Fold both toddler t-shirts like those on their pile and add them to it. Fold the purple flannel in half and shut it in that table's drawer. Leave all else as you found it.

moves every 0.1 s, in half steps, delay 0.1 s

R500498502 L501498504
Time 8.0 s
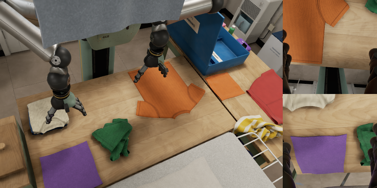C552 R448721389500600500588500547126t500425645i523574647m500574647r477574647e390621428 L538706443500600500412500453126t500576645i523426647m500426647r477426647e594628489

B496500500
B486502500
R499496506 B473504500
L498496511 B461505499
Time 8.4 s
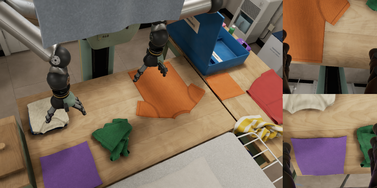C552 R447722391500600501588500547126t500425645i523574647m500574647r477574647e389621430 L537707445500600501412500453126t500576645i523426647m500426647r477426647e593628492

B451506499
B443508500
B440508500
B439508499
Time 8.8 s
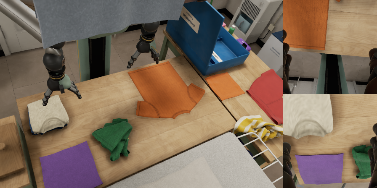C552 R440721411500600500588500547126t500425645i523574647m500574647r477574647e381621450 L529706465500600500412500453126t500576645i523426647m500426647r477426647e586628511

B441508499
B449507500
B457505500
B467504499
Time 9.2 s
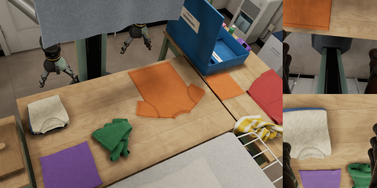C552 R430721435500600500588500547126t500425645i523574647m500574647r477574647e372621474 L520706489500600500412500453126t500576645i523426647m500426647r477426647e577628535

B480503499
hold
hold
hold
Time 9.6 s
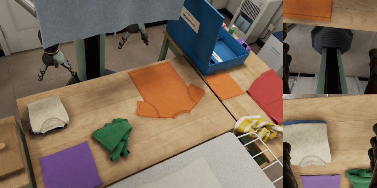C552 R427721444500600500588500547126t500425645i523574647m500574647r477574647e369621483 L517706498500600500412500453126t500576645i523426647m500426647r477426647e573629544

hold
hold
hold
hold
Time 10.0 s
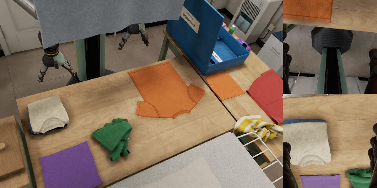C552 R427721444500600500588500547126t500425645i523574647m500574647r477574647e369621483 L517706498500600500412500453126t500576645i523426647m500426647r477426647e573628544

hold
R504498499
R520498498t500501500 L503506504t500498500i500501500m500501500r500501500
R540500494t500507502i500497501m500497501r500497501 L503514505t500492503i500504502m500504502r500504502e500498502
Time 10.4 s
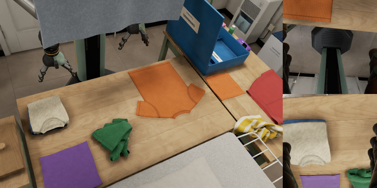C552 R428721443500600500588500547126t500425645i523574647m500574647r477574647e369621483 L517707497500600500412500453126t500576645i523426647m500426647r477426647e573628544

R555502489t500501500i500499500m500499500r500499500 L505522503t500497500i500503500m500503500r500503500e498494502
R562504485t500503500i500496500m500496500r500496500e554502464 L504524501t500496500i500504500m500504500r500504500e498496500
R569504488t500502499i500496500m500496500r500496500e550518457 L502526500i500503499m500503499r500503499e496496501
R573502489t500505499i500495499m500495499r500495499e551528453 L502528500t500498499i500503499m500503499r500503499e495492503
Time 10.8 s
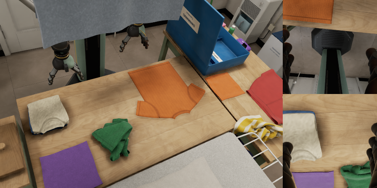C552 R440722440499600500588500547125t500428646i523571647m500571647r477571647e379620478 L518712498500600500412500453122t500570646i523431647m500431647r477431647e573628544

R577502486t500507499i500493499m500493499r500493499e556530454 L504530499t500497499i500504499m500504499r500504499e492490502
R582504483t500509499i500491499m500491499r500491499e569522459 L504532499t500496500i500505500m500505500r500505500e492492500
R586508482t500509500i500490500m500490500r500490500e578520463 L506532499t500493500i500505500m500505500r500505500e499502494
R586510482t500508500i500490500m500490500r500490500e579526465 L508530500t500491500i500506500m500506500r500506500
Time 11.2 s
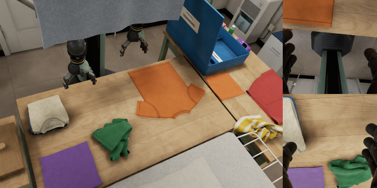C552 R457724436499600500588500547107t500436645i523561646m500561646r477561646e392625468 L518719496500600500412500453114t500567645i523436647m500436647r477436647e572626544

R577512486t500507500i500489500m500489500r500489500e566536466 L506528501t500491500i500509500m500509500r500509500
R563510491t500506500i500495500m500495500r500495500e547560462 L504524501t500492499i500505500m500505500r500505500
R558510494498498498500t500506500i500495500m500495500r500495500e539592453 L500522502t500494499i500505500m500505500r500505500
R542510497t500507499i500494500m500494500r500494500e529586461 L502526500t500494499i500505500m500505500r500505500
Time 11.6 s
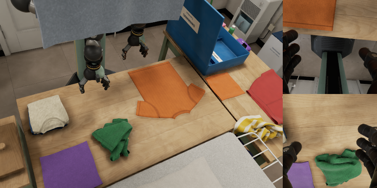C552 R472726433499600500588500547090t500443645i523551646m500551646r477551646e406634460 L520724496500600500412500453098t500558645i523443647m500443647r477443647e572628543

Rt500508499e516546480 L504532497t500494500i500505500m500505500r500505500
R504498501t500509500i500495500m500495500r500495500 L504524499t500498500i500505500m500505500r500505500
Rt500503500i500497500m500497500r500497500 Li500505500m500505500r500505500
Rt500512500i500491500m500491500r500491500 Lt500499500
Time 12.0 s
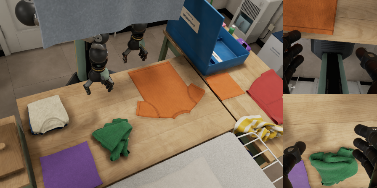C552 R478727432500600500588500547078t500451645i523546646m500546646r477546646e409645455 L520731495500600500412500453087t500552645i523448646m500448646r477448646e573632540

Rt500498500i500498500m500498500r500498500 L498498502
Rt500501500 Lt500498500i500502500m500502500r500502500
Rt500499500i500501500m500501500r500501500 Lt500492500i500505500m500505500r500505500
Ri500501500m500501500r500501500 Lt500499500i500500501m500500501r500500501
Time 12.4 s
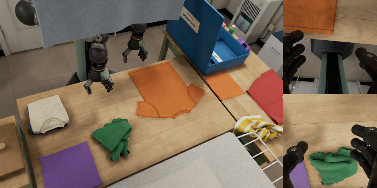C552 R478727432500600500588500548071t500454645i523542646m500542646r477542646e409645455 L520731495500600500412500453083t500552645i523451646m500451646r477451646e573632540

R499496504 Lt500499500i500499500m500499500r500499500
L499498504t500502500
hold
L500498502
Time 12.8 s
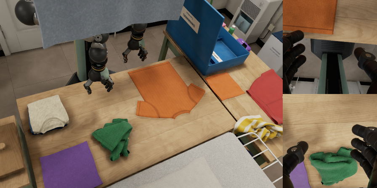C552 R478727433500600500588500548070t500455645i523542646m500542646r477542646e409644455 L520731496500600500412500453081t500550645i523452647m500452647r477452647e573632540

hold
B501500502
B506497513
B515494530
B523491546
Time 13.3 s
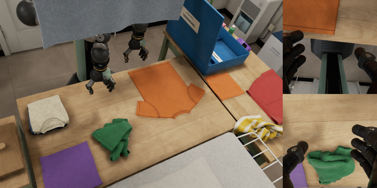C552 R482727432500600499587500550070t500455645i523542646m500542646r477542646e411645453 L522730496500600500413500451082t500550645i523451646m500451646r477451646e574632541

B528489557
B529488559
B527489554
B520492541
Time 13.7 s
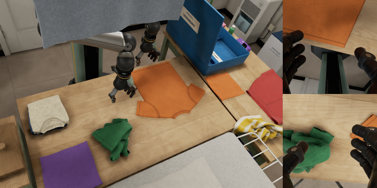C552 R509728424500600500577500564070t500455645i523543646m500543646r477543646e434645436 L538731494500600500423500437082t500550645i523451646m500451646r477451646e580632548

R496494509 B512496526
hold
hold
hold
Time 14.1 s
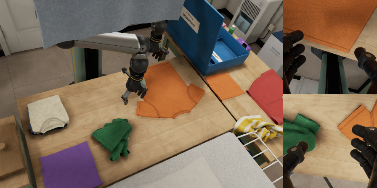C552 R520727424500600500573500569070t500455645i523543646m500543646r477543646e447644428 L544731496500600500427500432082t500550645i523451646m500451646r477451646e584632553

hold
hold
hold
hold
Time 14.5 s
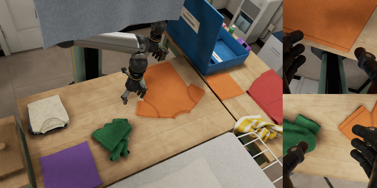C552 R519727424500600500573500569070t500455645i523543646m500543646r477543646e447645428 L544731496500600500427500432082t500550645i523451646m500451646r477451646e584632553

hold
hold
R498498500
R495496495500502500500
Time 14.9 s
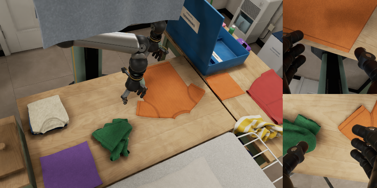C552 R519727424500600500573500569070t500455645i523543646m500543646r477543646e447644428 L544731496500600500427500432082t500550645i523451646m500451646r477451646e584632553

R488492492500504500500
R483490489500506498500
R479488486498508498500e482488502
R476486481498508498500e480480504
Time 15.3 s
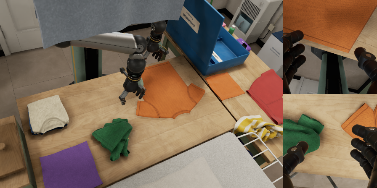C552 R517726422501600500575500566070t500455645i523543646m500543646r477543646e445644428 L544731496500600500427500432082t500550645i523451646m500451646r477451646e584632553

R471484477500510498500e474484501
R465482477500512498500e467486501
R460480476500514498500e464484503
R458478474501516496500e458484505
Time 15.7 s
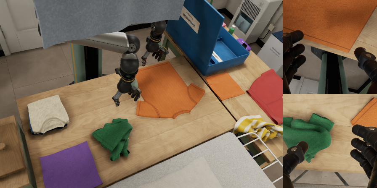C552 R510723416502600499580499560070t500455645i523543646m500543646r477543646e438640428 L544731496500600500427500432082t500550645i523451646m500451646r477451646e584632553

R452478473501518496500e450486504
R448480476501518496500e448486507
R445480479503518493500e442488508
R443480481507520492500e439490511
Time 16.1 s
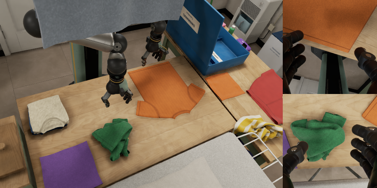C552 R501719411505600499587496550070t500455645i523543646m500543646r477543646e426637429 L544731496500600500427500432082t500550645i523451646m500451646r477451646e584632553

R442484486508520490500e437494513
R443486489508520490500e433500514
R442488496510522490500e430504515
R444492504512522487500e430510517
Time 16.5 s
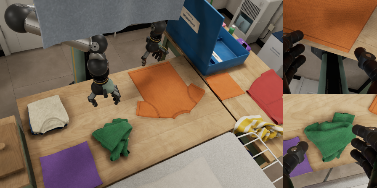C552 R486715407514599504593485533070t500455645i523543646m500543646r477543646e410636432 L544731496500600500427500432082t500550645i523451646m500451646r477451646e584632553

R447498511515522485500e428518519
R455502518519520484500e428526519
R462504524521518481500e433532520
R470508533522516479500e433542520
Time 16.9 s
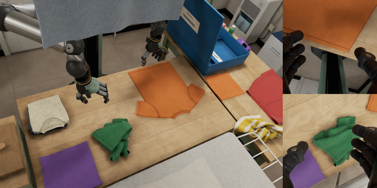C552 R477715408525596512595473518070t500455645i523543646m500543646r477543646e393640437 L544731496500600500427500432082t500550645i523451646m500451646r477451646e584632553

R479510539524514479500e439550519
R489510543524514479500e446556517
R499512543524510479500e452558516
R505512542526508476500e462564514
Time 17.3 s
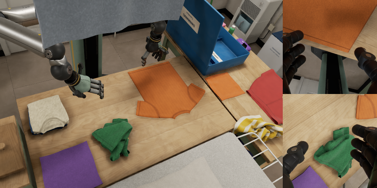C552 R472717417545586525589454498070t500455645i523543646m500543646r477543646e378651441 L544731496500600500427500432082t500550645i523451646m500451646r477451646e584632553

R510514537524508479500e471568510
R515516532523508481500e481570506
R519518525521506481500e489566504
R524520517517504484500e502560498
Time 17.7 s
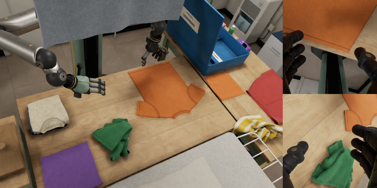C552 R475721424558573536581443485070t500455645i523543646m500543646r477543646e371667444 L544731496500600500427500432082t500550645i523451646m500451646r477451646e584632553

R528522517516504487500e507560492
R534526517516502489500e517562492
R541524518514500489500e525560485
R550524524512496489500e535558481
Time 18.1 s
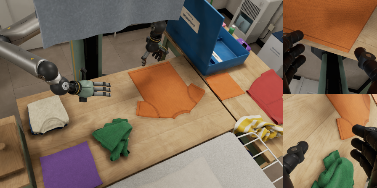C552 R483726428567560544573437475070t500455645i523543646m500543646r477543646e373681443 L544731496500600500427500432082t500550645i523451646m500451646r477451646e584632553

R555522529511494492500e543556479
R562516534511492494500e552550475
R565514538509488494500e559536469
R568510541507486496500e563530471
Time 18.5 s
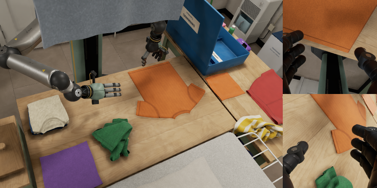C552 R496731434567552553571435473070t500455645i523543646m500543646r477543646e382693438 L544731496500600500427500432082t500550645i523451646m500451646r477451646e584632553

R569508545504484497500e569524469
R569506549502482500500e574516470
R565504550500482502500e577504470
R562504551496482503500e578498472
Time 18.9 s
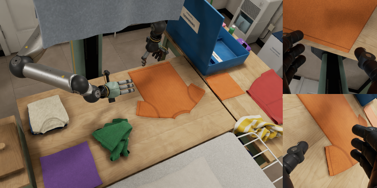C552 R511733444560549563574435480070t500455645i523543646m500543646r477543646e396698432 L544731496500600500427500432082t500550645i523451646m500451646r477451646e584632553

R558502551493482504500e576490474
R553502548491480506500e579480475
R548502543489480508500e581470477
R543504540486482509500e576464482
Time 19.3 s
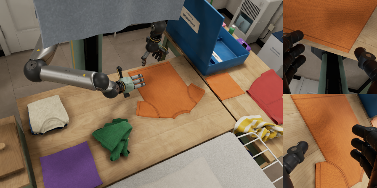C552 R522734453550553568577437493070t500455645i523543646m500543646r477543646e413695426 L544731496500600500427500432082t500550645i523451646m500451646r477451646e583632553

R536504533484482510500e573458487
R528504529482482510500e571452489
R525506521480484510500e568446492
R521506512478486511500e563440497
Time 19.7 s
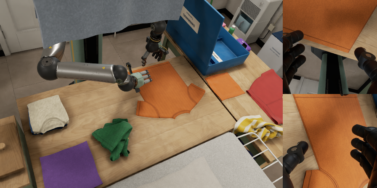C552 R530736460535564568581443512070t500455645i523543646m500543646r477543646e429686422 L544731496500600500427500432082t500550645i523451646m500451646r477451646e583632553

R517504505476488511500e560440502
R512504498474490512500e555440507
R508504490474490512500e553438507
R507500482474492512500e550436512
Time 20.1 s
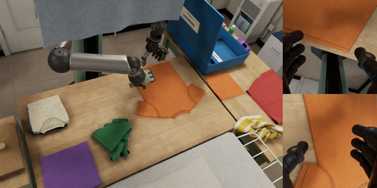C552 R534738461523578558584454529070t500455645i523543646m500543646r477543646e442673422 L544731496500600500427500432082t500550645i523451646m500451646r477451646e583632553

R503498475474494512500e544440513
R500496471473496510500e538444517
R499492467473496510500e535438519
R497488466475498509500e533444522
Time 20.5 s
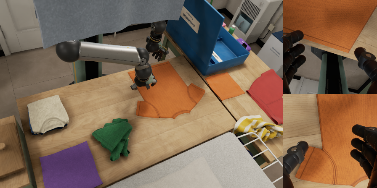C552 R535738455514590542585468541070t500455645i523543646m500543646r477543646e450659425 L544731496500600500427500432082t500550645i523451646m500451646r477451646e584632553

R498484462475498509500e531448522
R496484460477498509500e525452521
R494484460479500506500e521454522
R494482462479502506500e519460521
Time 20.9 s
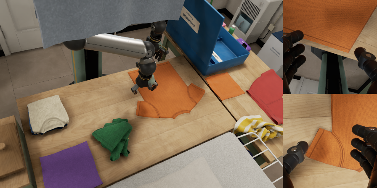C552 R534736446506596526586482547070t500455645i523543646m500543646r477543646e456648429 L544731496500600500427500432082t500550645i523451646m500451646r477451646e583632553

R495480464479502506500e519464521
R493480469483500506500e514468520
R494480471484500503500e512472518
R494482473486502503500e510474516
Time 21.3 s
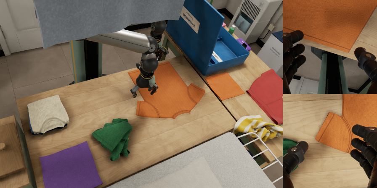C552 R533732437502599511587493548070t500455645i523543646m500543646r477543646e459639434 L544731496500600500427500432082t500550645i523451646m500451646r477451646e583632553

R495484477488502502500e511480514
R494486483490500502500e511486512
R495488487492500502500e508488511
R496492493
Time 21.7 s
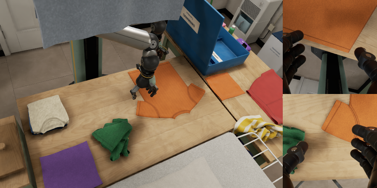C552 R532729431500600503588498548070t500455645i523543646m500543646r477543646e460634437 L544731496500600500427500432082t500550645i523451646m500451646r477451646e583632553

R500494498498502500500
hold
R498498502498500500500
hold
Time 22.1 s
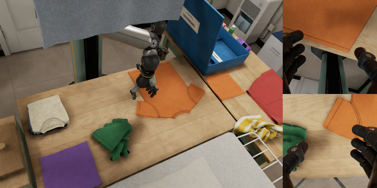C552 R532728430500600500588500547070t500455645i523543646m500543646r477543646e460633437 L544731496500600500427500432082t500550645i523451646m500451646r477451646e583632553

hold
R502510502t500502500i500497500m500497500r500497500 L486510501500504500500t500497500i500503500m500503500r500503500
R507522503t500506500i500494500m500494500r500494500 L471522500500506500500t500493500i500506500m500506500r500506500
R506530501t500509500i500491500m500491500r500491500 L465528501500508500500t500490500i500509500m500509500r500509500
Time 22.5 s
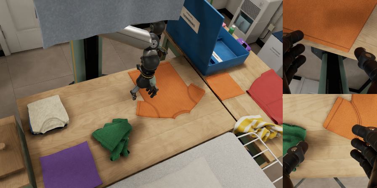C552 R532729430500600500588500547069t500455645i523542646m500542646r477542646e460633437 L542732496500600500425500433080t500550645i523452646m500452646r477452646e583632552

R504534501t500512500i500489500m500489500r500489500 L464530501500510500500t500489500i500511500m500511500r500511500
R506538501t500503500i500498500m500498500r500498500 L457534501500512500500i500512500m500512500r500512500
R509540502t500512498i500494499m500494499r500494499 L455536501500514500500t500493500i500511500m500511500r500511500
R508542500t500501500i500498500m500498500r500498500 L459536500498514500500i500505500m500505500r500505500
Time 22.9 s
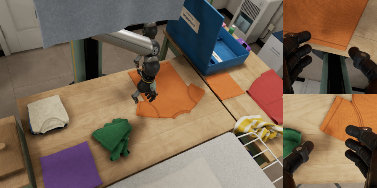C552 R534737430499600500588500547052t500464645i523533646m500533646r477533646e463638436 L533740495500600500420500440058t500539645i523464647m500464647r477464647e581636544

R506544501t500501500i500499500m500499500r500499500 L463540499498514500500t500495500i500504500m500504500r500504500
R505542503t500506499i500496500m500496500r500496500 L469542500500516500500t500495500
R502540502500498498500t500501500i500499500m500499500r500499500 L476542501500516500500
R500536502t500503500e512518500 L482536502500510500500t500488498i500507499m500507499r500507499
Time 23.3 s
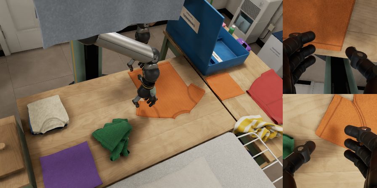C552 R536747430500600500588500547044t500469644i523530646m500530646r477530646e467644435 L526749495500600500414500449048t500534645i523469647m500469647r477469647e577641536

R503530504t500507499i500496500m500496500r500496500 L488528502498504500500t500498500i500502500m500502500r500502500
R503528505t500501500i500500501m500500501r500500501 L491524504498502500500t500496499i500502500m500502500r500502500
R501528504t500504500i500498500m500498500r500498500 L495522503t500501500i500499500m500499500r500499500
R500526500t500498501i500501500m500501500r500501500 L496520501i500499500m500499500r500499500
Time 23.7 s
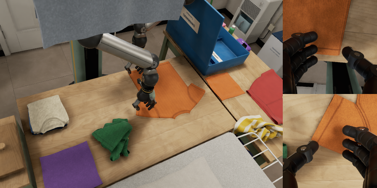C552 R536755430500600500588500548038t500472644i523528647m500528647r477528647e469648435 L524756495500600500412500453039t500529644i523472646m500472646r477472646e576646532

R500524498i500499500m500499500r500499500 L496520501
R500518500 L496516503e494506491
R501512504e505520497 L499512504e497504495
R499506504 L498506502
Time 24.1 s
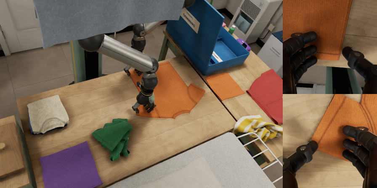C552 R536760430500600500588500548039t500471645i523528647m500528647r477528647e470651434 L523760495500600500412500453040t500529644i523472646m500472646r477472646e575648530

R498502502
hold
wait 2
R498500502 L500500502
R498502502 L500502502
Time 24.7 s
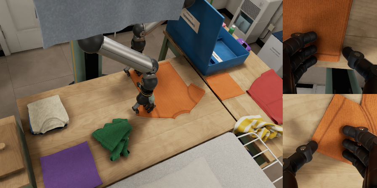C552 R536760430500600500588500548039t500471645i523528647m500528647r477528647e470653434 L523760495500600500412500453040t500530644i523472646m500472646r477472646e575649530

R498504502 L498504502
R500506502 L498504502
R498506502 L500504502
Rt500502500i500498500m500498500r500498500 L500506502t500499500i500501500m500501500r500501500
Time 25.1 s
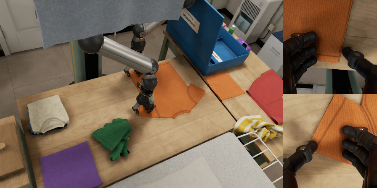C552 R537761430500600500588500548039t500471645i523527647m500527647r477527647e470653434 L523761495500600500412500453040t500530644i523472646m500472646r477472646e575649529

Rt500504499
Rt500510498i500495499m500495499r500495499 L498502502t500490498i500505500m500505500r500505500
Rt500516495i500492498m500492498r500492498 Lt500498501i500502501m500502501r500502501
Rt500514496 Lt500494499i500503500m500503500r500502500
Rt500507498i500495499m500495499r500495499 Lt500487497i500508499m500508499r500507499
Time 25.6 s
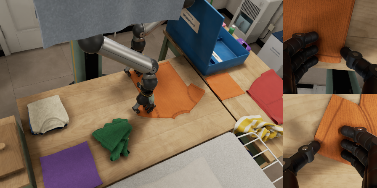C552 R537761430501600500588500548032t500475644i523525646m500525646r477525646e470654434 L523761495501600500412501453035t500526644i523474646m500474646r477474646e575649529

Rt500502500i500497500m500497500r500497500 L498504500t500500501i500501500m500501500r500501500
R498502500t500498502i500499501m500499501r500499501 Lt500500501
R498504500t500496502i500500501m500500501r500500501 Lt500496500i500503500m500503500r500503500
Rt500496502 Lt500491497i500505499m500505499r500505499
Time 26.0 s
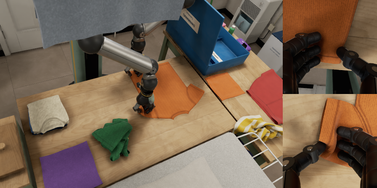C552 R537762430501600500588499548017t500484642i523519645m500519645r477519645e470654434 L523761495501600500412500453026t500521644i523478646m500477646r477477646e575650529

Rt500498502i500500501m500500501r500500501
Rt500500501i500499501 Lt500489496i500507499m500507499r500507499
Rt500503500i500498500m500498500r500498500 Lt500490496i500507499m500507499r500506499
Rt500510497i500494499m500494499r500494499 L498502500t500489496i500508499m500508499r500507499
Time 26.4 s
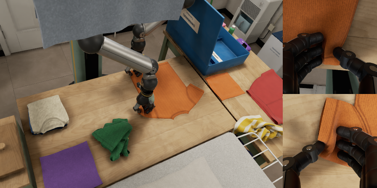C552 R537761430501600500588499548018t500483643i523519646m500519646r477519646e470654434 L523762495501600500412500453013t500513641i523482645m500482645r477482645e575650529

Rt500513495i500492498m500492498r500492498 Lt500493498r500505499
Rt500511496 L498502500t500498500i500502500m500503500r500503500
Rt500504499i500496500m500496500r500496500 L498504502t500503503i500500501m500500501r500500501
Rt500498502i500500501m500499501r500499501 Lt500504503i500498502r500498502
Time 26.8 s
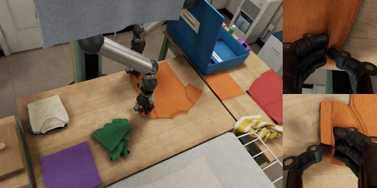C552 R537762430501600500588499548004t500491641i523513644m500513644r477513644e470654434 L523762495500600500412500453000t500505639i523489644m500488644r477488644e575650529

Rt500496503m500500502r500501502 Lt500505504m500499502
R496504501t500495503 Lt500505503i500497502
R496506501i500502501m500501501
Rt500496502r500502501 L500504502t500504501m500498501r500497501
Rt500496502i500502501m500501501 Lt500505502m500499501r500498502
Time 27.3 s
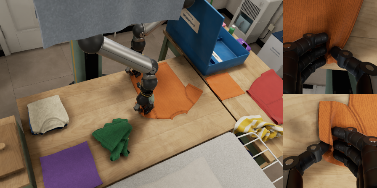C552 R537761430501600500588499548005t500490643i523512645m500512645r477512645e470654434 L523762495500600500412500453005t500510643i523488645m500488645r477488645e575650529

R496506501t500497501i500503501 Lt500502501m500498501r500497501
R496504501t500502500i500500501m500499500r500499500 Lt500498500i500499501m500500501r500499501
Rt500506498i500498500m500497499r500497499 L500504500t500494498i500501500m500502500r500501500
Rt500509497i500496499m500495499r500495499 Lt500490496i500504499m500504499r500503499
Rt500517492i500491497m500491497r500491497 L498502502t500483491i500508497m500508497r500508497
Rt500521488i500488495m500487495r500488495 L498502502t500479488i500512496m500512496r500511496
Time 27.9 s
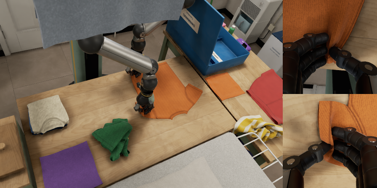C552 R537761430501600500588499548001t500492642i523511645m500511645r477510645e470654434 L523762495500600500412500453001t500508642i523489645m500489645r477488645e575650529

Rt500523486i500488495m500485494r500488495 Lt500477486i500512495m500514495r500511496
R498504502t500523485i500491496m500483494r500491496 Lt500478486m500515494r500509497
Ri500494498r500495498 L500504502t500477485i500506497m500517494
Rm500481494
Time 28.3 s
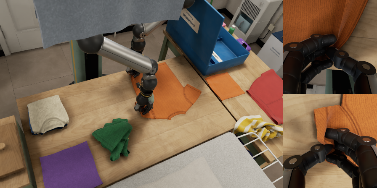C552 R536762430501600500588500548000t500496641i523500641m500513645r477497640e470654434 L523762495500600500412500453000t500503641i523501641m500487645r477500641e575650529

R500506502t500522485r500498500 Li500503499
Ri500497499 Lm500519494r500501500
hold
R498504502i500497499m500480493 Li500503499r500501500
hold
Rr500499500
Rt500522486
hold
Ri500497499
Ri500496498m500478492
Rt500522485
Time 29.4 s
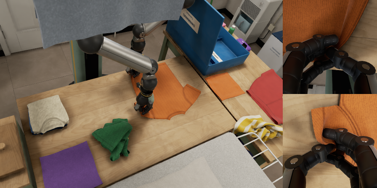C552 R536761430501600500588499548000t500497641i523497641m500514646r477494640e470654434 L523762495500600500412500453000t500503641i523503640m500487645r477503640e575650529

Rr500499499
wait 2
R498498502r500499500 L500498502
R496492501 L498492500
R494484499 L493486497t500479486m500520493r500501500
R492478500i500496498m500475490 L491480496t500481487i500502499
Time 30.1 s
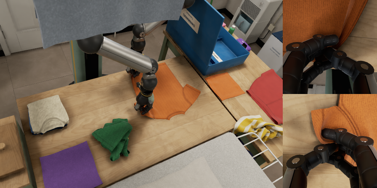C552 R536760430500600500588500548000t500503639i523497641m500516648r477493639e469653434 L523761495500600500412500453000t500498639i523503640m500484647r477503640e575649529

R491474498500502502500t500515490r500499500 L489480496t500484489m500523491r500502500
R491472496 L485482495t500486491i500503499m500524490
R489476494 L482486493502502500500m500525490r500502499
R484480491i500497499m500473489r500499500 L482492492
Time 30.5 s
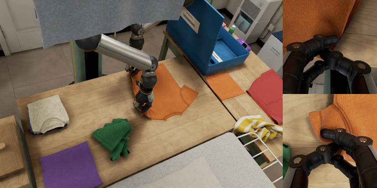C552 R534755429499600500588500547000t500506637i523496640m500517649r477493639e467650433 L520757493500600500412500453000t500493636i523504640m500483648r477504640e573647529

R481480488t500514490 L477494486t500487491i500503499m500526489
R477480486 L470494486r500501500
R472482485i500496499m500472489r500499500 L470494484
R468482482 L470496482i500503499m500527489r500501500
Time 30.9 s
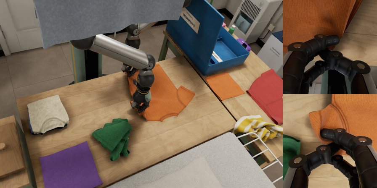C552 R530752426499600500588500547000t500506637i523495641m500517649r477492639e463648432 L515756490500600501412501453000t500493637i523505640m500483649r477505639e569647525

R466482483i500496498 L465496481t500486490
R466484483t500515490m500472488r500499500 L463494481r500501500
R464486483e473488495 L461496479
R464488483 L463498479i500503499r500501500
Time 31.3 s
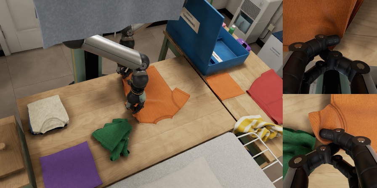C552 R522748421500600500588500547000t500506638i523494640m500517649r477491640e455646430 L507755485500600501412501453000t500492637i523506640m500483649r477506640e563647520

R466492483m500471488e472502492 L465498481t500486490m500528489
R468492482t500515489i500497499e473516487 L466498483r500501500
R473496487r500499499e478514490 L470500486m500528488
R477496488t500516489e485506495 L475500487t500485489i500503499m500529488r500502500
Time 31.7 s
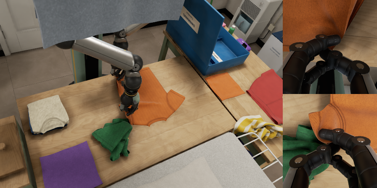C552 R515746417499600501588500547000t500506638i523493640m500517650r477491639e448645428 L499754480500600501412501453000t500493638i523507640m500483650r477507640e555648515

R487496495 Lt500484488i500504498m500529487
R496496501m500470487r500499500 L496498501r500502499
Rm500469487 Li500504498m500530487
Rt500516488i500497499 Lt500483488
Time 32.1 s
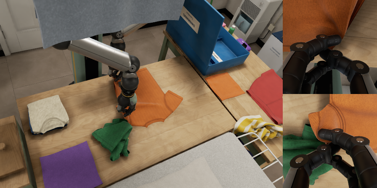C552 R512746415499600500588500547000t500507638i523492640m500518650r477490639e445646427 L497755479500600501412501453000t500492638i523507640m500483650r477509639e552649514

Rr500499500
Rt500517488m500468487 Li500504498m500531487r500501500
Rr500499500 Lt500482487i500505498m500532486r500502500
R500498502i500497498
Rt500518487m500467486r500498500 Lm500533486
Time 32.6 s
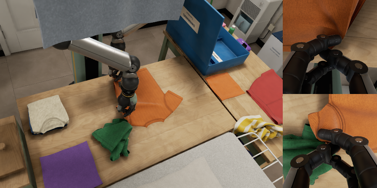C552 R512746415499600500588500547000t500507639i523491640m500518650r477489639e445646427 L497755479500600501412501453000t500492639i523509640m500482651r477510639e552649514

Ri500496498 Lt500482486
Rm500466486
Rt500519486 Li500501500
Rr500499499
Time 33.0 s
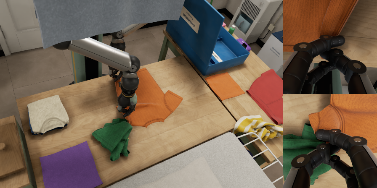C552 R512746415499600500588500547000t500507640i523489639m500518651r477487639e445646427 L497755479500600501412501453000t500492640i523512639m500481651r477511639e552649514

Rm500465485 Lm500535485
Lr500501500
R503492504i500498499r500499500
R507484505498500500500 L501496504498500500500
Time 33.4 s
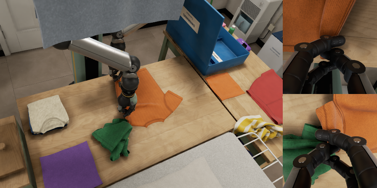C552 R512746415499600500588500547000t500507640i523488639m500519651r477487638e445646427 L497755479500600501412501453000t500492641i523513639m500481651r477511639e552649514

R511478506498500502500i500499500 L501494504
R516478509498498502500 L501494504498500502500
R516480509 L501494504498500502500
R518480508498500502500m500464485 L499494504498498502500
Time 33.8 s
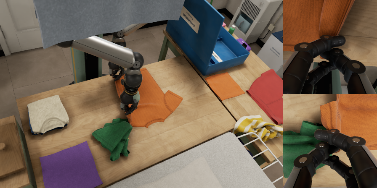C552 R515742416498600499588502548000t500507641i523487638m500519651r477486638e447644428 L497754479499600500412499453000t500492641i523513639m500481651r477512639e553648514

R520480510 L499494504498498502500
R523482512498500502500 L501496504498500502500
R527486513498500502500 L501496504496500503500
R531488514496500503500 L499496506496500503500
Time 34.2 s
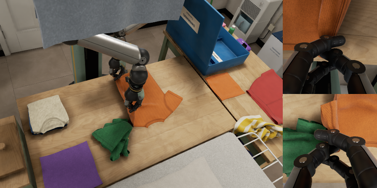C552 R519739418497600499588503548000t500507641i523487639m500519652r477486638e452642430 L497753479498600499412497453000t500491641i523513639m500480651r477512639e555648515

R532494516496500503500m500463484 L501496506497500505500
R532500518497500505500t500519485 L505496505495500507500
R534508517497500505500 L508498509496500509500
R539514519497500505500t500519485 L511500512494500509500
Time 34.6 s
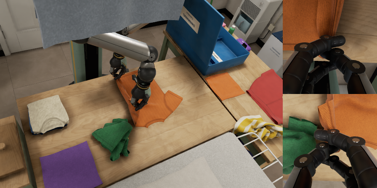C552 R527738421494600496588507547000t500507641i523487639m500519652r477486638e461642433 L497752480493600495412492453000t500492641i523513639m500481651r477512639e559649517

R543518522497500507500 L515502513494500511500
R544522524495500507500 L517502513494500511500
R542524524495500505500 L515502513494500511500
R537524523497500505500e558520533 L511502512494500511500
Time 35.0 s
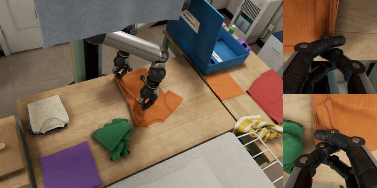C552 R537743425489599494587513547000t500508641i523487639m500519652r477486638e474645439 L500753482485598491413482453000t500492641i523513639m500481651r477512639e568651523

R533524520497500505500 L510504510494500509500
R530524516496500503500 L510506510494500509500
R528524517 L508508509496500509500
R524522517498500502500 L508510509496500509500
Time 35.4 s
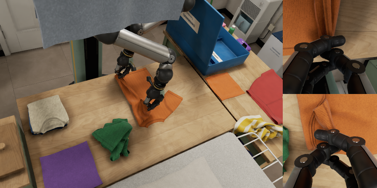C552 R544748429486599492587516547000t500508641i523487639m500520652r477486638e485650445 L503754484477596487415474454000t500492641i523513639m500481651r477512639e576654529

R522522516496500503500 L508510507495500507500
R522522516496500503500 L511508506495500507500
R519524514498500502500 L509506504495500507500
R517524513498500502500 L505508505495500507500e516508519
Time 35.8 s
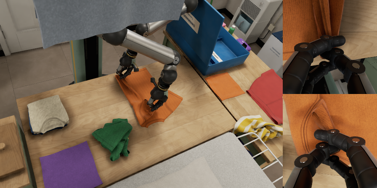C552 R549753431483598491587519546000t500508641i523487639m500519652r477486638e492655451 L505756485473595484417468455000t500492641i523513639m500481651r477512639e581658533

R513522512 L503508505497500507500e513508516
R508518511498500500500 L503504505497500505500e513512516
R504512507 L501502504e510510510
hold
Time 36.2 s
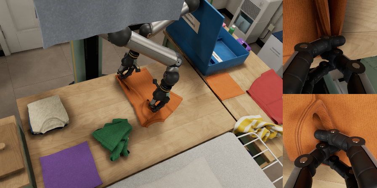C552 R552759434482598490586521546000t500508641i523487639m500519652r477486638e497660455 L506758486468593481418463456000t500491641i523513639m500480651r477512639e585660537

hold
hold
hold
hold
hold
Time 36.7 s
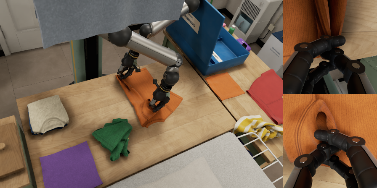C552 R552759434482598490586521546000t500509640i523487639m500520652r477486638e497660455 L506758486468593481418463456000t500492641i523513639m500481651r477512639e585660538

hold
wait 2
R493500495500500502500 L493500497
R486500493 L488502492502502500500
R484498493 L486502493
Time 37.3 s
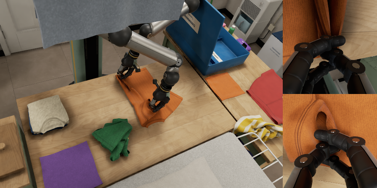C552 R552759433482598490586521546000t500508641i523487639m500519652r477486638e497660455 L505758485468593481418463456000t500491641i523513639m500480651r477512639e585660537

R486498493m500467486 L487500495500500502500m500533486
R492498493t500511490i500505502m500469487r500505502 L491500496t500491491i500495502m500530488r500495502
Rt500500498i500510506m500476492r500511506 L496500499500500500500t500501499i500490505m500523492r500490505
R498498502500500502500t500485504i500518507m500485494r500519507 L498500502502500498500t500516505i500482507m500514495r500483507
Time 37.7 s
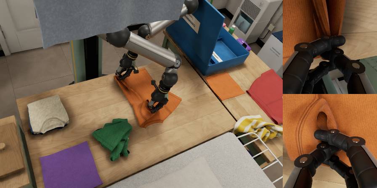C552 R550759432481598490586521546000t500508640i523487639m500520652r477486639e496660454 L503758484467593482418463456000t500492640i523512639m500481651r477511639e583661535

R498496502t500489504i500512506m500482494r500513506 Lt500511504i500487506m500517495r500488506
R498496502t500487503i500511503m500485493r500511503 Lt500515504i500489504m500514494r500489504
Rt500470508i500501501m500485494r500501501 L498498502500500498500t500523503i500502501m500516495r500503501
R499498504t500454506i500490497m500479492r500490497 Lt500515496i500510497m500517494r500511497
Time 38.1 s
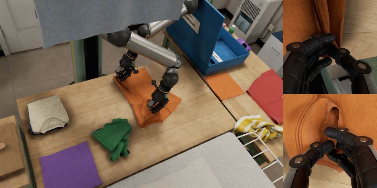C552 R550758432480598490586522546000t500497644i523502646m500513650r477502646e497660454 L503758484468593483418464456000t500505646i523498646m500492648r477497646e583661534

R501496504t500479501i500486495m500479492r500486495 L500498500502500498500t500508495i500512496m500516494r500514495
Rt500492498i500496498m500494497r500496498 L500498500t500502495i500501499m500502498r500502498
Rt500518496i500506501m500505501r500505501 Lt500494499i500492501m500492501r500492501
R498496500500500498500t500520496i500518504m500518504r500517504 L498496502502500498500t500495502i500481504m500487502r500481504
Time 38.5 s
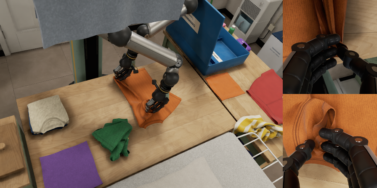C552 R551758432480598490586522546008t500467649i523493642m500492642r477493642e497660455 L504758484469594484417465456000t500520643i523506643m500505644r477507643e582660534

R498494500502500498500t500516497i500517504m500517504r500517504 L498494502503500495500t500496502i500483503m500486502r500482503
R496490501503500495500t500506498i500516503m500516503r500516503 L496490501504500491500t500502502i500484502m500483502r500484502
R494484499505500493500t500504499i500506501m500506501r500506501 L496486501505500487500t500500501i500494501m500491502r500494501
R491476498504500491500t500499499i500505500m500505500r500505500 L496478499507500486500t500503500i500494500m500492501r500494500
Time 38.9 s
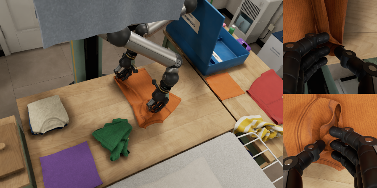C552 R551757432482598491586520547007t500484646i523508646m500508646r477508646e495659453 L504758484472595485417468455006t500516644i523490646m500493645r477490646e580658532

R491472496504500491500t500500499i500502500m500501500r500501500 L494474499507500486500t500501500i500498500m500497500r500498500
R491464496504500491500t500496500i500505500m500505500r500505500 L494468499509500484500t500505500i500495500m500495500r500495500
R491460496504500491500t500499500i500502500m500502500r500502500 L494466501509500484500t500501500i500499500m500498500r500499500
R491458494504500491500t500496500i500504500m500505500r500504500 L494464501507500486500t500504500i500496500m500496500r500496500
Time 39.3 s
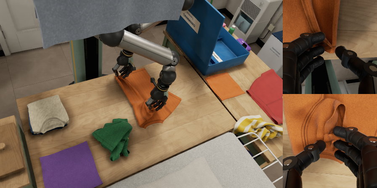C552 R550752431488599494587513547012t500484645i523514646m500514646r477514647e488654447 L503753484482598490414479454017t500518645i523484647m500484646r477484647e572650526

R491462496505500493500t500493500i500507500m500506500r500506500 L496466501508500488500t500507500i500494500m500494500r500494500
R493476497503500495500t500490500i500510500m500510500r500510500e487484495 L498478500504500491500t500510500i500490500m500490500r500490500
R498490502t500488500i500512500m500511500r500512500 Lt500510500i500490500m500490500r500490500
Rt500490500m500509500
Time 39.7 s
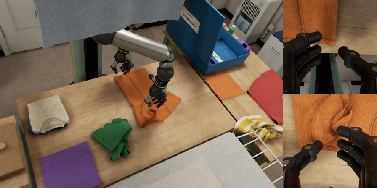C552 R548744430494600497588506548022t500480645i523519646m500519646r477519647e482649443 L502746484492600496412491453026t500523645i523479647m500479647r477479647e565644523

Rm500506500
L500498502
hold
R496500501 Lt500501500
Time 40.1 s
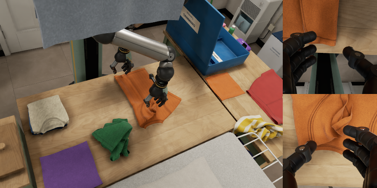C552 R548744430494600498588506548042t500469645i523529647m500529646r477529647e482648443 L502745484493600496412492453043t500531645i523471647m500470647r477470647e565644523

hold
hold
hold
B500499505
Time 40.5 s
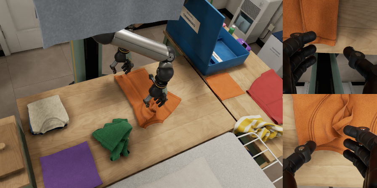C552 R548744430494600498588506548044t500468645i523530647m500530647r477529647e482648443 L502745484493600496412492453044t500531645i523470647m500470647r477470647e565644523

B501498520
B502496537
R501498504 B503494547
B504494548
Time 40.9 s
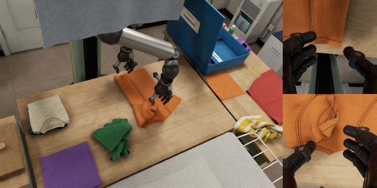C552 R557744435495600497584506554044t500468645i523530647m500530647r477529647e488648444 L508745486493600495416492446044t500532645i523470647m500470647r477470647e566644528

B503496537
B501498519
hold
hold
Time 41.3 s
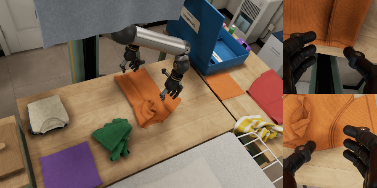C552 R568744443495600497578506562044t500468645i523530647m500530647r477529647e500648445 L514745489493600495421491439044t500532645i523470647m500470647r477470647e569644538

hold
hold
hold
hold
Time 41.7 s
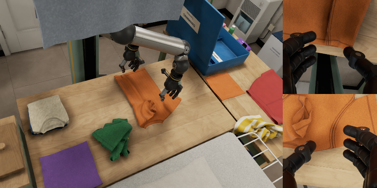C552 R568744443495600497579506562044t500468645i523530647m500530647r477529647e500648445 L514745489493600495421492439044t500532645i523470647m500470647r477470647e569644538

hold
R501498504500484500500 L503498504500486500500
R505496505500468500500t500501500m500499500 L508496507502470500500t500499500m500501500r500501500
R508496507502464500500 L508498509502464500500
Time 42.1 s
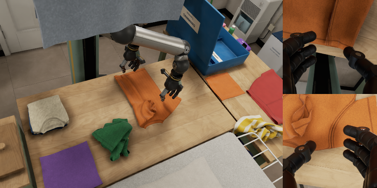C552 R568744443495600497573506568044t500468645i523530647m500530647r477529647e500648446 L514745489494600495426492433044t500532645i523470647m500470647r477470647e569644538

R508498507502464500500m500500501r500499500 L508498509502464500500m500501500
R506498507500464500500m500499500 L506498507502466500500i500501500
R504496509500462500500 L508500507502466500500
R504496509502464500500 L508500507502466500500m500501500
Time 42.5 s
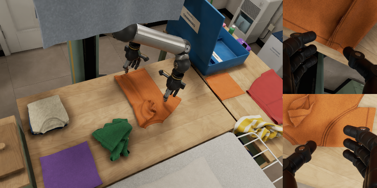C552 R570744444496600496551505586043t500469645i523530647m500529647r477529647e501647447 L516745490495600495447493416043t500531645i523470647m500471647r477471647e571645539

R506496507502464500500 L508498507502466500500m500501500
R506496507502464500500t500501500i500499500 L508498509502466500500t500499500i500501500r500501500
R506498509502464500500m500499500 L508500509502464500500m500501500
R506498509500464500500 L506498509502464500500t500497500i500502500m500502500r500502500
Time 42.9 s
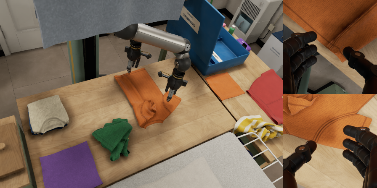C552 R571743446497600497526504597042t500469645i523529647m500529647r477529647e502645449 L519745491497600495471495404041t500531645i523471647m500472647r477471647e572647540

R506496507500462500500i500499500 L506498507502466500500t500499500i500501500m500501500
R505496505502462500500e505504505 L506498507502466500500t500499500r500501500
R503496505502464500500t500501500i500499500r500499500 L508496507502464500500t500499500i500501500e503498505
R504498507502464500500e505508503 L509496506502464500500e499484506
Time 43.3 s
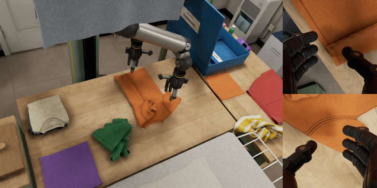C552 R573743447498600497497503600041t500470645i523528647m500528647r477529647e503644451 L520745493498600496498496400039t500529645i523472647m500473647r477473647e573648541

R506498509500464498500i500499500m500499500e507510503 L509498506502466500500e497478507
R506500507500466500500t500501500r500499500e507506505 L508498507502466500500m500501500r500501500e497488505
R504500507502464500500e508504507 L506498507502466500500i500501500
R506500507502464500500e507510503 L508498507502466500500
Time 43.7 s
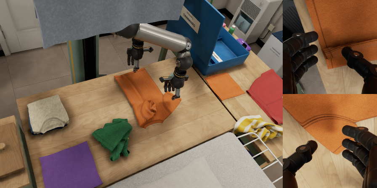C552 R575743448499600498470502595039t500470645i523528647m500527647r477528647e503645451 L522745494499600497525498403038t500528645i523473647m500473647r477473647e573644542

R506498507500464500500e507510505 L508500507502466500500t500499500m500501500r500501500
R506498509500464500500t500501500i500499500m500499500r500499500 L508500507502466500500
R506496509502464500500 L506500507502466500500i500501500m500501500r500501500
R508496509502464500500e510508508 L506498507500466500500t500499500e501492506
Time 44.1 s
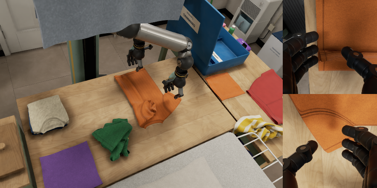C552 R576743450500600498444501583038t500471645i523527647m500527647r477527647e504645452 L524745495500600499549499413037t500528645i523474647m500474646r477474647e574646543

R508498507500464500500t500501500i500499500r500499500e510512508 L508498507502466500500t500499500m500501500r500501500e495480507
R506498507500462500500 L508498507502464500500e499488506
R505496505502466500500 L508500507502468500500e505502505
R503496505502480500500 L505498505500480500500e505502505
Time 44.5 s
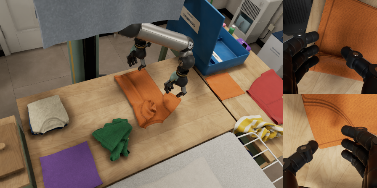C552 R578743451500600499423501564037t500472645i523526646m500527647r477526647e505645453 L526745496500600500571500429035t500527645i523475647m500475646r477475647e574643544

L500498502
hold
hold
hold
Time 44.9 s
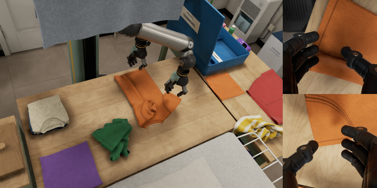C552 R579742451500600500420500560037t500472645i523526646m500527647r477526647e506645454 L527745496500600500575500433035t500527645i523475647m500475646r477475647e574643544

hold
Le489482498
Le479462498
Le476456501
Le478464501
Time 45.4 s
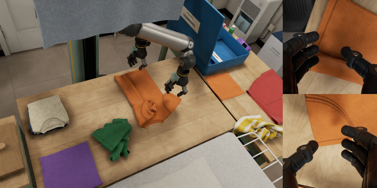C552 R579742451500600500420500560037t500472645i523526646m500527647r477526647e506645454 L527745496500600500575500433035t500527645i523475647m500475646r477475647e572639544

hold
hold
hold
R500500502500494500500 L505500503500494500500
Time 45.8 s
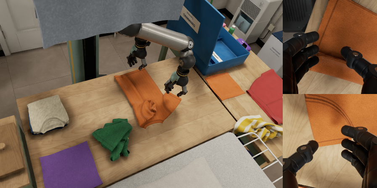C552 R578742451500600500420500560037t500472645i523526646m500527647r477526647e506645454 L527745496500600500574500433035t500527645i523475647m500475646r477475647e569634544

R503502504500486500500e507512505 L509498506500486500500
R503500505500482500500 L510498508500482500500
R504500507500480500500e509512506 L511498506500478500500
R506498509498478498500e510508510 L511500506500476500500
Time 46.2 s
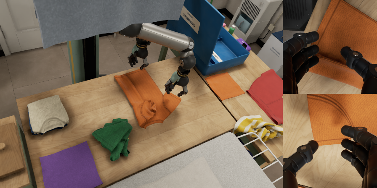C552 R579743451500600500416500554037t500472645i523526646m500527647r477526647e506646455 L528745497500600500579500439035t500527645i523475647m500475646r477475647e571634546

R506502509500478500500e511508514 L512502508500476500500
R508502507500476500500e513512514 L514504509500474500500
R508504507500474500500e512518510 L516504509500472500500
R506506507500470500500 L514506509500468500500
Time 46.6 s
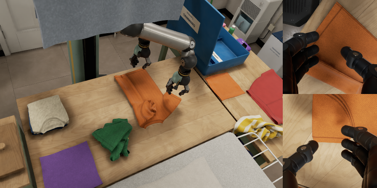C552 R581744453500600500407500537037t500472645i523526646m500527647r477526647e508647457 L532745499500600500590500456035t500527645i523475647m500475646r477475647e573636548

R506506509500470500500 L514508507500466500500
R506506509500470498500e511512512 L512508508500468498500e509508504
R506508507500468498500e512518508 L512508508500466498500e507508505
R503510505500468500500e512518510 L510508508500464500500e512512508
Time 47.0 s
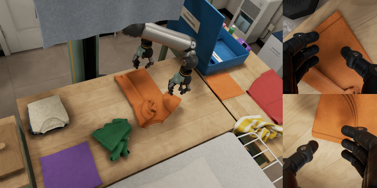C552 R583745454500600500402500518037t500472645i523526646m500526647r477526647e510649458 L535747500500600500597500477035t500527645i523475647m500475646r477475647e576638550

R506512507500468500500e513518512 L510510510500464500500e512514508
R506512507500466500500e510518510 L512510510500466500500
R503510505500466500500e510516510 L510508508500466500500
R503510504498468500500e510520510 L508510507500464500500
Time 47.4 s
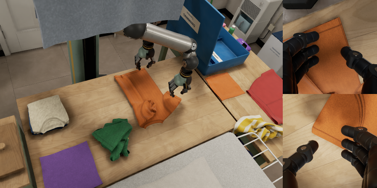C552 R585748456500600500400500493037t500472645i523526646m500526647r477526647e512652460 L538749502500600500600500504035t500527645i523475647m500475646r477475647e578640552

R505514505498468500500e508522507 L508512509500464500500
R507516505500470500500 L508514511500468502500
R508516507500474500500 L509514512500472502500
R508518509498484500500e507522505 L509516514500480502500
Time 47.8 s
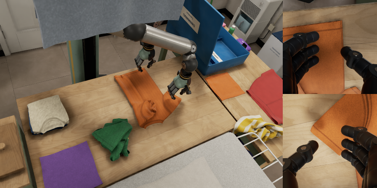C552 R585751455500600500406500466037t500472645i523526646m500526647r477526647e513655461 L539752502501600501595499532035t500527645i523475647m500475646r477475647e580643552

R508520511498490500500e507528503 L509520514500486502500
R504494507498502500500e500496502 L503496505498502500500 B500500500
L503494505 B500500500
hold
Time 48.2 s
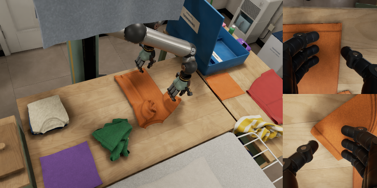C552 R585754455500600500409500459037t500472645i523526646m500526647r477526647e514657462 L540753502501600501592499540035t500527645i523475647m500475646r477475647e581644553

hold
R503498504
L503500505500500500500
Le490488492
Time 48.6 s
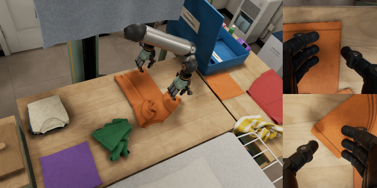C552 R585753455501600500408500460037t500472645i523526646m500526647r477526647e514656462 L540752502502600500592498538035t500527645i523475647m500475646r477475647e580644553

Le488482492
Le488482492
hold
hold
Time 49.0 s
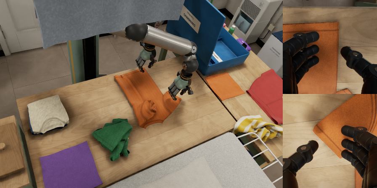C552 R587753456500600499408500460037t500472645i523526646m500526647r477526647e514656462 L541753503502600500592498538035t500527645i523475647m500475646r477475647e578640552

hold
hold
L494496499
L489494496500498500500
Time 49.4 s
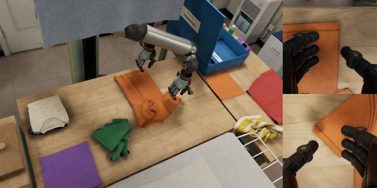C552 R586753456500600500408500460037t500472645i523526646m500526647r477526647e513655461 L541752503502600500592498538035t500527645i523475647m500475646r477475647e578640551

L487492495
L484490491500498500500
L481488490
L480490490500498500500
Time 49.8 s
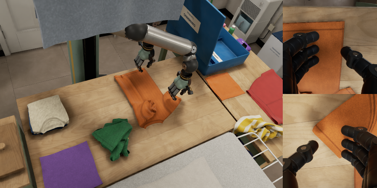C552 R586753456500600499408500460037t500472645i523526646m500526647r477526647e513655461 L538751501502600500592498539035t500527645i523475647m500475646r477475647e576639550

L476490491500496502500
L474488491
L475486489500498500500
L477486488500498500500
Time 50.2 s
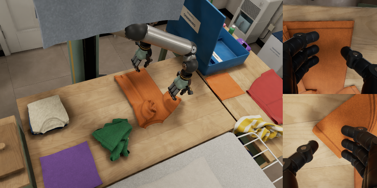C552 R586753456500600499408500460037t500472645i523526646m500526647r477526647e513655461 L534749499501600501591499541035t500527645i523475647m500475646r477475647e574638547

L477488488
L480490490500498500500
L481490490498496500500
L482488492
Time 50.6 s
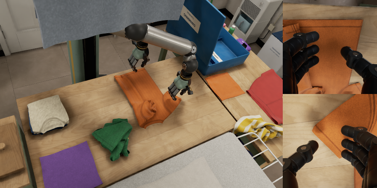C552 R586753456500600499408500460037t500472645i523526646m500526647r477526647e513656461 L529746496501600501591499542035t500527645i523475647m500475646r477475647e571637544

L485490495500498502500
L487494497
hold
hold
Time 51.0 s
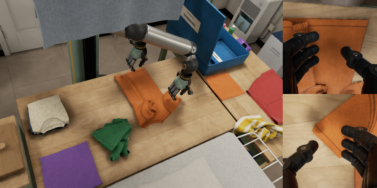C552 R586753456500600499408500460037t500472645i523526646m500526647r477526647e513656461 L526744494500600500590500544035t500527645i523475647m500475646r477475647e570637542

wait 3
L498500502
hold
hold
Le494492499
Le482472500
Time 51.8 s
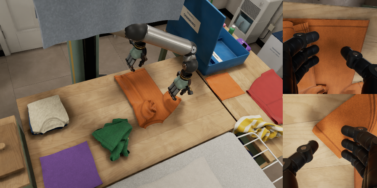C552 R586753456500600499408500460037t500472645i523526646m500526647r477526647e513656461 L525744494500600500590500544035t500527645i523475647m500475646r477475647e570637542

Le469456500
Le463452499
Le461454500
Le459456498
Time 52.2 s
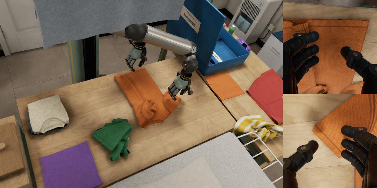C552 R586753456500600499408500460037t500472645i523526646m500526647r477526647e513656461 L525744494500600500590500544035t500527645i523475647m500475646r477475647e564628542

hold
hold
hold
hold
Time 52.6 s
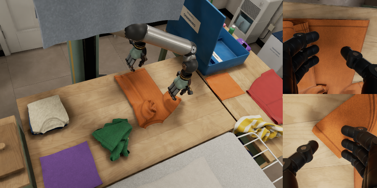C552 R586753456500600499408500460037t500472645i523526646m500526647r477526647e513656461 L525744494500600500590500544035t500527645i523475647m500475646r477475647e558623542

hold
L503502505
L510508510e505502505
L519512514500498500500
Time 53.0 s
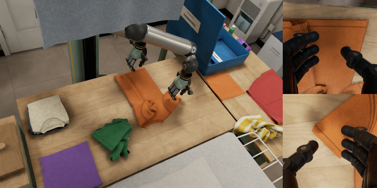C552 R586753456500600499408500460037t500472645i523526646m500526647r477526647e513656461 L526744495500600501590500544035t500527645i523475647m500475646r477475647e559623542

L524514516
L524516517500498500500
L524516519500498498500
L523514520
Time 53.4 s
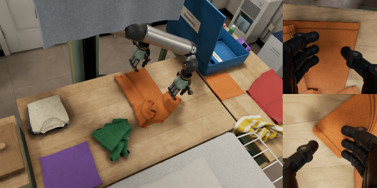C552 R586753456500600499408500460037t500472645i523526646m500526647r477526647e513656461 L532748499500600501589500545035t500527645i523475647m500475646r477475647e562624544

L523514522500498500500
L524516519
L524518516500498500500
L519516514e511506504
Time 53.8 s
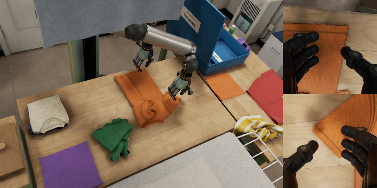C552 R586753456500600499408500460037t500472645i523526646m500526647r477526647e513656461 L537751502500600500589500546035t500527645i523475647m500475646r477475647e566626547

L515510511
L506504507
hold
hold
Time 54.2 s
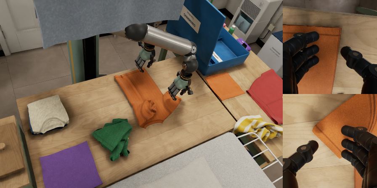C552 R586753456500600499408500460037t500472645i523526646m500526647r477526647e513656461 L540754504500600500588500547035t500527645i523475647m500475646r477475647e568627548

hold
R496504503502498500500 L500504502
R497510505502496500500 L502510502
R499518504500494500500e510530508 L504514501498498500500
R501520504500494500500 L504516501
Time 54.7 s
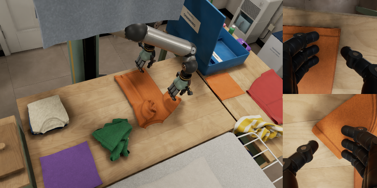C552 R586755456500600500409500458037t500472645i523526646m500526647r477526647e513656461 L540756505500600500588500547035t500527645i523475647m500475646r477475647e568628548

R501520504500494500500 L504516501
R502516502500494500500 L502514500
R500514502500494500500 L500514500
R500512502500496500500 L500512502e512520498
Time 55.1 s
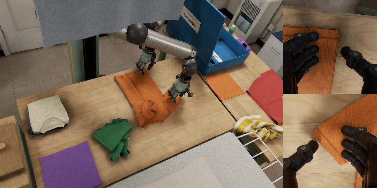C552 R587759456500600500411500454037t500472645i523526646m500526647r477526647e515661462 L542759504500600500588501548035t500527645i523475647m500475646r477475647e569631547

Le510516500
R498502502 L500500502
hold
hold
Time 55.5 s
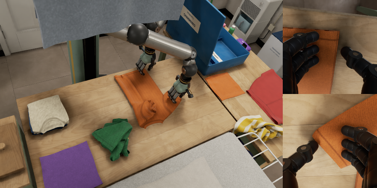C552 R587761457500600501412500453037t500472645i523526646m500526647r477526647e515662463 L542761505500600500588501548035t500527645i523475647m500475646r477475647e571633547

R496498501
hold
R496500501 L498500500
R496502501 L498502500
R496504501 L498504500
R498506500 L498504500
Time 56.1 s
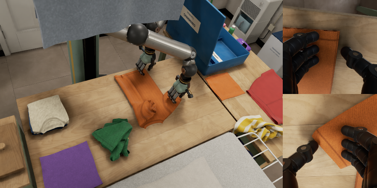C552 R587761457500600500412500453037t500472645i523526646m500526646r477526647e515663463 L542761505500600500588501548035t500527645i523475647m500475646r477475647e571633547

Rt500503500i500497500m500497500r500497500 Lt500497500i500503500m500503500r500503500
Rt500505499i500498500m500498500 Lt500496499i500502500m500501500r500502500
Rt500510497i500496499m500496499r500495499 L500504502t500499500i500501500r500501500
R498504502t500514496i500493499m500493499r500493499 Lt500498500m500501500r500501500
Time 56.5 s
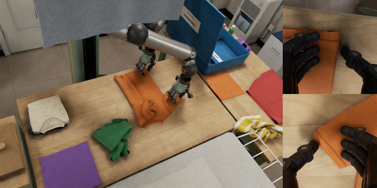C552 R587761456500600500412500453034t500474645i523525646m500525646r477524647e516663463 L542761504499600499588501548031t500525645i523476646m500476646r477477646e571634547

R498504502 Lt500495499i500502500m500502500r500503500
Rt500509498i500494499m500494499r500494499 Lt500498500
Rt500506498i500495499m500495499r500494499 Li500501500m500501500r500501500
R498504502t500504500i500496500 Lt500495499i500503500m500503500r500503500
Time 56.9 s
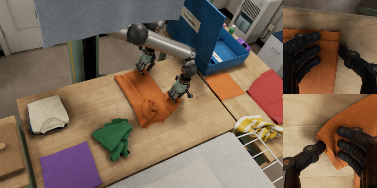C552 R587761456500600500412500453015t500486642i523519645m500519645r477518645e516663463 L542761504499600499588501548027t500522644i523477646m500478646r477478646e571634547

Rt500500501m500498501r500497500 Lt500499500i500502500m500502500r500502500
Rt500498502i500500501r500500501 Lt500499500i500500501m500501500r500501500
R498504500t500496502 Lt500495499i500502500m500503500r500503500
Rm500500501 Lt500501501i500502501m500501501r500501501
Rt500499501i500499501m500499501r500499501 L500504502t500498501i500504501m500504501r500503501
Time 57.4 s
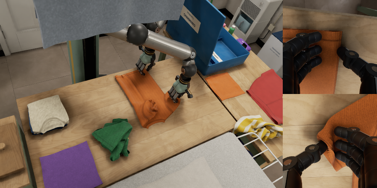C552 R587761456500600500412500453012t500486643i523515645m500516645r477515645e516663463 L542761504499600499588501548022t500519644i523479646m500480646r477481646e571634547

hold
Rt500504499i500498500m500498500r500498500 L502504502502500498500t500496500i500505500m500505500r500505500
R500506502t500508497i500496499m500495499r500495499 Lt500498500i500502500m500502500r500501500
Rt500509497i500495499 Lt500495498i500503499m500503499r500504499
R500504502m500496499r500496499 Lt500490496i500505498m500505498r500505498
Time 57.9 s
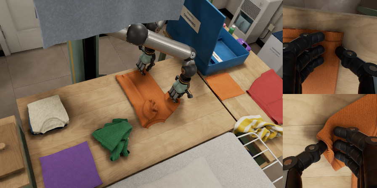C552 R587761456500600500412500453010t500487643i523514645m500514646r477514646e516663463 L542761504499600500588501548017t500518645i523483647m500484647r477484647e571634547

Ri500497500m500497500r500497500 Lt500488495i500506498m500507498r500507498
Rt500502500
Rt500503499i500498500m500497500r500498500 Li500503500r500504499
Rt500504499i500498500m500496500r500497500 L498502502t500496499i500503500m500503499r500503499
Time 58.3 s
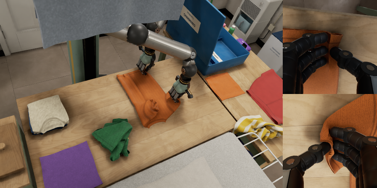C552 R587762456500600500412500453001t500493641i523510644m500511645r477509645e516663463 L542762504500600500588500548001t500508641i523488644m500489645r477490645e571634546

R498504502t500505498i500497499m500496499r500497499
Ri500498500m500495499 Lt500496499r500502500
Rt500505498i500498500 L500504502i500501500m500504499r500502500
Lt500496499i500501500
Rr500499500
R498506500t500504499 Li500501500
Rt500505498i500499500 Lt500495498i500501500m500505499r500502500
Rr500499500
Rt500506498i500498500m500494499r500498500 Li500501500
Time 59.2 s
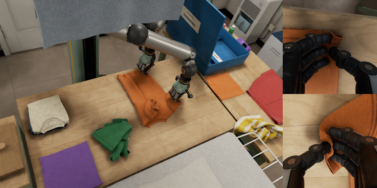C552 R587762456500600500412500453000t500493642i523507644m500511645r477506644e516663463 L542762504500600500588500548000t500506641i523492644m500489645r477493644e571634546

R496504503
Li500502500
R498506500m500493498
Rt500507497i500498499r500498499
Lm500506499
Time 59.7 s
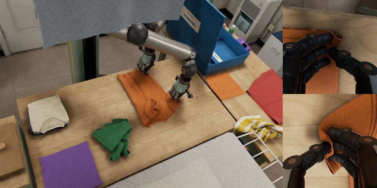C552 R587761457500600500412500453000t500494642i523506645m500511646r477505645e516663463 L542762504500600500588500548000t500506641i523493644m500489645r477494644e571634546

hold
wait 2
R491496498
R487484495 L498502500r500501500
R484474493 L496500501
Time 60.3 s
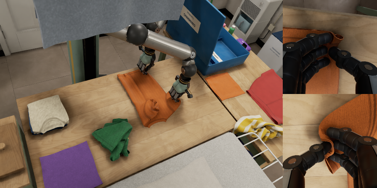C552 R587761456500600500412500453000t500494642i523504644m500512646r477504644e515663463 L542762504500600500588500548000t500507642i523493644m500489645r477494644e571634546

R480470494m500492498 L496498503t500494498
R478466490 L495496503
R473466489 L494494501
R471468490 L494492499i500501500m500507498r500501500
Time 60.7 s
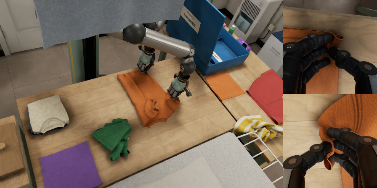C552 R583755454500600500412500453000t500494642i523504644m500512646r477504644e511657457 L542761505500600500588500548000t500506642i523494644m500489646r477495645e571633546

R471468490 L493490497t500494498
R469464486502500498500 L493492497502502498500i500501500r500502500
R464464485503500495500 L493492497503502495500i500501500
R459464480503500493500 L491492496503500495500t500493497i500501500m500508497
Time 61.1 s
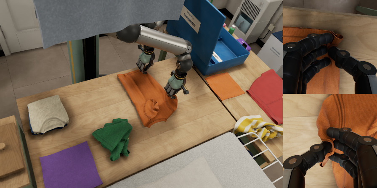C552 R576747451502600501412502453000t500494642i523504644m500512647r477504644e505650451 L540759504501600501588499547000t500506642i523495644m500489646r477496645e570632546

R454466477503500493500 L487492495503500493500i500502500m500509497
R454474477505500493500 L486492493503500493500r500501499
R454482477505500493500 L486492493503500493500
R456496476505500493500 L485498495503500493500t500493497r500502499
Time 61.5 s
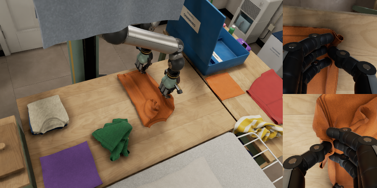C552 R567741446507600504412508453000t500494642i523504644m500512647r477504644e492644439 L538758502506600503588494547000t500506643i523496644m500489647r477497644e566631542

R458506476506500491500 L485502495503500493500r500501500
R456514476506500491500 L485502495503500493500
R455520479506500491500 L483502495505500493500
R458524482506500491500 L487504497505500493500m500510497r500501500
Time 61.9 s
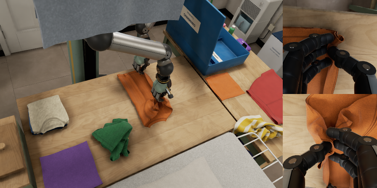C552 R559742441513599507413515453000t500494642i523504644m500512647r477504644e479645429 L535758501510599505588489547000t500505643i523496644m500488647r477497644e560631537

R462524483504500491500 L491504496503500493500
R464522485504500491500 L493502497501500496500i500501500
R466522485506500491500 L496502501501500496500t500492497e496512489
R469524486506500491500 L496502501e502518491
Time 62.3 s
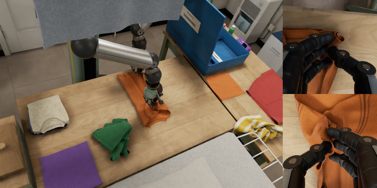C552 R549748436521597512415524454000t500494642i523504644m500512647r477504644e466649422 L533759500515599508587483546000t500506643i523497644m500489647r477498644e556632533

R471526488504500491500 L494504499502500498500t500492496r500501500e504520491
R474526491502500491500 L496504501t500492496i500501500r500502500e504522491
R478524492503500493500 L496504501502500498500m500511497e504520491
R480522494503500495500 L498502500502500498500t500491496m500511496r500502499e505520493
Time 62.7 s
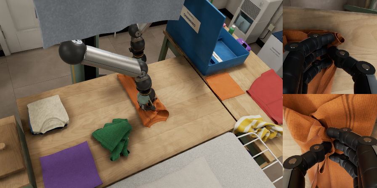C552 R543754433528595515416531455000t500494642i523504644m500512647r477504644e456654418 L532760499517598509587481546000t500505643i523498644m500488647r477498645e557636531

R483518495503500495500 L500502502e505518495
R489510498501500496500 L498502502500500498500i500501500e504512497
L498500502m500512496
hold
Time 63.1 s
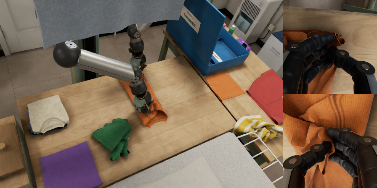C552 R540758432531594516417535456000t500494642i523504644m500512647r477504644e450658416 L532760499518598510586479546000t500505643i523498644m500489648r477499644e558639530

hold
Lr500502500
hold
R501498504
R503498504 Lt500490495r500502499
R503498504
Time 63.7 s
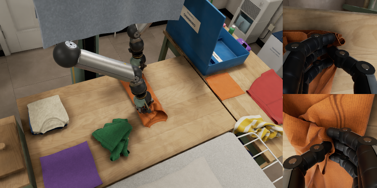C552 R541758432531594516417535456000t500494642i523504644m500512647r477504644e450658416 L532760499518598510586479546000t500505644i523499644m500489648r477499645e557639530

hold
hold
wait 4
R500498502 L498494502502500498500
R503498504 L496488503
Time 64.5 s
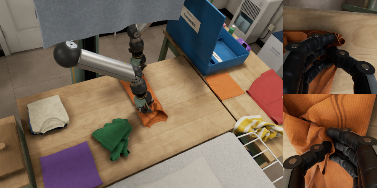C552 R541758432531594516417535456000t500494642i523504644m500512647r477504644e451658416 L532760499519598510586479546000t500505643i523499644m500489648r477500644e557639530

R501496504502500498500 L494484501501498496500
R501496504 L492484502503498493500
R501496504502500498500 L489486498505500493500
R501496504501500496500 L491490498503500493500
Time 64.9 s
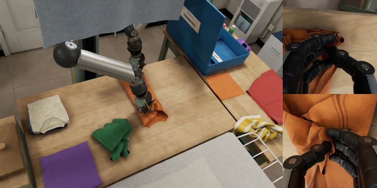C552 R542757433532593517418536456000t500494642i523504644m500512647r477504644e450658416 L531757499522597512585475546000t500505643i523499644m500488648r477500644e554637529

R499496504501500496500 L491496498503500495500
R499496504502500498500 L489498496503500493500e486516482
R501498504502500498500 L489502496503500493500e488524480
R501498504501500496500 L491504498503500495500e488522482
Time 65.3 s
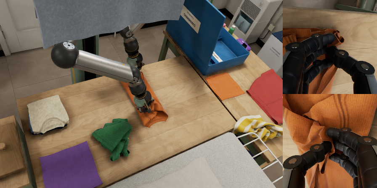C552 R542757433534592518419539456000t500494642i523504644m500512647r477504644e449659416 L529756498527595514584470545000t500504643i523499644m500488648r477500644e550638525

L492506500503500495500e487518484
R499496504502500498500 L492506500501500496500
hold
L498500502i500501500
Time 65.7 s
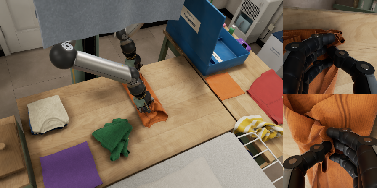C552 R542757433536591519420541457000t500494642i523504644m500512647r477503644e447659415 L527758497530594516583466545000t500504643i523499644m500488648r477500644e547642522

hold
hold
Lm500513495
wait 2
R498498502t500505498i500500501r500500501 Lt500493497i500499500m500511496r500499500
R497498505t500500501i500503501m500495498r500503501 L498498502t500497499i500497501m500509497r500497501
Rt500492502i500509502m500501499r500509502 Lt500505501i500492502m500503498r500491502
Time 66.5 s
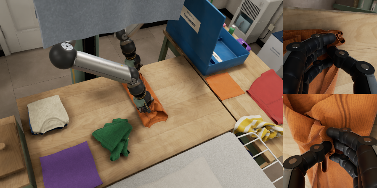C552 R542757433536591520420541457000t500494642i523504644m500512647r477503644e447659415 L527758497530594516583466545000t500504643i523499644m500488648r477500644e547642522

R498496500t500491502i500508502m500501500r500508502 L496500501502500500500t500508501i500491502m500501498r500491502
R498496498t500490502i500507502r500507502 Lm500502498
R496498499r500504501 Lt500506501m500500499
R494498501i500504500m500503500r500504500 Lt500504501i500497501m500498500r500497501
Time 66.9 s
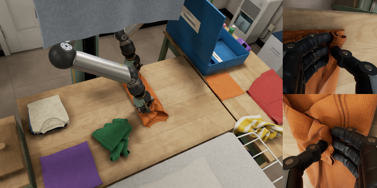C552 R541757433536591520420541457008t500487644i523512646m500512646r477511646e447659415 L526758497530594517583466544002t500510644i523491646m500490647r477491646e546642522

R494496501t500497500i500503500 Lr500497500
R496496499t500497500i500504500m500504500r500504500 Lt500504500i500496500m500496500r500496500
R496496499t500497500 Lr500496500
R496494499498502502500t500497500i500503500m500504500r500504500 L499498504498502502500i500497500m500497500
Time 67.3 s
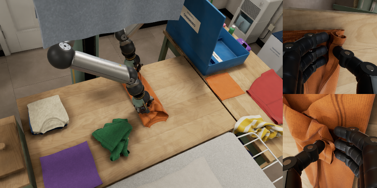C552 R540756433536591520420541457015t500483645i523516646m500516647r477515646e445659415 L526758497530594517583466544009t500514645i523488647m500488646r477488646e546642522

R496490499497506507500t500497500m500502500 L499496504497506505500t500502500i500498500
R495484497496508511500t500497500i500503500m500503500r500503500 L503488504496508509500t500503500i500496500m500497500r500497500
R493474495497510513500t500497500 L504480501497510513500t500503500i500497500m500497500
R492464493497512515500t500497500i500504500m500504500r500503500e522468510 L502472502497512515500t500503500i500496500m500496500r500497500
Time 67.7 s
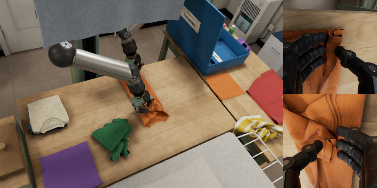C552 R539754431531594516415535460021t500480645i523519647m500519647r477519646e447657416 L527756497526596514586471541015t500517645i523485647m500485646r477485647e550641524

R490458492495512515500t500497500i500502500m500502500 L503464504495512515500t500503500i500498500
R488452490495512515500t500497500i500503500m500503500r500503500 L505458505495512515500t500503500i500497500m500497500r500497500
R488448490495512517500t500494500i500506500m500506500r500506500 L507456505495512515500t500506500i500494500m500494500r500494500
R492460491497508513500t500492500i500509500m500509500r500509500 L507466503496510511500t500509500i500491500m500492500r500491500
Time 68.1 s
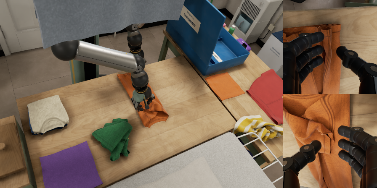C552 R536745429522597511409524468028t500476645i523522647m500522647r477522646e450650418 L527749497515598509593483533021t500520645i523482647m500481646r477482647e558635532

R497482496 L503484504t500511500i500489500m500489500r500489500
R498496500t500495500 Li500492500m500492500
R498500502500500500500
hold
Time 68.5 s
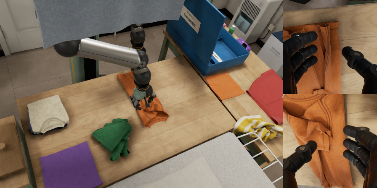C552 R536741427518598510407520470043t500469645i523530647m500530647r477530646e451647419 L528745497512599507594486530041t500530645i523471647m500471647r477471647e562633537

R499492504 L501494504
R499478504e504480501 L501480504e498478500
R498462502e504462501 L500462502e498462498
R500454502e506456501 L498454502e500456498
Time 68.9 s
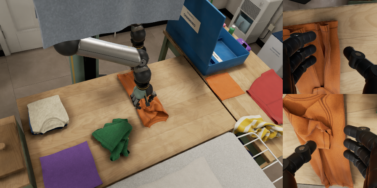C552 R535739428518598510407520470044t500469645i523530647m500530647r477530646e451645419 L528744497512599507594486530044t500532645i523470647m500470647r477470647e561631537

R498456502e506460501 L498458502e500460498
R499466504e506468501 L500468502e499468496
R500482502e504482499 L500482502
hold
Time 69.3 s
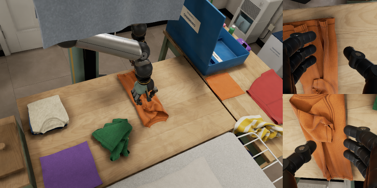C552 R535730428518598510407520470044t500469645i523530647m500530647r477530646e451636419 L528735497512599507594486530044t500532645i523470647m500470647r477470647e561622537

hold
hold
R499496504
hold
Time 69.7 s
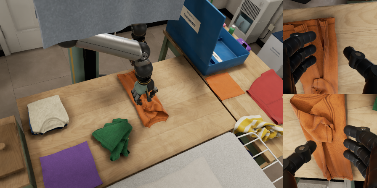C552 R536730427518598510407520470044t500469645i523530647m500530647r477530646e451635419 L528734497512599507594486530044t500532645i523470647m500470647r477470647e561621537

B499497493
B499491477
B498483459
B497478447
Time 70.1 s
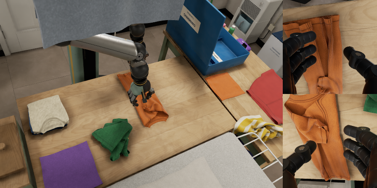C552 R531730425518598509406520472044t500469645i523530647m500530647r477530646e446635418 L526734494512599506595487528044t500532645i523470647m500470647r477470647e559621532

B497476442
B497478446
B498483459
B499490476
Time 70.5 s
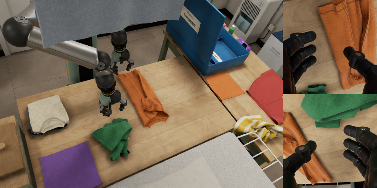C552 R496730405520598506403521490044t500469645i523530647m500530647r477530646e415635416 L503734475514599505598486510044t500532645i523470647m500470647r477470647e546621509

hold
hold
hold
hold
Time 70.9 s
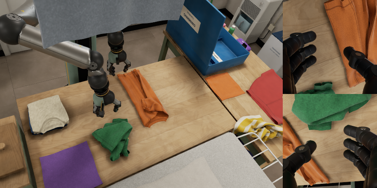C552 R493730405520598505402520492044t500469645i523530647m500530647r477530646e408635416 L502734474513599504599486507044t500532645i523470647m500470647r477470647e543621504

hold
hold
hold
hold
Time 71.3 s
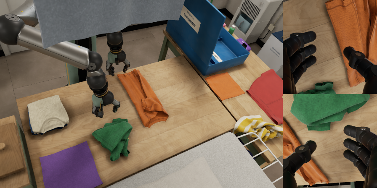C552 R491730404520598505402521493044t500469645i523530647m500530647r477530646e408635416 L500734473514599504599486507044t500532645i523470647m500470647r477470647e542621504

hold
hold
R507498503500506502500 L524500497500506502500
R517500503499514504500 L551502489501514504500
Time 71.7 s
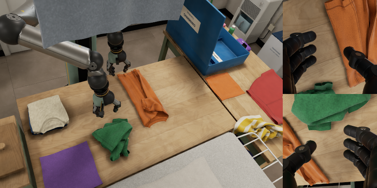C552 R492730404520598505402520493044t500469645i523530647m500530647r477530646e408635416 L501734473513599504599486506044t500532645i523470647m500470647r477470647e542621504

R527500503500518508500 L569500488499518504500
R531500502500520508500 L573498487499520506500
R533500503500524508500 L578498484499524506500
R531504504500526510500 L579498479499526506500e540496535
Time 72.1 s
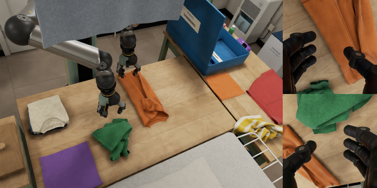C552 R497730404516599503401516505044t500469645i523530647m500530647r477530646e416635416 L514735470510599503599490495044t500532645i523470647m500470647r477470647e552621510

R536506505500528510500 L581498475499526506500e533496532
R542506506499530513500 L586500470500530508500
R544506507499530513500 L583502466500530508500
R547504511500532512500 L580502463499532506500e524520509
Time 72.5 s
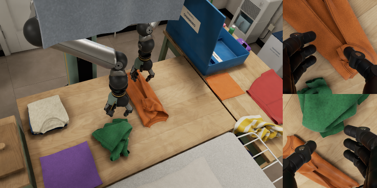C552 R506732404506600500404506529044t500469645i523530647m500530647r477530646e430635417 L535735463504600501596496471044t500532645i523470647m500470647r477470647e560621518

R546506513500534510500 L571504457499534506500e518530498
R548508515499534506500 L563508450499534504500e511538485
R544510513498534502500 L555510452500536502500e501540477
R542510514500536500500 L549508453500536500500e495534475
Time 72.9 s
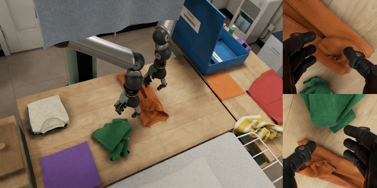C552 R517734407500600500415500552044t500469645i523530647m500530647r477530646e446638421 L550736452500600500585501448044t500532645i523470647m500470647r477470647e564626518

R542512514500536500500 L546508456498534498500e486528470
R546510515500534500500 L542508455498534498500
R544512517500530500500 L537508460500532498500
R545510519498528498500 L531508461500530498500
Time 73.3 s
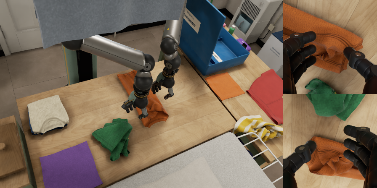C552 R525737409500600500430500571044t500469645i523530647m500530647r477530646e456643425 L559738443500600500571500430044t500532645i523470647m500470647r477470647e562632512

R539512521498526498500 L525508462498528500500
R535512519500524500500 L522506467498524500500
R528510517500522500500e540514526 L519504472500520498500
R523506514500518498500e532500524 L514504479500518498500
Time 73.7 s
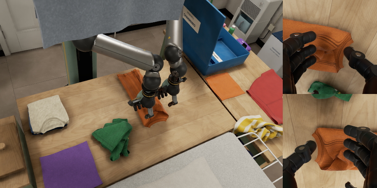C552 R535740413499600500447500585044t500469645i523530647m500530647r477530646e465647430 L566741434500600500553500415044t500532645i523470647m500470647r477470647e556636506

R512502508 L506502489
R501498504500502500500
hold
hold
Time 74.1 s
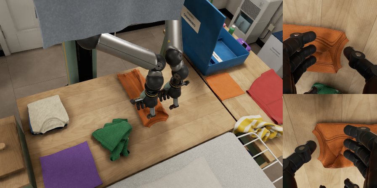C552 R538741414500600500453500588044t500469645i523530647m500530647r477530646e469646432 L568741431500600500547500412044t500532645i523470647m500470647r477470647e553638503

hold
hold
R496500501
R494500499 L496498503
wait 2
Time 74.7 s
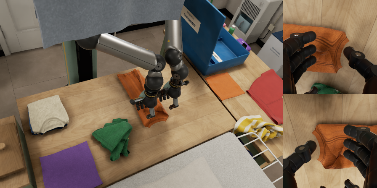C552 R537741414500600500453500588044t500469645i523530647m500530647r477530646e468647432 L567741431500600500547500412044t500532645i523470647m500470647r477470647e553638503

hold
hold
Re504518499
Re504528497
Re504534497 L498498502
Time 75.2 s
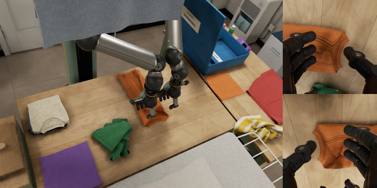C552 R538741414500600500453500588044t500469645i523530647m500530647r477530646e468648432 L567741431500600500547500412044t500532645i523470647m500470647r477470647e553638503

Re504532499
Le493500495
Re507508505
hold
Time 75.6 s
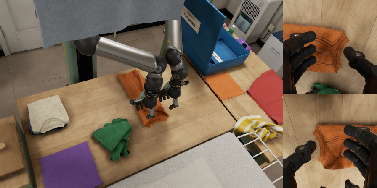C552 R537741414500600500453500588044t500469645i523530647m500530647r477530646e468653430 L567741431500600500547500412044t500532645i523470647m500470647r477470647e553638503

hold
hold
B502500500
B509500500
B518500500
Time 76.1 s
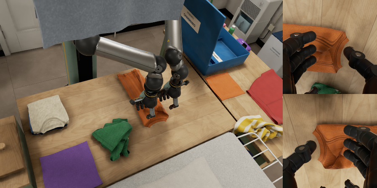C552 R537741414500600500453500588044t500469645i523530647m500530647r477530646e468653430 L567741431500600500547500412044t500532645i523470647m500470647r477470647e553637503

B521500500
B514500500
hold
hold
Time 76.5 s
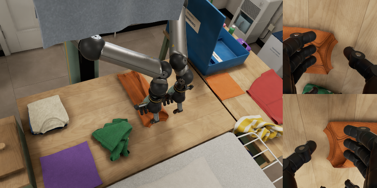C552 R543742407499600500453499588044t500469645i523530647m500530647r477530646e473653425 L573742424500600501547501412044t500532645i523470647m500470647r477470647e557638497

hold
hold
hold
hold
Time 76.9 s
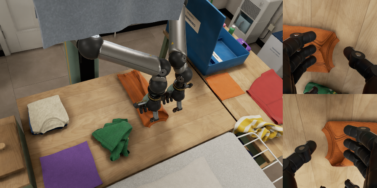C552 R541740409500600499453501588044t500469645i523530647m500530647r477530646e472653425 L571740426501600500547499412044t500532645i523470647m500470647r477470647e557637497

hold
hold
hold
hold
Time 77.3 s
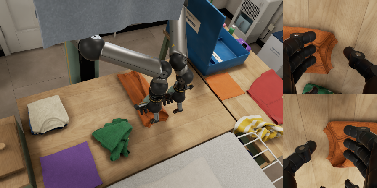C552 R542741408500600500453500588044t500469645i523530647m500530647r477530646e472653425 L572741425500600500547500412044t500532645i523470647m500470647r477470647e557637497

R496506503502500500500 L496506503500500502500
R497514505504500499500i500499500m500499500r500499500 L495514503501500506500
R495520507505500497500e498506498 L494520501502500508500e502534491
R496522509507500496500e495504495 L494522501502500508500e504540491
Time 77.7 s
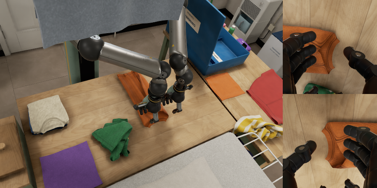C552 R542742409500600501453499588044t500469645i523530647m500530647r477530646e472654424 L571743426498600501547501412044t500532645i523470647m500470647r477470647e558639497

R493524508509500496500e497510496 L492524502502500508500e502544489
R495526507509502496500t500501500e497516496 L492524502502500510500e500548488
R495528505509502496500 L492528502502500510500t500499500i500501500m500501500r500501500e495552487
R496528503509500496500 L494528501502500510500e493550485
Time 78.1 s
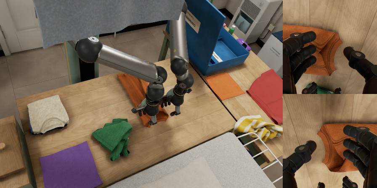C552 R541747410502600507453495588043t500469645i523529647m500529647r477529646e470655423 L570748425493600502547505412044t500532645i523470647m500470647r477470647e559647495

R496528503505500497500 L496528503501500506500e491548486
R496528503 L499526504e491542488
R496526503 L499524504e490534490
R497524505 L499522504e486532493
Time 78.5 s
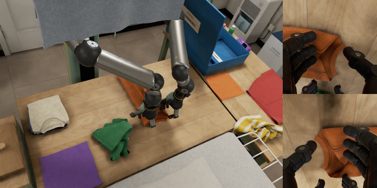C552 R541754410505599512453491588042t500469645i523529647m500529647r477529646e469660422 L569754425487599503547509412043t500531645i523471647m500471647r477471647e558656494

R498518502 L499518504e488530492
R498512500 L497514505
R498506502 L496508503
hold
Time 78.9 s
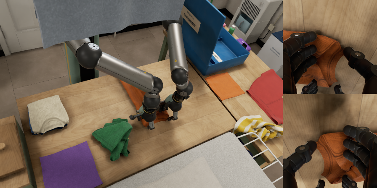C552 R541759410505599512453492588042t500469645i523529647m500529647r477529646e470663422 L569759425487599503547509412043t500531645i523471647m500471647r477471647e557660493

L499498504
hold
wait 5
L497500505
R499502504 L497504505
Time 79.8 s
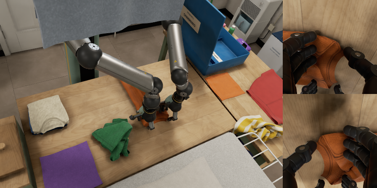C552 R541760410505599512453492588042t500469645i523529647m500529647r477529646e470663422 L569760425487599503547509412043t500531645i523471647m500471647r477471647e557661493

R499506504 L497506505
R498506502 L497506505
R498504502t500503500i500497500m500497500r500497500 L497504505t500497500i500503500m500503500r500503500
Ri500499500m500498500r500499500 Lt500496500i500502500m500502500r500502500
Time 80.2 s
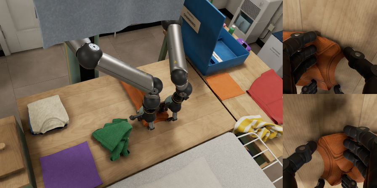C552 R541761410505599512453492588042t500470645i523529647m500529647r477529646e470663423 L569761425487599503547509412042t500531645i523471647m500471647r477471647e557661493

Rt500507498i500496499m500496499r500497499 Lt500492498i500504499m500504499r500504499
R497506505t500512497i500494499m500494499r500495499 L497506505t500487497i500507499m500506499r500507499
Rt500510498i500495499 Lt500489497i500506499r500506499
Rt500511497i500494499m500494499r500494499 Lt500490498i500506499m500506499r500506499
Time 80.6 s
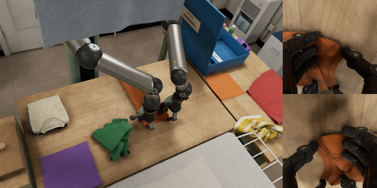C552 R541761410505599511453492588037t500472644i523527646m500527646r477527646e470664423 L569761425487599503547508412036t500527644i523473646m500473646r477474646e557662493

Rt500509498i500495499m500494499r500494499 Lt500492498i500506499m500506499r500506499
R498504502i500495499m500494499r500494499 L499502504t500494499
Rt500504500i500496500r500496500 L499504504t500498500r500503500
R498504500t500500501i500498500m500497500 Lt500501501i500502500m500502500
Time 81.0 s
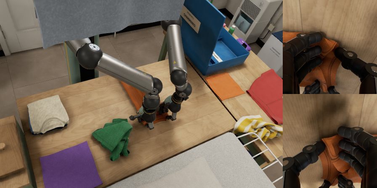C552 R541762411505599512453492588019t500485641i523520645m500521645r477520645e471664423 L569762425487599503547509412018t500515642i523481645m500480645r477481645e557662493

R498506500t500498502i500500501m500498501r500500501 L498504502t500503502i500501501m500501501r500500501
Rt500497502 L498506502t500504502i500500501r500499501
Rt500496502r500501501 Lm500500501
hold
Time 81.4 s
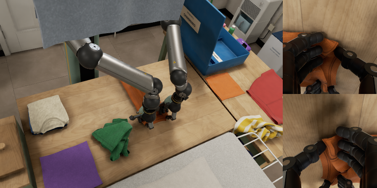C552 R541761411505599512453491588018t500485642i523518645m500520646r477519646e471664423 L569761425487599503547509412018t500516643i523482645m500481645r477482646e556662492

Ri500501501 Lt500503502i500499501
Rt500496502m500499501 Lt500504502r500499500
Rt500497502i500499501m500498501r500498501 L498506502t500502502i500501501m500501501r500501500
Rt500498501i500501500m500500501r500500501 Lt500502501i500499501m500499501
Rt500504499i500498499m500497499r500497499 L498506502t500497500i500502500m500502500r500503500
R498506500t500509497i500495498m500494498r500494498 Lt500492498i500505499m500505499r500506499
Rt500510497i500494499 L498506502t500491497
L498504502t500491497i500506499m500506499r500505499
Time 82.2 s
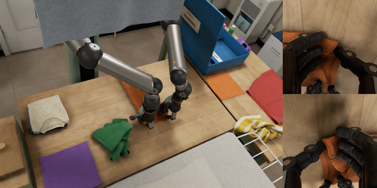C552 R541761411505599512453491588015t500486643i523517645m500519646r477517646e471664423 L569761425487599503547509412016t500515643i523482646m500481646r477484646e556662492

Rm500495499r500497499 Li500505499m500506499r500504499
R498506500t500504499i500497500m500494500r500497500 Lt500495498r500504499
Rr500497499 L498506502t500496499i500504499m500505499
Rt500503499 Lt500496499m500505499r500503499
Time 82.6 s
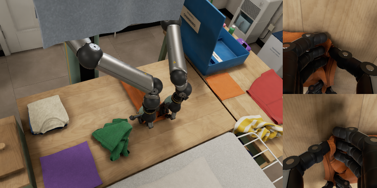C552 R541761411505599512453491588005t500493641i523512645m500516645r477512645e471664423 L569762425487599503547509412005t500508641i523488645m500485645r477490645e557662492

Rt500503499i500497499m500494499r500497499
Rt500504499 Lt500496499i500503500
Ri500498500 Lr500502500
Rr500498500
Ri500499500m500493499 Lt500496499i500503500m500506500r500503500
Rt500504499i500499500r500498500 Lm500506499
Li500503499
Ri500498500r500498500 Lt500495498i500504499m500506498r500503499
Rm500492499 Lm500507499
Rt500504498r500497499
Rt500505498i500499500 Lt500495498
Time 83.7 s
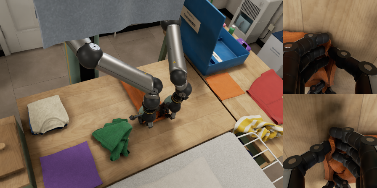C552 R541761411505599512453491588003t500495642i523507644m500516646r477509645e471664423 L569761426487599503547509412002t500506642i523491645m500486646r477492645e556662492

R498504500i500499500 L499504504r500503499
R495496505500500498500m500492498 L498496509500500498500m500507498
R492490510499500496500i500499500r500498500 L494488511
R490482512499500496500t500505498m500492498r500498500 L491480516499500496500t500494497i500502499
R489476517501500496500t500503499m500493498r500499500 L488472519t500498499i500500501m500504498r500501500
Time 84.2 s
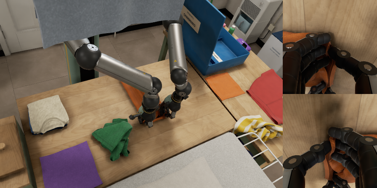C552 R541761411506599513453492588002t500495642i523506644m500515646r477508644e468663421 L569761426488599503547509412002t500506642i523492645m500487646r477493645e559660494

R490472519501502494500t500500501i500502501m500495499r500501501 L490470520501500496500t500501501i500498501m500503499r500498501
R488470521t500499501 L490468522501500496500
R484468522501500496500 L486466523501502496500
R483468526501500496500t500501500 L489466527501502496500
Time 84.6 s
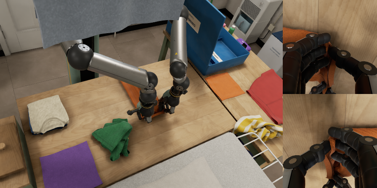C552 R539755415510599512453493588002t500494643i523507645m500514647r477508645e462660417 L566754430491600503547507412002t500507642i523492645m500487646r477493645e564653498

R482466530501500496500 L485466528501500496500t500499500
R480464533503500495500 L482462532501500496500
R480464533503500495500 L481460537501500496500
R481462535501500496500r500499500 L481460537501500496500r500501500
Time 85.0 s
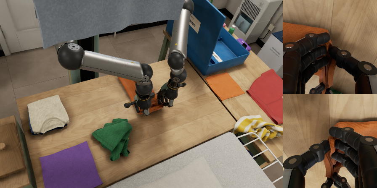C552 R535748421513598513453494588002t500493643i523508645m500513647r477508646e454657413 L564747436495600504547506412002t500507643i523491645m500488646r477492645e569646503

R481462535501500496500 L483462536502500498500
R481466535 L485464536504500497500
R483468536502500498500 L483468534503500495500
R485470534501500496500 L480474533501500496500i500501500
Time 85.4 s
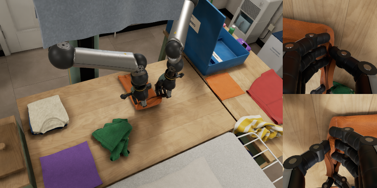C552 R531740429516598514453495588002t500493643i523508645m500513647r477508646e447654411 L560738443498600505547505412002t500507643i523491645m500488646r477493645e572639509

R482474530 L480476531
R483478528502500498500 L481478528502500498500
R487480527502500498500 L483484528
R489484525500500498500 L484486524500500498500m500503499e502488508
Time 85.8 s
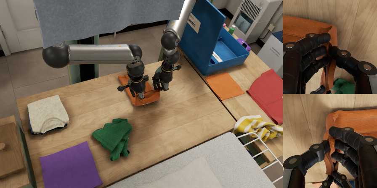C552 R528734435519597514453496588002t500493643i523508645m500513647r477508646e443653410 L557734449500600505547505412002t500507643i523492645m500488646r477493645e574635514

R489484525500500498500 L486486523499500496500e498480509
R488486523502500498500 L490488522e495480505
R490490520 L492488518e495480505
R493492516 L495492513e494486501
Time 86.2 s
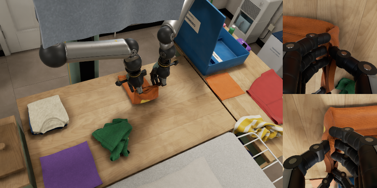C552 R525731440521597515453497588002t500493643i523508645m500513647r477508646e441652409 L553730455503600505547503412002t500507643i523492645m500488646r477493645e575631516

L497496507
hold
hold
hold
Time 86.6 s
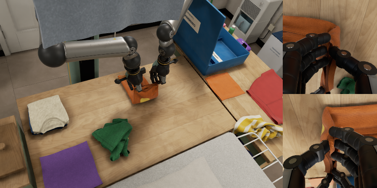C552 R525730442521597515453496588002t500493643i523508645m500513647r477508646e440651409 L553729456502600505547504412002t500507643i523492645m500488646r477493645e574628517

hold
R498498502500500498500
hold
R500498500 L500498500
R502498498 L502498498 B498499502
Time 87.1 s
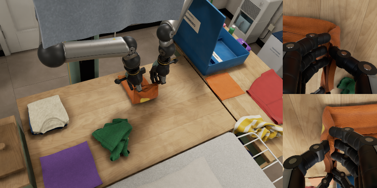C552 R525730442522596515453497588002t500493643i523508645m500513647r477508646e440651409 L553729456502600505547504412002t500507643i523492645m500488646r477493645e574629517

R501500496 L503500495500502498500 B497498503
R501498494500502500500 L503500493 B495497504
R502498491 L504498489500502500500 B494497505
R504498489498502500500 L505498487 B493496506
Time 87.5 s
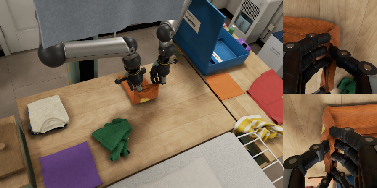C552 R525730442521596515453497588002t500493643i523508645m500513647r477508646e440651409 L553730456503600505547503412002t500507643i523492645m500488646r477493645e573629518

R506498489498504500500 L507498486500504500500 B492496507
R507498486500504500500 L509498484 B491495508
R509498484500504500500e507494503 L510498480500504500500 B490494509
R508498482500504500500 L510498478500504500500 B488494510
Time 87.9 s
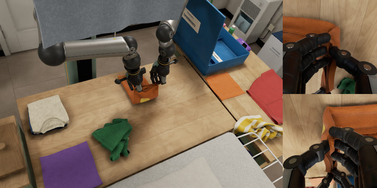C552 R525730442521597515453497588002t500493643i523508645m500513647r477508646e439651411 L553730456503600506547504412002t500507643i523492645m500488646r477493645e568629520

R508498480500504500500 L509498476500504498500 B488494511
R508498482500504500500 L512498477500504498500 B488493511
R510500480500504498500 L513498475500504500500 B487492512
R511500475500506498500 L514500470500506500500 B486492512
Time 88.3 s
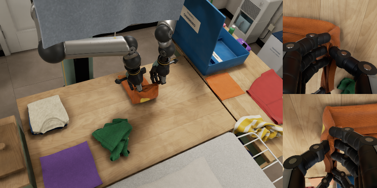C552 R525730442521597515453497588002t500493643i523508645m500513647r477508646e439650413 L553729456503600506547504412002t500507643i523492645m500488646r477493645e560630521

R509498476500506500500 L512498471498506500500 B486492513
R510496478498504500500 L513498473498504500500 B486492513
R512498477498504500500 L515498474500504498500 B485492513
R512498477500506500500 L513498473500506498500 B485493512
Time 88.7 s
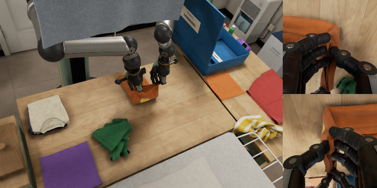C552 R525730442521597515453497588002t500493643i523508645m500513647r477508646e438651415 L553730456502600506547504412002t500507643i523492645m500488646r477493645e551631523

R510498478500506500500 L513498473 B486493512
R510500480500504500500 L513498475500504500500 B487492512
R512500479500504500500 L513500475500506500500 B487492512
R510498478500504500500 L511500475 B487493511
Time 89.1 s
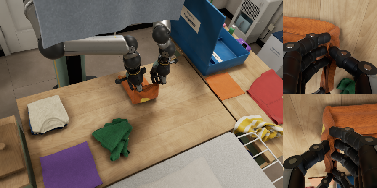C552 R525730442521597515453497588002t500493643i523508645m500513647r477508646e438651418 L553729456503600506547504412002t500507643i523492645m500488646r477493645e540634523

R508498480498504498500 L512498477498504500500 B488494511
R509498484498504498500 L512496479498504500500 B489494510
R509498486500504500500 L510498481500504500500 B489494509
R507498486500504500500 L509500484 B490495508
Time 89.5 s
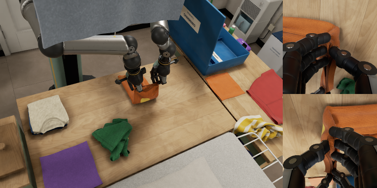C552 R525730442522597515452497588002t500493643i523508645m500513647r477508646e437651421 L554729456502600506547504412002t500507643i523492645m500488646r477493645e531636523

R505498487500504500500 L505498487500502498500 B492496508
R504498491 L506498489498504498500 B493496506
R507498492500502500500 L507500492 B494497505
R503498495 L503500495 B495498504
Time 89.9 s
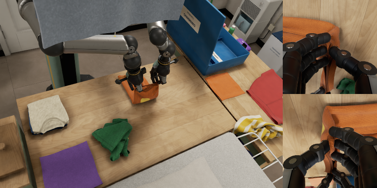C552 R525730442521597515453497588002t500493643i523508645m500513647r477508646e437651422 L554729456503600506547504412002t500507643i523492645m500488646r477493645e523639522

R502498498 L502498498500500500500 B497498503
L500498500
hold
hold
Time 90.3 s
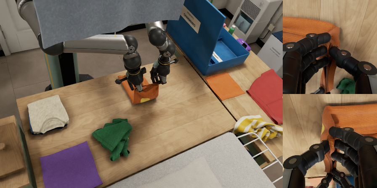C552 R525730442521597515452497588002t500493643i523508645m500513647r477508646e437651423 L553729456503600506548504412002t500507643i523492645m500488646r477493645e520641521

hold
L499498506
hold
hold
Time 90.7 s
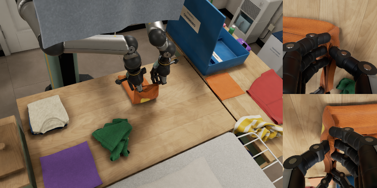C552 R525730442521597515452497588002t500493643i523508645m500513647r477508646e437651423 L554729456503600506548504412002t500507643i523492645m500488646r477493645e520641521

R496498509498500498500 L497500513498500498500
R493496518495500497500 L492498520495500497500
R491492524493500497500 L489496527493500497500
R487492527493500495500 L488494529493500497500
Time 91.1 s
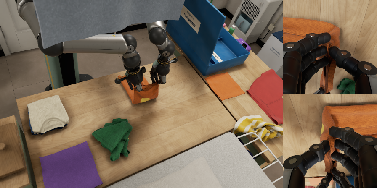C552 R525730443522597514452499588002t500493643i523508645m500513647r477508646e436651423 L553730458504600504548502412002t500507643i523492645m500488646r477493645e523638525

R485496528493500495500 L486494531493500495500
R484500530491502498500 L483496534491500496500t500498499
R484498532491502496500 L481496537491500496500
R483498538491500494500 L482498541491500494500
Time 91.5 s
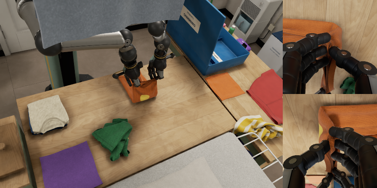C552 R522729448525596509452504588002t500493643i523508645m500513647r477508646e434650422 L551729463507600499547496412002t500507643i523492645m500488646r477493645e532633536

R480502541489500494500 L480502543489500494500
R476508542489500494500 L480508543489500494500
R476518544489500494500t500502499m500496499 L480520543489500494500
R475528546487500495500 L479530545487500495500
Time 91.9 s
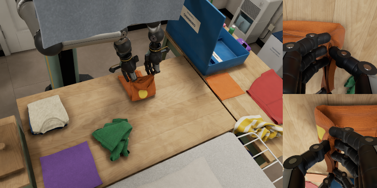C552 R518730457530595500453515587002t500493643i523508645m500513647r477508646e434650421 L546730472512599490547486413001t500507643i523492645m500488646r477493645e540631549

R475534548487500495500 L478538550487500495500
R475536548488500492500i500499500e526498515 L478540550488500492500
R477538546488500492500e533488522 L477540548488500492500
R478536541489500494500m500496499e538498525 L476538544489502494500
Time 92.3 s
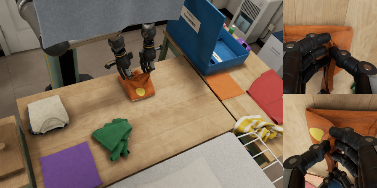C552 R513738467535593490455526585002t500493643i523508645m500513647r477508646e439651424 L542738482517597481546475415001t500507643i523492645m500488646r477493645e546634560

R482534541489500494500e543506530 L478538541489502494500
R482534541487500495500e551502538 L480538541489500494500
R483534536487500495500e549494541 L481536537489500494500
R482534530489500494500e545502540 L483532534489500494500
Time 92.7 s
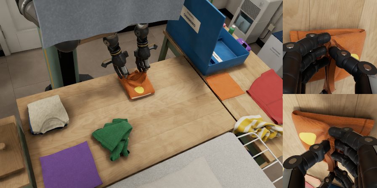C552 R509746476539590482456536582002t500493643i523507645m500513647r477508646e449651431 L537746491522593472544465417001t500507643i523492645m500488646r477493645e550639568

R481532528491500494500e540514537 L482528530489500494500
R483530526491500494500e541506542 L481528528491500496500e514542526
R486526521491500496500e540494547 L484524524493500495500e514550528
R490520519493500497500e532500538 L489520517493500495500e508538521
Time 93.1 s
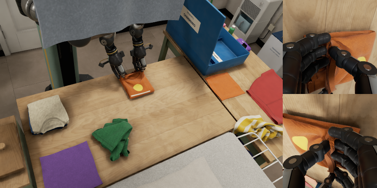C552 R506753482543587475458544579002t500493643i523507645m500513647r477508646e459652441 L534753498525590464542457421001t500507643i523492645m500488646r477493645e553646573

R492512512e517506521 L492512510e504518511
Le502510502
hold
hold
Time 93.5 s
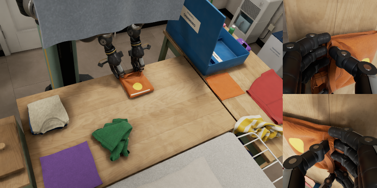C552 R505756484544585472458547578002t500493643i523507645m500513647r477508646e463651446 L533756500527588462542453422001t500507643i523492645m500488646r477493645e554651576

hold
R498498502
Lt500499500m500502500
R496498503500500498500t500499500i500502501m500497499r500501500 L498496498t500502501i500498501r500498501
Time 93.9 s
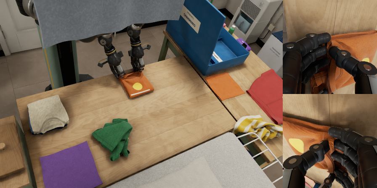C552 R505756484544585472458547578002t500493643i523507645m500513647r477508646e463651446 L533756500527588462542453422001t500507643i523492645m500488646r477493645e554651576

R495498503t500494501i500505501m500500499r500505501 Lt500507501i500495501m500498500r500494501
R495496503t500491501i500507501m500502499r500506501 L496496501t500508501i500494501m500497500r500493501
R495496505i500505501m500501500r500504501 L496496501i500496501m500498501r500495501
R495494505t500491501i500506500m500504500r500506500e504486509 L496494501t500507501i500494501m500495501r500494501
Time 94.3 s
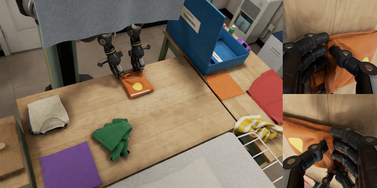C552 R505756485544585472459547578005t500490644i523509646m500513647r477510646e464651447 L533756500527588462542453422004t500510644i523490646m500488646r477490646e554651576

R496494503t500496500i500503500m500502500r500503500e504482511 L498494500t500504500i500497500m500497500r500497500
R496492503t500495500i500506500m500505500r500506500e501492504 L498492500t500506501i500494500m500495500r500494500
R496492503t500498500i500503500m500503500r500503500 L498492500t500503501i500498500m500498500r500498500
R496492501502500502500t500495500i500506500m500505500r500506500 L498490500502498502500t500505500i500495500m500495500r500495500
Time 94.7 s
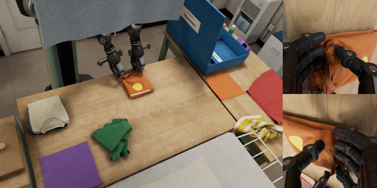C552 R504755486544585472459547578016t500482645i523516646m500516646r477516647e464649449 L532755500527588462542453422016t500517645i523484647m500484647r477484647e554651576

R496490501505500505500t500497500i500503500m500503500r500503500 L498486500507498505500t500503500i500498500m500498500r500498500
R496486501510500508500t500494500i500506500m500505500r500506500 L498482500509500506500t500506500i500495500m500495500r500494500
R496480499510500508500t500497500i500502500m500503500r500502500 L498480500511500506500t500502500i500498500m500499500r500498500
R496474499510502508500t500495500i500505500m500505500r500505500 L500476500511500506500t500504500i500495500m500496500r500495500
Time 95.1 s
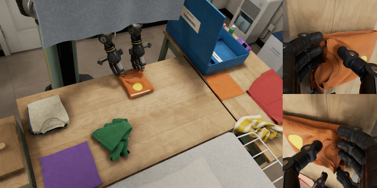C552 R504753486541588475457543580025t500478645i523521646m500520646r477521647e462647445 L533753501524591466544458420024t500522645i523480647m500480647r477480647e554648576

R493470497510502508500t500497500i500502500m500503500r500502500 L500470502511500506500t500502500i500498500m500498500r500498500
R493466497510500508500t500494500i500505500m500505500r500505500 L499466504511500506500t500505500i500495500m500495500r500495500e493470495
R493464497510500508500t500497500i500502500m500502500r500503500 L497464505511500506500t500502500i500498500m500498500r500498500e490466492
R492464500512502508500t500495500i500505500m500505500r500505500 L499462504513500505500t500505500i500495500m500495500r500496500
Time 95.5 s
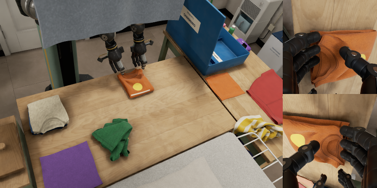C552 R503747486535592482455534583033t500474645i523525646m500525647r477525647e456643440 L533747501520594473545467417031t500525645i523476647m500476647r477476647e553642575

R494472501509502506500i500504500r500504500 L498470502511500504500t500505500i500495500m500495500r500495500
R496486501t500497500 L498486500r500496500
R498496500
hold
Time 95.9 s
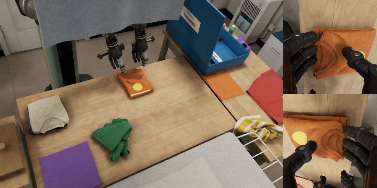C552 R502741486531594487455527585041t500470645i523529647m500529647r477529647e452640437 L533741502517596480546474415040t500529645i523472647m500472647r477472647e551637574

L498498500
hold
hold
R498500498 L498498498
L498498498
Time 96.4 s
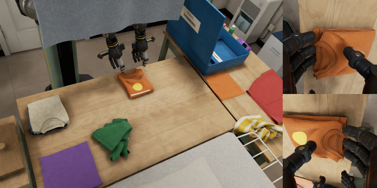C552 R502741486531594487455527585043t500469645i523530647m500530647r477530647e452640437 L533741502517596480546474415043t500531645i523470647m500470647r477470647e551637574

hold
hold
R500498500500492502500t500498500i500502500m500502500r500501500 L507496496500494502500
R504498497499486504500r500502500 L517492494501488504500
R505498495499482506500t500497500i500503500m500503500r500503500 L523490491501486506500
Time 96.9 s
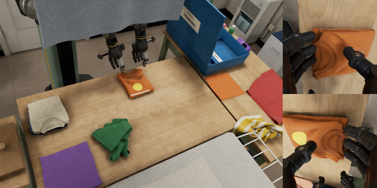C552 R502741485531594488453526584044t500469645i523530647m500530647r477530647e451640436 L534741501517597480548474416044t500531645i523470647m500470647r477470647e551637573

R507498496499480506500t500498500i500501500m500501500r500502500 L526488488503484505500
R509498496499478506500t500496500i500504500m500504500r500504500 L529488490503482504500
R509498494497476507500t500498500i500501500m500502500r500501500e496494499 L529486490503480504500
R511498494497476507500t500495500i500505500m500505500r500504500e498492500 L531486492503480505500
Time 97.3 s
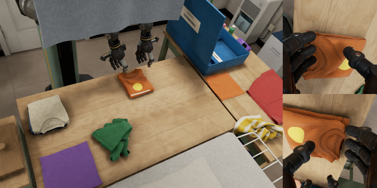C552 R504741485528596491441525577048t500466645i523532647m500532647r477532647e450640435 L539739499515597484557478421044t500531645i523470647m500470647r477470647e551637573

R513498495499474506500t500498500i500501500m500501500r500501500 L532488489504478507500
R515498495500472508500t500495500i500505500m500504500r500505500 L536490488504476507500
R515498495498470509500t500498500i500501500m500501500r500502500 L538490486504476507500
R515500495498470509500t500495500i500505500m500505500r500505500 L538488484504474507500
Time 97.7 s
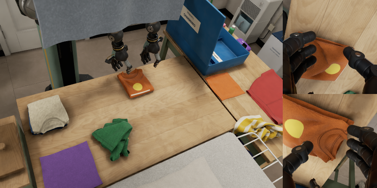C552 R507741483523597495424521561055t500463645i523535647m500535647r477535647e449639435 L548737497512599489572484433044t500531645i523470647m500470647r477470647e551637572

R515500495498468509500t500499500i500501500m500502500r500501500 L536490486503472505500
R515500493498468511500t500496500i500505500m500505500r500504500 L536490488503472505500
R515500493498466511500t500498500i500501500m500501500r500501500 L538490488504472507500
R517502494498466509500t500495500i500505500m500504500r500505500 L536492486504472509500
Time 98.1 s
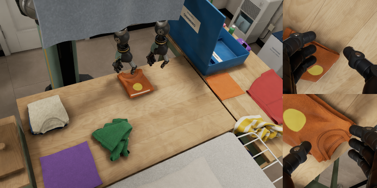C552 R511742482516599499410516540061t500460645i523538647m500539647r477538647e451638437 L556734493508599494585490449044t500531645i523470647m500470647r477470647e550638568

R518502496498466509500t500498500i500501500m500501500r500501500 L534492485504470507500
R518500496498464511500t500496500i500504500m500504500r500505500 L533492483504470507500
R516500497498464511500t500499500i500501500m500501500r500501500 L534492485504470507500t500501500m500499500r500499500
R516502497498466511500t500495500i500504500m500505500r500505500e525492534 L532494485503470505500
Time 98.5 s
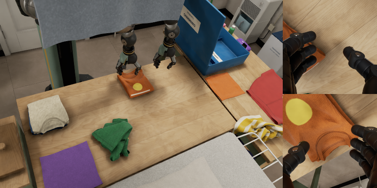C552 R515742481510600501402510518066t500457645i523541647m500541647r477541647e455638441 L564733491503600498594496467044t500531645i523470647m500470647r477470647e549640561

R515504495498468509500t500498500i500501500m500501500r500501500 L528494488502468502500i500499500e486506464
R515502495497468507500t500495500i500505500m500505500r500504500 L528494488500466500500e485496466
R513502495497470507500t500499500i500501500m500501500r500501500 L526494486500466500500t500501500m500499500r500499500e485498468
R512506498498476502500t500496500i500505500m500504500r500504500 L522496489500468500500e488508470
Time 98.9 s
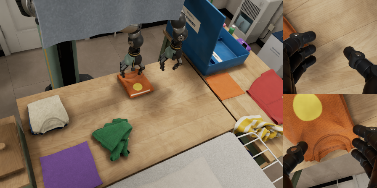C552 R519743479501600500401501488073t500454645i523544647m500544647r477544647e460636447 L572732487499600500600501494045t500532645i523469647m500470647r477470647e546640555

R512510498500480500500t500499500i500501500m500501500r500501500 L521498494500470500500t500501500i500499500
R512514498500480500500t500495500i500505500m500505500r500505500 L517496494500470498500t500501500m500499500r500499500
R512518500500480500500t500498500i500501500m500501500r500501500 L515496493500472498500t500501500
R510520500500482500500t500495500i500504500m500504500r500504500 L515496493500474500500t500501500i500499500m500499500r500499500
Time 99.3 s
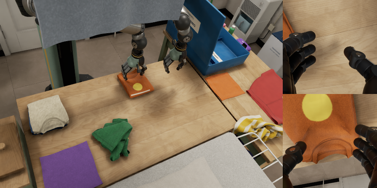C552 R522745479500600500404500473077t500452645i523547647m500547647r477547647e463637451 L577732485499600500599501515046t500533645i523469647m500469647r477469647e544642550

R510518498500484498500t500493500i500506500m500506500r500507500 L513496493500476500500t500501500
R510518498500486498500t500490500i500510500m500510500r500510500 L511496494500476500500t500501500i500499500m500499500r500499500
R510518500500486500500t500499500i500500499m500501500r500500499 L509498494500478500500t500501500
R508516500500488500500t500499500i500501500m500501500r500500499 L507498496500482498500
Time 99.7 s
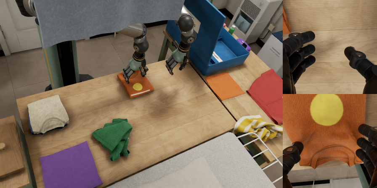C552 R525750478500600500409500459091t500445645i523554647m500553647r477554647e465639453 L581731483499600500593501536048t500533645i523468647m500468647r477468647e543644546

R509512502500490498500t500498500i500502500m500502500r500502500 L505498497500484498500
R504506501500494498500t500494500i500507500m500506500r500507500 L500498500500490500500e490504480
R498500500500498500500 L496498501e490498484
L496496501e493502487
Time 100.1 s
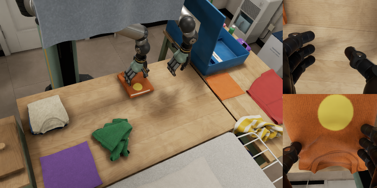C552 R527753479500600500412500453094t500444645i523555647m500555647r477555647e467641455 L583731482499600499589501546049t500534645i523468647m500468647r477468647e542645544

hold
hold
hold
hold
L495498503
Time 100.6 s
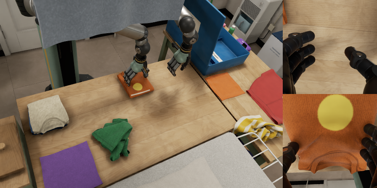C552 R527753479500600500412500452103t500439645i523560646m500560647r477559646e467641456 L583731482499600500588501547049t500534645i523468647m500468647r477468647e541644543

L495498505
hold
hold
hold
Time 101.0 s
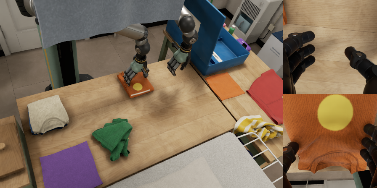C552 R527753479500600500412500453103t500439645i523560646m500560647r477559646e467641455 L583731483499600499588501547049t500534645i523468647m500468647r477468647e542644544

R498506498
R498514498
R496518501
R496516503502500498500
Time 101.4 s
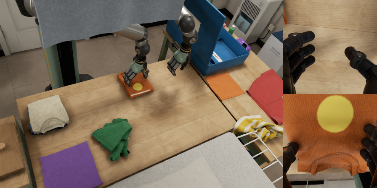C552 R527754478500600500412500453103t500439645i523560646m500560647r477559646e467642456 L583731483499600499588501547049t500534645i523468647m500468647r477468647e542644544

R498508502
R498502500
hold
hold
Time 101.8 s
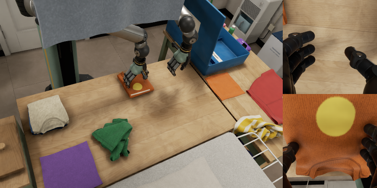C552 R527757479501600500412501453103t500439645i523560646m500560647r477559646e467644455 L583731483499600499588501547049t500534645i523468647m500468647r477468647e542644544

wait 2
R496500501
R496502501
hold
R498502500
R498502498500502500500
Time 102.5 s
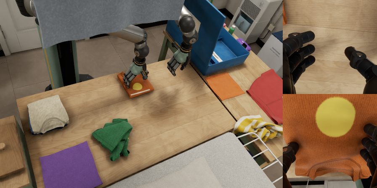C552 R527758479501600500412501453103t500439645i523560646m500560647r477560646e468644455 L583731483499600499588501547049t500534645i523468647m500468647r477468647e542644544

R493502497500508500500
R491502496500514500500
R488500492500518500500
R488500490500522500500
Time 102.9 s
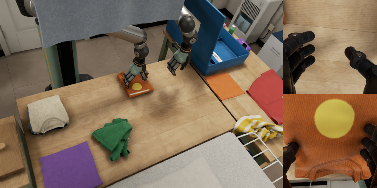C552 R527759478500600500409500458103t500439645i523560646m500560647r477560646e467645454 L583731483499600499588501547049t500534645i523468647m500468647r477468647e542644544

R485500489500526500500
R485500489500528500500
R485500487500532500500
R483502487500532500500
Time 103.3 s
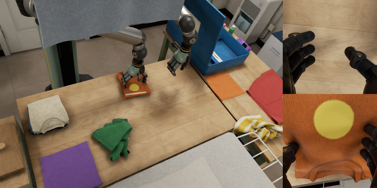C552 R524759476500600500403500476103t500439645i523560646m500560647r477560646e465646451 L583731483499600499588501547049t500534645i523468647m500468647r477468647e542644544

R483500487500532500500t500499500
R483500487500532500500
R483502487500532500500
R485500489500530500500
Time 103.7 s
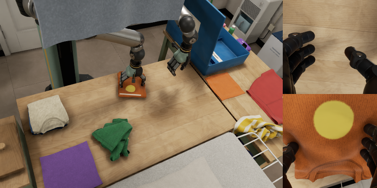C552 R521759473500600500400500500104t500438645i523560646m500560647r477560646e463648446 L583731483499600499588501547049t500534645i523468647m500468647r477468647e542644544

R487500488500526500500
R486502491498524500500
R488502492498520500500i500501501m500501500r500501501
R491500494500516500500
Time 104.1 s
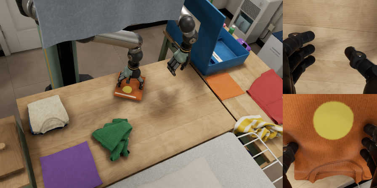C552 R519759470500600500402500521104t500438645i523560646m500560647r477560646e460650443 L583731483499600499588501547049t500534645i523468647m500468647r477468647e542644544

R493500495500510498500m500501499
R496500499t500501500i500501500
R498500500500500500500
Rr500500499
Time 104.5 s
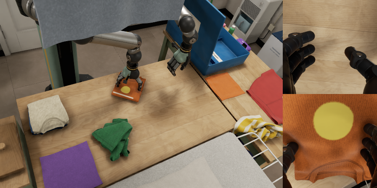C552 R517759469500600499404500529105t500438645i523560647m500560646r477560647e459650441 L583731483499600499588501547049t500534645i523468647m500468647r477468647e542644544

Ri500501499
hold
R493500497500506498500
R491500496500514498500m500500501
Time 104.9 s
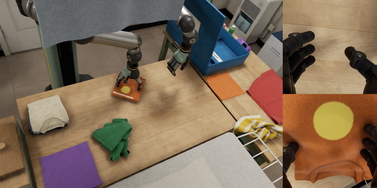C552 R517759469500600500405500530104t500438645i523560647m500561646r477560646e459650442 L583731483499600499588501547049t500534645i523468647m500468647r477468647e542644544

R491500494500518500500
R488500492500520500500m500499501
R488500492500520500500
R488502492500522500500
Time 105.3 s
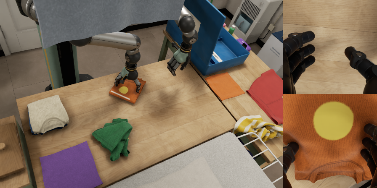C552 R516759468500600500410500543104t500439645i523560646m500560647r477560646e457651439 L583731483499600499588501547049t500534645i523468647m500468647r477468647e542644544

R488502490500524498500
R486500491500526498500
R484500491500528500500
R483502489500528500500r500499501
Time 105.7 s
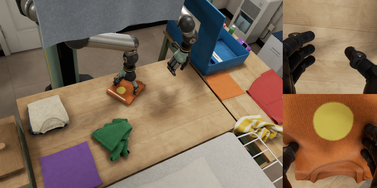C552 R514759466500600500418500557104t500439645i523560646m500560647r477561646e455652437 L583731483499600499588501547049t500534645i523468647m500468647r477468647e542644544

R483500489500528500500
R483500489500532500500t500499500
R483502489500532498500r500499500
R481502488500534498500
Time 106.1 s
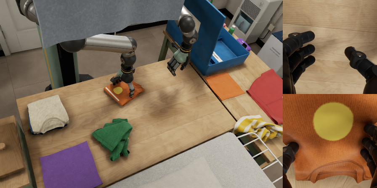C552 R510759463500600500435500576104t500438645i523560646m500560647r477560647e452654433 L583731483499600499588501547049t500534645i523468647m500468647r477468647e542644544

R481500488500534500500m500499500
R481500488500534500500r500499500
R481502488498536500500
R481502488498536500500
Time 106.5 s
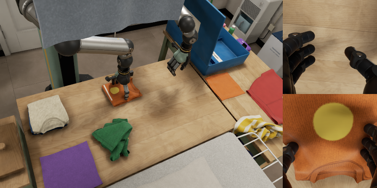C552 R507759461500600500454500589104t500438645i523560646m500560647r477560647e448656430 L583731483499600499588501547049t500534645i523468647m500468647r477468647e542644544

R479500488500538500500
R479500488500538498500
R480502490500536498500i500501500
R480502490500538500500
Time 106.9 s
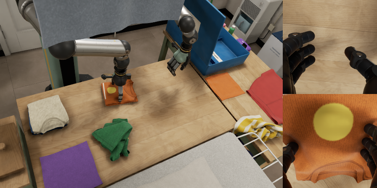C552 R502759458500600500484500599104t500438645i523560646m500560647r477560647e443658426 L583731483499600500588501547049t500534645i523468647m500468647r477468647e542644544

R479500488498538500500t500500499
R479500488498536500500
R480502490500536500500m500499500
R480502490500538500500
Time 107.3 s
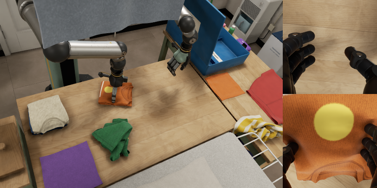C552 R499759455500600500509500600104t500438645i523561646m500560647r477560647e439660423 L583731483499600499588501547049t500534645i523468647m500468647r477468647e542644544

R480500490500536500500
R480500490498534500500t500500501
R481502490498534500500r500498500
R481502490500534500500i500499501
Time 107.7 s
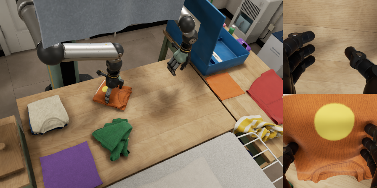C552 R494759453500600500539500592104t500438644i523561646m500560646r477560647e434662421 L583731483499600500588501547049t500534645i523468647m500468647r477468647e542644544

R482500492500532500500
R482500492498532500500r500499500
R481502490498532500500
R484502491500528500500i500498500
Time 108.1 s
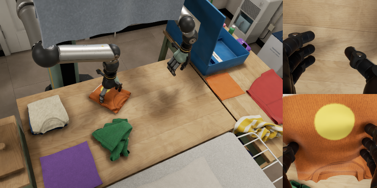C552 R491759451501600500558500581104t500439645i523561647m500560646r477559646e430663419 L583731483499600500588501547049t500534645i523468647m500468647r477468647e542644544

R484500493500526502500
R484502493500526502500
R484502493500526500500
R486500493498524500500
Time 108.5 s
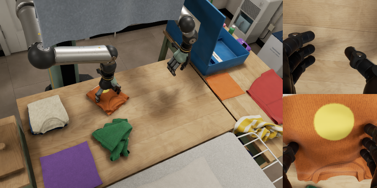C552 R487760449500600501575499566104t500439645i523560647m500560646r477560646e426664417 L583731483499600500588501547049t500534645i523468647m500468647r477468647e542644544

R487500495498522500500r500500501
R487502497500520500500i500499500
R489502496500518500500t500499500
R491500496498516502500
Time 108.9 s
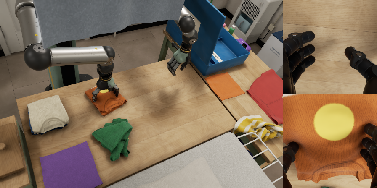C552 R485759448501600501584499554104t500439645i523560647m500560646r477560647e423665416 L583731483499600500588501547049t500534645i523468647m500468647r477468647e542644544

R493500497r500499500
R496502501500502500500
hold
Ri500499500
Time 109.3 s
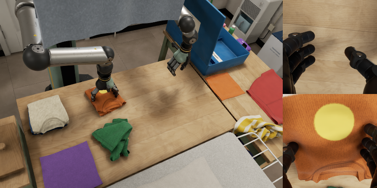C552 R484759447501600500588499548104t500438645i523560647m500560646r477560647e422665416 L583731483499600500588501547049t500534645i523468647m500468647r477468647e542644544

hold
hold
R498500509
R495500515500502502500r500499499
R494502520500504502500t500500499
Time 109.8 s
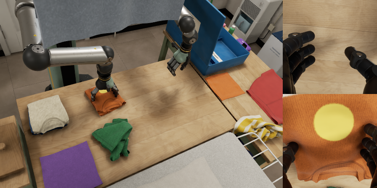C552 R484759448501600500588499547104t500438645i523560646m500560646r477560647e422666416 L583731483499600500588501547049t500534645i523468647m500468647r477468647e542644544

R495502524500504500500
R494500528498502500500
R494500530498502500500
R494502530500504500500
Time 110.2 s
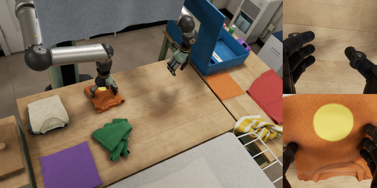C552 R483759452500600500590500544104t500438644i523559646m500560646r477559646e423666416 L582731482499600500588501547049t500534645i523468647m500468647r477468647e542644544

R492502532500504502500r500501500
R493500534500504502500t500501501r500501501
R493500534500504502500
R493502534500504502500i500501500
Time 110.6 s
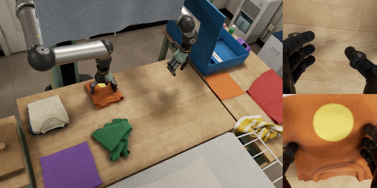C552 R481759459500600500591500541104t500438644i523559646m500560646r477560646e426667417 L582731483499600500588501547049t500534645i523468647m500468647r477468647e542644544

R493502534500504500500
R491500535500504500500
R491502535498504502500
R492502532498504502500
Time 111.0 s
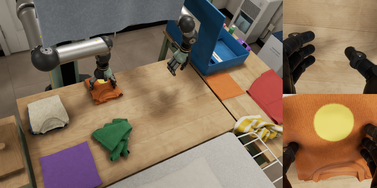C552 R480759465500600500593500538103t500438645i523560646m500560646r477560647e428668418 L583731483499600500588501547049t500534645i523468647m500468647r477468647e542644544

R494500530500504502500
R494502528m500500501
R493502526500502500500r500499500
R494500522
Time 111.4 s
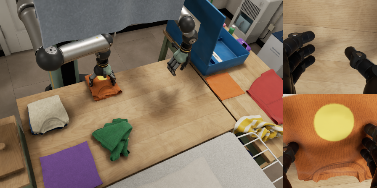C552 R479760471500600500594500534104t500439645i523560646m500560647r477560647e432669420 L583731483499600500588501547049t500534645i523468647m500468647r477468647e542644544

R495500517500502502500
R499502513
hold
Rm500499500
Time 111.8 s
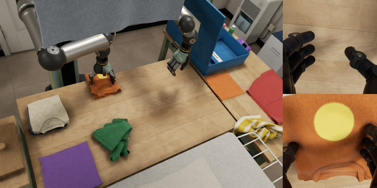C552 R478759474500600500595500532104t500439645i523560646m500560647r477560647e433670421 L583731483499600500588501547049t500534645i523468647m500468647r477468647e542644544

hold
R498496502500500500500i500499501m500500499
R498488502500498500500e504484501
R499480504498494500500e509474502
R501474504e511470504 L496498503
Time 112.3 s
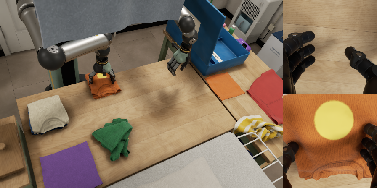C552 R478758474500600500594500533104t500439645i523560647m500560647r477560647e433668421 L583731483499600500588501547049t500534645i523468647m500468647r477468647e542644544

R498472502500496500500e504466501 Le496506493
R498470500500492500500i500500499e502456500
R500470498500488500500t500502500m500497500r500498500e503450504
R500472500500478502500i500501499m500499500r500501500e503448504
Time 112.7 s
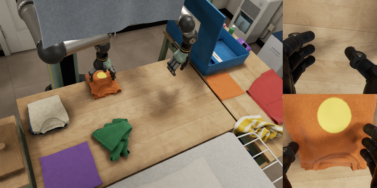C552 R478753474500600499593500537103t500439645i523559647m500560646r477560647e435660421 L582731483499600500588501547049t500534645i523468647m500468647r477468647e542644544

R498468500500470502500t500504500i500499500m500497500r500498500e499444504
R500464500500466500500t500501500i500498500e497438507
R498464500500464500500t500504500i500494500m500494500r500495500e495442507
R500462500500464500500m500494500r500495500e496444511
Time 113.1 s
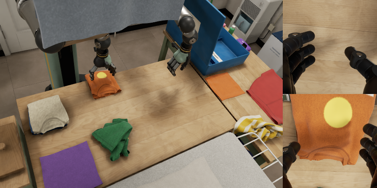C552 R478746473500600499583501555099t500441645i523559647m500557646r477559647e435648422 L583731483499600500588501547049t500534645i523468647m500468647r477468647e542644544

R502462498500466500500t500505500i500495500m500494500r500495500e495444513
R502460498500466500500t500508500i500494500m500494500r500495500e492454512
R502466498500470500500t500502500i500494500r500495500e488472502
R502480498500482500500t500502500r500495500
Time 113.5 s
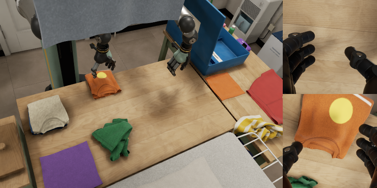C552 R479737473500600499563501578086t500446645i523552646m500550646r477552647e433635425 L582731483499600500588501547049t500534645i523468647m500468647r477468647e542644544

R500492500t500501500
Rt500503500
Rt500499500i500499500
Rt500504500i500497500m500497500r500497500
Rt500502500i500499500m500500501r500499500
Rt500504500i500499500m500499500r500499500
R498500502t500501500i500501500m500501500r500501500
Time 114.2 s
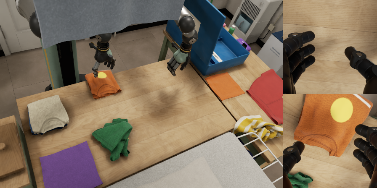C552 R479735473500600499559501581081t500448645i523547646m500547646r477548647e432634425 L582731483499600500588501547049t500534645i523468647m500468647r477468647e542644544

Rt500501500
R500498502
hold
hold
B497501498
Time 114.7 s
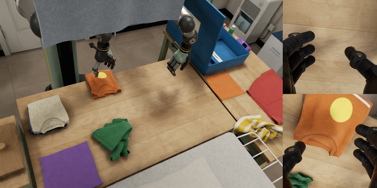C552 R479735473500600499559501581080t500450645i523548646m500548646r477548647e433634425 L582731483499600500588501547049t500534645i523468647m500468647r477468647e542644544

B489502492
B478505484
R493496506500500500500 B466508476
B457510469
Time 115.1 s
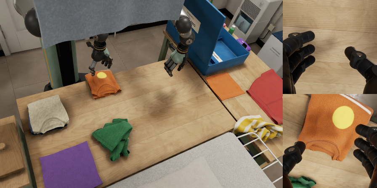C552 R473736475499600500562501579080t500450645i523548646m500548646r477548647e426634429 L576732482499600500590501544049t500534645i523468647m500468647r477468647e539644545

B449512464
B444514460
B440515457
B437516454
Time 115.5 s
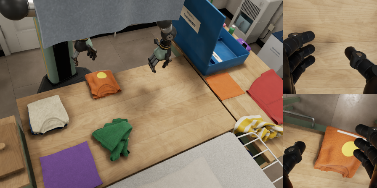C552 R449735490500600500570500571080t500450645i523548646m500548646r477548647e400634446 L553731484499600500594501533049t500534645i523468647m500468647r477468647e524644551

B437517454
B441516456
B444514459
B449512463
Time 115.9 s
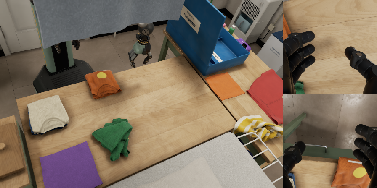C552 R424735510500600500580501560080t500450645i523548646m500548646r477548647e369634474 L525731490499600500598501520049t500534645i523468647m500468647r477468647e506644559

B457510469
B466508475
B476506483
B486503490
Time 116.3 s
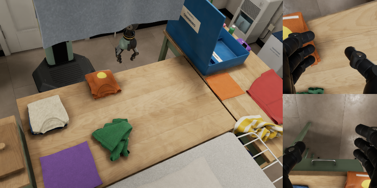C552 R409735524500600500585501553080t500450645i523548646m500548646r477548647e349634495 L508731495499600500599501511049t500534645i523468647m500468647r477468647e494645566

hold
hold
hold
hold
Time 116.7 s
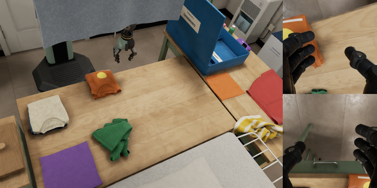C552 R408736525499600500585501552080t500450645i523548646m500548646r477548647e346634499 L507732495499600500600501510049t500534645i523468647m500468647r477468647e492645567

hold
hold
hold
hold
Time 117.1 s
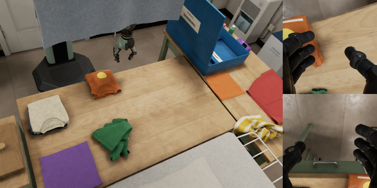C552 R408735526499600500585501552080t500450645i523548646m500548646r477548647e346634499 L507731496499600500600501510049t500534645i523468647m500468647r477468647e493644568

hold
hold
R506500501496494501500 L499496506
R514504499492488502500i500499500m500499500 L502496508
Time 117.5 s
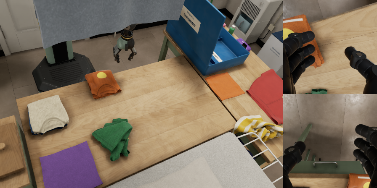C552 R408735525499600500585501552080t500450645i523548646m500548646r477548647e346634499 L507731495499600500600501510049t500534645i523468647m500468647r477468647e492644568

R522508497490484502500t500501500r500499500 L506498511
R526510497488484502500 L506498511
R530510498486482501500t500504500i500498500m500498500r500498500 L506498511
R530508498486480501500t500502500i500499500m500499500 L507498513
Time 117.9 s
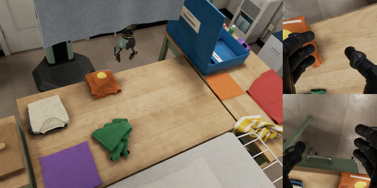C552 R413737524498600491578507562079t500450645i523547646m500547646r477547647e354633500 L508731497499600500600501510049t500534645i523468647m500468647r477468647e494644569

R530508498486478503500t500502500i500498500m500498500 L507496513
R530510496484478503500t500505500i500496500m500497500r500497500 L507494513
R529512494484476501500t500499500i500499500m500499500r500499500 L507496513
R531512493484474501500t500503500i500498500m500498500r500498500 L507496513
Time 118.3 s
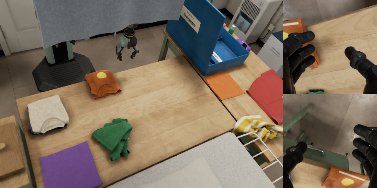C552 R420740523498598480566516573074t500454645i523544646m500545646r477545647e366633504 L510731499499600500600501510049t500534645i523468647m500468647r477468647e496643571

R533512493482474502500t500499500i500501500m500500501r500499500 L507496513
R535512493480472502500i500500501m500499500 L507496513
R536510495480470502500t500501500e551498528 L509496514
R535508493480470504500i500499500r500499500 L510496516
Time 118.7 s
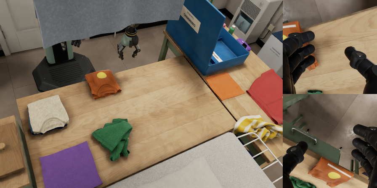C552 R428743520502594467549528583073t500454645i523545647m500544647r477544647e377634508 L512730501499600500600501510049t500534645i523468647m500468647r477468647e499643573

R535510493480472504500t500503500i500498500m500499500r500498500 L509496514
R533516493480470502500t500501500i500499500m500499500 L511496514
R533516491480468502500t500502500m500498500 L511496512
R531514490480468502500t500506500i500497500m500496500r500497500 L509496512
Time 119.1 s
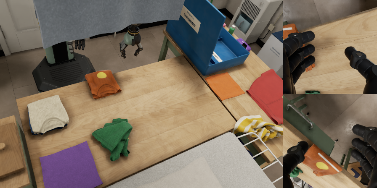C552 R436746518508589454528542586070t500455645i523543647m500543647r477543647e387634515 L515730504499600500600501510049t500534645i523468647m500468647r477468647e501642576

R531514490480470502500t500501500i500499500m500499500r500499500 L507494515
R530514488478470503500t500505500i500497500m500498500r500497500 L508494517
R528514488478468503500t500499500i500499500m500500501r500499500 L510496516
R526514488480468502500t500500499m500499500 L510496516
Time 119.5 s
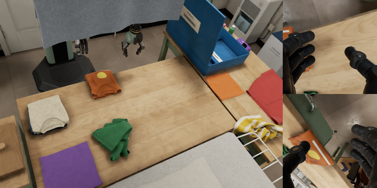C552 R444749515518581444507556583065t500458645i523542647m500541647r477541647e395637520 L518729507499600500600501510049t500534645i523468647m500468647r477468647e503641579

R526514488480470502500t500499500i500499500e515526505 L509496514
R524512489480472502500t500501500r500499500e507530496 L509496512
R524512489482474504500e502538489 L509496512
R522510489482478504500i500498500m500499500e500540488 L509494512
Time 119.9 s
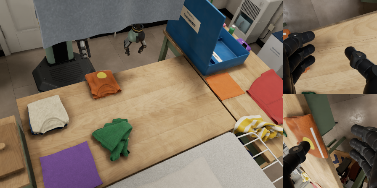C552 R451752512530573438488567573064t500458645i523541647m500540647r477541647e398642522 L521729510499600500600501510049t500534645i523468647m500468647r477468647e506641581

R520510490484484501500r500499500e503538493 L507494513
R520512490486490501500r500499500e508536500 L505496513
R520510490488494500500e509532502 L506496511
R516508490488494500500t500501500m500499500r500499500e507528503 L506496511
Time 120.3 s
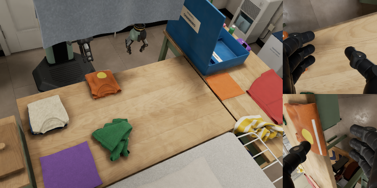C552 R456755510535566434479575563063t500459645i523539647m500540647r477540647e399650521 L523728512499600500600501510049t500534645i523468647m500468647r477468647e507640583

R512506491488494500500r500499500e504528501 L504498511
R513506493488494500500i500499500m500499500e504530501 L504496509
R513504493490494502500r500499500e502524500 L502496508
R511504492492496502500e502522498 L502498510
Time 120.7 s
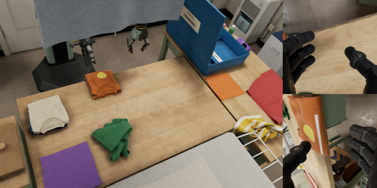C552 R460757507537561430475579555062t500460645i523539647m500539647r477539647e401656521 L525728514499600500600501510049t500534645i523468647m500468647r477468647e509640585

R509504492492496500500e501522496 L502498508
R507504494492496500500e500520500 L503496505
R502502498e498514498 L501498504
hold
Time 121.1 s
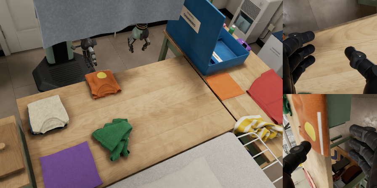C552 R462758505539557428473582550062t500460645i523539647m500539647r477539647e401661521 L526728515499600500600501510049t500534645i523468647m500468647r477468647e509640586

hold
hold
L496498503
hold
hold
R496498501
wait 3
R502504491
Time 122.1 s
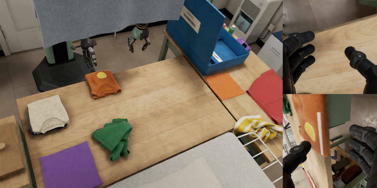C552 R462758505539557427473582550062t500460645i523539647m500539647r477539647e401661521 L526728515499600500600501510049t500534645i523468647m500468647r477468647e509640586

R508510482e487516486
R514512477e482524481
R515512472e479524480
R514512470e477524476
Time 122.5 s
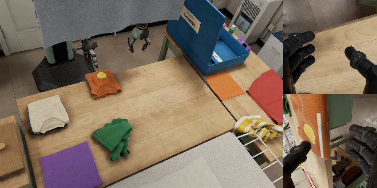C552 R464760502539557427473582550062t500460645i523539647m500539647r477539647e399664519 L526728515499600500600501510049t500534645i523468647m500468647r477468647e509640586

R514510469e475522479
R512510471502500500500e480516482
R512506471e485510489
R511504475e492504489
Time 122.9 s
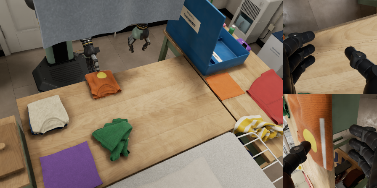C552 R468762496538557427473582550062t500460645i523539647m500539647r477539647e394669515 L526728515499600500600501510049t500534645i523468647m500468647r477468647e510640586

R508502478e494500493
R507500482e492506491
R507498486e492508491
R503496493
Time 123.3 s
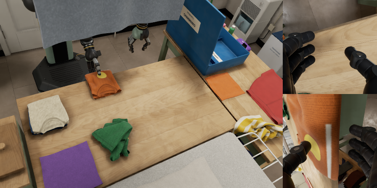C552 R470764490538557428473582551062t500460645i523539647m500539647r477539647e392671513 L526728515499600500600501510049t500534645i523468647m500468647r477468647e510640586

hold
hold
hold
R498498498t500502500i500498500m500498500r500498500
R498496498t500505500i500495500m500495500r500495500
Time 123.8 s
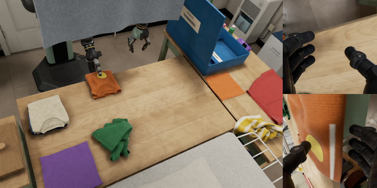C552 R471764489539557428473582551062t500460645i523539647m500539647r477539647e392671513 L526728515499600500600501510049t500534645i523468647m500468647r477468647e510640587

R498496498
R498496498t500506500i500494500m500494500r500494500
R498494498t500508500i500492500m500492500r500492500
Rt500510500m500490500r500490500
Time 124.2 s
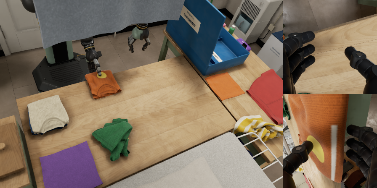C552 R471763488539557428473582551053t500464645i523534647m500534647r477534647e391671513 L526728515499600500600501510049t500534645i523468647m500468647r477468647e510640586

R498496500t500512500i500492500m500489500r500489500
R498494500t500512500i500493500m500489500r500489500
Rt500511500i500492500m500493500r500493500
Rt500506500m500494500r500495500
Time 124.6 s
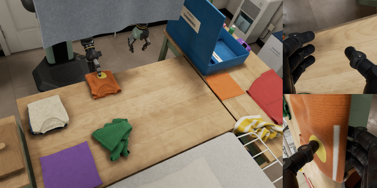C552 R471763488539557428473582551031t500475645i523526647m500523647r477523647e391670513 L526728515499600500600501510049t500534645i523468647m500468647r477468647e510640586

Rt500506500i500493500m500494500r500494500
R498496500t500506500i500494500m500494500
Ri500494500m500494500r500494500
Rt500506500i500493500m500494500r500494500
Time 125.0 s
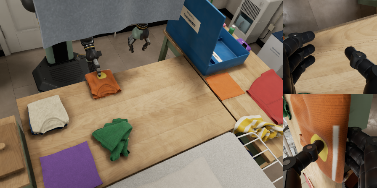C552 R472762488539557428473582551016t500482645i523518647m500516647r477516647e391670513 L526728515499600500600501510049t500534645i523468647m500468647r477468647e510640586

Rt500506500i500493500m500494500r500494500
Rt500506500i500493500m500494500r500494500
Rt500506499i500493499m500494499r500494499
Rt500507499i500496499m500493499r500494499
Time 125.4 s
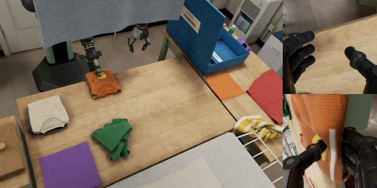C552 R472762488539557428473582551006t500487646i523512647m500511647r477511647e391670513 L526728515499600500600501510049t500534645i523468647m500468647r477468647e510640586

Rt500503499i500498499m500493499r500494500
Rm500497499r500495500
R498498500t500506498i500497499m500496498r500499499
Rt500510496i500495498m500494497r500497498
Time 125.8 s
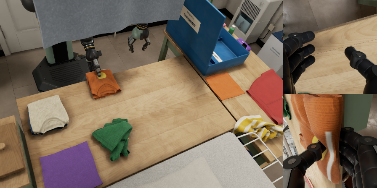C552 R471762488539558428473582551004t500487647i523509647m500509648r477507647e391670513 L526728515499600500600501510049t500534645i523468647m500468647r477468647e510640586

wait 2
Ri500496499
hold
R498496500
R498492500
R496486501
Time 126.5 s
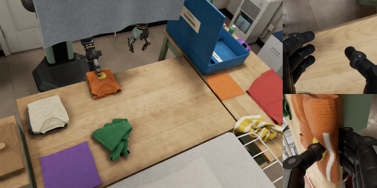C552 R471762488538558428473582551004t500488646i523508647m500509648r477506647e391670513 L526728515499600500600501510049t500534645i523468647m500468647r477468647e509640586

R496484503498498500500
R496482503t500509496
R496478503t500510496i500498499m500493497r500497499
R496476501500500498500t500511495m500492497r500496498
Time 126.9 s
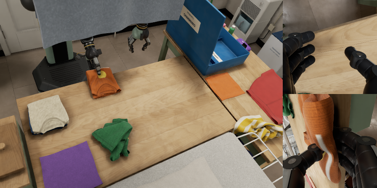C552 R471759488539557428472582550003t500489646i523505646m500510648r477506647e391668512 L526728515499600500600501510049t500534645i523468647m500468647r477468647e510640586

R498472498497500496500t500512495i500497499
R500468498493500497500m500491497r500496498
R501466494493500495500t500513494r500496498
R502466489493500495500t500514494i500497499m500490496r500495498
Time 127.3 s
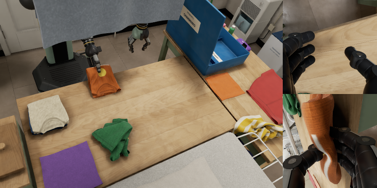C552 R472753488540555426474584548003t500489646i523504646m500510648r477505646e390666511 L526728515499600500600501510049t500534645i523468647m500468647r477468647e510640586

R503464485493502495500i500497498m500489496
R503462483493500495500t500515493r500495498
R502460481491500496500
R502460479491500496500
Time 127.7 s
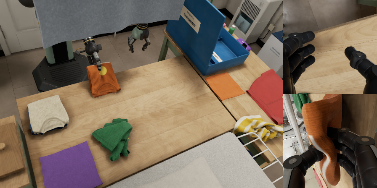C552 R473745484542549423477587543003t500490646i523502645m500510648r477504646e389662510 L526728515499600500600501510049t500534645i523468647m500468647r477468647e510640586

R499462476493500495500
R494466473493500497500e491474498
R494466473493500497500e494472499
R494466473495500497500
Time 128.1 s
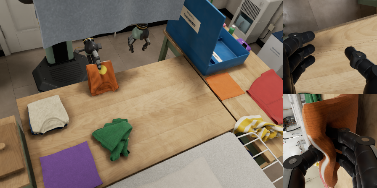C552 R473737478543543421479590538003t500490646i523502644m500510648r477504646e387657509 L526728515499600500600501510049t500534645i523468647m500468647r477468647e510640586

R494466473495500497500
R493468475495500497500
R493468477495500497500
R494472481495500497500
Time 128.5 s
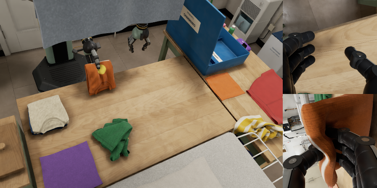C552 R472730472544540419481592535003t500490646i523502644m500510648r477504646e385652508 L526728515499600500600501510049t500534645i523468647m500468647r477468647e510640587

R492476483
R493480485498500498500
R496488493498500498500
hold
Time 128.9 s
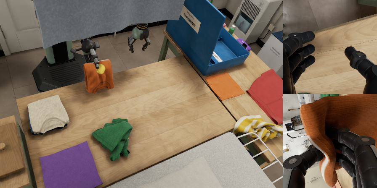C552 R472725468544537418482593533003t500490646i523502644m500510648r477504646e382649507 L526728515499600500600501510049t500534645i523468647m500468647r477468647e510640587

hold
hold
hold
hold
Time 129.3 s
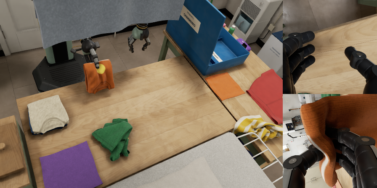C552 R472725468544537418482593532003t500490646i523502644m500510648r477504646e382648507 L526728515499600500600501510049t500534645i523468647m500468647r477468647e510640587

hold
hold
hold
hold
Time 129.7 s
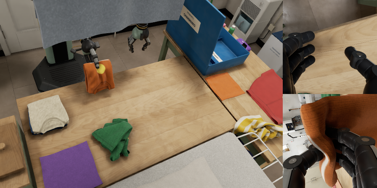C552 R472725468544537418482593532003t500490646i523502644m500510648r477504646e382648507 L526728515499600500600501510049t500534645i523468647m500468647r477468647e510640587

hold
hold
hold
hold
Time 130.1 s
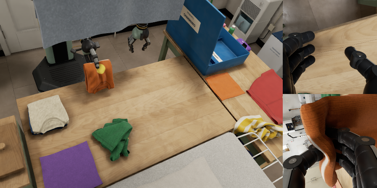C552 R472725468544537418482593532003t500490646i523502644m500510648r477504646e382648507 L526728515499600500600501510049t500534645i523468647m500468647r477468647e510640587

R496498501
hold
hold
hold
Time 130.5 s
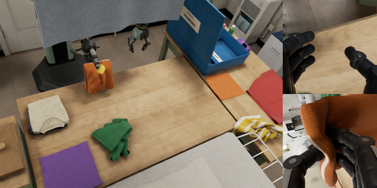C552 R472725468544537418482593532003t500490646i523502644m500510648r477504646e382648507 L526728515499600500600501510049t500534645i523468647m500468647r477468647e510640587

hold
hold
hold
hold
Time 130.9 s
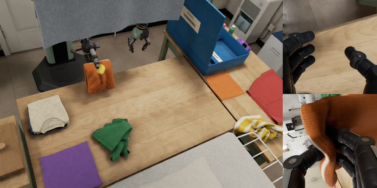C552 R472725468544537418482593532003t500490646i523502644m500510648r477504646e382648507 L526728515499600500600501510049t500534645i523468647m500468647r477468647e510640587

hold
hold
hold
hold
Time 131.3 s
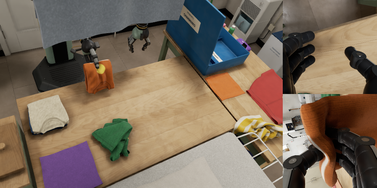C552 R472725468544537418482593532003t500490646i523502644m500510648r477504646e382648507 L526728515499600500600501510049t500534645i523468647m500468647r477468647e510640587

hold
hold
hold
R495490495
R491482488502500500500
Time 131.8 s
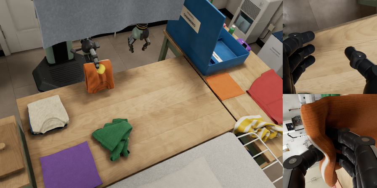C552 R472725468544537418482593532003t500490646i523502644m500510648r477504646e382648507 L526728515499600500600501510049t500534645i523468647m500468647r477468647e510640587

R486476482502500502500
R484472481502500502500
R483470479502502502500
R480468473502502502500
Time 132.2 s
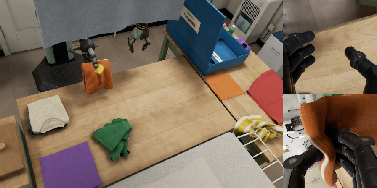C552 R470722465544538419481592533003t500490646i523502644m500510648r477504646e379644506 L526728515499600500600501510049t500534645i523468647m500468647r477468647e510640587

R477474470504500501500
R477476466504500501500
R476478462504500501500e474478495
R473480459504500501500
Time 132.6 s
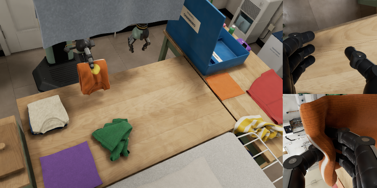C552 R466716457543541420480591536003t500490646i523502644m500510648r477504646e372640504 L526728515499600500600501510049t500534645i523468647m500468647r477468647e510640587

R469486457
R464492454502500502500e460504484
R458498447505500503500e450516478
R453500442e442524475
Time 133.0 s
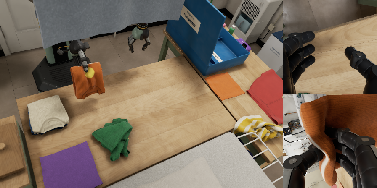C552 R460713448542544421480590539003t500490646i523502644m500510648r477504646e364636502 L526728515499600500600501510049t500534645i523468647m500468647r477468647e510640587

R445498432504500501500e434522479
R439498425e439518484
R437498423502500502500e440524486
R438498427504500501500e447524489
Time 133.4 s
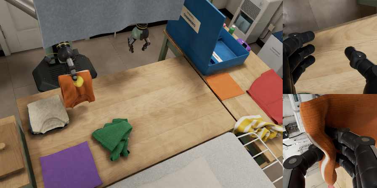C552 R448713432541547422478588542003t500490646i523502644m500510648r477504646e351640498 L526728515499600500600501510049t500534645i523468647m500468647r477468647e510640587

R438496427504500501500
R441492435502498502500e462516494
R449494443502498502500e468526492
R455498448502500502500
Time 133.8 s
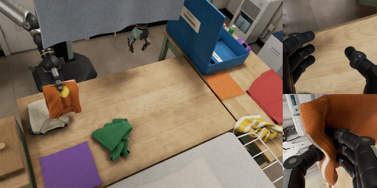C552 R437713418541550423477587544003t500490646i523502644m500510648r477504646e339644496 L526728515499600500600501510049t500534645i523468647m500468647r477468647e510640587

R464498454502500502500
R474498463502500502500
R481500475
R482502483
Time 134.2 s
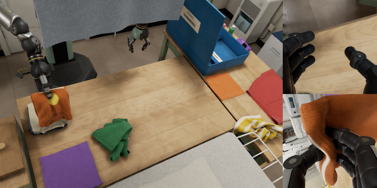C552 R427713406540552425475585546003t500490646i523502644m500510648r477504646e335647495 L526728515499600500600501510049t500534645i523468647m500468647r477468647e510640587

R485508487
R489512488
R492512491
R495508495
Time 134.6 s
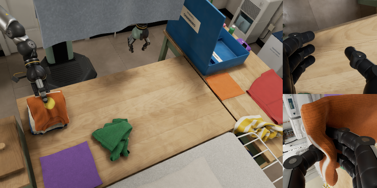C552 R424715402540553425475585546003t500490646i523502644m500511648r477504646e335648495 L526728515499600500600501510049t500534645i523468647m500468647r477468647e510640587

R495508497
R496508499
R496504501
hold
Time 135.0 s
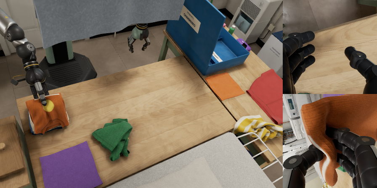C552 R423717400540553425475585546003t500490646i523502644m500511648r477504646e335650495 L526728515499600500600501510049t500534645i523468647m500468647r477468647e510640587

hold
hold
hold
hold
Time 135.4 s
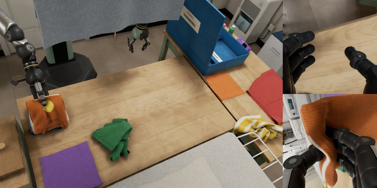C552 R423718400540553425475585546003t500490646i523502644m500511648r477504646e335650495 L526728515499600500600501510049t500534645i523468647m500468647r477468647e510640587

R501496504
hold
hold
hold
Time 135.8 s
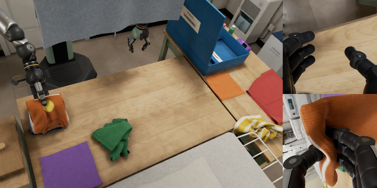C552 R423718400540552425475585546003t500490646i523502644m500511648r477504646e335650495 L526728515499600500600501510049t500534645i523468647m500468647r477468647e510640587

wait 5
R504500497
R506502491
R508502488 L498498502
R506504489
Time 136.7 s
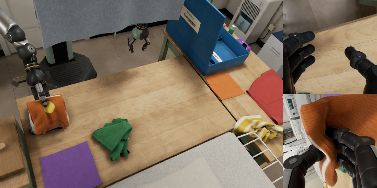C552 R425718399540553425475585546003t500490646i523502644m500511648r477504646e337651495 L526728515499600500600501510049t500534645i523468647m500468647r477468647e510640587

R505506493500500502500
R504506497
R500506502500502500500
R497508505
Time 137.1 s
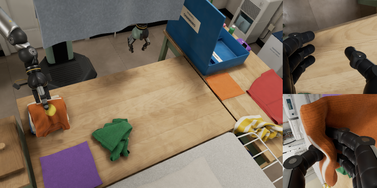C552 R426720397540553425475585547003t500490646i523502644m500511648r477504646e340652494 L526728515499600500600501510049t500534645i523468647m500468647r477468647e510640587

R494510511
R490510519
R486512523
R485514526
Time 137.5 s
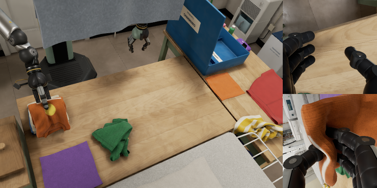C552 R424723399539553425475585547003t500490646i523502644m500511648r477504646e338653494 L526728515499600500600501510049t500534645i523468647m500468647r477468647e510640587

R485516528
R485518526
R484520530e477522499
R482524532e474522501
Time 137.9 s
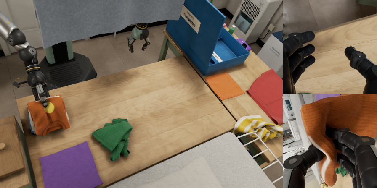C552 R421727405539553425475585547003t500490646i523502644m500511648r477504646e333654494 L526728515499600500600501510049t500534645i523468647m500468647r477468647e510640587

R481528535
R481528535
R481530535
R485530534
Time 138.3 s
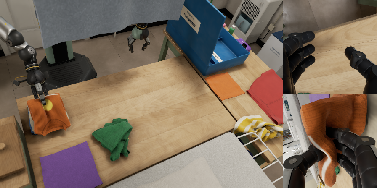C552 R417733412539553425475585547003t500490645i523502644m500511648r477504646e327657495 L526728515499600500600501510049t500534645i523468647m500468647r477468647e510640587

R486532531
R486532530
R487530527
R487526527e484528501
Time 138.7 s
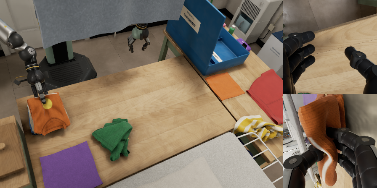C552 R414741419539553425475585547003t500490645i523502644m500511648r477504646e323660495 L526728515499600500600501510049t500534645i523468647m500468647r477468647e510640587

R489522525e482528502
R490520522e492520502
R492518520e498510500
R492520520
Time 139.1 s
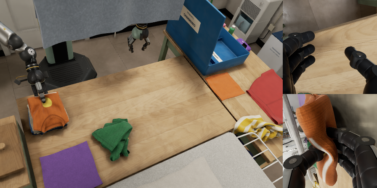C552 R412745423539553425475585547003t500490645i523502644m500511648r477504646e320664496 L525728515499600500600501510049t500534645i523468647m500468647r477468647e510640587

R493516516
R493516514
R494510511
R495514513
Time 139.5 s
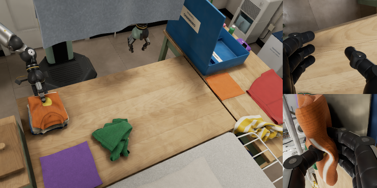C552 R411749426539553425475585547002t500490646i523502644m500510648r477504646e319666496 L526728515499600500600501510049t500534645i523468647m500468647r477468647e510640586

R496512509
hold
R496506503
hold
hold
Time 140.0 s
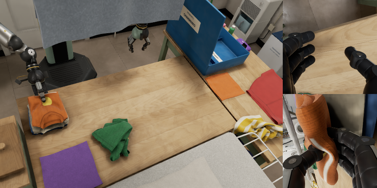C552 R410750427539553425475585547002t500489646i523502644m500509648r477504646e318666496 L526728515499600500600501510049t500534645i523468647m500468647r477468647e509640586

R498498500502498502500t500515493
R498492500t500511495i500501500m500493496r500498499
R498488500502500502500t500501498i500507502m500499498r500505501
R498484498502500502500t500500499i500506502r500504501
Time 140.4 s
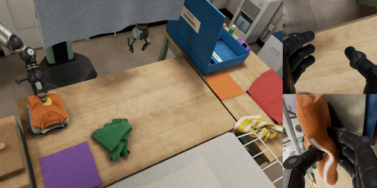C552 R410750427539554426474584548003t500490646i523503644m500510648r477504646e318666496 L526728515499600500600501510049t500534645i523468647m500468647r477468647e510640586

R498486500502500502500t500496500i500509502m500501499r500508501
R500490502504500501500t500498500i500504501m500499499r500504500
R500492502t500495500i500505501m500503499r500507500
R500492502502500502500t500498499i500501500m500501499r500502500
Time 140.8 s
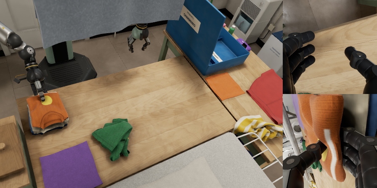C552 R410748427539557428473582550007t500487645i523511647m500511647r477511647e317664496 L525728515499600500600501510049t500534645i523468647m500468647r477468647e510640586

R497496505t500496500i500504500m500504500r500504500
R496496509t500499500i500502500m500501500r500501500
R491498514t500496500i500505500m500504500r500504500
R488498519t500499500i500502500m500502500r500501500
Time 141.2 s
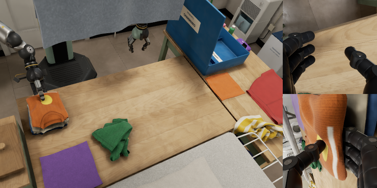C552 R409747428539558428473582551012t500484645i523514647m500514646r477515647e317664497 L526728515499600500600501510049t500534645i523468647m500468647r477468647e510640586

R486498523t500495500i500505500m500505500r500504500
R487498525t500499500i500501500m500501500r500501500
R487498525t500496500i500504500m500504500r500504500
R489498525t500499500i500501500m500501500r500501500
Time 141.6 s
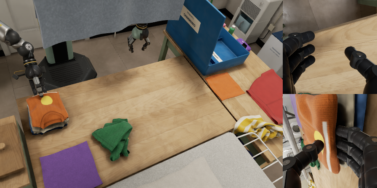C552 R407747433538558428473582551019t500481645i523517647m500517646r477518647e313664498 L526728515499600500600501510049t500534645i523468647m500468647r477468647e510640586

R489496525t500495500i500504500m500504500r500504500
R488492523t500499500i500501500m500501500r500501500
R488488521t500496500i500504500m500504500r500504500e490490502
R486484521t500499500i500501500m500501500r500501500
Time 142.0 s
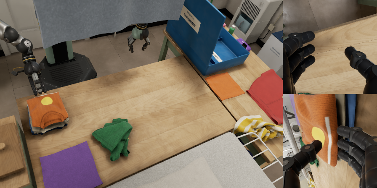C552 R404746438539558428473582551024t500478645i523520647m500520647r477520647e309663499 L526728515499600500600501510049t500534645i523468647m500468647r477468647e510640586

R486480523t500496500i500504500m500504500r500504500
R488480523t500493500i500507500m500507500r500506500
R495486515
R497494507
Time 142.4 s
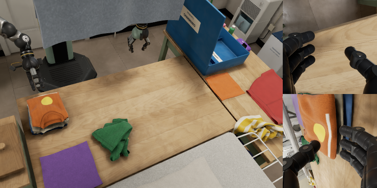C552 R402743442539558428473582551033t500474645i523525647m500525647r477525647e305661500 L525728515499600500600501510049t500534645i523468647m500468647r477468647e510639586

Rm500502500
hold
hold
hold
R499492504502500500500r500501500 L497496505t500502500i500499500m500499500r500498500
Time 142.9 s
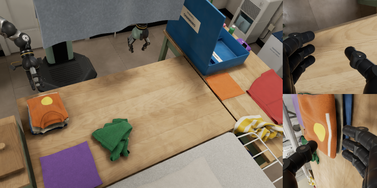C552 R402742442539558428473582551040t500470645i523528647m500528647r477528647e304661501 L525728515499600500600501510049t500534645i523468647m500468647r477468647e510639586

R500484508506502499500t500499500i500501500m500501500r500502500 L495494507500502500500t500501500r500499500
R499480513508506498500 L493492508500504500500t500502500i500498500m500498500r500498500
R499478515510506498500 L491494508500504500500
R499476516510506498500t500499500i500501500m500501500 L489496508500504500500t500503500i500497500m500497500r500497500
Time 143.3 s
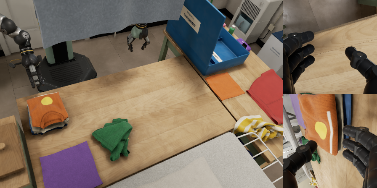C552 R401740444537561430475579555041t500470645i523529647m500529647r477529647e304659501 L524727516499600500600501508051t500535645i523467647m500467647r477467647e510639587

R497476517510506498500t500499500m500501500 L488496509500504500500t500501500i500499500m500499500r500499500
R498474519512506498500t500498500i500502500m500502500r500501500 L488494511500504500500t500503500i500497500m500497500r500497500
R498474521514508497500i500501500m500501500 L488494513500506500500t500502500i500499500m500499500r500499500
R500474520512508498500t500498500i500502500m500502500r500502500 L486494511500506500500t500504500i500497500m500497500r500497500
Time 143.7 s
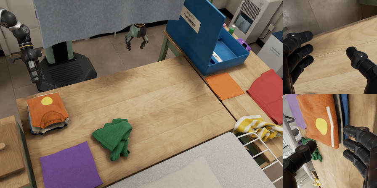C552 R401735447536565433479576562043t500469645i523530647m500529647r477529647e303657501 L522726517499600500600501505054t500536645i523465647m500465647r477465647e511638589

R502474520512508498500i500501500m500501500r500501500 L486494511500506500500t500501500i500499500m500499500r500499500e497490505
R505476523514510497500t500498500i500502500m500502500r500502500e519478494 L488494511500506500500t500504500i500496500m500496500r500496500e495488505
R505476525516510497500t500499500i500501500m500501500 L486492511500506500500t500501500i500498500m500498500r500499500
R508476527516514497500t500497500i500503500m500503500r500503500 L486492511500506500500t500504500i500496500m500496500r500496500
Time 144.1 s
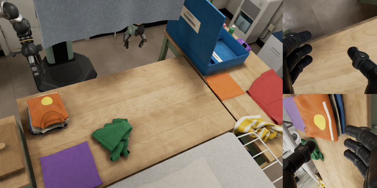C552 R401729452533571438486569571046t500467645i523531647m500531647r477531647e305653501 L519725519499600500600501500059t500539645i523462647m500462647r477462647e511636591

R508482529518518496500t500499500i500501500m500501500r500501500 L486492511498506500500t500501500i500499500m500499500r500499500
R510482531518524496500t500495500i500504500m500504500r500504500 L486494511500506500500t500505500i500496500m500496500r500495500
R510484531518528498500t500499500i500501500m500501500r500501500 L484494511500506500500t500502500i500499500m500499500r500499500
R513484532520532498500t500496500i500504500m500504500r500504500 L484492511500506500500t500505500i500495500m500496500r500496500
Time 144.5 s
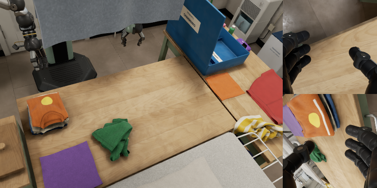C552 R403726457528577443497560580049t500466645i523533647m500533647r477533647e311649499 L517724521500600500600500496063t500541645i523460647m500460647r477460647e512634594

R517484533520532498500t500499500i500501500m500501500r500501500e563470491 L484490513500506500500t500502500i500499500m500499500r500499500
R520484537520530498500t500495500i500504500m500504500r500504500e567458496 L484490513500506500500t500505500i500495500m500495500r500495500
R521486541520532498500t500499500i500501500m500501500r500501500e568448502 L484492513500508500500t500501500i500499500m500498500r500498500e496488503
R521486541520532498500t500495500i500504500m500504500r500504500e565444509 L484492511500508500500t500504500i500495500m500495500r500495500
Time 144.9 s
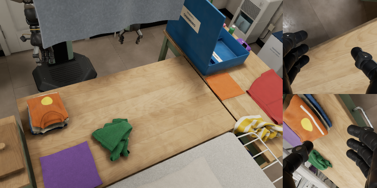C552 R407723466515586451521546586056t500462645i523536647m500536647r477536647e324642497 L513722524500600500600500490071t500545645i523456647m500457647r477456647e513633596

R523484540520530498500t500499500i500501500m500501500r500501500e564446513 L482490512500506500500t500502500i500498500m500498500r500499500
R525486540520530498500t500495500i500504500m500505500r500504500e560452514 L482492512500506500500t500505500i500495500m500495500r500495500
R523490542518530496500t500499500i500501500m500501500r500501500e554466513 L486492511500506500500t500502500i500499500m500499500r500499500
R525492544518530496500t500495500i500504500m500505500r500505500e550470514 L486492511500506500500t500505500i500496500m500496500r500495500
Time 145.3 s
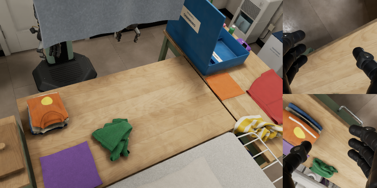C552 R412720475507592461542532585061t500460645i523539647m500539647r477538647e338630500 L509721526500600500599500485078t500548645i523453647m500453647r477453647e513630598

R527492543520530498500t500499500i500501500m500501500r500502500e550474516 L484492511500506500500t500502500i500499500m500499500r500499500
R531490541518528498500t500495500i500505500m500504500r500505500e550476516 L482492512500506500500t500505500i500495500m500495500r500495500
R533492540518526496500t500498500i500502500m500501500r500501500e546482515 L482494512500506500500t500501500i500499500m500499500r500499500
R533492540518526496500t500495500i500505500m500505500r500504500e541492512 L484492510500506500500t500504500i500496500m500496500r500496500
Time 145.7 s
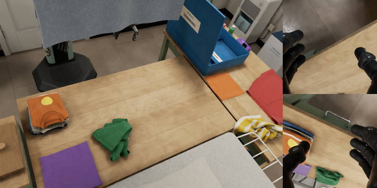C552 R418719483501596472559522578066t500458645i523541647m500541647r477541647e348623504 L507720528500600500598500481082t500551645i523451647m500451647r477451647e514629600

R530494539516526497500t500498500i500501500m500502500r500501500e536504505 L483492508500506500500t500501500i500499500m500499500r500499500
R528494535516524497500t500495500i500504500m500505500r500505500e531508502 L483492508500506500500t500505500i500496500m500496500r500496500
R526496536516522497500t500498500i500502500m500501500r500502500e530502506 L485492507500506500500t500501500i500499500m500499500r500499500e494488499
R528494535514520497500t500495500i500505500m500505500r500505500e528502508 L488494509500504500500t500505500i500496500m500496500r500496500e494488499
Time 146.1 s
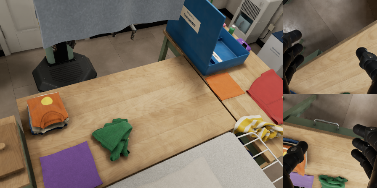C552 R426718492499599486575510565074t500453645i523545647m500545647r477545647e355622505 L503718529500600500597500476089t500554645i523447647m500447647r477447647e514628601

R527490533512520498500t500498500i500502500m500502500r500502500 L488494511500504500500t500501500i500499500m500499500r500499500
R525492532512518498500t500495500i500505500m500505500r500505500 L488494509500504500500t500504500i500496500m500496500r500496500
R520496528512516498500t500498500i500501500m500501500r500501500e522502506 L487496507500504500500t500501500i500499500m500499500r500499500
R520500527510514498500t500495500i500505500m500504500r500504500e522500506 L489498506t500504500i500496500m500496500r500497500
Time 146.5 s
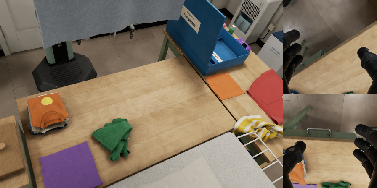C552 R432717499499600494583504555079t500451645i523548647m500548647r477548647e360623507 L501717531500600500596500473093t500556645i523446647m500446647r477445647e513626602

R519498523508514498500t500493500i500507500m500507500r500507500 L491496508500502500500
R511498514t500491500i500509500m500509500r500509500
R501500506502502500500 L496498503
hold
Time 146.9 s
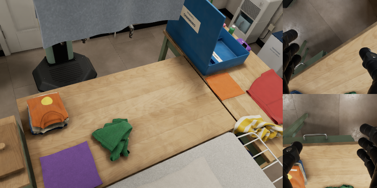C552 R436717504500600500588500548095t500443645i523556647m500556647r477556647e364623507 L500717532500600500596500471099t500559645i523442647m500442647r477443647e514626603

hold
hold
R496498501
R496498499 L498498500
R494500499
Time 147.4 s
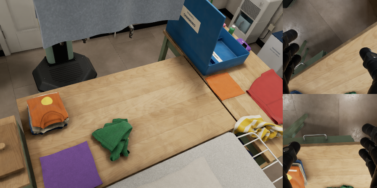C552 R436717504500600500588500547099t500441645i523558647m500558647r477558647e364623507 L500717532500600500596500472100t500559645i523442647m500442647r477443647e514626603

hold
hold
hold
B501500500
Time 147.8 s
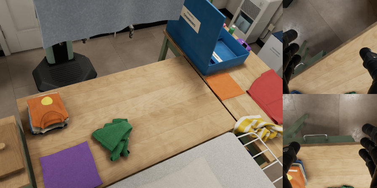C552 R435717503500600500588500548100t500440645i523558647m500558647r477558647e363623507 L500717532500600500596500472100t500559645i523442647m500442647r477443647e514626603

B505500500
B512500500
B518500500
B523500500
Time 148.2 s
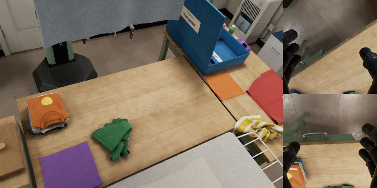C552 R437716501500600500588500548100t500440645i523558647m500558647r477558647e365623505 L501717529500600499596500472100t500559645i523442647m500442647r477443647e515626601

B529500500
B534500500
B538500500
R498498500 B542500500
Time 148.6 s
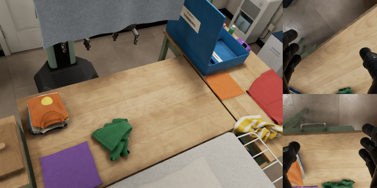C552 R443717488500600500588500548100t500440645i523558647m500558647r477558647e371623494 L508717517500600500596500472100t500559645i523442647m500442647r477443647e521626589

B546501500
B548501501
B551500501
B554500500
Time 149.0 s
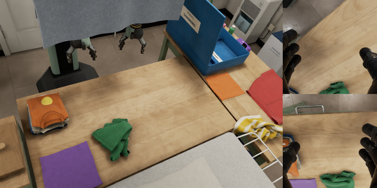C552 R454717470500600500588500548100t500440645i523558647m500558647r477558647e380623477 L518717499500600500596500472100t500559645i523442647m500442647r477443647e530626572

B553500500
B553500500
B554500500
B554500500
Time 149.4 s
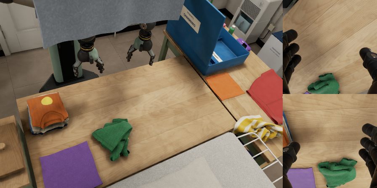C552 R465717449500600500588500548100t500440645i523558647m500558647r477558647e391623456 L529717478500600500596500472100t500559645i523442647m500442647r477443647e542626552

B550500501
B548501500
B546501500
B543500500
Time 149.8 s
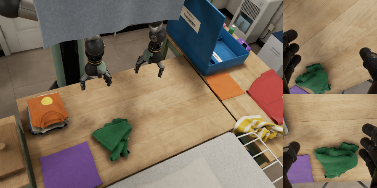C552 R474717432500600500588500548100t500440645i523558647m500558647r477558647e402623436 L539717460500600500596500472100t500559645i523442647m500442647r477443647e552626532

B538500500
B532500500
B528500500
B523500500
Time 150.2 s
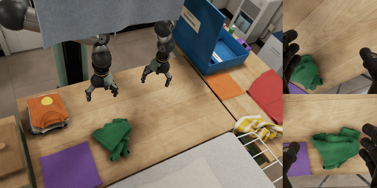C552 R483717415500600500588500548100t500440645i523558647m500558647r477558647e410623421 L548717444500600500596500472100t500559645i523442647m500442647r477443647e561626517

B516500500
B511500500
hold
hold
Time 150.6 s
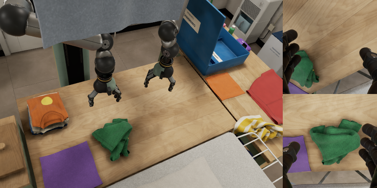C552 R487717410500600500588500548100t500440645i523558647m500558647r477558647e414623414 L551717438500600500596500472100t500559645i523442647m500442647r477443647e564626510

hold
hold
hold
hold
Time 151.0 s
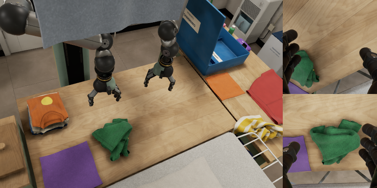C552 R486716410500600500588500548100t500440645i523558647m500558647r477558647e414623414 L551717439500600500596500472100t500559645i523442647m500442647r477443647e564626510

hold
hold
hold
hold
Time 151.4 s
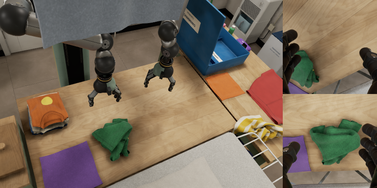C552 R486717410500600500588500548100t500440645i523558647m500558647r477558647e414623414 L551717438500600500596500472100t500559645i523442647m500442647r477443647e564626509

hold
B501499492
B503497477
B504495460
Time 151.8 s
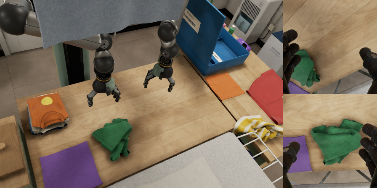C552 R485717409500600500588500547100t500440645i523558647m500558647r477558647e413623413 L550717438500600500596500471100t500559645i523442647m500442647r477443647e564626508

B505493447
B506492440
B507492443
B506493450
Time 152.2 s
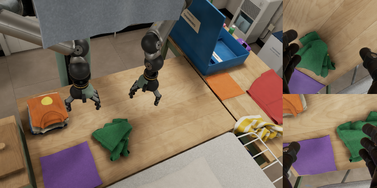C552 R461717398500600500595500531100t500440645i523558647m500558647r477558647e394623414 L530717414500600500589500455100t500559645i523442647m500442647r477443647e558626485

B504496465
B501498484
hold
hold
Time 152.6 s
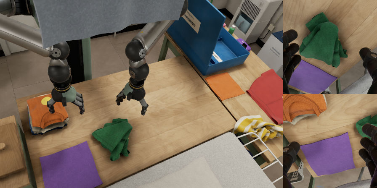C552 R449717394500600500597500523100t500440645i523558647m500558647r477558647e381623417 L519717404500600500585500447100t500559645i523442647m500442647r477443647e551626469

hold
hold
hold
hold
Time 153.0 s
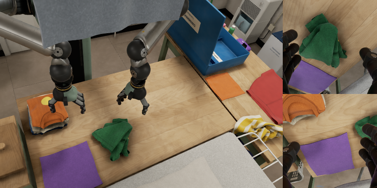C552 R450717394500600500597500523100t500440645i523558647m500558647r477558647e381623417 L519717405500600500585500448100t500559645i523442647m500442647r477443647e551626470

hold
hold
hold
R496498501500498500500t500501500 L495498495500506500500t500499499
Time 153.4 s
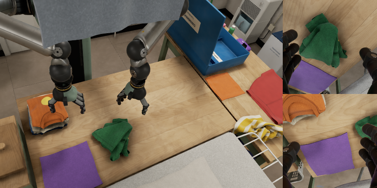C552 R450717394500600500597500523100t500440645i523558647m500558647r477558647e381623417 L519717405500600500585500448100t500559645i523442647m500442647r477443647e551626470

R494498501500496500500t500503500m500499500 L492498489500514500500t500498500
R492498502500494500500t500507500i500498500m500497500r500498500 L487500488500518500500t500493500i500502500m500502500r500502500
R491498504500492500500t500501500m500498500 L485498487500520500500t500498500
R491498504500492500500t500502500i500499500m500499500r500499500 L485498485502520500500i500503500m500503500r500503500
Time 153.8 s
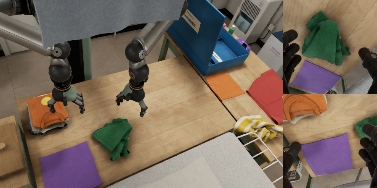C552 R449717394500600500596500527095t500444645i523557647m500556647r477557647e381623417 L518717402500600500579500439096t500556645i523443647m500443647r477443647e549626468

R493498504500492500500t500498500m500499500 L486500482502522498500t500499500i500501500m500501500r500500499
R493498504500492500500r500501500 L484502481500524498500t500502500
R491498504500492500500t500503500i500498500m500497500r500498500 L482500481500526500500t500498500i500503500m500503500r500502500
R491498504500490498500t500500499i500500499m500499500r500500499 L482502481500526500500t500497500i500504500r500504500
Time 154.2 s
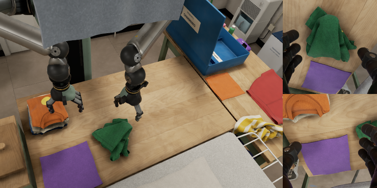C552 R448717395500600500595500532095t500443645i523557647m500556647r477557647e379622417 L515718399500600501569500428094t500556645i523444647m500444647r477445647e545625464

R493496504500488498500t500502500i500497500m500498500r500496500 L482502481500528500500m500504499r500505500
R493498504500488500500t500502500i500499500r500499500 L484504481500530500500t500497500i500504500m500504500r500505500
R490498502500490500500t500506500i500497500m500496500r500498500 L484504481500530500500i500504500m500504500r500505500
R491498504500490500500t500501500m500498500r500498500 L483506479502532500500t500498500i500504500m500505500
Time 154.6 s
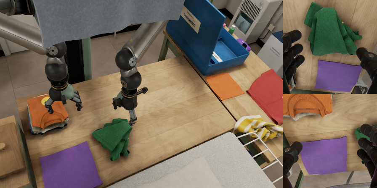C552 R446716395500600500592500540091t500445645i523555647m500554647r477554647e378622417 L512718394501600501552501414088t500554645i523448647m500448647r477449646e540625459

R489498504500488500500i500499500r500499500 L483506477502532500500t500497500i500504500r500505500
R489500504500488500500t500504500i500497500m500497500r500496500 L481506479500534500500t500497500i500504500m500505500
R489500504500488500500t500501500i500497500r500497500 L482508481500534500500t500496500i500504500m500505500r500504500e465498479
R491498504498488500500t500499500i500499500m500499500r500499500 L484510481500534498500t500496500i500504500r500503500
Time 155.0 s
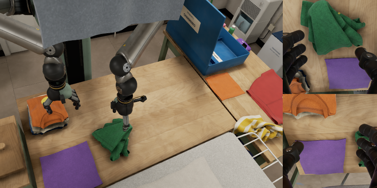C552 R444716395500600500588500547087t500447645i523553647m500552647r477553647e376621417 L508720389501600503529502404081t500551645i523452647m500453647r477454647e533625455

R490496502498488500500t500503500i500497500m500497500r500498500 L484510481500534498500t500496500i500504500m500505500r500504500
R489496504500486500500t500501500i500497500m500498500r500497500 L484512481500536500500t500496500i500504500r500504500e475520477
R491496504500486500500t500501500i500499500m500499500r500499500 L484512483500536500500t500495500i500505500m500505500r500505500e479524478
R491496504500488500500t500505500i500497500m500497500r500497500 L487512484500536500500i500505500r500504500
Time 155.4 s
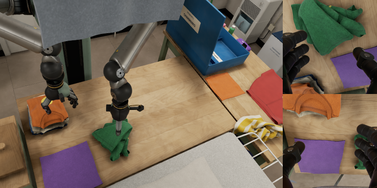C552 R442716396500600500582500557082t500449645i523549647m500548647r477550647e374620418 L504723384502600503498503400071t500547645i523457647m500458647r477458647e527626450

R491496504500488500500t500501500i500497500 L489512484502536500500t500495500i500505500m500505500r500505500
R489498504500488500500i500499500m500499500r500499500 L490512484502536500500t500496500i500505500
R489498504500486500500t500502500i500498500m500498500r500498500 L489514486500536500500t500495500i500505500m500505500r500505500e480522482
R488498502500486500500t500500499r500499500 L490514490500534500500t500495500e487524484
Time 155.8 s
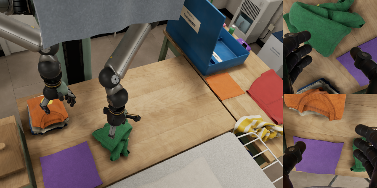C552 R440716396500600500577500564078t500451645i523547647m500546647r477548647e372620418 L502726380503600503474504404063t500543645i523462647m500463647r477463647e521628447

R490496502500488500500t500503500i500496500m500497500r500495500 L494514491500534500500t500495500i500504500m500504500r500504500e485522485
R491496504500488500500t500504500m500497500 L494514491500534500500t500495500i500504500m500503500r500503500e483518487
R491498506500488500500t500503500i500498500m500498500r500498500 L492516493500534500500t500495500i500505500m500504500r500504500e483518487
R491498504500490500500t500507500i500496500m500496500r500497500 L492514493500532500500t500495500e483518487
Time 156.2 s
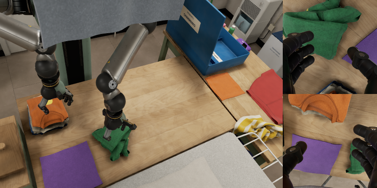C552 R438715396500600500569500572073t500453645i523544647m500544647r477544647e370619419 L500730377504600503447505416053t500538645i523467647m500467647r477467647e519632444

R493498504500490500500t500501500i500497500m500497500 L496512493500528498500t500495500m500503500r500503500e483518487
R493498504500488500500t500503500r500497500 L499514494502522498500t500498500r500501500e481520488
R492498502500490500500t500503500i500498500m500498500 L497518495502516500500t500494499i500504499m500504499r500503499
R494498501500490500500t500501500 L497518495502512500500t500497500i500501500m500501500r500501500
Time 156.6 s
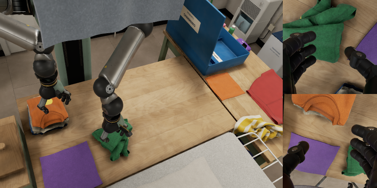C552 R436715397500600500563500578067t500456645i523542647m500541647r477542647e368618419 L499734375505600503431506428046t500534645i523470647m500470647r477470647e516635442

R495496503500490500500t500502500r500499500 L497520495502510498500t500496499i500502499m500502499r500502499
R495498505500492500500t500506500i500496500m500496500r500496500 L498522498500510498500t500499500i500499500m500500501r500501500e485526487
R493498506500492500500t500502500i500498500m500498500r500497500 L498522500500510498500i500501500e492528489
R495498505498492500500t500504500i500498500m500498500 L498522500502510500500i500500501e488528490
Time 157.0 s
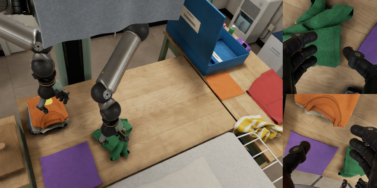C552 R435715397500600500558500581064t500458645i523540647m500540647r477541647e367618420 L499738373507600504426507433041t500530645i523472646m500472646r477471646e513639440

R495498505498494500500t500500499r500499500 L498520500502508500500
R495498503500494500500t500500499e505494503 L498516500500508498500m500501499
R496498501500494500500t500499500 L500512500500508498500i500500499
L500506500i500500499
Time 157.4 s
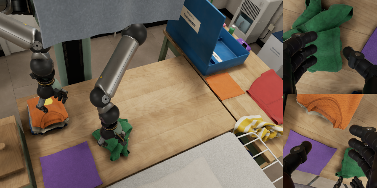C552 R433715397500600500553500585060t500461644i523539647m500538647r477539647e366617421 L498743373508600504421509439041t500530645i523472647m500472647r477472646e511643439

hold
hold
L501498504
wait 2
R501500504 L501498504
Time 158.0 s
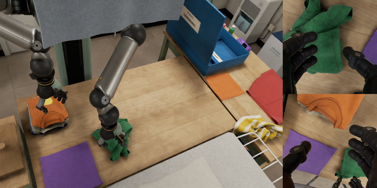C552 R433715397500600499553500585061t500460645i523539647m500538647r477539647e366616421 L498744373508600504421509440041t500530645i523472646m500472646r477472646e511644438

R503500504
R503498504
hold
hold
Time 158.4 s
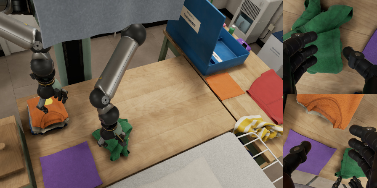C552 R434715397500600500553500585061t500460645i523539647m500538647r477539647e367616421 L498744373508600504421509440041t500530645i523472646m500472646r477472646e511644438

hold
L503504504
L503510504
L502516502
L500520502e490528492
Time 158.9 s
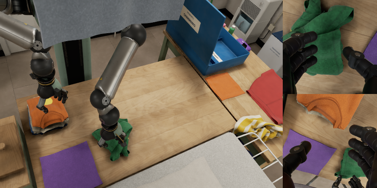C552 R434715397500600499553500585061t500460645i523539647m500538647r477539647e367616421 L499745373508600504421509440041t500530645i523472646m500472646r477472646e511644438

L500522502500500498500e490532492
L500522502e492530493
L499524504e491530494
L499522504e493528495
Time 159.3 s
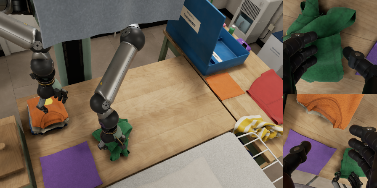C552 R434715397500600499553500585061t500460645i523539647m500538647r477539647e367616421 L499751372509600504421510440041t500530645i523472646m500472646r477472646e511649437

L500518502
L500512502500500498500
L498506502
hold
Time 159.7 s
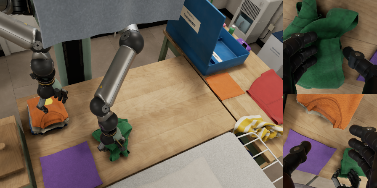C552 R434715397500600499553500585061t500460645i523539647m500538647r477539647e367616421 L499755372510599504421510440041t500530645i523472646m500472646r477472646e510653437

hold
L501500504
hold
hold
hold
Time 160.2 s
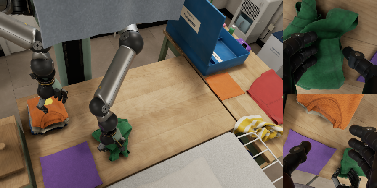C552 R434715397500600500553500585061t500460645i523539647m500538647r477539647e367616421 L499755372510599504421510440041t500530645i523472646m500472646r477472646e510653437

hold
Lt500499500i500501500m500501500
Lt500496500i500503500m500503500r500504500
L500500502t500496499i500501500m500501500r500501500
Lt500499500
Lt500498500i500502500m500501500r500502500
Lt500495499m500502500
Lt500489497i500505499m500505499r500505499
Lt500485495i500507498m500508498r500507498
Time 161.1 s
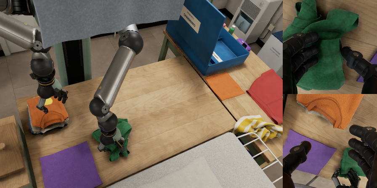C552 R434715397500600500553500585061t500460645i523539647m500538647r477539647e367617421 L499755372510599504421510440035t500527645i523474646m500474646r477474646e509654437

Lt500487496i500507498m500508498r500507498
L500500502i500506499m500507499r500507499
Lt500494499i500505500m500505500r500505500
Lt500495500i500505500m500505500r500505500
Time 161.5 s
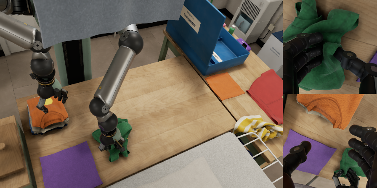C552 R434715397500600499553500585061t500460645i523539647m500538647r477539647e367617421 L499755372510599504421510440014t500513640i523481644m500482645r477481644e509654436

L499498504t500496500i500504500r500504500
Lt500496500i500504500m500505500r500504500
Lt500496499i500504499m500505499r500504499
Lt500495499i500504499m500505499r500504499
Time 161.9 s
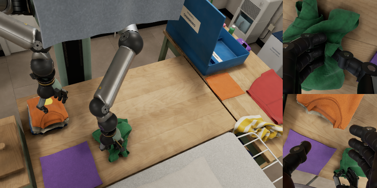C552 R434715397500600499553500585061t500460645i523539647m500538647r477539647e367617421 L499755372510599504421510440006t500509640i523486645m500486645r477486645e509654436

Li500504500m500505499r500504500
Lt500496499i500503500r500503500
Lt500496499i500503500m500506499r500503500
Lt500495499i500503500r500503500
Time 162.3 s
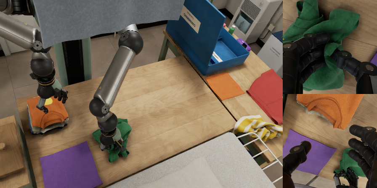C552 R434715397500600500553500585061t500460645i523539647m500538647r477539647e367617421 L499755372510599504421510440002t500507640i523491644m500487645r477490644e509654436

hold
Lt500494498i500502500m500507498r500503499
Li500502500m500508498r500503499
Lt500494497r500503499
Lm500509497
Li500502499r500503499
Lt500493498
L500496502m500509497
L501490506500498502500
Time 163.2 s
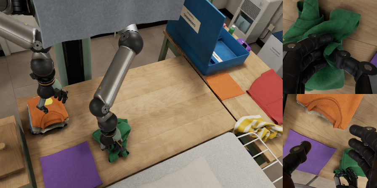C552 R434715397500600500553500585061t500460645i523539647m500538647r477539647e367617421 L499755372510599504421510440001t500506641i523495644m500487647r477493644e509654437

L504482507t500493497m500510497r500503500
L502474510498498502500
L500468510498498502500i500501500m500511496
L502466510498496502500t500493496r500503499
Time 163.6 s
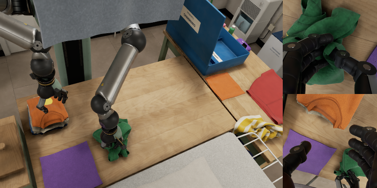C552 R434715397500600500553500585061t500460645i523539647m500538647r477539647e367617421 L499751373508600504422509439001t500505642i523496643m500486647r477494645e512651437

L500464512499496504500
L500464512499496504500t500492496i500501500r500503499
L500468512
L502470510498498502500
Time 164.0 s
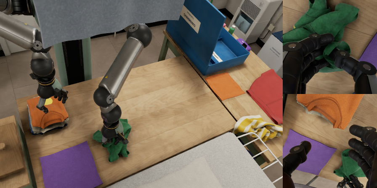C552 R434715397500600500553500585061t500460645i523539647m500538647r477539647e367617421 L499744375506600503423506436001t500505642i523497643m500487647r477495645e517646440

L499474506498498502500
L499486504500498502500
Lm500512496
hold
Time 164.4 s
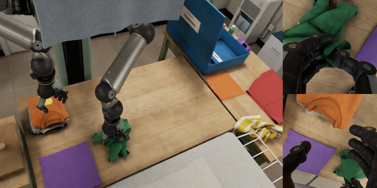C552 R434715397500600499553500585061t500460645i523539647m500538647r477539647e367617421 L499740376504600503424505435001t500505642i523497643m500487647r477495645e519643441

hold
hold
hold
R505502503500498500500t500501500i500499500r500499500 L503490505498496500500
R511504504500496500500t500502500i500498500m500499500r500498500 L508480507498492500500
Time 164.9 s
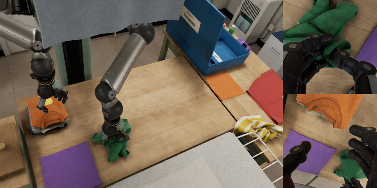C552 R434715397500600500553500585061t500460645i523539647m500538647r477539647e367617421 L499740376504600503424505435001t500505642i523497643m500487647r477495645e519643441

R516504507500494500500t500503500m500498500 L510472510498488502500
R518504507500494500500t500501500m500499500 L511472514498486502500
R520506506500494500500t500502500i500499500m500499500r500499500 L513470514498484502500
R522508508500494500500t500506500i500497500m500497500r500496500 L513468514498484502500
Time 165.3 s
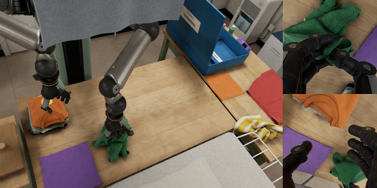C552 R437717398500600500549500587058t500462645i523537647m500537647r477537647e370617420 L502734378503600502431503428001t500505642i523497643m500487647r477495645e523640443

R524508507500492500500t500501500i500499500m500499500r500499500 L515468515498482502500
R524508507500492500500t500505500i500497500m500497500r500497500 L520468518498480502500
R526508507500492500500t500501500r500499500 L522470518498480502500e522482516
R526510507500492500500r500498500 L523474520498480502500e522482518
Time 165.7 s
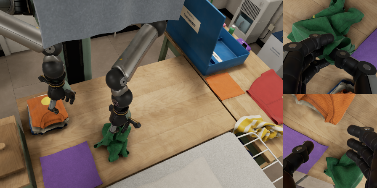C552 R443719399500600500544500590053t500465645i523535647m500535647r477535647e375618419 L505727380501600500441501419001t500505642i523497643m500487647r477495645e530637447

R526510507500492500500t500502500 L525476521498476500500e520482518
R526512509500492500500t500501500i500498500m500498500r500498500 L529476523500472500500e518480519
R527510511500492500500t500503500 L532478524500472500500e520484518
R525508511500492500500t500506499i500497500m500497500r500497500 L532482526500474500500
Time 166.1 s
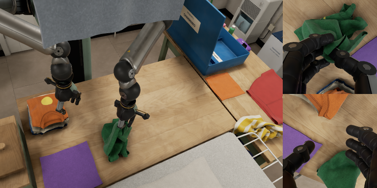C552 R448721400499600500539500592050t500466645i523534647m500534647r477534647e381619419 L511723384500600500455500410000t500505642i523497643m500487647r477495645e535632453

R524508507500492500500t500501500i500499500m500499500r500499500 L534484524500474500500
R522508506500492498500t500504499i500497499m500497499r500497499 L533486522500476500500
R519506504500492498500t500499500i500498500m500498500r500499500 L531492522502478500500e516494517
R517506503498494500500r500498500 L527494523502480500500e510486516
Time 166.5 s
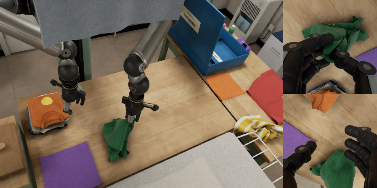C552 R455724402500600501532500595044t500469645i523531646m500531646r477531647e387621418 L519720389500600500476500403000t500505642i523497643m500487647r477495645e542630458

R515506503498496500500r500499500 L523494522500484500500e511490516
R511504504500496500500 L520496518500486500500i500501500
L513498512
L503498504
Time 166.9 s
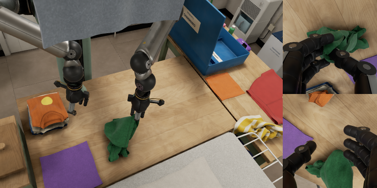C552 R458725402499600500529500596044t500469645i523530647m500530647r477530647e391622419 L524719393500600500487500401000t500505642i523497643m500487647r477495645e546628463

hold
hold
hold
hold
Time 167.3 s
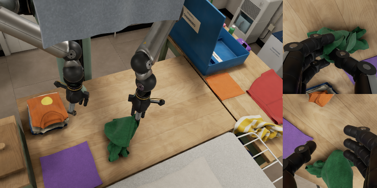C552 R458725402499600500529500596044t500468645i523530647m500530647r477530646e391622419 L525719393500600500488500401000t500505642i523498643m500487647r477495645e546628463

hold
L496498501
R496498501
hold
hold
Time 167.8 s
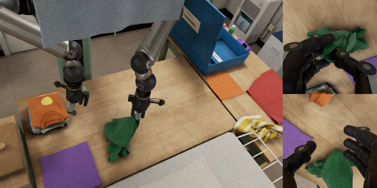C552 R458725402499600500529500596044t500468645i523530647m500530647r477530646e391622419 L525719393500600500488500401000t500505642i523498643m500487647r477495645e546628463

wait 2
R498494502 L498492502
R498486502e502486500 L498484502e497488496
R496474503e504474499 L496474503e497476495
R496466503e504468499 L496464503e497468495
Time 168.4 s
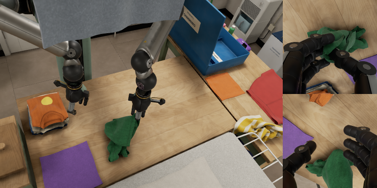C552 R458723402499600500529500596044t500468645i523530647m500530647r477530646e391620419 L525717393500600500488500401000t500505642i523498643m500487647r477495645e546627463

R496458503e502464500 L496456503e495464495
R498448500e500458502 L498448500e495458497
R498450500e502458502 L498450500e495458497
R498454502e502460500 L498454502e495460497
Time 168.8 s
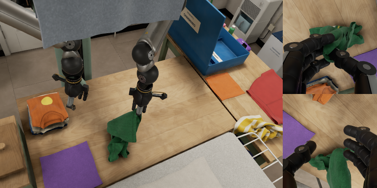C552 R458713402499600500529500596044t500468645i523530647m500530647r477530646e391611419 L525707393500600500488500401000t500505642i523498643m500487647r477495645e546618463

R498458502e502462500 L498456502e497460496
R496462503e502464498 L496460503e497462495
R496460503e502464498 L496458503e497462495
R498456500e502462500 L498456502e497460495
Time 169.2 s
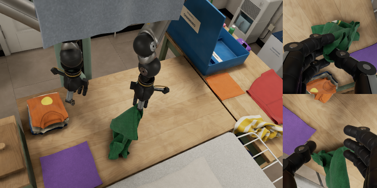C552 R458704402499600500529500596044t500468645i523530647m500530647r477530646e390602419 L525698393500600500488500401000t500505642i523498643m500487647r477495645e546609463

R498456500e502460500 L498454502e497460495
R496454503e502458500 L496454503e497460495
R496454503e502460500 L496454503e495460495
R498460502e504464499 L498460502e495464495
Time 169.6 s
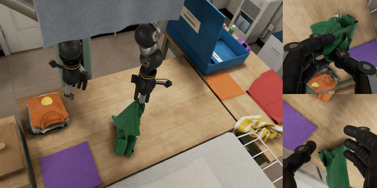C552 R458694402499600500529500596044t500468645i523530647m500530647r477530646e390593419 L525688393500600500488500401000t500505642i523498643m500487647r477495645e546599463

R498460502e504464499 L498458500e495462495
R498462502e504464497 L496460501e497462495
R496460503e502462498 L496458503e497462495
R496456501e502460500 L498456502e497460495
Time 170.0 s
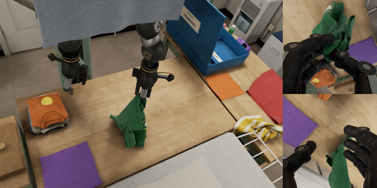C552 R458686402499600500529500596044t500468645i523530647m500530647r477530646e391584419 L525680393500600500488500401000t500505642i523498643m500487647r477495645e546591463

R496452501e502458500 L496452503e495458495
R496458503e502462500 L496456503e495460495
R498460502e504464499 L496458503e495462495
R498462502e504464499 L498462502e497464495
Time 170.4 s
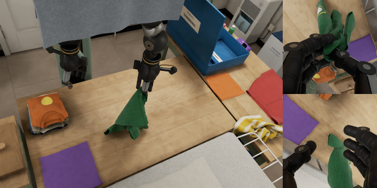C552 R458676402499600500529500596044t500468645i523530647m500530647r477530646e390574419 L525670393500600500488500401000t500505642i523498643m500487647r477495645e546581463

R496468503e504468497 L498466502e499466494
R496478503e503476495 L496476503e498476492
R496488503 L496488503e496490493
hold
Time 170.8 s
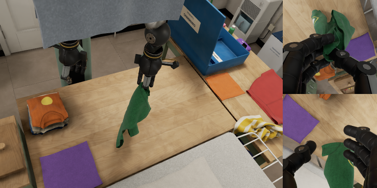C552 R458670402499600500529500596044t500468645i523530647m500530647r477530646e391567419 L525665393500600500488500401000t500505642i523498643m500487647r477495645e546574463

hold
R498496500
hold
hold
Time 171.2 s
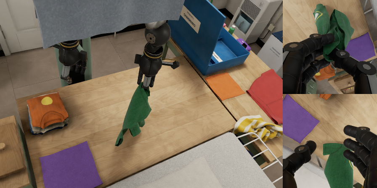C552 R458670402499600500529500596044t500468645i523530647m500530647r477530646e391567419 L525664393500600500488500401000t500505642i523498643m500487647r477495645e546573463

hold
hold
hold
hold
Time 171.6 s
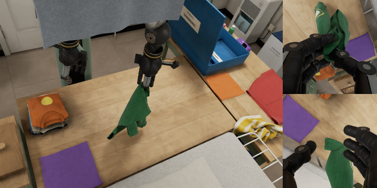C552 R458670402499600500529500596044t500468645i523530647m500530647r477530646e391567419 L525664393500600500488500401000t500505642i523498643m500487647r477495645e546573463

hold
hold
hold
hold
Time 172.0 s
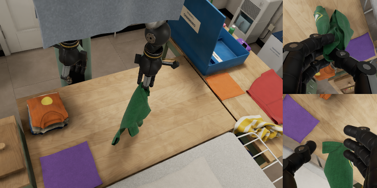C552 R458670402499600500529500596044t500468645i523530647m500530647r477530646e391567419 L525664393500600500488500401000t500505642i523498643m500487647r477495645e546573463

hold
hold
hold
hold
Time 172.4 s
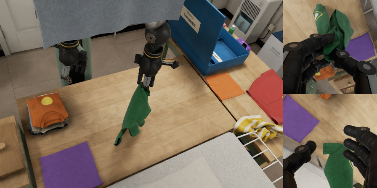C552 R458670402499600500529500596044t500468645i523530647m500530647r477530646e391567419 L525664393500600500488500401000t500505642i523498643m500487647r477495645e546573463

hold
hold
hold
hold
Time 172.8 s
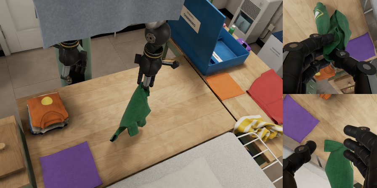C552 R458670402499600500529500596044t500468645i523530647m500530647r477530646e391567419 L525664393500600500488500401000t500505642i523498643m500487647r477495645e546573463

hold
hold
hold
hold
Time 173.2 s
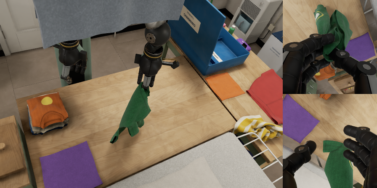C552 R458670402499600500529500596044t500468645i523530647m500530647r477530646e391567419 L525664393500600500488500401000t500505642i523498643m500487647r477495645e546573463

hold
hold
hold
hold
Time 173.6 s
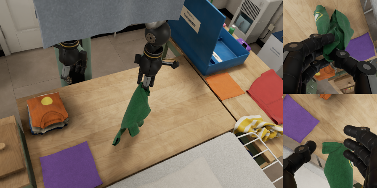C552 R458670402499600500529500596044t500468645i523530647m500530647r477530646e391567419 L525664393500600500488500401000t500505642i523498643m500487647r477495645e546573463

hold
hold
hold
hold
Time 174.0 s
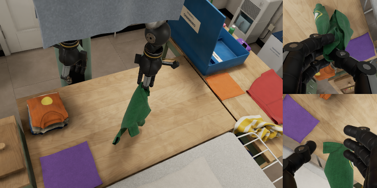C552 R458670402499600500529500596044t500468645i523530647m500530647r477530646e391567419 L525664393500600500488500401000t500505642i523498643m500487647r477495645e546573463

hold
hold
hold
hold
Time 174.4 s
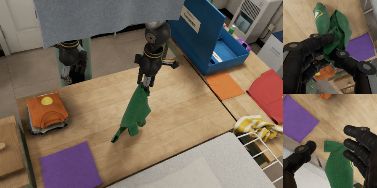C552 R458670402499600500529500596044t500468645i523530647m500530647r477530646e391567419 L525664393500600500488500401000t500505642i523498643m500487647r477495645e546573463

hold
hold
hold
hold
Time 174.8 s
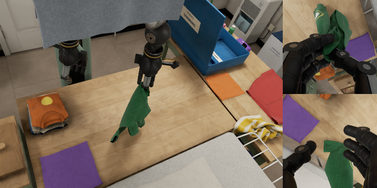C552 R458670402499600500529500596044t500468645i523530647m500530647r477530646e391567419 L525664393500600500488500401000t500505642i523498643m500487647r477495645e546573463

hold
hold
hold
hold
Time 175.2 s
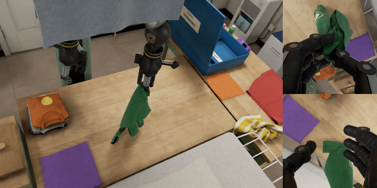C552 R458670402499600500529500596044t500468645i523530647m500530647r477530646e391567419 L525664393500600500488500401000t500505642i523498643m500487647r477495645e546573463

hold
hold
hold
hold
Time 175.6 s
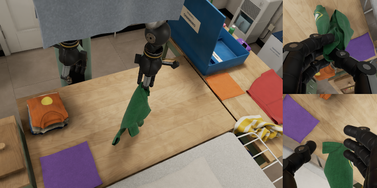C552 R458670402499600500529500596044t500468645i523530647m500530647r477530646e391567419 L525664393500600500488500401000t500505642i523498643m500487647r477495645e546573463

hold
hold
hold
hold
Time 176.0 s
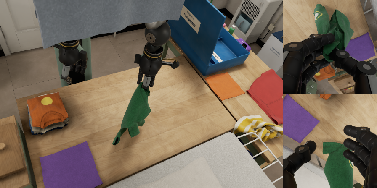C552 R458670402499600500529500596044t500468645i523530647m500530647r477530646e391567419 L525664393500600500488500401000t500505642i523498643m500487647r477495645e546573463

hold
hold
hold
hold
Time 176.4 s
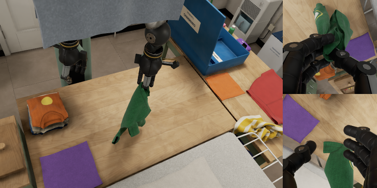C552 R458670402499600500529500596044t500468645i523530647m500530647r477530646e391567419 L525664393500600500488500401000t500505642i523498643m500487647r477495645e546573463

hold
hold
hold
hold
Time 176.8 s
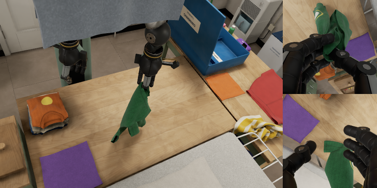C552 R458670402499600500529500596044t500468645i523530647m500530647r477530646e391567419 L525664393500600500488500401000t500505642i523498643m500487647r477495645e546573463

hold
hold
hold
hold
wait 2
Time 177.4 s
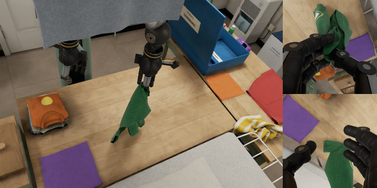C552 R458670402499600500529500596044t500468645i523530647m500530647r477530646e391567419 L525664393500600500488500401000t500505642i523498643m500487647r477495645e546573463

hold
hold
hold
hold
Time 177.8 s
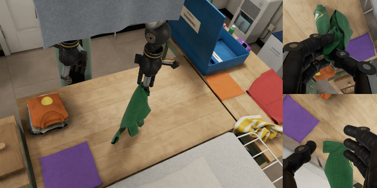C552 R458670402499600500529500596044t500468645i523530647m500530647r477530646e391567419 L525664393500600500488500401000t500505642i523498643m500487647r477495645e546573463

hold
hold
hold
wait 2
R497498505500496498500 L493498506498506500500
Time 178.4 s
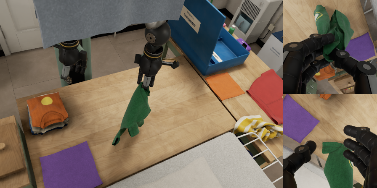C552 R458670402499600500529500596044t500468645i523530647m500530647r477530646e391567419 L525664393500600500488500401000t500505642i523498643m500487647r477495645e546573463

R497498505499492494500 L489496508498512500500
R497498505499490494500 L488494513498516500500
R497500505501488494500 L486494513498518500500
R497500505501486494500 L486496513498520500500
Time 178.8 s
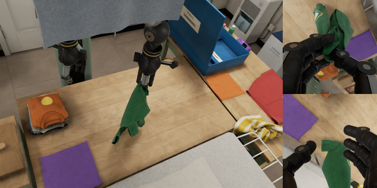C552 R458670402502600500524500597044t500468645i523530647m500530647r477530646e389566418 L524664394500600499480499402000t500505642i523498643m500487647r477495645e547573464

R497500505498486492500 L488496513498520500500
R497500505498486492500 L486496513500522500500
R497498507500486492500 L484496513498524500500
R495500507500484492500 L482496514498526500500
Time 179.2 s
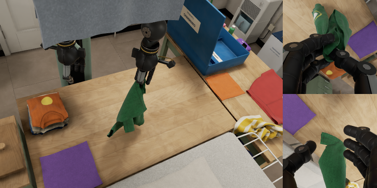C552 R458670403507600500513499599044t500468645i523530647m500530647r477530646e385567418 L521663397499600498465498406000t500505642i523498643m500487647r477495645e548572466

R496500509500484492500 L483496516498526500500r500502499
R496500509500484492500 L481496516498526500500
R497500507500482490500 L481494516498528500500
R497500507500480490500 L481494516498530500500
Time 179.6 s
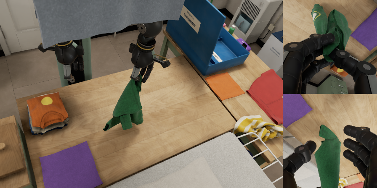C552 R458670404513599502501498600044t500468645i523530647m500530647r477530646e380567417 L518663400499600497447497415000t500505642i523498643m500487647r477495644e549571468

R497500507500480490500 L481496518498530500500
R497500507500480490500 L481498518498530500500e497490505
R495500507500480490500 L481496518498532500500
R496500509500480490500 L479494519498534500500
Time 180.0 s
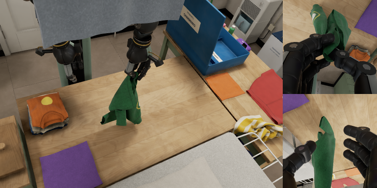C552 R458671405520598504486499599044t500468645i523530647m500530647r477530646e375568416 L514663403497600496429495430000t500504642i523498643m500487647r477495644e550569470

R494500509500480488500e480502500 L477496519496534501500
R496500509500478488500e480502500 L477496519496534501500
R497498507498478488500e481508498 L478496521498534500500
R497498507500478490500 L476498521498534500500
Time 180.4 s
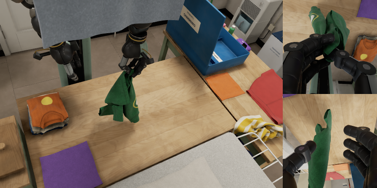C552 R458671407528596508470501595044t500468645i523530647m500530647r477530646e370569416 L510662407496600494413494451000t500504642i523498643m500487647r477496644e551567472

R499500506500478488500 L476498521498536500500
R499502506500478488500 L475496519498536500500
R498502509500478488500 L476498521496536501500
R497500507500478488500 L476498521496536501500
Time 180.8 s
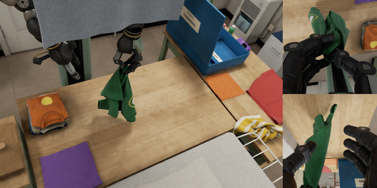C552 R458671408534593512454505589044t500468645i523530647m500530647r477530646e366571416 L505662411494600494403493477000t500504642i523498643m500487647r477496644e551566473

R498500509500476488500r500501500 L476496521496536499500
R498500509500478490500 L475496519496534499500
R498502509500478490500 L475496517496534499500
R497502507500478488500 L477498517496536499500e492490500
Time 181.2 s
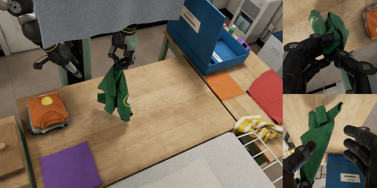C552 R458672409539590518442509581044t500468645i523530647m500530647r477530646e362573415 L501662414493599493400493501000t500504642i523498643m500487647r477496644e551565474

R499500504500480488500 L477498517496534499500
R499500506500480490500 L477496519496532499500
R500500508500478490500 L478496521494534499500
R500500508500480490500 L481496518496532499500
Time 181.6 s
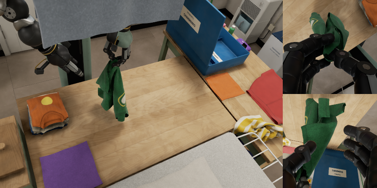C552 R458672410543587525429515569044t500468645i523530647m500530647r477531646e360576415 L495661418492599491405495530000t500504642i523498643m500487647r477496644e550563475

R499500506500480490500 L481496518496530499500
R497500507500482490500 L477498517496530499500
R497500507500482490500e502504498 L477498517496530499500
R499500506498482492500 L479498515496528499500
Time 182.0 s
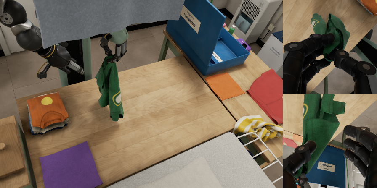C552 R458672411545584531421520558044t500468645i523530647m500530647r477531646e359577414 L491661421490599490413497550000t500504642i523498643m500487647r477496644e550562476

R500498508498482492500 L480498514496526499500
R500500508500484492500 L482500514498526500500
R499500506500486492500 L482500512498524500500
R499500504500486492500 L482500512496522499500
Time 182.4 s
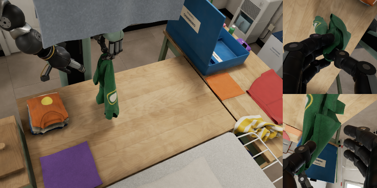C552 R458672413546580538415527546044t500468645i523530647m500530647r477531646e360578414 L486661424489599489428499569000t500504641i523498643m500487647r477496644e549561475

R497500505501486494500 L484498513496522499500e491492498
R499500506499488494500 L486498513498520498500
R501498506499490494500 L486498511498518500500
R501498504501490494500 L488498511498518500500
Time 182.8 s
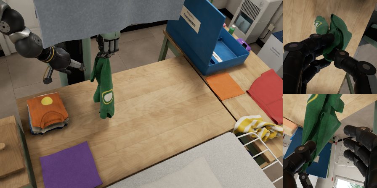C552 R458673414546578542413531537044t500468645i523530647m500530647r477531646e361579413 L483661427488599489440502580000t500504641i523498643m500487647r477496644e548560475

R501498504501490494500 L490498510498516500500
hold
L498498502500502500500
hold
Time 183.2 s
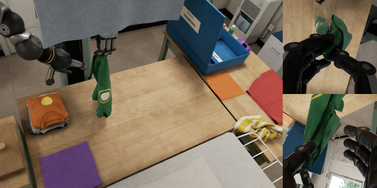C552 R458673414546576545412535531044t500468645i523530647m500530647r477531646e361579413 L481661428486598489449503586000t500504641i523498643m500487647r477496644e548560475

hold
hold
hold
hold
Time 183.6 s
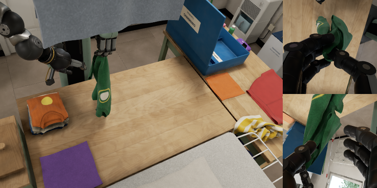C552 R458673414546576545412535532044t500468645i523530647m500530647r477531646e361579413 L481661428486598489449503586000t500504641i523498643m500487647r477496644e548560475

hold
hold
hold
hold
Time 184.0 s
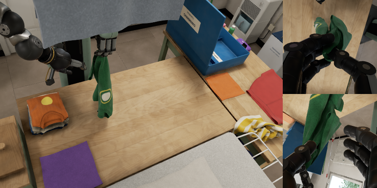C552 R458673414546576545412535532044t500468645i523530647m500530647r477531646e361579413 L481661428486598489449503586000t500504641i523498643m500487647r477496644e548560475

hold
hold
hold
hold
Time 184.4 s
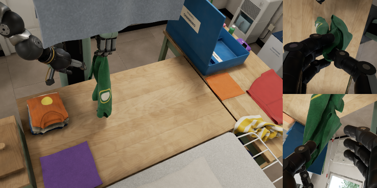C552 R458673414546576545412535532044t500468645i523530647m500530647r477531646e361579413 L481661428486598489449503586000t500504641i523498643m500487647r477496644e548560475

hold
hold
R504506501503498504500r500499500
R511512502506496507500t500501500i500499500m500499500
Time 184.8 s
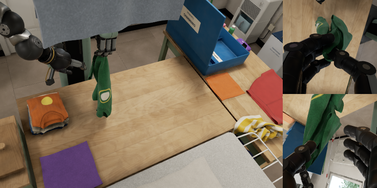C552 R458673414546576546412534532044t500468645i523530647m500530647r477531646e361579413 L481661428486598489449503586000t500504641i523498643m500487647r477496644e548560475

R513516501508494509500t500502500
R513518501510494510500t500506499i500497499m500497499r500497499
R515520503511494512500t500502500i500498500m500498500r500497500
R517520505511492512500t500503500i500498500m500498500r500498500
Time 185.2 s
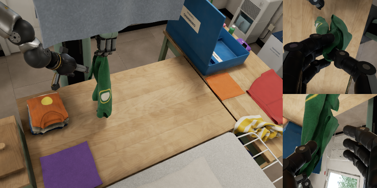C552 R461677414538576553408526530040t500471644i523529646m500529646r477529646e369582411 L481661428486598489449503586000t500504641i523498643m500487647r477496644e548560475

R519522504513492512500t500500501r500500501
R519522502513492514500t500503500i500496500m500496500r500497500
R517522503513492514500t500502500i500499500m500499500r500499500
R517522503513494514500t500506498i500497499m500497499r500496499
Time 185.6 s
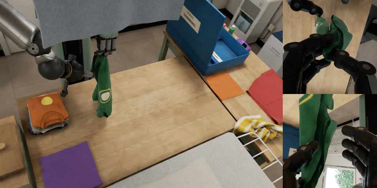C552 R465682414527573562404513526036t500473645i523526646m500526646r477527647e383586410 L481661428486598489449503586000t500504641i523498643m500487647r477496644e548560475

R517520503511494512500t500502500i500498500m500498500r500498500
R516518501508494511500i500499500m500499500r500499500
R513516501508494509500t500503500i500498500m500498500r500498500
R509512502508496507500t500501500i500498500m500498500r500498500
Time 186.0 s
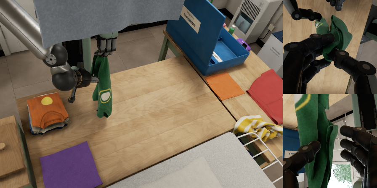C552 R469686414517570569402503522032t500475644i523524646m500525646r477525646e397592411 L481661428486598489449503586000t500504641i523498643m500487647r477496644e548560475

R503506504t500502500i500499500m500499500r500499500 L496498503
Rt500506498i500497499m500497499r500497499
Rt500500501i500499500m500499500r500498500
Rt500503500i500498500m500498500
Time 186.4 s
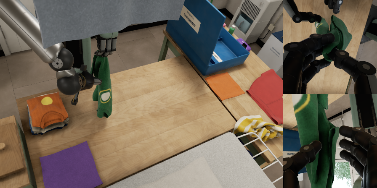C552 R470688414515568571402500521026t500479644i523522646m500522646r477523646e402595412 L481661428486598489449503586000t500504641i523498643m500487647r477496644e548560475

Rt500497501i500501501m500501501r500501501
Ri500500501m500500501r500500501
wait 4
R498504511
R500508520
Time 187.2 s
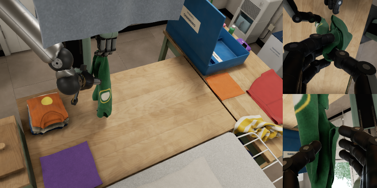C552 R470688414515568571402500521028t500477644i523522647m500522647r477522647e402595412 L481661428486598489449502586000t500504641i523498643m500487647r477496644e548560475

R499512527
R498514529
R494514530
R490512529
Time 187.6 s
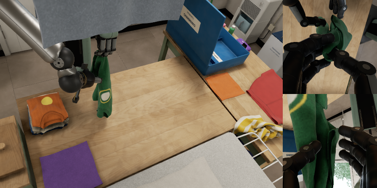C552 R471690419515568571402500521028t500477645i523522647m500522647r477522647e401596412 L481661428486598489449502586000t500504641i523498643m500487647r477496644e548560475

R489508527
R492506520
R494502511
R497500505
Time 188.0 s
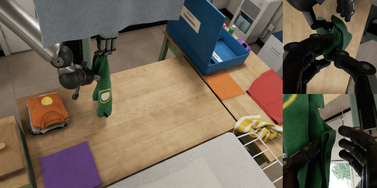C552 R469693424515568571402500521028t500477645i523522647m500522647r477522647e398596411 L481661428486598489449502586000t500504641i523498643m500487647r477496644e548560475

hold
Rt500501501i500498500m500498500r500497500
Rt500504501i500495500m500495500r500495500
R496498503
Rt500503499i500498499m500498499r500498499
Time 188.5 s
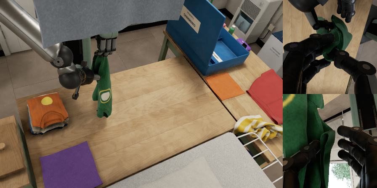C552 R469693425515568571402500521024t500478645i523520647m500520647r477519647e398596411 L481661428486598489449502586000t500504641i523498643m500487647r477496644e548560475

Rt500508498i500495499m500495499r500495499
Rt500503500i500498500m500498500r500498500
Rt500504500i500496500m500496500r500496500
Rt500500501i500501500m500501500r500500501
Rt500506498i500497499m500497499r500497499
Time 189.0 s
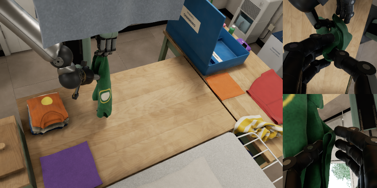C552 R469693425515568571402500521015t500483644i523516646m500516646r477516646e398596411 L481661428486598489449502586000t500504641i523498643m500487647r477496644e548560475

Rt500512495i500494498m500494498r500494498
Rt500514494i500492498m500492498r500492497
hold
Ri500495499m500495499r500495499
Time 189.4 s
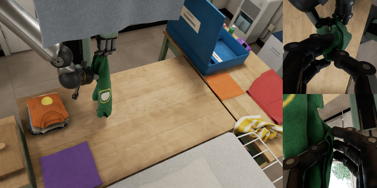C552 R469693425515568571402500521002t500492642i523511645m500511645r477510645e398596411 L481661428486598489449502586000t500504641i523498643m500487647r477496644e548560475

Rt500506498
Rm500494498
Rt500506498i500498500r500498500
Rm500493498
Rt500506498i500498500r500498500
Rm500492498
Rt500507497i500498499r500498499
Rm500491497 B499501501
B495505509
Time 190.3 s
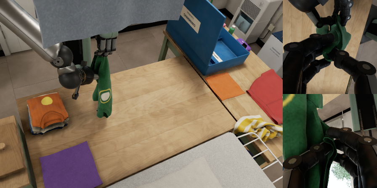C552 R469693425515568571402500521000t500495642i523505644m500512647r477504644e398596411 L481661428486598489449502586000t500504641i523498643m500487647r477496644e548560475

Rt500507497m500490497r500499500 B486513525
Ri500499500 B475522541
L510496516498500500500 B467529554
R510494518498498500500r500499500 B462533563
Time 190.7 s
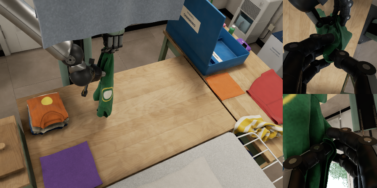C552 R478694433511568573401501514000t500495642i523504644m500512647r477503644e409596416 L490662437488599489443502582000t500504641i523498643m500487647r477496644e555560490

R505496513t500508496i500498500 B463533562
Rr500499500 B465531558
B471526549
Rm500489496r500499500 B479519537
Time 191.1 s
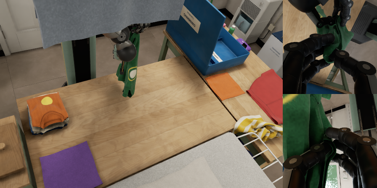C552 R504693463497569572400500496000t500495642i523503644m500512647r477502644e440596434 L515661470489598485430503571000t500504641i523498643m500487647r477496644e569560534

B490509518
hold
Rt500508496
hold
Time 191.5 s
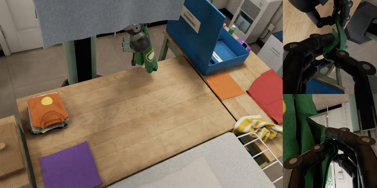C552 R513693478491569572401500487000t500495642i523502644m500512647r477502644e450596442 L524661485491598485424503565000t500504641i523498643m500487647r477496644e571560549

hold
hold
hold
hold
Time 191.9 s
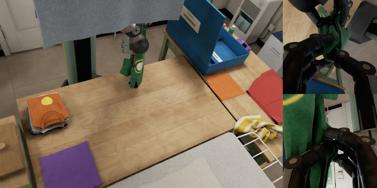C552 R513693477491568573401500488000t500495642i523502644m500512647r477502644e450596441 L523662484491598485424503565000t500504641i523498643m500487647r477496644e571560550

hold
hold
hold
hold
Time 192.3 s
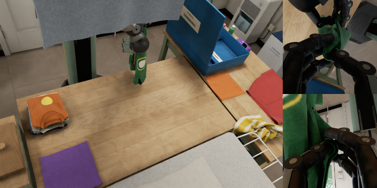C552 R513693477491568572401500488000t500495642i523502644m500512647r477502644e450596442 L524661484491598485424503565000t500504641i523498643m500487647r477496644e571560550

hold
hold
hold
R497494486500506498500 L502496489502488502500
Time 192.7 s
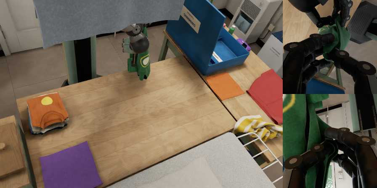C552 R513693477491569572401500488000t500495642i523502644m500512647r477502644e450596442 L524661485491598485424503565000t500504641i523498643m500487647r477496644e571560550

R497490474500512498500 L507494476505474503500
R497486468500516498500 L508492472505470505500
R498486470498514498500 L505492474503470505500
R498484472498514498500 L505492474503470505500
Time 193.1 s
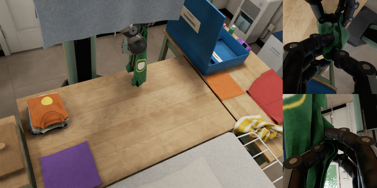C552 R513691473497569573400501495000t500495642i523502644m500512647r477502644e446596439 L526661481490599486415499553000t500504641i523498643m500487647r477496644e571560548

R497484476500514498500 L507492476505470505500
R497484474500516498500 L507492476505470505500
R498482470498516498500 L507494474505470505500
R498482470498514498500 L507494474505470505500
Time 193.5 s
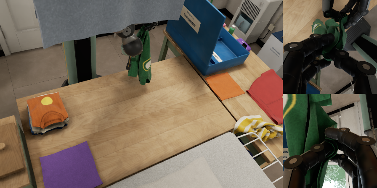C552 R514688466506570571400502506000t500495642i523502644m500512647r477501644e440595436 L528659475489599487405494531000t500504641i523498643m500487647r477496644e570562545

R498484472499514496500 L507492474503470504500
R498484470499514496500 L509492476503470504500
R498482470500514498500 L509490476505470505500e492502481
R498480472498514498500 L509490474505470505500e490500480
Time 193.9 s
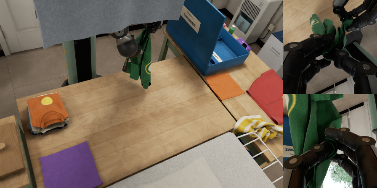C552 R514685459515570570402504517000t500495642i523502644m500512647r477501644e433594433 L530658468489599488401489508000t500504641i523498643m500487647r477496644e570563541

R498482472498516498500 L509490474503470505500
R498482470498516498500 L509492476503470505500
R498482470498514498500 L509492476505470503500
R500482469494514499500 L509492474505470503500
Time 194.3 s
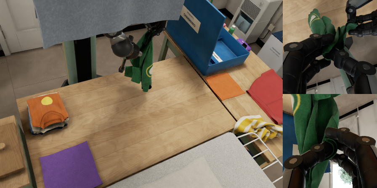C552 R514681452524571566404506529000t500495642i523502644m500512647r477501644e427593431 L532656462487598489402485485000t500504641i523498643m500487647r477496644e568564538

R498482472490514502500 L507492474503468504500
R498478472490514502500 L505490476501468504500
R500474471490514500500 L505488476501470504500
R498476472488516502500 L505488474503470504500
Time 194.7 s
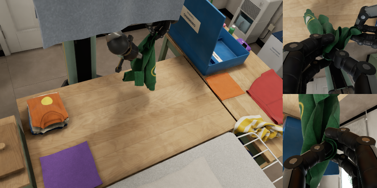C552 R514677445530575559408507538000t500495642i523502644m500512647r477501644e422590430 L534655456487598488409483462000t500504641i523498643m500487648r477496644e567565535

R496480472488516502500 L505488474503470504500
R496480470488514502500 L505488474503470504500
R495478468488514502500 L507488474503468505500t500493497
R498476472488514502500 L507488474503468504500
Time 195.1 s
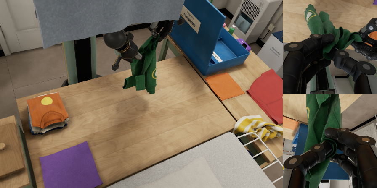C552 R514673438536580548413510548000t500495642i523502644m500512647r477501644e418585430 L536653450486598487421482441000t500504641i523498643m500487648r477496644e565566531

R498474472488516502500 L508488472501470504500
R500472471488516502500 L506488472501470504500
R500474471488514502500 L507490474503468504500
R503476473488514500500 L507490476503470504500
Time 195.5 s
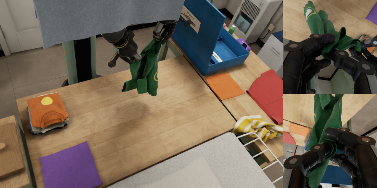C552 R514668430539584537419513557000t500495642i523502644m500512647r477501644e415581431 L538650443486598486438480424000t500503641i523498643m500486648r477496644e563567527

R502476471488516502500 L509488476503470504500r500502500
R500476471488514502500 L509490476501468504500
R501476473488514502500 L509492476501470504500t500493497r500501500
R501476473488514502500 L511492475498472502500m500513496
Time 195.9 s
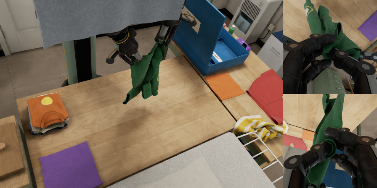C552 R515663423541588525425517564000t500495642i523502644m500512647r477501644e414577432 L540648437487598485458480411000t500503641i523498643m500486648r477497644e561569523

R503476473489514504500 L509490476496472501500i500501500
R503476473489514504500 L509490476494472501500
R505474473489514504500 L509492474494474501500m500514495r500501499
R505476473489514506500 L509494474494474501500t500492496i500501500r500501500
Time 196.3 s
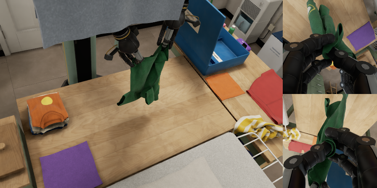C552 R515658416541590513432521570000t500496642i523502644m500512647r477501644e415573434 L542647430489597480479478405000t500503642i523498643m500486648r477498644e559570520

R502478471489514506500 L509492474494474501500
R502478471489514504500 L511492473494474501500
R505476473489514504500e526482515 L509494474494472501500
R503476473489514504500 L509494474494472499500
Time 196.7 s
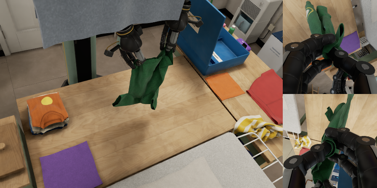C552 R516654410538592503438523575000t500496642i523502644m500512647r477501644e419569436 L544646424491596475496475403000t500503642i523499643m500486648r477499644e557572517

R503474473489512504500 L509492476494472499500
R503478475489512504500 L508492478494474501500
R509476474489514504500 L509492476494474501500
R508478472489514506500 L511492473494472501500
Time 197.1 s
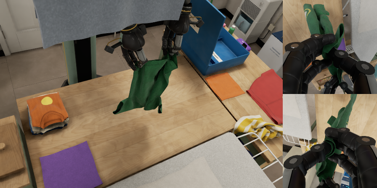C552 R517648402534593490446528579000t500496642i523502644m500512647r477501644e423565440 L547644417497595469519470406000t500503642i523499643m500486648r477499644e555573515

R508478470489514504500 L509492476494472501500
R506478470489514504500 L510494478494474501500
R505478473489514504500 L506494478494476501500
R501484485 L504494489496484499500
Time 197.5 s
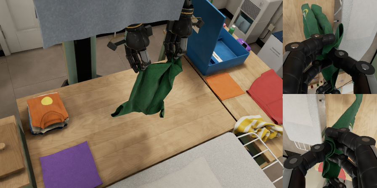C552 R519644394529593479453533582000t500496642i523502644m500512647r477501644e430564443 L550643411503594466538467414000t500503642i523499643m500486648r477499644e551575511

R500492498 L500496500
hold
hold
hold
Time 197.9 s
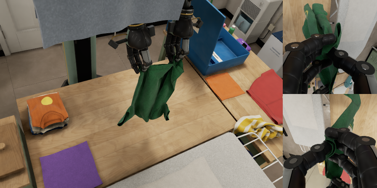C552 R520642392527593476456535583000t500496642i523502644m500512647r477501644e432563444 L550643409506593465544466417000t500503642i523499643m500486648r477499644e550575510

hold
R499500504
L501500506
R499500504
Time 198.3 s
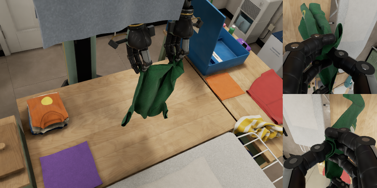C552 R520642392527593476456535583000t500496642i523502644m500512647r477501644e432563444 L551643409506593464544466417000t500503642i523499643m500486648r477499644e550575510

R499498504
hold
hold
hold
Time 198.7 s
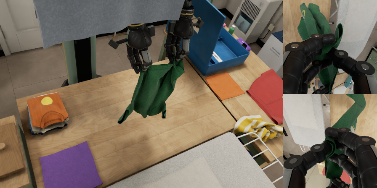C552 R520642392527593476456535583000t500496642i523502644m500512647r477501644e432563444 L551643409506593464544466417000t500503642i523499643m500486648r477499644e550575510

hold
hold
hold
hold
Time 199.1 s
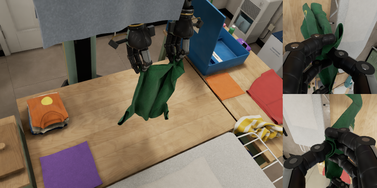C552 R520642392527593476456535583000t500496642i523502644m500512647r477501644e432563444 L551643409506593464544466417000t500503642i523499643m500486648r477499644e550575510

hold
hold
hold
hold
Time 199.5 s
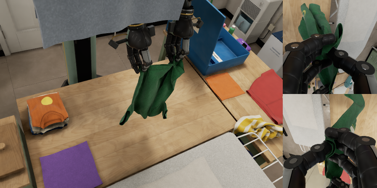C552 R520642392527593476456535583000t500496642i523502644m500512647r477501644e432563444 L551643409506593464544466417000t500503642i523499643m500486648r477499644e550575510

hold
hold
hold
hold
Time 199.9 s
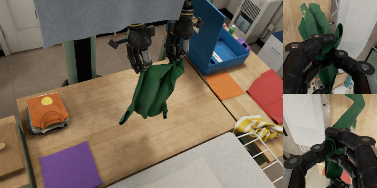C552 R520642392527593476456535583000t500496642i523502644m500512647r477501644e432563444 L551643409506593464544466417000t500503642i523499643m500486648r477499644e550575510

hold
hold
hold
hold
hold
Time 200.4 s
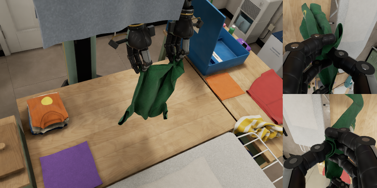C552 R520642392527593476456535583000t500496642i523502644m500512647r477501644e432563444 L551643409506593464544466417000t500503642i523499643m500486648r477499644e550575510

hold
hold
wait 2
R498500502498500500500 L501498504
R496500501 L503498505498500502500
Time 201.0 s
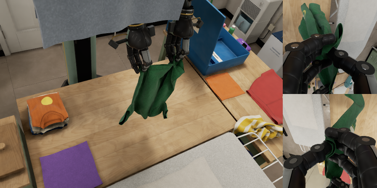C552 R520642392527593475456535583000t500496642i523502644m500512647r477501644e432563444 L551643409506593464544466417000t500503642i523499643m500486648r477499644e550575510

R496500499498502502500e512514498 L507500505
R495500497496502503500e513516495 L509500506498500500500
R495500497496502503500 L509500506496500501500
R493498497496502503500 L509498506
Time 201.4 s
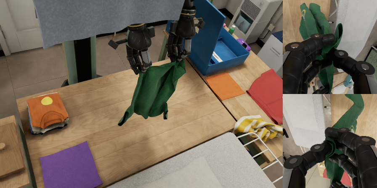C552 R519643391525593473456536582000t500496642i523502644m500512647r477501644e433564444 L553643409505593463544465417000t500503642i523499643m500486648r477499644e552575511

R496498499 L509498504496500501500
R496498499496500501500 L507498503
R493500497496502501500 L505498503498502500500
R493500497496502503500 L503498504
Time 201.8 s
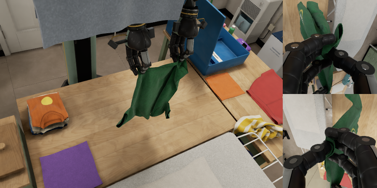C552 R519643390524593471456537582000t500496642i523502644m500512647r477502644e433564444 L555643409504592461544463418000t500503642i523499643m500486648r477499644e554576513

L501498504498500500500
L501498504
hold
hold
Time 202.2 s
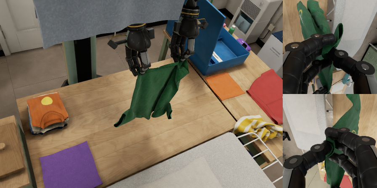C552 R518643390523593470456537582000t500496642i523502644m500512647r477502644e434564444 L555643409504592460544463418000t500503642i523499643m500486648r477499644e555576513

hold
hold
R496498503
hold
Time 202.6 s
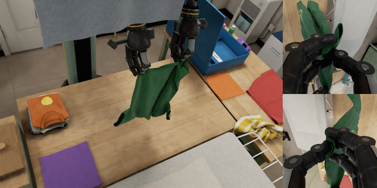C552 R518643390523593470456537582000t500496642i523502644m500512647r477502644e434564444 L555643409504592460544463418000t500503642i523499643m500486648r477499644e555576513

hold
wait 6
R496508503e506516499 L499508504e490508492
R496522503e506532499 L499522504e490522492
R498538502e506546499 L499538504e492540491
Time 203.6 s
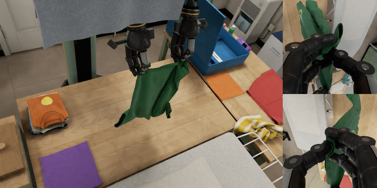C552 R518644390523593470456537582000t500496642i523502644m500512647r477502644e433565444 L555643409504592460544463418000t500503642i523499643m500486648r477499644e555576513

R498546500e508550498 L498546502e494550493
R498552502e505552497 L498552502e496554493
R498544502e506548499 L499544504e494548493
R498536502e506546501 L499538504e494544493
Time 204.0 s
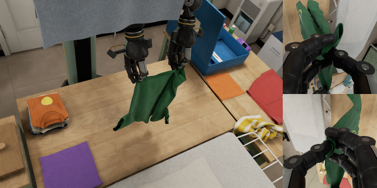C552 R518654389523593470456537582000t500496642i523502644m500512647r477502644e434575443 L555654409504592460544463418000t500503642i523499643m500486648r477499644e555586513

R497534505e506546501 L497536505e492544493
R497532505e506544501 L497532505e492542491
R496524503e507538503 L499524504e490538492
R498510500e507524503
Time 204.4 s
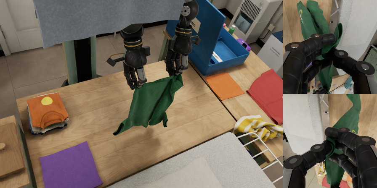C552 R518663390523593470456537582000t500496642i523502644m500512647r477502644e433583444 L555662409504592460544463418000t500503642i523499643m500486648r477499644e555594513

R498500502e506512501 L499500504
Re506504501
hold
hold
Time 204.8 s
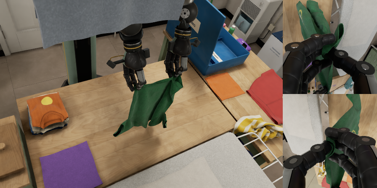C552 R518664390523593470456537582000t500496642i523502644m500512647r477502644e433586444 L555664409504592460544463418000t500503642i523499643m500486648r477499644e555597514

L498500502
hold
hold
hold
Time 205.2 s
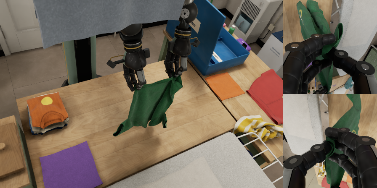C552 R518664390523593470456537582000t500496642i523502644m500512647r477502644e434585444 L555664409504592460544463418000t500503642i523499643m500486648r477499644e555597513

hold
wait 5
R510500480493500495500 L510500481495500497500
R522502459486500493500 L520500459488500492500
R523502454486500491500 L522502457486500491500
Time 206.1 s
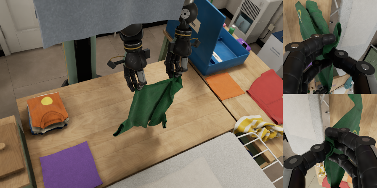C552 R519664389523592469456538581000t500496642i523502644m500512647r477502644e434586444 L556664409504591460544462418000t500503642i523499643m500486648r477499644e554597512

R521500461486500491500 L521502463484498491500
R518498470484500491500e506528489 L516500470484498491500
R516498478484500491500 L514500477484500491500
R510500481484500491500 L510504480484500491500
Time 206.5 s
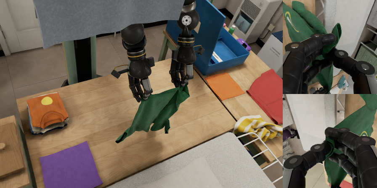C552 R524665379529587460459549577000t500496642i523502644m500512647r477502644e436590442 L561665398510586450542451423000t500503642i523499643m500486648r477499644e553600510

R509500486483498489500 L507506484484500491500
R506504491484500491500 L506504491484500491500
R501504494486500491500 L503502495486500491500
R498504502489500494500 L498504500491500494500
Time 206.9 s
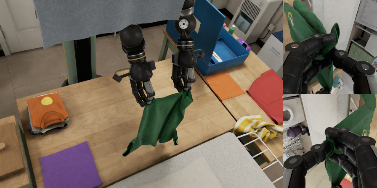C552 R527665374535578449463562569000t500496642i523502644m500512647r477502644e434592440 L563666393516578440537439430000t500503642i523499643m500486648r477499644e557602512

R496506509493500497500e494516491 L493506508493500497500
R493510514e491524486 L493510514
R489516517 L492516520500500500500
R486522523502500500500 L487522525
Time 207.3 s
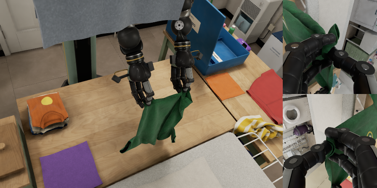C552 R527667375538574445465567565000t500496642i523502644m500512647r477502644e430594438 L563667394518574436535434434000t500503642i523499643m500486648r477499644e560603515

R483526528 L483524528
R480526531 L482526530502498502500
R480526531502500502500 L480526531
R480530533 L478530533504500499500
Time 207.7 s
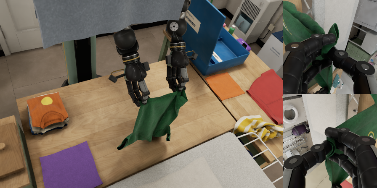C552 R524673380538575445465566566000t500496642i523502644m500512647r477502644e426596436 L560673399518575436536435433000t500503642i523499643m500486648r477499644e563605518

R479534535502500502500 L477534535504500499500
R474540540503500504500 L475538538504500501500
R472542545503500504500 L474542542e509510506
R472542551504502501500 L469548547504498501500
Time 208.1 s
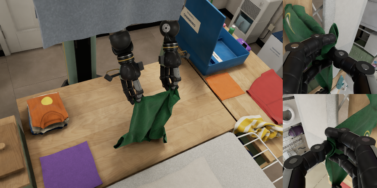C552 R520679386537576446464565567000t500496642i523502644m500512647r477502644e423598434 L556680406519576438536436432000t500503642i523499643m500486648r477499644e566607520

R472540551504502501500e497510496 L465546550
R470548553503500504500 L467550556504500501500
R470552553 L471548555504500501500
R466558554502500502500 L469552556
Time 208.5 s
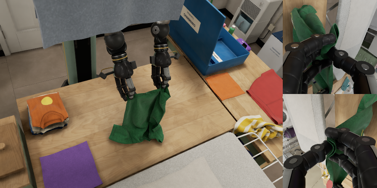C552 R513691398535578448463562569000t500496642i523502644m500512647r477502644e421600433 L548692417518578441537439430000t500503642i523499643m500486648r477499644e569610523

R464558552505500503500 L464554554504498501500
R464556554 L466552552
R467554558502500502500e509522496 L470552553504500499500e504520499
R467554558502502502500 L471552555504500499500e502520498
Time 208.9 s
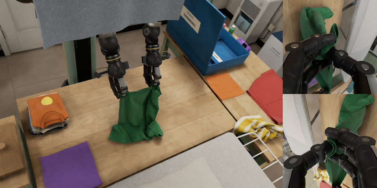C552 R506704410534580450462560570000t500496642i523502644m500512647r477502644e420605431 L541704429518580443538441429000t500503642i523499643m500486648r477499644e571615524

R469554556503502504500 L469552556504500501500e502524498
R468550552503500504500 L471552555
R469546547502500502500 L474550550502498502500
R471546545502500502500 L475550548502498500500
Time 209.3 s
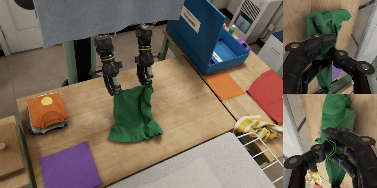C552 R500714421532581451462558572000t500496642i523502644m500512647r477502644e423610431 L535714439518581445538443428000t500503642i523499643m500486648r477499644e572620524

R471548547e500554492 L471552549504500499500
R471546549e500560492 L469552549
R471546547502502502500 L473550546502498500500
R472550551 L471548549502498500500
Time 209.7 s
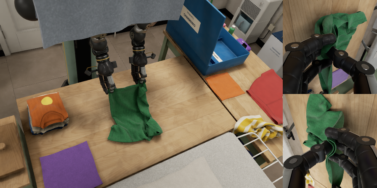C552 R493725431531582452461557572000t500496642i523502644m500512647r477502644e423620429 L530726450518583447539444427000t500503642i523499643m500486648r477499644e572627523

R472552553500500502500 L473546548
R472554551500500502500e507564503 L476548550502500500500e490532492
R473556548e499574504 L476552550504498499500
R472552545 L473548546
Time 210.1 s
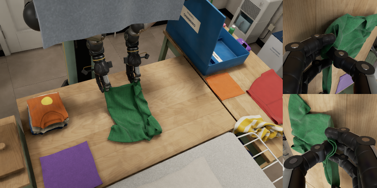C552 R487737441530583453460556573000t500496642i523502644m500512647r477502644e427632430 L524737461519583448539445426000t500503642i523499643m500486648r477499644e570635521

R471550549502500502500 L471548545502500500500
R473548548 L471550545502500500500
R474546544500502502500e492568512 L471552545
R474546544500502502500e488568511 L473552546502498500500
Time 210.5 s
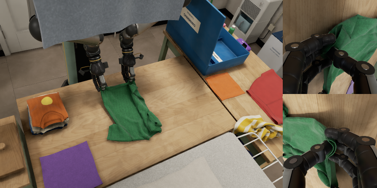C552 R481749452529584454460554574000t500496642i523502644m500512647r477502644e429644432 L518748470520584450540446426000t500503642i523499643m500486648r477499644e567645519

R476544540 L474546544e495556517
R484526524 L485526528502500500500e504540522
L497508513
hold
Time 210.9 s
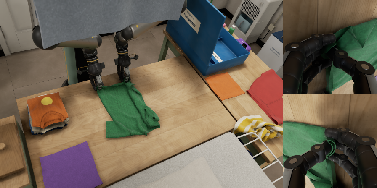C552 R476759460528584454460554574000t500496642i523502644m500512647r477502644e428656435 L512759480520585451540447425000t500503642i523499643m500486648r477499644e565655522

hold
R498498502
hold
L498498500
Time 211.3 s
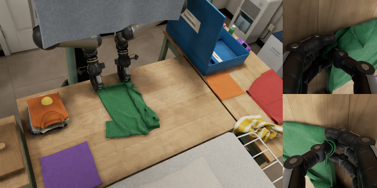C552 R476759460528584454460554574000t500496642i523502644m500512647r477502644e428656435 L512760480520585451540447425000t500503642i523499643m500486648r477499644e565656522

L498498498
hold
hold
hold
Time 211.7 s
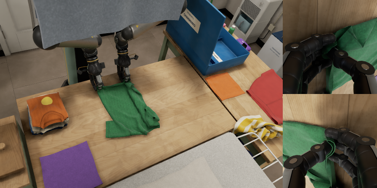C552 R476759461528584454460554574000t500496642i523502644m500512647r477502644e428656435 L512759480520585451540447425000t500503642i523499643m500486648r477499644e565656522

L500498502t500494497m500513495
L500496502502500502500t500499500i500496502m500510497r500497501
Lt500509503i500490503m500503498r500490503
L498496502t500508503i500492503m500504498r500492503
L498496502t500512503i500491502m500501498r500489502
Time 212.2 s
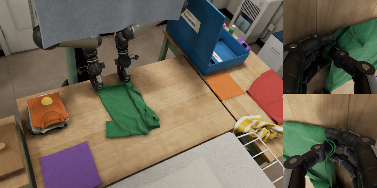C552 R476759460528584454460554574000t500496642i523502644m500512647r477502644e428656435 L512759480519586452540449424002t500506643i523494645m500487648r477494645e565655522

L498494502502500500500t500507502i500497501m500503498r500496501
L500494502502500502500t500509501i500495500m500498499r500495500
L500492502t500502500i500498500m500499500r500499500
L500492502t500503500i500495500m500495501r500496500
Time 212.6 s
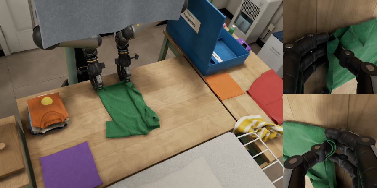C552 R476759460528584454460554574000t500496642i523502644m500512647r477502644e428656435 L513758480519586453541450424009t500516645i523488646m500489646r477487647e566655522

L498492502502498500500t500500499i500498500m500498500r500499500
L497488505503494504500t500503500i500495500m500495500r500496500
L498486509504492507500t500501500i500499500m500499500r500499500
L496482511506490509500t500504500i500496500m500495500r500496500
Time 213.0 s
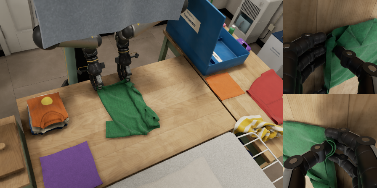C552 R476759460528584454460554574000t500496642i523502644m500512647r477502644e428656435 L512757480519587455543451424013t500517645i523485646m500486646r477485647e566655523

L497480515506488509500t500501500i500499500m500498500r500499500
L497478515504488509500t500505500i500495500m500495500r500495500
L499478513504488509500t500501500i500499500m500499500r500499500
L500480510506484509500t500504500i500496500m500496500r500496500
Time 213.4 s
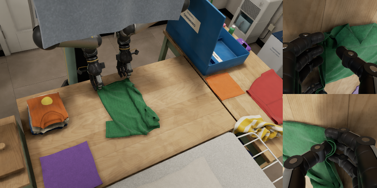C552 R476759460528584454460554574000t500496642i523502644m500512647r477502644e428656435 L512752483515590460554458427021t500520645i523481647m500481646r477482647e568654525

L501484506506478509500t500507500i500494500m500494500r500494500
L501486504504472509500t500509500i500491500m500491500r500491500
L505486503504466511500m500493500
L507486503506466511500
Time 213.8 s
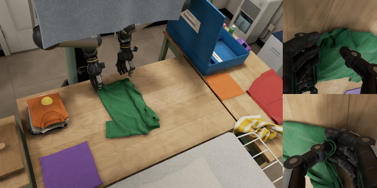C552 R476759460528584454460554574000t500496642i523502644m500512647r477502644e428656435 L513749485515593466569466437034t500526645i523475647m500475647r477475647e569653525

L507486503506466511500e498480488
L507488503506466511500e498464482
L509488502506466509500e498462482
L511488502506466509500e501464487
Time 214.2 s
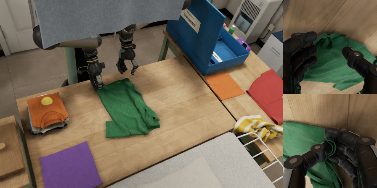C552 R476759460528584454460554574000t500496642i523502644m500512647r477502644e428656435 L514747485515595473584474453040t500529645i523472647m500472647r477472647e569649523

L511490502504466511500e506476501
R498498502 L513490501504466511500
L514490499506468511500
L514492499506468511500
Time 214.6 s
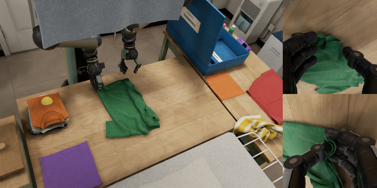C552 R476759460528584454460554574000t500496642i523502644m500512647r477502644e428656435 L518744485513598482597484479040t500529645i523472647m500472647r477472647e570644522

L514492497504466511500
L516492497504466511500
L517492494506466511500
L519494494506466511500
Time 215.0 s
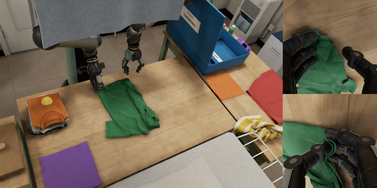C552 R476759460528584454460554574000t500496642i523502644m500512647r477502644e428656435 L521743485508599489600493505040t500529645i523472647m500472647r477472647e573643526

L521496494504470509500
L513496495503482505500
L502498500500494502500
hold
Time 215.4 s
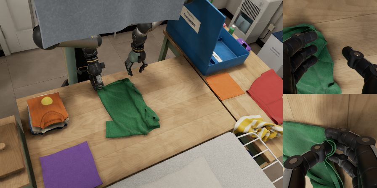C552 R476759460528584454460554574000t500496642i523502644m500512647r477502644e428656435 L525742483504600493597498522040t500529645i523472647m500472647r477472647e575643530

L498498502500500500500
hold
L500500500i500501500m500501500r500501500
L503508493502496500500
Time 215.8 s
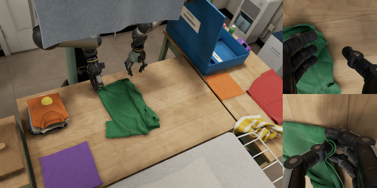C552 R476759460528584454460554574000t500496642i523502644m500512647r477502644e428656435 L525742483503600493597498523040t500529645i523472647m500472647r477472647e575643530

L503516485504492501500t500499500i500502500
L504522479505490503500i500501500m500501500r500501500
L505528476505486505500t500498500i500502500m500502500r500502500
L506532480507484505500t500497499m500501500
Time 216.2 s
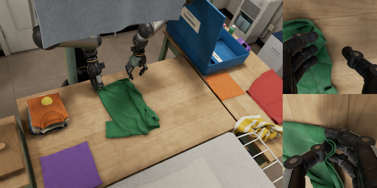C552 R476759460528584454460554574000t500496642i523502644m500512647r477502644e428656435 L526747479502600496596499529039t500529645i523473647m500473647r477473647e573645528

L506536489507486503500t500493498i500503499m500503499r500504499
L503534495502490502500t500499500i500501500m500501500r500501500
L500532500500494502500e493514497
L498526502500496500500
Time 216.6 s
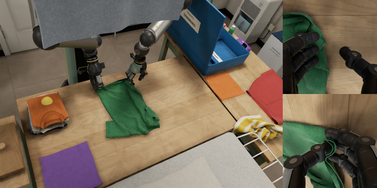C552 R476759460528584454460554574000t500496642i523502644m500512647r477502644e428656435 L527754477500600500593500538033t500525644i523475646m500475646r477476646e570650526

L498518502r500499500
L498510500
hold
hold
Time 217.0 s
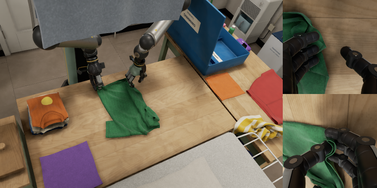C552 R476759460528584454460554574000t500496642i523502644m500512647r477502644e428656435 L527758477500600500592500539034t500527645i523475647m500475646r477475647e569652525

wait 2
L498500502
L498502502
hold
L498502502
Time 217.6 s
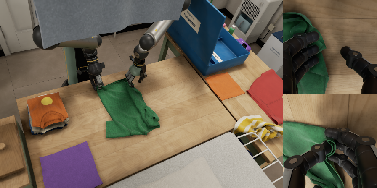C552 R476759460528584454460554574000t500496642i523502644m500512647r477502644e428656435 L527759477500600500592500539035t500527645i523475647m500475646r477475647e569652525

hold
L500502502500498500500
L503500505
L504500509500496500500
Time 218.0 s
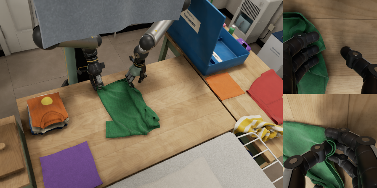C552 R476759460528584454460554574000t500496642i523502644m500512647r477502644e428656435 L527759477500600501592500540035t500527645i523475647m500475646r477475647e569653525

L504500511500496500500
L507502513500496500500
L509502512500494500500
L507502515500494500500
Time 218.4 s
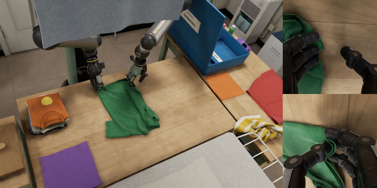C552 R476759460528584454460554574000t500496642i523502644m500512647r477502644e428656435 L529760479500600501590500543035t500527645i523475647m500475646r477474647e571653527

L507500515498496500500
L509500514498494500500
L509500514500494500500
L507502513500496500500
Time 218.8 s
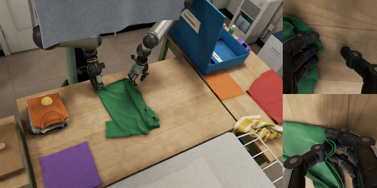C552 R476759460528584454460554574000t500496642i523502644m500512647r477502644e428656435 L531760482500600500588500547035t500527645i523475647m500475646r477474647e573653531

L507502513500496500500
L504502511500496500500
L504502509500496500500
L504500507
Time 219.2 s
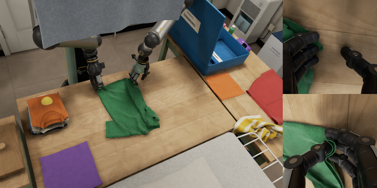C552 R476759460528584454460554574000t500496642i523502644m500512647r477502644e428656435 L532761484499600500587501549035t500527645i523475647m500475646r477474647e574654533

L501500506
hold
hold
L496490501
L494482501t500501500i500499500m500499500r500499500
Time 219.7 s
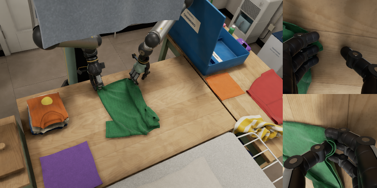C552 R476759460528584454460554574000t500496642i523502644m500512647r477502644e428656435 L533761485499600500587501550035t500527645i523475647m500475646r477474647e575654534

L494484499
L491492498502498498500t500502500i500498500
L485496495i500499500m500499500
L482498492500500500500t500501500
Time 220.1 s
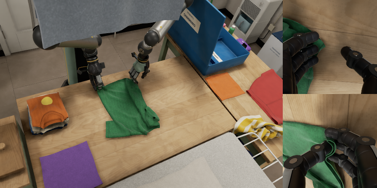C552 R476759460528584454460554574000t500496642i523502644m500512647r477502644e428656435 L531759485500600500586500550036t500527645i523474647m500474646r477474647e574653533

L486500493
L491502496
L494506499
L496508501
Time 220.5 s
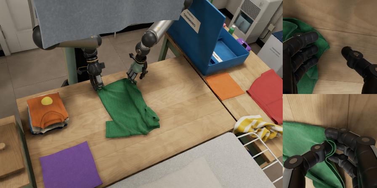C552 R476759460528584454460554574000t500496642i523502644m500512647r477502644e428656435 L529759483500600500586500550037t500528645i523473647m500473646r477474647e573654531

L498506500
L498502500
hold
hold
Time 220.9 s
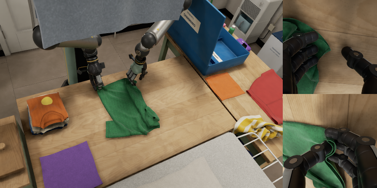C552 R476759460528584454460554574000t500496642i523502644m500512647r477502644e428656435 L528760483500600500586500550037t500528645i523473647m500473646r477474647e572655531

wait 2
L498500502
L498504502
hold
L498504500t500497500i500503500m500502500r500502500
Lt500497499i500501500m500501500r500501500
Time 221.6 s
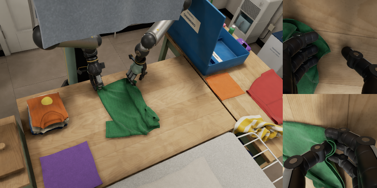C552 R476759460528584454460554574000t500496642i523502644m500512647r477502644e428656435 L528761483500600500586500550037t500528645i523473647m500473646r477474646e572655531

L500504502t500499500
L500504502t500499500
Lt500496499i500502500m500502500r500501500
Lt500498500
Lt500496500i500504500m500504500r500504500
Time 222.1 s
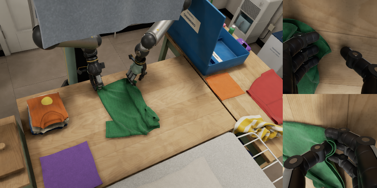C552 R476759460528584454460554574000t500496642i523502644m500512647r477502644e428656435 L528761483499600500586501550034t500526645i523475647m500475646r477475646e572655531

Lr500503501
Lt500499500i500501500m500500501r500499501
Lt500494498i500503499m500502500r500502500
Lt500498500i500502500r500501500
Lt500497500i500504500m500504500r500504500
Lt500499501
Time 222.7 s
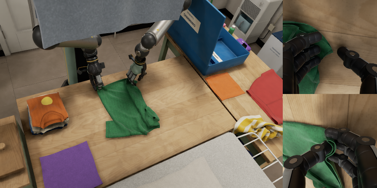C552 R476759460528584454460554574000t500496642i523502644m500512647r477502644e428656435 L528761483499600500586501550025t500520644i523479646m500478646r477478646e572655531

Lm500503501r500504501
Li500501500m500499500r500499500
Lt500495499i500503500m500502500r500501500
Lt500498500i500502500m500501500r500501500
Lt500497501i500504501m500503501r500503501
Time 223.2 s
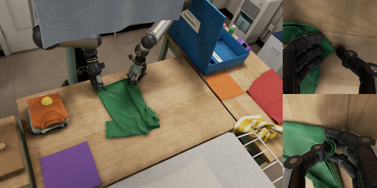C552 R476759460528584454460554574000t500496642i523502644m500512647r477502644e428656435 L528761483499600500586500550020t500518644i523483646m500481646r477481646e572655531

Lt500499501m500503501r500503501
L501504504i500502500m500504500r500503500
Lt500496500i500504500m500505500r500505500
Lr500505500
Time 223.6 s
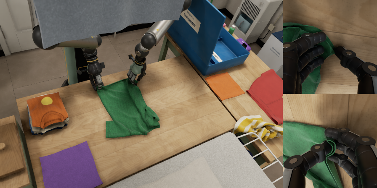C552 R476759460528584454460554574000t500496642i523502644m500512647r477502644e428656435 L528761483499600500586501550015t500517645i523485647m500484646r477484646e572655531

Lt500494500i500505500m500504501
Lt500494500i500505500m500504501r500504501
L501504504t500494500i500505500m500504501r500504501
Lt500494500i500505500m500505500r500504500
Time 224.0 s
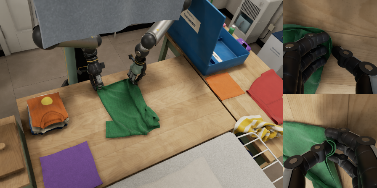C552 R476759460528584454460554574000t500496642i523502644m500512647r477502644e428656435 L528761483499600500586501550005t500511645i523490647m500489647r477489647e572655531

Lt500494500i500506500m500505500r500505500
Lt500494500i500506500m500506500r500505500
L501504504t500493499i500506500m500501500r500505500
Lt500498498i500505499r500506499
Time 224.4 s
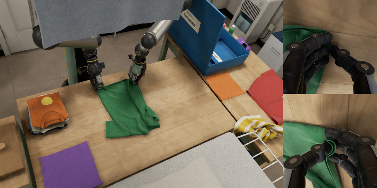C552 R476759460528584454460554574000t500496642i523502644m500512647r477502644e428656435 L528761483499600500586500550000t500508647i523496647m500490648r477493647e572655531

Lt500495498i500502499m500503499r500502499
Lt500490496i500503498m500507498r500504498
L501504504t500485493i500505497m500509497r500505497
Lt500483492i500506497m500510497r500507497
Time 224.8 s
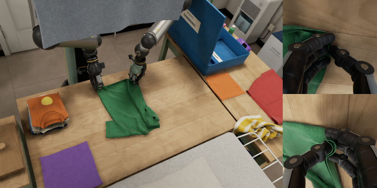C552 R476759460528584454460554574000t500496642i523502644m500512647r477502644e428656435 L528761483500600500586500550000t500508646i523499646m500490647r477496647e572655531

hold
hold
hold
hold
L500498502500498500500
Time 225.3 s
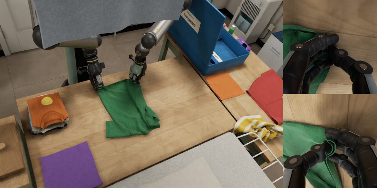C552 R476759460528584454460554574000t500496642i523502644m500512647r477502644e428656435 L528761483500600500586500550000t500505646i523504644m500489647r477501644e572655531

L501498504
L501496506500496498500
L502492508500494498500m500513495
L502490508500492500500
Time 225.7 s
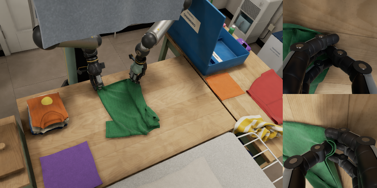C552 R476759460528584454460554574000t500496642i523502644m500512647r477502644e428656435 L529760483500600500585500552000t500502645i523504644m500487649r477501644e573655531

L502490510500490500500
L502492512500490500500
L503494514500490500500
L503494516500490500500
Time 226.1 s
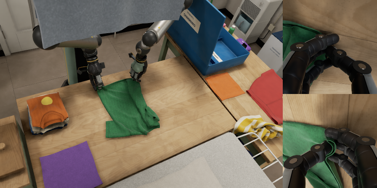C552 R476759460528584454460554574000t500496642i523502644m500512647r477502644e428656435 L529759485500600500582500558000t500502644i523504644m500487649r477502644e574654533

L506496517500490500500
L506496517500492500500
L505496513500494500500
L504498507
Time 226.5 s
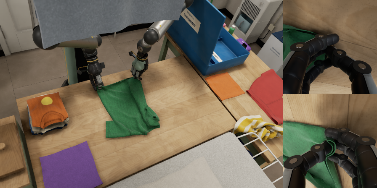C552 R476759460528584454460554574000t500496642i523502644m500512647r477502644e428656435 L531758489500600500577500563000t500502644i523504644m500487649r477502644e576654536

hold
hold
hold
hold
L494498501
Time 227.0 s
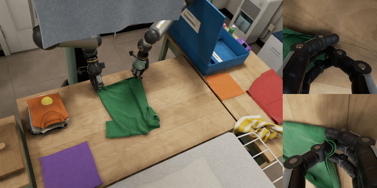C552 R476759460528584454460554574000t500496642i523502644m500512647r477502644e428656435 L531758489500600500576500564000t500502644i523504644m500487649r477502644e576654537

Rt500505498i500501500m500491497r500501500 L492496500500502500500
Rt500496501i500507502m500497498r500507502 L493496497500504500500
R498496502502500500500t500493503i500508503m500498499r500508503 L495496497500504500500
R498494502t500488503i500511502m500502499r500511502 L496496499500504500500
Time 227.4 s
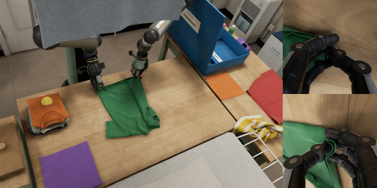C552 R476759460528584454460554574000t500495642i523503644m500512647r477503644e428656435 L530758489500600500577500563000t500502644i523504644m500487649r477502644e576654537

R496494503t500491503i500505502m500500499r500505502 L494494499
R497494505t500492501i500506500m500504500r500506500 L494496499500502498500
R497494507t500497500i500502500m500501500r500502500 L494496499500504498500
R495494507t500496500i500505500m500504501r500505500 L494496499500504500500
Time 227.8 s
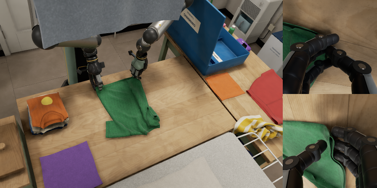C552 R476758461528585455460553575009t500485645i523512647m500513646r477512647e427655435 L529757488500600500579500562000t500502644i523504644m500487649r477502644e575654536

R495494507502498502500t500499500i500502500m500502500r500502500 L494496499500504500500
R492492512505500503500t500496500i500505500m500505500r500505500 L496498501500504500500
R489488517505500503500t500498500i500502500m500502500r500502500 L496498501
R488486519505500503500t500495500i500505500m500505500r500505500 L496496501500502500500
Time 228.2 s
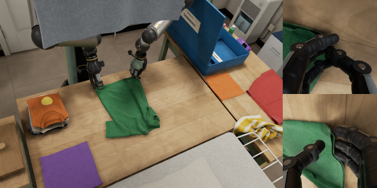C552 R475757462527586457459551576015t500483645i523516646m500516646r477516647e427655435 L529757488500600500581500559000t500502644i523504644m500487649r477502644e575654535

R489484517507500505500t500493500i500507500m500507500r500507500 L496496501500504500500
R492480510510496508500t500492500i500508500m500508500r500508500 L498498502500504500500
R494476499510492510500 L498498502500504500500
R492468493511490514500t500496500
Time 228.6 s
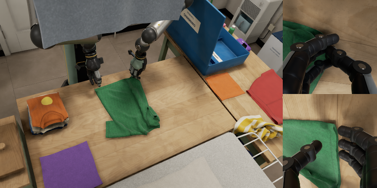C552 R473754465524589462456545578028t500477645i523522646m500522646r477522647e426653434 L528756488500600500582500557000t500502644i523504644m500487649r477502644e575654534

R492462489511488516500
R491460488511488516500
R491460486513488516500
R490464484513484514500
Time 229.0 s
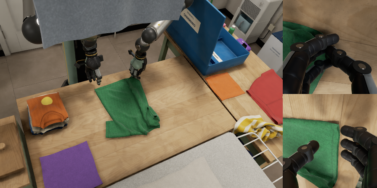C552 R471746463517594471445533577035t500473645i523526646m500525646r477525647e422644430 L528756488500600500583500556000t500502644i523504644m500487649r477502644e575653534

R492470481511478512500
R497474476508476511500e469464490
R500478469508474509500e468466492
R504480462510472508500
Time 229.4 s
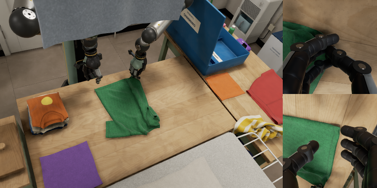C552 R470740459511598481431521570035t500473645i523526646m500525646r477526647e414635428 L528756488500600500583500556000t500502644i523504644m500487649r477502644e575653535

R506480458510472508500t500501500i500499500m500499500r500499500
R506480452508472509500
R505484448508472509500
R508486441508472509500
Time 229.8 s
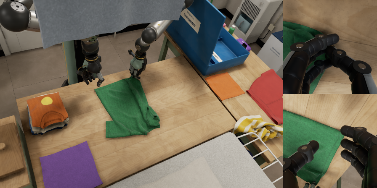C552 R471736449508599490417512554034t500473645i523525646m500525646r477525647e408630427 L528756488500600500583500556000t500502644i523504644m500487649r477502644e575653535

R511488436508472509500t500501500i500499500m500499500r500499500
R514490432508472509500
R514492438508474509500
R506494462505484505500
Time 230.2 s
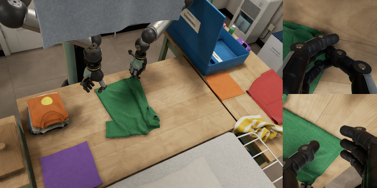C552 R473733435502600498407503536033t500474645i523524646m500524646r477524647e408626427 L528756488500600500583500556000t500502644i523504644m500487649r477502644e575653535

R500498490
R498498500
hold
hold
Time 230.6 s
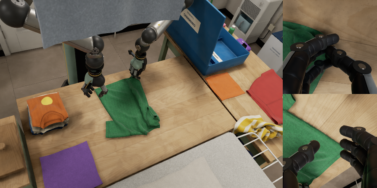C552 R474733430500600501404500529032t500474645i523524646m500524646r477524647e409626427 L528756488500600500583500556000t500502644i523504644m500487649r477502644e575653535

L498500500
B501500502
L494498499500502500500 B502499505
L491498498 B502498507
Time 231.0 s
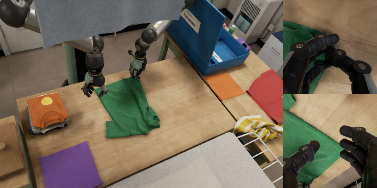C552 R475733430500600501404500529032t500474645i523524646m500524646r477524647e410626427 L528756488500600500583500556000t500502644i523504644m500487649r477502644e575654535

L489498498500504500500 B503498509
L487498499500506500500 B504498511
L487500497500506500500 B505497514
L485500495500506500500 B505497515
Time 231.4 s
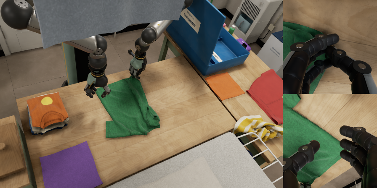C552 R478733429500600501404500526032t500474645i523524646m500524646r477524647e414626424 L528756488500600501583500556000t500502644i523504644m500487649r477502644e575654535

L481498496500506500500 B506496517
L480498494500508500500 B506496519
L480498494500508500500 B507496520
L478498494500508500500 B507496521
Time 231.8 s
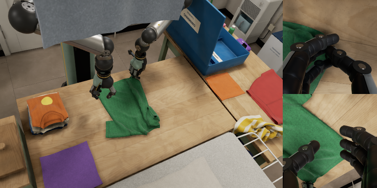C552 R485733428500600501402500521032t500474645i523524646m500524646r477524647e421626420 L528756488500600501583500556000t500502644i523504644m500487649r477502644e574655536

L478498494500508500500 B508495522
L476500493500510500500 B508495523
L476500493498510500500e487496476 B508495523
L476498493498510500500e490496480 B508496523
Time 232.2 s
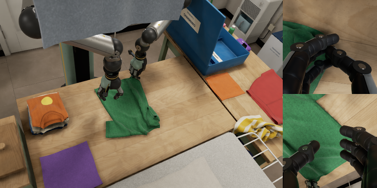C552 R494733428500600501401500515032t500474645i523524646m500524646r477524647e430626414 L528756488500600501583500556000t500502644i523504644m500487649r477502644e573655537

L476496495500508500500 B508496523
L476498495500508500500 B508495523
L478500494500508500500 B507495521
L476500495500508500500 B507496521
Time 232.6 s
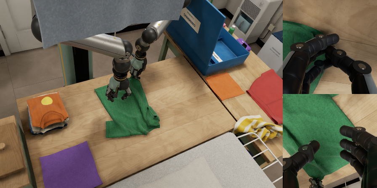C552 R503733427500600501400500508032t500474645i523524646m500524646r477524647e441625410 L528756488500600500583500556000t500502644i523504644m500487649r477502644e572655537

L476498495500508500500 B507496520
L481498496500508500500 B506496518
L483498495500508500500 B506496517
L485498495500506500500 B505497516
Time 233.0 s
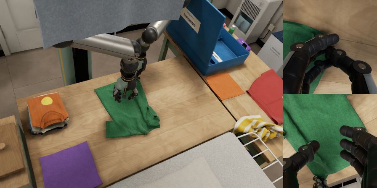C552 R511733428500600501400500502032t500474645i523524646m500524646r477524647e450625407 L528756488500600501583500556000t500502644i523504644m500487649r477502644e571656538

L487498497500506500500 B505497514
L487500499 B504498511
L489500498500504500500 B503498509
L494498499 B502499506
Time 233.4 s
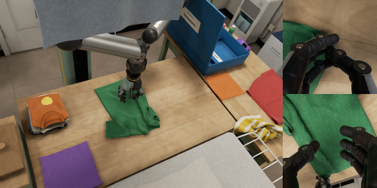C552 R516733428500600501400500498032t500474645i523524646m500524646r477524647e457625405 L528756488500600501583500556000t500502644i523504644m500487649r477502644e571656539

L496498501 B502499504
L496498501
hold
hold
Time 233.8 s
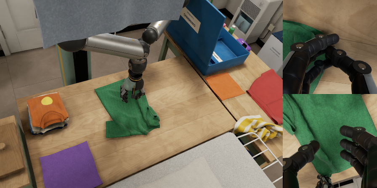C552 R519733429500600501400500496032t500474645i523524646m500524646r477524647e459625404 L528756488500600501582500557000t500502644i523504644m500487649r477502644e571656539

hold
R502498502
R522502499500494498500
R544506497502488498500
R556512494501484496500
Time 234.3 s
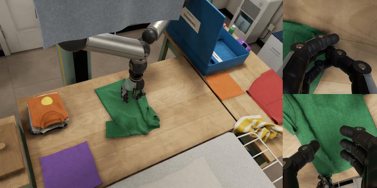C552 R521733428501600501400501494032t500474645i523524646m500524646r477524647e460626405 L528756487500600501582500557000t500502644i523504644m500487649r477502644e571656539

R564516493501480494500
R564518493501478494500
R562518493501476494500t500501500i500499500m500499500r500499500
R556522494501474494500t500504499
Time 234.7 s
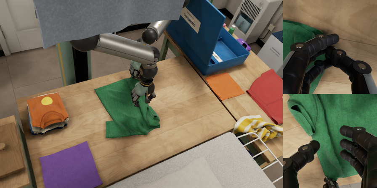C552 R535737426504600502402504480032t500474645i523524646m500524646r477524647e469628409 L528756487500600501582500557000t500502644i523504644m500487649r477502644e571656539

R552526493500474492500t500501500
R538528494500476492500
R525528495500478492500
R518528496500480492500
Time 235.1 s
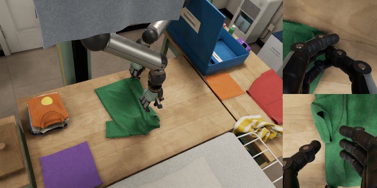C552 R546743425508600504408509461029t500476645i523523646m500523646r477523646e476632415 L528756488500600501582500557000t500502644i523504644m500487649r477502644e571656539

R514528497501484494500
R508526498499486496500
R504518499499490496500
R502508500499494496500
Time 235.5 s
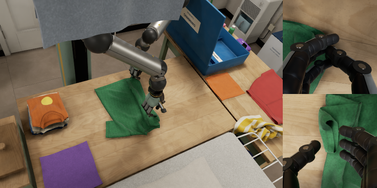C552 R550749424511599506415513449030t500476645i523523646m500523646r477523646e479636417 L528756487500600501582500557000t500502644i523504644m500487649r477502644e571656539

hold
hold
R496498503
R498500502
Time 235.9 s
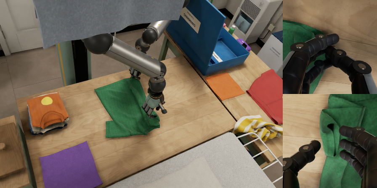C552 R550751423513599506416514447030t500476645i523523646m500523646r477523646e478637417 L528756487500600501582500557000t500502644i523504644m500487649r477502644e571656539

R500504498500500502500
R498510492499500504500
R500516492497502507500
R501520494497502507500
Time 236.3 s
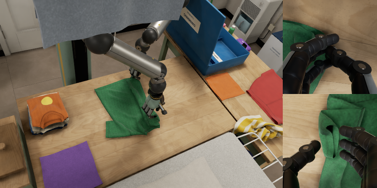C552 R550752422511599506416512447030t500476645i523523646m500523646r477523646e480638418 L528756487500600501582500557000t500502644i523504644m500487649r477502644e571656539

R502520498497500505500
R500518500497500505500
R500516502497500505500
R500514502496500503500
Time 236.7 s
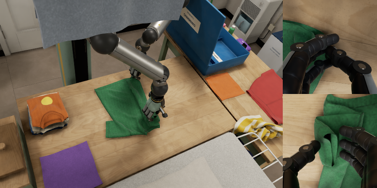C552 R551757421507600504415508447030t500476645i523523646m500523646r477523646e484642422 L528756488500600501582500557000t500502644i523504644m500487649r477502644e571656539

hold
R498500502
Rt500502500i500499500m500499500r500499500
Rt500504500i500496500m500496500r500496500
Rt500505500i500494500m500494500r500495500
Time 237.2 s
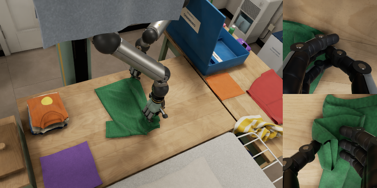C552 R551759421505600503415506447029t500476645i523523646m500523646r477523646e485643424 L528756488500600501582500557000t500502644i523504644m500487649r477502644e571656539

Rt500505500i500496500m500496500
Rt500505500i500496500m500496500r500495500
Rt500505500i500496500m500496500r500495500
Rt500505500i500496500m500496500r500495500
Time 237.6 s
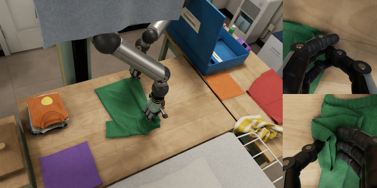C552 R551759421505600503415506447020t500481645i523518646m500518646r477518646e485643424 L528756488500600501582500557000t500502644i523504644m500487649r477502644e571656539

Rt500505500i500496500m500495500r500495500
Rt500505500i500496500m500495500r500495500
Rt500505500i500496500m500495500r500495500
Rt500505500i500496500m500495500r500495500
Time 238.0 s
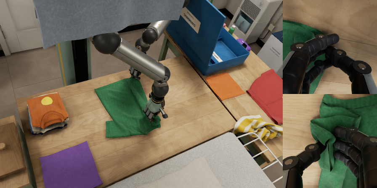C552 R551759421505600503415506447011t500485645i523514646m500514646r477513647e485643424 L528756488500600501582500557000t500502644i523504644m500487649r477502644e571656539

Rt500505500i500495500m500495500r500495500
Rt500505500i500495500m500495500r500495500
Rt500506500i500495500m500494500r500495500
Rt500506499i500495500m500493499r500494500
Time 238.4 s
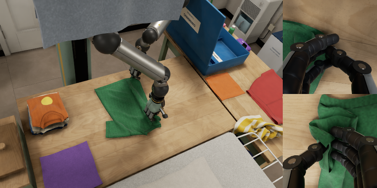C552 R551759421505600503415506447003t500489645i523510647m500510647r477508647e485643424 L528756488500600501582500557000t500502644i523504644m500487649r477502644e571656539

R498498500t500503499i500495500m500492499r500494500
Rt500502499i500495500m500496498
Ri500494500
Rt500509497i500498499m500492497r500497499
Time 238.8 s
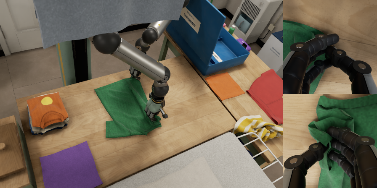C552 R551759421505600503415506447002t500490646i523505647m500509649r477502647e485643424 L528756488500600501582500557000t500502644i523504644m500487649r477502644e571656539

Rt500514494i500496497m500490496r500495497
Rt500518491i500495496m500487495r500493496
R496498501
hold
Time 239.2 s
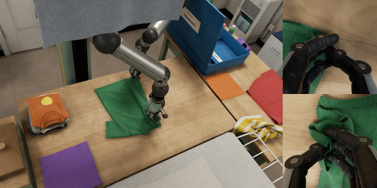C552 R551759421505600503415506447001t500492646i523501645m500510648r477498645e485643424 L528756488500600501582500557000t500502644i523504644m500487649r477502644e571656539

R498498500
hold
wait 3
R501492504
R503484505 L498498502e501488494
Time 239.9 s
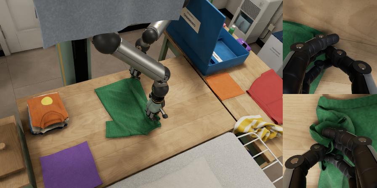C552 R551759421505600503415506447000t500493645i523498644m500511649r477495643e485643424 L528756488500600501582500557000t500502644i523504644m500487649r477502644e571656539

R508478507 L497498505e502480489
R509474506 L497496505500502500500e503484493
R510472510500502502500 L497496505e502492498
R513472512t500513494 L497498507e502496502
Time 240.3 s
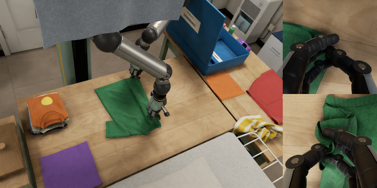C552 R553755422505600503415506447000t500495644i523498643m500512649r477494643e486641425 L528756488500600501583500556000t500502644i523504644m500487649r477502644e571654537

R513476514 L497498507
R513476514 L499496506500502500500
R515474515500502498500 L497496507
R519472514502504498500 L497496507
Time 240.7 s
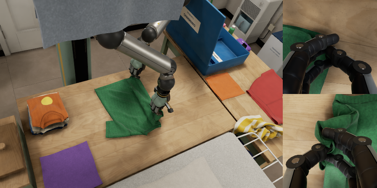C552 R556750425504600503415505448000t500496644i523498643m500513650r477494643e488638427 L528756489500600501583500555000t500502644i523504644m500487649r477502644e572653538

R522474516 L497496507498502500500
R522476518502502498500 L499496506
R523478520502502498500 L499498506
R520478518502502498500 L499498506
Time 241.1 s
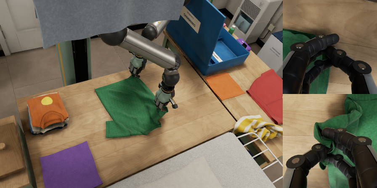C552 R561744428506600504414507450000t500496644i523498643m500513650r477494643e491636429 L528755490499600500584501554000t500502644i523504644m500487649r477502644e572653539

R520480518502502498500 L497496507500502500500
R521480520502504498500 L497496505
R516484519 L497498505
R511486516500502498500 L497498507
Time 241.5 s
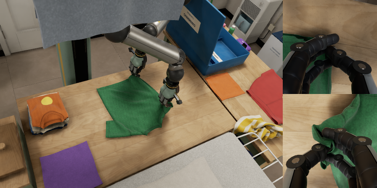C552 R566740432508600505413509452000t500496644i523498643m500513650r477495643e493635432 L528755491499600500584501554000t500502644i523504644m500487649r477502644e573652540

R511488514 L497498505500502498500
R509490512 L496498503
R504494509
L498498502
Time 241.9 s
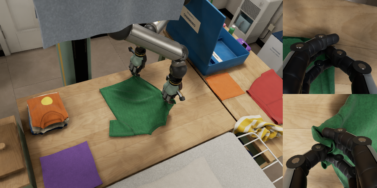C552 R569738435508600505413510452000t500496644i523498643m500513650r477495644e495634435 L528755492500600500585500553000t500502644i523504644m500487649r477502644e573652540

hold
hold
R498498500502500498500
R496498499 L496498499
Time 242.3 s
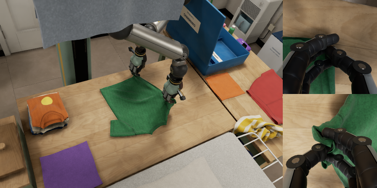C552 R570738435508600505413510453000t500496644i523498643m500513650r477495644e495634435 L528755492500600500585500553000t500502644i523504644m500487649r477502644e573652540

R489498496 L493496497502500500500
R487498495502500498500 L493496497502500498500
R486500493 L493496497502500498500
R484500491501498496500 L493498495504500497500
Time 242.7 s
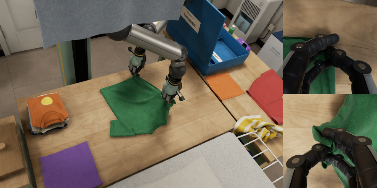C552 R569738435509599505413511452000t500496644i523498643m500513650r477495644e494634432 L527754492500600501585500553000t500502644i523504644m500487649r477502644e572652539

R484500491501498496500 L493498495503500495500e491490475
R481500490501498496500 L491498494501500496500e490484471
R479504488501498496500 L489498494501500496500e488484470
R477506488503498495500 L489498494503500495500e485486468
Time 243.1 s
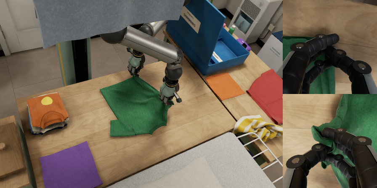C552 R566738432512599507414514451000t500496644i523498643m500513650r477495644e489633427 L526754490503600502585496553000t500502644i523504644m500487649r477502644e570650534

R476508491503498495500 L491498494503500493500e483486467
R475508489503498493500 L489500494505500493500e481488465
R473510489503498493500 L489500494505500493500e476490462
R473514487504496491500 L489500494504500491500e473488461
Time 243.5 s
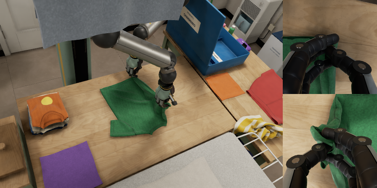C552 R561740430516598509415518450000t500496644i523498643m500513650r477495644e483634420 L524754489508600505584491553000t500502644i523504644m500487649r477502644e566647526

R475518487504496491500 L487502495504500491500e471486459
R475520487503498493500 L487502495504500491500e469488459
R477520488503498493500 L489502494504500491500e470492465
R479520488504498491500 L489502496505500493500e471496469
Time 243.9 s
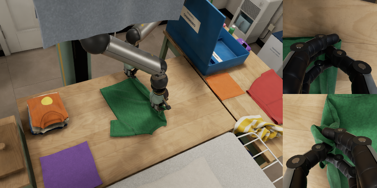C552 R556745426522597512418524449000t500496644i523498643m500513650r477495644e475636414 L521755487514599508584483552000t500502644i523504644m500487649r477502644e560645517

R480522490504500491500 L489504498505500493500e472500473
R480522490505500493500 L491504498504500491500e472504475
R481518490505500493500 L491504496504500491500e470500474
R484520491503500493500 L491506498503500493500e470494474
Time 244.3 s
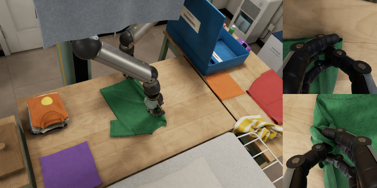C552 R552750424527595515420531449000t500496644i523498643m500513650r477494643e469639410 L519756486520597512582477552000t500501644i523504644m500487649r477502644e554644511

R486518493503500493500 L494506499503500493500e473492477
R487518497503500493500 L494504499503500495500e476498481
R489516496503500493500 L494504499503500495500e481500486
R491510498 L496502501501500496500e486504491
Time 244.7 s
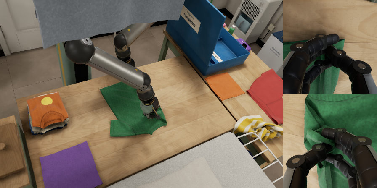C552 R548754421532593517421536450000t500496644i523498643m500513650r477494643e463643408 L518757485525596514581471551000t500501644i523504644m500487649r477502644e547643506

L498500502
hold
hold
hold
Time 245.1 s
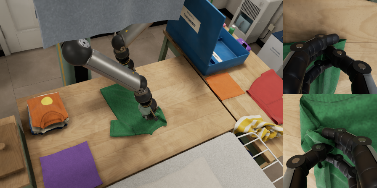C552 R547756421534592518422538450000t500496644i523498643m500513650r477494643e462644407 L517758485527595515580469551000t500501644i523504644m500487649r477502644e545644504

hold
R501498504
hold
hold
hold
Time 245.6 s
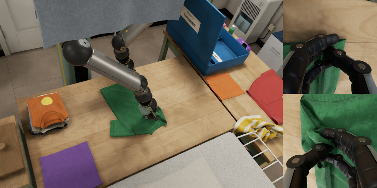C552 R548756421534592518422538450000t500496644i523498643m500513650r477494643e462644407 L517758485527595515580469551000t500501644i523504644m500487649r477502644e545644504

R498498498502500498500 L496500501
R495498495 L493500497
R492498493501500496500 L491500496502500498500
R492498491501500496500 L489500494
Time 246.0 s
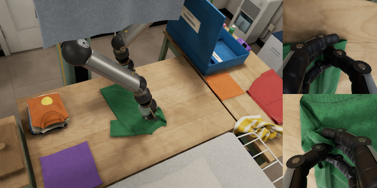C552 R547756420534592519422539451000t500496644i523498643m500513650r477494643e461644407 L517758485527595515580469551000t500501644i523504644m500487649r477502644e545644504

R490498490503500495500 L487502495502500498500
R492498489503500495500 L487502497
R494500491501500496500 L489502498500500498500
R496500491501500496500 L494500499500500498500
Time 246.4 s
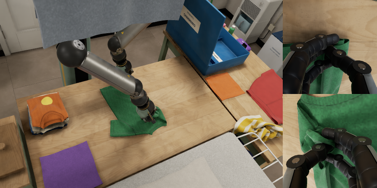C552 R546756418538590521424543451000t500496644i523498643m500513650r477494643e457645405 L514758483528594516580467550000t500501644i523504644m500487649r477502644e541645502

L498498500
hold
hold
hold
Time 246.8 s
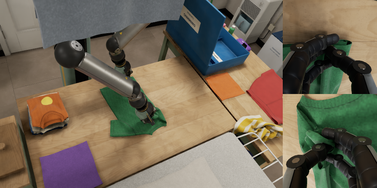C552 R545756416539589521425545452000t500496644i523498643m500513650r477494643e456645405 L513758482529594516580467550000t500501644i523504644m500487649r477502644e540646501

hold
hold
hold
L501500504
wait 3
R498496502t500510495i500501501m500485494r500501501 L498498502t500492495i500499500m500513495r500499500
Rt500505497i500503502m500488495r500505502 L498498500t500496497i500496501m500511496r500497501
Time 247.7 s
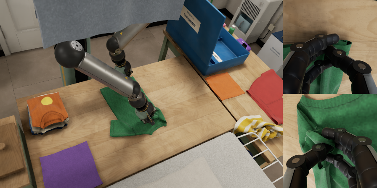C552 R545756416539590521425544452000t500496644i523498643m500513650r477494643e456645405 L514759482529594516580467550000t500501644i523504644m500487649r477502644e540646501

R498496500t500496500i500509503m500494497r500512503 Lt500506501i500489503m500506498r500491503
R498496498t500497500i500507502m500493497r500510502 L498496502500500498500t500505501i500491503m500508498r500493503
R498496500498500502500t500494501i500508502m500496497r500511502 Lt500509501i500490502m500505498r500492502
R496496503t500497501i500503501m500494497r500505501 L498496502t500506501i500496501m500507497r500497501
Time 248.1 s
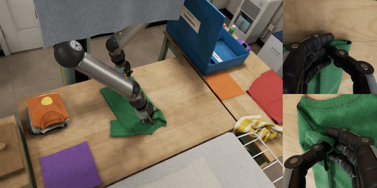C552 R545756416539589521425545452001t500493644i523504646m500511649r477503646e456645404 L513758482530594516579466550000t500505645i523497646m500488648r477497646e539646501

R496494503t500494501i500505501m500498497r500506501 L499496504t500508500i500495500m500503497r500495500
R494494501t500496500i500502500m500497497r500502500 L499496504t500505500i500498500m500503498r500497500
R494494499t500493500i500506500m500502498r500505500 Lt500507499i500495500m500498498r500493500
R491494498500502502500t500493499i500508500m500507500r500507500 L498496502t500506500i500493501m500493500r500491501
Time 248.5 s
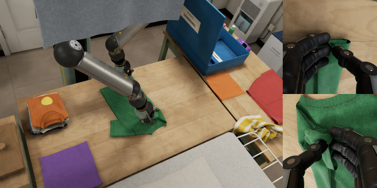C552 R544755416538590521424543451003t500487645i523509647m500508645r477509647e455644404 L513758482530594516579466550003t500513645i523491646m500493646r477492646e539646501

R489490498497504507500t500492500i500511500m500512502r500510500 L500490502499506506500t500507500i500490500m500489501r500489500
R489486498496504511500t500491500i500512500m500513502r500511500 L500484502498512511500t500500501i500497500m500495501r500497500
R485480497497506513500t500489500i500512500m500513501r500512500 L503478504497514513500t500502500i500496500m500495501r500497500
R481472496495506513500i500509500m500510500r500509500 L505472503497516515500t500504500i500495500m500494501r500496500
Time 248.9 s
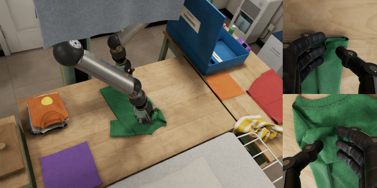C552 R542753415534592518420538453022t500479645i523520647m500519647r477519647e456642404 L513755482526596514584471546016t500518645i523484647m500485646r477484646e542644502

R476466495495506513500r500506500 L503466504497516515500t500508499i500491500m500491500r500492500
R474464495495506513500m500503500 L502464502497516513500t500501500i500499500m500499500r500499500
R471464496495506513500e504464499 L504460501497516513500t500502500i500498500m500498500r500498500
R473464495497506513500 L506458501497514513500t500504500i500497500m500496500r500496500
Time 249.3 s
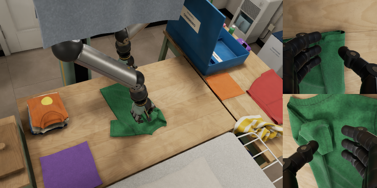C552 R536746413525596513415529456037t500472645i523527647m500527646r477527647e455636403 L514748482517598509592481535026t500522645i523479647m500479646r477479646e551637507

R484474499 L505474503498508509500t500507500i500494500m500493500r500493500
hold
R498498502
Lr500499500
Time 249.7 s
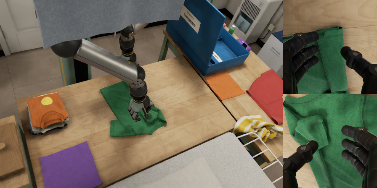C552 R533742412521597512413524457037t500472645i523527647m500527646r477527647e454631402 L515744482512599507594486531036t500528645i523474647m500474646r477474646e556633511

R500498502498502500500 Li500499500
R503498505498508502500
R506498507500512502500
R510500508503518504500
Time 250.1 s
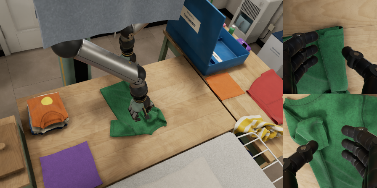C552 R534742412521597511411523461037t500472645i523527647m500527646r477527647e455631402 L515744482513599507594486531038t500529645i523473647m500473647r477473646e556633511

R509500506503520504500
R509500506501522504500
R509500506501524504500
R509500506501526504500
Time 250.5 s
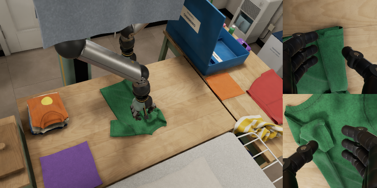C552 R536743413520598509405521476037t500472645i523527647m500527646r477527647e457633403 L515744482513599507594486531038t500529645i523473647m500473647r477473646e556633511

R511502504501528506500
R513502503501530506500
R513502503501530506500
R511502506503532505500
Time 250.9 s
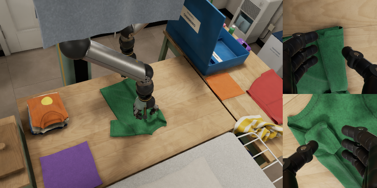C552 R538744413517598506402517497037t500472645i523527647m500527646r477527647e461635405 L515744482513599507594486531038t500529645i523473647m500473647r477473646e556633511

R511502506503534505500
R511504506501534506500
R509506506501534506500
R511506506501534506500
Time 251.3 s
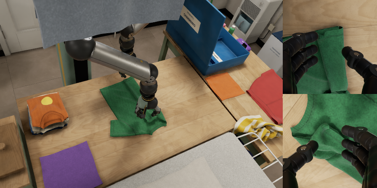C552 R541745414514599504403513523037t500472645i523527647m500527646r477527647e465637408 L515744482513599507594486531038t500529645i523473647m500473647r477473646e556633511

R509506504502536508500i500499500m500499500r500499500
R509506504504536507500
R507510505504536507500
R507510505501534506500
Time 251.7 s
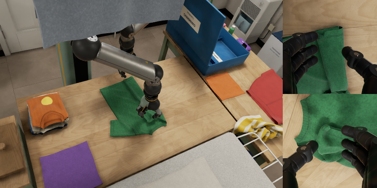C552 R543747414510599503411508546037t500472645i523526647m500526646r477526647e469641411 L515744482513599507594486531038t500529645i523473647m500473647r477473646e556633511

R507510505501534506500
R505510505501530506500
R505510505501526504500
R503512505500520502500
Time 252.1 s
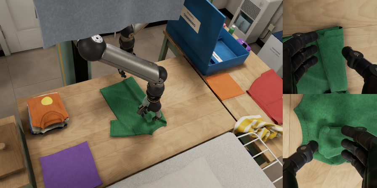C552 R545750415506600503427503568037t500472645i523526647m500526646r477526647e474644414 L515744482513599507594486531038t500529645i523473647m500473647r477473646e556633511

R501516504500514502500
R503518504500512502500
R503518504498510500500
R503518504498510500500
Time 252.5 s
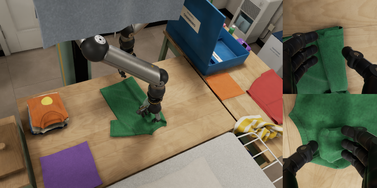C552 R546754415505600503435501576037t500472645i523526647m500526646r477526647e476647417 L515744482513599507594486531038t500529645i523473647m500473647r477473646e556633511

R503516504500510500500
R501516504500510500500
R498516502500508500500
R498514502500506500500
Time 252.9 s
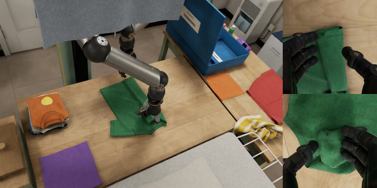C552 R546757415505600502440501580037t500472645i523526647m500526646r477526647e477650419 L515744482513599507594486531038t500529645i523473647m500473647r477473646e556633511

R500512502500506500500
R500506502
hold
hold
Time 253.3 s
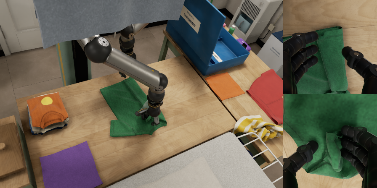C552 R546760415505600502444501583037t500472645i523526647m500526646r477526647e478653421 L515744482513599507594486531038t500529645i523473647m500473647r477473646e556633511

hold
Rt500501500i500499500m500499500r500499500
Rt500505500i500495500m500496500r500495500
Rm500495500
Rt500505500
Rm500499500
Rt500506498i500497499m500497499r500496499
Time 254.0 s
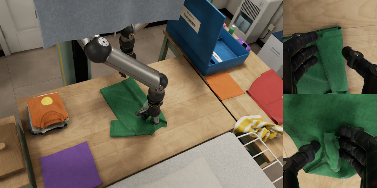C552 R546760415505600502444501583029t500476645i523522647m500522646r477522647e478652421 L515744482513599507594486531038t500529645i523473647m500473647r477473646e556633511

Rt500509497i500495499m500495499r500495499
Rr500495499
Ri500496499r500496499
Rt500504499i500497499m500497499r500496499
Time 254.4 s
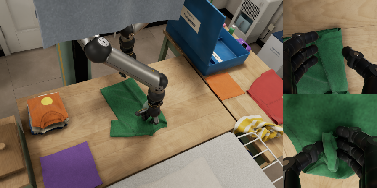C552 R546760415505600502444501583017t500484643i523518646m500518646r477518646e478653421 L515744482513599507594486531038t500529645i523473647m500473647r477473646e556633511

Ri500497500m500497500
hold
Rt500502500i500498500r500498500
Rt500502500i500498500m500498500r500498500
Rt500502500r500498500
Rt500502500i500498500m500498500r500498500
Rt500502500m500498500r500498500
Rt500502500i500498500m500498500r500498500
Rt500502500m500498500r500498500
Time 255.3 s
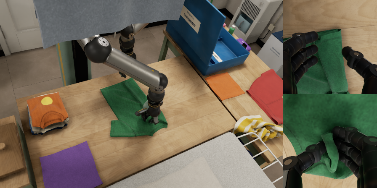C552 R546760415505600502444501583008t500488642i523513646m500514646r477513645e478653421 L515744482513599507594486531038t500529645i523473647m500473647r477473646e556633511

Rt500502500i500498500m500498500r500498500
R496494503t500502500m500498500r500498500
R496488501t500502500i500498500m500498500r500497500
R495484497t500502500i500498500m500498500
R493482495t500502500m500498500
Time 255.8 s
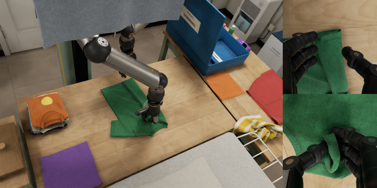C552 R546760415505600502444501583004t500491642i523511646m500512646r477511646e478652420 L515744482512599507594486531038t500529645i523473647m500473647r477473646e556633511

R491486498i500498499m500497499r500498499
R489490498t500502499i500498499r500498499
R487492497t500503499m500497499
R484492493502500498500i500498500r500498500
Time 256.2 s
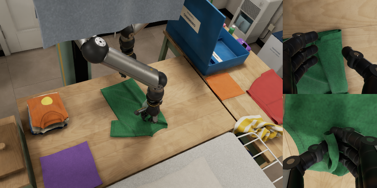C552 R545757414505600502444501583001t500492642i523509645m500511646r477509645e476650418 L515744482513599507594486531038t500529645i523473647m500473647r477473646e556633511

R482494492501500496500
R478494492501500496500
R478494490
R479496488502500498500
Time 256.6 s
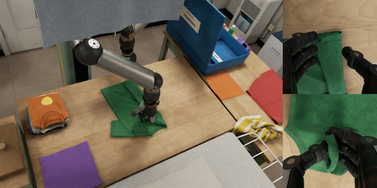C552 R542756412507600503444501583001t500492642i523507645m500511646r477508645e470650413 L515744482512599507594486531038t500529645i523473647m500473647r477473646e556633511

R482498492502500498500r500499500
R485498495502500498500
R491498498m500496499
R496498501
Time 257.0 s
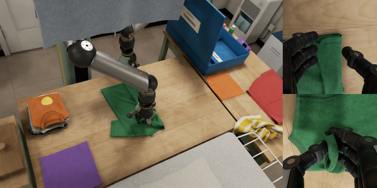C552 R537755409509600504444502583001t500492642i523507645m500511646r477507645e465649410 L515744482512599507594486531038t500529645i523473647m500473647r477473646e556633511

hold
Ri500499500
Rt500503499
hold
R503500504
R505506505498500502500
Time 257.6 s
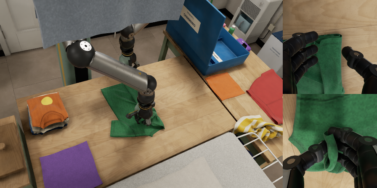C552 R537755409509599504444501583001t500492642i523506645m500511646r477507645e464649410 L515744482513599507594486531038t500529645i523473647m500473647r477473646e556633511

R508508509r500499500
R510508510498500502500
R508506507
R505504505498500502500
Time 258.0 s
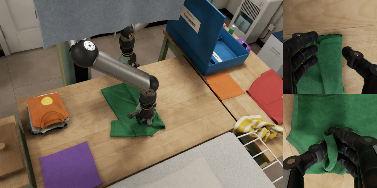C552 R538758410507600504444501583001t500492642i523506645m500511646r477507645e468650412 L515744482513599507594486531038t500529645i523473647m500473647r477473646e556633511

R501502504t500503499
R499500504t500500501i500502501m500498500r500502501
Rt500494502i500507501m500502500r500507501
Rt500491502i500509501m500505500r500509501
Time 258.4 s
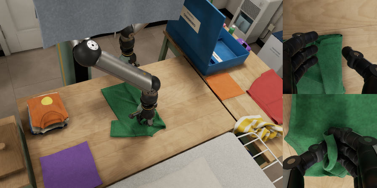C552 R539759410506600503444501583001t500492643i523506645m500511646r477506645e470651414 L515744482513599507594486531038t500529645i523473647m500473647r477473646e556633511

Rt500490502
Rt500494501
hold
hold
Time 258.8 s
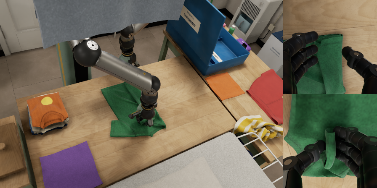C552 R539759410506600503444501583014t500484645i523514646m500515646r477515646e470651414 L515744482513599507594486531038t500529645i523473647m500473647r477473646e556633511

Rt500496500i500504500m500503500r500504500
R498496502m500504500
hold
hold
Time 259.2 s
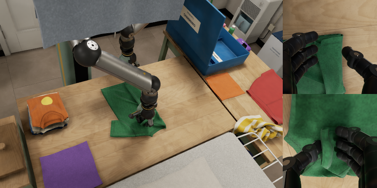C552 R539758410506600503444501583019t500481645i523517646m500517646r477517647e469651414 L515744482513599507594486531038t500529645i523473647m500473647r477473646e556633511

Rt500497500i500503500m500502500r500503500
R498496502r500502500
R496490503
R494486501
R494486501
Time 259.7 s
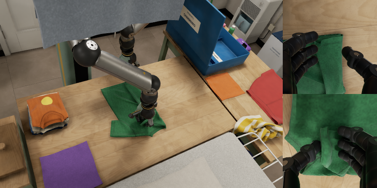C552 R539757410506600503444501583025t500478645i523521646m500520646r477521647e469651413 L515744482512599507594486531038t500529645i523473647m500473647r477473646e556633511

hold
hold
hold
R500500500t500503500i500497500m500498500r500498500
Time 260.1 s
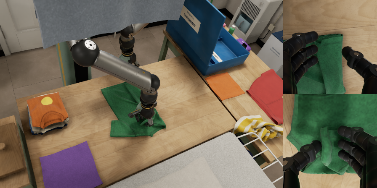C552 R538756410506600503444501583025t500477645i523521646m500520646r477521647e468650412 L515744482513599507594486531038t500529645i523473647m500473647r477473646e556633511

R499502496t500503499i500499500m500499500
Rt500501500r500499500
R498500498t500504500i500497500m500497500r500496500
Rt500504500i500496500m500496500r500495500
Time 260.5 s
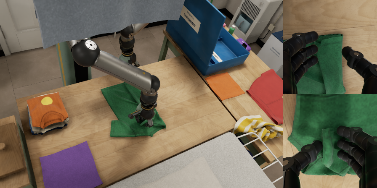C552 R538757409506600503444501583022t500479645i523520646m500519646r477519647e468650413 L515744482513599507594486531038t500529645i523473647m500473647r477473646e556633511

R496498501
Rt500505500i500496500m500496500r500495500
R498496500t500504500i500496500m500496500r500495500
R500496500t500504500i500496500m500496500r500495500
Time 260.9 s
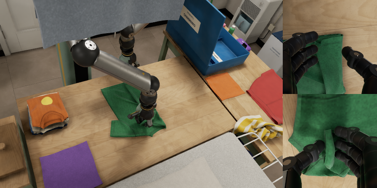C552 R538757409506600503444501583015t500483645i523516646m500516646r477514647e468650412 L515744482513599507594486531038t500529645i523473647m500473647r477473646e556633511

Rt500504500i500496500m500496500r500495500
Rt500504500i500496500m500496500r500495500
Rt500504500i500496500m500496500r500495500
Rt500504500i500496500m500496500r500495500
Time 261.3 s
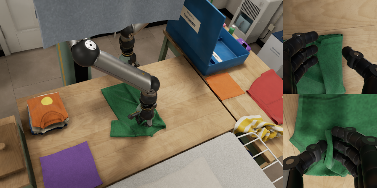C552 R538757408506600503444501583005t500488645i523511646m500511646r477508647e468650412 L515744482513599507594486531038t500529645i523473647m500473647r477473646e556633511

Rt500504500i500496500m500496500r500495500
Rt500505500i500496500m500495500r500494500
Rt500505500i500496500m500495500
Rt500506499i500495500m500494499
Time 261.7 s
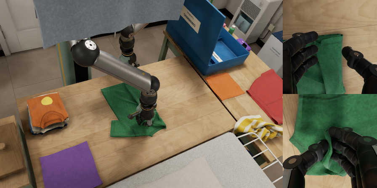C552 R538757408506600503444501583001t500490646i523507646m500509647r477503647e468650412 L515744482513599507594486531038t500529645i523473647m500473647r477473646e556633511

Rt500502499i500495500m500497499
Ri500495500
R501494504t500508497i500499499m500494498r500497499
R501488504500504502500t500513495i500498498m500492497r500495498
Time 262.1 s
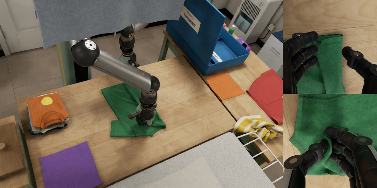C552 R538757408506600503444501583001t500490646i523502647m500509648r477501647e468650412 L515744482513599507594486531038t500529645i523473647m500473647r477473646e556633511

R503484505500506502500t500517492i500497497m500489495r500493496
R506480507500508500500r500494497
R506478509500508500500t500514493m500488495
R504476509500508500500e512486500
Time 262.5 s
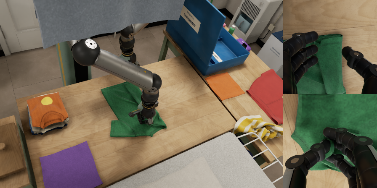C552 R539753409506600503448500585000t500494645i523499644m500511648r477495644e469649412 L515744482513599507594486531038t500529645i523473647m500473647r477473646e556633511

R507474513500510500500
R509472514500512500500
R511472514500516502500
R513472514500524502500
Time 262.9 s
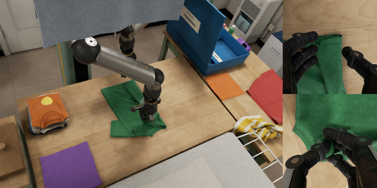C552 R541749411506600503454500589000t500494645i523499644m500511648r477494644e469646412 L515744482512599507594486531038t500529645i523473647m500473647r477473646e556633511

R515472515500530502500
R514472518502534502500
R516474519502536502500
R519474521502536502500
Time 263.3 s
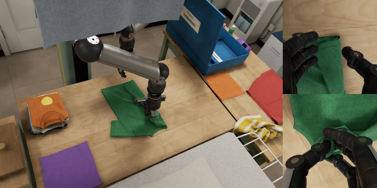C552 R544743414505600503474499597000t500494645i523499644m500511648r477494644e472644413 L515744482513599507594486531038t500529645i523473647m500473647r477473646e556633511

R519474521502536502500
R521478520500536500500
R523478522500536500500
R521480520502532502500
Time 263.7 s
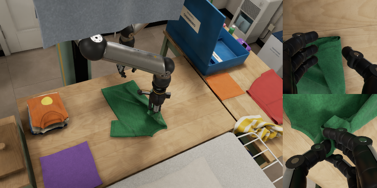C552 R549737418506600502505497600000t500495645i523499644m500512649r477494644e475644415 L515744482513599507594486531038t500529645i523473647m500473647r477473646e556633511

R521480520502530502500e531484520
R521482520500528502500e527480521
R521482520500528500500e526484519
R516486519502526500500e522488516
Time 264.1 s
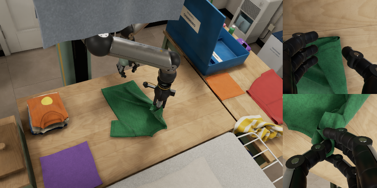C552 R554734422505600503528496596000t500495644i523499644m500512649r477494644e480641419 L515744482512599507594486531038t500529645i523473647m500473647r477473646e556633511

R516488517502522500500e524486517
R511492516500518500500e520492516
R509492512500514500500e513496514
R504494507
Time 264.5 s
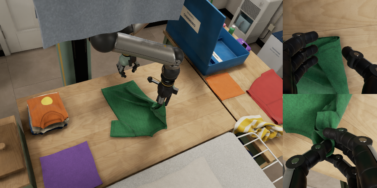C552 R557732425505600503542495591000t500495644i523499644m500512649r477494644e483639421 L515744482513599507594486531038t500529645i523473647m500473647r477473646e556633511

R500498502500502500500
hold
hold
hold
R504498507500502500500
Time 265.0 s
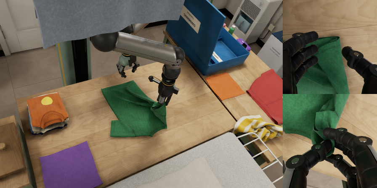C552 R558732426505600503545495589000t500495644i523499644m500512649r477494644e484638422 L515744482512599507594486531038t500529645i523473647m500473647r477473646e556633511

R511502512502504498500e517498513
R515504515502504498500e516496517
R520504518501506496500e520500518
R524506517503508495500
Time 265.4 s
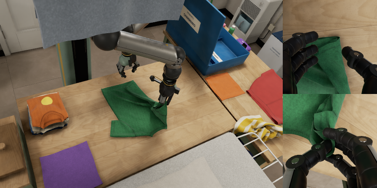C552 R560732427506600504547494588000t500495644i523499644m500512649r477494644e486638424 L515744482512599507594486531038t500529645i523473647m500473647r477473646e556633511

R526508517503508495500
R526508519503508495500
R527508521503508495500
R527510521503508495500
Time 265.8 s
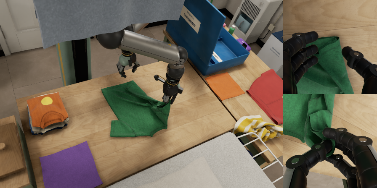C552 R567734431510599505552490585000t500495644i523499644m500512649r477494644e489639428 L515744482513599507594486531038t500529645i523473647m500473647r477473646e556633511

R526510519503506495500
R524508516503506495500
R519504514501506496500
R517504513502506498500
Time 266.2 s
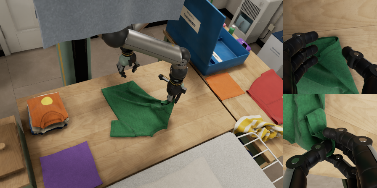C552 R573737434513599508556486582000t500495644i523499644m500512649r477494644e493642433 L515744482512599507594486531038t500529645i523473647m500473647r477473646e556633511

R513504512502506498500
R506502509
hold
hold
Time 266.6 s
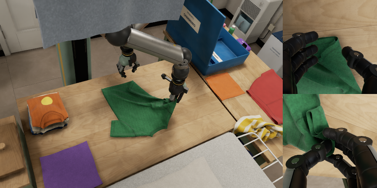C552 R576738437515599508559485579000t500495644i523499644m500512649r477494644e495643437 L515744482512599507594486531038t500529645i523473647m500473647r477473646e556633511

hold
hold
R496498501
R494498499
hold
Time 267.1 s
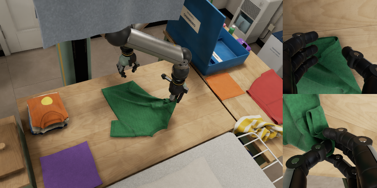C552 R576738437515599508559485579000t500495644i523499644m500512649r477494644e495643437 L515744482512599507594486531038t500529645i523473647m500473647r477473646e556633511

hold
hold
L501504485498498502500t500499500m500501500
L502510469498496502500t500498500i500501500r500501500
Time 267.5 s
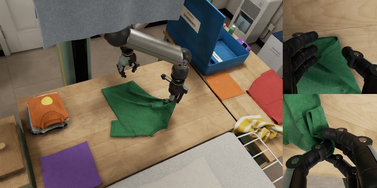C552 R576738436515599508559485579000t500495644i523499644m500512649r477494644e495643436 L515744482512599507594486531038t500529645i523473647m500473647r477473646e556633511

L502514459499496504500t500497500i500502500
L501516455497496505500t500499500m500501500
L503520456495494505500t500498500r500501500e488512490
L502522459495494507500t500494498i500503499m500503499r500503499
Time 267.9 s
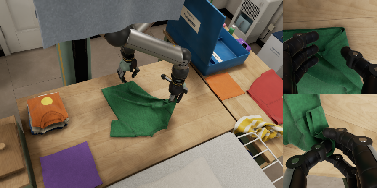C552 R576738436515599508559485579000t500495644i523499644m500512649r477494644e495643436 L515747473509599506593489534036t500527645i523474647m500474646r477474646e554636510

L503522465495492507500t500498500i500502500m500503500r500503500
L503524473495492507500t500497499m500502500r500501500
L501526484495494505500t500501501m500500501
L500524492497496505500t500499500
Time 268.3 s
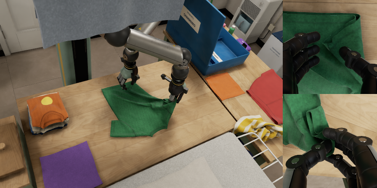C552 R576738436515599508559485579000t500495644i523499644m500512649r477494644e495643436 L516752466504600504592494539030t500524644i523476646m500476646r477476646e552639509

L499522496497498505500t500495499i500503499m500502499r500502499
L500520500496498503500t500501500i500501500m500501500r500501500
L500518502m500501500
L502514502498498502500t500503501
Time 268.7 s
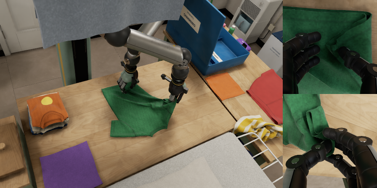C552 R576738436515599508559485579000t500495644i523499644m500512649r477494644e495643436 L516758463501600501591499542028t500522644i523478646m500477646r477477646e553644510

Li500499500
hold
hold
hold
hold
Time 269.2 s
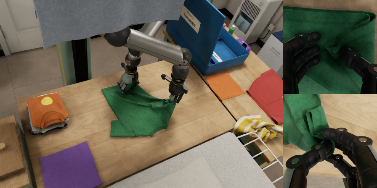C552 R576738436515599508559485579000t500495644i523499644m500512649r477494644e495643436 L516760463499600501590500543031t500525645i523477646m500477647r477477646e553645511

L498500500
hold
L496498501
hold
hold
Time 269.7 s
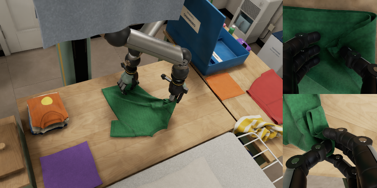C552 R576738436515599508559485579000t500495644i523499644m500512649r477494644e495643436 L516760463499600501590500543031t500525645i523477646m500477647r477477646e553645511

hold
L503500504t500497500i500503500m500503500r500503500
L505500505t500497499i500501500m500502500r500501500
L506500507t500492498i500504499m500504499r500503499
L505500505t500487496i500506498m500507498r500506499
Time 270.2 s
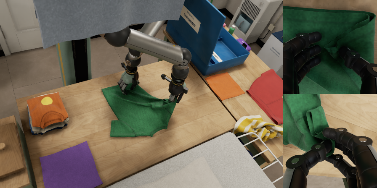C552 R576738436515599508559485579000t500495644i523499644m500512649r477494644e495643436 L517760463499600501590500543028t500524645i523478646m500478647r477478646e553645511

L505500505t500488496i500506498
L505500503t500490497i500505499m500506499r500505499
L505500503t500493498i500505499m500504499r500504499
L505500505i500504500m500504499r500504499
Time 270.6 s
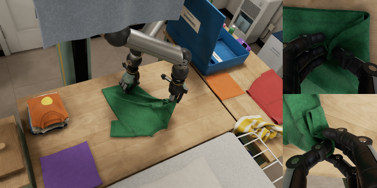C552 R576738436515599508559485579000t500495644i523499644m500512649r477494644e495643436 L518761464499600501590500543010t500512641i523484645m500484645r477483645e554645512

L506500507i500504500r500504500
L506500507t500497500i500503500m500503500
L503500505498500498500m500503500r500503500
Lt500497500i500502500m500503500
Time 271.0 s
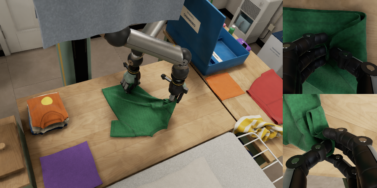C552 R576738436515599508559485579000t500495644i523499644m500512649r477494644e495643436 L520761465500600500590500543002t500508641i523488644m500488644r477487645e555645513

Lt500497500i500503500m500504500r500503500
Lt500496499
Li500503500m500505499r500503500
Lt500495499
Lt500495498i500502499m500506498r500502499
Lr500502499
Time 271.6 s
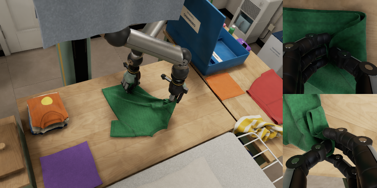C552 R576738436515599508559485579000t500495644i523499644m500512649r477494644e495643436 L520761465500600500590500543001t500507641i523492644m500488646r477491645e555645513

Lt500495498i500502500m500507498
hold
Lr500501500
Lt500494498
L500494502i500501500
L501490504500498500500
L501486506502496500500t500494497i500501500m500508498r500501500
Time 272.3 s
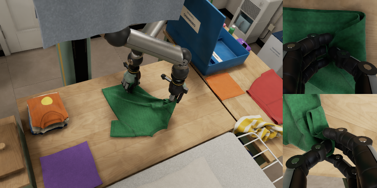C552 R576738436515599508559485579000t500495644i523499644m500512649r477494644e495643436 L520760465500600500590500543001t500506642i523494644m500488646r477493644e556645513

L504482507502496500500i500501500r500502500
L504478511500494500500t500494497
L507478515500490500500i500501500m500509497
L508480519500488500500t500493497
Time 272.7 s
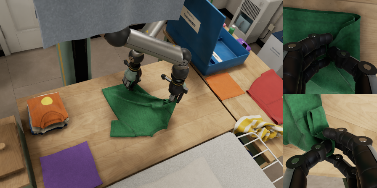C552 R576738436515599508559485579000t500495644i523499644m500512649r477494644e495643436 L521757467500600500589500546000t500506642i523495644m500488647r477495644e558643514

L509482523500484502500
L508484527500482500500e521490520
L508488531500482500500i500501500r500501500e518492519
L511488532500482500500
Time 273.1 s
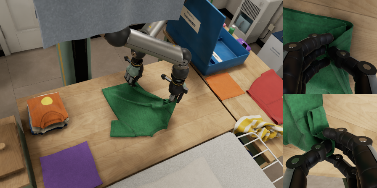C552 R576738436515599508559485579000t500495644i523499644m500512649r477494644e495643436 L523753472500600500582500557000t500506642i523496644m500488647r477495644e562641518

L513488532500484500500m500510497
L510490531502486500500
L508494527502488500500
L506496519500492500500t500493497
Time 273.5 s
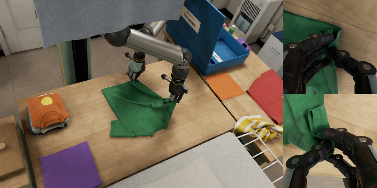C552 R576738436515599508559485579000t500495644i523499644m500512649r477494644e495643436 L526751479500600501575500567000t500505642i523497644m500488647r477496644e566640524

Lr500501500
Li500501500
hold
L498498500t500493497m500511496
hold
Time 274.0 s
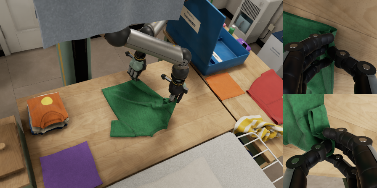C552 R576738436515599508559485579000t500495644i523499644m500512649r477494644e495643436 L526751480499600501573500568000t500505643i523497644m500487648r477496644e568640526

Lr500501500
R496498503 L499500504
R497502505 L502502510500502500500
R497506507 L505504515500504500500t500492497
R497506507 L506506519500504500500i500501500
R497504505 L507508523500504500500
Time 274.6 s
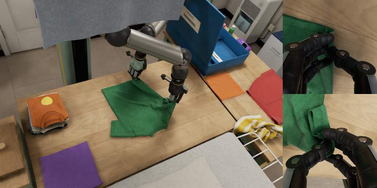C552 R576739437515599508559485580000t500495644i523499644m500512649r477494644e495644437 L527752482499600501574500567000t500505643i523497644m500487648r477497644e569640527

R497506507 L507508523500506498500m500512496r500501500
R495506507 L507508523500506498500t500492496
R495504505 L506506521500506500500r500502499
R495502505 L506504519500506500500i500501499m500513495
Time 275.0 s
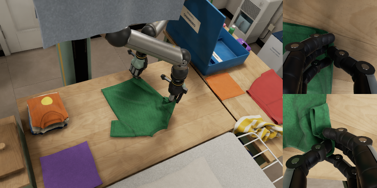C552 R576741438515599508559485580000t500495644i523499644m500512649r477494644e495645438 L529754487500600501577500564000t500504643i523498644m500487648r477497645e571640530

R495502505 L503504514500508500500
R495500505500498500500 L502502510500508500500i500501500r500501500
R492498502498490500500 L499500506500506498500e499492496
R489494496498484500500 L496498501502504498500
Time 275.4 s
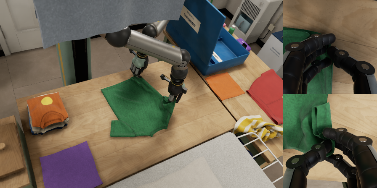C552 R576742439515599508558485580000t500495644i523499644m500512649r477494644e495645438 L530755490500600500580500560000t500504643i523499644m500487648r477498644e572641533

R478488490496478499500 L493496497501504496500
R466484485496474499500 L489494496501504496500
R461484479496472501500 L485494495503504495500
R459486478494472501500 L485494495503504495500
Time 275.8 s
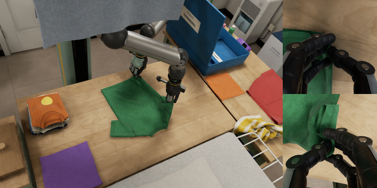C552 R571739436514599508542487590000t500495644i523499644m500512649r477494644e492643432 L529754489503600501582497557000t500504643i523499644m500487648r477498644e571639530

R457488478494472501500 L485494495503504495500
R458490476496470501500 L487496495503504495500
R459498478496468501500 L484498493503502493500
R461506479496468501500e479486480 L482500492505502493500
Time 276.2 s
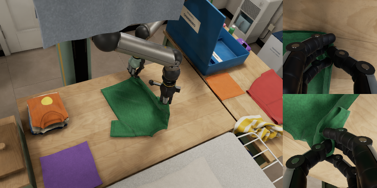C552 R562738430512599506521491597000t500495644i523499644m500512649r477494644e485640424 L526753488507600504584493554000t500504643i523499644m500487648r477498644e567639525

R463510479496470499500 L481502490505502493500
R463514477496470501500 L480504492504502491500
R463518479496470501500 L482502492504504491500
R466518483496470501500 L484500491505504493500
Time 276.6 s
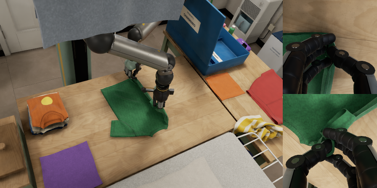C552 R554741425510599506497494600000t500495644i523499644m500512649r477494644e480638418 L522754485513599507584486552000t500504643i523499644m500487648r477498644e561641517

R466520485496472501500 L486502491505502493500
R469520486496472499500 L488502492503500493500
R470518486496474499500 L489504494503500493500
R475518487496478501500 L489504496503500493500
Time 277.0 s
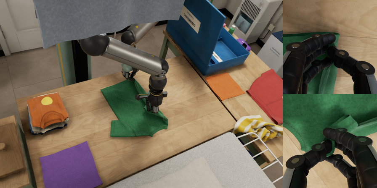C552 R547745421509599505475497597000t500496644i523499644m500512649r477494644e476638415 L520755483518598510584480551000t500504643i523499644m500487648r477498644e555642511

R475518489498480500500 L489504498503500493500
R478518490498480500500 L492506500503500493500
R480520492498482500500 L491506498503500493500
R482520493498484498500 L491504498503500493500
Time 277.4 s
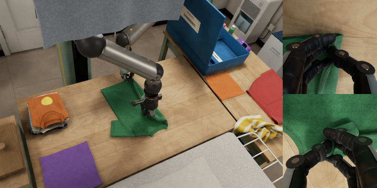C552 R542750418508600505460499592000t500496644i523499644m500512649r477494644e473638413 L518756482523597512583474550000t500504643i523499644m500487648r477498644e549644507

R484518493498484498500 L494504499503500495500
R486516493498484500500 L494506499501500496500
R489516496498486500500 L496506499501500496500
R490512500498490500500
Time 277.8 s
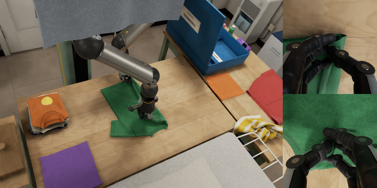C552 R539754416508600504451500587000t500496644i523499644m500512649r477494644e472640412 L516757481526596514582471550000t500504643i523499644m500487648r477498644e545645505

R494504501 L498500502
hold
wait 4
R501498504
R503498504 L501500504
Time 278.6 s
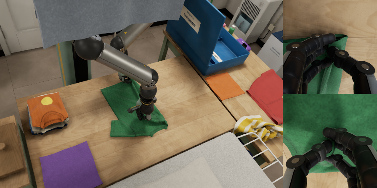C552 R538756416507600504447500585000t500496644i523499644m500512649r477494644e471641412 L516758481527595514581470550000t500504643i523499644m500487648r477498644e544646504

hold
hold
L500498502
R498500500502498500500 L498498502
R496504493507496503500 L494498501502500498500
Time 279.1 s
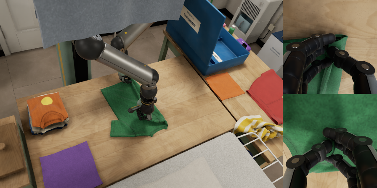C552 R539756416507600504447500585000t500496644i523499644m500512649r477494644e472641412 L516758481527595514581470549000t500504643i523499644m500487648r477498644e544646504

R495508487509494504500 L490500502
R495508487511492506500 L490502500503500495500
R496506489511492506500t500510495r500501500 L490502500m500513496
R498502492509494504500t500505497i500503501m500489496r500505501 Lt500496498i500497500m500510496r500498500
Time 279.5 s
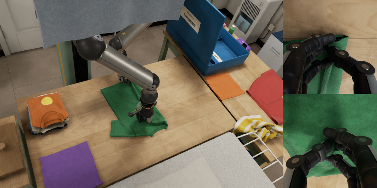C552 R538758413504599511443493582000t500496644i523499644m500512649r477494644e473642414 L515758481529594516581467549000t500504643i523499644m500487648r477498644e541647502

R499498496507496503500t500500499i500506502m500492497r500510502 Lt500503501i500493502m500506498r500495502
R500498498t500493501i500511503m500498498r500515503 L498498502500500498500t500510502i500488502m500500498r500490502
R500498498t500496501i500506502m500494497r500510502 L498498500t500507502i500493502m500504498r500494502
R500498498t500493501i500507501m500497497r500509501 Lt500510501i500493501m500499498r500493501
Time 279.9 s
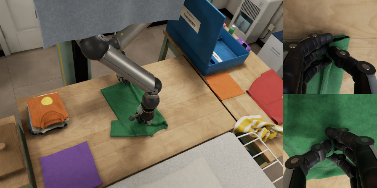C552 R538758412502599516441488580000t500495644i523502645m500512649r477499645e476644416 L514759481530594516580466549000t500506643i523496645m500487648r477495645e539647502

R500496498i500503501m500497498r500504501 L498498500t500504501i500498501m500500499r500498501
R500496500t500492500i500506500m500502498r500506500 Lt500505500i500495500m500496500r500495500
Rt500497500i500502500m500502500r500502500 L500496502t500502500i500498500m500498501r500498500
R500498502t500496500i500505500m500506501r500505500 Lt500505500i500495500m500495501r500495500
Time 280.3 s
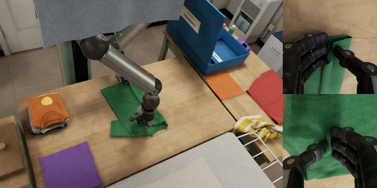C552 R538758411502599516441488580003t500487645i523510647m500508646r477510647e476644416 L514758480530594516580466549009t500514645i523488647m500488646r477488647e539647501

Rt500499500i500503500m500504501r500503500 L498494502500502502500t500502500i500498500m500498500r500498500
R498496500498504500500t500496500i500506500m500506501r500506500 L498492502501504504500t500505500i500495500m500495500r500495500
R496490501496506501500t500498500i500502500m500503500r500502500 L500490502499506506500t500507500i500493500m500493500r500493500
R496478503496510501500t500495500i500505500m500505500r500505500 L501482504498512511500t500510500i500490500m500490500r500490500
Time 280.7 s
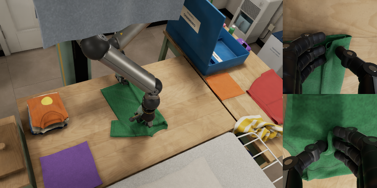C552 R538758411502599516442488580012t500484645i523514646m500514646r477514646e476644416 L514757480529594516581467548016t500518645i523484646m500484646r477484647e540646502

R495470503494514501500t500498500i500502500m500502500r500502500 L501472504497518515500
R493464504492516502500t500495500i500505500m500505500r500505500 L500466502495520517500
R490462502493516504500t500493500i500507500m500507500r500507500 L501466504497520515500e539466522
R492468502495518503500t500492500i500508500m500508500r500508500 L498472502499522513500e530470518
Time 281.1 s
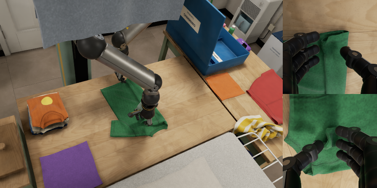C552 R537753410502599511450491586019t500481645i523518646m500518647r477518646e473640413 L514752480521597511590476538034t500527645i523475647m500475647r477475647e548641506

R490478502496522501500 L498480500499526513500m500499500e526476517
R490482500496526501500 L498484500500528510500
R488480500496530503500 L498486498500530508500
R484482501496530503500 L495486497500530508500
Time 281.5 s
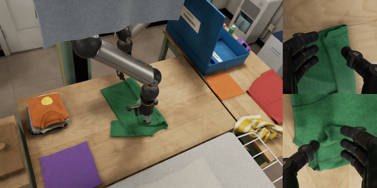C552 R535748410502600508463494593033t500474645i523525646m500525647r477525646e469637410 L513748480514599507596484522036t500528645i523474647m500474647r477474647e553635509

R482484502496530503500e486494493 L496486499500532508500
R480486504496530503500e491492494 L493486497497532507500
R480488504498530502500 L493488497497532507500
R478490504498530500500 L495490495500530508500
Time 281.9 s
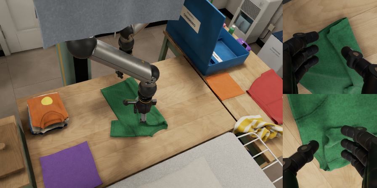C552 R532744410502600504488496599035t500473645i523526647m500525647r477526646e465635408 L512745479509600503599491496036t500528645i523474647m500474647r477474647e555632510

R476492503496530501500 L495492495500530508500
R474492501496528503500 L492492493499532506500
R474494503496528503500 L492494493499532506500
R473494508496530503500 L490496492500532508500
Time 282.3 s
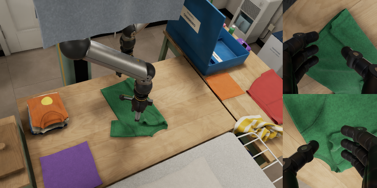C552 R527742410501600502510498599035t500473645i523526647m500525647r477526646e460635405 L511743477504600502596496472036t500528645i523474647m500474647r477474647e556630511

R475496507498526502500 L492496493499526506500
R485496505498516500500 L495496497499514504500
hold
hold
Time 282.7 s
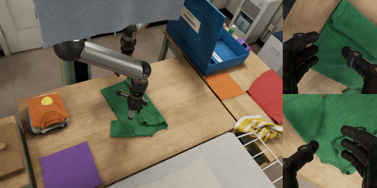C552 R522742410500600500528500596035t500473645i523526647m500525647r477526646e456636403 L509742475500600501589500455036t500528645i523474647m500474647r477474647e557628512

hold
B499503493
B497510477
B494518460
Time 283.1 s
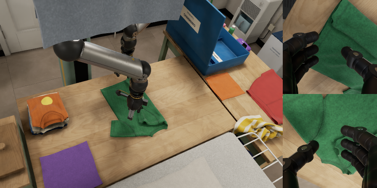C552 R521742410500600500529500596035t500473645i523526647m500525647r477526646e456636404 L509742475500600501589501454036t500528645i523474647m500474647r477474647e557628512

B493522452
R499496506500500500500 B494520456
B496514470
hold
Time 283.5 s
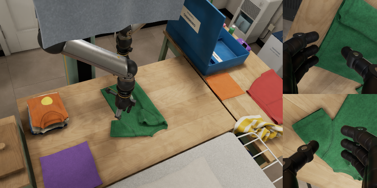C552 R509742410500600499540500592035t500473645i523526647m500525647r477526646e441636411 L504742476500600501583501445036t500528645i523474647m500474647r477474647e556628506

hold
R500500498
hold
hold
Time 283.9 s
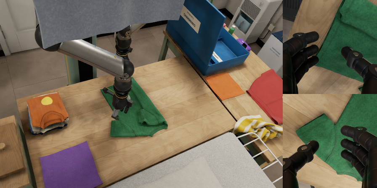C552 R505742409500600500543500590035t500473645i523526647m500525647r477526646e440636413 L503743475500600501581501442036t500528645i523474647m500474647r477474647e556629505

hold
hold
hold
hold
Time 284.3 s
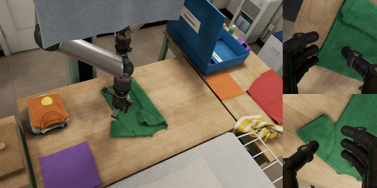C552 R505742410500600500543500590035t500473645i523526647m500525647r477526646e439636413 L502742476500600501581501442036t500528645i523474647m500474647r477474647e556628505

hold
R498498500500504500500 L496500501500506500500
R498498500500508500500 L491500498498514500500
R498498498500508500500 L489498494498518500500
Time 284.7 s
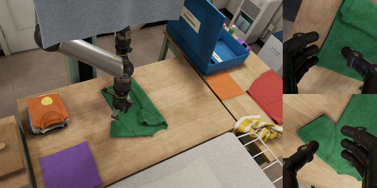C552 R505742410500600500544500590035t500473645i523526647m500525647r477526646e439636413 L502743475500600501581501441036t500528645i523474647m500474647r477474647e555628504

R495498497500510500500 L488498492498520500500
R495500495500510500500 L488498490500520500500
R495500495498512500500 L488500490500522500500t500499500r500501500
R497498496498512500500 L486502491498524500500i500501500m500501500
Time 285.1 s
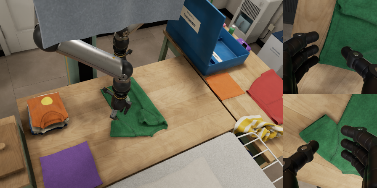C552 R504742408500600500551500586035t500473645i523526647m500525647r477526646e438637413 L499743473500600500571500429036t500528645i523474647m500474647r477474647e552628503

R498498498500512500500i500499500r500499500 L486502491498524500500
R497500496500514500500 L486500491498526500500
R497502496500514500500t500501500m500499500 L485500489498528500500
R497502495500514500500e504504501 L483502489498530500500e486506493
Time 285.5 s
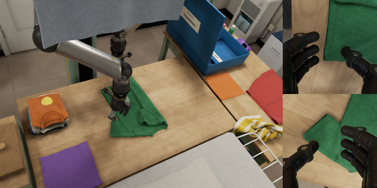C552 R504742407500600500559500581035t500473645i523525646m500525647r477525646e438637413 L496743470499600500556500417035t500527645i523475647m500475647r477475647e549627500

R495502495500514500500 L483502489498530500500e491516496
R495502495500516500500 L485502487498530500500e491516496
R495502495500518500500 L485502489498532500500t500499500i500501500m500501500r500501500e491516496
R495502495500518500500i500499500r500499500 L488502490498532500500e496520499
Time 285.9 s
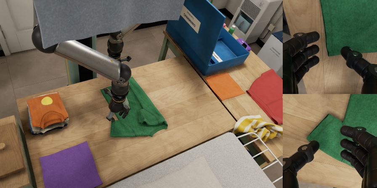C552 R503743405500600500567500575034t500473645i523525646m500525647r477525646e437638413 L493744468499600499538499407035t500527645i523475647m500475647r477475647e546629499

R495502495500516500500t500501500m500499500 L486504491496534501500e496522499
R495504497500516500500 L486506491496534501500t500499500m500501500e491516496
R497504496498518500500 L486504491498536500500e491518498
R495506495498520500500 L486504491498536500500e494522499
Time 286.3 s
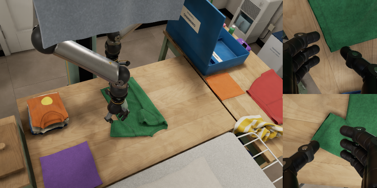C552 R502744403500600500577500564032t500474645i523524646m500524647r477524646e436639413 L490745464498600497510497401033t500526645i523476646m500476646r477476647e544633498

R497506496500518500500t500501500i500499500m500499500r500499500 L488506492498534500500t500499500i500501500m500501500r500501500
R495508497500518500500 L489506494498536500500e489508494
R497506496500518500500 L488504492496538501500t500499500e494518499
R497508496500518500500 L489506494498536500500e494516499
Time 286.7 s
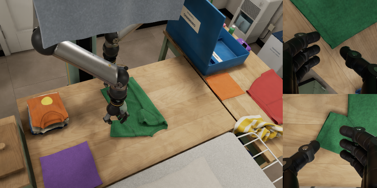C552 R501746402500600500585500552031t500475645i523524646m500523646r477523646e436641413 L487747462497600497482497402031t500525645i523476646m500477646r477477647e542636498

R500508498500520500500t500501500i500499500r500499500 L492506493498536500500t500499500i500501500m500501500r500501500e491514498
R498510500500520500500 L492508493498536500500e494516499
R500506500498518500500 L493506495496536501500e498520502
R498506500500518500500 L495506497496536501500
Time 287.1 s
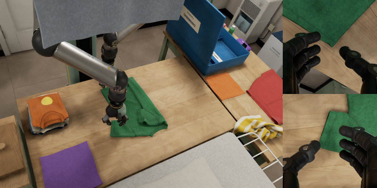C552 R501749401500600500592500539030t500475645i523523646m500523646r477523646e436643413 L485748460496600497455495411030t500525645i523477646m500477646r477477647e541639497

R500506500500518500500m500499500 L498508498498534500500
R500506500500516500500 L496508501498530500500t500499500e496516501
R500506500498514500500 L496508503498526500500e503524505
R498508500498512500500 L498510502498518500500e498520502
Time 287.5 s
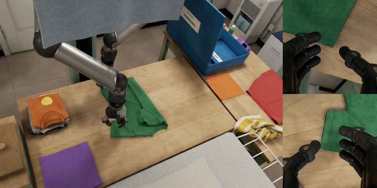C552 R500750400500600500596500528029t500476645i523522646m500523646r477522646e437645414 L484750459495600496436494424029t500524645i523478646m500478646r477478646e541642498

R498508502498510500500 L498510500500512500500e494512499
R498508500498508502500 L496512501500510498500e492512500
R498510502500508502500 L496512501498510498500e494516501
R500510502500508500500 L498512500498510500500e496518503
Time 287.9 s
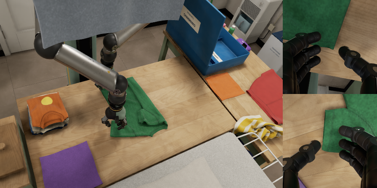C552 R500753400499600499598502518029t500476645i523522646m500522646r477522646e437646414 L483753459494600497425494434028t500524645i523478646m500478646r477478646e540645498

R500510500498508500500 L500512500500508500500e496518503
R500510500498508500500 L500510500500508500500e496516503
R498510500498508500500 L498510500498508500500e494510499
R498510502498506502500 L498510502498508500500
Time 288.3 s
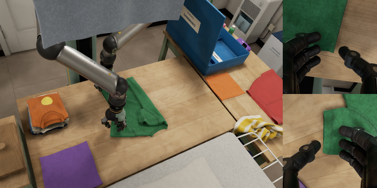C552 R500756399498600499599502512029t500476645i523522646m500522646r477522646e438648415 L483756458494600497421493439028t500524645i523478646m500478646r477478646e539649499

R497510505500506502500 L496508503500508500500
R498510502500506500500 L498508502500508500500
R500510500498506500500 L500510502498506498500e499516504
R500508502498506500500 L503510504498506498500e502522508
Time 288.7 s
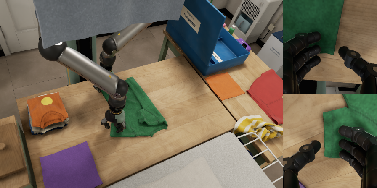C552 R499758399497600499600503507029t500476645i523522646m500522646r477522646e439650416 L482758458494600497417493444028t500524645i523478646m500478646r477478646e538649498

R501506504 L503508504500506500500e501518506
R500504502500502500500 Le501510504
R498500502
L499498504
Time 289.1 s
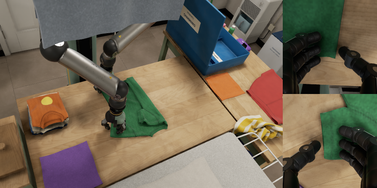C552 R500761399497600499600503504029t500476645i523522646m500522646r477522646e440651416 L482760458494600496415493447028t500524645i523478646m500478646r477478646e538653500

hold
hold
hold
R500500502 L500500502
R500502502 L500502502
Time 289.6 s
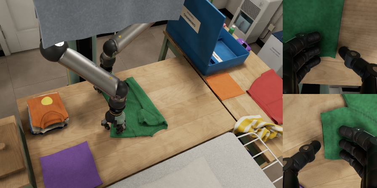C552 R500760399497600499600503504029t500476645i523522646m500522646r477522646e440651416 L482760458494600496415493447028t500524645i523478646m500478646r477478646e538653500

R499504504 L498502502
R499504504 L498504502
Rt500503500i500497500m500497500r500497500 L501504504t500497500i500503500m500503500r500503500
R501504504t500503499i500499500m500499500r500499500 L503502504t500497499i500501500m500501500r500501500
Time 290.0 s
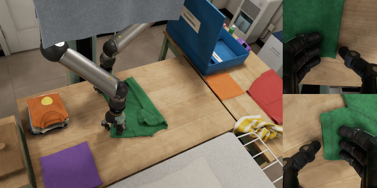C552 R500761399497600499600503504028t500476645i523522646m500522646r477522646e440652416 L482761458494600497415493447028t500524645i523478646m500478646r477478646e538653500

R503504504t500506498i500498500m500498500r500498500 L503502504t500494499i500502500m500502500r500502500
R503504504t500502500i500499501 L503502505t500498500
R503502504t500504501i500497501m500496501r500496501 L505502505t500496501i500504501m500504501r500504501
R505502503t500503501 L505502505t500497501
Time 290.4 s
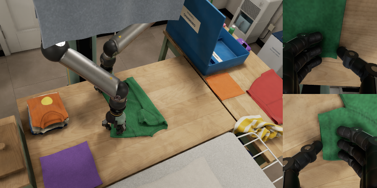C552 R501761399497600499600503504022t500480644i523519646m500519646r477519646e441652417 L483761458494600497415493447022t500520644i523480646m500480646r477480646e539653500

R505504503t500504501i500497501m500497501r500496501 L505502505t500496501i500504501m500504501r500504501
R503504504t500505500i500496501m500496500r500495500 L505504505t500495500i500505500m500505500r500504500
R503504504t500505500i500497501m500496500r500495500 L505504505t500494500i500505500m500505500r500505500
R503504504t500506499i500496500m500496500r500495500 L503504505t500494499i500505500m500505500r500504500
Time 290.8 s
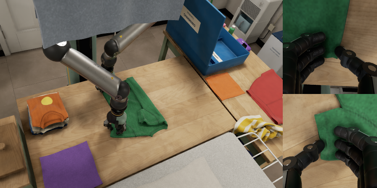C552 R502761399497600499600503504014t500483645i523515646m500514646r477515646e442652417 L484761459495600497415494447014t500516645i523485647m500485647r477485646e540653500

Rt500505500i500496501m500496501r500496501 Lt500494499i500504500m500504500r500504500
R498504502t500505500i500497501m500496501r500496501 L500502502t500494499i500504500m500504500r500504500
Rt500505500i500497500m500496500r500496500 Lt500495500i500504500m500504500
Rt500505500i500496500m500495500r500494500 Lt500496500i500504500m500504500r500503500
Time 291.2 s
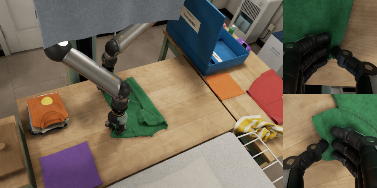C552 R503761399497600499600503504004t500488645i523510646m500510647r477509647e443652417 L485761460495600497415494447002t500510645i523490646m500490646r477491646e540653500

Rt500505500i500496500m500495500r500494500 L500504502t500495500i500504500m500504500r500503500
Rt500506500i500496501m500497500r500495500 Lt500494500i500504501m500501500r500504501
Rt500501499i500496500m500499499r500495499 Lt500499500i500504501
Ri500495500 Lt500499499i500505500r500504501
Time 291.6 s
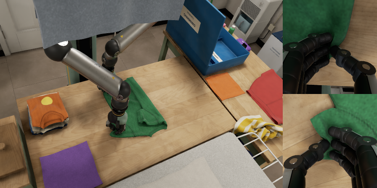C552 R503761399497600498600503504000t500490646i523506647m500509648r477504647e443652417 L485761460494600496415493447000t500509646i523494647m500491647r477494646e540653501

Rt500505498i500499500m500496499r500499500 Lt500497499i500503500r500503500
Rt500510496i500498498m500494498r500497498 Lt500491497i500503499m500503499r500502499
Rt500515494i500496498m500492498r500495498 Lt500486494i500504497m500506498r500503498
Rt500516493i500495497m500490497r500494497 Lt500483492i500506496m500508497r500504497
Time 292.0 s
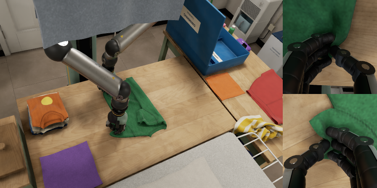C552 R503761399497600499600503504000t500492645i523503646m500509647r477500646e443652417 L485761459494600496415493447000t500508646i523498647m500491647r477498646e540653501

Rr500496498 L500504502i500505497
Ri500498499
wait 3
R498504502
L501504504
R499500504500498502500 L500502502
R501496506500496502500 L500500502
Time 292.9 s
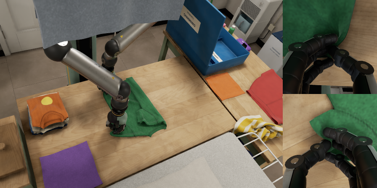C552 R502761399497600499600503504000t500493645i523499644m500510647r477496644e443652417 L484761459494600496415493447000t500506646i523502644m500489647r477501644e540653500

R506484507500494500500 L503498504
R510470510500490500500 L506496507
R515462511500490502500 L508492507
R519458514500490502500i500499500m500487495 L508488507500498500500
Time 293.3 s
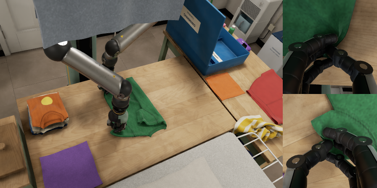C552 R504758400497600499600503509000t500496644i523499644m500512649r477496644e443650417 L485761459494600497415493447000t500503644i523502644m500488648r477501644e541653501

R524460516498488500500 L508486507t500493496
R524466517498486500500 L508488509
R531468520498482500500 L508488509498500502500t500494497
R534468524496480501500 L509488506
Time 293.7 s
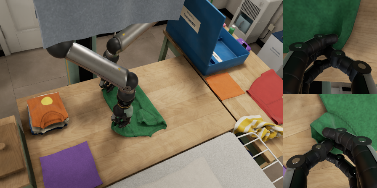C552 R508750402496600498599504516000t500496644i523498644m500512649r477496644e446646417 L486758460494600497416493446000t500499642i523503644m500488648r477501644e543651501

R538468527494480501500 L512488508498500502500
R543470530496478501500 L512488510498500502500
R545474531496478501500 L513490512498500502500t500499500i500497502m500509497r500498502
R546480533496478499500 L513492514498500502500
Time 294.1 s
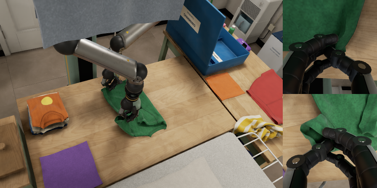C552 R517743407496600494594505533000t500496644i523498644m500512649r477496644e452642418 L489756462492600496416491447000t500499642i523503644m500487648r477501644e548650503

R543490532494478501500 L513496514499500504500t500500499m500508497r500498501
R541500530495480503500e553494528 L517500511497500505500t500502501i500497501m500507498r500498501
R541506528495482503500 L517502511495500505500
R543508528494482501500 L519502512497500507500t500498499i500499500m500509497r500501500
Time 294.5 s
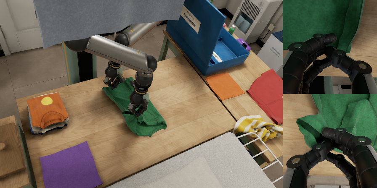C552 R526741414497599490588508548000t500496644i523498644m500512649r477496644e462641423 L492755464490599494416488447000t500501643i523500645m500488648r477499645e553650506

R539510529495480503500 L517500513497500507500t500498499m500508497r500501500
R534514528495480503500 L515500511495500507500t500499499m500507497r500500499
R534514526495482503500 L513502512495500507500t500490495i500505498m500511495r500504498
R532512524495482503500 L514504509497500507500
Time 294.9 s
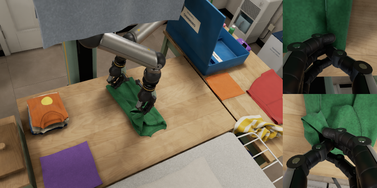C552 R535744419496599486579512560000t500496644i523498644m500512649r477496644e472642429 L495755466485598491417482447000t500502643i523499646m500489648r477500645e559650511

R529514523495482503500 L514504509495500507500r500503499
R527520523495484503500 L512504510495500507500t500501500i500497501m500507497r500497501
R529524521495486505500 L512506510495500507500t500503501i500495502
R528526519495488505500 L510508510496500509500t500502501r500496502
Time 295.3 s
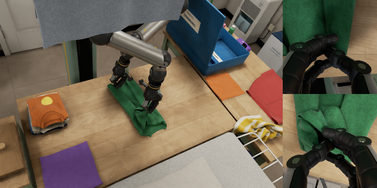C552 R542748424495598482570516569000t500496644i523498644m500512649r477496644e480644437 L498757468480597488418477448000t500499642i523503644m500488648r477502644e565651517

R526532519495486505500 L510510510496500509500t500496498i500499500m500509497r500500501
R520534516495486505500 L512510508495500507500t500490495i500505498m500511496r500504499
R510518510 Lr500504498
hold
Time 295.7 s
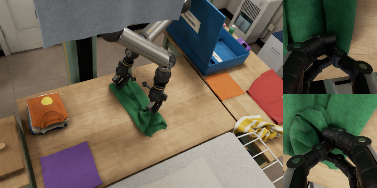C552 R549755427493597478562522575000t500496644i523498644m500512649r477496644e489650451 L501759469474595485420470449000t500501643i523500645m500489648r477500646e570653522

R496498501 Lt500492496
hold
R496498501
hold
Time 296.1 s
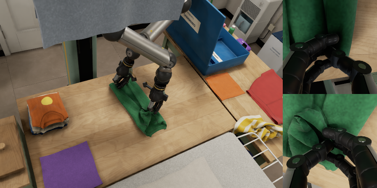C552 R549756428493597477562522576000t500496644i523498644m500512649r477496644e490651452 L501759469473595485420469449000t500499642i523504644m500488648r477503644e570653523

hold
R494498501
R492498502 L496500501
hold
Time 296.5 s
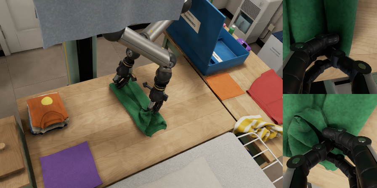C552 R549756428493597477562522576000t500496644i523498644m500512649r477496644e489651452 L501759469473595485420469449000t500499642i523504644m500488648r477503644e570653523

hold
hold
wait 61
L505498505
R498496502 L512498510
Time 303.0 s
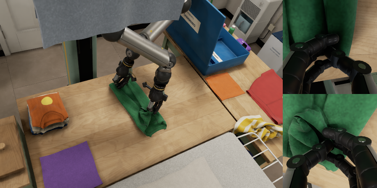C552 R549756428493597477562522576000t500496644i523498644m500512649r477496644e489651451 L501759469473595485420469449000t500499642i523504644m500488648r477503644e570654523

R499496504502498498500 L512498508500502502500
R499496504 L507496505
R498496502t500506496i500503501m500490496r500503501 L505496503t500498498i500496501m500509496r500496501
R501496504t500501499i500505502m500491497r500506502 Lt500503501i500494502m500508497r500495502
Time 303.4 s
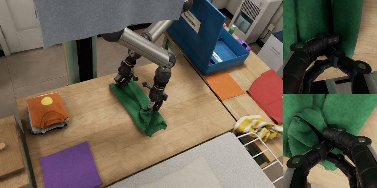C552 R549756428494597478561521576000t500496644i523498644m500512649r477496644e489650450 L503759471472595485420469449000t500499642i523504644m500488648r477503644e572653525

R499496504502500498500t500494501i500510503m500497498r500513503 Lt500510503i500488503m500504498r500489503
R499496504t500496501i500506502m500494498r500508502 L498496500t500507502i500493502m500506498r500494502
R498494502500500498500t500493500i500507501m500497497r500509501 L498496500t500508501i500492501m500502498r500492501
R498494502502500498500t500496500i500503500m500495498r500503501 L500494502t500504501i500497500m500503499r500498500
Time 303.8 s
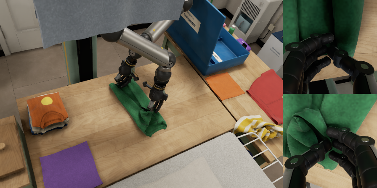C552 R550755428495598479561520576000t500492645i523505646m500511648r477505646e488650450 L504758471472595485420469449000t500506644i523495646m500490648r477495646e572653525

R498494502502500498500t500493500i500505500m500500498r500505500 Lt500506500i500495500m500498499r500495500
R498494502502500498500t500496500i500503500m500500499r500502500 L500494502502498498500t500503500i500498500m500499500r500498500
R496490501503500495500t500495500i500505500m500505500r500505500 L500490502504490497500t500505500i500495500m500495500r500495500
R493486495507502494500t500499500i500503500m500504501r500503500 L502484502507482496500t500502500i500498500m500498500r500498500
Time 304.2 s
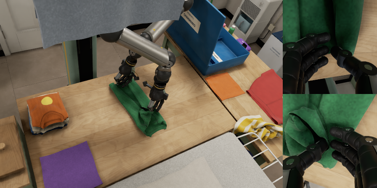C552 R550754429497598479562518577004t500487645i523510646m500508646r477510646e487649448 L504758471473595486420470449003t500511645i523491646m500491646r477491646e572652525

R486482491507504494500t500497500i500505500m500507501r500505500 L503478505509478494500t500505500i500495500m500495500r500495500
R484476491507504494500t500499500i500503500m500503501r500503500 L504470507509476494500t500502500i500498500m500498500r500498500
R481472490509504494500t500496500i500505500m500506500r500505500 L508466509509476494500t500505500i500495500m500495500r500495500
R479470488509502494500t500499500i500502500m500502500r500502500 L510464508509478494500t500502500i500498500m500498500r500498500
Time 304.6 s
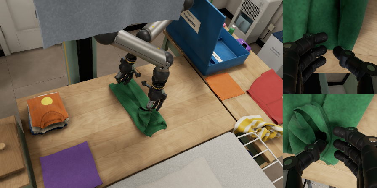C552 R548751427500599484564512576012t500484645i523514646m500514647r477514646e482646440 L506753472478597488428476435010t500515645i523487646m500487646r477487646e572650524

R475470487507502494500t500495500i500504500m500505500r500504500 L510458508511478496500t500505500i500495500m500495500r500495500
R475470489507504494500t500493500i500507500m500507500r500507500 L510460510509480496500t500507500i500493500m500493500r500493500
R482480492t500493500 L508474507505486497500t500510500i500490500m500490500r500490500
Re500492498 Lt500509500
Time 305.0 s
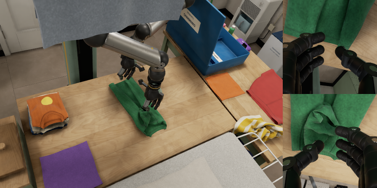C552 R544745424505599490566505575020t500480645i523518646m500518647r477518646e473643431 L508744474484598491440483422019t500519645i523482646m500482646r477482646e573645523

L498498502
hold
hold
hold
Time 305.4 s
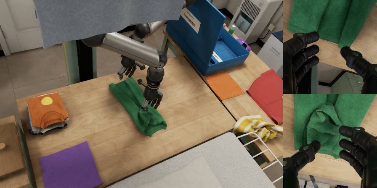C552 R543744424505599490566504575029t500476645i523523646m500523647r477523646e473641430 L509744474484598492441484421035t500527645i523475646m500475646r477475646e573644523

hold
R498500502
hold
hold
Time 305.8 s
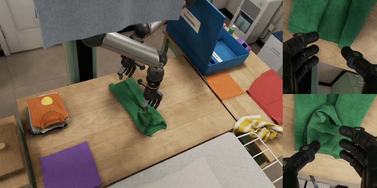C552 R543744424505599491566504575030t500476645i523523646m500523647r477523646e473641430 L509744474484598492441484421036t500528645i523475646m500474646r477474646e573644523

hold
R476500491500506502500 L503498504502496500500
R453502479501512506500 L505496505502490500500
R444502477501514506500 L505496503502488500500
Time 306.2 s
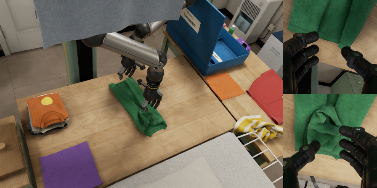C552 R543744424505599491567504574030t500476645i523523646m500523647r477523646e472641429 L509744474484598492442484420036t500528645i523475646m500474646r477474646e573644523

R446502478499514506500 L503498504502488500500
R451504480499514506500 L505498505502488500500
R460504484499512506500 L506498507502488500500
R469506490499512506500 L506498507502488500500
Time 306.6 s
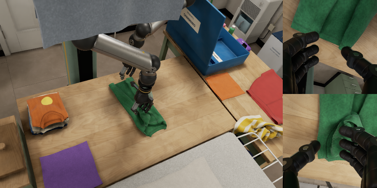C552 R531745418499600491574507567030t500475645i523523646m500523647r477523646e465642425 L510743475485599492449486415036t500528645i523475646m500474646r477474646e574645524

R476510493499514506500 L508496507502488500500
R483514497499512504500 L508496507502488500500
R488518502499510504500 L506498507502488500500i500499500m500499500r500499500
R493522504497508505500 L504498507502488500500
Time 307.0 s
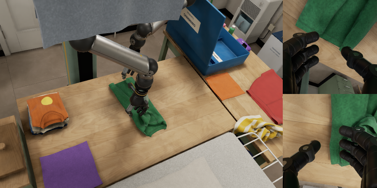C552 R525748416493599491580511558030t500475645i523523646m500523647r477523646e464644424 L512743476486599493458487410036t500528645i523475646m500474646r477474646e574645525

R495522503497506505500 L506496507502488500500
R497520505496506503500 L505496505500488500500
R498516502496506503500 L505496503500488500500
R500510502 L505496505502488500500
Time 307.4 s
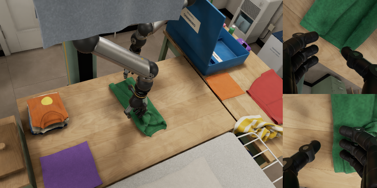C552 R524752416490599490583514554030t500475645i523523646m500523647r477523646e466647427 L513742477487599493466489407036t500528645i523474646m500474646r477474646e575645526

R503506505498502500500 L507496505502490500500
R508504509 L508498507502490500500
R515504513498500498500 L506498507502488500500
R522502516 L506496507502488500500
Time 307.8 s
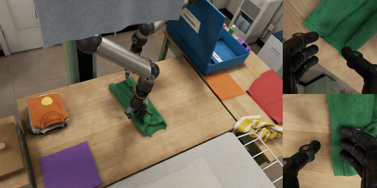C552 R524755416488599488584516552030t500475645i523523646m500523647r477523646e469649429 L515742477488599493474490404037t500528645i523474646m500474646r477474646e576645528

R526500515498500498500 L505496505502488500500
R528502517 L505498505502488500500
R528502517498500498500 L505498505502488500500
R531500520 L505496505502488500500
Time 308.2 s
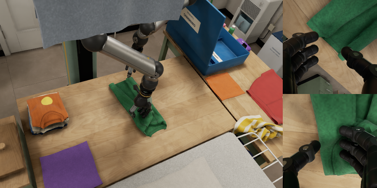C552 R531756420489599487584516551030t500475645i523523646m500523647r477523646e474650434 L517742479489599493484491402037t500528645i523474646m500474646r477474646e577645529

R531498522498500498500 L505496505502488500500t500501500
R529500521 L505496505502488500500
R526500517498500498500 L505496503502488500500
R522500516 L505496503502488500500
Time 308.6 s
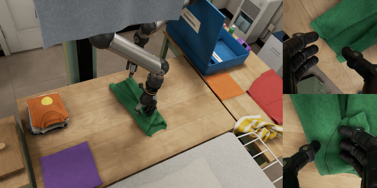C552 R538757424490598486584516551030t500475645i523523646m500523646r477523646e480651440 L518741479489599494493493400037t500528645i523474646m500474646r477474646e577645529

R520498516498498498500 L503498505502488500500
R515496513500496498500 L503498505502488500500
R510492508502492498500t500499500i500501500m500501500r500501500 L505496505502488500500
R507480505501490496500 L505496505502490500500
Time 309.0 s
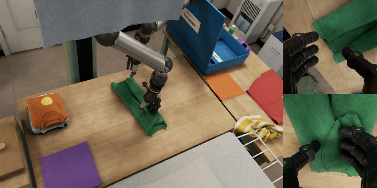C552 R543757427491598485584516552030t500475645i523523646m500523646r477523646e484652445 L520741480490599494503494400037t500528645i523474646m500474646r477474646e578645530

R507466503503486495500e496474482 L505498505502490500500
R504460501505486495500 L503498505502488500500
R502460500503486495500 L503496504502488500500
R500474500
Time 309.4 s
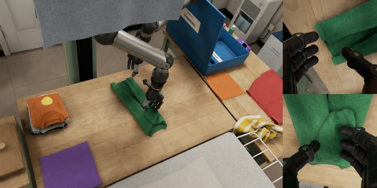C552 R545751427495599486579512560031t500475645i523524646m500524647r477524646e482647441 L521740481491599495511496401037t500528645i523474646m500474646r477474646e579645531

L500498502
hold
hold
R476500495502502502500t500498500i500502500m500502500r500502500
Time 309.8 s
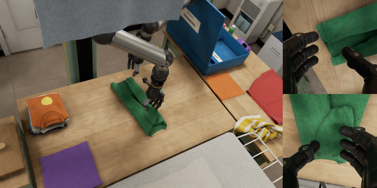C552 R545748427497599486577511563031t500475645i523524646m500524647r477524646e481645439 L522740481491599495514497401037t500528645i523474646m500474646r477474646e579645532

R454500487503504504500
R450500484503504505500t500496500i500504500m500504500r500504500
R456500485503504505500t500499500i500501500m500501500r500501500
R463504487501504506500t500496500i500504500m500504500r500504500
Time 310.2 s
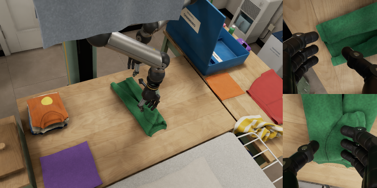C552 R538748425494599488578512562035t500473645i523526646m500526647r477526646e476645434 L522740481491599495514496401037t500528645i523474646m500474646r477474646e579645532

R467506490501504504500t500498500i500501500m500501500r500501500
R474506491503506504500t500495500i500505500m500505500r500505500
R478508494503506505500t500496500m500504500r500504500
R483516497
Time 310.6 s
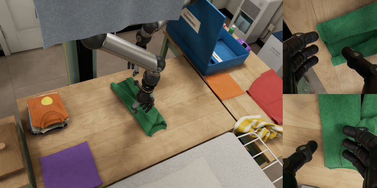C552 R532749422491599490579513560040t500470645i523528647m500528647r477528646e472645431 L522740481491599495514496401037t500528645i523474646m500474646r477474646e579645532

R487524499501502504500
R492530500503504504500
R495528503502504502500t500499500
R490520500500502502500
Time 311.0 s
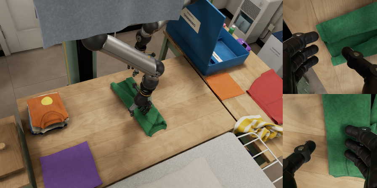C552 R529755421487599492581515557047t500467645i523531647m500532647r477532647e474649433 L521740481491599495514496401037t500528645i523474646m500474646r477474646e579645532

R487508495500502502500
R482502492
R477498488
R475498489
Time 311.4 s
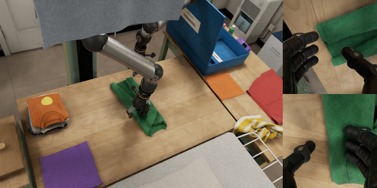C552 R527758420486599493581516556047t500467645i523532647m500532647r477532647e473651433 L522740481491599495514496401037t500528645i523474646m500474646r477474646e579645532

R473498489
R473498489
R478496490
R484498493
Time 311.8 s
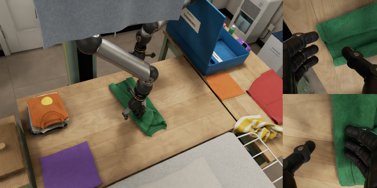C552 R521758417486599493581516556047t500467645i523532647m500532647r477532647e468650429 L521740481491599495514496401037t500528645i523474646m500474646r477474646e579645532

R489498494
R493488495502494498500e492486491
R497476496505488493500
R499460496507486492500
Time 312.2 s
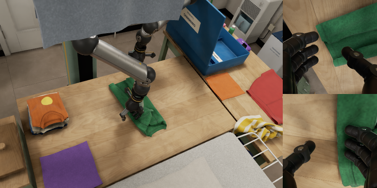C552 R519757415487599493580515558047t500467645i523532647m500532647r477532647e465649427 L522740481491599495514497401037t500528645i523474646m500474646r477474646e579645532

R498456498505488493500
R500470500503494495500
R498490500
hold
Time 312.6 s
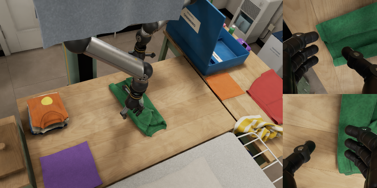C552 R519750415492600496576508565047t500467645i523532647m500532647r477532647e460644422 L521740481491599495514496401037t500528645i523474646m500474646r477474646e579645532

hold
R498498502
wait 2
R500498502
hold
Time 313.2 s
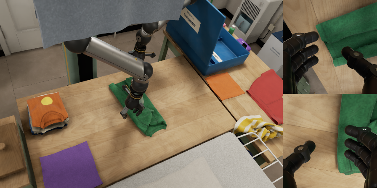C552 R519749415492600497576508564047t500467645i523532647m500532647r477532647e460644422 L521740481491599495514496401037t500528645i523474646m500474646r477474646e579645532

hold
hold
R496492509500492500500 L498500502500496500500
R491486516502484500500 L498500502500494498500
R488484519502482498500 L496500503500492498500
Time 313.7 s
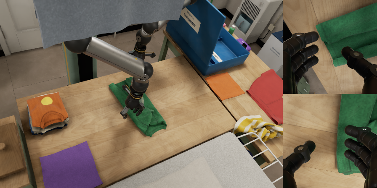C552 R519749415492600496574508566047t500467645i523532647m500532647r477532647e460643422 L521740481491599495515497401037t500528645i523474646m500474646r477474646e579646532

R486486519502480498500t500501500i500499500m500499500r500499500 L496502503500492500500
R486484523502478500500 L496504503500490500500
R485482526502476500500 L496504503500490498500
R486482530502474498500 L497504505500490498500e497498495
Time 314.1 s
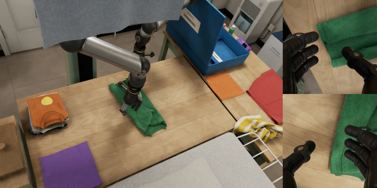C552 R517746419494600497563507577047t500467645i523531647m500531647r477531647e456641419 L521741481492600495521496402037t500528645i523474646m500474646r477474646e579646532

R482484532504472497500 L497504507500488500500
R481488535504470499500t500501500m500499500r500499500 L497506505500488500500
R481490535502470500500i500499500 L496508503500488498500
R478494539502468498500t500504499i500498500m500498500r500498500 L497508505500488498500
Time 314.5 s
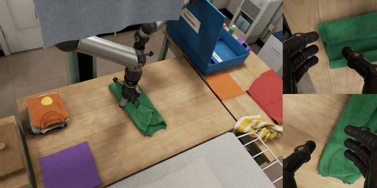C552 R513743426496600498546504589046t500467645i523531647m500531647r477531647e451638417 L521742482493600494530496405037t500528645i523474646m500474646r477474646e578647531

R475498546501466496500t500501500i500499500r500499500e484492493 L495506507500486500500
R472500553501466494500t500503500i500499500r500499500e484492493 L495508505500486500500
R470502561501464494500t500501500i500499500r500499500 L496510503500486498500
R467504566501464494500 L499510504500486498500
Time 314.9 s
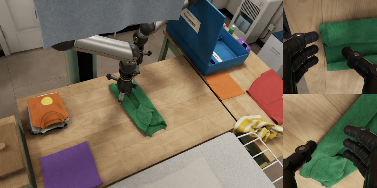C552 R508742436499600497522503598042t500469645i523530647m500529647r477530647e447636415 L520745483494600493539496408037t500528645i523474646m500474646r477474646e578649531

R466504570501464494500i500499500m500499500r500499500 L497510505500486498500
R466504572499462494500i500499500r500499500 L497512505500486498500
R466504572498462492500i500499500r500499500 L499512504500486500500
R469506568500464492500t500503500i500499500m500499500r500499500 L500514502500490500500
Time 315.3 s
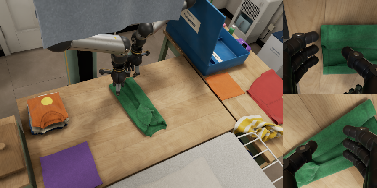C552 R502743449504600498497502600041t500470645i523529647m500529647r477529647e444638415 L520747483496600493548496412037t500528645i523474646m500474646r477474646e577651531

R473508557501464494500t500501500i500499500m500499500r500499500 L498514502500494498500
R478510543499464494500t500503500i500499500m500498500r500499500 L498514502
R485512534499468494500t500499500m500499500e498508500 L500512502
R489512525501474496500t500499500e498502500 L498514502
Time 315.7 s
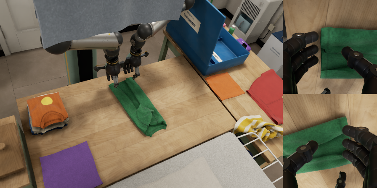C552 R495745463511599499466504594039t500472645i523528647m500528647r477528647e443641415 L520751483497600493554495416037t500528645i523474646m500474646r477474646e576654531

R495512517501482496500t500499500e498506502 L499516504
R498516509500490498500e498514502 L499516504
R497522507500492498500 L501514504
R497524507500494498500 L499512504
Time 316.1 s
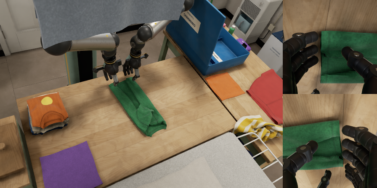C552 R494749467513599501453505588038t500471645i523528647m500527647r477528646e443643415 L520754484497600493553495416037t500528645i523474646m500474646r477474646e575656531

R493526506500494500500 L498512502
R495526505500494500500 L498512502
R499526504500496498500 L499512504
R501522504500496498500 L500512502
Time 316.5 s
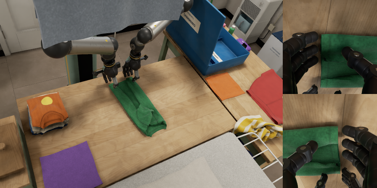C552 R493755467514599502449506586038t500471645i523528647m500527647r477528646e442647416 L520757484497600493553495416037t500528645i523474646m500474646r477474646e575657532

R501516504 L500510502
R501508504500498500500
R500502502
hold
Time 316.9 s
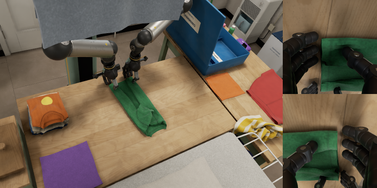C552 R494759468514599502447506584038t500471645i523528647m500527647r477528646e442650416 L520760484497600493553495416037t500528645i523474646m500474646r477474646e574659532

hold
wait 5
R500500502 L500500500
R500502502 L500502500
R500504502 L498504502
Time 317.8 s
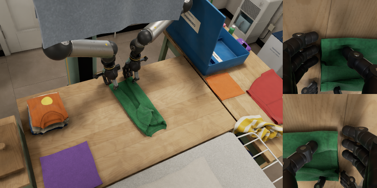C552 R494759468514599502447506584038t500471645i523528647m500527647r477528646e442650416 L520760484497600493553495416037t500528645i523474646m500474646r477474646e574659532

R500504502 L498506502
R500504502 L498506500
R500504502 L498504500
R498504502t500503500i500497500m500497500r500497500 L498504500
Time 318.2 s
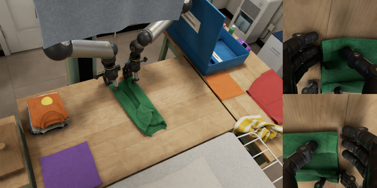C552 R494760468514599502447506584038t500471645i523528646m500527647r477528646e442650417 L520761484497600493553495416037t500528645i523474646m500474646r477474646e574659532

Ri500499500m500498500r500498500 Lt500496499i500501500m500502500r500502500
Rt500508498i500496499m500496499r500496499 Lt500491498i500504500m500504499r500504499
Rt500513496i500493499m500493498r500494498 L500504500t500486496i500506499m500507498r500507498
R500504500t500514496i500492499m500493498r500493498 Lt500487496i500507499m500507498r500507498
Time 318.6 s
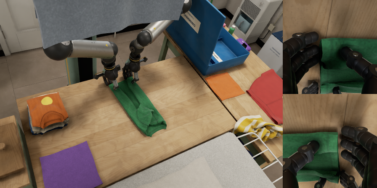C552 R494760468514599502447506584032t500475644i523526646m500524646r477525646e443650417 L520761484497600493553496416031t500525644i523474646m500476646r477476646e574659532

Rt500510497r500495499 Li500507499m500506499
Rt500508498i500494499m500495499r500495499 L498502502t500493499i500506500m500505500r500505500
R500502500i500495500m500496500r500496500 L498502502i500505500m500504500
Rt500501501i500497501
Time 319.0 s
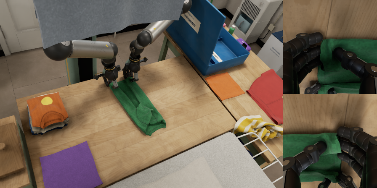C552 R494761468514599502447506584014t500487641i523519645m500518645r477518644e443651417 L520761484497600493553496416014t500514641i523481644m500482645r477482645e574660532

R498502502t500498502i500499501m500499501r500499501 L500504500t500500501i500503501m500502500
R500504502t500496502 Lt500502502i500501501m500501501r500501501
R500504500t500497502i500501501m500500501r500501501 Lt500503502m500500501r500500501
Rt500497502i500502502 L500504500t500504502i500500501
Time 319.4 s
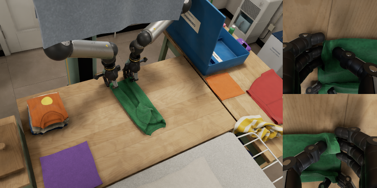C552 R494761468514599502447506584013t500486642i523516644m500517645r477517645e443651417 L520761484498600493553496416012t500514642i523484645m500484645r477484645e574660532

Rt500497502r500501501
R500504500m500501501
Rt500496501 Lt500504502i500499502m500499501r500499501
Rt500498502i500501502m500499501r500498501 Lm500500501r500500501
Rt500501500i500502501m500499499r500499500 Lt500502501i500498501
R500504500t500507498i500500501m500496499r500497499 Lt500496499i500501500m500503499r500503499
Rt500512496i500497500m500493498r500494498 L500504500t500491497i500504499m500506498r500506498
Rt500511496i500496500m500493498r500494498 Lt500490497m500507498r500506498
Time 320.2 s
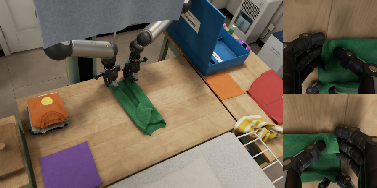C552 R494761468514599502447506584015t500484644i523516645m500516646r477517647e443651417 L520761484498600493553495416014t500515643i523484645m500484647r477484647e574660532

Rt500509496i500495499 Li500504499r500505498
R500502500t500507498i500495500m500495499r500496499 Lt500494498i500503500m500504499r500504499
Lt500495498i500503500m500504499r500503499
R498502500m500495499r500497500 L498504502i500503500m500505499r500503500
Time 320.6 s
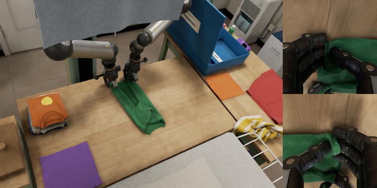C552 R494761468514599502447506584001t500493641i523512644m500512645r477511645e443651417 L520762484497600493553495416003t500508641i523487644m500488645r477490644e574660532

R498504502t500505498i500498500m500494498r500497500 Lt500495499
Ri500498500m500493498 Li500502500
R500504500t500506498i500498500 L498504502
Rr500498500 Lt500494498i500502500m500506498r500502499
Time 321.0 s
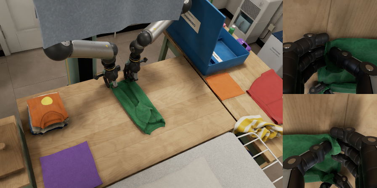C552 R494761468514599502447506584000t500494641i523509644m500512646r477508644e443651417 L520762484497600493553495416002t500507641i523490644m500488646r477492645e574660532

Rm500492498 Lr500503499
hold
Rt500506497i500499500 Lt500494498
Ri500498500m500491497r500499499 Li500501500m500507498
L498506502
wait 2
L498504502i500501500
hold
Lt500494497r500502500
Lm500508498
hold
R500502500 L498500502500500502500
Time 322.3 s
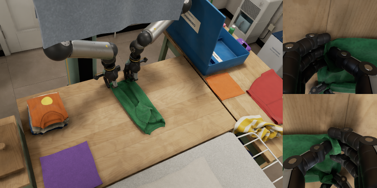C552 R494761468514599502447506584000t500495642i523506644m500512646r477505644e443651417 L520762484497600493553495416001t500507642i523492644m500488646r477493645e574660532

R502494500 L500494500t500493497
R504486497 L502486498r500502499
R505478493 L501478496
R505472493t500503499i500502501m500493498r500502501 L503474493500500502500i500501499
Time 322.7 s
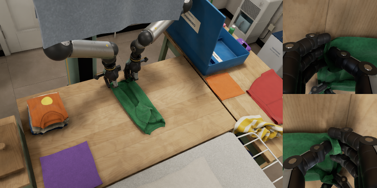C552 R495759467514599502447506584000t500495642i523506644m500512646r477505644e442650417 L520760483497600493553496416001t500506641i523492644m500488647r477494644e574659532

R505470493t500499501i500504502m500495499r500503502 L504474491i500501500
R504468489 L506470489500500502500m500509497
R506466489502500502500 L508468488502500502500
R509466486t500501500 L511466485i500501500r500502500
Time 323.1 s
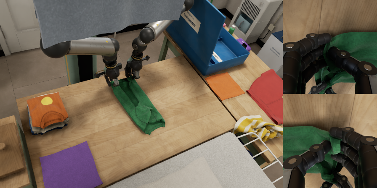C552 R496753465514599503447506584000t500494643i523509645m500512647r477508645e441646415 L521753480495600493553497416000t500506641i523493644m500487647r477494644e575656532

R510466481i500499500 L510466481502500502500
R512464477 L514466481
R516466476502500502500i500499500 L514470481
R518468478m500495499 L516468478t500493498
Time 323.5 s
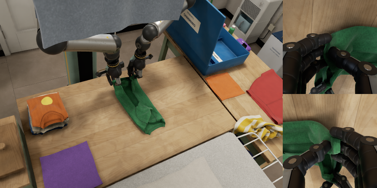C552 R499745460514599504447504584000t500493643i523509646m500512647r477508645e440640414 L524746476494600495553499416000t500506641i523494644m500488647r477495645e576651530

R516470478 L516468478502500502500e499470486
R516472478502500502500m500495498 L514470479i500501500e498458482
R514476481t500502499m500495498r500499500 L512472481t500493497m500510497r500502500e499458484
R510478481 L513476483i500502500m500511497
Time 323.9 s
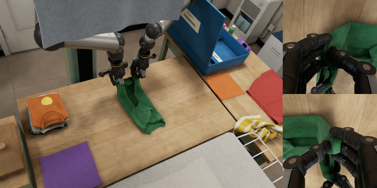C552 R503739455513599506447502584000t500493643i523508646m500511647r477508645e439635413 L528740471494600496554500416000t500505642i523494644m500487647r477495644e576644527

R507482484 L511480485r500502499
R506486489e504486501 L508484490t500492497m500512496r500502499
L504492497502500500500
R500498502
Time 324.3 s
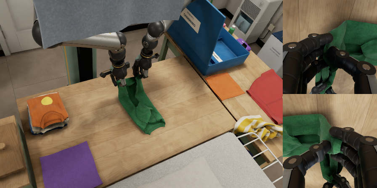C552 R504736451513599506446502584000t500493643i523508646m500511647r477507645e438632413 L530736468494600496554500416000t500505642i523495644m500487648r477497644e576639526

Lt500492496i500501500r500502500
hold
Lt500492496m500513496
Li500501500 B505499500
Lm500513495 B516497500
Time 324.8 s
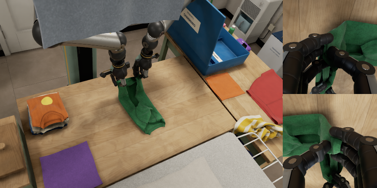C552 R504736451513599506446502584000t500493643i523508646m500511647r477507645e439632413 L530736468494600497553501416000t500504643i523496644m500487648r477498644e576639525

Lt500491496i500501499r500501499 B527495500
L503504493500500502500m500513495 B536494500
B542493500
B544492500
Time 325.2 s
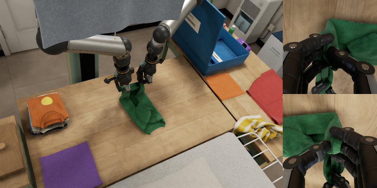C552 R511736440513599506446502584000t500493643i523508646m500511647r477507645e445632404 L537736457493600497554501416000t500504643i523497644m500487648r477499644e581640516

Lm500514495 B543493500
B537494500
B528495500
B517497500
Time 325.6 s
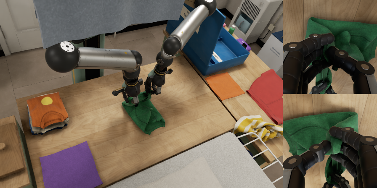C552 R520736426513599506447502584000t500493643i523508646m500511647r477507645e454632388 L546736443493600497553501415000t500504643i523497643m500487649r477499644e592639501

hold
Lr500501500
L499496506
hold
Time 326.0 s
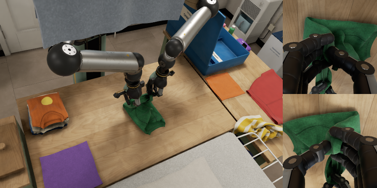C552 R522736423513599506446502584000t500493643i523508646m500511647r477507645e456632384 L548736440493600497553501415000t500504643i523497643m500487649r477499644e594639497

hold
hold
hold
hold
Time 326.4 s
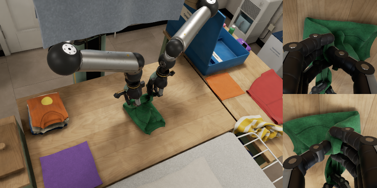C552 R522736423513599506446502584000t500493643i523508646m500511647r477507645e457632384 L548736439493600497553501415000t500504643i523497643m500487649r477500644e594639497

hold
hold
hold
R507500492 L507500494
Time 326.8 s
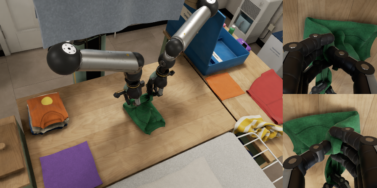C552 R522736423513599506446502584000t500493643i523508646m500511647r477507645e457632384 L548736440493600497553501415000t500504643i523497643m500487649r477500644e594639497

R513502485 L512502487
R517504482502500502500 L517504482502500500500
R516506480 L518506478
R517506476 L520506477
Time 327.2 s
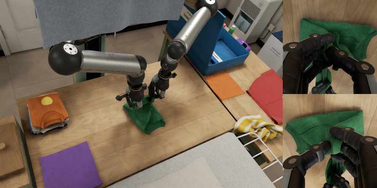C552 R525737420512599507447501584000t500493643i523508646m500511647r477507645e458632384 L551737436493600498553502416000t500504643i523497643m500487649r477500644e593639496

R517508476502500502500 L520506477502500502500
R519510476 L519510476
R519514476502500502500 L519514474
R519516474 L521514473502500500500
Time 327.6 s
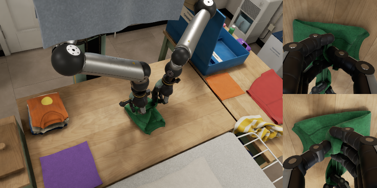C552 R529739414511599508446499584000t500493643i523508646m500511647r477507645e459633385 L555739430492600499553504416000t500504643i523497643m500487649r477500644e591640493

R517516474502500500500 L519516474
R516522476502500502500 L519520474502500500500
R514528479502502502500 L517524476502500502500
R512528481502502502500 L514526479
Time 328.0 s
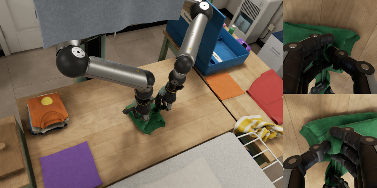C552 R533744408510599510447496584000t500493643i523508646m500511647r477507645e462636386 L560744424492600501553506416000t500504643i523497643m500487649r477500644e586642488

R512528481502500502500 L510530481502500502500
R511528483 L507528484
R509526484502500500500 L507526486
R508522488502500500500 L506524491502500500500
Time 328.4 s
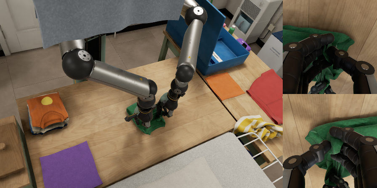C552 R536750404509599512447494585000t500493643i523508646m500511647r477507645e466640388 L562750420491599503553508416000t500504643i523497643m500487649r477500644e580645484

R505518493 L505520493
R501510496500500500500 L501510496500500500500
hold
hold
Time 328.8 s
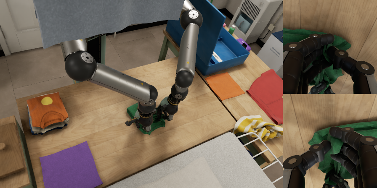C552 R537754401509599514447493584000t500493643i523508646m500511647r477507645e468642389 L563754417490599504553509416000t500504643i523497643m500487649r477500644e575648481

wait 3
R500498502
L501498504
hold
L499496504
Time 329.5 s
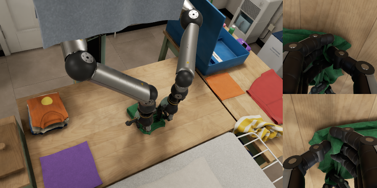C552 R537754401509599514447493584000t500493643i523508646m500511647r477507645e468642389 L563754417490599504553509416000t500504643i523497643m500487649r477500644e575648481

hold
hold
R502500500500500502500 L502502500500500502500
R503502495 L505504497
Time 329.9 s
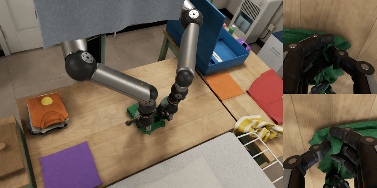C552 R537754401509599514447493584000t500493643i523508646m500511647r477507645e468642389 L563754418490599504553509416000t500504643i523497643m500487649r477500644e576648481

R505502495t500501500m500496498r500501500 L507504494t500495498i500499501m500512496r500498501
R503500495t500497501i500502501m500498499r500503501 L505502495t500502500i500496502m500508497r500494502
R502498498t500491502i500506501m500503499r500507501 L504498497t500510502i500491503m500502498r500489503
R501498496t500494502i500503501m500500499r500504501 L504498499t500507502i500495503m500505498r500493502
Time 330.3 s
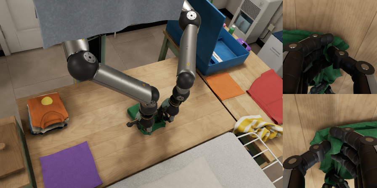C552 R538755400508599514447492584001t500493643i523509646m500511647r477508646e469643390 L564755416489599505553510416000t500504643i523496644m500487649r477498644e573649479

R501498496t500491502i500505501m500504500r500506501 L504498499t500510502i500494502m500501498r500493502
R502498498t500497500i500501500m500501500r500502500 L504498499t500505501i500498501m500501499r500497501
R504498497t500495500i500504500m500504500r500505500 L504498497t500505500i500495500m500496499r500494500
R504498497t500499500i500501500m500501500r500501500 L503498495t500501500i500499500m500499500r500498500
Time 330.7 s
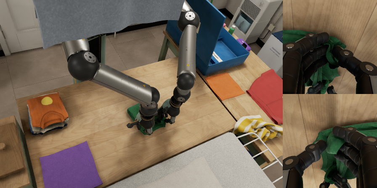C552 R538755399508599514447492584011t500485645i523513647m500514647r477514647e470643390 L565755415489599505553509416007t500513645i523489647m500489647r477490647e572649478

R505498495t500496500i500504500m500504500r500504500 L503498495t500503500i500496500m500496500r500496500
R506498491t500493500i500507500m500506500r500506500 L505496493498500498500t500506500i500493500m500494500r500494500
R508498488498500498500t500490500i500510500m500510500r500509500 L510496488t500509500i500490500m500490500r500490500
R509498486495500497500r500508500 L511498485496500499500t500510500i500489500m500489500r500489500
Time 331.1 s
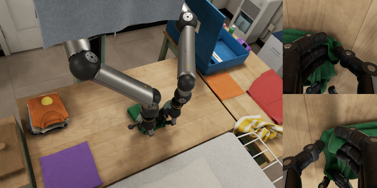C552 R539755397508599514447492584015t500483645i523516647m500516647r477516647e471643390 L566755413490599504553509416011t500516645i523487647m500487646r477487647e569649477

R511498483495500497500e515498505 L509498486495500497500r500492500
R509498486496500499500t500499500i500501500m500501500r500501500e516494507 L510496490495500497500
R507496492496500499500t500498500i500501500m500501500r500502500 L505494495495500497500
R504492499495500497500i500501500m500501500 L506494501
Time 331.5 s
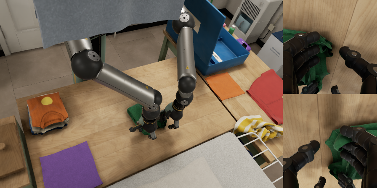C552 R542755393509599511447496585033t500474645i523524647m500525647r477524647e473642391 L569755409491600501553506415033t500525645i523475647m500475646r477476647e566650475

R498484502495500497500t500497500i500503500m500502500r500503500 L503488505496500499500t500502500m500499500r500499500
R496474503495500497500t500499500i500501500m500501500r500501500 L502478508493500497500i500499500
R493466508495500497500t500497500i500503500m500503500r500503500 L504466511m500499500r500499500
R492458512493500497500t500499500i500501500m500501500r500501500 L503456514496500499500r500499500
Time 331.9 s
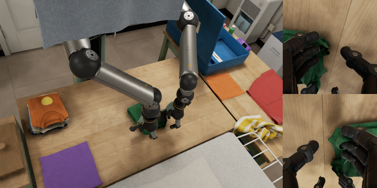C552 R542752392511599508447500585036t500472645i523526647m500526647r477526647e471640390 L570752408493600498553502415035t500527645i523475647m500474646r477475647e571647478

R490452510t500496500i500504500m500504500r500503500 L503450516495500497500t500501500i500499500m500499500r500499500
R490454512496500499500 L502450518495500497500r500499500
R491470508r500502500 L503466514
hold
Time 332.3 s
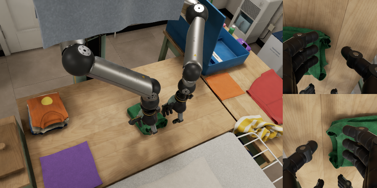C552 R540743394513599504447504585041t500470645i523529647m500529647r477529647e466634387 L571742411495600494553498415037t500528645i523474647m500474647r477474647e581641483

hold
R500500502 L498500500
L498498502
hold
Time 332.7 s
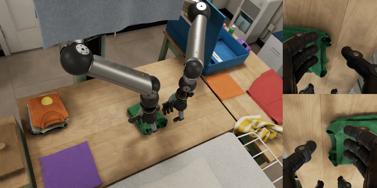C552 R540742394513599503447504585044t500468645i523530647m500530647r477530647e466633387 L571741411495600494553498415037t500528645i523474647m500473647r477473647e582640484

hold
R499498504
hold
hold
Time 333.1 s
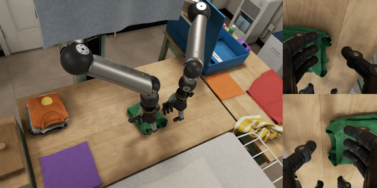C552 R540741395513599503447504585044t500468645i523530647m500530647r477530647e466633387 L571741411495600494553498415037t500528645i523474647m500473647r477473647e582640484

hold
R502498520t500497500i500502500m500502500r500503500 L505496505
R503498536498500502500t500499500i500501500m500501500r500502500 L511494506498500498500
R505500544499500504500t500495500i500504500m500505500r500505500 L518492508
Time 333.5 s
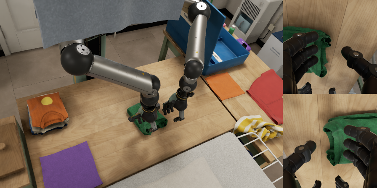C552 R540742397513599504447504585045t500468645i523531647m500531647r477531647e466634387 L572741411495600494553498415037t500528645i523474647m500473647r477473647e582640484

R508500549499500506500t500499500i500501500m500501500r500501500 L520490510497500496500t500501500i500499500m500499500r500499500
R510502547497500507500t500496500i500504500m500504500r500504500 L522488510497500496500
R510504547497500507500t500499500i500501500m500501500r500501500 L526486509497500496500
R507506545497500507500t500495500i500505500m500504500r500504500 L527484511495500497500
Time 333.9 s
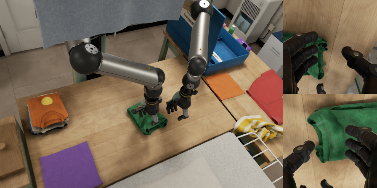C552 R542742407508600502447503585051t500465645i523533647m500533647r477534647e472634389 L577739413498600492553495416039t500529645i523473647m500473647r477473647e585639487

R507506542497500507500t500499500i500501500m500501500r500501500 L527482511495500497500
R506508538500500508500t500495500i500504500m500504500r500504500 L529482510497500496500
R504512530499500506500t500499500i500501500m500501500r500501500 L529484510497500496500
R503516524499500504500t500495500i500504500m500505500r500505500 L529486510497500496500
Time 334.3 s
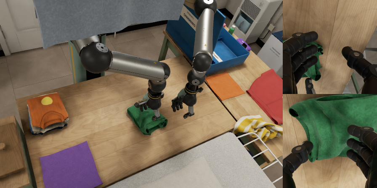C552 R544744415503600501447501585056t500462645i523536647m500536647r477536647e479636393 L583736415500599489553491416039t500529645i523473647m500473647r477473647e589636491

R502520518t500499500i500501500m500501500r500501500 L528486508497500496500
R501526514498500502500t500495500i500505500m500504500r500504500 L524488507497500496500
R500530510t500499500i500502500m500501500r500501500e522514516 L520490508
R500526508t500495500i500505500m500505500r500505500e515510511 L518490508498500498500
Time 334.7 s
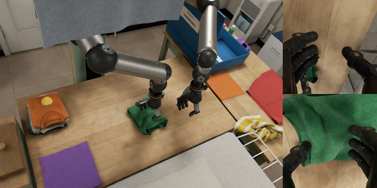C552 R544750419500600500447500585062t500459645i523539647m500539647r477539647e484640396 L590733416503599487553488416039t500529645i523473647m500473647r477473647e592634494

R498518502t500493500i500507500m500507500r500507500e508514507 L514490507
R496510503t500490500i500510500m500510500r500510500
Rt500488500i500511500m500511500r500511500 L500496502500500498500
Rt500491500
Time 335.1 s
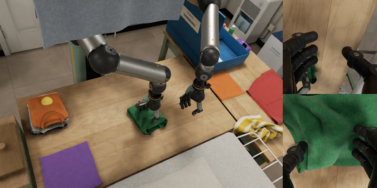C552 R544753419500600500447500585073t500454645i523545647m500545647r477545647e485642398 L592732417503599486553487416039t500529645i523473647m500473647r477473647e594634496

hold
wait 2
R498498500
R498498498
hold
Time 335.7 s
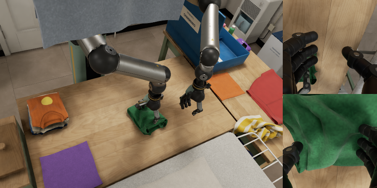C552 R544754420501600500447500585089t500446645i523553647m500553647r477553647e485642398 L593732417504599486553486416039t500529645i523473647m500473647r477473647e594633496

hold
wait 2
R498500500
R498502500
R498502502
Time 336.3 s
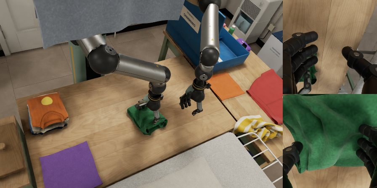C552 R544754419501600500447500585089t500446645i523553647m500553647r477553647e485642398 L593732417504599486553486416039t500529645i523473647m500473647r477473647e594633496

R498502502
hold
R498500500
R500500500
R498502502
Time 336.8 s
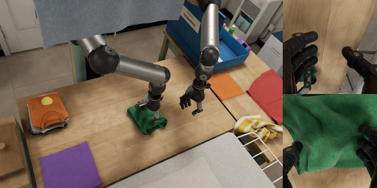C552 R544754419501600500447500585089t500446645i523553647m500553647r477553647e485642398 L593732417504599486553486416039t500529645i523473647m500473647r477473647e594633496

R498502502
hold
R498500500
R498502500
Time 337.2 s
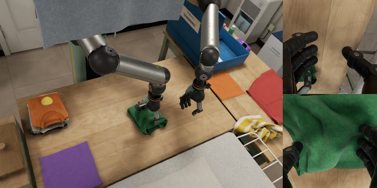C552 R544755419501600500447500585089t500446645i523553647m500553647r477553647e485643398 L593732417504599486553486416039t500529645i523473647m500473647r477473647e594633496

hold
R498500502
hold
hold
hold
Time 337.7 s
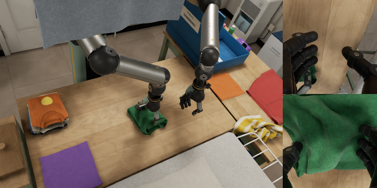C552 R544756419501600500447500585089t500446645i523553647m500553647r477553647e485643398 L593732417504599486553486416039t500529645i523473647m500473647r477473647e594633496

R498502500
R498508500
R498514502
R498516502
R498512500
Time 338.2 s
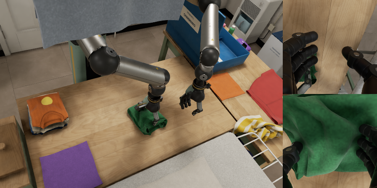C552 R544758419501600500447500585089t500446645i523553647m500553647r477553647e486644399 L593732417504599486553486416039t500529645i523473647m500473647r477473647e594633496

hold
Ri500499500
R498500500
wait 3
Ri500498500
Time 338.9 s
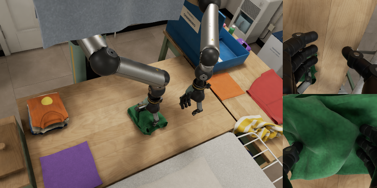C552 R544759419500600501447500585090t500446645i523553646m500553647r477553647e486645399 L593732417504599486553486416039t500529645i523473647m500473647r477473647e594633496

hold
Rm500501500
hold
Rr500501500
hold
Ri500498500
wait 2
B499500500
B497500500
B496501499
B495501499
R496500503i500499501 B494501499
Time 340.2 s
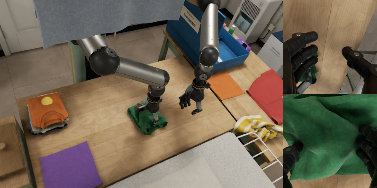C552 R544759420500600501447500585090t500446645i523552646m500553647r477553647e485645400 L592732418504599486553486416039t500529645i523473647m500473647r477473647e593633497

Ri500500501 B493501499
Ri500501501 B492501499
Rm500500499 B491501499
Ri500502500 B491501499
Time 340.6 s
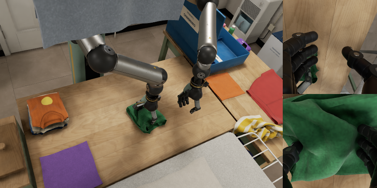C552 R542759422500600500447500585090t500445645i523551647m500553647r477553647e483645402 L590732419504599486552486416039t500529645i523473647m500473647r477473647e592633499

B490502499
Ri500503500 B490502499
Rm500500501 B490502499
Ri500503500 B490501499
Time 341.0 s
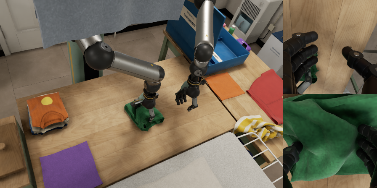C552 R539759425500600500447500585090t500445645i523551647m500553646r477553647e480645406 L587732423504599486552486416039t500529645i523473647m500473647r477473647e589633502

B489501499
Ri500503499 L496498501 B490501499
B491501498
B492501499
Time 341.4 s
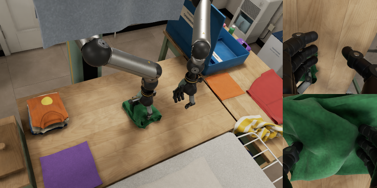C552 R536759429500600500448500585090t500445645i523552647m500553647r477553647e477645410 L584732426504599486552486416039t500529645i523473647m500473647r477473647e586633506

Ri500503500 B492502499
B493501499
Ri500502500 B494501499
B496501500
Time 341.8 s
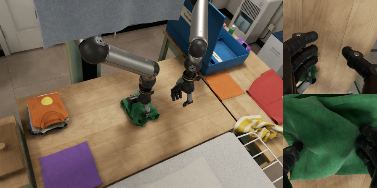C552 R534759432500600500448500585090t500445645i523554646m500553647r477553647e475645413 L582732429503599486551486415039t500529645i523473647m500473647r477473647e584634508

B497501500
Ri500501500
hold
B499500499
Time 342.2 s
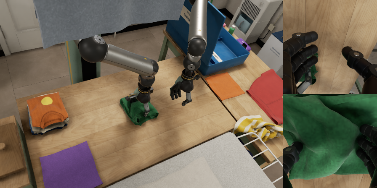C552 R533759433500600500448500585090t500446645i523554646m500553647r477553647e474645414 L581732430504599486551486415039t500529645i523473647m500473647r477473647e584634509

Ri500500501 B498500499
B497500500
B496500500
Ri500501500 B494501499
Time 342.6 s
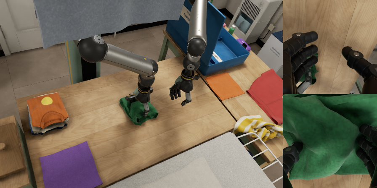C552 R533759433500600500448500585090t500446645i523553647m500553647r477553647e474645414 L580732430504599486551486415039t500529645i523473647m500473647r477473647e583633510

B493501499
B492501499
B491501499
B491502499
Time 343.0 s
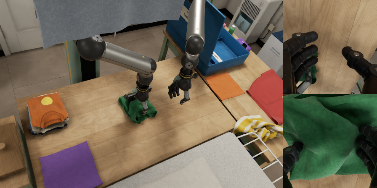C552 R531759435500600500448500586090t500446645i523553647m500553647r477553647e472645417 L579732432503599486551486415039t500529645i523473647m500473647r477473647e582633512

B491502499
Ri500501499 B490501499
B490501499
B490502499
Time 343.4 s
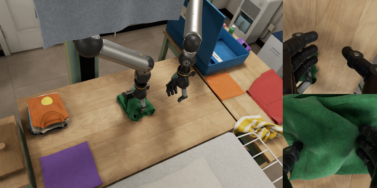C552 R528759439500600500449500586090t500445645i523553647m500553647r477553647e469645420 L576732436503599486551486415039t500529645i523473647m500473647r477473647e579633515

B490502498
B490501498
B490501499
B491501499
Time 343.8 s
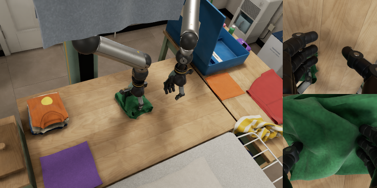C552 R525759442500600500449500586090t500445645i523553646m500553647r477553647e466645424 L573732439503599486550486415039t500529645i523473647m500473647r477473647e577633518

B492501499
B493501499
B494501499
Ri500502501m500500499 B495501500
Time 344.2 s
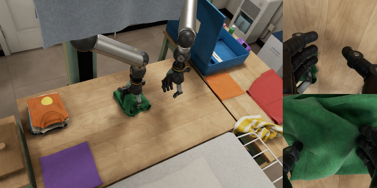C552 R523759445501600500449500586090t500445645i523553646m500553647r477553647e464645427 L571732441503599486550486415039t500529645i523473647m500473647r477473647e575633521

B497501500
B498500500
Rr500500499
Ri500501500m500500501 B499500500
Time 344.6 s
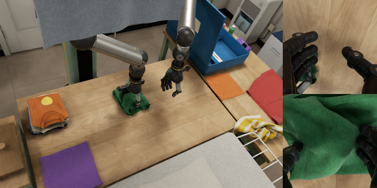C552 R522759447500600500449500586090t500445645i523553647m500553646r477553647e463645428 L570732443503599486550486414039t500529645i523473647m500473647r477473647e574633522

B499501499
B497501499
Rr500501501 B496500500
B495500500
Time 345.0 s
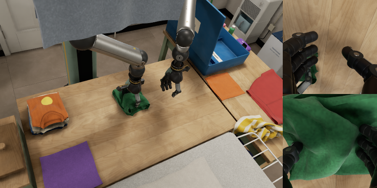C552 R522759447500600500449500586090t500445645i523553647m500553647r477553646e462645429 L569732443503599486550486414039t500529645i523473647m500473647r477473647e573633522

B494501499
B492502499
B492501499
B491501499
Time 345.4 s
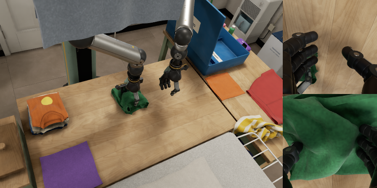C552 R520759449500600500450500586090t500445645i523553647m500553647r477553647e461645431 L568732445503599486550486414039t500529645i523473647m500473647r477473647e572633525

B490501499
B490502499
Ri500501499 B490502498
B490502498
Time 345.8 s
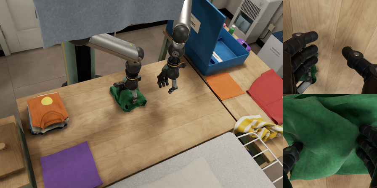C552 R517759453500600500450500586090t500445645i523553647m500553647r477553647e458645435 L565732449503599486549486414039t500529645i523473647m500473647r477473647e570633528

B490501499
B490501499
B490501499
B491501499
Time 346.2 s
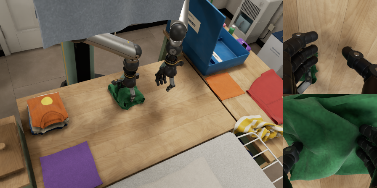C552 R515759456500600500450500587090t500445645i523553646m500553647r477553647e455645439 L562732452503599486549486414039t500529645i523473647m500473647r477473647e567633531

Rm500500499 B492501499
Ri500501501 B493501499
B494501499
B495501499
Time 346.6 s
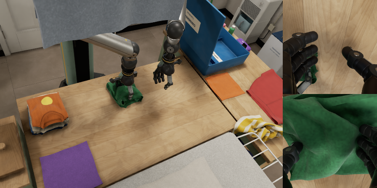C552 R512759459501600500450500587090t500445645i523553646m500553647r477553647e453645442 L560732454503599486549486414039t500529645i523473647m500473647r477473647e565633534

B496501500
Rm500500501 B497501500
hold
hold
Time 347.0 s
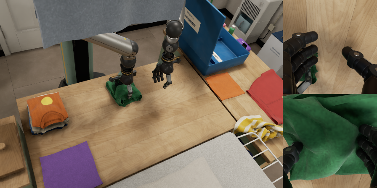C552 R511759461500600500451500587090t500445645i523553647m500553646r477553647e452645443 L559732456503599486549486414039t500529645i523473647m500473647r477473647e564633535

B499500500
B497500500
B496500499
B495501499
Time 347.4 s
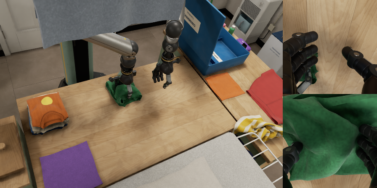C552 R511759461500600500451500587090t500445645i523553647m500553647r477553647e451645444 L559732456503599486549487414039t500529645i523473647m500473647r477473647e564634536

B494501499
B493501499
Ri500502500 B492501499
B491501499
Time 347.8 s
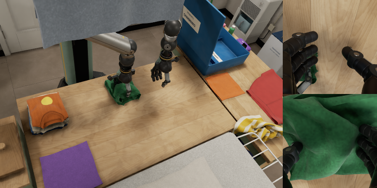C552 R509759463500600500451500587090t500445645i523553647m500553647r477553647e450645446 L557732459503599486548486414039t500529645i523473647m500473647r477473647e562633538

B491501499
B490502499
B490502499
Rr500500499 B490501499
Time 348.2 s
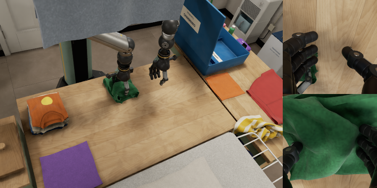C552 R507759466500600500451500587090t500445645i523553647m500553647r477553647e447645450 L554732462503599486548486413039t500529645i523473647m500473647r477473647e560633541

Rr500500499 B490501499
Rr500500499 B490502499
Rr500501501 B490502498
B491501498
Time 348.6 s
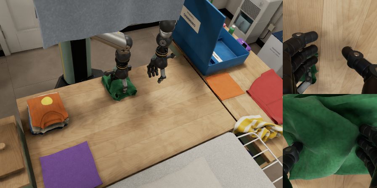C552 R504759470500600500451500587090t500445645i523553647m500553647r477552646e444645453 L552732465503599486548486413039t500529645i523473647m500473647r477473647e558633544

Ri500501499m500500499 B492501499
B493501500
B493501499
B494501499
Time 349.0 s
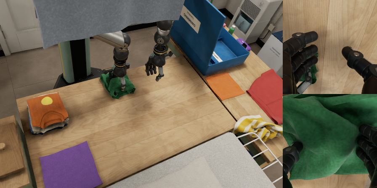C552 R502759473500600500452500588090t500445645i523553646m500553647r477553647e442645457 L549732468503599486548486413039t500529645i523473647m500473647r477473647e555633547

Ri500502500 B496501500
Rm500500501 B497500500
hold
B498500500
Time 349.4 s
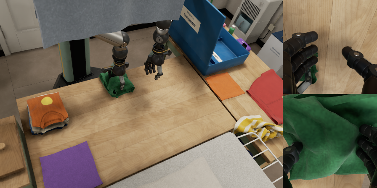C552 R500759475500600500452500588090t500445645i523553646m500553646r477553647e441645458 L548732470503599486547486413039t500529645i523473647m500473647r477473647e554633548

B492502499
Ri500501501r500501500 B486502498
B488502498
Rr500501499
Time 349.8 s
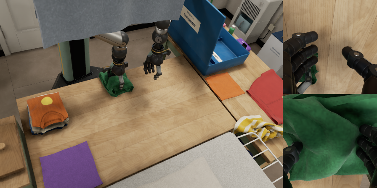C552 R499759477500600501452499588090t500445645i523553646m500553647r477553647e439645461 L546732471503599486547487413039t500529645i523473647m500473647r477473647e553633551

hold
hold
hold
Ri500498500
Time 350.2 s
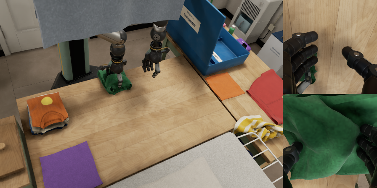C552 R497759479500600501452500588090t500445645i523555647m500553647r477554646e438645463 L545732473503599486547486413039t500529645i523473647m500473647r477473647e552634552

Rr500498500
Ri500496500m500500499
Rr500498501
Ri500497500m500500499
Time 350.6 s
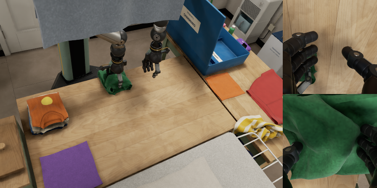C552 R497759479500600500452500588089t500446645i523555646m500553647r477554646e438645462 L545732473503599486547486413039t500529645i523473647m500473647r477473647e552633552

hold
R498494500i500497501r500498501 L500494502
R500484502m500500501 L503484505
R500474502498500498500 L508478507498498498500
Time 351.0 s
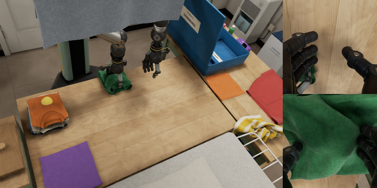C552 R498759479500600501452500588090t500445645i523554646m500553646r477554647e438645462 L546732473503599486547486413039t500529645i523473647m500473647r477473647e552633552

R498466502496500499500i500498500 L512474508
R498460502496500499500i500500499r500501500 L516472509498498498500
R499456504496500499500i500501500 L518470507498496498500
R497456505493500497500t500503500i500499500m500498500r500498500 L518468507498496498500
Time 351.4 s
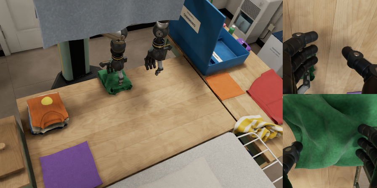C552 R498753479501600498452502588090t500445645i523551647m500553647r477552647e437641461 L548727474504599485548485413039t500529645i523473647m500473647r477473647e555630555

R499454504486500493500t500504500i500498500m500499500r500499500 L518464508498498498500
R500456502482498492500t500501500i500499500r500500499 L519464510498498498500
R504456501480498490500t500504500i500497500m500497500r500498500 L519464510496496499500
R504458501477498488500i500495500m500496500r500496500 L516466509
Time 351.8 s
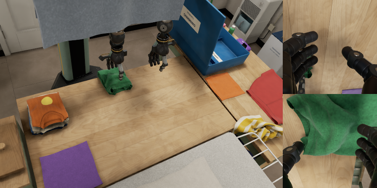C552 R498743479505599491452511587087t500447645i523551647m500552647r477551647e436635459 L552720475505598483550483415039t500529645i523473647m500473647r477473647e557627558

R506460501480496490500m500496500r500495500 L514468507498498498500
R506468501482498492500t500503500i500495500m500496500 L511472506498498498500
R506474499484498493500i500496500m500496500r500496500 L508476507
R504482501489498494500t500503500m500496500r500496500 L506484507500498500500
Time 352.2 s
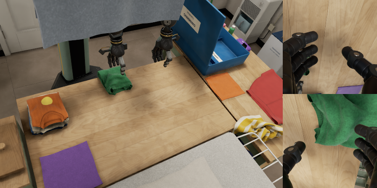C552 R500734478514596474452529583080t500450645i523546647m500548647r477547647e437630460 L557712477507598481551480417039t500529645i523473647m500473647r477473647e560623562

R500490502m500496500r500496500
Rt500503500 L498496500
Rt500499500m500500499r500500499
Rt500503500i500497500m500498500r500498500
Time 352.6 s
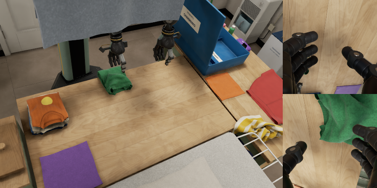C552 R501732478516594469452535581074t500452645i523543647m500544647r477544647e439628460 L558711477507598481552480417039t500529645i523473647m500473647r477473647e560622563

Rt500500499i500499500m500499500r500499500
Rt500501500
Rt500506500i500498500m500497500r500497500 L496498501
Rt500502500i500501500m500501500r500501500
Rm500501500r500501500
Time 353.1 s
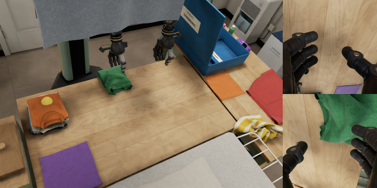C552 R501732478516594469452535581071t500453645i523542647m500543647r477542647e439628460 L558711477507598481552480417039t500529645i523473647m500473647r477473647e560622563

hold
hold
B499500500
B492500496
B480499490
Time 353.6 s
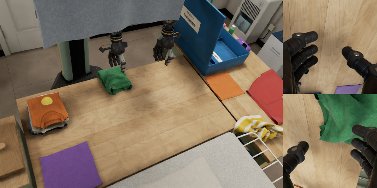C552 R500732478516594470452534581070t500456645i523543647m500543647r477543647e438628461 L557711477507598481552480417039t500529645i523473647m500473647r477473647e560622563

B466499484
B455499479
B447498475
B440498472
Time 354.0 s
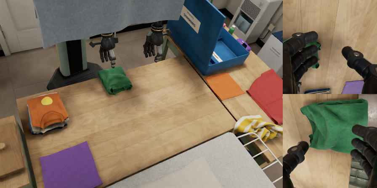C552 R484732487515594469457535583070t500456645i523543647m500543647r477543647e424628470 L541710483505598480547480414039t500529645i523473647m500473647r477473647e551622568

B441499472
B445499474
B451499476
B462499481
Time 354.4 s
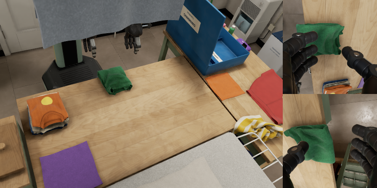C552 R459731503512594467464535587070t500456645i523543647m500543647r477543647e398628492 L515710494504598480540480411039t500529645i523473647m500473647r477473647e532622577

B473499487
B487500494
hold
hold
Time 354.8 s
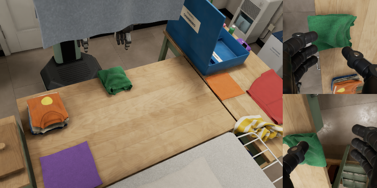C552 R450731510511594467467535588070t500456645i523543647m500543647r477543647e386629503 L506710499504598480537480409039t500529645i523473647m500473647r477473647e523623582

hold
hold
hold
hold
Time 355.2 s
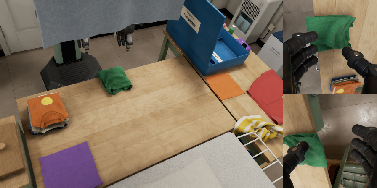C552 R451732509511594467467534588070t500456645i523543647m500543647r477543647e387629502 L507711498503598480537480409039t500529645i523473647m500473647r477473647e524622582

hold
hold
hold
R507506503495498497500m500499500 L508498507
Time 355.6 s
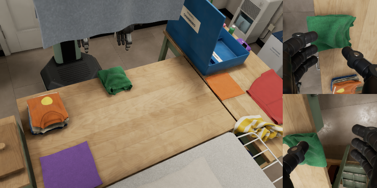C552 R451732509511594467467535588070t500456645i523543647m500543647r477543647e386628503 L506711498503598480537480409039t500529645i523473647m500473647r477473647e523622582

R514514507489498494500m500499500 L515496515
R522520510486498493500t500501500i500499500r500499500 L521496520500498498500
R531522510484496493500m500499500 L525500521
R532528508480494492500t500503500i500498500m500498500r500498500 L532500524500496500500
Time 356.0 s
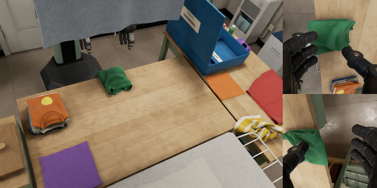C552 R455735510515590460467543584069t500456645i523542647m500542647r477543647e390631504 L510710501504598480538480410039t500529645i523473647m500473647r477473647e526622585

R536532505480494490500t500501500i500499500m500499500 L536500525
R534536505480496490500t500503500i500499500m500499500 L538500525500498498500
R532538506477496488500t500507500i500496500m500496500r500496500 L535500523500498498500
R534538507477494488500t500501500i500499500m500499500r500499500 L534500526500496500500
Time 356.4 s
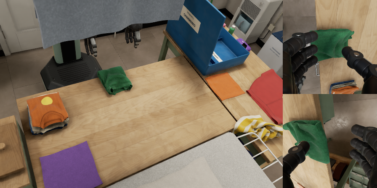C552 R462742511522583449467555577067t500457645i523541647m500541647r477541647e399638509 L518711506505598480539479410039t500529645i523473647m500473647r477473647e530622590

R537538509477494488500t500505500i500497500m500497500r500497500 L536500527502496500500
R535536509477494488500t500499500i500499500m500499500r500499500e532548536 L536498527502498498500
R533534510478494490500e519556533 L532498526500498498500
R528532508480494490500t500499500e510556529 L529498523
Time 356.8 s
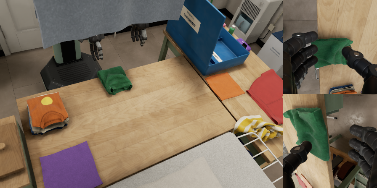C552 R472751512532569435470572562060t500461645i523539647m500539647r477539647e408648517 L527711512506598480541479411039t500529645i523473647m500473647r477473647e534623596

R524530507484496491500i500499500m500499500e507546525 L524498519500498500500
R521524504486496493500e504536522 L520498516502498498500
R517520503489496494500e504528520 L517498513502498498500
R507512503493498495500e502516512 L508500507
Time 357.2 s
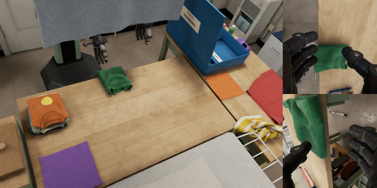C552 R478757513537559429472581552061t500460645i523538647m500538647r477539647e409659523 L533711516507598480543479412039t500529645i523473647m500473647r477473647e536622601

R500502502e501504504
hold
hold
hold
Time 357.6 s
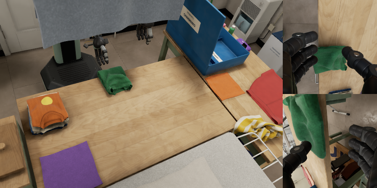C552 R479759513538557428473582550060t500460645i523538647m500538647r477539647e409662525 L534711516507598481543480412039t500529645i523473647m500473647r477473647e536622601

hold
R496498501
hold
R496496501
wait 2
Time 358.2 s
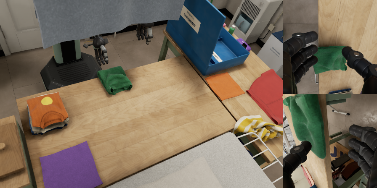C552 R479758513538557428473582551060t500460645i523538647m500538647r477539647e409661525 L534712516507598481543480412039t500529645i523473647m500473647r477473647e536622601

hold
R501504494
R505510485e502500502
R510510478e498504498
R511512473e495504497
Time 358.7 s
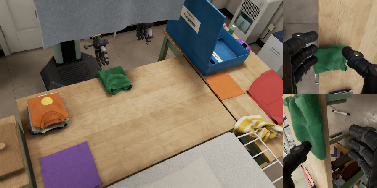C552 R479759512538557428473582550060t500460645i523538647m500538647r477539647e409661525 L534711516507598481543480412039t500529645i523473647m500473647r477473647e536622601

R513508473e493504497
R513506473500498500500e493504497
R513504473e493506497
R513504473
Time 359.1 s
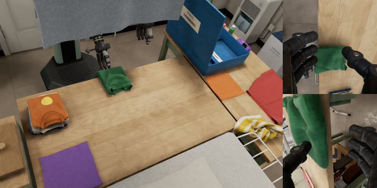C552 R483762506538557428473582550060t500460645i523538647m500538647r477539647e408663524 L534711516507598481543480412039t500529645i523473647m500473647r477473647e536622601

R511502475
R510498480e500502502
R508498482e496506499
R505500485e496506501
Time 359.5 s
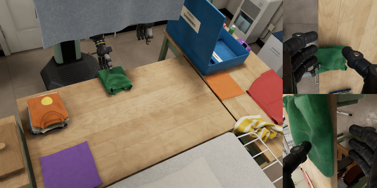C552 R486763499539557428472582550060t500460645i523538647m500538647r477539647e408663524 L534711516507598481543480412039t500529645i523473647m500473647r477473647e536622601

hold
hold
hold
R498496500
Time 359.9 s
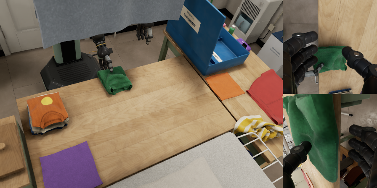C552 R487763497539557428472582550060t500460645i523538647m500538647r477539647e407664524 L534711516507598481543480412039t500529645i523473647m500473647r477473647e536622601

hold
hold
Rt500503500i500496500m500496500r500496500
R498496498t500505500i500495500m500495500r500495500
R497494496i500495500m500495500r500495500
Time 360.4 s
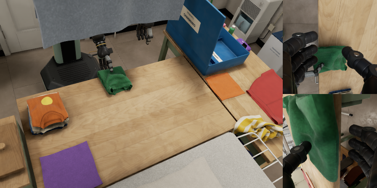C552 R487763497539557428472582550060t500460645i523538647m500538647r477538647e407664524 L534712516507598481543480412039t500529645i523473647m500473647r477473647e536622601

R498494498t500506500i500494500m500494500r500494500
R498494500t500508500i500495500m500495500r500492500
Rt500506500i500494500m500494500r500494500
Rt500508500i500492500m500492500r500493500
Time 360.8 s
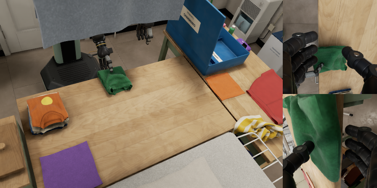C552 R487762497539557428472582550048t500466645i523531647m500532647r477532647e407663523 L534712516507598481543480412039t500529645i523473647m500473647r477473647e536622601

R498496500500502498500t500509500i500490500m500490500r500494500
R496496499t500511500i500488500m500488500r500492500
Rt500512500i500489500m500489500r500490500
Rt500512500i500494500r500489500
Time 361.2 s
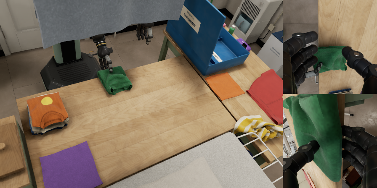C552 R487762497539557427473582550029t500475645i523522647m500522647r477524647e407663523 L534711516507598481543480412039t500529645i523473647m500473647r477473647e536622601

Rt500506500i500494500m500494500r500495500
R498496498t500506500i500494500m500494500r500494500
Rt500506500i500494500m500494500r500494500
Ri500494500m500494500
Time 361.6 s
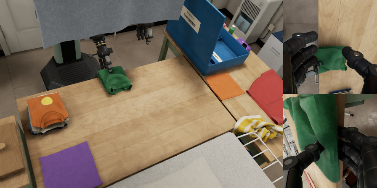C552 R487762496539557427473582550011t500484645i523514647m500513647r477515647e407663523 L534711516507598481543480412039t500529645i523473647m500473647r477473647e536622601

Rt500506499i500494499m500494499r500494499
Rt500507499i500493499m500493499r500494499
Rt500507499i500493499m500493499r500494500
Rt500502499m500493499
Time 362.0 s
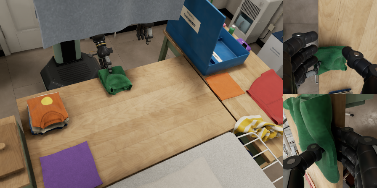C552 R487762496539557427473582550004t500488646i523508647m500510648r477509647e407663523 L534711516507598481543480412039t500529645i523473647m500473647r477473647e536622601

Ri500494500m500497499r500495500
Rr500493499
Rt500508497i500498499m500494498r500497499
Rt500514495i500497497m500492497r500496498
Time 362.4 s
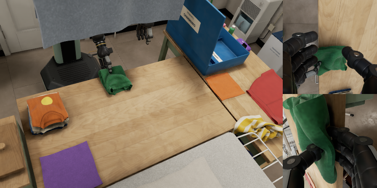C552 R487762496539557427473582550005t500486646i523503648m500509648r477505647e407663523 L534711516507598481543480412039t500529645i523473647m500473647r477473647e536622601

Rt500518492i500495496m500489495r500495496
hold
Rr500495497
Rt500516493
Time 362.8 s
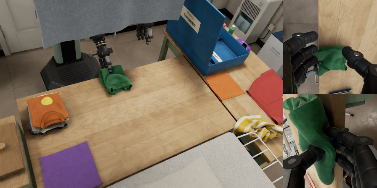C552 R487762496539557427473582550003t500489646i523502645m500509648r477503645e407663523 L534711516507598481543480412039t500529645i523473647m500473647r477473647e536622601

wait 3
R498494500500498500500
R498490500
R498488500
R498480500
R500474500
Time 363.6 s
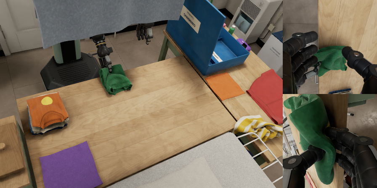C552 R487760496539557428473582550003t500489646i523501645m500510648r477503645e406662522 L534712516507598481543480412039t500529645i523473647m500473647r477473647e536622601

R500472498
R498474500
R499472494
R498472490
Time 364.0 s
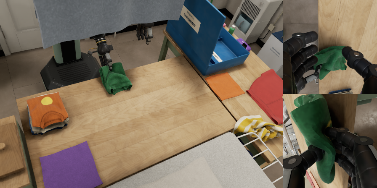C552 R488755496539557428473582550003t500489646i523501645m500510648r477503645e405659520 L534712516507598481543480412039t500529645i523473647m500473647r477473647e536622601

R500470488
R500470490
R501468487
R501468485498500498500
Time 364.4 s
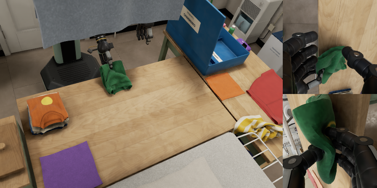C552 R488749493539557428473582550003t500489646i523501645m500510648r477503645e403656517 L534712516507598481543480412039t500529645i523473647m500473647r477473647e536622601

R501466485
R501464487
R500464490500502500500
R498464488504502501500
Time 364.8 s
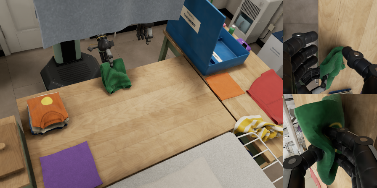C552 R489743490540556427473583549003t500489646i523501645m500510648r477503645e402652515 L534712516507598481543480412039t500529645i523473647m500473647r477473647e536622601

R497462484509502502500
R494458481511502502500
R492458481511502502500
R492458483511502504500
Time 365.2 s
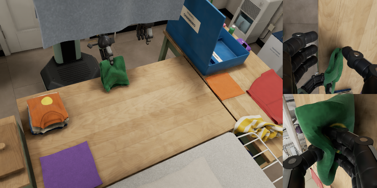C552 R489735487538560429473580553003t500489646i523501645m500510648r477503645e398648511 L534712516507598481543480412039t500529645i523473647m500473647r477473647e536622601

R493456485511504504500
R493458485511504502500
R489458486513502501500e490472490
R485458489513504501500e489472488
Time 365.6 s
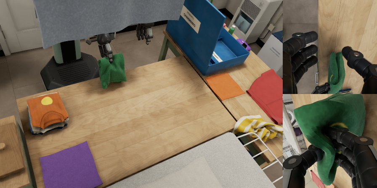C552 R488725483535567435472574561003t500489646i523501645m500510648r477503645e395644508 L534712516507598481543480412039t500529645i523473647m500473647r477473647e536622601

R483460489515508501500
R482462492518514500500
R476462493520518498500
R471464496522518496500
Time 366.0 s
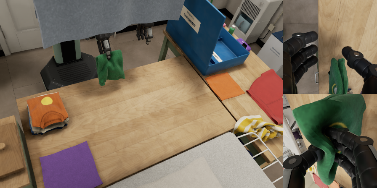C552 R485717480531575441476566571003t500490646i523501645m500510648r477503646e392639506 L534711516507598481543480412039t500529645i523473647m500473647r477473647e536622601

R469462496522518496500
R467464497522520497500
R463464499522520497500e486472491
R461466500520520498500e483458487 L498498502
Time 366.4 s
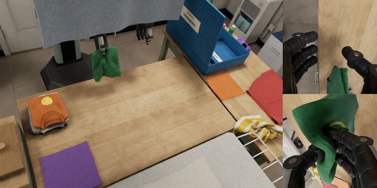C552 R478709480525583450489554584003t500490646i523501645m500510648r477503646e388636504 L534711516507598481543480412039t500529645i523473647m500473647r477473647e536622601

R459466498522520497500e479458488
R461472500520516498500e478468490
R475484499510510498500e488484492
Re500496500
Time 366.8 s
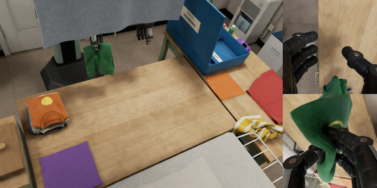C552 R471703479521589459501541591003t500490645i523501645m500510648r477503646e383628501 L534711516507598481543480412039t500529645i523473647m500473647r477473647e537622602

hold
hold
hold
hold
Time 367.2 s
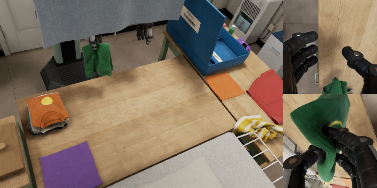C552 R469702479520590461504539592003t500490645i523501645m500510648r477503646e383627501 L534712516507598481543480412039t500529645i523473647m500473647r477473647e536622601

hold
hold
hold
hold
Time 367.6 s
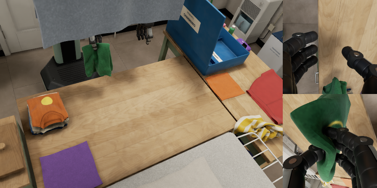C552 R469702479520590461504539592003t500490645i523501645m500510648r477503646e383627501 L534711516507598481543480412039t500529645i523473647m500473647r477473647e536622602

hold
hold
hold
hold
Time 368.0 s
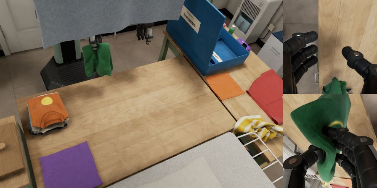C552 R469702479520590461504539592003t500490645i523501645m500510648r477503646e383627501 L534712516507598481543480412039t500529645i523473647m500473647r477473647e536622602

hold
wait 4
R484492499505512495500e493490497 Le496502491
R471486498509526492500e487478497
R466484495511530492500e483472495 Le497500496
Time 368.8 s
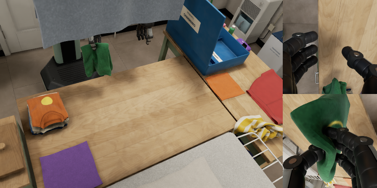C552 R467702479520590462511537592003t500490645i523501645m500510648r477503646e382626501 L534712516507598481543480412039t500529645i523473647m500473647r477473647e536622601

R466486495511532492500e485474497
R468486492508532490500e485472497
R468490494510532490500e483476497 L496500503
R468490494511530492500e479474498
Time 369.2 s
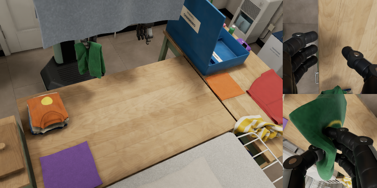C552 R461699477517592464535529589003t500490645i523501645m500510648r477503646e377620500 L534711516507598481543480412039t500529645i523473647m500473647r477473647e536622601

R468490492511530492500e479478498
R468488492511530492500e484478499
R467488490511532492500e480476500
R469488488510532490500e480478500
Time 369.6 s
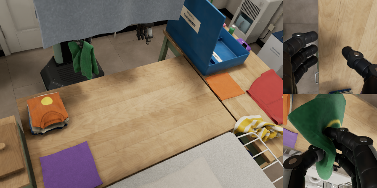C552 R454697476515593468557518580002t500490645i523501645m500511648r477503646e372614499 L534711516507598481543480412039t500529645i523473647m500473647r477473647e536622602

R471490488511530492500e480482500
R471492488509530492500e484490499
R471492488509532492500
R469494486508532490500
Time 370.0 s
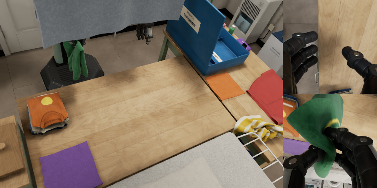C552 R448695473514595471575509565002t500490645i523501645m500511648r477503645e367610499 L534711516507598481543480412039t500529645i523473647m500473647r477473647e536622602

R468496484508530490500
R466498483506532489500
R466498483503532487500
R468498482503532487500
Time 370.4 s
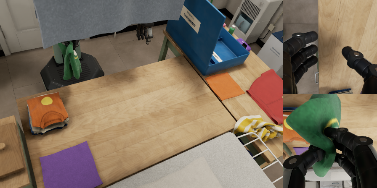C552 R442695469515595472588500548002t500491645i523501645m500511648r477503645e360612498 L534711516507598481543480412039t500529645i523473647m500473647r477473647e536622602

R470498482503532487500
R469498478503532487500
R466498476504532489500
R466498476504534489500
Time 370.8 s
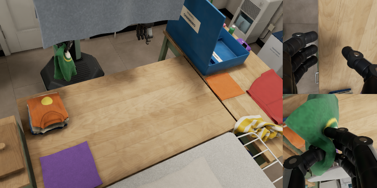C552 R434695464518594471597489522002t500491645i523501645m500511648r477503645e351614498 L534711516507598481543480412039t500529645i523473647m500473647r477473647e536622602

R468498476501532487500
R468498476501532487500e474506501
R470498476503534487500e478502503
R474496473503534487500
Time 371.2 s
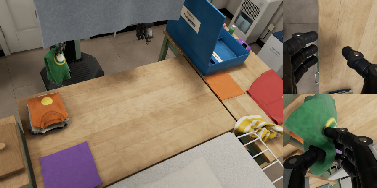C552 R428695459518593469598481500002t500491645i523500645m500511648r477502645e345616498 L534711516507598481543480412039t500529645i523473647m500473647r477473647e536622602

R474498473503532487500
R476500472501532487500
R476500472501532487500
R478498474503532487500
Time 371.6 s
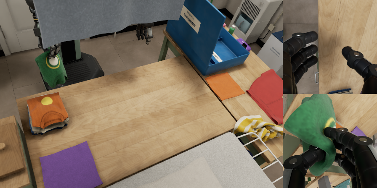C552 R422695451519592466591470472002t500491645i523500645m500511648r477502645e340618499 L534711516507598481543480412039t500529645i523473647m500473647r477473647e536622602

R478498474501530485500
R480498473497526484500
R481498469494522483500
R487500466492518481500
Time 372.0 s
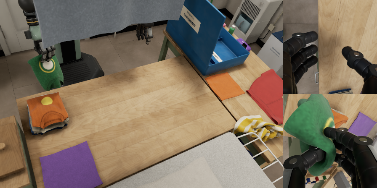C552 R418695444522590462579461453002t500491645i523500645m500511648r477502645e335620499 L534711516507598481543480412039t500529645i523473647m500473647r477473647e536622602

R488504462492518479500
R493502458492520479500
R496502452492520479500
R501504447492518479500
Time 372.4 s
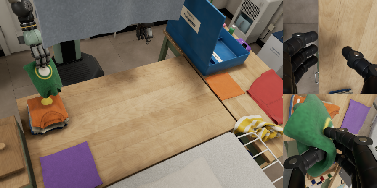C552 R416696435529583453564447445002t500491645i523500645m500511649r477502645e329624501 L534711516507598481543480412039t500529645i523473647m500473647r477473647e536622602

R503506444492518481500
R505506444492520481500
R505506446492520479500
R505506446492520479500
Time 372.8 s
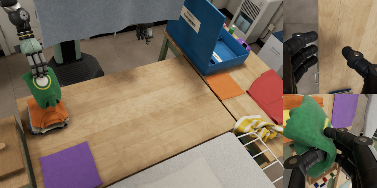C552 R417697423532577445550437440002t500491645i523500645m500511649r477502645e329629500 L534711516507598481543480412039t500529645i523473647m500473647r477473647e536622601

R507506445492518481500
R506502468494510489500
R500498492
hold
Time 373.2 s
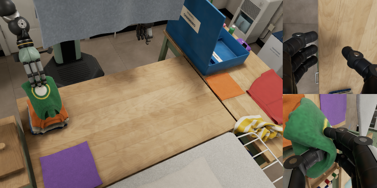C552 R418699412534570437534429439002t500491645i523500645m500511649r477502645e332634500 L534711516507598481543480412039t500529645i523473647m500473647r477473647e536622602

hold
hold
hold
R501500504
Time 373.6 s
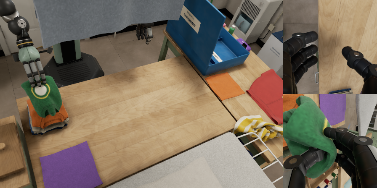C552 R418699412534570437534428439002t500491645i523500645m500511649r477502645e332634500 L534711516507598481543479412039t500529645i523473647m500473647r477473647e536622602

R503500504
hold
hold
hold
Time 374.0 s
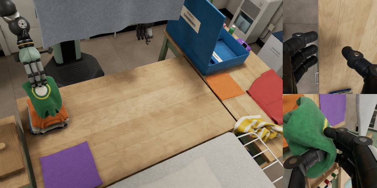C552 R419699412534570437534428439002t500491645i523500645m500511649r477502645e332634500 L534711516507598481543480412039t500529645i523473647m500473647r477473647e536622602

hold
hold
hold
hold
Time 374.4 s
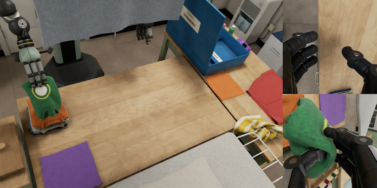C552 R419699412534570437534428439002t500491645i523500645m500511649r477502645e332634500 L534711516507598481543480412039t500529645i523473647m500473647r477473647e536622602

hold
hold
hold
hold
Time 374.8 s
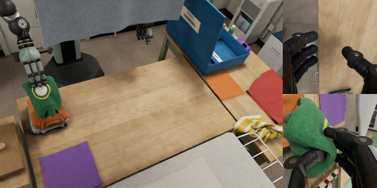C552 R419699412534570437534428439002t500491645i523500645m500511649r477502645e332634500 L534711516507598481543480412039t500529645i523473647m500473647r477473647e536622602

hold
hold
hold
hold
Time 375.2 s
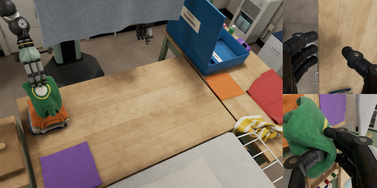C552 R419699412534570437534428439002t500491645i523500645m500511649r477502645e332634500 L534711516507598481543480412039t500529645i523473647m500473647r477473647e536622602

hold
hold
hold
hold
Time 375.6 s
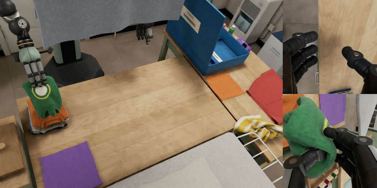C552 R419699412534570437534428439002t500491645i523500645m500511649r477502645e332634500 L534711516507598481543480412039t500529645i523473647m500473647r477473647e536622602

R504498497498502498500
R508500488
R511504483495500497500
R512508481493500495500
R512510479493502495500
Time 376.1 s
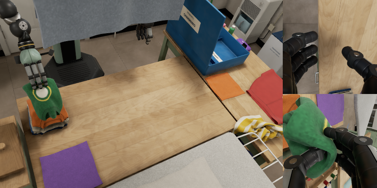C552 R420700409535568436532427440002t500491645i523500645m500511649r477502645e334635500 L534711516507598481543480412039t500529645i523473647m500473647r477473647e536622602

R512508479493502495500e531508493
R512512481493500495500
R512514481493500495500
R513520483493500497500
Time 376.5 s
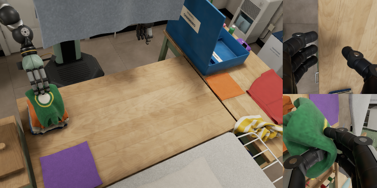C552 R423702404536564432530423443002t500491645i523500645m500511649r477502645e338637499 L534711516507598481543480412039t500529645i523473647m500473647r477473647e536622601

R513518483491500496500
R509520486493500495500
R506520489493500497500
R504518491493500497500
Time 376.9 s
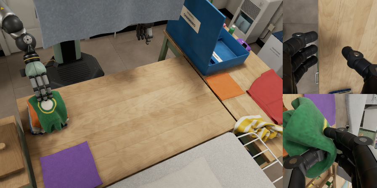C552 R426707399538559429527419448002t500492645i523500645m500511649r477502645e342641499 L534711516507598481543480412039t500529645i523473647m500473647r477473647e536622602

R505514493
R504508497498500498500
hold
hold
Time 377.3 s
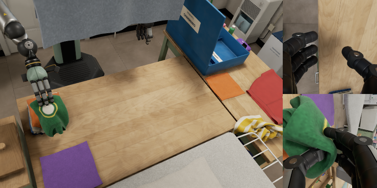C552 R427711397539557427526418450002t500492645i523500645m500511649r477502645e345644499 L534711516507598481543480412039t500529645i523473647m500473647r477473647e536622602

hold
hold
hold
hold
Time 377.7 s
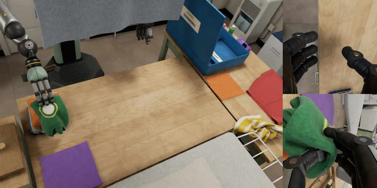C552 R427711397539556427526417450002t500492645i523500645m500511649r477502645e345644499 L534711516507598481543480412039t500529645i523473647m500473647r477473647e536622602

hold
hold
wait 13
R498492502 L498494502
R498480502e510482498 L498480502e497486495
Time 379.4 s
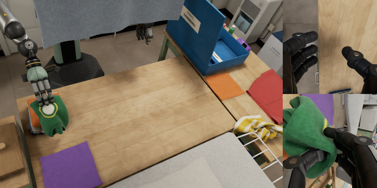C552 R427711397539556427526417450002t500492645i523500645m500511649r477502645e345644499 L534711516507598481543480412039t500529645i523473647m500473647r477473647e536622602

R498464502e510468498 L498464502e497470496
R499452504e508464498 L500454502e497462495
R497456505e508466500 L499458504e497464495
R498456502e510464500 L499456504e497462495
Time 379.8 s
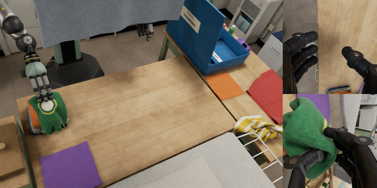C552 R427704397539556427526417450002t500492645i523500645m500511649r477502645e344638499 L534705516507598481543479412039t500529645i523473647m500473647r477473647e537616602

R498458502e512464500 L500460502e497462495
R498458502e510462500 L500458500e496462493
R498456502e510460500 L498456502e496460493
R498456502e512460500 L498456502e497460495
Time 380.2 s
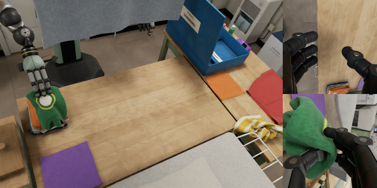C552 R427695397539556427526417450002t500492645i523500645m500511649r477502645e344629499 L534696516507598481543480412039t500529645i523473647m500473647r477473647e537607602

R499466504e514464499 L499466504e496464493
R499480504e514478499 L498480502e496476493
hold
R500498502
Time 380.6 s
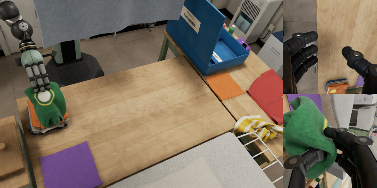C552 R427689397539556427526417450002t500492645i523500645m500511649r477502645e345621499 L534689516507598481543479412039t500529645i523473647m500473647r477473647e537599602

R500496502
hold
hold
hold
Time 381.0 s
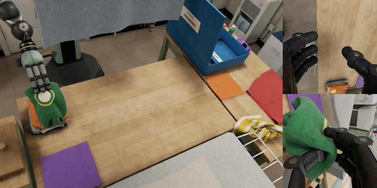C552 R427689397539556427526417450002t500492645i523500645m500511649r477502645e345622499 L534689516507598481543480412039t500529645i523473647m500473647r477473647e536600602

R499496504
R499498504 B501500500
R497498507 B502500500
R498498509 B503499500
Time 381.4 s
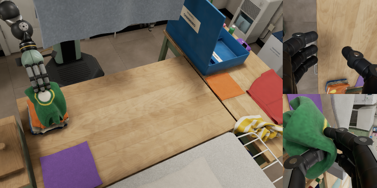C552 R427688397539556427526417450002t500492645i523500645m500511649r477502645e345621499 L534689516507598481543479412039t500529645i523473647m500473647r477473647e537600601

R496498509 B503499500
R494498509 B504499500
R495496513 B505500500
R497496515 B506499500
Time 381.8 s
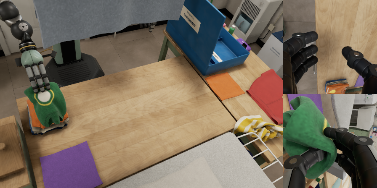C552 R427689397539556427526417450002t500492645i523500645m500511649r477502645e343621498 L534689514507598481543480412039t500529645i523473647m500473647r477473647e537600600

R497498515 B506499499
R495498515 B507499500
R493498516 B508499500
R496496519 B509499500
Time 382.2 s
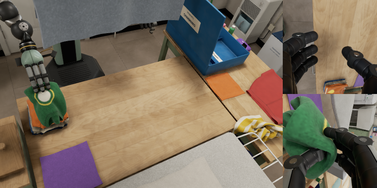C552 R427689398539556427526417450002t500492645i523500645m500511649r477502645e341621495 L535689511507598481543480412039t500529645i523473647m500473647r477473647e538600597

R494498520 B509499499
R492498520 B510498500
R492498522 B510498500
R493496524 B511498500
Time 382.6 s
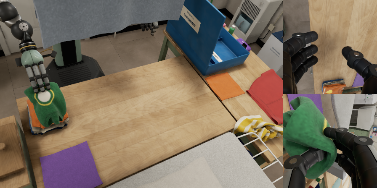C552 R427689397539556427526417450002t500492645i523500645m500511649r477502645e339621492 L537689507507598481543480412039t500529645i523473647m500473647r477473647e539600593

R491496524 B512498499
R493496526 B512498499
R493498524 B512498500
R491498526 B513498500
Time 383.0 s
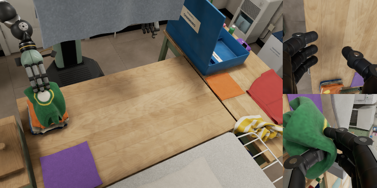C552 R427689397539556427526417450002t500492645i523500645m500511649r477502645e336621489 L538689502507598481543480412039t500529645i523473647m500473647r477473647e541600588

R492496530e488494502 B514498500
R492498528 B514498499
R492498528 B515498499
R490498531 B515498500
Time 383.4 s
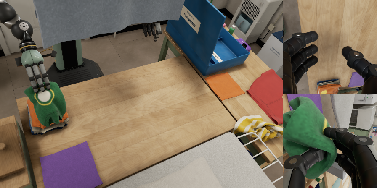C552 R427689397539556427526417450002t500492645i523500645m500511649r477502645e334620484 L540689496507598481542480412039t500529645i523473647m500473647r477473647e543600582

R490496531 B515497500
R490498533 B516497500
R488498533 B516498499
R490498533 B516498499
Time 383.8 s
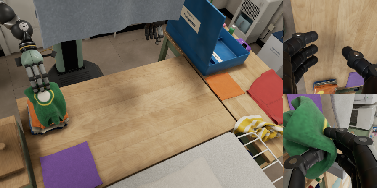C552 R427688397539556427526417450002t500492645i523500645m500511649r477502645e331620479 L542689489507598481542480412039t500529645i523473647m500473647r477473647e545600576

R490498533 B516497500
R491498535e489494504 B516497500
R488498533 B517497499
R488496533 B517498499
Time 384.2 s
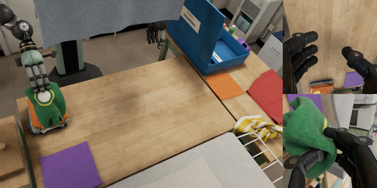C552 R427689397539556427526417450002t500492645i523500645m500511649r477502645e329619474 L544689483507598481542480412039t500529645i523473647m500473647r477473647e547599569

R488500533 B517498500
R489498535 B517497500
R491498535 B517497500
R488498533 B517497499
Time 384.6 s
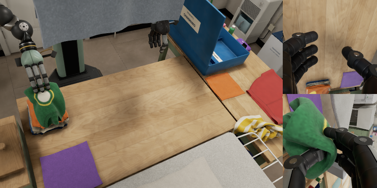C552 R427688397539556427526417450002t500492645i523500645m500511649r477502645e327619469 L547689475507598481542480412039t500529645i523473647m500473647r477473647e550599561

R489498535 B517497499
R489498535 B517498500
R491498535 B517498500
R492498532 B516497499
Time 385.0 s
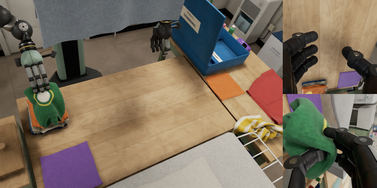C552 R427688397539556427526417450002t500492645i523500645m500511649r477502645e326619465 L549689467507598481542480412039t500529645i523473647m500473647r477473647e552599554

R491498535 B516497499
R488498533e491492504 B516498500
R488498531 B516498500
R492496530 B516497499
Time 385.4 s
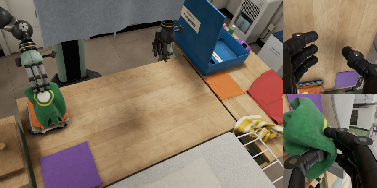C552 R427688397539556427526417450002t500492645i523500645m500511649r477502645e325618460 L551689460507598481542480412039t500529645i523473647m500473647r477473647e555599547

R492500532500498500500 B515497499
R490498531 B515498500
R488498531 L499498504 B515498500
R492498530 B514498500
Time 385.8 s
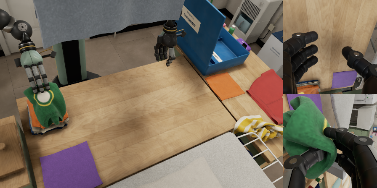C552 R427688397539556427526417450002t500492645i523500645m500511649r477502645e323618456 L553689454507598481542480411039t500529645i523473647m500473647r477473647e557599540

R494498528 B514498499
R492498528 B514498499
R493498526 B513498500
R493498524 B512498500
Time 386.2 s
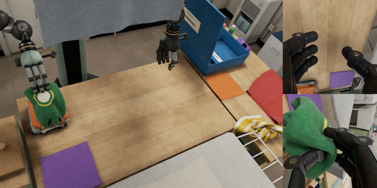C552 R427689396539556427526417450002t500492645i523500645m500511649r477502645e323618452 L556689448507598481542480411039t500529645i523473647m500473647r477473647e559599534

R493498526 B511498500
R493498524 B511498500
R493498524 B511498500
R494500520 B510498499
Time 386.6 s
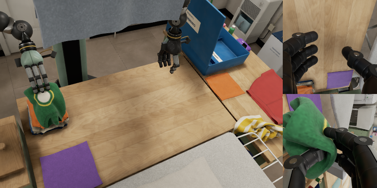C552 R427688396539556427526417450002t500492645i523500645m500511649r477502645e322618449 L557689443507598481542480411039t500529645i523473647m500473647r477473647e561599529

R494500520 B509499499
R494498520 B509499500
R493498518 B508499500
R497498517 B507499500
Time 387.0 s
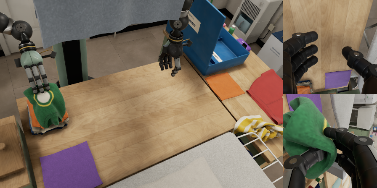C552 R427688396539556427526417450002t500492645i523500645m500511649r477502645e322619446 L558689439507598481541480411039t500529645i523473647m500473647r477473647e562599524

R497498517 B506499500
R497498515 B506499500
R496498511 B505499500
R496498511 B505499500
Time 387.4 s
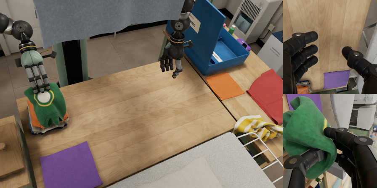C552 R427688396539556427526417450002t500492645i523500645m500511649r477502645e322619444 L559689436507598481541480411039t500529645i523473647m500473647r477473647e563599522

R496498511 B504499500
B503500499
R497500507 B502500500
hold
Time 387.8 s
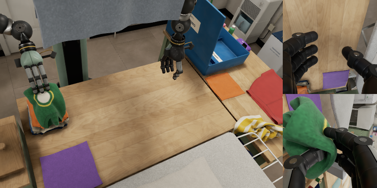C552 R427688396539556427526417450002t500492645i523500645m500511649r477502645e322619443 L559689434507598481541480411039t500529645i523473647m500473647r477473647e564599520

R499498506
hold
hold
hold
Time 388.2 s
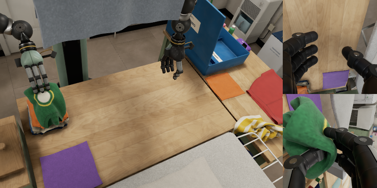C552 R427688396539556427526417450002t500492645i523500645m500511649r477502645e322619443 L560689434507598481541480411039t500529645i523473647m500473647r477473647e564599520

hold
hold
hold
hold
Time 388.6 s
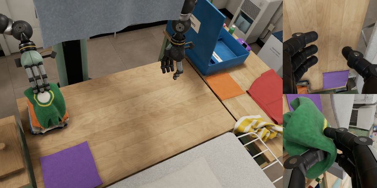C552 R427688396539556427526417450002t500492645i523500645m500511649r477502645e322619443 L560689434507598481541480411039t500529645i523473647m500473647r477473647e564599520

hold
hold
hold
hold
hold
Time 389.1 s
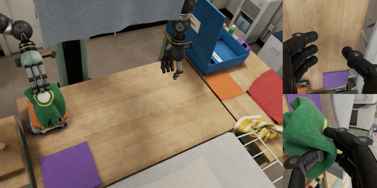C552 R427688396539556427526417450002t500492645i523500645m500511649r477502645e322619443 L560689434507598481541480411039t500529645i523473647m500473647r477473647e564599520

hold
hold
hold
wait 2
R503500505507498503500
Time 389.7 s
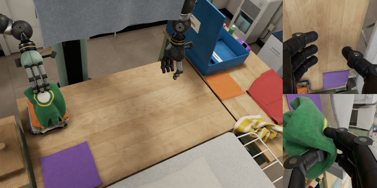C552 R427688396539556427526417450002t500492645i523500645m500511649r477502645e322619443 L560689434507598481541480411039t500529645i523473647m500473647r477473647e564599520

R503500504513500505500
R500500502516500509500
R500504502519500510500
R498504502521500512500
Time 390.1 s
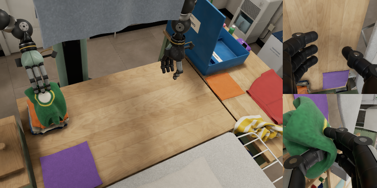C552 R428689396537564433530424443002t500492645i523500645m500511649r477502645e323617441 L560689434507598481541480411039t500529645i523473647m500473647r477473647e564599520

R498504500523500514500
R498504500526500515500
R500504500526500515500
R500504498528502517500
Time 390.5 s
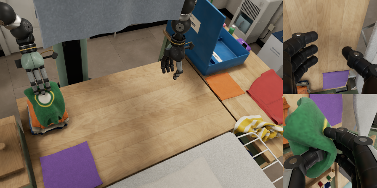C552 R427690396530578446537438431002t500492645i523500645m500511649r477502645e331614435 L560689434507598481541480411039t500529645i523473647m500473647r477473647e564599520

R502504498530502518500
R502506500530500518500
R502506500530500518500
R502506500532500518500e555484470
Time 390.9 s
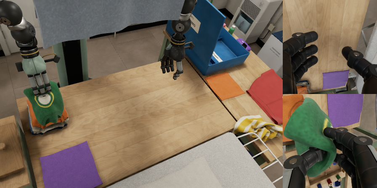C552 R427692396520590462542457420002t500492645i523500645m500511649r477502645e341612428 L560689434507598481541480411039t500529645i523473647m500473647r477473647e564599520

R502506502532500516500e562478473
R504504499530500516500e564472474 Le497496495
R504506499530500516500e567472476
R502508500528500517500e569476478
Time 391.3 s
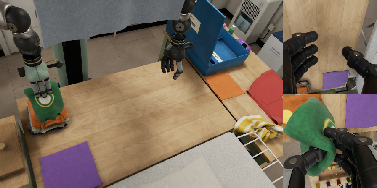C552 R428694396507599488546486413002t500491645i523500645m500511649r477502645e353607423 L560689434507598481541480411039t500529645i523473647m500473647r477473647e564599520

R502506498526500515500e568476482
R502506500525500513500e569480486
R500506500525500513500e569482488
R502504500523500512500e576486492
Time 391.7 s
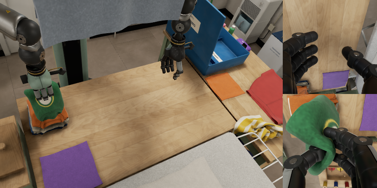C552 R428696396496600508547509412002t500491645i523500645m500511648r477501645e366602419 L560689434507598481541480411039t500529645i523473647m500473647r477473647e564599520

R504504499523500512500e580486494
R502506500521500512500e579490496
R500506500519500510500e582492501
R498506500517500511500
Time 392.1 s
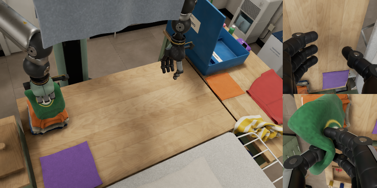C552 R429698395487596525545528415002t500491645i523500645m500511648r477501645e382599418 L560689434507598481541480411039t500529645i523473647m500473647r477473647e564599520

R498502500514498509500
R498504502514500507500e569516508
R498502502511500506500
R500498502507500503500
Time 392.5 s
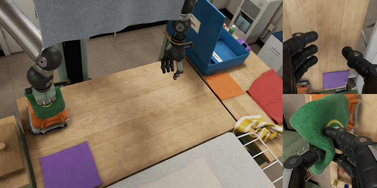C552 R429699395481592535543540419002t500491645i523500645m500511648r477501645e395600419 L560689434507598481541480411039t500529645i523473647m500473647r477473647e564599520

R499498504502500502500
hold
hold
hold
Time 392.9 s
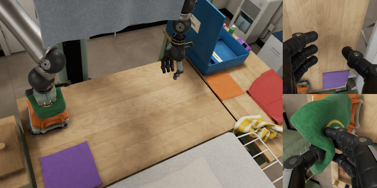C552 R429699395480591537543542420002t500491645i523500645m500511648r477501645e400601420 L560689434507598481541480411039t500529645i523473647m500473647r477473647e564599520

hold
R497500505
R495500505
hold
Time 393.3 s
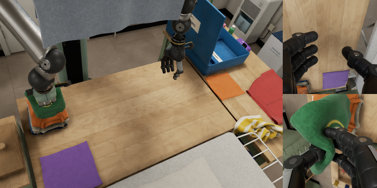C552 R429699395480591537543542420002t500491645i523500645m500511648r477501645e399601420 L560689434507598481541480411039t500529645i523473647m500473647r477473647e564599520

hold
hold
hold
hold
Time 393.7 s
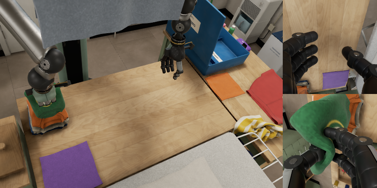C552 R429699395480591537543542420002t500491645i523500645m500511648r477501645e399601419 L560689434507598481541480411039t500529645i523473647m500473647r477473647e564599520

hold
hold
hold
hold
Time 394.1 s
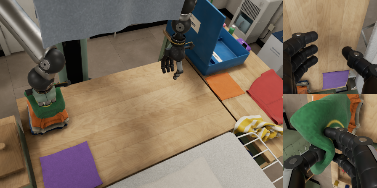C552 R429699395480591537543542420002t500491645i523500645m500511648r477501645e399601419 L560689434507598481541480411039t500529645i523473647m500473647r477473647e564599520

hold
hold
R499500496498500498500t500512494r500498499e515500505
R502500489t500511495i500499500m500488496e521496502
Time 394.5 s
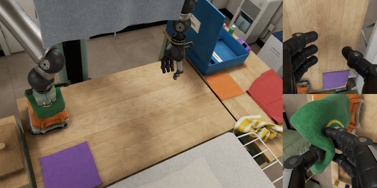C552 R429699395480591537543542420002t500491645i523500645m500511648r477501645e399601419 L560689434507598481541480411039t500529645i523473647m500473647r477473647e564599520

R505500487495500497500t500509496m500489496r500499500e519500504
R509502486493500495500t500508496i500500501e513500503
R508502482491500496500r500499500
R508504482491500496500t500507497m500490497r500499500
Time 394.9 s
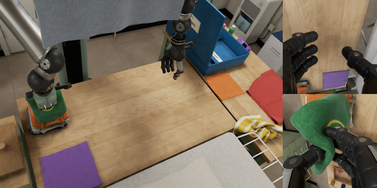C552 R430700391482592534544538419002t500491645i523500645m500511648r477502645e400599420 L560689434507598480541479411039t500529645i523473647m500473647r477473647e564599520

R510504480491500496500
R510506480491500496500i500500499r500500499
R510504481493500495500r500499500
R508502482493500495500
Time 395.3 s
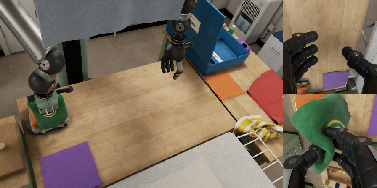C552 R433701386485595528545531416002t500491645i523501646m500511649r477502646e401600420 L560689434507598481541480411039t500529645i523473647m500473647r477473647e564599520

R505502485493500495500r500499500
R502500491495500497500
R499500496t500507497
R500498500
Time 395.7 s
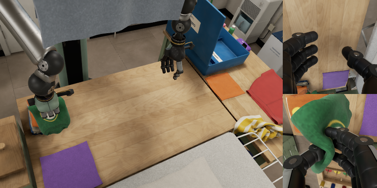C552 R435702382488596524546527415002t500491645i523502645m500511649r477503646e401601420 L560689434507598481541480411039t500529645i523473647m500473647r477473647e564599520

hold
hold
R497498505
hold
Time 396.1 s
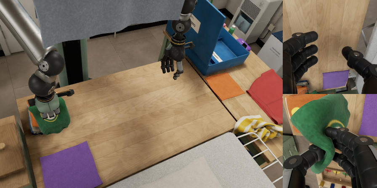C552 R435702382488596523546526415002t500491645i523502645m500511649r477503646e402601420 L560689434507598481541480411039t500529645i523473647m500473647r477473647e564599520

hold
hold
hold
hold
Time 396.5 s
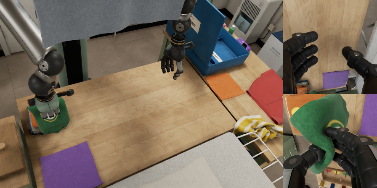C552 R435702382488596523546526415002t500491645i523502645m500511649r477503646e402601420 L560689434507598481541480411039t500529645i523473647m500473647r477473647e564599520

hold
hold
hold
hold
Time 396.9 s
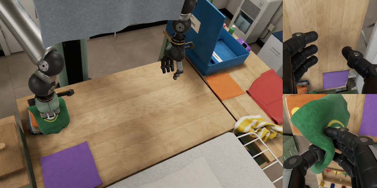C552 R435702382488596523546526415002t500491645i523502645m500511649r477503646e402601420 L560689434507598481541480411039t500529645i523473647m500473647r477473647e564599520

hold
R497506505498500500500
R497512505498500498500
R497516505498500498500
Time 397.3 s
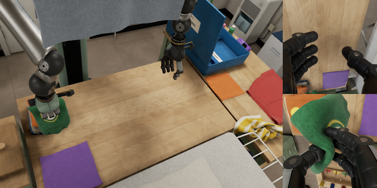C552 R435703382488597523546526415002t500491645i523502645m500511649r477503646e402601420 L560689434507598481541480411039t500529645i523473647m500473647r477473647e564599520

R497518505498500498500
R495518507498500498500
R495518507496500499500
R494516509493500497500
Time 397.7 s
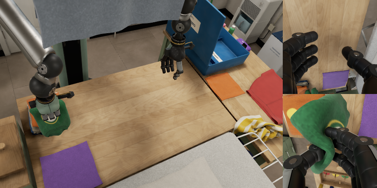C552 R435707382489597521546524414002t500491645i523502645m500511649r477503646e399603419 L560689434507598481541480411039t500529645i523473647m500473647r477473647e564599520

R493514516491500496500
R488510523488500492500
R482506532486500491500
R477506535486500491500e430492498
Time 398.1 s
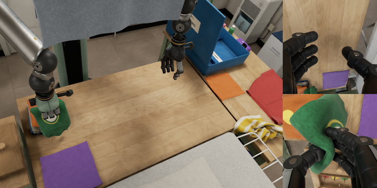C552 R433711386493599513547515413002t500491645i523502645m500511649r477503646e390603418 L560689434507598481541480411039t500529645i523473647m500473647r477473647e564599520

R475510538486500493500e436492499
R478510539484500491500e442494504
R480506541484500491500e442500506
R480502541486500493500e444512507
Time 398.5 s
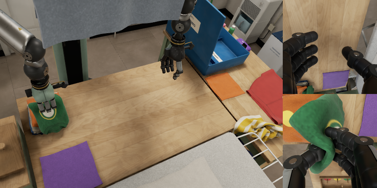C552 R429713393498600503547503412002t500491645i523502645m500511649r477503646e374601418 L560689435507598481541480411039t500529645i523473647m500473647r477473647e564599520

R478506543488500492500e445522509
R481506537488500492500i500499500e453522510
R485506528491500494500
R491504516
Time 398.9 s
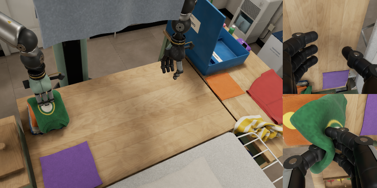C552 R425714401504600492547490412002t500491645i523502646m500511649r477503646e361603420 L560689434507598481541480411039t500529645i523473647m500473647r477473647e564599520

R497500507
hold
hold
hold
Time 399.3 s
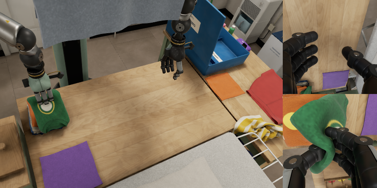C552 R424715402505599491547489412002t500491645i523502646m500511649r477503646e358604421 L560689434507598481541480411039t500529645i523473647m500473647r477473647e564599520

hold
hold
R498496500
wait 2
R500498502498500500500
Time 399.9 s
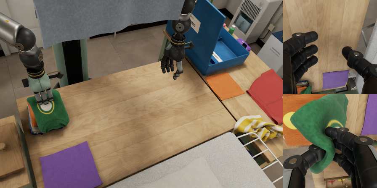C552 R424715402505599491547489412002t500491645i523502646m500511649r477503646e358604421 L560689434507598481541480411039t500529645i523473647m500473647r477473647e564599520

hold
hold
hold
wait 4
R496504511496500499500
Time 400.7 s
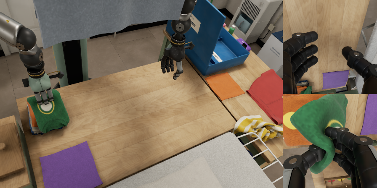C552 R424715402505599490547489413002t500491645i523502646m500511649r477503646e358604421 L560689434507598481541480411039t500529645i523473647m500473647r477473647e564599520

R492510520491500496500
R486512523489500494500
R483512526488500492500
R483516526486500491500
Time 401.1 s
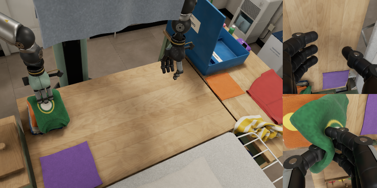C552 R423717405507599485547483413002t500491645i523502646m500511649r477503646e355606422 L560689434507598481541480411039t500529645i523473647m500473647r477473647e564599520

R483520528484500491500
R482522532482500492500e459536519
R484522532481500490500
R484524530479500488500
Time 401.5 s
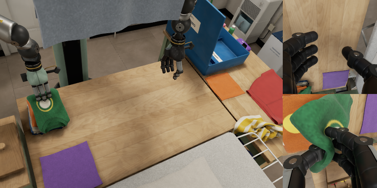C552 R420721411514595473545470416002t500491645i523502646m500511649r477503646e346611426 L560689434507598481541480411039t500529645i523473647m500473647r477473647e564599520

R484526532479500486500
R487528533477500486500
R484530532477498486500e455544538
R483528528479498488500e457548540
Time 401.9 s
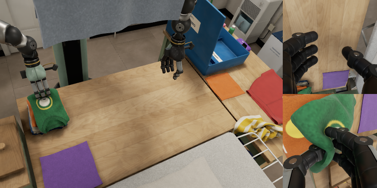C552 R417727417522588458542453422002t500491645i523502646m500511649r477503646e337618432 L560689434507598481541480411039t500529645i523473647m500473647r477473647e564599520

R484528524479500488500e474550532
R488526521479500488500e492550522
R488526521479500488500e504560520
R488524521480498490500e512564518
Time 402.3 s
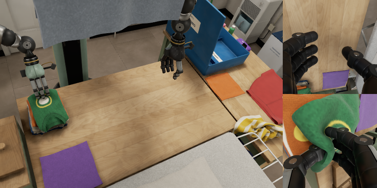C552 R414733422529579446537439430002t500491645i523502646m500511649r477503646e331629439 L560689434507598481541479411039t500529645i523473647m500473647r477473647e564599520

R492524520480498490500e514566520
R494522520481500490500e515564523
R495520517484500491500e515554521
R495518515486500493500e515548521
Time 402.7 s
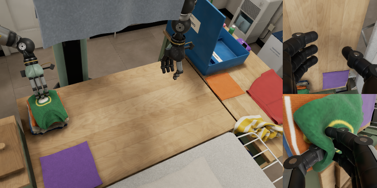C552 R411738426534569436533428439002t500491645i523502646m500511649r477503646e333642443 L560689434507598481541480411039t500529645i523473647m500473647r477473647e564599519

R497514513487500495500e510540518
R498508511491500496500e507528515
R499504506
hold
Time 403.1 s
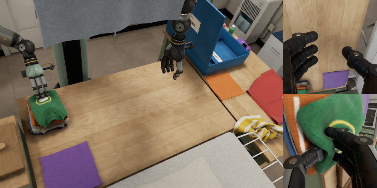C552 R410742428537563431530422445002t500491645i523502646m500511649r477503646e335651448 L560689434507598481541480411039t500529645i523473647m500473647r477473647e564599519

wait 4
R500498502
R502498502
hold
hold
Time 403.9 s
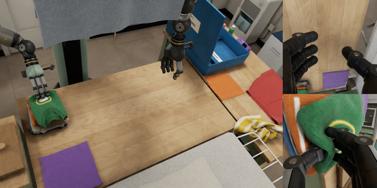C552 R411742428537562430529421446002t500491645i523502646m500511649r477503646e335651448 L560689434507598481541480411039t500529645i523473647m500473647r477473647e564599519

hold
R497500507
R494500509e491502508
Re488502513
R495498505500498500500r500499499
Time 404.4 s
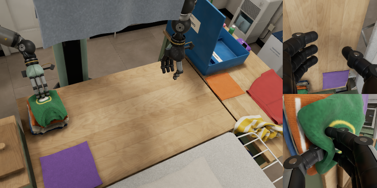C552 R410742429537562430529421446002t500491645i523502646m500511649r477503646e334651449 L560689434507598481541480411039t500529645i523473647m500473647r477473647e564599519

Rt500504498i500502500m500493497r500501500
R498496502t500502499i500503500m500494497r500502500
R500494502t500497500i500508501m500500498r500507501
R498492502t500500499i500505501m500496498r500503501
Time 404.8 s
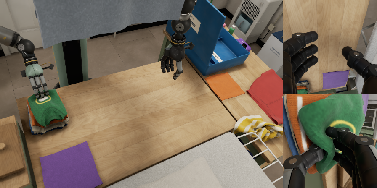C552 R410742429538562431530421446003t500491645i523503646m500511649r477505646e333651450 L560689434507598481541480411039t500529645i523473647m500473647r477473647e564599519

R498492502t500497500i500508501m500500498r500506500
R500492502t500499499i500503500m500498497r500502499
R500492502t500496500i500505500m500501498r500505500
R498492502t500498499i500501500m500500498r500501500
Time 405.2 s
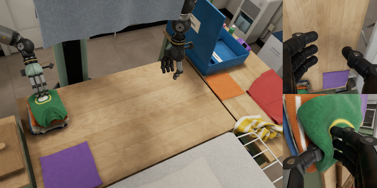C552 R410740429538562431530421446006t500488645i523510647m500511647r477510647e332650450 L560689434507598481541480411039t500529645i523473647m500473647r477473647e564599519

R499492504t500495499i500504500m500504499r500504500
R499492506502500500500t500498500i500502500m500502500r500502500
R496494509t500496500i500505500m500505501r500505500
R491494514502500502500t500498500i500503500m500503501r500503500
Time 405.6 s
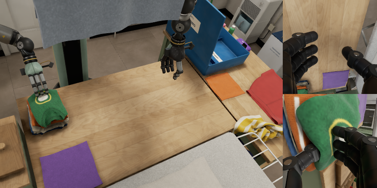C552 R410739429538562431530422445011t500484644i523513647m500513645r477513646e332649450 L560689434507598481541480411039t500529645i523473647m500473647r477473647e564599519

R488496521505500503500t500495500i500505500m500506501r500506500
R486496523t500498500i500502500m500502501r500502500e486498511
R487496525502500502500t500496500i500504500m500505500r500505500e486502513
R487492527505500503500t500498500i500502500m500502500r500502500
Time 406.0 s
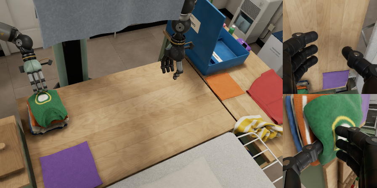C552 R408738432537564433531423443018t500481645i523517647m500517646r477517646e329649451 L560689434507598481541480411039t500529645i523473647m500473647r477473647e564599519

R487490527505500503500t500495500i500505500m500505500r500505500
R489490525507500503500t500498500i500502500m500501500r500501500
R490486519509500506500t500495500i500504500m500504500r500504500
R491478514512500508500t500498500i500501500m500501500r500501500
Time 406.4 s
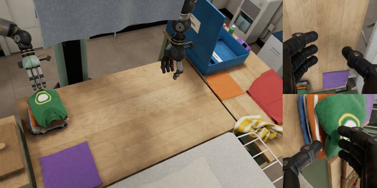C552 R405737438535567435532426441025t500478645i523521647m500521647r477521647e326647453 L560689434507598481541480411039t500529645i523473647m500473647r477473647e564599519

R493470514514500507500t500495500i500505500m500505500r500505500
R495468513511500506500t500495500i500505500m500506500r500505500
R496480511507500505500i500505500m500505500r500505500
hold
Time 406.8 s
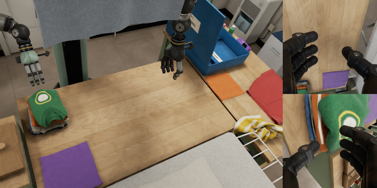C552 R403731441531575442536434434034t500473645i523525647m500525647r477525647e322640452 L560689434507598481541480411039t500529645i523473647m500473647r477473647e564599519

hold
hold
R502494498504500501500t500498500i500502500m500502500r500502500
R505488495509500502500
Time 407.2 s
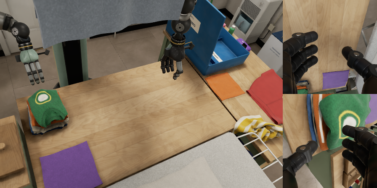C552 R403731442530577443537436433039t500471645i523528647m500528647r477528647e321639452 L560689434507598481541480411039t500529645i523473647m500473647r477473647e564599519

R509486492511500504500t500496500i500503500m500503500r500503500
R511486492513500505500t500498500i500501500m500501500r500501500
R512486491516500507500t500496500i500504500m500504500r500504500
R510484490516500507500t500499500i500501500m500501500r500501500
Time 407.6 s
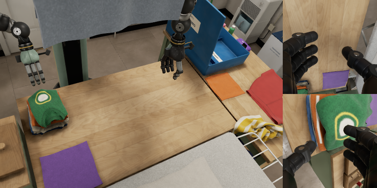C552 R405728439528582451539443427044t500468645i523530647m500530647r477530647e319632451 L560689434507598481541480411039t500529645i523473647m500473647r477473647e564599519

R505484487514500507500t500496500i500504500m500504500r500504500
R503488487514500509500t500495500i500505500m500505500r500505500e517474472
R507492484516500509500t500497500i500503500m500503500r500503500e533484461
R512492477519500510500t500495500i500505500m500505500r500505500e545492452
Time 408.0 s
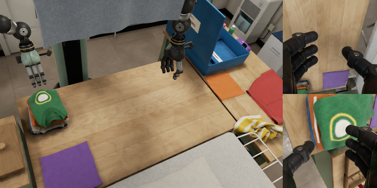C552 R407725436523589459542453422052t500465645i523534647m500534647r477534647e319624448 L560689434507598481541479411039t500529645i523473647m500473647r477473647e564599519

R513496475521500512500t500498500i500502500m500502500r500502500
R516496470523500512500t500495500i500505500m500505500r500505500
R519500465523500514500t500498500i500502500m500502500r500502500
R524504460523500514500t500495500i500505500m500505500r500505500
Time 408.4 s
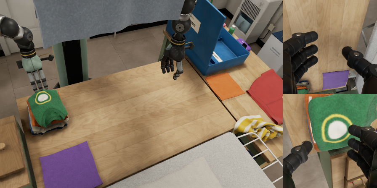C552 R410725429516595473545469416059t500461645i523538647m500538647r477538647e329623439 L560689434507598481541480411039t500529645i523473647m500473647r477473647e564599519

R526508458523500514500t500498500i500502500m500502500r500502500
R524510460523500514500t500494500i500505500m500505500r500505500
R519510472521500512500t500497500i500502500m500502500r500502500
R511512483516500509500t500495500i500505500m500505500r500505500
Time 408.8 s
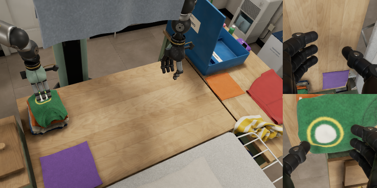C552 R415727420506599491547489412066t500458645i523541647m500541647r477541647e342624430 L560689434507598481541480411039t500529645i523473647m500473647r477473647e564599520

R505516493509500504500t500493500i500506500m500506500r500506500
R499520496505500503500t500494500
R497526496502500502500e519508494
R502530498502500502500
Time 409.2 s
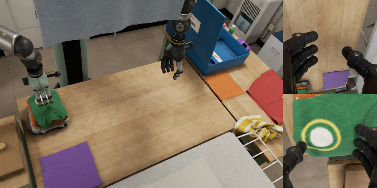C552 R416730418502600497547496412076t500452645i523546647m500546647r477546647e348626427 L560689434507598481541480411039t500529645i523473647m500473647r477473647e564599520

R504530497
R502532500502500502500
R502530502
R500528502
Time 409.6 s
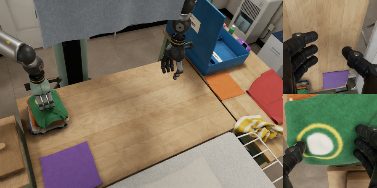C552 R416738418501600499547499412079t500451645i523548647m500548647r477548647e352628427 L560689434507598481541480411039t500529645i523473647m500473647r477473647e564599520

R500526502500500500500
R500524502502500500500
R500518502
hold
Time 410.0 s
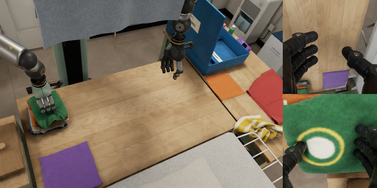C552 R417744418501600501547500412079t500451645i523548647m500548647r477548647e354632427 L560689435507598481541479411039t500529645i523473647m500473647r477473647e564599520

hold
R498502502m500501500r500501500
hold
Ri500501499
Rt500499500
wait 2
Rt500498500
Ri500501501
Rr500502500
hold
Rm500501500
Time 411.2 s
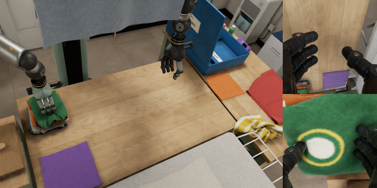C552 R417745418501600500547500412081t500450645i523548647m500548647r477548647e354632427 L560689434507598481541480411039t500529645i523473647m500473647r477473647e564599520

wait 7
Rt500499501r500501500
hold
hold
hold
Ri500499500
hold
Rt500500499
hold
hold
hold
Ri500501500
hold
Rr500500499
hold
R498494502
R498486502500498502500
R498480502i500499500r500500501
R498478502m500500501
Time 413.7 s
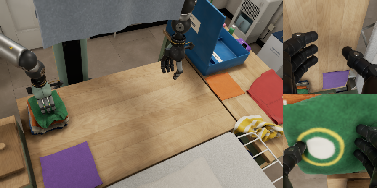C552 R417743418501600500548500412080t500450645i523548647m500548647r477548646e354632427 L560689434507598481541480411039t500529645i523473647m500473647r477473647e564599520

R500474500
R500470500500498502500m500499500
R500470502500496502500t500502500i500499500r500499500e507482492
R502470502t500506500i500497500m500498499r500497500
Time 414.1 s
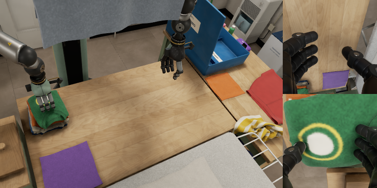C552 R417738417500600500548500412080t500450645i523548646m500548647r477548647e353629426 L560689434507598481541480411039t500529645i523473647m500473647r477473647e564599520

R502468502500496500500t500501500i500499500r500499500
R502464502500494500500t500503500i500498500m500499500r500498500
R500464500500488502500t500499500m500498500
R501462494500478502500t500501500i500498500
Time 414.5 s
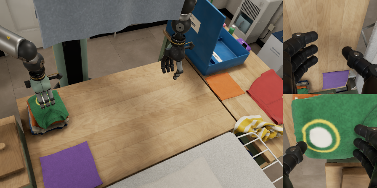C552 R417731417500600501551500414076t500453645i523546646m500546646r477547647e352625426 L560689434507598481541480411039t500529645i523473647m500473647r477473647e564599520

R502460489500472500500t500505500i500496500m500496500r500496500
R501458484500470500500t500502500i500497500m500497500
R501458475500468500500t500504500i500496500m500496500r500495500
R502458469500466500500t500503500r500498500
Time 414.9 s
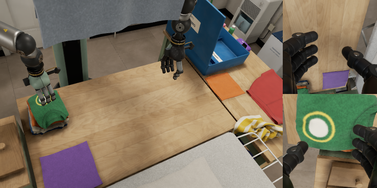C552 R418724415499600500565501424072t500455645i523544646m500544646r477545647e352621425 L560689434507598481541480411039t500529645i523473647m500473647r477473647e564599520

R501460463500466500500t500508500i500496500m500496500r500497500
R502462461500466500500t500502500r500497500
R504464460500466500500t500504500i500496500m500495500r500495500e516470490
R502466463500466500500i500499500m500499500r500499500e522456487
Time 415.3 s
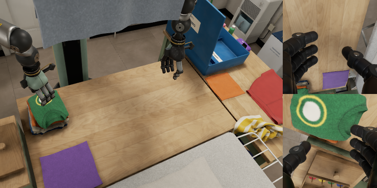C552 R418714406500600500584500446062t500460645i523540646m500540647r477541647e352616424 L560689434507598481541480411039t500529645i523473647m500473647r477473647e564599520

R501468463500466500500t500506500i500497500m500497500r500497500
R499470464500466500500t500503500i500497500r500497500
R499474465500466500500t500504500i500495500m500495500r500495500
R501478463500464500500t500501500i500499500m500499500r500499500e523482491
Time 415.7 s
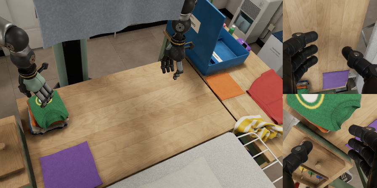C552 R418707398500600501595501470056t500463645i523537647m500537647r477538647e355609422 L560689434507598481541480411039t500529645i523473647m500473647r477473647e564599520

R501480463500464500500t500506500i500498500m500497500r500498500e527468490
R501480463500466500500t500501500r500498500e529464492
R501480463498466500500t500504500i500495500m500495500r500495500e531472493
R502480463498468500500t500501500i500499500m500499500r500499500
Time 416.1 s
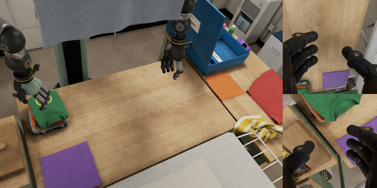C552 R419703389500600501600500497051t500466645i523535647m500534647r477535647e359602421 L560689434507598481541480411039t500529645i523473647m500473647r477473647e564599520

R502482463500470500500t500506499i500497500m500498500r500498500
R501486467500472500500t500502500m500498500r500498500
R502486469500472500500t500503500i500495500m500495500r500495500
R502488471500474500500t500503500i500498500m500498500r500497500
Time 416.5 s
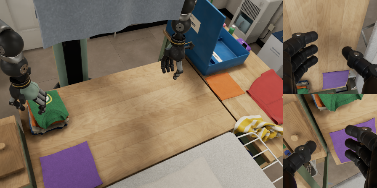C552 R419700381499600501598500518046t500469645i523532647m500532647r477533647e364599420 L560689434507598481541480411039t500529645i523473647m500473647r477473647e564599520

R502490471498476500500t500501500m500499500
R503490473498478500500m500499500
R501490477500480500500t500503499i500497499m500497499r500497499
R502492479500482500500t500501500i500498500m500498500r500498500
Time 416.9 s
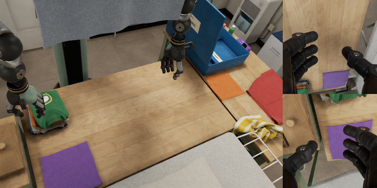C552 R420697373499600500592501539041t500471645i523530647m500529647r477529647e368598419 L560689434507598481541480411039t500529645i523473647m500473647r477473647e564599520

R501496485500488500500t500501500i500499500m500499500r500499500
Rt500506499i500497500m500497500r500497500
Rt500500501i500499500m500499500r500499500
Rt500502500i500498500m500498500r500498500
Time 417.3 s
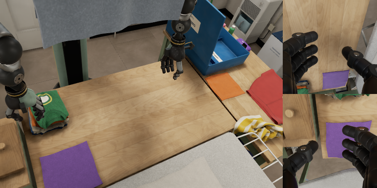C552 R420697370499600501588500547037t500472644i523528646m500527646r477528647e372597419 L560689434507598481541480411039t500529645i523473647m500473647r477473647e564599520

Rt500498501
hold
B501500500
B506500500
B515499500
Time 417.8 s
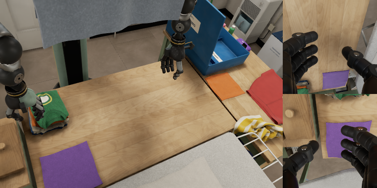C552 R420697370499600501588500547035t500473645i523526646m500526646r477526646e372598419 L560689434507598481541479411039t500529645i523473647m500473647r477473647e564599520

B525498501
B533497501
R501502496500500500500 B539497501
B542497501
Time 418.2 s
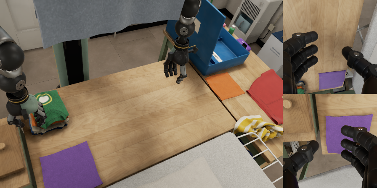C552 R425696361499600500588501547035t500473645i523526646m500526646r477526646e377598409 L564688426507598480542479411039t500529645i523473647m500473647r477473647e567599510

B543497501
B541497501
B537497501
B530498500
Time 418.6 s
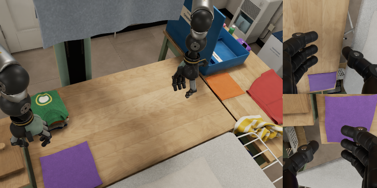C552 R433697343499600500588500548035t500473645i523526646m500526646r477526646e383597392 L572689408507598481542480412039t500529645i523473647m500473647r477473647e575599494

B522498500
B513499500
hold
hold
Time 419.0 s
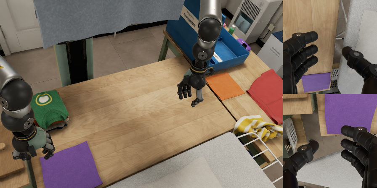C552 R437697333499600501588500548035t500473645i523526646m500526646r477526646e387597383 L576689399507598481542480411039t500529645i523473647m500473647r477473647e580599485

hold
R500500502
hold
hold
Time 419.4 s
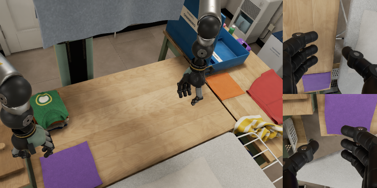C552 R437696335500600500588500548035t500473645i523526646m500526646r477526646e387597383 L576688400507598480542479412039t500529645i523473647m500473647r477473647e580599485

hold
hold
hold
R499498504 L499498504
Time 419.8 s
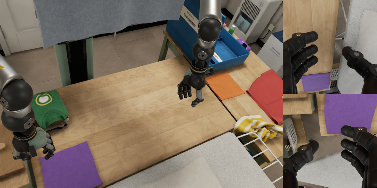C552 R437697334499600500588500548035t500473645i523526646m500526646r477526646e388598383 L576689399507598481542480412039t500529645i523473647m500473647r477473647e580599485

R500508502e512512498 L498508502e494510491
R500520502e512524498 L500520500e494522491
R498530502e508534498 L500530500e496534493
R498538502e510540498 L498538502e497540495
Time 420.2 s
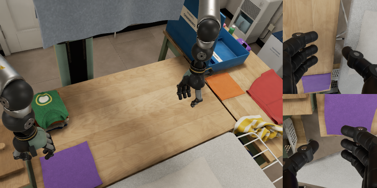C552 R437698334499600500588500548035t500473645i523526646m500526646r477526646e388600383 L576691400507598481542480412039t500529645i523473647m500473647r477473647e579601484

R498546502e510546498 L499546504e496546493
R499540504e510544498 L499542504e497544495
R499532504e510538498 L498534502e494536493
R498536502e510542498 L498536502e494540493
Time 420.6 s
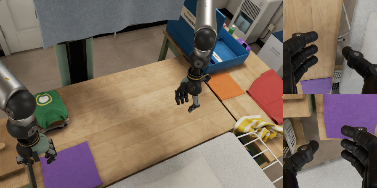C552 R437709334499600500588500548035t500473645i523526646m500526646r477526646e388609382 L576701399507598481542480412039t500529645i523473647m500473647r477473647e579610484

R500540502e510546498 L498538502e497546495
R498536502e508544498 L498536502e497542495
R498536502e510540498 L500538502e494538493
R499540504e510544498 L498540502e494542493
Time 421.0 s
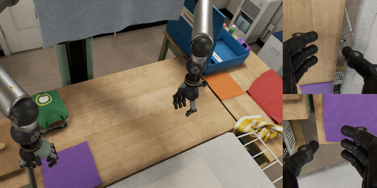C552 R437717334499600500588500548035t500473645i523526646m500526646r477526646e388618382 L576709399507598481542480412039t500529645i523473647m500473647r477473647e579619484

R501544504e510548498 L499544504e497548495
R498540502e510544498 L498540502e497546495
R498534502e508540498 L500534502e497540495
R498532502e510538498 L500532502e494536493
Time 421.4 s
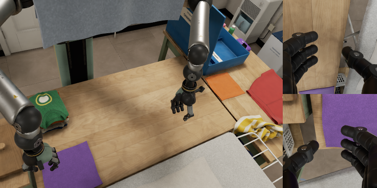C552 R437726334499600500588500548035t500473645i523526646m500526646r477526646e388627382 L576718399507598481542480412039t500529645i523473647m500473647r477473647e579628484

R498536502e510540498 L499536504e494538493
R500536502e508544498 L498538502e497544495
R498538502e508544498 L498538502e497544495
R498538502e508542498 L500536502e497540495
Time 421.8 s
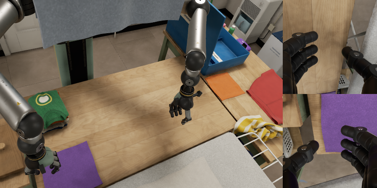C552 R437735334499600500588500548035t500473645i523526646m500526646r477526646e388635382 L576727399507598481542480412039t500529645i523473647m500473647r477473647e579637484

R498536502e510538500 L498536502e497540495
R498528502e508538500 L498530502e497538495
R500518502e506530499 L498518502e497528495
Re508516498 L498506502e497514495
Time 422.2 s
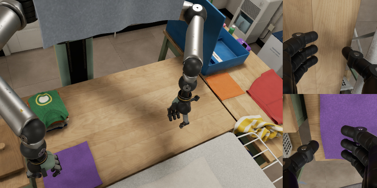C552 R437742334499600500588500548035t500473645i523526646m500526646r477526646e388643383 L576735399507598481542480412039t500529645i523473647m500473647r477473647e579645484

R499500504
R499500504
hold
hold
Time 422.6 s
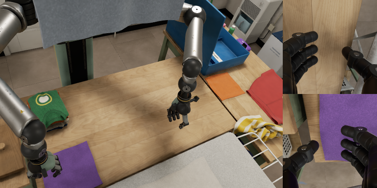C552 R437744334499600500588500548035t500473645i523526646m500526646r477526646e388645383 L576736399507598481542479412039t500529645i523473647m500473647r477473647e579646485

R498508498
R497518496500502500500
R495526497
R493528497500502500500
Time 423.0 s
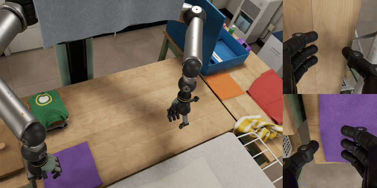C552 R437746333499600500588500547035t500473645i523526646m500526646r477526646e388646382 L576736399507598481542480412039t500529645i523473647m500473647r477473647e579646484

R491530498500504500500
R494530499500504498500
R496528499
R496526499498502500500
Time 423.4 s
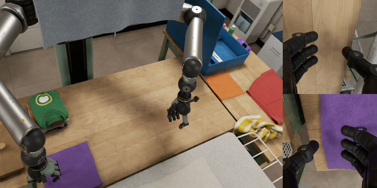C552 R435754332500600501589500545035t500473645i523526646m500526646r477526646e389650382 L576736399507598481542480412039t500529645i523473647m500473647r477473647e579646484

R498524502
R499520504
R499514504
R499510504
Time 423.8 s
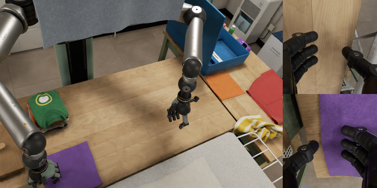C552 R435759332499600500590500544035t500473645i523526646m500526646r477526646e390654382 L576736399507598481542480412039t500529645i523473647m500473647r477473647e579646485

hold
hold
hold
R500500502
R500502502
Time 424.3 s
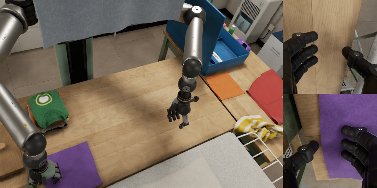C552 R435760332500600500590500544035t500473645i523526646m500526646r477526646e390655382 L576736399507598481542480412039t500529645i523473647m500473647r477473647e579646485

R498504502
R498506502m500501500
hold
R498504502500500500500
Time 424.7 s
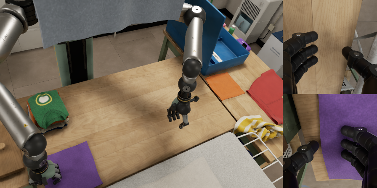C552 R435761332500600500590500544035t500473645i523525646m500525646r477525646e391655382 L576736399507598481542479412039t500529645i523473647m500473647r477473647e579646484

Rt500501499
R498506502t500505499i500499500m500499500r500499500
Rt500502500i500500501m500500501
R498504502
Rt500506499i500497500m500497500r500497500
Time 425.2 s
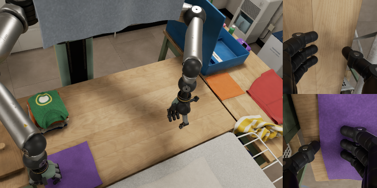C552 R435761332500600500590500544031t500475645i523525646m500524646r477524646e391655382 L576736399507598481542479412039t500529645i523473647m500473647r477473647e579646484

Rt500500501i500501500m500501500r500501500
Rt500504499i500499500m500498500r500499500
Rt500507498i500496500m500496500r500496500
Rt500513496i500493499m500493499r500493499
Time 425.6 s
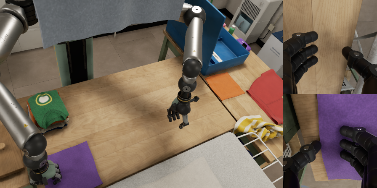C552 R436761332500600500590500545028t500477645i523524646m500523646r477524646e391655382 L576736399507598481542480412039t500529645i523473647m500473647r477473647e579647484

hold
R495506503t500509497i500494499m500494499r500494499
Rt500506498i500495499m500495499r500495499
Rt500504499i500496500
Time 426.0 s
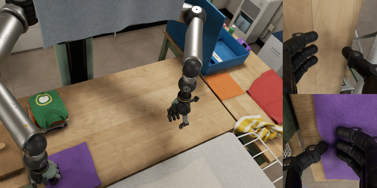C552 R436761332500600500590500545010t500489641i523517645m500517645r477517645e391655382 L576736399507598481542480412039t500529645i523473647m500473647r477473647e579646484

Rt500501500m500497500
Rt500503500i500497500m500497500r500497500
R494506501i500497500m500496500r500497500
Rt500504500r500497500
Rt500504499i500497500m500496499r500497499
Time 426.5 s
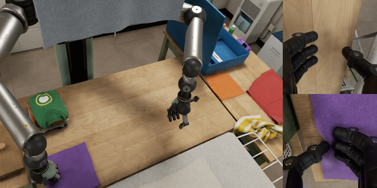C552 R436761332500600500590500544006t500491641i523514644m500514645r477514645e391655382 L576736399507598481542480412039t500529645i523473647m500473647r477473647e579646484

Rt500504499i500497500m500495499r500497500
Rt500504499r500497500
hold
R495504503t500504499i500497500m500494499
Rr500497500
R495506503t500505499
Rt500505498m500493498r500497499
Ri500497499
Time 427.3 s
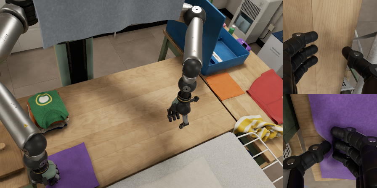C552 R436761332500600500590500544003t500493641i523510645m500514646r477510645e391655382 L576736399507598481542480412039t500529645i523473647m500473647r477473647e579646484

Rt500505498
hold
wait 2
R496498503i500498500
hold
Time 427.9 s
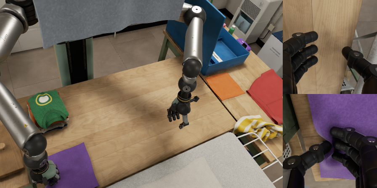C552 R436761332500600500590500544003t500494641i523509644m500514646r477509645e391655382 L576736399507598481542480412039t500529645i523473647m500473647r477473647e579646484

R496496503r500498500
R499488504m500492499
R501482506500502502500m500492498
R503478505498502502500t500505498i500498499
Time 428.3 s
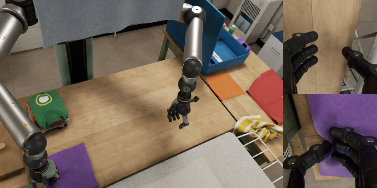C552 R436759333500600500590500544002t500494642i523508645m500514646r477508645e390655382 L576736399507598481542480412039t500529645i523473647m500473647r477473647e579646484

R510476508499500504500t500506498m500492498r500498500
R515472511499500504500
R519468512497500505500i500499500r500498499
R519466512497500505500t500507497i500499500m500491497r500498499
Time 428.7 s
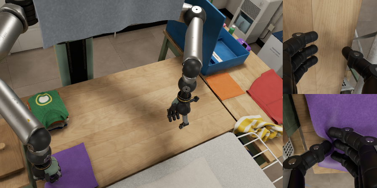C552 R438754334497600499590503544002t500494642i523507644m500513647r477507645e391652382 L576736399507598481542480412039t500529645i523473647m500473647r477473647e579646485

R521466512497500505500
R521468512497500507500i500499500
R521472514498500509500
R524476516496500509500e539480500
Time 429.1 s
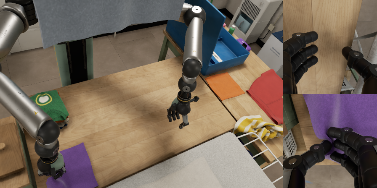C552 R443747336492600497590508544002t500494642i523506644m500513647r477506644e394648382 L576736399507598481542480412039t500529645i523473647m500473647r477473647e579646484

R523480514494500509500i500499500e546472503
R523480514494500509500
R520484516496500509500
R519484514495500507500
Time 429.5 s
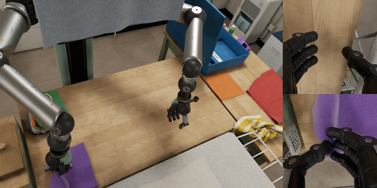C552 R448743339485599493589516543002t500494642i523505644m500513647r477506644e401643382 L576736399507598481542480412039t500529645i523473647m500473647r477473647e579647485

R517488511497500507500
R516490509499500504500e536488505
R509494506498500502500e525492503
R501496504
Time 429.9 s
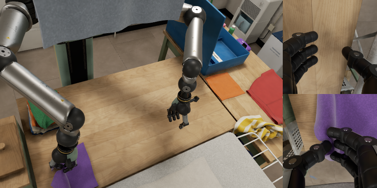C552 R451741341481598491588521543002t500494643i523505644m500513647r477506644e407641383 L576736399507598481542480412039t500529645i523473647m500473647r477473647e579647485

hold
hold
hold
hold
hold
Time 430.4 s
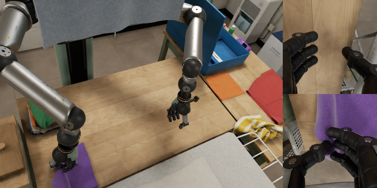C552 R452741341481598491588521543002t500494643i523505644m500513647r477506644e408640383 L576736399507598481542480412039t500529645i523473647m500473647r477473647e579646484

hold
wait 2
R491498498502500498500
R485498495503500495500
R480500492503500493500
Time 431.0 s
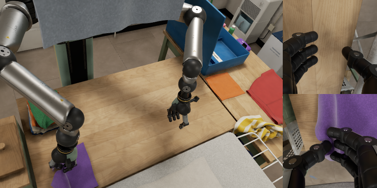C552 R451741340482598491588520543002t500494643i523505644m500513647r477506644e407640383 L576736399507598481542480412039t500529645i523473647m500473647r477473647e579646485

R478504490503500493500
R476504491504500491500
R478504492504498489500
R474506491504500489500
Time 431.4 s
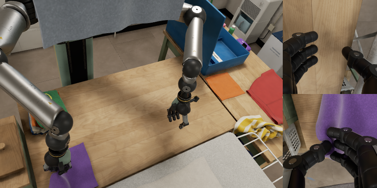C552 R446742338488599494589513544002t500494642i523505644m500513647r477506644e401641382 L576736399507598481542480412039t500529645i523473647m500473647r477473647e579646485

R474510491504500491500
R473512489506500491500m500490497
R475514489504500491500
R475522489504500491500t500507497r500498500
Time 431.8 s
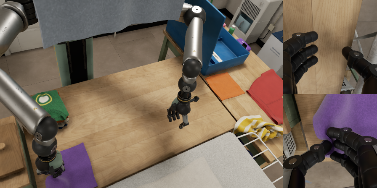C552 R441744335496600498590505544001t500494642i523505644m500513647r477506644e393643382 L576736399507598481542480412039t500529645i523473647m500473647r477473647e579646485

R475530489504500491500
R476534491503500493500
R480532494503500493500i500499500
R487530495
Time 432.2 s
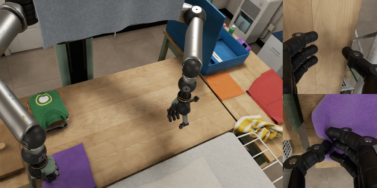C552 R436751333501600501590499544001t500494643i523505644m500513647r477505645e389647382 L576736399507598481542480412039t500529645i523473647m500473647r477473647e579646484

R491526496t500508496
R496524499498500502500
R498522500496500503500
R498520500496500503500
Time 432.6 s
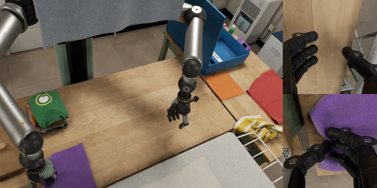C552 R435758332502600501590498544001t500494643i523504644m500513647r477505645e389651382 L576736399507598481542480412039t500529645i523473647m500473647r477473647e579646484

R498514500498500502500
R498506502
hold
hold
hold
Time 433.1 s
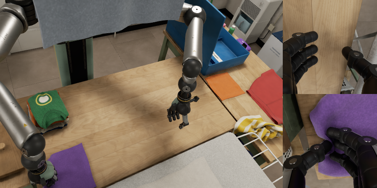C552 R434760331500600500590500544001t500494643i523504644m500513647r477505645e391653382 L576736399507598481542480412039t500529645i523473647m500473647r477473647e579646484

Rt500506497
Rt500501500i500503501m500493498r500502501
Rt500492502i500509502m500499499r500508502
R499498504500498502500t500493502i500507502m500498499r500506502
Rt500489502i500508502m500501499r500509501
R501496504i500502501m500500499r500503501
R503494504t500493501i500505501m500504500r500505500
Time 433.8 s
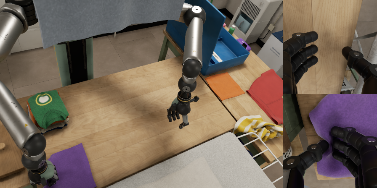C552 R434760332499600500589500545005t500489644i523511646m500512647r477510646e391653382 L576736399507598481542480412039t500529645i523473647m500473647r477473647e579646484

R505488503t500498500i500502500m500502500r500502500
R507480505t500497500i500505500m500505500r500505500
R510474508t500499500i500502500m500502500r500502500e510482500
R512476510t500496500i500505500m500505500r500505500
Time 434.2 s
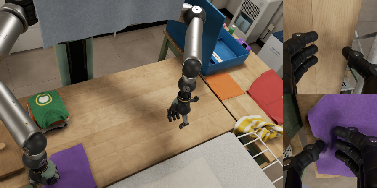C552 R436758332499600500589500545015t500483645i523515646m500515646r477515647e391652382 L576736399507598481542480412039t500529645i523473647m500473647r477473647e579646484

R515480511t500498500i500502500m500501500r500501500
R517488511t500495500i500505500m500504500r500504500
R519494512t500498500i500501500m500501500r500501500
R524498517t500496500i500504500m500504500r500505500
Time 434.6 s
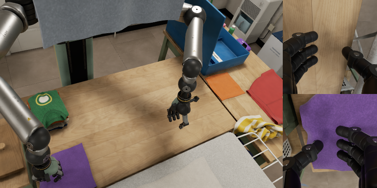C552 R439754334500600500589500545021t500480645i523519647m500518646r477518647e392649382 L576736399507598481542480412039t500529645i523473647m500473647r477473647e579646484

R531498520t500499500i500501500m500502500r500502500
R535498521t500496500i500505500m500505500r500505500
R535500521t500499500i500501500m500501500r500501500
R534498524t500495500i500504500m500504500r500504500
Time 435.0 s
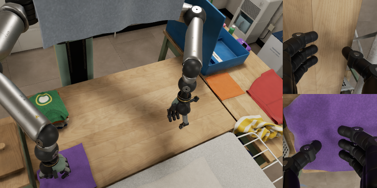C552 R446754337499600500589500545027t500477645i523521647m500522646r477522647e395649382 L576736399507598481542480412039t500529645i523473647m500473647r477473647e579646484

R534496524t500498500i500501500m500501500r500501500
R529496521t500495500i500504500m500504500r500504500
R524498519t500499500i500501500m500501500r500501500
R520502516t500496500i500504500m500504500r500504500
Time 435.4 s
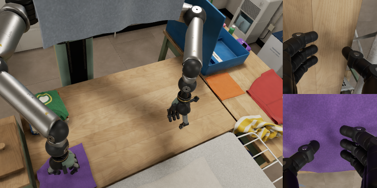C552 R453754342499600500589500545033t500474645i523524647m500525646r477525647e399649382 L576736399507598481542480412039t500529645i523473647m500473647r477473647e579646484

R513506512t500499500i500501500m500501500r500501500
R508510511t500496500i500505500m500504500r500504500
R506516509t500499500i500501500m500501500r500501500
R506520509t500496500i500504500m500504500r500504500
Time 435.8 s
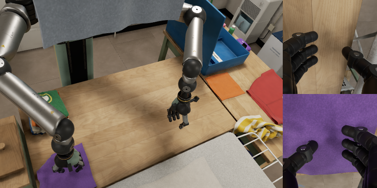C552 R456755344499600500589501545039t500471645i523527647m500527647r477527647e401650382 L576736399507598481542480412039t500529645i523473647m500473647r477473647e579646484

R504520507t500493500i500506500m500507500r500506500
R501512504t500490500i500510500m500510500r500510500
Rt500488500i500512500m500512500r500512500
Rt500487500i500512500m500512500r500512500
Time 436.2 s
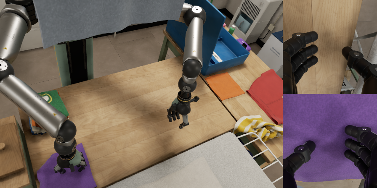C552 R458760345499600500589500545050t500465645i523533647m500534647r477533647e402653382 L576736399507598481542480412039t500529645i523473647m500473647r477473647e579646484

Rt500487500i500512500m500512500r500512500
Rt500487500i500512500m500512500r500512500
Rt500487500i500512500m500512500r500512500
R498498500
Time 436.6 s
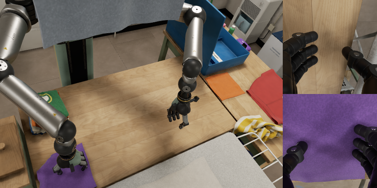C552 R458760345499600500589500545074t500454645i523545647m500546647r477545647e402653382 L576736399507598481542480412039t500529645i523473647m500473647r477473647e579646484

hold
hold
hold
hold
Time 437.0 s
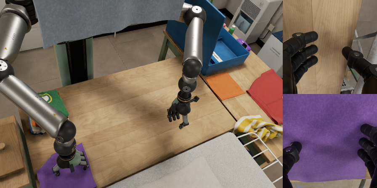C552 R457760345499600500589500545094t500443646i523555647m500555647r477555647e402653382 L576736399507598481542480412039t500529645i523473647m500473647r477473647e579646484

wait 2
R498500502
R498502502
hold
R498502500
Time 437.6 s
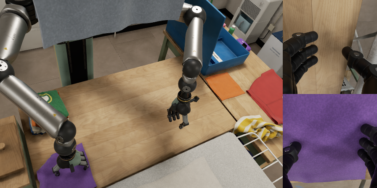C552 R457760345499600500589500545095t500443645i523555647m500555647r477555647e403653382 L576736399507598481542480412039t500529645i523473647m500473647r477473647e579646484

hold
R498502502
hold
R503500505
R510500508
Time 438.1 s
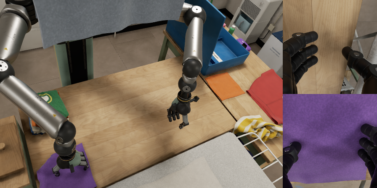C552 R458761345500600500589500545095t500443645i523555647m500556647r477556647e403654382 L576736399507598481542480412039t500529645i523473647m500473647r477473647e579646484

R517502513t500500499i500501499r500501499
R522500516
R524500517
R526502517
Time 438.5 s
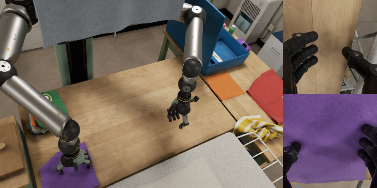C552 R462761348500600500589500545095t500443645i523556646m500556647r477556646e405654382 L576736399507598481542480412039t500529645i523473647m500473647r477473647e579646484

R528500519i500501500
R531500520
R531502522
R534500524m500501500r500501501
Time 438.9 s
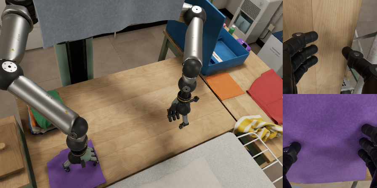C552 R468761351500600500589500545095t500442645i523556646m500556647r477556646e409655382 L576736399507598481542480412039t500529645i523473647m500473647r477473647e579646484

R536500525500498500500
R535502523
R538502525i500500501
R538500525
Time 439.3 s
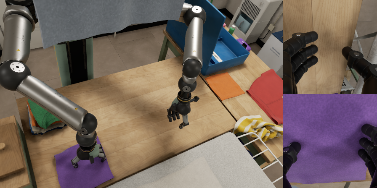C552 R476761356500600500589500545096t500442644i523556646m500556647r477556647e415656383 L576736399507598481542480412039t500529645i523473647m500473647r477473647e579646484

R538500525t500500501
R540502524
R540502526
R538500527
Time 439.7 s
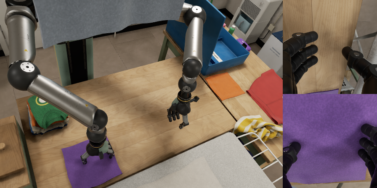C552 R485761361500600500589500545096t500442645i523556647m500556647r477556647e422657385 L576736399507598481542480412039t500529645i523473647m500473647r477473647e579646484

R540500526500498500500
R540502524t500501500
R540502524
R536500525m500501499r500501499
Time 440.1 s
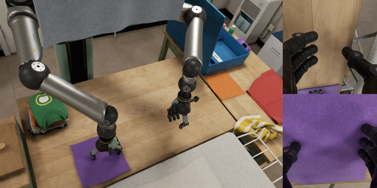C552 R494761366500600500589500546096t500442645i523556647m500556647r477556647e429658388 L576736399507598481542480412039t500529645i523473647m500473647r477473647e579646484

R536500525498498500500i500501499
R535502523
R533500522t500501499
R531500522m500500501
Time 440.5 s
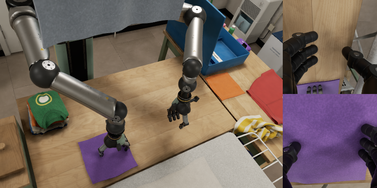C552 R503761371500600500588500547096t500442645i523556646m500556646r477556646e437659391 L576736399507598481542480412039t500529645i523473647m500473647r477473647e579646484

R528500519
R526500519
R524500517r500500501
R524500516t500500501
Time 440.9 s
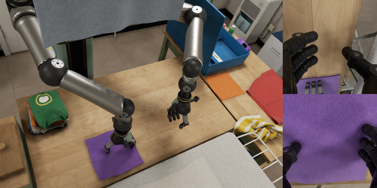C552 R509761375500600500588500547095t500443644i523556646m500556647r477556646e443660395 L576736399507598481542480412039t500529645i523473647m500473647r477473647e579646484

R521500514
R517500513500498500500i500500501
R512502510
hold
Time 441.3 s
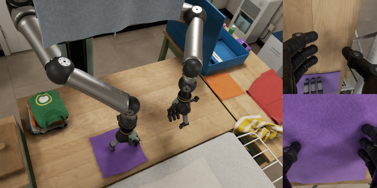C552 R514761377500600500588500547096t500442645i523556646m500556647r477556647e448661398 L576736399507598481542480412039t500529645i523473647m500473647r477473647e579646484

hold
hold
R495500507
R495500513
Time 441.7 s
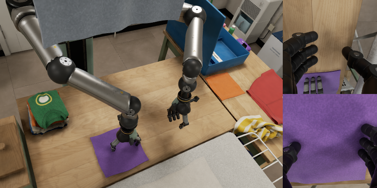C552 R515761378500600500588500547096t500442645i523556647m500556647r477556647e449661399 L576736399507598481542480412039t500529645i523473647m500473647r477473647e579646484

R492500522
R489500527m500499500
R490500531i500500499m500499499
R488500533
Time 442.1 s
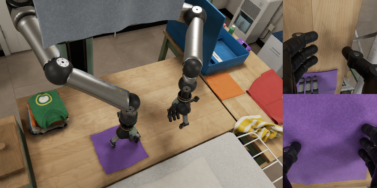C552 R514761382500600500588500547096t500442645i523556647m500556647r477556647e447661397 L576736399507598481542480412039t500529645i523473647m500473647r477473647e579646484

R489500535500498502500r500500499
R489500537i500501500
R489502537t500500499m500501500
R489500535
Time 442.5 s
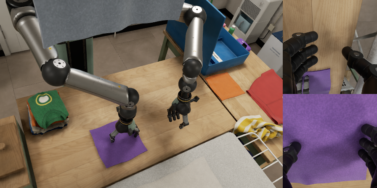C552 R512761390500600500588500548095t500442645i523556646m500555646r477556646e445661396 L576736399507598481542480412039t500529645i523473647m500473647r477473647e579646484

R488500533
R490502533m500500501
R492500528r500499501
R493500524t500500501
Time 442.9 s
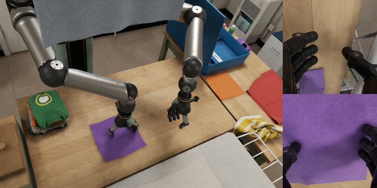C552 R511761396500600500588500548096t500443644i523557646m500556646r477556646e443662395 L576736399507598481542480412039t500529645i523473647m500473647r477473647e579646484

R493502518500498502500
Ri500499500
hold
hold
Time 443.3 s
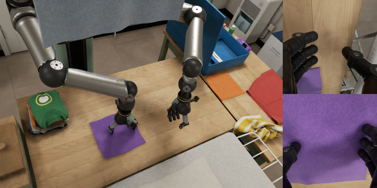C552 R511761399500600500588500548096t500442645i523557646m500556647r477556647e443662395 L576736399507598481542480412039t500529645i523473647m500473647r477473647e579646484

Ri500499501 B497500500
B487500500
B473500500
B461500500
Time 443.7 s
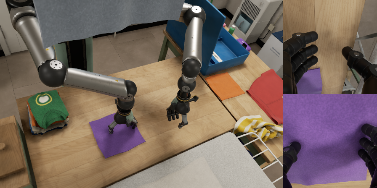C552 R510761402500600501588500548096t500442645i523556647m500556647r477556647e441662397 L575737402507598481542480411039t500529645i523473647m500473647r477473647e578646486

B450500500
B442500500
Ri500499500 B439500499
Rm500499500 B441501499
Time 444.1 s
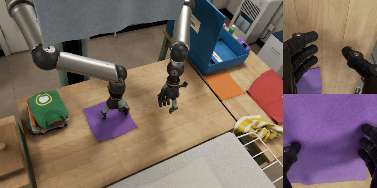C552 R498761423500600500588500548096t500442645i523556647m500556647r477556647e431662415 L564736423507598480542479412039t500529645i523473647m500473647r477473647e569646505

B445501500
B450500500
B461500500
B471500500
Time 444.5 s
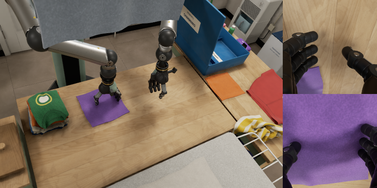C552 R487761444500600500588500548096t500442645i523555647m500556647r477556647e420662437 L553736444507598480542479412039t500529645i523473647m500473647r477473647e557646526

Rm500500499 B486500500
Ri500500499
hold
Rm500501500
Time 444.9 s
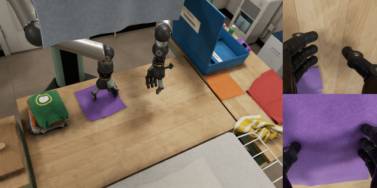C552 R484761449500600500587500548095t500442645i523555647m500555646r477556647e417662444 L550736449507598480542479412039t500529645i523473647m500473647r477473647e553647533

Ri500501500
hold
Rm500500501
hold
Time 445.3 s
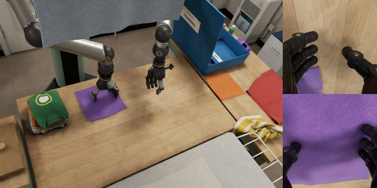C552 R485761448500600500588500548096t500442645i523556646m500556646r477557647e417662444 L550736448507598480542479412039t500529645i523473647m500473647r477473647e554646533

hold
Rt500500499
R498498500500500500500
R498494500i500500501
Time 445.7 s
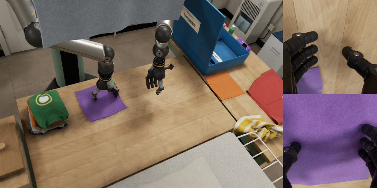C552 R485761448500600500588500548096t500442645i523556646m500556647r477557647e417662444 L550736448507598481542480411039t500529645i523473647m500473647r477473647e554646533

R496490503e502488502 L496498501
R496486503500498500500t500501500i500499500m500499500e506480501 L496498499
R498482500i500500499m500501500e504478501 L494498499
R500482500500498500500t500502501i500501500m500500499e505482503 L494498499502498500500
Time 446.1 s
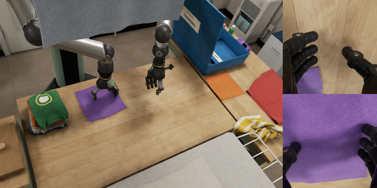C552 R485759449500600501587500549096t500442644i523556647m500556647r477556647e417659443 L550737448507598481542480411039t500529645i523473647m500473647r477473647e553646533

R498484500t500505501i500499500m500498500r500498500e507482503 L492498500502498502500
R497484496498498500500t500501501m500499500r500499500e505482503 L492500502
R495484497498496500500t500502500i500497500m500499500e500486502 L492500502
R498484498500496500500t500505500i500496500m500497500r500497500 L490498500
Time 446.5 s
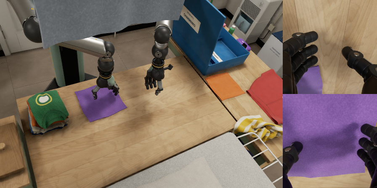C552 R485756448500600500586500551092t500445645i523555646m500555647r477555647e417655443 L549737448506598482543481412039t500529645i523473647m500473647r477473647e553647532

R498486498500494500500t500500499i500499500m500499500r500499500 L487498499502500500500
R495488497500484500500t500504500i500497500m500497500r500497500 L487500497502498502500
R492486493500474500500t500498500r500499500 L485500495m500501500r500501500
R491484488500468498500t500502500i500496500m500495500r500496500 L481500496
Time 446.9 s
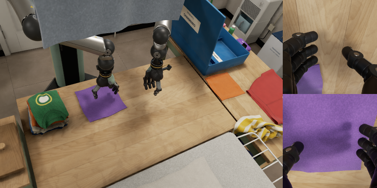C552 R484753447500600500581501558088t500447645i523553646m500553647r477553647e417653443 L547737447506598483544482412039t500529645i523473647m500473647r477473647e552647530

R488484480500466498500t500501500i500498500m500498500r500499500 L481500496502500500500
R483486475500466500500t500506500i500496500m500497500r500496500 L481500496
R479486470500466500500t500501500m500498500r500498500 L481502496502498502500t500499500i500501500
R477488466500464500500t500503500i500495500m500495500r500495500 L481504496
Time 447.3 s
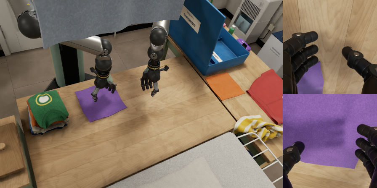C552 R482750443500600500566500575084t500448645i523550646m500550647r477551647e414649442 L544738446506599484544483412038t500529645i523473647m500473647r477473647e551647528

R473488459500462500500t500502500i500495500m500495500r500495500 L480504494502498502500
R475488460500464500500t500503500i500495500m500495500r500495500 L478502494
R475490460500464500500t500503500i500495500m500495500r500495500e491480498 L476502495504498501500
R478492462500464500500t500506500i500495500m500495500r500495500 L474504495504498501500
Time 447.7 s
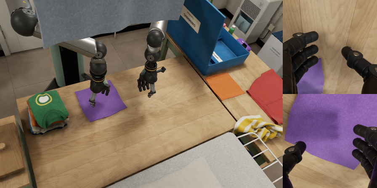C552 R477748433500600500539500592076t500451645i523544646m500545646r477545647e410645440 L539739444504599486545486412037t500528645i523473647m500473647r477473647e549648525

R482494463500464500500t500503500i500495500m500495500r500495500 L474506493504498501500
R487496466500464500500t500506500i500495500m500495500r500495500 L472508492504498501500e477498470
R490498473500466500500t500503500i500496500m500495500r500495500 L467510490504498501500e473490467
R491500477500468500500t500505500i500495500m500495500r500495500 L463510489504498501500e468496462
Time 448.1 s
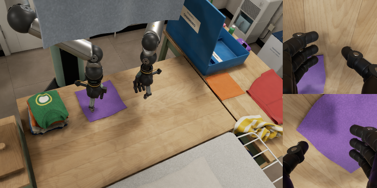C552 R474747425500600500512500599066t500456645i523539646m500539646r477540647e408641439 L533741442503599490547489412037t500528645i523473647m500473647r477473647e545648520

R490500480500470500500t500505500m500496500r500495500 L463510489504498501500
R494498481498474498500t500505500i500496500m500495500r500495500 L465510489504498501500
R495504485498476500500t500505500i500497500 L467512490504498501500
R497500484500476500500t500505500i500496500m500496500r500496500 L467508488504498501500
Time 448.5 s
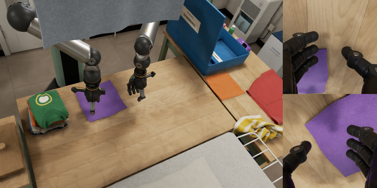C552 R473747420500600500490500599056t500461645i523534646m500534647r477534647e408640439 L526744440503600493548493413037t500528645i523473647m500473647r477473647e540648514

R495502487500476500500t500505500m500497500 L465510491504498501500
R495504487500478498500t500505500i500496500m500497500r500496500 L465510491504498501500e469500470
R498506488500478498500t500505500m500497500 L465512491502498502500
R496506489500480500500t500505500i500497500m500497500r500497500 L467510490502498502500
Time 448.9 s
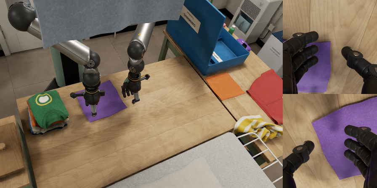C552 R472748417500600500472500596048t500466645i523531647m500531647r477531647e409639440 L519746437502600497550496413037t500528645i523473647m500473647r477473647e534649508

R498506492500482500500e506518501 L470512494
R498508492500482500500t500507498i500496499m500496499r500496499e504522499 L474512491502498500500
R498508492500484500500t500503500i500498500m500498500r500498500 L474512491504498499500
R498506492498486500500t500502500i500499500m500499500 L474510493
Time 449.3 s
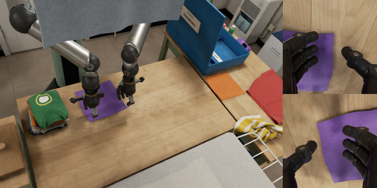C552 R472750415500600500459500591039t500471644i523528646m500528646r477528646e409642440 L513750435501600499551498414037t500528645i523473647m500473647r477473647e529651504

R499506494498486500500t500505499i500498500m500497500r500497500 L474508495502500502500
R501502496500490500500t500501500i500500501m500499500r500499500 L483506497
R500500500t500505499i500497500m500497500r500497500
Rt500499501i500499500m500500501r500501500 L498498502
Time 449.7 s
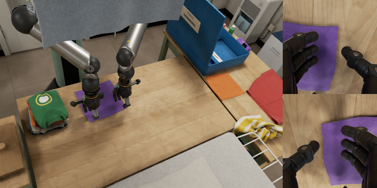C552 R472751413500600500451500587035t500474644i523526646m500526646r477526647e411643440 L508751434500600501551500414037t500528645i523473647m500473647r477473647e525653501

hold
Rm500501500r500501500
R500502502i500501500 L498502502
R502508502t500499500 L498508502
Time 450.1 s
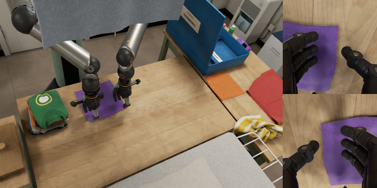C552 R472752413500600500451500587035t500473645i523525646m500526647r477526647e411643440 L508751434500600501551500414037t500528645i523473647m500473647r477473647e525653501

R505514503 L498516500
R507518505500502500500 L500520500500498500500
R507522505e515532505 L498522500
R505522505498502500500e513534503 L500520500
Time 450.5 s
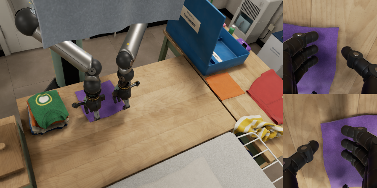C552 R474755413500600500452500588036t500472645i523526646m500526647r477526647e413645441 L508756433500600501552500415037t500528645i523473647m500473647r477473647e524655500

R505520505e511534504 L500518500498500500500
R503516505 L498516500
R501510506500502500500 L498510500
hold
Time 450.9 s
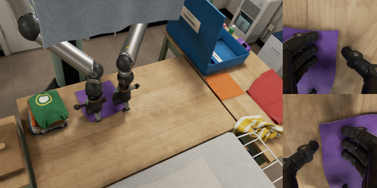C552 R475760414500600500453500588036t500472645i523526646m500526647r477526647e414652442 L508760432500600500552500415037t500528645i523473647m500473647r477473647e523659500

R496500503
hold
hold
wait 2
R498502502 L499502504
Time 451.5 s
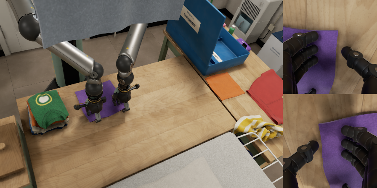C552 R475760414500600500453500588036t500472645i523526646m500526647r477526647e414652442 L508760432500600500552500415037t500528645i523473647m500473647r477473647e523659500

R498504502 L499504504
R498504502 L500504502
R498504502 L500504502
L498504502
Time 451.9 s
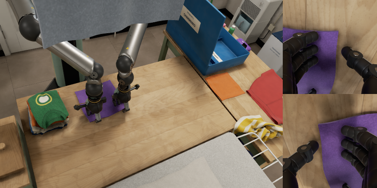C552 R475761414500600500453500588036t500472645i523526646m500526646r477526646e415652442 L508761432500600500552500415037t500528645i523474647m500473647r477473647e523659499

R498504500t500502500i500499500m500499500r500498500 Lt500497500i500503500m500502500r500502500
R498506500r500499500 L500504502t500497499i500502499m500501500r500501500
Rt500506499i500498500m500497500r500497500 Lt500493498i500504499m500503499r500503499
R498504500t500502500m500498500r500498500 L500504500t500498500i500502500m500502500r500502500
Rt500504499 Lt500496499r500502500
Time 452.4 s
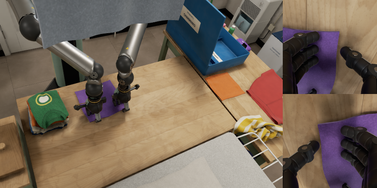C552 R475761414500600500453500588033t500474645i523525646m500525646r477525646e415653442 L508761433500600500552500415034t500526645i523476646m500474646r477474646e522660499

Rt500501500 Lt500500501m500500501r500501501
Rt500502500i500496500m500497500r500497500 Lt500499500i500503500m500503500r500504500
Rt500503499i500499500m500499500r500498500 Lt500498500i500502500m500501500r500501500
Rt500508498i500497500m500496500r500496500 Lt500492498i500504499m500504499r500504499
Rt500500501i500499501m500498501r500498501 L500504502t500499500i500502500m500502500r500503500
Rt500501500i500499500m500499500r500499500 Lt500498500m500501500r500502500
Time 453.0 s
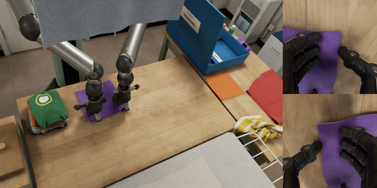C552 R475761414500600500453500588025t500480644i523523646m500523646r477522646e415653442 L508761433500600500552500415025t500520644i523478646m500477646r477477646e522660499

Rt500505499i500496499m500497499r500496499 L500504500t500495499i500504500m500503500r500504500
Rt500511496i500493498m500494498r500494498 Lt500490497i500506499m500506499r500506499
Rr500494499 Lt500489497
Rt500508497m500495499r500495499 Lt500491497i500506499m500506499r500506499
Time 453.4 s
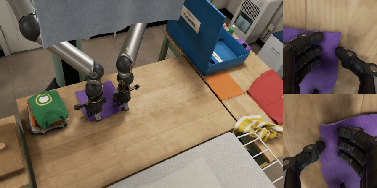C552 R475761414500600500453500588016t500485642i523519645m500519645r477519645e415653442 L508761433500600500552500415017t500515643i523482646m500481645r477481646e522660499

Rt500505499i500496500m500496500r500496500 Lt500494498i500505499m500505499r500505499
R498502500t500504499 Lt500495498i500505499r500505499
R498504500i500497500m500497500r500497500 Lt500496499m500504500
Rt500503500i500497500m500497500r500497500 L500504502i500503500r500503500
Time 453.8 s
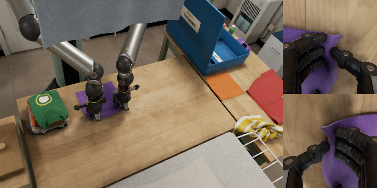C552 R475761414500600500453500588006t500491641i523515645m500515645r477515645e415653442 L508761432500600500552500415007t500509641i523487645m500485645r477486645e522660499

Rt500503500m500497500r500497500
Ri500498500 Lt500499500
Rt500502500 Lt500500501i500501501m500502500r500500501
Ri500498501m500497500r500498500 Li500501500
Rt500504499i500497500m500496500r500497500 Lt500495499i500503500m500504500r500502500
L500506502t500494498m500505499r500503499
Rt500505498i500497499m500495499r500496499 Li500504499
Rt500505498m500494499r500496499 L500504502t500494498m500506499r500504499
Ri500497500 Li500504499
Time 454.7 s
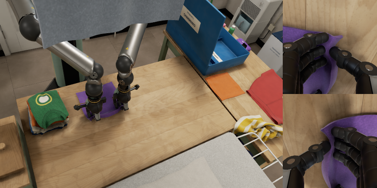C552 R475761414500600500453500588004t500493642i523511645m500514645r477511645e415653442 L508761432500600500552500415005t500508642i523489645m500486646r477489645e522660499

hold
Rt500506498 Lt500495498
Lt500495498i500503499m500506498
Lr500502500
Ri500497499r500498499
Rm500493498
hold
R498504500r500498500 Li500503499
Lt500495498
hold
Rt500506497
hold
R498500500 L499500504
R496494503 L499494504500502500500t500495498i500502500m500507498
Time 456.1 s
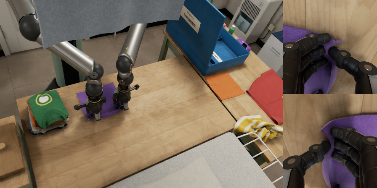C552 R475761414500600500453500588003t500493642i523510645m500514646r477508645e415653442 L508761432500600500552500415003t500506642i523492644m500486646r477491645e522660499

R495490503500498498500 L499490506500504500500r500502499
R493486504 L497484507500504498500t500495498
R492480510t500507497 L496480509500504498500r500502499
R491476514498500498500 L494478511498504498500i500501500
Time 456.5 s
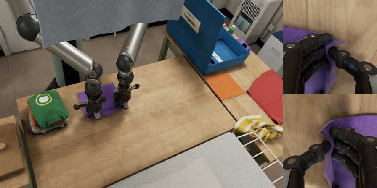C552 R475760415500600500452500588003t500493642i523509645m500514646r477508645e413651441 L508760433500600500551500414002t500506642i523494644m500486646r477492645e524658500

R493474514493500497500 L495474513495502497500t500494498m500507498
R493472516493500497500 L495472513493500495500
R492468518493500495500r500498499 L493468518493500495500r500502500
R490466522491500496500 L490466520493500495500i500501500m500508498
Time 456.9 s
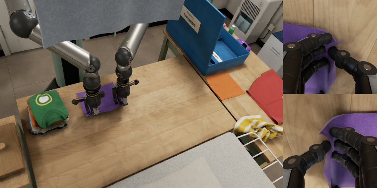C552 R473755417502600497452504588003t500493642i523509645m500514646r477508645e408646439 L507755435502600497549497413002t500506642i523494644m500486646r477492645e528654503

R488466523491500496500 L486466523491500496500r500503500
R486468523491500496500r500499500 L485470526491500496500t500494497r500503499
R485474526489500494500 L485474528489500494500t500493497m500509497
R483480528488500492500 L485480528487500495500i500501499
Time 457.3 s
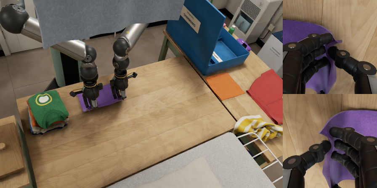C552 R472748421505599490452511587003t500493642i523509645m500514646r477507644e402640437 L505748439506599491548489413002t500506642i523495644m500486647r477493645e534650508

R481484528486500493500 L484484530486500493500
R480486531484500491500 L484486530486500491500i500501500
R480490533484500491500 L482490530484500491500
R482492532486500491500m500493498 L482492532484500491500
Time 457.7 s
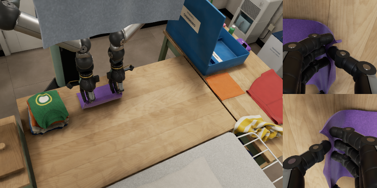C552 R468744427511597480453523586003t500493642i523509645m500514646r477507645e395637435 L502744445511597481547478415002t500506643i523496644m500486647r477493645e538648512

R484496530486500493500e496492501 L482494532486500493500
R484498530484500493500 L484498532486500493500
R485502528484500493500i500498500 L486502531486500493500r500502499
R483508528486500493500 L484506530486500493500e494500493
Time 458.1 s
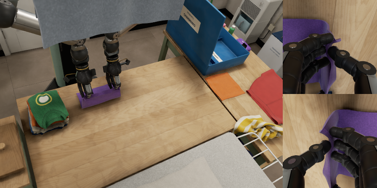C552 R464742434518593467456537582003t500493643i523509645m500514646r477507645e394635435 L498742452518593468545463419002t500506643i523496644m500487647r477494645e541648514

R485512528488500492500 L483510528486500493500e487490486
R487512525488500492500m500493498 L484512524488500492500e482486483
R487514525489500494500i500498499r500498499 L486516523491500494500e482496481
R485516526489500496500 L488516523491500494500e487512486
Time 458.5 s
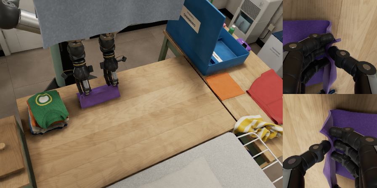C552 R462744439523589460458546578003t500493643i523508645m500513646r477507645e396636436 L495744457522589460543454422002t500506643i523496644m500487647r477494645e538646512

R488516521491502496500 L488516523491500496500e489516488
R491512516491500496500r500499500 L492510518491500496500
R494506509 L494504511
hold
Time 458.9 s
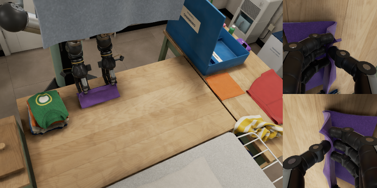C552 R459748443526584452460554574003t500493643i523507645m500513646r477507644e401640437 L493747461526584453541446427002t500506643i523496644m500487647r477494644e535648509

R498498500
hold
hold
R498498502 L498500502
R495502507498502498500 L495502507498500498500
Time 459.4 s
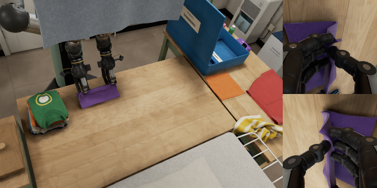C552 R459748444526584452460555573003t500493643i523507645m500513646r477507645e402640437 L493748462526584452541446427002t500506643i523496644m500487647r477494644e535649509

R493508514 L492506512
R489510517495500497500 L493512516495500497500e485504487
R488512519493500497500 L493516518493500495500e479508480
R490516519493502497500 L493516516493500495500e485520485
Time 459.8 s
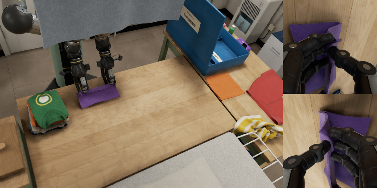C552 R458750446528582449461558572003t500493643i523507645m500513646r477507645e404642438 L491750464527582450540443428002t500506643i523496644m500487647r477494644e533650507

R492518518493502495500 L492520518495502495500e488534490
R500498502500500500500 L498498502500500500500e502500500
hold
hold
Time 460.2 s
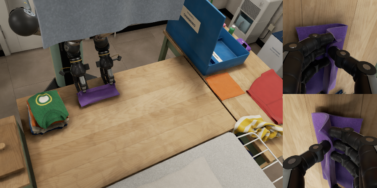C552 R457751448528580448462559571003t500493643i523507645m500513646r477507645e408645439 L491751465529580448539441430002t500506643i523496644m500487647r477494644e530653504

L498500502
hold
hold
hold
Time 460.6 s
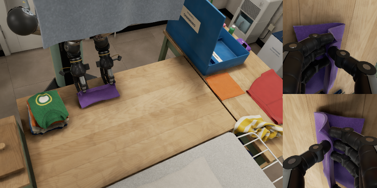C552 R457752448528581448462559571003t500493643i523507645m500513646r477507645e407644439 L491752465528581448539441429002t500506643i523496644m500487647r477494644e530651505

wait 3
R497502505500498498500 L499502504498502500500
R493506508499498496500 L498506509496504503500
R492510510501496496500 L494510511497504505500
R492512510501494494500 L494510511497504505500
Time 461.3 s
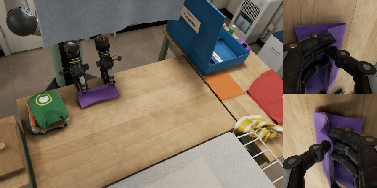C552 R457752448529580448462560571003t500493643i523507645m500513646r477507645e407645438 L491752466527580447538441429002t500506643i523496644m500487647r477494644e532652506

R492514510501494494500e470524486 L494512511495506503500
R492514512501496494500e469530488 L494514511495506503500
R492514512501496494500e469530486 L494514511496504503500
R492514510e471530490 L496514511496502503500
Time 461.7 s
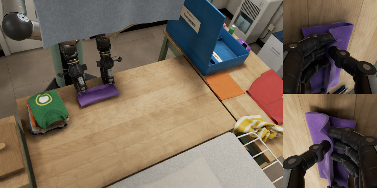C552 R455755450535579450462561570003t500493643i523507645m500513646r477507645e402649436 L489755468522579444538440430002t500506643i523496644m500487647r477494644e535655509

R493512508499498496500e474528491 L496512509496502503500
R495510505e476524495 L498508509
R496506503e485516495 L499504506498502500500
Re491506498
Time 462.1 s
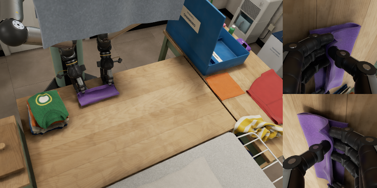C552 R454758452538578451463562569003t500493643i523507645m500513646r477507645e397656434 L489758469520579442538439430002t500506643i523496644m500487647r477494644e537658511

L498498502
hold
hold
R496498503 L497498505
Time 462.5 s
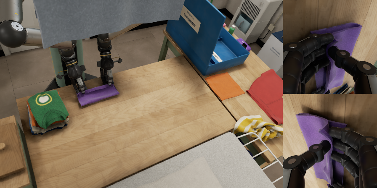C552 R454759452538578451463562569003t500493643i523507645m500513646r477507645e396657434 L489759470520578441537438431002t500506643i523496644m500487647r477494645e538658512

R497498505 L495500507
R497498507 L496502509
R497498507500498500500 L498502509
R499498506 L497500507502500500500
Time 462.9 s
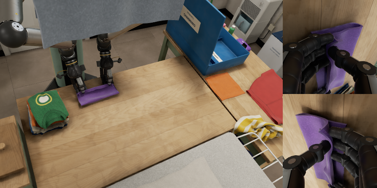C552 R454759452538578451463562569003t500493643i523507645m500513646r477507645e397657434 L488759471520578441537438431002t500506643i523496644m500487647r477494645e538659511

R499498504502500500500 L495498507
R497496505504500501500t500505498i500500501m500494499r500500499 L497498505504498501500t500496498i500498500m500507498r500501500
R496494503504500501500t500498500i500503501m500498500r500504501 L497496505505498503500t500502500i500495501m500504499r500497501
R499496504504500501500t500492502i500507502m500501501r500507502 L499496504505500503500t500510502i500490502m500499500r500492502
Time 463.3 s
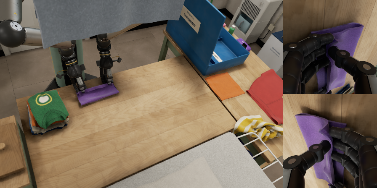C552 R454759453538579453462560570003t500492643i523508645m500513646r477507645e395656434 L488759471519580443538440429002t500506643i523496644m500487647r477493645e537659511

R499498504505500503500t500493502i500505501m500500501r500505502 L498496502504500501500t500507502i500493502m500501500r500495502
R499498504505500503500t500489502i500507501m500504500r500507501 L496496503505500503500t500510502i500493501m500497500r500493501
R499498504507500503500t500493501 L497498505505500503500t500508501i500494501m500496500r500494501
R496496509509500504500 L495498507507500505500t500506500r500495500
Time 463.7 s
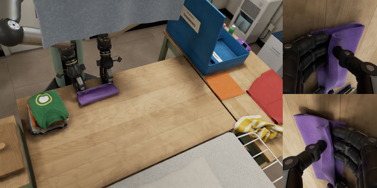C552 R454759453536582455461557572012t500484645i523514646m500514647r477514647e394655434 L488759472518582446539444427010t500515645i523488646m500487647r477487647e538657512

R493496514509500504500t500499500m500501500r500501500 L492498512509500506500t500501500i500498501m500499500r500499500
R491498516509500506500t500499500i500503500m500501500r500501500 L491498516511500506500t500502500i500496501m500498500r500499500
R492498518509500506500m500501500 L488500519511500504500t500501500i500496501m500498500r500499500
R492498518509500506500 L488500519509500504500i500495500
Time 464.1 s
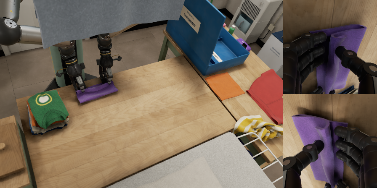C552 R452758456533586461459551576017t500481645i523516646m500517646r477517647e392653433 L487759474515586451541450424016t500518645i523486646m500485646r477484647e540656513

R489500517511500506500t500499500i500503500m500502500r500502500 L488498519509500506500t500501500i500494500
R489500515511500504500m500501500r500501500 L491498516509500506500t500501500m500498501r500499500
R491500514509500504500t500498500i500503501m500502500r500502500 L493498514509500504500t500502500i500493501m500498500r500498500
R492494512507500505500t500498500i500504501m500502500r500502500 L494492511509500504500t500502500i500493501m500497500r500498500
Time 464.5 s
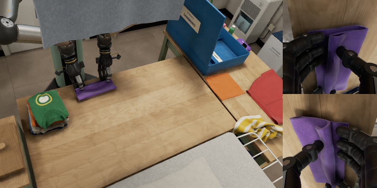C552 R450759459530590468457543580020t500481645i523518646m500518646r477518647e390653433 L484759478511590458543457420019t500519645i523483646m500483646r477482647e540655514

R494484509505500503500i500504501 L496484511i500494502m500498500
R493474508505500503500t500497500i500505501m500503500r500503500 L498474511505500503500t500503500i500494501m500497500r500497500
R493466506505500503500t500498500i500501500m500501500r500501500e490468500 L498466511505500503500t500502500i500500501r500498500
R493462506505500503500t500497500i500502500m500503500r500503500e488464500 L500462508505500503500t500503500i500501500m500497500r500497500
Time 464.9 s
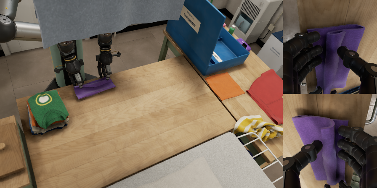C552 R449756461527592472456538581023t500479645i523521647m500520646r477520647e389650432 L484756480509592462544463418023t500521645i523476647m500480646r477480647e541652515

R495462507505500503500e492468502 L500464508504500501500i500502499
R497476505t500498500e494478501 L499476504502500502500t500502500i500501499m500498500
Re498494500
L500498502
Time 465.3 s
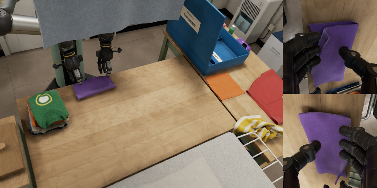C552 R448749462526593475455535582029t500476645i523523647m500523647r477523647e388643433 L484749482507593465545466417029t500524645i523477647m500477647r477478647e542646517

hold
hold
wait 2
B498499500
B491497500
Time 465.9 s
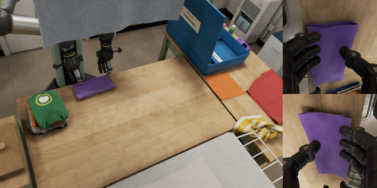C552 R448749462526593475455535583030t500476645i523523647m500523647r477523647e388643433 L484749482507593465545466417030t500524645i523477646m500477647r477478647e543646517

B478493501
B464488502
L491494508500500498500 B454484502
B447481502
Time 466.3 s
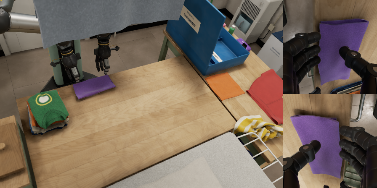C552 R442749468525594475455534583030t500476645i523523647m500523647r477523647e382643439 L478749488507594466545466417030t500524645i523477646m500477647r477478647e536646524

L496498501 B444480502
B448482502
B453484502
B462487501
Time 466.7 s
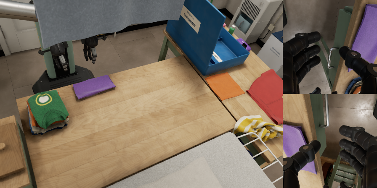C552 R423749486526593475455535582030t500476645i523523647m500523647r477523647e364643456 L459749506508593465545466418030t500524645i523477646m500477647r477478647e518646541

B473491501
B487496501
hold
hold
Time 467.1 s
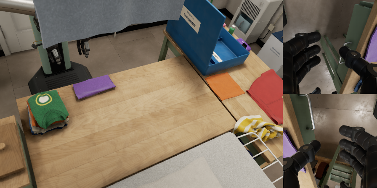C552 R414749495526593475454535582030t500476645i523523647m500523647r477523647e354643465 L449749515508593465545466418030t500524645i523477646m500477647r477477647e508646551

hold
hold
hold
hold
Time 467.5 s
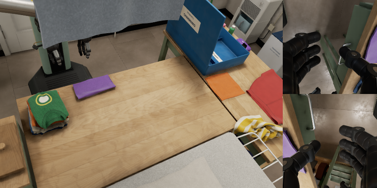C552 R415749494526593475454534582030t500476645i523523647m500523647r477523647e355643464 L451749514508594466546466418030t500524645i523477646m500477647r477477647e509646550

hold
hold
hold
R498504502e498508500 L498496502e502502502
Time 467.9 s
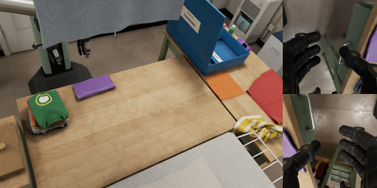C552 R414749494526593475454535582030t500476645i523523647m500523647r477523647e355643465 L450749515508594466546466418030t500524645i523477646m500477647r477477647e508646551

R498512502e498516500 Le503504504
R498522502e498524500 Le501504504
R498528502e498530500 Le501504506
R498532502e498534498 Le501506506
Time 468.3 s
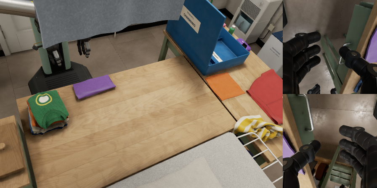C552 R414752495526593475454535582030t500476645i523523647m500523647r477523647e355646465 L450749515508594466546466418030t500524645i523477646m500477647r477477647e508647551

R500534502e498536498 Le501506506
R500532500e498536498 Le502508508
R498532502e498534500 Le500510510
R498524502e498528500 L498500502e500508508
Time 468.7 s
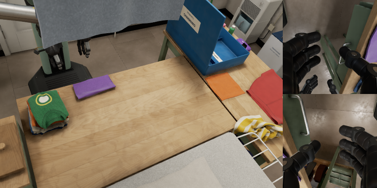C552 R415760494526593475454535582030t500476645i523523647m500523647r477523647e355654464 L450749515508594466546466418030t500524645i523477646m500477647r477477647e508648552

R498514502 Le501506506
R498508502
hold
hold
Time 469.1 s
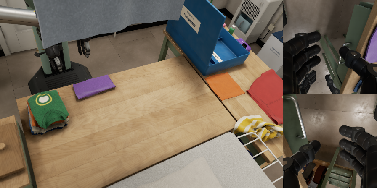C552 R414764495526593475454535582030t500476645i523523647m500523647r477523647e355658465 L450749515508594466546466418030t500524645i523477646m500477647r477477647e508649553

hold
hold
R502502498496500499500 L511494492502500502500r500499500
R503506493493502497500i500499500 L521488481504500501500t500501500i500499500m500499500
R504510491491502496500 L528486476504500501500
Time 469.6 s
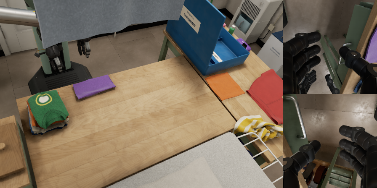C552 R415764494526593474454536581030t500476645i523523647m500523647r477523647e355658465 L451749514507594467546467417030t500524645i523477646m500477647r477477647e509649555

R504512489489502494500t500501500m500499500r500499500 L529488474505502503500r500499500
R506512489487502495500 L534486468507500503500t500501500i500499500m500499500
R507512486485502495500i500499500 L537486464507500503500t500501500i500499500r500499500
R507516484485504495500 L541488461507500505500i500499500m500499500r500499500
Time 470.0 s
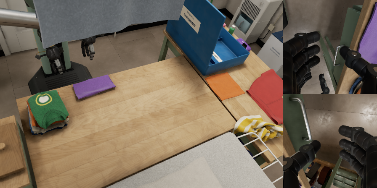C552 R416766492529590467457542580029t500476645i523523647m500523646r477523647e359661465 L457746509506595470546471416031t500525645i523476647m500476647r477476647e513649560

R507516484484504493500t500501500m500499500r500499500 L543488460509500504500t500501500i500499500
R507514484482504493500 L546488454509502504500t500502500i500499500m500499500r500499500e498494502
R507514484482504493500 L543492450509502502500t500501500
R505514483484502493500 L539496451509500502500t500502500i500498500m500498500r500498500
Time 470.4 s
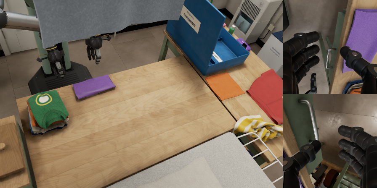C552 R418770487532583455461555574027t500477645i523522647m500522646r477522647e366666467 L468744498502597477546479414033t500526645i523475647m500475647r477475647e515648563

R503516483484502493500 L537498453509500502500i500499500m500499500
R504516481484502493500 L537498453509500502500t500502500i500498500m500498500r500498500
R507514482487502495500 L538498455511500502500t500501500i500499500m500499500
R508514482489504494500e520518510 L536500456511498502500t500502500i500498500m500498500r500498500
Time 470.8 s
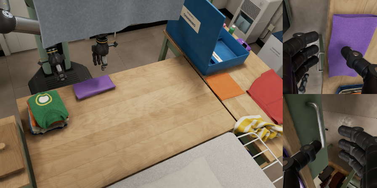C552 R419774483535576445466565568026t500477645i523522647m500521646r477521647e372671469 L477743487500599484546486412037t500528645i523474647m500474647r477474647e512648559

R509514484489502494500 L531502455509498502500t500501500i500499500m500499500r500499500
R509512486489502494500 L528504457508500500500t500502500i500498500m500498500r500498500
R507510486489502496500 L526504460508500500500i500499500m500499500r500499500
R506510489491502496500 L524506466506500501500t500502500i500498500m500498500r500498500
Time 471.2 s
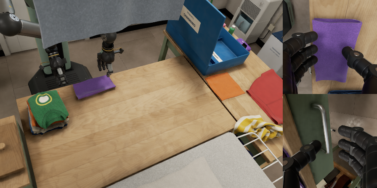C552 R422777478537569438470572562026t500477645i523522647m500521646r477521647e376676472 L484744477498600492547494412039t500529645i523472647m500472647r477472647e506649551

R506510491491500496500 L521506471506500501500t500501500i500499500m500499500r500499500
R505508493491500498500 L519508476506500501500t500502500i500498500m500498500
R503506493493502497500 L516506478i500499500m500499500
R501502496 L508502488502500500500
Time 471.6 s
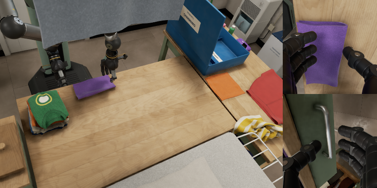C552 R424779475538564433472577558026t500477645i523522647m500521646r477521647e378681473 L489746471497600498547500412042t500531645i523471647m500471647r477471647e500652543

hold
L498498502
hold
hold
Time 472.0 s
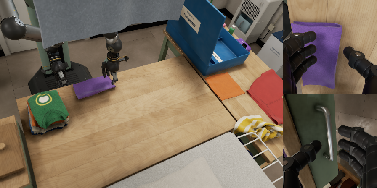C552 R424780474538563432473578557026t500477645i523522647m500521646r477521647e379682474 L491746469497600499547500412044t500532645i523470647m500470647r477471647e498652541

hold
R502502498
R505506493498500498500
R508510488
R511512485498500498500e502490500
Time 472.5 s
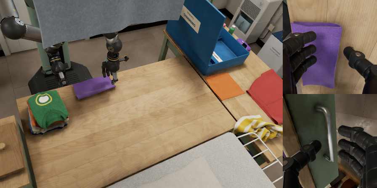C552 R424780474538563432473578557026t500477645i523522647m500521646r477521647e379682474 L491746469497600499547500412044t500532645i523470647m500470647r477471647e498652541

R511512483e498490498
R509514484498500498500e502492500
R507510486498498498500e502492502
R507508492498498498500e502496502 Le495498495
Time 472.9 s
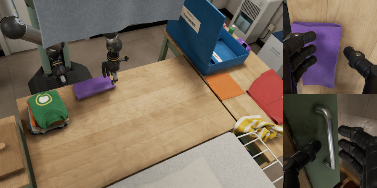C552 R427784469539561431474579555026t500477645i523522647m500521646r477521647e379681473 L491746469497600499547500412044t500532645i523470647m500470647r477471647e498652541

R504502497
hold
hold
hold
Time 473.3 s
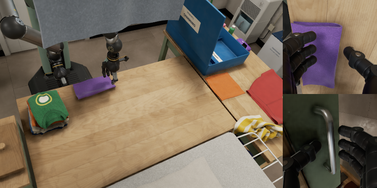C552 R428785468540560430474580554026t500477645i523522647m500521646r477521647e379681473 L491746469497600499547500412044t500532645i523470647m500470647r477471647e497652541

Rt500502500i500498500m500499500r500498500
Rt500506500i500494500m500495500r500495500
hold
Rt500506500i500494500r500495500
Rt500506500i500494500m500495500r500495500
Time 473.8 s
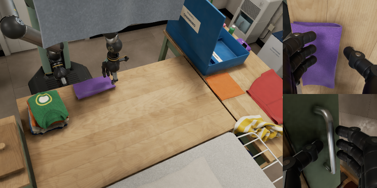C552 R428785468540560430474580554018t500482645i523517647m500517646r477517647e379680473 L491746469497600499547500412044t500532645i523470647m500470647r477471647e497652541

Rt500506500i500494500m500495500r500495500
Rt500506500i500494500r500495500
Rt500506500i500494500m500495500r500495500
Rt500506500i500494500m500495500r500495500
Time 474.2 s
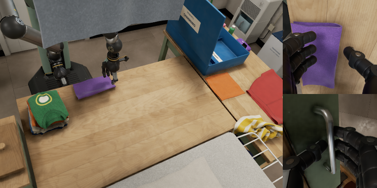C552 R428785468540560430474580554007t500488645i523511647m500513646r477512647e379680473 L491746469497600499547500412044t500532645i523470647m500470647r477471647e497652541

Rt500506500i500494500m500495500r500499500
R498498502i500498499m500495500
Rt500506497i500496498m500497499r500495498
Rt500517490i500490495m500492496r500488495
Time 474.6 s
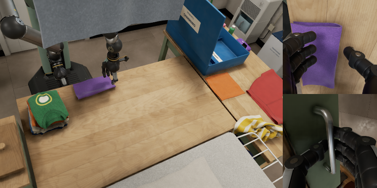C552 R428786467540560430474580554000t500492646i523507648m500509647r477511647e379680473 L491746469497600499547500412044t500532645i523470647m500470647r477471647e497652541

Rt500526482i500484492m500487492r500483492
Rt500527482i500483492m500485492r500483492
Rm500485493
Rt500518488i500491496r500490496
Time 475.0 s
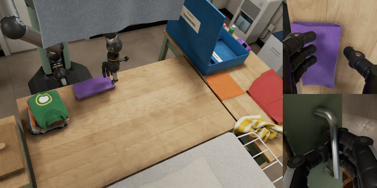C552 R428786467540560430474580554000t500502640i523499643m500511646r477502643e379681473 L491747469497600499547500412044t500532645i523470647m500470647r477471647e498652541

hold
Rr500492497
hold
R496492509r500491496
R492492512m500479491e484506493
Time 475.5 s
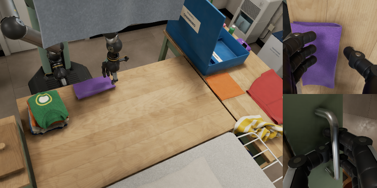C552 R428786467540560430474580554000t500503640i523499644m500513647r477502644e379681473 L491746469497600499547500412044t500532645i523470647m500470647r477471647e498652541

R491492514t500517488i500491496e480510494
R491492516500500502500e484512493
R491492516e485512495
R493492514e485510495
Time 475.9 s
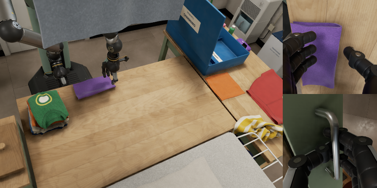C552 R427786470539560430474580554000t500503640i523500644m500513647r477502644e375685472 L491746469497600499547500412044t500532645i523470647m500470647r477471647e498651541

R493492514
R491492514
R491492514
hold
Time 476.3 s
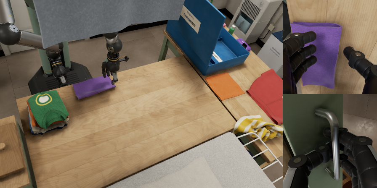C552 R426786472539560430474580554000t500503640i523500644m500513647r477502644e372689472 L491747469497600499547500412044t500532645i523470647m500470647r477471647e498652541

hold
hold
R493492514504500501500
R488492523507500503500e476510495
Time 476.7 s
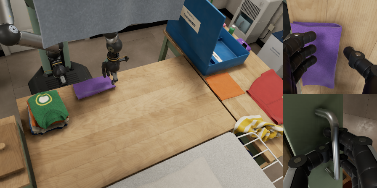C552 R426786472539560430474580554000t500503640i523500644m500513648r477502644e371690472 L491747469497600499547500412044t500532645i523470647m500470647r477471647e498652541

R485494528507500503500e466522493
R486494530507500505500e462528496
R485492534507498505500e457534499
R483492536509498504500e446542503
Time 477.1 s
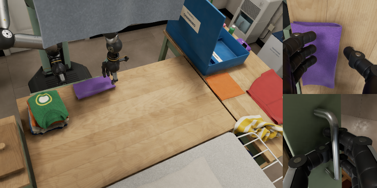C552 R423786477537564433472576558000t500503640i523499644m500513648r477501644e364696471 L491746469497600499547500412044t500532645i523470647m500470647r477471647e498651541

R483494538509500504500e440560508
R482494541509500504500e431572521
R480492543509500504500e421588535
R482490542509498504500e419592552
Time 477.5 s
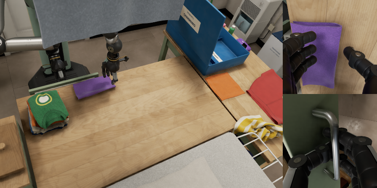C552 R420787484535570438469572563000t500503640i523499644m500513648r477501644e350710474 L491746469497600499547500412044t500532645i523470647m500470647r477471647e498651541

R482490541507498503500e424580557
R482492541507500503500e432564555
R482492541507500503500e444544546
R482492541507500503500e453532538
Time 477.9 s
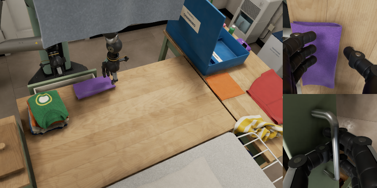C552 R416787492533574441467567567000t500503640i523499644m500513648r477501644e334728486 L491746469497600499547500412044t500532645i523470647m500470647r477471647e498652541

R481492537507498503500e459522529
R482492532e464516524
R487492527504500501500e470516523
R488492523504500501500i500490495e475516526
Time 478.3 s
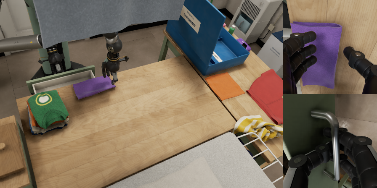C552 R412787499531577444466564569000t500504640i523499644m500513648r477501644e326733492 L491747469497600499547500412044t500532645i523470647m500470647r477471647e497652541

R491492516e485510517
Re491504508
hold
hold
R497492507
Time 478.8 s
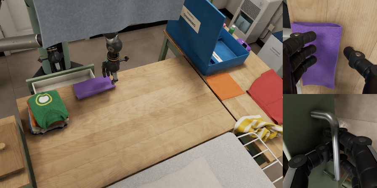C552 R411787501531577445466563570000t500504640i523499644m500513648r477501644e323735495 L491747469497600499547500412044t500532645i523470647m500470647r477471647e497652541

R496492511502498500500
R495492515
R495492515
R495492515504498499500
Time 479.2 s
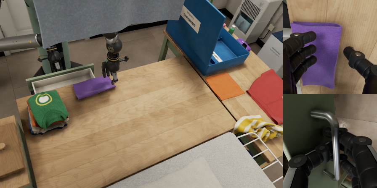C552 R411787502531578445465563569000t500504640i523499644m500513648r477501644e323735495 L491747469497600499547500412044t500532645i523470647m500470647r477471647e497652541

R495492515
R495492517
R493492518
R493492518
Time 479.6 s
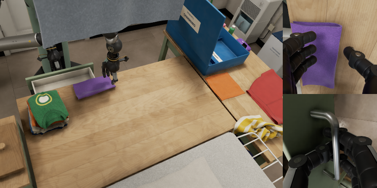C552 R410787504532578446465563570000t500504640i523499644m500513648r477501644e322736496 L491747469497600499547500412044t500532645i523470647m500470647r477471647e497652541

R495492517504498499500r500491495
R495492515t500517488
R495492515
R497492517
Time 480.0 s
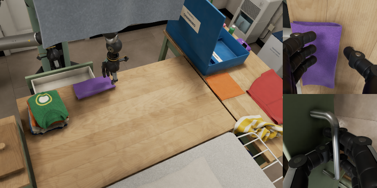C552 R409787506532578447465562570000t500504640i523499644m500513648r477501644e321736497 L490747468497600499547500412044t500532645i523470647m500470647r477471647e497652541

R497492517
R495492517504498501500
R495492517i500489494r500490495
R497492517
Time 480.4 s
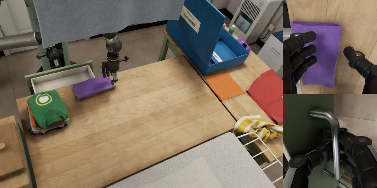C552 R408787509532579448464561571000t500504640i523499644m500513648r477501644e320737498 L490747468497600499547500412044t500532645i523470647m500470647r477471647e497652541

R497492517
R497492517
R498492519504498499500
R496492519
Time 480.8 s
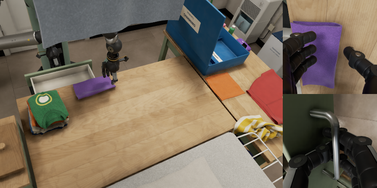C552 R407787510532579448464561571000t500504640i523499644m500513648r477501644e320737500 L490747468497600499547500412044t500532645i523470647m500470647r477471647e497652541

R496490519
R496492519504500499500
R496492519
R497490517
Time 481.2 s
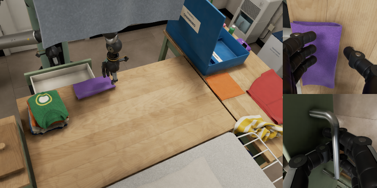C552 R406787513533580449464560571000t500504640i523499644m500513648r477501644e319738500 L490747468497600499547500412044t500532645i523470647m500470647r477471647e497652541

hold
R502492510
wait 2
Rt500511493i500494497m500486495r500494497
R500494510t500502499i500499500m500497500r500499500
Rt500499500i500501500m500501500r500501500
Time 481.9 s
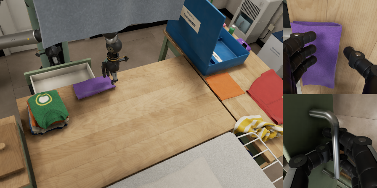C552 R405787514533580449464560572000t500503640i523499644m500513648r477501645e319738500 L490746468497600499547500412044t500532645i523470647m500470647r477471647e497652541

R500496512t500500499i500499500m500499500r500499500
R498498511i500499499m500499499r500498499
R496498509t500502499i500498499
R494500509t500499499i500500499m500501499r500499498
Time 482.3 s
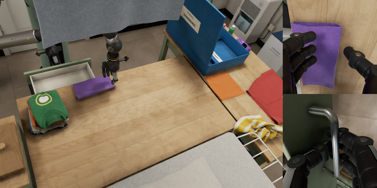C552 R405787515533580450464560572000t500501641i523501645m500515648r477505646e319738501 L491747469497600499547500412044t500532645i523470647m500470647r477471647e497652541

R494498509502498500500t500500499i500499499m500500499r500498498
R492494510t500497499i500503499m500504500r500502498
R489492508504498499500t500495501i500504500m500500499r500501499
R488486511506498499500t500490502i500508500m500503500r500504499
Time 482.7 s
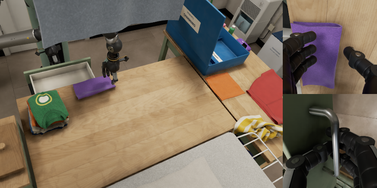C552 R404787517534580451464559572000t500500640i523503645m500517648r477507646e318738501 L491747469497600499547500412044t500532645i523470647m500470647r477471647e497652541

R488478513504498497500t500489503i500507500m500500499
R487474517504498497500t500486503i500509500m500503500r500503498
R487472517505498497500t500488502i500510499m500505499r500503497
R492478510t500490502i500508498m500506499r500501496
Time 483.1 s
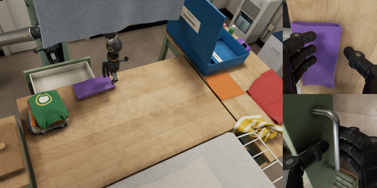C552 R402783519536581454463557573015t500488643i523519647m500520648r477521648e314738502 L491747469497600499547500412044t500532645i523470647m500470647r477471647e497652541

R496490503
Ri500501500m500501500r500501501
Rt500498501i500497501m500498500
Rm500497500r500499502
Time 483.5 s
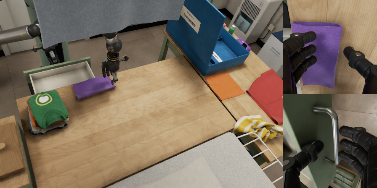C552 R401781520537582455464557574026t500481644i523523645m500524647r477520645e311737503 L491747469497600499547500412044t500532645i523470647m500470647r477471647e497652541

Rm500497500
R499500504i500498501m500497500
hold
hold
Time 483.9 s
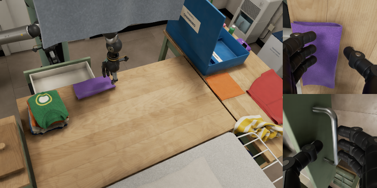C552 R401781520537582455464557574023t500480645i523520647m500520647r477519646e311737503 L490746469497600499547500412044t500532645i523470647m500470647r477471647e497652541

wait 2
R498496502 L498500502
R498488502e500486500 Le497498496
R498478500e502476498 Le497492495
R500472502e502468498 Le496490493
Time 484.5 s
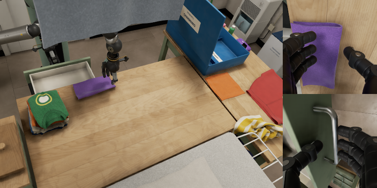C552 R401780520537582455464557574022t500480645i523519647m500519647r477519646e311736504 L490747469497600499547500412044t500532645i523470647m500470647r477471647e497651541

R500468502e502466500 Le496490493
R500464502e502462500 L500500502e496488493
R500462502e500462498 Le496488493
R500462502e500462498 Le496486493
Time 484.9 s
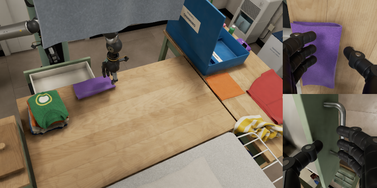C552 R401773520537582455464557574022t500480645i523519647m500519647r477519646e311729504 L491747469497600499547500412044t500532645i523470647m500470647r477471647e497648540

R498466502e500464498 L498496502e496488493
R498470502e500468498 Le497490495
R500476500e500476498 Le497494495
R500484500e500484500
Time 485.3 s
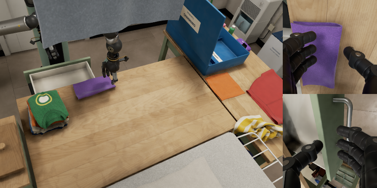C552 R401766520537582455464557574022t500479645i523519647m500519647r477519646e311722503 L490747469497600499547500412044t500532645i523470647m500470647r477471647e497645539

Re500494500
hold
hold
hold
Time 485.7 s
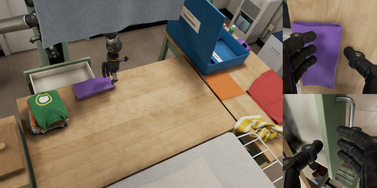C552 R401764520537582455464557574022t500479645i523519647m500519647r477519646e311720503 L490747469497600499547500412044t500532645i523470647m500470647r477471647e497645539

hold
R494492491502498500500t500499500r500501500
R491488477504496497500t500498500i500501500m500501500
R491484465504494497500r500502500
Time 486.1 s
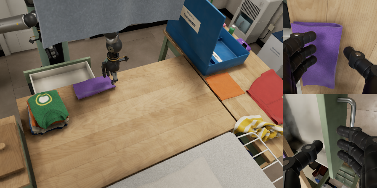C552 R401763519537582456463556574022t500479645i523519647m500519647r477519646e310719503 L491747469497600499547500412044t500532645i523470647m500470647r477471647e497645539

R492482461504496497500r500501500
R495484466504496497500t500498500i500502500m500502500r500502500
R499486476504496497500e505456448
R502488479504496497500e533438422
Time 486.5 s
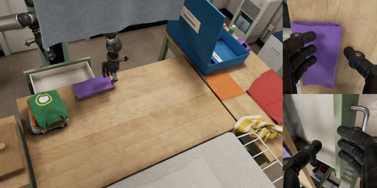C552 R399760511540582460462555574025t500478645i523520647m500520647r477521647e306712496 L490747469497600499547500412044t500532645i523470647m500470647r477471647e497645539

R501488475504496499500t500498500i500502500m500502500r500502500e539412404
R502488471504498499500e517392417
R504484469506498499500e489408447
R511482465506496499500t500498500i500502500m500502500r500502500e491444477
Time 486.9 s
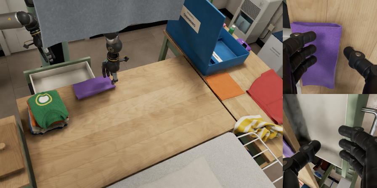C552 R400757504543582463461554575029t500476645i523523647m500523647r477523647e312693478 L491747469497600499547500412044t500532645i523470647m500470647r477471647e497645539

R524482460506496501500e516466480
R535482454507498505500t500498500i500502500m500502500r500502500e534476479
R542480446507500505500e536472478
R544478444507500505500t500498500i500502500m500502500r500502500e530470479
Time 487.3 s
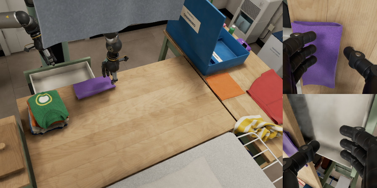C552 R406754495542585468459549577033t500474645i523524647m500524647r477525647e314684473 L490746469497600499547500412044t500532645i523470647m500470647r477471647e497644539

R543478442507500505500m500502500
R545478442507500505500t500498500i500502500m500502500r500502500
R549480443507498505500t500498500i500502500m500502500r500502500
R554482444508498507500
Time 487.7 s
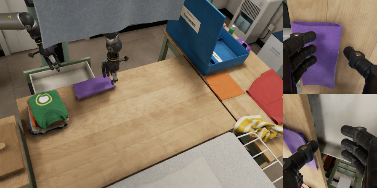C552 R416750481539588474457543579037t500472645i523526647m500526647r477527647e320678469 L490747469497600499547500412044t500532645i523470647m500470647r477471647e497644539

R554480446510500510500t500498500i500502500m500502500r500502500e562472483
R555478450513502514500e578452480
R554478456513504516500t500498500i500502500m500502500r500502500e588436482
R555478460511504516500e589434488
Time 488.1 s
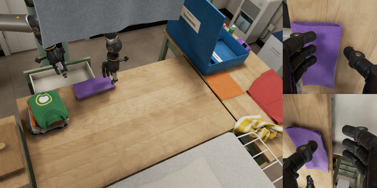C552 R428746470532593481454532583040t500470645i523528647m500528647r477528647e333671465 L490747469497600499547500412044t500532645i523470647m500470647r477471647e497644539

R555482460511502516500t500498500e589440496
R552488465511502516500e587456504
R552494467511502516500e595464513
R549500469509500514500e596472519
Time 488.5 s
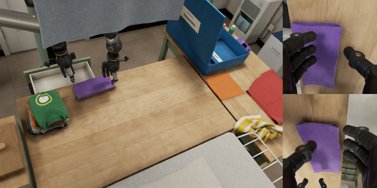C552 R440743461520598490453518586043t500469645i523529647m500529647r477529647e352659464 L491747469497600499547500412044t500532645i523470647m500470647r477471647e497644539

R546502468509500514500e592474528
R541506469509502512500e594480530
R541508471506502511500e596484537
R536508476506500511500e594492548
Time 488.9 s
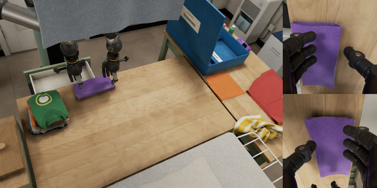C552 R450745454509600498452506588043t500469645i523529647m500529647r477530647e372653469 L491747469497600499547500412044t500532645i523470647m500470647r477471647e497644539

R533504481506500509500e589500555
R524504487503502505500
R509500494 L498498502
R498500500
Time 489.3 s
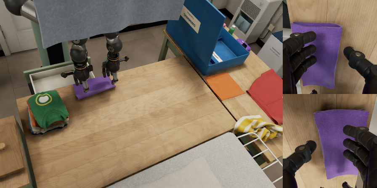C552 R457746450503600502452500588043t500469645i523529647m500529647r477530647e389652479 L491747469497600499547500412044t500532645i523470647m500470647r477471647e497644539

hold
hold
hold
hold
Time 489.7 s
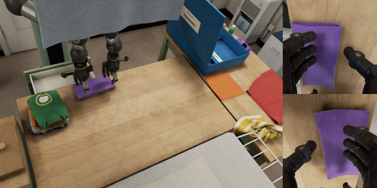C552 R456746450503600501452500588043t500469645i523529647m500529647r477530647e390652479 L491747469497600499547500412044t500532645i523470647m500470647r477471647e497644539

R495496503
hold
hold
hold
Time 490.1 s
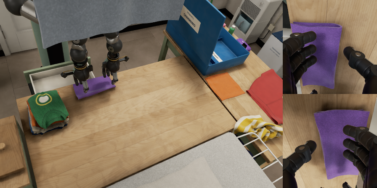C552 R456746450503600501452500588043t500469645i523529647m500529647r477530647e389652479 L491747469497600499547500412044t500532645i523470647m500470647r477471647e497644539

R500506498500500502500t500501500 L498504498t500499500m500501500
R503512495i500499500m500499500r500499500 L499510494500500498500t500498500i500502500m500502500r500501500
R505518495498498502500t500502500 L499516494t500496499r500503499
R503520493t500503500i500497500m500498500r500498500 L497520495502500498500t500498500
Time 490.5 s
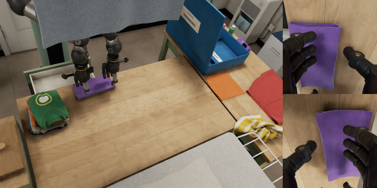C552 R457747449502600501452500588043t500469645i523529647m500529647r477529647e392653481 L491748468497600499547500412043t500531645i523470647m500471647r477471647e496645538

R501524496498498502500t500503499i500497499 L495522497501500496500t500497500m500501500
R499522494t500507498i500495499m500496499r500496499 L495520497501498496500t500494498i500503499m500504499r500503499
R498512500t500501500i500499500m500499500r500499500 L498512498t500499500i500501500m500501500r500500501
Ri500501500r500499500 Li500501500e493522495
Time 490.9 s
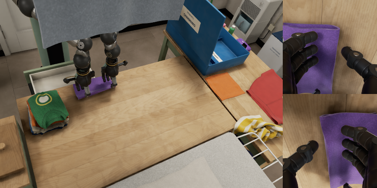C552 R458753447500600501451499587038t500472645i523526647m500527647r477528647e399658487 L491753466500600500547500412038t500528645i523472647m500473647r477474646e493649535

Ri500501500m500499500 Lm500500501e498524498
R495506503t500499500m500499500r500499500 L498506502i500501500
R495516503498500502500 L498516502m500501500r500501499
R495520505e517520521 L498520502
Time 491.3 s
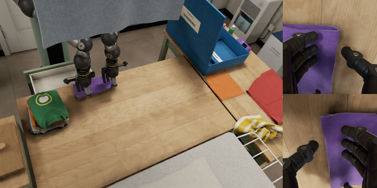C552 R458755447500600500451500587036t500472645i523526647m500526647r477526647e399659488 L491755466500600500548500412037t500528645i523473647m500474647r477473647e493652535

R495518505e506512507 L500518502e488528492
R493514504 L498514502e491526494
R495514503 L496512503
R495508505 L496506503
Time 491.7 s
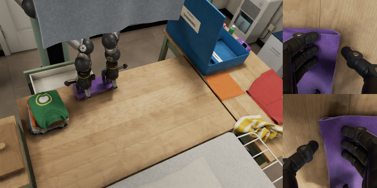C552 R458759447499600500451499587036t500472645i523526647m500526647r477526647e401662491 L491759466500600500548500412036t500528645i523474646m500474647r477474646e492656535

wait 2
Lm500499500
Rm500501500
R495500505 L498500502
R495502505 L498502502
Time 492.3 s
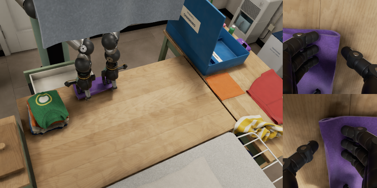C552 R458760447499600500451500587036t500472645i523526646m500526647r477526646e402663492 L491760466500600500548500412036t500528645i523474646m500474647r477475646e492657535

hold
R495502503r500501500 L498502502r500499501
L498504502
R495502503r500500501 Lt500499500
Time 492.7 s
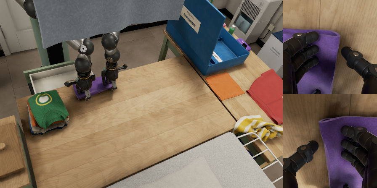C552 R458760447499600500451499587036t500472645i523526646m500525646r477526646e402664492 L491760466500600500548500412036t500528645i523474646m500474646r477475646e491657535

R495504503r500501500 Lr500499500
Rt500504499i500498500m500498500r500498500 L498504502t500495499i500502500m500502500r500502500
Rt500502500m500499500 Lt500498500
Rt500503499i500499500r500499500 Lt500497499i500501500
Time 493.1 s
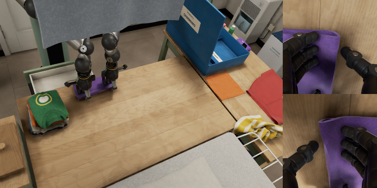C552 R458760447499600500451499587034t500473645i523525646m500525646r477525646e403664492 L491760466500600500548500412034t500526645i523475646m500475646r477475646e491658535

Rt500499500i500501500m500501500r500501500 L498504500t500501500m500499500r500500501
Rt500501500i500500501m500501500r500501500 Lt500499500m500501500r500501500
Rt500504499i500498500m500499500r500498500 Lt500495500i500502500m500502500r500503500
Rt500501501i500499501m500499501r500499501 Lt500499501m500501501r500502500
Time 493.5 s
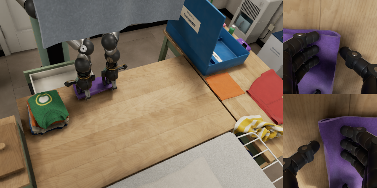C552 R458760447499600500451499587033t500474644i523525646m500525646r477525646e403664492 L491760466500600500548500412032t500525644i523475646m500475646r477476647e491658535

Rt500503501i500496501m500497501r500496501 L498504500500500498500t500501500i500501500r500501500
Rt500502500i500498500m500499500r500499500 Lt500496499i500503500m500503500r500503499
Rt500499500i500499500 L500504500t500491497i500505499m500505499r500506499
Rt500502500i500497500m500497500r500497500 Lt500487496i500507499m500507498r500508498
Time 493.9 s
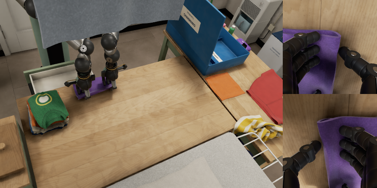C552 R458760447499600500451499587028t500477645i523523647m500523646r477523646e403664492 L491760466500600501547500412028t500522644i523477646m500477646r477477646e490658534

Rt500503500i500496500m500496500r500496500
Lt500492498i500505499m500505499r500506499
Rt500501500i500499500m500499500r500499500 Lt500495499i500504500m500504500r500505500
Rt500505499i500497500m500498500r500498500 Li500504500m500504500
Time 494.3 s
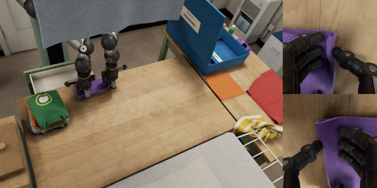C552 R458760447499600500451499587023t500479645i523520646m500520646r477521646e403664492 L491760466500600500547500412012t500512641i523482645m500482645r477483645e490658534

Rt500510497i500495499m500495499r500495499 L498504500
Rt500512495i500493498m500494498r500494498 Lt500499501
Rt500511496i500493498m500494498r500494498 Lt500496499i500504499m500505499r500505499
Rm500495499r500495499 Lt500495499
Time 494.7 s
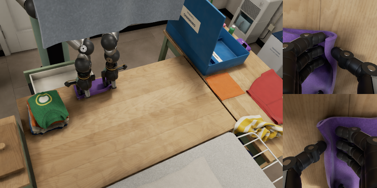C552 R458760447499600500451499587012t500487642i523516645m500517645r477517645e403664492 L491760466500600500547500412010t500511642i523485645m500483645r477485645e490658534

R496502501 Li500504499m500505499r500505499
Ri500497500m500496500r500497500 Lt500495498m500505499
Rt500504500i500497500r500497500 Lt500495498r500504499
R494504501i500497500 Li500503499r500504499
Rt500504499i500497500m500495499r500497500 Lr500504499
Rt500505499i500496500r500496500
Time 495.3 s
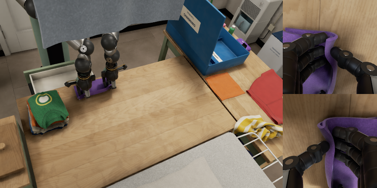C552 R458760447499600500451499587006t500491642i523513645m500515646r477513645e403664493 L491760466500600500547500412007t500510642i523488644m500486645r477488645e491658534

Rt500505498i500496499r500496499 Lt500494498i500502500
R494502501i500496499m500494499 L498504502
Rt500506498i500496499r500496499 Li500502500m500505499
R494504501 Lr500503499
Rm500494498
Ri500496499 L498506502i500503500
Rt500506498m500493498r500497499 Lt500494498r500502500
L498504502i500503499
Lm500506499
Lt500493497i500503499
Lr500503499
Ri500496499r500497499
hold
R494500501t500507497 L498502502
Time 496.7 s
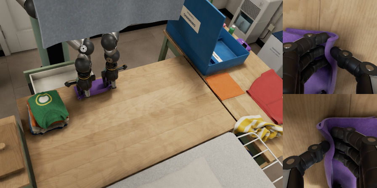C552 R458760447499600500451500587005t500491642i523510645m500514646r477511645e403664493 L491760466500600500548500412006t500509642i523489645m500486646r477491645e491658534

R494496501500500498500m500493498 L498498502
R493492504r500497499 L498494502498500500500
R491488504500502498500 L499488504
R489486508500502498500m500493498 L497484507498502500500m500506498
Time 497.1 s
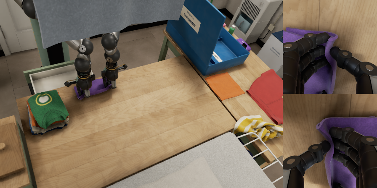C552 R458759447500600500451500587003t500492642i523508645m500513646r477510645e401663490 L491760466500600500547500412005t500509642i523490645m500487646r477491645e491657535

R489482508500502498500 L495484507i500502500
R491478508499502496500r500497499 L495482507498500500500t500493498
R491478508 L495478507
R490474510500500498500 L496474509498500500500r500502500
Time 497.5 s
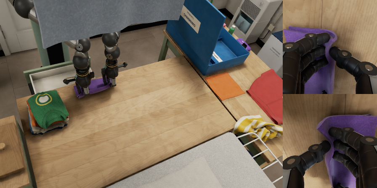C552 R458756448502600499452501588003t500492642i523507645m500513646r477510645e395658484 L491757467500600498547499412003t500508642i523491645m500487646r477492645e494655537

R490468512499500496500 L496470511496500501500i500502499m500507498
R488464513499500496500 L493464514496500501500t500493497r500503499
R487458515499500496500 L489458515496500501500i500503499m500508498
R484454520499500496500 L488454519496500501500r500504499
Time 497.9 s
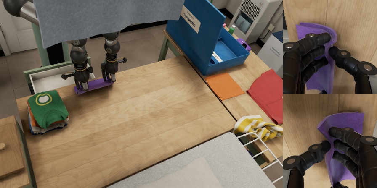C552 R456749450504600499452503588003t500492642i523507645m500513646r477509645e388653478 L489749469499600496547496412003t500507643i523492645m500486646r477492645e499651541

R480452523499500494500 L484454524496500503500
R479456525499500494500 L483458526495500503500
R479464525499500496500 L481468526
R477480525499500496500 L479478527496500501500m500508498
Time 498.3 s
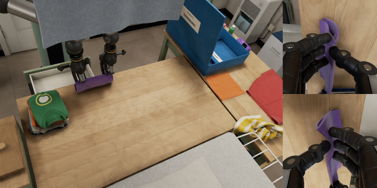C552 R453740455508600497453506588003t500492642i523507645m500513646r477509645e378646472 L487741473498600492547494412003t500507643i523493644m500487646r477493645e506646547

R473492526 L477490527
R467500527502500498500 L469496529498500502500
R461500530502500498500 L463498530
R453498530 L456498532498500502500t500492496
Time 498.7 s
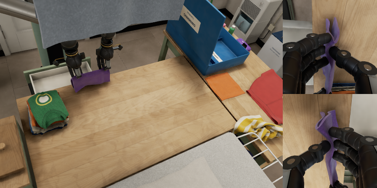C552 R447738461511599497453508588003t500492642i523507645m500513646r477509645e370645468 L480738479497599490547492412003t500508643i523493644m500487647r477493645e509645552

R448500527500500498500 L450500533
R445500528 L447500531498500500500
R441500531502500498500 L445502530e494500493
R441498531 L445502530498500502500
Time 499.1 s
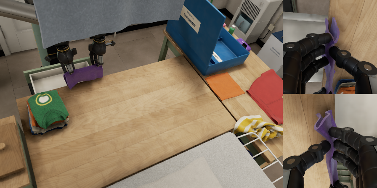C552 R436738467512599497453509588003t500492642i523507645m500513646r477509645e358645465 L470738486496599488547492412003t500508643i523493644m500487647r477493645e511646554

R441498531502500498500 L443500532
R443500530 L445500532
R443504532 L447504529
R443510532 L445510530
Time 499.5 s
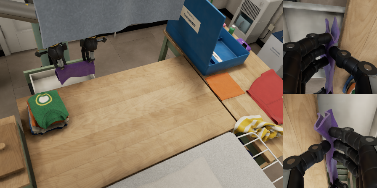C552 R425738473514599497453509588003t500492642i523507645m500513646r477509645e345646463 L459739492495599488547491412003t500508643i523493644m500487647r477493645e510646552

R441518533 L441518533
R441524533 L441524533
R447528529 L445526530
R456528525 L453526528
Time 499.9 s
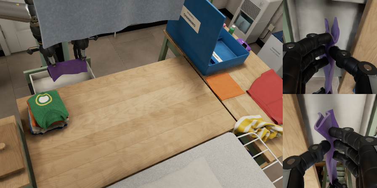C552 R412741480514599497453509588003t500492642i523507645m500513646r477509645e335649462 L447742498495599488547491412003t500508643i523493644m500487647r477493645e507649548

R464528522 L463526526
R473528518 L472526522
R479528515 L480526521e490512490
R482526514e494512501 L485526517e495512495
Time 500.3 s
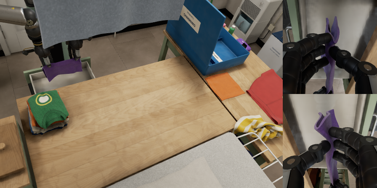C552 R404749485514599498453509588003t500492642i523507645m500513646r477509645e329654463 L437749504495599488547492412003t500507643i523493644m500487647r477493645e503654544

R485526515 L486526513
R489526515 L488526513
R488528511502500502500 L490526512502500502500
R489526508 L492524510
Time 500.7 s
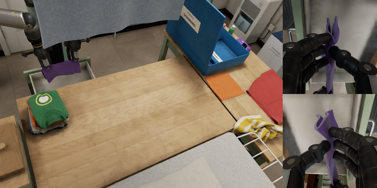C552 R401755488514599498453508588003t500492642i523507645m500513646r477509645e328657463 L434755506495599488547492412003t500507643i523493644m500487647r477493645e501658542

R491524506 L493524508
R495522505 L497524505
R497520505 L499522504
R499514504 L499516504
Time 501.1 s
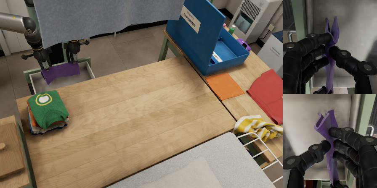C552 R399761489513599499453507588003t500492642i523507645m500513646r477509645e327660464 L433761507494599489547493412003t500507643i523493644m500487647r477493645e500662542

hold
hold
hold
hold
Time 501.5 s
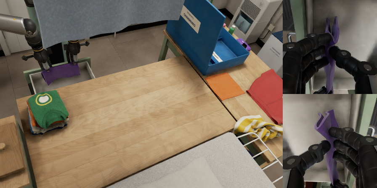C552 R399762489513599499453507588003t500492642i523507645m500513646r477509645e327662464 L433762508494599489547493412003t500507643i523493644m500487647r477493645e499663542

hold
hold
hold
hold
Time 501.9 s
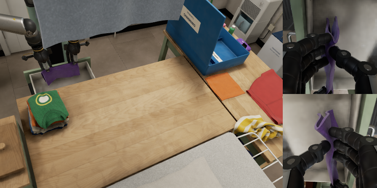C552 R399762489513599499453507588003t500492642i523507645m500513646r477509645e327662464 L433762508494599489547493412003t500507643i523493644m500487647r477493645e499663542

hold
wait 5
R498502509 L498500509
R497504515500500502500 L495502513
R495506517 L493504516
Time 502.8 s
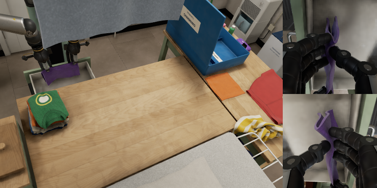C552 R399762489513599499453507588003t500492642i523507645m500513646r477509645e327662464 L432762508494599489547493412003t500507643i523493644m500487647r477493645e499663542

R497506515 L493506514
R499508513 L494508511m500508497r500503499
R499508506 L497508505
R502508498 L502508498
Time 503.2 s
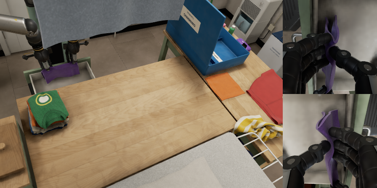C552 R398764492512599499453507588003t500492642i523507645m500513646r477509645e328664464 L431764511494599489547493412003t500507643i523494644m500487647r477494645e499665542

R505508493 L505508493
R506508491 L506510489
R507508486 L509510486
R512506479 L512508479
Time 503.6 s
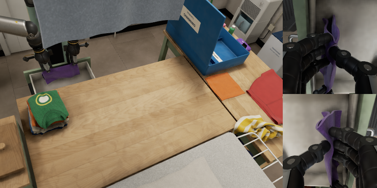C552 R399766490512599499453507588003t500492642i523507645m500513646r477509645e329665464 L432766509494599489547493412003t500507643i523494644m500487647r477495645e499666542

R515506474 L513506475
R517506472 L514506470
R516508470e516496499 L518508470i500501500
R515512472498500498500 L517510472498500500500
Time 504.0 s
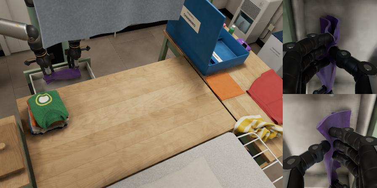C552 R402768485512599499453507588003t500492642i523507645m500513646r477509645e330665464 L435768503494599489547493412003t500507643i523494644m500487647r477495645e498667542

R513516475495500497500 L516512476496500499500
R510518478496500499500 L514516479493500497500t500491496
R512520477496500499500 L514520479495500497500
R512520479493500497500 L512520481495500497500
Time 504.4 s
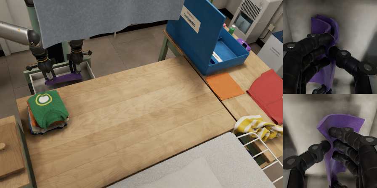C552 R405772479513599497453509588003t500492642i523507645m500513646r477509645e332666464 L438771497495599487547491412003t500507643i523494645m500487647r477495645e498668542

R510520481 L509520484495500497500r500502499
R509518486495500497500 L507518486496500499500i500502499
R506518489495500497500 L508518488496500499500m500509497e495504497
R504516489 L508516490495500497500
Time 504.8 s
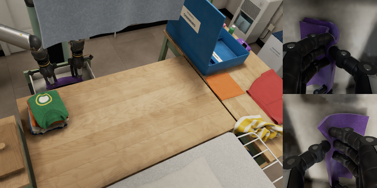C552 R408777474515599494453513587003t500492642i523507645m500513646r477509645e334669464 L440776492497599484546487412003t500507643i523494645m500487647r477495645e497670541

R504514491496500499500 L508514490495500497500i500501500
R507514492 L507516492
R505512495498500498500 L505514495496500499500
R505510497497500496500t500507497 L503512495
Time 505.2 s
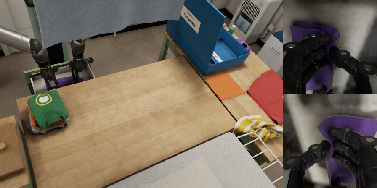C552 R409781471516598491453515587003t500492642i523507645m500513646r477509645e335671465 L442780490498598482546485413003t500507643i523494644m500487647r477495645e495672541

R505510497 L502510500
L500506500
R500502502498500500500i500498500
hold
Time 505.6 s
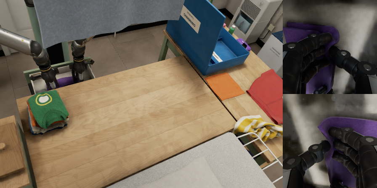C552 R410783470517598490453517587003t500492642i523507645m500512646r477509645e335672465 L442783489499598480546483413003t500507643i523494645m500487647r477495645e495673541

hold
hold
Rm500493498
R500498502 L502498502
R502498502
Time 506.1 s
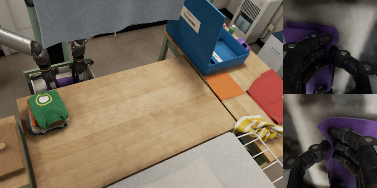C552 R410783471517598489453517587003t500492642i523506645m500512646r477509645e335672465 L442783489499598480546483413003t500507643i523495645m500487647r477495645e495673541

Rr500497500 L502500502
hold
hold
Rt500508497r500497499
Rt500507497r500498499 L500498502498500498500t500493497m500508498
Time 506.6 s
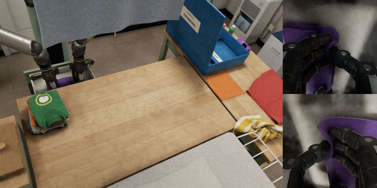C552 R410783470517598489453517587003t500492643i523506645m500512646r477508645e336672465 L443783489499598480546483413003t500507643i523495645m500487647r477495645e495673541

R498498502498500498500t500502499i500502500m500496499r500499500 L500498502495500497500t500498499i500498501m500506499r500498501
R498498502495500497500t500494501i500507501m500501500r500505501 L500498502495500497500t500506501i500493502m500501500r500493502
R498496502495500497500t500491502i500508502m500503500r500507501 L500498502495500497500t500509502i500490502m500498500r500490502
R498496502495500497500t500491502m500502500 L500498502495500497500i500494501m500500499r500493501
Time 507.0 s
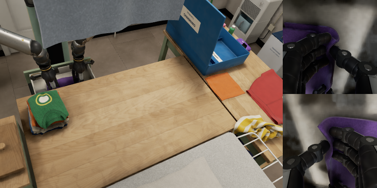C552 R410783471518598488453520586005t500490643i523510645m500513646r477510646e335673465 L443782489500597478546480413005t500510644i523491646m500487647r477492646e495673541

R498496502495500497500t500491502i500507501m500505501r500507501 L498498502495500497500t500510501i500493500m500496499r500493500
R498496502495500497500t500496500i500504500m500503500r500503500 L498498502495500497500t500504500i500498500m500498500r500498500
R499496504495502497500t500494500i500506500m500506500r500505500 L498496502493500497500t500505500i500495500m500495500r500495500
R499496504493502497500t500498500i500502500m500502500r500502500 Lt500502500i500497501m500497501r500498501
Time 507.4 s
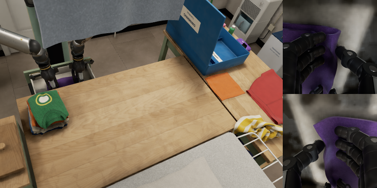C552 R410782471520597485454523586017t500482645i523516647m500516647r477517647e333673465 L443782488503597475546476414015t500518645i523485646m500485646r477485646e495673541

R499496504495500497500t500495500i500505500m500505500r500505500 L499496504496498499500t500505500i500494500m500494500r500494500
R499494504t500497500i500503500m500502500r500503500 L498494502495498497500t500502500i500497500m500497500r500497500
R499490504498500498500t500494500i500506500m500506500r500506500 L500490502t500505500i500494500m500494500r500494500
R500482502t500497500i500502500m500502500r500502500 L499484504t500502500i500498500m500498500r500498500
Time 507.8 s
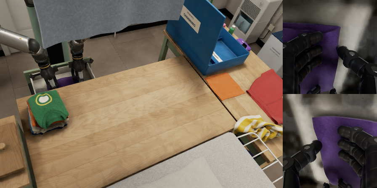C552 R410781471522596482455527585025t500478645i523521647m500521647r477521646e332673465 L443781489505596471546472416023t500521645i523480646m500480646r477480647e496673541

R498478502t500495500i500505500m500505500r500505500 L499480506t500505500i500495500m500495500r500496500
R496474503t500498500i500502500m500502500r500502500 L499476506t500502500i500498500m500498500r500498500
R496472503t500496500i500504500m500505500r500504500 L500474508t500505500i500495500m500495500r500495500
R497470505i500503500r500503500 L498474509t500505500i500496500m500496500r500495500
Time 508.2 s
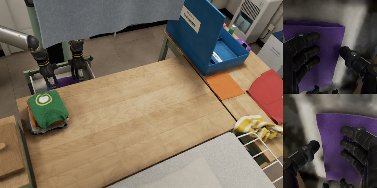C552 R409777471522596481455528585034t500474645i523525647m500525647r477525647e331671465 L442777490505596471546472416031t500525645i523476646m500476647r477476647e497671542

R498472509500500502500t500497500 L497472507500500502500m500496500r500496500
R496472511502500502500m500501500e503478495 L495470507i500498500
R496470511e499478496 L494470509502500502500
R495468513502500502500 L493468514
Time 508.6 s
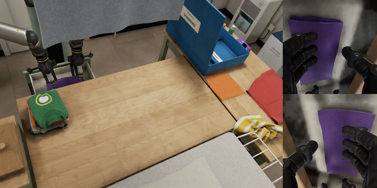C552 R408771473522596482455527585039t500471645i523528647m500528647r477528647e330667464 L442771491504596471546473415039t500529645i523473646m500472647r477472647e498668542

R493468516 L491466516502500500500
R491466516502500502500 L490466519502500502500
R489466517 L488464521502500502500
R493474514 L492472518
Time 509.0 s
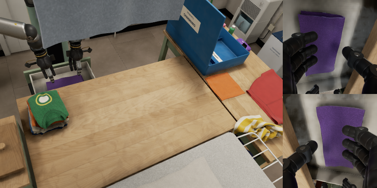C552 R406764476521596483455525586040t500471645i523528647m500528647r477528647e329663464 L440764494503596473546475415040t500530645i523472647m500472647r477472647e499664542

R496488509500500502500
hold
hold
L500498502
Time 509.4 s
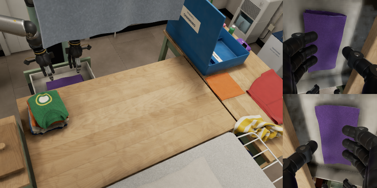C552 R406761477521596484454524586040t500471645i523528647m500528647r477528647e328661464 L439761496503596473546475415040t500530645i523472647m500472647r477472647e499662542

B496500500
B484500500
B469500500
B456500500
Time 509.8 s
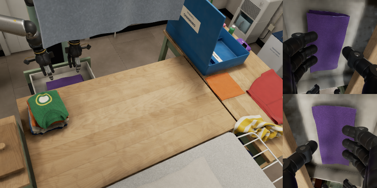C552 R404762480520597484454523586040t500470645i523528647m500528647r477528647e327661466 L437762499503596474546476415040t500530645i523472647m500472647r477472647e498662544

B448501500
L497496507500500500500 B446501500
B451500500
B463500501
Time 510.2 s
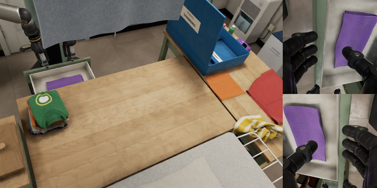C552 R392761502521596483454525586040t500470645i523528647m500528647r477528647e317661485 L426761521503596473546475415040t500530645i523472647m500472647r477472647e488662563

B478500501
hold
hold
hold
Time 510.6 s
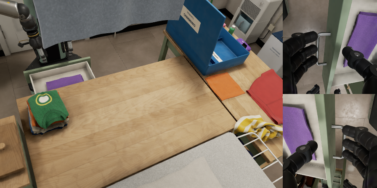C552 R389761509521596483454524586040t500470645i523528647m500528647r477528647e312661495 L422761528503596473546475415040t500530645i523472647m500472647r477472647e482663573

hold
hold
hold
hold
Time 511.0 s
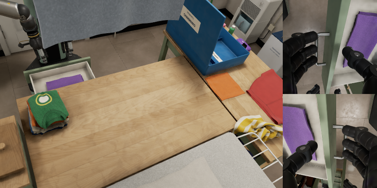C552 R389761508520597484454524586040t500470645i523528647m500528647r477528647e312661494 L422761527503596474546476415040t500530645i523472647m500472647r477472647e483662573

hold
hold
R500498502
R497498505498500498500 L503496504t500501500i500498500m500499500r500499500
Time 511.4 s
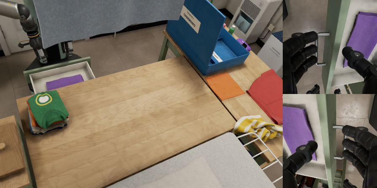C552 R389762508520597484454524586040t500470645i523528647m500528647r477528647e312661494 L422761527503596474546476415040t500530645i523472647m500472647r477472647e483662573

R491500508495500497500t500504499i500498499m500498499r500498499 L513492505
R484504510492500493500t500502500i500498500m500498500r500498500 L526488509t500502500i500498500m500498500r500498500
R476506511488500490500t500501500i500499500m500499500r500500501 L535486511498500500500t500503500i500498500m500497500r500497500
R472508514486500491500t500503499i500498500m500498500r500499500 L537484513t500502500m500498500r500498500
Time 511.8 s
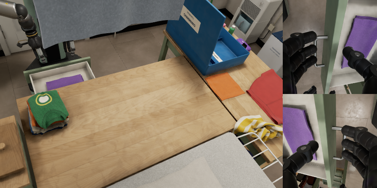C552 R387762509524595479455530584036t500472645i523526646m500527646r477526646e309662495 L426760528503596473546475415042t500531645i523471647m500471647r477471647e485661575

R474512514485500489500t500501500r500499500 L542480514498500500500t500504500i500496500m500496500r500496500
R478518511483500487500t500505500i500495500m500495500r500495500 L548478515t500502500i500498500m500498500r500498500
R483520506483500487500t500507501r500492500 L550478516498502500500t500505500i500495500m500495500r500495500
R484522503483500487500t500510500i500494500m500494500r500489500 L555476517t500502500i500499500m500499500r500499500
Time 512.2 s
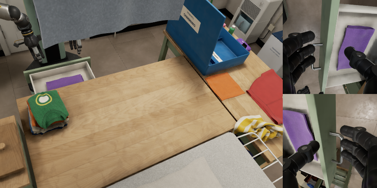C552 R382765511532589469458543580032t500475644i523524646m500524646r477525647e299667498 L436756531502596472546474415048t500533645i523468647m500468647r477468647e493658583

R486526503483500489500t500506500i500495500r500495500 L555476517498500500500t500505500i500496500m500496500r500496500
R490530500483500489500t500505500i500494500m500494500r500495500 L552476516t500502500i500499500m500499500r500499500
R493534497483500489500t500504500r500495500e484516510 L550476514498500502500t500505500i500495500m500495500r500495500e529480551
R493536497484500491500t500504500i500495500m500496500r500495500e490542519 L550478512t500502500i500498500m500498500r500498500e526480548
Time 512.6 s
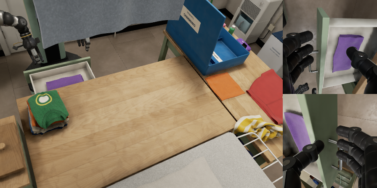C552 R380771511538583459462554575020t500482645i523519646m500519646r477517647e290673502 L447751534502596471546473415054t500537645i523465646m500465647r477465647e501655595

R495536497486500491500t500505500i500495500m500495500r500495500e494556522 L546480513498500500500t500505500i500495500m500495500r500495500
R494536501488500492500t500505500i500495500r500495500e506552517 L538482515t500502500i500498500m500499500r500499500
R498532500488500492500i500495500m500495500r500495500e515546513 L535482509t500505500i500495500m500495500r500495500
R500524502491500494500t500505500i500495500m500495500r500495500e517538511 L526486507498502500500t500505500i500495500m500495500r500495500
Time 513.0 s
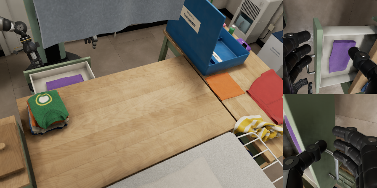C552 R378779510541577451465563570010t500486645i523513647m500514646r477512647e289683506 L456747536501595470546473415061t500540645i523462646m500462647r477462647e506651605

R500512502t500505500i500495500m500495500r500494500 L515492503i500496500
R500502502498500498500i500495500m500495500 L505498503500500500500
Rt500505500i500495500m500495500 Lm500499500r500499500
Rt500501500i500499500m500499500
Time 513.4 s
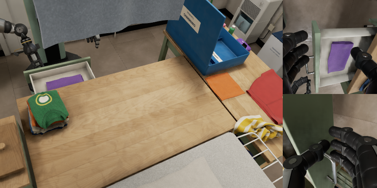C552 R378782510543574448467567567000t500491645i523507647m500508647r477505647e291688507 L460745537500595469545472415069t500544645i523458646m500457647r477457647e507650609

Rt500504498i500498499m500498499r500497499
Rt500508496i500496498m500495498r500495498 L498498502
R502500498t500511495i500495498m500493497r500494497
R504500491498500498500e495506505
R507498486495500497500r500498499e491510508
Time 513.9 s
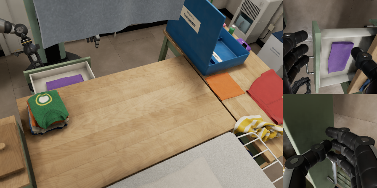C552 R379782509544573448467567567000t500495644i523502645m500508647r477500645e291688507 L460745537501595469545472415070t500544645i523457646m500457647r477457647e507650609

R507498484e493508508
R510500480496500499500e495506505
R512502479495500497500e499508506
R512502479495500497500e498512509
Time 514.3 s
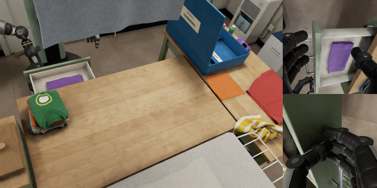C552 R381783505545571446468569564000t500496643i523501645m500509647r477499644e290690509 L460745537501595469545472415070t500544645i523457646m500457647r477457647e507650609

R512500479495500497500e499510506
R511502475493500497500
R513502473493500497500
R513502473495500497500t500505498m500492497
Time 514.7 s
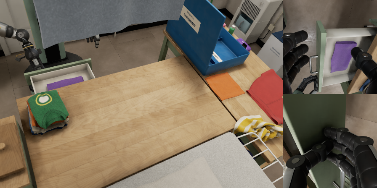C552 R383783500546568443470573561000t500497643i523501645m500510647r477499644e290692510 L460745537501595469546472415070t500544645i523457646m500457647r477457647e507650609

R514498470495500495500t500501499i500502501m500494498r500501501
R514498469493500495500
R516498468493500497500
R516500468493500497500t500503499r500501500
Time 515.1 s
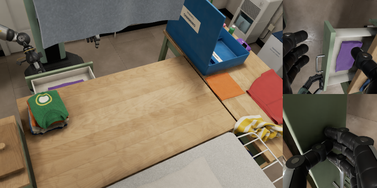C552 R387783493548564440472576558000t500496643i523502645m500510647r477500645e292692510 L460745537501595469546472415070t500544645i523457646m500457647r477457647e507650609

R516500468493500495500i500499500m500493498
R516500468493500495500t500504498
R515500466493500497500t500505497i500498499m500492497r500499499
R515500466493500497500t500506497
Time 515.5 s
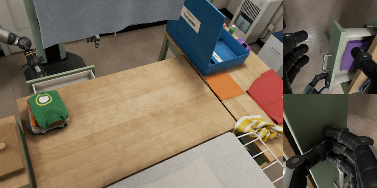C552 R390784485550559437474580554000t500496643i523502645m500510647r477500645e295693509 L460745537501595469545472415070t500544645i523457646m500457647r477457647e507650609

R515498466495500497500t500502499i500501500m500494498r500500501
R516498468495500497500
R518498468495500497500
R518498470495500497500r500501500
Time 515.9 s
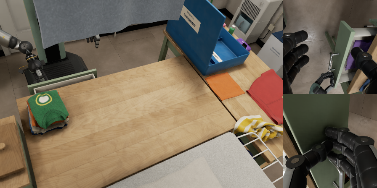C552 R394784478551556434476582551000t500496643i523502645m500510647r477500646e298694509 L460745537501595469546472415070t500544645i523457646m500457647r477457647e507650609

R516498470495500497500t500503499i500499500m500493498e521498492
R516498470496498499500t500504498r500500499e521498492
R516498470496500499500t500503499r500499500
R515498474495500497500t500502499i500500499m500494498
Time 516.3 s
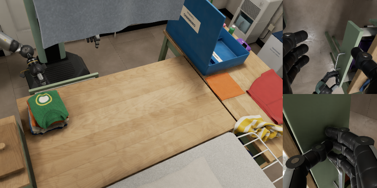C552 R398784471552553433477584548000t500496643i523503646m500509648r477501645e301694507 L460745537501595469545472415070t500544645i523457646m500457647r477457647e507650609

R513500475
R511500475496500499500
R512502477496500499500t500503499r500501500
R510502480498500498500t500504498i500499500m500493497
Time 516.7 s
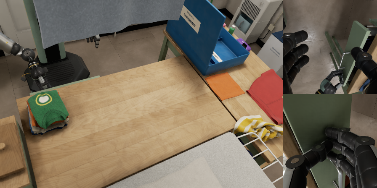C552 R400784465553550431478586546000t500496643i523502645m500509648r477500646e305695507 L460745537501595469546472415070t500544645i523457646m500457647r477457647e507650609

R510502480498500498500t500505498r500500499
R510500481496500499500t500506497i500498500r500499499
R511500483m500492497
R509498484498500498500t500507497
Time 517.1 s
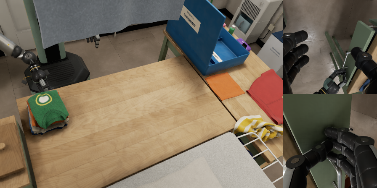C552 R403784460553548430479587544000t500496643i523502645m500509647r477500645e307696507 L460745537501595469546472415070t500544645i523457646m500457647r477457647e507650609

R505498487i500498500r500499500
R502500491498500498500
hold
Rt500506497
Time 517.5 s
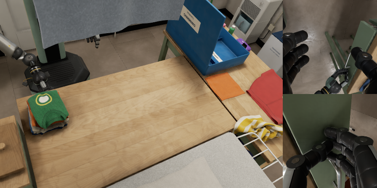C552 R404785458554546429480588543000t500497643i523501645m500509648r477499645e309697507 L460745537501595469546472415070t500544645i523457646m500457647r477457647e507650609

Ri500500499
Ri500500499
hold
hold
Rt500507497i500499501m500491497
Ri500499500
hold
Rt500504498i500501500m500492497r500501500
Ri500501501
hold
Rt500505497
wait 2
Rt500506497i500499500m500491497
Rr500499500
hold
Rt500505498i500500499r500499500
Ri500501500m500492497r500501500
Rt500504498
Rt500505498
hold
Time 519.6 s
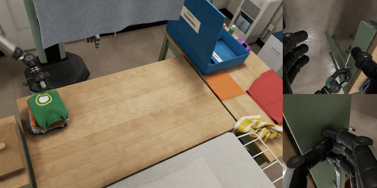C552 R404785458554546429480588543000t500496644i523500645m500509648r477500645e309697508 L460745537501595469546472415070t500544645i523457646m500457647r477457647e507650609

Rt500506497
Rt500505497
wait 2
Rt500506497i500499500m500491497r500499500
R500498500t500507497
R501498496
R505496493t500505498i500501500m500492497
R504496491t500504498m500492497r500501500
R503498493498500498500i500501500
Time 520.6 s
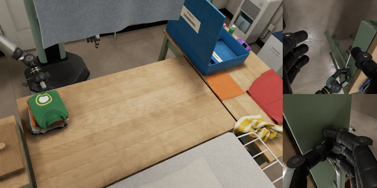C552 R405784457553546429480588543000t500497644i523501645m500510648r477499645e310697507 L460745537501595469546472415070t500544645i523457646m500457647r477457647e507650609

R503498493
R503498495t500505497i500499500
R505498493t500506497r500499500
R505498493m500491496
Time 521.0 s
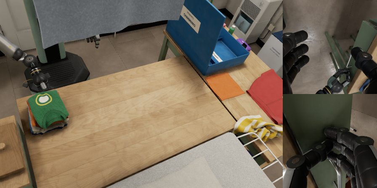C552 R406784455554545429481589542000t500497644i523501645m500510648r477500645e311698508 L460745537501595469546472415070t500544645i523457646m500457647r477457647e507650609

R503498493i500499500
R503498493498498498500
R503498493m500492497
R503500495t500505498
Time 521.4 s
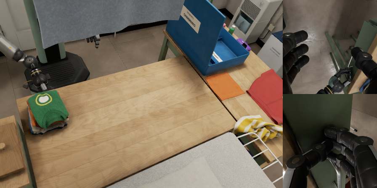C552 R407784453554544429481589541000t500497644i523501645m500509648r477499645e312698508 L460745537501595469546472415070t500544645i523457646m500457647r477457647e507650609

R503500495
R505498493498500498500
R506498489r500501500
R500498500500500500500
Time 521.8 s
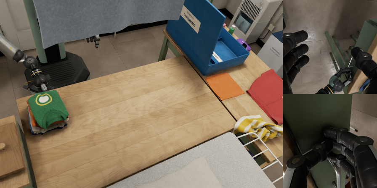C552 R407785453554544428481590540000t500497644i523500644m500509648r477499645e312698508 L460745537501595469545472415070t500544645i523457646m500457647r477457647e507650609

hold
hold
hold
R500496500
hold
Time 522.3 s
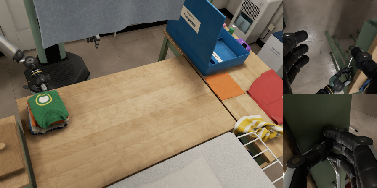C552 R407785453554544428481589541000t500497644i523500644m500509648r477500645e312698508 L460745537501595469546472415070t500544645i523457646m500457647r477457647e507650609

hold
R500498500
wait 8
R495496507t500503499i500501501m500493498r500501501
R491496516t500503498m500493497
R486496521502500502500t500500499i500503501m500495498r500503501
R482492522504500501500t500499500i500503501r500503501
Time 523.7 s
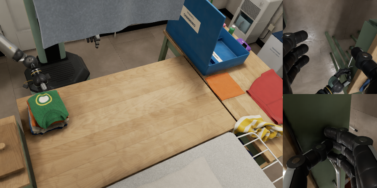C552 R406784455554544428481589541000t500496644i523501645m500510648r477501645e311698508 L460745537501595469546472415070t500544645i523457646m500457647r477457647e507650609

R481488526504500501500t500493501i500508501m500500499r500508501
R477488529505500503500t500497501i500504501m500497499r500504501
R476486532505500503500t500494501i500506501m500501499r500506501
R474484534507500505500t500498500i500502500m500499499r500502500
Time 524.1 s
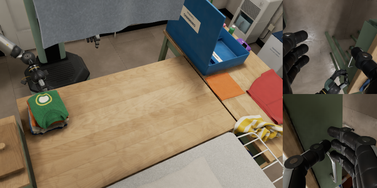C552 R402783460553548430479587544000t500492645i523507646m500509647r477506646e306696507 L460745537501595469545472415070t500544645i523457646m500457647r477457647e507650609

R471480537514500507500t500495500i500505500m500503499r500505500
R469472537516498509500t500499500i500501500m500501500r500501500
R467464538519498510500t500496500i500504500m500504500r500504500
R465458538521498512500t500498500i500501500m500502500r500501500
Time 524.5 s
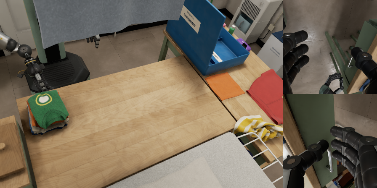C552 R396778468551556435475582551003t500489645i523510647m500510646r477510647e296690507 L460745537501595469546472415070t500544645i523457646m500457647r477457647e507650609

R465450536519500512500t500495500i500504500m500505500r500505500e452446496
R463448538519500512500t500499500i500501500m500501500r500501500
R463446536519498510500t500496500i500504500m500504500r500504500
R460444535519498510500t500499500i500501500m500501500r500501500
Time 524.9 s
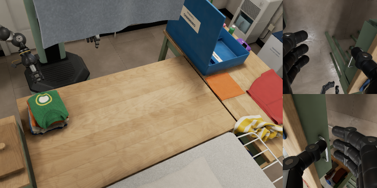C552 R389770475546568443469573561009t500486645i523512647m500513647r477512647e285679506 L460745537501595469546472415070t500544645i523457646m500457647r477457647e507650609

R460442533519500510500t500495500i500505500m500505500r500505500
R461442529516500509500t500499500i500501500m500501500r500501500
R463442526516500509500t500496500i500504500m500504500r500504500
R466446525514500509500t500499500i500501500m500501500r500501500
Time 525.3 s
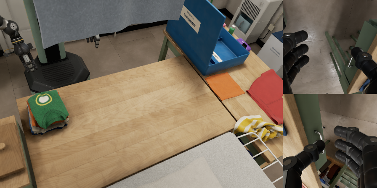C552 R379756483541579454463561570016t500483645i523516647m500516647r477516647e276669508 L460745537501595469546472415070t500544645i523457646m500457647r477457647e507650609

R472454522512500508500t500495500i500505500m500504500r500504500
R477460519511500506500t500493500i500507500m500507500r500507500
R486476513507500505500t500490500i500510500m500510500r500510500
Rt500488500i500511500m500512500r500512500
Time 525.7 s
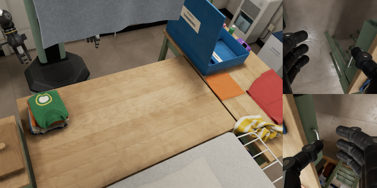C552 R373747488537584461460553575020t500480645i523518647m500518647r477518647e273663509 L460745537501595469546472415070t500544645i523457646m500457647r477457647e507650609

Rt500487500i500512500m500512500r500512500
Rt500487500i500512500m500512500r500512500
Rt500487500i500512500m500512500r500512500
Rt500489500i500510500m500510500r500510500
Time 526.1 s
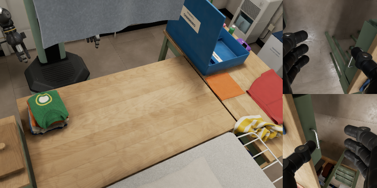C552 R372745489536585463459551576045t500468645i523531647m500531647r477531647e273662509 L460745537501595469546472415070t500544645i523457646m500457647r477457647e507650609

Ri500507500
hold
hold
hold
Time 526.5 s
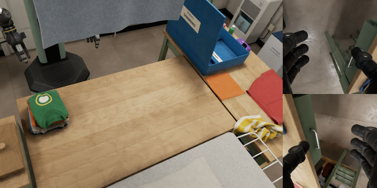C552 R372745489536585463459551576068t500457645i523542647m500542647r477542647e273662509 L460745537501595469545472415070t500544645i523457646m500457647r477457647e507650609

hold
hold
hold
hold
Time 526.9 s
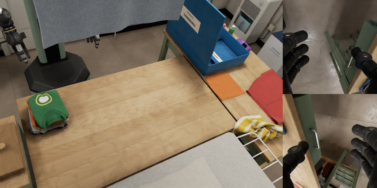C552 R372745489536585463459551576069t500456645i523543647m500542647r477542647e273662509 L460745537501595469545472415070t500544645i523457646m500457647r477457647e507650609

hold
hold
hold
hold
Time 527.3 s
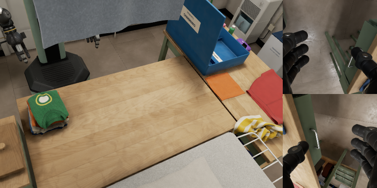C552 R372745489536585463459551576069t500456645i523543647m500542647r477542647e273662509 L460745537501595469546472415070t500544645i523457646m500457647r477457647e507650609

done
